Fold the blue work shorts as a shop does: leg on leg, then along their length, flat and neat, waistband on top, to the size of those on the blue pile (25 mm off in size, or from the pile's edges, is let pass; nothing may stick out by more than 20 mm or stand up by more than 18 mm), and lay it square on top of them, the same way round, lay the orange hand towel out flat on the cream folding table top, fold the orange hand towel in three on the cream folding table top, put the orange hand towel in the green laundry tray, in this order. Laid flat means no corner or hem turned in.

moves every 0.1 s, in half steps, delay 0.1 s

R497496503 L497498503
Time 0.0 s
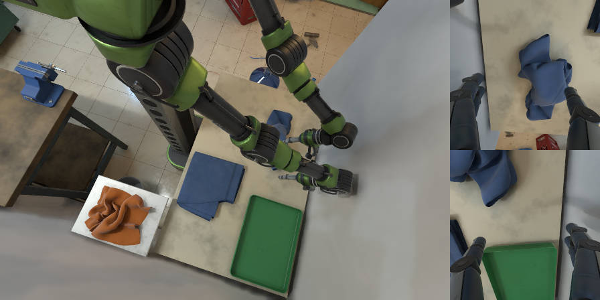C574 R592733278500600500595500469126t500425646i512574647m488574647e532646298 L596722317500600500405500531126t500575645i512426647m488426647e555637371

R497500497495506497500 L506502512501492496500
R499506487489518493500 L519508523502482490500
R497512479484528490500 L529516533506472485500
R497514477480532487500 L532518540506466481500
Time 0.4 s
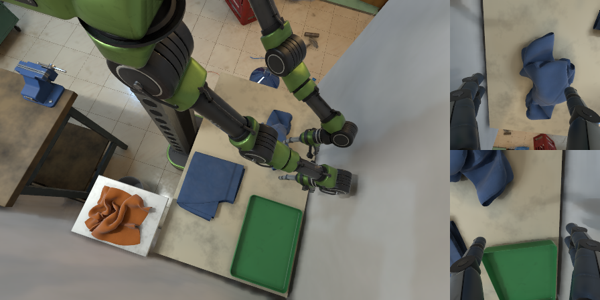C574 R593734277502600496593497464126t500425646i512574647m488574647e531647298 L598723319503600501403502525126t500575645i512426647m488426647e555639372

R495514476480534487500 L532516540506464481500
R495512478480536487500 L529514542506462483500
R493508478482536488500 L529510542506462483500
R490508479482536488500 L525508543504462482500
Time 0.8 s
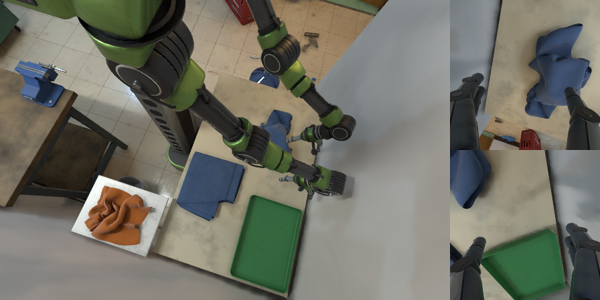C574 R592736272507598484583485446126t500425646i512574647m488574647e526652299 L604726326512599507401512504126t500575645i512426647m488426647e553644377

R490506481484536488500 L523506544504462484500
R488506483484538488500 L521504544504462484500
R486504482486538489500 L518502545503462486500
R483502484486538489500 L516500547503462486500
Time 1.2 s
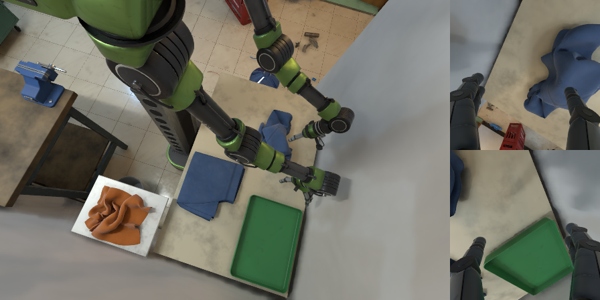C574 R591738268509596473568474431126t500425646i512574647m488574647e520656300 L609727333519597514404521482126t500575645i512426647m488426647e550650383

R481500485488538489500 L514500548503460486500
R480498487488538489500 L512498548503460486500
R479496491490540490500 L508498547503460488500
R479496493490540490500 L506496546500460490500
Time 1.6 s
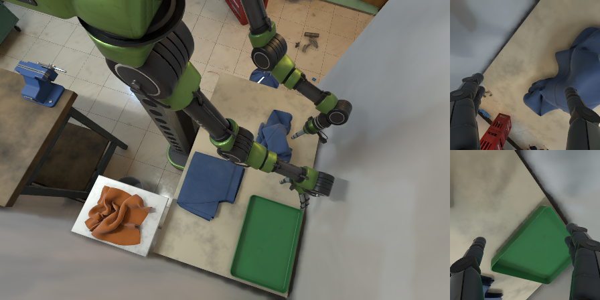C574 R588738265508593464549465420126t500425646i512574647m488574647e514660301 L611727341523595520413529461126t500575645i512426647m488426647e547655389

R477494493491540488500 L504496546500460490500
R475496494492540488500 L502496546498460489500
R472496496494540488500 L500496547500460490500
R471496500494540488500 L498496545498460491500
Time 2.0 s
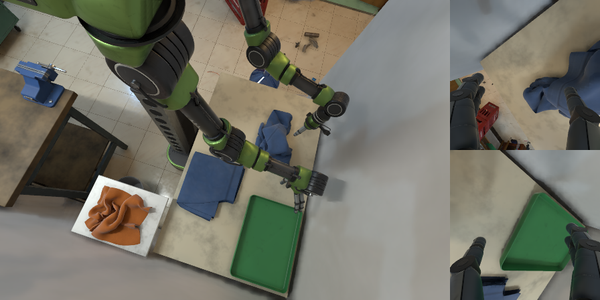C574 R584738264504591458526459413126t500425646i512574647m488574647e508663303 L612727349523594526427534441126t500575645i512426647m488426647e543660395

R469494501496540489500 L494496544498460491500
R470492504496540489500 L492498543498460491500
R470492505498540489500 L490498543497460493500
R470492505498540489500 L489498541495460493500
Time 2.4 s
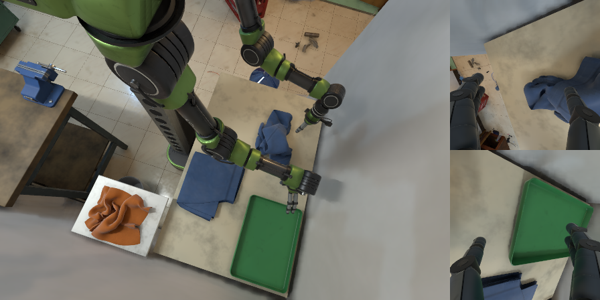C574 R580737264500590456502456410126t500425646i512574647m488574647e502666305 L611726357520593530445536425126t500575645i512426647m488426647e538663400

R470490507501540488500 L487500540495460495500
R469490509503542488500 L487498540494458492500
R469488511503542488500 L485498540493458494500
R468486513503540488500 L483498539493460494500
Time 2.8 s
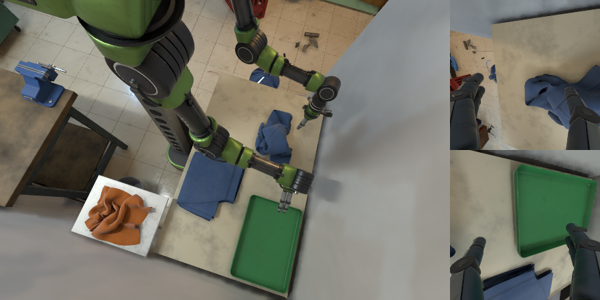C574 R575735265495590457477457413126t500425646i512574647m488574647e495669307 L609726363516594532466535413126t500575645i512426647m488426647e533667405

R468486515505540489500 L483498539493460496500
R467486517507540489500 L481500537493460496500
R469486518507540489500 L480500534491460496500
R469484520507540489500 L479498530489460495500
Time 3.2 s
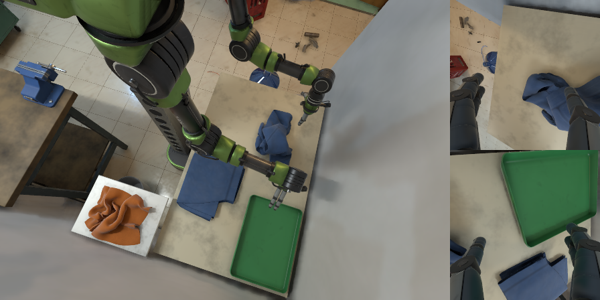C574 R569733267491592462453462420126t500425646i512574647m488574647e488671310 L606726370511595531489532406126t500575645i512426647m488426647e527669410

R471482520509540488500 L477498530489460495500
R470484524511540488500 L477496528488460497500
R472482524511538488500 L477494528488462497500
R473480527511538488500 L476492525486462497500
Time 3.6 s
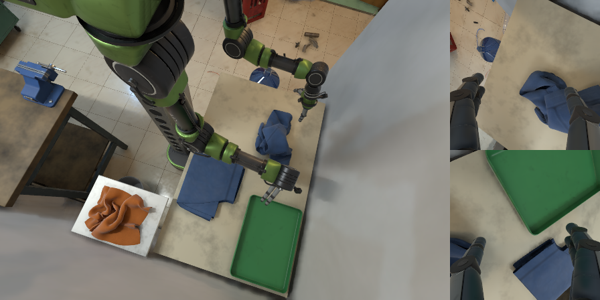C574 R564731271489595469433470432126t500425646i512574647m488574647e481672313 L603726375506596526513525404126t500575645i512426647m488426647e520671415

R475478527513538487500 L474492523486462497500
R477478530513538487500 L474490523486462499500
R478476532515538487500 L475488521484462498500
R480474534515536487500 L475486521484462498500
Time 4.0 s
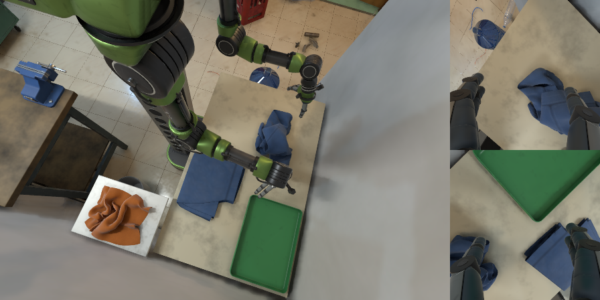C574 R561727276490597479417481447126t500425646i512574647m488574647e474673316 L598725378502598519535517408126t500575645i512426647m488426647e513673419

R480472534517536488500 L475484519482462498500
R480470534517536488500 L476480517482464498500
R481468537520536486500 L474476515482464498500
R483466537520534486500 L475470513482464498500
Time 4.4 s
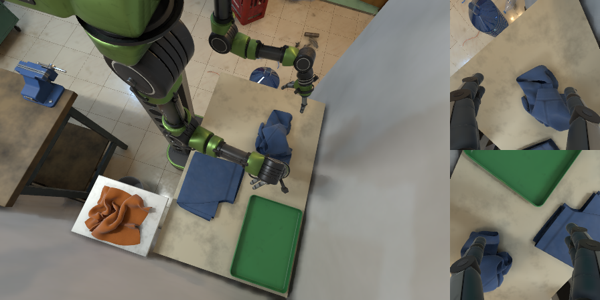C574 R558722282495599491407492465126t500425646i512574647m488574647e468673319 L594722381500600508555507417126t500575645i512426647m488426647e506673422

R485472529517526489500 L479474510484472498500
R492482517510516494500
hold
hold
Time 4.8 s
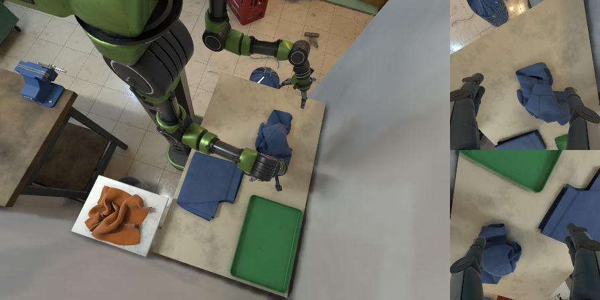C574 R556718287500600500402500479126t500425646i512574647m488574647e462673322 L591718382500600500567500425126t500575645i512426647m488426647e499673425

hold
R498500502
L498498502
hold
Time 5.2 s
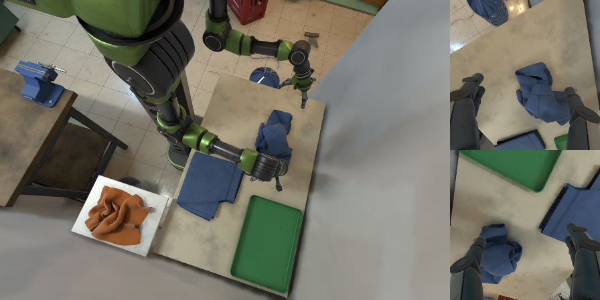C574 R556718287500600500402500479126t500425646i512574647m488574647e462673322 L592718382500600500567500425126t500575645i512426647m488426647e499673425

R496498501 L495498503
R493498503 L495498503
hold
L498498502
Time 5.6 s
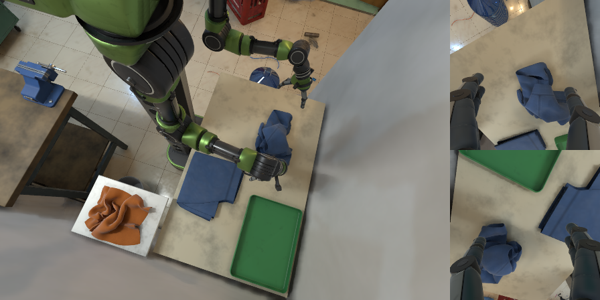C574 R555718287500600500402500479126t500425646i512574647m488574647e462673322 L591718382500600500567500425126t500575645i512426647m488426647e499673425

hold
hold
L502502484500512500500t500498500i500501500m500501500
L506506464500526500500t500492503i500507502m500507502
L510510449500536500500t500497500i500503500m500503500
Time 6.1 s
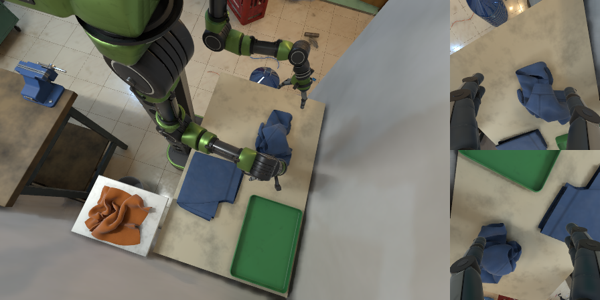C574 R555718287500600500402500479126t500425646i512574647m488574647e462673322 L591718381500600500564500423126t500574646i512427647m488427647e499673425

L509510443500538500500t500495500i500508500m500508500
L509510445500538500500t500499498i500503499m500503499
L509508445500538500500t500494499i500506499m500506499
L508508446498540500500t500491499
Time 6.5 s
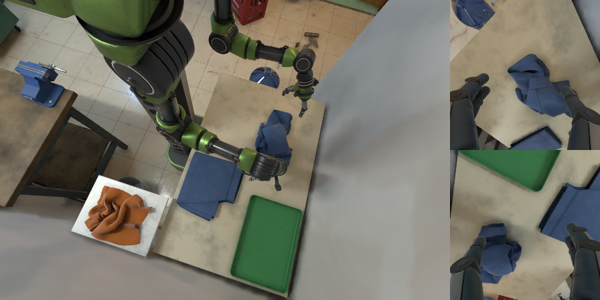C574 R555718287500600500402500479126t500425646i512574647m488574647e462673322 L593720371500600500545500411117t500569646i512434647m488434647e506673422

L508508446498540500500t500492500i500508500m500508500
L508510446498540500500i500505500m500505500
L510510447500538500500t500495500i500508500m500508500
L510510447500538500500t500495500i500505500m500505500
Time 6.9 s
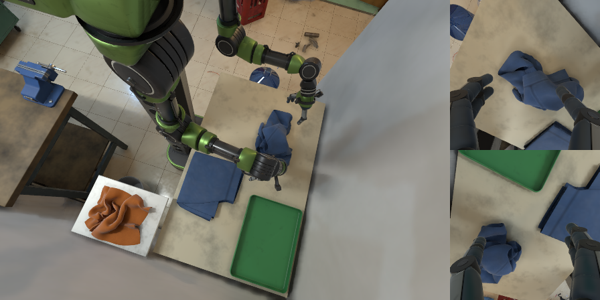C574 R555718287500600500402500479126t500425646i512574647m488574647e462673322 L595722362500600500523500403102t500560645i512441647m488441647e513673419

L510510447500538502500t500491500i500508500m500508500
L510508445500540502500t500495500i500505500m500505500
L509508443498540500500t500492500i500508500m500508500
L509508443498538500500t500495500i500505500m500505500
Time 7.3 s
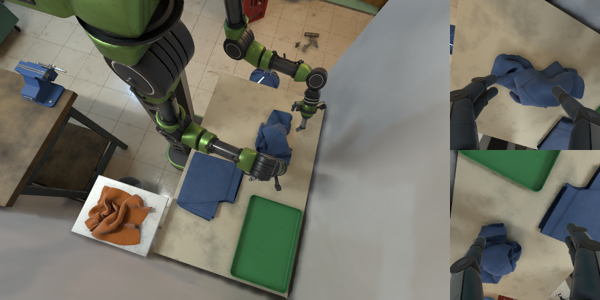C574 R555718287500600500402500479126t500425646i512574647m488574647e462673322 L597724352500600500500500400087t500553645i512448647m488448647e521671413

L509508445498538500500t500491500i500509500m500509500
L508506446500538500500t500495500i500505500m500505500
L508506446500540500500t500492500i500508500m500508500
L508506446500540500500t500495500
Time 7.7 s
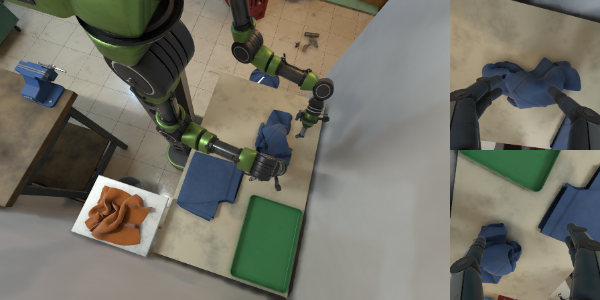C574 R555718287500600500402500479126t500425646i512574647m488574647e462673322 L599726343500600500477500403072t500545645i512456647m488456647e529668407

L510506449498540500500t500491500i500509500m500509500
L508506446498538500500t500495500i500505500m500505500
L507508450500536500500t500495500i500505500m500505500
L504504464500526500500t500496500i500503500m500503500
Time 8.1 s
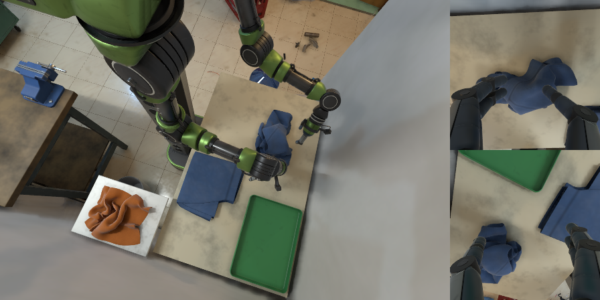C574 R555718287500600500402500479126t500425646i512574647m488574647e462673322 L601727333500600500454500411056t500537646i512464647m488464647e538663400

Lt500487497i500510498m500510498
Lt500496500i500503500m500503500
Lt500501500i500501500m500501500
Li500497501m500497501
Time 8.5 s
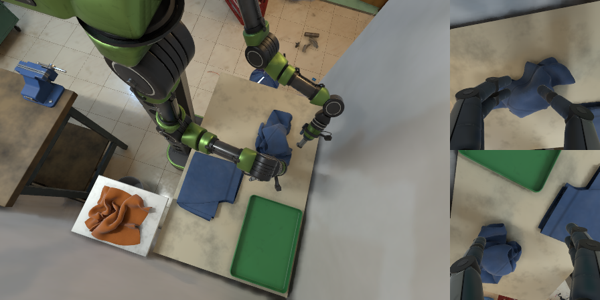C574 R555718287500600500402500479126t500425646i512574647m488574647e462673322 L602728330500600500447500415043t500529644i512470646m488470646e542660395

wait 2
L500500502
L502500502
hold
L500498502
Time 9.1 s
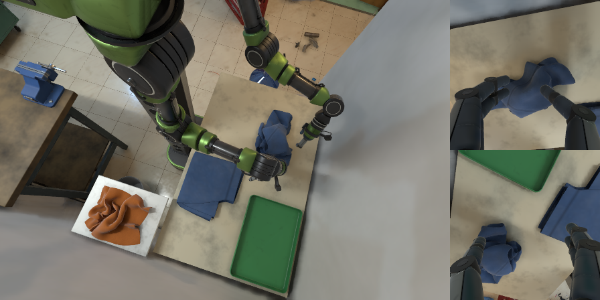C574 R555718287500600500402500479126t500425646i512574647m488574647e462673322 L602728330500600500447500415049t500534645i512467647m488467647e542660395

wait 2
R498504502 L498504502
R498516502e502518498 L498516502e502514498
R500534502e502534498 L498534502e504532499
R500552502e500548500 L498550502e505546497
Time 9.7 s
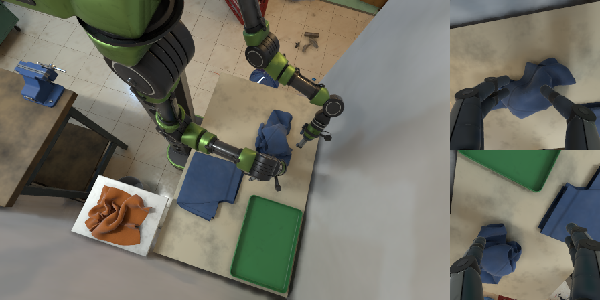C574 R555719287500600500402500479126t500425646i512574647m488574647e461673323 L602729330500600500447500415049t500534645i512467647m488467647e542660395

R500560502e500552500 L500560502e505548497
R498556502e500552500 L500556500e505548497
R498552502e500552500 L500554502e502550498
R498546502e502552498 L498546502e502550498
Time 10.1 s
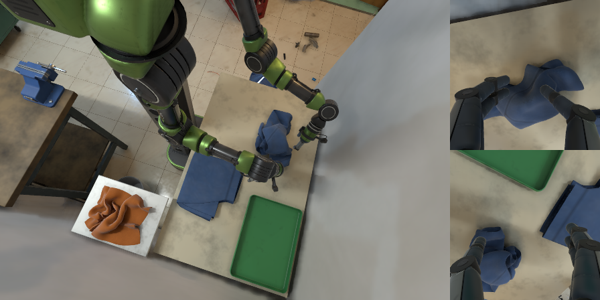C574 R555729287500600500402500479126t500425646i512574647m488574647e461682323 L602738330500600500447500415049t500534645i512467647m488467647e542669395

R498536502e502552498 L498536502e500552500
hold
R500506500
hold
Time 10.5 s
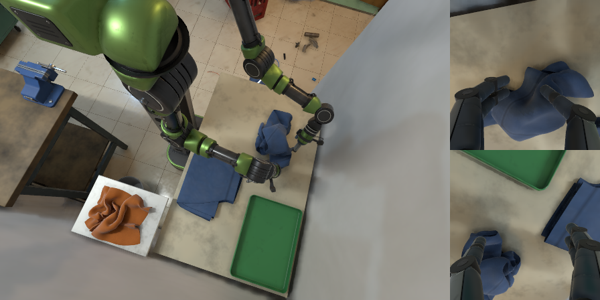C574 R555735287500600500402500479126t500425646i512574647m488574647e461690323 L602745330500600500447500415049t500534645i512467647m488467647e542677395

hold
L496520499500510500500t500499500i500502500m500502500
L494540499500520500500t500496500i500503500m500503500
L493554496500526500500t500485497i500512498m500512498
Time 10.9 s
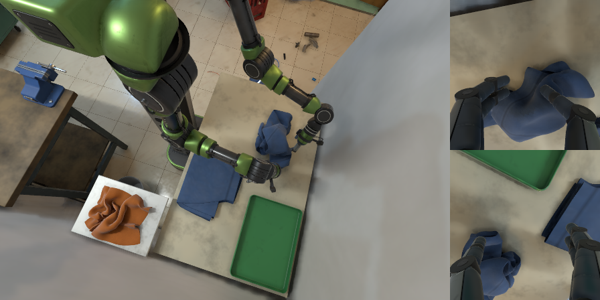C574 R555735287500600500402500479126t500425646i512574647m488574647e462690322 L602746330500600500446500416049t500534645i512467647m488467647e542677395

L495554497500524500500t500495500i500505500m500505500
L495546497500520500500t500494499i500506499m500506499
L497540497500514500500t500504502i500498501m500498501
L496534499t500503501
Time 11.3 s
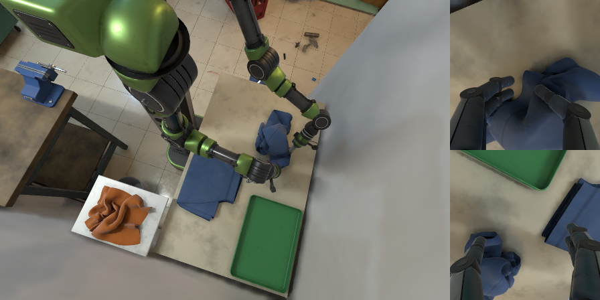C574 R555736287500600500402500479126t500425646i512574647m488574647e462690322 L601755329500600500434500425034t500525644i512475646m488475646e546674391

L498532500
L498528502
L498522502t500502501
L498518502
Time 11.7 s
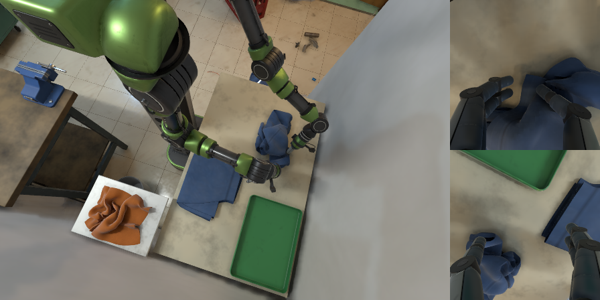C574 R555736287500600500402500479126t500425646i512574647m488574647e462690322 L601761328500600500432500427037t500528645i512473647m488473647e550670388

L497514503
L498510502t500501500
L497506503
hold
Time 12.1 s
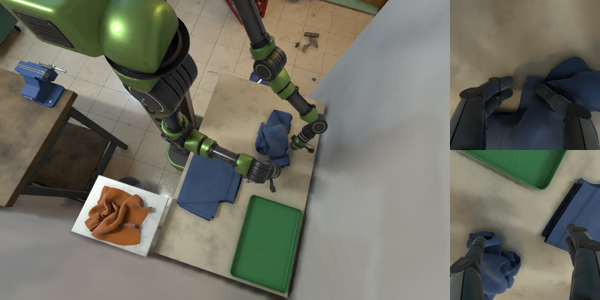C574 R555735287500600500402500479126t500425646i512574647m488574647e462690322 L601763328499600500432500427038t500528646i512473647m488473647e551669387

hold
L497508503
L497510503
hold
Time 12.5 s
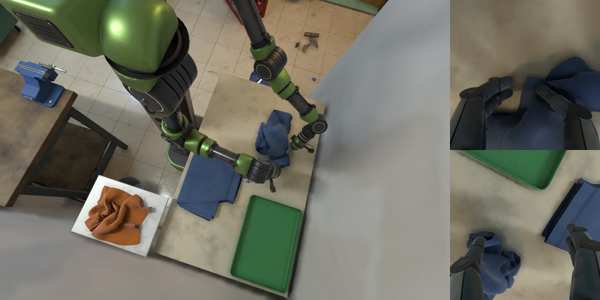C574 R555736287500600500402500479126t500425646i512574647m488574647e462690322 L601764328499600500432499427038t500528645i512473647m488473647e552669387

hold
hold
L497512503
L497514503
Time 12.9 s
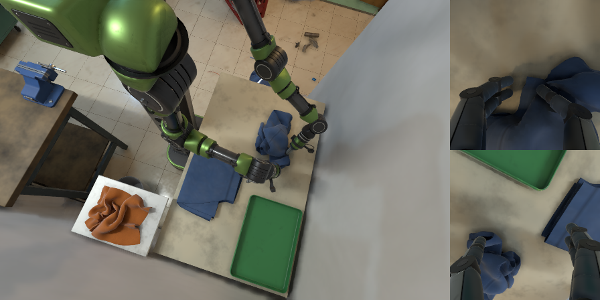C574 R555735287500600500402500479126t500425646i512574647m488574647e462690322 L601764328499600499432499427038t500528645i512473647m488473647e552668387

Lt500502502
hold
hold
hold
Lt500499501i500503500m500503500
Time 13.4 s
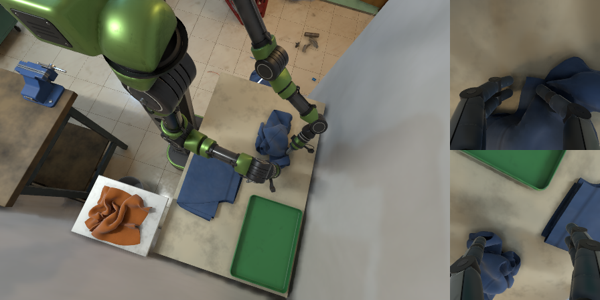C574 R555735287500600500402500479126t500425646i512574647m488574647e462690322 L601764328499600499432498427037t500527645i512473647m488473647e553667387

Lt500495499i500504499m500504499
L499514506503500497500t500498500i500503500m500503500
Lt500493499i500505499m500505499
L499512506t500502501i500502500m500502500
Lt500496499i500504499m500504499
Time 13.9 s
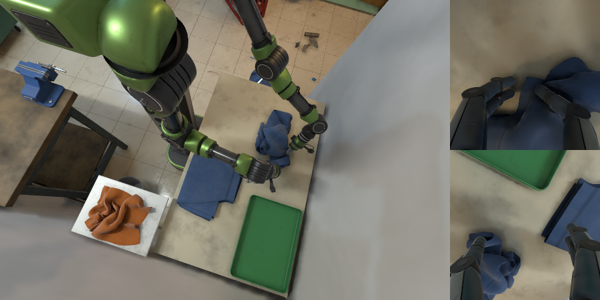C574 R555735287500600500402500479126t500425646i512574647m488574647e462690322 L601764328499600499432498427031t500525644i512477646m488477646e553667386

L498510508t500484495i500512496m500512496
Lt500496500i500503500m500503500
Lt500487496i500510497m500510497
Lt500503503i500498502m500498502
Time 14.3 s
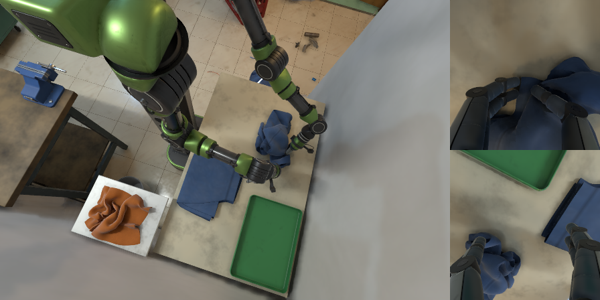C574 R555736287500600500402500479126t500425646i512574647m488574647e462690322 L601765328499600499432499427015t500517642i512485644m488485644e553668387

Lt500494499i500505499m500505499
Lt500486495i500512496m500511496
Lt500477489i500520492m500519492
Lt500477488i500520491m500519491
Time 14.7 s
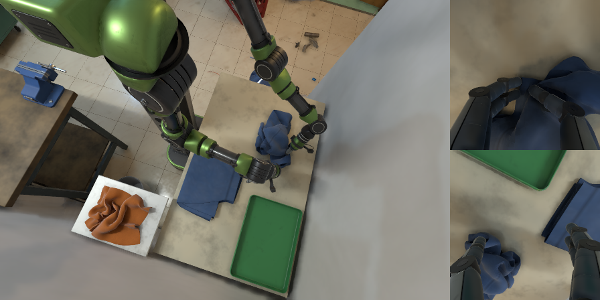C574 R555735287500600500402500479126t500425646i512574647m488574647e462690322 L601765328500600500432499427007t500513641i512488644m488488644e552668387

Lt500484493i500515494m500514495
Lt500488495i500512495m500511496
Lt500490496i500511496m500510497
Lt500492497i500509497m500508498
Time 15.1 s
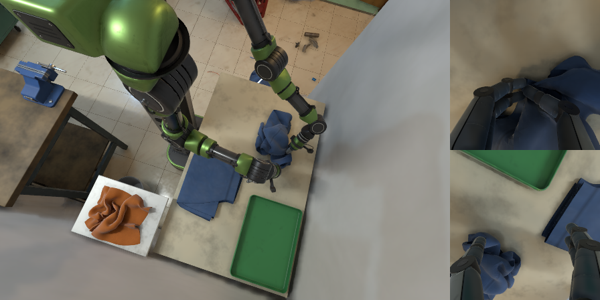C574 R555735287500600500402500479126t500425646i512574647m488574647e462690322 L601765328500600500432500427000t500506639i512493643m488494642e552668387

Lt500490496i500510496m500509497
Lt500486493i500514494m500513495
Lt500483491i500516492m500515493
Lt500480489i500518491m500517492
Lt500480488i500519490m500518491
Lt500480488
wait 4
L499490506
L500476510
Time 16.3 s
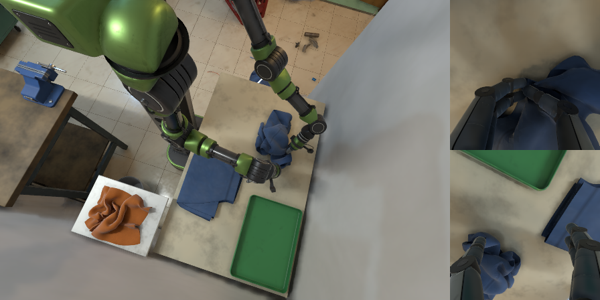C574 R555735287500600500402500479126t500425646i512574647m488574647e462690322 L601765328500600500432500427000t500506640i512494644m488495643e552668387

L504464511
L504458511
L502458511i500519490
L502458509
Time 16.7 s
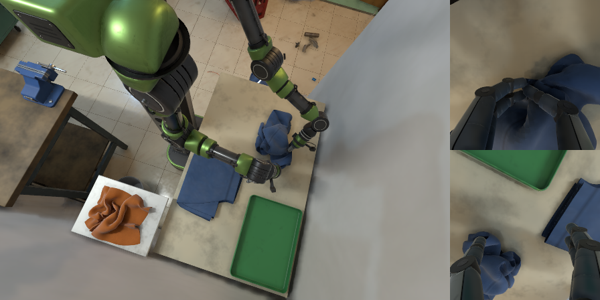C574 R555736287500600500402500479126t500425646i512574647m488574647e462690322 L602759330500600500432500427000t500506640i512494644m488495643e549672390

L502458509
L503458507
L501470504t500479487
L499484504
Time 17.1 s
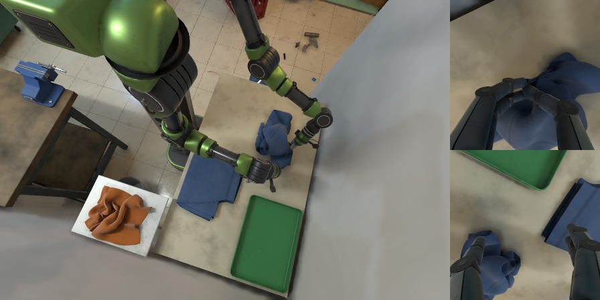C574 R555736287500600500402500479126t500425646i512574647m488574647e462690322 L603752331500600500432500427000t500506640i512494644m488495643e546674392

hold
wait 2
L500494502
L499478506500494500500
L497458512498488498500
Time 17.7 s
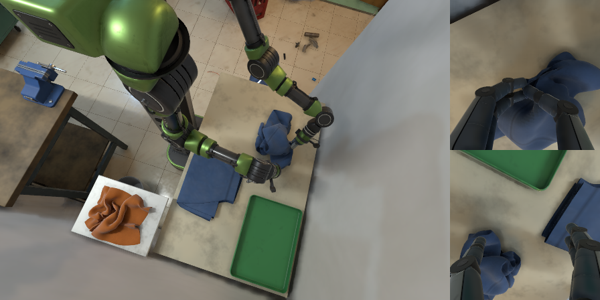C574 R555736287500600500402500479126t500425646i512574647m488574647e462690322 L603751331500600500432500427000t500506640i512494644m488495643e546674393

L494442515498484498500
L494436517498482498500
L494434515498482498500
L494436515499480496500
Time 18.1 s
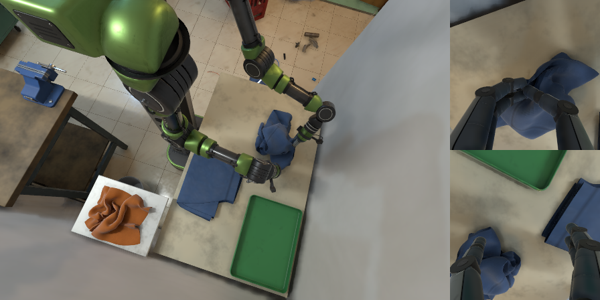C574 R555736287500600500402500479126t500425646i512574647m488574647e462690322 L602743333501600500438500422000t500506640i512494644m488495643e542678396

L494436515497480495500
L496436518497480495500
L496438520497480495500
L498438520497480495500
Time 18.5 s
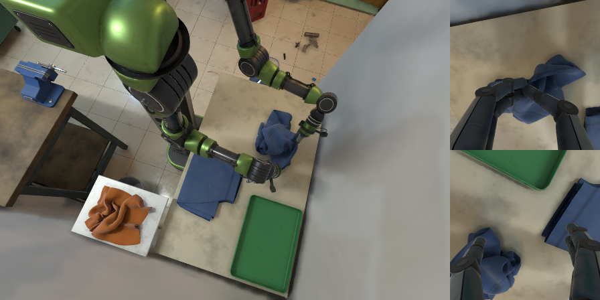C574 R555736287500600500402500479126t500425646i512574647m488574647e462690322 L602732335504600498447501415000t500506640i512494644m488495643e537681400

L498438518497480495500
L498436518497480495500
L498436518497480495500
L498434520497480495500i500519490
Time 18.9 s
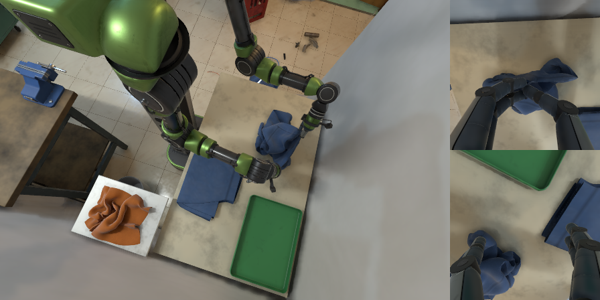C574 R555736287500600500402500479126t500425646i512574647m488574647e462690322 L602721338507600497458500409000t500506640i512494644m488495643e534683403

L499432520495478495500t500479488
L499432522495478495500
L499434522493478494500m500518490
L499434522493478494500t500479487i500520490m500519490
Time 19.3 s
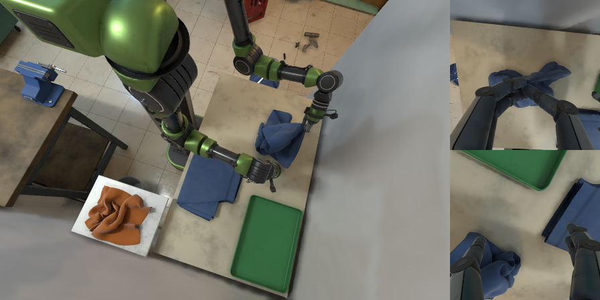C574 R555736287500600500402500479126t500425646i512574647m488574647e462690322 L602710341511599496470499405000t500505640i512494644m488495644e533684405

L499434522491478494500
L499432522491478494500
L497434522489478493500i500520489
L497434522489478493500
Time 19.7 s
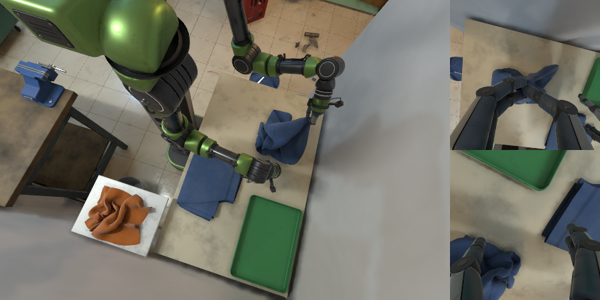C574 R555736287500600500402500479126t500425646i512574647m488574647e462690322 L602699345515599492483495402000t500505641i512494644m488495644e531685406

L499436522489478495500
L499434522487478495500
L499434522487478495500
L497434524485476494500
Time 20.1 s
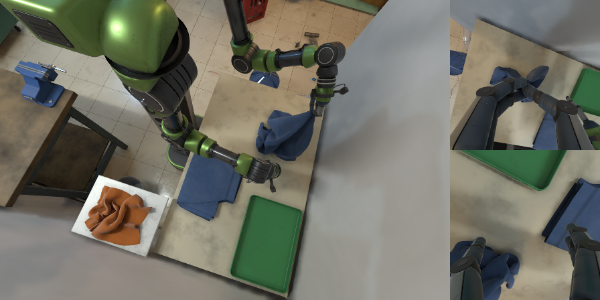C574 R555736287500600500402500479126t500425646i512574647m488574647e462690322 L602688348520597488496489401000t500505641i512494644m488495644e531685408

L499432524485476494500
L499432524483476494500
L498432526483478494500
L500432527482478496500
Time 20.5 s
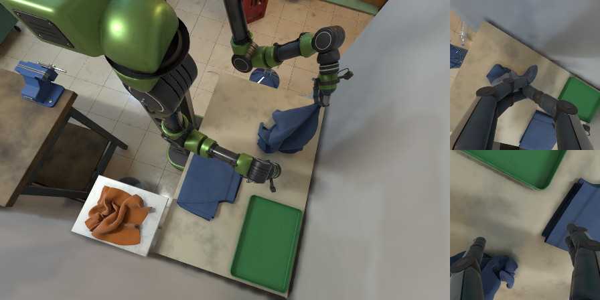C574 R555736287500600500402500479126t500425646i512574647m488574647e462690322 L602676352525595482509479403000t500505641i512494644m488495644e531685409

L500432529482476496500
L500432529480476496500
L500432529480476496500
L500436527480478496500
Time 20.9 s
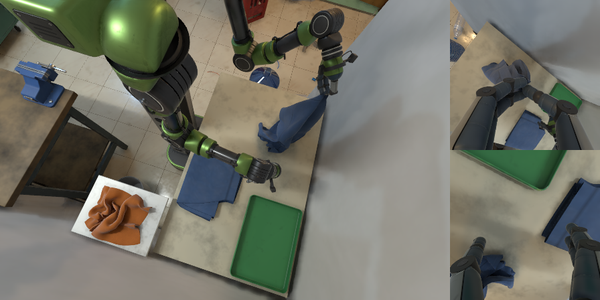C574 R555736287500600500402500479126t500425646i512574647m488574647e462690322 L602665357530592476521469407000t500505641i512494644m488495644e532685410

L500454518486484497500
hold
hold
L498496502
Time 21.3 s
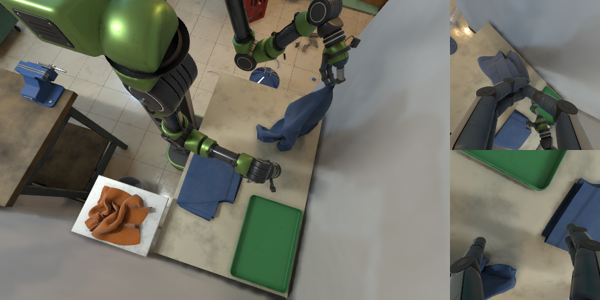C574 R555736287500600500402500479126t500425646i512574647m488574647e462690322 L603657360535589471530460413000t500505641i512495644m488495644e534685410

hold
hold
hold
hold
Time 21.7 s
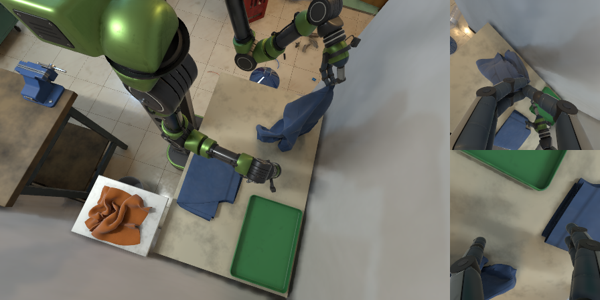C574 R555736287500600500402500479126t500425646i512574647m488574647e462690322 L603656360535589471530460413000t500505641i512495644m488495644e534685410

hold
hold
R496498499 L498500500500502500500
R491492484 L494514490502510498500
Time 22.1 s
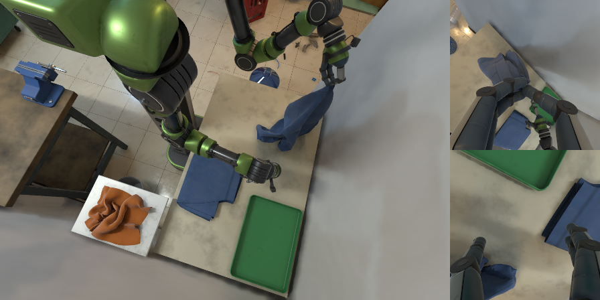C574 R555736287500600500402500479126t500425646i512574647m488574647e462690322 L603656360535589471530460413000t500505641i512495644m488495644e534685410

R485486468 L490530479505518497500
R480480454 L486544470507524495500
R479480450 L485548466507526495500
R479480450 L486550464507526495500
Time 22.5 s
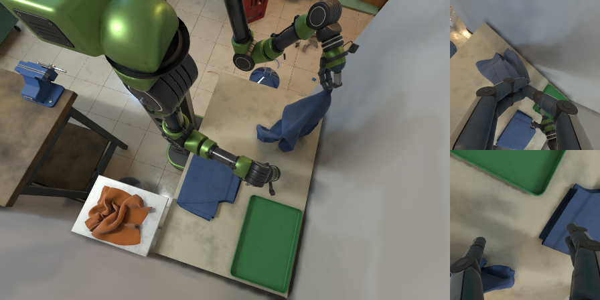C574 R553734282500600500402500479126t500425646i512574647m488574647e463690322 L602661357533590471522462410000t500505641i512495644m488495644e531685411

R479482450 L486552464507526495500
R478484452 L486552464507528495500
R478484454 L486550462508528494500
R478486454 L486550462508528494500
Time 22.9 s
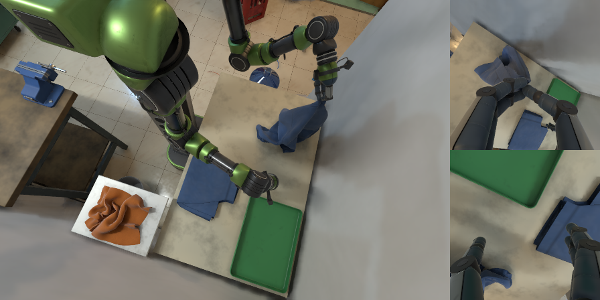C574 R550731274500600500402500479126t500425646i512574647m488574647e465691322 L600670350531590470507466406000t500505641i512494644m488495644e527687411

R480486452 L486550462507526495500
R478486452 L484550462507528495500
R476486451 L483548459507528495500
R477486450 L479550458507528495500
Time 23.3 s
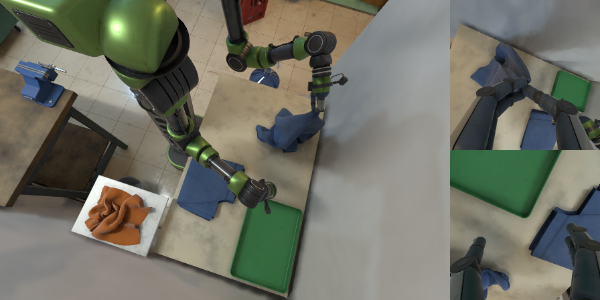C574 R547729265500600500402500479126t500425646i512574647m488574647e468691320 L598679343529591469490471405000t500505641i512494644m488495644e525687411

R475486447 L477550456507528495500
R475488447 L477552456507528495500
R473488449 L475552457507528495500
R475488449 L473552457507528495500
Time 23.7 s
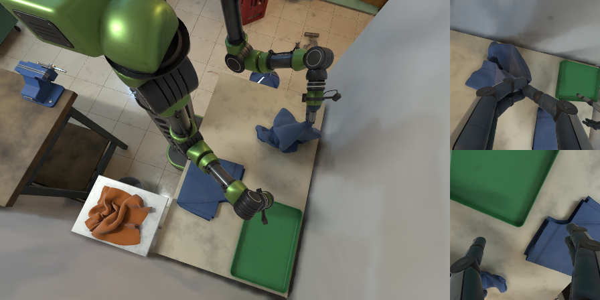C574 R543727256500600500402500479126t500425646i512574647m488574647e471691316 L595688336526591469474476407000t500505641i512494644m488495644e524687410

R475488449 L473550455505528495500
R477490450 L472550453505528495500
R478492452 L473550455505528495500
R479492456 L471552458505528495500m500519489
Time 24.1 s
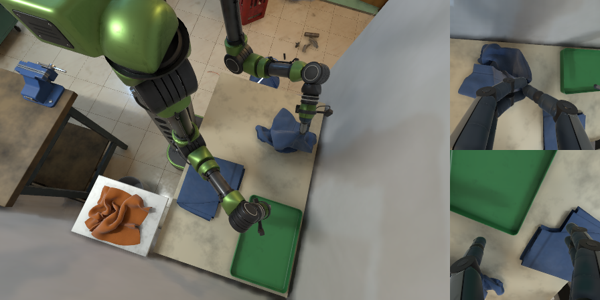C574 R539725247500600500402500479126t500425646i512574647m488574647e474690312 L590697327524592469458481411000t500505641i512494644m488495644e523687408

R482492463 L472554461505528495500
R484492470 L472554461505526495500
R489494475 L474554461505526495500
R492496480 L474556461505526495500
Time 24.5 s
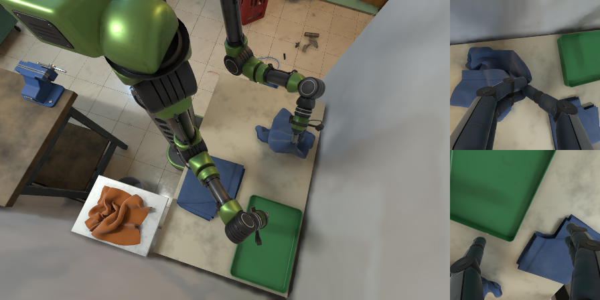C574 R536724240500600500402500479126t500425646i512574647m488574647e476690307 L586707320521592468443485419000t500505641i512494644m488495644e523687406

R493498484 L474558463505526497500
R493498486 L474560463503524497500
R494498490 L474560463503524497500
R494498490 L474560463503524497500
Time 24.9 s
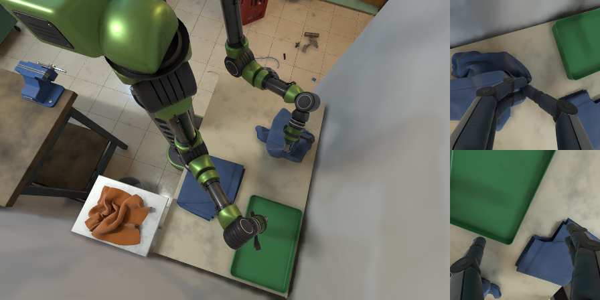C574 R535724236500600500402500479126t500425646i512574647m488574647e476690305 L582717313519593468431489428000t500505641i512494644m488495644e524686403

R494498492 L475560466503524497500
R495498493 L475560466503524497500
R495498493 L477560466503524497500
R497498495 L475560466503524497500
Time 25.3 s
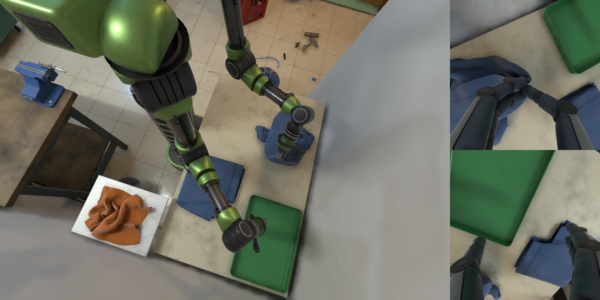C574 R534724234500600500402500479126t500425646i512574647m488574647e477689304 L578728306516593468422492438000t500505641i512494644m488495644e525685399

R497498495 L475560466501522496500
R497498497 L473560465501522496500
L473560467501522496500
L473560467503520497500
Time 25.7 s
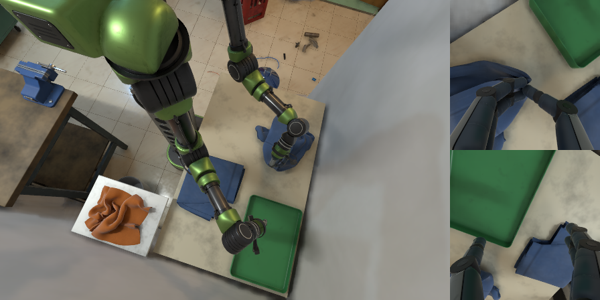C574 R534724233500600500402500479126t500425646i512574647m488574647e477689303 L573739299514594467414495450000t500505641i512494644m488495644e527683394

L472562469503520497500
L474562469503520495500
L474560471503520495500
L473560473503518495500
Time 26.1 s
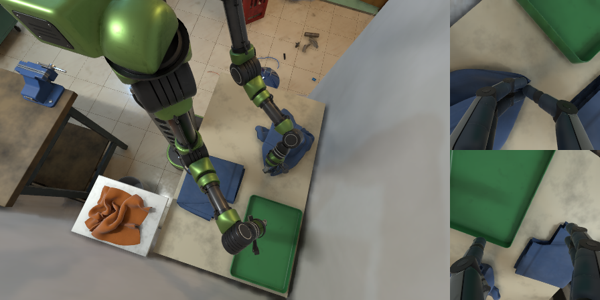C574 R534724233500600500402500479126t500425646i512574647m488574647e477689303 L569750293512594468408498461000t500505641i512494644m488495644e529679387

L473554475501516496500
L481536483500512498500
hold
L496504499
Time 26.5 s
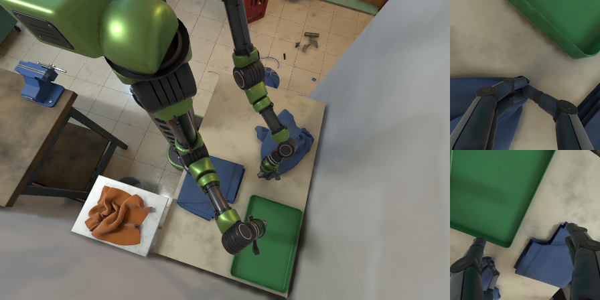C574 R534724233500600500402500479126t500425646i512574647m488574647e477689303 L565759288511594468405501470000t500505641i512494644m488495644e532675380

hold
hold
hold
hold
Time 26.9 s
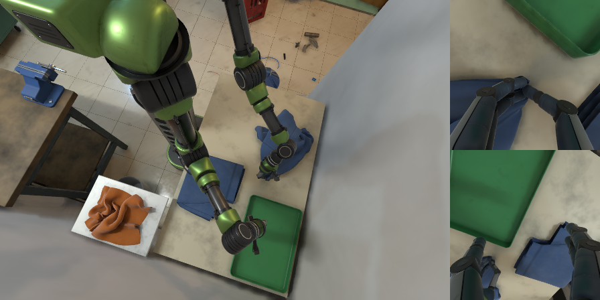C574 R534724233500600500402500479126t500425646i512574647m488574647e477689303 L565760288511594468404501471000t500505641i512494644m488495644e532674379

hold
R500496502
R502496502
hold
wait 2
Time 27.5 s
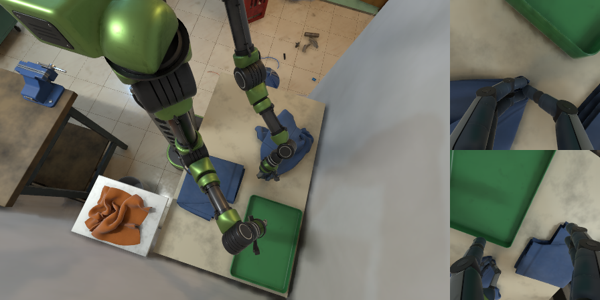C574 R534724233500600500402500479126t500425646i512574647m488574647e477689303 L565760288511594468404501471000t500505641i512494644m488495644e532674379

L496504501
L496510501
L494514499
L494514499m500519490
L494510499t500485492i500514493m500512493
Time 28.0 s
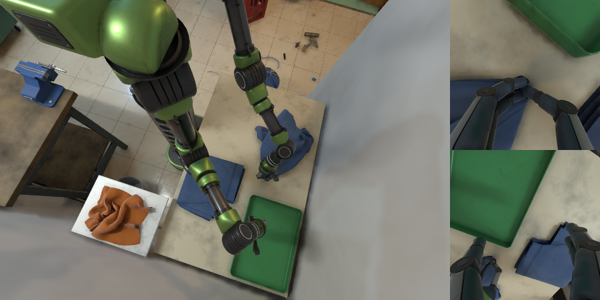C574 R534724233500600500402500479126t500425646i512574647m488574647e477689303 L564762288511594468404501471000t500505641i512494644m488495644e532673378

Lt500499500i500501499m500500499
Lt500509504i500492502m500491502
L500500502t500511505i500491502m500490503
Lt500512505i500491502m500490503
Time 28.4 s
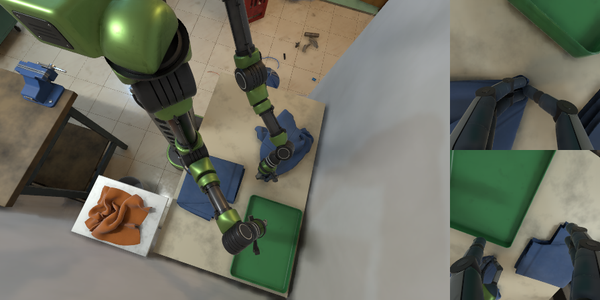C574 R534724233500600500402500479126t500425646i512574647m488574647e477689303 L564763287511594468404501471000t500507641i512492645m488493644e533673377

Lt500509502i500492501m500489502
Lt500508501i500492501m500485502
Li500494500m500485501
Lt500503500m500487501
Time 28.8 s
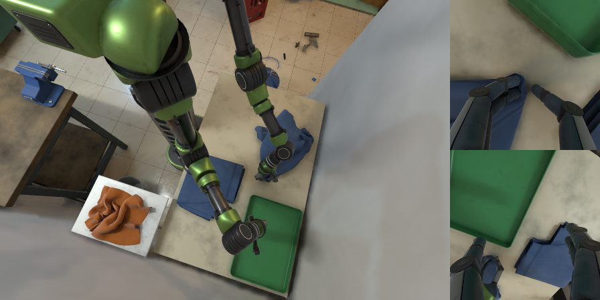C574 R534724233500600500402500479126t500425646i512574647m488574647e477689303 L564763287511594468404501471020t500519646i512482647m488483646e533672376

hold
hold
Lt500505499i500495500m500492500
Lt500507500i500492500m500490500
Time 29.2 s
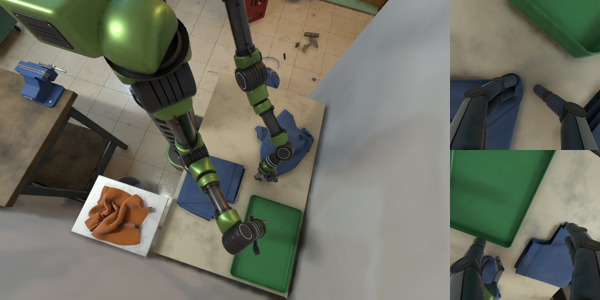C574 R534724233500600500402500479126t500425646i512574647m488574647e477689303 L564763287511594468404501471029t500522646i512478647m488474647e533672376

Li500492500m500490500
Li500494500
Lt500501500i500496500
Li500499500m500498501
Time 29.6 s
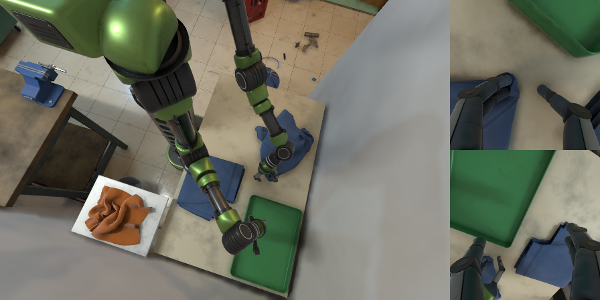C574 R534724233500600500402500479126t500425646i512574647m488574647e477689303 L564763287511594468404501471044t500529646i512469647m488466646e533672376

Li500502500m500499501
Li500503500m500501501
Lm500502501
Lm500502501
Lm500503501
Lm500503500
L497482505500496500500m500504500
L495450511502492502500
L496424518503486505500m500503500
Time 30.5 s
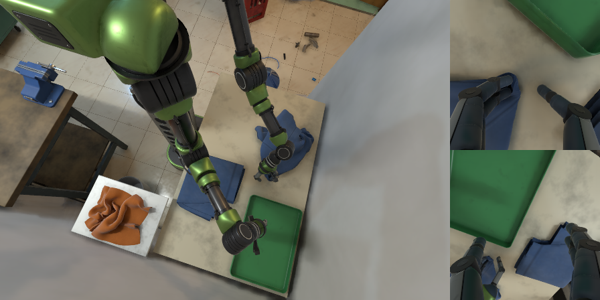C574 R534724233500600500402500479126t500425646i512574647m488574647e477689303 L564762288511594468405501470041t500529646i512472647m488471647e532673377

L499416522505482507500
L504426528504478509500m500500499
R501498506 L510442529504476509500
R502498509 L513454532504472509500
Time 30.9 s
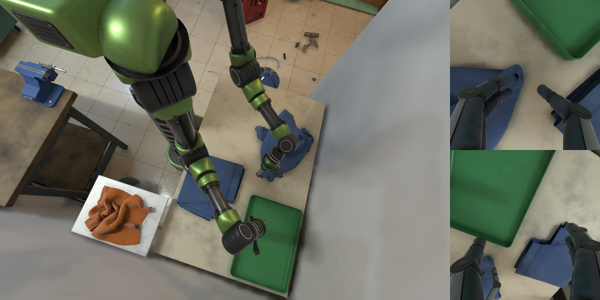C574 R534723233500600500402500479126t500425646i512574647m488574647e477689303 L564749291510595472409498460039t500529646i512472647m488473647e528679385

R505500513 L517458535504470509500
R508500518 L519462541504468509500
R511500523 L525462545504466509500
R514500528 L530466550504464509500
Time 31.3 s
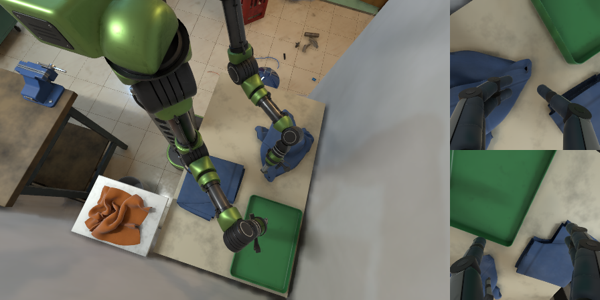C574 R535724235500600500402500479126t500425646i512574647m488574647e477689304 L567742297510597476418494444040t500529646i512472647m488472646e526682390

R516500530 L533466553504462509500
R517502533 L535470555504462509500
R521502535 L539470556504460509500
R520502537 L538474558504458509500
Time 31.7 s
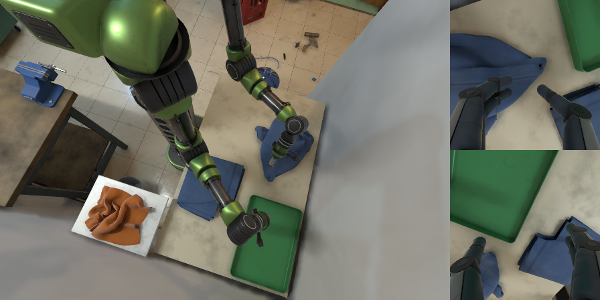C574 R538724240500600500402500479126t500425646i512574647m488574647e476690306 L573736306509598480433491427040t500529646i512472647m488472646e525684396

R522502540 L540478558504458509500
R521504542 L538484560504458509500
R523504542 L540484558503458507500
R522504540 L540488558503458507500
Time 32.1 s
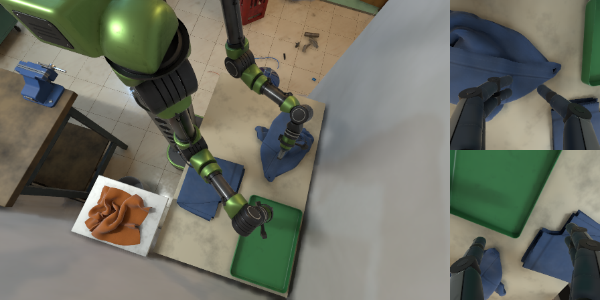C574 R542725246500600500402500479126t500425646i512574647m488574647e475690310 L580733316508599485454490412040t500529646i512472647m488472646e524686402

R522504540 L542490559503458507500
R519506541t500502501i500498501m500498501 L540492556505458507500
R519506541t500506503i500495502m500495502 L539496556505460507500
R521508542t500504500i500498500m500498500 L537498556505460505500t500501500
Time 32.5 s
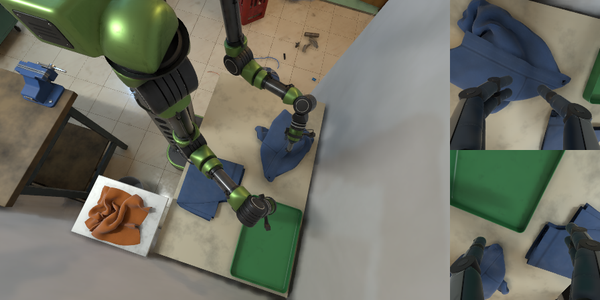C574 R546726253500600500402500479126t500426646i512573647m488573647e474690313 L587731326507599488478490403040t500529646i512472647m488472646e523687406

R521508542t500512504i500491503m500491503 L538498558503460505500
R523512544t500499498i500500499m500500499 L540498558503460505500i500499500m500499501
R526514547t500500498i500498499m500498499 L540500560503460505500t500501500
R528516549t500504497i500494498m500494498 L542502559505460505500t500502500i500498500m500498500
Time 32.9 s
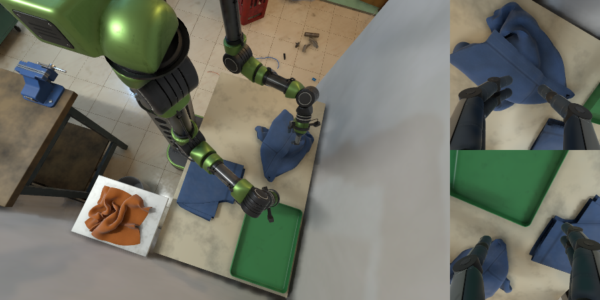C574 R550728260500600500402500479118t500433648i512568648m488568648e473691315 L594731336505600492501492400041t500530646i512472647m488471647e522688409

R528518549t500508499i500492499m500492499 L542502561505458505500
R526520549t500510499i500490499m500490499 L542500559505458505500t500502500i500498500m500498500
R528522549t500511499i500490499m500490499 L542502561503458505500
R530524550t500511500i500489500m500489500 L542502561505458505500t500502500i500498500m500498500
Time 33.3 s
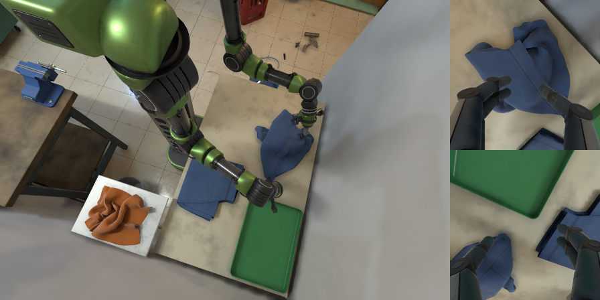C574 R555732268499600500402499479101t500440646i512558647m488558647e471691317 L601732346503600495526495404045t500532646i512470647m488470647e522688411

R532526550t500512500i500489500m500489500 L543504563505458505500
R531526552t500513500i500488500m500488500 L543504563505458503500t500502500i500498500m500498500
R533526555t500512500i500488500m500488500 L543508565505458503500
R526522547t500512500i500488500m500488500 L533506553503466503500
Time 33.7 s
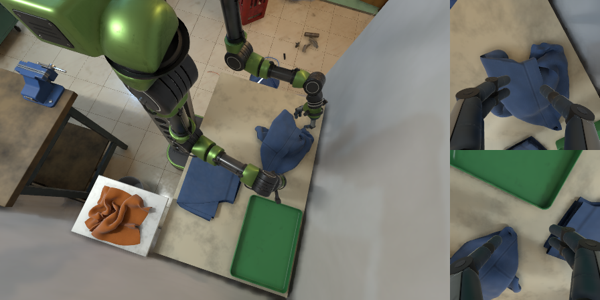C574 R560736277499600500402499479073t500455645i512545647m488545647e470691318 L608733357501600498550498413048t500533646i512468647m488468647e523688413

Rt500504500i500497500m500497500 L519504533502478500500
Rt500513498i500490499m500490499
R499500504t500503500i500497500m500497500
Rt500509499i500492499m500492499
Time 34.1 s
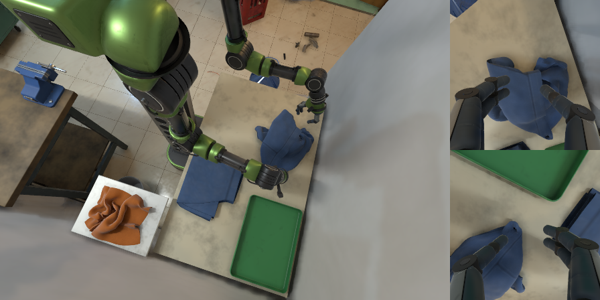C574 R563738281500600500402500479053t500466645i512536646m488536646e470691318 L612734362500600499560499420049t500534646i512467647m488468647e524688413

Rt500519495i500484497m500484497
Rt500498500i500499500m500499500 L500500500500504500500t500499500i500501500m500501500
R502500502500504500500 L502504498500516500500
R505500505500508500500t500489503i500507502m500507502 L503508497500530500500
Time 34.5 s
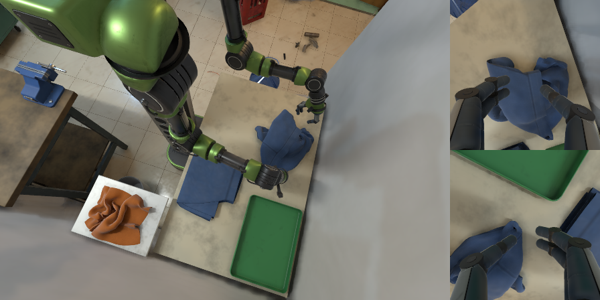C574 R563739282500600500402500479035t500475643i512527645m488527645e470691318 L612734362500600500559500419049t500533646i512468647m488468647e524688414

R506502508500512500500t500495502 L503512495500540500500t500495499i500503499m500504499
R506504510500512498500 L503514495500544500500t500498500i500502500m500502500
R506508510500512498500t500499500 L504516493500544500500t500495499i500504499m500504499
R506510510500512500500t500500499 L502516492500542500500t500499500i500502500m500501500
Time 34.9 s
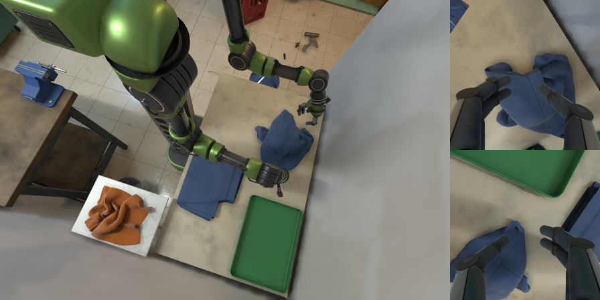C574 R564739283500600500401500485049t500466646i512532647m488532647e470691318 L613736361500600500539500408043t500530645i512470646m488470646e527687413

R506512508500512500500 L502518492500542500500t500496500i500502500m500503500
R505512505498510500500 L501518494500540500500t500501500i500499500m500499500
R505514507498510500500 L501520494498538500500t500497500i500502500m500502500
R502518509500510500500i500499500m500499500 L499522494500536502500t500501500i500499500m500499500
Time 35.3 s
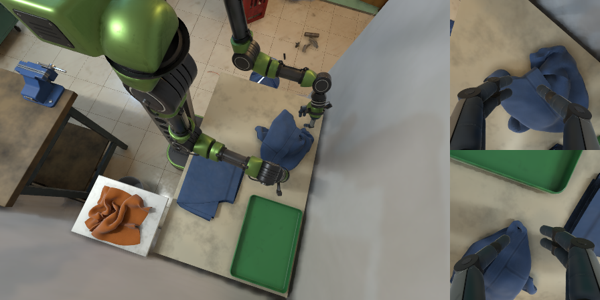C574 R566741284500600500400500492049t500467645i512532647m488532647e469691318 L614739360500600500516500401039t500528645i512471646m488472646e531686411

R504518509500510500500 L499522496500536500500i500501500m500501500
R505518507500510500500 L501524496500534500500t500501500i500499500m500499500
R505518507500508498500 L499526496500532500500t500496500i500502500m500502500
R505520507500508498500 L501524496500532500500t500499500
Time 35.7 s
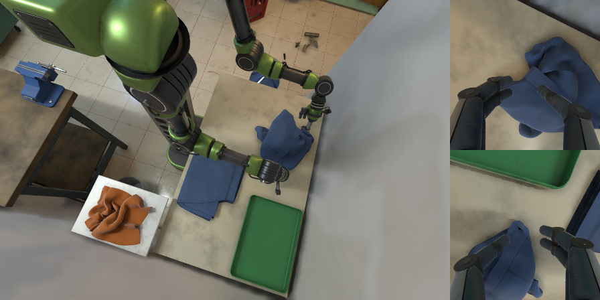C574 R567745285500600500400500498048t500467645i512532647m488532647e469691318 L614744359500600500495500400039t500528645i512472646m488472646e535684410

R503520507500508500500 L499526496500530500500t500496499i500503500m500503500
R503520507498508500500 L497524495498530500500t500501500i500501500m500501500
R503522507500506500500 L497526495500528500500
R501524506500506500500 L497526497500526500500
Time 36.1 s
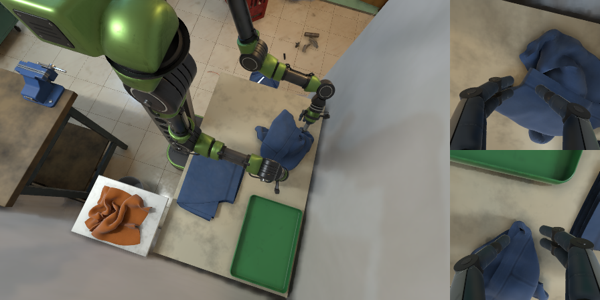C574 R568749286500600500400500503048t500467645i512532647m488532647e469691319 L614748358500600500476500403034t500526645i512474646m488474646e538683409

R501524506500506500500 L498526498500524500500
R499524506500506500500 L498526498500524500500
R501526506500506500500 L498528498500522500500
R499528504 L497528497500522500500
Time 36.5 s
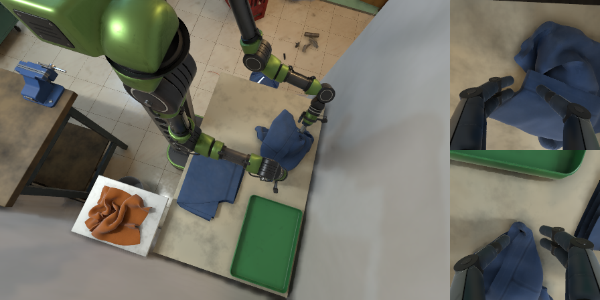C574 R568753287500600500400500506048t500467645i512532647m488532647e469691318 L614753357500600500462500407036t500527645i512474646m488474646e542681407

R501532504498504500500 L497532497500520500500
R501534506500504498500 L494534499500518500500
R501538506500504498500 L497536497500516500500
R499536504500504500500 L494536499500514500500
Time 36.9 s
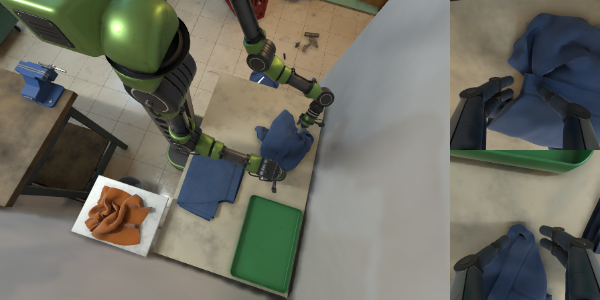C574 R568759288500600500400500509048t500467645i512532647m488532647e470691318 L614759356500600500452500412036t500527645i512474646m488474646e546679405

R498524502 L497526497498510500500
hold
hold
R498500502 Lt500501501
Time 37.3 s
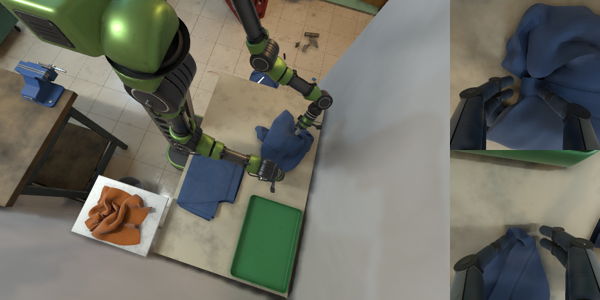C574 R568763288500600500401500510048t500467645i512532647m488532647e470691318 L613763356500600500447500415035t500526645i512474646m488474646e548677404

hold
L498500502
hold
R500500500
R500504500 L498506502t500502501
R500506500 L500508502
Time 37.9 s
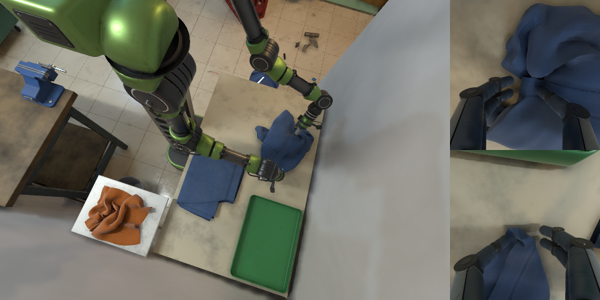C574 R568763288500600500401500510048t500467645i512532647m488532647e470691318 L613763356500600499447499415035t500526645i512474646m488474646e548677404

R500506500 L500508502
hold
hold
Lt500503501
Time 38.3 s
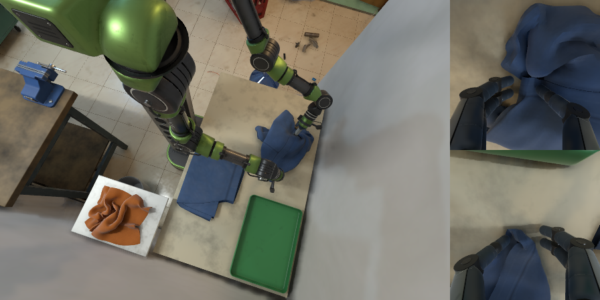C574 R568764288500600500401500510048t500467645i512532647m488532647e471691318 L613764356500600499447499415035t500526645i512474646m488474646e549676403

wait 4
R500500500
hold
hold
R500502500t500500501 L497510503t500503501
R500504500 L497512503
hold
L500512502
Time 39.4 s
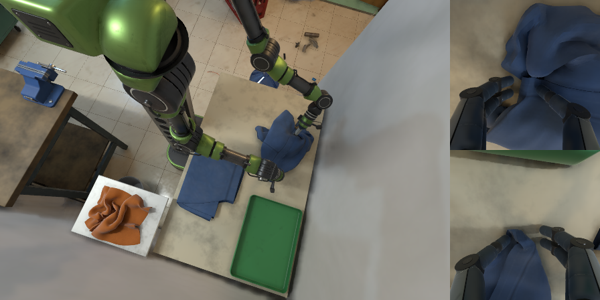C574 R569764288500600500401500510047t500467645i512532647m488532647e471691318 L614764356500600498447498416036t500527645i512474646m488474646e549676403

R498504500500500500500
L498512502t500503501
hold
hold
Rt500503499i500498499m500498499 Lt500499500i500501500m500501500
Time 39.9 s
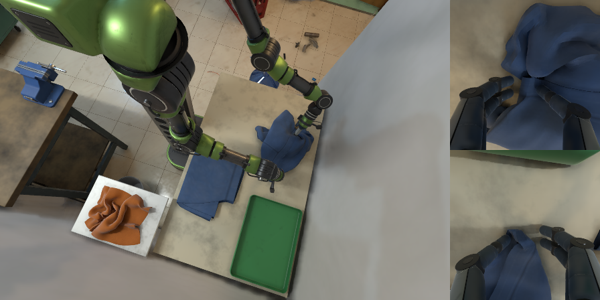C574 R569765288501600500401501510047t500467646i512532647m488532647e471691318 L614764356499600498447498416036t500527645i512474646m488474646e550676403

Rt500512497i500491498m500491498 Lt500489497i500508498m500508498
Rt500503499i500497499m500497499 Lt500498500i500501500m500502500
Rt500513497i500490498m500490498 Lt500487497i500509498m500509498
Rt500498502i500501501m500501501 Lt500504502i500499501m500499501
Rt500497502 Lt500495499i500505499m500505499
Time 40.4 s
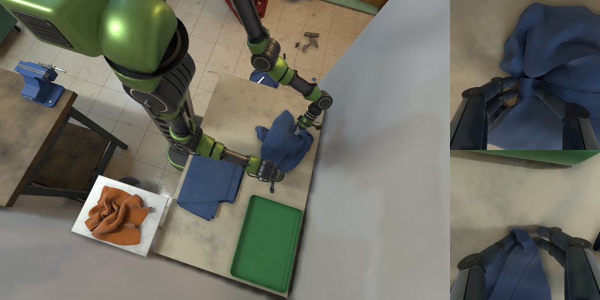C574 R569765287500600500401500510035t500474644i512526645m488526645e471691318 L613764355499600498446498416027t500522644i512478645m488479645e550676403

R500498502t500501501i500499501m500499501 Lt500484494i500513496m500513496
R500500502t500514496i500488497m500488497 Lt500473487i500522491m500522491
Rt500524491i500480494m500480494 Lt500477489i500518493m500518493
Rt500501500i500499500m500499500 Lt500489496i500510497m500510497
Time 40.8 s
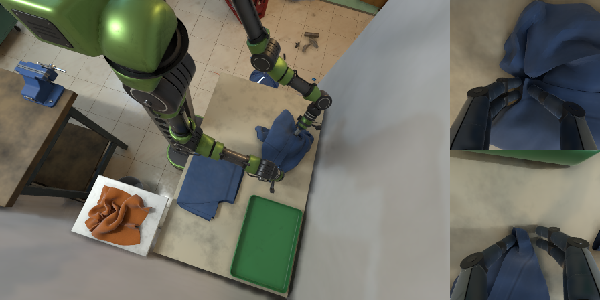C574 R569765287500600500401500510028t500478644i512523646m488523646e471691318 L613765356500600499447499415002t500509639i512489642m488490642e550676403

Rt500488505i500507503m500507503 Lt500497501i500505500m500505500
Rt500480507i500513504m500512504 Lt500502504i500501502m500501502
Rt500484504i500507502m500506502 L498500502t500503504i500500502m500500502
Rt500488502i500502500 Lt500504503i500499501m500499501
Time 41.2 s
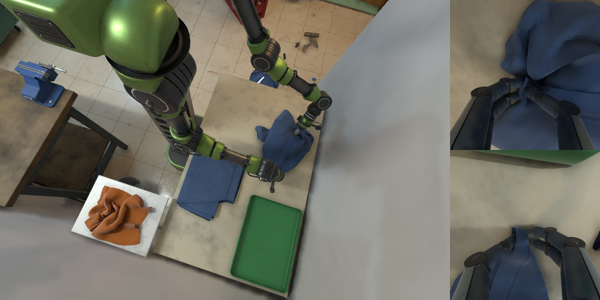C574 R569765288500600500401500510026t500479645i512522646m488521646e471691318 L614765356500600499447500415000t500507640i512490644m488491644e549676403

Rt500502500i500498500m500498500 Lt500504503i500499501
R500504502t500515496i500491498m500491498 Lt500506503i500497501m500497501
Rt500506500i500496500m500497500 Lt500509504i500494502m500494502
Rt500507498i500495499m500494499 Lt500510504i500494502
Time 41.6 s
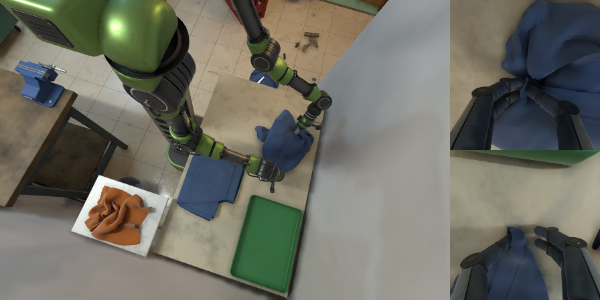C574 R569764288500600500401500510029t500476646i512522646m488521646e471691318 L614765356500600499447500415002t500508642i512489645m488489645e550676403

Rt500513495i500488496m500488496 Lt500511504i500493502
Rt500498501i500501500m500501500 Lt500511504i500494502m500497501
Rt500498501i500501501m500501501 Lt500504502i500500501m500502500
Rt500504500i500497500m500497500 Lt500497500i500505499m500506498
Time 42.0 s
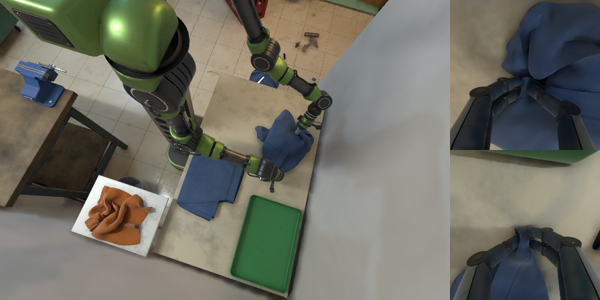C574 R568765288500600500401500510008t500487642i512513644m488512644e471691318 L614764356500600499447500415010t500512643i512485646m488484647e550676403

Rt500515494i500487496m500487496 Lt500492497i500509497m500511496
Rt500519492i500484494m500484494 Lt500490496i500510496m500510496
Rt500513494i500489496m500489496 Lt500494498i500506498m500506498
Rt500505499i500496499m500495499 Lt500498500i500502500m500502500
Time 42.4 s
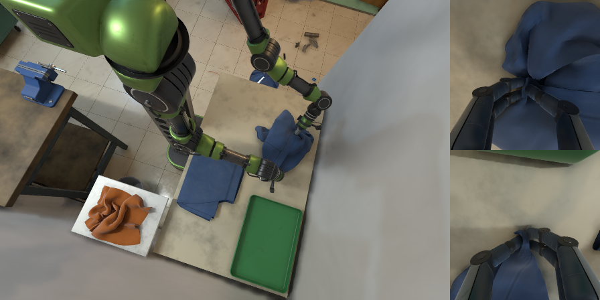C574 R568765288500600500401500510000t500493641i512509643m488508644e471691318 L614765356500600499447499415000t500508642i512490644m488491644e550676403

Rt500511496i500491497m500490497 Lt500493498i500506498m500507498
Rt500513494i500489496m500488496 Lt500485493i500513495m500513495
Rt500521488i500482492m500481491 Lt500477486i500519490m500520490
Rt500523486i500480491m500480490 Lt500476485i500521489m500521489
Rt500523485i500480490m500480489 Lt500476485m500521489
Rt500524485 L498502502
Rm500480489
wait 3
R500484500 L497486505
R504468501 L494470509
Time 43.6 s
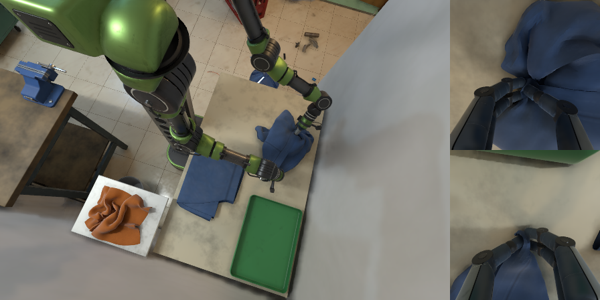C574 R569765288500600500401500510000t500493642i512507644m488507644e471691318 L614765356500600499447500415000t500506641i512492644m488493644e550676403

R506454501 L493456511
R508448502 L491450510
R508448502 L491448510
R508448502 L492448508
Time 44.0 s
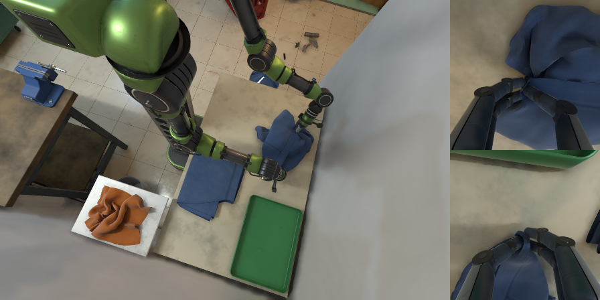C574 R570759288500600500401500510000t500493642i512507644m488507644e470691318 L613759357500600500447500415000t500505641i512492644m488493644e545679405

R508450502 L496450507
R506450501 L496450507
R506450501 L496448509
R504450501 L494450509
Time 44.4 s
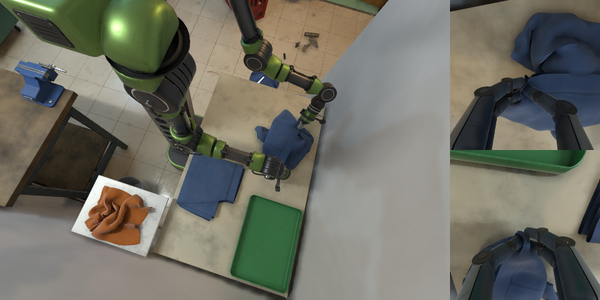C574 R571750288500600500401500510000t500493642i512507644m488507644e471691318 L612750358500600500447500415000t500505641i512492644m488493644e542680407

R502464500 L496464507
hold
R500494502 L498494502
hold
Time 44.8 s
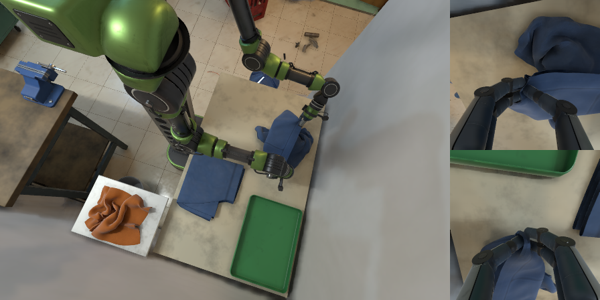C574 R572744288500600500401500510000t500494642i512507644m488507644e472691318 L612744360500600500447500415000t500505641i512492644m488493644e541681408

hold
hold
R503474505499496496500 L498474508499498494500
R510450509496492491500 L501450515497496487500
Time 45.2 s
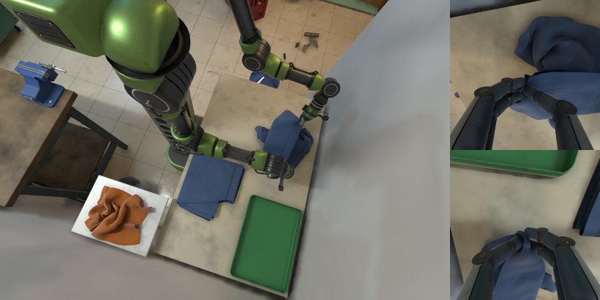C574 R572744288500600500401500510000t500494642i512507644m488507644e472691318 L612744359500600500447500415000t500505641i512492644m488493644e541681408

R516432510495490487500 L500432518494494482500
R518428510495490487500 L501426521494494482500
R519426508495490487500 L501426521494494482500
R521424509495490487500 L503428521494494482500
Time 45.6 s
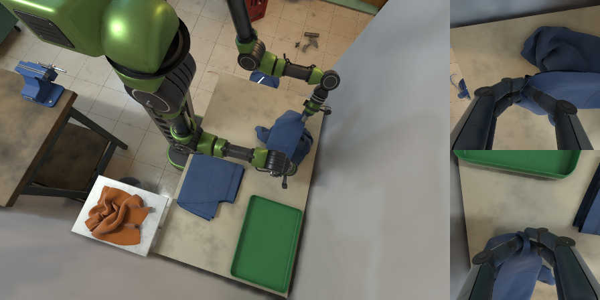C574 R575734289506600498400506505000t500493642i512507644m488507644e471691318 L612734362509600497449502414000t500505641i512492644m488493644e536684411

R521426509495490487500 L503430521494494482500
R520428511495490487500 L504430519494494482500
R518428512495490487500 L504428519492494482500
R516428512495490487500 L502428519492494482500
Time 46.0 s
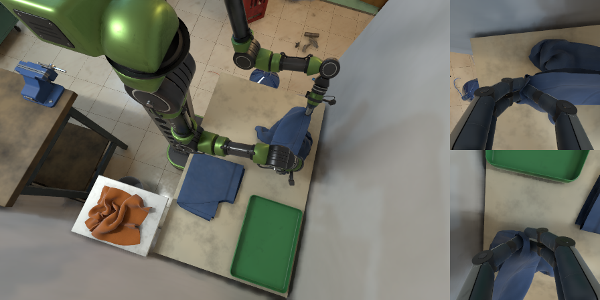C574 R579721291515599495401515499000t500493642i512507644m488507644e473691318 L613722365519598494453504412000t500505641i512492644m488493644e531686413

R516426512495492487500 L499426520492494482500
R514426511493492486500 L500426518494496482500
R514426511493492486500 L501426521493496484500
R514428511493492486500 L501428521493496484500
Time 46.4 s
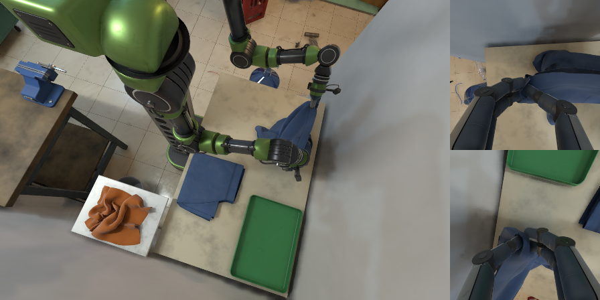C574 R582709293523597493403522493000t500493642i512507644m488507644e474691317 L614709368530595490456504410000t500505641i512492644m488493644e528687415

R514428511495492487500 L501428521493496484500
R512428511495492487500 L502430519494496482500
R512428511493492486500 L502430517492496482500
R510428510493494486500 L502428517492496482500
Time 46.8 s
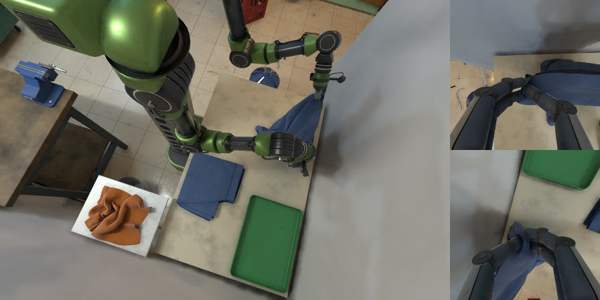C574 R585697295531595490405530488000t500493642i512507644m488507644e477690317 L615697372540591487459505409000t500505641i512492644m488493644e527687416

R510430510492494488500 L502428517491496484500
R510428510493494486500 L502426517493496484500
R512426511493494486500 L502428517493496484500
R509426512493494486500 L500426516493496484500
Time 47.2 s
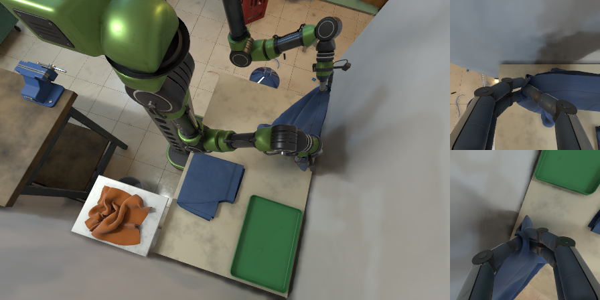C574 R587685296539591487408536483000t500493642i512507644m488507644e481690316 L616685374549586484461505408000t500505641i512492644m488493644e528687417

R509426512493494486500 L501426515491496484500i500521489
R510426510493494486500 L501426515492498482500
R510428510492494488500 L500428516492498482500
R510428510492494488500 L500430516493498484500
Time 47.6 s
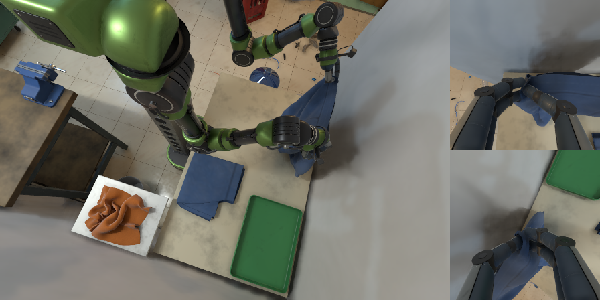C574 R590672298546587485412543478000t500493642i512507644m488507644e486689315 L617672377557580481464504407000t500505641i512492644m488493644e530687417

R508428512493496486500 L499430514493498484500
R506428512493496486500 L501430513493498484500
R504428511493496486500 L499432514491496484500
R505432507493496486500 L499436514493498484500
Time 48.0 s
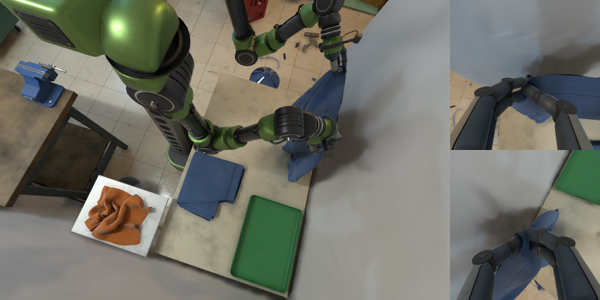C574 R592660300553583483417548473000t500493642i512507644m488506644e492688315 L617660379565573479465504406000t500505641i512492644m488493644e533686418

R501452504 L498454510494498488500
hold
R498492502
hold
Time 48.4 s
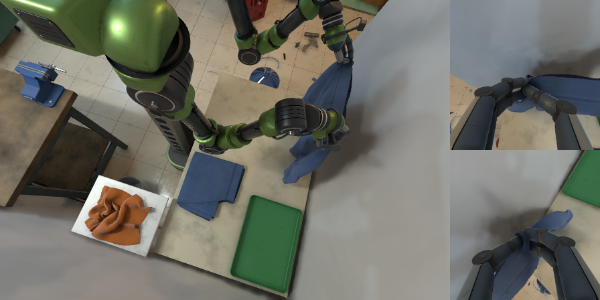C574 R593651301558579481420552470000t500493642i512507644m488506644e497687314 L618652381570567477467503406000t500505641i512492645m488493644e536685418

hold
hold
hold
L496498499
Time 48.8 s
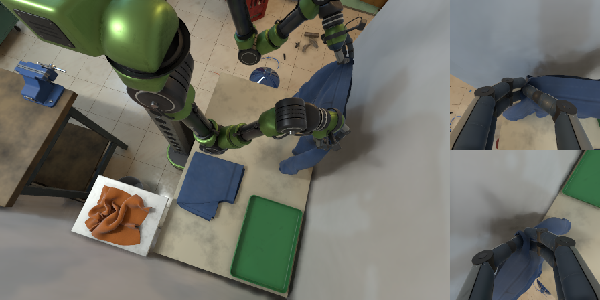C574 R593651301559579481420552470000t500493642i512507644m488506644e497687314 L618652381571567477467503406000t500505641i512492645m488493644e536685418

R496496501
hold
hold
R496498499
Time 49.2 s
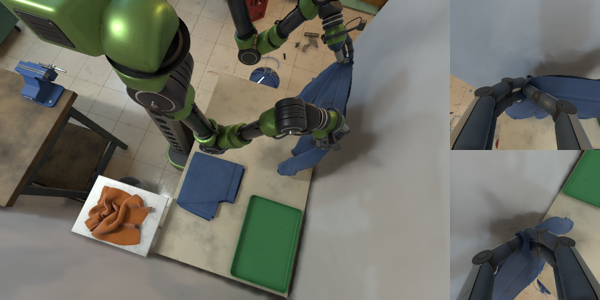C574 R593651301559579481420552470000t500493642i512507644m488506644e497687314 L618652381571567477467503406000t500505641i512492645m488493644e536685418

hold
hold
hold
R498490502e500492500 L496490501e502492500
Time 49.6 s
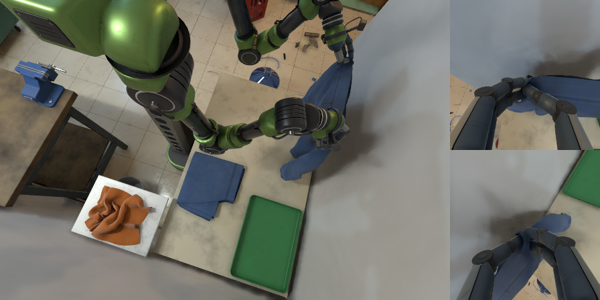C574 R593651301559579481420552470000t500493642i512507644m488506644e497687314 L618652381571567477467503406000t500505641i512492645m488493644e536685418

R498476502e500478500 L496476501e502476500
R498456502e502460498 L498456502e504460499
R496442499e509448498 L498442502e509448498
R496436499e511444498 L496436501e511444498
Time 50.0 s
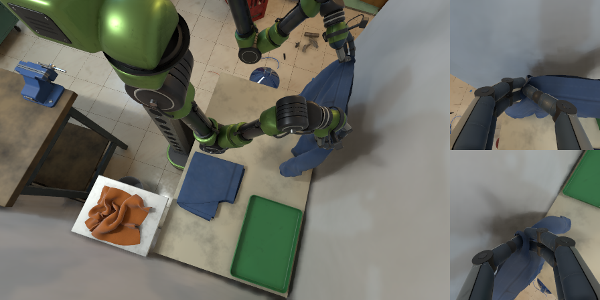C574 R593647301559579481420552470000t500493642i512507644m488506644e497683314 L618648381571567477467503406000t500505641i512492645m488493644e536682418

R496438499e509444498 L496438499e509444498
R496442501e504446499 L498442500e506446499
R496446501e502448498 L498444500e504446499
R498446502e500448500 L498446502e502448500
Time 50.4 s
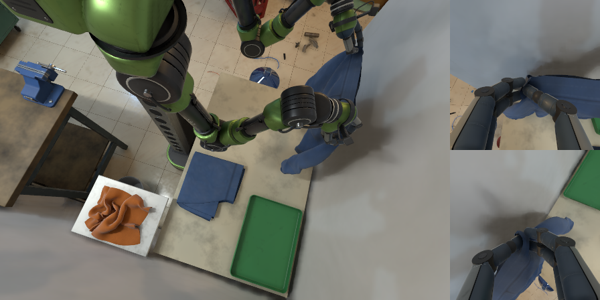C574 R593637301559579481420552470000t500493642i512507644m488506644e498674314 L618638381571567477467503406000t500505641i512492645m488493644e537672418

R498452500e496448501 L496452501e496450501
R498464500e487456501 L496464501e487456501
hold
R496492501
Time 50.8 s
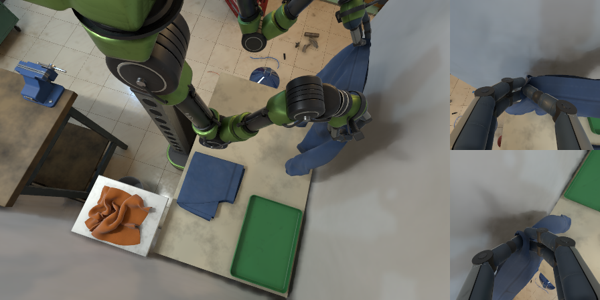C574 R593629301559579481420552470000t500493642i512507644m488506644e497665314 L618630381571567477467503406000t500505641i512492645m488493644e536663418

hold
hold
hold
hold
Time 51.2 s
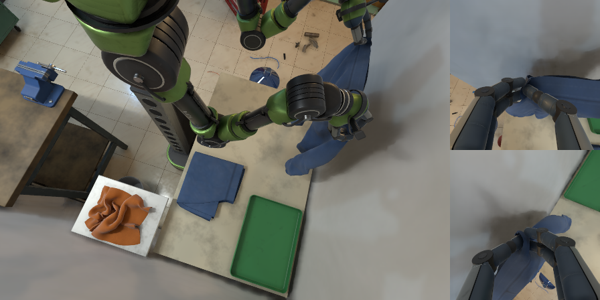C574 R593628301558579481420552470000t500493642i512507644m488506644e497664314 L617629381571567477467503406000t500505641i512492645m488493644e536662418

hold
hold
hold
hold
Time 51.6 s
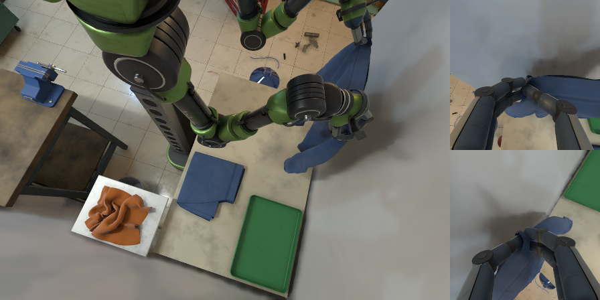C574 R593628301559579481420552470000t500493642i512507644m488506644e497664314 L618629381571567477467503406000t500505641i512492645m488493644e536662418

hold
hold
hold
hold
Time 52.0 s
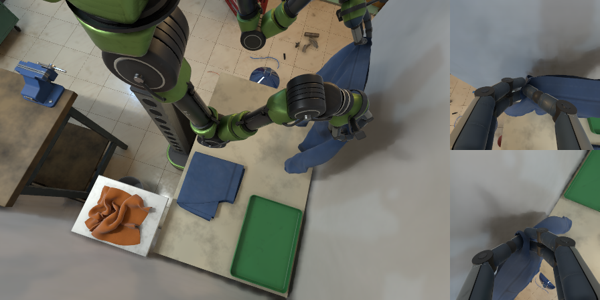C574 R593628301558579481420552470000t500493642i512507644m488506644e497664314 L618629381571567477467503406000t500505641i512492645m488493644e536662418

hold
hold
hold
hold
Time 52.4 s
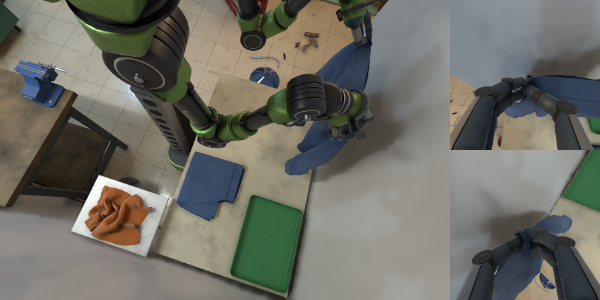C574 R593628301559579481420552470000t500493642i512507644m488506644e497664314 L618629381571567477467503406000t500505641i512492645m488493644e536662418

hold
hold
hold
hold
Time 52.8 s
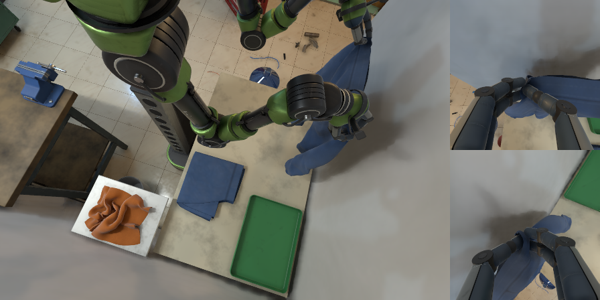C574 R593628301558579481420552470000t500493642i512507644m488506644e497664314 L618629381571567477467503406000t500505641i512492645m488493644e536662418

hold
hold
hold
hold
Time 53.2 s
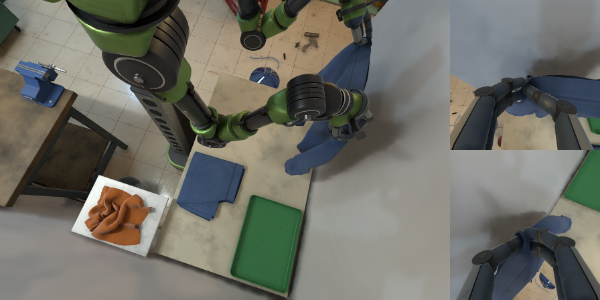C574 R593628301559579481420552470000t500493642i512507644m488506644e497664314 L618629381571567477467503406000t500505641i512492645m488493644e536662418

hold
hold
hold
hold
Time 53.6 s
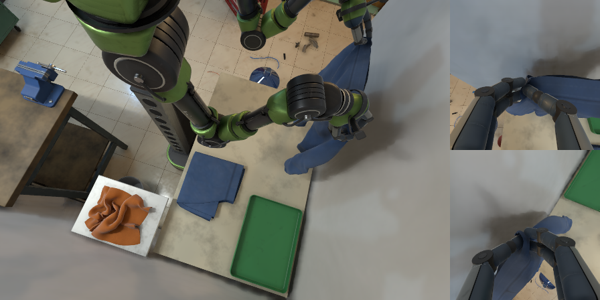C574 R593628301559579481420552470000t500493642i512507644m488506644e497664314 L618629381571567477467503406000t500505641i512492645m488493644e536662418

hold
hold
hold
hold
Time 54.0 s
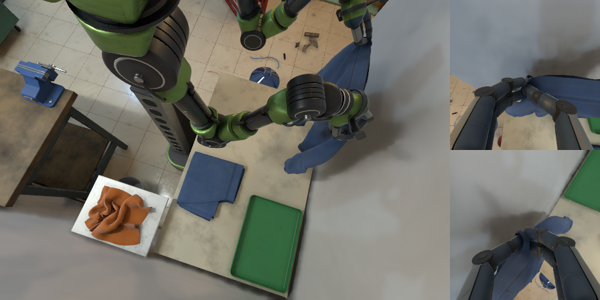C574 R593628301559579481420552470000t500493642i512507644m488506644e497664314 L618629381571567477467503406000t500505641i512492645m488493644e536662418

hold
hold
hold
hold
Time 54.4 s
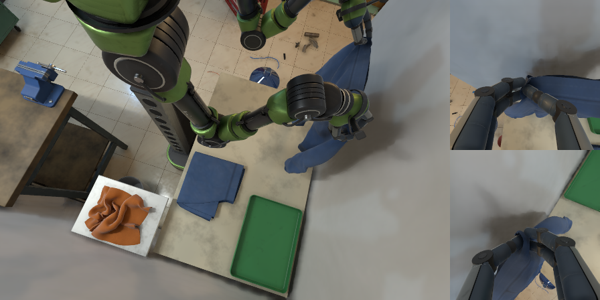C574 R593628301558579481420552470000t500493642i512507644m488506644e497664314 L618629381571567477467503406000t500505641i512492645m488493644e536662418

hold
hold
R498498500 L500498500
R500498498 L502498498 B498500500
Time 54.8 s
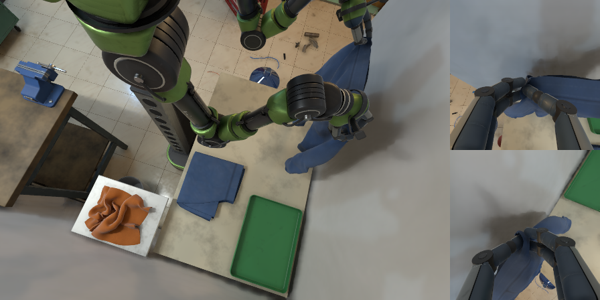C574 R593628301559579481420552470000t500493642i512507644m488506644e497664314 L618629381571567477467503406000t500505641i512492645m488493644e536662418

R505498497 L505498497 B496500500
R507498497 L507498497 B494500500
R509496496 L509496496 B493500500
R515496495 L515496495 B491500500
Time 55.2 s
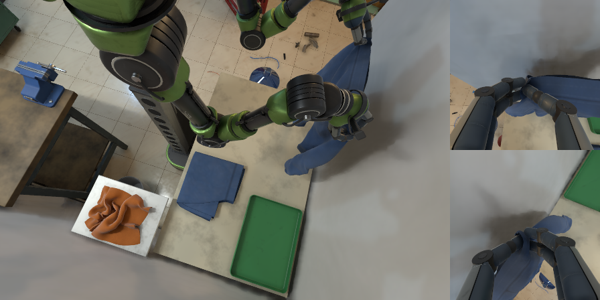C574 R592628301558579481420552470000t500493642i512507644m488506644e496664314 L617629381570567477467503406000t500505641i512492645m488493644e535662418

R520498492 L520498492 B490500500
R525498491 L525498491 B488500500
R527498490 L527498490 B487500500
R527498490 L529498490 B486500500
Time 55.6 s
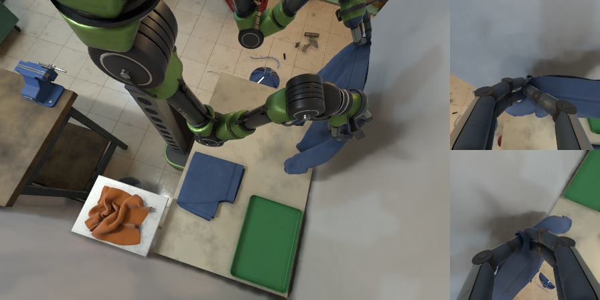C574 R592628301558579481420552470000t500493642i512507644m488506644e494663315 L617629381570567477467503406000t500505641i512492645m488493644e533661419

R529498490 L529496490 B486500500
R531498489 L531498489 B485500500
R536496488 L533498489 B484500500
R536498488 L536498488 B484500500
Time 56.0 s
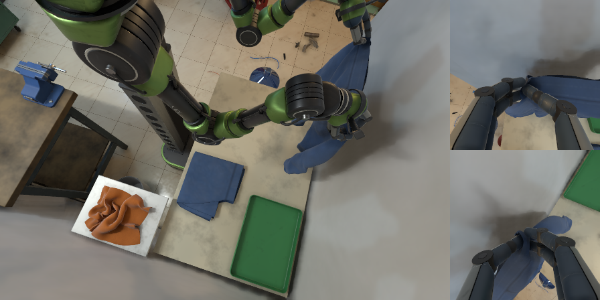C574 R592628301558579481420552470000t500493642i512507644m488506644e492661316 L617629381570567477467503406000t500505641i512492645m488493644e531659420

R534498487 L535498490 B484500500
R534498487 L536496488 B483500500
R536498488 L536496488 B483500500
R533496489 L531496489 B485500499
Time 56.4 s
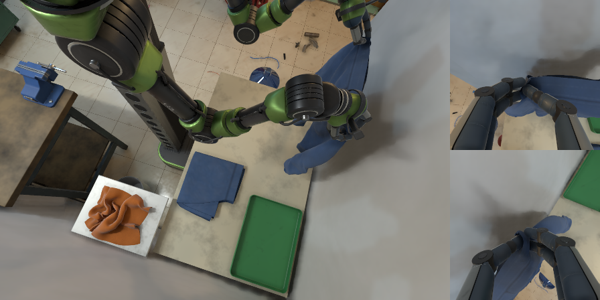C574 R592628301558579481420552470000t500493642i512507644m488506644e490659317 L617629381570567477467503406000t500505641i512492645m488493644e528657421

R531498489 L531498489 B486500499
R531498489 L531500489 B486500500
R531498489 L531498489 B486500500
R527498492 L527496492 B488500500
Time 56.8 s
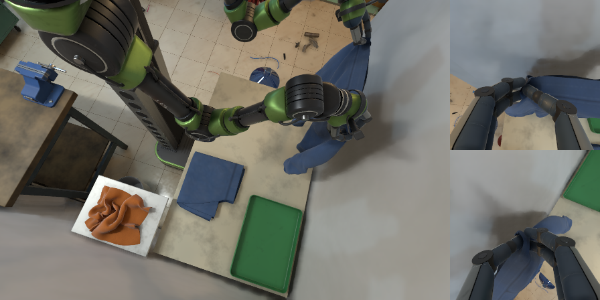C574 R592628301558579481420552471000t500493642i512507644m488506644e488657318 L617629381570567477467503406000t500505641i512492645m488493644e526655422

R522496493 L522496493 B489500500
R518496492 L520498494 B491500500
R516498493 L516498493 B492500500
R513498495 L513498495 B494500500
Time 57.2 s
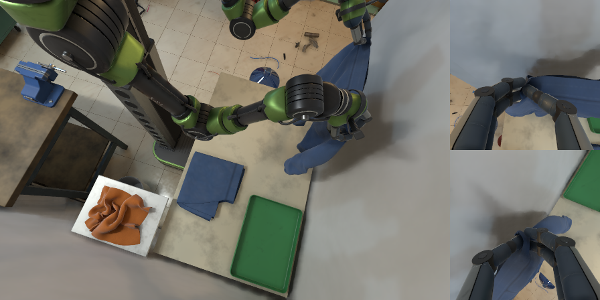C574 R592628301558579481420552470000t500493642i512507644m488506644e486656318 L617629381570567477467503406000t500505641i512492645m488493644e524653422

R509498496 L509498496 B495500500
R505498497
L500498500
hold
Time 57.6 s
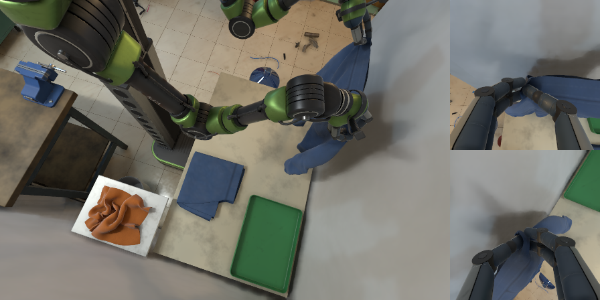C574 R592628301558579481420552470000t500493642i512507644m488506644e486655319 L617629381571567477467503406000t500505641i512492645m488493644e524652423

hold
hold
hold
hold
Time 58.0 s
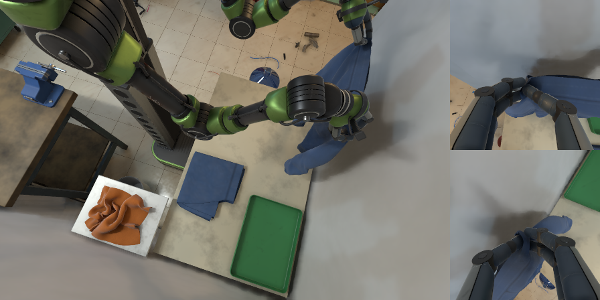C574 R593628301558579481420552470000t500493642i512507644m488506644e486655319 L618629380570567477467503406000t500505641i512492645m488493644e524652423

hold
hold
hold
R515512487 L527510488
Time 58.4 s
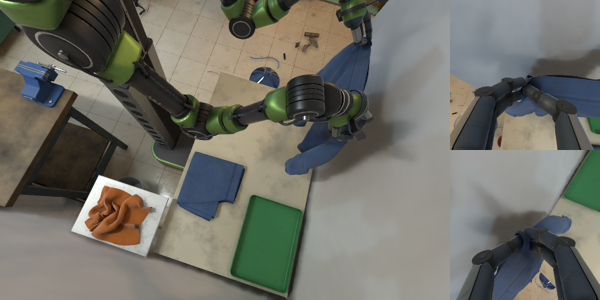C574 R592628301558579481420552470000t500493642i512507644m488506644e486655319 L618629381571567477467503406000t500505641i512492645m488493644e524652423

R532524475498498500500 L555522474
R542536469 L569534467
R539540472498496500500 L563538467
R527540480498496500500 L551540475
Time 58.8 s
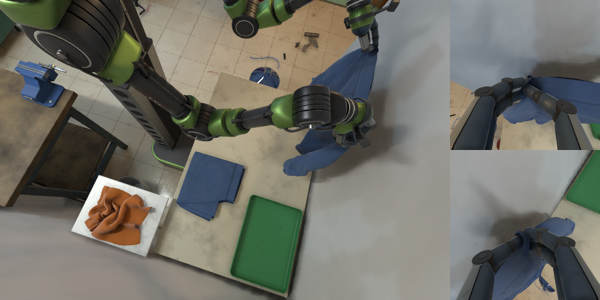C574 R598633297558579481420552469000t500493642i512507644m488506644e487654317 L627633376570567477467503406000t500505641i512492645m488493644e527650421

R516538485498496500500 L537540482
R506540491496496501500 L523538487
R499542496 L512538492
R491546502498496502500 L498542500
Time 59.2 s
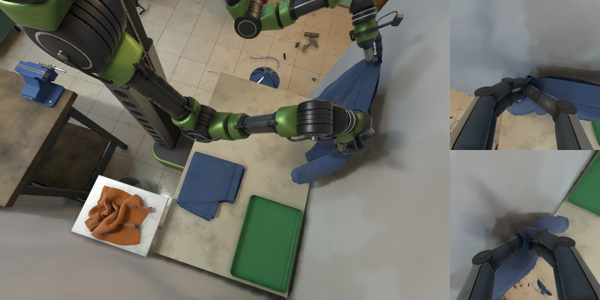C574 R602640294558579481421551467000t500493642i512507644m488506644e486654317 L634641373570567477467503406000t500505641i512492645m488493644e528648420

R480548508497494503500 L486546507
R465548517499494506500 L470548516502502498500
R449550525498494508500 L455550525
R435550534500494510500 L444550530504504499500
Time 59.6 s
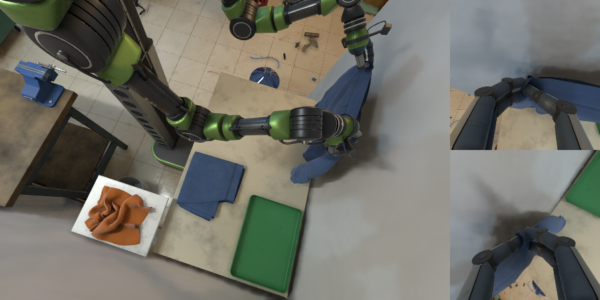C574 R598649296557580482420548464000t500493642i512507644m488506644e481657318 L631649374571567477466503406000t500505641i512492645m488493644e524651421

R426552536499494512500 L437552533504504499500
R426552536499494512500 L437552533504504499500
R430554535499494512500 L438554531504504499500
R435554532500492510500 L444552530
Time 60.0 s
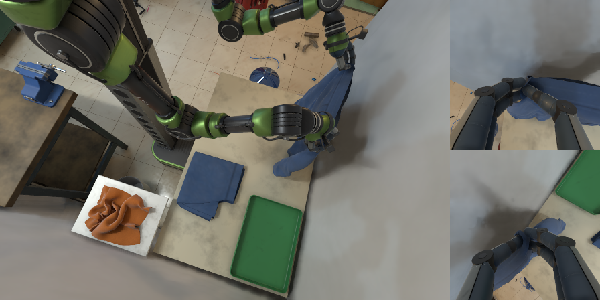C574 R586658302552584483419543461000t500493642i512507644m488506644e471662321 L621658380570567477464506407000t500505641i512492645m488493644e514658425

R440552531500492508500 L448554529502502498500
R442552528500494508500 L450552530502502498500
R445552526498494508500 L448552529504502499500
R445552526498494508500 L447552527504502501500
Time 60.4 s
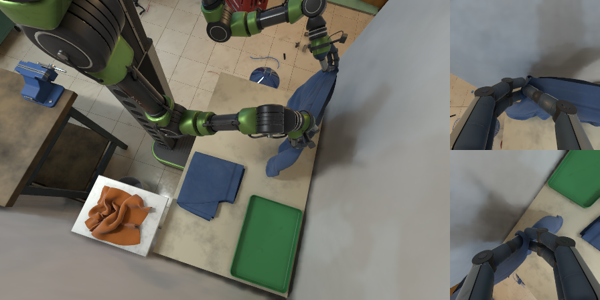C574 R576668307548586485418538457000t500493642i512507644m488506644e460665324 L612668384571567477463507408000t500505641i512492645m488493644e502663428

R447552527498494508500 L447552527504502501500
R446550529500494508500 L449554527
R448550529500494508500 L451554526504504501500
R449550527500494508500 L451552526
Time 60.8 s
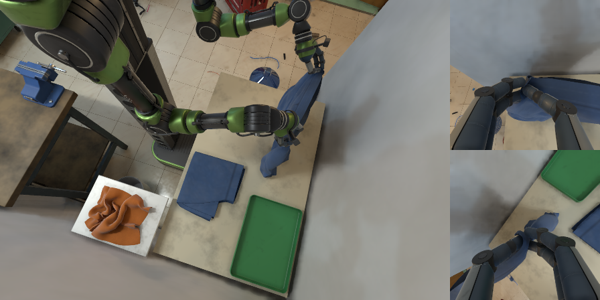C574 R567677312545588485418534454000t500493642i512507644m488506644e450667326 L603677389570568477462509408000t500505641i512492645m488493644e491666430

R449552525498494508500 L451550526
R449552527499494506500 L449552525504502501500
R448552529501492506500 L451552526504502501500
R446552529501492506500 L451552526504502501500
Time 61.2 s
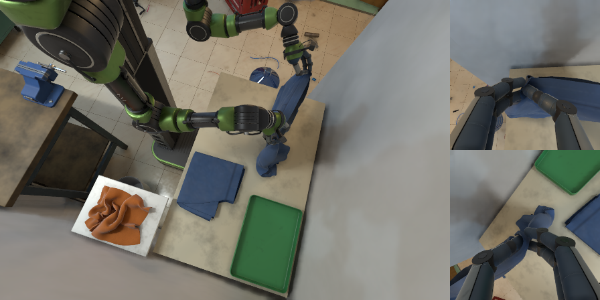C574 R559686317542590486418530451000t500494642i512507644m488506644e441668328 L595686393569568477460510409000t500505641i512492645m488493644e481668432

R446554529500494508500 L451552526504502501500
R447554527500494508500 L451552526504504501500
R449554527500494508500 L449552525504504501500
R449552527500492508500 L449552525503504503500
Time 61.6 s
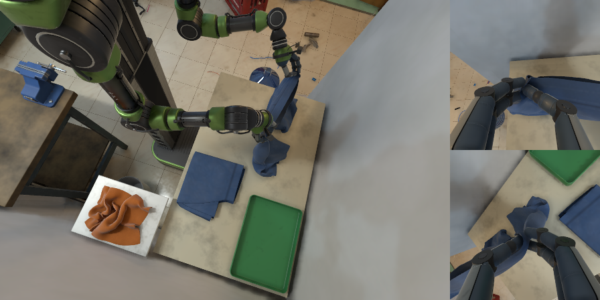C574 R550696322538592488419527448000t500494642i512507644m488506644e431668329 L587696398569569477458512410000t500505641i512492645m488493644e472668434

R449552525498492508500 L447552525504502501500
R449552525500492508500 L449552525504502501500
R449552525500494508500 L449552527506502501500
R449550525500494508500 L451552528506504501500
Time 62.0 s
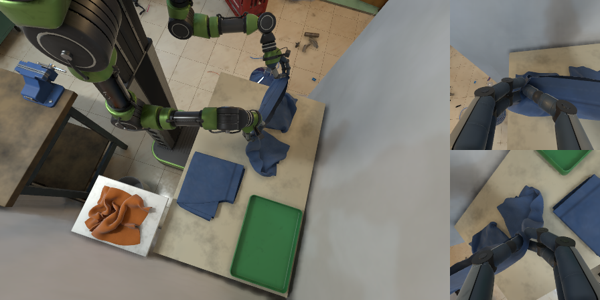C574 R541705326534593489420523444000t500494642i512507644m488506644e423667330 L578705402568570478457514411000t500505641i512492645m488493644e463668434

R449550525500492508500 L453554528506504501500
R449550525502492509500 L455554527506504501500
R449552525502492511500 L453554526506506501500
R449554525502492511500 L453552526506506501500
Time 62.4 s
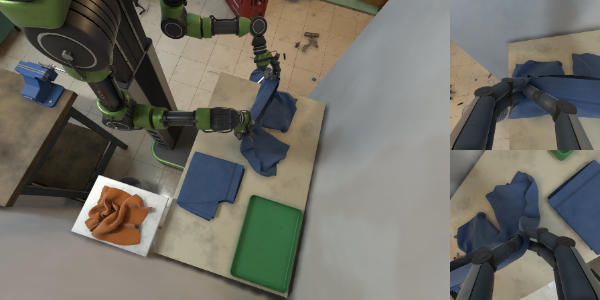C574 R533714331530595491422519441000t500494642i512507644m488506644e417666330 L571714406567571478454516413000t500505641i512492645m488493644e456667434

R449556525502492511500 L453554526506506499500
R449556525502492511500 L455554525506506499500
R449556525502492511500 L453556524506506499500
R449558525502492511500 L453556524508506502500
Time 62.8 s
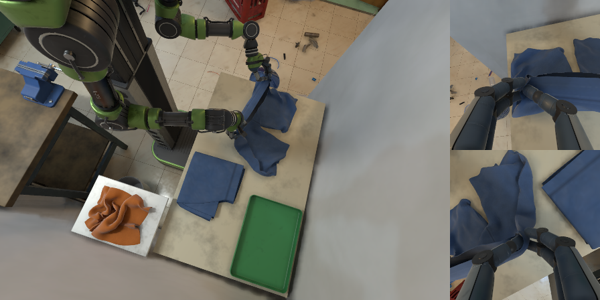C574 R524724335524597492423514437000t500494642i512507644m488506644e412664329 L563724410566572478451519415000t500505641i512492645m488493644e450666432

R451556526502492511500 L453558526508506502500
R451554528502490511500 L455556527508506500500
R450552530502490511500 L453554526508506500500
R450552530502490509500 L451554526508506502500
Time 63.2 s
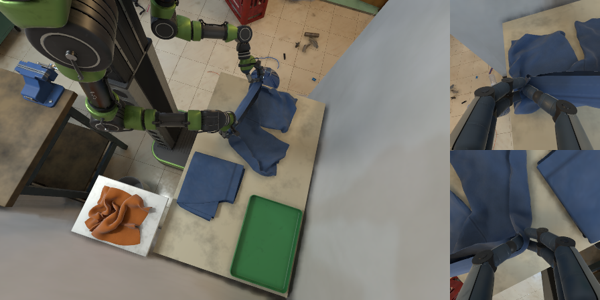C574 R516734340518598494426510434000t500494642i512507644m488506644e408663327 L555734415565573479447522418000t500505641i512492645m488494644e446665430

R449552527502492509500 L449552525506506501500
R449554527502492509500 L449552527506506501500
R449554525502492511500 L449552527506506501500
R449554525502492511500 L449552527508506502500
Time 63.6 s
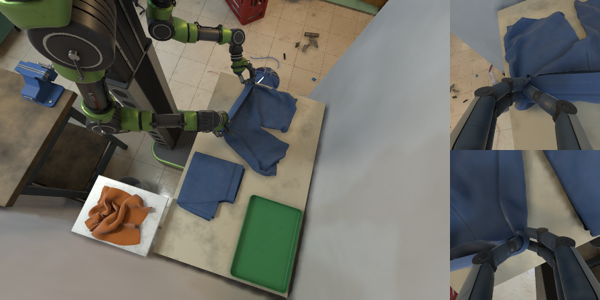C574 R507743344513599496429506430000t500494641i512507644m488506644e406662325 L546743419563574479444525421000t500505641i512492645m488493644e443663427

R449554525502490509500 L449552527508506502500
R449552527504490509500 L449552527508506502500
R447550527504490509500 L449550527506506501500
R446550529504492509500 L463536520506504501500
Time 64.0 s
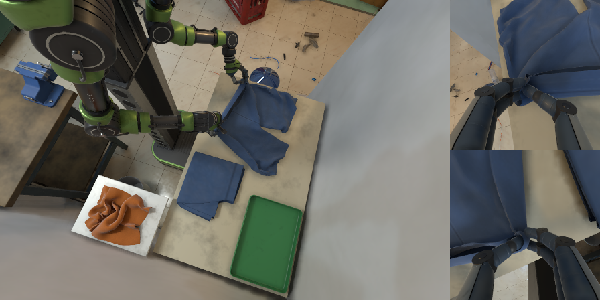C574 R498752349508600497432503426000t500494641i512507644m488506644e405662322 L537752424562576479441528424000t500505641i512492644m488494644e442663423

R449548527502492509500 L479520512
R465534521
hold
hold
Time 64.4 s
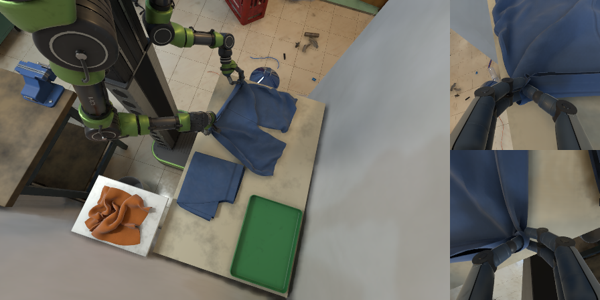C574 R491760353504600498435501424000t500494641i512507644m488506644e405662319 L533756426561576480440529425000t500505641i512492644m488494644e443662421

R498500502
hold
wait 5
R498498500 L500498500510502509500
L500496500521502517500
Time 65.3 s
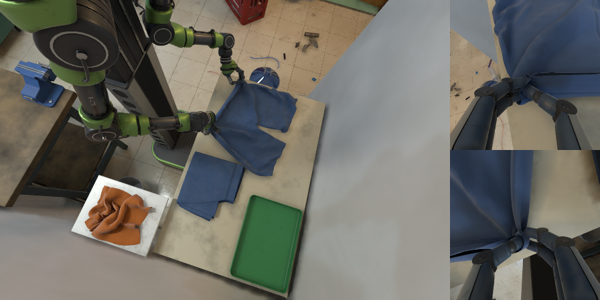C574 R490760353503600499435501424000t500494641i512507644m488506644e405662319 L534756426561577480440529425000t500505641i512492644m488494644e443662421

R496496499 L500494498530502523500
R496496501 L498494500532504524500
R496494501 L498494500532504522500
R496494501 L498494502529504519500
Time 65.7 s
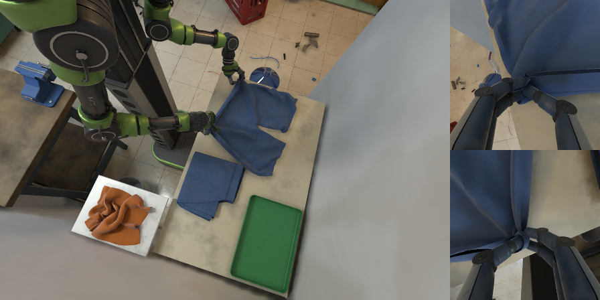C574 R490760353503600499435501424000t500494641i512507644m488506644e405661319 L533755425552585491435532431000t500505641i512492644m488494644e441663427

R496494499 L498496502525506516500
R494496499 L496498501524508512500
R492496500 L491500502521508507500
R491496502 L489500504520510504500
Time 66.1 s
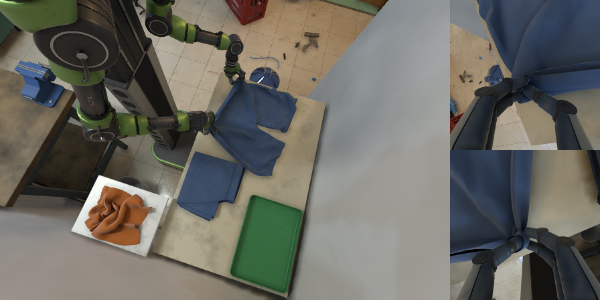C574 R490759353503600499435501424000t500494641i512507644m488506644e404661318 L533755426543590503430535438000t500505641i512492644m488494644e442663433

R489496504 L484500507518510502500
R485496505500498498500 L480500508518510502500
R483496504 L473502510516510502500
R478498505498500498500 L468502513516512502500
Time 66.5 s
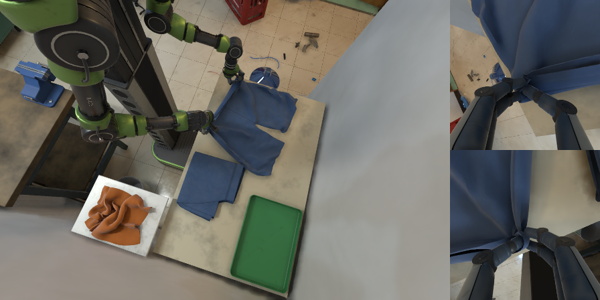C574 R488758353504600499435501424000t500494641i512507644m488506644e403661317 L530755426541590511426540447000t500505641i512492644m488494644e441663436

R476498505499500496500 L462502514516512502500
R474498506 L460502515516514502500
R472498506499500496500 L455502516516514502500
R470498505 L453502518514514501500
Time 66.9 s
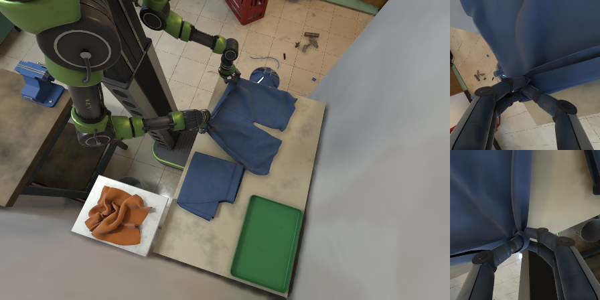C574 R485758354506600498436502424000t500494642i512507644m488506644e401659313 L525755428541590516422544456000t500505641i512492644m488494644e437661439

R468498507499500496500 L450502519514514501500
R468498507 L452504520512512501500
R476498507 L465504517510510502500
hold
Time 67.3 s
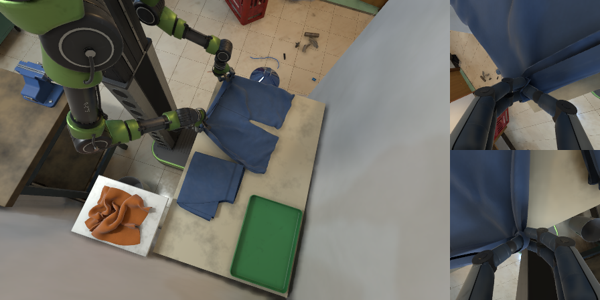C574 R480757355508600497435503424000t500494642i512507644m488506644e400657307 L517755431543588520419547466000t500505641i512492644m488494644e432659442

hold
hold
hold
R494504499500496502500t500523486m500481490 L493504505
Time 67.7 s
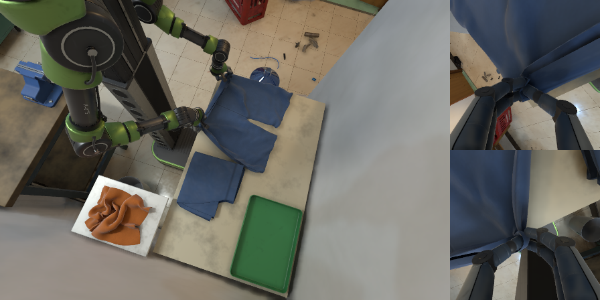C574 R478757356508600498435503424000t500494642i512507644m488506644e400657305 L515755432543588521417547469000t500505641i512492644m488494644e431658443

R490508500501494504500t500516491i500487494m500487494 L488506508t500485492i500514494m500513494
R488510499501494506500t500497500i500504500m500504500 L486508509t500504501i500497500m500496500
R486510499502494509500t500490503i500509502m500510502 L485508511t500511504i500492502m500491502
R484510498504494511500t500479504i500519502m500520502 L485508513t500522504i500482502m500481502
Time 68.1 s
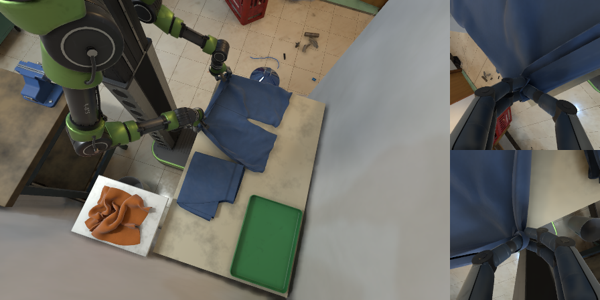C574 R478758356506600498437502422000t500493642i512507644m488506644e400657306 L513756433542588521417547469000t500506641i512492645m488493644e430658443

R482508500504496511500t500486504i500512503m500513503 L481508512t500515504i500490502m500489502
R481506504505496513500t500485502i500513501m500514501 L478508514t500514501i500488501m500487501
R479506503505496513500t500496500i500504500m500504500 L477508513t500503500i500496500m500496500
R483504502504496511500t500491500i500511500m500510500 L481506512t500509500i500489500m500489500
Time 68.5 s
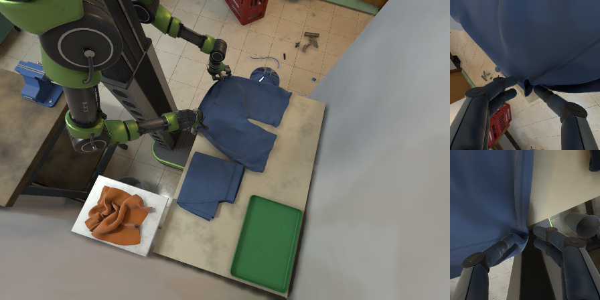C574 R474760356500600500439500421030t500475646i512522647m488523647e399657308 L511757435542588521417547469028t500524646i512479647m488479646e428657441

R485502501504496509500t500488500i500513500m500513500 L488504509t500513500i500486500m500486500
R492496498503496507500t500489500 L494498507500498500500
R497488495 L499490506
R500474492502496502500 L503476505502496502500
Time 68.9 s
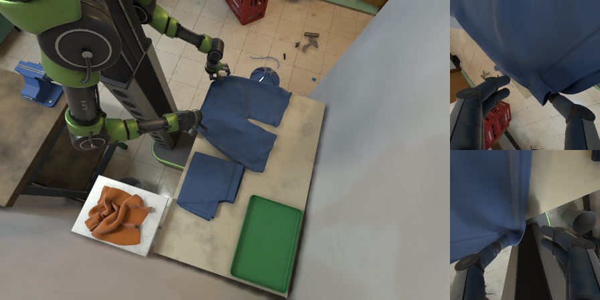C574 R471760356494600502441498419054t500464646i512535647m488535647e398657311 L508758436542588521417547469053t500536646i512466647m488466647e426656440

R502460490502496502500 L506464501503494505500
R505446487502496502500 L512450501505492505500
R509436486500496502500 L515442499505492505500
R516428485500494500500 L521434499506490508500
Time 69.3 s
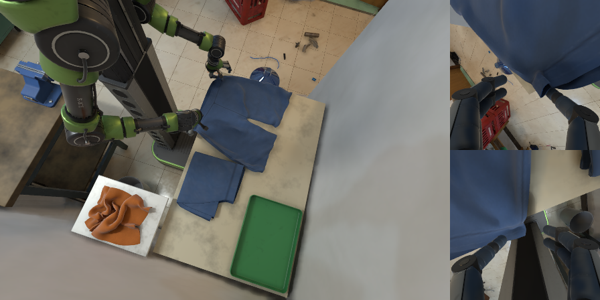C574 R471754354492600503443498418059t500461646i512537647m488538647e394656314 L509753437540589524418546467059t500539646i512463647m488463647e425655440

R518426486 L523432497506490508500
R513446489 L519450498
L510474500
R502490498
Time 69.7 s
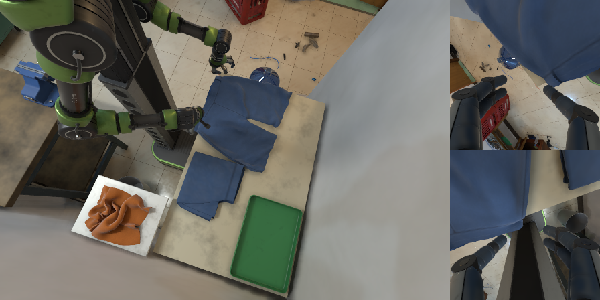C574 R474742352492600503445498416060t500461646i512537647m488538647e390654318 L512742437535589528418544464059t500539646i512463647m488463647e427656442

hold
hold
hold
hold
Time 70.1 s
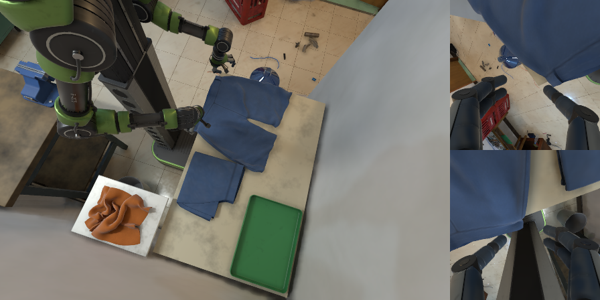C574 R474741352492600503445498416060t500461646i512537647m488538647e390654318 L512741437535589529418544464059t500539646i512463647m488463647e427656442

R502502500
R504502501 L504502499
R504502501
hold
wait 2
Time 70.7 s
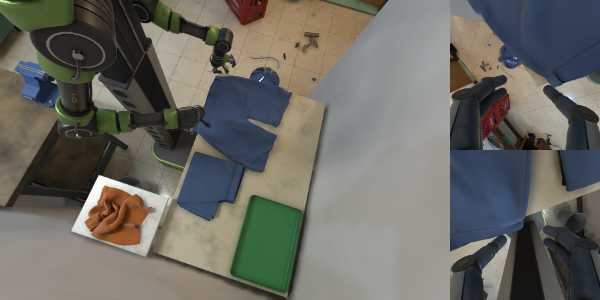C574 R474742352492600503445498416060t500461646i512537647m488538647e390655318 L513741437535589529418544464059t500539646i512463647m488463647e427656442

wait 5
B500501496
B502504485
B504508471
B506512457
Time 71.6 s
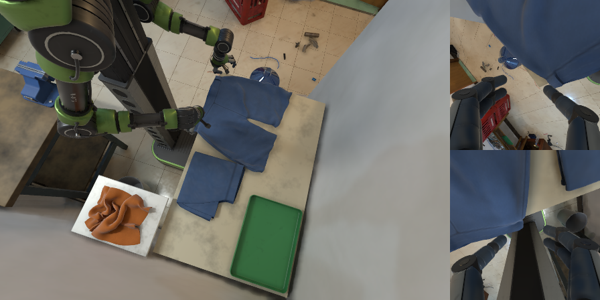C574 R474742351492600503444498417060t500461646i512537647m488538647e390655320 L514741436535589528417544466059t500539646i512463647m488463647e429656443

B507515445
B508517436
B509519430
B510519427
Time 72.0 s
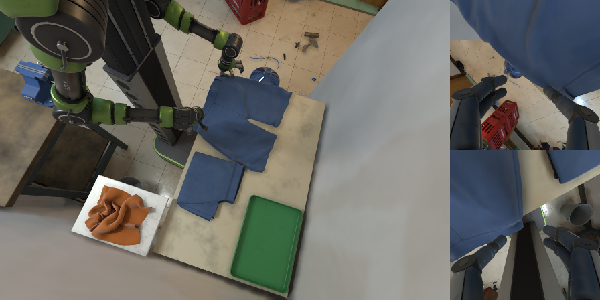C574 R473742351493600504431498427060t500461646i512537647m488538647e384655333 L526741428539589522413544479059t500539646i512463647m488463647e442656448

B510519428
B510518431
B509517438
B507514447
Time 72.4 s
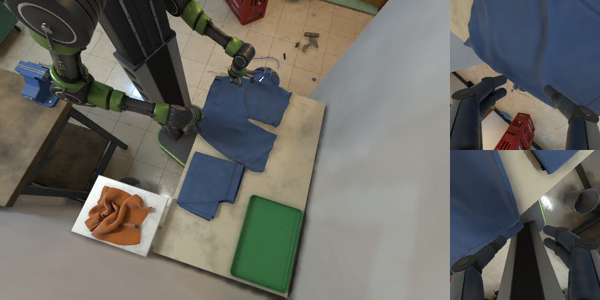C574 R471742350494600505417498444060t500461646i512537647m488538647e381655351 L539741414543589513410544498059t500539646i512463647m488463647e462656451

B505511459
B503507472
B501503487
hold
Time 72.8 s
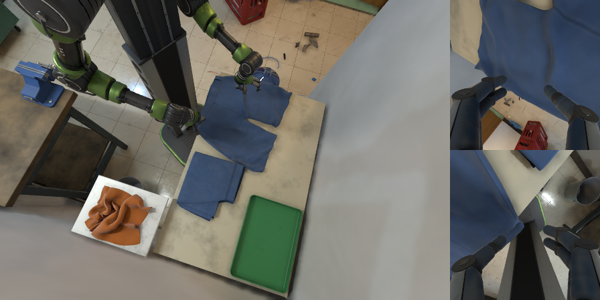C574 R471742350494600506411498455060t500461646i512537647m488538647e381655362 L546741404544589508411544510059t500539646i512463647m488463647e474656451

hold
hold
hold
hold
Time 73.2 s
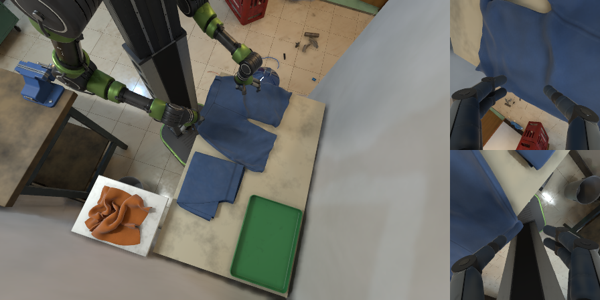C574 R470742350495600506411498455060t500461646i512537647m488538647e380655363 L545741404545589507411544510059t500539646i512463647m488463647e475656451

R526494485498494500500 L525496489498498502500
R548486470497488497500 L549492476496494501500
R563482457497484495500 L565490468496492501500
R568480454497484495500 L569490467494490501500
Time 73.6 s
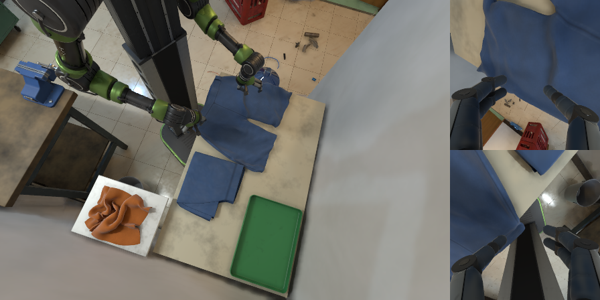C574 R473741348495600505412498453060t500461646i512537647m488538647e383656363 L549740402544589507410544509059t500539646i512463647m488463647e476658448

R570480454497484497500 L568490470493488503500
R569480456495484497500 L566488472493488503500
R567480456495484497500 L563486475493488503500
R567482456497484495500 L559484476491486502500
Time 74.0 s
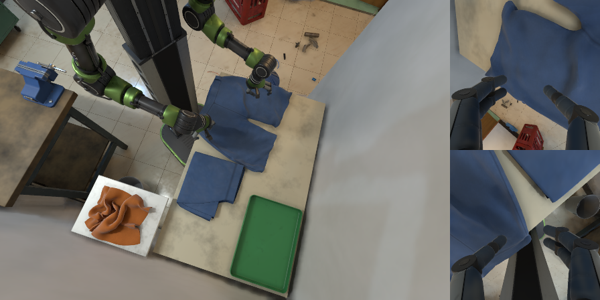C574 R485737340497600503417499444060t500461646i512537647m488538647e395662362 L561739397543590507410543501059t500539646i512463647m488463647e482662439

R567480458497486495500 L553484481491486502500
R565482459497486495500 L549484484491484502500
R564482461497486495500 L544486487489484502500
R565484459499486496500 L540486488489482504500
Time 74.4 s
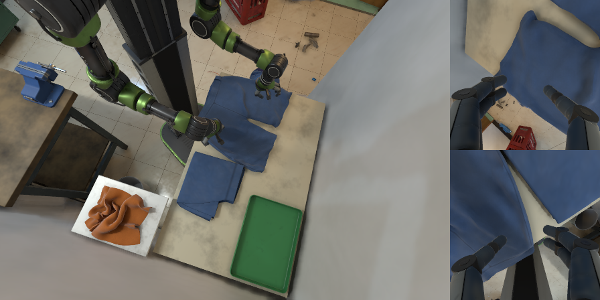C574 R497734333500600500422500437060t500461646i512537647m488538647e406665358 L570736393541591505409541492059t500539646i512463647m488463647e488665433

R564484461499486496500 L536488494489482504500
R564486461499486496500t500501500m500499500 L538486496489480504500t500499500
R564486463497486495500 L537486500489478504500
R564484463497486495500i500499500 L539484501489478504500i500501500m500501500
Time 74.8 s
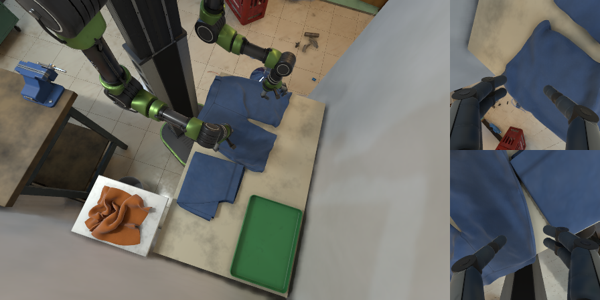C574 R508732326502600500428501431059t500461646i512537647m488538647e418668352 L577734392538592504410538479059t500539646i512463647m488463647e493667429

R559484464498486498500 L540484505487476503500t500496500i500504500m500503500
R559484464498486498500 L539484509487476505500t500499500i500501500m500501500
R557486466499486496500t500505499i500497500m500497500 L536484512487474505500t500496499i500503499m500503499
R559486468497488495500t500503500i500498500 L537484517487472505500t500499500i500501500m500501500
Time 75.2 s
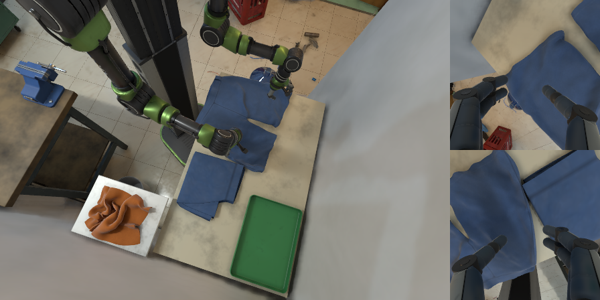C574 R519730319504600499434502425058t500462646i512537647m488537647e429668347 L584732392536593502413534464055t500537646i512465647m488464647e498667425

R559486468497488495500t500506499i500495499m500495499 L536484521487470505500m500501500
R559486468497488495500t500501500i500498500m500498500 L536484523487470505500
R559486468497486495500 L533484524486468507500t500496500i500503500m500503500
R557486466497486495500t500500501 L533486526486466507500t500498500i500502500
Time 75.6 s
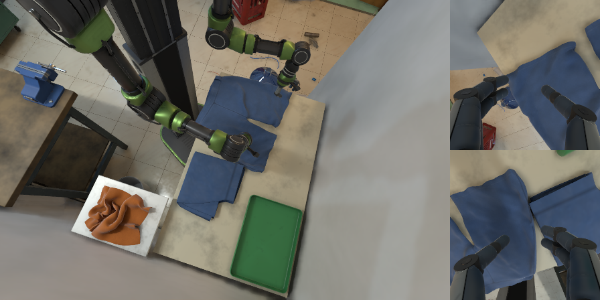C574 R530727314507600498440502420050t500467645i512533646m488533646e439667341 L591729395532595500420527447053t500536646i512466647m488465646e502668423

R557486466497488495500t500504500i500497500m500497500 L535484528486466507500t500494499i500505499m500504500
R557486468499488496500t500502500i500497500m500497500 L532484530486464507500t500499500i500502500
R556486470498488498500t500506499i500495500m500495500 L531482534486464507500t500496500i500503500m500503500
R554486471497488497500t500501500i500498500m500498500 L528482537486462509500t500499500
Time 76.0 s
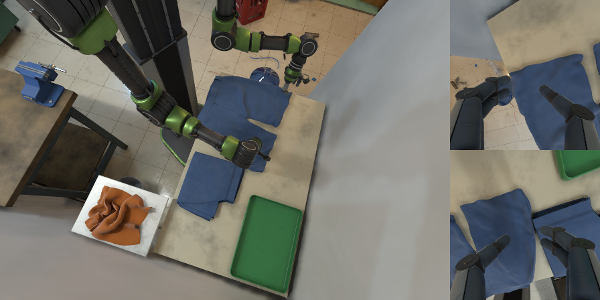C574 R540725308509600497446503416047t500468645i512532647m488532647e449665335 L597727400528596498431519430045t500531645i512469646m488468646e507668422

R554486471497488495500t500504500i500497500m500497500 L526482541486460509500t500496500i500503500m500503500
R552488471497490495500t500499500i500499500m500499500 L523482542486460509500t500499500
R552490469497490495500t500503500i500497500m500497500 L520484546486458509500t500496499i500503499m500503499
R550490470497490497500t500499500i500499500m500499500 L520484546488460509500t500501500i500501500m500501500
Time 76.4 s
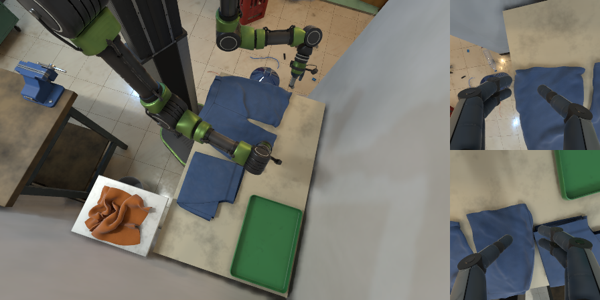C574 R550723303511599497453502412041t500471645i512529647m488529647e459661330 L601724406523597496449508414040t500529645i512471647m488471646e511668422

R535492479 L513486534490472508500t500501500
Rt500499500
hold
R498498502500500498500 L496498501500498500500
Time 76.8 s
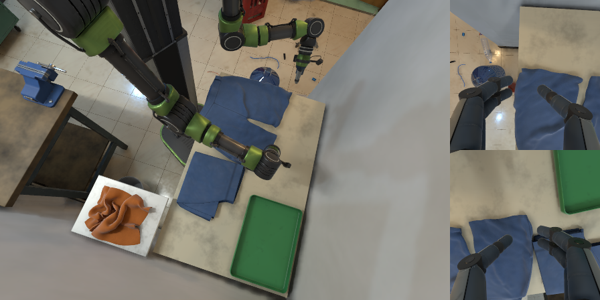C574 R557722299513599496456502410040t500471645i512528647m488528647e467656326 L604722412519598493465500406040t500529645i512472646m488472646e513668422

hold
hold
R496502499 L498502500
R498514500e502512498 L498512500e500514500
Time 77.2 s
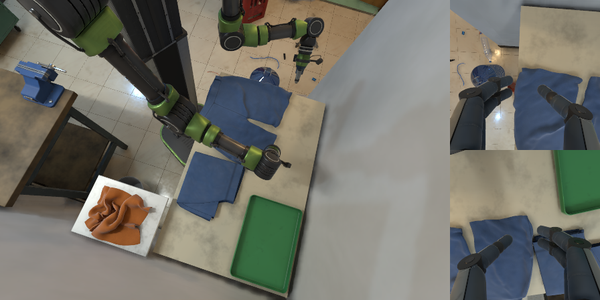C574 R557722299513599496457502410040t500471645i512528647m488528647e467656326 L604722412519598493466500406040t500529645i512472647m488472646e513668422

R498530500e502530498 L498528500e500532500
R498546502e502546498 L498546500e500546500
R496558501e502550498 L498560500e500552500
R496560501e502550498 L498560502e500552500
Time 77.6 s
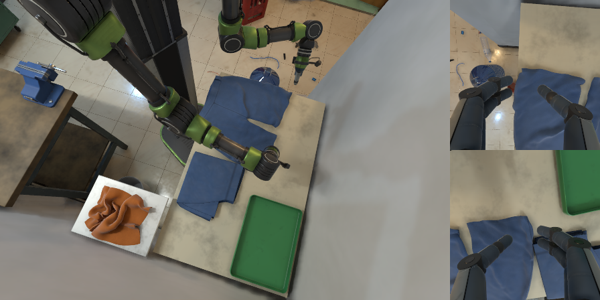C574 R557727299513599496457502410040t500471645i512528647m488528647e467661326 L604727412519598493466500406040t500529645i512472647m488472646e513672422

R496556499e502550498 L498556502e500552500
R498552500e502550498 L498552502e500552500
R498550500e502550498 L498548500e500552500
R498548500e502550498 L498548500e500552500
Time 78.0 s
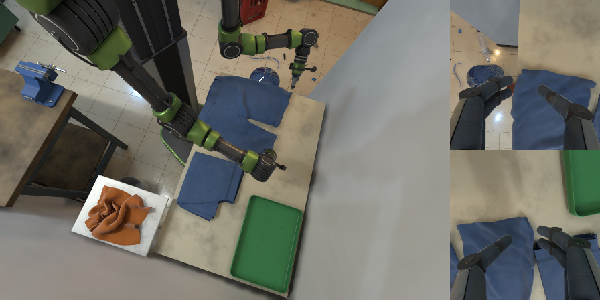C574 R557737299513599496457502410040t500471645i512528647m488528647e467669326 L604737412519598493466500406040t500529645i512472647m488472646e513681422

R498548500e502550498 L498548500e500552500
R498548502e502550498 L498548502e500552500
R498542502e500550500 L498542502e500552500
R498530502e500544500 L498528502e500544500
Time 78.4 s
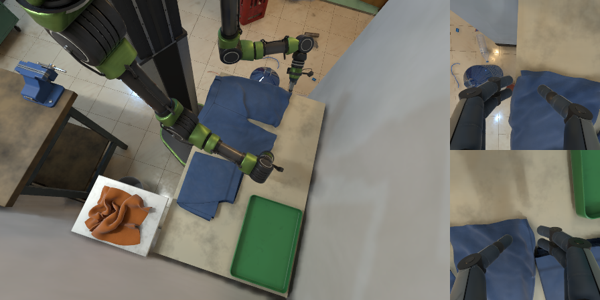C574 R557746299513599496457502410040t500471645i512528647m488528647e467678326 L604746412519598493466500406040t500529645i512472647m488472646e513690422

hold
L496502499
hold
hold
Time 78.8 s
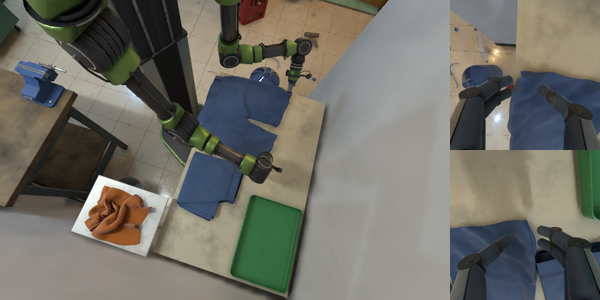C574 R557750299513599496457502410040t500471645i512528647m488528647e467684326 L604749412519598493466500406040t500529645i512472647m488472646e513696422

hold
R497516497501500506500 L501518504503500507500
R495532495504500511500 L506534510505500515500
R495544495505500515500 L508544512508500520500
R497542493505500513500 L509544512508500520500
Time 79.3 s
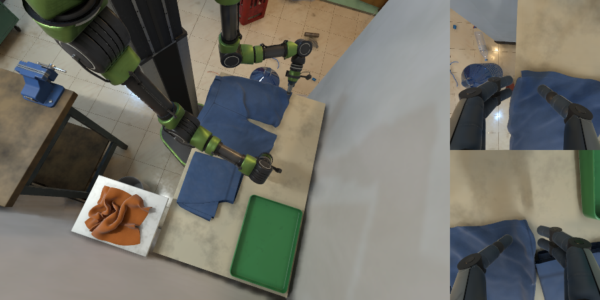C574 R557752298510599497457501410040t500471645i512528647m488528647e468683325 L604752413516599494466500406040t500529645i512472647m488472646e516695422

R497538495504500511500 L506538508507500516500
R497534495502500509500 L503534505505500513500
R495530497503500507500 L500528502504500511500
R494526499 L498524502502500509500
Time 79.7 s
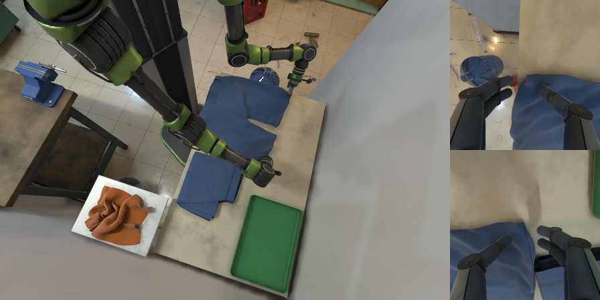C574 R557760297503600499456500410040t500471645i512528647m488528647e474678322 L606760415505600498466500406040t500529645i512472647m488472646e523695423

R496522501502500502500 L498522500503500507500
R498518502500500502500 L498520500
L500512500
hold
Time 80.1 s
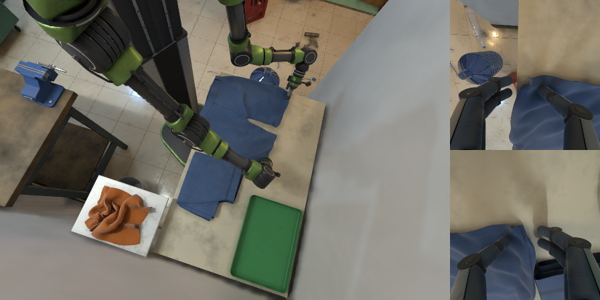C574 R556764297500600500456500410040t500471645i512528647m488528647e478675320 L606764415500600500466500406040t500529645i512472647m488472646e527694423

hold
Lt500500501
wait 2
Rt500500501
Rt500503500i500497500m500497500 Lt500497500i500503500m500503500
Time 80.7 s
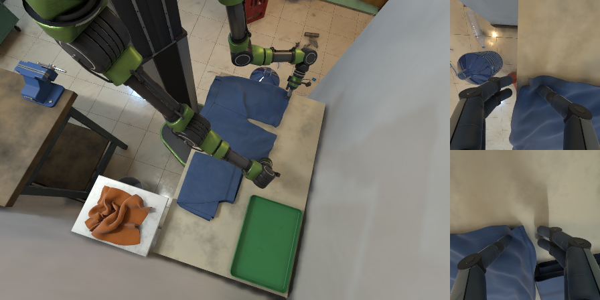C574 R556764297500600500456500410040t500471645i512528647m488528647e478675320 L606764415500600499466499406040t500529646i512472647m488472646e527694423

Rt500506499i500495499m500495499 Lt500494498i500505499m500504499
R496502499t500503500i500497500m500497500 Lt500497500i500503500m500503500
Rt500508498i500495499m500494499 Lt500492498i500505499m500505499
Rt500499500i500501500m500501500 L498502502t500486496i500510497m500510498
Rt500502501i500497501m500498501 Lt500498500i500502500m500502500
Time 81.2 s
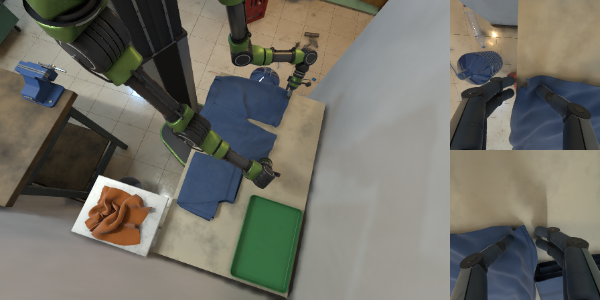C574 R556765297500600500457500410032t500475645i512524646m488524646e478675319 L606764415500600499466499406033t500526645i512476646m488476646e527694423

Rt500507499i500494499m500494499 Lt500491497i500508498m500508498
Rt500517494i500486496m500486496 Lt500503502i500499501m500499501
R498502502500500500500t500524490i500481493m500480493 Lt500495499i500504499m500505499
Rt500515494i500488496m500487496 Lt500492498i500506499m500507499
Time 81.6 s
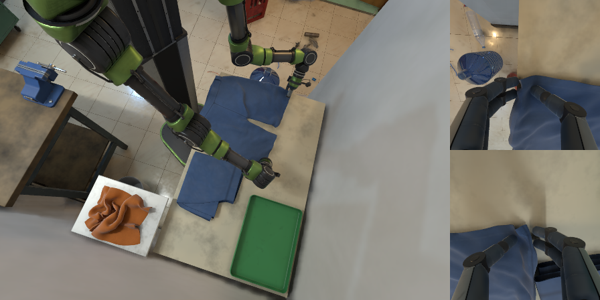C574 R556765297500600500457500410019t500482644i512518645m488518645e478675319 L606765415500600500466500406017t500517642i512483645m488482645e527694423

Rt500503500i500496500m500496500 Lt500494499i500505499m500505499
Rt500496504i500501502m500501502 Lt500498500i500502500m500502500
Rt500495504i500502502m500502502 L496498501t500497500i500504500m500503500
Rt500493504i500505502m500505502 Lt500499500i500502500m500502500
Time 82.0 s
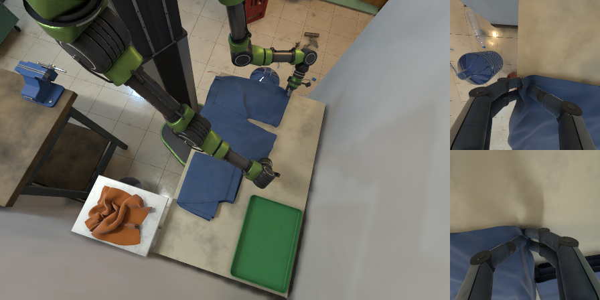C574 R556765297500600500457500410000t500493640i512509643m488509643e479675319 L606765415500600500466500406007t500511642i512487644m488487644e527694423

Rt500494503i500504502m500504502 Lt500492497i500507498m500507498
Rt500499501i500500501m500500501 Lt500485493i500512495m500513495
Rt500504499i500496499m500496499 Lt500487495i500511496m500511496
Lt500493498i500506499m500508498
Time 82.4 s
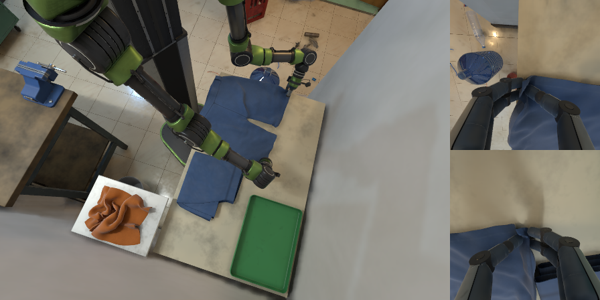C574 R556765297500600500457500410008t500488643i512513645m488513646e478675319 L606765415500600500466500406000t500506640i512492643m488491643e527694423

R498500500t500511495i500491496m500490496 Lt500486493i500513495m500513495
Rt500517491i500486494m500486494 Li500514494
Rt500522487i500482492m500481491 L498500500t500480488i500518491m500518491
Rt500522486i500481491m500481490 Li500519491m500518491
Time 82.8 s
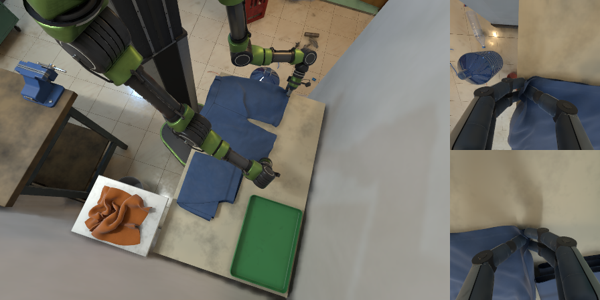C574 R556765297500600500457500410000t500494641i512507643m488507644e479675319 L606765415500600500466500406000t500505640i512493644m488493644e527694423

R498500500t500522486 Lt500479487
Lm500518490
Li500519490
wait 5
L496498501
hold
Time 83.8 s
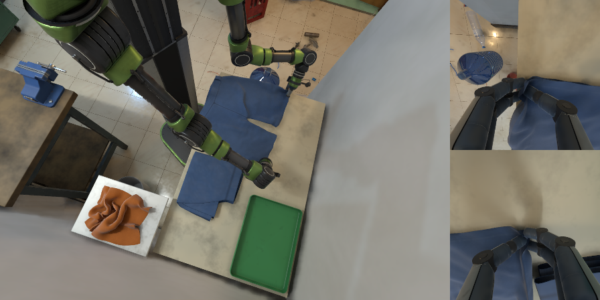C574 R557765297500600500457500410000t500494641i512506643m488506643e479674319 L606765415500600500466500406000t500505640i512493644m488494644e527694423

hold
hold
R499490496 L504490501
R502482490 L512480503
R506476485 L517472506
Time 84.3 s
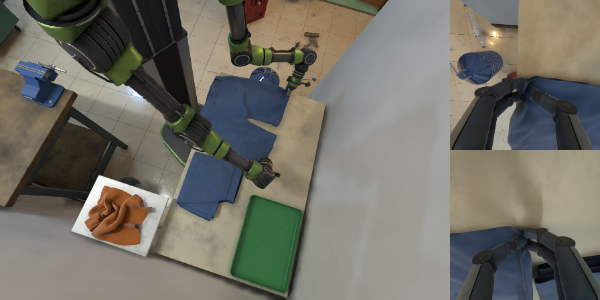C574 R557765297500600500457500410000t500494641i512506643m488506643e479674319 L606765415500600500466500406000t500505640i512493644m488494644e527694423

R508474483 L517472506
R505480489 L511480505
hold
hold
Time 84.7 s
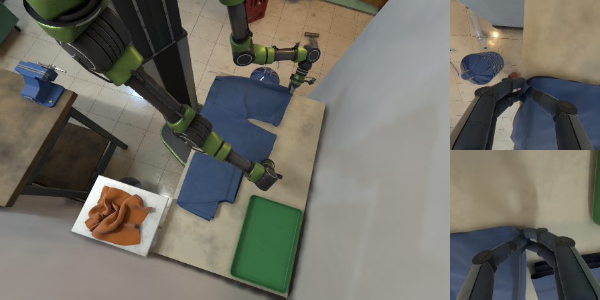C574 R558761295500600500457500410000t500494641i512506643m488506643e480673318 L609761416500600500466500406000t500505640i512493644m488494644e529693424

hold
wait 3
R494498499
R494496499
hold
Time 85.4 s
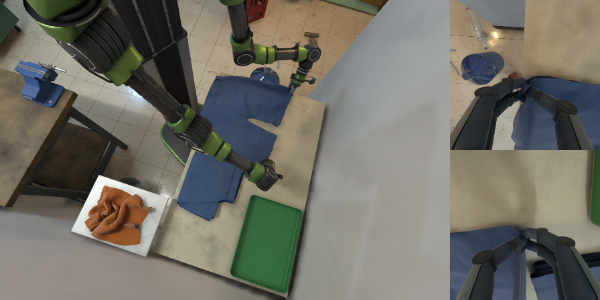C574 R558761294500600500457500410000t500494641i512506643m488506643e480673318 L609760416500600500466500406000t500505640i512493644m488494644e529693424

hold
hold
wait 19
R503500497499502496500 L509498504
R508500494496504489500 L521498509500502500500
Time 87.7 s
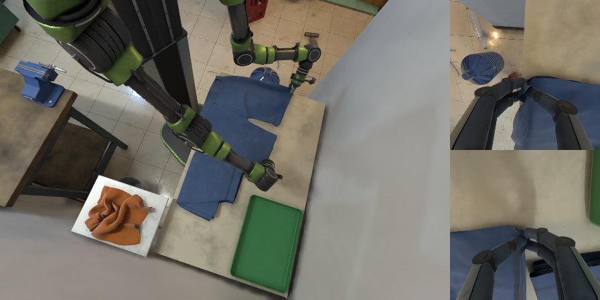C574 R558761294500600500457500410000t500494641i512506643m488506643e479674318 L609760416500600500466500406000t500505640i512493644m488494644e529693424

R510502492495504485500 L530498511
R512500492495504485500 L532500511500502500500
R512500491496504483500 L535500510500502500500
R514500491496504483500 L534500506
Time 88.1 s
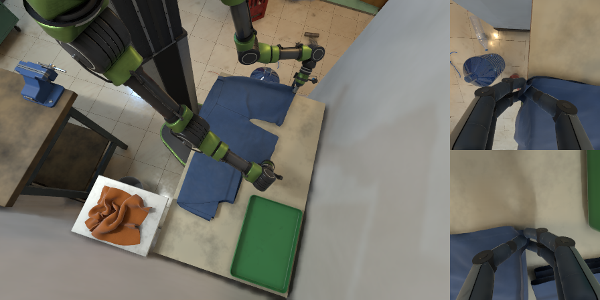C574 R560761293508600498454502411000t500494641i512506643m488506643e477676319 L614761418500600500465500406000t500505640i512493644m488494644e534692424

R514502491495504485500t500522486 L534498504500502500500
R516500491495504485500 L533500501500502500500
R516500491495506485500 L531500499500504500500
R516500491495506485500 L532500495
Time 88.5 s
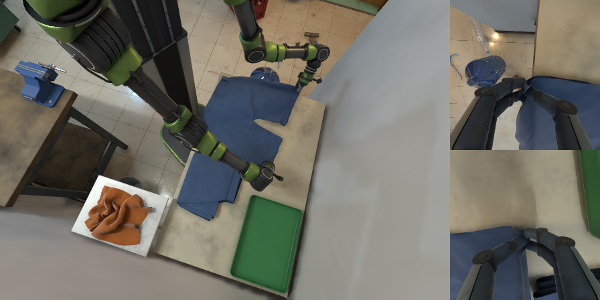C574 R564761291517598495453504412000t500494641i512506643m488506643e475677319 L620761418499600500464500407000t500505640i512493644m488494644e541690425

R518500494495504485500 L530498493500502498500
R518500494495504485500 L531498491500502498500
R518500494495504485500i500481491 L529500490499502496500
R518500492497506485500 L529500490499502496500
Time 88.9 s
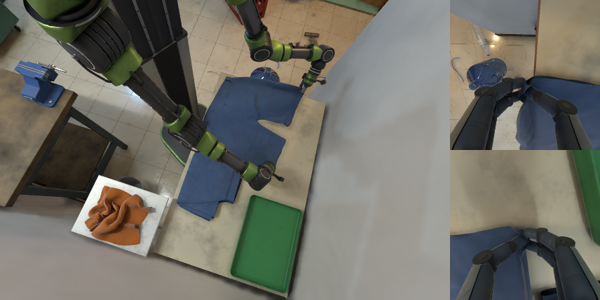C574 R567762290526596492450506413000t500494641i512506643m488506643e474678320 L626761417500600500462500407000t500505640i512493644m488494644e548687425

R518500492497504485500m500481491 L531500491497502493500
R518500492497504485500 L531500489497502493500
R520500492497504485500t500523486m500481490 L531500489498502491500
R522500493497504485500i500481490 L529500488498502491500
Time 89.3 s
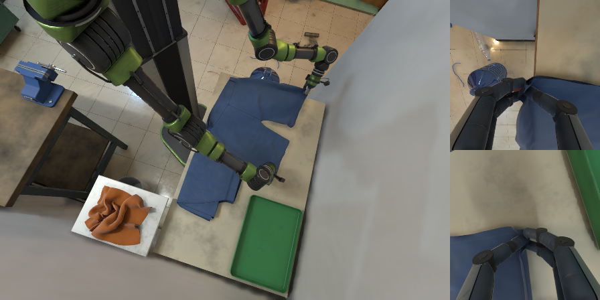C574 R571762288534594489449509415000t500494641i512506644m488506644e474678320 L632762415503600499461500408000t500505640i512493644m488494644e552685425

R522498493497504485500 L532498487496504489500
R520498494497504487500 L530498486496504489500
R513498497 L521498490
R504498499499502496500 L509498496499500496500
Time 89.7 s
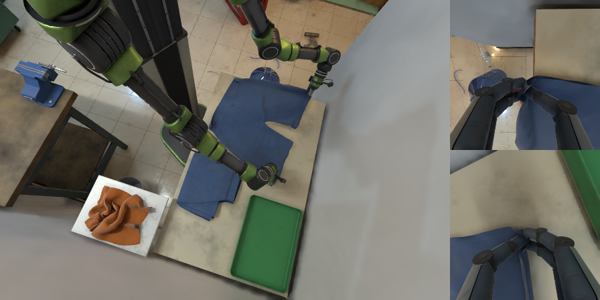C574 R576762287541590487448511416000t500494641i512506644m488506644e475677319 L637762413509600497459501409000t500505640i512493644m488494644e556683425

hold
hold
hold
R498498500
hold
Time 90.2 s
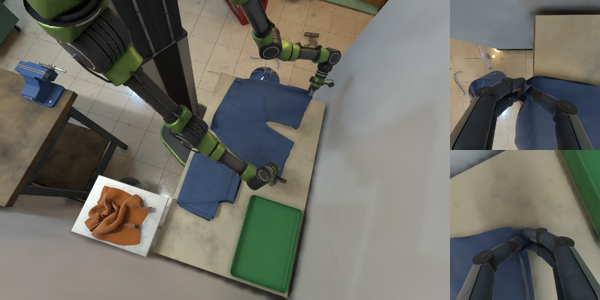C574 R576762287541590487447512416000t500494641i512506644m488506644e476677319 L638762413510599497460501409000t500505640i512493644m488494644e557683425

hold
hold
hold
R495498497t500521487i500483491m500483491
R492500492t500510495i500492496m500492496
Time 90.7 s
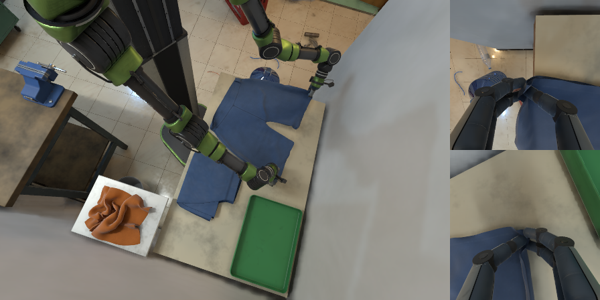C574 R576762287541590487447512416000t500494641i512506644m488506644e476676319 L638762413510599497460501409000t500505640i512493644m488494644e557683425

R490502490t500492502i500509501m500509501
R491502488t500489504i500510503m500511503
R489500485t500480505i500519503m500518503
R488500483t500484503i500514502m500514502
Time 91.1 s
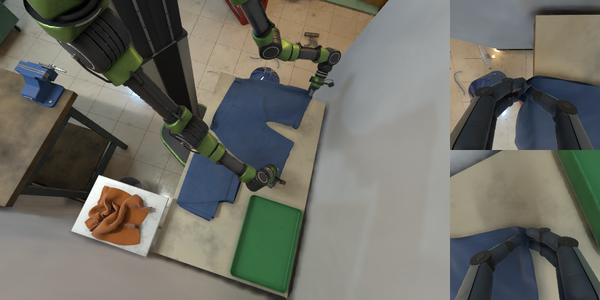C574 R575763285541590487447512416009t500487644i512513645m488513646e476676318 L638762413510599497460501409000t500505640i512493644m488494644e557683425

R486498482t500491501i500508501m500508501
R486498480i500502500
R484498478t500501500m500501500
R485498476
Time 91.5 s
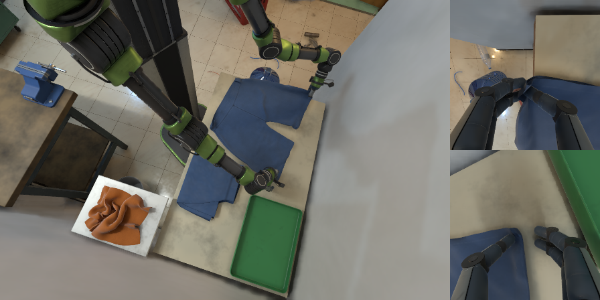C574 R574763282542590487447512416031t500475646i512523647m488523647e475676316 L638762413510599497460501409000t500505640i512493644m488494644e557683425

R486498480
R487496487t500499500i500501500m500501500
R487488495
R485478503502500502500t500498500i500502500m500503500
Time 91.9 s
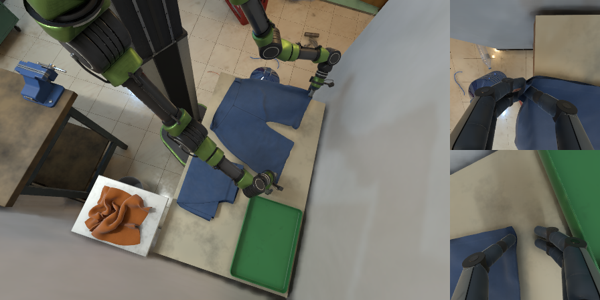C574 R572763278542590487447512416031t500476646i512524647m488523647e475675315 L638762413510599497460501409000t500505640i512493644m488494644e557683425

R482462508503500505500m500502500
R479448512503500507500t500498500i500502500m500502500
R476446515502500509500
R475448519502500509500m500501500
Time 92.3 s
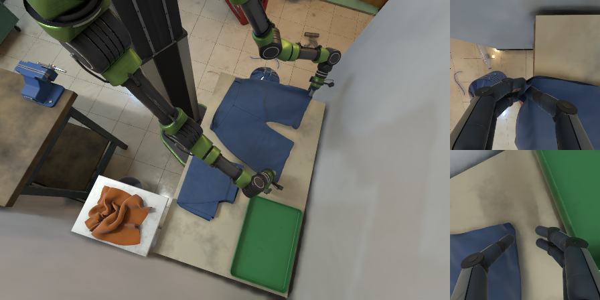C574 R569756280539591488447511416035t500474646i512525647m488525647e470679318 L638762413510599497460501409000t500505640i512493644m488494644e557683425

R476456523502500509500
R474464531503500507500
R474468543503498505500
R473470557503498505500
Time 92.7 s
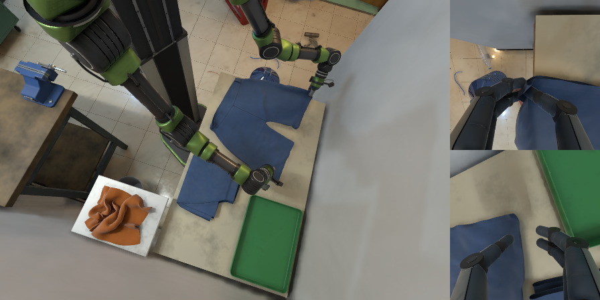C574 R565749284535593489446510416036t500473646i512526647m488526647e465683322 L638762413510599497460501409000t500505640i512493644m488494644e557683425

R471470571505496505500
R469472583505496505500
R470474594505496503500
R470476604505496503500
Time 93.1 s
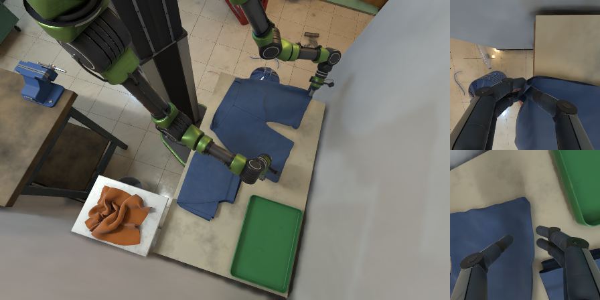C574 R560744296532594492448510415036t500473646i512526647m488526647e459688328 L638762413510599497460501409000t500505640i512493644m488494644e557683425

R468476612505494503500
R467474620505494503500
R466476623503494503500
R469478626503494503500
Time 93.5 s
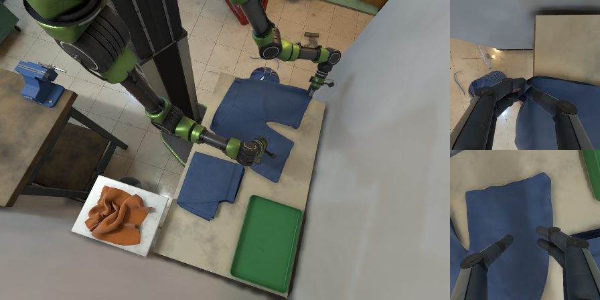C574 R555740316530595495450511414036t500473646i512526647m488526647e451692337 L638762413510599497460501409000t500505640i512493644m488494644e557683425

R469480626505494503500
R470482624505494503500
R472486623506494501500
R472490621504494501500
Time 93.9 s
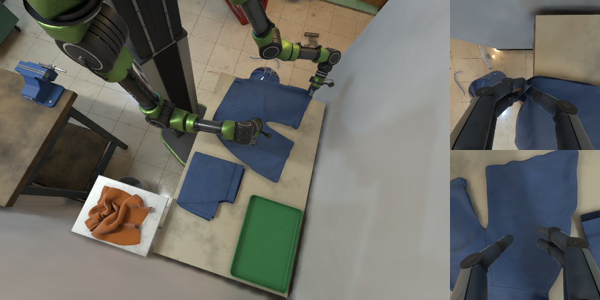C574 R550737338528596498453512413036t500473646i512526647m488526647e443694343 L638762413510599497460501409000t500505640i512493644m488494644e557683425

R473494619
R471494617502496502500
R472498613502496502500
R473498609502496502500
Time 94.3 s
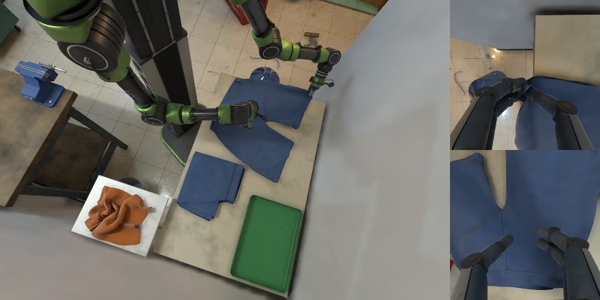C574 R545736358527596500455512412036t500473646i512526647m488526647e437695347 L638762413510599497460501409000t500505640i512493644m488494644e557683425

R474502607502496502500
R474504607
R473508609499498504500
R473510609499498504500
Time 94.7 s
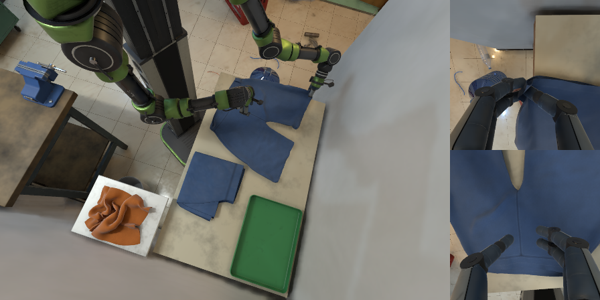C574 R541736377526597500456512411036t500473646i512526647m488526647e434695349 L638762413510599497460501409000t500505640i512493644m488494644e557683425

R475514609499498504500
R478516608500498502500
R479518608500498502500
R480518606498498502500
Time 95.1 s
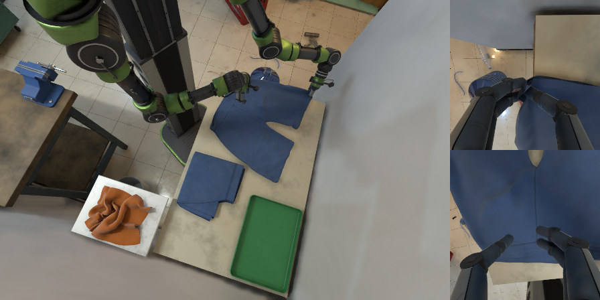C574 R537739395524597499457509410036t500473646i512526647m488526647e435695350 L638762413510599497460501409000t500505640i512493644m488494644e557683425

R479520608497498503500
R479522610497498503500
R480526614497498503500
R480530616495498503500
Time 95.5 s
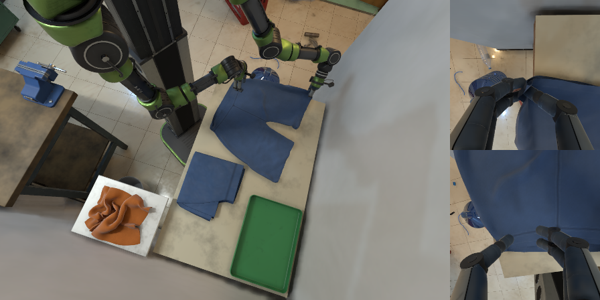C574 R534743414522598497458507410036t500473646i512526647m488526647e439695355 L638762413510599497460501409000t500505640i512493644m488494644e557683425

R479532618495498503500
R479532612495498503500
R482524578
R489512541
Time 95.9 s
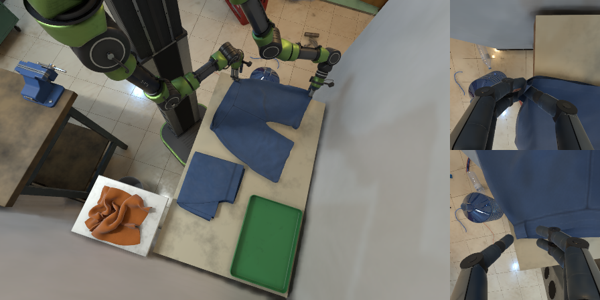C574 R531749434520598494458503409036t500473646i512526647m488526647e446692364 L638762413510599497460501409000t500505640i512493644m488494644e557683425

hold
hold
hold
hold
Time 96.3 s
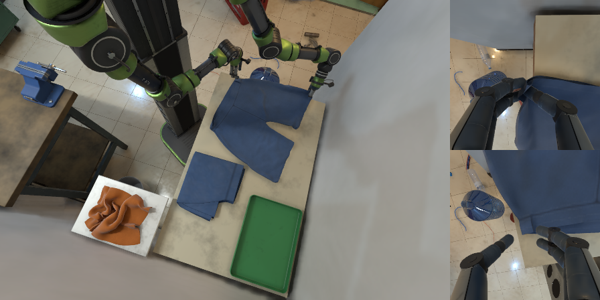C574 R530750437519598494459502409036t500473646i512526647m488526647e447692366 L638762413510599497460501409000t500505640i512493644m488494644e557683425

R506514501501496504500t500501500i500499500m500499500
R512528501502494511500t500502500
R516538500503492515500i500498500m500498500
R515538499505492515500m500499500
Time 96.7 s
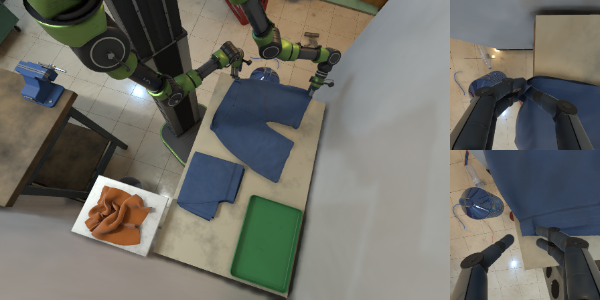C574 R531753437516599495461502408035t500474646i512525647m488525647e449691367 L638762413510599497460501409000t500505640i512493644m488494644e557683425

R510534500503492513500m500499500
R508530502504494509500
R504526501503496507500
R500524500503498507500
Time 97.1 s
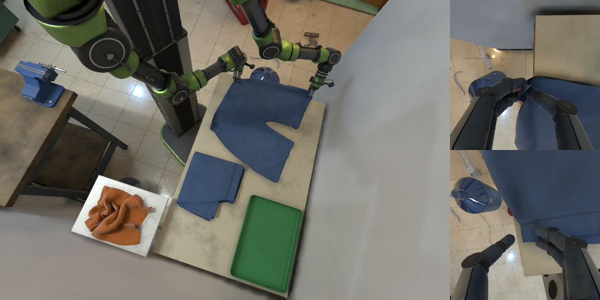C574 R533759437509600497464501407033t500475646i512524647m488524647e454689369 L638762413510599497460501409000t500505640i512493644m488494644e557683425

R498520500
R498518500501500504500
R498516500
R498514500502500502500
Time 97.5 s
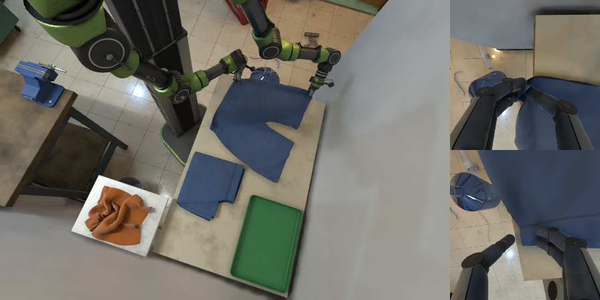C574 R534763437506600498465500406032t500475646i512524647m488524647e456688370 L638762413510599497460501409000t500505640i512493644m488494644e557683425

hold
R498504500
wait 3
Rt500503499i500497499m500498500
Rt500505499
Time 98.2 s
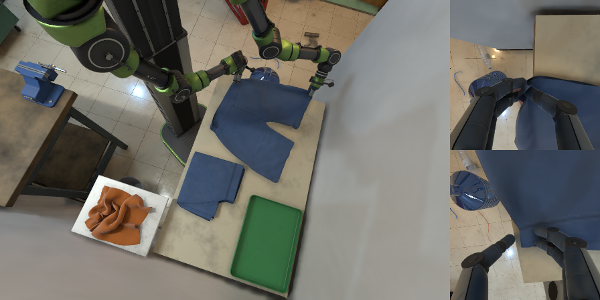C574 R534764437505600499465500406032t500475646i512524647m488524646e457688371 L638762413510599497460501409000t500505640i512493644m488494644e557683425

Rt500503500i500498500m500499500
Rt500505498i500496499m500496499
Rt500501500i500499500m500499500
R498502502t500503500i500496500m500496500
R498502502t500501501
Rm500496501
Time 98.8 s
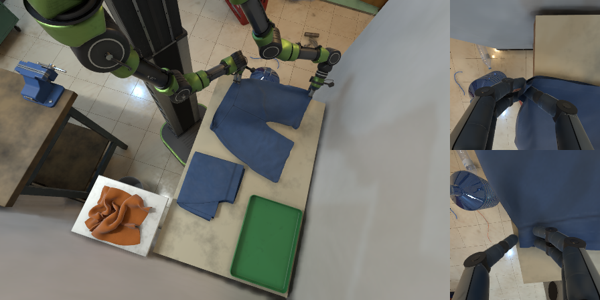C574 R534764437505600498465500406024t500480645i512521646m488522646e457688371 L638762413510599497460501409000t500505640i512493644m488494644e557683425

Rt500504499i500497499m500497500
Rt500511496i500491497m500492498
Rt500502500i500496500m500495500
Rt500500501i500497501
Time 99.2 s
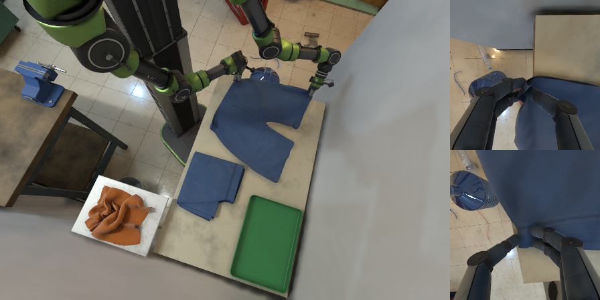C574 R534764437504600498465500406013t500487643i512516645m488517646e457688371 L638762413510599497460501409000t500505640i512493644m488494644e557683425

Rt500499501i500501501m500500501
R496502499t500512495i500491497m500490497
Rt500523489i500483493m500482493
Rt500528483i500477489m500476489
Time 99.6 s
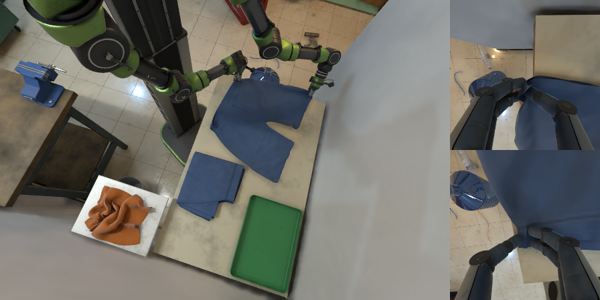C574 R534764437505600498465500406005t500491643i512512645m488513645e457688371 L638762413510599497460501409000t500505640i512493644m488494644e557683425

Rt500520488i500482491m500482491
R498500502t500520488i500482492m500482492
Rt500519488i500486493m500481491
Ri500485493m500480491
Rt500520488i500485492
hold
Rm500479490
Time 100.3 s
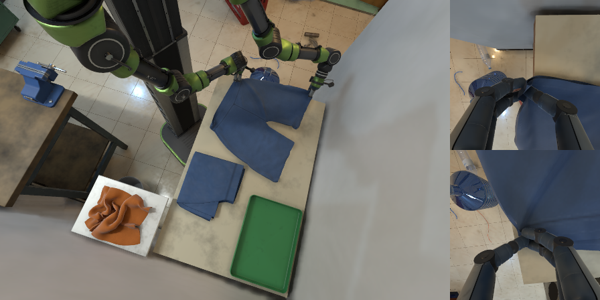C574 R534765437505600499465500406000t500498640i512504643m488510644e457688371 L638762413510599497460501409000t500505640i512493644m488494644e557683425

Rt500520487i500485492
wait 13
R496488499
R497474497
R497464495i500485492
R497462495t500520487
R497472497
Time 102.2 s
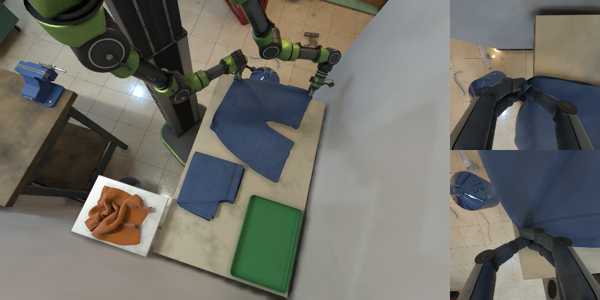C574 R533761437505600499465500406000t500498640i512502642m488510644e456688370 L638762413510599497460501409000t500505640i512493644m488494644e557683425

Rm500478489
R498494500
hold
hold
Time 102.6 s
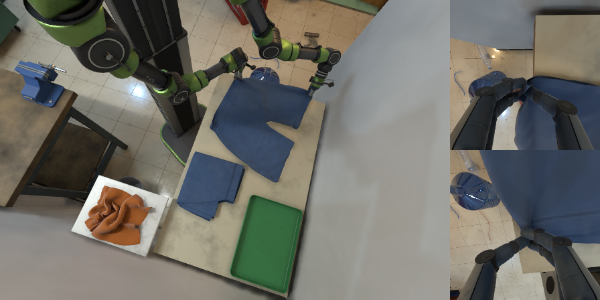C574 R533758436505600499465500406000t500499640i512502642m488510645e456689369 L638762413510599497460501409000t500505640i512493644m488494644e557683425

hold
hold
hold
hold
Ri500486492
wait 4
Rt500516490i500489494m500480491
Rt500503499i500499500m500491497
Rt500489504i500510503m500502501
Rt500485506i500513504m500505502
Rt500483506m500506501
Rt500490503
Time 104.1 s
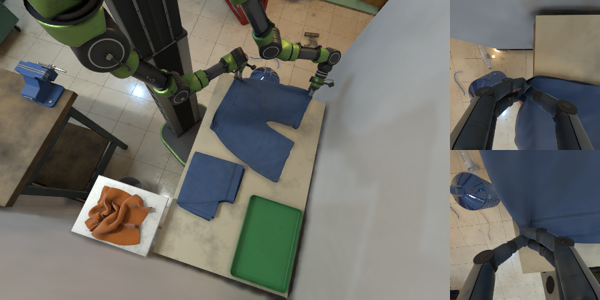C574 R533758436505600499465500406001t500492643i512508645m488511646e456689369 L638762413510599497460501409000t500505640i512493644m488494644e557683425

Rt500497501
Rm500501500
Rt500493500i500509500m500507500
Ri500508500m500507500
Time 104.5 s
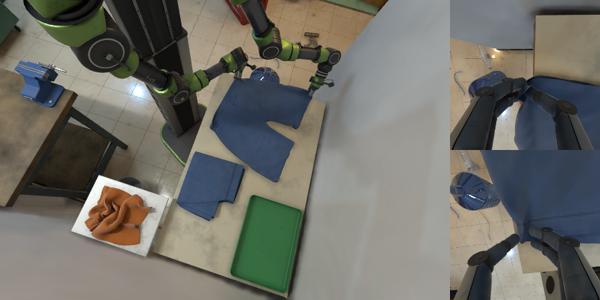C574 R533758436505600499465500406016t500483646i512515647m488516647e456689369 L638762413510599497460501409000t500505640i512493644m488494644e557683425

Ri500507500
hold
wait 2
Rt500493500i500508500m500508500
hold
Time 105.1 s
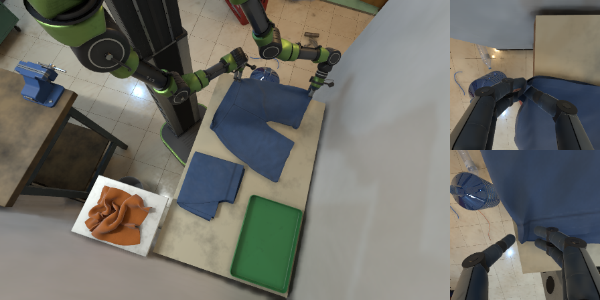C574 R533758436505600499465500406031t500475646i512523647m488523647e456689369 L638762413510599497460501409000t500505640i512493643m488494644e557683425

hold
hold
hold
hold
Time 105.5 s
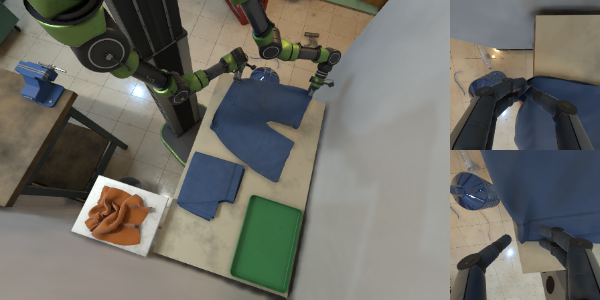C574 R533758436505600499465500406045t500469646i512531647m488531647e456689369 L638762413510599497460501409000t500505640i512493644m488494644e557683425

hold
R498508502498500502500
R498516502497500505500
R497522503494500507500
R497524503494498507500
R497526503494498507500
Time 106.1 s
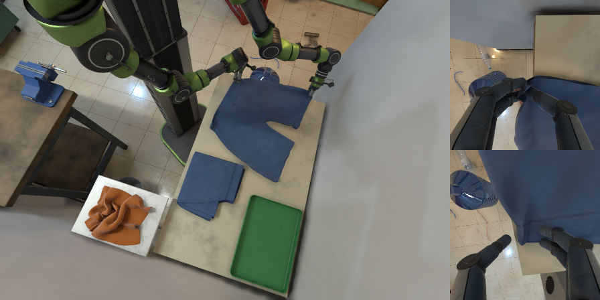C574 R533760436502600497465498406045t500468646i512531647m488531647e457688371 L638762413510599497460501409000t500505640i512493644m488494644e557683425

R497524503496498507500
R498518502
hold
hold
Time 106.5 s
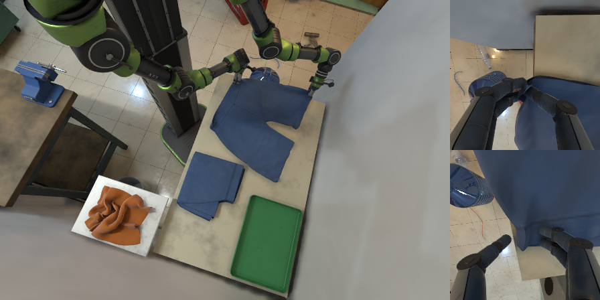C574 R533765437498600494466494406045t500468646i512531647m488531647e461686373 L638762413510599497460501409000t500505640i512493644m488494644e557683425

R496500499498500500500
hold
hold
hold
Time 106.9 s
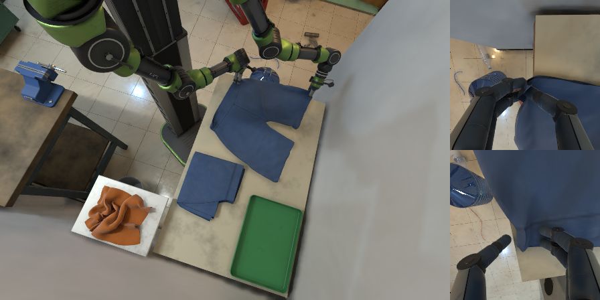C574 R533765437498600493466493406045t500468646i512531647m488531646e461685374 L638762413510599497460501409000t500505640i512493644m488494644e557683425

R498500500t500503499i500498500m500499500
Rt500511497i500493499m500493499
Rt500504499i500498500m500498500
Rt500510497i500491498m500492498
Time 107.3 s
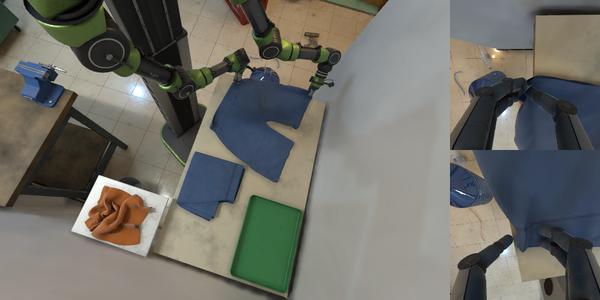C574 R533765437498600493466493406038t500474645i512528646m488529646e461685374 L638762413510599497460501409000t500505640i512493644m488494644e557683425

Rt500500501i500497500m500498500
Ri500496500m500496500
Rt500502500i500497500m500497500
Rt500515495i500488497m500488497
Rt500524490i500481494m500482494
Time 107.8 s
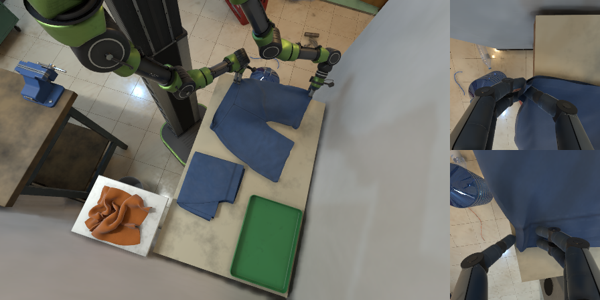C574 R533765437498600493466493406032t500476645i512525646m488525646e461685374 L638762413510599497460501409000t500505640i512493644m488494644e557683425

Rt500517494i500485496m500485496
Rt500515494i500485495m500486496
R496500499t500506499i500492498m500493499
Rt500509497i500489497m500490498
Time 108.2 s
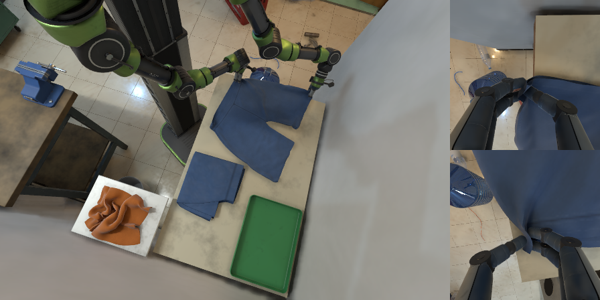C574 R533765437498600493466493406000t500494639i512511643m488511642e461685374 L638762413510599497460501409000t500505640i512493644m488494644e557683425

hold
R498500502t500508498i500491498m500492498
Rt500517491i500484493m500485493
Rt500519489i500482492m500483492
Rt500518489
Rt500520488i500480491m500481491
Rm500480491
R496502499t500521487
Ri500480490
hold
Ri500480490
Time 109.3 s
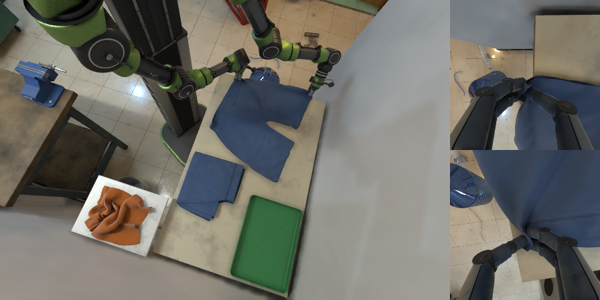C574 R533765437498600493466493406000t500495640i512510644m488509644e461685374 L638762413510599497460501409000t500505640i512493644m488494644e557683425

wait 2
R494482499504500491500 L494468499499500496500
R493460494511500480500 L493440496496502491500
R490444490513500472500 L490420491494502488500
R487440487513502470500 L487418487494502488500
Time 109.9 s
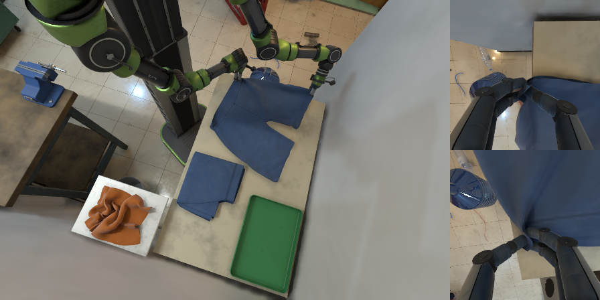C574 R533761436505600497466498406000t500495640i512510644m488509644e458687371 L638757412513599495459501409000t500505640i512493644m488494644e554684425

R486442482513502470500 L488420481494500490500
R484444480513502470500 L488422479494502490500
R484448480513500472500 L489426477494502492500
R483450478510500474500 L487428477494502492500
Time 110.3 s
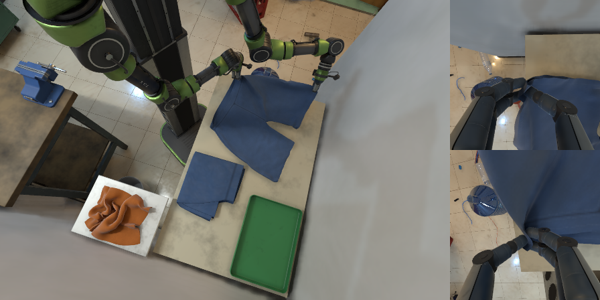C574 R531751433522597504466512407000t500495640i512510644m488509644e446693363 L637743409519598492458500409000t500505640i512493644m488494644e547687424

R479450475510502474500 L483430474492502492500
R478450468510502474500 L480430471492502492500
R476452462510502476500 L477430464492502492500
R475454455510502476500i500480490 L474430459491502494500
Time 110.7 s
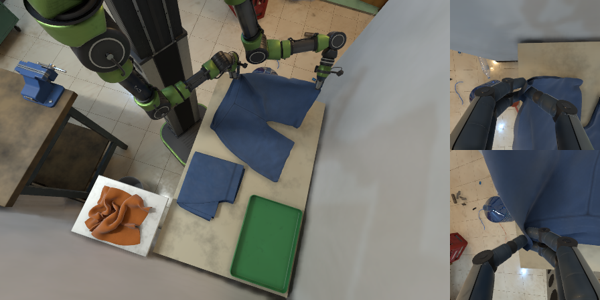C574 R529743429537592510468523408000t500495640i512510644m488508644e435695355 L634731404523596487458498409000t500505640i512493644m488494644e543689423

R472458453510502476500t500521487 L474432453489502493500
R470462450509500477500 L470436450489502495500
R471466448508500481500 L469440448491502496500
R471470448507502485500 L469444446492502498500
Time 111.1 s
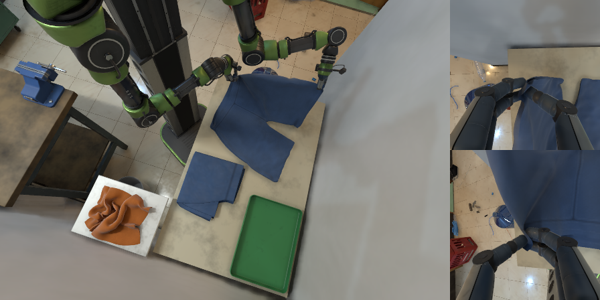C574 R525735421549586515471533410000t500496640i512510644m488508644e424696346 L630720396527595482456495410000t500505640i512493644m488494644e540691422

R472476451507502487500 L470448444492502500500
R472480451507502489500 L470450442492502500500
R472482451506500491500 L469450438494502501500
R472482451508500494500 L466450435493502503500
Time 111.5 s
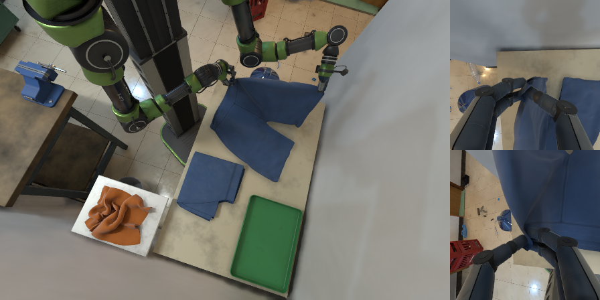C574 R521731412555581519473539412000t500496640i512510644m488508644e414694339 L625711386527594478456491411000t500505640i512493644m488494644e538691420

R472484453507500495500m500482491 L463452430493504503500
R472486453505500495500 L463458428493502503500
R472490453503502497500 L462466426494502501500
R474492453502502498500 L462476426
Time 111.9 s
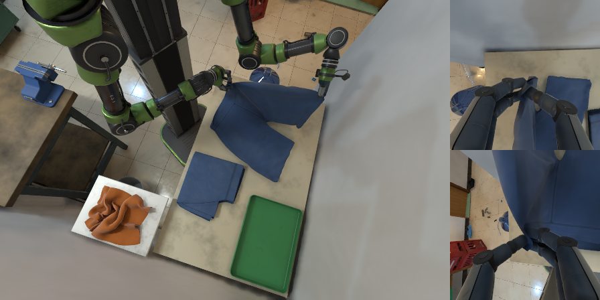C574 R517728404557579522474543413000t500496640i512510644m488508644e405692336 L620703374525593474454488412000t500505640i512493644m488494644e537691417

R475496455 L460486425496502499500
R475500455502502500500 L460492423
R477504458502502502500 L461496421496502499500
R477506458501500504500 L461496419
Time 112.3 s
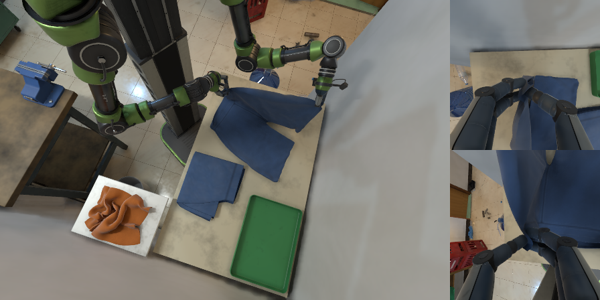C574 R513728396558579522473544414000t500496640i512510644m488508644e397690335 L613701360525593473454487412000t500505640i512493644m488494644e535692414

R478508460501500506500 L459496421496502499500
R478510460498500508500 L458494423
R480510463498502510500 L460496425497502497500
R480510463498502510500 L460498425
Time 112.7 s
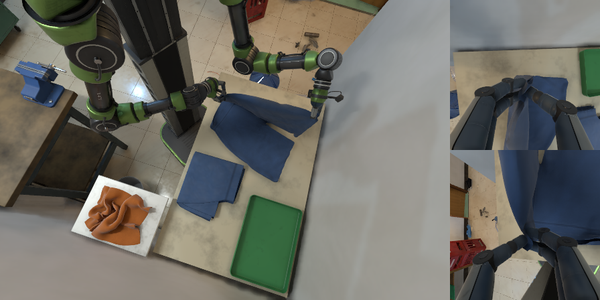C574 R509729389554581522471543414000t500496640i512510644m488508644e391688337 L607701346525592471453486413000t500505640i512493644m488494644e532692411

R481510465500502510500 L460504423498502498500
R481512465500502510500 L462508424498502498500
R481512465499502512500 L462518424
R483514465499500512500 L462526426497500495500
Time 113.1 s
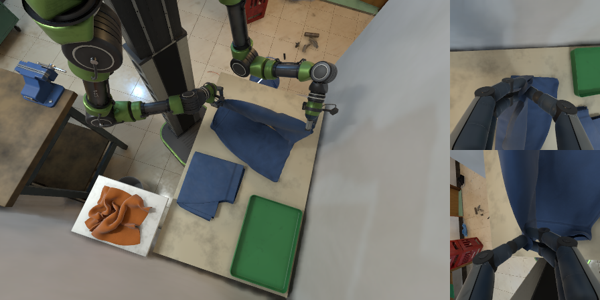C574 R506732382550584521468541415000t500496640i512510644m488508644e388687341 L600702333526592471452486413000t500505640i512493644m488494644e530692408

R485514468499500514500 L459532429497500495500
R484514470499500514500 L460536431
R484516470497502514500 L462538432499502496500
R484518472497502514500 L463542430
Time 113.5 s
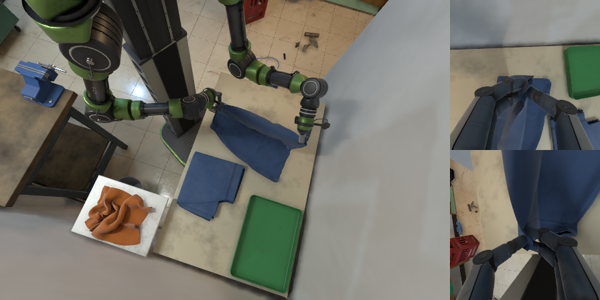C574 R503734376543588521465538414000t500496640i512510644m488508644e387687346 L594708320528591470452486414000t500504640i512493643m488494644e527692406

R485520474497502514500 L466544435
R487520477497500514500 L467544439
R487520475496500516500 L470546442500502500500
R487520475496502516500 L472548444502502500500
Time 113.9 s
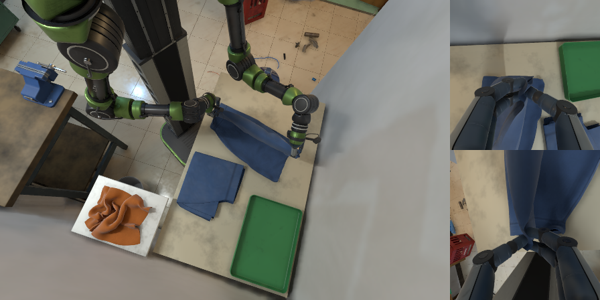C574 R501738371536591519461533414000t500496640i512510644m488508644e388687349 L588716309529591470451487414000t500504640i512493644m488494644e526692403

R489522477497502514500 L474550445
R490524479495502513500 L473552447504500501500
R490528479494502515500 L472556451503500503500
R490530479494502515500 L473558455505500503500
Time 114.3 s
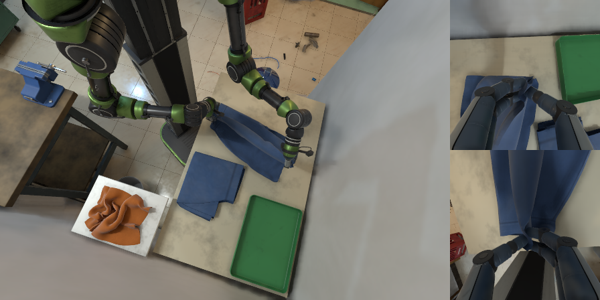C574 R499742367528594517458528414000t500496640i512510644m488508644e390688352 L584725299528592472450489414000t500504640i512493644m488494644e526691399

R492532482494502517500 L476564460505502503500
R491534484492502517500 L478570460507502504500
R493538484490502518500 L482576463509502504500
R493538486490502518500 L483576465509500504500
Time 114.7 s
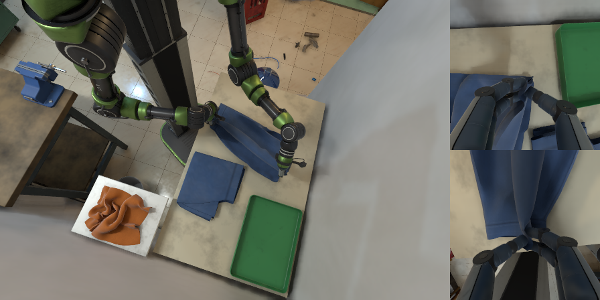C574 R498748363519597513454520413000t500496640i512510644m488508644e393689352 L580737292525594476450491414000t500504640i512493644m488494644e527690394

R496526491 L489554477507500504500
R497512497496500507500
hold
hold
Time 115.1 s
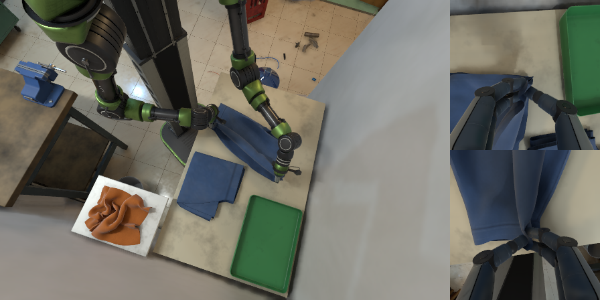C574 R497752361512599509452514413000t500496640i512510644m488508644e396691352 L578746288523595480450494414000t500504640i512493644m488494644e529687388

hold
hold
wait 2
R502500502 L502498500
hold
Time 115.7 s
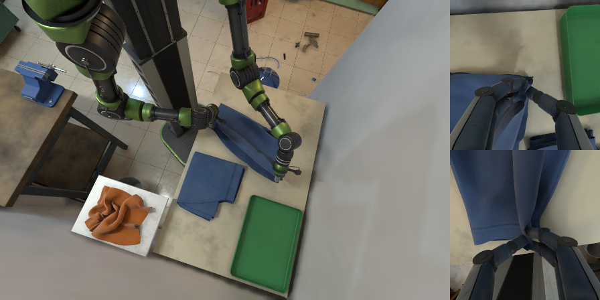C574 R497752362512599509452513413000t500496640i512510644m488508644e397691351 L578745288523595480450494414000t500504640i512493644m488494644e529687388

hold
hold
R505492515503500495500 L506480520497500497500
R510482527504500491500 L513460540493500496500
R512474536505498487500 L520444556491498496500
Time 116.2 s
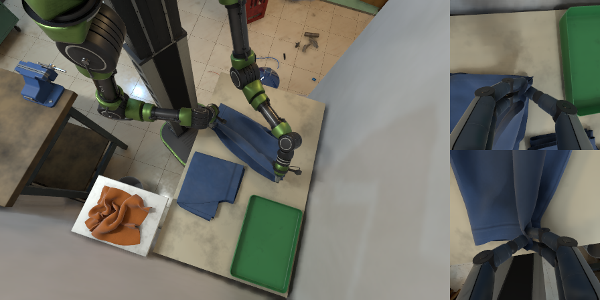C574 R497752362512599509452514413000t500496640i512510644m488508644e397691351 L579745288524595479450494414000t500504640i512493644m488494644e529687389

R512470538506498485500 L523440561488498497500
R512472538506498485500 L525440561490498498500
R514472536506500485500 L527444560493500496500
R514474536506500485500 L526446555493500496500
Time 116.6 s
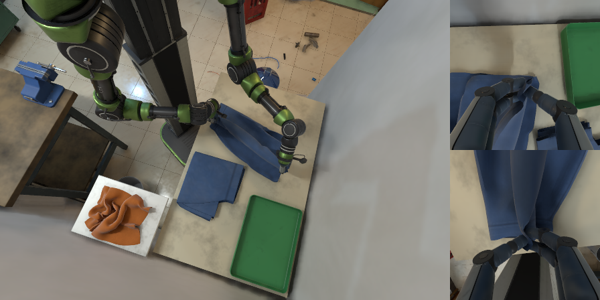C574 R500747368520597512455521413000t500496640i512510644m488508644e395690349 L583735298526593474451489414000t500504640i512493643m488494644e526691397

R512474536506500485500 L526448555
R513474534505498487500 L526450557496498499500
R513474532503498486500 L526452555
R513476532503498486500 L524454555498498500500
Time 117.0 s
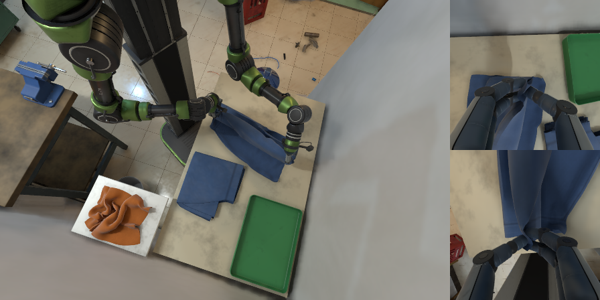C574 R503743374528595515457527414000t500496640i512510644m488508644e393689346 L587726307527592470451487414000t500504640i512494643m488494644e525692403

R511476531503498486500 L525454553
R511474531503498486500 L525454551500498502500
R511474531503498486500 L524452549
R511474531503498486500 L526452549
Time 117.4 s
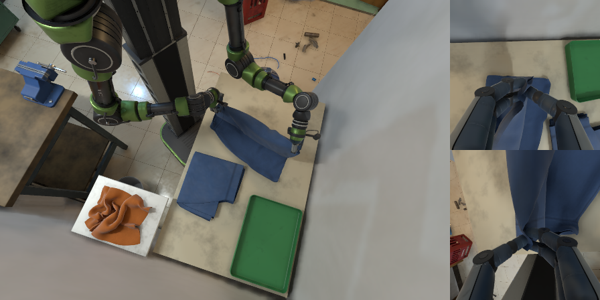C574 R505739379535592517460532414000t500496640i512510644m488508644e393689344 L592718316527591470451486414000t500504640i512494643m488494644e525693406

R513476532503500486500 L528454549
R513476532503498486500 L527456551500498502500
R513478532503498486500 L527460551
R511480531503498488500 L529462554
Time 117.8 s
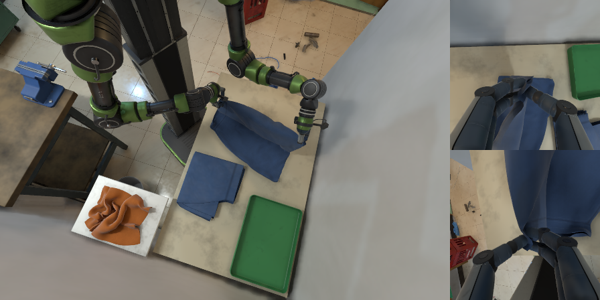C574 R508734385542589519463536414000t500496640i512510644m488508644e393689341 L596711325527592470452485413000t500504640i512494643m488494644e527693407

R511482531503498488500 L528464558
R513484532503498488500 L529470562502500500500
R515488532503498488500 L528474566
R515490534501498488500 L529480570
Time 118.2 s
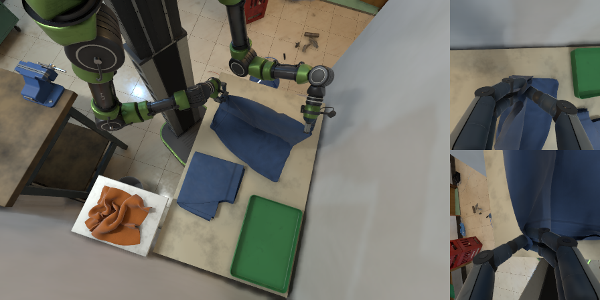C574 R510731390548585521467540414000t500496640i512510644m488508644e395690338 L601705334526592470453485413000t500504640i512494643m488494644e529693409

R515490532501498488500m500482491 L527484570
R511492525 L519490552
hold
hold
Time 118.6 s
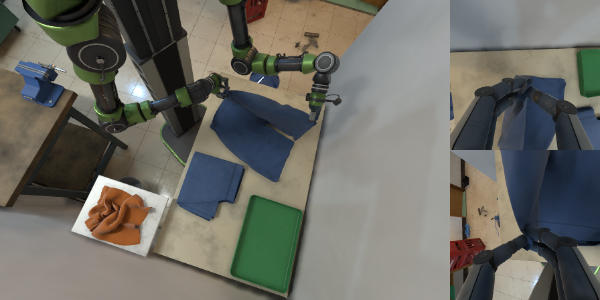C574 R513730395553582522470542414000t500496640i512510644m488508644e398690337 L606702346526592470453485413000t500504640i512493643m488494644e531692411

L498498502
hold
hold
hold
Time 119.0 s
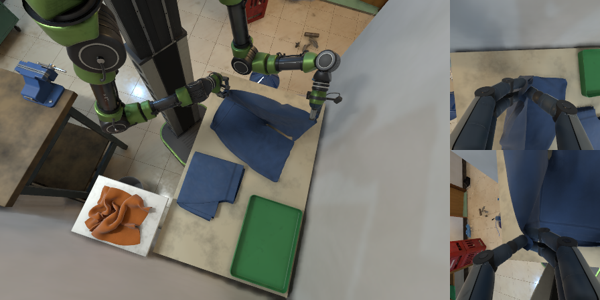C574 R514729396553582522471543414000t500496640i512510644m488508644e398691337 L607702347526592470453485413000t500504640i512493643m488494644e531692411

hold
L497498503
hold
L496498501
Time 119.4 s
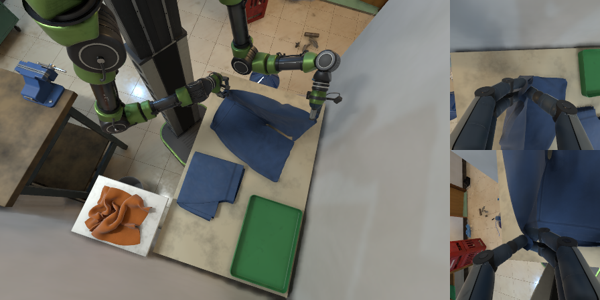C574 R514729396553582522471543414000t500496640i512510644m488508644e398690337 L607702347526592470453485413000t500504640i512493643m488494644e531692411

hold
hold
hold
hold
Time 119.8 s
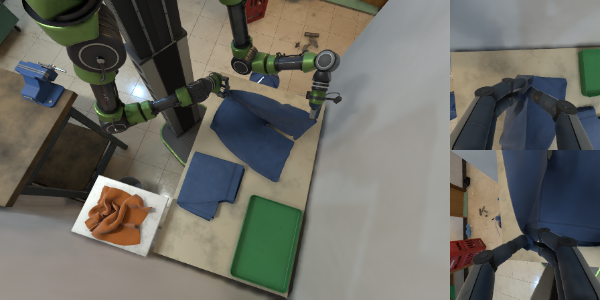C574 R514729396553582522471543414000t500496640i512510644m488508644e398690337 L606702347526592470453485413000t500504640i512493644m488494644e531693411

hold
hold
hold
hold
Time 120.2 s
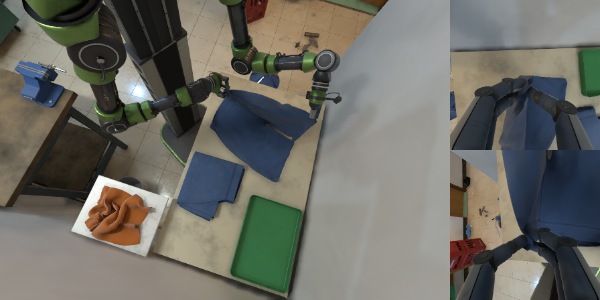C574 R514729396553582522471543414000t500496640i512510644m488508644e398690337 L606702347526592470453485413000t500504640i512493644m488494644e531693411

hold
hold
hold
R495500497 L494500490
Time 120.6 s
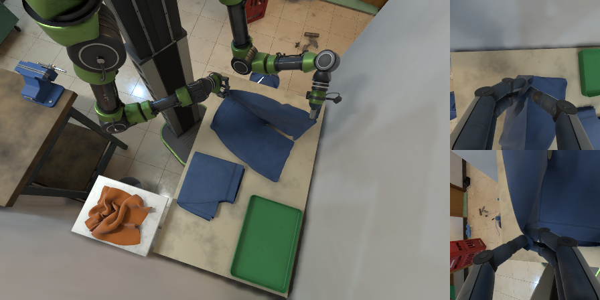C574 R514729396553582522471543414000t500496640i512510644m488508644e398690337 L606702347526592470453485413000t500504640i512493644m488494644e531693411

R492500492500500502500 L490502479
R490502490501500504500 L486504470
R491504488 L485506466
R491506488499500504500 L483506465
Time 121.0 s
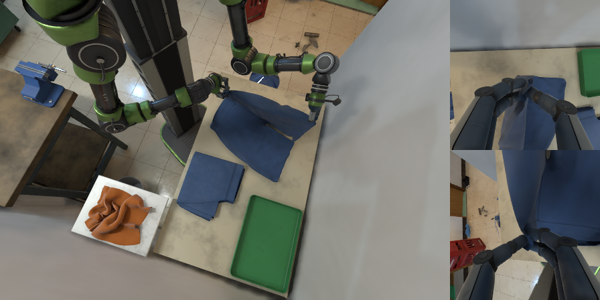C574 R513730395553582522470542414000t500496640i512510644m488508644e397690337 L605702344526592471453486413000t500504640i512493644m488494644e530693411

R489506487499498504500 L483506465
R489504487499500506500 L485506466
R491506488 L486508464
R491506488499500506500 L486508464
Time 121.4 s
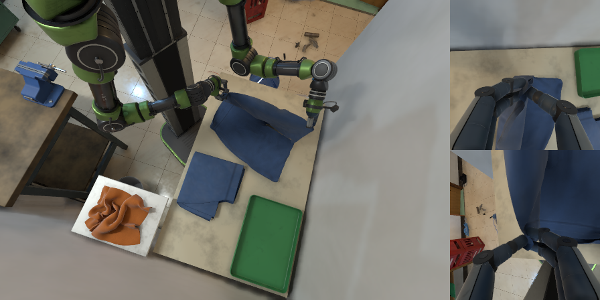C574 R511731392550584522469541414000t500496640i512510644m488508644e396690338 L603704338526592471453486413000t500504640i512493644m488494644e530692409

R491508486 L484510463
R491508484499500506500 L484510463498502500500
R489508483 L482512463
R490510481499502506500 L483512465500502498500
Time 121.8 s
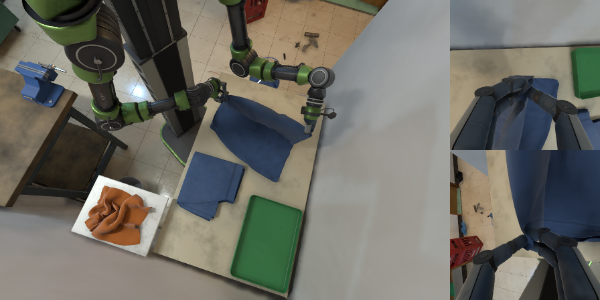C574 R510732389548585522468540414000t500496640i512510644m488508644e394690339 L601706331526592470452485413000t500504640i512493644m488494644e529692407

R489510483499502506500 L483512467500502498500
L486508478
hold
R496500499 L497500497
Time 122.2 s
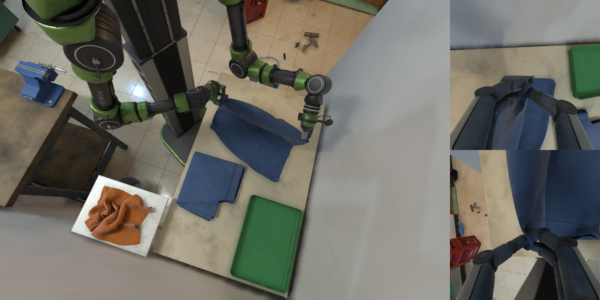C574 R509734386545587521466538414000t500496640i512510644m488508644e393689340 L598708326526592470451486414000t500504640i512493644m488494644e529692406

hold
hold
hold
hold
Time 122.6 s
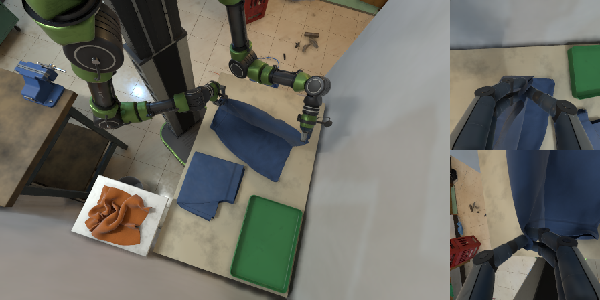C574 R509734386545587521466538414000t500496640i512510644m488508644e393689340 L598708325526592470451486414000t500504640i512493644m488494644e529692406

hold
hold
hold
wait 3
R494506492499500506500 L488500479
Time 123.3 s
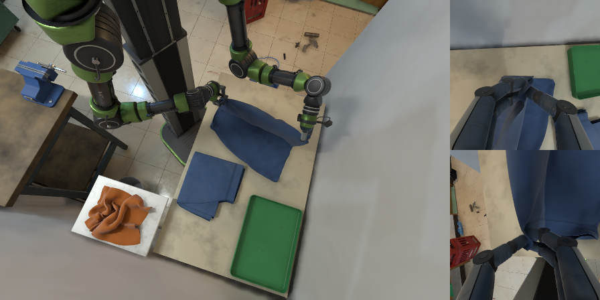C574 R509734386545587521466538414000t500496640i512510644m488508644e393689340 L598708325526592470451486414000t500504640i512493644m488494644e529692406

R489510483498502510500 L479502458498500498500
R487514475497502514500 L470506444
R486516472497502514500 L468510441
R485518474495502513500 L470516444498500498500
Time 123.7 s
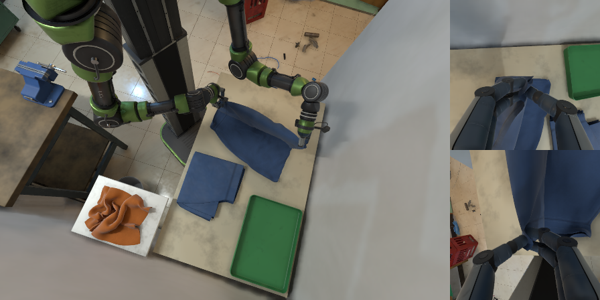C574 R507736383540589520463535414000t500496640i512510644m488508644e393689342 L595709318527592470451486414000t500504640i512493644m488494644e528692404

R485522474495502511500 L473524449
R487522477495502511500 L474532453
R487524477495502511500 L475540455500500498500
R486524478495502511500 L477548458
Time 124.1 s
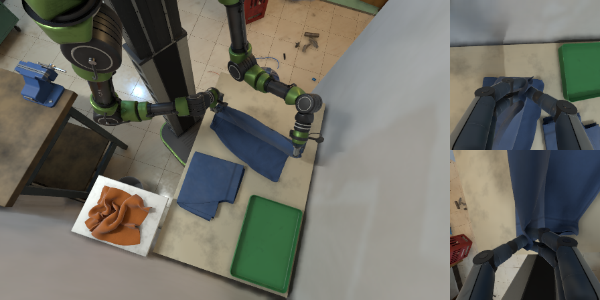C574 R505740378534593517460530414000t500496640i512510644m488508644e393689344 L590714309527591470451486414000t500504640i512493644m488494644e528692402

R486524478495500511500 L478554462502502498500
R486524478495500511500 L481556465
R486524478496500509500 L481554467
R488524481498502510500 L482552469502502498500
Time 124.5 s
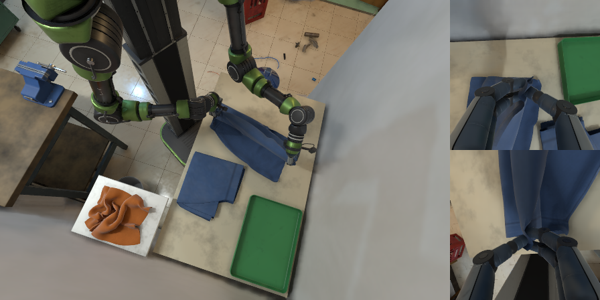C574 R503744374528595514458526413000t500496640i512510644m488508644e393690346 L587724302528592471450488414000t500504640i512493644m488494644e527691400

R490524481498502510500 L480548469
R490522481497502512500 L480548469502502500500
R490520481495500511500 L480548469504500501500
R491520484495500511500 L482548469505500503500
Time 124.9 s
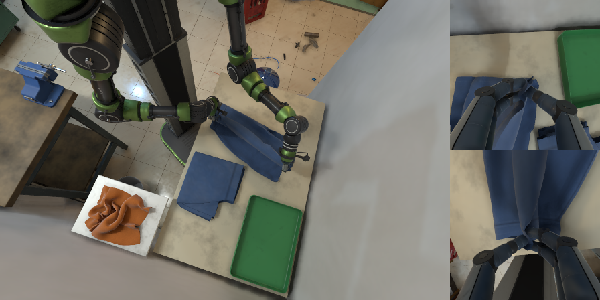C574 R501748370522597513455522413000t500496640i512510644m488508644e394690348 L584732297527592473449490414000t500504640i512494643m488494644e527691397

R491522486498500510500 L484548472505500503500
R491522486498502510500 L484548472505502503500
R491518488498502510500 L485546476505502503500
R494512492 L489530483
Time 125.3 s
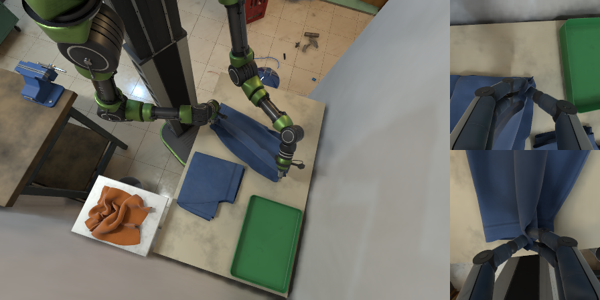C574 R500752367516598511454518413000t500496640i512510644m488508644e396691349 L581741292525594476449492414000t500504640i512494643m488494644e528689393

L494514492502500500500
L498504500
hold
hold
hold
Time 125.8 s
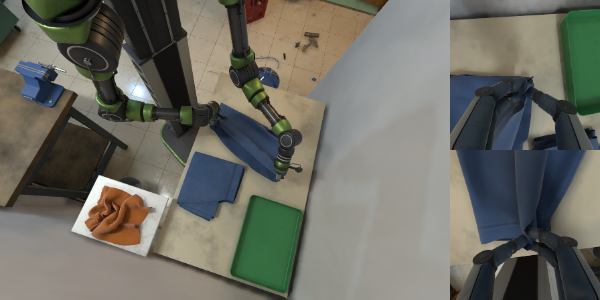C574 R499753366514598510453516413000t500496640i512510644m488508644e397691349 L580744290525594477449493414000t500504640i512494643m488494644e529688390

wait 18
R502490511501500496500 L508480518496500499500
R506480520502500492500 L516464537494498499500
R510474527505498489500 L523452552492498498500
R511472531505498487500 L524450559492498498500
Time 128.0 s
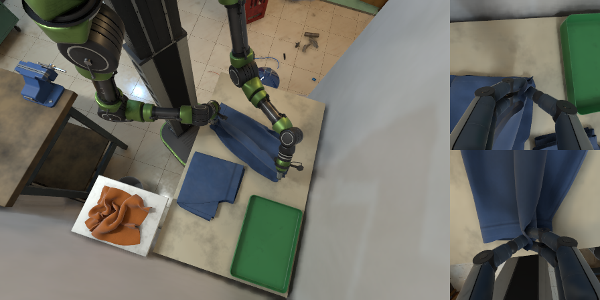C574 R500752367516598511453517413000t500496640i512510644m488508644e396691349 L581742292525594476449492414000t500504640i512494643m488494644e528689393

R511472531505498487500 L525450561492498498500
R512472529505500487500 L525452559492498498500
R512474529505500487500 L524454559
R512474529505500487500 L524454557496498499500
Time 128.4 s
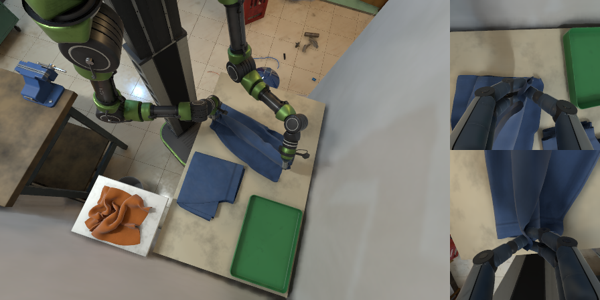C574 R502747373523596514456523413000t500496640i512510644m488508644e395690347 L586734302527592472450488414000t500504640i512494643m488494644e526692400

R511476531503498486500 L524456557496498499500
R511476531503498488500 L526456557
R511478531503498488500 L526456557
R513476534503500486500 L528456558
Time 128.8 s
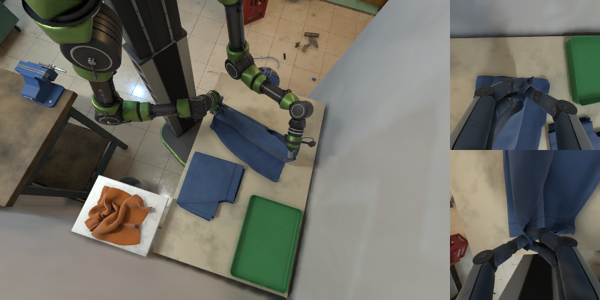C574 R504743378530594516458528414000t500496640i512509644m488508644e394690344 L590726312527591470451486414000t500504640i512494643m488494644e524693405

R515476534503500486500 L527458560
R513476534503498486500 L525458561500498502500
R513476534503498486500 L525458561
R513478534503498486500 L527460560502498502500
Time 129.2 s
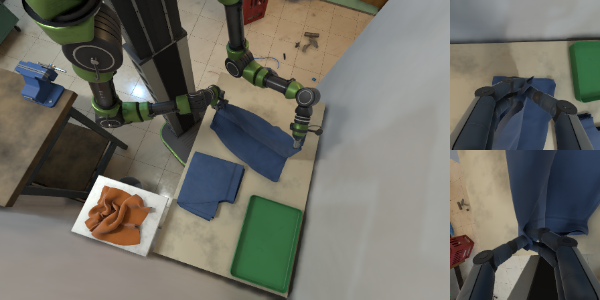C574 R507739383537591518461533414000t500496640i512509644m488508644e394690342 L595719322527591469451486414000t500504640i512494643m488494644e525693408

R513478534503498486500 L528462558
R513478532503498486500 L528464556
R513482532503498486500 L528466556
R513484532503498488500 L528470558
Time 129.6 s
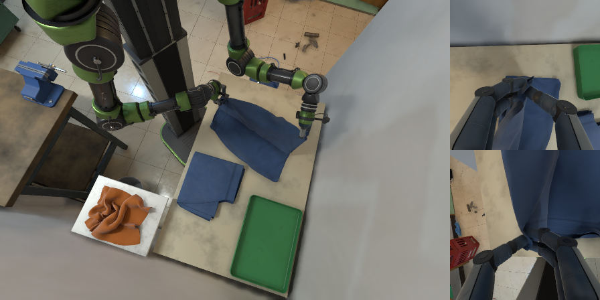C574 R510735389544588520464537414000t500496640i512510644m488508644e396690339 L600712332526592470452485413000t500504640i512494643m488494644e526693410

R513490534503498488500 L527472560500498502500
R513492534503498486500 L525476559
R510494529501498488500 L521480554
R507494522500498490500 L515486542
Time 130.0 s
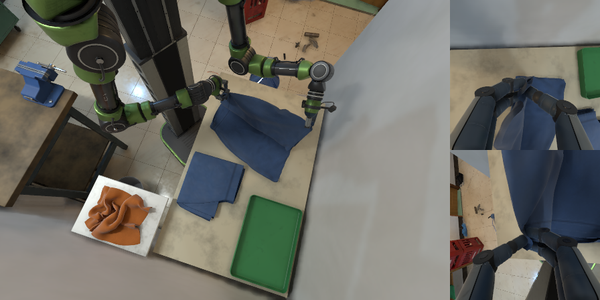C574 R512733394550584522468541415000t500496640i512509644m488508644e398690337 L604708342526592470453485413000t500504640i512494643m488494644e528693411

R504496511 L505492522
R498500502500498498500 L496500499502502498500
R492504490500500502500 L487508475
R488508479499500506500 L480516454
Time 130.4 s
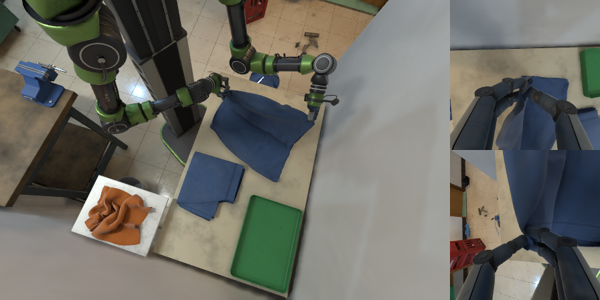C574 R514732397553582522471542414000t500496640i512509644m488508644e399691336 L606706346526592470453485413000t500504640i512494643m488494644e529693412

R482512469497502512500 L471524430500502500500
R480514463497502514500 L465528418
R482512471497502512500 L471520436
R489506483 L481510465
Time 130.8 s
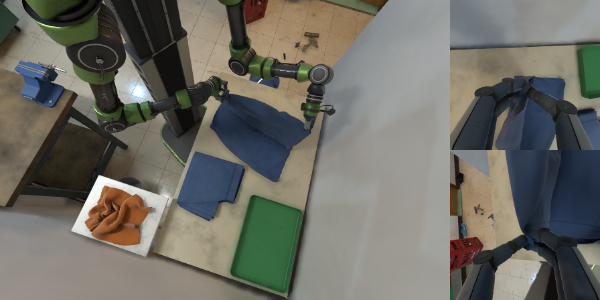C574 R511734392549585521468540414000t500496640i512509644m488508644e396690338 L602710336525592470452486414000t500504640i512494643m488494644e528693410

hold
hold
hold
hold
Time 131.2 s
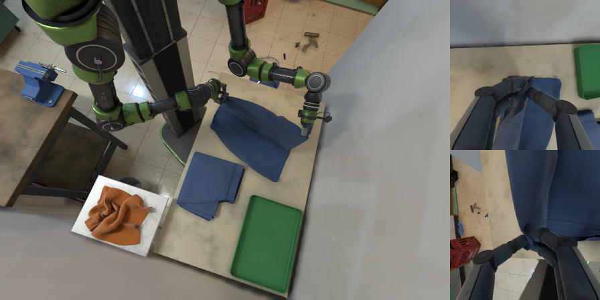C574 R510735390546586520466538414000t500496640i512509644m488508644e396690338 L600712331526592470452486414000t500504640i512494643m488494644e528693409

L500498502
L498500500
R495504497500500502500 L492510490500500498500
R492510490499500506500 L487520477
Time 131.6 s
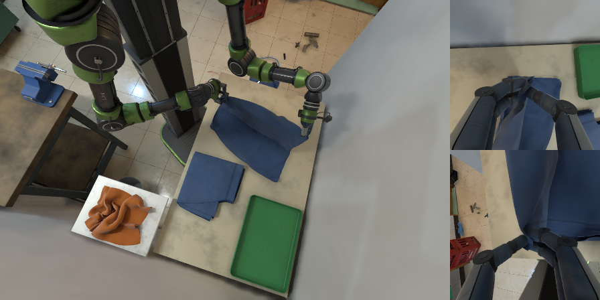C574 R510735390546586520466538414000t500496640i512509644m488508644e396690338 L600712331525592470452485414000t500504640i512494643m488494644e528693409

R489516485500500508500 L481530467501500496500
R490518481500500510500 L478532462501500496500
R492518480500502508500 L478534462503500497500
R492518482500500508500 L480534463
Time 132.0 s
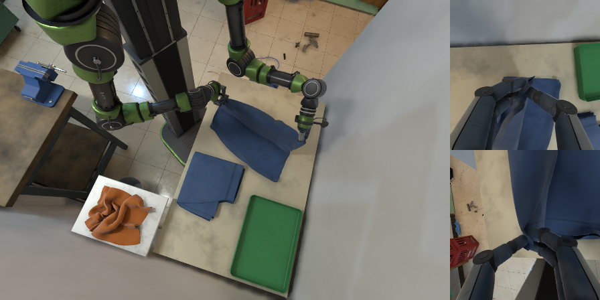C574 R509738388543588520465537414000t500496640i512509644m488508644e395690340 L598716326527592471451487414000t500504640i512494643m488494644e526693408

R490518479500500508500 L480536463502500498500
R488518479502500511500 L480538463502500498500
R488520479502500511500 L477540464502500498500
R486522478502500511500 L477540464502500498500
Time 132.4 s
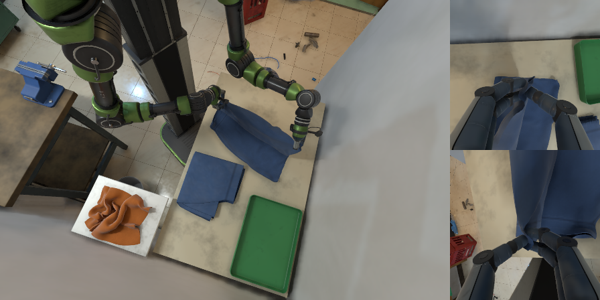C574 R507741384538590520463535414000t500496640i512509644m488508644e395690342 L595723320528592473451489413000t500504640i512494643m488494644e525693407

R487522477502500509500 L478540462504500499500
R485522476504500509500 L478542462505500497500
R487524477504500511500 L478544462507500497500
R487524477504500511500 L478546462506500499500
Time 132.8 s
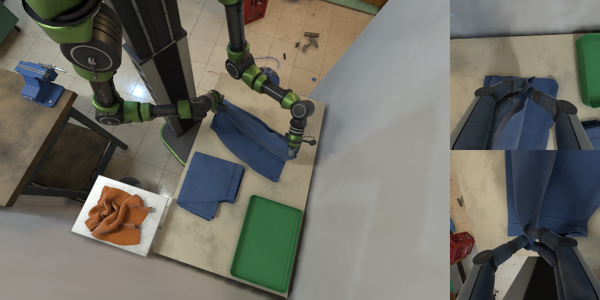C574 R505745380533592522460534415000t500496640i512509644m488508644e394690345 L591730313529593475451492413000t500504640i512494643m488494644e525693404

R489522477504500511500 L478546462506500499500
R489522477504500509500i500480490 L480548463506500499500
R490522479502500509500 L479548465506500499500
R490522479502500509500 L479548465506502499500
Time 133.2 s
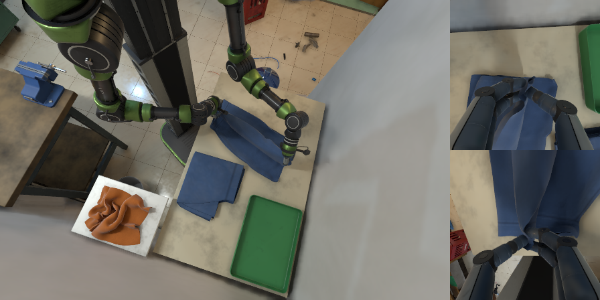C574 R503749376527593524458534416000t500496640i512509644m488508644e395690348 L588739306529593479451496413000t500504640i512494643m488494644e526692400

R488520479502500511500 L479546466508502500500
R488520479504500511500 L479546465508502500500
R490520479504500511500 L481548465508500502500
R490518481502500509500 L483546465508500502500
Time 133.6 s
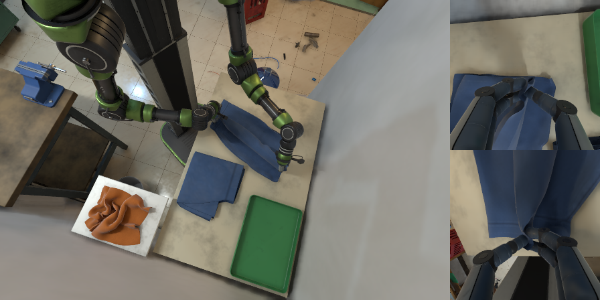C574 R502753372521594526456533416000t500496640i512509644m488508644e397691351 L585747300529594484451500413000t500504640i512494643m488494644e527690395

R492512488 L489532477
L492516488
R498502500500500502500
hold
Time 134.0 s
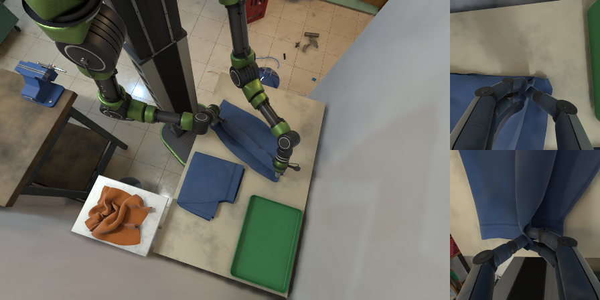C574 R500755369518595527455532417000t500496640i512509644m488508644e399691352 L583754296528595487451503413000t500504640i512494643m488494644e529688390

hold
hold
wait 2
L502498500
hold
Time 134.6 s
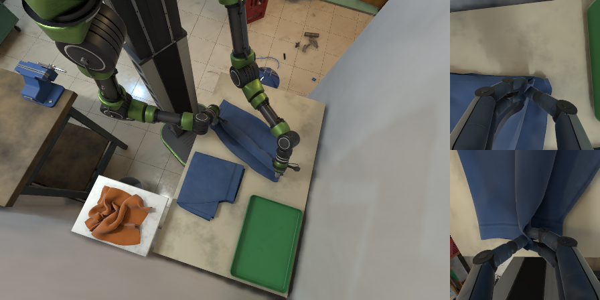C574 R500756369517595527455532417000t500496640i512509644m488508644e399691352 L582754295528595487451503413000t500504640i512494643m488494644e529688390

hold
hold
hold
R498500502 L500500500
R498506500495500503500 L498510498503500503500
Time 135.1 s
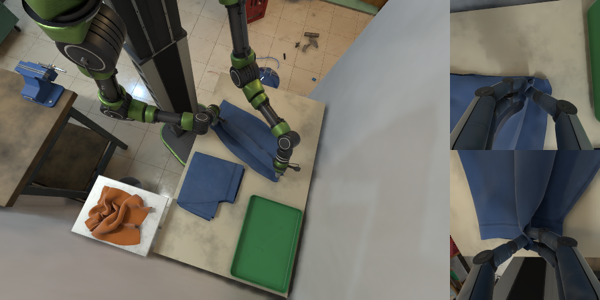C574 R500756369517595527455532417000t500496640i512509644m488508644e399691352 L583754295528595487451503413000t500504640i512494643m488494644e529688390

R497512497490500506500 L497520495507500506500
R497516495488500508500 L495524495506500508500
R497516495486500507500 L495522495506500508500
R497514495486500507500 L495520495505500505500
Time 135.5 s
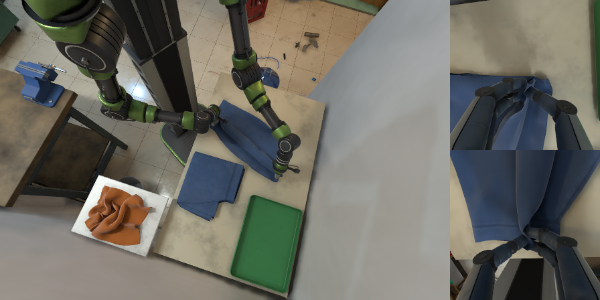C574 R500758368514597522454526415000t500496640i512509644m488508644e400692351 L582757294525596490450504413000t500504640i512494643m488494644e531686387

R497512497488500508500 L495516495503500503500m500518491
R497510497488500508500t500514493i500485494m500487494 L497510497t500486492i500513494m500512494
R498508500488500508500t500498501i500499500m500501500 L497508497t500501501i500499500m500499500
R498506500486500507500t500480505i500514502m500516502 Lt500520505i500483503m500483503
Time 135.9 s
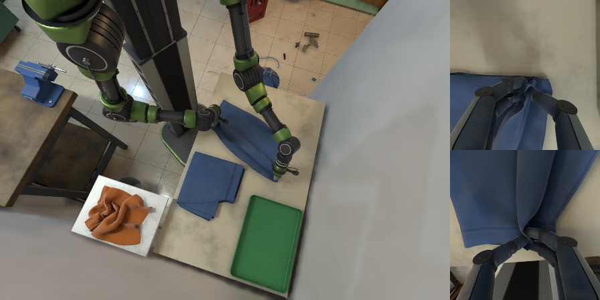C574 R499760367510598515453517413000t500496640i512510644m488508644e401692350 L582760294523597492450505413000t500505640i512493644m488494644e532685384

R498506500488500506500t500485505i500508502m500510502 L497504497t500514505i500489503m500488503
R498504500489500504500t500476504i500517502m500518502 L497504497t500523504i500481502m500481502
R498504498491500504500t500492501i500506501m500506501 L495502497t500507501i500495501m500494501
R497502493493500505500t500489500i500511500m500511500 L494500492t500511500i500489500m500489500
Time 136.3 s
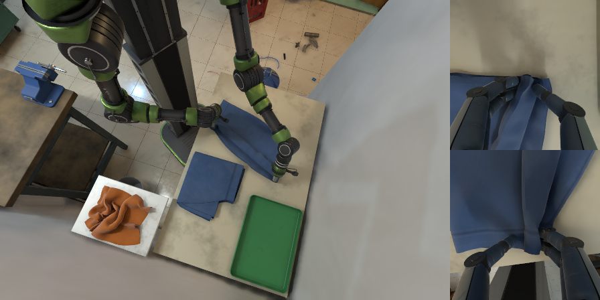C574 R499761367507599508452510413029t500476646i512522647m488521646e402692348 L581761293523597492450505413028t500523646i512479647m488479647e533684384

R494502488495500505500t500498500i500504500m500504500 L493500486t500502500i500497500m500497500
R490502479495500505500t500497500i500504500m500506500 L489498477t500504500i500495500m500495500
R486502472495500505500t500501500i500499500m500502501 L486498470498500502500t500499500i500499500m500499500
R481502465495500503500i500499500 L481498465m500501500
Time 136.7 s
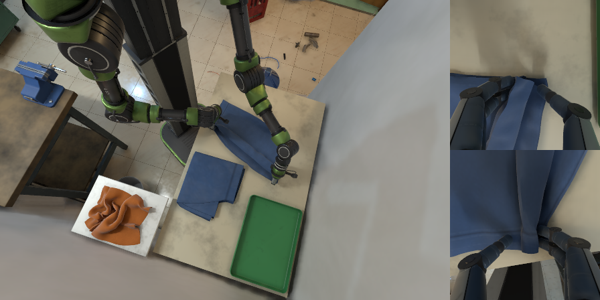C574 R498762364504600504452505412039t500471645i512527647m488527646e402693348 L580761290523597492450505413038t500528646i512473647m488473647e533683382

R478502460495500503500t500503500i500497500m500499501 L482500461496500501500t500499500m500501500
R479500456495500503500t500506499i500496499m500496499 L479500456496500501500t500493498i500506499m500506499
R479498456t500513496i500490497m500489497 L477500456493500503500t500487496i500511497m500510497
R479498458497500503500t500521492i500483495m500482495 L478500460t500498500i500503500m500503500
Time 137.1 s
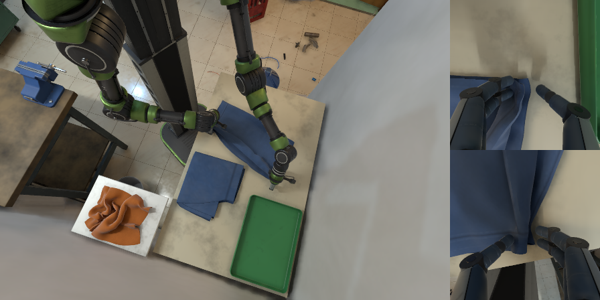C574 R495762357502600502452502412034t500475645i512524646m488526646e401692351 L577761283522597490450502413033t500525645i512475646m488475646e534681377

R480500461497500503500t500499501i500500501m500499501 L479500465493502503500t500497500i500503500m500503500
R483500465m500504502 L481500475t500493498i500506499m500506499
R488498473t500486506i500509503 L485496484496500501500t500503501i500498501m500498501
R493492478t500490503m500504501 L485492494496500501500m500497501
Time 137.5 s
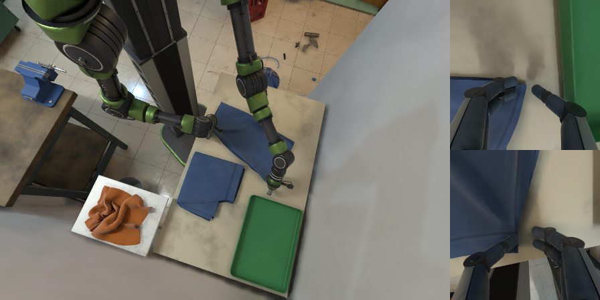C574 R492762350500600501452501412025t500478645i512520646m488521646e400692354 L574762277521597487450499414019t500517643i512481645m488481645e534677372

R494484482t500493501i500503500m500503500 L485484503t500509502i500494501m500494501
R498472483 L486472509496500499500t500505501
R499458485t500497500i500503500m500503500 L485458513496500499500t500504500i500496500m500497500
R503446488t500502499 L483446519497500497500
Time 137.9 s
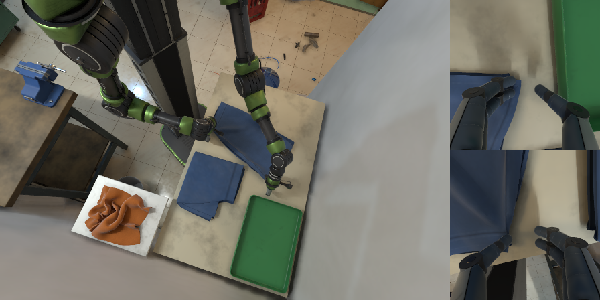C574 R491759346500600501452501412037t500470646i512524646m488524646e401692356 L571759277521597485450497413032t500525645i512476646m488476646e532679374

R504438491t500501499i500504500m500504500 L482436525497500497500t500504500i500496500m500496500
R508430494 L481430529497500497500
R510430494i500502500 L483430531497500497500
R507450497 L488450524
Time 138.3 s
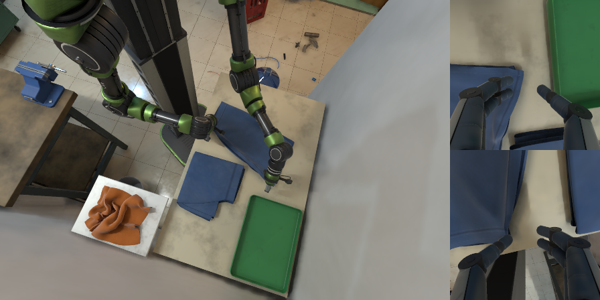C574 R492748344500600501452501412040t500471646i512528647m488527646e401692357 L568748280522596483450496414039t500529645i512473646m488473646e528685382

R502474498 L493474515
hold
hold
hold
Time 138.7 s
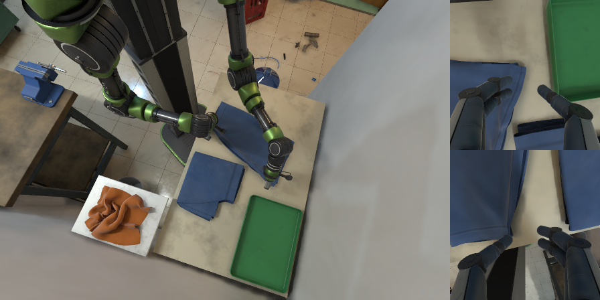C574 R493743344500600500452501412040t500471646i512528647m488528646e403692356 L567743283523596482450496414040t500529645i512472646m488472646e526687386

hold
B498499504
B491497516
B482495532
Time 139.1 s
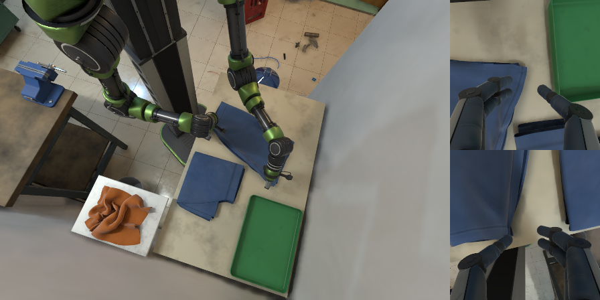C574 R493743344500600501453501412040t500471646i512528647m488528646e403692356 L568744284523596483451496413040t500529645i512472646m488472646e526687386

B474492548
B468490559
B464489565
B464489566
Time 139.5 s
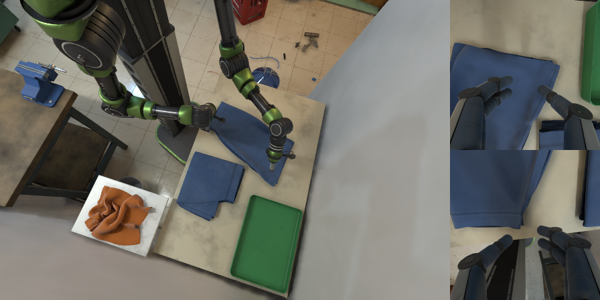C574 R490743357500600500467500406040t500471646i512528647m488528646e399692355 L573743309525596486464496407040t500529645i512472646m488472646e517687401

B467489562
B472491553
B480493539
B489496522
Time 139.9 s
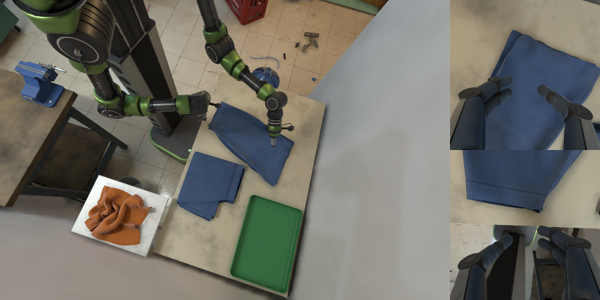C574 R484743371500600500484500401040t500471646i512528647m488528646e395692353 L574743338528596491481496402040t500529645i512472646m488472646e503687420

hold
hold
hold
hold
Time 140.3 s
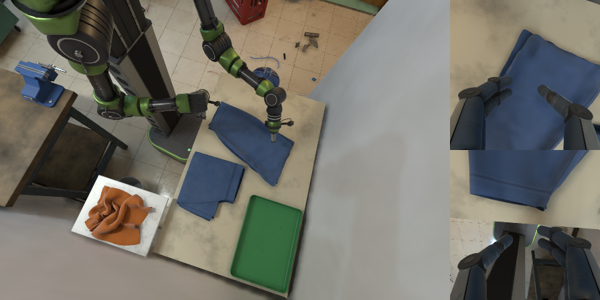C574 R483743372500600501486501401040t500471646i512528647m488528646e395692352 L575743341528596491483496401040t500529645i512472646m488472646e500687423

hold
hold
hold
hold
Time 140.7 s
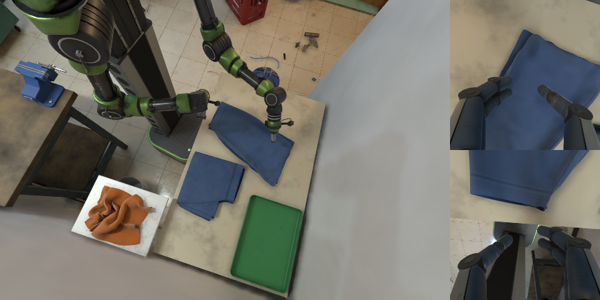C574 R483743372500600500486500401040t500471646i512528647m488528646e395692352 L574743341528596491483496401040t500529645i512472646m488472646e500687423

hold
R501498496500504500500 L520488511501506488500
R500498492498510500500 L538474521503512476500
R499496487498514500500 L551464528505516468500
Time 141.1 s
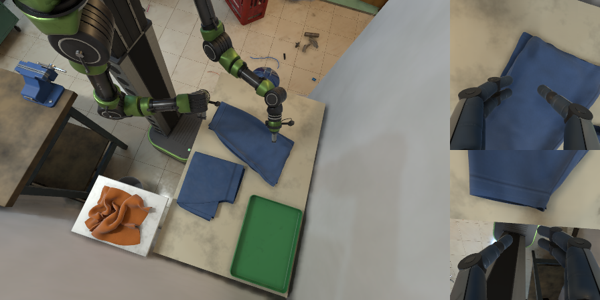C574 R483743371500600501485501401040t500471646i512528647m488528646e395692352 L576742342531595491482497402040t500529645i512472646m488472646e500687423

R501496486498514502500 L555460531506518464500
R502496484500514502500 L555458531508518465500
R502498484500516502500 L555458531508518465500
R501498486500516502500 L553456530508518465500
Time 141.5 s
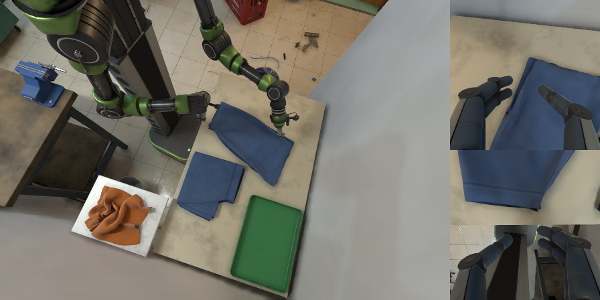C574 R484743369499600500477500403040t500471646i512528647m488528646e394692353 L586736347548587491471506404040t500529645i512472646m488472646e499688425

R499498485498514502500 L552454532510518465500
R499496485498514502500 L548450531510516465500
R499494485498514500500t500499500i500501500 L542450530510516465500i500499500m500499500
R501494486500514500500 L540452530512516466500
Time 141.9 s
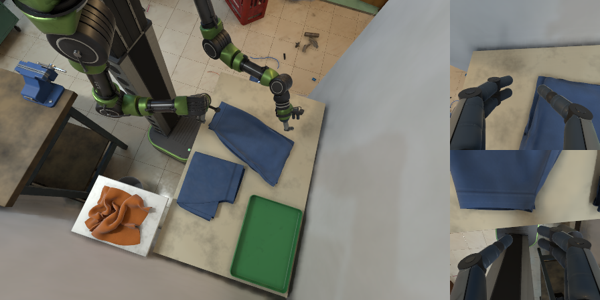C574 R484742366498600499468499405040t500471646i512528647m488528646e393692354 L596727352564576489464517408040t500529645i512472646m488472646e499688428

R501494486500514500500 L538452531512516466500
R501496486500514502500 L535452528514516466500
R501496488498514502500 L533450528514518466500
R501496488498514502500 L531450526516518467500
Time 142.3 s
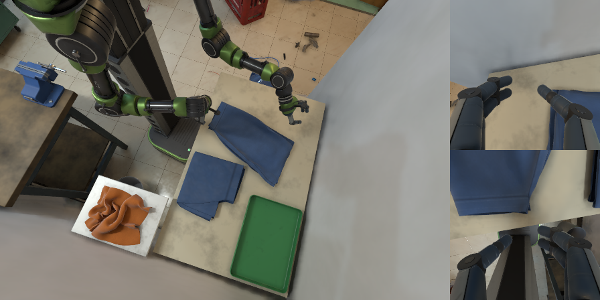C574 R484742363497600500460499408041t500470646i512529647m488528646e393692355 L603719357577563487460532414041t500529645i512471646m488471646e498689430

R501496488498514500500m500501500 L529452527515516469500t500501500
R499496487500514500500 L523454526515516469500
R499494487500514500500 L519454525517516469500
R498496489500514502500 L517454524517516469500
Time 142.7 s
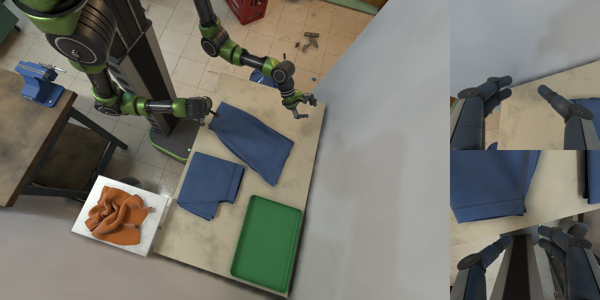C574 R485741361497600499452498412042t500470646i512529647m488529646e392691356 L608711361586549484459547422041t500530645i512471646m488471646e497690432

R498496489500514502500 L516454522519516470500
R498496489500514502500 L512456521519518470500
R498496489500514500500t500499500i500501500 L508458520519518470500i500499500
R498496489498512500500 L504458519519518471500
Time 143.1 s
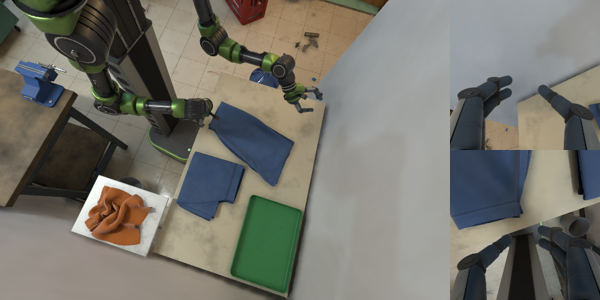C574 R485740359496600500445497416042t500470646i512529647m488529646e392691357 L611703364592535480461563433042t500530645i512471646m488471646e496691434

R498496489498512500500 L500460516521516472500
R498496489500512500500 L497460512521516472500
R498496491500514500500 L493464511523518472500
R498494491500514500500 L491464510523518472500
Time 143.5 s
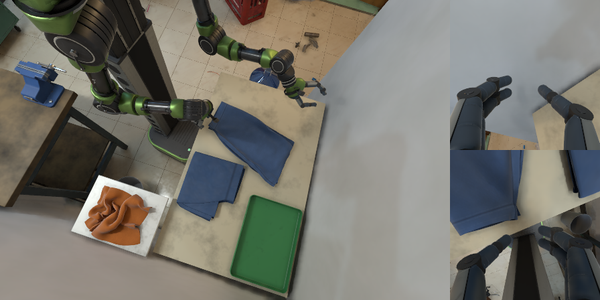C574 R485740357496600500439497421043t500469646i512529647m488529646e392691357 L611696367594522473467577445042t500530645i512470646m488471646e494692436

R497494493500512500500m500501500 L490466510523518472500t500501500m500499500
R500494492500512500500 L488466508522518474500
R500496492500512500500 L486470507522518474500
R500496492500512500500 L483474504524518475500
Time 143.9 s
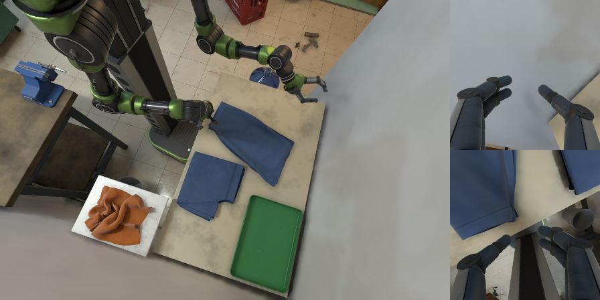C574 R485739356496600500433497426043t500469646i512529647m488529646e391691358 L610690368593511465474588460043t500531645i512470646m488471646e492693438

R498496491500512500500 L481478504524518475500
R500496492500512500500 L477478501526520477500
R500496492500510500500i500501500 L475482501526520477500i500499500
R499496494500510500500 L472484498526520477500
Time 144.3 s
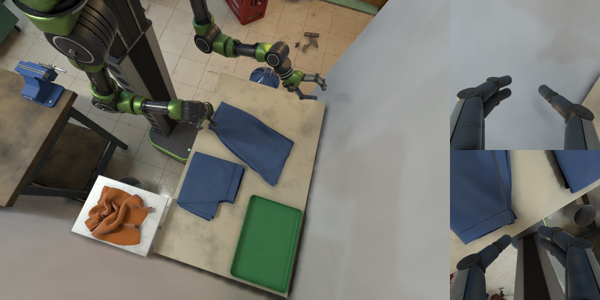C574 R485739354495600501428497431043t500469646i512529647m488530646e391691359 L606686368590504456484596476043t500531645i512470646m488470646e489693440

R499496496500510500500 L470488497526520477500
R499496496500512500500 L468488497526520477500
R499494496500512500500 L466492496527520480500
R499494496500510500500 L464494494527520480500
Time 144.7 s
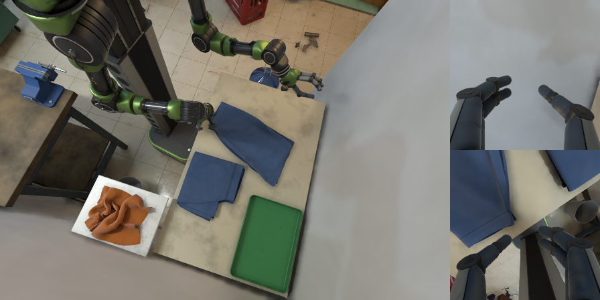C574 R485738353495600501424497435044t500469646i512530647m488530646e390691359 L601684367584500445495600493044t500531645i512470646m488470646e486694441

R498496498502510500500t500499500m500501500 L463498492527522480500t500501500m500499500
R498496498502510500500 L459500491527522480500
R498496498500510500500 L457502490527522481500
R500494498500510500500 L455504492527522481500
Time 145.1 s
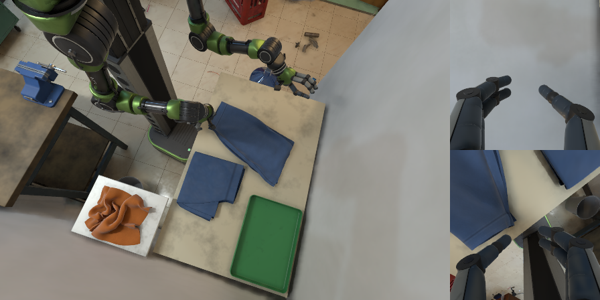C574 R485737352495600502420498440045t500469646i512530647m488530647e390691360 L595683365576501435507599509045t500531645i512470646m488470646e483695443

R500494498500508500500 L453506491529524482500
R500494498500508498500 L451510491529524482500
R498494500500508498500 L451510491529524482500
R498494500502510498500 L449514490529524482500
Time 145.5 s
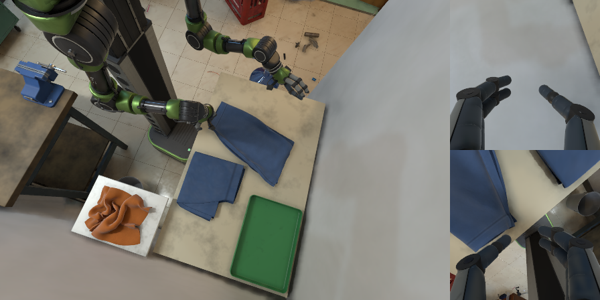C574 R486737352496600503417498444045t500468645i512530647m488530646e390690360 L587685363567505426520595524045t500532645i512470646m488470646e479695445

R498494502502510500500t500499500i500501500 L449516490529526482500i500499500
R500494500502508500500 L446520492528526484500
R500496502500508500500 L444522493530526484500
R500494502500508498500 L442522495530526484500
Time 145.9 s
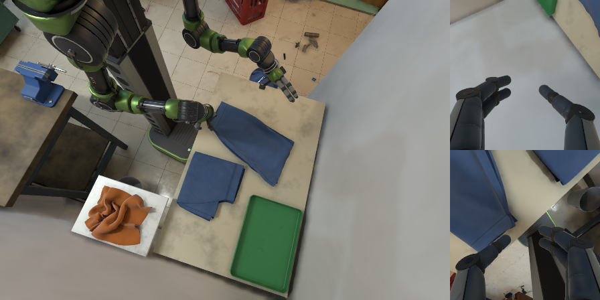C574 R486736352496600504414499449046t500468645i512531647m488530647e389690360 L578688361556512418534587536045t500532645i512469646m488470646e475696448

R500494502500508498500 L442522495530526484500
R500494502500508498500 L441524499528528484500
R500494502500508500500m500501500 L440524501528528486500t500501500m500499500
R499494504502508500500 L438530502530528486500
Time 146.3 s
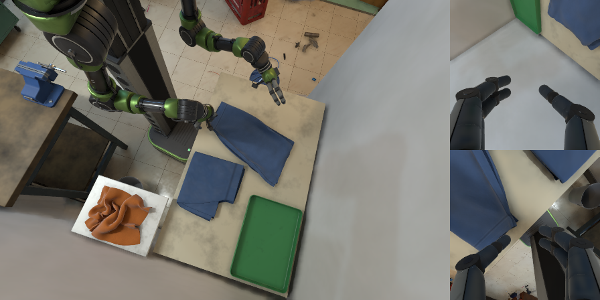C574 R486735352497600505412499453046t500468645i512531647m488530647e389690360 L567693360544523413548576544045t500532645i512469646m488470646e471696450

R501494504502508498500 L438530500530528486500
R501496504502506498500 L440532503530528484500
R502496502500506498500 L440532503530530486500
R502494502500506498500 L439534507530530486500
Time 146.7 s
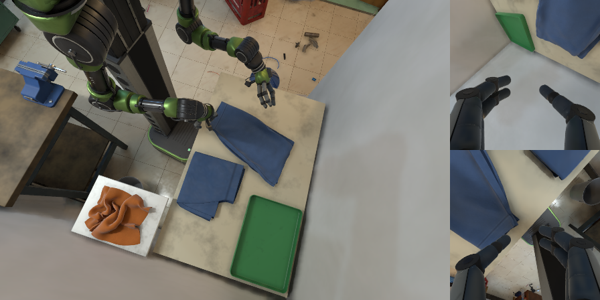C574 R486734352497600506410500457046t500468645i512531647m488531646e388690360 L557699360532536412561563548046t500532645i512469646m488469646e467696454

R501494504502508498500t500499500i500501500m500501500 L437534508530530486500i500499500m500499500
R499494506 L436536512530530486500
R499494506502506500500 L435536516532532487500
R501494506500506498500 L436534520532532487500
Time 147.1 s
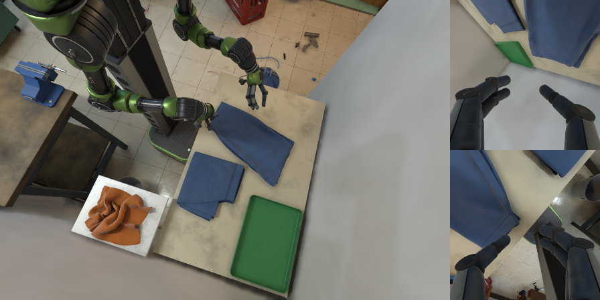C574 R487733353498600507408501461048t500467645i512531647m488532646e388690360 L546705361520550415574549546047t500532645i512468646m488468646e464695458

R501494504500506498500 L437534523532532487500
R501494504502506498500 L437532525530532486500
R501494504502506498500 L438530527530534486500t500501500
R503494507502506498500 L440530529530534486500
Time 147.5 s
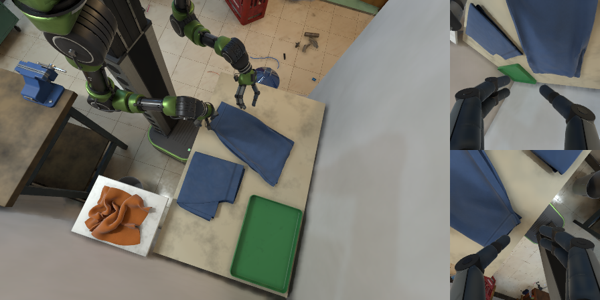C574 R487732354499600508407502464048t500467645i512532647m488532646e387689359 L535712365509564423586534538047t500532645i512468646m488468646e460694462

R503494507502506498500 L441532532531534489500
R501494506502506498500 L445532533531534489500
R501494506 L447532535531534489500
R501494506502504498500 L448530537530534486500
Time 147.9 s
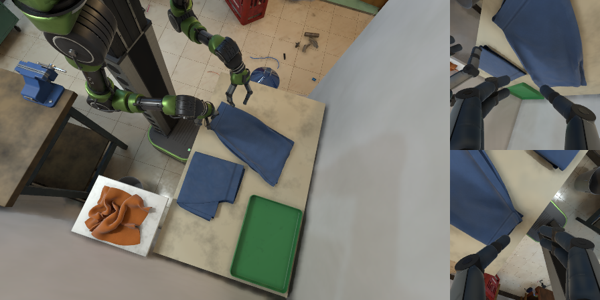C574 R487731355500600510405503467048t500467645i512532647m488532646e387689359 L525717371499577436594522525048t500533645i512468646m488468646e458693468

R502494509502504498500i500501500m500501500 L449526542530534486500i500499500m500499500
R500492508502506498500 L453524545530536486500
R500492508502506498500 L454524549532536487500
R500494508 L458524550532536487500
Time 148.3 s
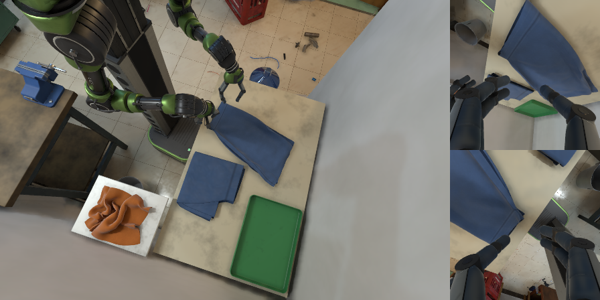C574 R488730356501599511405505470048t500467645i512532647m488532646e386689358 L516722379494587451599511507048t500533645i512468646m488468646e456692473

R502494509502504498500 L460522548530536486500
R502494509502504498500 L464518549530536486500
R502494509503506497500t500499500 L468516552529536488500t500501500
R501494506 L470514553531536489500
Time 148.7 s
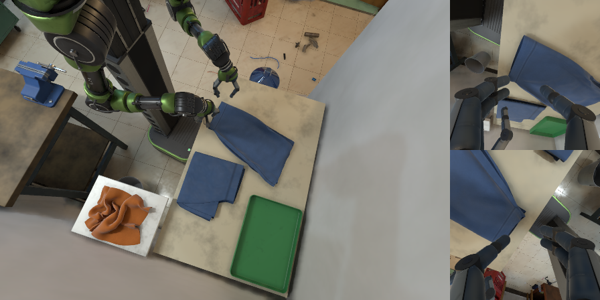C574 R488729357502599512404506473049t500467645i512532647m488533646e386689358 L509726387493595470599503487048t500533645i512468646m488467646e455690480

R501494506502504498500 L474514550529534488500
R501494504 L482508533521524490500
hold
hold
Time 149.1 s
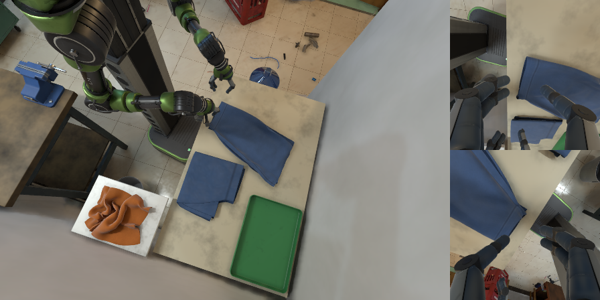C574 R488728358504599513403507475049t500466645i512532647m488533646e385689357 L505729395496599486595500470049t500534645i512468646m488467646e455688485

L500500502
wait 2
R498504502 L498504500
R500516502e496516499 L500516500e500518500
R500536500e496534499 L500534500e500536500
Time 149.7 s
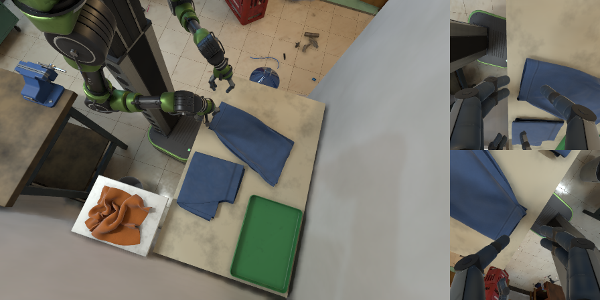C574 R489728358504599513403507475049t500466645i512532647m488533646e385689357 L505729396496599486595500469049t500534645i512468646m488467646e455687485

R500552500e498548500 L500552500e500550500
R500560500e496552499 L500560500e500552502
R500560500e496550499 L500562500e500552502
R500554500e496550499 L498554500e500552500
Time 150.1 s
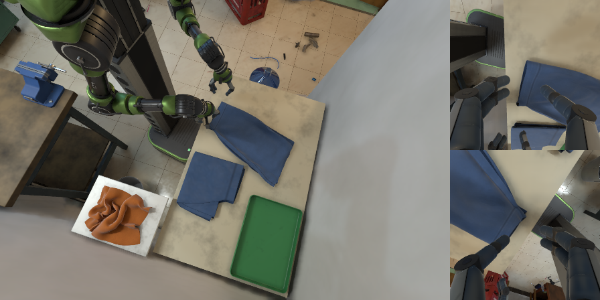C574 R489736358504599513403507475049t500466645i512532647m488533646e385695357 L505736396496599486595500469049t500534645i512468646m488467646e455694485

R498550500e498550500 L498550500e500552500
R498542500e498552500 L498542500e500552498
R500528500e500544500 L500528500e500544498
hold
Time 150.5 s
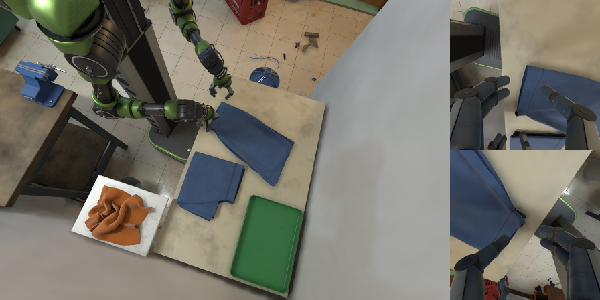C574 R488745358504599513403507475049t500466645i512532647m488533646e385704357 L505746396496599486595500469049t500534645i512468646m488467646e455703485

hold
hold
R505516507498506498500t500501500m500499500 L498516498499504494500t500499500m500501500
R511530515497510493500 L499530496497508487500t500497500i500502500m500502500
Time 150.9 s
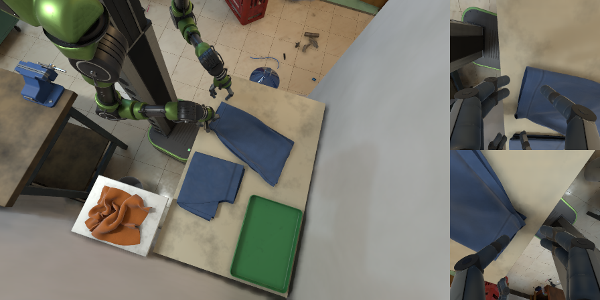C574 R489747358504599513403507475049t500466645i512532647m488533646e385708357 L505747396496599486595500469049t500534645i512468646m488467646e455706485

R514540518497512493500t500504500i500497500m500497500 L499538494498508483500t500499500i500501500m500501500
R512540517497512493500t500501500i500499500m500500501 L499540494498508483500t500496500i500504500m500503500
R509540512499510494500t500504500i500497500m500497500 L499536494497506485500t500501500i500500501m500500501
R506538508499506494500t500499500i500499500m500500499 L497536497498506489500t500500501m500501500
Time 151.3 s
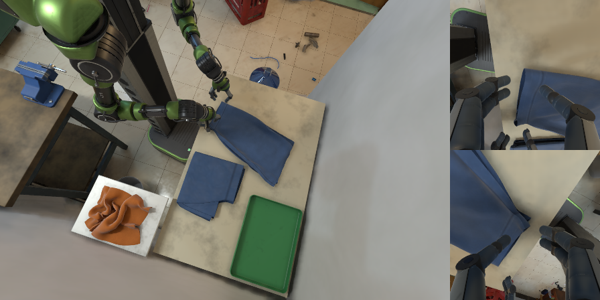C574 R491752361508599512402510481046t500468645i512531647m488531647e383707354 L506753395503599485593492465046t500532645i512469646m488469646e456705489

R503534505499504494500i500500501m500500499 L498532500499502494500i500499500
R500530502i500501500m500501500 L498528502499500496500
R498526500 L500526500501500496500
R498526500498500498500 L500526500501500496500m500499500
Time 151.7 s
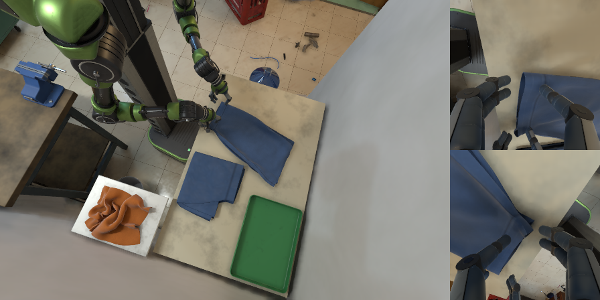C574 R492759362511599511402513484046t500468645i512531647m488531646e382706353 L505758394508598485592487464046t500532646i512469647m488470646e458704491

R500522500 L500524500
R500520500 L500522500500500498500
R502512500
hold
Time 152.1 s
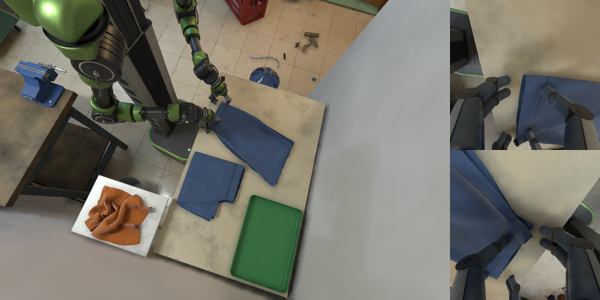C574 R492763362512599510402514484047t500468645i512531647m488531647e381706352 L506763394510598485592485463046t500532646i512469647m488469646e459704491

Lt500500499
R500502500
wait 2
R500504500 L500504500i500500501
R500506500t500504500i500496500m500496500 L500506500t500497500i500503500m500504500
Rt500508498i500495499m500494499 L500508500t500496500m500503500
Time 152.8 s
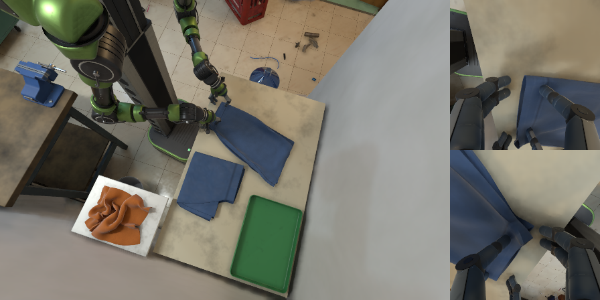C574 R492764362512599510402514484046t500468645i512531646m488531647e382706352 L505763394510598485592485463046t500532645i512469646m488469646e459704491

R500506498t500519495i500486498m500486497 Lt500485497i500511498m500511498
Rt500528489i500477494m500478493 Lt500475491i500520495m500519494
Rt500521492i500481495m500483495 L502506498t500474490i500522495m500521494
Rt500486504i500507502m500508502 Lt500509503i500495502m500494502
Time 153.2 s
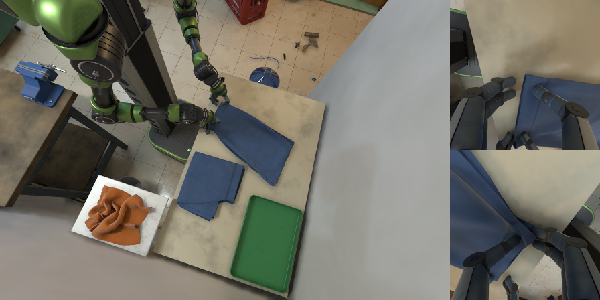C574 R492764362512599510402514484010t500489639i512516643m488515643e382706352 L505764394510598485592486463015t500515641i512482643m488483643e459705491

Rt500475509i500517505m500515505 Lt500519507
Rt500471509i500519505m500516505
R498500502t500480504i500510502m500507502 Lt500510502i500490502
Ri500508502 Lt500505501i500491502
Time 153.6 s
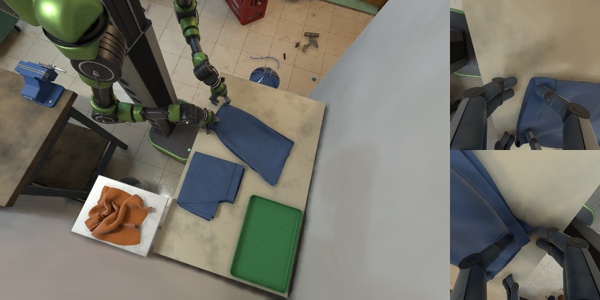C574 R492764361512599510402514484040t500468647i512524646m488526646e382706353 L506764394510598485592485463033t500527645i512479645m488475646e459705491

Rt500502500i500501502m500497500 Lt500498500i500497502m500502500
Rt500512498i500499501 Lt500493499i500501501m500504499
L500504500t500483495i500509499m500512497
Rt500505498i500497500m500495499 Lt500475490i500517495m500519494
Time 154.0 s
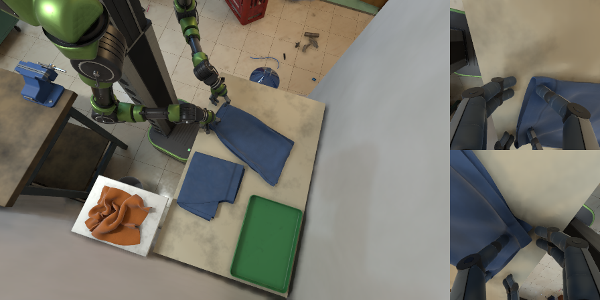C574 R492764362512599510402514484039t500468647i512524646m488525647e382706352 L505764394510598485592485463030t500525645i512478645m488476646e459705491

Rt500512496i500488498m500487497 Lt500481493i500515496
Rt500519493i500482495m500481494 Lt500510504i500492503m500493503
Rt500519493i500483495
Rt500509497i500491498m500492498 Li500486504
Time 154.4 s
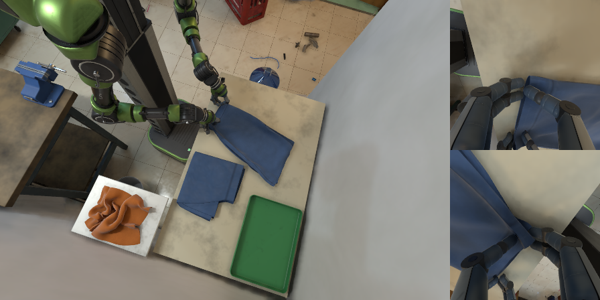C574 R492764362512599510402514484012t500483642i512512644m488511643e381706352 L506765394510598485592485464008t500512641i512487644m488487644e459705490

Rt500498502i500500501m500501502 Lt500508502i500490502
Rt500493504i500504503m500505504 Lt500504501i500491502m500497500
Rt500493504 Lt500501500i500495502m500499500
Ri500504502m500505502 L500504502t500494499i500501501m500504499
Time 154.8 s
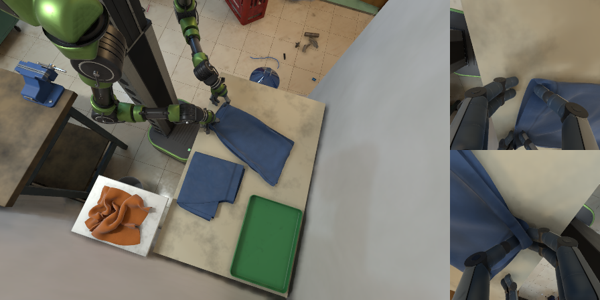C574 R492764362512599510402514484009t500483643i512510644m488510644e381706352 L506764394510598485592485463027t500524645i512481645m488478646e459705490

Rt500497502i500506501m500506501 Lt500486495i500508498m500511497
R500502500i500508501m500508501 Lt500478491i500514496m500517494
Ri500507501 Lt500481491i500515495m500516494
Rt500498501 Lt500509504i500493503m500494503
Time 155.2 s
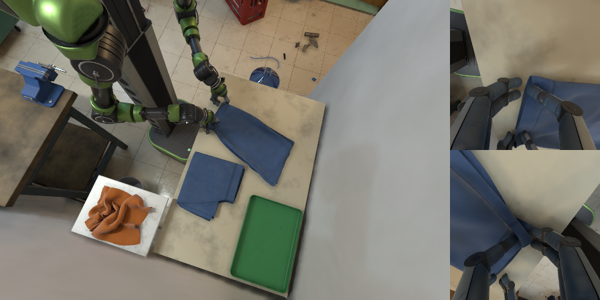C574 R492764362512599510402514484018t500481644i512515645m488517646e381706352 L506765394510598485592485463001t500508640i512490643m488490643e459705491

Ri500505501
Rt500499501i500502501 Lt500512507i500492504m500492504
Rt500510496i500493498m500491497 Lt500499501i500500501m500501500
Rt500521490i500484494m500482493 Lt500489496i500506499m500508497
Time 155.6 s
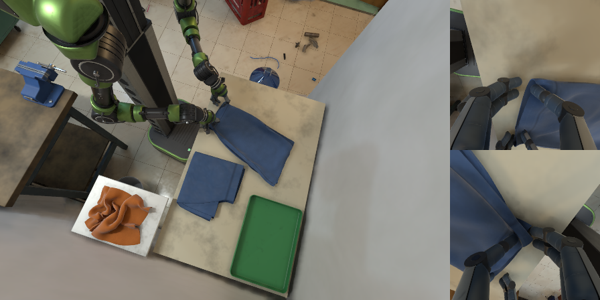C574 R492764362512599510402514484021t500480645i512517646m488519646e381706352 L506764394510598485592485463015t500518645i512487645m488484646e459705491

Rt500529485i500478491m500476490 Lt500484493i500510497m500512496
Rt500524487i500480491m500480491 L500502500t500482491i500514495m500515494
Rt500519490i500483492m500484493 Lt500481489i500517492m500517492
R498502500i500483492 Lt500488494i500512495m500512495
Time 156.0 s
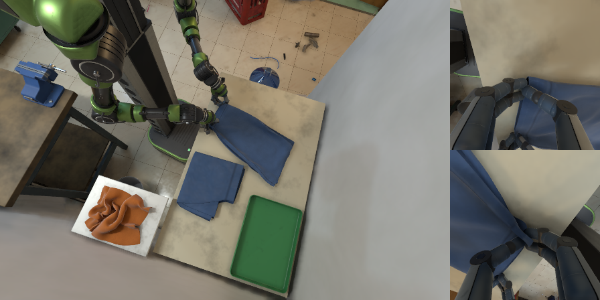C574 R492765362512599510402514484000t500494639i512508643m488507642e381706352 L506765394510598485592485464000t500502639i512495642m488495642e459705491

Ri500482492m500484493 Lt500495499i500506498m500506499
Rt500520489 Lt500489495i500512495m500511496
Ri500481491m500483492 L500502500t500484490i500516492m500515492
Lt500482489i500517491m500517491
Rt500521488 Li500517491
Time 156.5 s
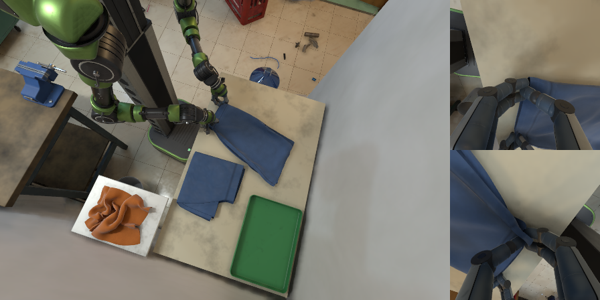C574 R492765362512599510402514484000t500494640i512507644m488506643e381706353 L506765394510598485592485463000t500500638i512498642m488498642e459705491

hold
Ri500481490m500483491 Lt500509507i500497504m500496504
Rm500482491
Lt500507506i500498503m500498503
Lt500502504i500501502m500502502
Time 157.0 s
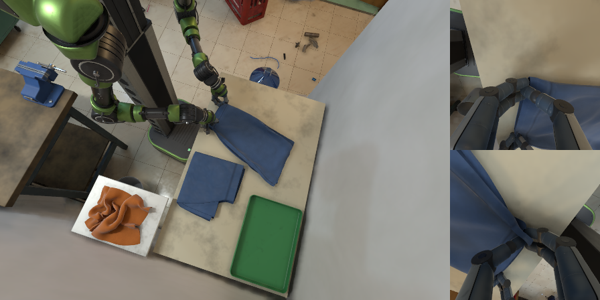C574 R492764362512599510402514484000t500494640i512507644m488506643e381706353 L506765394510598485592485464000t500502642i512498645m488496645e459705491

Rt500521487i500480490 L498502500i500502502m500503501
Lt500499502i500502501m500504500
Lt500498499i500502499m500504498
Lt500491495i500507496m500509495
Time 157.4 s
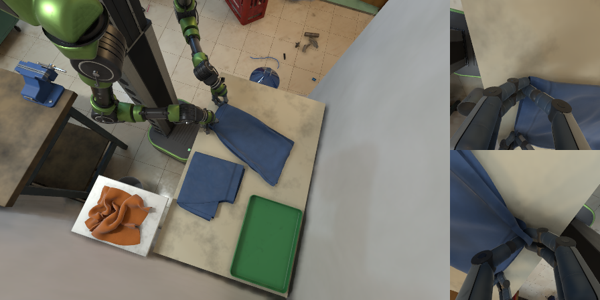C574 R492764362512599510402514484000t500494641i512507644m488506643e381706353 L506764394510598485592485464000t500503645i512499647m488497647e459705491

L498496500t500495497i500503498m500505497
L496486501t500501500i500499500m500500499
L496480501t500512502i500489500m500490500
L498480502t500507502i500495500m500496500
L500484498504500501500t500514502i500487500m500489500
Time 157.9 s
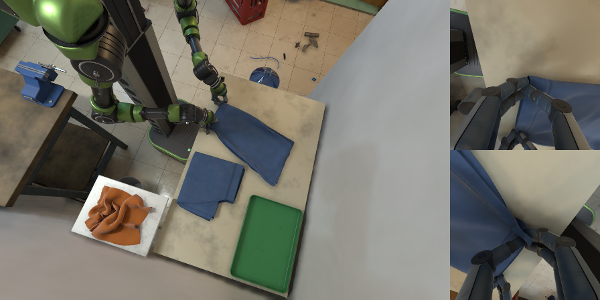C574 R492764362512599510402514484000t500494641i512507644m488506643e381706353 L505763394510598485592485464000t500503644i512497646m488495647e459704491

L503490497505500503500t500504500i500496500m500496500
L508494494509500504500t500511500i500489500m500489500
L510496494511500507500t500503500i500497500m500497500
L510498494511500507500t500510500i500489500m500489500
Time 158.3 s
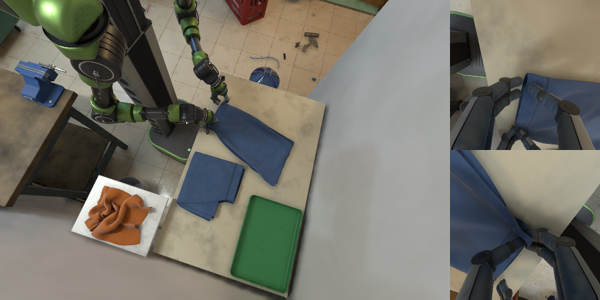C574 R492764362512599510402514484000t500494641i512507644m488506643e381706353 L505761394508599488592488463010t500515645i512487646m488487646e459705489

L507500495509500504500t500516500i500484500m500484500
Lt500517500i500483500m500483500
L502500498504500501500
hold
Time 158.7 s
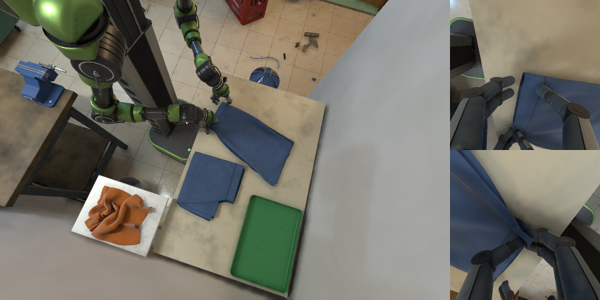C574 R492764362512599510402514484000t500494641i512507644m488506643e381706353 L507760393506600493592492463040t500530646i512472647m488472647e459707485

hold
hold
hold
L500506500
L500514500
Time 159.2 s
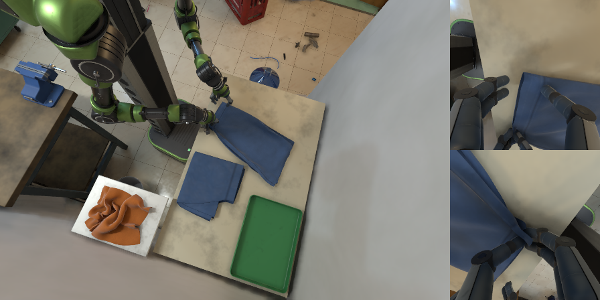C574 R492764362512599510402514484000t500494641i512507644m488506643e381706353 L507761393505600494592493462052t500535646i512466646m488466647e459707484

L500520502
L500520500
L500514500
L498508500
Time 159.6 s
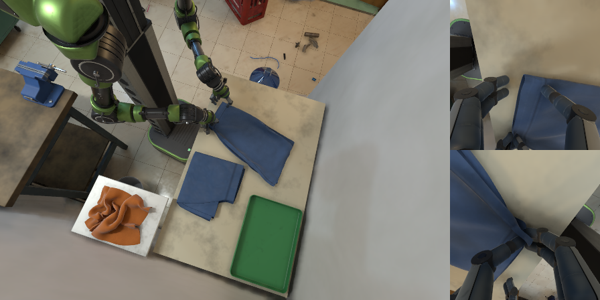C574 R492764362512599510402514484000t500494641i512507644m488506643e381706353 L507763393506600494592493462052t500535646i512466646m488466647e459707484

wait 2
L500504502
Lt500499500i500499500
hold
L500504500503500503500
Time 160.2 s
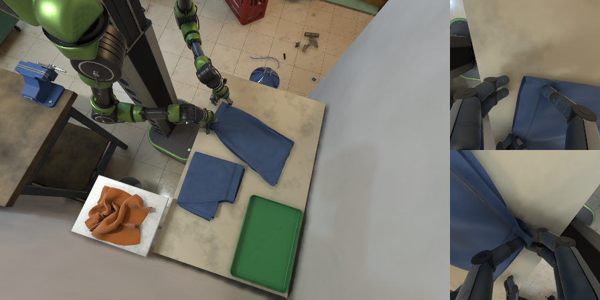C574 R492764362512599510402514484000t500494641i512507644m488506643e381706353 L507764393506600494592492462052t500536645i512467646m488466647e460707484

L500506500505500505500
L500506500505500507500i500499501
L498506502
hold
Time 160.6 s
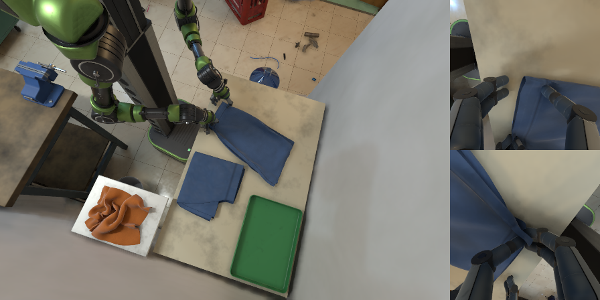C574 R492764362512599510402514484000t500494641i512507644m488506643e381706353 L507764393504600496592495462052t500535645i512466647m488466647e460708483

hold
Lt500496500i500504499m500503500
Lt500493499i500506499m500505499
Lt500483496i500514497m500513497
Lt500473492i500520495m500520495
Lt500500501i500501501m500501501
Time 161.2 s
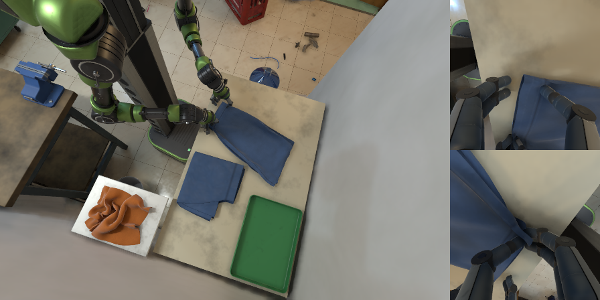C574 R492765362512599510402514484000t500494641i512507644m488506643e381706353 L507764393504600496592495462042t500531644i512472646m488471646e459708483

Lt500501502i500500501m500499501
Lt500512505i500492503m500492503
L500504500t500510504
Lt500504503i500500501m500501501
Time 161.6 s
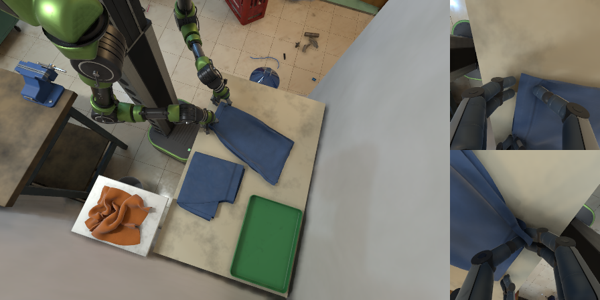C574 R492765362512599510402514484000t500494641i512507644m488506643e381706353 L507764393503600496592496462028t500522643i512477646m488476646e459708483

Lt500499500i500504499m500503499
Lt500501501i500502500m500503500
Lt500496499i500504499m500504499
Lt500502502i500500501m500501501
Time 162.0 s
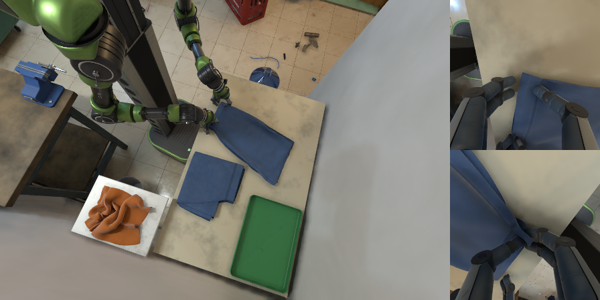C574 R492765362512599510402514484000t500494641i512507644m488506643e381706353 L507764393503600496592495462028t500522644i512478646m488477646e459708483

Lt500495499i500506499m500505499
L500508502t500500502i500502501m500502501
Lt500494499i500506499m500506499
Lt500485495i500511496m500512496
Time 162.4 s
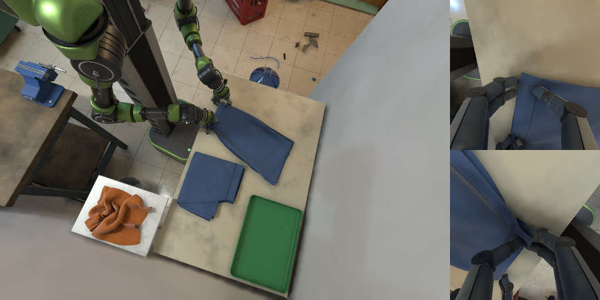C574 R492765362512599510402514484000t500494641i512507644m488506643e381706353 L507764393504600496592495462023t500520644i512481646m488480646e459708483

Lt500475488i500520492m500520492
Lt500471485i500523490m500523490
Lt500480489i500517493m500517493
Lt500487495i500512496m500511496
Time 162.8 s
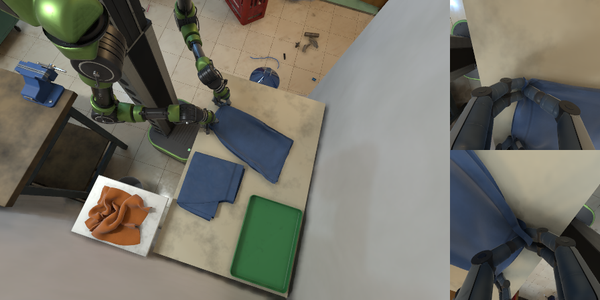C574 R492765362512599510402514484000t500494641i512507644m488506643e381706353 L507765393503600496592496462000t500506639i512492642m488492642e459708482

L500502502502498500500t500483491i500516493m500515494
Lt500481490i500517492m500516493
L500504502t500480488i500518491m500517492
hold
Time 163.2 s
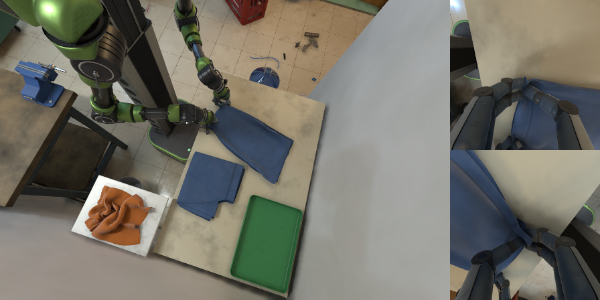C574 R492765362512599510402514484000t500494641i512507644m488506643e381706353 L507765393503600497593496463000t500505640i512492643m488493643e460708482

Li500518491m500518491
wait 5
R500492502502500502500 L497492505497500503500
R498482502501500504500 L494480507495500505500
R495474503503500507500 L490472508494500507500i500518491
R491470504502500509500 L488470508494500509500
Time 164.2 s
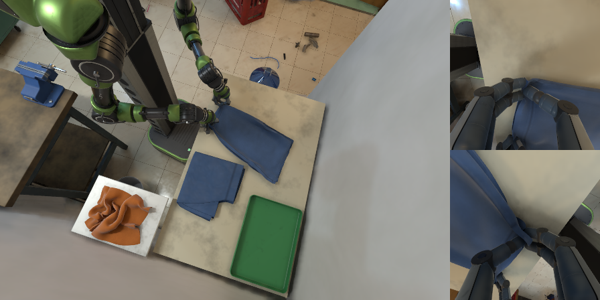C574 R491763362511599511402512484000t500494641i512507644m488506643e382706353 L507763394501600495593497463000t500505640i512493643m488493643e459708483

R487472505504498511500 L486472509495500511500
R484474507504498511500 L483474511497500512500
R477478509505496513500 L479474512499500512500t500480488
R471480510505494515500 L475478513501500515500
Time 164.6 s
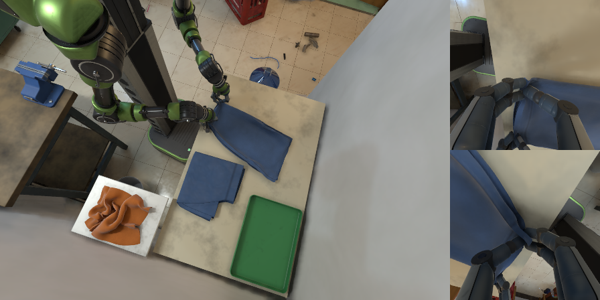C574 R489758363505599513402507483000t500494641i512507644m488506643e383707353 L504758395495600492593502463000t500505640i512494643m488493643e457707484

R466482513506492518500t500522487 L470480516502498517500
R466484513506490518500 L468484515504498519500
R475490511 L477490511
hold
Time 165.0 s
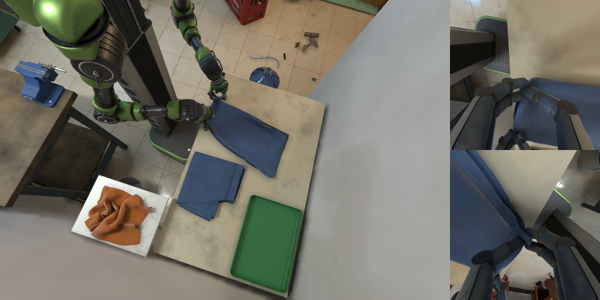C574 R484755365494598516402498479000t500494641i512507644m488506643e383707353 L499755397485599494592511464000t500505640i512494643m488493643e456706485

hold
hold
hold
hold
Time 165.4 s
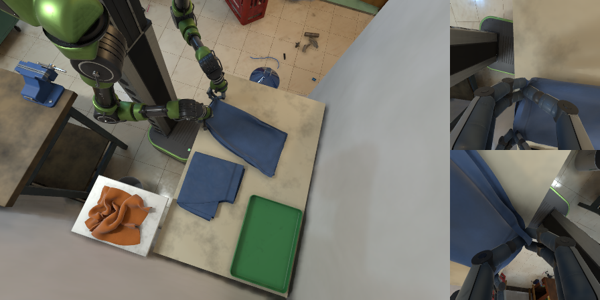C574 R483755365493598517403497478000t500494641i512507644m488506643e383707353 L498755398483598494592513464000t500505640i512494643m488493643e455706485

hold
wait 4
R488490506501496504500 L490490506501498504500
R477480509502490509500 L481480512504498509500
R471474512502486511500 L472472514505498513500
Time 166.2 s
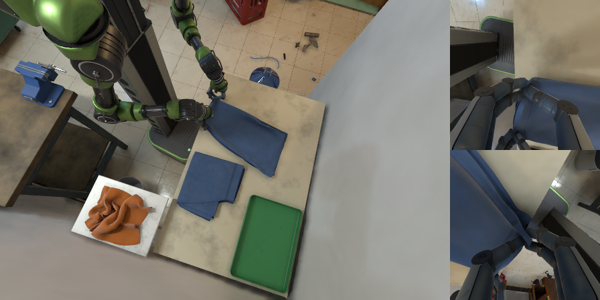C574 R482755366492598517403496477000t500494641i512507644m488506643e383707353 L497754398483598494592514464000t500505640i512494643m488493643e455706485

R468472513502484511500 L468470515505496513500
R466470513502484511500 L468470515505496513500
R466470513504484511500 L468472515505496513500
R466470513506484512500 L468472515507496514500
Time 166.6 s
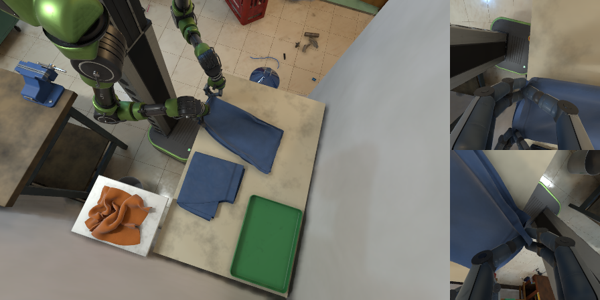C574 R477750368485597517405491469000t500494641i512507644m488506643e383707353 L492750400476597496592522466000t500505640i512494643m488493643e456706486

R471472512504486511500 L468472513507498514500t500480488
R479480510502490509500 L477480509
hold
Li500518491
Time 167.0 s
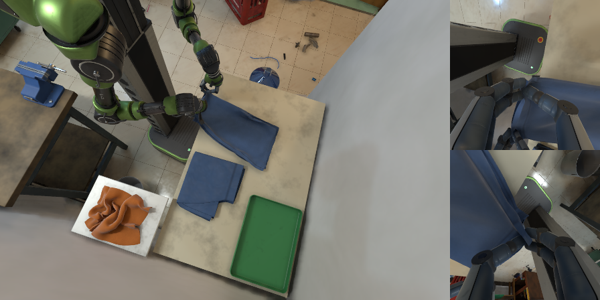C574 R472745370478596518409486461000t500494641i512507644m488506643e384707352 L487745402468595499590530468000t500505640i512494643m488493643e457706486

R498498500 L500498500500498502500
hold
hold
Lt500479488
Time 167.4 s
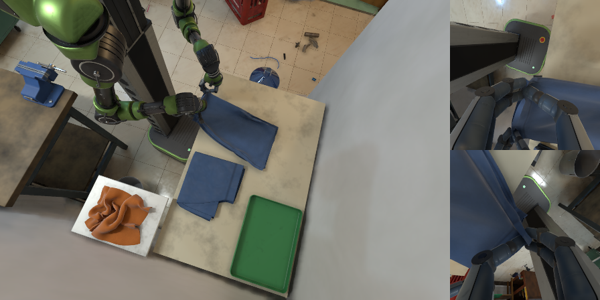C574 R471745370477596518409485461000t500494641i512507644m488506643e384707352 L486745403467594499590531469000t500505640i512494643m488493643e457706486

R498508500498498498500 L500508500500500498500
R498524500497496495500 L500522500499500494500
R498538498494496492500 L500536500498500491500t500479487m500519491
R498544498492496488500 L500542500495500487500i500519490
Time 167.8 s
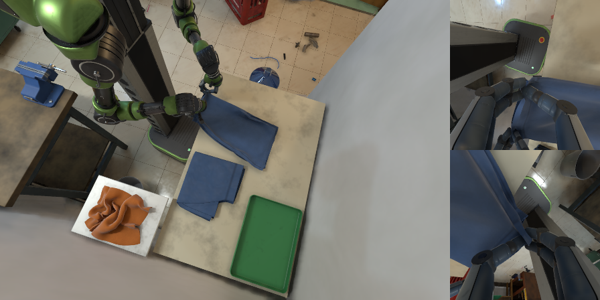C574 R471747370478596517410486459000t500494641i512507644m488506643e383707352 L486747402469595499590529469000t500505641i512493644m488493643e457706486

R500544498491496486500 L502544500495500485500
R503540497491498484500 L504540499494498482500
R507538495492498480500 L509538498492498480500
R512536492495500476500 L513536495493498478500
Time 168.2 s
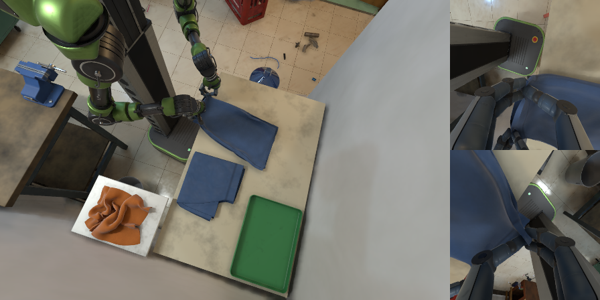C574 R472754370486598512409492458000t500494641i512507644m488506643e379705350 L487754402477597496593521469000t500505641i512493644m488493644e459704491

R516536491496500474500 L520536492491498475500
R521536488496502470500 L527536492490498471500
R519530490496502472500 L525530491491500475500
R512518492 L517518496493500484500
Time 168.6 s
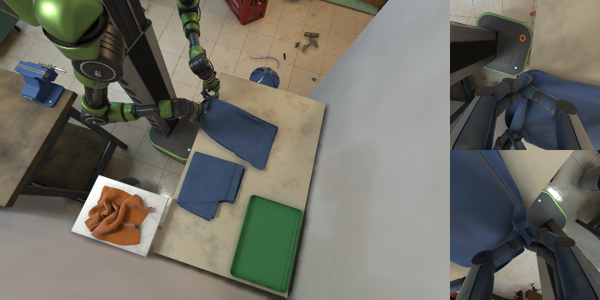C574 R475760368501600509409505459000t500494641i512507644m488506643e374702349 L490760401491599491595505469000t500505641i512493644m488493644e462703495

L509508498
L504504499499500496500
R500502498
hold
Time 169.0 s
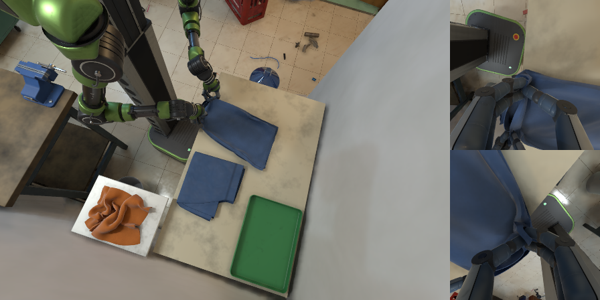C574 R477762368506599509409509459000t500494641i512507644m488506643e371701349 L492761400496599489595500469000t500505641i512493644m488493644e464702496

hold
hold
R487502503502496509500 L486502507502500509500
R473504508505490515500 L473502512506500518500
R467504509508488520500 L463502516507500522500
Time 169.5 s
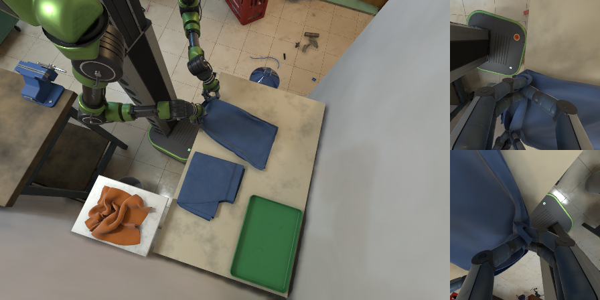C574 R476762368504599509410508458000t500494641i512507644m488506643e371701349 L491761401494599490595503469000t500505641i512494644m488493644e464702496

R468504507508486520500 L466500515507502522500
R474502506507488516500 L473500512506502518500
R479502503506488512500t500520489i500482491m500484492 L481500510505500513500
R485502501505488507500t500515493i500486494m500488495 L488500506503500507500
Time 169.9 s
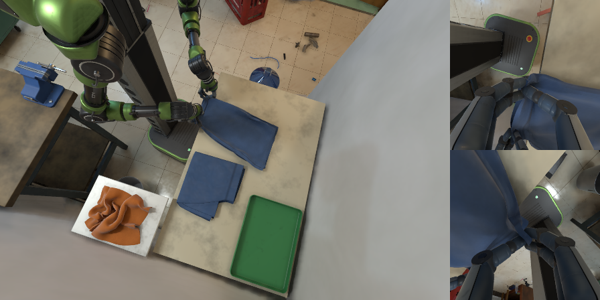C574 R470762370493599513413500451000t500494641i512507644m488506643e373702351 L485761403482598494594515469000t500505641i512494644m488493644e463702496

R490502498505490505500t500512495i500488495m500490496
R493500496505492503500t500506497i500494497m500496498
R495500495508492500500t500497502i500503500m500504501
R495502495511490498500t500482504i500517502m500518503
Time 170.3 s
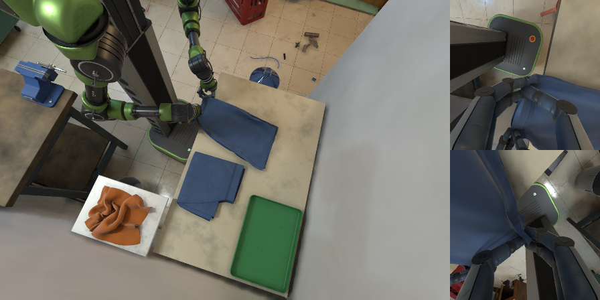C574 R469762370490598516415500447000t500493642i512507645m488506644e373702354 L484761403480598495593517469000t500505641i512494644m488493644e463702496

R495502493511488496500t500489504i500510502m500511502
R496498491513486495500t500482502i500516501m500516501
R497494485514482491500t500495500i500504500m500505500
R498492481519478490500t500490500i500511500m500511500
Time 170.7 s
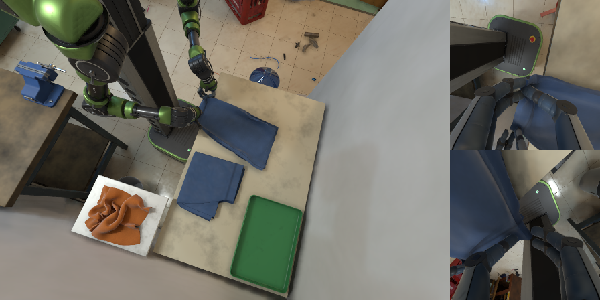C574 R468762369491597522420506441027t500477646i512521647m488521646e374702360 L484761403480598495593517469000t500505641i512494644m488494644e463702496

R499490477520474486500t500498500i500504500m500504500
R499492475522472484500t500490500i500512500m500511500
R499494477522472483500t500489500i500512500m500512500
R502498484522474483500 L500500500
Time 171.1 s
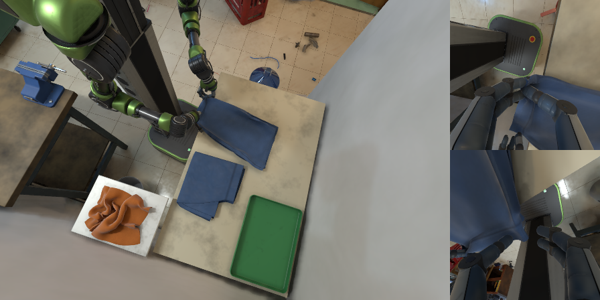C574 R468761365494594532431520431043t500469646i512529647m488529647e380703370 L484761403480598495593517469000t500505641i512494644m488494644e463702496

R503502488521476480500
R502510490519480480500
R502516492517482477500
R503520495516484475500t500499500
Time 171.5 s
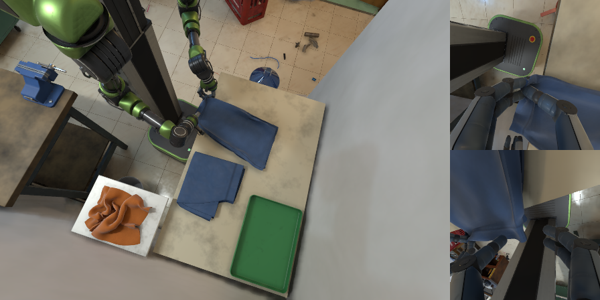C574 R468761363500590544444536426059t500462645i512537647m488538647e388706375 L484762403480598495593517469000t500505641i512494644m488494644e463702496

R503522495516484477500
R503516497510490484500
R500510498506494491500
R500502500
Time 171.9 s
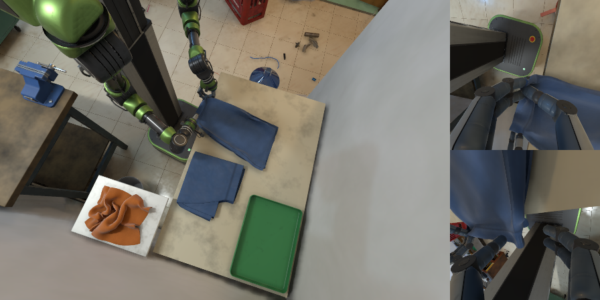C574 R469765363508586551455549425060t500461645i512538647m488538646e393707376 L484762403480598495593517469000t500505641i512494644m488494644e463702496

hold
hold
R500488498490504506500
R503476497481506510500
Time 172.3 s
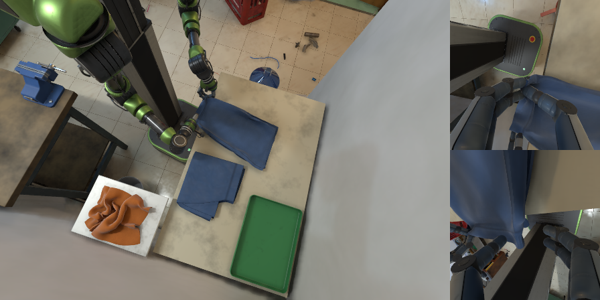C574 R469765363508585551456549425060t500461645i512538647m488538646e394707376 L484762403480598495593517469000t500505641i512494644m488494644e463702496

R503466497475508513500
R505464497473508512500
R507464495475506511500
R513466495477504509500t500497500i500503500m500503500
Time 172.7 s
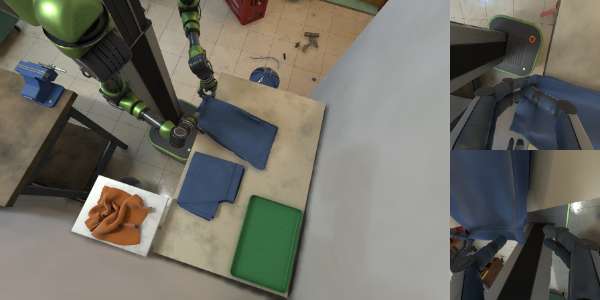C574 R470760362503592538450534421060t500461645i512538647m488538646e389706375 L484762403480598495593517469000t500505641i512494644m488494644e463702496

R524466495480500506500
R534464493481498504500t500496500i500504500m500504500
R554460488482498500500t500493500i500508500m500507500
R570458481482496498500t500496500i500504500m500504500
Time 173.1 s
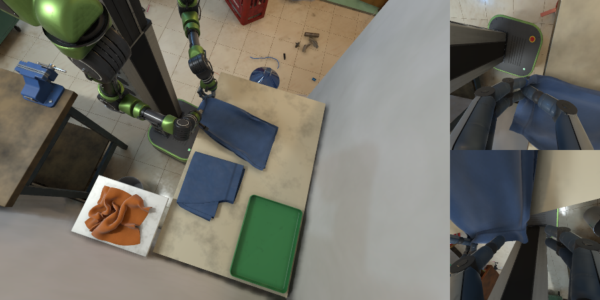C574 R474754361500596526448522417066t500458645i512541647m488541647e387707370 L484762403480598495593517469000t500505641i512494644m488494644e463702496

R589460477483494494500t500489500i500511500m500511500
R602462474483494494500t500497500i500504500m500504500
R611466472485494493500t500489500i500511500m500511500
R613472470485494493500t500496500i500504500m500504500
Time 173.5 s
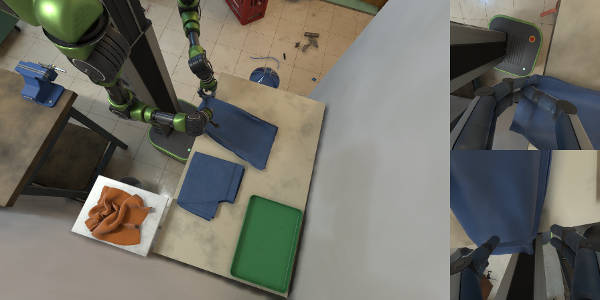C574 R489747356502599516452515414083t500450646i512549647m488549647e398711361 L484762403480598495593517469000t500505641i512494644m488494644e463702496

R611478472485494493500t500489500i500511500m500511500
R609486472485494493500t500490500i500510500m500510500
R609494472487494493500
R611504472489494495500
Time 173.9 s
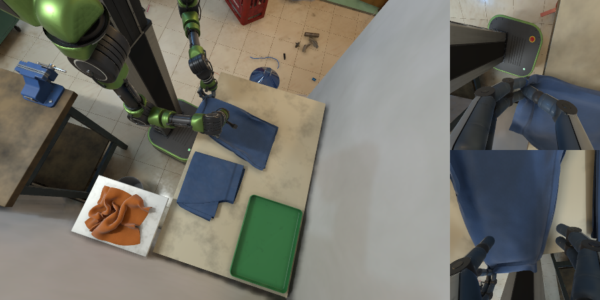C574 R509744351505600508455509411105t500438646i512560647m488560647e416714354 L484762403480598495593517469000t500505641i512494644m488494644e463702496

R620514470489494495500
R626522469487494495500
R629528466487496493500
R624534467489496493500
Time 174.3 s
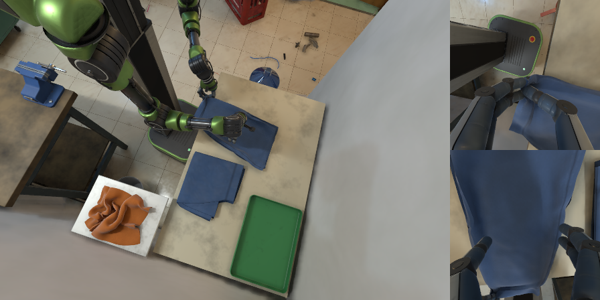C574 R530747346507600501459504409110t500436646i512563647m488563647e435713349 L484762403480598495593517469000t500505641i512494644m488494644e463702496

R614536467491496494500
R601536472491496494500
R579532479
R558530487495498497500
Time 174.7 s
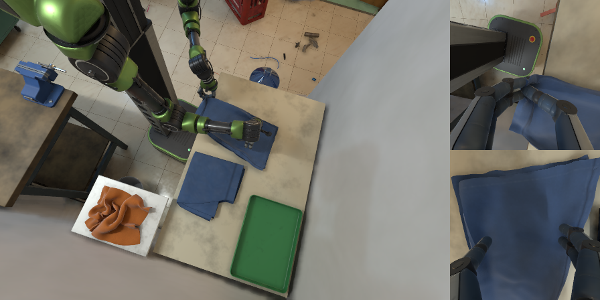C574 R550753341510599496461500408110t500436646i512563647m488563647e452708345 L484762403480598495593517469000t500505641i512494644m488494644e463702496

R535528492
R518524494
R507522497
R502522498
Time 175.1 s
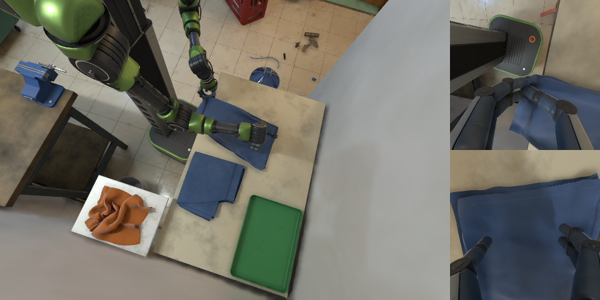C574 R556758339510599494462499408110t500436646i512563647m488563647e459705344 L484762403480598495593517469000t500505641i512494644m488494644e463702496

R500522500
R500520500
R500518500
R500516500
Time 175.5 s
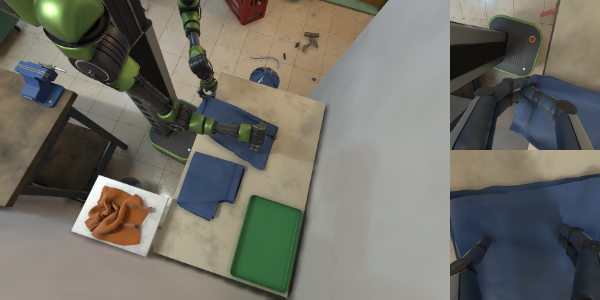C574 R557762339511599494462499408110t500436646i512563647m488563647e460705344 L484762403480598495593517469000t500505641i512494644m488494644e463702496

R498510500
hold
hold
R498500500
hold
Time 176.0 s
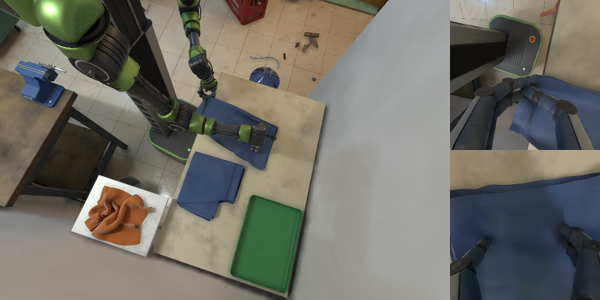C574 R557764339511599494462499408110t500436646i512563647m488563647e460705344 L484762403480598495593517469000t500505641i512494644m488494644e463702496

hold
R498502500
R498504500
R498504500
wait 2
R505502497t500501499 L505500497
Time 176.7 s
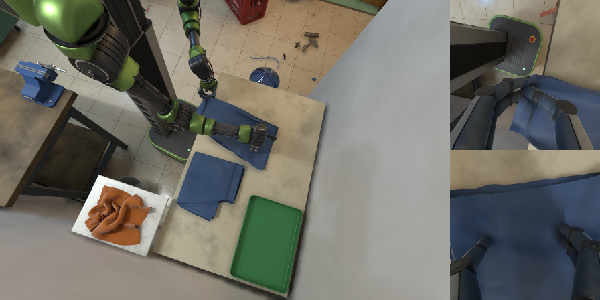C574 R557764339511599494462499408110t500436646i512563647m488563647e460705344 L484762404480598495593517469000t500505641i512494644m488494644e463702496

R512502494 L512500494498500498500
R519502490 L518498492499500496500
R523502489 L519498490497500493500
R525502489m500499500 L519498490497500493500
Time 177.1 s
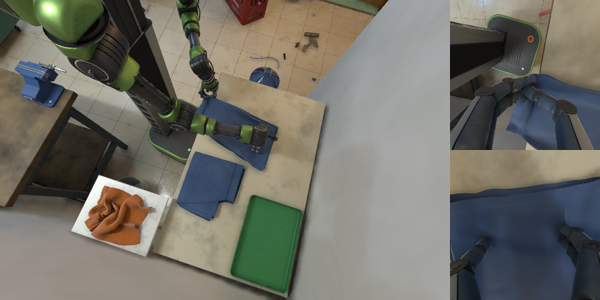C574 R559764338510599494461499408110t500436645i512563647m488564647e462704343 L486762403482598494594516469000t500505641i512494644m488494644e462702495

R525502489t500500501 L518500492497500493500
R525500489 L518500492499500494500
R523500489 L519500490499498494500
R523500489m500498500 L521500490499498494500
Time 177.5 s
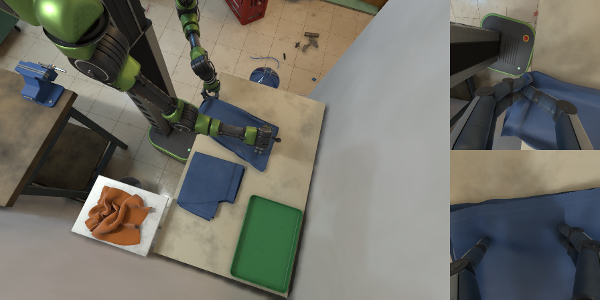C574 R563764337510599494461499408111t500435645i512563647m488564646e466702342 L490761401485599493594512468000t500505640i512494644m488494644e461703494

R523500489 L520502492497500493500
R523500489 L520502492
R523500489t500501501m500498501 L518502494497500495500
R516500491 L512500494
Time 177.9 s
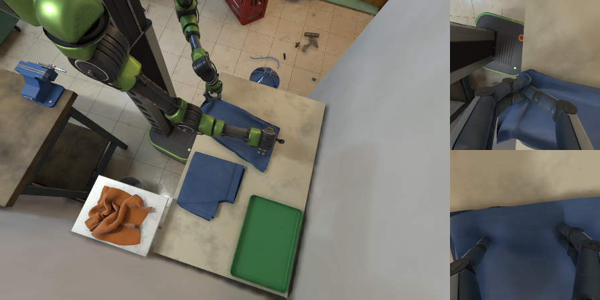C574 R567764335510599495462499408111t500435645i512563647m488563646e470699341 L493762400489599492595509469000t500505640i512494644m488494644e459704492

Rt500502501
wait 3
Rt500502500
hold
hold
R500504498
R500508498t500501500
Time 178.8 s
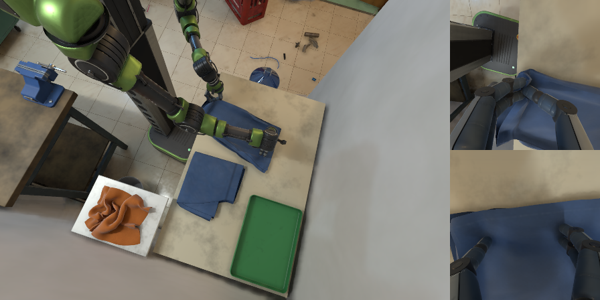C574 R569764334511599494461499408110t500436646i512563647m488563647e473697340 L495762399490599492595507469000t500505640i512494644m488494644e459704492

hold
Rm500499501
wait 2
R505506497
R510506494
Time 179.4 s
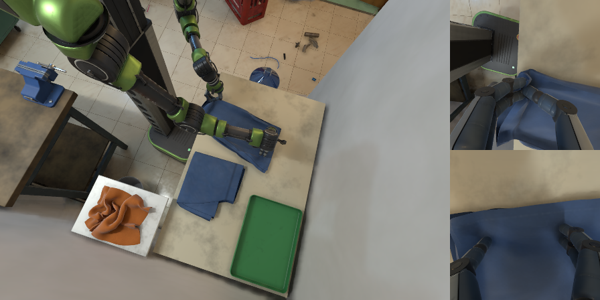C574 R569764334510599494461499408110t500436645i512563647m488563647e473697340 L495762399490599491595507469000t500505640i512494644m488494644e459704491

R514506493
R516506491
R519506490
R519506490
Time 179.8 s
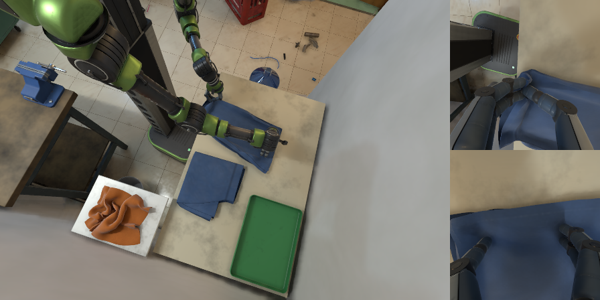C574 R571764333510599494461499408111t500436645i512563647m488564647e475695340 L495762399490599491595507469000t500505640i512494644m488494644e459704491

R518506492
R516504491m500497500
R516504491
R516504493
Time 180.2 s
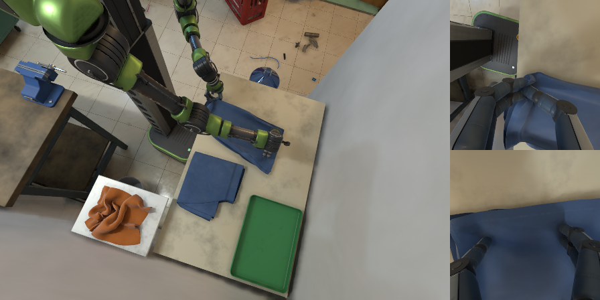C574 R574764332510599494461499408111t500436645i512563647m488564647e479693339 L495762399490599491595507469000t500505640i512494644m488494644e459704491

R512504494t500501501m500497501
R507504497m500497501
hold
hold
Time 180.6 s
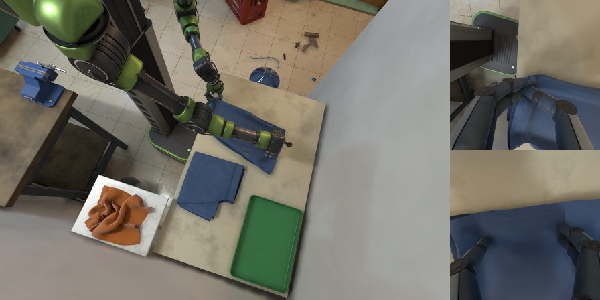C574 R576764331510599494461499408110t500436646i512563647m488563646e481690338 L495762399490599491595507469000t500505641i512494644m488494644e459704491

Li500519490
R500496498
R498478498
R494464499m500497501
R489454502
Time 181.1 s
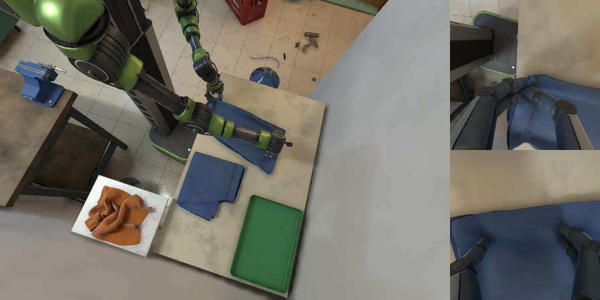C574 R576762331511599494462499408109t500437646i512563647m488562647e481691338 L495762399490599492595507469000t500505641i512494644m488494644e459704491

R485454505t500499500m500501500
R482458506
R475464509t500501500i500499500m500500499
R469468509500502500500t500508501i500493501m500494501
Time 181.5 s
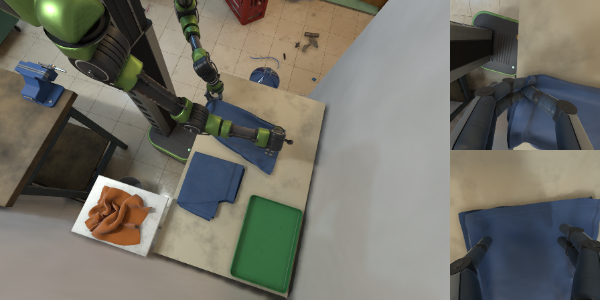C574 R574755332511599494462499408109t500436646i512563647m488561647e477694339 L495762399490599491595507469000t500505641i512494644m488494644e459704492

R456472513502508498500t500503500i500496500m500496500
R439472515504512499500t500503499i500496500m500496500
R420474519509518498500t500507499i500492499m500497499
R405474521509520498500t500508499i500497499m500497499
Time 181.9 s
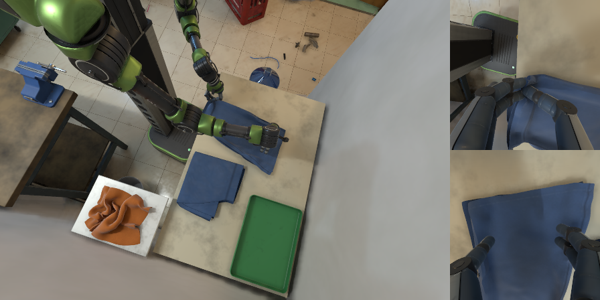C574 R566750334511599495457500410100t500441646i512558647m488557647e470699341 L495762399490599491595507469000t500505641i512494644m488494644e459704492

R392476523511524498500t500511500i500490500m500489500
R384478525511526498500t500503500i500497500m500496500
R379480528512528501500t500513500i500488500m500488500
R376482531512528501500t500504500i500495500m500495500
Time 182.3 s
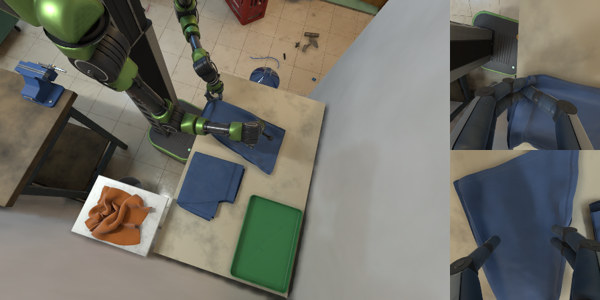C574 R548746338513599499445507417083t500450646i512550647m488549647e452708344 L495762399490599491595507469000t500505641i512494644m488494644e459704492

R376484533514528501500t500510500i500489500m500489500
R377490534514526501500t500509499i500492500m500492500
R384494533512524501500t500503500i500497500m500497500
R390498532512522501500t500507499i500495499m500495499
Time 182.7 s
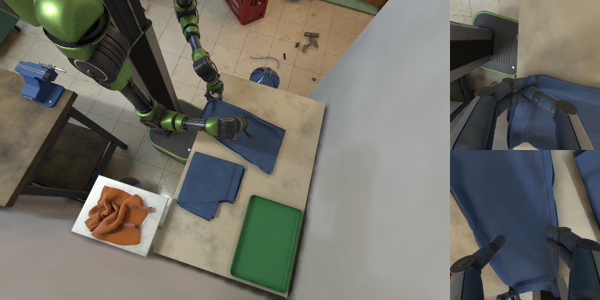C574 R527744343513599505432513428061t500461645i512540647m488539647e430714350 L495762399490599491595507469000t500505641i512494644m488494644e459704492

R394502533512520501500t500499500i500499500m500499500
R394506533514520501500
R394510533514518501500
R394514533514518501500
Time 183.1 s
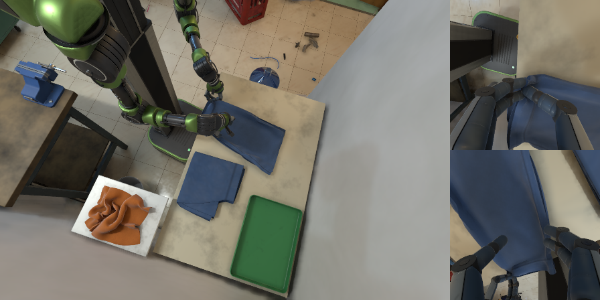C574 R509744349514598511424518438059t500462645i512538646m488538646e410714356 L495762399490599491595507469000t500505641i512494644m488494644e459704491

R392518535514518501500
R391522537516518502500
R389526536516518504500
R388526534516518504500
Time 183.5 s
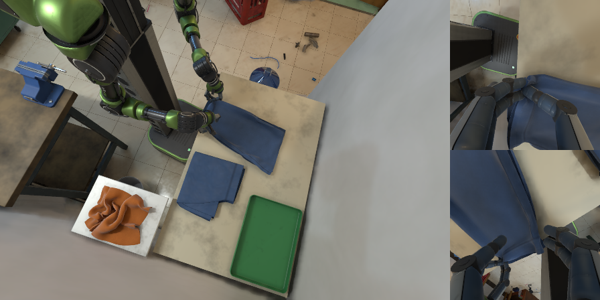C574 R490747355515597518417522448060t500461645i512538647m488538647e389708364 L495762399490599491595507469000t500505641i512494644m488494644e459704491

R405520528514514503500
R443512516 L500500500
R476506507504504501500
R496502501
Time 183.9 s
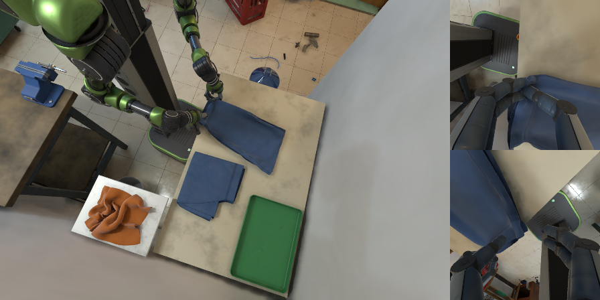C574 R476750359515596524413525456060t500461645i512538647m488538647e374700374 L494762399490599491595507469000t500505641i512494644m488494644e459704491

hold
hold
hold
hold
R498512516495504495500t500502500i500498500m500498500
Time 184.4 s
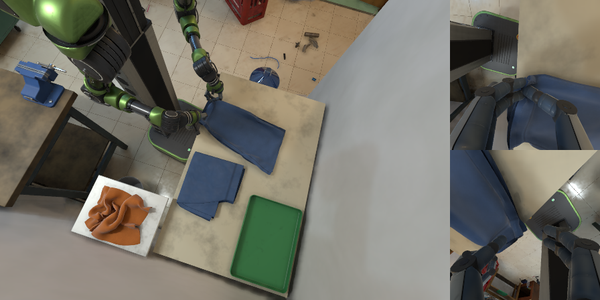C574 R476751359515596524413524457060t500461645i512538647m488538647e374699374 L495762399490599492595507469000t500505641i512494644m488494644e459704491

R497524530490508491500t500507499i500494499m500494499
R495530540488510489500t500502500i500498500m500498500
R496530536488510489500t500510499i500492499m500492499
R497528530490510490500t500499501i500499501m500500501
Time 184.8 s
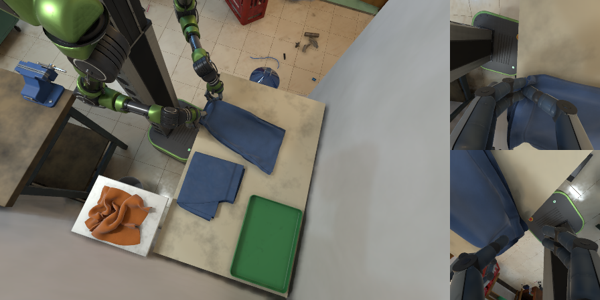C574 R476754363519596519412525459052t500465645i512535646m488534646e366696367 L495762399490599491595507469000t500505641i512494644m488494644e459704491

R499528522492508490500
R500526516494506490500
R502524511i500501500m500501500
R502524509497502495500
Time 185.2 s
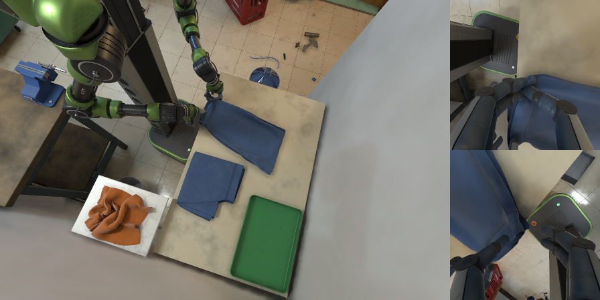C574 R475759367525596514412528462052t500465646i512534647m488534647e361694352 L495762399490599491595507469000t500505641i512494644m488494644e459704491

R503522505499502496500
R503522505499502496500
R503522503
R504522501
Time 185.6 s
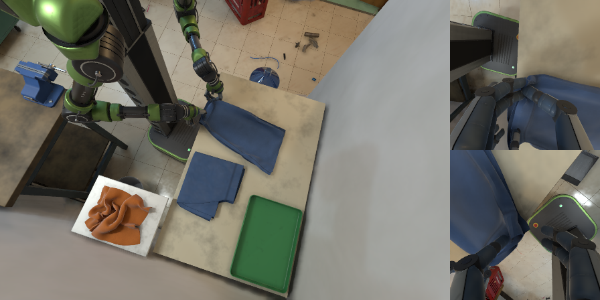C574 R476762368528595512412531463052t500465646i512534647m488534647e361694347 L495762399490599491595507469000t500505641i512494644m488494644e459704491

R504518499498502500500
R504512499
hold
hold
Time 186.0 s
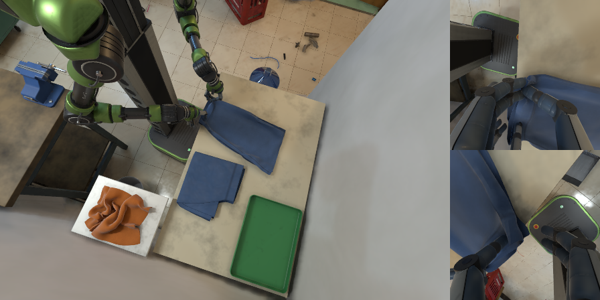C574 R477766368529595511412531463052t500465646i512534647m488534647e362694346 L495762399490599492595507469000t500505641i512494644m488494644e459704491

hold
R502502502t500505500i500496500m500496500
R503502503t500505499i500496499m500496499
R505502505t500516496i500488498m500488498
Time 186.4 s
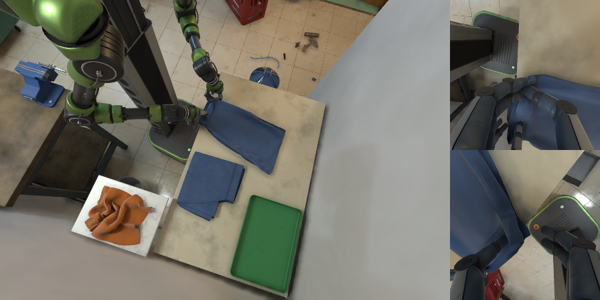C574 R477766369529595511412531463050t500466646i512533647m488533647e363695346 L495762399490599491595507469000t500505641i512494644m488494644e459704491

R507500504t500507500i500494500m500494500
R507498504t500508500i500492500m500493500
R506498501t500507499i500495499m500495499
R508496502t500501501i500498501m500498501
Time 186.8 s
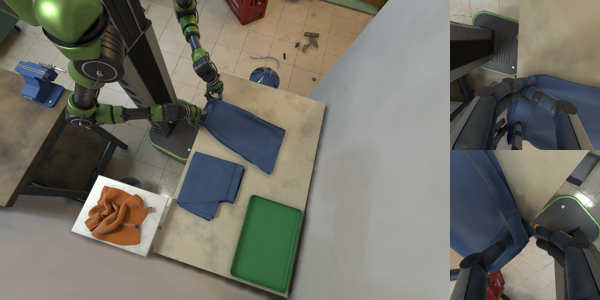C574 R478766369529595511412531464032t500475645i512524646m488525646e364695344 L495762399490599491595507469000t500505641i512494644m488494644e459704491

R508496502t500508501i500492501m500491501
R507496504t500510501i500490501m500490501
R505496503t500504500i500495500m500495500
R504496501t500506500i500494500m500494500
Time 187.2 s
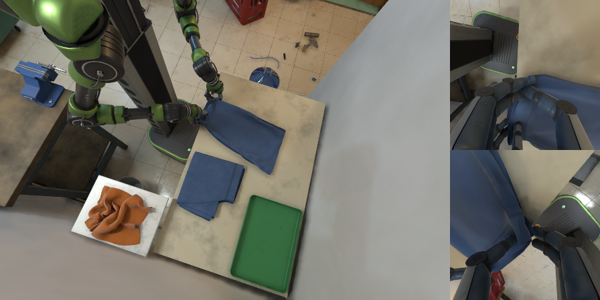C574 R479765370529595511412531464018t500481646i512517647m488516647e365696344 L495762399490599492595507469000t500505641i512494644m488494644e459704491

R502496500t500501500i500494500m500495500
Rt500501500
Ri500498499m500494499
R502500500m500494500
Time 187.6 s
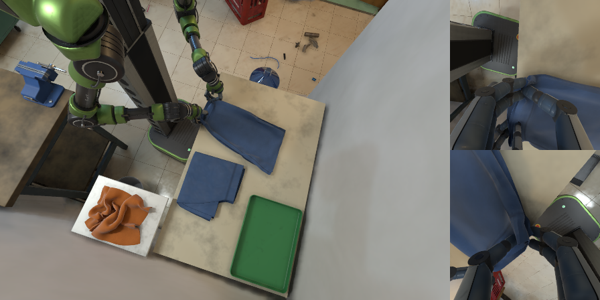C574 R480764370529595511412531464014t500482646i512514648m488511647e365696344 L495762399490599492595507469000t500505641i512494644m488494644e459704491

hold
Rm500495500
Rm500494499
Rm500494499
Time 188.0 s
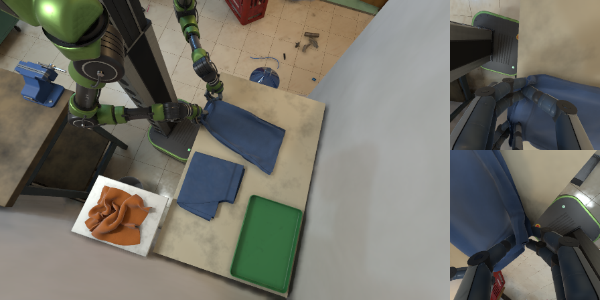C574 R480764370529595511412531464011t500482646i512515647m488506647e365696344 L495762399490599492595507469000t500505641i512494644m488494644e459704491

Rt500505498i500496498m500497498
Rt500516493i500488495m500490495
Rt500518492i500486494m500489494
Rt500517492i500485494m500488494
Rt500517492i500484493m500487493
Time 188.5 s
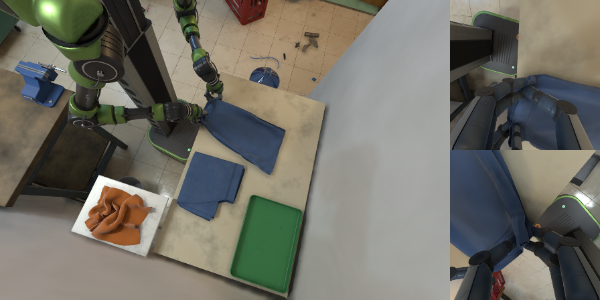C574 R480764370528595511412530464004t500487644i512514646m488503646e365696344 L494762399490599491595507469000t500505641i512494644m488494644e459704491

R502492500502498502500t500520490i500481492m500483491 L500494502
R504478501502498509500t500522488i500479490m500481489 L497484503502500502500
R504466501503498515500t500525486i500477489m500479488 L495474505503500505500
R498462500501498521500t500524486i500483491 L491470502503500507500
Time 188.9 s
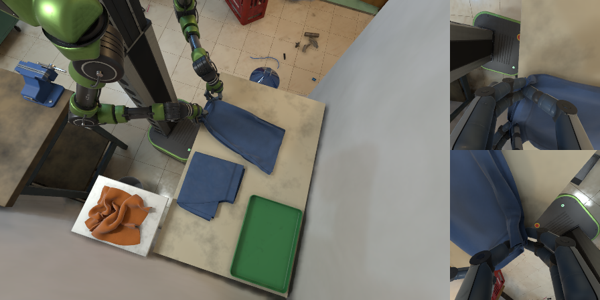C574 R480762370526596512411528463000t500489643i512507644m488503646e366697345 L494760399489599492595508469000t500505641i512494644m488494644e459704491

R496460499501498521500t500519491i500487494m500483491 L491466502503500507500
R496460499501498521500t500513494i500492496m500488494 L489466502503500507500
R498460500503498523500t500511495i500494497m500489495 L491466504503502507500
R498462498503500523500 L490466506503502507500
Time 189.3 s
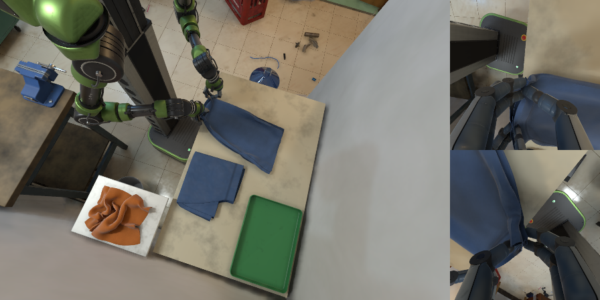C574 R479756370514598513409518463000t500489643i512508645m488503646e369699348 L492755400485599493594512469000t500505641i512494644m488494644e459705491

R498460498503500523500i500493497 L492464506503500507500
R496460499501498521500 L493466505503500507500
R496466501502498517500 L493472505503500507500
Rt500513494i500492496m500488494 L495482503
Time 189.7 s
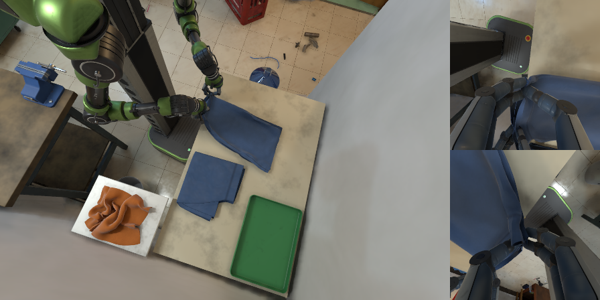C574 R479749370501599515408507462000t500489643i512508645m488503646e375703350 L491749400482598495594516469000t500505641i512494644m488494644e458705490

R498492500501500506500t500516492i500489495m500485492
Rt500519491i500486494m500483491
Rt500522488i500484492m500480489
Rt500525486i500482491m500478487
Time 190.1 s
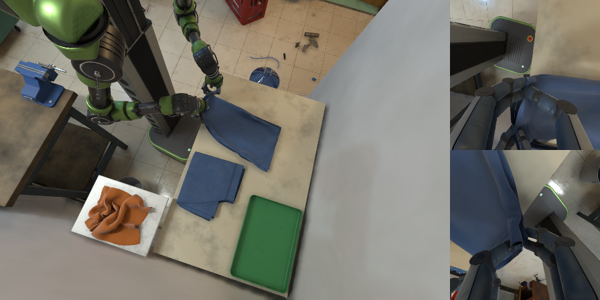C574 R478747370497599516408503462000t500489643i512507645m488503646e378704351 L491747401480598495593518469000t500505641i512494644m488494644e458705489

R502496498t500527483i500480489m500476485 L502498500
R518478492 L518480494498498498500
R535458483 L534458485497496497500
R549444476498500498500t500527484 L547442482495494495500
R553440475 L552438479495494495500
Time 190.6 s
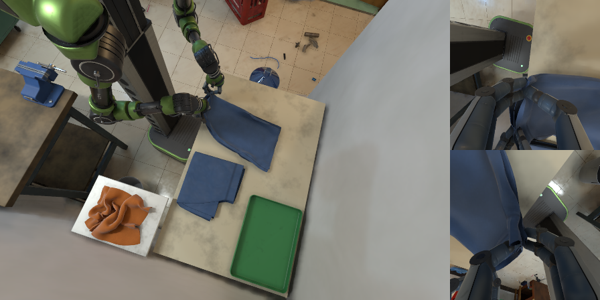C574 R481744369497599516407503462000t500490643i512507645m488503646e381706352 L493744400481598494594517469000t500505641i512494644m488494644e458706486

R555440476 L554440479495494493500
R556440478498500498500 L554440478495494493500
R557442476 L555442476496494491500
R557442476498500498500 L555442476496494491500
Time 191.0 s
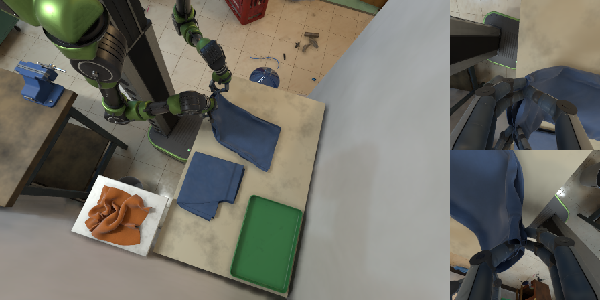C574 R490734365499599515408504462000t500490643i512507645m488503646e394711354 L502734396484598491595512472000t500505641i512494644m488494644e458710476

R559444475498500498500t500525485i500482490m500478487 L555444476496496489500
R561444475499500496500t500520490i500486493m500482490 L557446476496496489500
R562446473497500493500t500514494i500491496m500486494 L559448475497496487500
R562446471496502491500t500511496i500494497m500489495 L559448475495496487500
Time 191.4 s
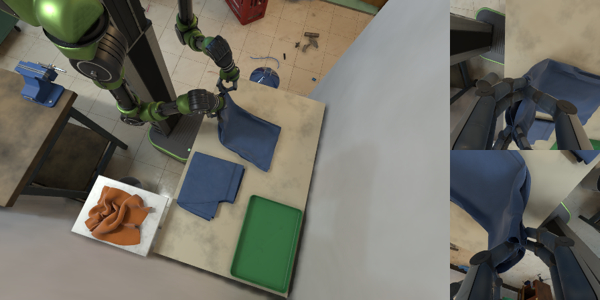C574 R501725361500599515408506462000t500489643i512507645m488503646e410714354 L512724391490599488597506475000t500505641i512494644m488494644e462713465

R560446471494502488500 L559446475495496485500
R560446471495502485500i500493497 L559444475494494482500
R562448473494502480500 L562444473494494480500
R563448473493504478500t500514494i500491496m500487494 L563448473492496480500t500479487
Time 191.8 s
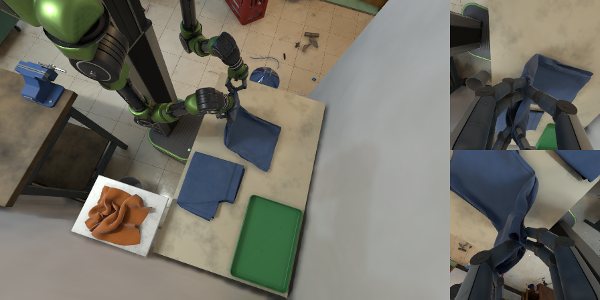C574 R512716356506599512408511463000t500489644i512507645m488503646e424714352 L523715387499599485597497477000t500505640i512494644m488494644e469714454

R563452473493506478500t500513494i500492496m500488494 L565452476492496480500m500519490
R563458473493506478500t500512495 L567460476492496480500
R563468473494504480500 L565468474494496480500
R562480471494504482500t500515493i500490495m500486493 L565478474496498483500
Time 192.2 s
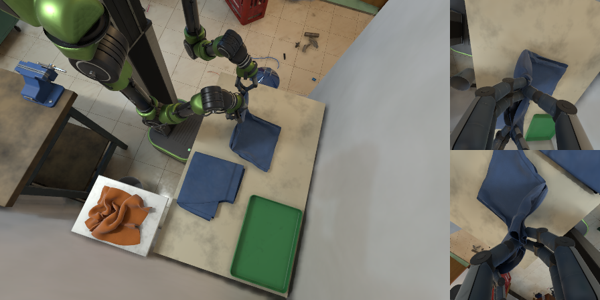C574 R524707351519598509409521465000t500489644i512507645m488503646e433713351 L535707382511598481597485480000t500504640i512494644m488494644e474714446

R562490471495506485500t500518491i500488494m500483491 L565492474495498485500
R562502471497508487500t500521489i500485493m500481490 L565502474495500487500
R562510471498508489500t500524486i500483491m500479488 L563514473496500489500
R560518473500510490500t500527484i500481490m500477486 L563522473496502489500
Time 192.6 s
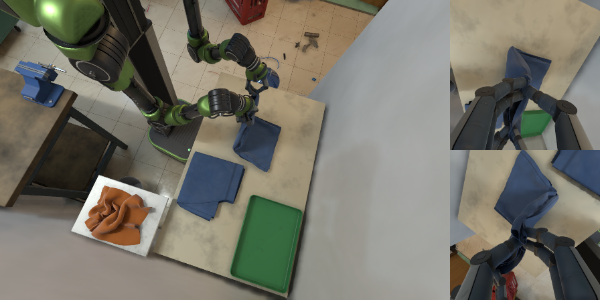C574 R535705346528596505410528467000t500489644i512507645m488503646e439712349 L547705377520596479595476482000t500504640i512494644m488494644e479714441

R560524473500510490500t500528482i500480489m500475485 L563528473498502489500
R560528473500510492500 L563532475498502491500
R559530475500510492500t500528483 L559532476498502491500
R559532475500510492500 L556534478498502491500
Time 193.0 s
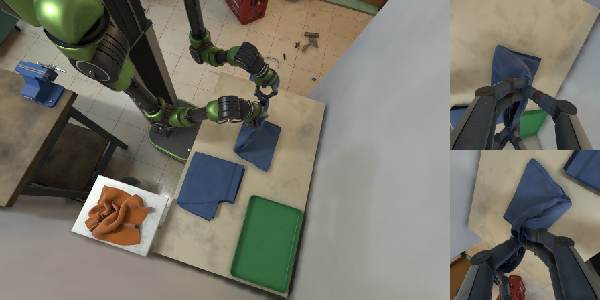C574 R546709341533594504410533472000t500489643i512506644m488502646e442712348 L558709372525594478594471481000t500504640i512494644m488494644e481713439

R557538476500508492500 L554536478498504491500
R554542478498506491500 L554538478498504491500
R554544478498504491500 L554542479498502491500
R552546477498504491500 L552546479498502491500
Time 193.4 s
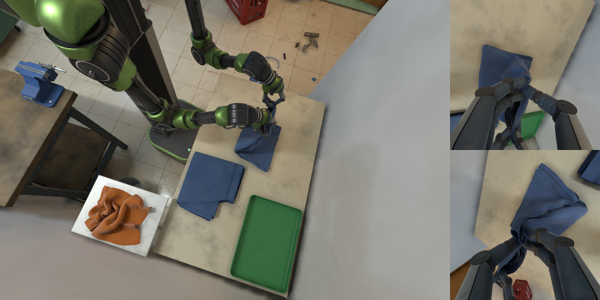C574 R557715337537593503410537476000t500489643i512506644m488502646e445711347 L568716368528593476592467479000t500504640i512494644m488494644e484713438

R552550477 L552550479498502491500
R550554477499504494500 L552552481497502493500
R548554478499504494500 L549554482497502493500
R546556480 L547554482499502494500
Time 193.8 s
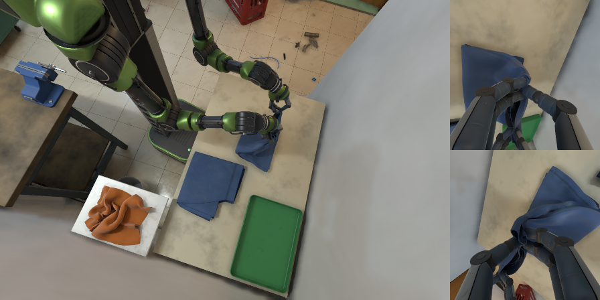C574 R566723333540592501411540477000t500489643i512506644m488502646e449710346 L578724364532591475590462478000t500504640i512494644m488494644e486712436

R543554481499502496500 L543554481
R541554481499502496500 L543554481499502496500
R539554480499504496500 L539556482499502496500
R539556482 L537556484
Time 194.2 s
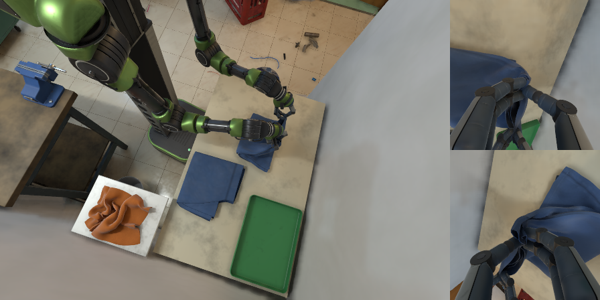C574 R575733330542591501412542479000t500489643i512506644m488502646e453708345 L586733360534590475589460477000t500504640i512494644m488494644e489711434

R538556484500504498500 L537556484500504498500
R537558484 L537556484500504498500
R536558486500504498500 L534560485
R534558487 L532556487498502498500
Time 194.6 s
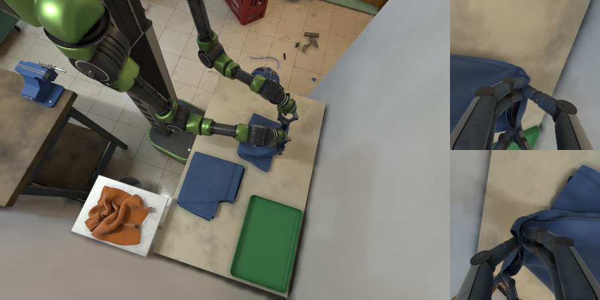C574 R582743327543590500412542480000t500489643i512506644m488502646e458706344 L593743357535590474588459476000t500504640i512494644m488494644e493710432

R522540493 L521540490
L509520496
Rt500526485i500482490m500477487
Rt500521489i500486493m500482490
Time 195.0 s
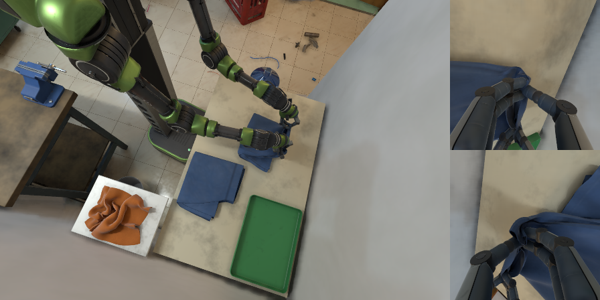C574 R587750325544590500412543481000t500489643i512506644m488502646e462704342 L598750355535590474587458475000t500504640i512494644m488494644e496709430

Rt500515493i500491496m500486493
Rt500512495i500494497m500489495
R491490502 L491490504
R476472507i500493497 L475470509
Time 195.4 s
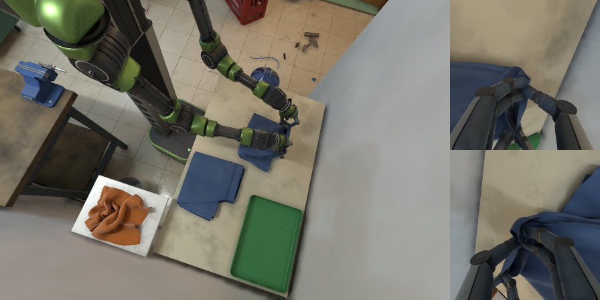C574 R586751325544590500412543481000t500489644i512507645m488503646e462704342 L598751355536590474587458475000t500504640i512494644m488494644e496709430

R460456513 L462454516502498502500
R453446518500498500500 L456444521
R450444519t500514494i500491496m500487494 L453444524501496504500
R452444520500498502500t500517492i500489495m500485492 L455444525
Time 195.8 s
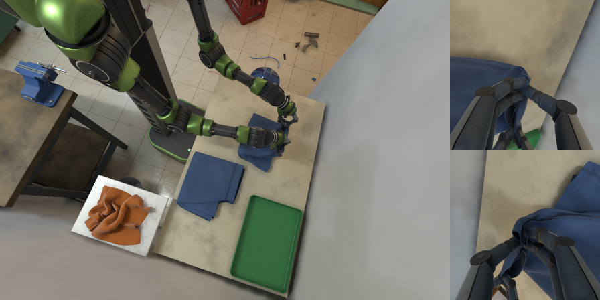C574 R581745327544590500412543481000t500489644i512507645m488503646e457707344 L593745357535590474588459476000t500504640i512494644m488494644e492710432

R455446518500498502500t500520489i500486493m500482490 L453448524501498504500
R454450520500496502500t500523487i500484492m500480488 L452446522501498504500
R452452520500496502500t500526485i500482490m500477487 L450448523501498506500
R448454519499496504500t500528483i500480489m500475485 L448448523501498506500
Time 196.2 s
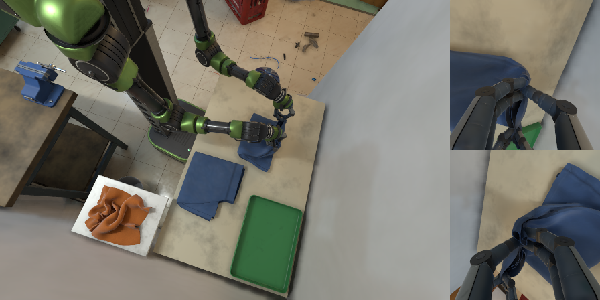C574 R574736330543590500412543480000t500489643i512507645m488503646e451709346 L585735361533591475589461477000t500504640i512494644m488494644e488712435

R448454519 L448452523501498506500
R447454519499496504500 L448454523501498506500
R446454521499496504500 L445454524501498506500
R442456522499494506500 L439456525503498507500
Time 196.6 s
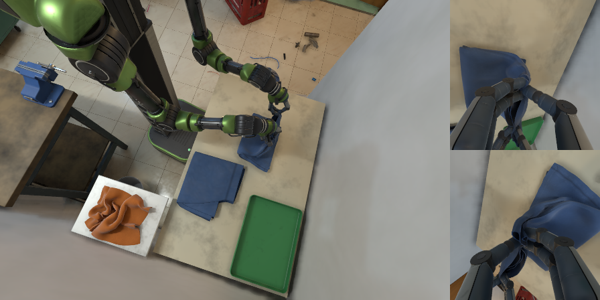C574 R565728334542591501412541478000t500489643i512506645m488502646e445711347 L576727365531592475591464478000t500504640i512494644m488494644e484713438

R437454527499494506500 L434456528503498507500
R430452529498494508500 L429456533502496509500
R425450530498492508500 L426456535502496509500
R425452532500490510500 L425454532502498509500
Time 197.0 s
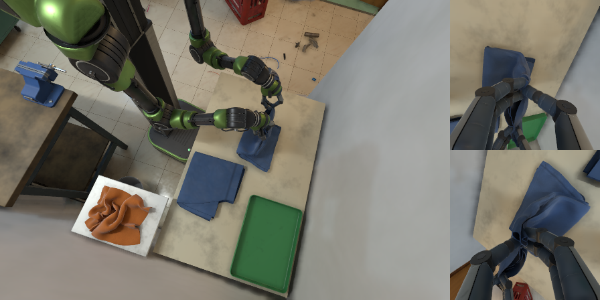C574 R555720338539592502411538475000t500489643i512506645m488502646e440712348 L565720369527593476592468479000t500504640i512494644m488494644e481713441

R429456531500490510500 L427458531504498509500
R437462527500492508500 L434462528502498509500
R450470521500494508500 L447472525502498509500
R462478516499494506500 L459478517
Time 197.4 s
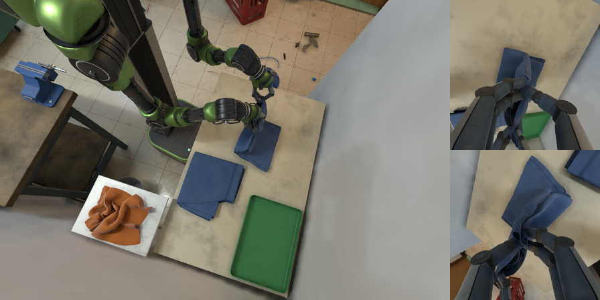C574 R542713343535594503411534470000t500489643i512506645m488502646e436713350 L553713374523595478594472480000t500504640i512494644m488494644e477714444

R480490508499496504500 L479490510501500504500
R500504498 L498502502
R521518488500502500500 L518518492
R539530482500504498500 L534530485500502498500
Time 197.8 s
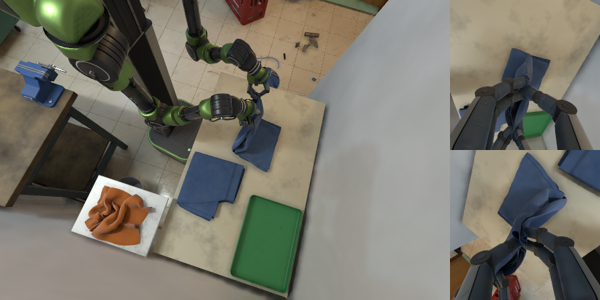C574 R538710345532595504411532468000t500489643i512506645m488502646e435713350 L548711376521595478595475480000t500504640i512494644m488494644e476714444

R550540479502506498500 L546540480
R555546476502508498500 L552546479501502496500
R557548474502508498500 L554546478
R555548476500506498500 L552546479498502498500
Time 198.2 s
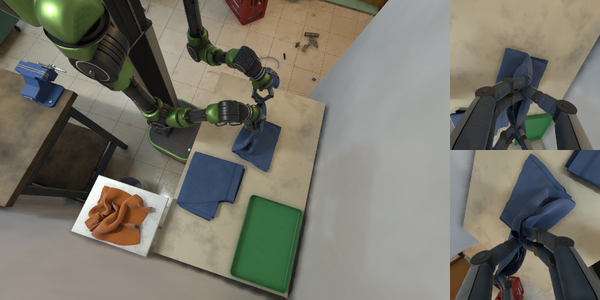C574 R546717342533594504410532471000t500489643i512506645m488502646e438713349 L555717373521595479594475479000t500504640i512494644m488494644e478714443

R555546476500506498500 L552546479498502498500
R555546476500506498500 L550548479
R557546474502506498500 L554548479500502498500
R559546475502506498500 L556550480500504498500
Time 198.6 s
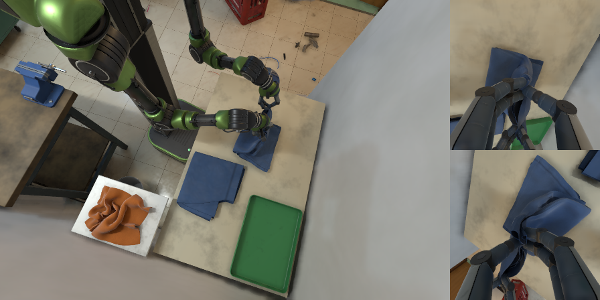C574 R556725337533594504409533474000t500489643i512506645m488502646e443711348 L565725369521595478594474478000t500504640i512494644m488494644e481713440

R557550474500506500500 L556550480
R555552476500506500500 L555552482
R552552477500506500500 L551550483500502498500
R550554477500506498500 L549552482500504498500
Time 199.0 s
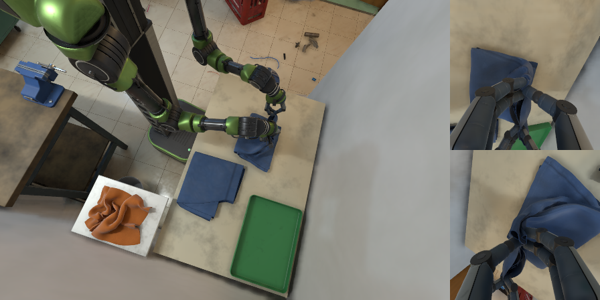C574 R566734333533594504408533477000t500489643i512506645m488502646e450709346 L574734365521595478593474476000t500504640i512494644m488494644e486712437

R549554476502506500500 L549552482500504500500
R548556478 L547554482502504500500
R546556478502504502500 L547554484502504502500
R546556478501504504500 L544556485502504502500
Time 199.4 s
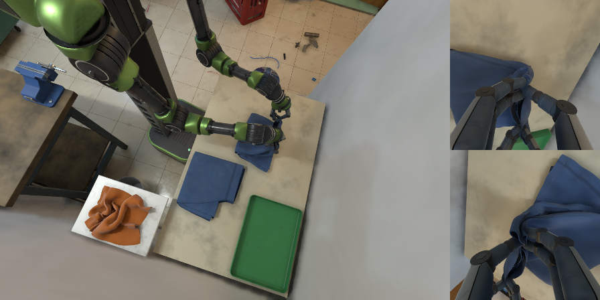C574 R575744330532595504407532481000t500489643i512506645m488502646e457707344 L583743362521595479593474474000t500504640i512494644m488494644e491711434

R535544479 L535548490
R522526486 L522528495
L508512500500502500500
hold
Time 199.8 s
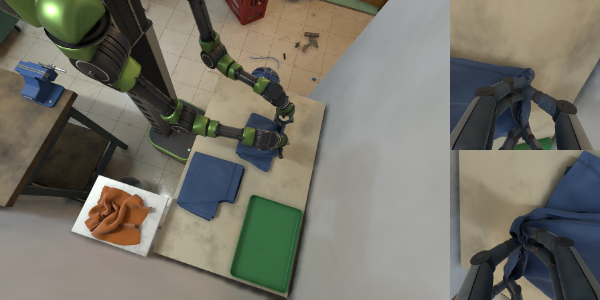C574 R582752327530595505406530482000t500489643i512506645m488502646e464703342 L589752359519596479593476472000t500504640i512494644m488494644e496709431

L497498503500500500500
hold
hold
R503510497 L504510501500500498500
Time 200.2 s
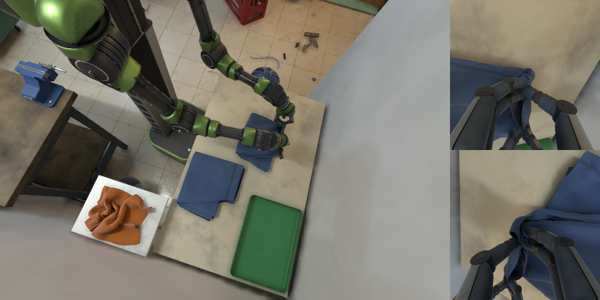C574 R582752327530595505406531482000t500489643i512506645m488502646e464703342 L589752359519596479593476472000t500504640i512494644m488494644e496709430

R505518495496502499500 L508520500501500494500
R507524495495502497500 L513526499502500492500
R509524496493502496500 L513526499502500492500
R509520496 L511520496502498492500
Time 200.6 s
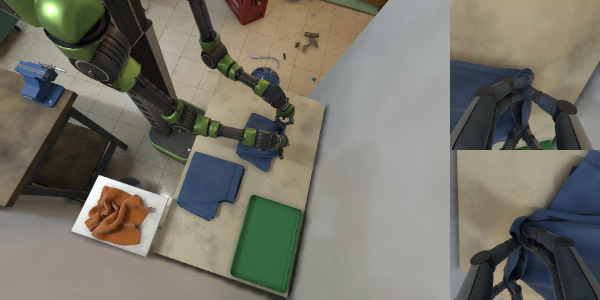C574 R583755326531595504406531482000t500489643i512506645m488502646e465702342 L591755359521596480592474472000t500504640i512494644m488494644e496709430

R509514496495500497500m500476485 L511516496t500481488i500518491m500517491
R510508494t500521489i500486493m500483490 L509510496501500494500t500486493i500513494m500513494
R507502495497500497500t500507498i500499499m500500498 L509506498501500496500t500489494i500511495m500511495
R507500495497502497500t500492502i500512502m500515501 L506502499501500496500t500495498i500506498m500505498
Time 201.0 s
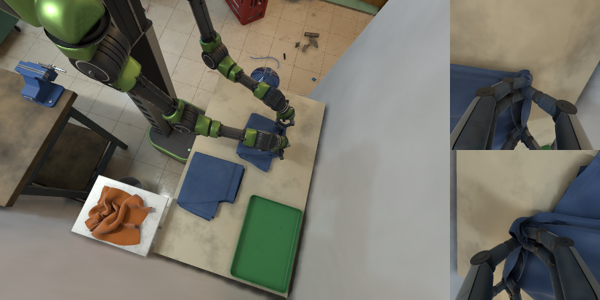C574 R585758326532595501407532482000t500489643i512506645m488503646e466702342 L593758358524595481592471472000t500504641i512494644m488494644e497708429

R505498497497502497500t500494502i500509502m500512501 L508500500t500504502i500497500m500497500
R505498497t500484502i500517501m500521500 L507498497501500496500t500520504i500483502m500483502
R504498499497500497500t500493501i500506500m500509500 L507498495t500513505i500490502m500490502
R507498497t500489500i500510500m500511500 L505500495501500496500t500519503i500484502m500484502
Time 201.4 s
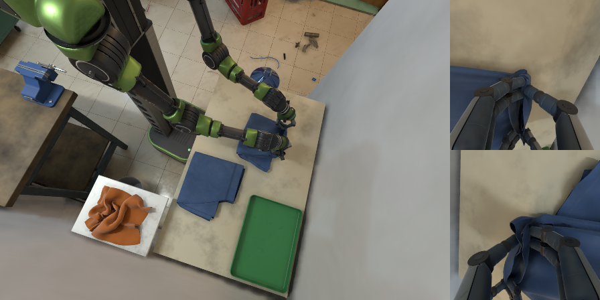C574 R586758325533594499407533482017t500482645i512517646m488516647e467701342 L595758357526595481591469472003t500509643i512490645m488490645e498708428

R509500498497500497500t500491500i500510500m500510500 L509500496501500496500t500515501i500486501m500486501
R513500495497504495500 L514500493501498494500t500512500i500486500
R518500494497506495500i500506500 L521500490501498494500t500506500i500489500m500492500
R527500490497510493500m500502500 L528502486502498492500i500492500m500495500
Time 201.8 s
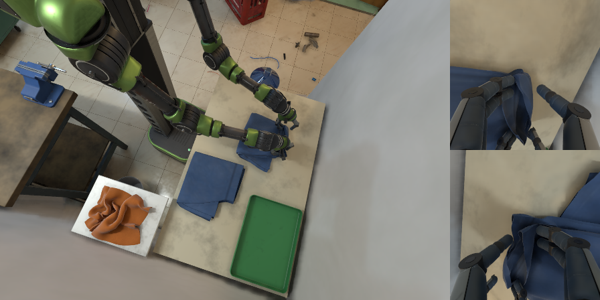C574 R588758324535594497408534482041t500470646i512528646m488528646e468701342 L597758356528594482590468472040t500530646i512473647m488473647e499707427

R531500489497512493500 L537502484500500490500
R534502487499514494500 L539502482500500490500i500497500
R534502487500512492500 L540502485500500490500i500499500
R534500485500510492500 L538502488500500492500i500501500
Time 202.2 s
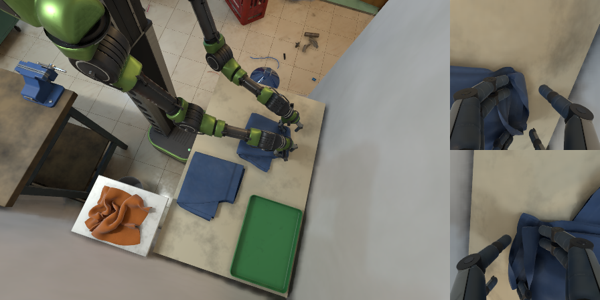C574 R593759322538592494408537487045t500469646i512531646m488531646e472698341 L603759354533593483589463472048t500531646i512465647m488468647e503705424

R532500487498506491500 L536500488498500491500i500502500
R532498487498504491500 L533500489497500493500i500503500
R529496488498504489500 L532500487498500491500i500503500
R527496488498504489500 L532498487498500491500i500503500m500500499
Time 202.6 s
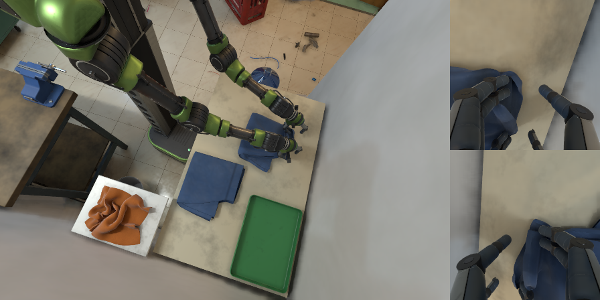C574 R600759320542590492409541491045t500469646i512531646m488531646e477694340 L609759351537591482587459473047t500531646i512466646m488468647e507702421

R525496487498504491500 L532496487498500491500i500503500m500501500
R525496487498502491500 L531494489497498493500
R523492487498502491500 L527492490497500493500i500501500
R514494491 L518494494497500495500
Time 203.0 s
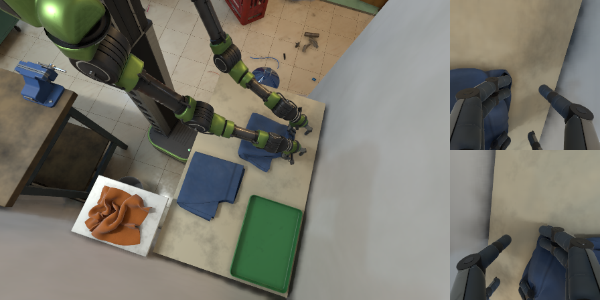C574 R605759317547588490412546493045t500469646i512531646m488531646e483689339 L615759349541589482585455473045t500531646i512469646m488469646e511699418

hold
hold
hold
hold
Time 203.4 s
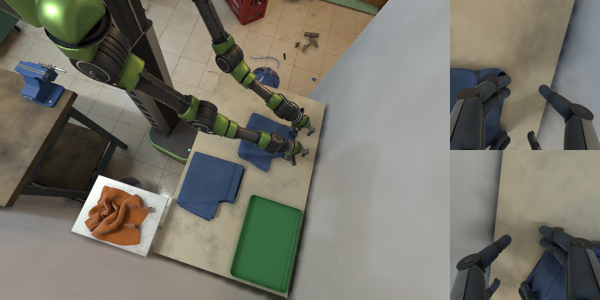C574 R608759316549587489413548493045t500469646i512531646m488531646e485686338 L618758348543588480584453474045t500531646i512469646m488469647e513697416

hold
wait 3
L497496503
hold
hold
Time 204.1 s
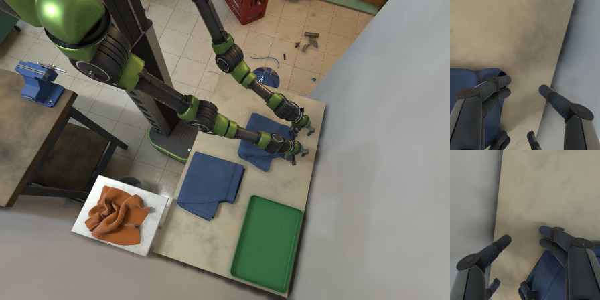C574 R608759316549587489413548493045t500469646i512531646m488531646e485686338 L618758348543588480584453474045t500531646i512469646m488469647e513697417

L498498502
hold
hold
R492478500 L494480507
R486462497502498502500 L491462512502500502500
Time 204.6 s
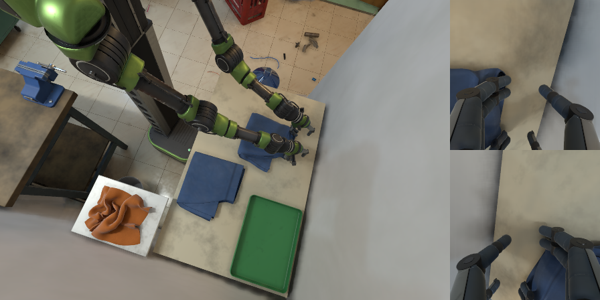C574 R607759316549587489413548493045t500469646i512531646m488531646e485686338 L618758348543588480584453474045t500531646i512469646m488469647e513698417

R480448496501500504500 L486450517
R473444494503500507500 L480444518501500504500
R466446494502500509500 L473448520501500506500
R458456495502500509500 L468454522503500507500
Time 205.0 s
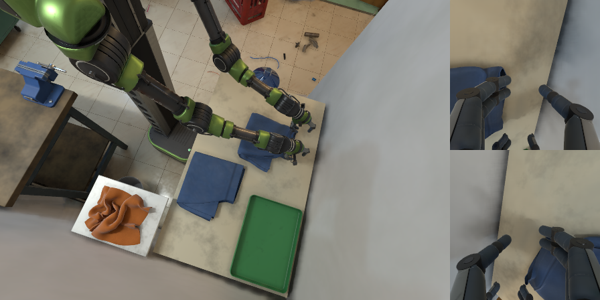C574 R604751315547588491411546493045t500469646i512531646m488531646e480691339 L615750351541589481585455474045t500531646i512469646m488469647e510700419

R456466496502500509500 L462464522503500507500
R451474499504500509500 L458472523503500507500
R449476501504502511500t500499500i500501500m500501500 L455476527503502507500t500501500i500499500
R441476505504502511500 L451478528504502509500
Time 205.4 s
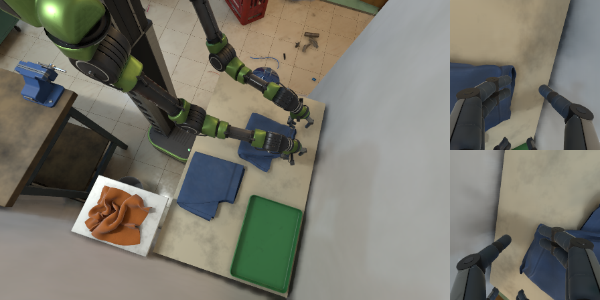C574 R597745314542591492409541494045t500469646i512531646m488531646e474696339 L609744355538591482587459473045t500531646i512469646m488469647e506703423

R437476506504500511500t500498500 L446478529504502509500m500499500
R433480507504500509500t500499500 L442480530504500509500t500501500
R429484506504500509500t500498500i500501500m500501500 L438480531502500509500t500502500i500499500m500498500
R423486507504500511500t500499500 L433484532504502509500
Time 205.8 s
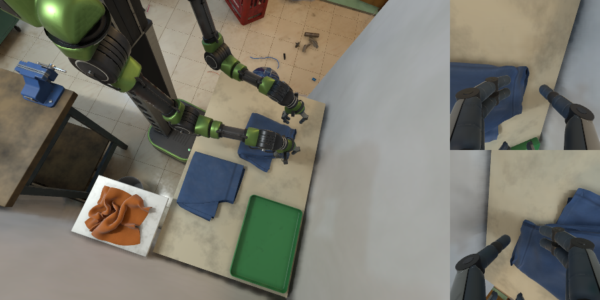C574 R586741315536593494407536495047t500467646i512531646m488531646e466701340 L600741360533593484589464472047t500532646i512469646m488469647e500707427

R425486505504500511500 L436486530504502509500t500501500i500499500
R448490504 L454490520
R473494502
hold
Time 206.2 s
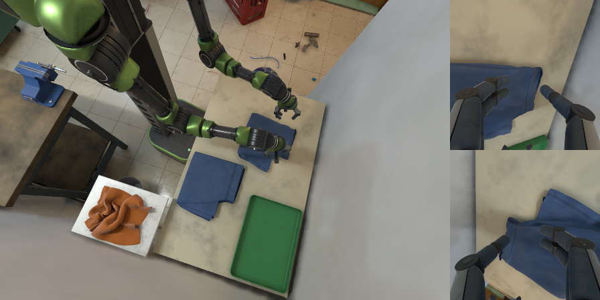C574 R575740316532595495405531496049t500467646i512532646m488532646e458706342 L590739364529595485590468470049t500534646i512468646m488467647e494710432

L500500502
hold
hold
L498498502
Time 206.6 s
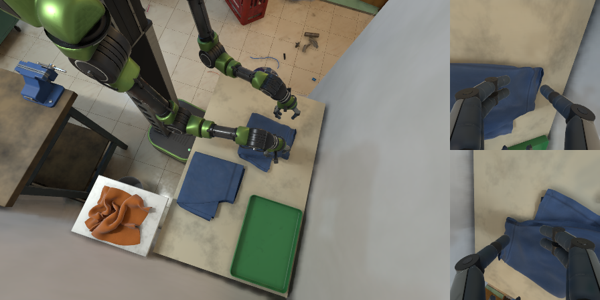C574 R575740316531595496405531496049t500467646i512532646m488532646e458706342 L590739364528595485590468470049t500534646i512468646m488467647e493710432

hold
R498498502
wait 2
R466492505502500502500t500499500i500501500m500501500 L470494514502500502500t500501500i500499500m500499500
R434486510503502507500t500498500i500502500m500502500 L441490525503502507500t500502500i500498500m500498500
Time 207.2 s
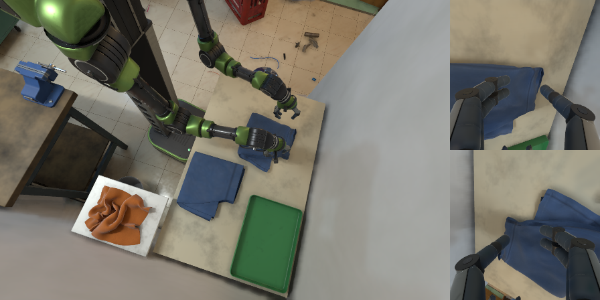C574 R574740316531595496405531496049t500467646i512532646m488532646e458706342 L590739364528595485590468470049t500534646i512468646m488467647e493710432

R407484512502502509500 L418488535504502509500
R399484512504502511500t500497500i500503500m500503500 L409488539504502511500t500502500i500497500m500498500
R395488513504500511500t500498500 L405490540504502511500m500498500
R393490512505500513500t500497500i500503500m500503500 L400492541504504511500t500502500i500497500m500497500
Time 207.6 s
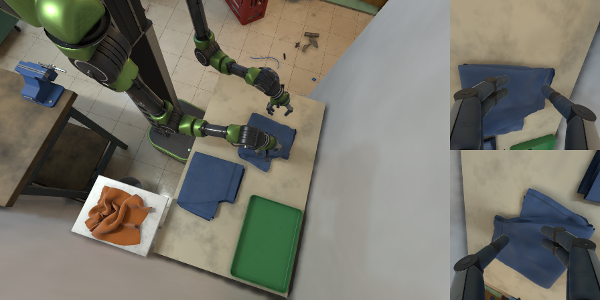C574 R561737317527596497404527497052t500465646i512534646m488534646e449709344 L579737369524596487591473469052t500535646i512466646m488466647e487712437

R388494515503500513500 L398494542506504512500t500502500m500498500
R385494517503502513500t500497500i500503500m500503500 L394494543505504513500t500503500i500497500m500497500
R378496521505502513500t500498500 L387498544505502513500
R378498523505502513500 L390500543505502513500
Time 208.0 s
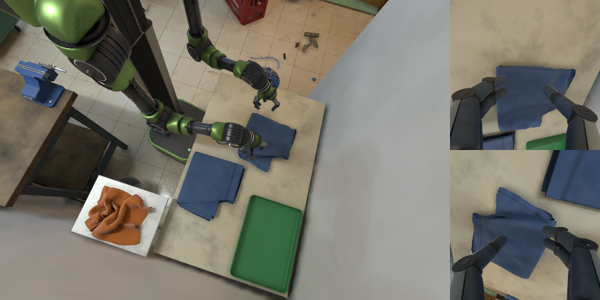C574 R543736320520598499402520498057t500462646i512536646m488536646e436713347 L561736376518598488592479466057t500537646i512464646m488464647e477714445

R412500517 L419502531
R453500510
hold
L500500500
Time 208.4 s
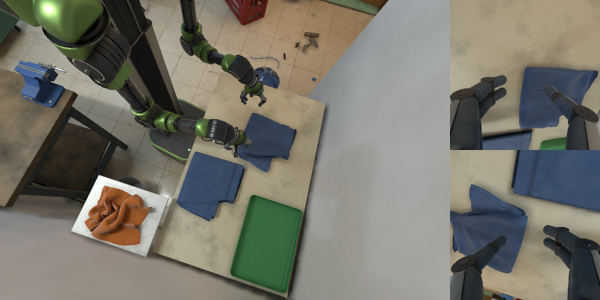C574 R526736323515599500401515499060t500461646i512538646m488538646e425714351 L546736382512599490593485465059t500539646i512462646m488462647e469714453

hold
hold
R506514510500504500500t500501500i500499500m500499500 L500514492502502500500i500501500m500501500
R515532516500506500500 L503530478504504499500t500499500
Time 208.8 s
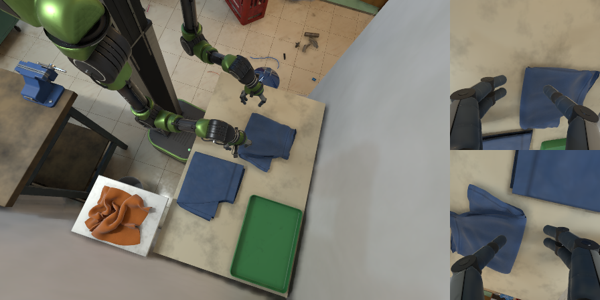C574 R526736322515599501401515499060t500461646i512538646m488538646e425714351 L546737382512599491593486465059t500539646i512462646m488462647e469714453

R522546521500508500500t500504499i500497500m500497500 L509544471t500496499i500503500m500503500
R524550520498508500500t500501500i500500501m500500501 L509550469504504499500t500499500i500500501m500501500
R521548517498506500500t500504500i500497500m500497500 L508550475t500496500i500503500m500503500
R515548516498506500500t500499500i500500501m500500501 L505548479503502497500t500501500i500500501m500500501
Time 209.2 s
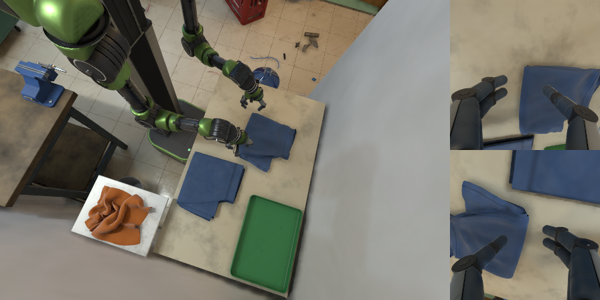C574 R529743325514599500401514503056t500463645i512536646m488536646e425714351 L547743378512599493592487463056t500537645i512464646m488464647e471714451

R509548512i500499500m500499500 L502548484i500501500m500499500
R506548512i500501500 L497548487500502498500i500499500m500499500
R503548507 L495548493
R502548502 L497548495
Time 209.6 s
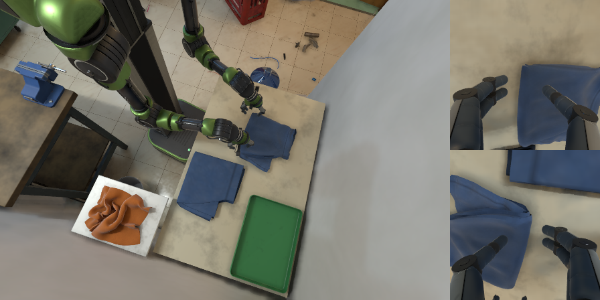C574 R532751327514599499401514506056t500463645i512536647m488536647e424714351 L548752374513599494591486462056t500537645i512464647m488464647e472714450

R500548500 L496548499
R498544502m500501500 L496544499500500500500
R498530502 L496530501
R498516502 L498516502
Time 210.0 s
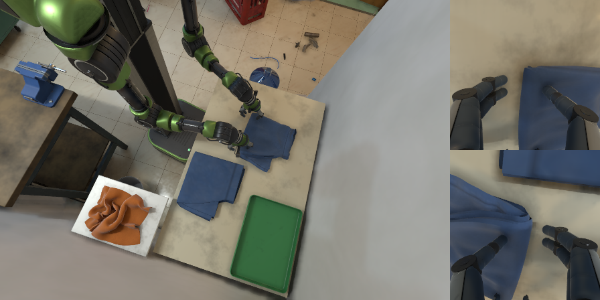C574 R532760328514599499401514506057t500462645i512536647m488536647e423714352 L548760373513599494591486461057t500537645i512463647m488464647e471714451

R498504502
hold
hold
hold
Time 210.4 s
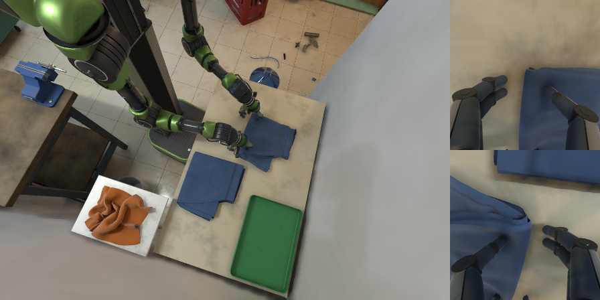C574 R532762328514599499401514506057t500462645i512536647m488536647e423714352 L548762374513599494591486461057t500537645i512463647m488464647e471714451

R500504500 L502502500t500500501
R502508500t500504501i500496500m500496500 L504504499t500496501i500504500m500504500
R504508501t500506499i500495499m500495499 L505504497t500494499i500505499m500505499
R506504499t500503500i500497500m500497500 L505504497t500497500i500503500m500503500
R508502500t500505500i500495500m500495500 L507502497t500495500i500505500m500505500
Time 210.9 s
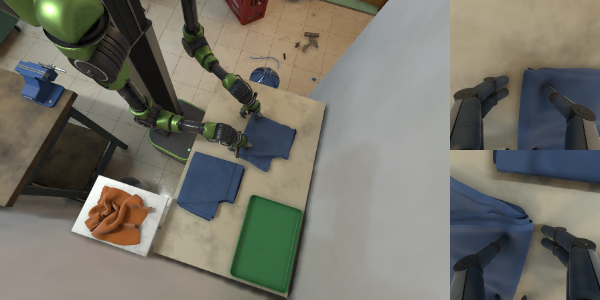C574 R533763328514599499401514506050t500466645i512533646m488533646e423714352 L549763373513599494591486461050t500534645i512467646m488467646e471714450

R508500502t500504500i500497500m500497500 L507502497t500497500i500502500m500502500
R508500502t500511498i500491499m500491499 L507502495t500489498i500509499m500508499
R508502502t500505500i500495500m500495500 L507502497t500495500i500505500m500505500
R508502502i500495500m500495500 L507502497t500496500i500505500
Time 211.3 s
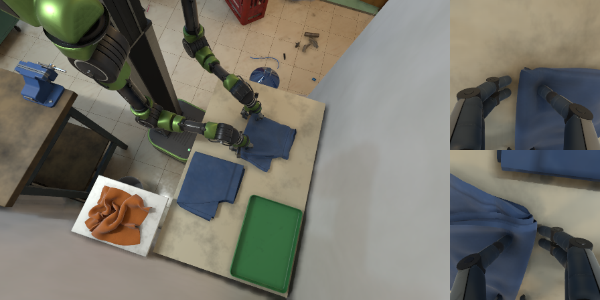C574 R534763328514599499401515506038t500473644i512528646m488528646e425714351 L550763372513599494591486461039t500527645i512472646m488472646e472714449

R506502501t500506501i500496500m500496500 L507502497t500497501i500507500m500507500
R506502499t500503501i500495500m500495500 L507502495t500496500i500504500m500504500
R506502499t500507500i500492500m500492500 L507504495t500493501i500508500m500508500
R506504499t500504500i500490500 L507504497t500497500i500503500m500503500
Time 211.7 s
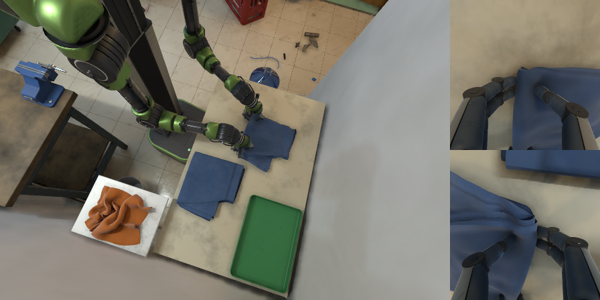C574 R536764328515599499401515506029t500477645i512523646m488523646e426714351 L551763372513599494591486461028t500523645i512478646m488478646e473714448

R506504499t500504500i500495500 L507504497t500488496i500510497m500510497
Rt500504500i500495500m500495500 Lt500480491i500517494m500517494
Rt500504500i500496500 Lt500479491i500518494m500518494
Rt500502499i500497499m500498499
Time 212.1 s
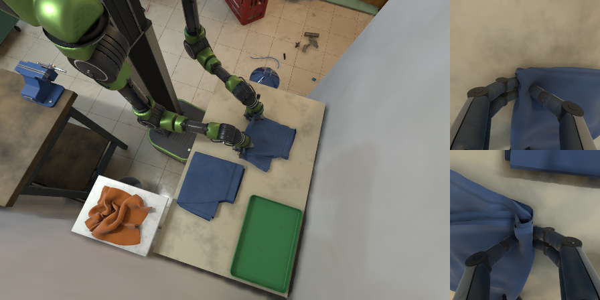C574 R537764327515599499401515506020t500481645i512518647m488518647e427714351 L552764371513599494591486461008t500512641i512486644m488487644e474714447

Rt500511496i500490497m500491497 Li500513495m500512496
Rt500519492i500484494m500484494 L500504502t500486494
Rt500522490i500481492m500482493
Ri500484493
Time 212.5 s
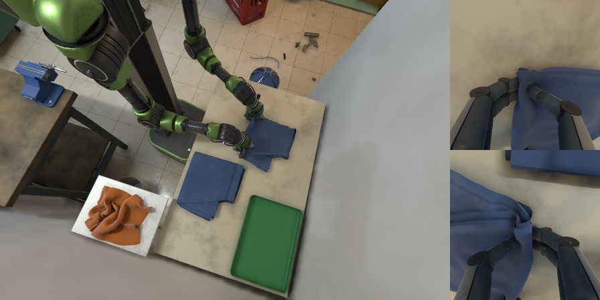C574 R537764327515599499401515506009t500487643i512512646m488513645e427714351 L552764371513599494591486461005t500510641i512488644m488488644e474714447

Rm500486494 Li500513496
Rt500517492
hold
Li500514495m500512496
hold
Lm500513495
Lt500485494
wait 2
R498496500 L500496502t500485493
R500488500 L502490502i500515494m500514495
R500480500 L502482500
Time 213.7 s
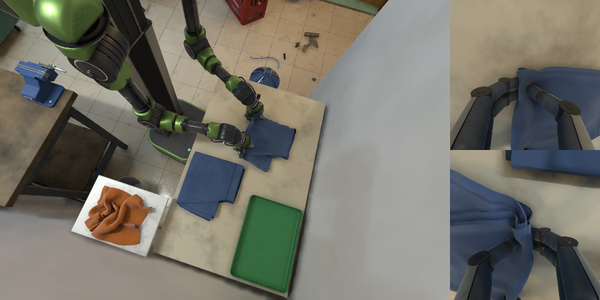C574 R537763327515599499401515506006t500488643i512511645m488511645e427714351 L553763371513599494591486461005t500510642i512488645m488488645e474714447

R502474500 L502476500t500485493
R502468498 L502470498498500498500
R503464497500500498500 L504466499t500484492
R503462497 L504462499m500513494
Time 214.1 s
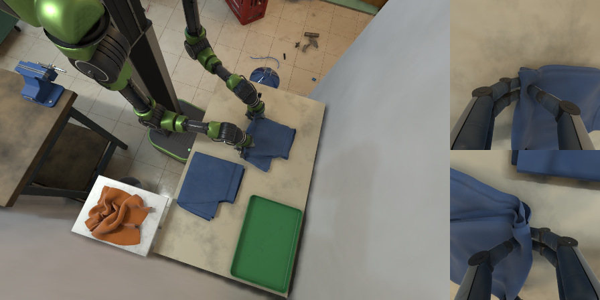C574 R538759327514599499401514506006t500488643i512510644m488511645e428714351 L553759371513599494591485461004t500510642i512489645m488490645e474714447

R505460497498500498500 L504460499498500498500
R507456497498500498500 L506458499
R509454498 L507454497498500498500
R511450496500500498500 L511450496
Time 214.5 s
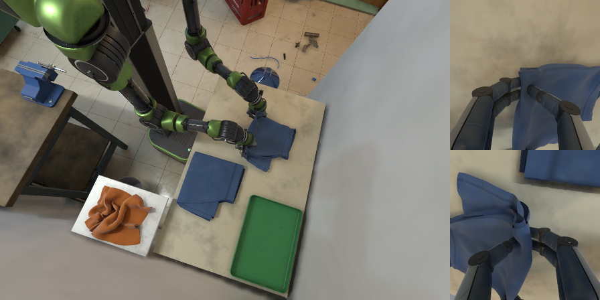C574 R539752327516599498401516506006t500488643i512510644m488511644e429714350 L554753370514599493591484462004t500510642i512489645m488490645e475714446

R513444495498500498500 L513446495498498498500
R516440493499498496500 L518442494
R518436494 L520436494497498497500
R523432491501496496500 L520432492497498497500
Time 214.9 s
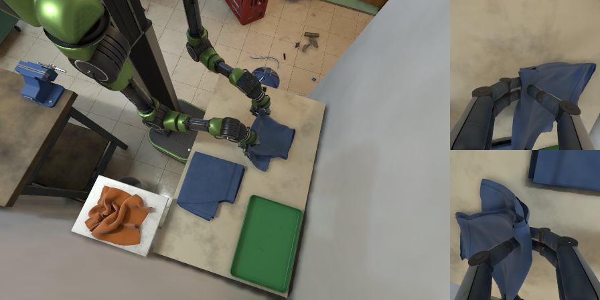C574 R541743326518598498402518505006t500488643i512510644m488511644e433713349 L557743369515598492591483462004t500510642i512489645m488490645e477714443

R527428490501496496500 L520428492497496495500
R527426490499496496500 L523424489
R523426491499498496500 L525426491497496497500
R516446493 L518446492
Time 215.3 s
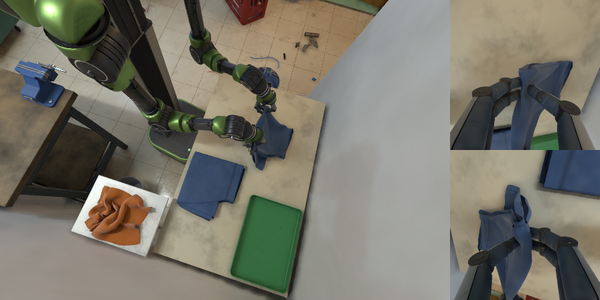C574 R546731324520598499402520503005t500488643i512510644m488511644e439712347 L561731368518598491591480464004t500510642i512489645m488490645e481713439

L509470498
R500490500 L500488500500500498500
hold
L498498502
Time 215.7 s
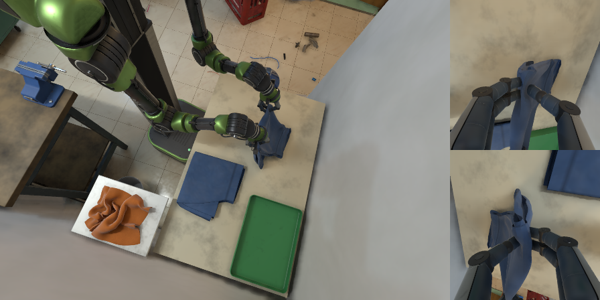C574 R548726323521598499402521503005t500488643i512510644m488510644e443711346 L563726367518598490591479465003t500510642i512489645m488490645e484712436

hold
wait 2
R500500500 L500500502
hold
hold
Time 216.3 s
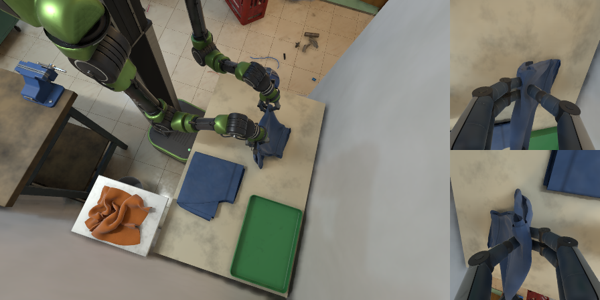C574 R548726323521598499402521503005t500488643i512510644m488510644e443711346 L563726367519598490591479465003t500510642i512489645m488490645e484712436

hold
R498498502
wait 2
R504488499500498498500 L504488499
R513472495 L515472495498500500500
R522458493499498496500 L525458491497500497500
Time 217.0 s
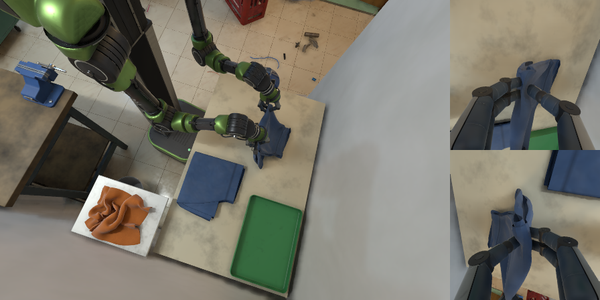C574 R548725323521598499402521502005t500488643i512510644m488510644e443711346 L564726367519598490591479465003t500510642i512489645m488490645e484712436

R525452489499498496500 L527450488497498497500
R523450489499498496500 L525448487497498497500
R523446489499498494500 L523446489497498495500
R520444492499498494500 L522446493
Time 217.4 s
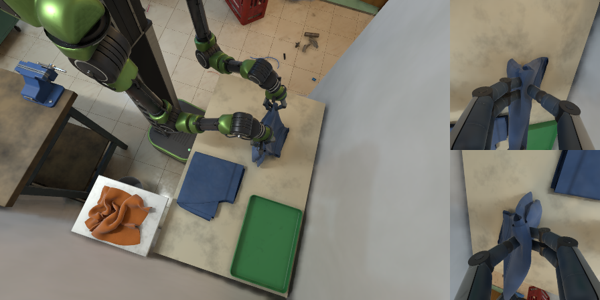C574 R553718321523597499403523501005t500488643i512510644m488510644e449709344 L569718365520597488591477466003t500510642i512490645m488490645e489711432

R520444494499498494500 L520446494497500495500
R518444494497498495500 L520444494497500495500
R516444493497498495500 L517444496497498495500
R516442493497498493500 L517442496497498493500
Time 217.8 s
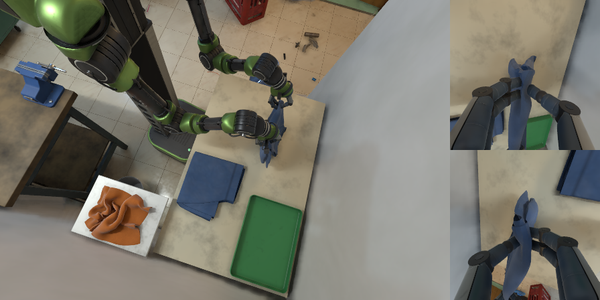C574 R557709320527596498404527500005t500488643i512510644m488510644e455707342 L573709363523596487591474467003t500510642i512490645m488490645e494709427

R513440495497498493500 L515440497497498493500
R513436495497498493500 L513438497497498493500
R513434497497498493500 L511434496497498493500
R511434496497498493500 L511434496497498493500
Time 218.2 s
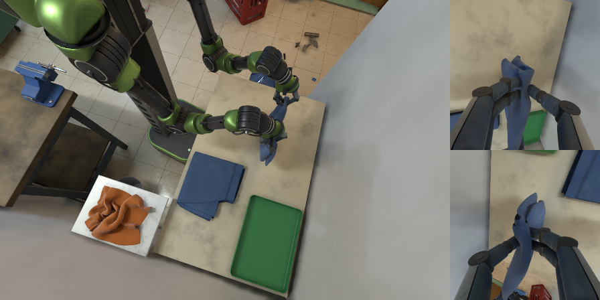C574 R560698318530595497405530498005t500488643i512510644m488510644e460704340 L576699362526595486590470468003t500510642i512490645m488490645e498706423

R509436496496498491500 L510432494496498491500
R505448497 L505446495
L502466498
hold
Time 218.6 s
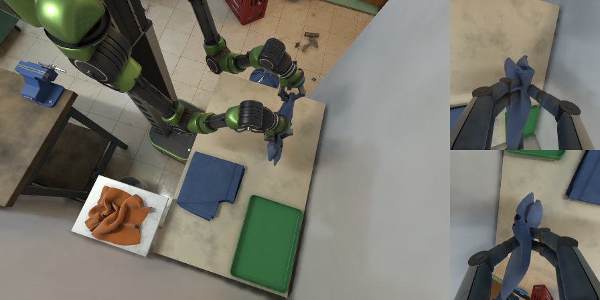C574 R562689318534594496406534497005t500488643i512510644m488510644e465702338 L578688361530594484589466470003t500510642i512490645m488490645e502703419

R498496502
hold
L498498502
hold
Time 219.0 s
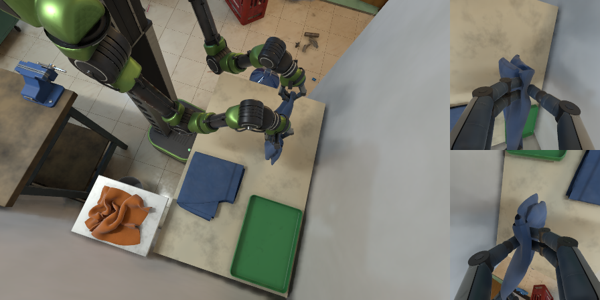C574 R562688318534594496406534497005t500488643i512510644m488510644e466701338 L578688361531594484589466470003t500510642i512490645m488490645e503703418

hold
L496496501
hold
hold
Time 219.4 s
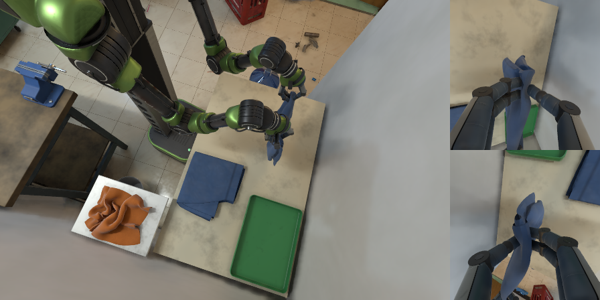C574 R562688317534594496406534497005t500488643i512510644m488510644e466701338 L578688361531594484589466470003t500510642i512490645m488490645e503703418

hold
hold
B499497494
B495489480
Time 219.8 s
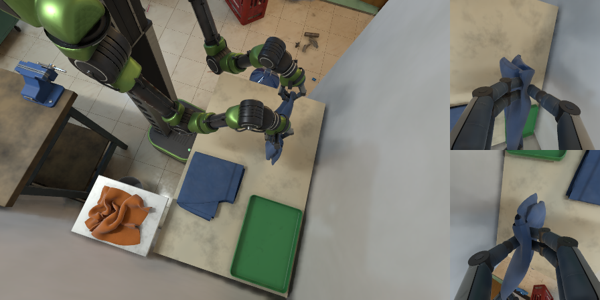C574 R562688317534594496406534497005t500488643i512510644m488510644e466701338 L578687361531594484589466470003t500510642i512490645m488490645e503703418

B490480464
B486472449
B484466439
R491496496 B483463434
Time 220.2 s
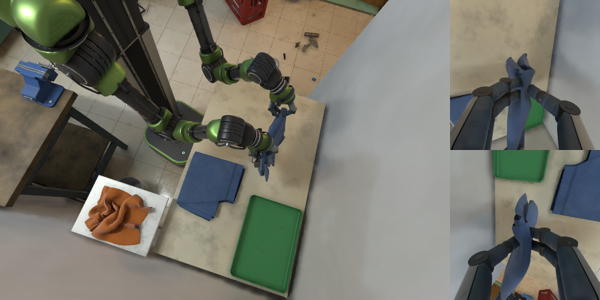C574 R541688296533594492406534508005t500488643i512510644m488510644e452701330 L562688338528594480585466459003t500510642i512490645m488490645e496703406

B483464436
B484469442
B487475453
B492483468
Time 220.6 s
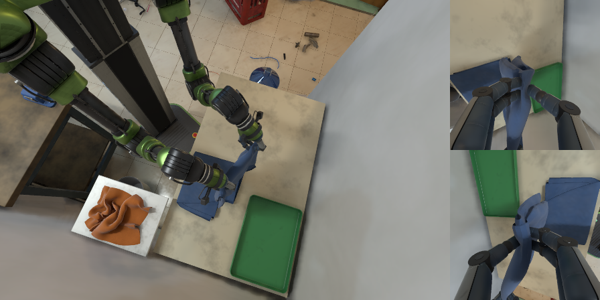C574 R503688267532594486410534526005t500488643i512510644m488510644e422701317 L532687304525594476576466444003t500510642i512490645m488490645e480703383

B497493486
hold
hold
hold
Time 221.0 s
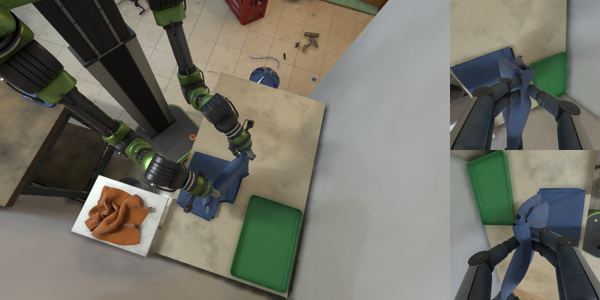C574 R496688263531594485411534529005t500488643i512510644m488510644e413701315 L526688298523594475574466441003t500510642i512490645m488490645e475703377

hold
hold
hold
hold
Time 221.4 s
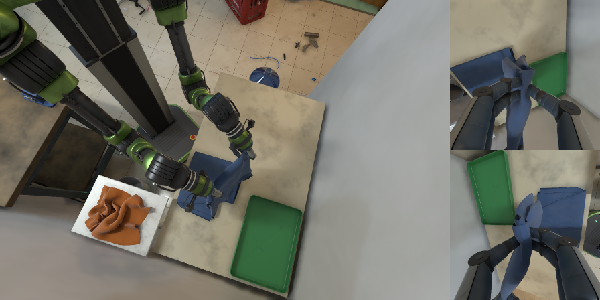C574 R496688263531594485411534529005t500488643i512510644m488510644e413701315 L526687299524594475574466441003t500510642i512490645m488490645e475703377

hold
hold
L500498502
hold
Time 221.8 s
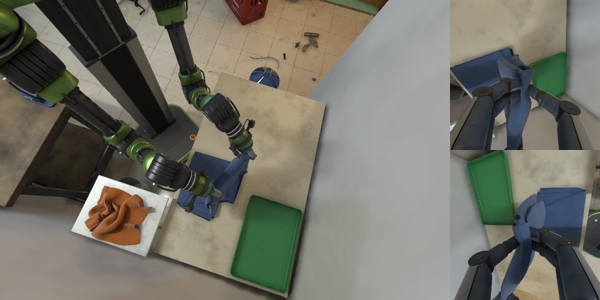C574 R496688263531594485411534529005t500488643i512510644m488510644e413701315 L526688299523594475574466441003t500510642i512490645m488490645e475703377

hold
hold
hold
hold
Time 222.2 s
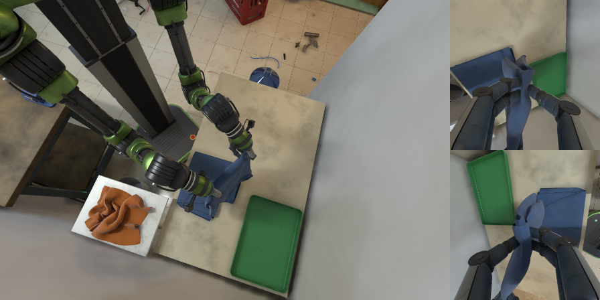C574 R496688263531594485411534529005t500488643i512510644m488510644e413701315 L526687298523594475574466441003t500510642i512490645m488490645e475703377

hold
hold
hold
hold
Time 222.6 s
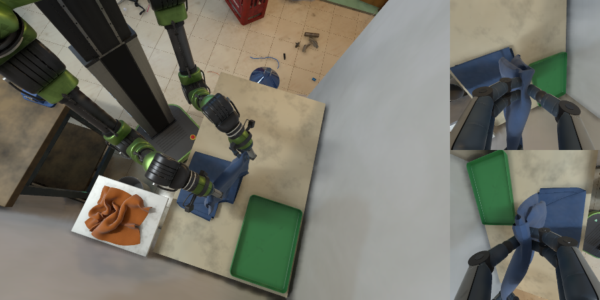C574 R496688263531594485411534529005t500488643i512510644m488510644e413701315 L526688298523594475574466441003t500510642i512490645m488490645e475703377

hold
hold
hold
hold
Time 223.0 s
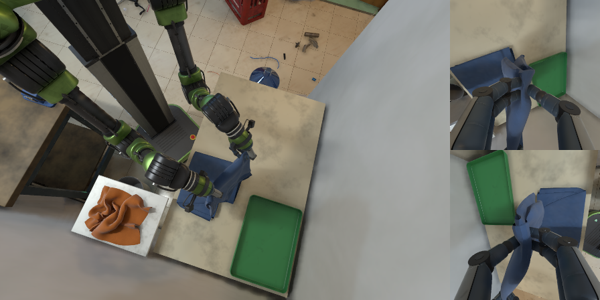C574 R496688263531594485411534529005t500488643i512510644m488510644e413701315 L526688298523594475574466441003t500510642i512490645m488490645e475703377

hold
hold
hold
hold
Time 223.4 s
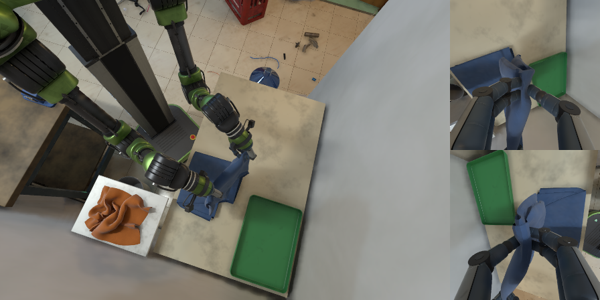C574 R496688263531594485411534529005t500488643i512510644m488510644e413701315 L526687298523594475574466441003t500510642i512490645m488490645e475703377

hold
hold
hold
hold
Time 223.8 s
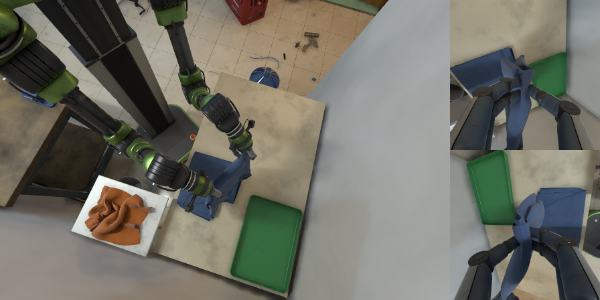C574 R496688263531594485411534529005t500488643i512510644m488510644e413701315 L526688298523594475574466441003t500510642i512490645m488490645e475703377

hold
hold
hold
R505502495500494502500 L496502501500494502500
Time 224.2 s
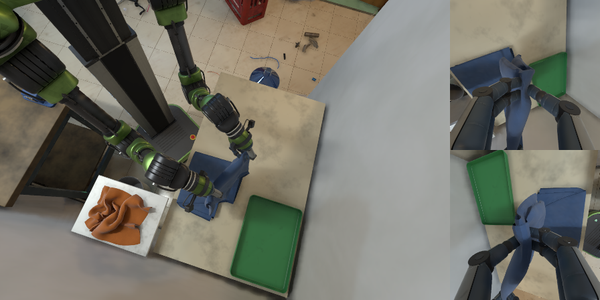C574 R496688263531594485411534529005t500488643i512510644m488510644e413701315 L526688298523594475574466441003t500510642i512490645m488490645e475703377

R513504489499488504500 L492506500502486502500
R519506482501484504500 L490508500501482504500
R521508480501484504500 L490508500501480504500
R523508481501484504500 L490510500501480504500
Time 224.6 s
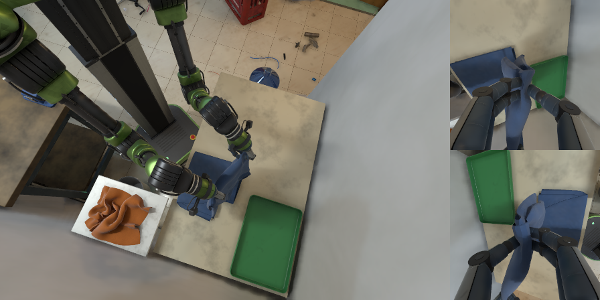C574 R498689261530595487408532523005t500488643i512510644m488510644e414700313 L525689298523594477578468447003t500510642i512490645m488490645e474702377

R523508481499482504500 L488510499501480504500
R523506481499482504500 L488508499501480504500
R522508483501482504500 L488508497501480504500
R522508483502482502500 L490508498501480504500
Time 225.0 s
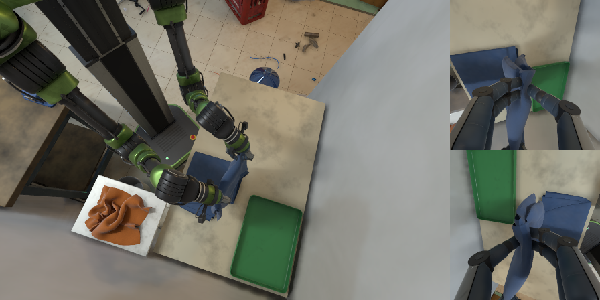C574 R503691257528595490405529513005t500488643i512510644m488510644e417697309 L523691298523595480585470457003t500510642i512490645m488490645e473702375

R520508482502482502500 L490508498501480504500
R521508480502482502500 L490508500501482504500
R520506482501484504500 L487508501502482502500
R513504489500488502500 L491506502
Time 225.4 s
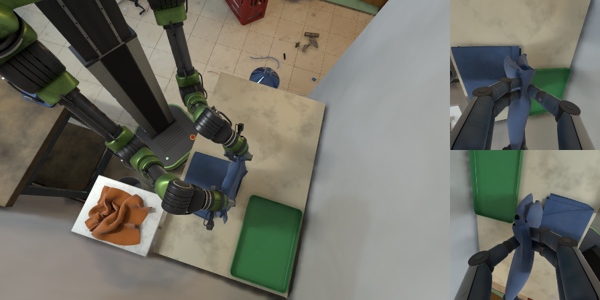C574 R507693254527596494404527503005t500488643i512510644m488510644e420693305 L522693297523596484590473466003t500510642i512490645m488490645e472701373

R505500495
L497500503500498500500
hold
hold
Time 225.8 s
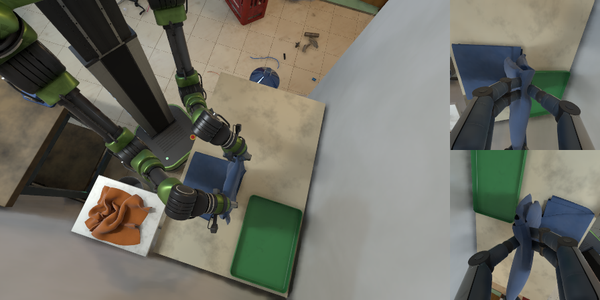C574 R508693252526596495404526500005t500488643i512510644m488510644e421691303 L521694297523596485592473470003t500510642i512490645m488490645e471701373

L500496502
hold
hold
L500498502
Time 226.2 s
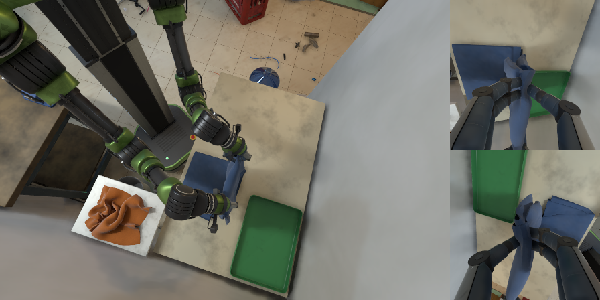C574 R508693252526596495404526500005t500488643i512510644m488510644e421691303 L521693297523596485592473470003t500510642i512490645m488490645e471701372

hold
hold
hold
hold
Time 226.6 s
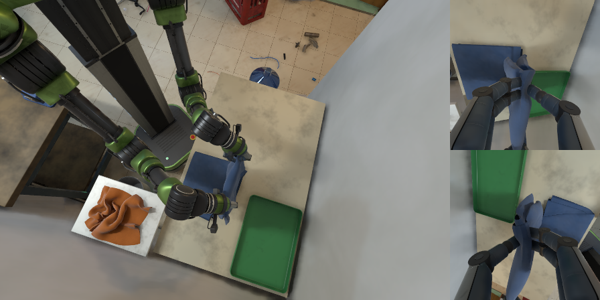C574 R508693252526596495404526500005t500488643i512510644m488510644e421691303 L521693297523596485592473470003t500510642i512490645m488490645e471701372

hold
hold
hold
hold
hold
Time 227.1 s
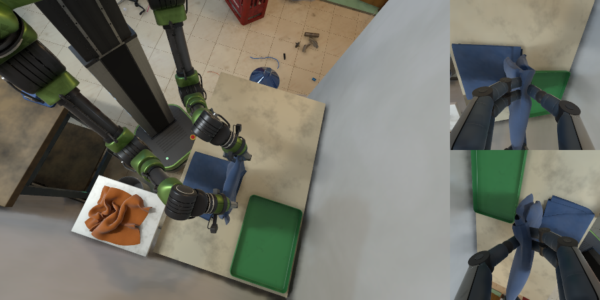C574 R508693252526596495404526500005t500488643i512510644m488510644e421691303 L521694297523596485592473470003t500510642i512490645m488490645e471701372

R509504504 L507506504
R520510504 L517512506
R525516508 L523518509
R524518510 L522518511
R520520511 L519518508
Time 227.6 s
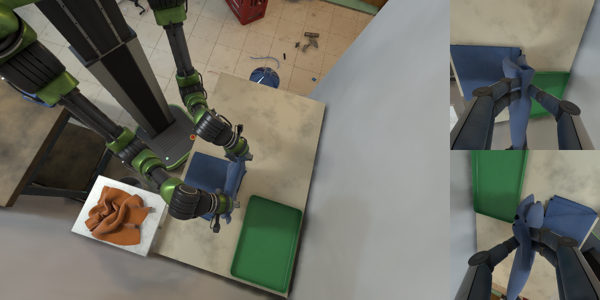C574 R511695253526596495404526500005t500488643i512510644m488510644e422691303 L523695298523596485592474470003t500510642i512490645m488490645e472701374

R515520507 L513516507
R509520506 L509518506
R505520505 L505520505
R501522504 L501524504
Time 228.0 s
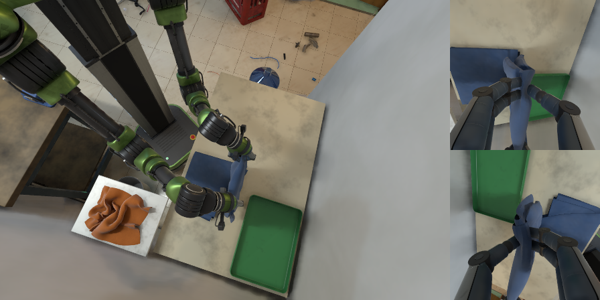C574 R514699254526596495404526500005t500488643i512510644m488510644e423691305 L526699299523596485592474470003t500510642i512490645m488490645e473702376

R497522503 L497524505
R493524505 L492524506
R488524506 L487524505
R484522507 L482522506
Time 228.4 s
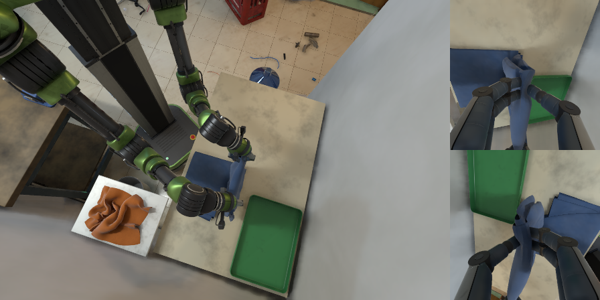C574 R514703254526596495404526500005t500488643i512510644m488510644e422692306 L526703299523596485592474470003t500510642i512490645m488490645e472704378

R480518508 L480520508
R475516509 L477516509
R473516508 L475516509
R475516509 L475516509
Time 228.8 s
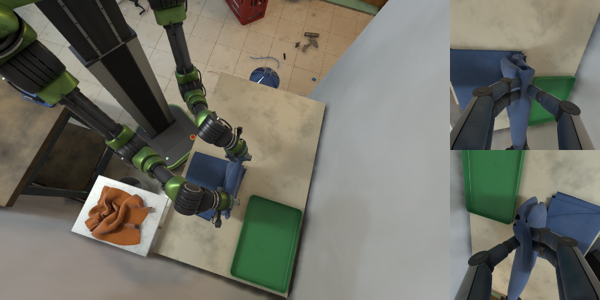C574 R511707255526596495404526500005t500488643i512510644m488510644e419695308 L523707300523596485592473470003t500510642i512490645m488490645e470706381

R476518507 L475518509
R478520507 L477520509
R480522508 L478522507
R479524510 L480522506
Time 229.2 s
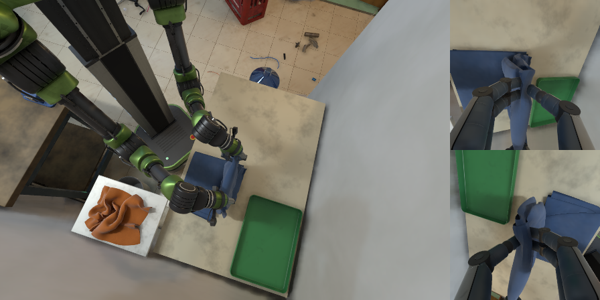C574 R507710256527596495404527500005t500488643i512510644m488510644e415698310 L519711301523596485592473470003t500510642i512490645m488490645e467707384

R480524508 L480524506
R482526508 L482526506
R484526507 L484526507
R488518506 L490518506
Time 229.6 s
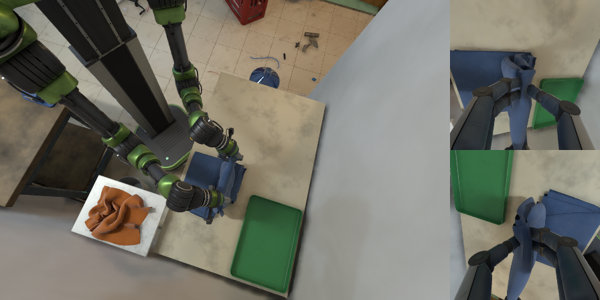C574 R504715257526596495404526500005t500488643i512510644m488510644e412701312 L516715302523596485592473470003t500510642i512490645m488490645e465708387

R493510503
L498502502
L498500502
R500498502
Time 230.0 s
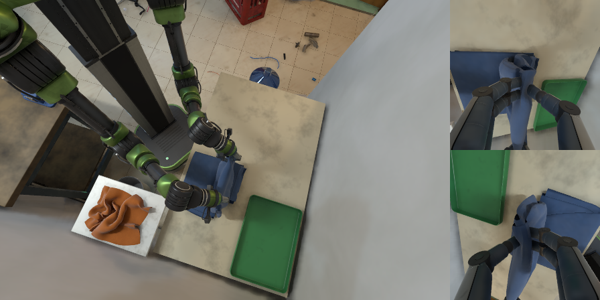C574 R502718258526596495404526500005t500488643i512510644m488510644e410702313 L515717302523596485592473470003t500510642i512490645m488490645e465709389

hold
hold
hold
R500496502
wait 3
R488504506 L488504506498500502500
R477510509502500500500 L477512509
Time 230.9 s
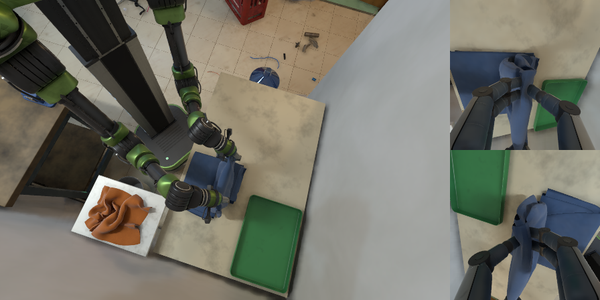C574 R503718258526596495404526500005t500488643i512510644m488510644e410702313 L515718302523596485592473470003t500510642i512490645m488490645e465709389

R469516511 L469518511496500501500
R467518509502500498500 L467520511496500501500
R467520509 L467520511496500501500
R469520509 L467522509
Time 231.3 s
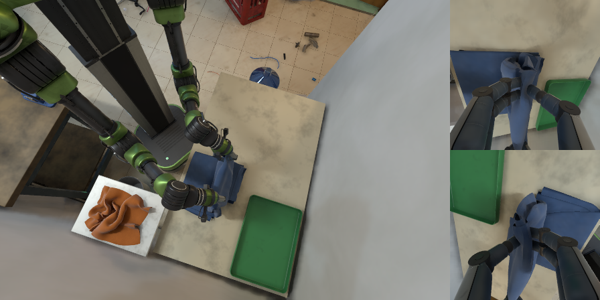C574 R498720259526596496404526500005t500488643i512510644m488510644e407704315 L511720303522596483592474471003t500510642i512490645m488490645e463710392

R469524509 L467524509
R469526509 L467526509
R467528509 L467528511
R467528511 L467528511498500500500
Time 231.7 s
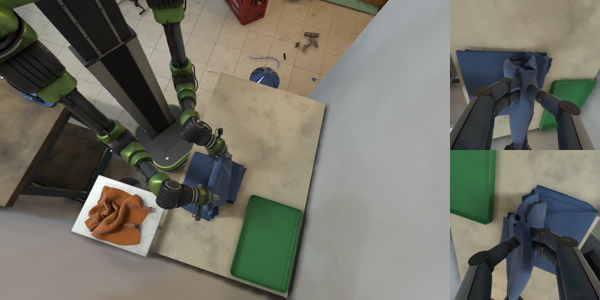C574 R493724260527596497404527500005t500488643i512510644m488510644e402706318 L505725305522596482592474471003t500510642i512490645m488490645e461712396

R465530510500500498500 L467530511498500498500
R467532511498500498500 L469532511
R467532509499500496500 L469534509498500498500
R467532509 L469534511498500498500
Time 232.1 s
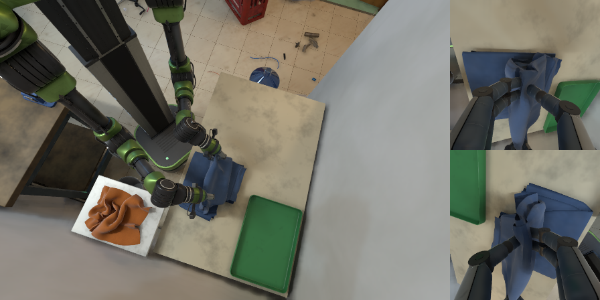C574 R487729261528596497404528500005t500488643i512510644m488510644e397709321 L499730306523596482592473471003t500510642i512490645m488490645e459713401

R470532507499500496500 L469532509499500496500
R470532507 L469530509499500496500
R470530507499500496500 L469530509
R472528508 L469530509498500498500
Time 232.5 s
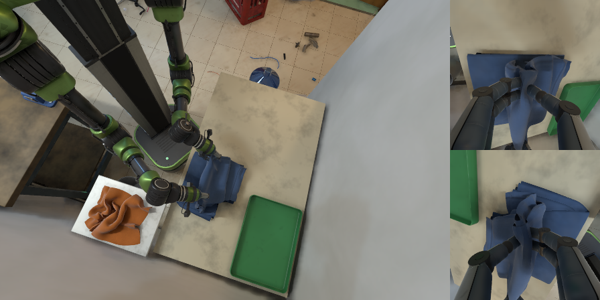C574 R482735262530595496405530500005t500488643i512510644m488510644e392711326 L494736307525595481591470471003t500510642i512490645m488490645e457713405

R471528510499500496500 L469530509498500498500
R471526510 L469528509497500495500
R469528511497500495500 L472528508
R469528509 L471528510499500496500
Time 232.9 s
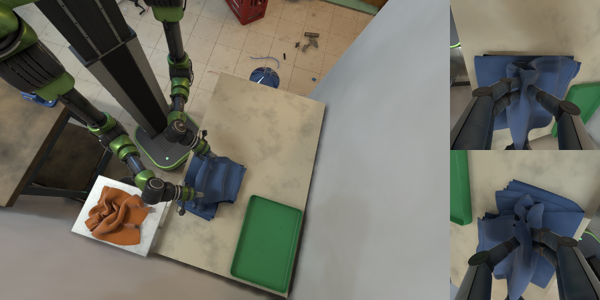C574 R477740264532595496405532500005t500488643i512510644m488510644e387712330 L489741309527594481590468472003t500510642i512490645m488490645e456714408

R471528510497500495500 L473526510499500496500
R473526508 L472526508
R471528510499500496500 L473526508499500496500
R472526508499500496500 L473526508497500495500
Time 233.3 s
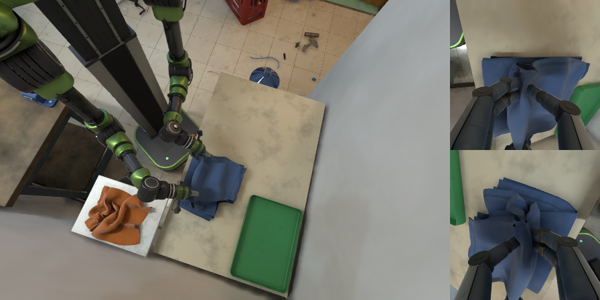C574 R472745265534594494406534499005t500488643i512510644m488510644e383714334 L484746310529593480590466472003t500510642i512490645m488490645e456714411

R472526508499500496500 L473524510
R474522506499500496500 L475524511497500495500
R482516506 L484516507
R491508504498500498500 L491508504
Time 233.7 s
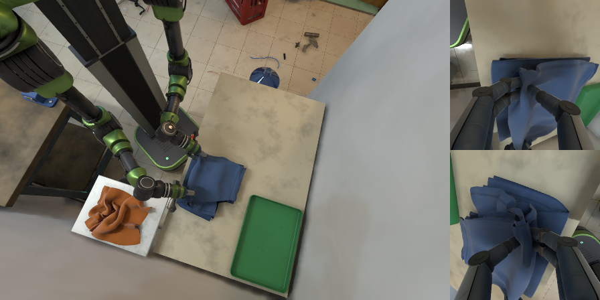C574 R468750266537593494407537499005t500488643i512510644m488510644e379714338 L480750311532592479589463472003t500510642i512490645m488490645e455714413

hold
hold
hold
R495502503 L495504503
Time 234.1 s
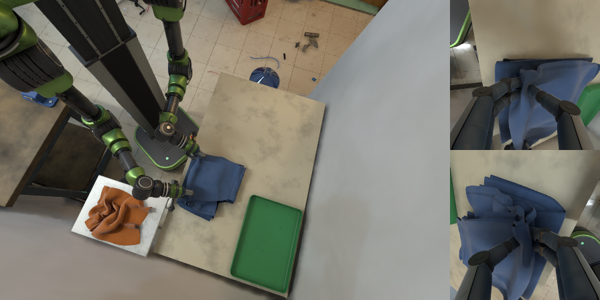C574 R467751266538592493407538499005t500488643i512510644m488510644e378714339 L479751311533592478588462472003t500510642i512490645m488490645e455714413

R488508506500500498500 L489508504496500499500
R484512507501500496500 L484514507497500497500
R482514508501500494500 L482514506495500497500
R482516508 L482516506495500497500
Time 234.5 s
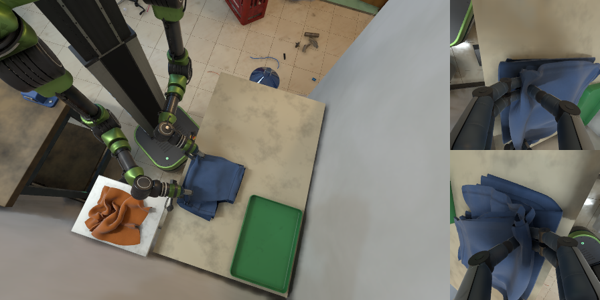C574 R465753267539592494408539499005t500488643i512510644m488510644e377714340 L477753312534591477588461473003t500510642i512490645m488490645e455714414

R482516508499500496500 L484516507
R487510505 L488512506496500499500
L495506505498500500500
hold
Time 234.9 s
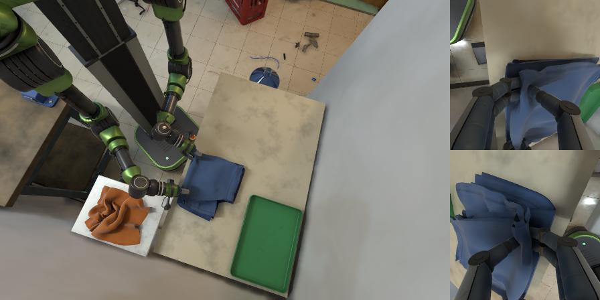C574 R462755268541591493409541499005t500488643i512510644m488510644e375714343 L475755312535590475587459474003t500510642i512490645m488490645e455714416

R500502502 L500502502
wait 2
R498500502i500488495 L498500502
R498498502t500511495i500493497m500493497 L498498502t500490496i500508497m500508497
R495498503t500498501i500505501m500505501 L495498503t500504501i500496501m500495501
R493498503t500492502i500509502m500509502 L493498505t500509503i500492502m500492502
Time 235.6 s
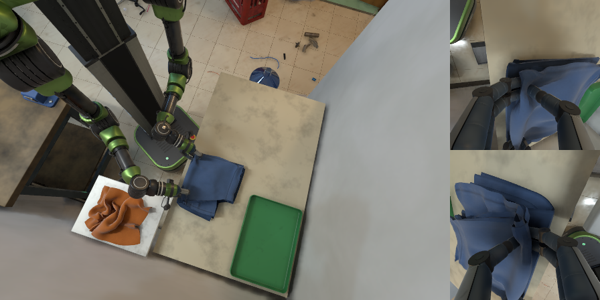C574 R462755268541591493409541499006t500488643i512510644m488511644e375714343 L475755312535590475587459474004t500511643i512490645m488490645e456714416

R491498504t500481503i500519502m500519502 L490498506t500519503i500482502m500482502
R488496506t500488503i500511502m500511502 L488496506t500511502i500490501m500491501
R488496506t500487501i500513501m500512501 L488496506t500517501i500486500m500488500
R488498506 L487498505t500513500i500485500m500493500
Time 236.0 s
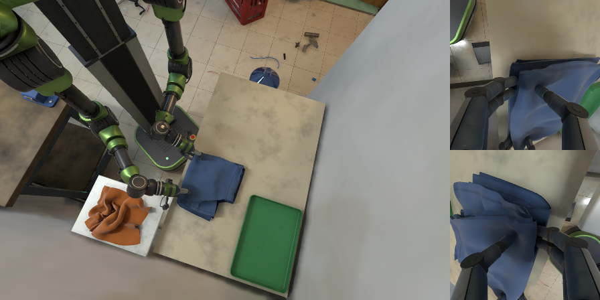C574 R460755268541591493409541499035t500473646i512525647m488525647e375714344 L473755313535590475587459474031t500525645i512479646m488476647e456714416

R487498505i500505500 L484498507t500507500i500490500
R484500507502500500500t500499500 L482500506500500502500t500501500i500497500
R480500508502500502500 L480502508502500502500t500497500
R475502509501500504500 L477504509501500504500
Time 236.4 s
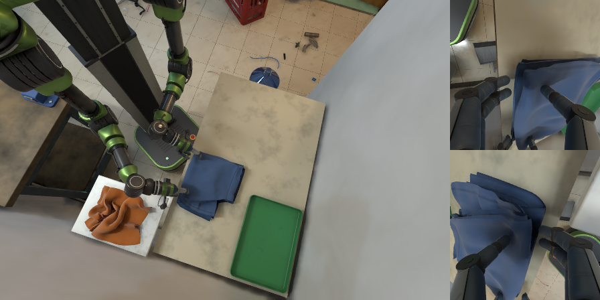C574 R458755269541591494409541499045t500468646i512531647m488530647e374714346 L470755314534590475588459474048t500534646i512468646m488470647e456714416

R473502510501500504500 L475504509501500504500
R471502510501500504500 L473504510501500504500
R473502510501500504500 L473504510501500504500t500499500
R473502510501498504500 L473502510501500504500
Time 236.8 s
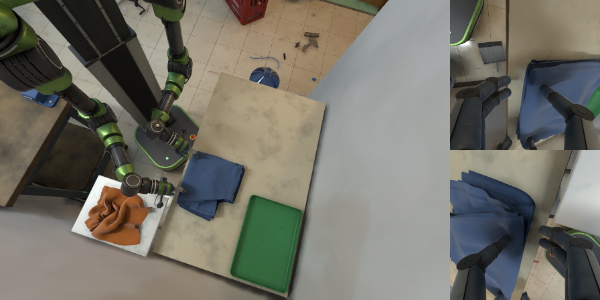C574 R453755270539592494408539500045t500468646i512531647m488530647e373714348 L466756315532591475588462474046t500533646i512469646m488470647e455714416

R473502510501500504500 L473502510501500504500t500498500
R473500512501500504500 L473502512501500504500
R473500512501500504500 L473502512501502504500
R475500511 L473502512
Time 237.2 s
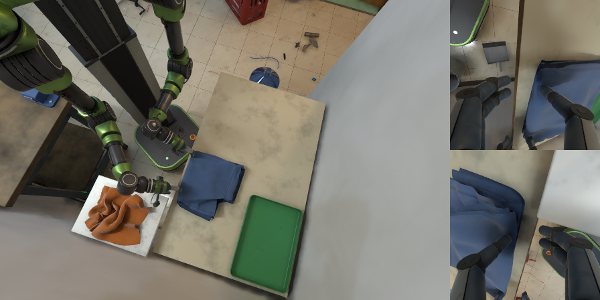C574 R449756272537593495407537500045t500468646i512531647m488530647e371714350 L461756317530592476589464473045t500532646i512469646m488470647e455714417

R482500508502500502500 L482500508502500502500
L490500506
hold
R500498502 Lt500501500
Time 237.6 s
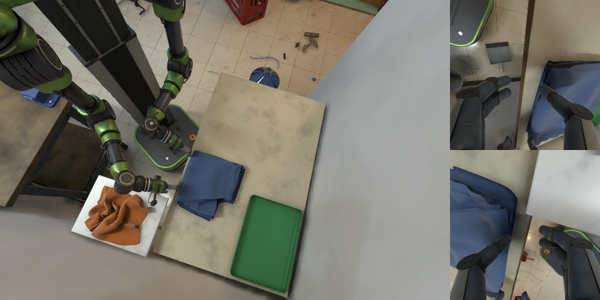C574 R446756273535593496406535500045t500469646i512531647m488530647e371714352 L458757318529593477590465473044t500531646i512469646m488470647e455714417

hold
hold
R501470494503498505500 L505470505499502504500
R503442486505498507500 L510444509498502510500
R508430475508498508500 L520430513497502512500
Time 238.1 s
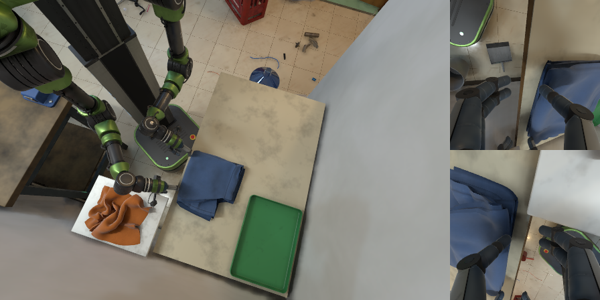C574 R446754272534594497406534500045t500469646i512531647m488530647e371714351 L459754318528593476590466472045t500532646i512469646m488470647e455714417

R509438469508500508500t500498500i500502500m500502500 L529436515499502512500t500502500i500499500m500497500
R515454462510500509500 L539452517499502512500
R520466455510502509500t500497500i500503500m500503500 L547464517497502512500t500504500i500496500m500495500
R530476449512504509500t500494500i500506500m500506500 L557474519498500510500t500506500i500494500m500494500
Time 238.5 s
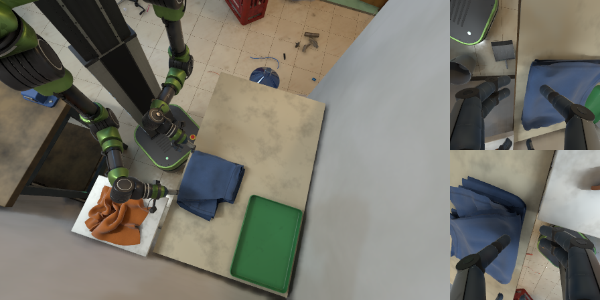C574 R448744266530596502404530501048t500467646i512532647m488532647e376714342 L464744320520595475592473472048t500533646i512468646m488468647e456714420

R538480443512508509500t500497500i500503500m500503500 L567480521498500510500t500503500i500496500m500496500
R548482435515512507500t500489500i500510500m500511500 L579484524498500510500t500510500i500489500m500490500
R555484428515514507500t500497500i500503500m500503500 L591486525498502510500t500503500i500496500m500496500
R566486419517518508500t500489500i500511500m500511500 L601488525498502510500t500511500i500489500m500489500
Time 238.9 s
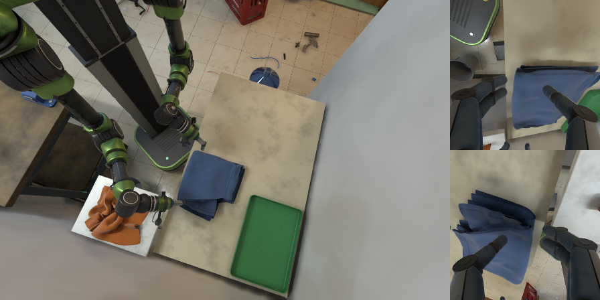C574 R455741256525596509403524508061t500460646i512538647m488538647e383713329 L476741324513596474594479471062t500540646i512461646m488461647e457714425

R573488412517520508500t500497500i500504500m500503500 L611488525498500510500t500503500i500497500m500497500
R582490402517524508500t500489500i500511500m500511500 L621492528498500508500t500511500i500489500m500489500
R582492402515524507500t500484499i500516499m500517499 L623494528498500508500t500516500i500484500m500484500
R561494430511518505500t500477499i500523499m500524499 L590498520t500523499i500478500m500477499
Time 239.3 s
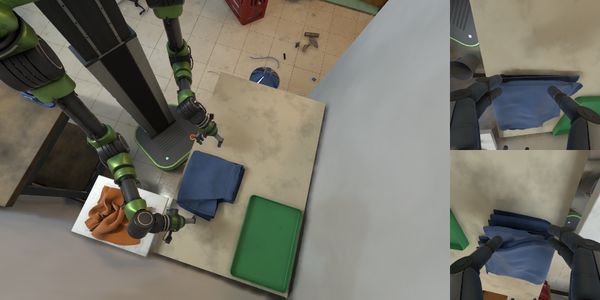C574 R468739240521596516404518522078t500452646i512547647m488546647e394706311 L495739328507596473594485471079t500548646i512453647m488453647e454714428

Lt500518499i500482500m500482499
R508496492500504500500
Rt500496500i500504500
Rm500501500 L497498503t500501500m500499500
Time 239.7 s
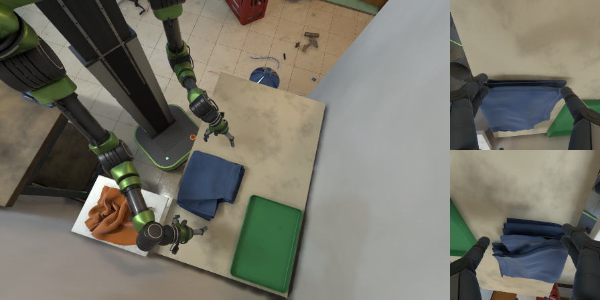C574 R474739234521596519405515529118t500432645i512567646m488567646e400700301 L504739330505596473595486471119t500569645i512432647m488433646e453714426

hold
hold
hold
R500500500 L502500500
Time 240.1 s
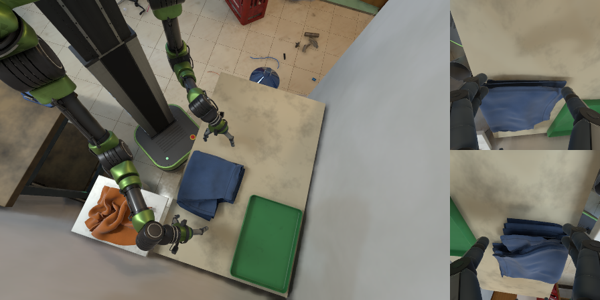C574 R474739234521596518405515529120t500431645i512568647m488568646e400700302 L503739330506596473595486471121t500569645i512432647m488432646e453714426

hold
R500500502
R500500502
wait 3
R480496541491500502500t500509500i500492500m500494500 L462500485507500497500t500494500i500508500m500506500
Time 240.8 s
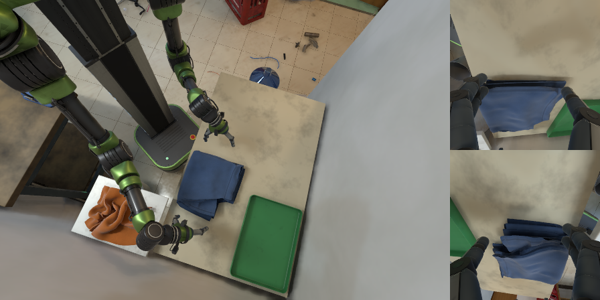C574 R474739233521596518405515529120t500431645i512568647m488568646e400700302 L504739329506596473595486471121t500569645i512432647m488432646e453714426

R462496577485498505500t500512500i500488500m500490500 L425500469513500495500t500490500i500512500m500510500
R448500603480498506500t500512500i500488500m500487500 L401500457516500493500t500488500i500511500m500512500
R447502605480498506500t500511500i500489500m500488500 L399500457516500493500t500488500i500511500m500512500
R451504598482498506500t500512500i500488500m500487500 L406504460515500495500t500488500i500511500m500512500
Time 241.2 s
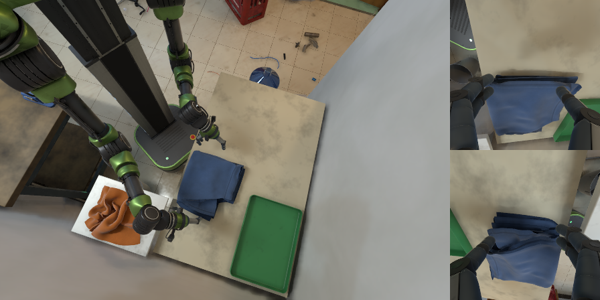C574 R467739245519598510405516527098t500442646i512557647m488557646e395707312 L492740324509598480594485470099t500559645i512443647m488442646e455714423

R457506589484498507500t500512500i500488500m500487500 L418506465515500497500t500488500i500512500m500512500
R462508577487498505500t500511500i500488500m500487500 L429506469513500497500t500488500i500511500m500512500
R468508569489498504500t500512500i500488500m500488500 L438506474511500496500t500488500i500512500m500512500
R475508556491500502500t500506500i500495500m500495500 L448508478509500498500t500497500i500502500m500502500
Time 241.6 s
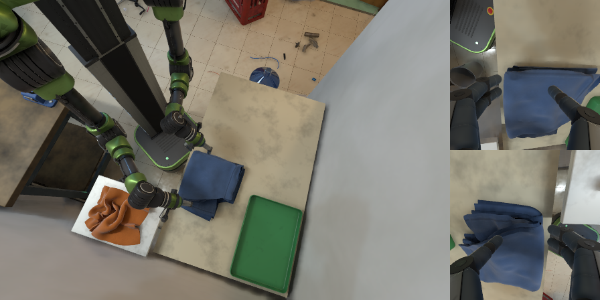C574 R460741260516599500404515524070t500456646i512543647m488543646e386712329 L478741318512599488594485469072t500545645i512456647m488456646e456714413

R482510545493500503500t500502500i500498500m500498500 L459510482508500500500t500489499i500508499m500508499
R488516534t500505499i500496500m500496500 L469516485506500499500t500496500i500504500m500504500
R492524525t500514498i500489499m500489499 L476524488t500491499i500507499m500508499
R496532520t500504500i500497500m500497500 L483530492502500498500t500501500i500502500m500501500
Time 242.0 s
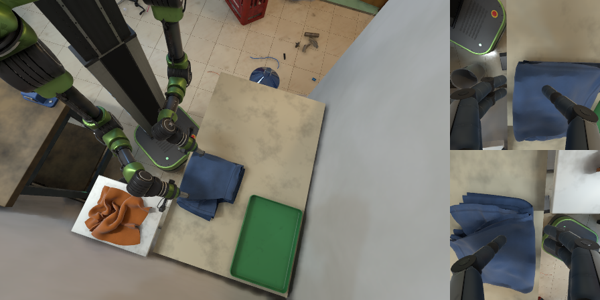C574 R457743267514599497404515524058t500462645i512538647m488537646e380714337 L471743315513599493594486468056t500536645i512463646m488463646e455714407

R497534514t500498500 L489534495502500500500
R498532510m500504501 L492532498m500499501
R498528508 L496528501
R499524504498500500500 L498524502
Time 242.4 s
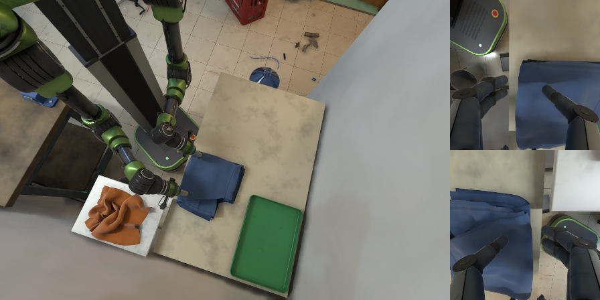C574 R456749269514599497404514524054t500464645i512535647m488535647e378714340 L470749313513599494594486468056t500537645i512464646m488464646e455714406

R499520504 L500522502
R499518504 L500518502
R501514504 L500514502
hold
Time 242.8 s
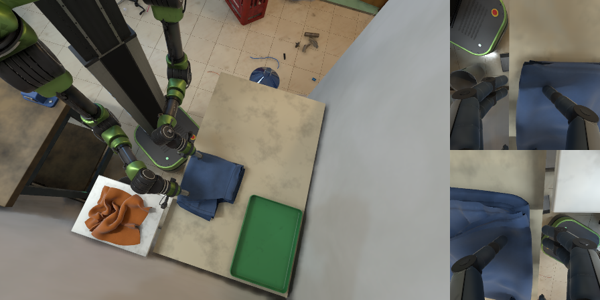C574 R456752269514599496404515523056t500463645i512535647m488536647e377714341 L469753313513599494594486468056t500537645i512464646m488464647e455714407

hold
R500500502
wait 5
R497498503
L500498502
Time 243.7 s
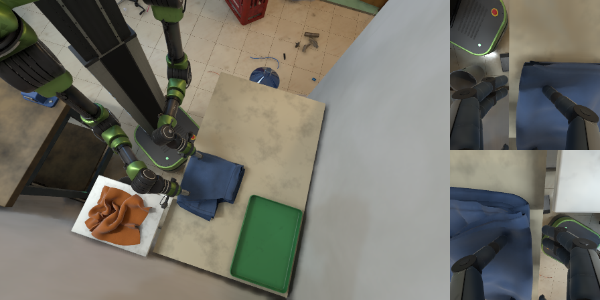C574 R456753269514599496404515523056t500463645i512535647m488536647e377714341 L469753314513599494594486468056t500537645i512464646m488464647e455714407

hold
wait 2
R502504500 L500504502
R502508500t500503501i500497500m500496500 L500506502t500496501i500503501m500503500
R506508501t500506499i500496499m500495499 L503508503t500494500i500504500m500505500
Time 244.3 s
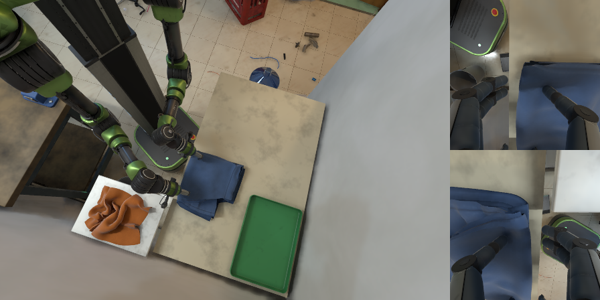C574 R456753269514599496404515524056t500463645i512535647m488536647e377714342 L469753314513599494594486468056t500537645i512464646m488464647e455714407

R506506501t500503501i500497500m500497500 L506504501t500497500i500503500m500503500
R508502502t500505500i500495500m500495500 L508502500t500495500i500505500m500505500
R508500500t500505500i500496500m500496500 L508502500t500494499i500505499m500505499
R508500500t500503500i500497500m500497500 L508502500t500497500i500503500m500504500
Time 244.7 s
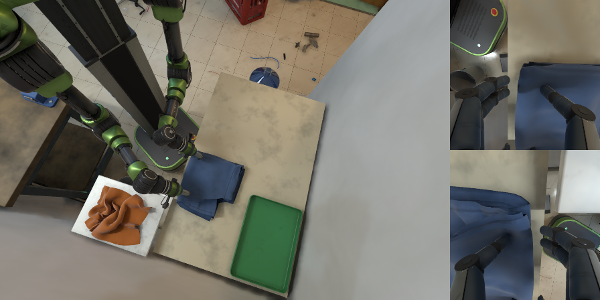C574 R457755269514599496404515523048t500467645i512532646m488532647e377714341 L470755313513599494594486468048t500533645i512468647m488468647e455714407

R508500500t500505500i500495500m500495500 L508502500t500495500i500505500m500505500
R508500500t500504500m500495500 L508500500m500504500
R508500500t500508500i500492500m500491500 L509500498t500492500i500508500m500508500
R510500500t500505500i500495500m500495500 L509500498t500496500i500505500m500505500
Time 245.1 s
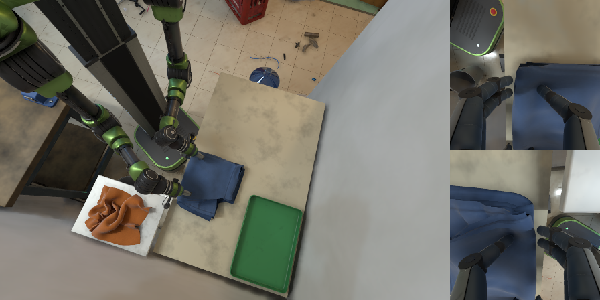C574 R459755269514599496404515523037t500473645i512527646m488527647e378714340 L472755313513599494594486468037t500527645i512473646m488473647e455714407

R510500500t500508500i500492500m500492500 L506502499t500492500i500508500m500508500
R509500498t500505500i500495500 L506502499t500496499i500503499m500503499
R508502500t500505500i500495500m500495500 L506502499t500487496i500510497m500510497
Rt500504500i500495500m500495500 Lt500479491i500516494m500516494
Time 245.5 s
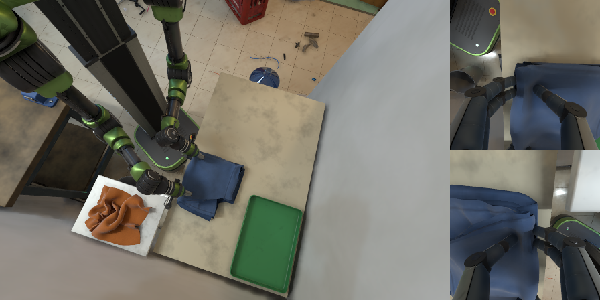C574 R460755268514599496404515523022t500480645i512520646m488519647e379714339 L473755313513599494594486468024t500521645i512480646m488480647e455714407

Ri500495500 Lt500479491i500517494m500517494
Rt500509497i500493498m500492498 Lt500484493
Rt500518492i500487495m500485494 Lt500487494i500512496m500512496
Rt500524488i500482492m500480491
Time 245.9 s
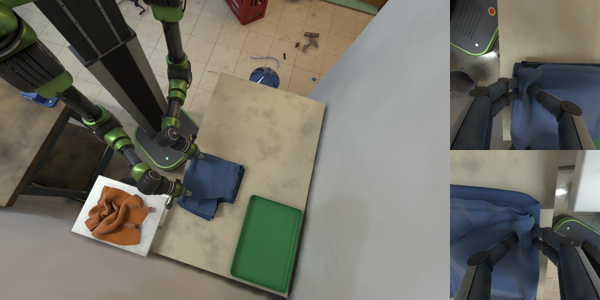C574 R461755268514599496404515523017t500483646i512516647m488517647e379714339 L474755312513599494594486468005t500510641i512488643m488489643e455714406

Ri500483493m500481492
Rt500518491 Lt500486494i500512496
R500500500t500515493
hold
Lm500512496
hold
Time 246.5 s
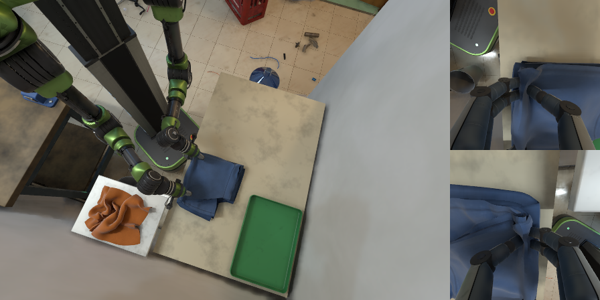C574 R461755268514599496404515523004t500491642i512512644m488513645e379714339 L474755312513599494594486468004t500510642i512488644m488489644e455714406

Lt500485493
Li500513495m500512495
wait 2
R502490500 L502492502498500498500
R502480498500500498500 L503482505497500497500
R503470497 L505474503495500497500
R503466497499500496500 L507470504494500499500
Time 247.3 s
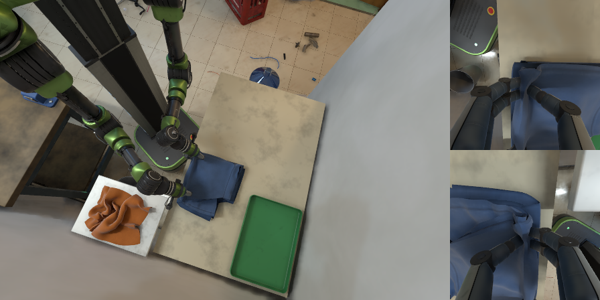C574 R461754268515599496404515524004t500491642i512511644m488512645e380714339 L474753312514599493594485468004t500510642i512489644m488489644e455714407

R505464497499500496500 L510468500494500499500m500512495
R507464495499500496500 L512466501497500497500
R512462494499500496500 L515466499497500495500
R516462493499500496500 L517464498
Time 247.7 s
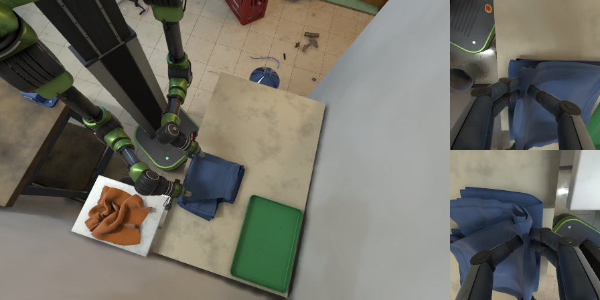C574 R462748267517598496404517523004t500491642i512511645m488512645e380714338 L476748312515598490593483469004t500510642i512489644m488489644e455714407

R520462494499500496500 L521462497499500496500
R524462493497500495500 L526460496499500496500
R530460493497500495500 L528458494499500496500
R535458492497500495500 L530458495499500496500
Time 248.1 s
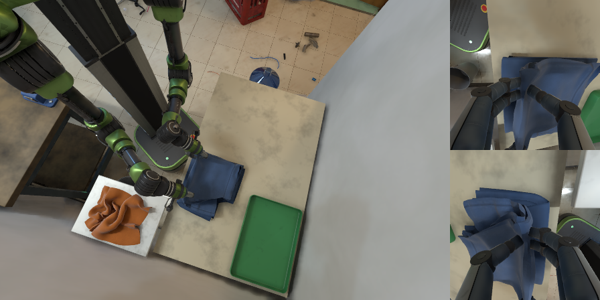C574 R466742266519598495405520523004t500491642i512511644m488512645e382714335 L479742311517598489593480469004t500510642i512489644m488489644e456713406

R537458490499500496500 L534456493499500494500
R542456487499500496500 L539456490497500493500
R544456485499500496500 L543456489
R546452486497500493500 L545456490497500495500
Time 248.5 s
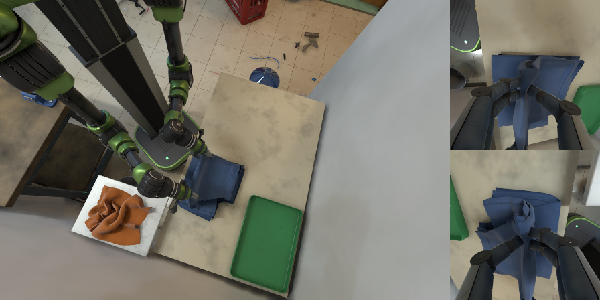C574 R473735264522597495405522523004t500491642i512511644m488512645e387713331 L486734309520597488592477469004t500510642i512489644m488489644e456713403

R550452487497500493500 L548454488497498493500
R550454487 L548456488
R537466490499500496500 L535468492
L519482496
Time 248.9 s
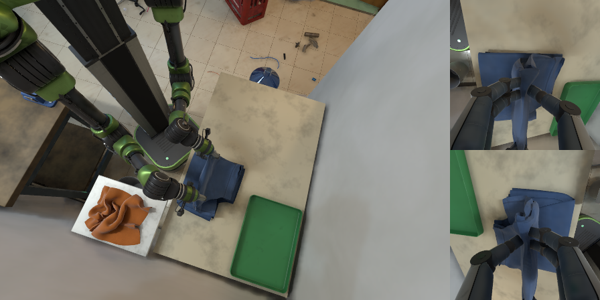C574 R481727262525597494406525523004t500491642i512511644m488512645e393711326 L494727306523597487592475469004t500510642i512489644m488490644e458712398

hold
hold
hold
hold
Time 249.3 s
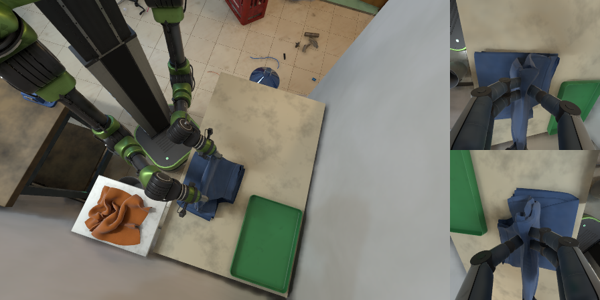C574 R483726261526596494406526523004t500491642i512511644m488512645e395710324 L495726306523597487592474470004t500510642i512489644m488490644e458712397

hold
R513482497 L513484497
R524466493 L526468494498500498500
R535452492498500498500 L537454490
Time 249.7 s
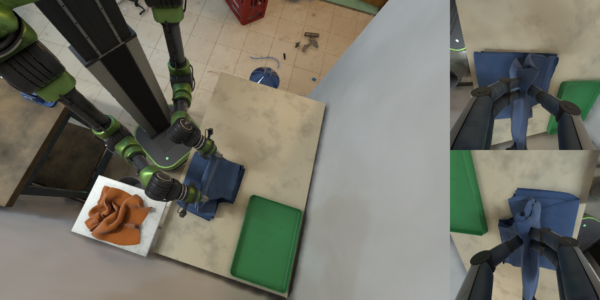C574 R484724261526596494406527523004t500491642i512511644m488512645e395710324 L496725305523596487592474470004t500510642i512489644m488490644e458712396

R537450492 L541450491
R541448493 L543450491500500498500
R541450491498500498500 L543450493498500498500
R541452491 L543452493499500496500
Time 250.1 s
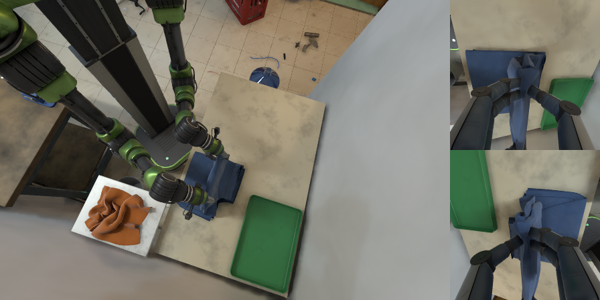C574 R491716259527596493407527523004t500491642i512511644m488512645e401707319 L504717303524596487591473470004t500510642i512489644m488490644e461710391

R540454488498500498500 L543452493
R541454489498500498500 L541454491499500496500
R542456487499500496500 L541454489
R542454487 L543456489499500496500
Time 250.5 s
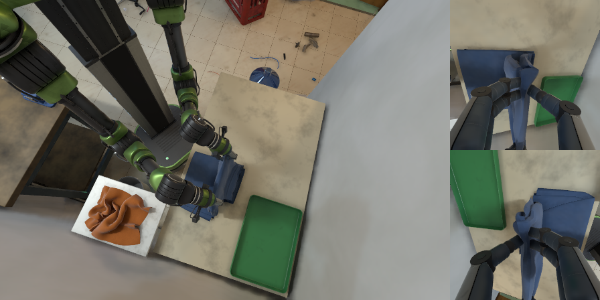C574 R498709257528596493407529523004t500491642i512511644m488512645e408703315 L511709302526596487591471470004t500510642i512489644m488490644e464708385

R544454487499500496500 L543456489
R546454488497500495500 L545456490497500495500
R548456488497500495500 L545456492
R548456488497500495500 L545458492497500495500
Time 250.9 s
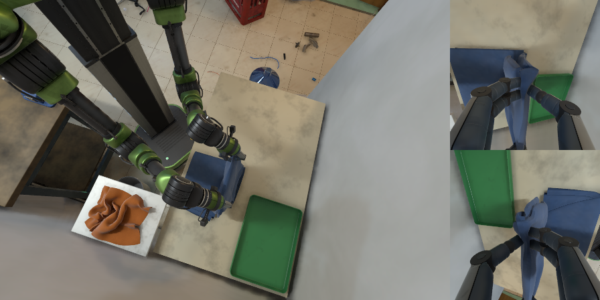C574 R506701254530595492408531522004t500491642i512511644m488512645e415699311 L519701299528595486590469470004t500510642i512489644m488490644e467705380

R547456490497500495500 L547460492499500496500
R547456490497500495500 L549460491499500494500
R545460490499500496500 L547462490
R532472493499500496500 L534472495499500496500
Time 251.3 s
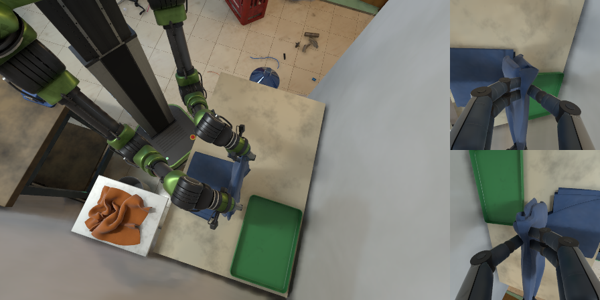C574 R515694252532594491408533522004t500491642i512511644m488512645e421693307 L527695297530594485589467470004t500510642i512489644m488490644e471702375

hold
hold
hold
hold
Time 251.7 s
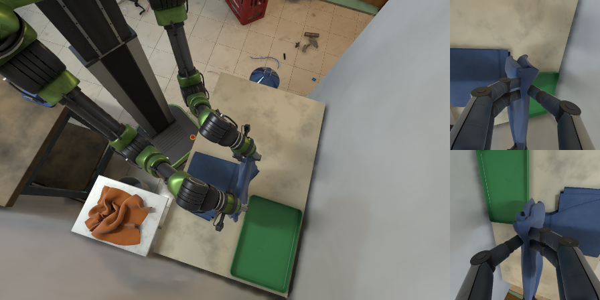C574 R518692252533594491409534522004t500491642i512511644m488512645e424691306 L531692297531594485589466470004t500510642i512489644m488490644e474700373

hold
hold
hold
hold
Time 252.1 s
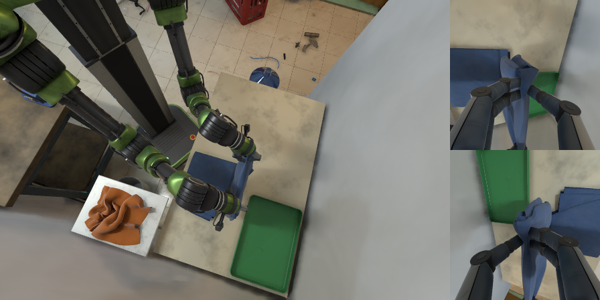C574 R518692252533594491409535522004t500491642i512511644m488512645e424691306 L531692297531594485589466470004t500510642i512489644m488490644e474700373

hold
hold
hold
hold
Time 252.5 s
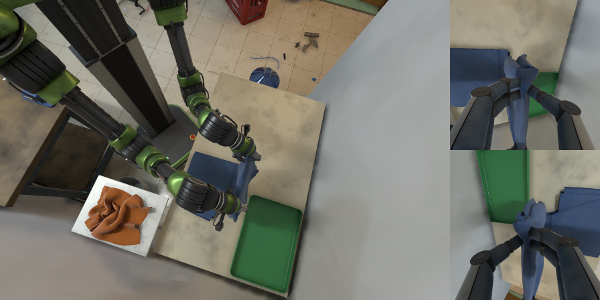C574 R518692252533594491409535522004t500491642i512511644m488512645e424691306 L531692297531594485589466470004t500510642i512489644m488490644e474700373

hold
hold
hold
hold
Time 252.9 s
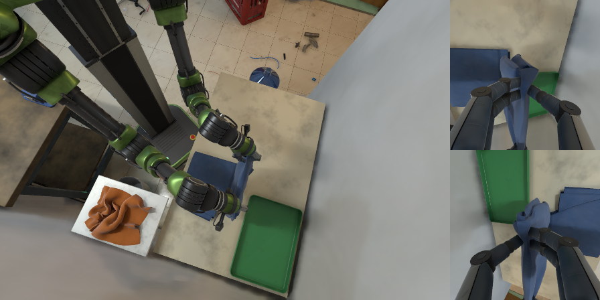C574 R518692252533594491409535522004t500491642i512511644m488512645e424691306 L531692297531594485589466470004t500510642i512489644m488490644e474700373

hold
hold
hold
hold
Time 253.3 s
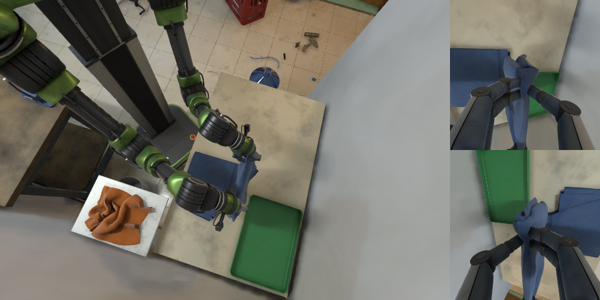C574 R518692252533594491409535522004t500491642i512511644m488512645e424691306 L531692297531594485589466470004t500510642i512489644m488490644e474700373

hold
hold
hold
hold
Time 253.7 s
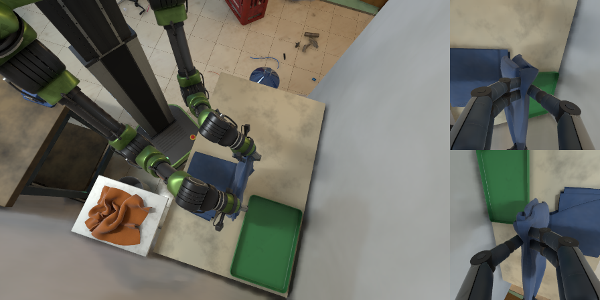C574 R518692252533594491409535522004t500491642i512511644m488512645e424691306 L531692297531594485589466470004t500510642i512489644m488490644e474700373

hold
hold
hold
hold
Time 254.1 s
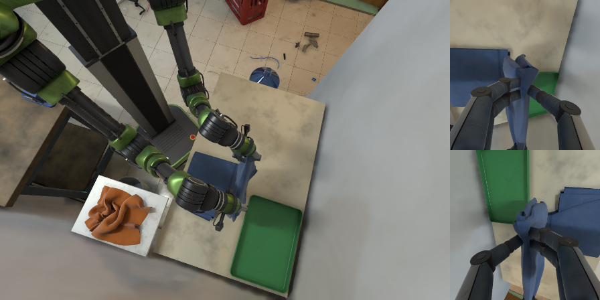C574 R518692252533594491409535522004t500491642i512511644m488512645e424691306 L531692297531594485589466470004t500510642i512489644m488490644e474700373

hold
hold
hold
hold
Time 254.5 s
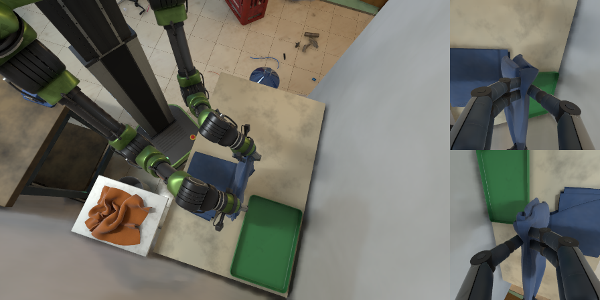C574 R518692252533594491409535522004t500491642i512511644m488512645e424691306 L531692297531594485589466470004t500510642i512489644m488490644e474700373

hold
hold
hold
hold
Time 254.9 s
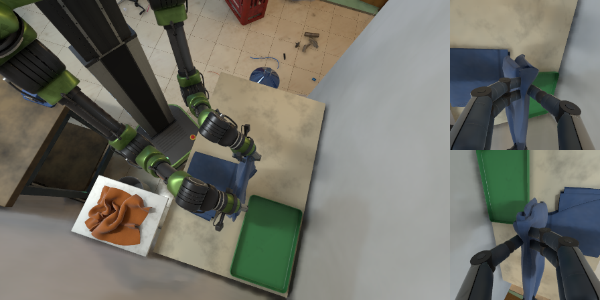C574 R518692252533594491409535522004t500491642i512511644m488512645e424691306 L531692297531594485589466470004t500510642i512489644m488490644e474700373

hold
hold
hold
hold
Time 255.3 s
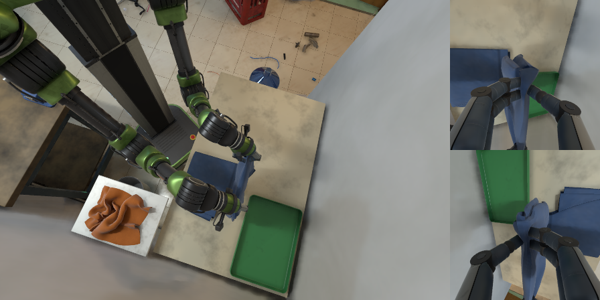C574 R518692252533594491409535522004t500491642i512511644m488512645e424691306 L531692297531594485589466470004t500510642i512489644m488490644e474700373

hold
hold
hold
hold
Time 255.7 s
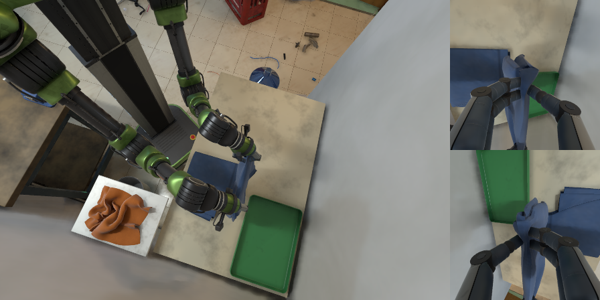C574 R518692252533594491409535522004t500491642i512511644m488512645e424691306 L531692297531594485589466470004t500510642i512489644m488490644e474700373

R509508498 L510506500498500500500
R519516496 L521514497
R526524496498500498500 L527522498498500498500
R522526495 L525526499
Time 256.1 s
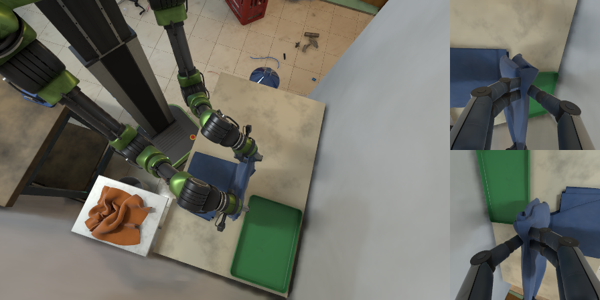C574 R520694251533594491409535522004t500491642i512511644m488512645e425690306 L533694296531594485589465470004t500510642i512489644m488490644e474700373

R515528495 L518530502
R509530498498500498500 L510532502498500498500
R502536500499500496500 L503536505
R496540501 L497540505499500496500
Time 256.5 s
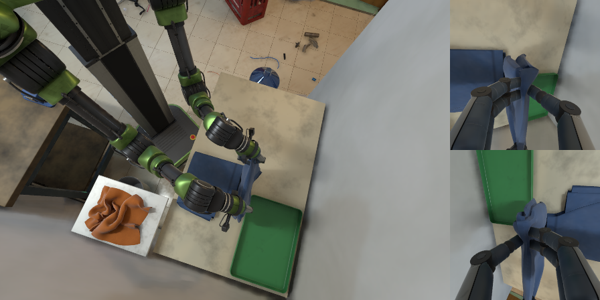C574 R523699250535593490409536522004t500491642i512511644m488512645e425690306 L536699296532593484589464470004t500510642i512489644m488490644e475701375

R491542502 L492542506
R485540503498500498500 L486542507499500496500
R478536505 L479538510
R472532508 L473536510
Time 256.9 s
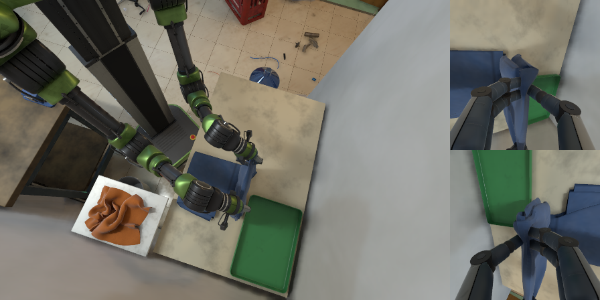C574 R522706251536593490410537522004t500491642i512511644m488512645e423693308 L535706296534593484588463470004t500510642i512489644m488490644e473704379

R467528509 L466530513
R463526510 L462526514
R460524512 L462522514
R461520510 L464522514
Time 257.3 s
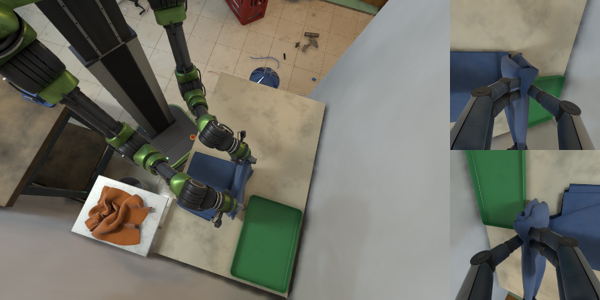C574 R517711252536593490410538522004t500491642i512511644m488512645e418697311 L530711297534592484588462470004t500510642i512489644m488490644e469706383

R463520510 L466520515
R463516510 L466520515
R462516512 L466518515
R462514512 L466516515
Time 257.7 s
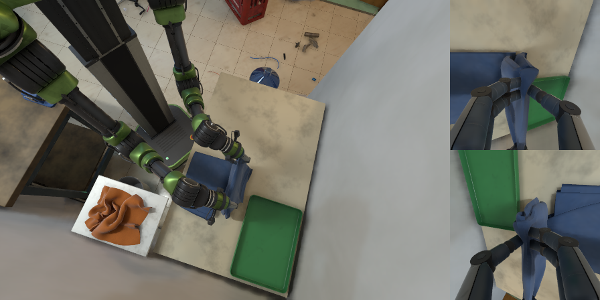C574 R512714254536593490410538522004t500491642i512511644m488512645e413701314 L524715299534592484588462470004t500510642i512489644m488490644e466708387

R464514512 L463514516
R464516512 L464516514
R463518510 L464518514
R463518510 L464520514
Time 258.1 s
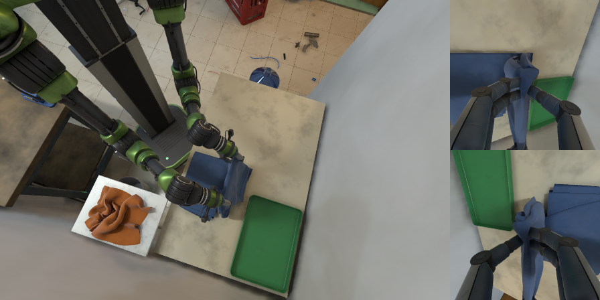C574 R506717256536593490410538521004t500491642i512511644m488512645e408704316 L518717301534592484588462470004t500510642i512489644m488490644e464710390

R463518510 L464520512
R463518510 L464520512
R463520510 L466520513
R465520510 L468520513
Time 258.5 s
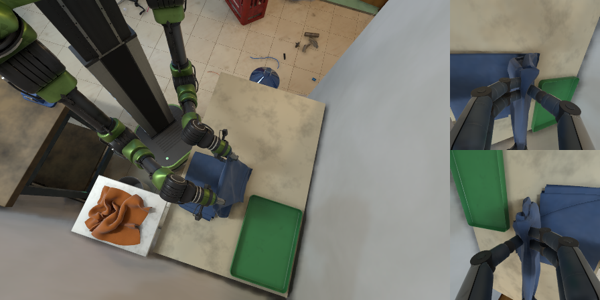C574 R500720258536593490410538521004t500491642i512511644m488512645e403707319 L513721303534592484588462470004t500510642i512489644m488490644e462711394

R476514507 L477514511
R485508505
hold
hold
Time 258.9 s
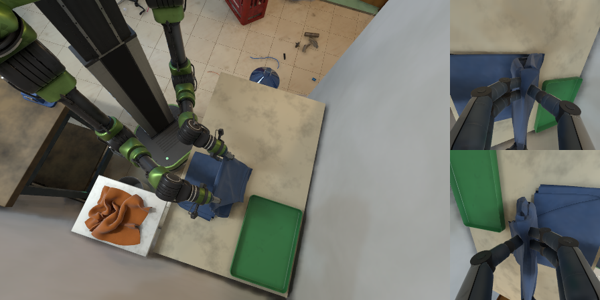C574 R496723259536593490410538522004t500491642i512511644m488512645e400708322 L509723304535592484588462470004t500510642i512489644m488490644e460712396

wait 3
L497500505
R487504501 L488506506498500500500
R479510503 L480512508498500502500
R470516505 L473518508496500501500
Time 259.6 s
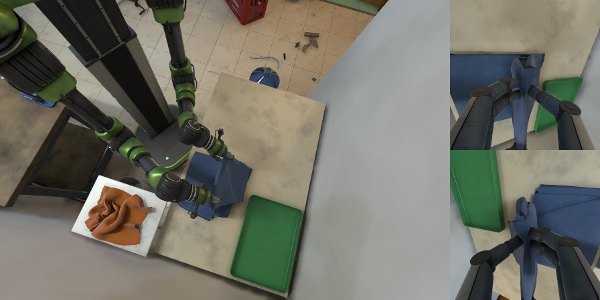C574 R496723259536593490410538522004t500491642i512511644m488512645e399708322 L509723304534592483588462470004t500510642i512489644m488490644e460712396

R468518507500500498500 L471520510
R466520507 L471522512496500501500m500513495
R466522505 L469522511
R468522505 L469522509
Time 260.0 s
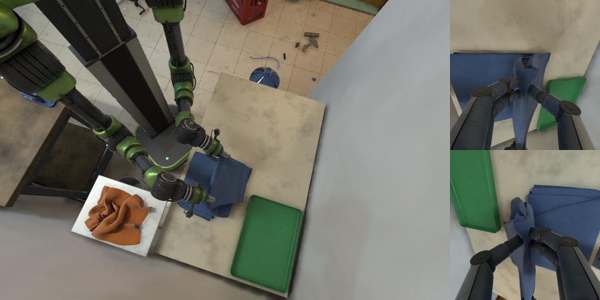C574 R491726260537592491410538522004t500491642i512511644m488512645e395710325 L505726305534592482588462471004t500510642i512489644m488490644e459712400

R468522507 L471524510t500484493
R468524507 L471524510
R466524507 L469526511
R466526507 L467528511t500484492i500513495
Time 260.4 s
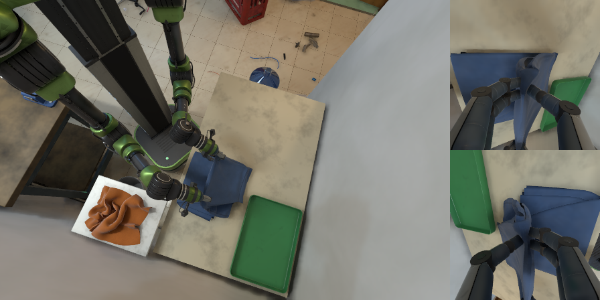C574 R486730261537592491410538522004t500491642i512511644m488512645e391712328 L500730305534592481588462471004t500510642i512489644m488490645e458713403

R465526508 L467532511
R465528508 L467534511m500514494
R467528509 L467534511498500500500
R465530508500500498500 L467534511498500498500
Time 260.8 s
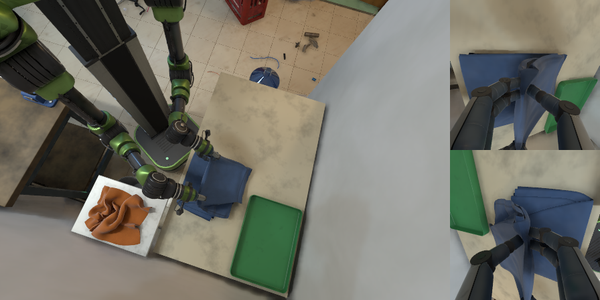C574 R481735262537592490410538522004t500491642i512511644m488512645e387713331 L495735307534592481588462471004t500510643i512489644m488489645e457713405

R465530508 L466532513
R465530510 L468530513
R467528511498500498500 L470528514
R467526509 L470528514500500498500
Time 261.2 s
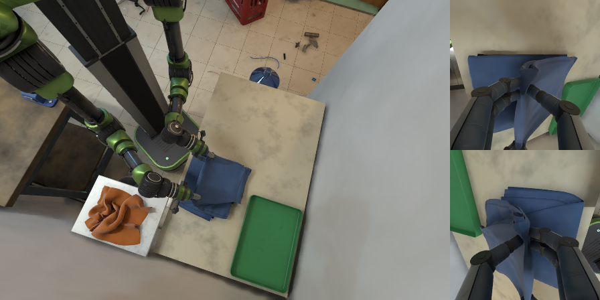C574 R476740263538592491410539522004t500491642i512511644m488512645e382714335 L489741308535592480588461472004t500510643i512489644m488490645e456714408

R467526509 L470526514
R467524509498500498500 L471526512498500498500
R469524509 L471526512498500498500
R469524509498502498500 L471528512498500498500
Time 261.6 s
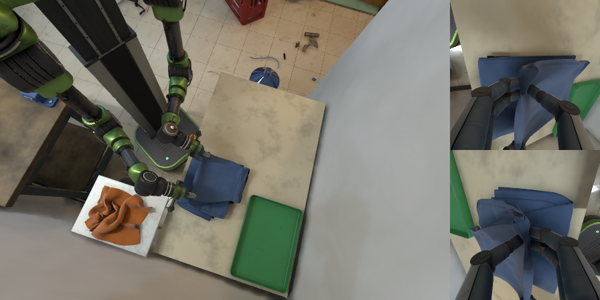C574 R471745264539592490411540521004t500491642i512511644m488512645e379714339 L485745309536591480587460472004t500510643i512489644m488490645e455714410

R471524510498502498500 L473526512498500498500
R471526510498500498500 L473526512498500498500
R473522508499500496500 L475524513
R480516508 L481518510500500498500
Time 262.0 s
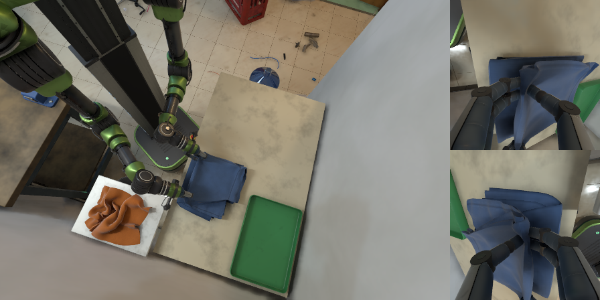C574 R466749266540591489412542522004t500491642i512511644m488512645e375714343 L480749310537591479587458472004t500510643i512489644m488490645e455714412

hold
R495502503
hold
hold
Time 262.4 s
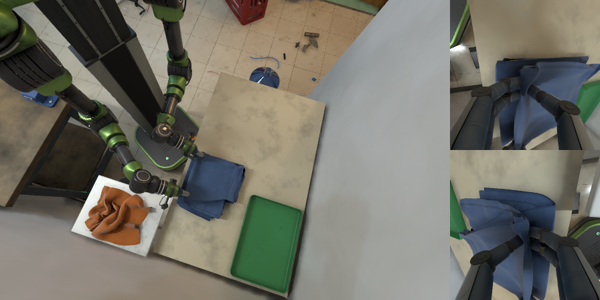C574 R464751266542590489412543522004t500491642i512511644m488512645e374714345 L478751311538590479586458472004t500510643i512489644m488490645e455714413

hold
R492502506 L491504510498500498500
R487506511498500498500 L487508513
R485510513 L484510517
R484510515 L484510517500500498500
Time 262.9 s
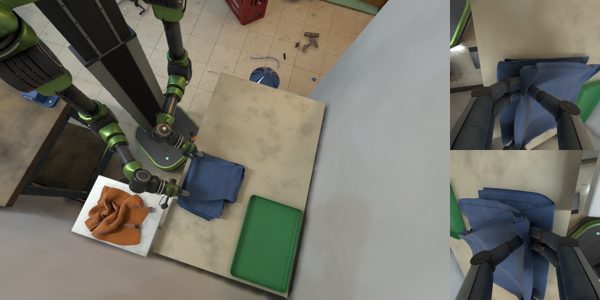C574 R463752267542590489412543521004t500491642i512511644m488512645e373714346 L477752312538590479586457472004t500510643i512489644m488490645e455714413

R485506513 L484508517500500498500
R485504511 L484506515
R486502507 L485504511
R487500505i500488495m500486494 L486502509i500513495m500513494
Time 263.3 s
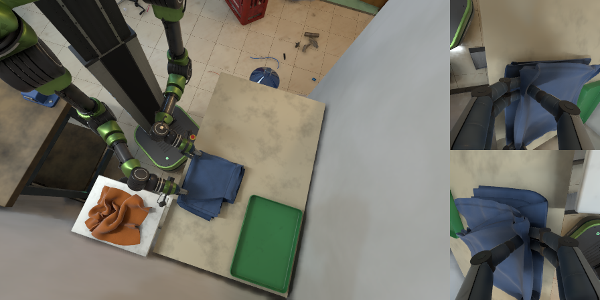C574 R461753269542590489413544521004t500491642i512511644m488512645e371714349 L475753314539589479585456472004t500510643i512489644m488490645e455714415

R488498506t500514494i500489496m500487495 L486500509t500486493i500512496m500512495
R488496506t500513494 L488500509t500487494i500511496m500511495
R488496506t500508497i500493498m500492497 L488498509t500492496i500507497m500507497
R489494504t500498500i500501500m500500499 L490498508t500502501i500498500m500498500
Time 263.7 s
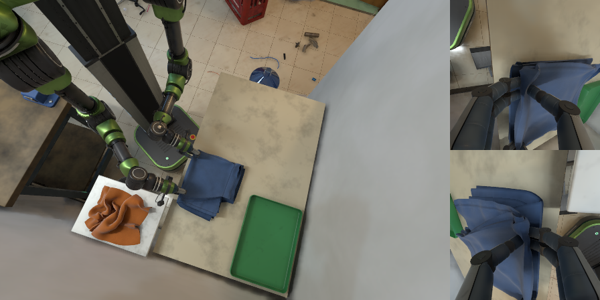C574 R459753269543590489413544521004t500491643i512511645m488512645e370714350 L473753314539589479585456472004t500510643i512489645m488490645e455714415

R491494504t500484503i500513502m500512501 L490496508t500515503i500487502m500486502
R491492504t500490503i500507502m500507501 L490494508t500510503i500492502m500491502
R493490505t500482502i500515501m500515501 L490492506t500518502i500484501m500484501
R493490505t500484500i500514500m500515500 L493490505t500515500i500485500m500485500
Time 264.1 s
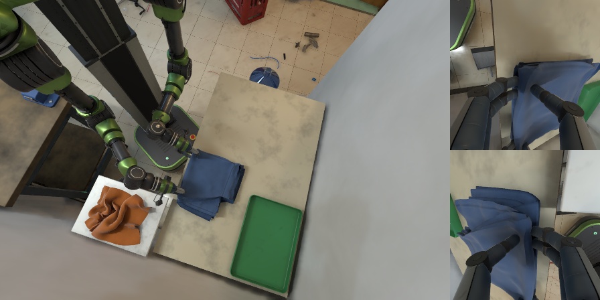C574 R458752270542590489413544521022t500480645i512519646m488519646e370714351 L471753315539589479585456472022t500520645i512481646m488481647e455714415

Rt500488500m500512500 Lt500512500i500488500m500488500
R497496503
hold
hold
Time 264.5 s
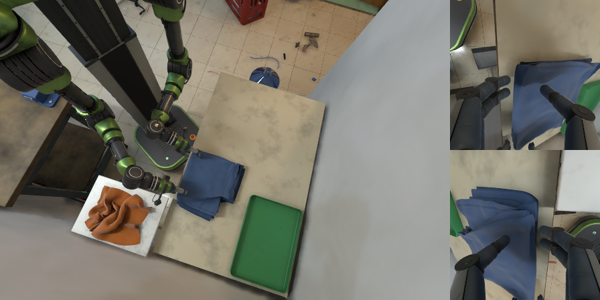C574 R457751270542590489413544521048t500466645i512532647m488532646e369714352 L470752315539589479585456472049t500534646i512468647m488468647e455714415

hold
R504474501499494504500 L504476509501500504500
R508450502496490507500 L509456516502500509500
R510442502495486511500 L514446522502500511500
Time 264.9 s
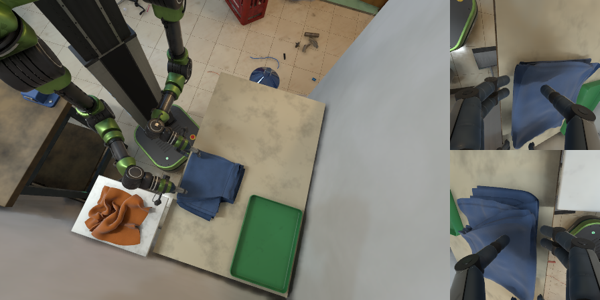C574 R457749270542590489412543520049t500466646i512533647m488532646e370714352 L470750316538590479586457472050t500534646i512467647m488467647e455714415

R511454505495484513500t500499500i500501500m500501500 L515452524502500509500
R516470504495480513500 L517462526502500509500
R521484505493478513500t500497500i500503500m500503500 L518470529503500507500t500501500i500499500m500499500
R527494506491474512500 L520478531503500507500
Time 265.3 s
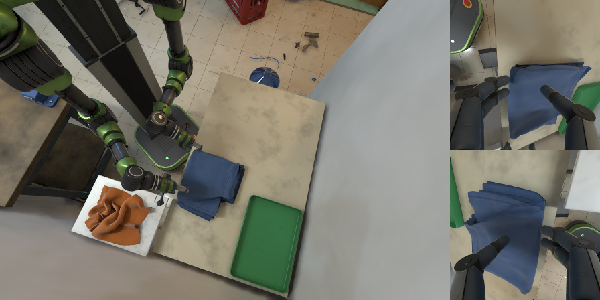C574 R459742270536593490407537509051t500466646i512533647m488533646e373714347 L473742320533592480588463472050t500534646i512467647m488467647e456714418

R533500510491470512500t500496500i500504500m500504500 L521480534501498506500t500502500i500497500m500497500
R539500511491466512500t500496500i500504500m500504500 L521484535501498506500
R544500512489464512500t500496500i500504500m500504500 L522486538501498506500t500503500i500496500m500496500
R550498514490460510500t500495500i500505500m500506500 L522486538501498506500
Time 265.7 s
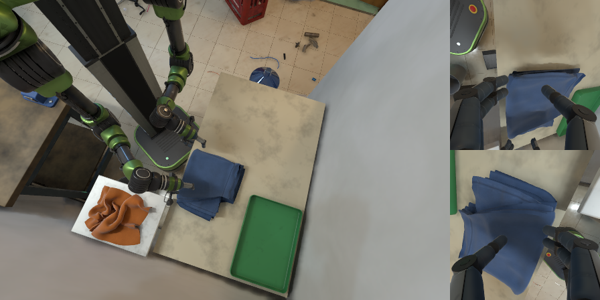C574 R465742272531595491405530490059t500462646i512537647m488537646e377714341 L476739326529594481590466472054t500536646i512465647m488465647e457714423

R556498515490458510500m500504500 L522486540499496504500t500504500i500496500m500496500
R560498516489456512500t500493500i500507500m500507500 L522486538499496504500
R562498516489456512500t500496500i500504500m500504500 L524488540499496506500t500504500i500496500m500496500
R564498517489454512500t500492500i500508500m500509500 L526488541499496506500t500504500i500496500m500496500
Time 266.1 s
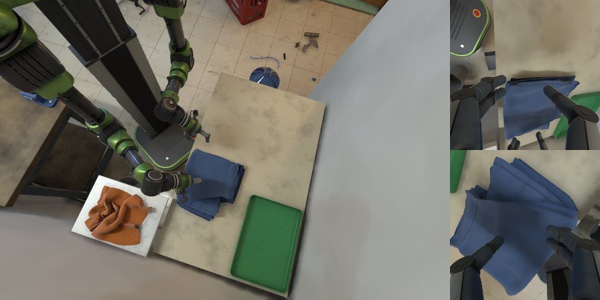C574 R475742274526596491409522465070t500456646i512543647m488543646e384713334 L480737332526595481591469474061t500540646i512461647m488461647e457714428

R566498517491454510500t500497500i500504500m500504500 L528488541497496505500t500504500i500496500m500496500
R570498516491454510500t500491500i500509500m500509500 L528490541497496505500t500505500i500495500m500495500
R572496516491454510500t500496500i500504500m500504500 L528492541497496503500
R572496518492454508500t500491500i500509500m500509500 L528494539497496505500t500505500i500494500m500495500
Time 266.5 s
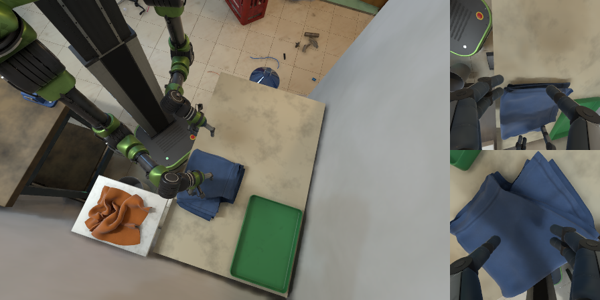C574 R486743277522597492421513441084t500449646i512550647m488550647e394711327 L485735339523595480593472476071t500544646i512457647m488457647e456713435

R569496520492456508500t500496500i500504500m500504500 L528494537497496505500i500496500
R566496517492458508500t500492500i500508500m500508500 L529494535497496505500t500506500i500494500m500494500
R566496515494460509500t500496500i500504500m500504500 L529494535497498505500i500496500
R563496512494462507500t500494500i500507500m500506500 L531496536499498506500t500507500i500493500m500493500
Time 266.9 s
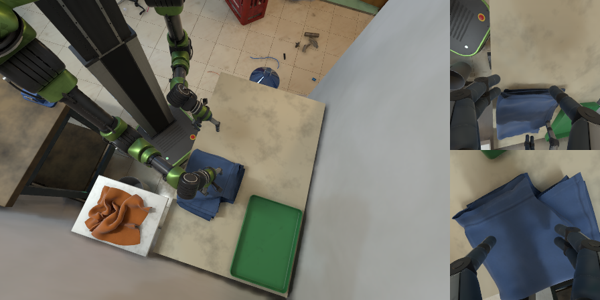C574 R498742280518598493438506421098t500442646i512557647m488557647e407706320 L490734345520596479595475479081t500550646i512451647m488452647e454712441

R561498512496464507500t500496500m500504500 L533498534498498508500t500504500i500496500m500496500
R557498511497468505500t500496500m500504500 L534498532496498507500t500507500i500493500m500493500
R553502510497472505500 L535498528496500507500t500504500
R547512509497476505500 L544500522496502509500t500509500i500491500m500491500
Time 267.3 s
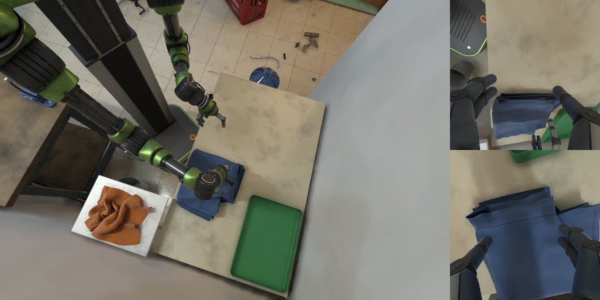C574 R509742282515599494456501410109t500437646i512562647m488562647e418699316 L496734351516596478596479480094t500556646i512445647m488445647e450710445

R546526506497478503500 L556504517493502511500t500505500i500495500m500495500
R542544505499482504500 L569508512489502514500t500511500i500490500m500490500
R538554505500484502500 L574512507486502515500
R524542503500490502500 L556508505m500494499
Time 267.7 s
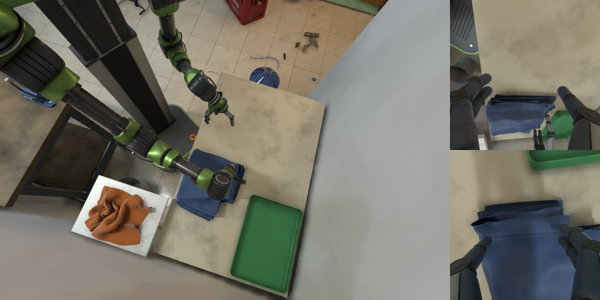C574 R517748283513599495468499405110t500436646i512562647m488563647e428692313 L506735353508596473597486479113t500566646i512436647m488436647e443710443

hold
L508500502498500500500
hold
hold
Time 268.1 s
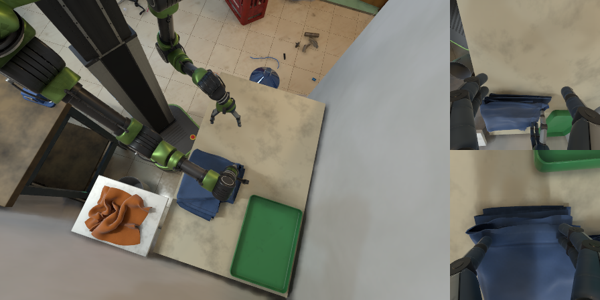C574 R519752283513599495471499404110t500436646i512562647m488563647e432688312 L511736353505595470597489479120t500570646i512432647m488432646e441711438

hold
hold
hold
R498500500 L498498500
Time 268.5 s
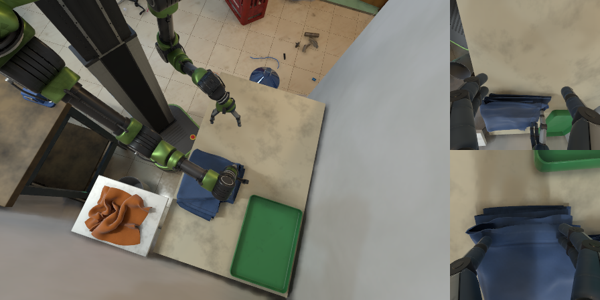C574 R519752283513599495471499404110t500436646i512562647m488563647e432688312 L511736353505595470597488479120t500570646i512432647m488432646e441711438

L496498499
hold
R498498500
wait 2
R498504500
R500510502
R500514500
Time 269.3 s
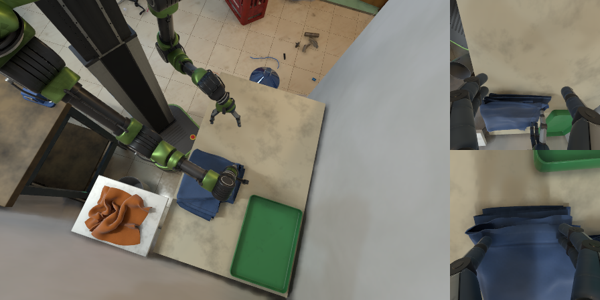C574 R519752283513599495471499404110t500436646i512562647m488563647e432688311 L511736353505595470597488479120t500570646i512432647m488432646e441711438

R500514500
R502510498
R507504497
R509500498
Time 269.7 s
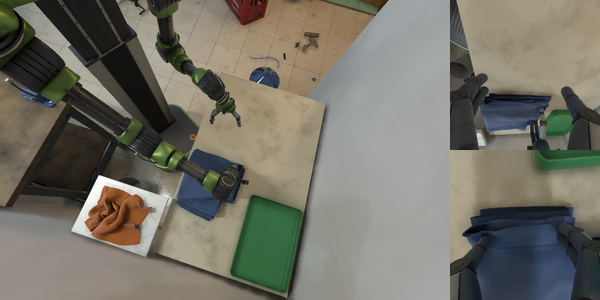C574 R520755283513599495471499404110t500436646i512562647m488563647e433687311 L511736353505595470597488479120t500570646i512432647m488432646e441711438

R511500498
R511500496
R511500496
hold
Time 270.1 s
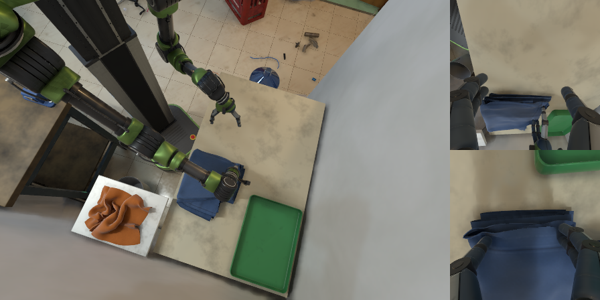C574 R522755282513599495471499404110t500436646i512562647m488563647e435684310 L511736353505595470597488479120t500570646i512432647m488432646e441711438

Rt500500499
R500498500
hold
hold
hold
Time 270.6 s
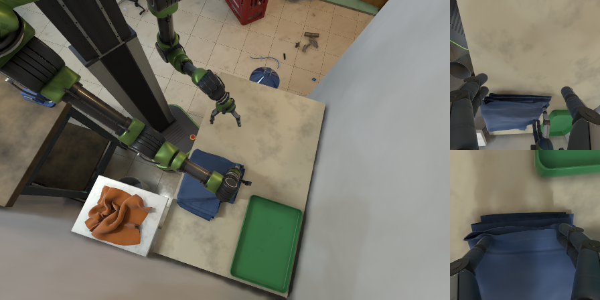C574 R523755282513599495471499404110t500436645i512562647m488563647e436683309 L511736353505595470597488479120t500570646i512432647m488432646e441711438

R493486503t500500501
R488478506
R482482506
R478498507
R482512506
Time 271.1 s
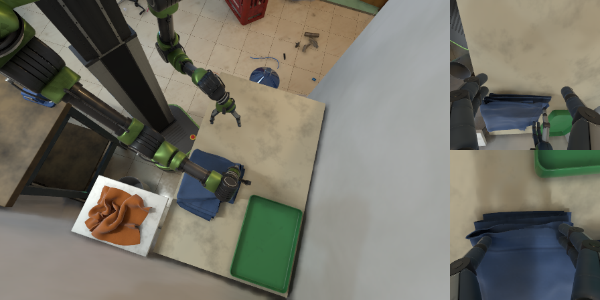C574 R521753282513599495471499404110t500436646i512562647m488563647e434685310 L511736353505595470597488479120t500570646i512432647m488432646e441711438

R489518504
R496518501
R498516500
R498512500
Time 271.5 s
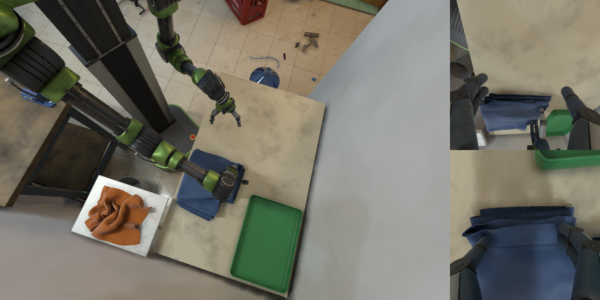C574 R519755283513599495471499404110t500436646i512562647m488563647e433687311 L511736353505595470597488479120t500570646i512432647m488432646e441711438

Rt500501500
Rm500499500
hold
hold
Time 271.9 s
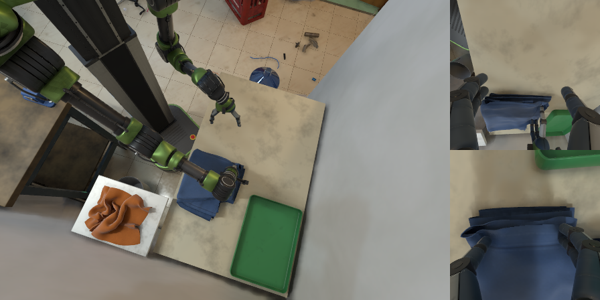C574 R520756283513599495471499404111t500435645i512562647m488564646e433686311 L511736353505595470597488479120t500570646i512432647m488432646e441711438

hold
R498504500t500502500
R500502500
R504502499
R507502497m500498501
R509502498
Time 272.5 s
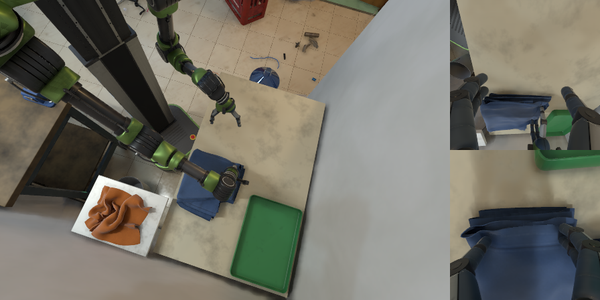C574 R520756283513599495471499404110t500436645i512562647m488564646e433686311 L511736353505595470597488479120t500570646i512432647m488432646e441711438

R509502498
R509502498t500502501
R509502498
R511502498
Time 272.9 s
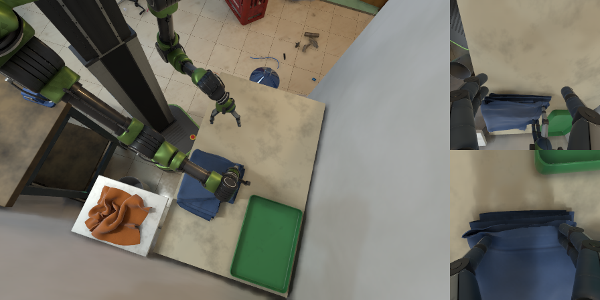C574 R522756282513599495471499404110t500436645i512562647m488564646e435684310 L511736353505595470597488479120t500570646i512432647m488432646e441711438

R511502498
hold
hold
R500502500t500500501m500497501
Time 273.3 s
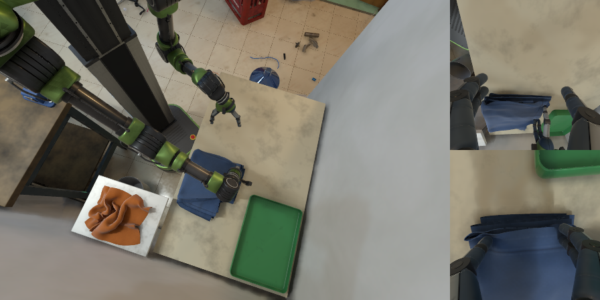C574 R523756282513599495471499404109t500437646i512562647m488564646e437681309 L511736353505595470597488479120t500570646i512432647m488432646e441711438

Rt500499500
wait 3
R500504502498498498500
R500506500499498496500
R502506500499498494500
R504506499499500494500
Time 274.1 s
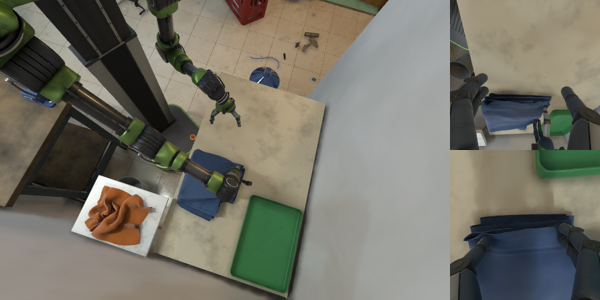C574 R523756282513599494471498404110t500436646i512562647m488563647e437682309 L511736353505595470597488479120t500570646i512432647m488432646e441711438

R507506497
R509506498499500496500
R511506498499498494500
R509506498499498494500m500497501
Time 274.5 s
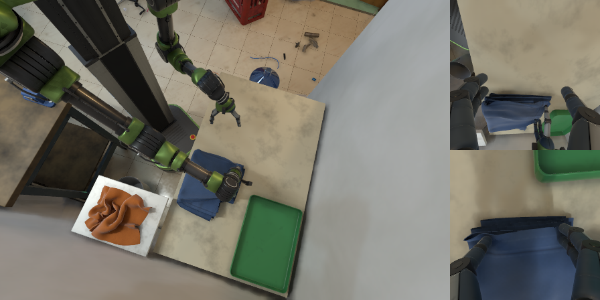C574 R524756281516599493470498404110t500436646i512562647m488563646e437682309 L511736353505595470597488479120t500570646i512432647m488432646e441711438

R509506498499498494500
R507506497
R504506499501498496500
hold
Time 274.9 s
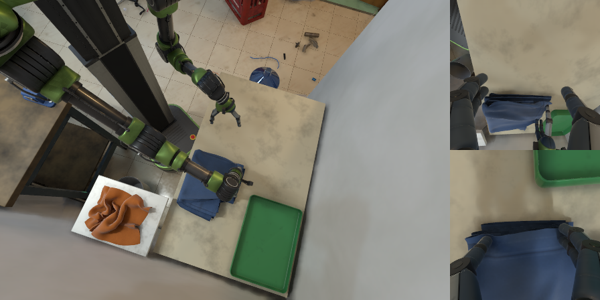C574 R526756281518598492471497404110t500436646i512562647m488564646e437681309 L511736353505595470597488479120t500570646i512432647m488432646e441711438

hold
Rm500496502
Rt500500499
hold
R498504500m500495501
R498492500
R498478500
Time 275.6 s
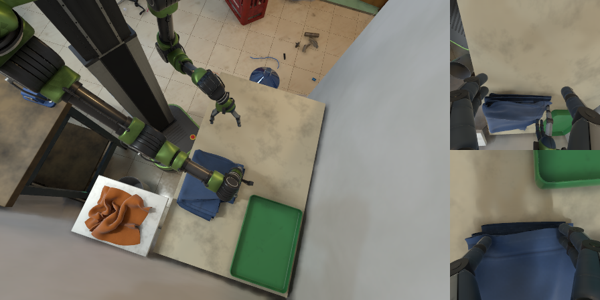C574 R527756281518598491471497404110t500436645i512562647m488564647e437681309 L511736353505595470597488479120t500570646i512432647m488432646e441711438

R496462499t500501501
R494448499t500500501
R487434495501500496500m500502500
R480422489m500503499
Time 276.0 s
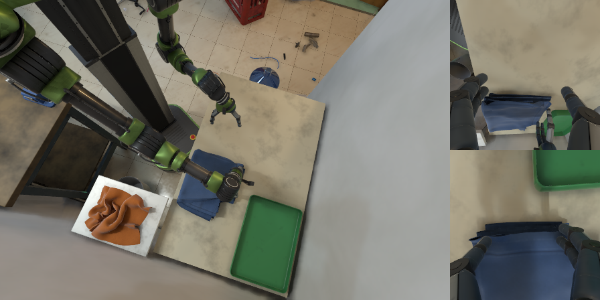C574 R527751280519598492471498404108t500436645i512562647m488559648e436683310 L511736353505595470597488479120t500570646i512432647m488432646e441711438

R470414481501500496500
R461412473501500496500m500502499
R454420467501500496500
R452434467501500496500
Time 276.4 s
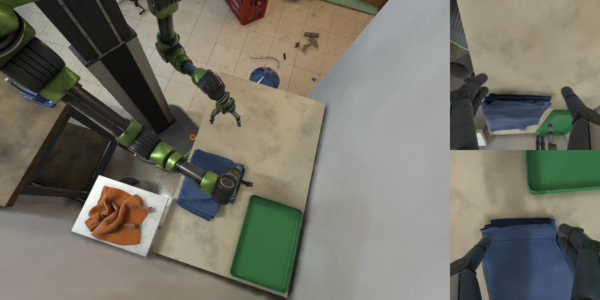C574 R523737277522597492471499404110t500436646i512562647m488562647e431687309 L511736353505595470597488479120t500570646i512432647m488432646e441711438

R465458476
hold
hold
hold
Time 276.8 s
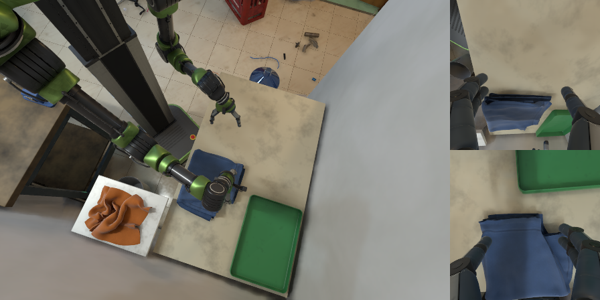C574 R516729273524597493471500404110t500436646i512562647m488563647e428689308 L511736353505595470597488479120t500570646i512432647m488432646e441711438

R500498502
hold
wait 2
R498498502
hold
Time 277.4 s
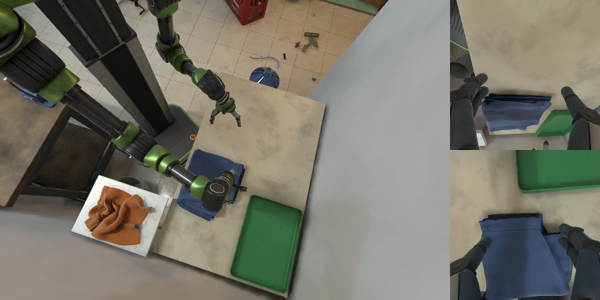C574 R516728273523597493471500404110t500436646i512562647m488563647e428689308 L511736353505595470597488479120t500570646i512432647m488432646e441711438

hold
R479490491
R462482479
R445478469
R440478466
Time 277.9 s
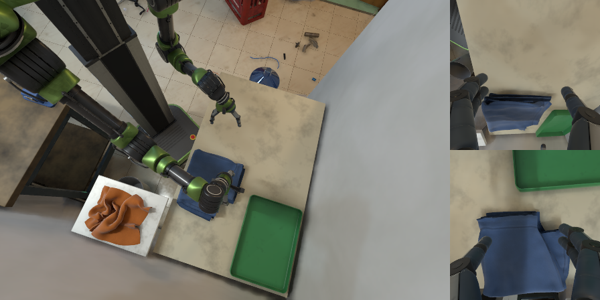C574 R513727271523597493471500404110t500436646i512562647m488563647e426690307 L511736353505595470597488479120t500570646i512432647m488432646e441711438

R432478464
R428476463498500502500
R422478464
R427486469
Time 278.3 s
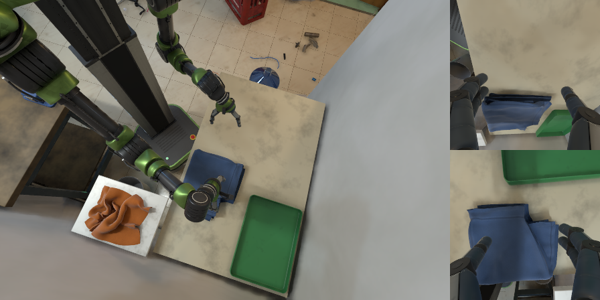C574 R502723264523597492471499404110t500436646i512562647m488563647e421693305 L511736353505595470597488479120t500570646i512432647m488432646e441711438

R451492481500502502500
R476496490
hold
hold
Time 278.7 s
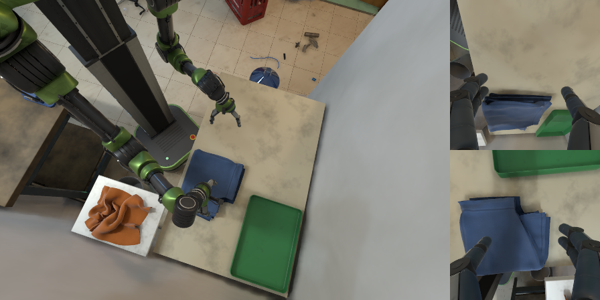C574 R494722261523597492470499404110t500436646i512562647m488563647e416695305 L511736353505595470597488479120t500570646i512432647m488432646e441711438

hold
hold
R503500497491492494500t500501500 L493498484491490510500t500499500i500501500m500502500
R507502489484486488500m500499500 L489496467481480518500t500495501i500504501m500505501
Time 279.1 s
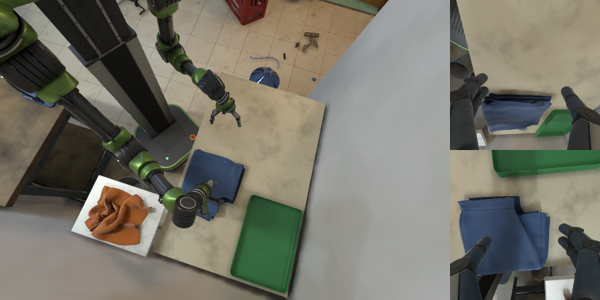C574 R494722261522597491470498404110t500436646i512562647m488563647e417695304 L511736353505595470597488480120t500570646i512432647m488432646e441711438

R507502485479480485500t500504501i500497501m500496501 L486494452476474525500t500499500i500501500m500502500
R508502483477480484500t500501500i500499500m500499500 L487492450475472527500t500494501i500505501m500506501
R507500485477480484500t500504501i500498501m500497501 L487492450477470530500t500500499i500501500m500501500
R507500487477478484500t500500499i500500499m500500499 L488490452477470528500t500495501i500504501m500504501
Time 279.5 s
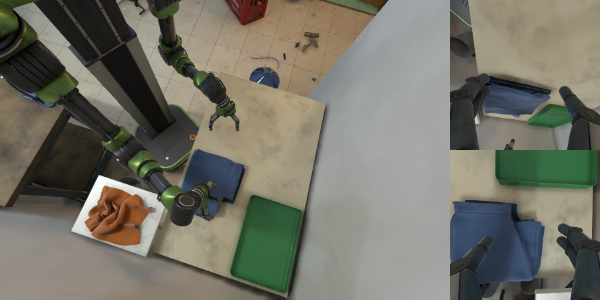C574 R496722258532593483481489403106t500438646i512561647m488561647e415696306 L509735345497590457600501495112t500566647i512435647m488437647e444712435

R507498487477478484500t500503500i500498500m500497500 L490488453477470528500t500502499i500499499m500497500
R507496489475478484500t500499499i500499499m500500499 L492486453477470528500i500498499m500498499
R506496491474478486500m500501500 L494486454477468528500t500502499i500499499m500498499
R506496493476478486500t500499500m500501500 L498484454480468526500i500499500m500499500
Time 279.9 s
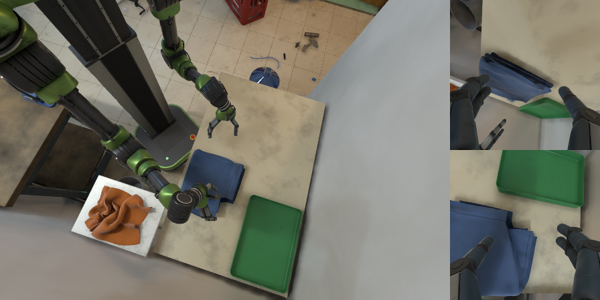C574 R497722255543587475492476403103t500439646i512560647m488559647e413698307 L508733336492583444598518512113t500566646i512435647m488436647e447713431

R508494494476478488500 L500484457480468526500t500496501i500503501m500502501
R508494494476478488500t500502500i500499500m500499500 L500482457482468527500t500498500i500501500m500501500
R505494495476476488500t500501500 L500482457482468527500t500496501i500503501m500505501
R505494495476476488500 L502480457482468527500t500500499i500501499m500501499
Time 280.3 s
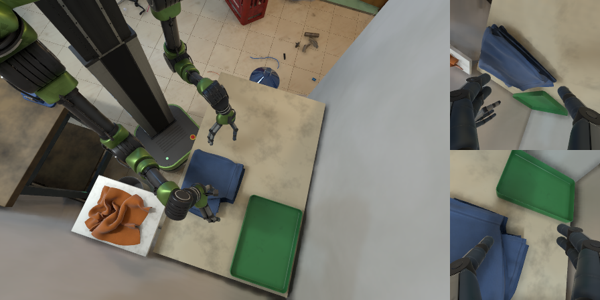C574 R499721254553579470502463407103t500439646i512559647m488560647e411700309 L508730328491574433589536528110t500564646i512437647m488437647e450714427

R503492497476476490500m500499500 L503480460482468525500t500496500i500503500m500503500
R502492498476476490500t500501500i500499500 L505480460482468525500t500500499i500501499m500499499
R502492500476476490500m500499500 L506482463484468525500m500499500
R500492500476476490500 L508482463484468525500m500499500
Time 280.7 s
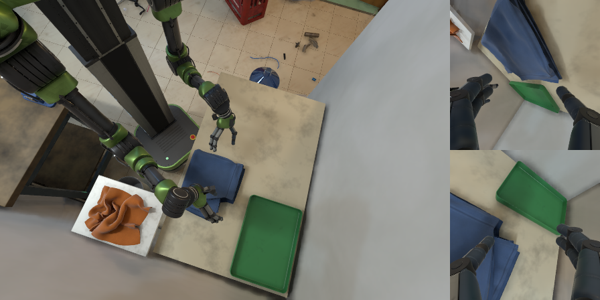C574 R500720253563571468513450415102t500440646i512559646m488559647e409701311 L509727320495565424576552539105t500562646i512439647m488439647e454714422

R502492500475476492500t500504501i500496501m500496501 L510480463484466525500
R502492502475474492500t500501500i500499500m500499500 L512480466484466523500t500499500i500501500
R501492506475474494500t500504500i500497500m500497500 L511480468486466524500m500501500
R498490508475474494500t500499500i500501500m500501500 L513482468486466524500m500501500
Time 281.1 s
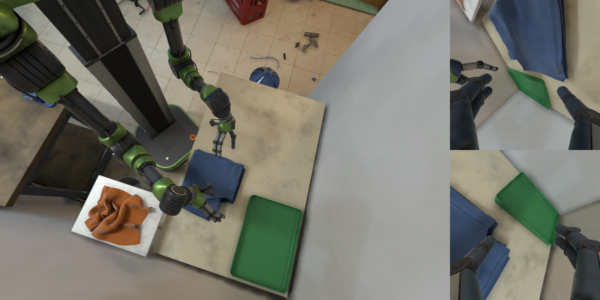C574 R501719253571563468522437426097t500442646i512557647m488557647e407703313 L511723313502557418559566547107t500562645i512439647m488438647e456714418

R498490508475474494500t500499500i500500499m500499500 L515482471486466524500t500495501i500503501m500503501
R496492507475474494500t500499500i500500499 L516484473486466524500t500499500i500501500m500501500
R496492509474474496500i500499500 L516486475489466522500t500496501i500503501m500503501
R495492511474474496500t500499500m500501500 L516486475489466522500t500500499i500501500m500502500
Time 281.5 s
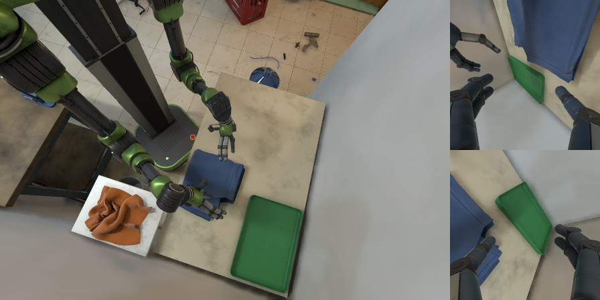C574 R501717254578556471530426440097t500442646i512556646m488556647e405704315 L514721308511551415538577551102t500560646i512441647m488440647e459714414

R495494511476474499500t500503500i500496501m500497500 L516486477489466522500t500497500i500502500
R493496511476474499500t500502500i500499500m500499500 L517486477487466522500t500500499i500500499m500501499
R493494513476474499500t500505500i500496500m500496500 L517488479489466522500t500501500
R491494514476474499500t500501500i500501500m500499500 L517488481489466522500t500501500i500499500m500499500
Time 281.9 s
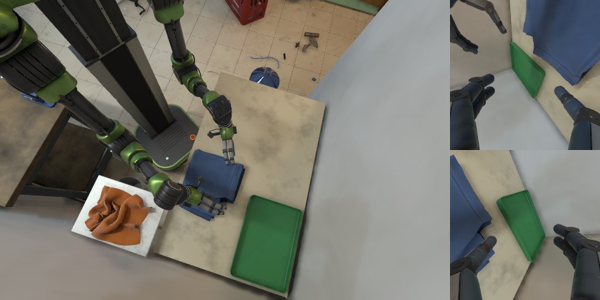C574 R500716255583551475537418457093t500444646i512554647m488555647e403706317 L517718304522548415517584552098t500558645i512442647m488442647e461714410

R490496516476474499500i500501500 L517488481489466520500i500501500m500501500
R490496516475474501500i500501500 L516490483489464520500t500499500m500501500
R490498516475474501500 L516492483489464520500t500495500i500504500m500504500
R488498516475474502500 L516492485489464520500t500498500i500502500m500502500
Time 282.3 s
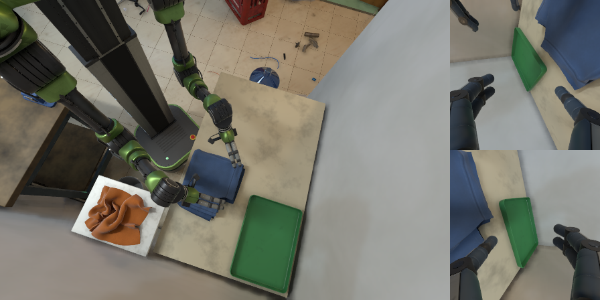C574 R499716258586547482542413476092t500445646i512554647m488554647e401707319 L521717300534546418495588547099t500559645i512443647m488443647e463713406

R486500515475472502500t500503500i500497500m500497500 L515494487491466523500t500495501i500504501m500503501
R484500517474472504500t500501500i500499500m500499500 L513492489491466521500t500501500i500501500m500501500
R484500517476472505500t500504500i500496500m500496500 L513492489491466521500
R484502517476474505500t500499500i500499500m500500499 L513494489491466521500t500501500m500499500
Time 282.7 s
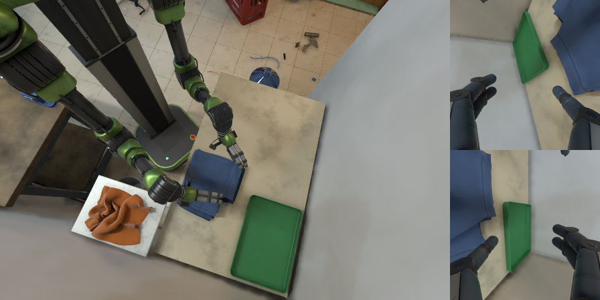C574 R497716260588546489546411497089t500447646i512553647m488552647e399708321 L524716298545546424475589539092t500555646i512446647m488445647e465712402

R483504519476474505500t500500499m500500499 L512496491491466521500m500500499
R481506518476472505500m500501500 L512496492491464521500
R480504518476472507500 L508498494489464520500t500496500i500503500m500503500
R478506516476472507500t500501500m500499501 L508498494489464520500t500498500i500501500m500501500
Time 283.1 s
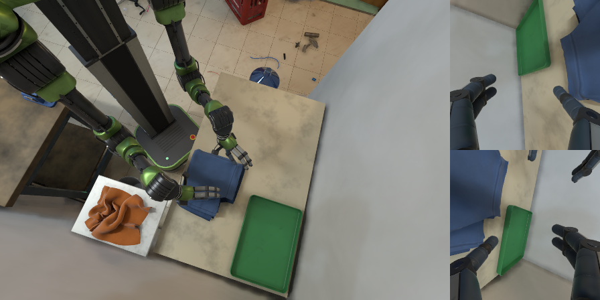C574 R494717263588548497548414517088t500447645i512551647m488552646e397709323 L527715296554549432457586527093t500556646i512446647m488446646e467712399

R478506516476474507500 L506500493491466521500t500496500i500504500m500504500
R476508515475474509500t500502500m500499500 L505500495491466521500t500500499i500501500m500501500
R476508515477474509500t500501500i500499500m500499500 L505500495491466521500t500500499
R476508515477472511500t500502500 L503502495491466521500t500501500
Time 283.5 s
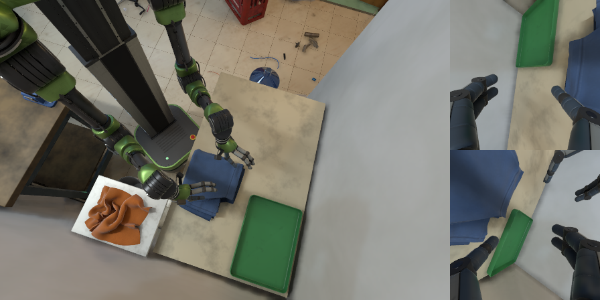C574 R490718266585552504547420537086t500448645i512551647m488551647e395710325 L528715295562552441443581512087t500553645i512448647m488448646e468711396

R474508515477472511500t500501500m500499500 L501502496491466521500t500500501
R472510514477472511500t500502500 L497502495491466523500t500499500i500501500m500501500
R470510514477474511500t500501500i500499500 L497504497491464523500
R471508512477474513500 L495504497491464523500t500501500
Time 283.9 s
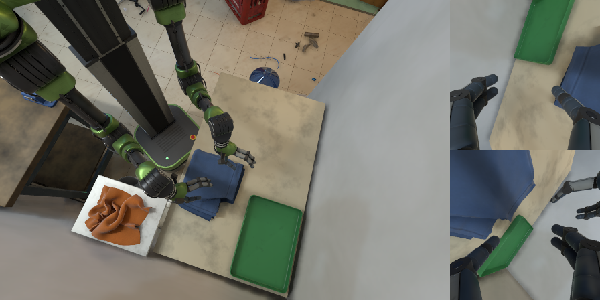C574 R486720268581558510544429555084t500449645i512551647m488551647e393711327 L529716294566557451432573495088t500553646i512448647m488448646e469710393

R469510511478474514500i500498500m500498500 L493506496491466523500t500496500i500504500m500504500
R467510511478474514500t500501500i500499500m500499500 L491506496491466523500t500498500i500501500m500501500
R465512510478474514500i500498500m500498500 L489506495493466523500t500494500i500503500m500503500
R465512510478474516500i500499500m500499500 L487506495493466523500t500499500i500501500
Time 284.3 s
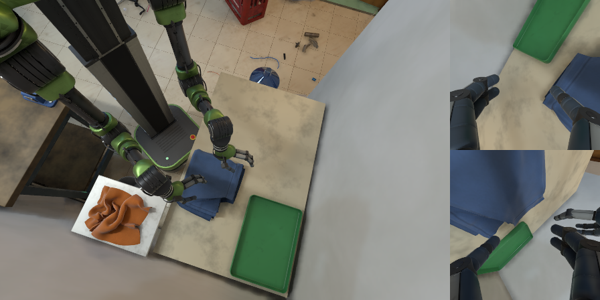C574 R480722270574566514540441570083t500450645i512550647m488550647e390712329 L528718294567564462426563476083t500551645i512450646m488450646e470709390

R463512508478474516500i500498500m500498500 L485506494492466525500m500501500
R463510508478474517500t500501500i500499500m500499500 L482508496490466524500m500501500
R462510506478474517500i500498500m500499500 L480508496490466524500
R460510505480474518500t500502500i500499500 L479508495492466525500t500499500i500501500m500501500
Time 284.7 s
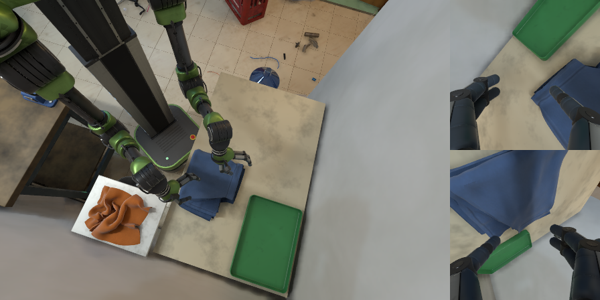C574 R474725271565575516533454583081t500451645i512548647m488548647e388713331 L525719293564572473425550457081t500549645i512451646m488451646e470708387

R460510505480474518500i500499500m500499500 L477508493492466525500
R460508503479474520500 L476508490492466527500
R458506503479474520500i500499500m500498500 L472508487492468527500i500501500m500501500
R456506502479476520500t500501500m500499500 L472508489492468527500t500499500
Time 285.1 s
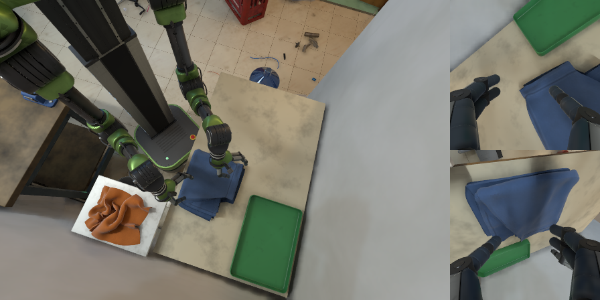C574 R467726271554583515523469592079t500452645i512548647m488548647e386713333 L521721291557580482429537440080t500549645i512452646m488452646e471707385

R457506500481476520500t500505500i500497500m500497500 L470508489492468527500t500495500i500504500m500504500
R457506500481476522500t500501500i500499500m500499500 L468506489491466529500t500498500i500502500m500502500
R455504498481476522500i500498500m500498500 L466504486491466529500t500495500i500504500m500504500
R453504498481476522500t500499500 L464506486493468529500t500501500i500501500m500501500
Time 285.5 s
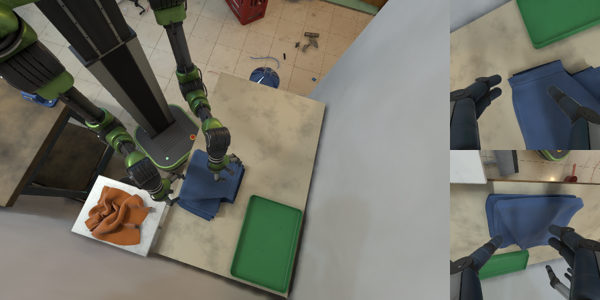C574 R459728271541591512512482598074t500455645i512546647m488546647e384714335 L515723289546588488437522425075t500546645i512454646m488454646e471706382

R454502496480476524500 L463506483493468529500
R454500496480478524500t500502500 L459504482493468531500t500501500
R454498496482478525500t500501500i500499500m500499500 L457502482493468531500
R452496495482478525500t500502500 L455502482493470531500t500499500i500501500m500501500
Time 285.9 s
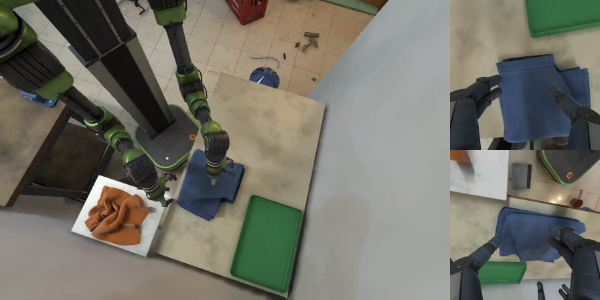C574 R451729269526596505500494600074t500454645i512545647m488545647e381714337 L508724286531595492450509414074t500546645i512455646m488455646e471705380

R450494493482478527500t500501500i500498500m500498500 L455500480492470533500
R450494493482478527500i500499500m500499500 L454498477494470534500
R448492492484478527500i500498500m500498500 L452496477494470534500t500495500i500504500m500504500
R452492493484480525500i500499500m500499500 L453496479495472532500t500499500i500501500m500501500
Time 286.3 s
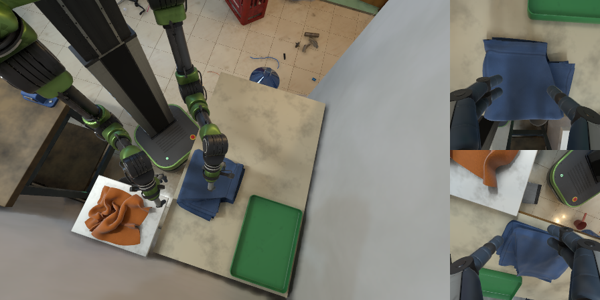C574 R442728268511599497487504599072t500455645i512544647m488544647e379714340 L500725282514599492467497406072t500545645i512456646m488456646e471704378

R466492494488486518500 L466496486497480524500
Lt500501500
L494498499
hold
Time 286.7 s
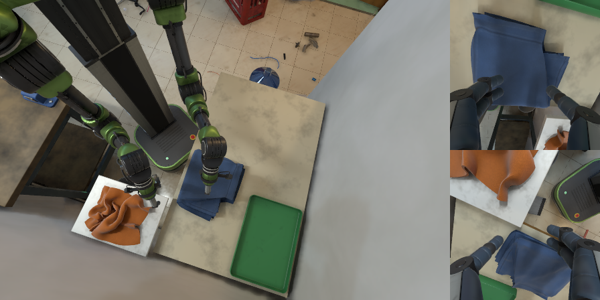C574 R436727266502600492478509597071t500456645i512543647m488543647e377714341 L495724279502600492478492403070t500544645i512457646m488457646e471703376

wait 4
L501498504
R500500502
hold
hold
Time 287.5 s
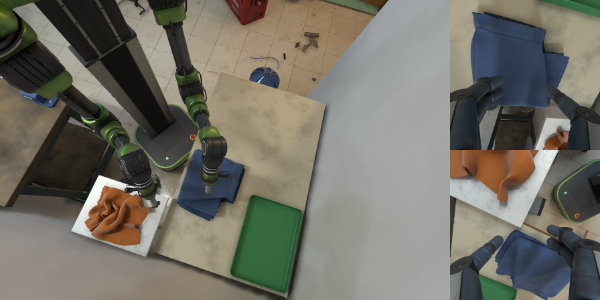C574 R437727266502600492478509597071t500456645i512543647m488543647e377714341 L495724280502600491478492403070t500544645i512457646m488457646e471703376

hold
B500500499
B499501493
B499502480
R499498504 L499498504 B498502465
B497503453
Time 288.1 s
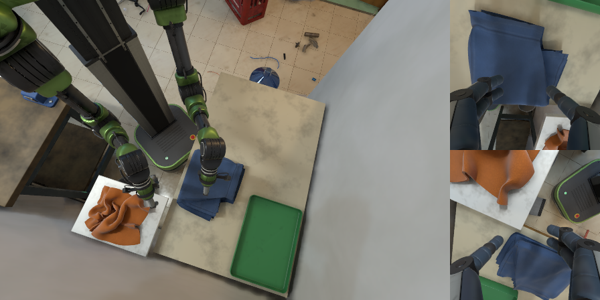C574 R433727266502600492481509598071t500456645i512543647m488543647e376714343 L492724278501600491475492403070t500544645i512457646m488457646e471703375

B496505443
B496506434
B495505428
B495505426
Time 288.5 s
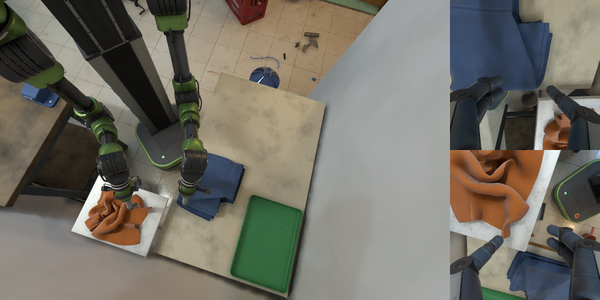C574 R411727265500600491498509600071t500456645i512543647m488543647e368714350 L471724267500600491459492409070t500544645i512457646m488457646e467703366

B495506427
B496506431
B496505438
B496504448
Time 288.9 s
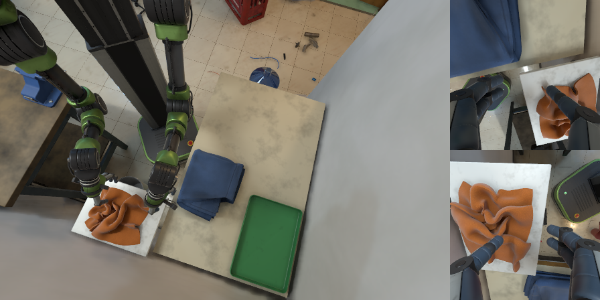C574 R383727269499600492519509598071t500456645i512543647m488543647e359714362 L442724258498600492441492420070t500544645i512457646m488457646e459703356

B497503460
B499502473
B499501487
hold
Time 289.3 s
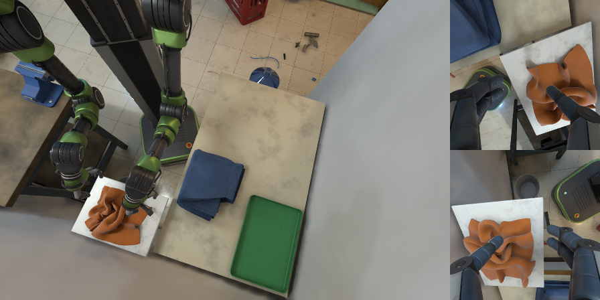C574 R368727275498600492531509595071t500456645i512543647m488543647e355714369 L424724256497600492431492428070t500544645i512457646m488457646e454703351

hold
hold
hold
hold
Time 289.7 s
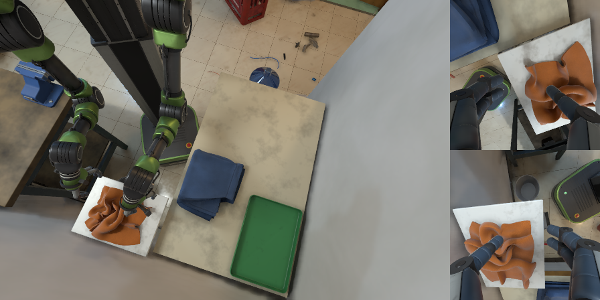C574 R367727275497600492532509594071t500456645i512543647m488543647e355714370 L424724256497600492431492428070t500544645i512457646m488457646e454703351

R506516501t500501500 L499516496500490500500t500499500i500501500m500501500
R510532500502498498500t500506500i500496500m500496500 L498534489502478500500t500493500i500505500m500505500
R515544499504498499500t500504500i500497500m500497500 L497546485502472502500t500497500i500503500m500504500
R515544499t500509500i500491500m500491500 L498544483502470502500t500495500i500505500m500505500
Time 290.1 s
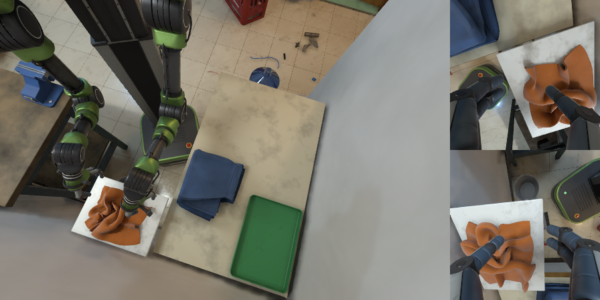C574 R368731275498600493531508595067t500458645i512542647m488542647e355714370 L424728255497600492436493423065t500541645i512459646m488459646e453703351

R513544499502498498500t500505500i500490500m500490500 L499542485502474502500t500496500i500505500m500505500
R510540500t500505500i500495500m500495500 L499542487502478500500t500495500i500505500m500505500
R510536500502498498500t500505500i500495500m500495500 L500540490500484500500t500497500i500502500m500502500
R508534500i500496500m500496500 L500538492500488500500t500489498i500508499m500508499
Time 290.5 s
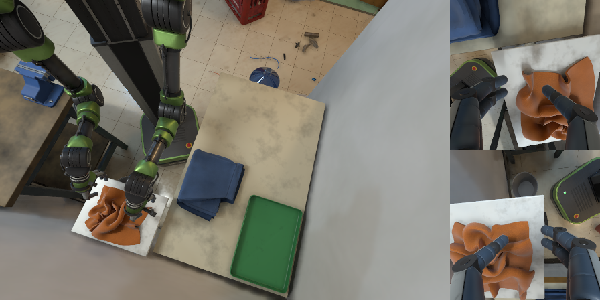C574 R370738274498600494530506595053t500464645i512534647m488534647e355714372 L423736252497600494449493415055t500536645i512464646m488464646e453703352

R506532501i500497500 L499534494t500496500i500503500m500502500
R503530503t500510498i500491498m500491498 L499532496t500501500i500501500m500501500
R502528502t500504500i500497500m500497500 L499528496
R502526502t500510498i500492498m500492498 L498528498
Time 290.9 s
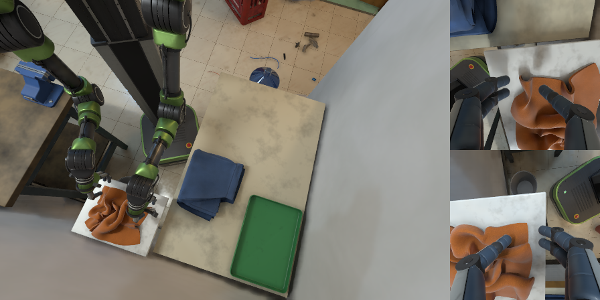C574 R371744274499600495530505595040t500471644i512528646m488528646e354714373 L423742250498600494452494413048t500532645i512467646m488467646e452703352

R502524502t500496501i500503501m500503501 L498526498
R502520502 L496526499
R500518502 L497524497
R500516502 L498522500
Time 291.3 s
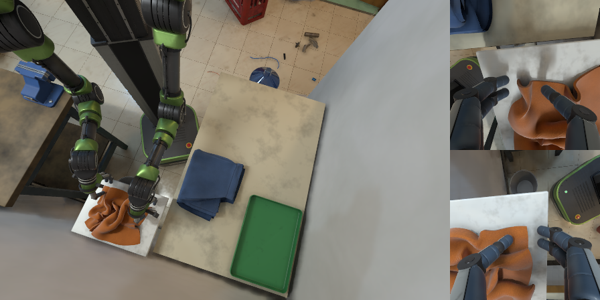C574 R371748274499600495530505595041t500471645i512529646m488528646e354714374 L423747249498600494452493413051t500535645i512466646m488467646e452703352

R500510500 L500514500
hold
hold
Rm500501500
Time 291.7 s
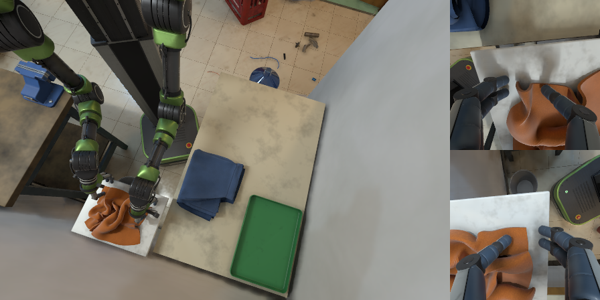C574 R371749274499600495530505595043t500469645i512530646m488529647e354714375 L422749249498600494452493413051t500535645i512466646m488467646e452703352

hold
Rt500499501
Lm500499500
Lm500499501
L500500500
hold
Rt500498500 L500500500
hold
Lm500499500
hold
Rm500501501
L498500502
L493500503
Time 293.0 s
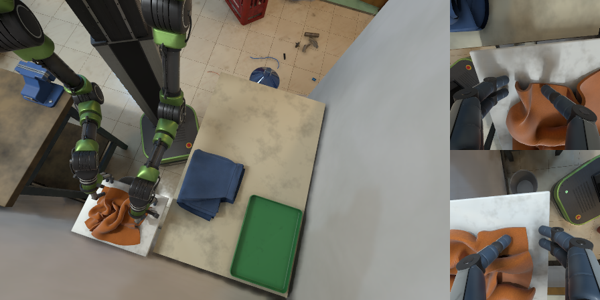C574 R371749274499600495530505595044t500469646i512530646m488530646e354714375 L422749249498600494452493413052t500535645i512466646m488466647e452703351

R500504500t500502500i500499500m500499500 L491500504t500498500i500501500m500501500
R498504498t500510498i500493499m500493499 Lt500490498i500507499m500508499
R499504496t500516495i500488497m500488497 Lt500484497i500512498m500512498
R499504496t500523492i500482495m500481495 Lt500477493i500518496m500519496
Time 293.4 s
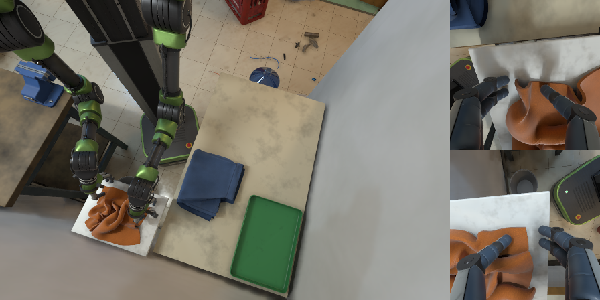C574 R371749274499600495530505595042t500470645i512529646m488529646e354714374 L421749249498600494452493413049t500533645i512467646m488467646e452703351

R499502496t500516495i500487497m500486497 Lt500484496i500514497m500514497
R499498496t500515495i500486497m500486497 L500498502t500484494i500515496m500516496
R499496496t500510498i500490498m500489498 Lt500489496i500512497m500512497
R497498495t500509498i500490498m500490498 Lt500490497i500511498m500511498
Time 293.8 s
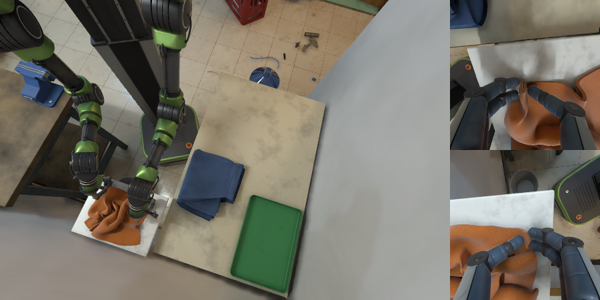C574 R371750272499600495530505595004t500492639i512513642m488512643e354714374 L421749249498600494452493413009t500511639i512485643m488485643e452703352

R497498495t500508498i500491498m500491498 L500500502t500492499i500509499m500508499
Rt500509497i500490497m500491497 Lt500492498m500509498
R499500496t500510496i500489497m500490497 Lt500490497i500509497m500510497
R499500496t500511495i500489496m500490496 Lt500489495i500510496m500511496
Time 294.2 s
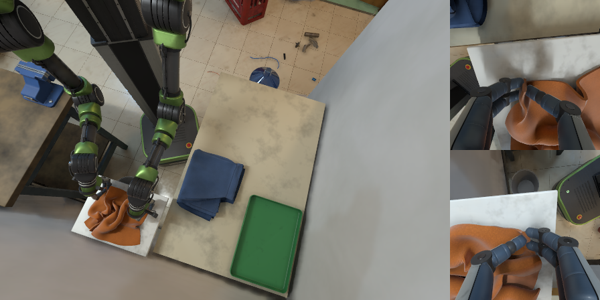C574 R370750271499600495530505595000t500494640i512509643m488508643e355714373 L421749249498600494452493413001t500508640i512490643m488489644e452703352

R499500496m500489496 Li500511496m500511496
Rt500512494i500488495 Lt500488495m500512496
hold
Rm500489495 Li500511496
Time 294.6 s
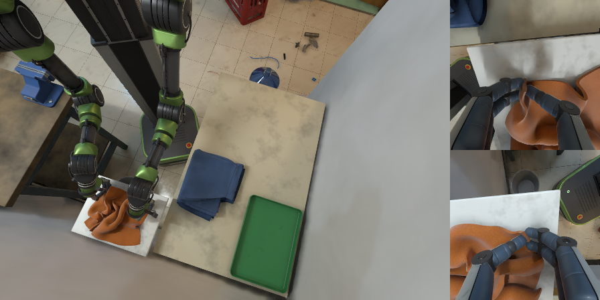C574 R370750271499600495530505595000t500494641i512509644m488508644e355714372 L421749249498600494452493413001t500508641i512491644m488489644e452703352

Lm500513495
Lt500487494i500512495
hold
Li500512495
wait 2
R500490502 L500490502
R499482504 L502480502
R499474504 L502472502
R500470502 L503470503
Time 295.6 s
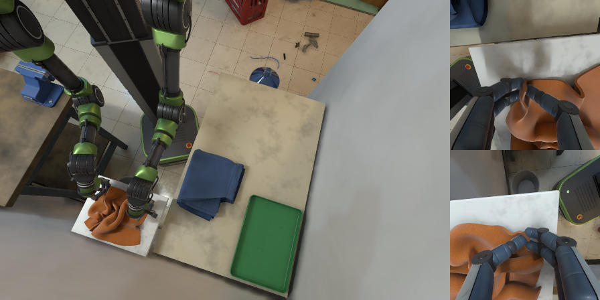C574 R370748271499600495530505595000t500494641i512508644m488507644e355714372 L421748249498600493452493413000t500507641i512491644m488489645e452703351

R500468502 L503468503
R499470504 L505468503
R500470502 L503470503
R500472502 L504472501
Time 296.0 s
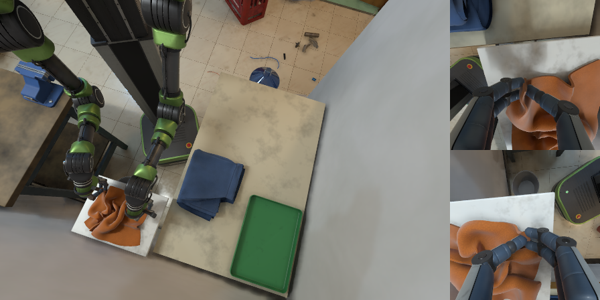C574 R369743271499600495530505595000t500494641i512508644m488507644e355714371 L421742249498600493452493413000t500507641i512491644m488489645e452703351

L502480502
R502488502
R502496502 L502496502
hold
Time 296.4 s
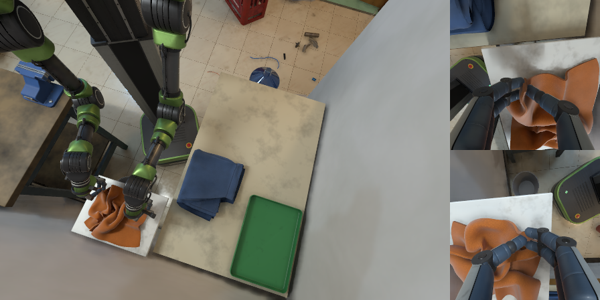C574 R369740271499600495530505595000t500494641i512508644m488507644e355714370 L421740249498600494452493413000t500507641i512491644m488489645e452703351

hold
R496488501498500502500 L506488501498502500500
R491474502498502502500 L511476498496502501500
R487464503496502501500 L515468497494504501500
R485462501496504501500 L515468495493504503500
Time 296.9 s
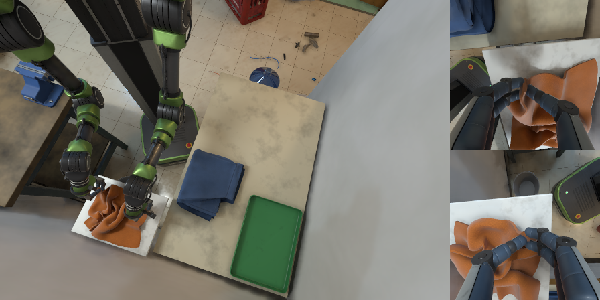C574 R369739271498600494530506595000t500494641i512508644m488507644e355714369 L422738249498600493451492413000t500507641i512491644m488489645e452703350

R485464503496504501500 L515468495493506503500m500514495
R485464503496504501500 L515468495
R485464503496502501500 L515466495496504501500t500486493i500513495m500514494
R485464501495502503500 L515466495494502501500
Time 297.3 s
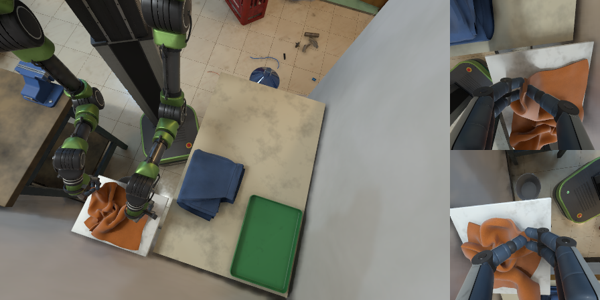C574 R366733271498600492532508594000t500494641i512508644m488507644e355714369 L425733248496599489449489415000t500508641i512491644m488490645e453703350

R487464501495502503500 L515466497494502501500
R487462501 L515466497494502501500t500485493
R487462501496502501500 L517466498496502501500
R487464501496504501500 L517464498496502501500
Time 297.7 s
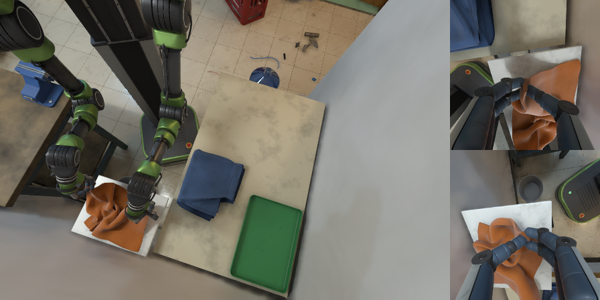C574 R364727270496599489533511594000t500494641i512508644m488507644e356714368 L427727247496599486448486416000t500508642i512491645m488490645e454702350

R486464499496504501500 L517464496495502503500i500513494m500514494
R486464499496502501500t500513494 L517464496
R484464498496502501500 L517462496496502501500
R484464498496502501500 L517462496496502501500
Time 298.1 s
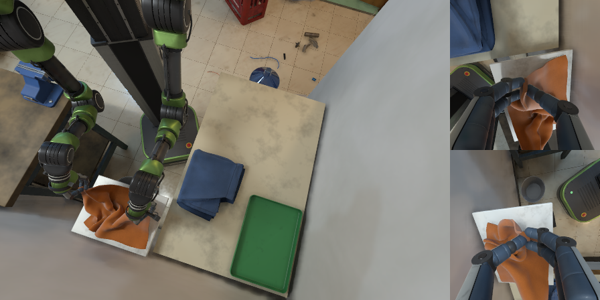C574 R361721270496599487535514593000t500494641i512508644m488507644e356714365 L430721246494598483447483417000t500508642i512491645m488490645e455702349

R484464498495502503500i500488495m500489495 L519460496496500501500
R487466501496502501500 L519464496496500501500
R491476502496502501500 L513474499
Rm500488495 L506486499
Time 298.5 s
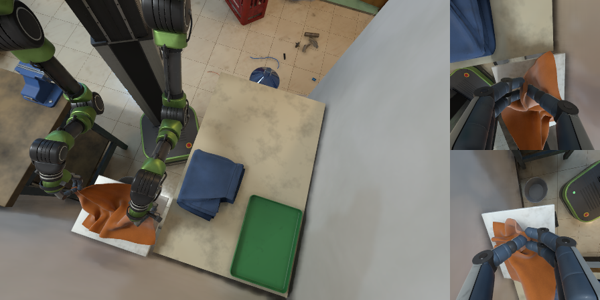C574 R358715269495599484536516592000t500495641i512508644m488507644e356714363 L433715245494598481447481418000t500508642i512491645m488490645e456701347

hold
L502498502
Ri500487495
hold
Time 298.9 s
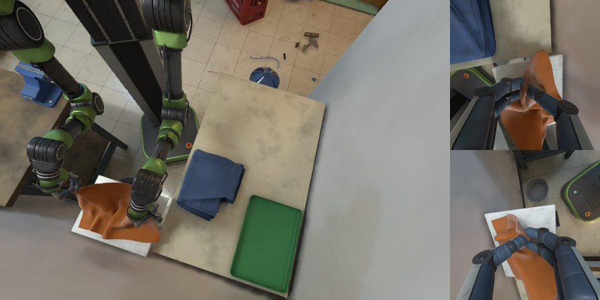C574 R358713269495598483536518591000t500494641i512508644m488507644e356714363 L434713244494598480447480418000t500508642i512491645m488490645e456701346

Rt500514493
Ri500487494
L501498504
hold
Rm500488494
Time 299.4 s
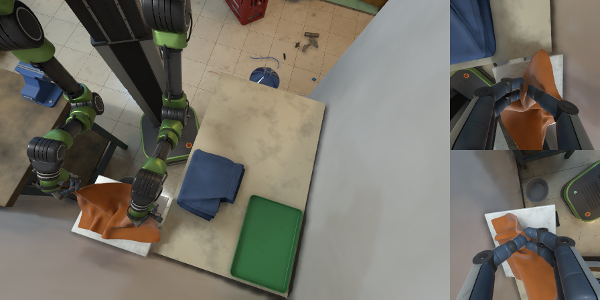C574 R358713269495598483536518592000t500494641i512508645m488507644e356714363 L434713244494598480447480418000t500508642i512491645m488490645e456701346

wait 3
R502492502 L500492502
R502482502e501482496 L500480502e500482498
R502466502e500466498 L500466502e500466500
R502452502e500452498 L502452502e500452500
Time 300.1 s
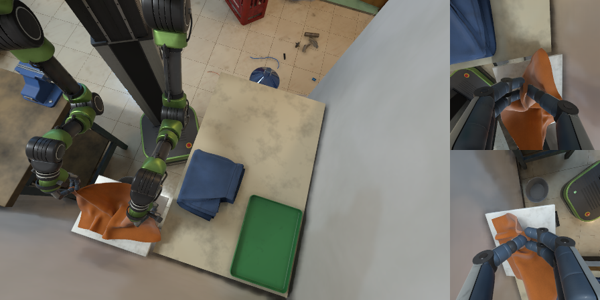C574 R358711269495598483536518592000t500494641i512508645m488507644e356713362 L434712244494598480447480418000t500508642i512491645m488490645e456700346

R501440504e502448492 L501440504e501446496
R500436502e503448488 L502434502e499446494
R500442502e502448492 L502440502e501446496
R500448502e501448496 L502446502e500448498
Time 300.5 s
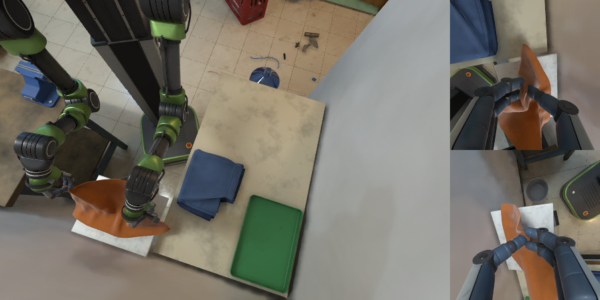C574 R358702269495598483536518591000t500494641i512508645m488507644e356705362 L434702245494598480447480418000t500508642i512491645m488490645e456692346

R502448502e500448498 L502448502e500448500
R502446502e500448498 L500446502e500448498
R502446502e501448496 L500446502e500448498
R502450502e500448498 L500450502e500448500
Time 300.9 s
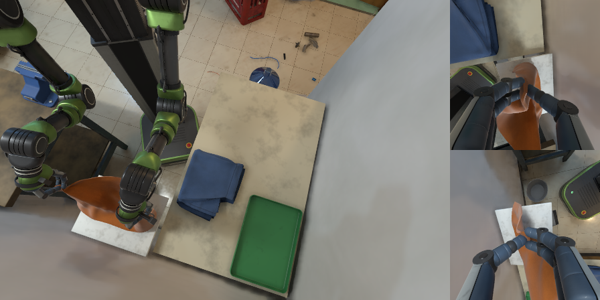C574 R358693269495598483536518592000t500494641i512508645m488507644e356696361 L434693245494598480447480418000t500508642i512491645m488490645e456683346

R500448502e500448498 L502448502e500448498
R499448504e500448498 L502448502e500448500
R499446504e500448498 L502446502e500448498
R501446504e500448498 L502446502e500448498
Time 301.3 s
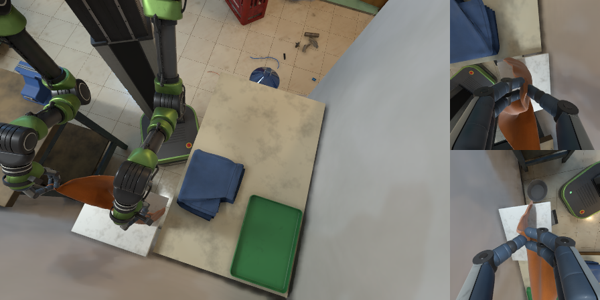C574 R358684269495598483536517592000t500494641i512508645m488507644e356687361 L434684244494598480447480418000t500508642i512491645m488490645e456674346

R502448502e500448498 L502448502e500448500
R502452502e500448500 L502452502e500448500
R502460502e499448506 L500460502e501450504
R502474502 L499474504
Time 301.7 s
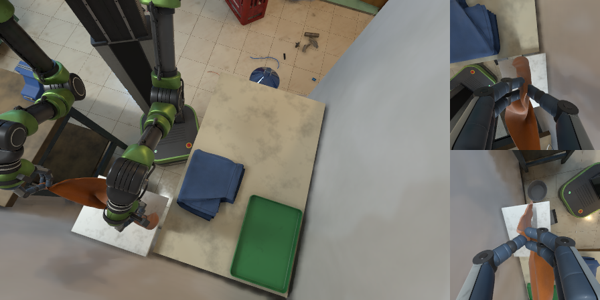C574 R358675269495598483536518592000t500494641i512508645m488507644e356678362 L434675244494598480447480418000t500508642i512491645m488490645e456665346

hold
L501496504
hold
hold
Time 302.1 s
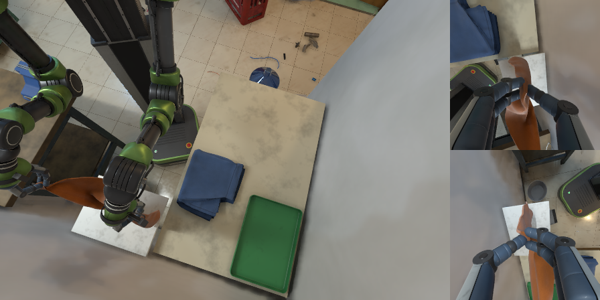C574 R358674269495598483536517592000t500494641i512508645m488507644e356674363 L434673245494598480447480418000t500508642i512491645m488490645e456661347

hold
hold
hold
hold
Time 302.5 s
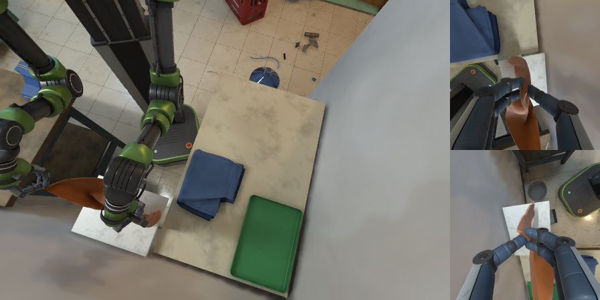C574 R358673269495598483536518592000t500494641i512508645m488507644e356674363 L434673244494598480447480418000t500508642i512491645m488490645e456661346

hold
hold
hold
hold
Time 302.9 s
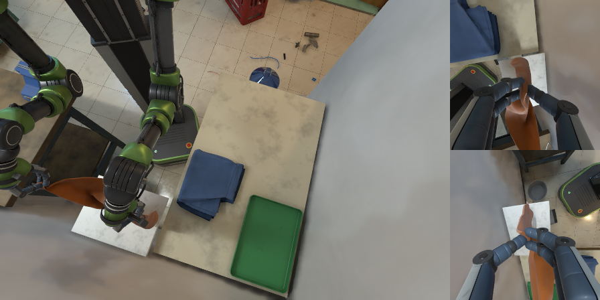C574 R358673269495598483536518592000t500494641i512508645m488507644e356674363 L434673245494598480447480418000t500508642i512491645m488490645e456661346

hold
hold
hold
hold
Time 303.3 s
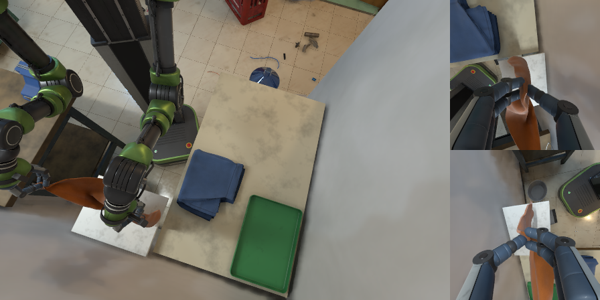C574 R358673269495598483536518592000t500494641i512508645m488507644e356674363 L434673245494598480447480418000t500508642i512491645m488490645e456661346

hold
hold
hold
hold
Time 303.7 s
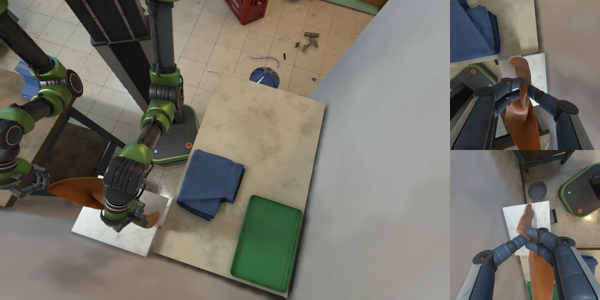C574 R358673269495598483536518592000t500494641i512508645m488507644e356674362 L434673245494598480447480418000t500508642i512491645m488490645e456661346

hold
hold
hold
hold
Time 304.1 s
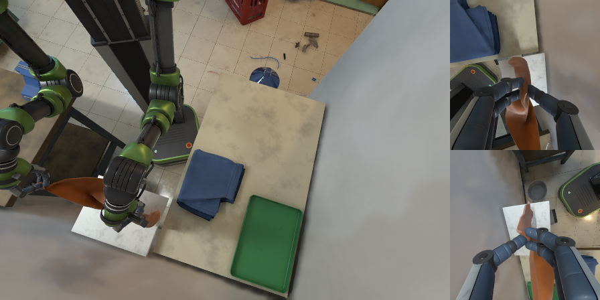C574 R358673269495598483536518592000t500494641i512508645m488507644e356674362 L434673245494598480447480418000t500508642i512491645m488490645e456661346

hold
hold
hold
hold
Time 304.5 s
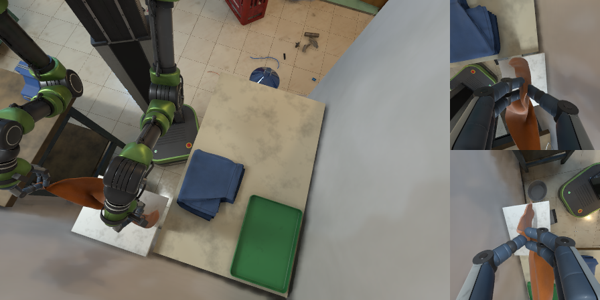C574 R358673269495598483536518592000t500494641i512508645m488507644e356674362 L434673245494598480447480418000t500508642i512491645m488490645e456661346

hold
hold
hold
hold
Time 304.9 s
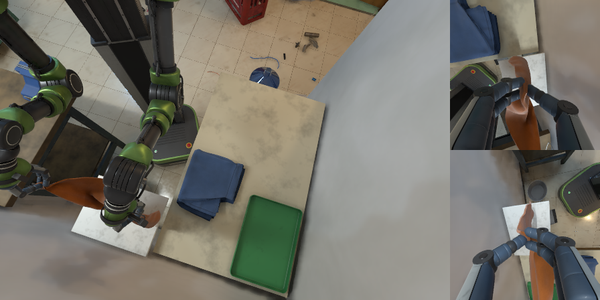C574 R358673269495598483536518592000t500494641i512508645m488507644e356674362 L434673245494598480447480418000t500508642i512491645m488490645e456661346

hold
hold
hold
R497496505500500498500 L512498503500498502500
R492496508498502498500 L522496501501496504500
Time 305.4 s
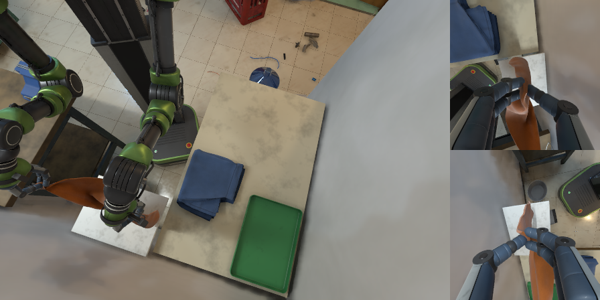C574 R358673269495598483536518592000t500494641i512508645m488507644e356674362 L434673245494598480447480418000t500508642i512491645m488490645e456661346

R490496510499502496500 L533496501501496506500
R490496510499502496500 L534496502501496506500
R488496509499502496500 L534496502501494504500
R487494511497502495500 L533496501503494505500
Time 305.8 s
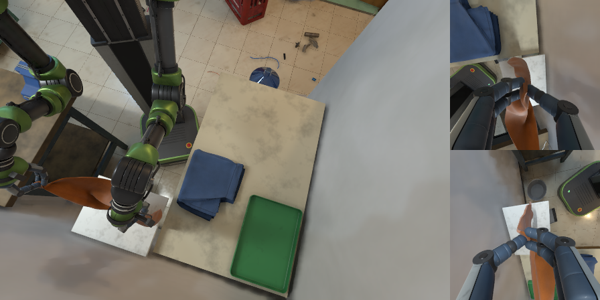C574 R356673270497598483538517591000t500494641i512508645m488507644e356674363 L438673244491598481449479417000t500508642i512491645m488490645e458661347

R485494511497502495500 L533494501503494505500
R485496511497502495500 L534494502503496507500
R486496509499502496500 L535494500501496506500
R488496509499502496500 L533494499501496504500
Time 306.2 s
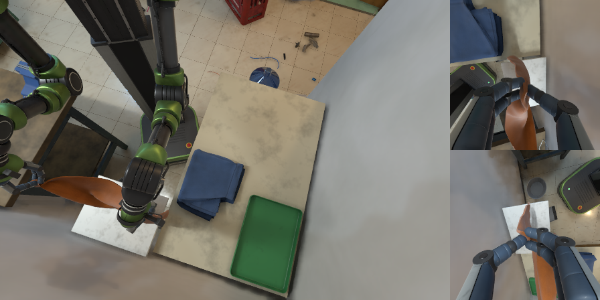C574 R354672271499598482539517590000t500494641i512508645m488507644e355674365 L444672244489598482453479415000t500508642i512491645m488490645e461661346

R492496508 L524496501502496502500
hold
L503498503
hold
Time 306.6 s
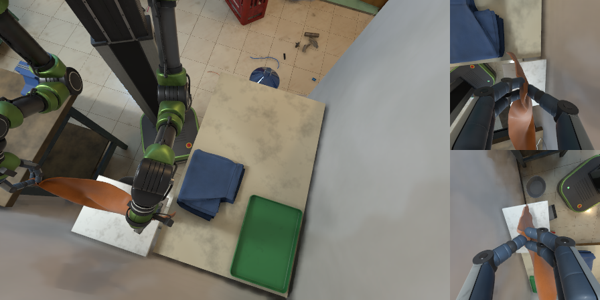C574 R352672272501598481540517590000t500494641i512508645m488507644e355674366 L448672244487598482455478413000t500508642i512491645m488490645e463661346

hold
hold
hold
hold
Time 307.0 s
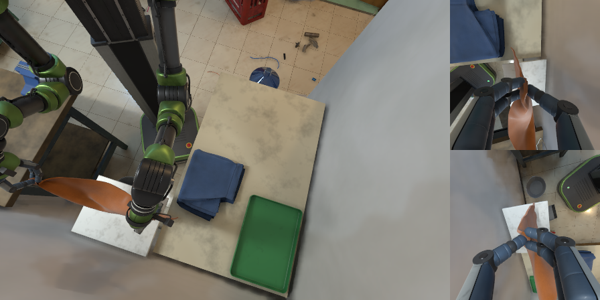C574 R352672272501598481540517590000t500494641i512508645m488507644e355674366 L448672244487598483455479413000t500508642i512491645m488490645e463661346

hold
hold
hold
hold
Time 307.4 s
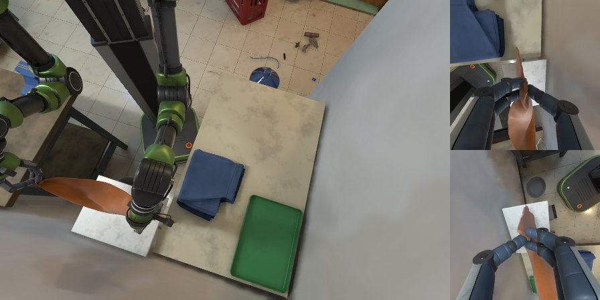C574 R352672272501598481540517590000t500494641i512508645m488507644e355674366 L448672244487598482455479413000t500508642i512491645m488490645e463661346

hold
hold
hold
hold
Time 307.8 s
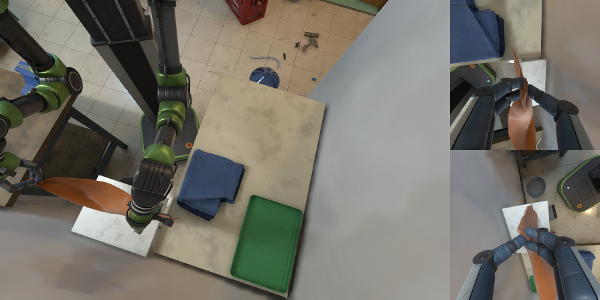C574 R352672272501598481540517590000t500494641i512508645m488507644e355674366 L448672244487598482455479413000t500508642i512491645m488490645e463661346

hold
hold
hold
hold
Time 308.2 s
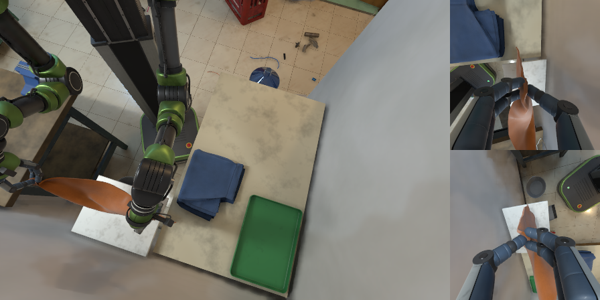C574 R352672272501598481540517590000t500494641i512508645m488507644e355674366 L448672244487598482455479413000t500508642i512491645m488490645e463661346

hold
hold
hold
hold
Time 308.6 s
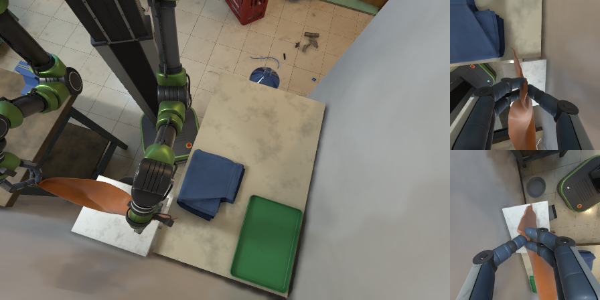C574 R352672272501598481540517590000t500494641i512508645m488507644e355674366 L448672244487598482455479413000t500508642i512491645m488490645e463661346

hold
hold
hold
hold
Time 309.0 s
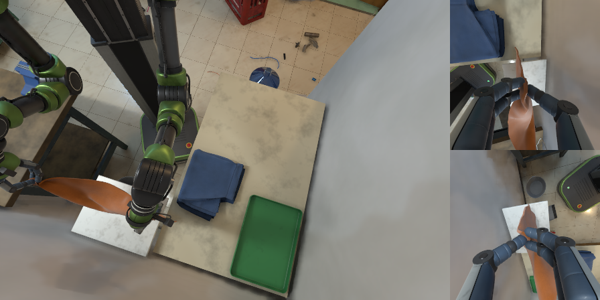C574 R352672272501598481540517590000t500494641i512508645m488507644e355674366 L448672244487598482455479413000t500508642i512491645m488490645e463661346

R498492502498500500500 L508490502500498502500
R498484502 L514482501499498504500
R495478503497500497500 L518478500497498505500
R497476503497500497500 L518478500497498505500
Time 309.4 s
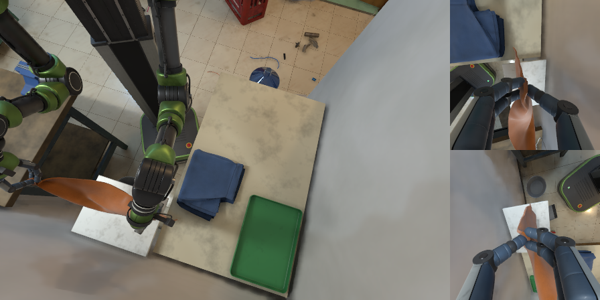C574 R352671272501598481540517590000t500494641i512508645m488507644e355674366 L449671244487598482456478413000t500508642i512491645m488490645e463661345

R497476505497500497500 L518478500
R497478505496500499500 L520476501499496504500
R497478505496500499500 L520476502499496504500
R497478503496500499500 L520478502
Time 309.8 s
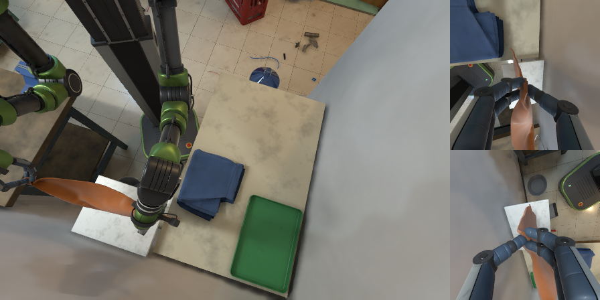C574 R351667273503598479540518590000t500494642i512508645m488507644e355674364 L452667243484597481457476413000t500508642i512491645m488490645e465660344

L514484503
R499490504 L508490502500500502500
hold
hold
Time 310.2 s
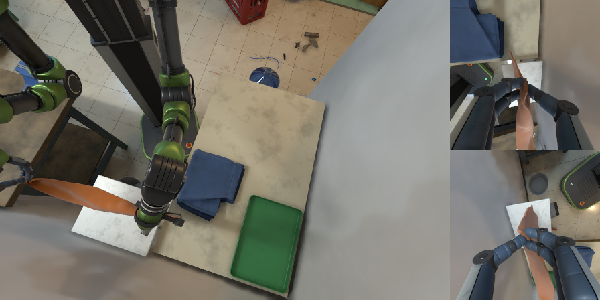C574 R351665273503597477541520589000t500494642i512508645m488507644e355674363 L455664243483597480459475412000t500508642i512491645m488490645e466660344

hold
hold
hold
hold
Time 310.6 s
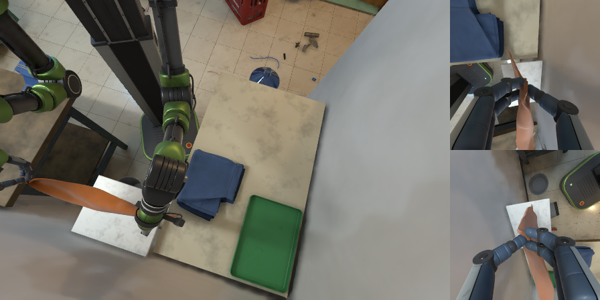C574 R351664273503597477541520589000t500494642i512508645m488507644e355674363 L455664243483596480459475412000t500508642i512491645m488490645e466659344

hold
hold
hold
hold
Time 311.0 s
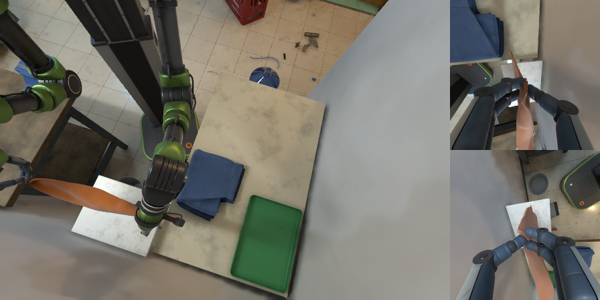C574 R351664273503597477541520589000t500494642i512508645m488507644e355674363 L455664243483596480459475412000t500508642i512491645m488490645e466659344

hold
hold
hold
hold
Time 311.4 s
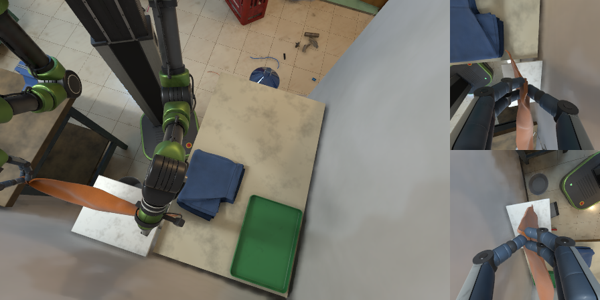C574 R351664273503597477541520589000t500494642i512508645m488507644e355674363 L455664243483597480459475412000t500508642i512491645m488490645e466659344

hold
hold
hold
hold
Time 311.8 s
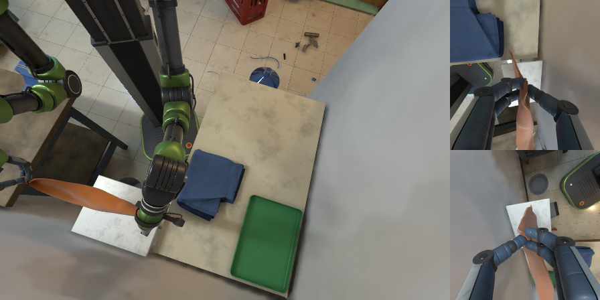C574 R351664273503597477541520589000t500494642i512508645m488507644e355674363 L455664243483597480459475412000t500508642i512491645m488490645e466659344

hold
hold
hold
hold
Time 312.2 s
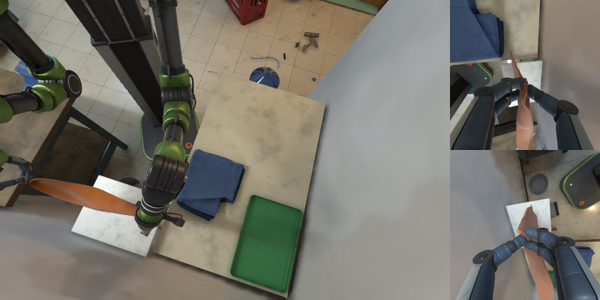C574 R351664273503597477541520589000t500494642i512508645m488507644e355674363 L455664243483597480459475412000t500508642i512491645m488490645e466659344

hold
hold
hold
B500504506
B499513520
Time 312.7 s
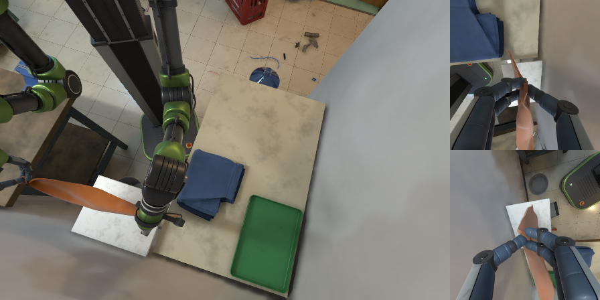C574 R351664273503597477541520589000t500494642i512508645m488507644e355674363 L455664243483597480459475412000t500508642i512491645m488490645e466659344

B498523537
B498532551
B497539561
L511500507 B496542565
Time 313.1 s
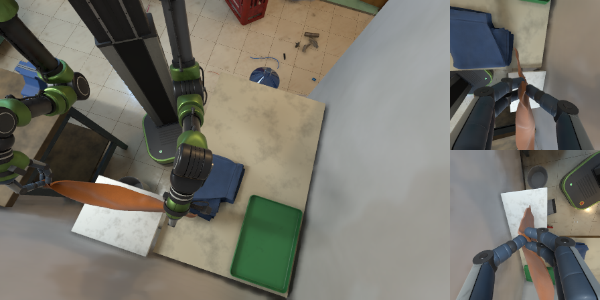C574 R371665270506597478531519593000t500494642i512508645m488507644e368674361 L477664251485597479468475409000t500508642i512491645m488490645e481660353

B496541563
B497535555
B498527543
B499516527
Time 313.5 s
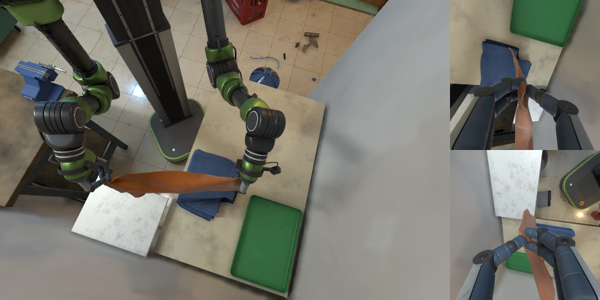C574 R416664273509597479514520597000t500494641i512508645m488507644e392674360 L524665274488596476485474404000t500507642i512492645m488490645e505660373

B500506511
hold
R493502494500498498500
hold
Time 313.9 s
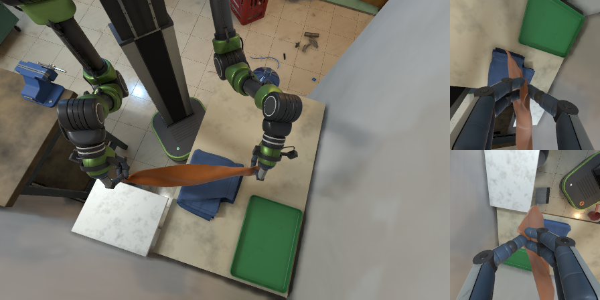C574 R425664274510597479509520598000t500495641i512508645m488507644e399674361 L532664281490596476490475404000t500507642i512492645m488490645e510659379

hold
R506496510
hold
hold
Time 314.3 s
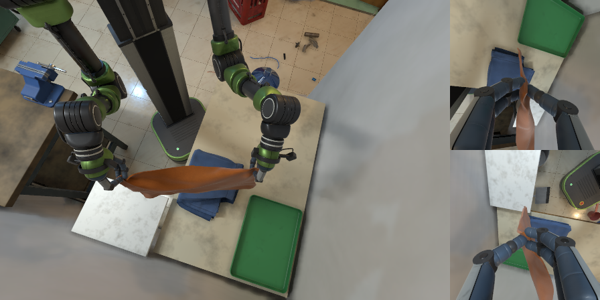C574 R425665274511597480508520598000t500495641i512508645m488507644e399674361 L532665280490597476490475404000t500507642i512492645m488490645e510660379

hold
hold
hold
hold
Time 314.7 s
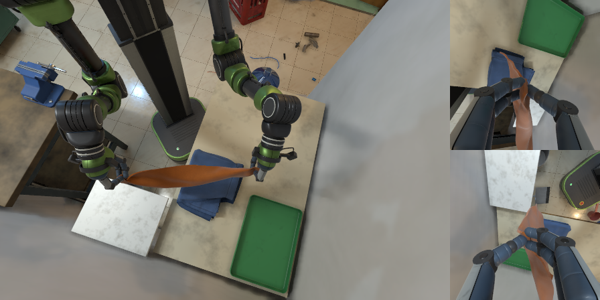C574 R425665274511597480508520598000t500495641i512508645m488507644e399674361 L532665280490597476490475404000t500507642i512492645m488490645e510660379

hold
hold
hold
R535500524 L536500523498500498500
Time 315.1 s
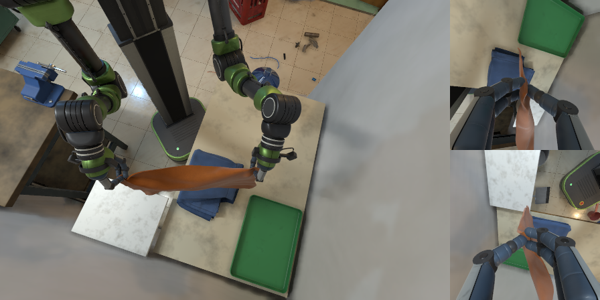C574 R425665274511597480508520598000t500495641i512508645m488507644e399674361 L532664280490596476490475404000t500507642i512492645m488490645e510660379

R571500547500500498500 L573500541497498493500
R598498565498500498500 L600500558496498491500
R605496571 L607500563496498489500
R602496573499500496500 L603500562498500491500
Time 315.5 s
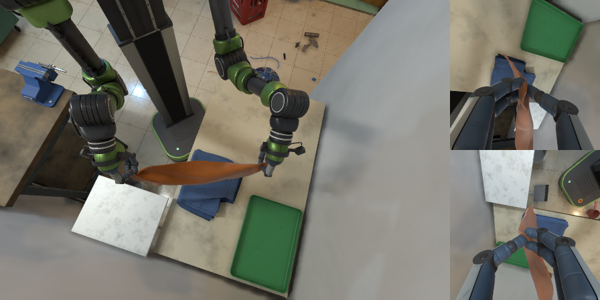C574 R434665280512597480509520598000t500495641i512508645m488507644e399674363 L542665285493596475490474404000t500507642i512492645m488490645e513661382

R599498570 L597500559498500489500
R592500566501500496500 L594500556498498491500
R588500563501502496500 L590500555498498489500
R584500562 L588500553498498491500
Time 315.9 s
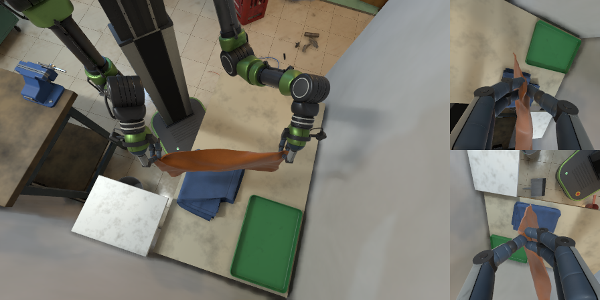C574 R452665292513597479509520597000t500495641i512508645m488507644e401674364 L559665295499596473488473404000t500507642i512492645m488490645e519661387

R582502562501500496500 L585498552498498491500
R581502559 L581498549498498491500
R577502557503500497500 L577498548498498491500
R572500551503500497500 L572498545500498492500
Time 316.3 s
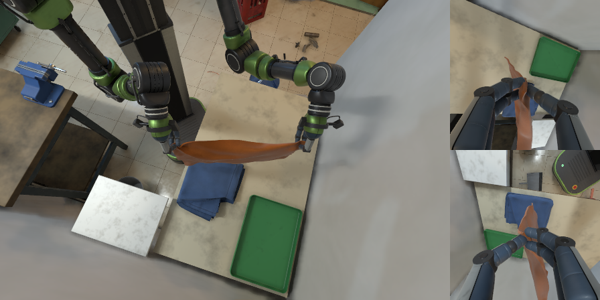C574 R466665302514597479510520597000t500495641i512508645m488507644e406674364 L575665304504596472488472405000t500507642i512492645m488490645e524661390

R567500548503500497500 L566498542500500492500
R564500545 L561500540500500492500
R562502545501500496500 L559502538498500491500
R556502542 L555502537497498493500
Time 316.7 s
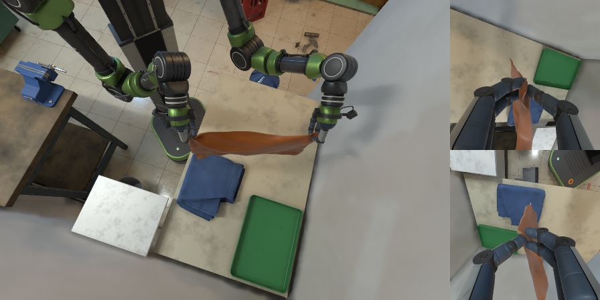C574 R479665311516597480511519598000t500495641i512508645m488507644e413673363 L587665312508595471487473405000t500507642i512492645m488490645e528660393

R551504538503500497500 L552502534499498494500
R545502535 L546500533499498494500
R542502532503500497500 L540500530499500494500
R537502529 L537500529499500494500
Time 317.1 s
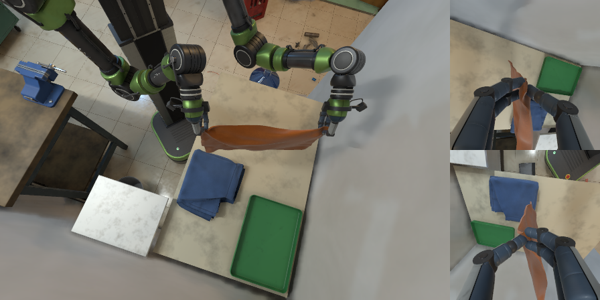C574 R489666317517597480511518598000t500495641i512508645m488507644e418672364 L597666318512595471487472405000t500507642i512492645m488490645e531660396

R531504527 L533500528499500494500
R527504525502500498500 L527500525499498494500
R521502523 L521502523
R518504520503500497500 L518506520501498496500
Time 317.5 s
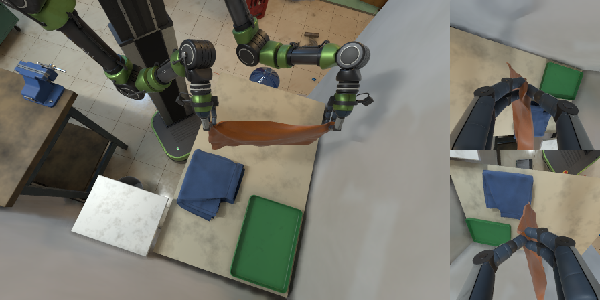C574 R495667322518597481511517598000t500495641i512508645m488507644e422671364 L603667322515594470486472405000t500507642i512492645m488490645e533659398

R516508518503498497500 L516510518501500496500
R515514516505498497500 L515516516501500494500
R515520516505498497500 L513522513
R513526513505500497500 L511526515501498496500
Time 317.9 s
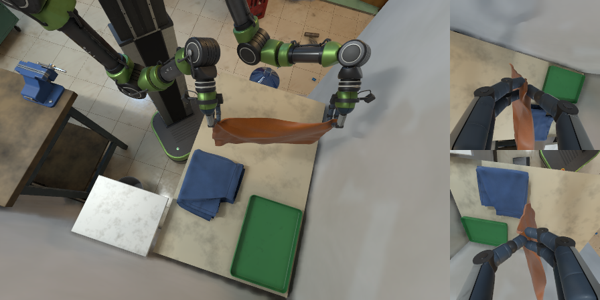C574 R499668325519597483511515598000t500495641i512508645m488507644e423670365 L607668325518594471486473405000t500507642i512492645m488490645e534660399

R509532512507500497500 L511530515503498497500
R508536512507500497500 L509534514503498497500
R506538512507498495500 L509536512503500495500
R503540507507498495500 L504538509
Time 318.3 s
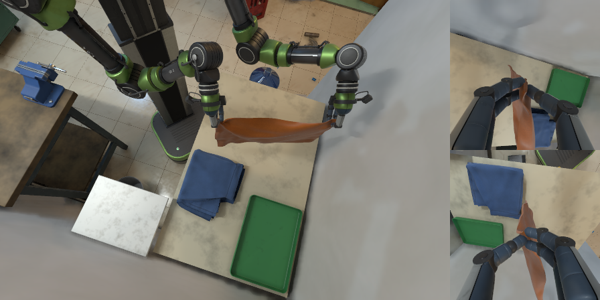C574 R501674328520597487511511599000t500495641i512508645m488507644e422671365 L609674328520594472486475404000t500507642i512492645m488490645e533661401

R499538504507498497500 L501536506503500497500
R498526502 L499524504
R498512502502500498500
hold
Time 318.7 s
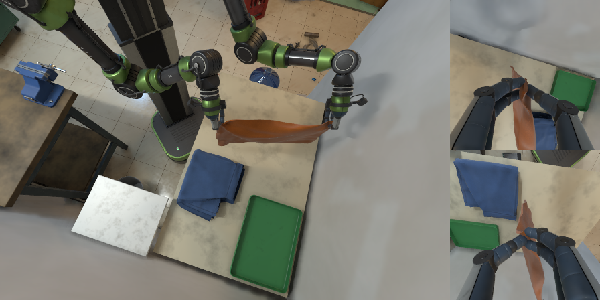C574 R502680329522597490510507599000t500495641i512508645m488507644e419672366 L611680329521594474486476404000t500507642i512492645m488490645e531662402

hold
hold
hold
hold
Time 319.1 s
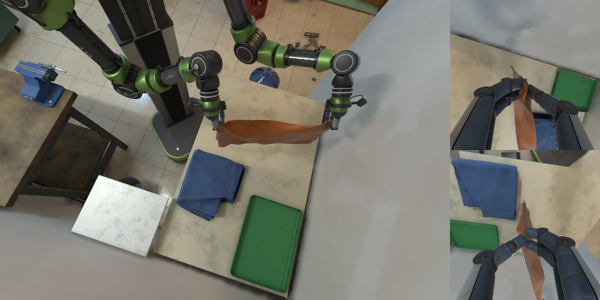C574 R502681329522597491510507599000t500495641i512508645m488507644e418672366 L611681329522594474486477404000t500507642i512492645m488490645e531662402

R494498501 L494496499
R492498498
L494496499
hold
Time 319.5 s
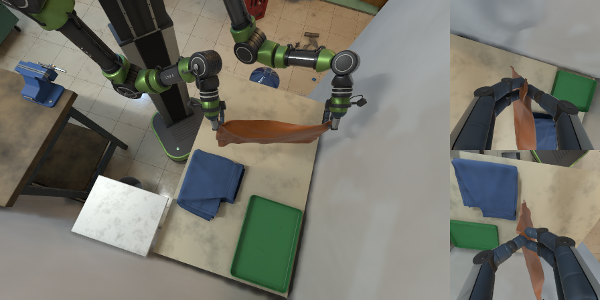C574 R502681328522597491510507599000t500495641i512508645m488507644e418672366 L611681329522594474486477404000t500507642i512492645m488490645e531662402

hold
hold
hold
hold
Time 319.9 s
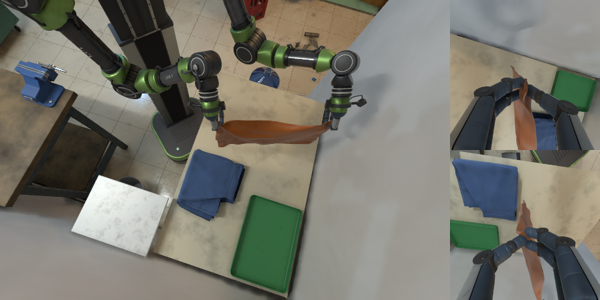C574 R502681328522597491510507599000t500495641i512508645m488507644e418672366 L610681329522594474486477404000t500507642i512492645m488490645e531662402

hold
hold
hold
hold
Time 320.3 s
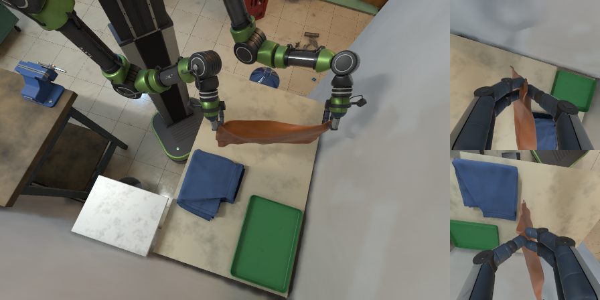C574 R502681328522597491510507599000t500495641i512508645m488507644e418672366 L610681329522594474486477404000t500507642i512492645m488490645e531662402

hold
R496508501 L498516500
R496518501 L498536498
R496526501 L498550498
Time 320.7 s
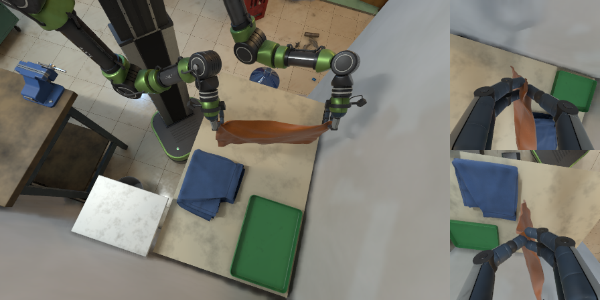C574 R502681328522597491510507599000t500495641i512508645m488507644e418672366 L610681329522594474486477404000t500507642i512492645m488490645e531662402

R496528499 L498550500
R496530499 L498548500
R494530499 L498548502
R494530501 L498544502
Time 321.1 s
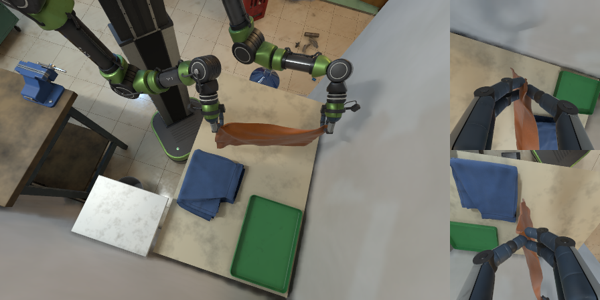C574 R502686328522597491510507599000t500495641i512508645m488507644e415672366 L611690328521594474486477404000t500507642i512492645m488490645e529663403

R495530503 L497542503
R495530511 L498536510
R495532521 L496534520
R494532536 L498532534
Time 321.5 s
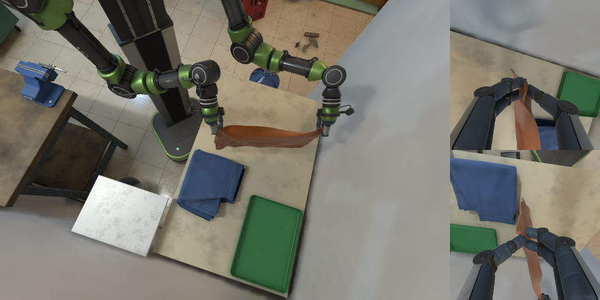C574 R501691328522597491510507599000t500495641i512508645m488507644e413673367 L611698328521594474486477404000t500507642i512492645m488490645e528664404

R495534548 L498530547
R496532554 L500528553
R496532554 L500528555
R497530549 L499530551
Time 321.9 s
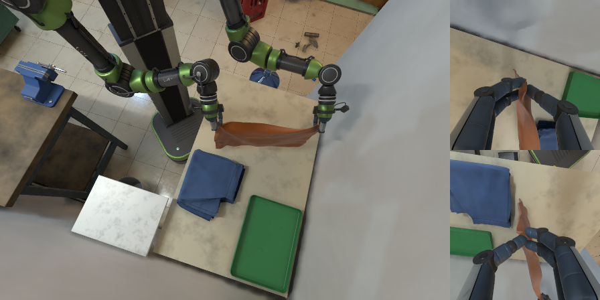C574 R501697335522597491510507599000t500495641i512508645m488507644e409674368 L611704335522594474486476404000t500507642i512492645m488490645e525666407

R498528543 L498530547
R497528540 L497530540
R495526538 L497528538
R493526539 L498528536
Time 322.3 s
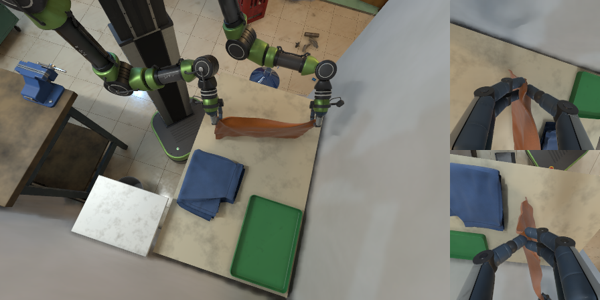C574 R501702343522597491510507599000t500495641i512508645m488507644e407674370 L611709344522594474486476404000t500507642i512492645m488490645e523668411

R493526539 L498526536
R495526540 L498524536
R497526538 L498524536
R500528537 L498524536
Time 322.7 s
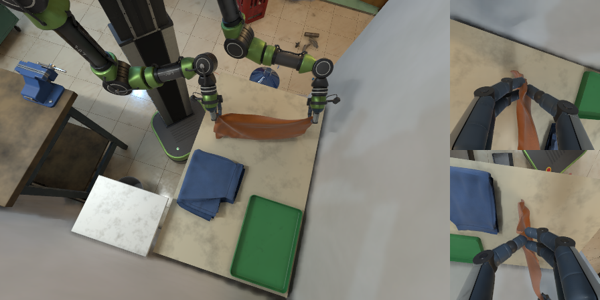C574 R501707350522597491510507599000t500495641i512508645m488507644e406674370 L611714350521594474486476404000t500507642i512492645m488490645e521669414

R499530539 L496524534
R499530539 L499524533
R499532539 L499524533
R497532538 L499526533
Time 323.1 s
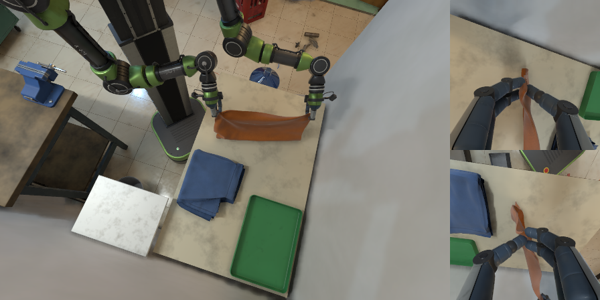C574 R501713356522597491510507599000t500495641i512508645m488507644e405674371 L611719356521594474486476404000t500507642i512492645m488490645e520670416

R497532538 L496528534
R495532538 L496528534
R495532538 L496526534
R496532536 L498526534
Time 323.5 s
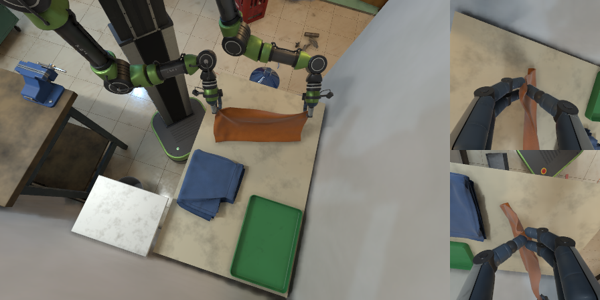C574 R501718363522597491510507599000t500495641i512508645m488507644e405674372 L611724361522594474486476404000t500507642i512492645m488490645e518670418

R498534536 L498526534
R500534537 L498526534
R500532535 L499526533
R499522524 L497518522
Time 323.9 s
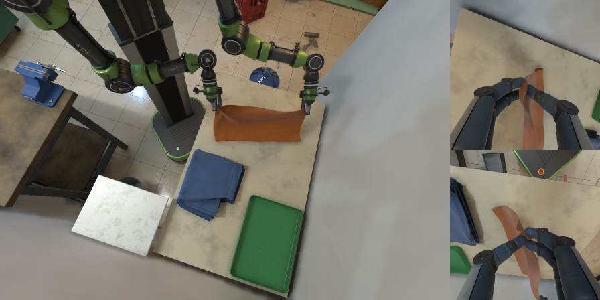C574 R501724369522597491510507599000t500495641i512508645m488507644e406674373 L611729367522594474486476404000t500507642i512492645m488490645e518670419

hold
L497500503
R496500501
hold
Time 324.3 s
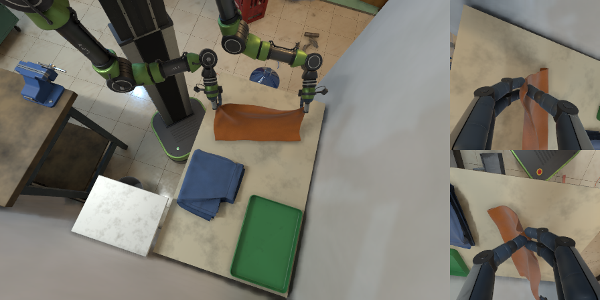C574 R501727372522597491510507599000t500495641i512508645m488507644e407674373 L611731370522594474486476404000t500507642i512492645m488490645e518671420

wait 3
L500498502
hold
hold
L498498500
hold
hold
R496480501506500499500 L498480502
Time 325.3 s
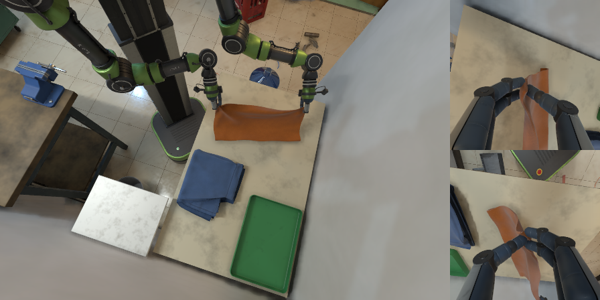C574 R501727372522597491510507599000t500495641i512508645m488507644e407674373 L611731370521594474486477404000t500507642i512492645m488490645e518670420

R496460499513498499500 L500462502502500500500
R498446500517498498500 L499450504504500501500
R498442500517498498500 L499450506506498499500
R498444502517498496500 L496452507506498499500
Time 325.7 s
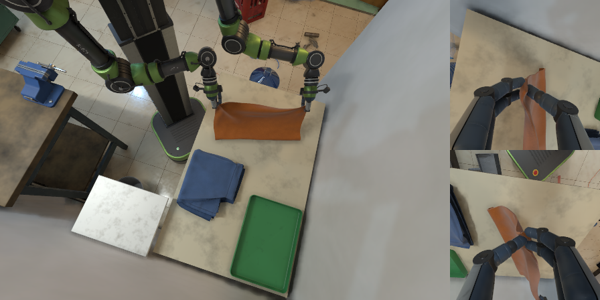C574 R501722372523597497510501600000t500495641i512508645m488507644e406674372 L612727370521594475486477404000t500507642i512492645m488490645e518670420

R498444502517498496500 L498452510
R496446501519498496500 L498454510506500499500
R496448501519498496500 L497454512506500499500
R497450503519496496500 L497456514508500500500
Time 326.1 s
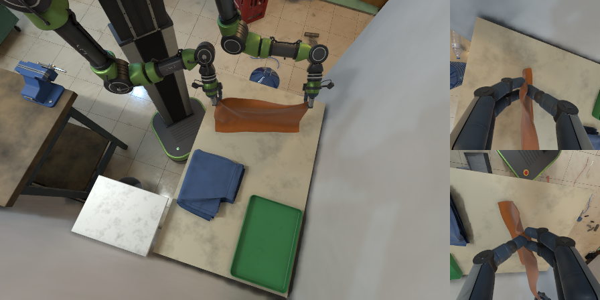C574 R501713373525597507509490599000t500495641i512508645m488507644e405674372 L612719372522595478486481403000t500507642i512492645m488490645e517671420

R497452503518498494500 L498456516506498499500
R496452507520498494500 L498458518508498500500
R495450513520498492500 L499458522509498498500
R495450523523496491500 L498456526511500498500
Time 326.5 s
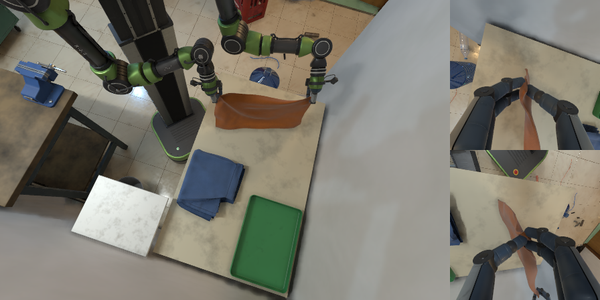C574 R501705373528594519507479597000t500495641i512508645m488507644e405674371 L612712374522596482487485402000t500507642i512492645m488490645e517671420

R495450530525498491500t500514493 L497456532511498498500
R495452538525498491500 L497454538511498496500
R496454544525498491500 L498458543513498497500
R495458550523496491500m500487494 L500462545513498497500
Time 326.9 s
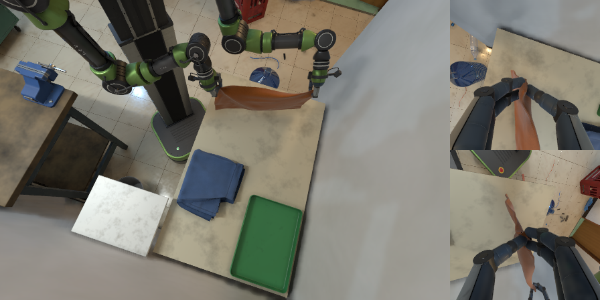C574 R501696378532589532504465594000t500495641i512508645m488507644e405674371 L611704379523597489488491401000t500507642i512492645m488490645e518671420

R494464552520498492500 L502468546513498497500
R497472551516498493500 L500474545513498497500
R497480549512498494500i500486494 L498480545513498499500
R498490545 L498488545511500498500i500513494
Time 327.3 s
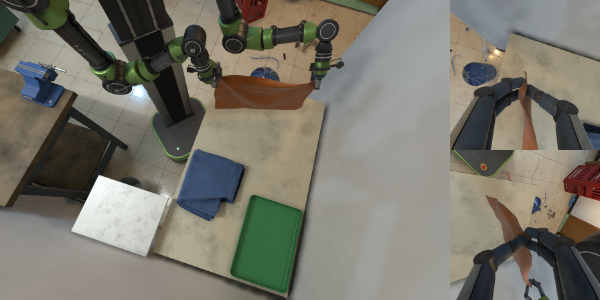C574 R501690387536583543501454589000t500495641i512508645m488507645e405674371 L612699387525597496489499401000t500507642i512492645m488490645e518670421

R496496544 L500494543511498498500
R497500542i500486493 L500500543511500498500
R498504543 L498504543510498500500
R498510545 L498510543510498500500
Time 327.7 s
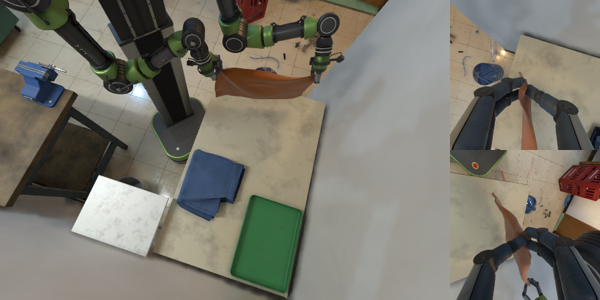C574 R501689395536582545500452588000t500495642i512508645m488507645e405674372 L612698395526597502489505401000t500507642i512492645m488490645e518670422

R497514542 L499514541508498500500
R495510530 L498510528506500499500
hold
hold
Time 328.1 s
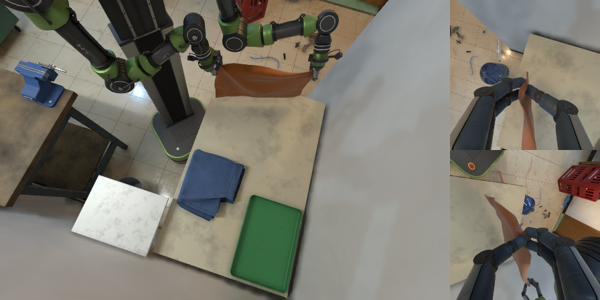C574 R501691402536582545500452588000t500495642i512508645m488507645e405674373 L612700402526596507490510401000t500507642i512492645m488490645e518671423

L498498502
hold
R498498502
hold
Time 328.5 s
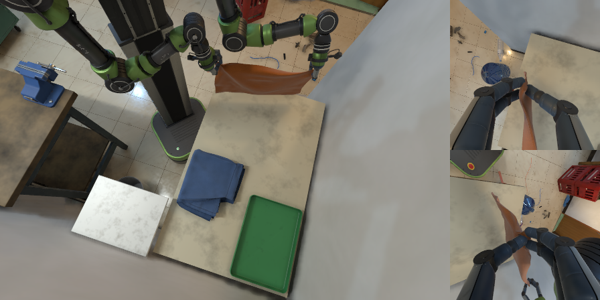C574 R501691402536582545500452588000t500495642i512508645m488507645e405674373 L612700402526596508490511401000t500507642i512492645m488490645e518671423

hold
hold
hold
hold
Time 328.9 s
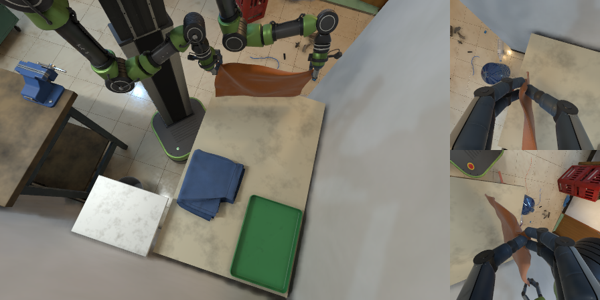C574 R501691402536582545500452588000t500495642i512508645m488507645e406674373 L612700402526596508490511401000t500507642i512492645m488490645e518671423

hold
hold
hold
hold
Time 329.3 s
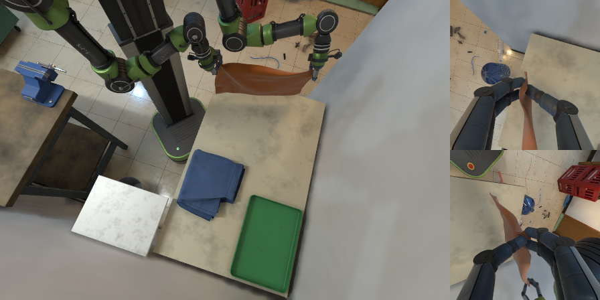C574 R501691402536582545500452588000t500495642i512508645m488507645e406674373 L612700402526596508490511401000t500507642i512492645m488490645e518671423

hold
hold
hold
hold
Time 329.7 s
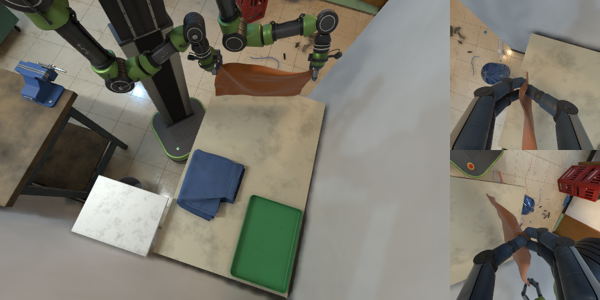C574 R501691402536582545500452588000t500495642i512508645m488507645e406674373 L612700402526596508490511401000t500507642i512492645m488490645e518671423

hold
hold
hold
hold
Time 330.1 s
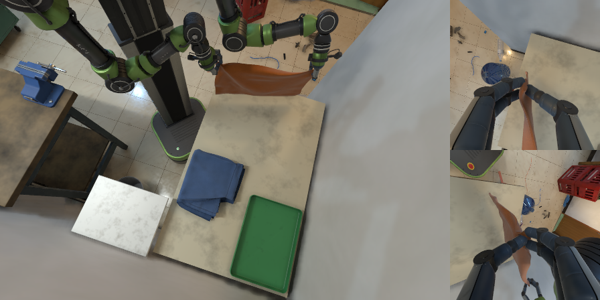C574 R501691402536582545500452588000t500495642i512508645m488507645e406674373 L612700402526596508490511401000t500507642i512492645m488490645e518671423

hold
hold
hold
hold
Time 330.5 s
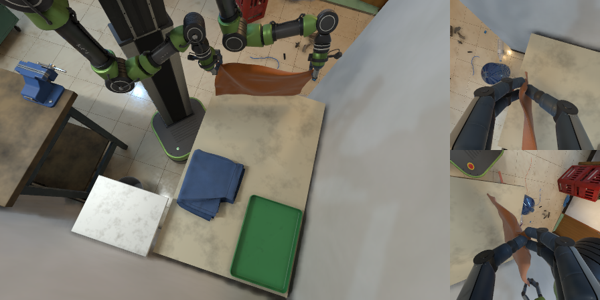C574 R501691402536582545500452588000t500495642i512508645m488507645e406674373 L612700402526596508490511401000t500507642i512492645m488490645e518671423

hold
hold
hold
hold
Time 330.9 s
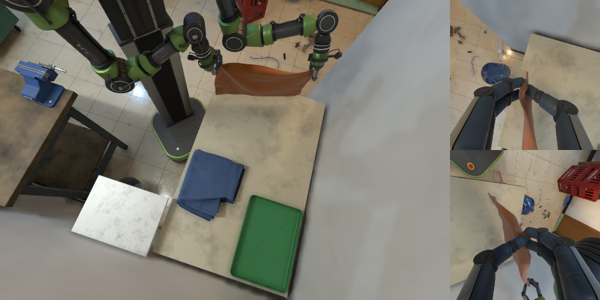C574 R501691402536582545500452588000t500495642i512508645m488507645e406674373 L612700402526596508490511401000t500507642i512492645m488490645e518671423

hold
hold
hold
hold
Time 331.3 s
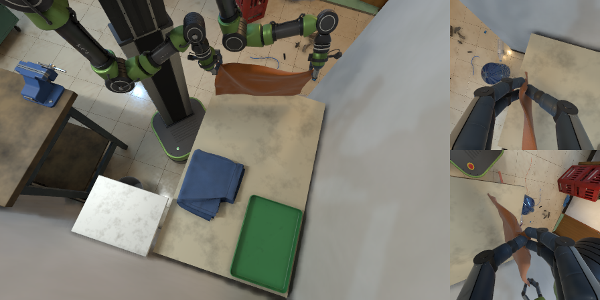C574 R501691402536582545500452588000t500495642i512508645m488507645e406674373 L612700402526596508490511401000t500507642i512492645m488490645e518671423

hold
hold
R503520507 L505514507
R509538512 L511532515502500500500
R511550513 L515542516
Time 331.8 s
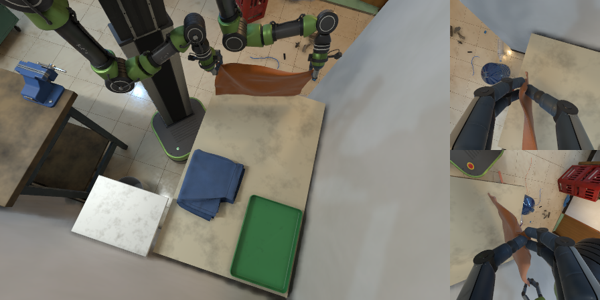C574 R502693403536582545500452588000t500495642i512508645m488507645e405674373 L613701403526596508490511401000t500507642i512492645m488490645e518671423

R508548508 L512544509504498499500
R505542497 L507538497
R500536484 L502534484
R496532470 L496528470
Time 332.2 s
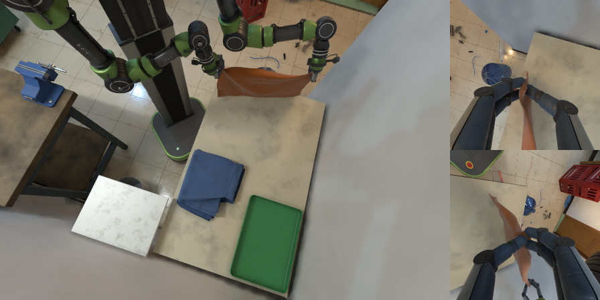C574 R504701404536582545500452588000t500495642i512508645m488507645e405674373 L615709404525596510490513401000t500507642i512492645m488490645e518671423

R495528460 L495526460
R495526452 L495522452
R496524446 L498522446
R495526441 L497522442
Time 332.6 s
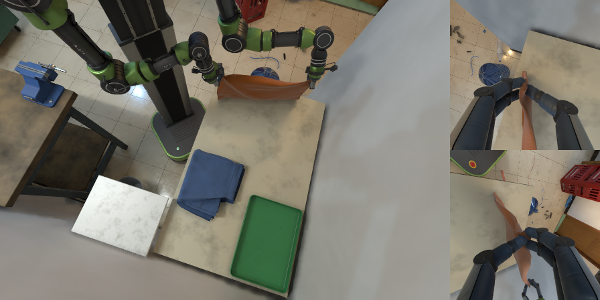C574 R504706397536581545500452587000t500495642i512508645m488507645e402674371 L615714397525596511491513401000t500507642i512492645m488490645e518671422

R495526439 L497524440
R495528441500500502500 L495526439498502500500
R496528444497500503500 L494526443
R496530446495500505500 L496528448
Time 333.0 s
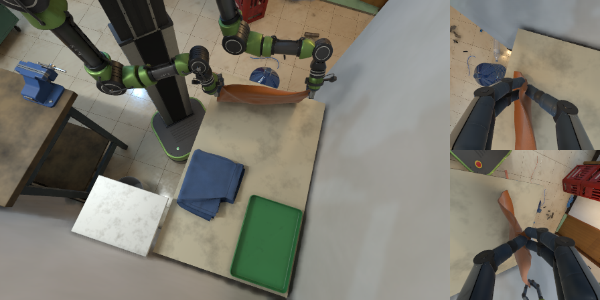C574 R504711386536582545500451587000t500495642i512508645m488507645e399675370 L615719386525596510490513401000t500507642i512492645m488490645e518670419

R497532448492500508500 L497530452497500497500
R499534451490500510500 L498532456
R500530457489500512500 L499532461497500495500
R496522470 L498522473
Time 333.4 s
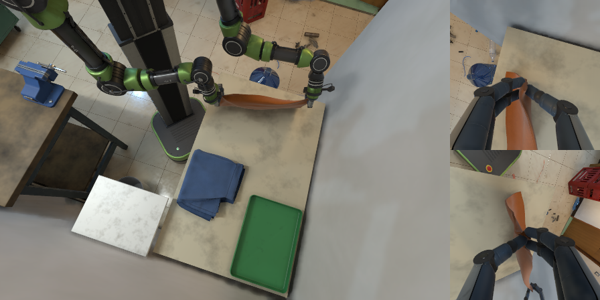C574 R504717377531585542502455589000t500495642i512508645m488507645e401675370 L615724378526596509490512401000t500507642i512492645m488490645e519670417

R495510485
R495502495498500502500
L498498502498500500500
hold
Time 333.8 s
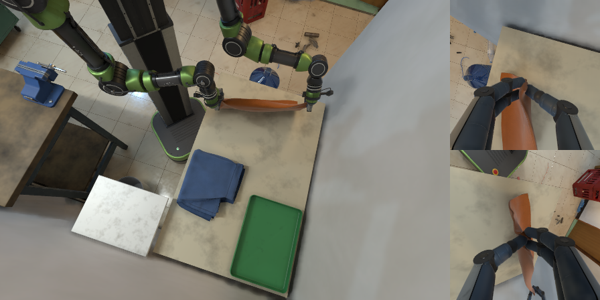C574 R504719374529587540503458591000t500495642i512508645m488507645e402674370 L615727375527596509490512401000t500507642i512492645m488490645e519670416

hold
hold
hold
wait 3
R497512487 L496508489
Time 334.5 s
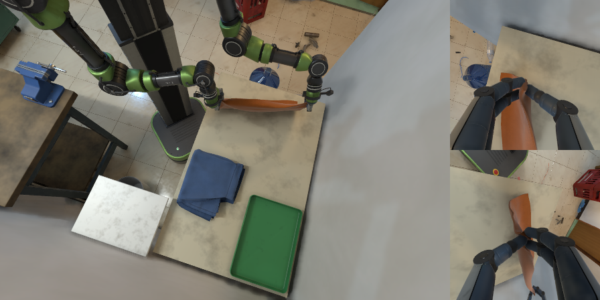C574 R504719374529587539503458591000t500495642i512508645m488507645e403674370 L615727375527596508490511401000t500507642i512492645m488490645e519670416

R498526471500500502500 L496518474498500500500
R499538459 L496528464497500497500
R498538456499500504500 L495530460
R496538456 L496532462
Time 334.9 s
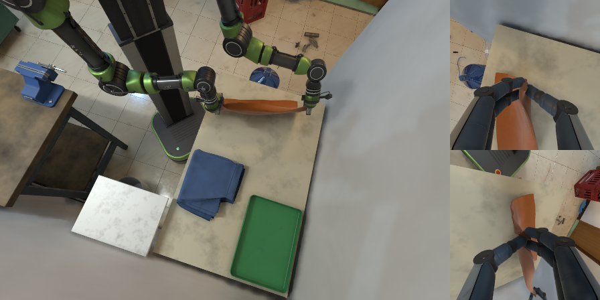C574 R504723369528588540504458591000t500495642i512508645m488507645e403674370 L615730371528596507490510401000t500507642i512492645m488490645e520669415

R493538457500498502500 L496530464497502497500
R491538457500498502500 L498530465
R491536457499498504500 L498528465497500497500
R495536460499500504500 L498528465499500496500
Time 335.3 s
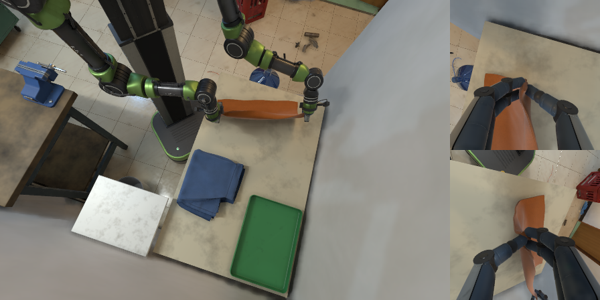C574 R504730362526588540504458591000t500495642i512508645m488507645e404674369 L615736365529596506490509401000t500507642i512492645m488490645e521669413

R497538460499500504500 L498528465499500496500
R497538460 L497530467499500496500
R497536460501500504500 L495530466497500495500
R494536462 L497530467
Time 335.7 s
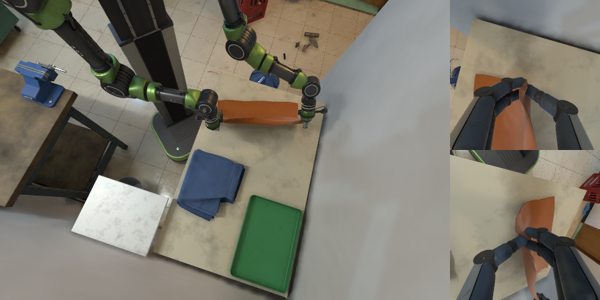C574 R503737355524589540504458591000t500495642i512508645m488507645e406674368 L615741358531595505490509401000t500507642i512492645m488490645e523667410

R494538462501498504500 L497528469499500496500
R494538462499498504500 L499526469499502494500
R494536462499498504500 L499526469
R496536462501500504500 L499526467499500494500
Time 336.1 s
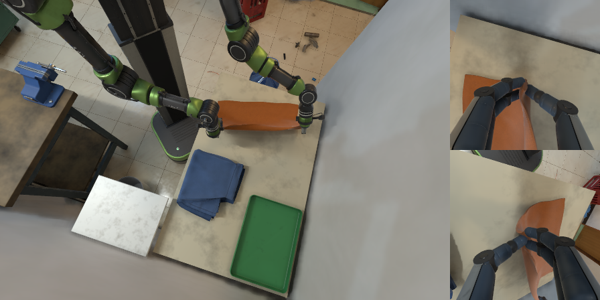C574 R503744348521589541505457590000t500495642i512508645m488507645e409674366 L615747353533594505490508401000t500507642i512492645m488490645e525666407

R498536465501500504500 L497524467499500494500
R498536463501500504500 L497526469499500494500
R498536465499498506500 L497526469499500494500
R497536467499498506500 L496528472499500494500
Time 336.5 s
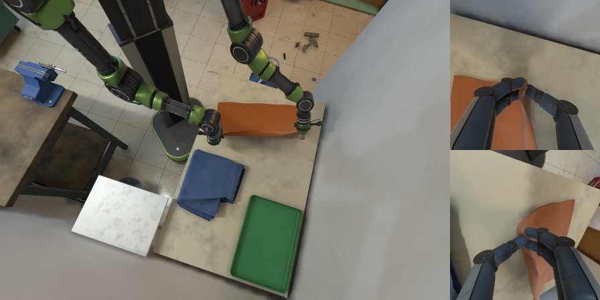C574 R503750341518589542505457590000t500495642i512508645m488507645e414673363 L615752347536593505490509401000t500507642i512492645m488490645e528664404

R499536469499498506500 L498526473499500494500
R498536473 L498526473499500494500
R496534474499500504500 L498524475499500494500
R496524483499500504500 L496518483
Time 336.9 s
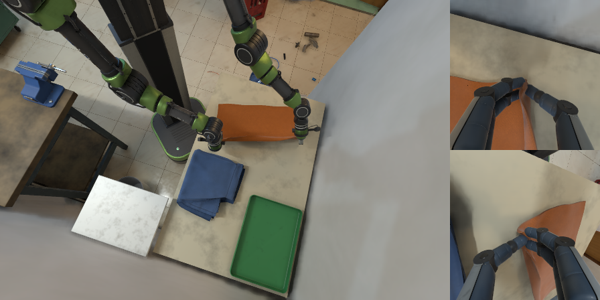C574 R504757336515590542506457590000t500495642i512508645m488507645e419671360 L615757342539592505490509401000t500507642i512492645m488490645e531661399

hold
hold
hold
hold
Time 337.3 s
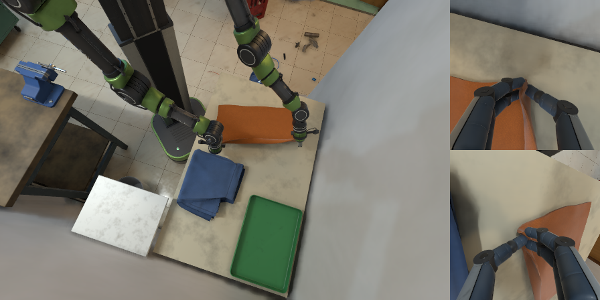C574 R503759334514590542507457590000t500495642i512508645m488507645e422670359 L615759340540591505490509401000t500507642i512492645m488490645e534659396

R494496501492500500500 L498494500
R492494500485500501500 L498492498
R488492499479500501500 L499490494498500498500
R488492499477502501500 L497490493
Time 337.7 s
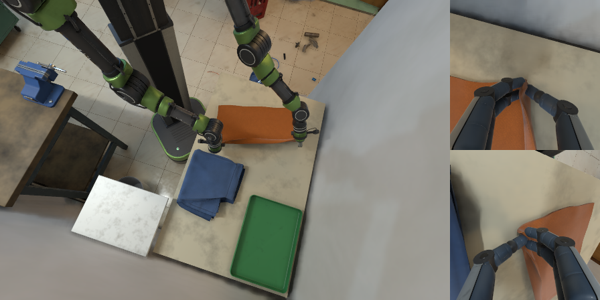C574 R503759334514592537507462592000t500495642i512508645m488507645e421671360 L615759340540591504490509401000t500507642i512492645m488490645e534659396

R486492499475502501500 L497490495
R488492499475502501500 L499490496
R488492499475502501500 L499490496498500498500
R488494499477502501500 L501490494
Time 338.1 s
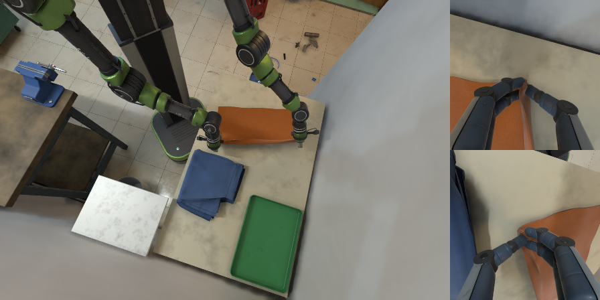C574 R502757333514596524508475597000t500495642i512508645m488507645e417672363 L614758339541591504491509401000t500507642i512492645m488490645e533659396

R488492499477502501500 L501490494498502498500
R488494499477502501500 L501490494
R487494501 L501490496
Lm500514494
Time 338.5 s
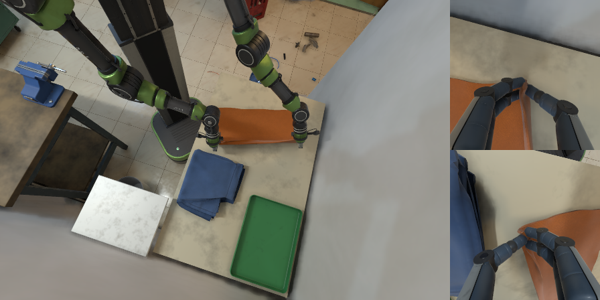C574 R501756332514598511509488599000t500495642i512508645m488507645e414673365 L615757337541591503490508401000t500507642i512492645m488490645e533659396

R492498500496500501500t500515492
R492500500
hold
hold
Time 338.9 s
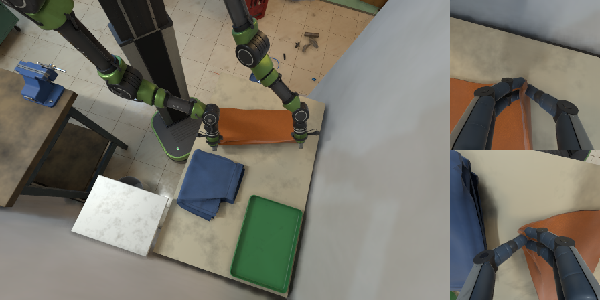C574 R501756332515599508509491599000t500495642i512508645m488507645e414673365 L614756337541591503490508401000t500507642i512492645m488490645e532659396

R492502500498500502500t500513494i500488495m500488495 L500498498498500498500t500487494i500511495m500513495
R492504500494500501500t500503498i500496497m500496498 L499498496t500497499i500503499m500505498
R492506498491500502500t500490503i500507501m500507501 L499500494497500497500t500510503i500492501m500493501
R492506498489502502500t500489503i500507501m500508501 L500498492497500497500t500511504i500491502
R494504499489502502500t500479504i500516502m500517502 L498500491497500497500t500520503i500482501m500483501
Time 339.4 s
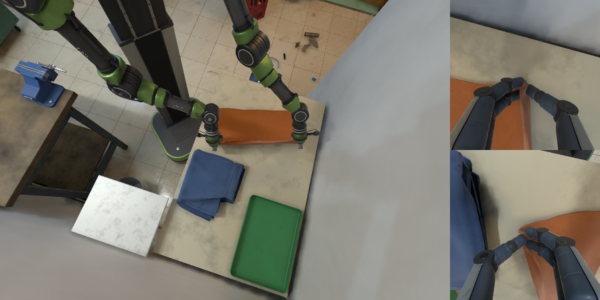C574 R500757332514599506509493599000t500494642i512509645m488508645e414673366 L614757337542591502490507401003t500509643i512490645m488489645e533659396

R498502500490500500500t500491502i500506501m500508501 L495502493t500509502i500493501m500493501
R498504500490500500500t500489501i500511501m500511501 L493502494496500499500t500511500i500489500m500489500
R498504500490500500500t500492500i500508500m500508500 L493500494t500510499i500489500m500489500
Rt500493500 L493500496
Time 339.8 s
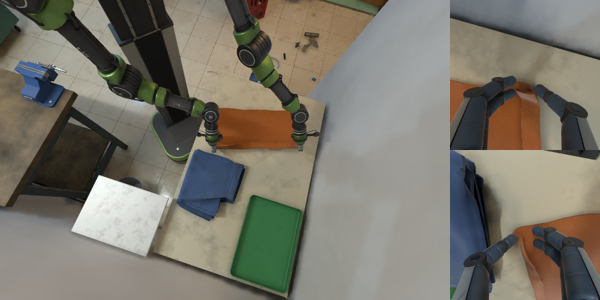C574 R500758331514599499509499600026t500478646i512520647m488520647e414673366 L615757335543590501490505401030t500525646i512477647m488477646e534658394

R498500502496500499500 Lt500506500i500493500
Rm500502500
hold
R498498500
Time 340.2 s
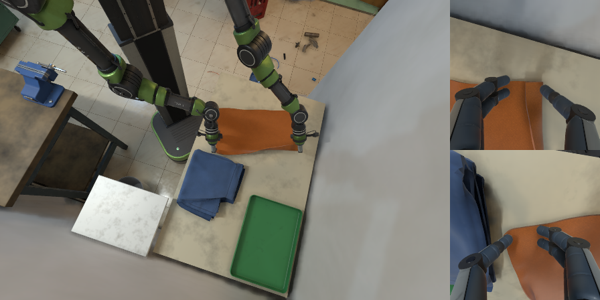C574 R500758331514599496510502600040t500471646i512527647m488527647e414673366 L614758334543590500490505401049t500534645i512467647m488468646e534658394

hold
hold
hold
R500500500 L498498502500502498500
hold
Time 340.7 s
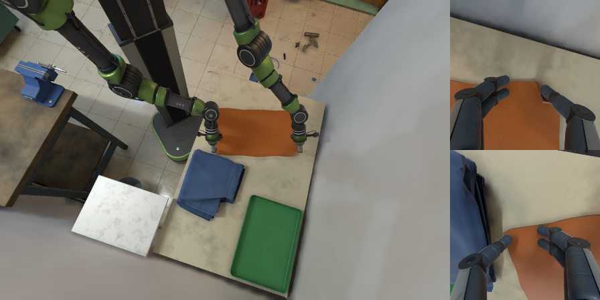C574 R500758331514599496509502600040t500471646i512528647m488528647e414673366 L614758334543590500490505401049t500534646i512467647m488467646e534658394

hold
hold
R500480502 L495478487492500498500
R502462502 L496460474486502499500
R503450503 L492450472486502499500
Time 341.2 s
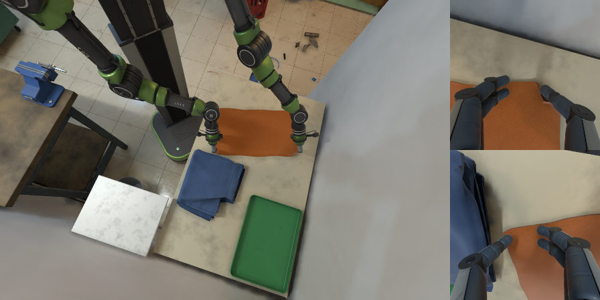C574 R500758331514599496510502600040t500471646i512528647m488528647e414673366 L615757334544590499489504401049t500534646i512467647m488467646e533658394

R503452503 L493448478488504497500
R506454501 L492452490
R506456499 L492454498496502499500
R510458500 L489456504500500502500
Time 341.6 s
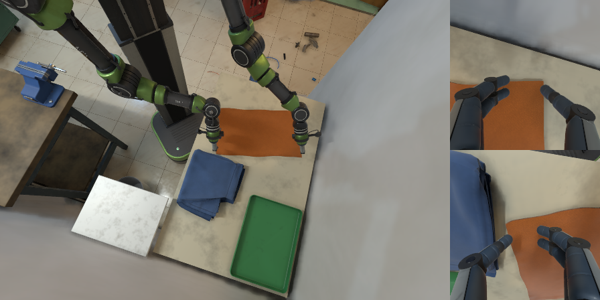C574 R501750331514599496510502600040t500471646i512528647m488528647e412673367 L614749329545589491487497401049t500534646i512467647m488467646e528662398

R512462501498500502500 L486460507
R516466502 L482460508
R516470500 L479464510500500502500
R518474500 L478466514502500502500
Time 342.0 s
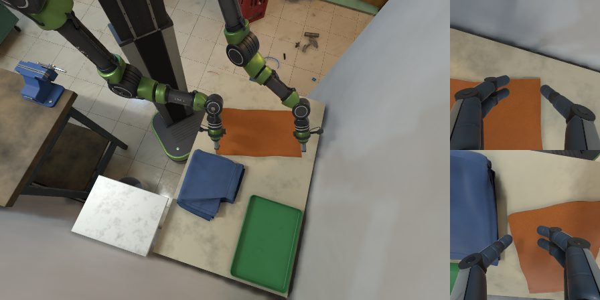C574 R504743331513599495509503599040t500471646i512528647m488528647e414673367 L612742330544590491487496401049t500534646i512467647m488467646e523665401

R519476498500498500500 L478470516501500504500
R523480497500494500500 L476474523
R526482496500492500500 L475476529501500504500
R530482495498490500500 L471478538503500505500
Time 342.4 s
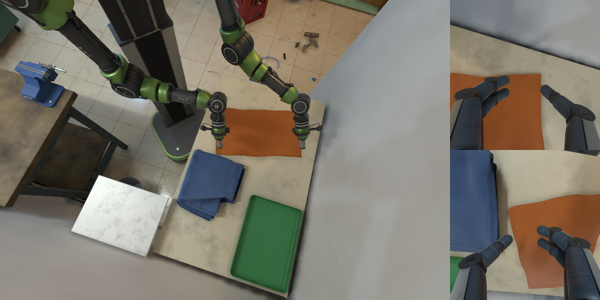C574 R507739331513599495508503600040t500471646i512528647m488528647e417672366 L608737333542590491487496401049t500534646i512467647m488467646e519668405

R532484493498488500500 L470480542503500507500
R537488492498484500500 L464484549503500507500
R537488490498484500500 L466486550503498507500
R527492492498488500500 L475492537
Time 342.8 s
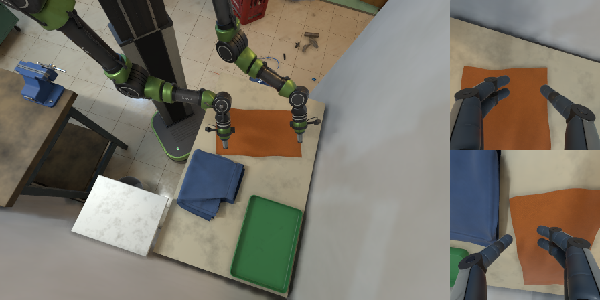C574 R513737330513599496501504600040t500471646i512528647m488528647e421671365 L603734339539592492487497401049t500534646i512467647m488467646e513670410

hold
R502498498 L494498507
hold
hold
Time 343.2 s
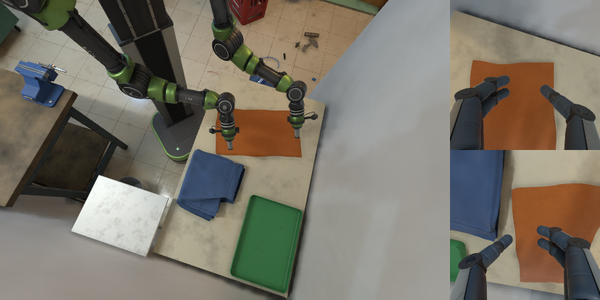C574 R517736329513599495496505600040t500471646i512528647m488528647e424670365 L601733344537593494488498401049t500534646i512467647m488467646e510672413

hold
L496496499
R496498501 L497498497500502500500 B500500501
R494498499 L495498495 B500500502
R492500498500502500500 L494498492 B501500503
R491500496 L492498490500502500500 B501499505
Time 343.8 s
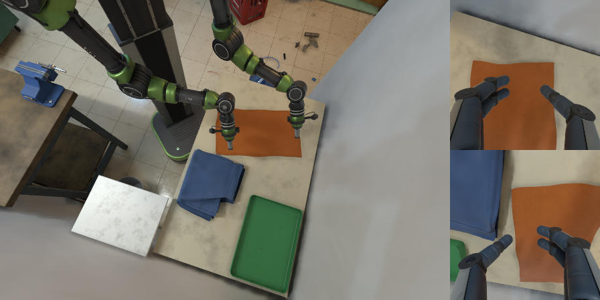C574 R517736329514599495496505600040t500471646i512528647m488528647e424670365 L601733344537593494488498401049t500534646i512467647m488467646e510672413

R489500495500504500500 L491498488 B501499506
R487498493 L489498485500504500500 B501499507
R487498493500504500500 L488496483 B501499507
R487498493500504500500 L486498480500504500500 B501499509
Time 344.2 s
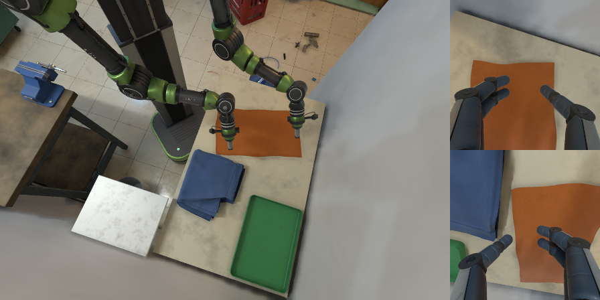C574 R517736329513599496496505600040t500471646i512528647m488528647e424670364 L601733344537593494488498401049t500534646i512467647m488467646e510672413

R483498492500506500500 L484498478500506500500 B501499510
R482498490 L485498474498506500500 B502499511
R480498489500506500500 L484498472498506500500 B502499512
R478500487500506500500 L482496469500506500500 B502499513
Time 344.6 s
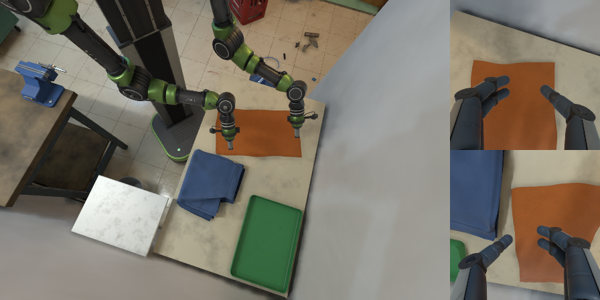C574 R518736329513599496495505600040t500471646i512528647m488528647e424671363 L601733345537593494488498401049t500534646i512467647m488467646e510671413

R476500486500508500500 L481498467500508500500 B502499514
R474498486500508500500 L479496465500508500500 B502498515
R474498486500508500500 L478498462500508500500 B502498516
R473498486500508500500 L476498460500508500500 B503498517
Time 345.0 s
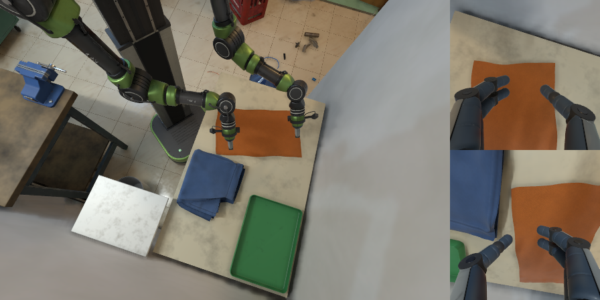C574 R518736329513599496496505600040t500471646i512528647m488528647e424671361 L601733345537593494488498401049t500534646i512467647m488467646e511671414

R473498484500508500500 L474498459500508500500 B503498517
R471500481500510500500 L475498457500510500500 B503498518
R470500481500510500500 L473498455500510500500 B503498519
R467498482498510500500 L472498453498510500500 B503498520
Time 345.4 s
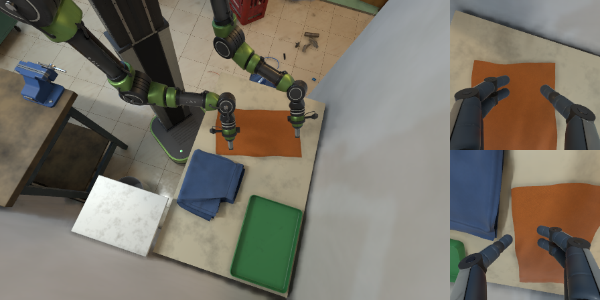C574 R518736329513599496495505600040t500471646i512528647m488528647e424672359 L601733345537593494489498401049t500534646i512467647m488467646e511670414

R467498482498510500500 L472498451498510500500 B503498520
R466498480500510500500 L471496448500510500500 B503498521
R466498478500510500500 L471496448500512500500 B503498522
R464500477500512500500 L469498446500512500500 B503498523
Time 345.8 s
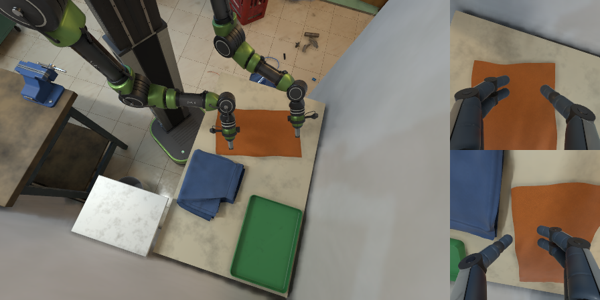C574 R518736329514599496495505600040t500471646i512528647m488528647e423673356 L601733345537593494489498401049t500534646i512467647m488467646e512670415

R464500479500512500500 L469498446500512500500 B503497523
R464498479500512500500 L468498443500512500500 B504497523
R462500477500512500500 L468496443498512500500 B504498523
R462498477500512500500 L466498441498512500500 B504498524
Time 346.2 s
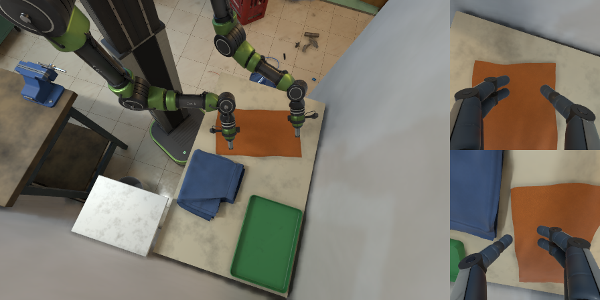C574 R518736329514599496495505600040t500471646i512528647m488528647e423674354 L601733345537593494489498401049t500534646i512467647m488467646e512669415

R462500477500512500500 L468500441500512500500 B503497525
R462498477500512500500 L468498441500512500500 B504497525
R462498477498512500500 L466496441500514500500 B504497525
R460498477498512500500 L465498439500514500500 B504498525
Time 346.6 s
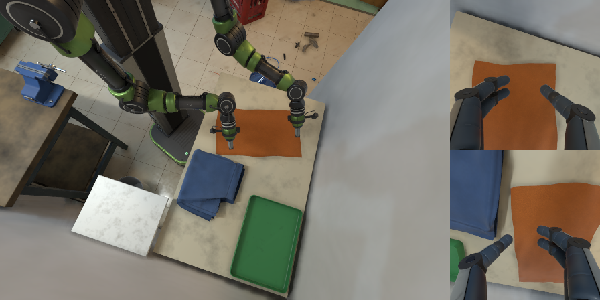C574 R518736329514599496495505600040t500471646i512528647m488528647e423674351 L601733345537593494489498401049t500534646i512467647m488467646e512668416

R461500475500514500500 L467498439500514500500 B503498525
R460500477500514500500 L467498439498512500500 B504497525
R460500477500512500500 L466498441498512500500 B504497525
R460498477500512500500 L465498439500512500500 B504497525
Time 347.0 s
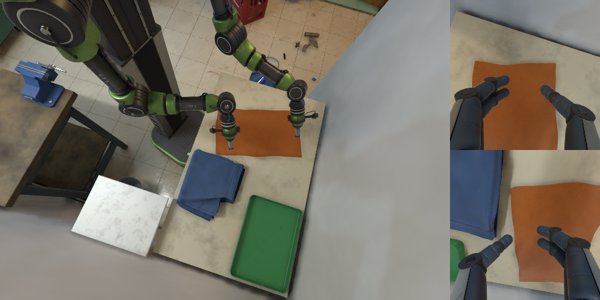C574 R518736329514599496495505600040t500471646i512528647m488528647e423675348 L601733345537593494489498401049t500534646i512467647m488467646e513667416

R461500475500512500500 L465498439500512500500 B504497525
R462498477500514500500 L466498441500512500500 B504497525
R462500477500514502500 L468498441500514500500 B503498524
R462500477500512502500 L468498441500514500500 B503498524
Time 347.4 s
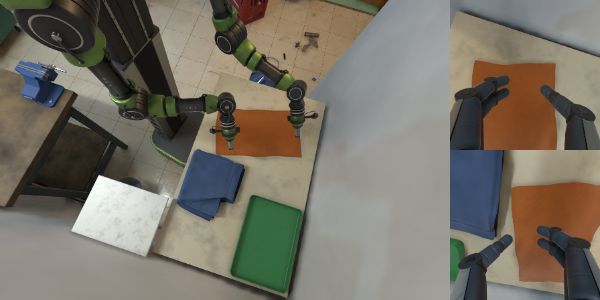C574 R518736329514599496495505600040t500471646i512528647m488528647e423675344 L601733345537593494489498401049t500534646i512467647m488467646e513666416

R464498479500512500500 L468498443498512500500 B504498524
R462498479500512500500 L468498443498512500500 B504497524
R464500477500512500500 L470498444500512500500 B504497523
R464500477498512500500 L470498444500512500500 B503498523
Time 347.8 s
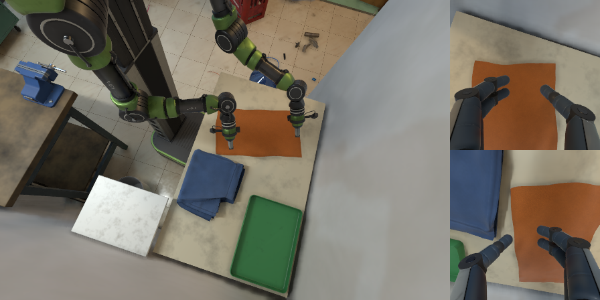C574 R518736329513599496495505600040t500471646i512528647m488528647e423675342 L601733345537593494489498401049t500534646i512467647m488467646e513664416

R464500477498512500500 L469498446500512500500 B503498523
R466498480500510500500 L469498448498512500500 B503498522
R467498482500510500500 L470496450500510502500 B503497521
R470498481500510500500 L472498451500510502500 B503498520
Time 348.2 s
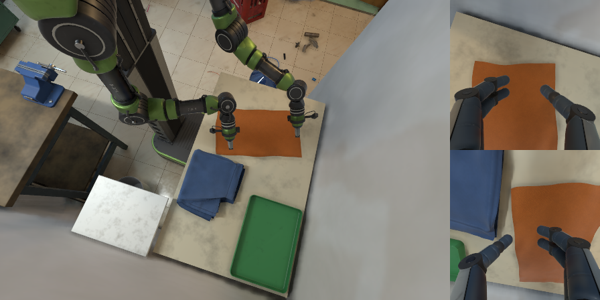C574 R518736329514599496495505600040t500471646i512528647m488528647e423674339 L601733345537593494488498401049t500534646i512467647m488467646e513663415

R470500481500510500500 L472498451500510500500 B503498520
R470500481500510500500 L474500453500510500500 B503498519
R471500483500510500500 L475498455500510500500 B503498519
R471498483500510500500 L477498458498510500500 B503498518
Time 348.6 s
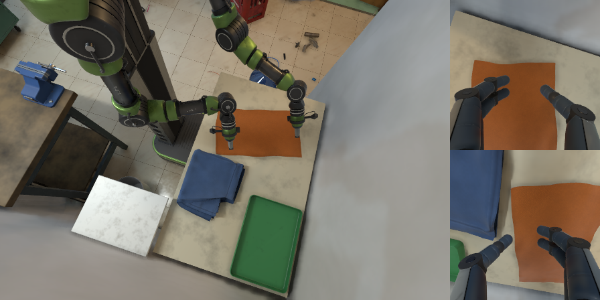C574 R518736329514599496495505600040t500471646i512528647m488528647e424674337 L601733345537593494489498401049t500534646i512467647m488467646e513661415

R473498486498510500500 L476498460498508500500 B503498517
R474498486498508500500 L478498462500508500500 B502498515
R474500486500508500500 L479498465500508500500 B502499515
R476500486500506500500 L479498466500508500500 B502499514
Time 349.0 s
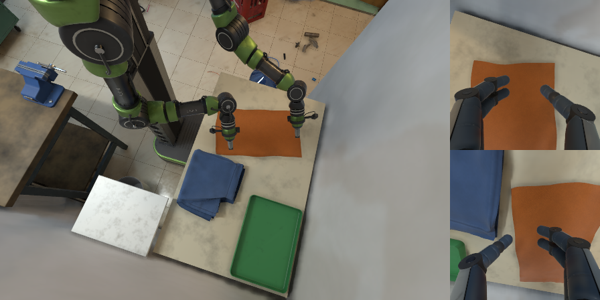C574 R518736329514599495496505600040t500471646i512528647m488528647e424673335 L601733345537593494489498401049t500534646i512467647m488467646e514660414

R480498489500506500500 L480498469500506500500 B502498513
R482498490500506500500 L484498472500506500500 B502498512
R482498490500506500500 L483498474500506500500 B502499511
R482500490500506500500 L487498477500506500500 B502499510
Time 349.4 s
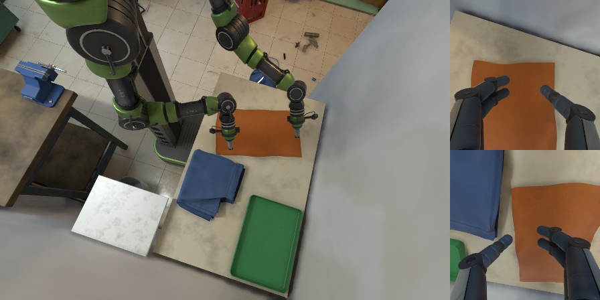C574 R518736329514599496496505600040t500471646i512528647m488528647e424672333 L601733345537593494488498401049t500534646i512467647m488467646e514659414

R485500493 L488498479498506500500 B501499509
R487498495500504500500 L488498481 B501499508
R487498495 L487498485500504500500 B501499507
R489498495500504500500 L489498487 B501499506
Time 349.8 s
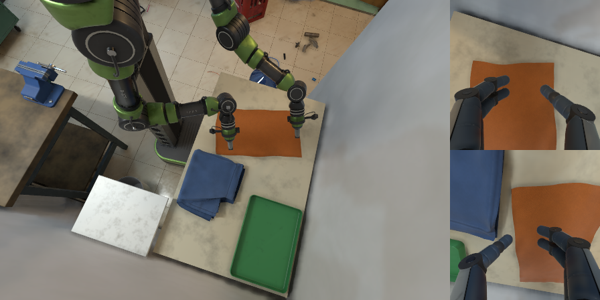C574 R517736329514599496496505600040t500471646i512528647m488528647e424672332 L601733344537593493488498401049t500534646i512467647m488467646e514658414

R491500496 L492498490500502500500 B501500505
L494498492 B500500503
R496500501 B500500502
R496498501 L496498499
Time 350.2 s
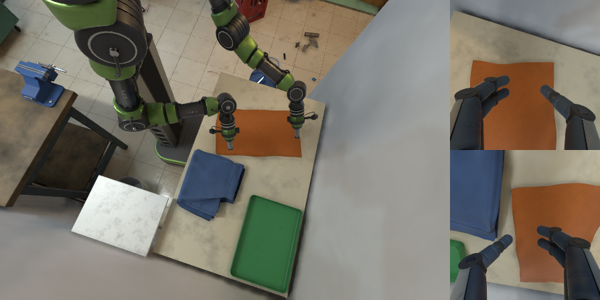C574 R517736329514599496496505600040t500471646i512528647m488528647e425672332 L600733344537593494488498401049t500534646i512467647m488467646e514658413

hold
L498498500
hold
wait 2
R509502504502496502500 L509494512506512491500
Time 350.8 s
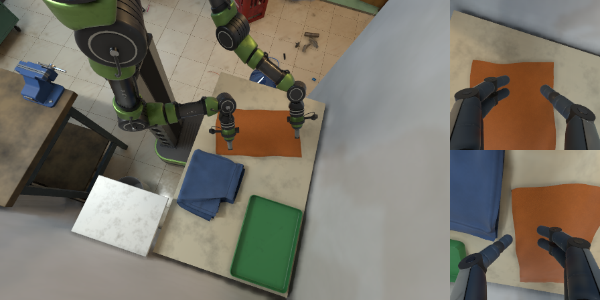C574 R517736329514599496496505600040t500471646i512528647m488528647e424672332 L600733344537593494488498401049t500534646i512467647m488467646e514658413

R519504508502492502500 L521490523512522482500
R526506510503490503500 L530488529517532477500
R528504511503490503500 L532486530520534476500
R530504511503490505500 L531484526520534476500
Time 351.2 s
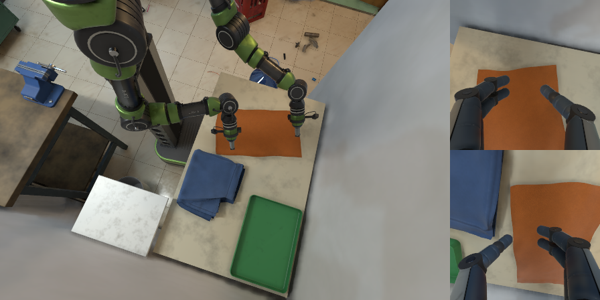C574 R520736330512599498492503600040t500471646i512528647m488528647e427672332 L604732347544590495478505403049t500534646i512467647m488467646e514658414

R530504511503490505500i500501500m500501500 L530484523519534478500
R533504510503488505500 L530482523519536478500
R531504509503488503500 L530480523519536478500
R533504510503488503500 L528480523519536478500
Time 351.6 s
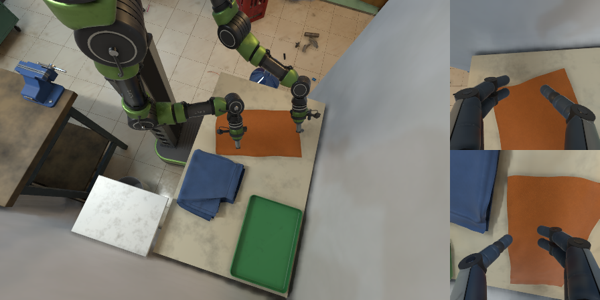C574 R525737331509600500486501599040t500471646i512528647m488528647e432673334 L609730351554584495460520411049t500534646i512467647m488467646e515657415

R531504509503490503500 L526480520519536480500
R531502509503490503500 L525482518519536482500
R531502509502490502500 L523482517517536481500
R531500509502488502500 L523484516517536481500
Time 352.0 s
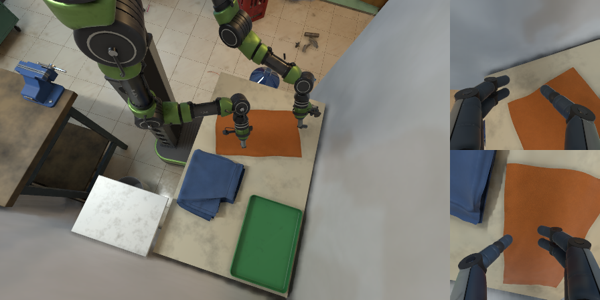C574 R531738333507600503479499598041t500471646i512528647m488528647e438674335 L615726354563577491445536424049t500534646i512467647m488467646e517657416

R531498509502488502500t500499500 L521482515517536481500
R531498509503488503500 L518482512517536481500
R531496507503490503500 L516482512517536481500
R531498507502490502500 L512484511516536483500
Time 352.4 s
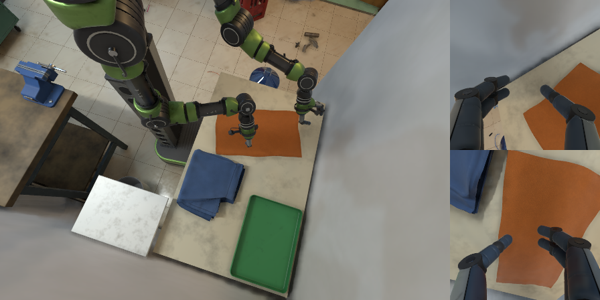C574 R537738334505600505472497596041t500470646i512528647m488528647e443675336 L619723356569571484435549442049t500534646i512467647m488467646e518657417

R532496505502488502500 L512484511516536483500
R532496505502488502500 L510484509516536483500
R534494504502488502500 L508484508516538483500i500501500
R534494506502488502500 L507484506516538485500
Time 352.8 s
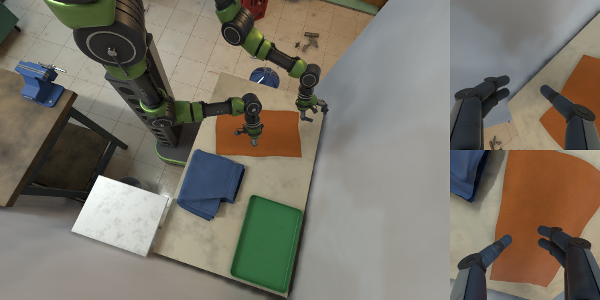C574 R542738335503600506466495594041t500470646i512528647m488528647e449675337 L621721358571566475430561462049t500534646i512467647m488467646e519657419

R534496504502490500500 L505486505516538485500
R532496503502490500500 L505486505516536485500
R533496501502490500500 L503486505516538485500
R533494501502488502500 L502486502516538485500
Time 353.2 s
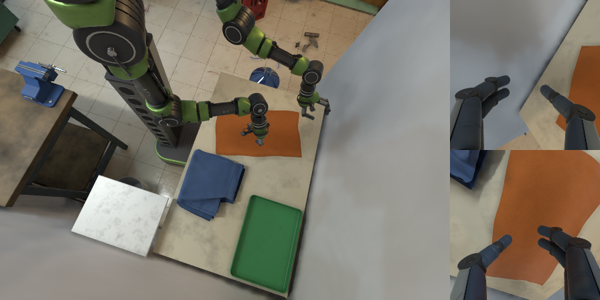C574 R548738336501600507460494592041t500470646i512528647m488528647e455675338 L623718358570562465430570484049t500534646i512468647m488467646e520656419

R533492501502488502500 L500486502515538487500
R532492503502488500500 L500488502513536487500
R530490503502488500500 L498488502513536487500
R531492501500488500500 L495488503513538487500
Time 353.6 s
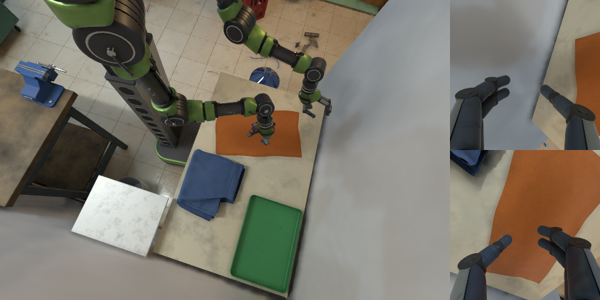C574 R554737336500600509454492588041t500470646i512528647m488528647e460674338 L623716358566560455435576506049t500534646i512468647m488467646e521656420

R533490501500490500500i500501500m500501500 L493488503515538487500
R533490499500490500500 L493488503515538487500
R533490499502490500500 L494490501515538487500t500499500
R533488499502488500500 L492490500513538487500m500501500
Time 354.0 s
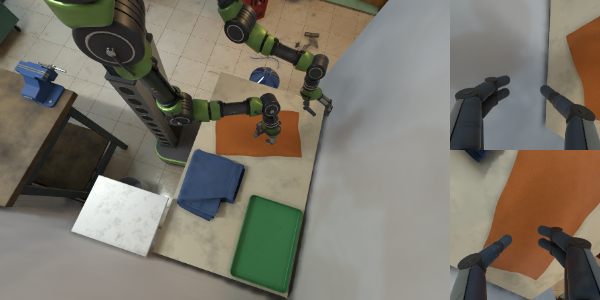C574 R560736336498600509448492585042t500470646i512529647m488529647e465673338 L623715358559559446445579527049t500534646i512468647m488467646e521656421

R531488499500488500500 L491490502513538487500
R533486499500488500500 L489492502513538489500
R531486499500490500500 L489492504515538489500
R533486499500490500500 L489492504515538489500
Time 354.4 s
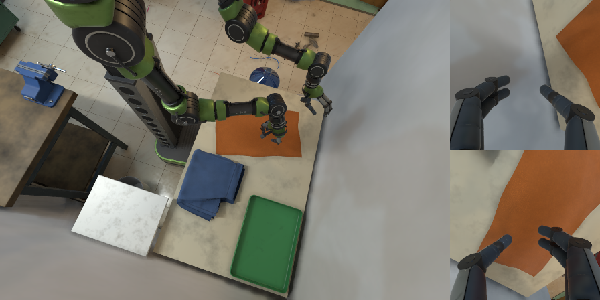C574 R566734336497600509443491581042t500470646i512529647m488529647e471672339 L621713358551560438459580544048t500533646i512468647m488468646e522655421

R533488497500490500500t500499500 L489490504515540487500
R533488497500488500500 L487492503515540487500
R533488497500488500500 L487492503515540487500
R534486495500488500500 L487494503515538487500
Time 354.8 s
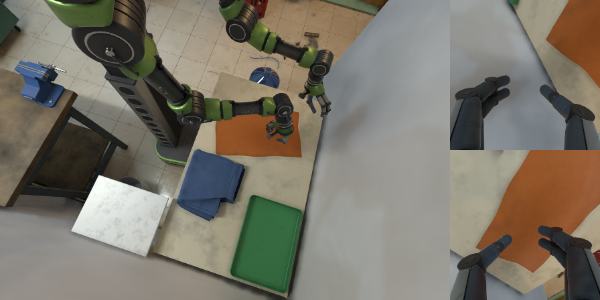C574 R572732336496600509438491578043t500469646i512529647m488529647e476670339 L619712358539563433477577559048t500533646i512468647m488468646e522655421

R532484495500490500500 L487494503515538487500
R532482495500490498500 L487494505515538489500
R532482495498490498500 L486494507515540489500
R532482495498488498500 L486494507515540487500
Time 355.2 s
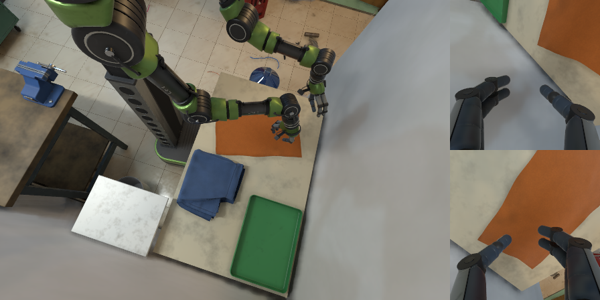C574 R578730335496599509433490573043t500469646i512529647m488529647e482669339 L617712358528567431498573569048t500533646i512468647m488468646e523655421

R532482495498488500500i500501500m500501500 L486494507515540487500
R532482493498488500500 L486496507517538488500
R534482493498490498500 L488496509517538488500
R533482491500490498500 L488496509517538488500
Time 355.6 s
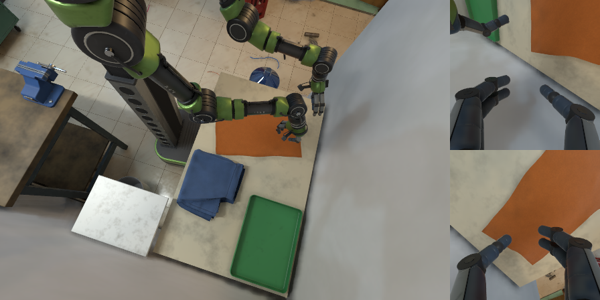C574 R584727334495600508427491568044t500469646i512530647m488530647e487666338 L615711360517571432520565573048t500533646i512468647m488468646e523654421

R533480491500490498500 L490496510517540488500
R530478493498490498500 L490496510519540488500
R530476493498490498500 L491496512519540488500
R528478492498490500500 L491494512519540488500
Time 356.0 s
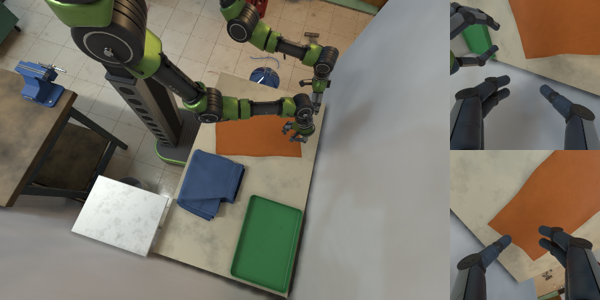C574 R590724332496600507423492564044t500469646i512530647m488530647e492664338 L613711361507578437541555572048t500533646i512468647m488468646e523654420

R531478491498490500500t500499500 L493494515519540488500t500499500i500501500
R529478490498488498500 L494494515520538486500
R529476490498488498500 L496494516522538486500
R529474490498490498500 L496494518522538486500
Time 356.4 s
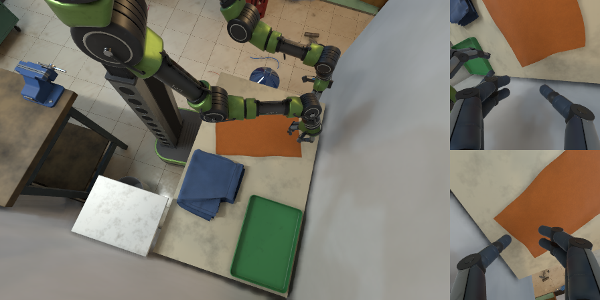C574 R596720331496600506420493559044t500469646i512530647m488530647e496661337 L612711364498584446562543566047t500533646i512468647m488468646e523654420

R529474490497490497500 L498494518522540486500
R529474488497490497500 L500494518522540486500
R531474489497490497500 L502492519523538487500
R531474489498490498500 L506490520525538487500
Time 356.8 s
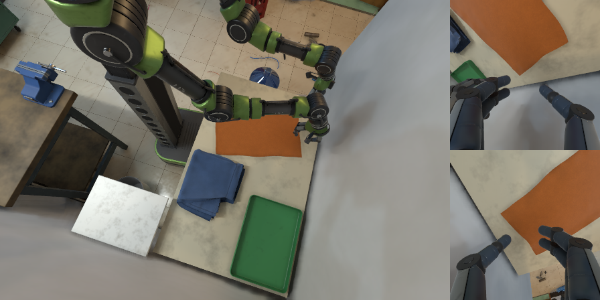C574 R601716329497600504416495554045t500468646i512530647m488530647e501659337 L612710367494591458579530554047t500532646i512468647m488468646e523654419

R531476491498490498500i500501500m500501500 L508490520525538487500
R531474491497490497500 L510490521525538487500
R531474491497490497500 L509488523525536487500m500501500
R531472491497490497500 L511486523526536485500
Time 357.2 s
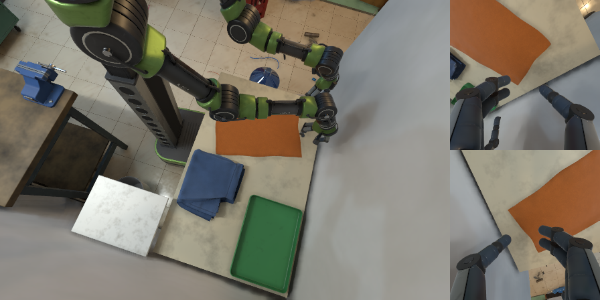C574 R607712327498600503413497549045t500468646i512530647m488530647e505655336 L613709371493596474591517538047t500532646i512468647m488468646e523653418

R529474488497490497500 L513484523528536486500
R529470488497490495500 L515482524528536486500
R525472489497490497500 L516480522527534488500
R516478491498494498500 L509486516518524492500
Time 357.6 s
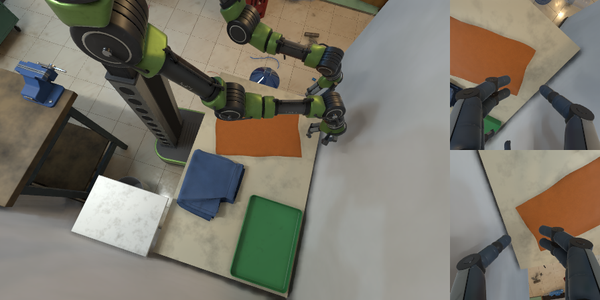C574 R613708325499600501410499543045t500468646i512531647m488531647e510652335 L616707375497600491598504519047t500532646i512468647m488469646e523653417

hold
hold
hold
hold
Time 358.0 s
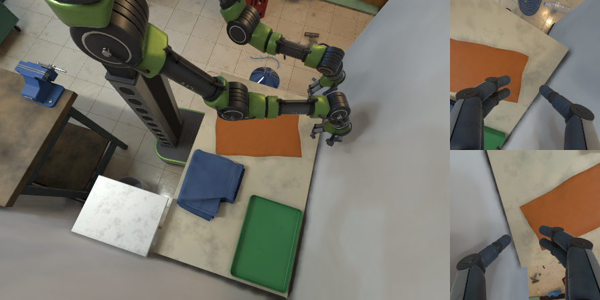C574 R615705324500600500409500541045t500468646i512531647m488531647e512650335 L617705377500600500600500508047t500532646i512468647m488469646e523653417

hold
R498498502
hold
R497498503 L497498503
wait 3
L498500502
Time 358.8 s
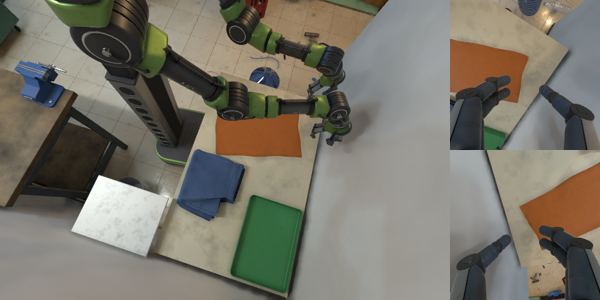C574 R615705324500600500409500541045t500468646i512531647m488531647e511650335 L617705378500600500600500509047t500532646i512468647m488469646e523653417

R498504502 L498504502
R498514502e504512499 L498514502e505510497
R498528502e504526499 L498528502e505526497
R498540502e504542499 L498542500e505540497
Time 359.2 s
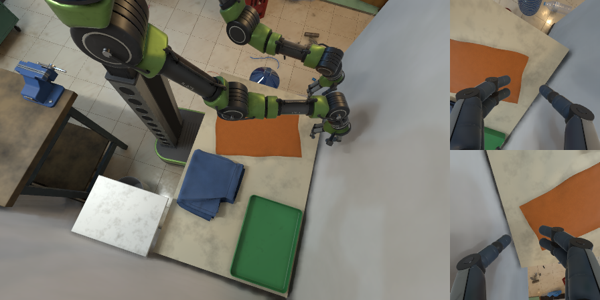C574 R615707324500600500409500541045t500468646i512531647m488531647e511651335 L617707378500600500600500509047t500532646i512468647m488469646e523654417

R498552502e504546499 L498552500e505546497
R498560500e504548499 L498560500e505548497
R498558500e504548499 L498558502e505548497
R498552500e504548499 L498554502e505548497
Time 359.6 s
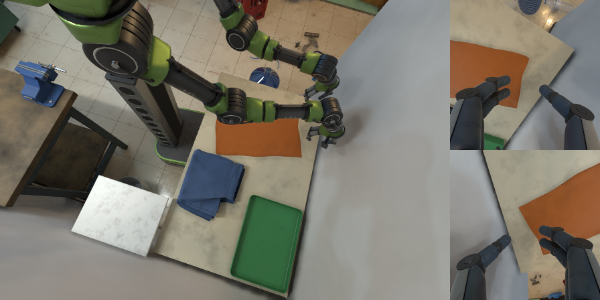C574 R615717324500600500409500541045t500468646i512531647m488531647e511659335 L617716378500600500600500509046t500532646i512468647m488469646e523662417

R498548502e504548499 L498550502e505548497
R498550502e504548499 L498550502e505548497
R498552502e504548499 L498552502e505548497
R498552502e504548499 L498552502e505548497
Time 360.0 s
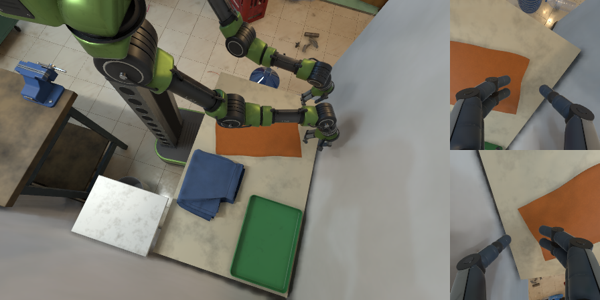C574 R615726324500600500409500541045t500468646i512531647m488531647e511668335 L617726378500600500600500509046t500532646i512468647m488469646e523671417

R498552502e504548499 L498552502e505548497
R498548502e504548499 L498548502e505548497
R496550501e504548499 L498550502e505548497
R498550500e504548499 L498550502e505548497
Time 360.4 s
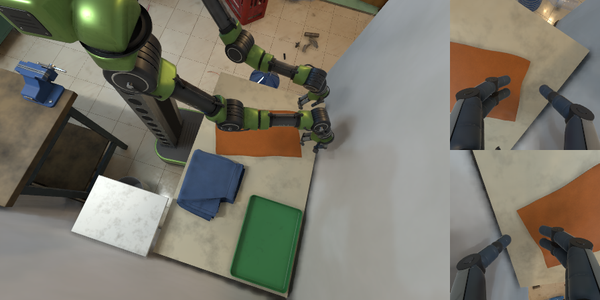C574 R615735325500600500409500541045t500468646i512531647m488531647e511677335 L617735378500600500600500509046t500532646i512468647m488469646e523680417

R498550500e504548499 L498552502e505548497
R498548500e504548499 L498550500e505548497
R498548502e504548499 L498548500e505548497
R498548502e504548499 L498548500e505548497
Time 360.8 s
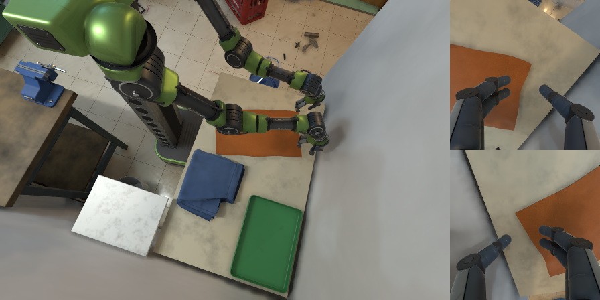C574 R615744324500600500409500541045t500468646i512531647m488531647e512686335 L617744378500600500600500509046t500532646i512468647m488469646e523689417

R498546502e504548499 L498544502e505548497
R498536502e504546499 L498536502e505546497
R498522500 L498522502
hold
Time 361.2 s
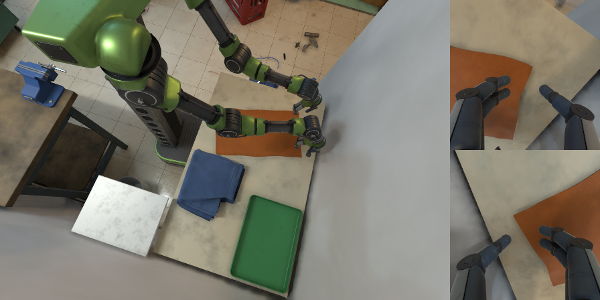C574 R615752325500600500409500541045t500468646i512531647m488531647e512695335 L617752378500600500600500509046t500532646i512468647m488469646e523698417

hold
hold
R496516501 L498514502
R498530500 L500528500
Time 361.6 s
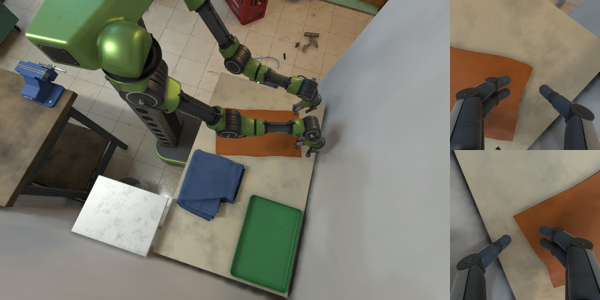C574 R615752324500600500409500541045t500468646i512531647m488531647e512697335 L617752378500600499600500509046t500532646i512468647m488469646e523700417

R498538498 L500536500
R501536496 L500536500
R500532498 L498532500
R498528500 L498528500
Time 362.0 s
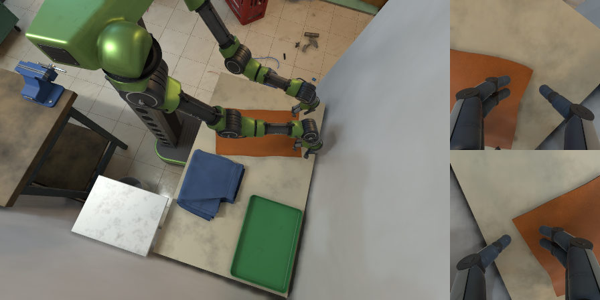C574 R615759324500600500409500541045t500468646i512531647m488531647e512696334 L618758378500600500600500509046t500532646i512468647m488469646e523699417

R498522502 L498524500
R498516500 L498518502
R498514500 L498516502
R496512499 L498514502
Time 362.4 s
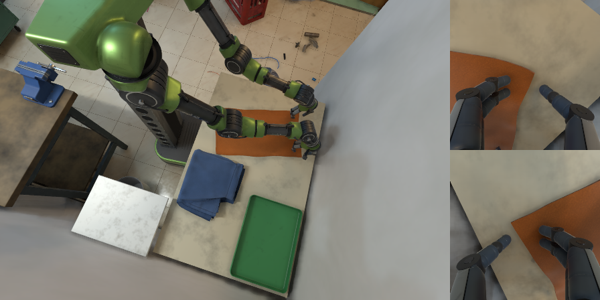C574 R615763324500600500409500541045t500468646i512531647m488531647e513696334 L618762377500600500600500509046t500532646i512468647m488469646e524699416

R496510501 L498512502
R498508502 L498508502
hold
hold
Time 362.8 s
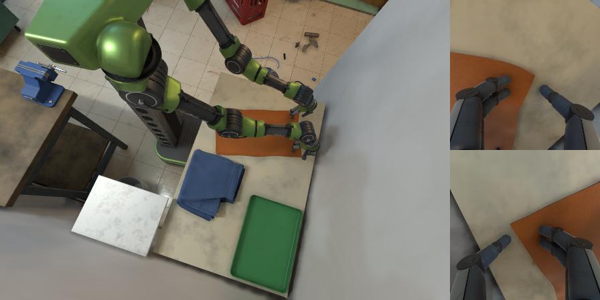C574 R615764324500600500409500541045t500468646i512531647m488530646e513695334 L617764377500600499600500509046t500532646i512469646m488469646e524699416

hold
R498504502500500502500t500501500i500499500 L500504502502500502500t500497500i500503501m500502501
R498504502502500502500t500505499i500496499m500497500 Lt500495499i500503500m500503500
R498506502501500504500t500504500i500496500 L500504502501500504500t500497500
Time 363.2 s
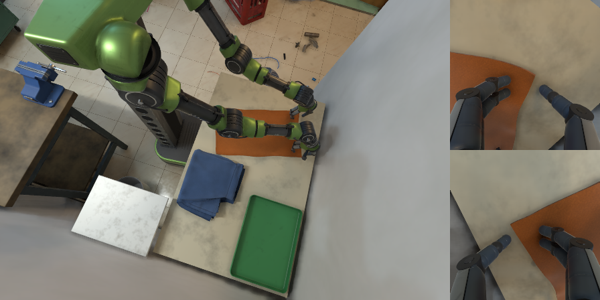C574 R615764324500600500409500541045t500469646i512530647m488530646e513695334 L617764377499600500600501509045t500531646i512469647m488469646e524699416

R498506502503500505500t500506498i500495499m500496499 L499506504499500504500t500495499i500505499m500504499
Rt500514496i500488498m500489498 Lt500487497i500511498m500511498
Rt500502500i500498500m500499500 Lt500498500i500502500m500502500
Rt500508498i500493499m500493499 Lt500491498i500508499m500508499
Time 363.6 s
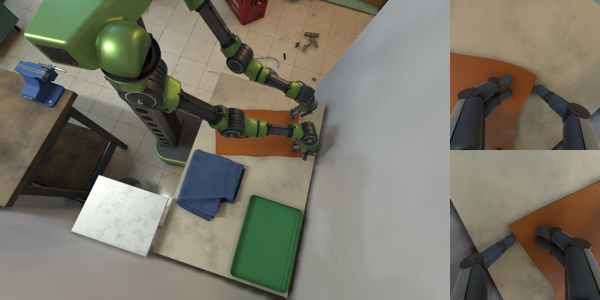C574 R615765324497600502409496541029t500479643i512524646m488526645e515693334 L617764378497600499600503509031t500522644i512474646m488474645e526697416

R498502500t500496502i500500501m500499501 Lt500503502i500501501m500500501
Rt500501500i500499500 Lt500497500i500503500m500502500
Rt500507498i500493498m500494499 Lt500490497i500509498m500509498
Rt500515495i500488497m500489497 L498504500t500483494i500513497m500513497
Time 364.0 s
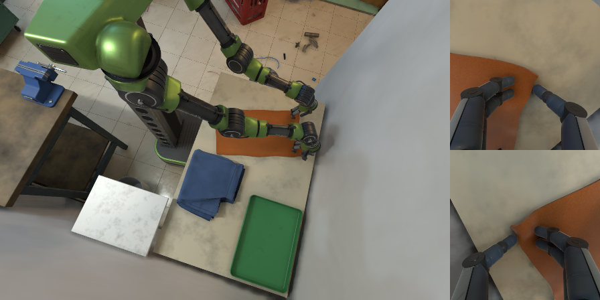C574 R615765324497600502409496541028t500479644i512523646m488524646e515693334 L617764378497600499600503509028t500521645i512475646m488476646e526697416

Rt500516494i500487496m500487496 Lt500484494i500514497m500513497
Rt500515494i500486496m500486496 Lt500487495i500513497m500512497
Rt500508497i500491498m500490498 Lt500495499i500507499m500507499
Rt500509497i500490498m500489498 Li500506499m500505499
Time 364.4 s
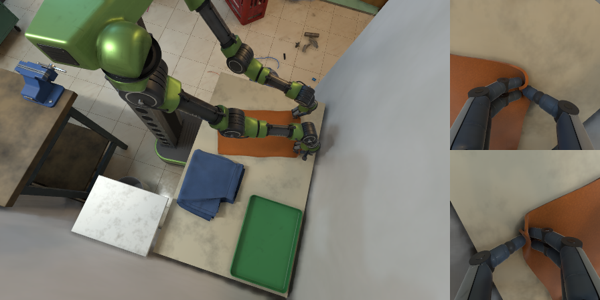C574 R615765324497600502409496541003t500494639i512512643m488515643e515693334 L618765378497600499600503509000t500504639i512488643m488489643e526697416

Lt500501502i500503500m500502501
Rt500510496i500490497m500488497 Lt500494499i500508498m500506499
Rt500511495i500489496m500488496 L498504502t500493498m500506499
Rm500487496 L497504503t500489495i500511496m500510496
Rt500512495i500489496 Lt500488495i500512496m500511496
Lt500488494
Ri500488495 Li500513495m500510496
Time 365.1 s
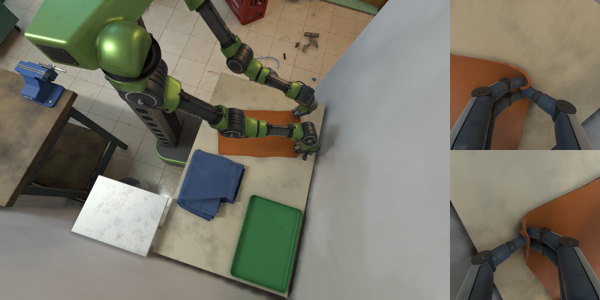C574 R615765324497600502409497541002t500494641i512511644m488514644e515693334 L618765378497600499600503509000t500503640i512490644m488493643e525697416

R498502500t500513494i500487495m500486495 Lt500488494
Lm500509496
hold
Lt500487493i500514495m500509496
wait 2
R496492499498500500500 L495492503i500514494
R496480501498500498500 L493480503m500510496
R492470500497500497500 L489470502500500498500
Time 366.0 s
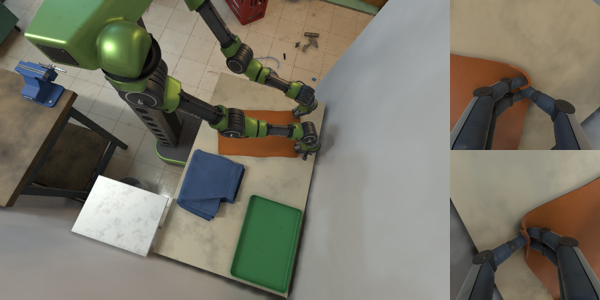C574 R615764324497600502409497541001t500494641i512511645m488513645e515693334 L617764378497600499600503509000t500502641i512491645m488495643e525698416

R490464500t500514493m500486495 L485464501501500496500
R486460499497500495500i500486495 L481462502501502494500
R484462498499500496500 L481462504t500487493i500514494
R482460500499500496500m500485494 L479460501501500496500
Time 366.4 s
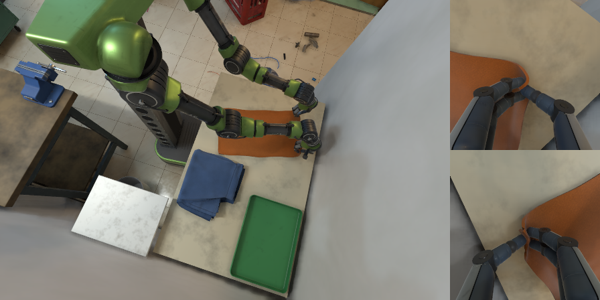C574 R614759324499600500409499541001t500494642i512511645m488513645e512697334 L615758378499600500600501508000t500502641i512491645m488496643e522700417

R480458499499500496500i500486494 L477458501499500494500
R473456500499500494500t500515492 L473458500499500494500m500509496
R469456501499500494500 L469458503499500494500
R463454500500500492500 L465456502499500494500
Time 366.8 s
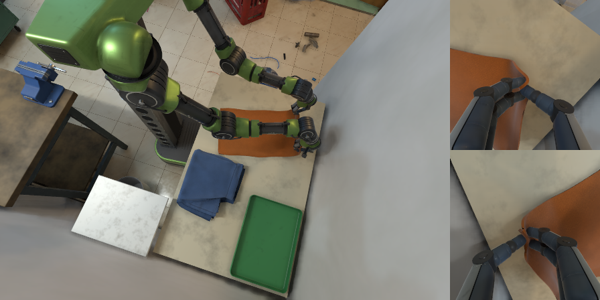C574 R610752324503600500409503541001t500493642i512510645m488513645e507701335 L612752378503600500600497508000t500501641i512491645m488496643e518704418

R459456501500500492500 L460458503502500492500
R457460500500500492500 L460458503502500492500
R458466503499500494500 L458464505500500492500
R458470503499500494500 L456468502500500492500
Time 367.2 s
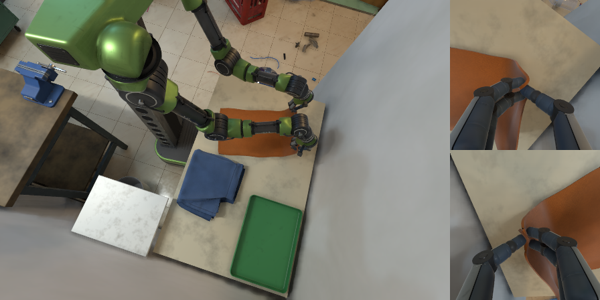C574 R604744324508600500409507541001t500493642i512510645m488513645e499706335 L605744378508600500599493508000t500501641i512491645m488496643e512708420

R456474504500500492500 L454474504500500492500
R452474503500500492500 L452476503500500492500
R448476503500500490500 L450478503500500492500
R446476502500500490500 L446480502500500490500
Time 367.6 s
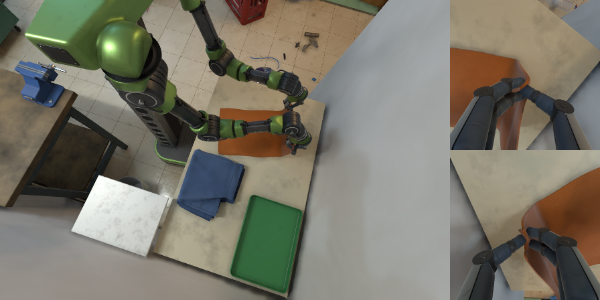C574 R597740324513599500409512541001t500493642i512510645m488513645e491711335 L598740378513599499599487508000t500501641i512491645m488496643e505712422

R442480501500500490500 L446482504500500490500
R444484502500500490500 L444484502500500490500
R444490502498500489500 L444488502500500490500
R446496502498500489500 L444494502500500490500
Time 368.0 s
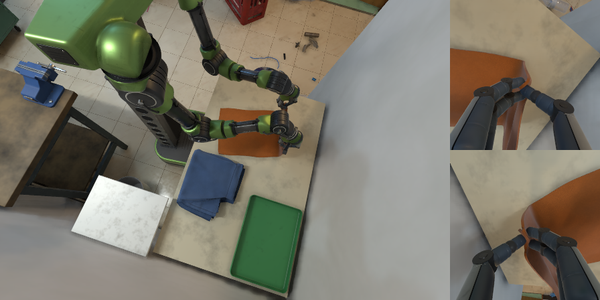C574 R587737324519598500410518541001t500493642i512510645m488513645e481715335 L589737379519598499598481508000t500501641i512491645m488496643e497715425

R444502502498500489500 L444500504500500490500
R444508504500500490500 L442508503499500487500
R442512503501500488500 L442514503499500487500
R442516503501500488500 L442518501499500487500
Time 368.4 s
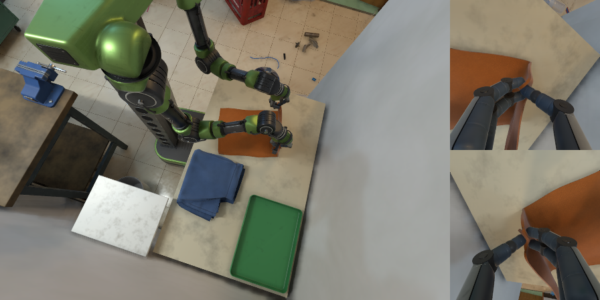C574 R578737325525597499412523541001t500493642i512510645m488512645e469719336 L580737379526597499596474508000t500501641i512491645m488496643e488718429

R444518502499500487500 L446520502501500488500
R448522503498500489500 L448522503500500490500
R452524503498500489500 L452522503500500490500
R458524505500500490500 L458524503500500492500
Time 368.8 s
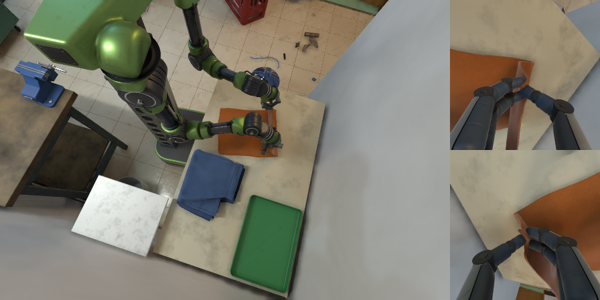C574 R569740325532595499414530540001t500493642i512510645m488512645e456721336 L571741379533595499594468508000t500501641i512491645m488496643e479720435

R462524504500500492500 L462524504500500492500
R465524502500500492500 L465524502500500492500
R465526502499500494500 L467526503499500494500
R467528503499500494500 L467528503499500494500
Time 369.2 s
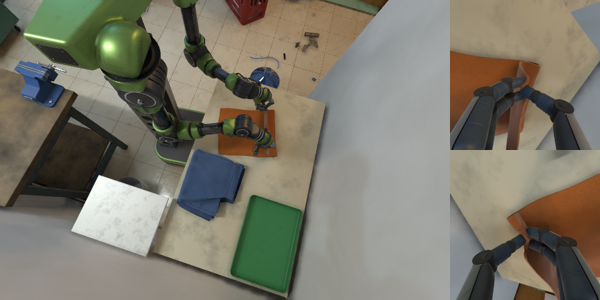C574 R563745325537593499415534541001t500493642i512510645m488512645e445721337 L564745379537593499593463508000t500501641i512491645m488496643e473721441

R469530501499500494500 L469530503499500494500
R473530500499500494500 L470530504499500494500
R475532501499500494500 L474532504
R477534501 L477534503501500496500
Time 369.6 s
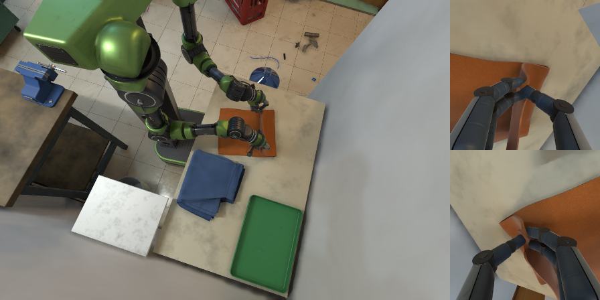C574 R558750325540591499416537540001t500493642i512510645m488512645e436721337 L559750380541591499591460508000t500501641i512491645m488496643e469721445

R480534499501500496500 L481534502501500496500
R485524501 L487524501
R492512500
hold
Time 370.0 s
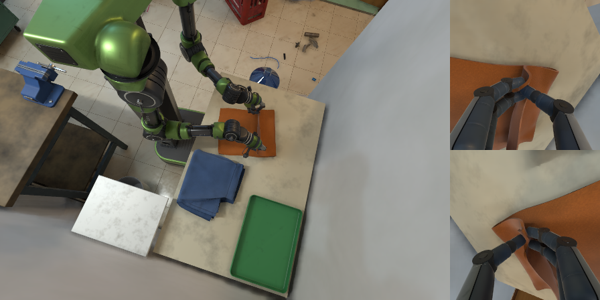C574 R555755325542591499417539540001t500493642i512510645m488512645e431720338 L557755380542591499590458508000t500501641i512491645m488496643e467721448

hold
hold
R494500501499500494500 L493502503499500496500
R490502500498500489500 L489504502500500490500
R486506499499502487500 L485506501499500487500
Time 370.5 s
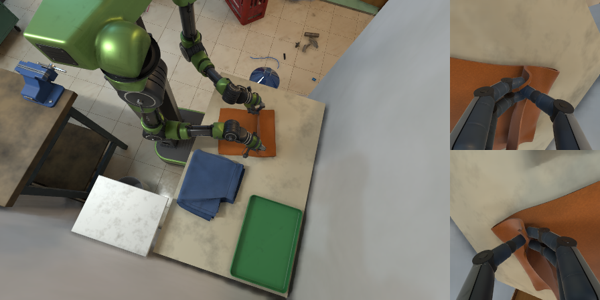C574 R555756325543590499417539540001t500493642i512510645m488512645e430720338 L557755380543590499590457508000t500501641i512491645m488496643e467721449

R486506499499502485500 L484506500499500485500
R486508499499500485500 L484508500499500485500
R486506499499500485500 L485508501499500485500
R486506499499500485500 L485508503499500485500
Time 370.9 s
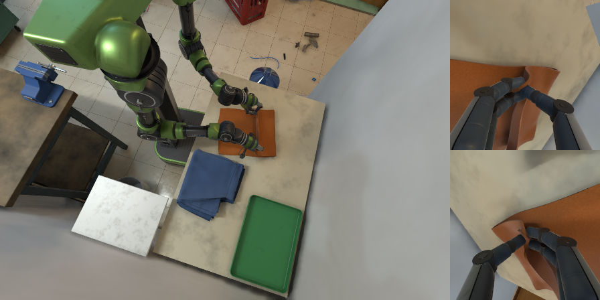C574 R553757325550587499421546541001t500493642i512510645m488512645e425718338 L554757380550587499586450509000t500501641i512491645m488496643e466721452

R486504499499500485500 L485508503499500485500
R486506499499500485500 L484508500499500485500
R486506499499500485500 L485508501499500487500
L489506502500500492500
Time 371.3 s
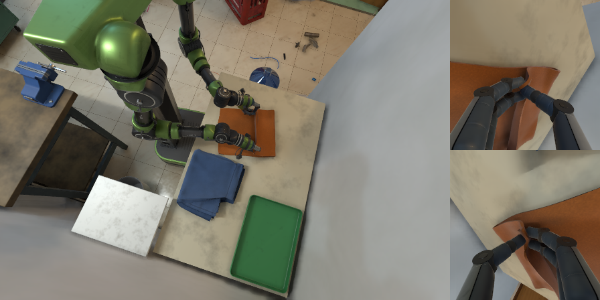C574 R551758325557582498425553540001t500493642i512510645m488512645e420717339 L552758380557582498582443509000t500501641i512491645m488496643e465721455

hold
L498500502500500498500
hold
hold
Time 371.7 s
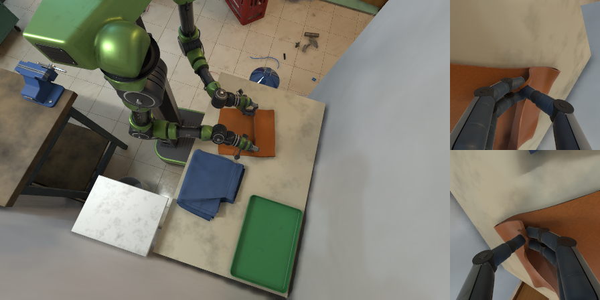C574 R550758325560580498427556540001t500493642i512510645m488512645e417716339 L551759380560580498580440509000t500501641i512491645m488496643e464721456

hold
Rt500514493i500488495m500487495 Lt500490495i500512495m500507497
R498498500t500505498i500496498m500494498 L498498502t500500499i500505498m500500499
R498496500t500494502i500504501m500502501 Lt500512504i500496501m500491503
Rt500490503i500507502m500504502 Lt500516504i500493501m500488503
Rt500489503i500507502m500505502 Lt500517505i500492501m500488503
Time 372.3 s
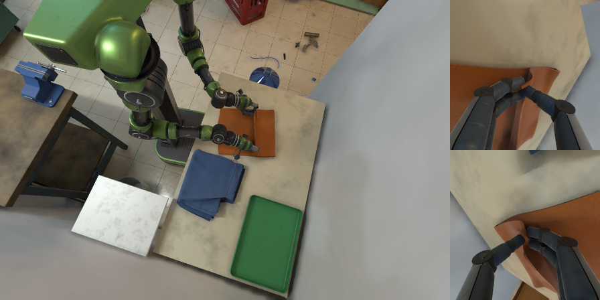C574 R550758325560580498427556540005t500490643i512512645m488513646e417716339 L551759380560580498579440509000t500506642i512490646m488492644e464721456

Rt500492502i500505501m500504501 Lt500510503i500494501
Rt500497500i500502500m500501500 Lt500503501i500498501m500497501
hold
Rt500494500i500507500m500507500 Lt500506500i500493500m500493500
R496498501 L498496502
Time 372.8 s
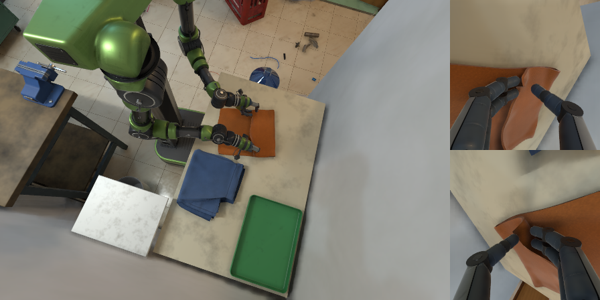C574 R550758325560580498427556540018t500482645i512517647m488517647e417716339 L551759380560580498579440509018t500518646i512483647m488483647e464721456

R494496501t500492500i500508500m500508500 L496496501t500507500i500493500m500493500
R494496501t500492500i500508500m500508500 L494494501t500508500i500492500m500492500
R494496501 L492496500
R494496501t500494500i500506500m500506500 L492496500t500506500i500493500m500494500
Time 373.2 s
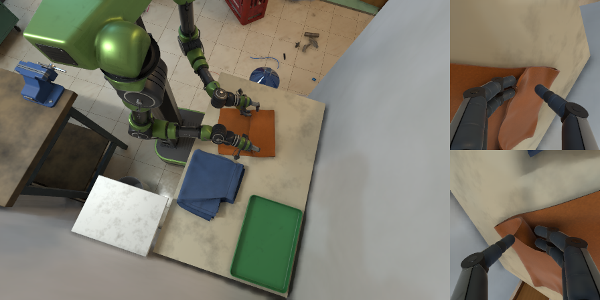C574 R549758325560580498427556540034t500474646i512525647m488525647e417716339 L550758380560580498579440509033t500526646i512476647m488475647e464721456

R490496500 L492496500m500496500
R485496501500500502500 L487496501502500502500
R481494502501500504500 L484496500501500506500
R477494503500500508500 L477496501500500510500
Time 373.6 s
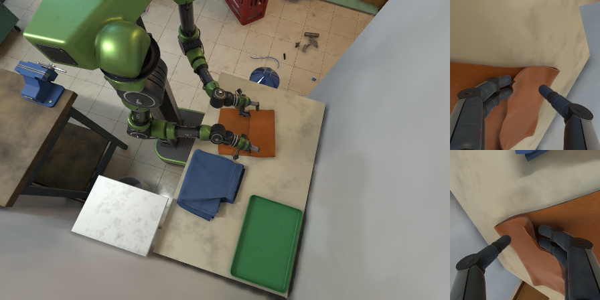C574 R548757324560580498427555540045t500468646i512531647m488530647e415716339 L549758380560580498580440509045t500531646i512469647m488470647e464720457

R470496504501500513500 L471496500499500512500
R466496505501500515500 L465494500501500515500
R460496505500500516500 L461494501500500516500
R460494503500500516500 L458494503500500516500
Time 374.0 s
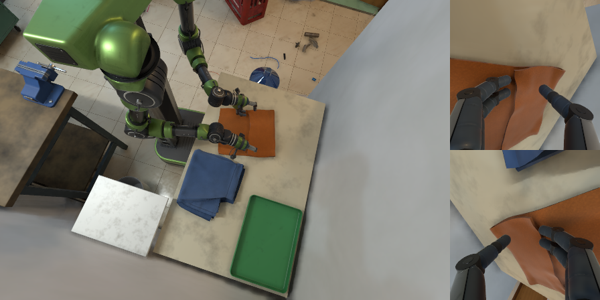C574 R543757325555584499424551541046t500468646i512531647m488531647e413715339 L545757380555584498583445509045t500532646i512469647m488469647e464720458

R458494503500500518500 L458494503500500516500
R461494501500498518500 L458494503502500519500
R460492503500498518500 L461492501502500519500
R458490503499498520500 L459494501501502521500
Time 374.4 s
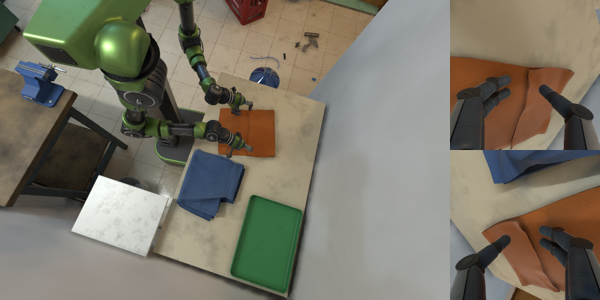C574 R536756325546589499419543541046t500468646i512531647m488531647e410713339 L537756380546589499588454508045t500532646i512469647m488469647e464720459

R456490502499498520500 L455492500501502521500
R454490504499498522500 L453490500501502523500
R452492505501496525500 L451488499503504523500
R452490505501496525500 L451486501502504525500
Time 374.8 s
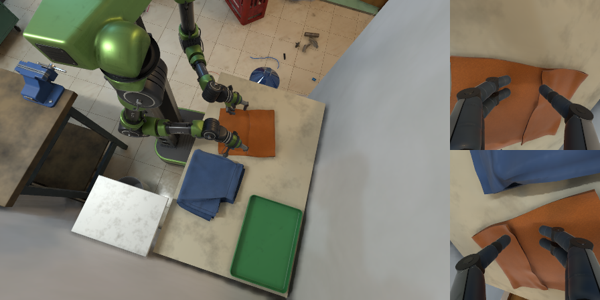C574 R529755325535594499414533539046t500468646i512531647m488531647e408712340 L530755380535594499593465507045t500532646i512469647m488469647e465720459

R450490505500496527500 L448488503502504525500
R448488504500496527500 L448488503502504527500
R447488506500494529500 L446488502502506529500
R445488506500494529500 L447486500502506529500
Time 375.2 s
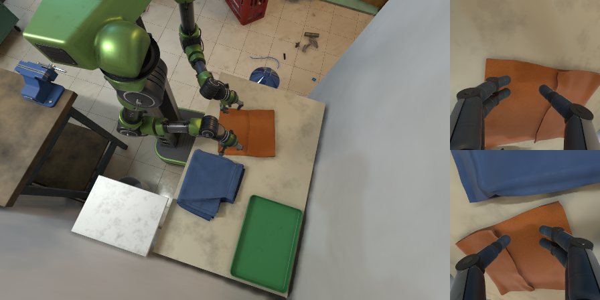C574 R520753326521598500409519537046t500468646i512531647m488531647e407712340 L521753380521598499598479505045t500532646i512469647m488469647e465720459

R454490506501494525500 L455488500501506525500
R470492504 L471494500
R487496503
L496500501502500502500
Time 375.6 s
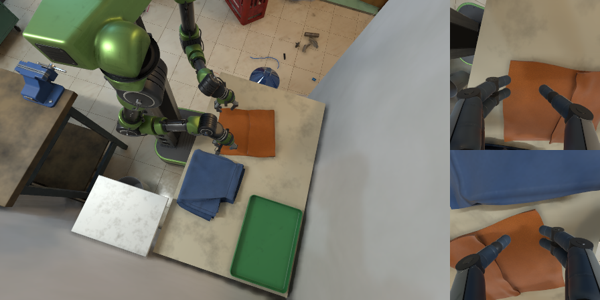C574 R512752327507600500406506534046t500468646i512531647m488531647e406712340 L512751380507600499600493501045t500532646i512469647m488469647e465720459

hold
hold
hold
hold
R500500500 L502500500
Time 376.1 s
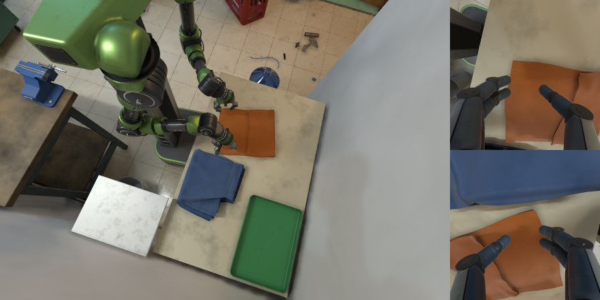C574 R511751327506600500406505534046t500468646i512531647m488531647e406712340 L512751380506600500600494501045t500532646i512469647m488469647e465720458

R502502498
hold
hold
L500500500
hold
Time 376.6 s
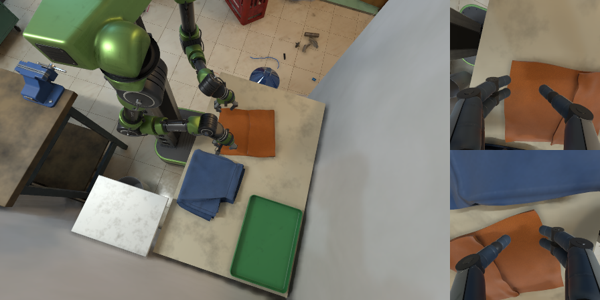C574 R512752327506600500406505534046t500468646i512531647m488531647e407712340 L512752380506600500600494501045t500532646i512469647m488469647e465720458

hold
R487512503500504502500 L491512502500500502500
R476524505497506503500 L481526504
R470534507497508503500 L474534506
R472534506 L476536507500500502500
R481532504500504502500 L480532506
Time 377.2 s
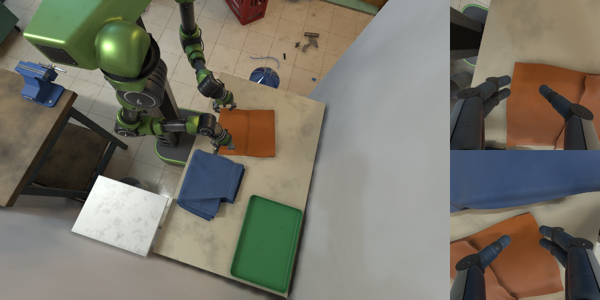C574 R509755328504600499407504537046t500468646i512531647m488531647e404710339 L510755380505600500600495501045t500532646i512469647m488469647e465720460

R485530503500504502500 L485530505
R492526500 L491526504
R494524501 L495524503
R496520501 L498520502
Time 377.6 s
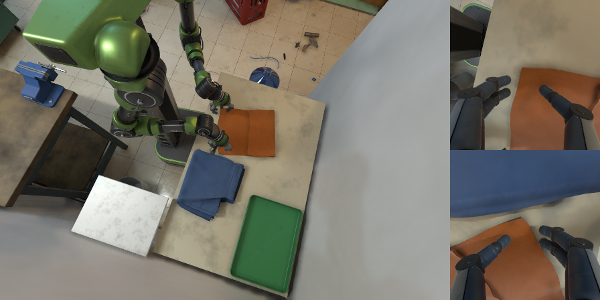C574 R506760328503600499408504539046t500468646i512531647m488531647e401709338 L507760381504600500600496501045t500532646i512469647m488469647e465720463

R498518502 L498518500
R498514500 L498516500
R500512500 L500512500
R500508500
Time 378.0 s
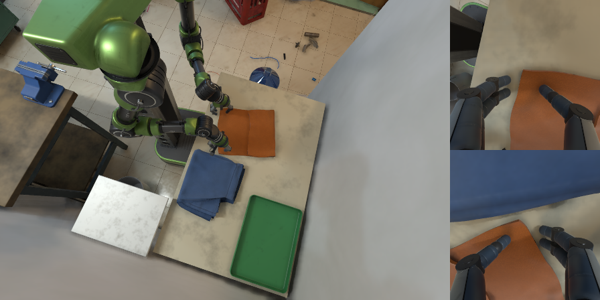C574 R505764328503600499408504539046t500468646i512531647m488531647e401709338 L507764381504600500600496501045t500532646i512469647m488469647e465719463

L500504502
hold
Lt500501499
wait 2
Rt500502500i500498500m500498500 L500504500502500502500t500497500i500502500m500502500
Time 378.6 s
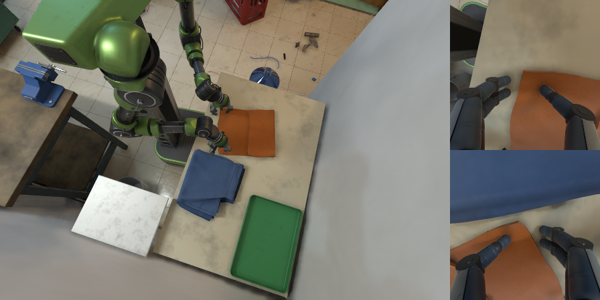C574 R505764328503600499408504539046t500468645i512531647m488531647e401709338 L507764381504600500600496501046t500532645i512469646m488470646e465719463

R500504500502500502500t500507499i500495499m500494499 L500504500501500504500t500492499i500506499m500506499
R500504500503500505500t500514497i500489498m500489498 Lt500484497i500511498m500511498
Rt500522493i500483496m500482496 L502504502499500504500t500477493i500518496m500517496
R500504500501500504500t500521493i500484496m500484496 L500504502t500480493i500515496m500515496
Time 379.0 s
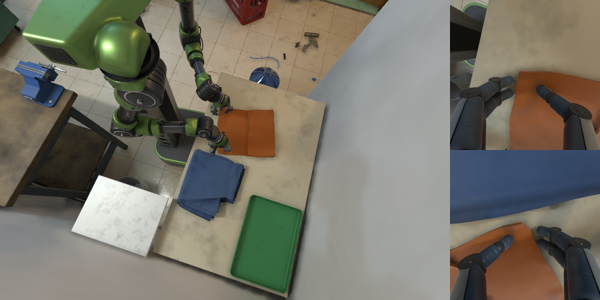C574 R505765328502600499408502539032t500475644i512524646m488524646e401709338 L507765381502600500600498501030t500523644i512476645m488476645e465720463

Rt500492503i500505502m500506502 Lt500510503i500494502m500494502
Rt500482506i500512503m500511503 Lt500520506
Rt500481507i500510503m500510503 Lt500520507i500491503m500491503
Rt500487504i500503501 Lt500515505
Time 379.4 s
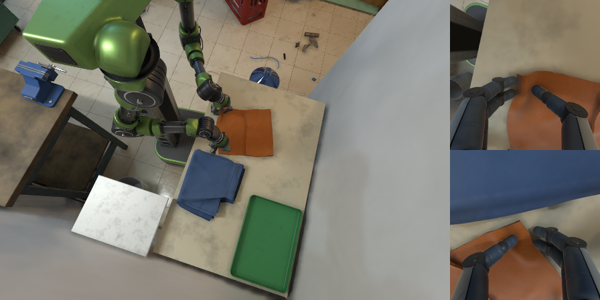C574 R505765328501600500408501539030t500477644i512524646m488523646e402710339 L507765381501600500600499501028t500522644i512476646m488476646e465719463

Rm500499500 Lt500511504
Rt500499500m500499500 Lt500503501
R502506500t500508498i500495499m500495499 L504508499502500502500t500493498i500505499m500505499
Rt500505499i500497500m500497500 Lt500496499i500503500m500503500
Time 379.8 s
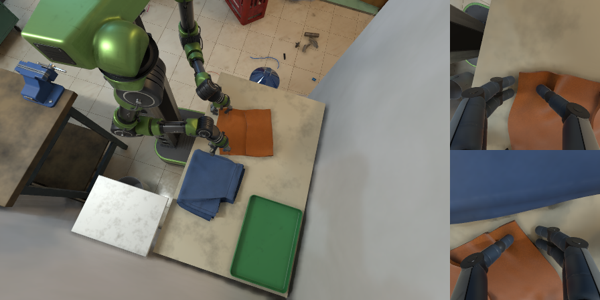C574 R505764328501600499408502539034t500473646i512525647m488524647e402709338 L506764381502600500600498501034t500527646i512476646m488476646e465719463

Rt500508498i500495499m500495499 Lt500493498i500504499m500504499
Rt500515495i500489497m500489497 Lt500485495i500509497m500509497
Rt500521492i500484495m500484495 Lt500478491i500516494m500516494
Rt500520492i500485495m500485495 L496504501t500480492
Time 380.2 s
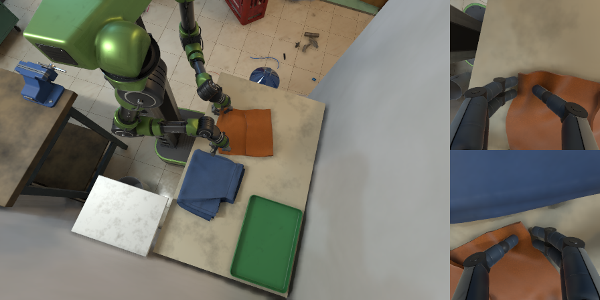C574 R506765328501600499408501539015t500484643i512517645m488516645e402710338 L507765381501600500600499501017t500516642i512483644m488483645e465720462

Rt500513495i500488496m500488496 Li500511497m500511497
Rt500506499i500494499m500493499 Lt500491497
Ri500494499m500493498 Li500508498m500508498
Rt500510496i500491497m500490496 Lt500489496i500509497m500509497
Rt500511495i500490496m500488495 Lt500488496i500510497m500510497
Rt500512495i500489496
Lt500488495i500511496m500511496
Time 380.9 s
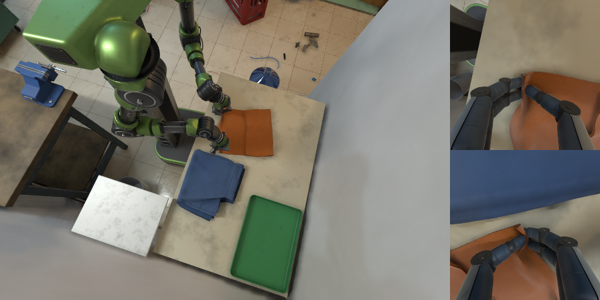C574 R505765328501600500408501539000t500493641i512509644m488511644e402710338 L507765381501600500600499501002t500508641i512489644m488489644e465720462

R500502500t500512494m500487495 Lt500487494i500512496m500512496
Rt500513494i500489495
Rm500486495 Li500512495
Ri500488495 L502500502t500486493i500512495m500512495
hold
Rm500486494
L500502500
Rt500514493
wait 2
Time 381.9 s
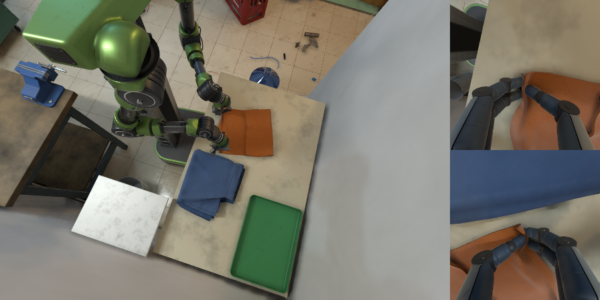C574 R505765328501600500408501539000t500493641i512509644m488510645e402710338 L507765381501600500600499501001t500508642i512490644m488490644e465720462

R502494500 L502492500
R504484499 L504482501
R508476500 L506476499
R508472500 L508474500i500512495m500512495
R506470499 L508474500
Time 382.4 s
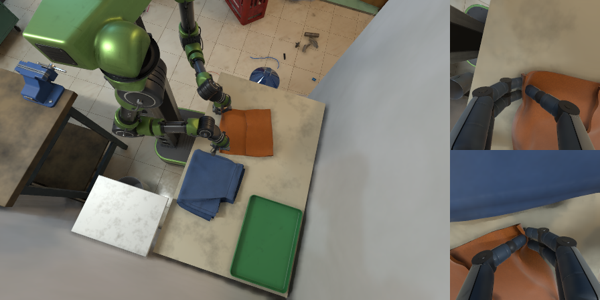C574 R506763328501600500408501539000t500493641i512509644m488510645e403710338 L507763381500600500600500501001t500508642i512490644m488490644e465720462

R507470497 L508472500
R507470497i500488495 L506470499m500512495
R508472500 L506472501
R506480501 L504480501
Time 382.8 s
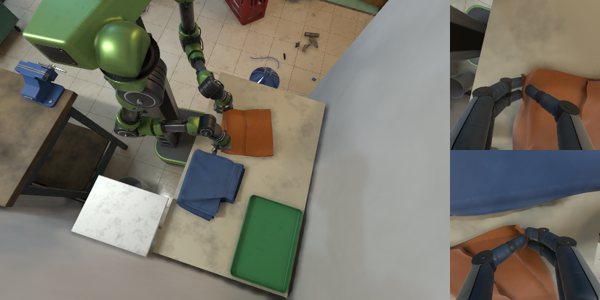C574 R507758328501600500408501539000t500493641i512509644m488510645e405711339 L509758381500600500600500501001t500508642i512490644m488490644e465720461

R502490500
Rm500485494
hold
Li500512495
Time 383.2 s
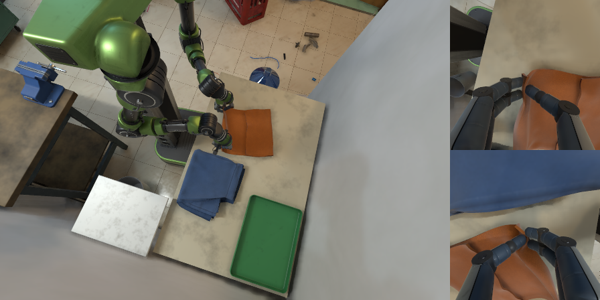C574 R508755327501600500408501539000t500493642i512508644m488510645e406711339 L509755381500600500600500501001t500508642i512490644m488490644e465720460

hold
hold
Ri500488495
Lt500485493
hold
Lm500512495
Li500513495m500513495
hold
hold
Li500513494
Lt500484492m500513494
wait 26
R510482500 L508486500
R520466501500500502500 L516470500500500502500
R531456501501500504500 L525460499499500504500
R533458501 L529458498
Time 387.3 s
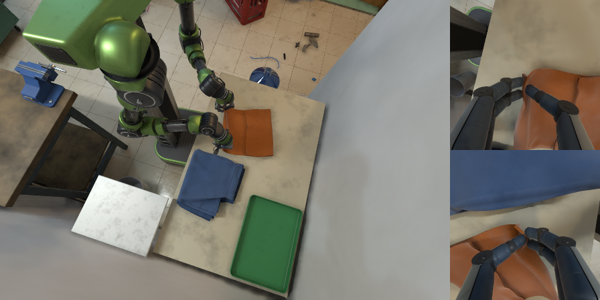C574 R509753327500600500408501539000t500493642i512508645m488510645e408712338 L511754381500600500600500501000t500508642i512491645m488490645e465720459

R535458500501500504500 L533462499501500504500
R535460500499500506500 L533464497501500504500
R537462498499500506500 L533470499501500506500
R539464499501500506500 L535472500
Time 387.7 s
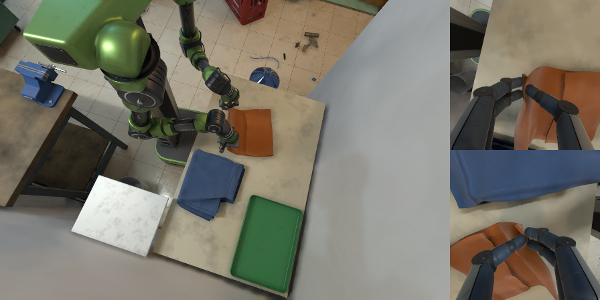C574 R515746327498600500408498539000t500493642i512508645m488510645e418717338 L516747381497600500600503501000t500508642i512491645m488490645e466721453

R542468497501500506500 L539474501499500506500
R544470498501500506500 L541474501499500506500
R548474497500500508500 L543476500501500506500
R552474497500500508500 L545478500501500506500
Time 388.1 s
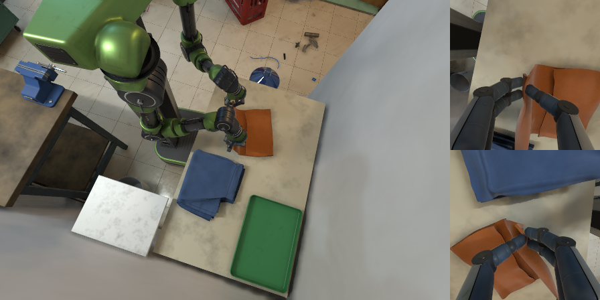C574 R522741327494600500408494539000t500493642i512508645m488510645e431720337 L522742380494600500600506501000t500508642i512491645m488490645e468721447

R556476498498500508500 L546480498500500508500
R555480500498500508500 L547482500500500508500
R555486502500500508500 L547486500500500508500
R553490502500500510500 L547492500500500508500
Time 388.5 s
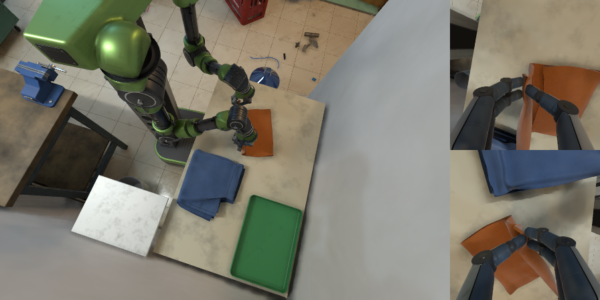C574 R532737327489599500409490539000t500493642i512508645m488510645e446721337 L531739380489599500599511501000t500508642i512491645m488490645e473721441

R553496502500500510500 L547498500500500510500
R553500500500500510500 L548502499500500510500
R554508498500500510500 L549508499499500512500
R554512498499500512500 L549512499499500512500
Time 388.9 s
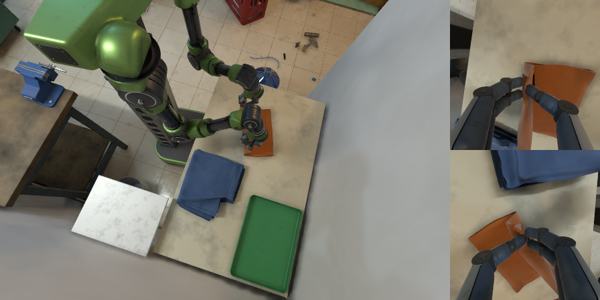C574 R541736327483598500409484539000t500493642i512508645m488510645e460721336 L539738380483598500598517501000t500508642i512490645m488490645e479720435

R551516499499500512500 L549514499499500512500
R551518501499500512500 L547516500499500512500
R547518500499500512500 L543518502499500512500
R543518500499500512500 L538518503499500512500
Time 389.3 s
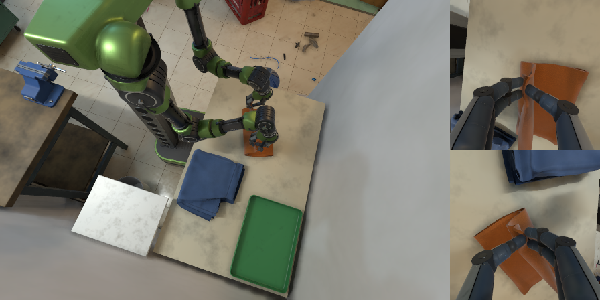C574 R550739327475597499411477539000t500493642i512508645m488510645e471719336 L547741380475597500597525501000t500508642i512491645m488490645e486719431

R537520500499500512500 L534518502499500512500
R533522499499500512500i500487494 L532518503499500512500
R531522499501500513500 L528518502499498512500
R529524498501500513500 L526520502499498512500
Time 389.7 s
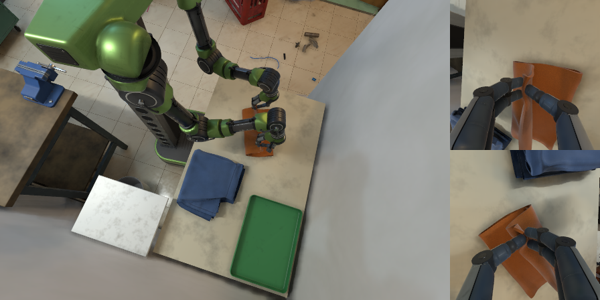C574 R557743326467594499413470539000t500493642i512508645m488510646e480716336 L554744380467594499594533501000t500508642i512491645m488490645e492717428

R527526498499500512500 L524524501501500515500
R527526500499500514500 L524526501501500515500
R525528499499500514500 L522526501499500514500
R523530499499500514500 L520526501499500512500i500514494
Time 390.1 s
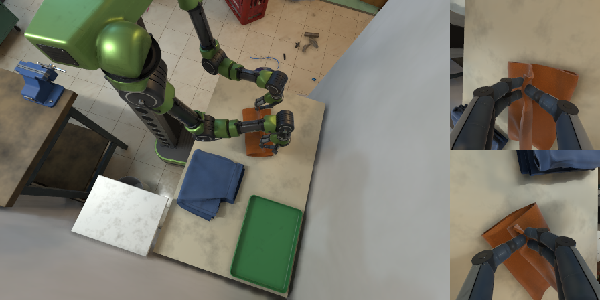C574 R562747326459591499416463539000t500493642i512508645m488510646e487713336 L558748380459591499591541501000t500507642i512491645m488490645e497715426

R518530500499500512500 L516526502499500512500
R514528501499500512500 L512526503499500512500
R508520502 L506518501m500514494
hold
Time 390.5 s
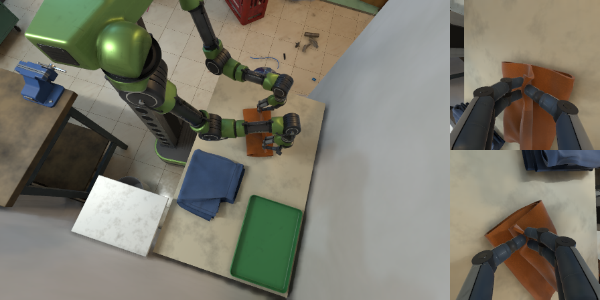C574 R566752326452588499419456539000t500493642i512508645m488510646e493710336 L562753380452588499588548501000t500507642i512491645m488490645e501714425

hold
L498500502500500500500
hold
hold
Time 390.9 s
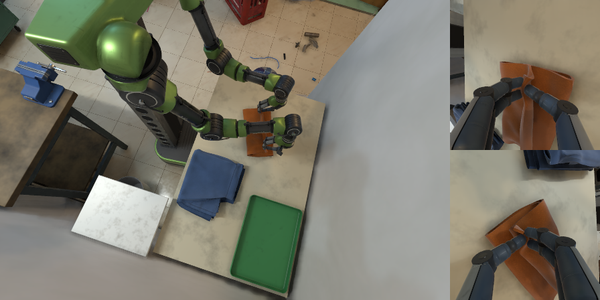C574 R566754326450587499420455539000t500493642i512508645m488510646e494709336 L562754380451587499587549501000t500507642i512491645m488491645e502713425

L500498502
hold
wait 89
R500502498499500504500 L502500500501500504500
R502504498500500508500 L508502502500500508500
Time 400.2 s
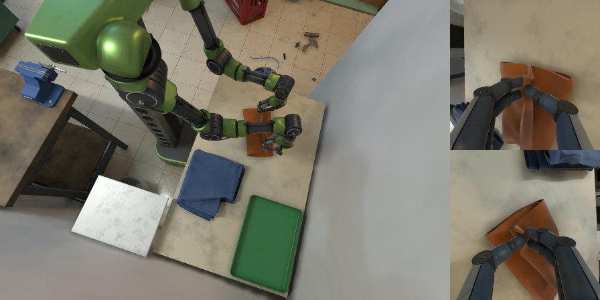C574 R566754326450587499420455539000t500493642i512508645m488510646e494709336 L562754380450587499587550501000t500507642i512491645m488491645e502713425

R505506497500500510500 L512504503500500510500
R507506497500500510500 L512506501500500510500
R507508497499500512500 L510506500500500510500
R504506499499500512500 L510504502499500512500
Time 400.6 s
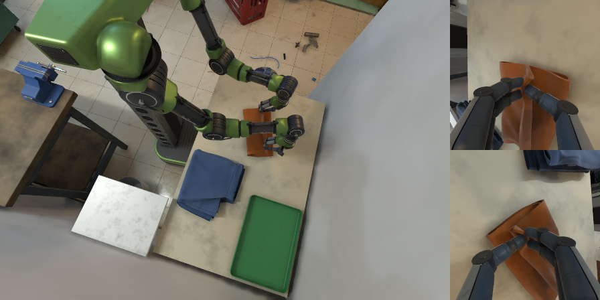C574 R567755326446584499423451539000t500493642i512508645m488510646e497707336 L564755380446584499584554501000t500507642i512491645m488490645e506712424

R504506499499500512500 L510504502499500512500
R504506499500500510500 L512506503499500512500
R505506497500500510500 L512506503500500510500
R503506497500500510500 L511506505500500510500
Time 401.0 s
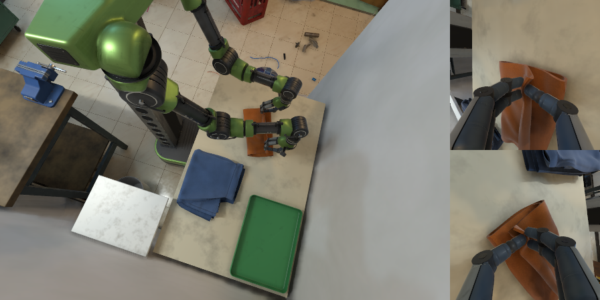C574 R568756326440580499426445540000t500493642i512508645m488510646e502704336 L566756380440580499580560501000t500507642i512491645m488490645e510709422

hold
R500500498
hold
hold
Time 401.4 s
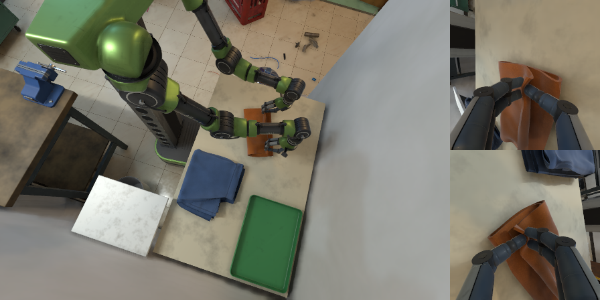C574 R569757326436577499429442540000t500493642i512508645m488510646e505702335 L567757380436577499577564501000t500507642i512491645m488490645e513708422

hold
hold
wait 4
Rt500512494i500489495m500487494 L500496502t500487494i500512495m500512495
R500496498t500510496i500492496m500489495 Lt500490496i500510496m500510496
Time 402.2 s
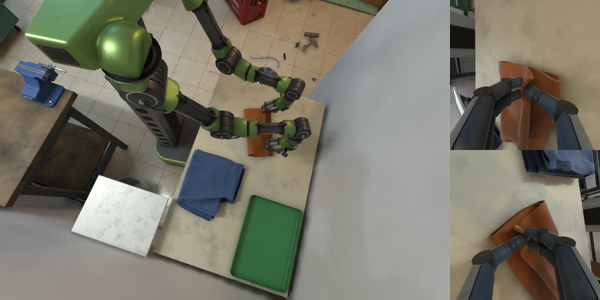C574 R569757326436577499429442540000t500493642i512508645m488510646e505702335 L567757380436577499577564501000t500507642i512491645m488490645e513708422

Rt500505498i500495498m500493497 L500494502t500494498i500506497m500507497
R500494498t500496502i500503501m500501500 Lt500504502i500498500m500499500
Rt500487504i500510502m500508501 L500494502t500512503i500491501m500492501
R500494498500500500500t500488504i500508501m500507501 Lt500511503i500493501m500494501
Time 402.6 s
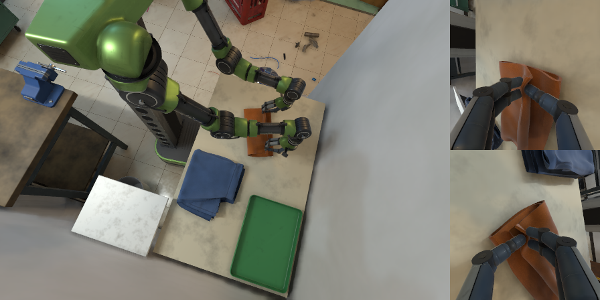C574 R569757325436577499429442540003t500491643i512511646m488511646e505702335 L567756380436577499577564501003t500509643i512489646m488489646e513707422

Rt500487503i500510501m500510501 L500496500t500513502i500490501m500490501
R502498500t500495500i500504500m500504500 L502496500t500506501i500496501m500495500
R504500501500500498500t500496500i500504500m500504500 L504498499t500505500i500496500m500495500
R508498502499500496500m500503500 L506498499500500498500i500498500
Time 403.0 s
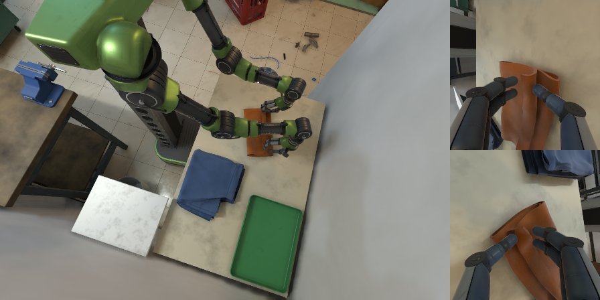C574 R570756325436577499429441540024t500479646i512520647m488520647e506701335 L568756380436577499577564501024t500522646i512480647m488480647e514707422

R512498501500500492500t500498500i500502500 L510498500500500492500i500498500
R516496502501500488500i500502500 L516498502501500488500i500498500m500499500
R520498502501500486500i500501500 L520498502500500484500m500499500
R522498503500500484500t500499500i500501500m500501500 L524498501500500484500t500501500m500499500
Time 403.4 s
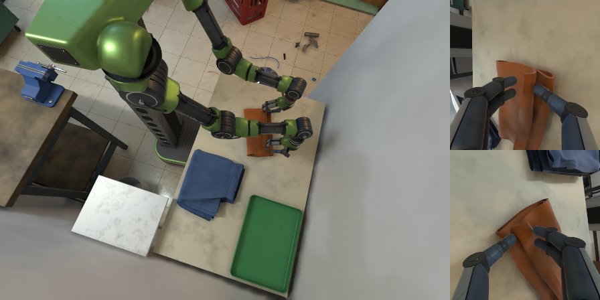C574 R572756325440580499426445539028t500477646i512522647m488522647e506701335 L570756380440580499580560501028t500523645i512478647m488478647e514707421

R524498501500500482500 L524498501500500482500m500499500
R526496502501500480500t500499500i500502500m500501500 L526496502501500480500t500501500i500499500m500498500
R528496502499500477500t500499500 L526496502501500478500t500501500
R530494503499500475500t500498500i500502500m500502500 L528494502499500475500t500502500i500498500m500498500
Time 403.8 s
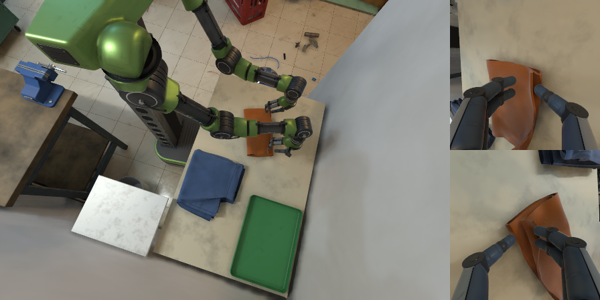C574 R577756326449586499421453539030t500476646i512523647m488523647e505702335 L575756381449586499586551501030t500524645i512477647m488477647e513708422

R533492501500500471500 L530494503500500473500
R533492501501500469500t500497500i500502500m500503500 L532492503501500469500t500502500i500497500m500498500
R533490499501500469500t500498500m500502500 L534488504501500469500i500498500
R533488497501500469500t500497500i500503500m500503500 L534486504501500469500t500503500i500497500m500497500
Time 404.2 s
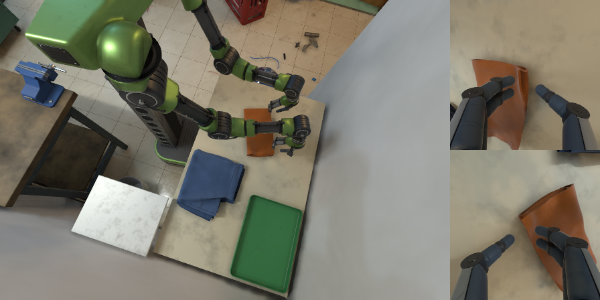C574 R583755326464593499414467539035t500474646i512525647m488525647e502704335 L581755381464593499593536501034t500526645i512475647m488475647e511709422

R532484495500500471500m500502500 L532484505500500471500t500502500
R528482494500502473500t500497500i500503500m500503500 L529484507500500473500t500503500i500497500m500497500
R527476492499504475500 L529478507499500475500
R525472491499506475500t500497500i500503500m500503500 L527474506499500475500t500504500i500496500m500497500
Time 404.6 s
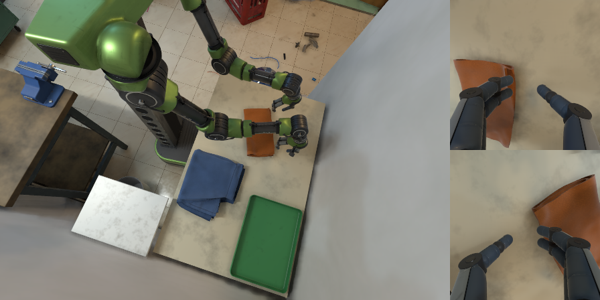C574 R590753325480598500410481540040t500471646i512528647m488528647e499706335 L588753382479598500598521501040t500529645i512472647m488472647e508711423

R522466493499508477500i500503500 L525468506501500478500t500503500i500497500
R522460495499510479500t500497500i500504500m500503500 L525462506501500478500t500504500i500497500m500496500
R520456494499512479500t500497500m500503500 L523456507501500480500i500497500
R518456494498512481500 L521456509500500482500
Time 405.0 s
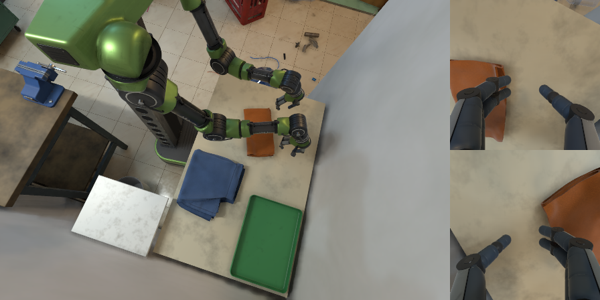C574 R594747323493600500411494544046t500468646i512531647m488531647e497707335 L593747383493600500600507501046t500533645i512469647m488469647e507711424

R511468496499508487500 L513468507499500485500
R505482497499504494500
hold
hold
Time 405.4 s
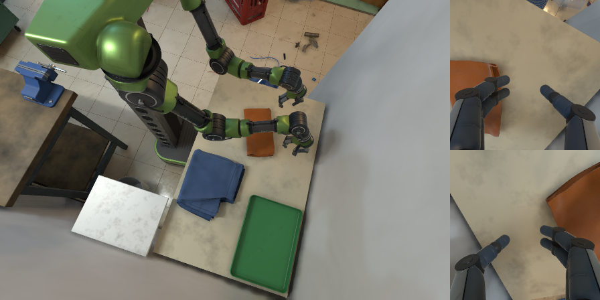C574 R597742323500600500412500548049t500466646i512532647m488532647e497708335 L595742384500600500600500501049t500534645i512467647m488468647e506712424

hold
hold
hold
R498498502 L498498502
hold
R498498502
L498498502
hold
hold
hold
R498498502
L498498500
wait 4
L498498502
hold
hold
R486498497502510498500 L489498502498488500500
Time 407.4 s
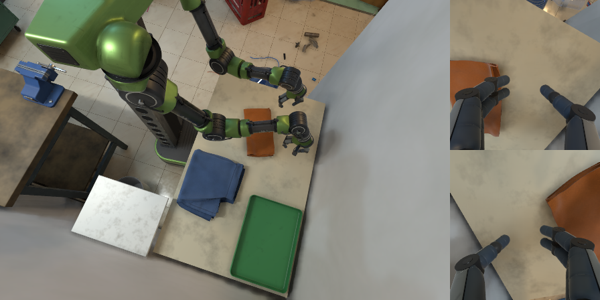C574 R597742323500600500412500548049t500466646i512532647m488532647e497708335 L595742384500600500600500501049t500534645i512467647m488468647e506712425

R475498494504520499500 L483498504494476499500
R467498492507528497500 L474498506492466498500
R464498494506530499500 L474496506490464498500
R464498494506530499500 L474496506490464498500
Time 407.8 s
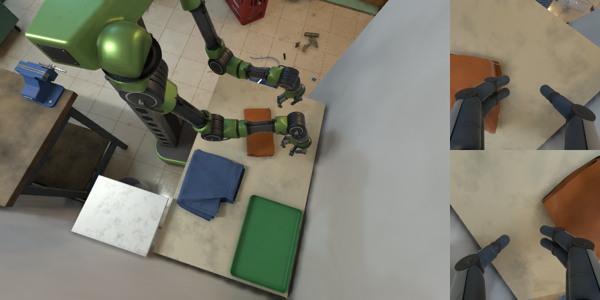C574 R594742322501600502417500556049t500466646i512532647m488532647e495709335 L593742384501600497599499512049t500534645i512467647m488468647e504713425

R466500494506528499500 L474498504490464498500
R466498494506528499500 L472500504492466500500
R466498494506528501500 L472500504492466500500
R466498494506526501500 L472500504491468502500
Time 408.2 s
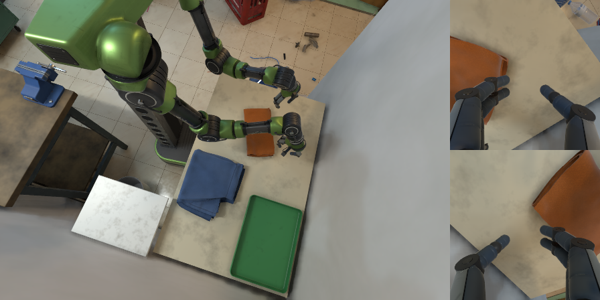C574 R588742321502600506428498570049t500466646i512532647m488532647e491711334 L589742385504600492594499533049t500534645i512467647m488468647e500714426

R466500496506526501500 L470500504491468502500
R466498496506526501500 L469500503491468502500
R466500496506526501500 L467500503492470500500
R467498499506526501500 L466498505491470502500
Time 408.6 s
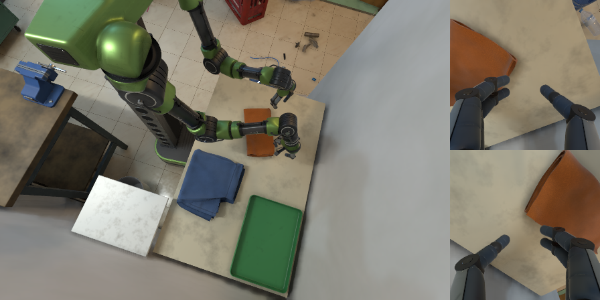C574 R582742320503600509440494580049t500466646i512532647m488532647e488712334 L584742385505599487586502551049t500534645i512467647m488468647e498715427

R469500499506526501500 L468498505493472503500
R469500499505526503500 L468498505493472503500
R469502499505524503500 L467502503493474503500
R469502501505524503500 L467506503491474502500
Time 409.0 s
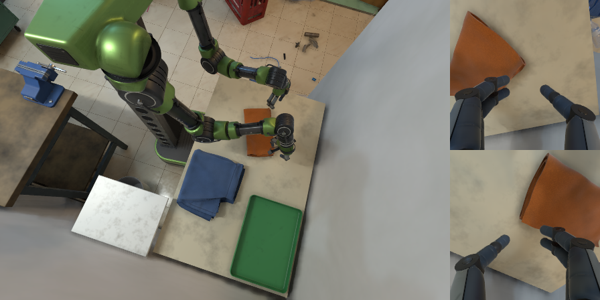C574 R577742319504599512453491588049t500466646i512532647m488532647e485714334 L579742385507598483576506565049t500534645i512467647m488468647e495717428

R470504504505524503500 L465508502491474504500
R471510502505524503500 L465510502493474505500
R471514502505522503500 L463512502493474505500i500501500
R469516501505522503500 L461514501493476505500
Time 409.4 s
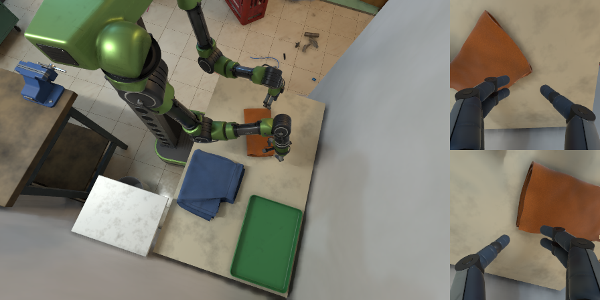C574 R572743320504599515467487593049t500466646i512532647m488532647e483715334 L573743386508598480565511576049t500534645i512467647m488468647e491718430

R471516502505522503500 L461516501493476505500t500499500m500501500
R471520502505522503500 L459520501493478505500
R470524504505522503500t500501500 L461520499493478503500i500501500
R470524504505522503500 L459524501493478503500
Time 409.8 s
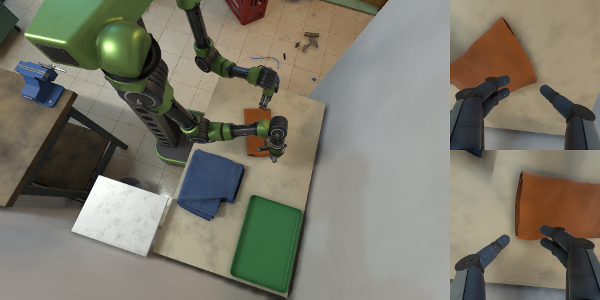C574 R567747320504598518480484597049t500466646i512532647m488532647e479716334 L567746386509597477553515584048t500533645i512468647m488468647e487719432

R473524502503522503500 L459524501493478505500m500501500
R473524502503522503500 L457524500493480505500t500499500
R475522502503520503500 L460522497493482505500
R483514502 L470516497495488503500
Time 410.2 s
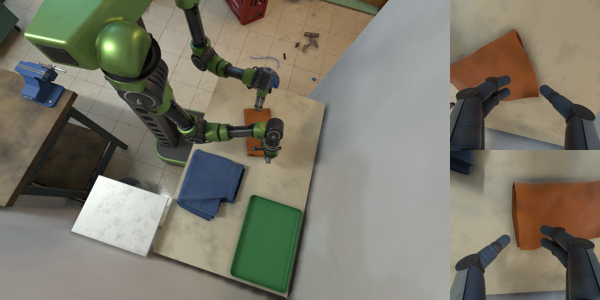C574 R563751320505598520493481598049t500467646i512532647m488532647e476717334 L560751385510596474541520589047t500533645i512468647m488469647e482720435

R489508502502506502500
L496502501
R498500502
hold
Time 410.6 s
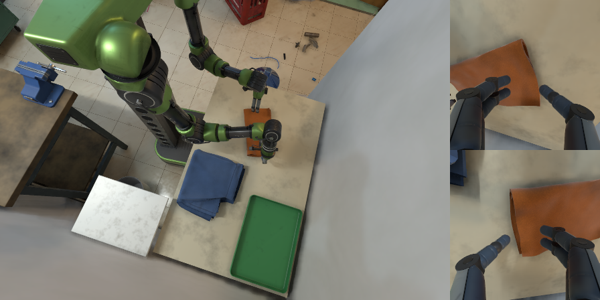C574 R560753320505598520499480598049t500467646i512532647m488532647e474718334 L556753385510596472536522591046t500532645i512468647m488469647e480720436

hold
R498508502 L502510500503500503500
R498520502 L506520499505500503500
R498528502498500502500 L511526498505500503500
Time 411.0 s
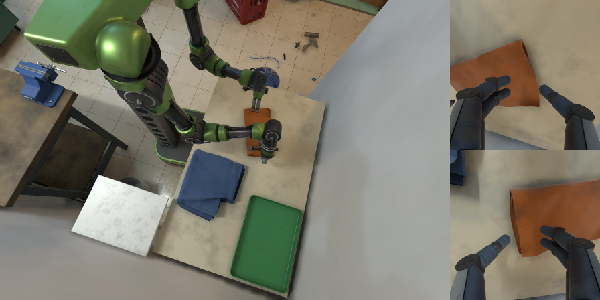C574 R560754320505598520499480598049t500467646i512532647m488532647e474718334 L557754385509596473536522591046t500532645i512468647m488469647e480720436

R497528503 L511526498505500503500
R497524503498500502500 L508524500505500503500
R497522503498500502500 L504522499505500503500
R498518502498500502500 L502520500
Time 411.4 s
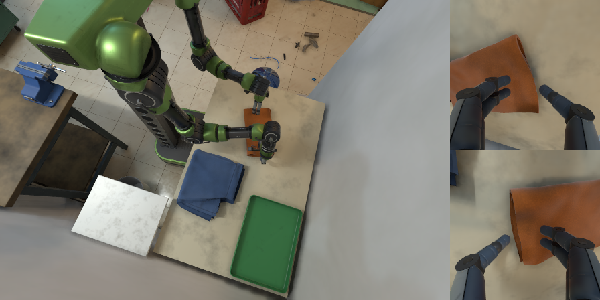C574 R560759321504598519499481598049t500467646i512532647m488532647e473718335 L558758385507597477535519591046t500532645i512468647m488469647e483720435

R498518500498500502500 L500516500504500501500
R500514500498500502500 L498516502
R500514500498500502500 L498514500504500501500
R500512502498500502500 L498514500
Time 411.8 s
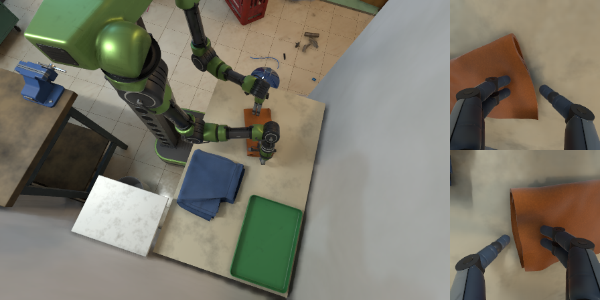C574 R560762321503598518499482598049t500467646i512532647m488532647e473718335 L559762385506598479535518592046t500532645i512468647m488469647e483720434

R498510502496500501500 L500512500
R498506502
hold
Li500501500
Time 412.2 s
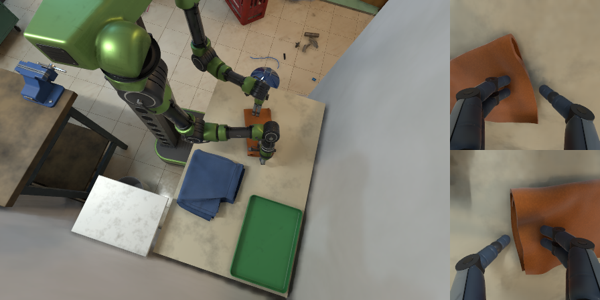C574 R560763321502599516499484599048t500467646i512533647m488532647e474718335 L559763385506598480535517592046t500532645i512468647m488469647e483720434

Rt500499500 L498504500
Ri500499500m500500499
hold
R498502502502500500500t500500499m500499500 L498504500498500502500
R498504500 L498506500493500503500
R498504502504500501500t500501500i500499500m500500501 L498506500491500504500t500498500i500502500m500503500
R499504504506500501500t500507499i500494499m500496499 L498506498489500504500t500490498i500508498m500508498
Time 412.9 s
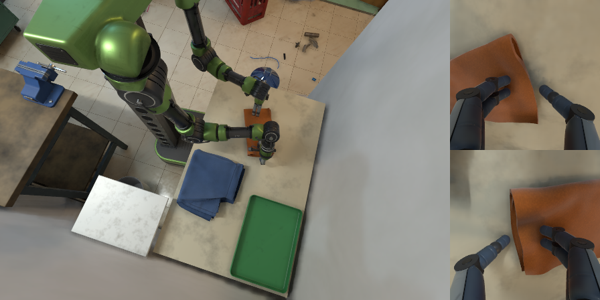C574 R560764321502599516499484599048t500467645i512532647m488532646e474718335 L559763385506598479535518592046t500532645i512469647m488469647e484720434

R499504506508500500500t500513498i500490498m500491498 L497508495489502504500t500484496i500512497m500513497
R498504508508500500500t500521494i500484496m500485496 L495508493489502504500t500477493i500518495m500518495
R499502506508500500500t500519494i500484496m500484496 L497504495489502504500t500481494i500517496m500516496
R499500506510500500500t500518494i500482495m500483496 L497500497488500506500t500485495i500517496m500514496
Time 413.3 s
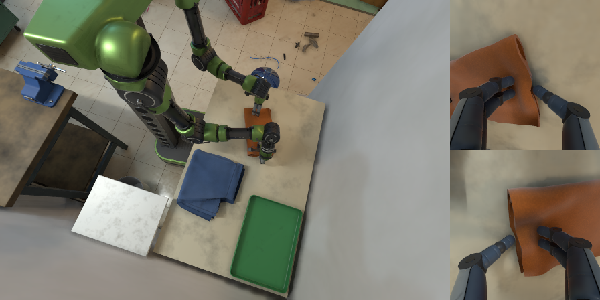C574 R560764321502598520499480598031t500478643i512526645m488526645e474718335 L559764384503596473535524591023t500518642i512477645m488479645e483720435

R499498506512500501500t500512496i500484496m500486497 L496500499487500505500t500489497i500515497m500513497
R499500506514500501500t500510497i500484496m500487497 L496502499484500507500t500491498i500513497m500512497
R499500504515500499500t500510497i500485496m500488497 L497502497487500505500t500492498m500512497
R498500502516500500500t500511496i500485496m500488497 L497502497489500504500t500491497i500513496m500513496
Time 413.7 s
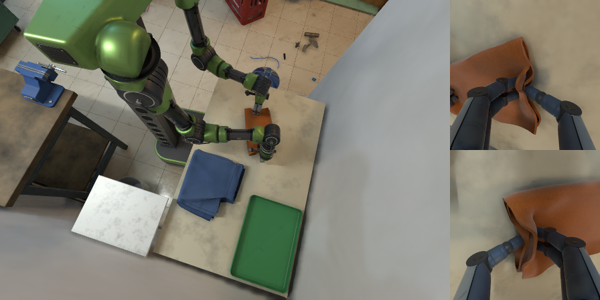C574 R560764323501596527499473596011t500489640i512517644m488516644e474718334 L558764383501594466535532588004t500508639i512486644m488486644e483720436

R498500502515500499500t500512496 L497502497493500503500t500490496m500514495
R498500502510500500500i500486495m500488496 Li500513495
Rt500513495i500485495 Li500513495m500514495
Rm500488495
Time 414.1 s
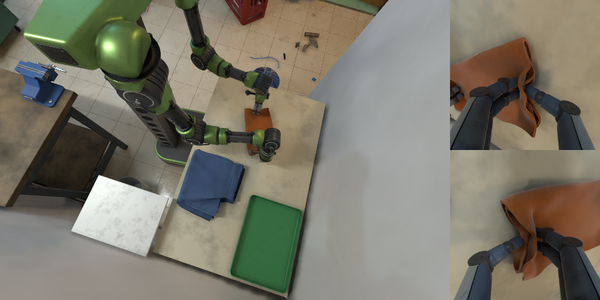C574 R560764324502594535499465594008t500490641i512515645m488514644e475717333 L558764382499592461534537587003t500508640i512487645m488487645e482720436

Ri500485495 Lt500489496
Rt500513494m500487495 Li500513495
Lm500514494
Ri500485494 Lt500488495i500514495m500515494
hold
Li500515494
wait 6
R500492500503500497500 L500494502496502499500
R502482498505500495500 L500486502494502499500
R503474497507500495500t500514494 L502478502490500500500
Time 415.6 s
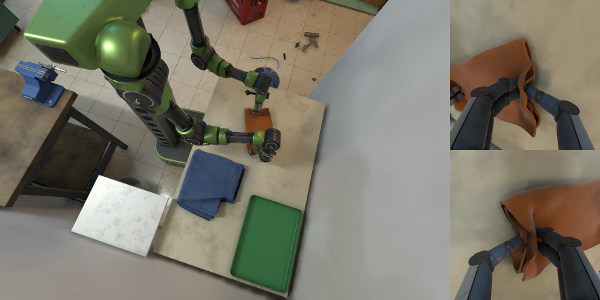C574 R560764324502593536499464593007t500490641i512515645m488513645e475717333 L558763382499592460534538586003t500507641i512487645m488488645e482720436

R505470497507502495500 L502474502490500500500t500489496i500513495m500514495
R504470499510502494500i500484494 L503472503490500500500t500495499i500508497m500509497
R504470499510502494500 L502470502490500498500t500498500i500506498m500506498
R502470498510500494500m500487495 L503470503490500498500m500507497
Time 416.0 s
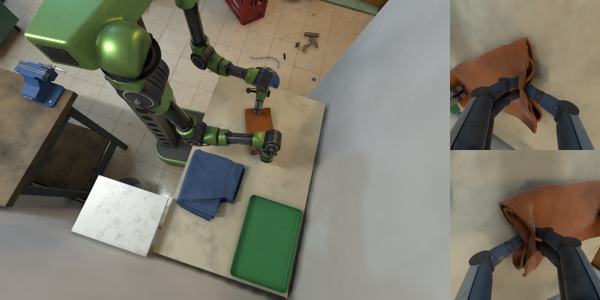C574 R561759323505592540499460592007t500490642i512515645m488513645e475717332 L559759382499589455534542584003t500508642i512487646m488487646e482720437

R503470497508500494500 L503470503488500497500
R502472498508500494500 L503470503488500499500i500507498
R502474498508502494500 L502472500490500500500
R502480500 L502480500t500496499
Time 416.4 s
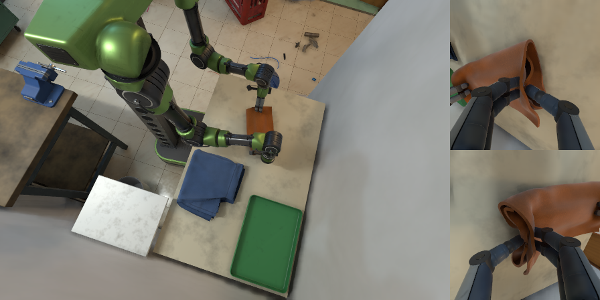C574 R562755323508589544497456590007t500490642i512515645m488513645e475717331 L560754382500586450535547581004t500509642i512487646m488487646e481720438

Lm500508497
R500494502502500500500t500514493 L500496502498500500500
L498498502i500507497
R498498502
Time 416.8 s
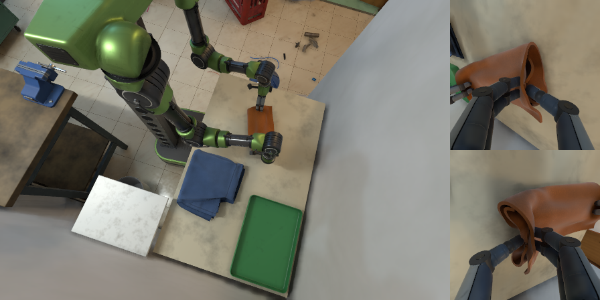C574 R563752323510588546497454589007t500490642i512515645m488513645e475717331 L560752382500585448535549580004t500509643i512487646m488488646e482720438

hold
hold
R494512501498500502500 L496512499504500501500
R491526502495498505500 L495524497506500501500
R489536504492498506500 L493532496508500502500
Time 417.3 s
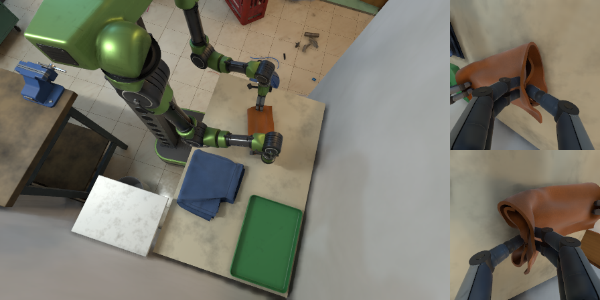C574 R563752323509588547497454588007t500490642i512515645m488513645e475717331 L560752382500585448535549580004t500509643i512488646m488488646e482720438

R489536504492498506500 L490532498510500502500
R491530504492498506500 L489530502510500502500
R491526504492500506500 L489524502510500500500
R493518503 L493518503510500500500
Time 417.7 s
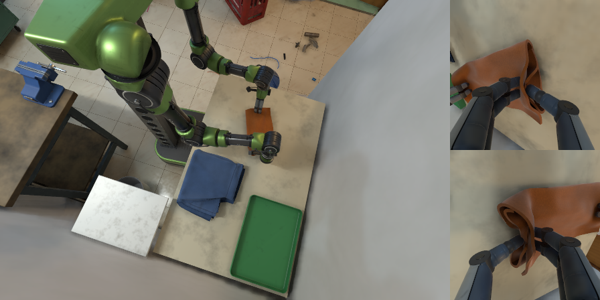C574 R561759324505590543498457590007t500490642i512515645m488513645e474718332 L559758382499588452534545582004t500509643i512488646m488488646e482720438

R495514503497500503500 L496510501511500498500
L496504501511500498500t500496499i500506498
L497500503511500496500m500506498
L499498506513498495500t500499500i500503498m500503498
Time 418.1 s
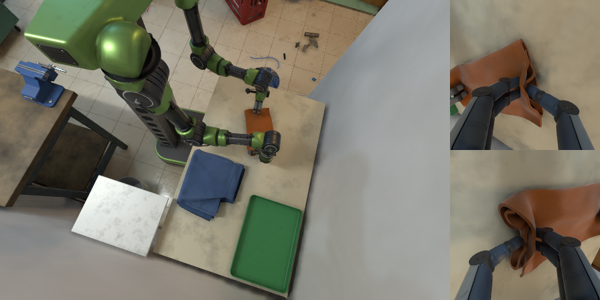C574 R560762324503591541499459591007t500490642i512515645m488513645e474718332 L558761382499591458534540585004t500509643i512488646m488488646e482720437

L501496506513498495500t500505502i500499500m500498500
L500494508516498493500t500517502i500487500m500487500
L502494509515500495500t500509502i500495500m500495500
L502494509513500495500t500514501i500488500m500488500
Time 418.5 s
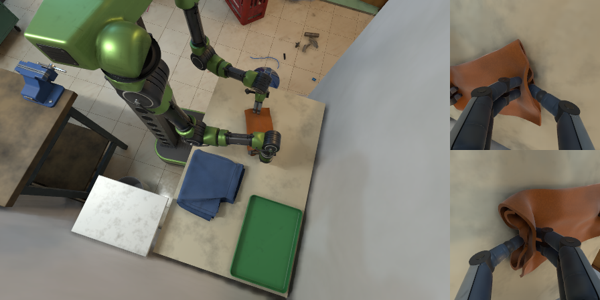C574 R560762324503591541499459591007t500490642i512515645m488513645e474718332 L558760383502594465535532588012t500515645i512485646m488485646e482720436

L502496509512500494500t500504500i500496500m500496500
L502496509509500496500t500511500i500489500m500489500
L501496506507500497500t500516500i500483500m500484500
Lm500485500
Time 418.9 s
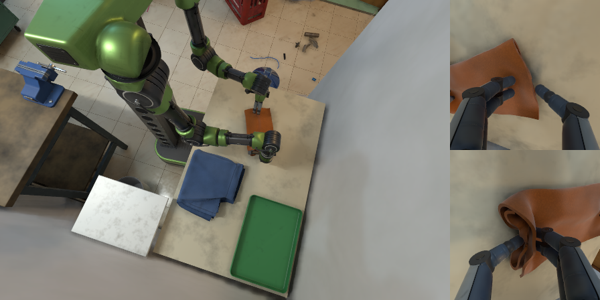C574 R560762324503591541499459591007t500490642i512515645m488513645e474718332 L559760385505596472535524590034t500526645i512475646m488475646e483720435

hold
hold
hold
hold
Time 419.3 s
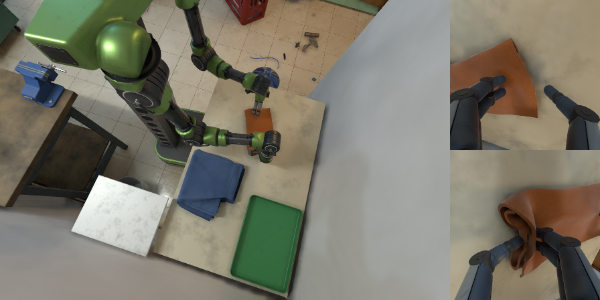C574 R560762324503591541499459591007t500490642i512515645m488513645e474718332 L559760385505596474535523591063t500541646i512460646m488461646e483720435

hold
L500502492502500498500
L501506486506500499500
L500508484
L499510485506500501500
L499512494506500501500
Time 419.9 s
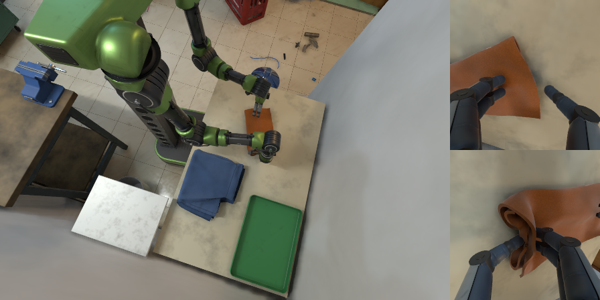C574 R560762324503591541499459591007t500490642i512515645m488513645e474718332 L559760383505597476536520591063t500541646i512460646m488461646e484720433

L498512498
L500512500504500499500
L500512500504500499500
hold
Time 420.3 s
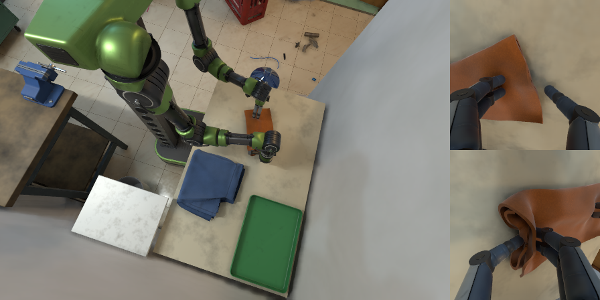C574 R560762324503591541499459591007t500490642i512515645m488513645e474718332 L559763382505598479535518592063t500541645i512460646m488461646e485719432

hold
hold
Li500501500
L498508502502500500500
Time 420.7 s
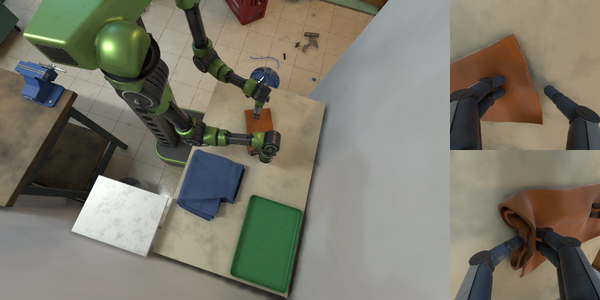C574 R560762324503591541499459591007t500490642i512515645m488513645e474717332 L559763382505598482535515592063t500540645i512460646m488460646e485719432

L498508500504500499500t500497500i500504500m500504500
L497506497502500498500t500494500
L495506495498500500500t500487498i500510499m500510499
L495506495496500501500t500479496i500515498m500515498
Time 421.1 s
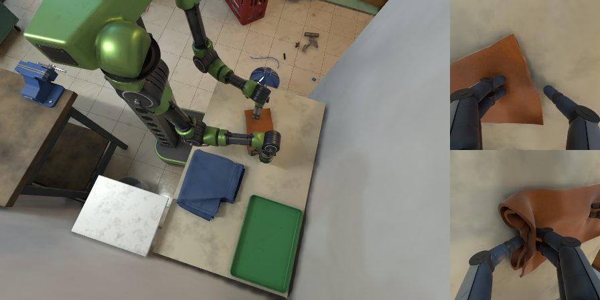C574 R560762324503591541499459591007t500490642i512515645m488513645e474717332 L559763382506598484535513593059t500538645i512462646m488462646e486719431

L495504495493500503500t500479495i500517497m500517497
L495502495493500503500t500481495i500519497m500518497
L497502497493500503500t500484495i500519496m500517496
L497502497493500503500t500489497i500516497m500513497
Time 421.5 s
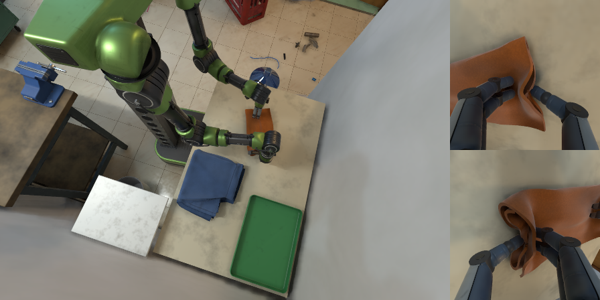C574 R560762324503591541499459591007t500490642i512515645m488513645e474718332 L559764380505598480535517592019t500514640i512476644m488479644e486719431

L497502497493500503500t500492499i500514497m500511498
Ri500483494 L497502497493500503500t500497501i500510499m500507500
L497500497491500504500t500495500i500509499m500508499
L496500499489500504500t500493498i500510498m500509498
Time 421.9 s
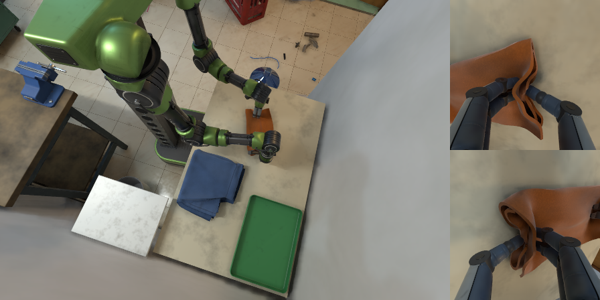C574 R560762324503591541499459591007t500490642i512515646m488513645e474718332 L558764379503597476535521591006t500509640i512485644m488486644e485719432

Rt500515493m500487494 L496502499487502503500t500490497i500511497m500510497
L497502497489502504500t500489496i500513496m500512496
L497502497491500504500t500488495i500513495m500513495
L496502499493500503500i500513495m500513495
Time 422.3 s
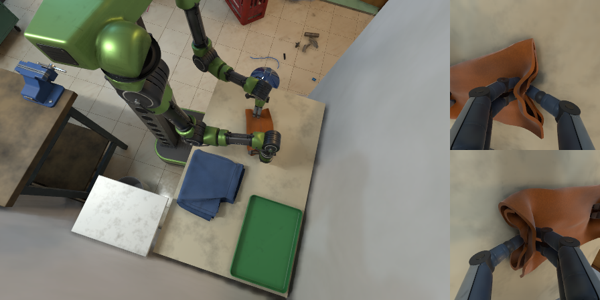C574 R560762324503591541499459591007t500490642i512514646m488513645e474718332 L558763379501595470535528589004t500508641i512486645m488487645e485719433

Lt500490496i500512496m500511496
Lt500491497i500511497
Lt500489496i500512496m500512496
Lt500487494i500514494m500514494
Lt500486494i500515494
Lm500515494
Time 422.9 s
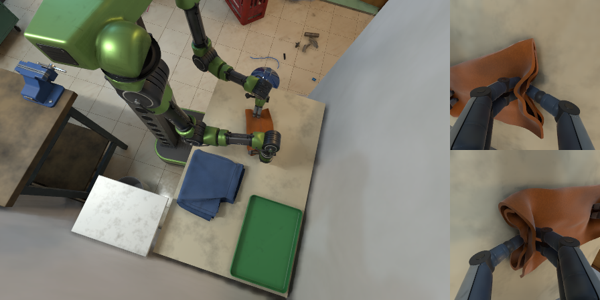C574 R560762324503591541499459591007t500490642i512514646m488513645e474718332 L558763378500595467535531589004t500508642i512487645m488488645e485719433

hold
hold
hold
Lt500486493
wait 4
R500492500500500498500 L498494500496500501500
R502484498503500497500 L500484502490500500500
R504478499505500495500 L501476504485500501500
R504476499505502495500 L503470505484500500500
R502476498505502495500 L505468505484500500500i500516493
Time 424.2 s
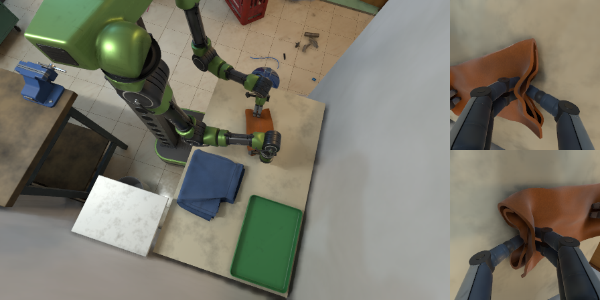C574 R561760324504591542498458591007t500490642i512514646m488513645e474718332 L558761378500593463534535587004t500508641i512486646m488488646e484720434

R502476498505502495500 L505468505484500500500
R503476497505500495500m500486494 L505470505484500500500
R503476497505500495500 L503472503484500500500
R504476499 L503472503484500500500
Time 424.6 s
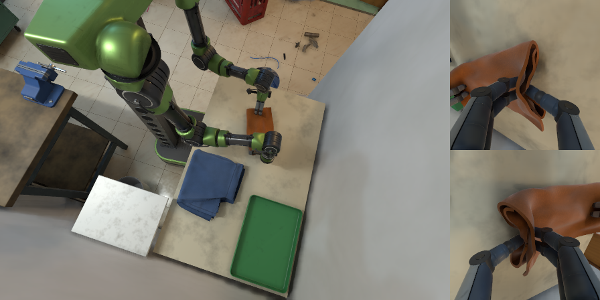C574 R562756323507589544498456590006t500490642i512514646m488513645e475717331 L559756379500589454534543583004t500508641i512486646m488487646e483720436

R504478499505500497500i500483493 L501474504485500501500
R502484500503500497500 L501480504490500500500
R500490500
hold
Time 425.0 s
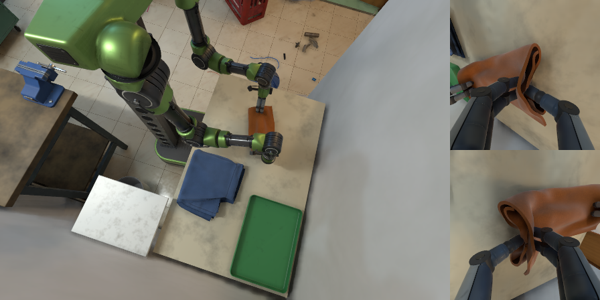C574 R563752323509588547497454589006t500490642i512514646m488512645e475717331 L560752379500585447534550580004t500508641i512486646m488487646e483720437

hold
hold
R505486497500502500500 L507486497496500499500
R512474494498502498500 L513474495
R517466489 L519464490495500497500
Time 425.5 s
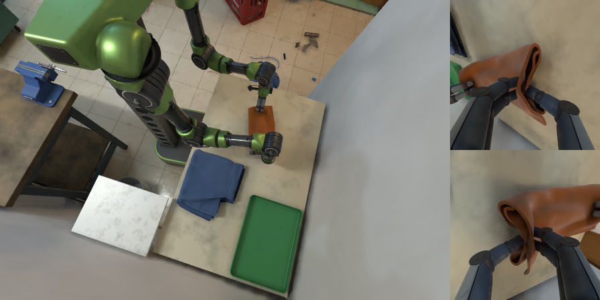C574 R563752323510588547497453588006t500490642i512514646m488512645e475717331 L560751379500584446534551579004t500508641i512486646m488487646e483720437

R516464485498502498500 L520462486495500497500
R516462483498502498500 L519462482493500496500
R517460481498502498500 L519462480495500497500
R517460479497502497500 L517464479495500497500
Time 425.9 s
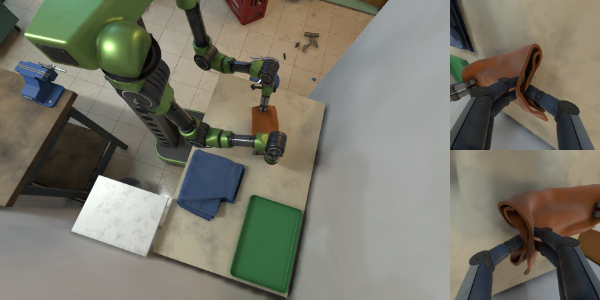C574 R566746321511588546497454589006t500490642i512514646m488512645e479716330 L564745377501582443535553577004t500508641i512486646m488487646e487719435

R517460479 L517464477495500497500
R516462477 L516464475
R516464477498500498500 L516462473497500497500
R517466471498502498500 L515464469497500497500
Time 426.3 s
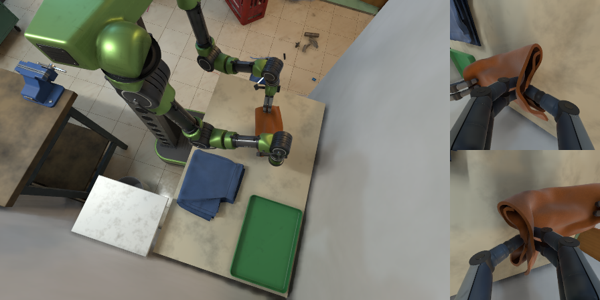C574 R569739317513589544497456590006t500490642i512514646m488512645e484714328 L567739373503581441536554576004t500508641i512486646m488487646e491718433

R516466467496502499500 L516466465497500497500
R516466456496502499500 L515466460496500499500
R515466450 L515464454496500499500
R513466441496502499500 L514466446496500499500
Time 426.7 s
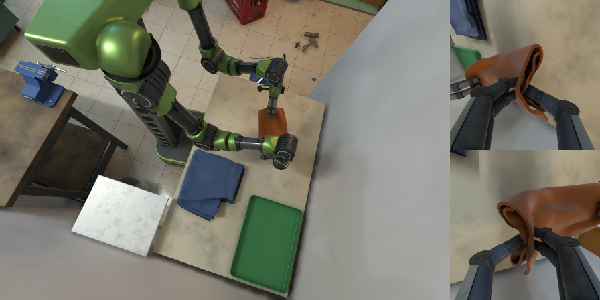C574 R572734311514589543498457590006t500490642i512514646m488512645e488711325 L570733366504579439537555575004t500508641i512486646m488487646e496716429

R510466437496502499500 L512466437495502497500
R507466432496502499500 L512466431
R504468427496502499500 L509468426497502497500
R503468425496504499500t500516493 L509468424
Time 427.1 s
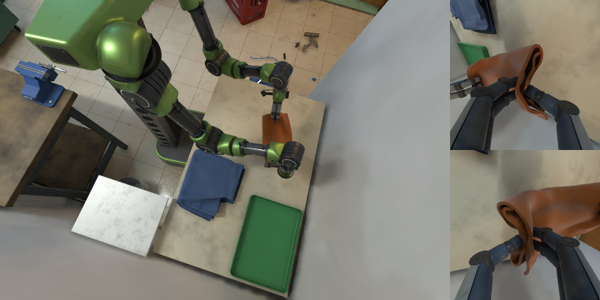C574 R575728300515590541498459591006t500490642i512514646m488512645e493708320 L573727356504578438538557573004t500507641i512486646m488487646e501713423

R501468424 L509470424497500497500
R499468424496502501500 L506468428
R496468425496502501500 L504470429496502499500
R494472429496502501500t500516492 L499472432
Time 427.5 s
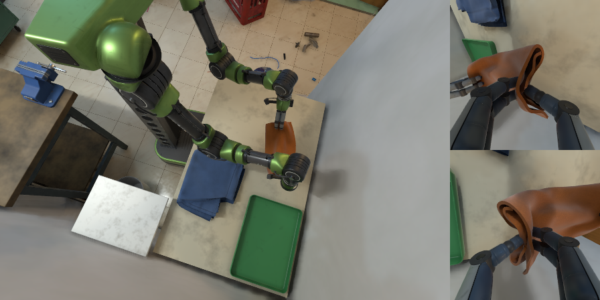C574 R576723287515591539500461592006t500490642i512514646m488512645e497704314 L575722343505577437539557572004t500507641i512486646m488487646e506709415

R491474432496502501500 L496476436498502500500
R488478438496502501500 L491478439498502498500
R486478444496502501500 L489478440
R484478445 L487478442
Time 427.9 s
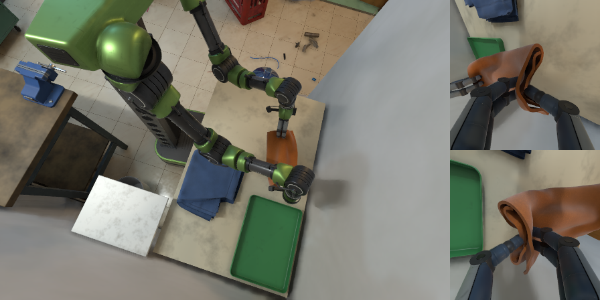C574 R575719274515592537501463593006t500490642i512514646m488512645e499701308 L575718331504577436540557571004t500507641i512486646m488487646e509704407

R484478445498502502500 L487478442
R482478443498502502500 L487478442
R482478443496502501500 L486478444498502500500
R482480443496502501500 L486478444
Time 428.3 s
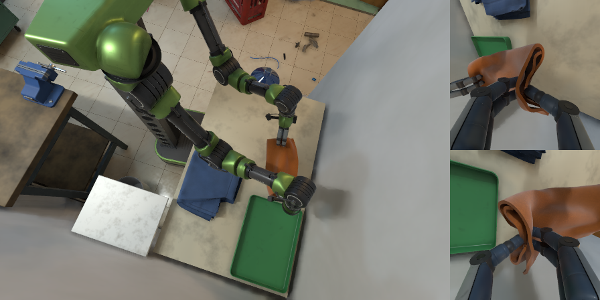C574 R572716264514592535502464593006t500490642i512514646m488512645e500698303 L573715320504577436541557571004t500507641i512486646m488487646e511700401

R482482445 L486480444
R482480443498502502500 L485480441
R481482440498502502500 L485482441500502498500
R481482440498502502500 L483482441
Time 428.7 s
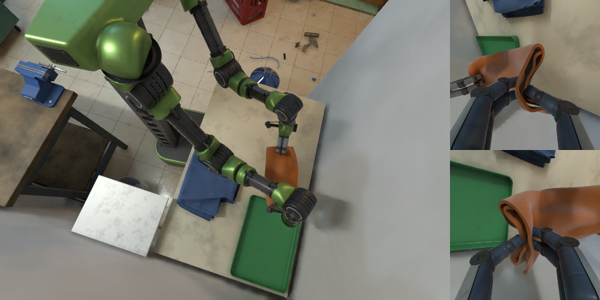C574 R570713254514593534503466594006t500490642i512514646m488512645e501695298 L571712310504576435541558570003t500507641i512486646m488487646e512695394

R481484440496502501500 L483482441498502500500
R482484443 L483482441
R482484443496502501500 L482484443500502500500
R480484442 L482484443500502500500
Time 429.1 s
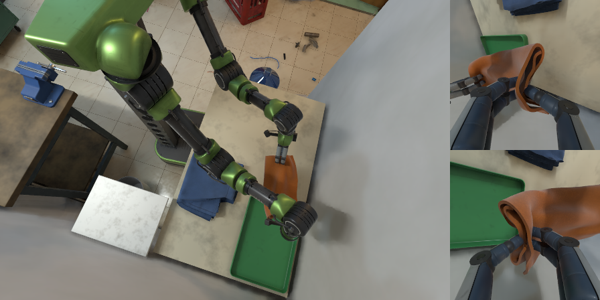C574 R567710243514594532505467594006t500490642i512514646m488512645e501691292 L569709299503576435542558570003t500507641i512486646m488487646e512689388

R478486442498502502500 L482484443
R477488439498502502500 L482486443500502500500
R480490444496502501500 L481488447
R484492462 L486490464
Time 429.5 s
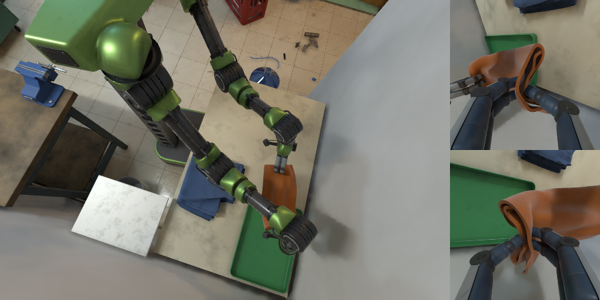C574 R564708232513594531506468595006t500490643i512514646m488512645e501687286 L566707288502576436543557570003t500507641i512486646m488487646e512682381

R492494482
hold
hold
hold
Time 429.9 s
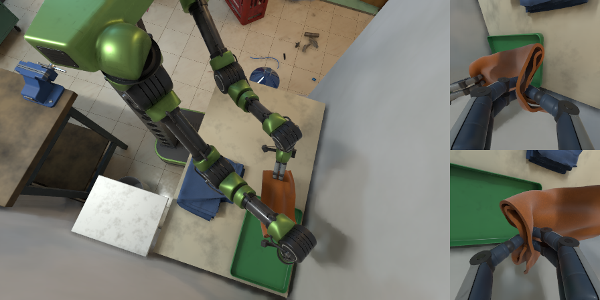C574 R562708227513595529506470595006t500490643i512514646m488512645e500685284 L564706283502577436543557570003t500507641i512486646m488487646e512678378

hold
hold
hold
hold
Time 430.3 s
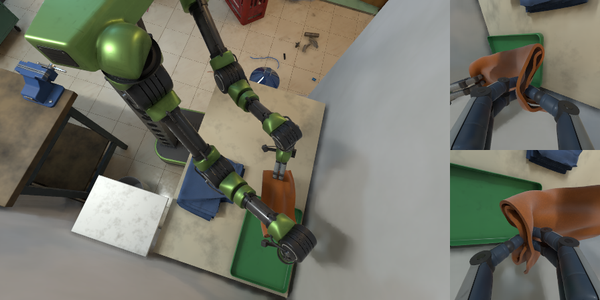C574 R562708227513595529506470595006t500490643i512514646m488512645e500685284 L564706283502577436543557570003t500507641i512486646m488487646e512678378

hold
B503500498
B511502490
B521503480
B532505470
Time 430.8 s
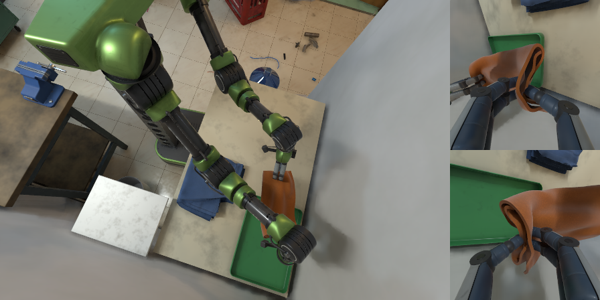C574 R561707226514595529507470595006t500490643i512514646m488512645e501685283 L564706282502576436544557569003t500507641i512486646m488487646e513678377

B540505463
B546506458
R498498502502500500500 B547506457
R493496503 B546506457
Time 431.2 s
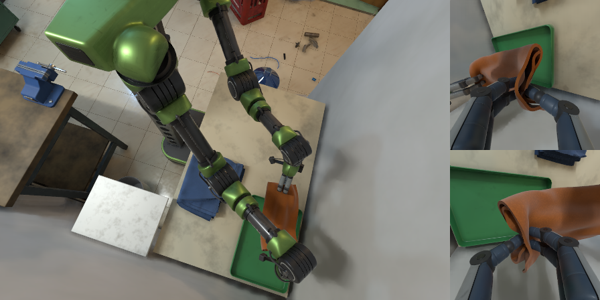C574 R560708212516595527517470594005t500490643i512512645m488512645e505685276 L569706268494577436551557564003t500507641i512486646m488487646e528678367

B541505461
B534505468
B524504477
B513502487
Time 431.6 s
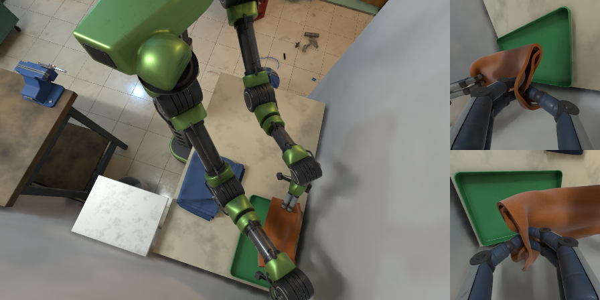C574 R556708198519595526528469591005t500490643i512512645m488512645e509685267 L571706251487577437558557558003t500507641i512486646m488487646e542678356

hold
hold
hold
hold
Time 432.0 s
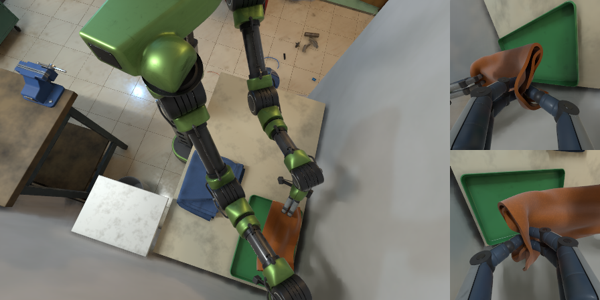C574 R554707195520595526530469590005t500490643i512512645m488512645e509685266 L571706249486577437560557556003t500507641i512486646m488487646e544678354

hold
hold
hold
hold
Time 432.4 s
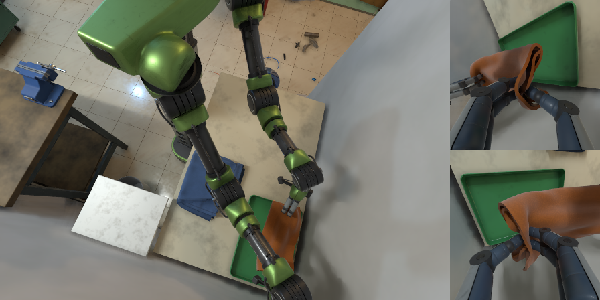C574 R555708195520595526530469590005t500490643i512512645m488512645e509685266 L571706249486577437559557556003t500507641i512486646m488487646e544678353

hold
hold
hold
hold
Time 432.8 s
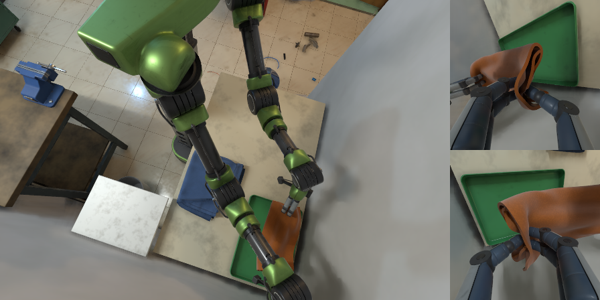C574 R554708195520595526530469590005t500490643i512512645m488512645e509685266 L571706249486576437560557556003t500507641i512486646m488487646e544678354

hold
R499500504 L499500504
R497510503e500510498 L497510503e500510498
R497526503e500526498 L497528503e501526496
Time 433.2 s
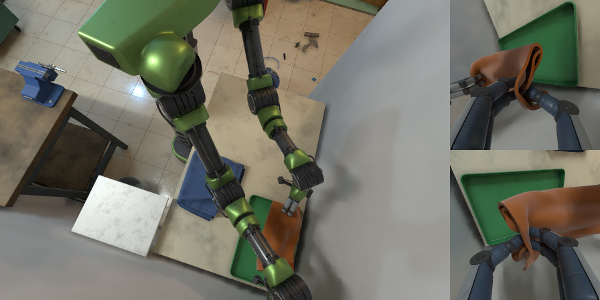C574 R554708195520595526530469590005t500490643i512512645m488512645e509685266 L571706249486576437559557556003t500507641i512486646m488487646e544678354

R497544503e500542498 L499546504e500542498
R500558502e500550500 L499558504e502550498
R500560502e500552500 L499560504e502550500
R499554504e500550500 L499554504e500548498
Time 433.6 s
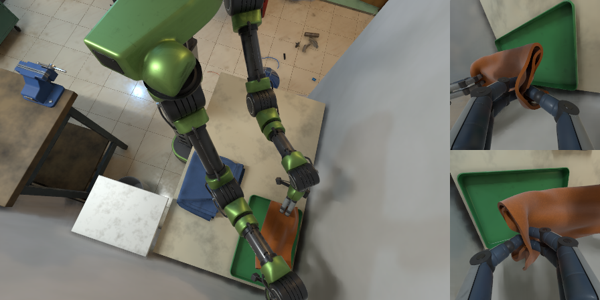C574 R554715195520595526530469590005t500490643i512512645m488512645e509691266 L571713249486577437560557556003t500507641i512486646m488487646e544685354

R499548504e500548498 L499548504e500546498
R499546504e500548498 L499546504e503546497
R499548504e501548496 L499550504e503548497
R500548502e501548496 L500550502e503548497
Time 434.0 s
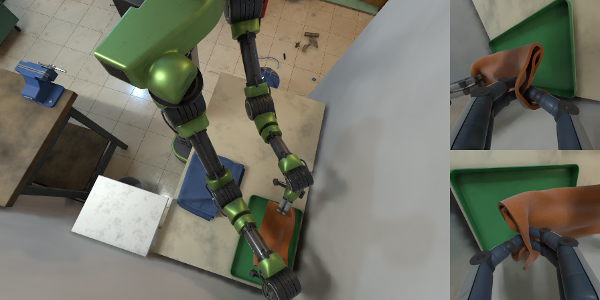C574 R554724195520595526530469590005t500490643i512512645m488512645e509701266 L571723249486577437559557556003t500507641i512486646m488487646e544694354

R500550502e501550496 L500550502e501548496
R498550502e501550496 L499548504e501548496
R497542503e501548496 L499542504e501546496
R497530503e503538495 L499530504e503538497
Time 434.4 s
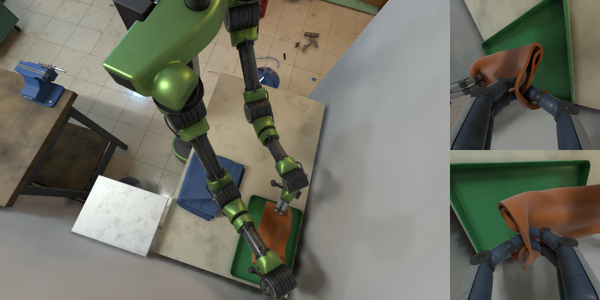C574 R554734195520595526530469590005t500490643i512512645m488512645e509710266 L571732249486577437559557556003t500507641i512486646m488487646e544703354

hold
hold
hold
hold
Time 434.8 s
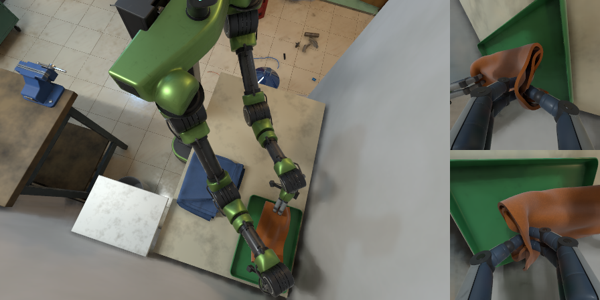C574 R554737195520595526530469590005t500490643i512512645m488512645e509715265 L571736249486576437559557556003t500507641i512486646m488487646e544708353

hold
hold
R503508495 L503508495
R509516486500500502500 L509516486
R513524480497500503500 L511522480498500500500
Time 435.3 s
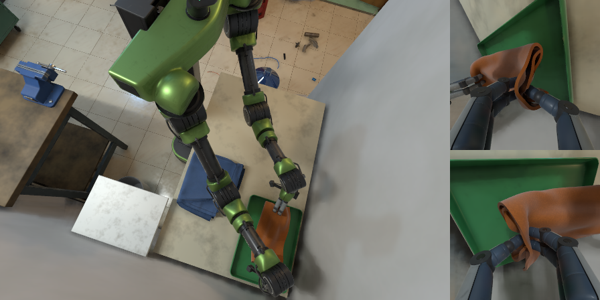C574 R554738195520595526530469590005t500490643i512512645m488512645e509715265 L571736248486577437560557556003t500507641i512486646m488487646e544708353

R513526478 L511522478
R511526478497500503500 L507522479
R509522479497500503500 L506518481
R508524483 L504520484498498498500
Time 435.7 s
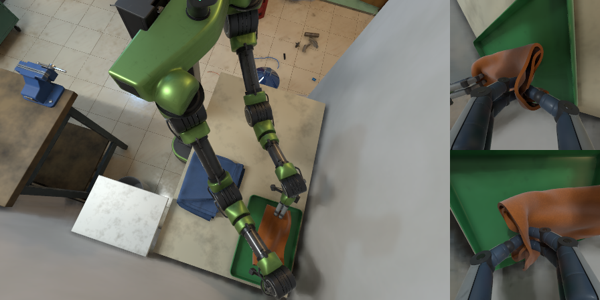C574 R557743191518595525531470590005t500490643i512512645m488512645e511712264 L573740244486576437559558556003t500507641i512486646m488487646e545704351

R507524487498500502500 L503520488
R505522489498500502500 L500520492
R502520490 L499520494
R499520494498500502500 L499518496
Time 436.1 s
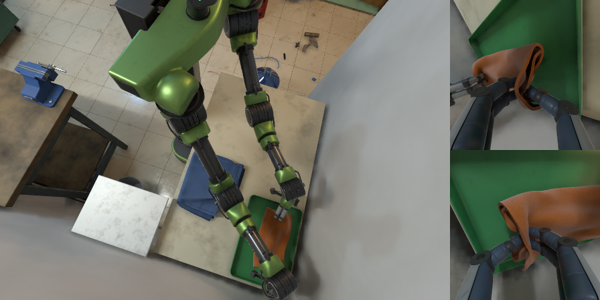C574 R558747188516596524531472591005t500490643i512511645m488512645e512710263 L574744241487576436559557556003t500507641i512486646m488487646e545701350

R499518496498500502500 L500518498
R497518497 L500518502
R496516499500500502500 L499518504
R494518499500500502500 L497516503
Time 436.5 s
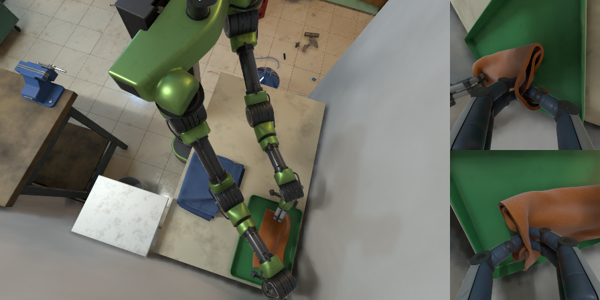C574 R558751186515596523531473591005t500490643i512512645m488512645e512710263 L574748240487576436560557556003t500507641i512486646m488487646e545700349

R494518499 L495516503
R494516501498500502500 L495514503
R494516501 L495516505502500500500
R493514503 L495514505
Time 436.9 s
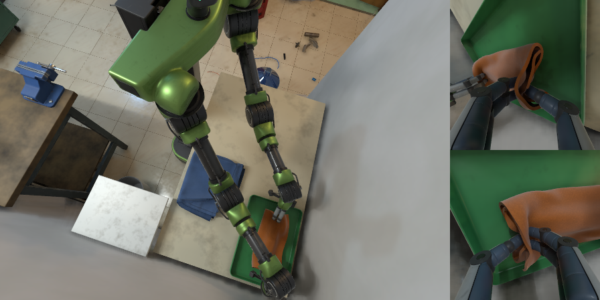C574 R557755186514596523531473591005t500490643i512512645m488512645e511710263 L574751240487576436560557556003t500507641i512486646m488487646e545700349

R491514502500500502500 L493512505
R489514502 L490512506
R489512504 L488512506502502500500
R487512505 L488512506
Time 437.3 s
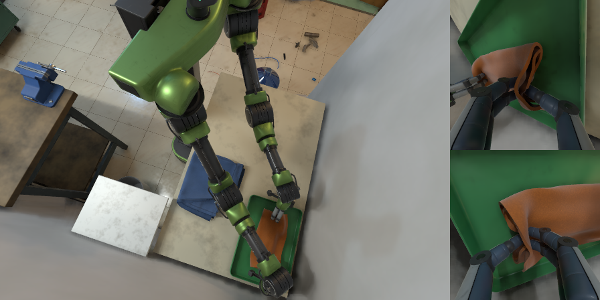C574 R556758186514596523531474591005t500490643i512512645m488512645e511711264 L573754240487577437559557557003t500507641i512486646m488487646e545699349

R486510507 L488512506
L490508508
hold
hold
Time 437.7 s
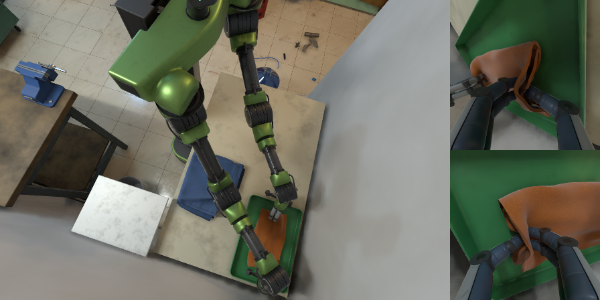C574 R554760186513596523531474591005t500490643i512512645m488512645e510713264 L571757240486577438560557557003t500507641i512486646m488487646e544700348

hold
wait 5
R500496502498500502500t500515493i500487494m500488495 L501496506t500489495i500514494m500514494
R498496502496500501500t500505498i500495498m500496499 L503496507500500498500t500498500i500506497m500506497
R498496500496500501500t500491502i500507501m500507501 L502496509t500512504i500494500m500493500
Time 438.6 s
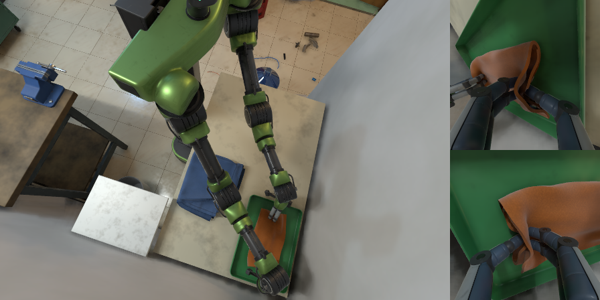C574 R554760186513597522531475591005t500490643i512512645m488512645e510713265 L571756240486577438560557557003t500507641i512486646m488487646e544700349

R496496499496500501500t500490503i500507502m500507502 L502496509t500513505i500494501m500493501
R498496500496500501500t500481502i500516501m500517501 L500494510t500523504i500485501m500484501
R498496500496500501500t500489502i500509501m500508501 L502494509500500500500t500510502i500494501m500494501
R500496500496500501500t500488500i500512500m500511500 L502494511t500511500i500490500m500490500
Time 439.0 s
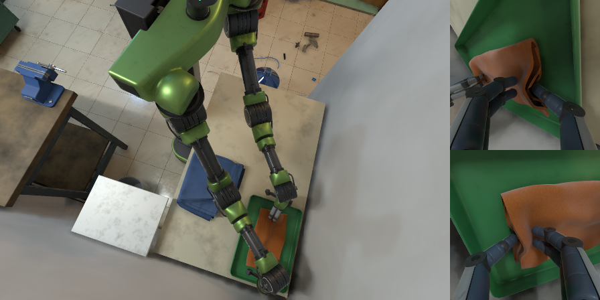C574 R554759185512597520532477592029t500476646i512522647m488522647e510714265 L571756241487577438560556557030t500524646i512477647m488477647e544701349

R500494500t500498500i500503500m500503500 L502494511502500500500t500502500i500498500m500498500
R498494502496500501500t500492500i500509500m500510500 L502494511t500509500i500490500m500490500
R498492502t500497500i500503500m500504500 L502494511t500502500i500497500m500497500
R498494502498500502500t500493500i500507500m500507500 L503494513500500498500t500509500i500490500m500490500
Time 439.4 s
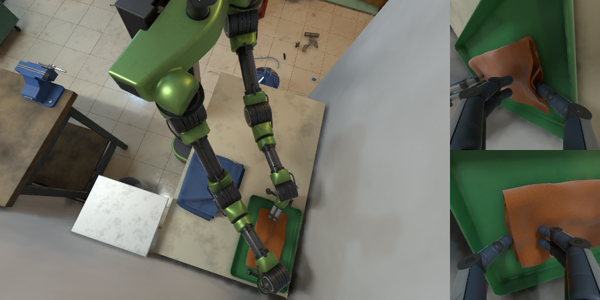C574 R554759185512598518532479593045t500468646i512530647m488530647e510714266 L572755242486578439560556558044t500532646i512470647m488470647e544702350

R498492500498500502500 L501492513
R498488500 L501488513
R496484499496500499500 L501486513502498498500
R498476502 L501482515
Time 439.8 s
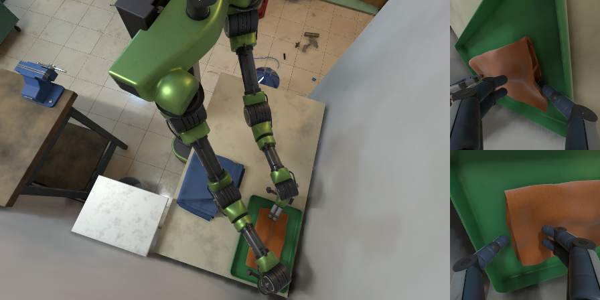C574 R554758184511598516532481593055t500463646i512535647m488535647e510715266 L572754244487578439560555558058t500538646i512463647m488463647e544704351

R498472502 L500478516
R500466502498500500500 L500474518
R500464502496500499500 L502472519500500498500
R497464503497500497500 L500470518
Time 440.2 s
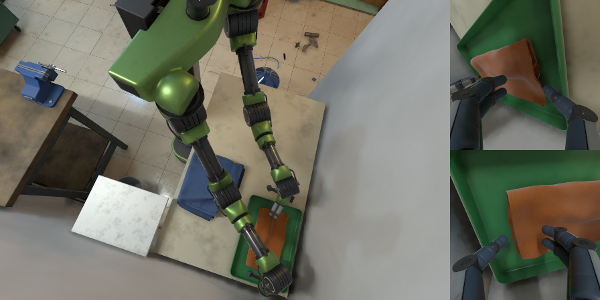C574 R554753184512598515532482593056t500463646i512535647m488535647e510714266 L573751246488579440560554559059t500539646i512463647m488463647e544706352

R495462505497500497500 L498470520
R490460508497500495500 L495466521498500498500
R487458511495502495500 L493462523
R485456513495502493500 L488460524498500498500
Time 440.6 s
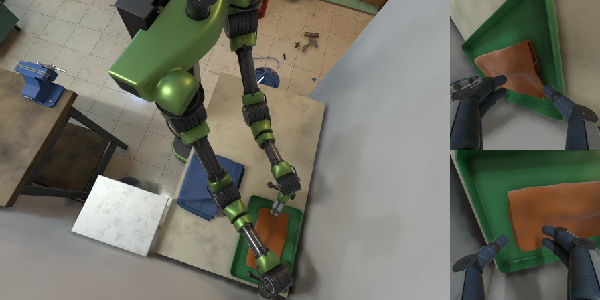C574 R553747184514598513531483593056t500463646i512536647m488535647e510715266 L572746249489579440561553559059t500539646i512463647m488463647e543709354

R484454515495502493500 L486460526498498498500
R481452518494500490500 L486456527497498497500
R479452520494500490500 L483456531497498495500
R478448524494500490500 L483454531495498495500
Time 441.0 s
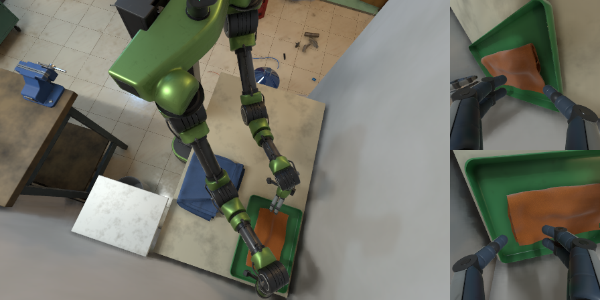C574 R550740187519598509532485594056t500463646i512536647m488535647e507717267 L570739253491578438561553559059t500539646i512463647m488463647e542713356

R480448524494500490500 L483456531
R485462519 L487468522497500497500
R491480512
R497492505500500498500
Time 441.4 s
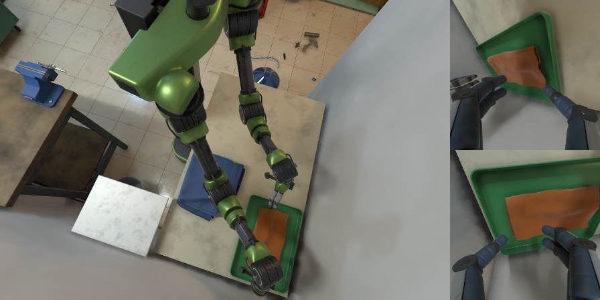C574 R547732190524597506531487594056t500463646i512536647m488535647e505720269 L568732258493577437562553558059t500539646i512463647m488463647e540716358

hold
R500498502
hold
hold
R508502518499500504500m500501500 L520500513500496500500
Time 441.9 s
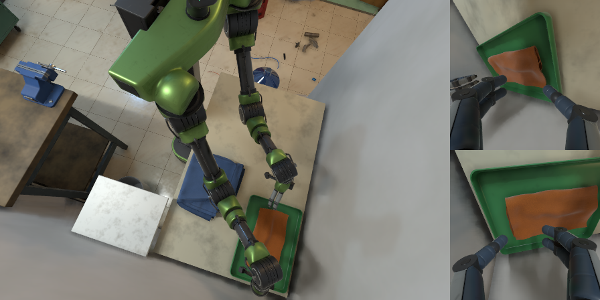C574 R547732190524597506531486594056t500463646i512536647m488535647e505720268 L568732257493577437562553558059t500539646i512463647m488463647e540716359

R517508535499500506500 L538500521500492500500
R524514549498500508500 L555502529500490500500
R523516552496500507500t500499500i500501500m500501500 L556500531500490500500
R523516550496498507500 L556500531500488500500
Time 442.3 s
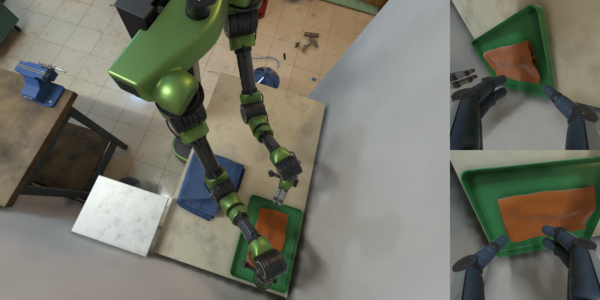C574 R550734195521598506531488594056t500463646i512536647m488536647e506722271 L574733261496577437560553560059t500539646i512463647m488463647e542717360

R521516550498498508500 L555502529500488500500
R521516550498498508500 L557504529500488500500
R523516550498498508500t500499500i500501500m500501500 L557504529500490500500
R523516550498498508500 L559504530500490500500
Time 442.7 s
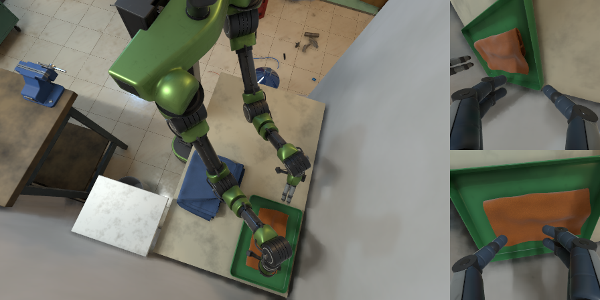C574 R554737203517599504531491595057t500462646i512536647m488536647e508726277 L584733265500577437555553564059t500539646i512463647m488463647e546718362

R524514549498498508500i500502500 L559504530500488500500
R522514548498500508500m500501500 L558504532500488500500
R522514546498500510500 L558504534500488498500
R522516548498500510500 L558506534500490498500
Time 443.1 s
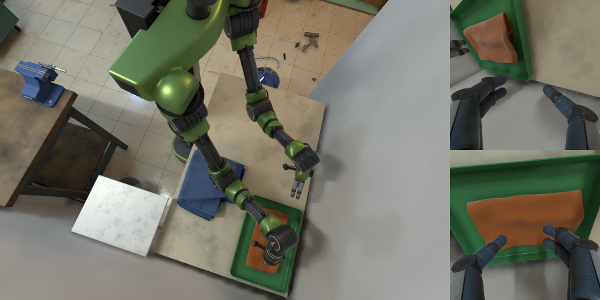C574 R558740211512599503531494595059t500462646i512538647m488537646e510729283 L595734270504577437551553568059t500539646i512463647m488463647e550719364

R522516548498498508500t500499500m500501500 L556506533500490500500
R524516549498498508500 L556506531500488500500
R524516549498498508500 L557506529500488500500
R523514550498498508500 L557506529500488500500
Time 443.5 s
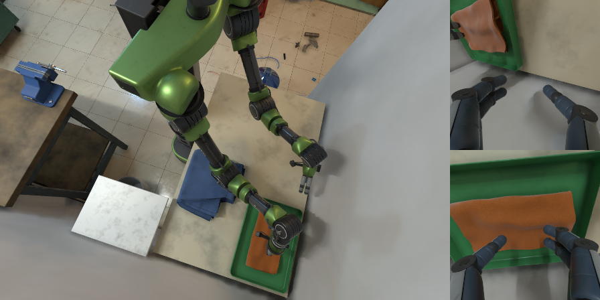C574 R562743219507600502530496595060t500461646i512538647m488538646e512731288 L605736276509577437546553571059t500539646i512463647m488463647e554720367

R523514550498498508500t500499500i500501500m500501500 L556504531498488500500
R523512550498500508500 L556504533498488500500
R520512548498500508500 L552504532498490500500
R515508534 L538502523
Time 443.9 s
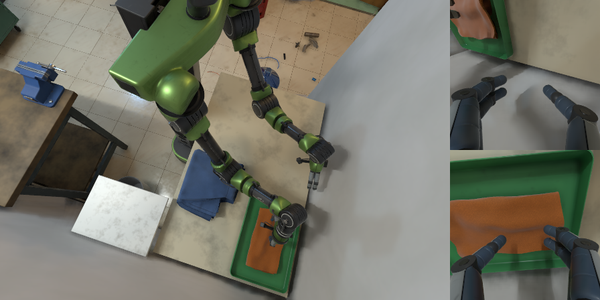C574 R566746227502600500530499595061t500460646i512538647m488538646e514733293 L615737281513577438541553574059t500539646i512463647m488463647e558720369

hold
hold
hold
hold
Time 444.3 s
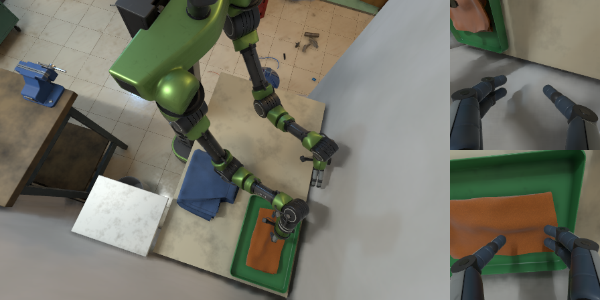C574 R567747230500600500530500595061t500460646i512538647m488538646e514734295 L619737282514577438540553575059t500539646i512463647m488463647e560719370

L499498504
R499500504
R498514502 L499498504
R496530501
R494538499
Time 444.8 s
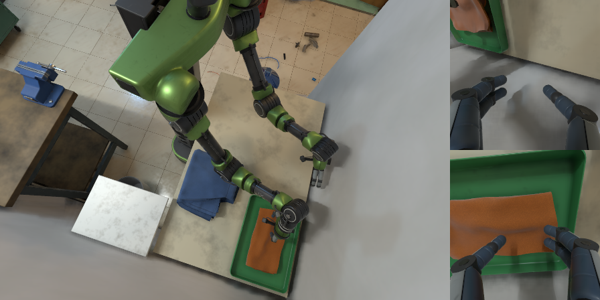C574 R567748230500600500530500596061t500460646i512538647m488538646e514734295 L619737283514577438540553575059t500539646i512463647m488463647e560720370

R496538499
R498532502
R500526502
R497522503
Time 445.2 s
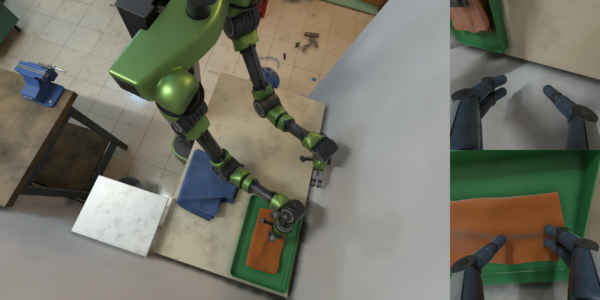C574 R567754230500600500530500596061t500460646i512538647m488538646e512736297 L618737283514577438540553575059t500539646i512463647m488463647e560720370

R497520503
R498516502
R500514502
R499510504
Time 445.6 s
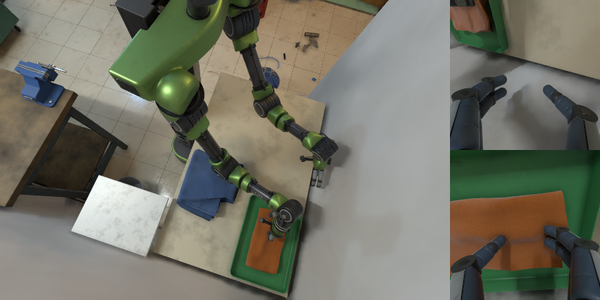C574 R566758230500600500530500596061t500460646i512538647m488538646e511737298 L618737283514577438540553575059t500539646i512463647m488463647e560720370

R499506504
R499502504
hold
hold
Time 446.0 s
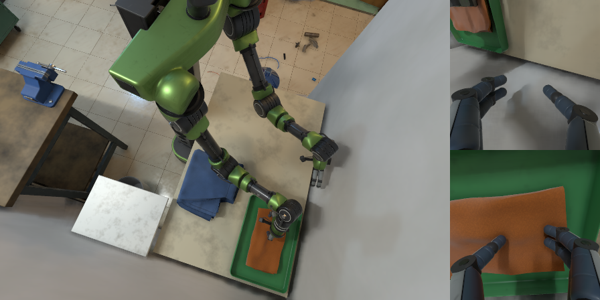C574 R566760230500600500530500596061t500460646i512538647m488538646e510737298 L618737283514577438540553575059t500539646i512463647m488463647e560720370

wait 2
R500490502
R500484502
R500474502
R500470502
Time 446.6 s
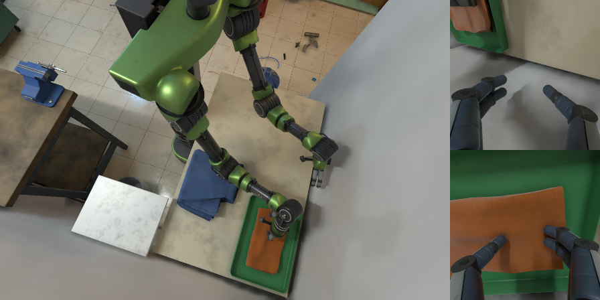C574 R566759230500600500530500596061t500460646i512538647m488538646e510737298 L618737283514577438540553575059t500539646i512463647m488463647e560720370

R499466504
R499464504498500498500
R499458506497500495500
R498452510497500493500
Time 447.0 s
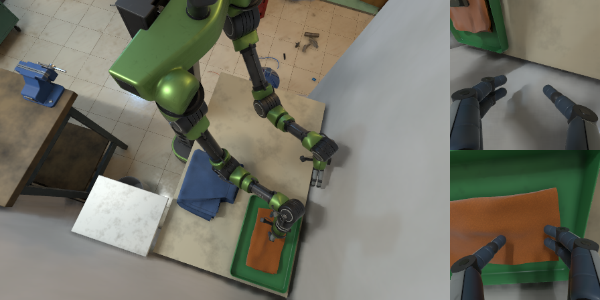C574 R567753230501600500530500596061t500460646i512538647m488538646e512736297 L618737283514577438540553575059t500539646i512463647m488463647e560720370

R497446512496500489500
R499446512496500489500
R498460510498500491500
hold
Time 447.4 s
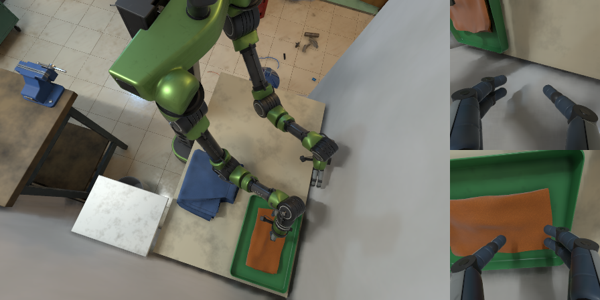C574 R567744232507600498530500596061t500460646i512538647m488538646e512736297 L618737283514577438540553575059t500539646i512463647m488463647e560720370

hold
hold
hold
R500496502 L499494504
R500488502e502490500 L499488504e500488498
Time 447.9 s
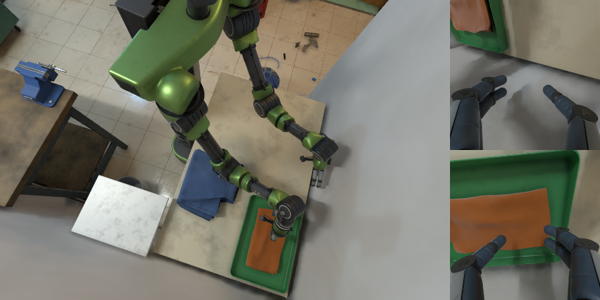C574 R566743232508600498530500596061t500460646i512538647m488538646e512735297 L618737283514577438540553575059t500539646i512463647m488463647e560720370

R499476504e500478500 L500476502e500476498
R499462504e500464500 L500462502e500460498
R499450504e502454500 L498450502e500450498
R500440502e505446497 L497440503e503444497
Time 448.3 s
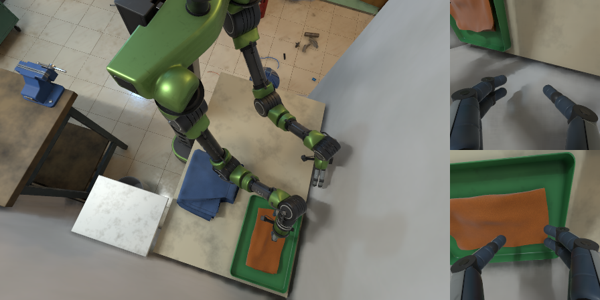C574 R567739232508600498530500596061t500460646i512538647m488538646e512732296 L619733282514577438540553575059t500539646i512463647m488463647e560716370

R500434502e505444497 L499436504e503442495
R500438502e505446497 L499440504e503442497
R500444502e502446498 L500444502e503444497
R500446502e500448500 L500446502e500446498
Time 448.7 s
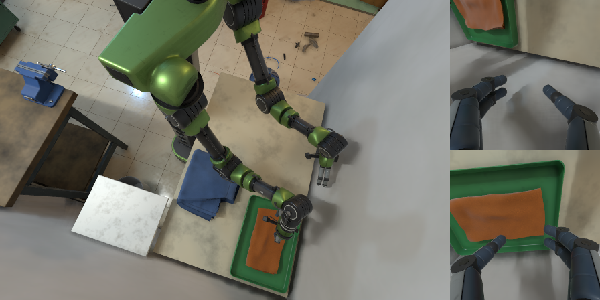C574 R567728232508600498530500596061t500460646i512538647m488538646e513723296 L618722283514577438540553575059t500539646i512463647m488463647e560707370

R499448504e500448500 L500448502e500446498
R497448503e500448500 L499448504e500446498
R497446503e500448500 L499446504e500446498
R500448502e500448500 L499448504e500446498
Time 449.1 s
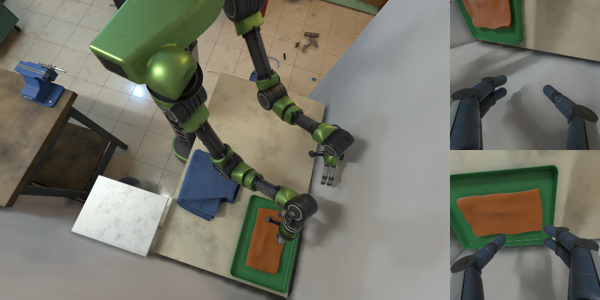C574 R567720232508600498530500596061t500460646i512538647m488538646e513714296 L619713282514577438540553575059t500539646i512463647m488463647e560698370

R500446502e502448500 L499446504e500446498
R500446502e502448500 L499448504e500446498
R499446504e502448500 L497446503e500446498
R499446504e500448500 L497448503e500446498
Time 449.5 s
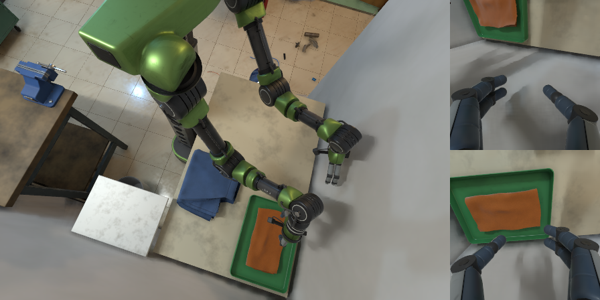C574 R567711232508600498530500596061t500460646i512538647m488538646e513705296 L619704283514577438540553575059t500539646i512463647m488463647e560689370

R499446504e500448500 L498446502e500444498
R500444502e502446500 L500446502e502444498
R500446502e500446500 L500446502e502444498
R500446502e500446500 L499446504e502444498
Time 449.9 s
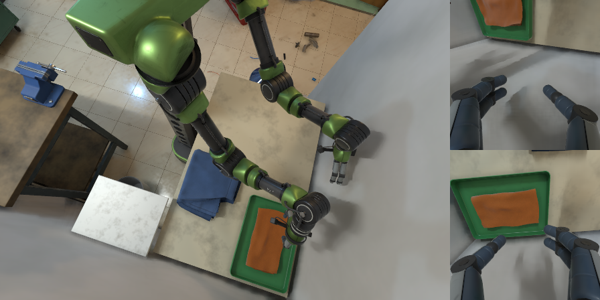C574 R567702232508600498530500596061t500460646i512538647m488538646e513696296 L618695282514577438540553575059t500539646i512463647m488463647e560680370

R497452503e498448502 L499452504e500446500
R497460503e497454503 L499460504e500452502
R497474503 L499474504
hold
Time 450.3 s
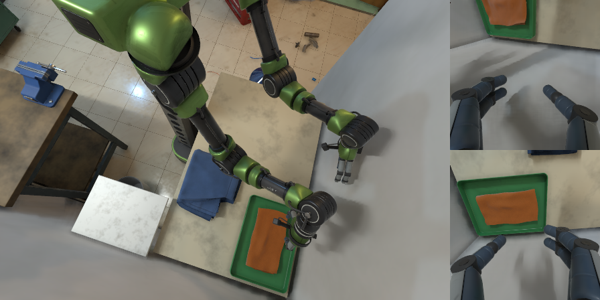C574 R566694232508600498529500596061t500460646i512538647m488538646e512688296 L618688282514577438540553575059t500539646i512463647m488463647e560672370

hold
hold
R507498530498498498500t500497500i500504500m500504500 L498500536503498497500t500504500i500496500m500496500
R515502559497494493500t500496500 L497506569506496491500
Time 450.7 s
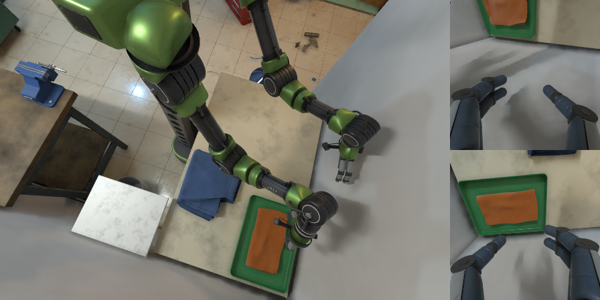C574 R567693232508600498530500596061t500460646i512538647m488538646e512686296 L619687283514577438540553575059t500539646i512462647m488463647e560670370

R519506580497492493500t500494500i500506500m500507500 L495512593509496490500t500507500i500493500m500493500
R520508584498492491500t500496500i500504500m500504500 L496514600510496490500t500503500i500496500m500496500
R522508585497492493500t500494500i500507500m500506500 L496514598510496490500t500507500i500493500m500493500
R522508583498492491500t500496500i500504500 L497516596510496490500t500504500i500496500m500496500
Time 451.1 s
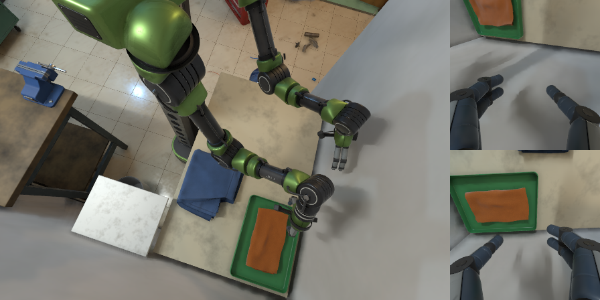C574 R570695245513599497525500597072t500455646i512544647m488544646e510689303 L618689298520579442541547578070t500544646i512457647m488457647e557678377

R520508583497492493500t500493500i500507500m500507500 L497516596510496490500t500507500i500493500m500493500
R520508583498492491500t500496500i500504500m500504500 L496516598510496490500i500496500m500496500
R522508585497492493500t500493500i500507500m500507500 L496516598510496490500t500507500i500493500m500493500
R522508585498492491500t500496500i500504500m500504500 L498516598511496488500
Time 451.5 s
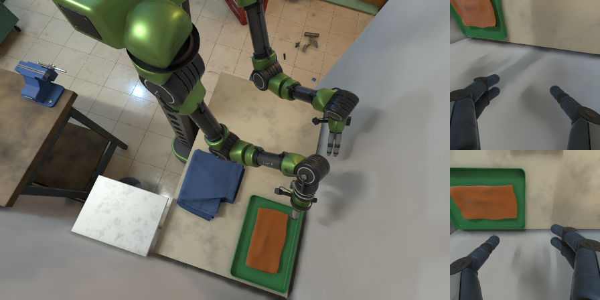C574 R574696258517598496521501598085t500449646i512550647m488550647e507693311 L618692314526581447542540582083t500551646i512450647m488451647e552685386

R522508585497492493500t500493500i500507500m500507500 L500516598511496488500t500507500i500493500m500493500
R522510583497492493500t500496500 L500516598510496490500
R522510583497492493500t500493500i500507500m500507500 L498516600510496490500t500507500i500493500m500493500
R522512583498492491500 L496514598510496490500t500505499
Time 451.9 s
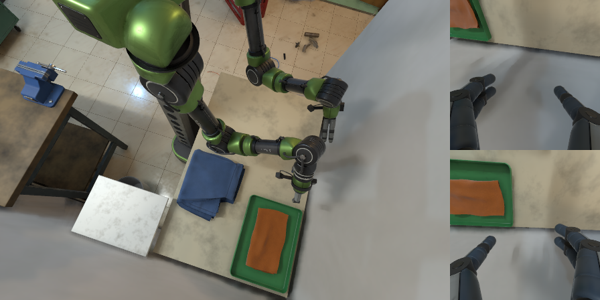C574 R578698273521598495516502599098t500442646i512557647m488557647e504695317 L618695331532582453542532585097t500558646i512444647m488444647e548692396

R520510583498492491500t500493500i500507500m500507500 L496514598511496488500t500507499i500493499m500493499
R520508583498492491500 L495516595511496488500m500494499
R520506583497492493500t500494500i500507500m500507500 L495518595510496490500t500506500i500493500m500493500
R520508583497492493500t500495500 L497516596509496490500t500503500i500496500m500496500
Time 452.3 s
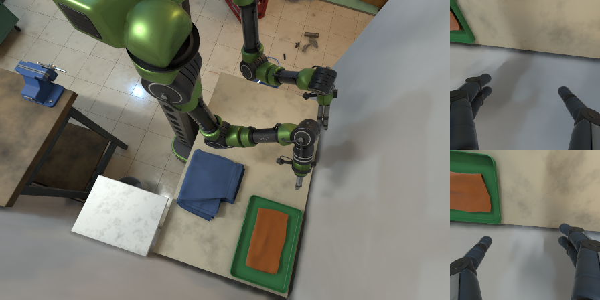C574 R582700287526596494512503599112t500435646i512564647m488564647e501697323 L617698347539583459542524587111t500565645i512437646m488436647e541697406

R520508583497492493500t500494500i500506500m500506500 L497516596509496490500t500506500i500493500m500494500
R522508583498492491500t500495500m500504500 L497518596511496488500t500504500i500497500m500497500
R522508583496492491500t500494500i500506500m500506500 L497518594511496488500t500507500i500493500m500493500
R521510579495492493500m500504500 L496514589510496490500
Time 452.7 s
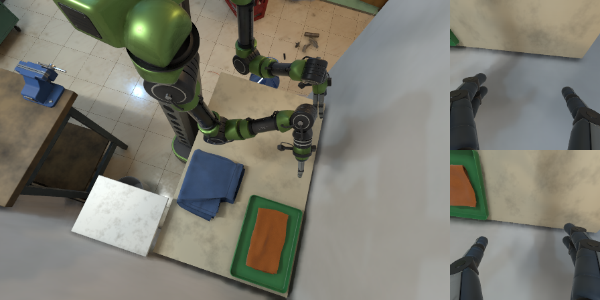C574 R586702301531595493507505600126t500428646i512571647m488571647e499698328 L617702364544582464542516589124t500571645i512430646m488430647e534700417

R514508556 L496508563i500497500m500497500
L496504534503498495500
Ri500499500
hold
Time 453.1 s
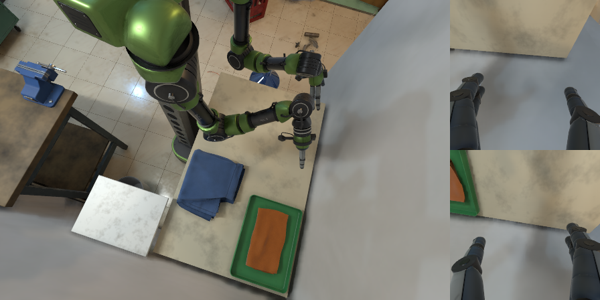C574 R589703310533594492505506600126t500424646i512575647m488574647e498698331 L617703374548581468541512590126t500575645i512426646m488426647e528701423

hold
hold
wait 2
R496500499 L497500497
hold
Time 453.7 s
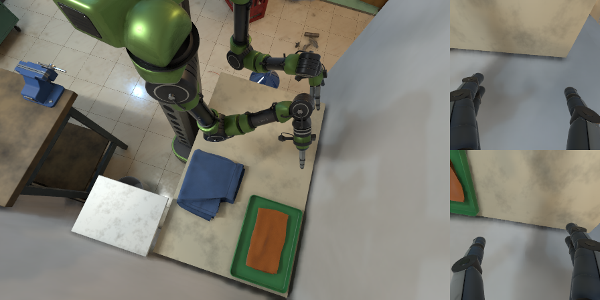C574 R589703310533594493505506600126t500424646i512574647m488574647e498698331 L617703374549581468541511591126t500575645i512426647m488426647e527702424

hold
hold
hold
hold
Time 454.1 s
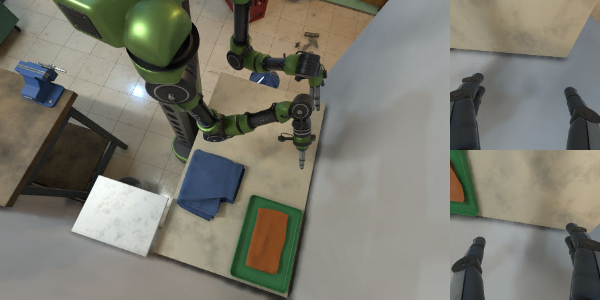C574 R588703309533594493505506600126t500424646i512574647m488574647e498698331 L617703374549581468541511591126t500575645i512426647m488426647e527702424

hold
hold
hold
hold
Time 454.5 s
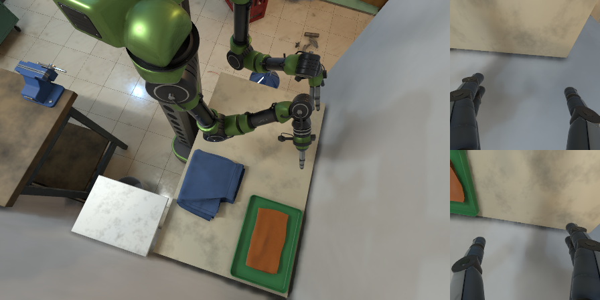C574 R588703310533594493505506600126t500424646i512574647m488574647e498698331 L617703374549581468541511591126t500575645i512426647m488426647e527702424

hold
hold
hold
hold
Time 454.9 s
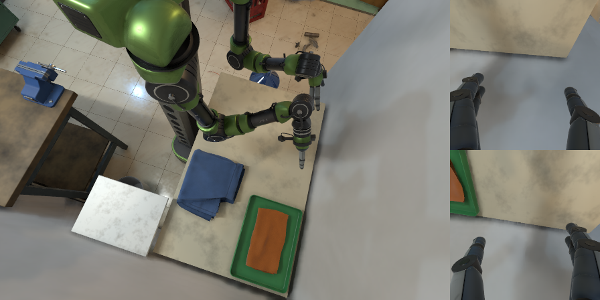C574 R588703310533594493505506600126t500424646i512574647m488574647e498698331 L617703374549581468541511591126t500575645i512426647m488426647e527702424

done
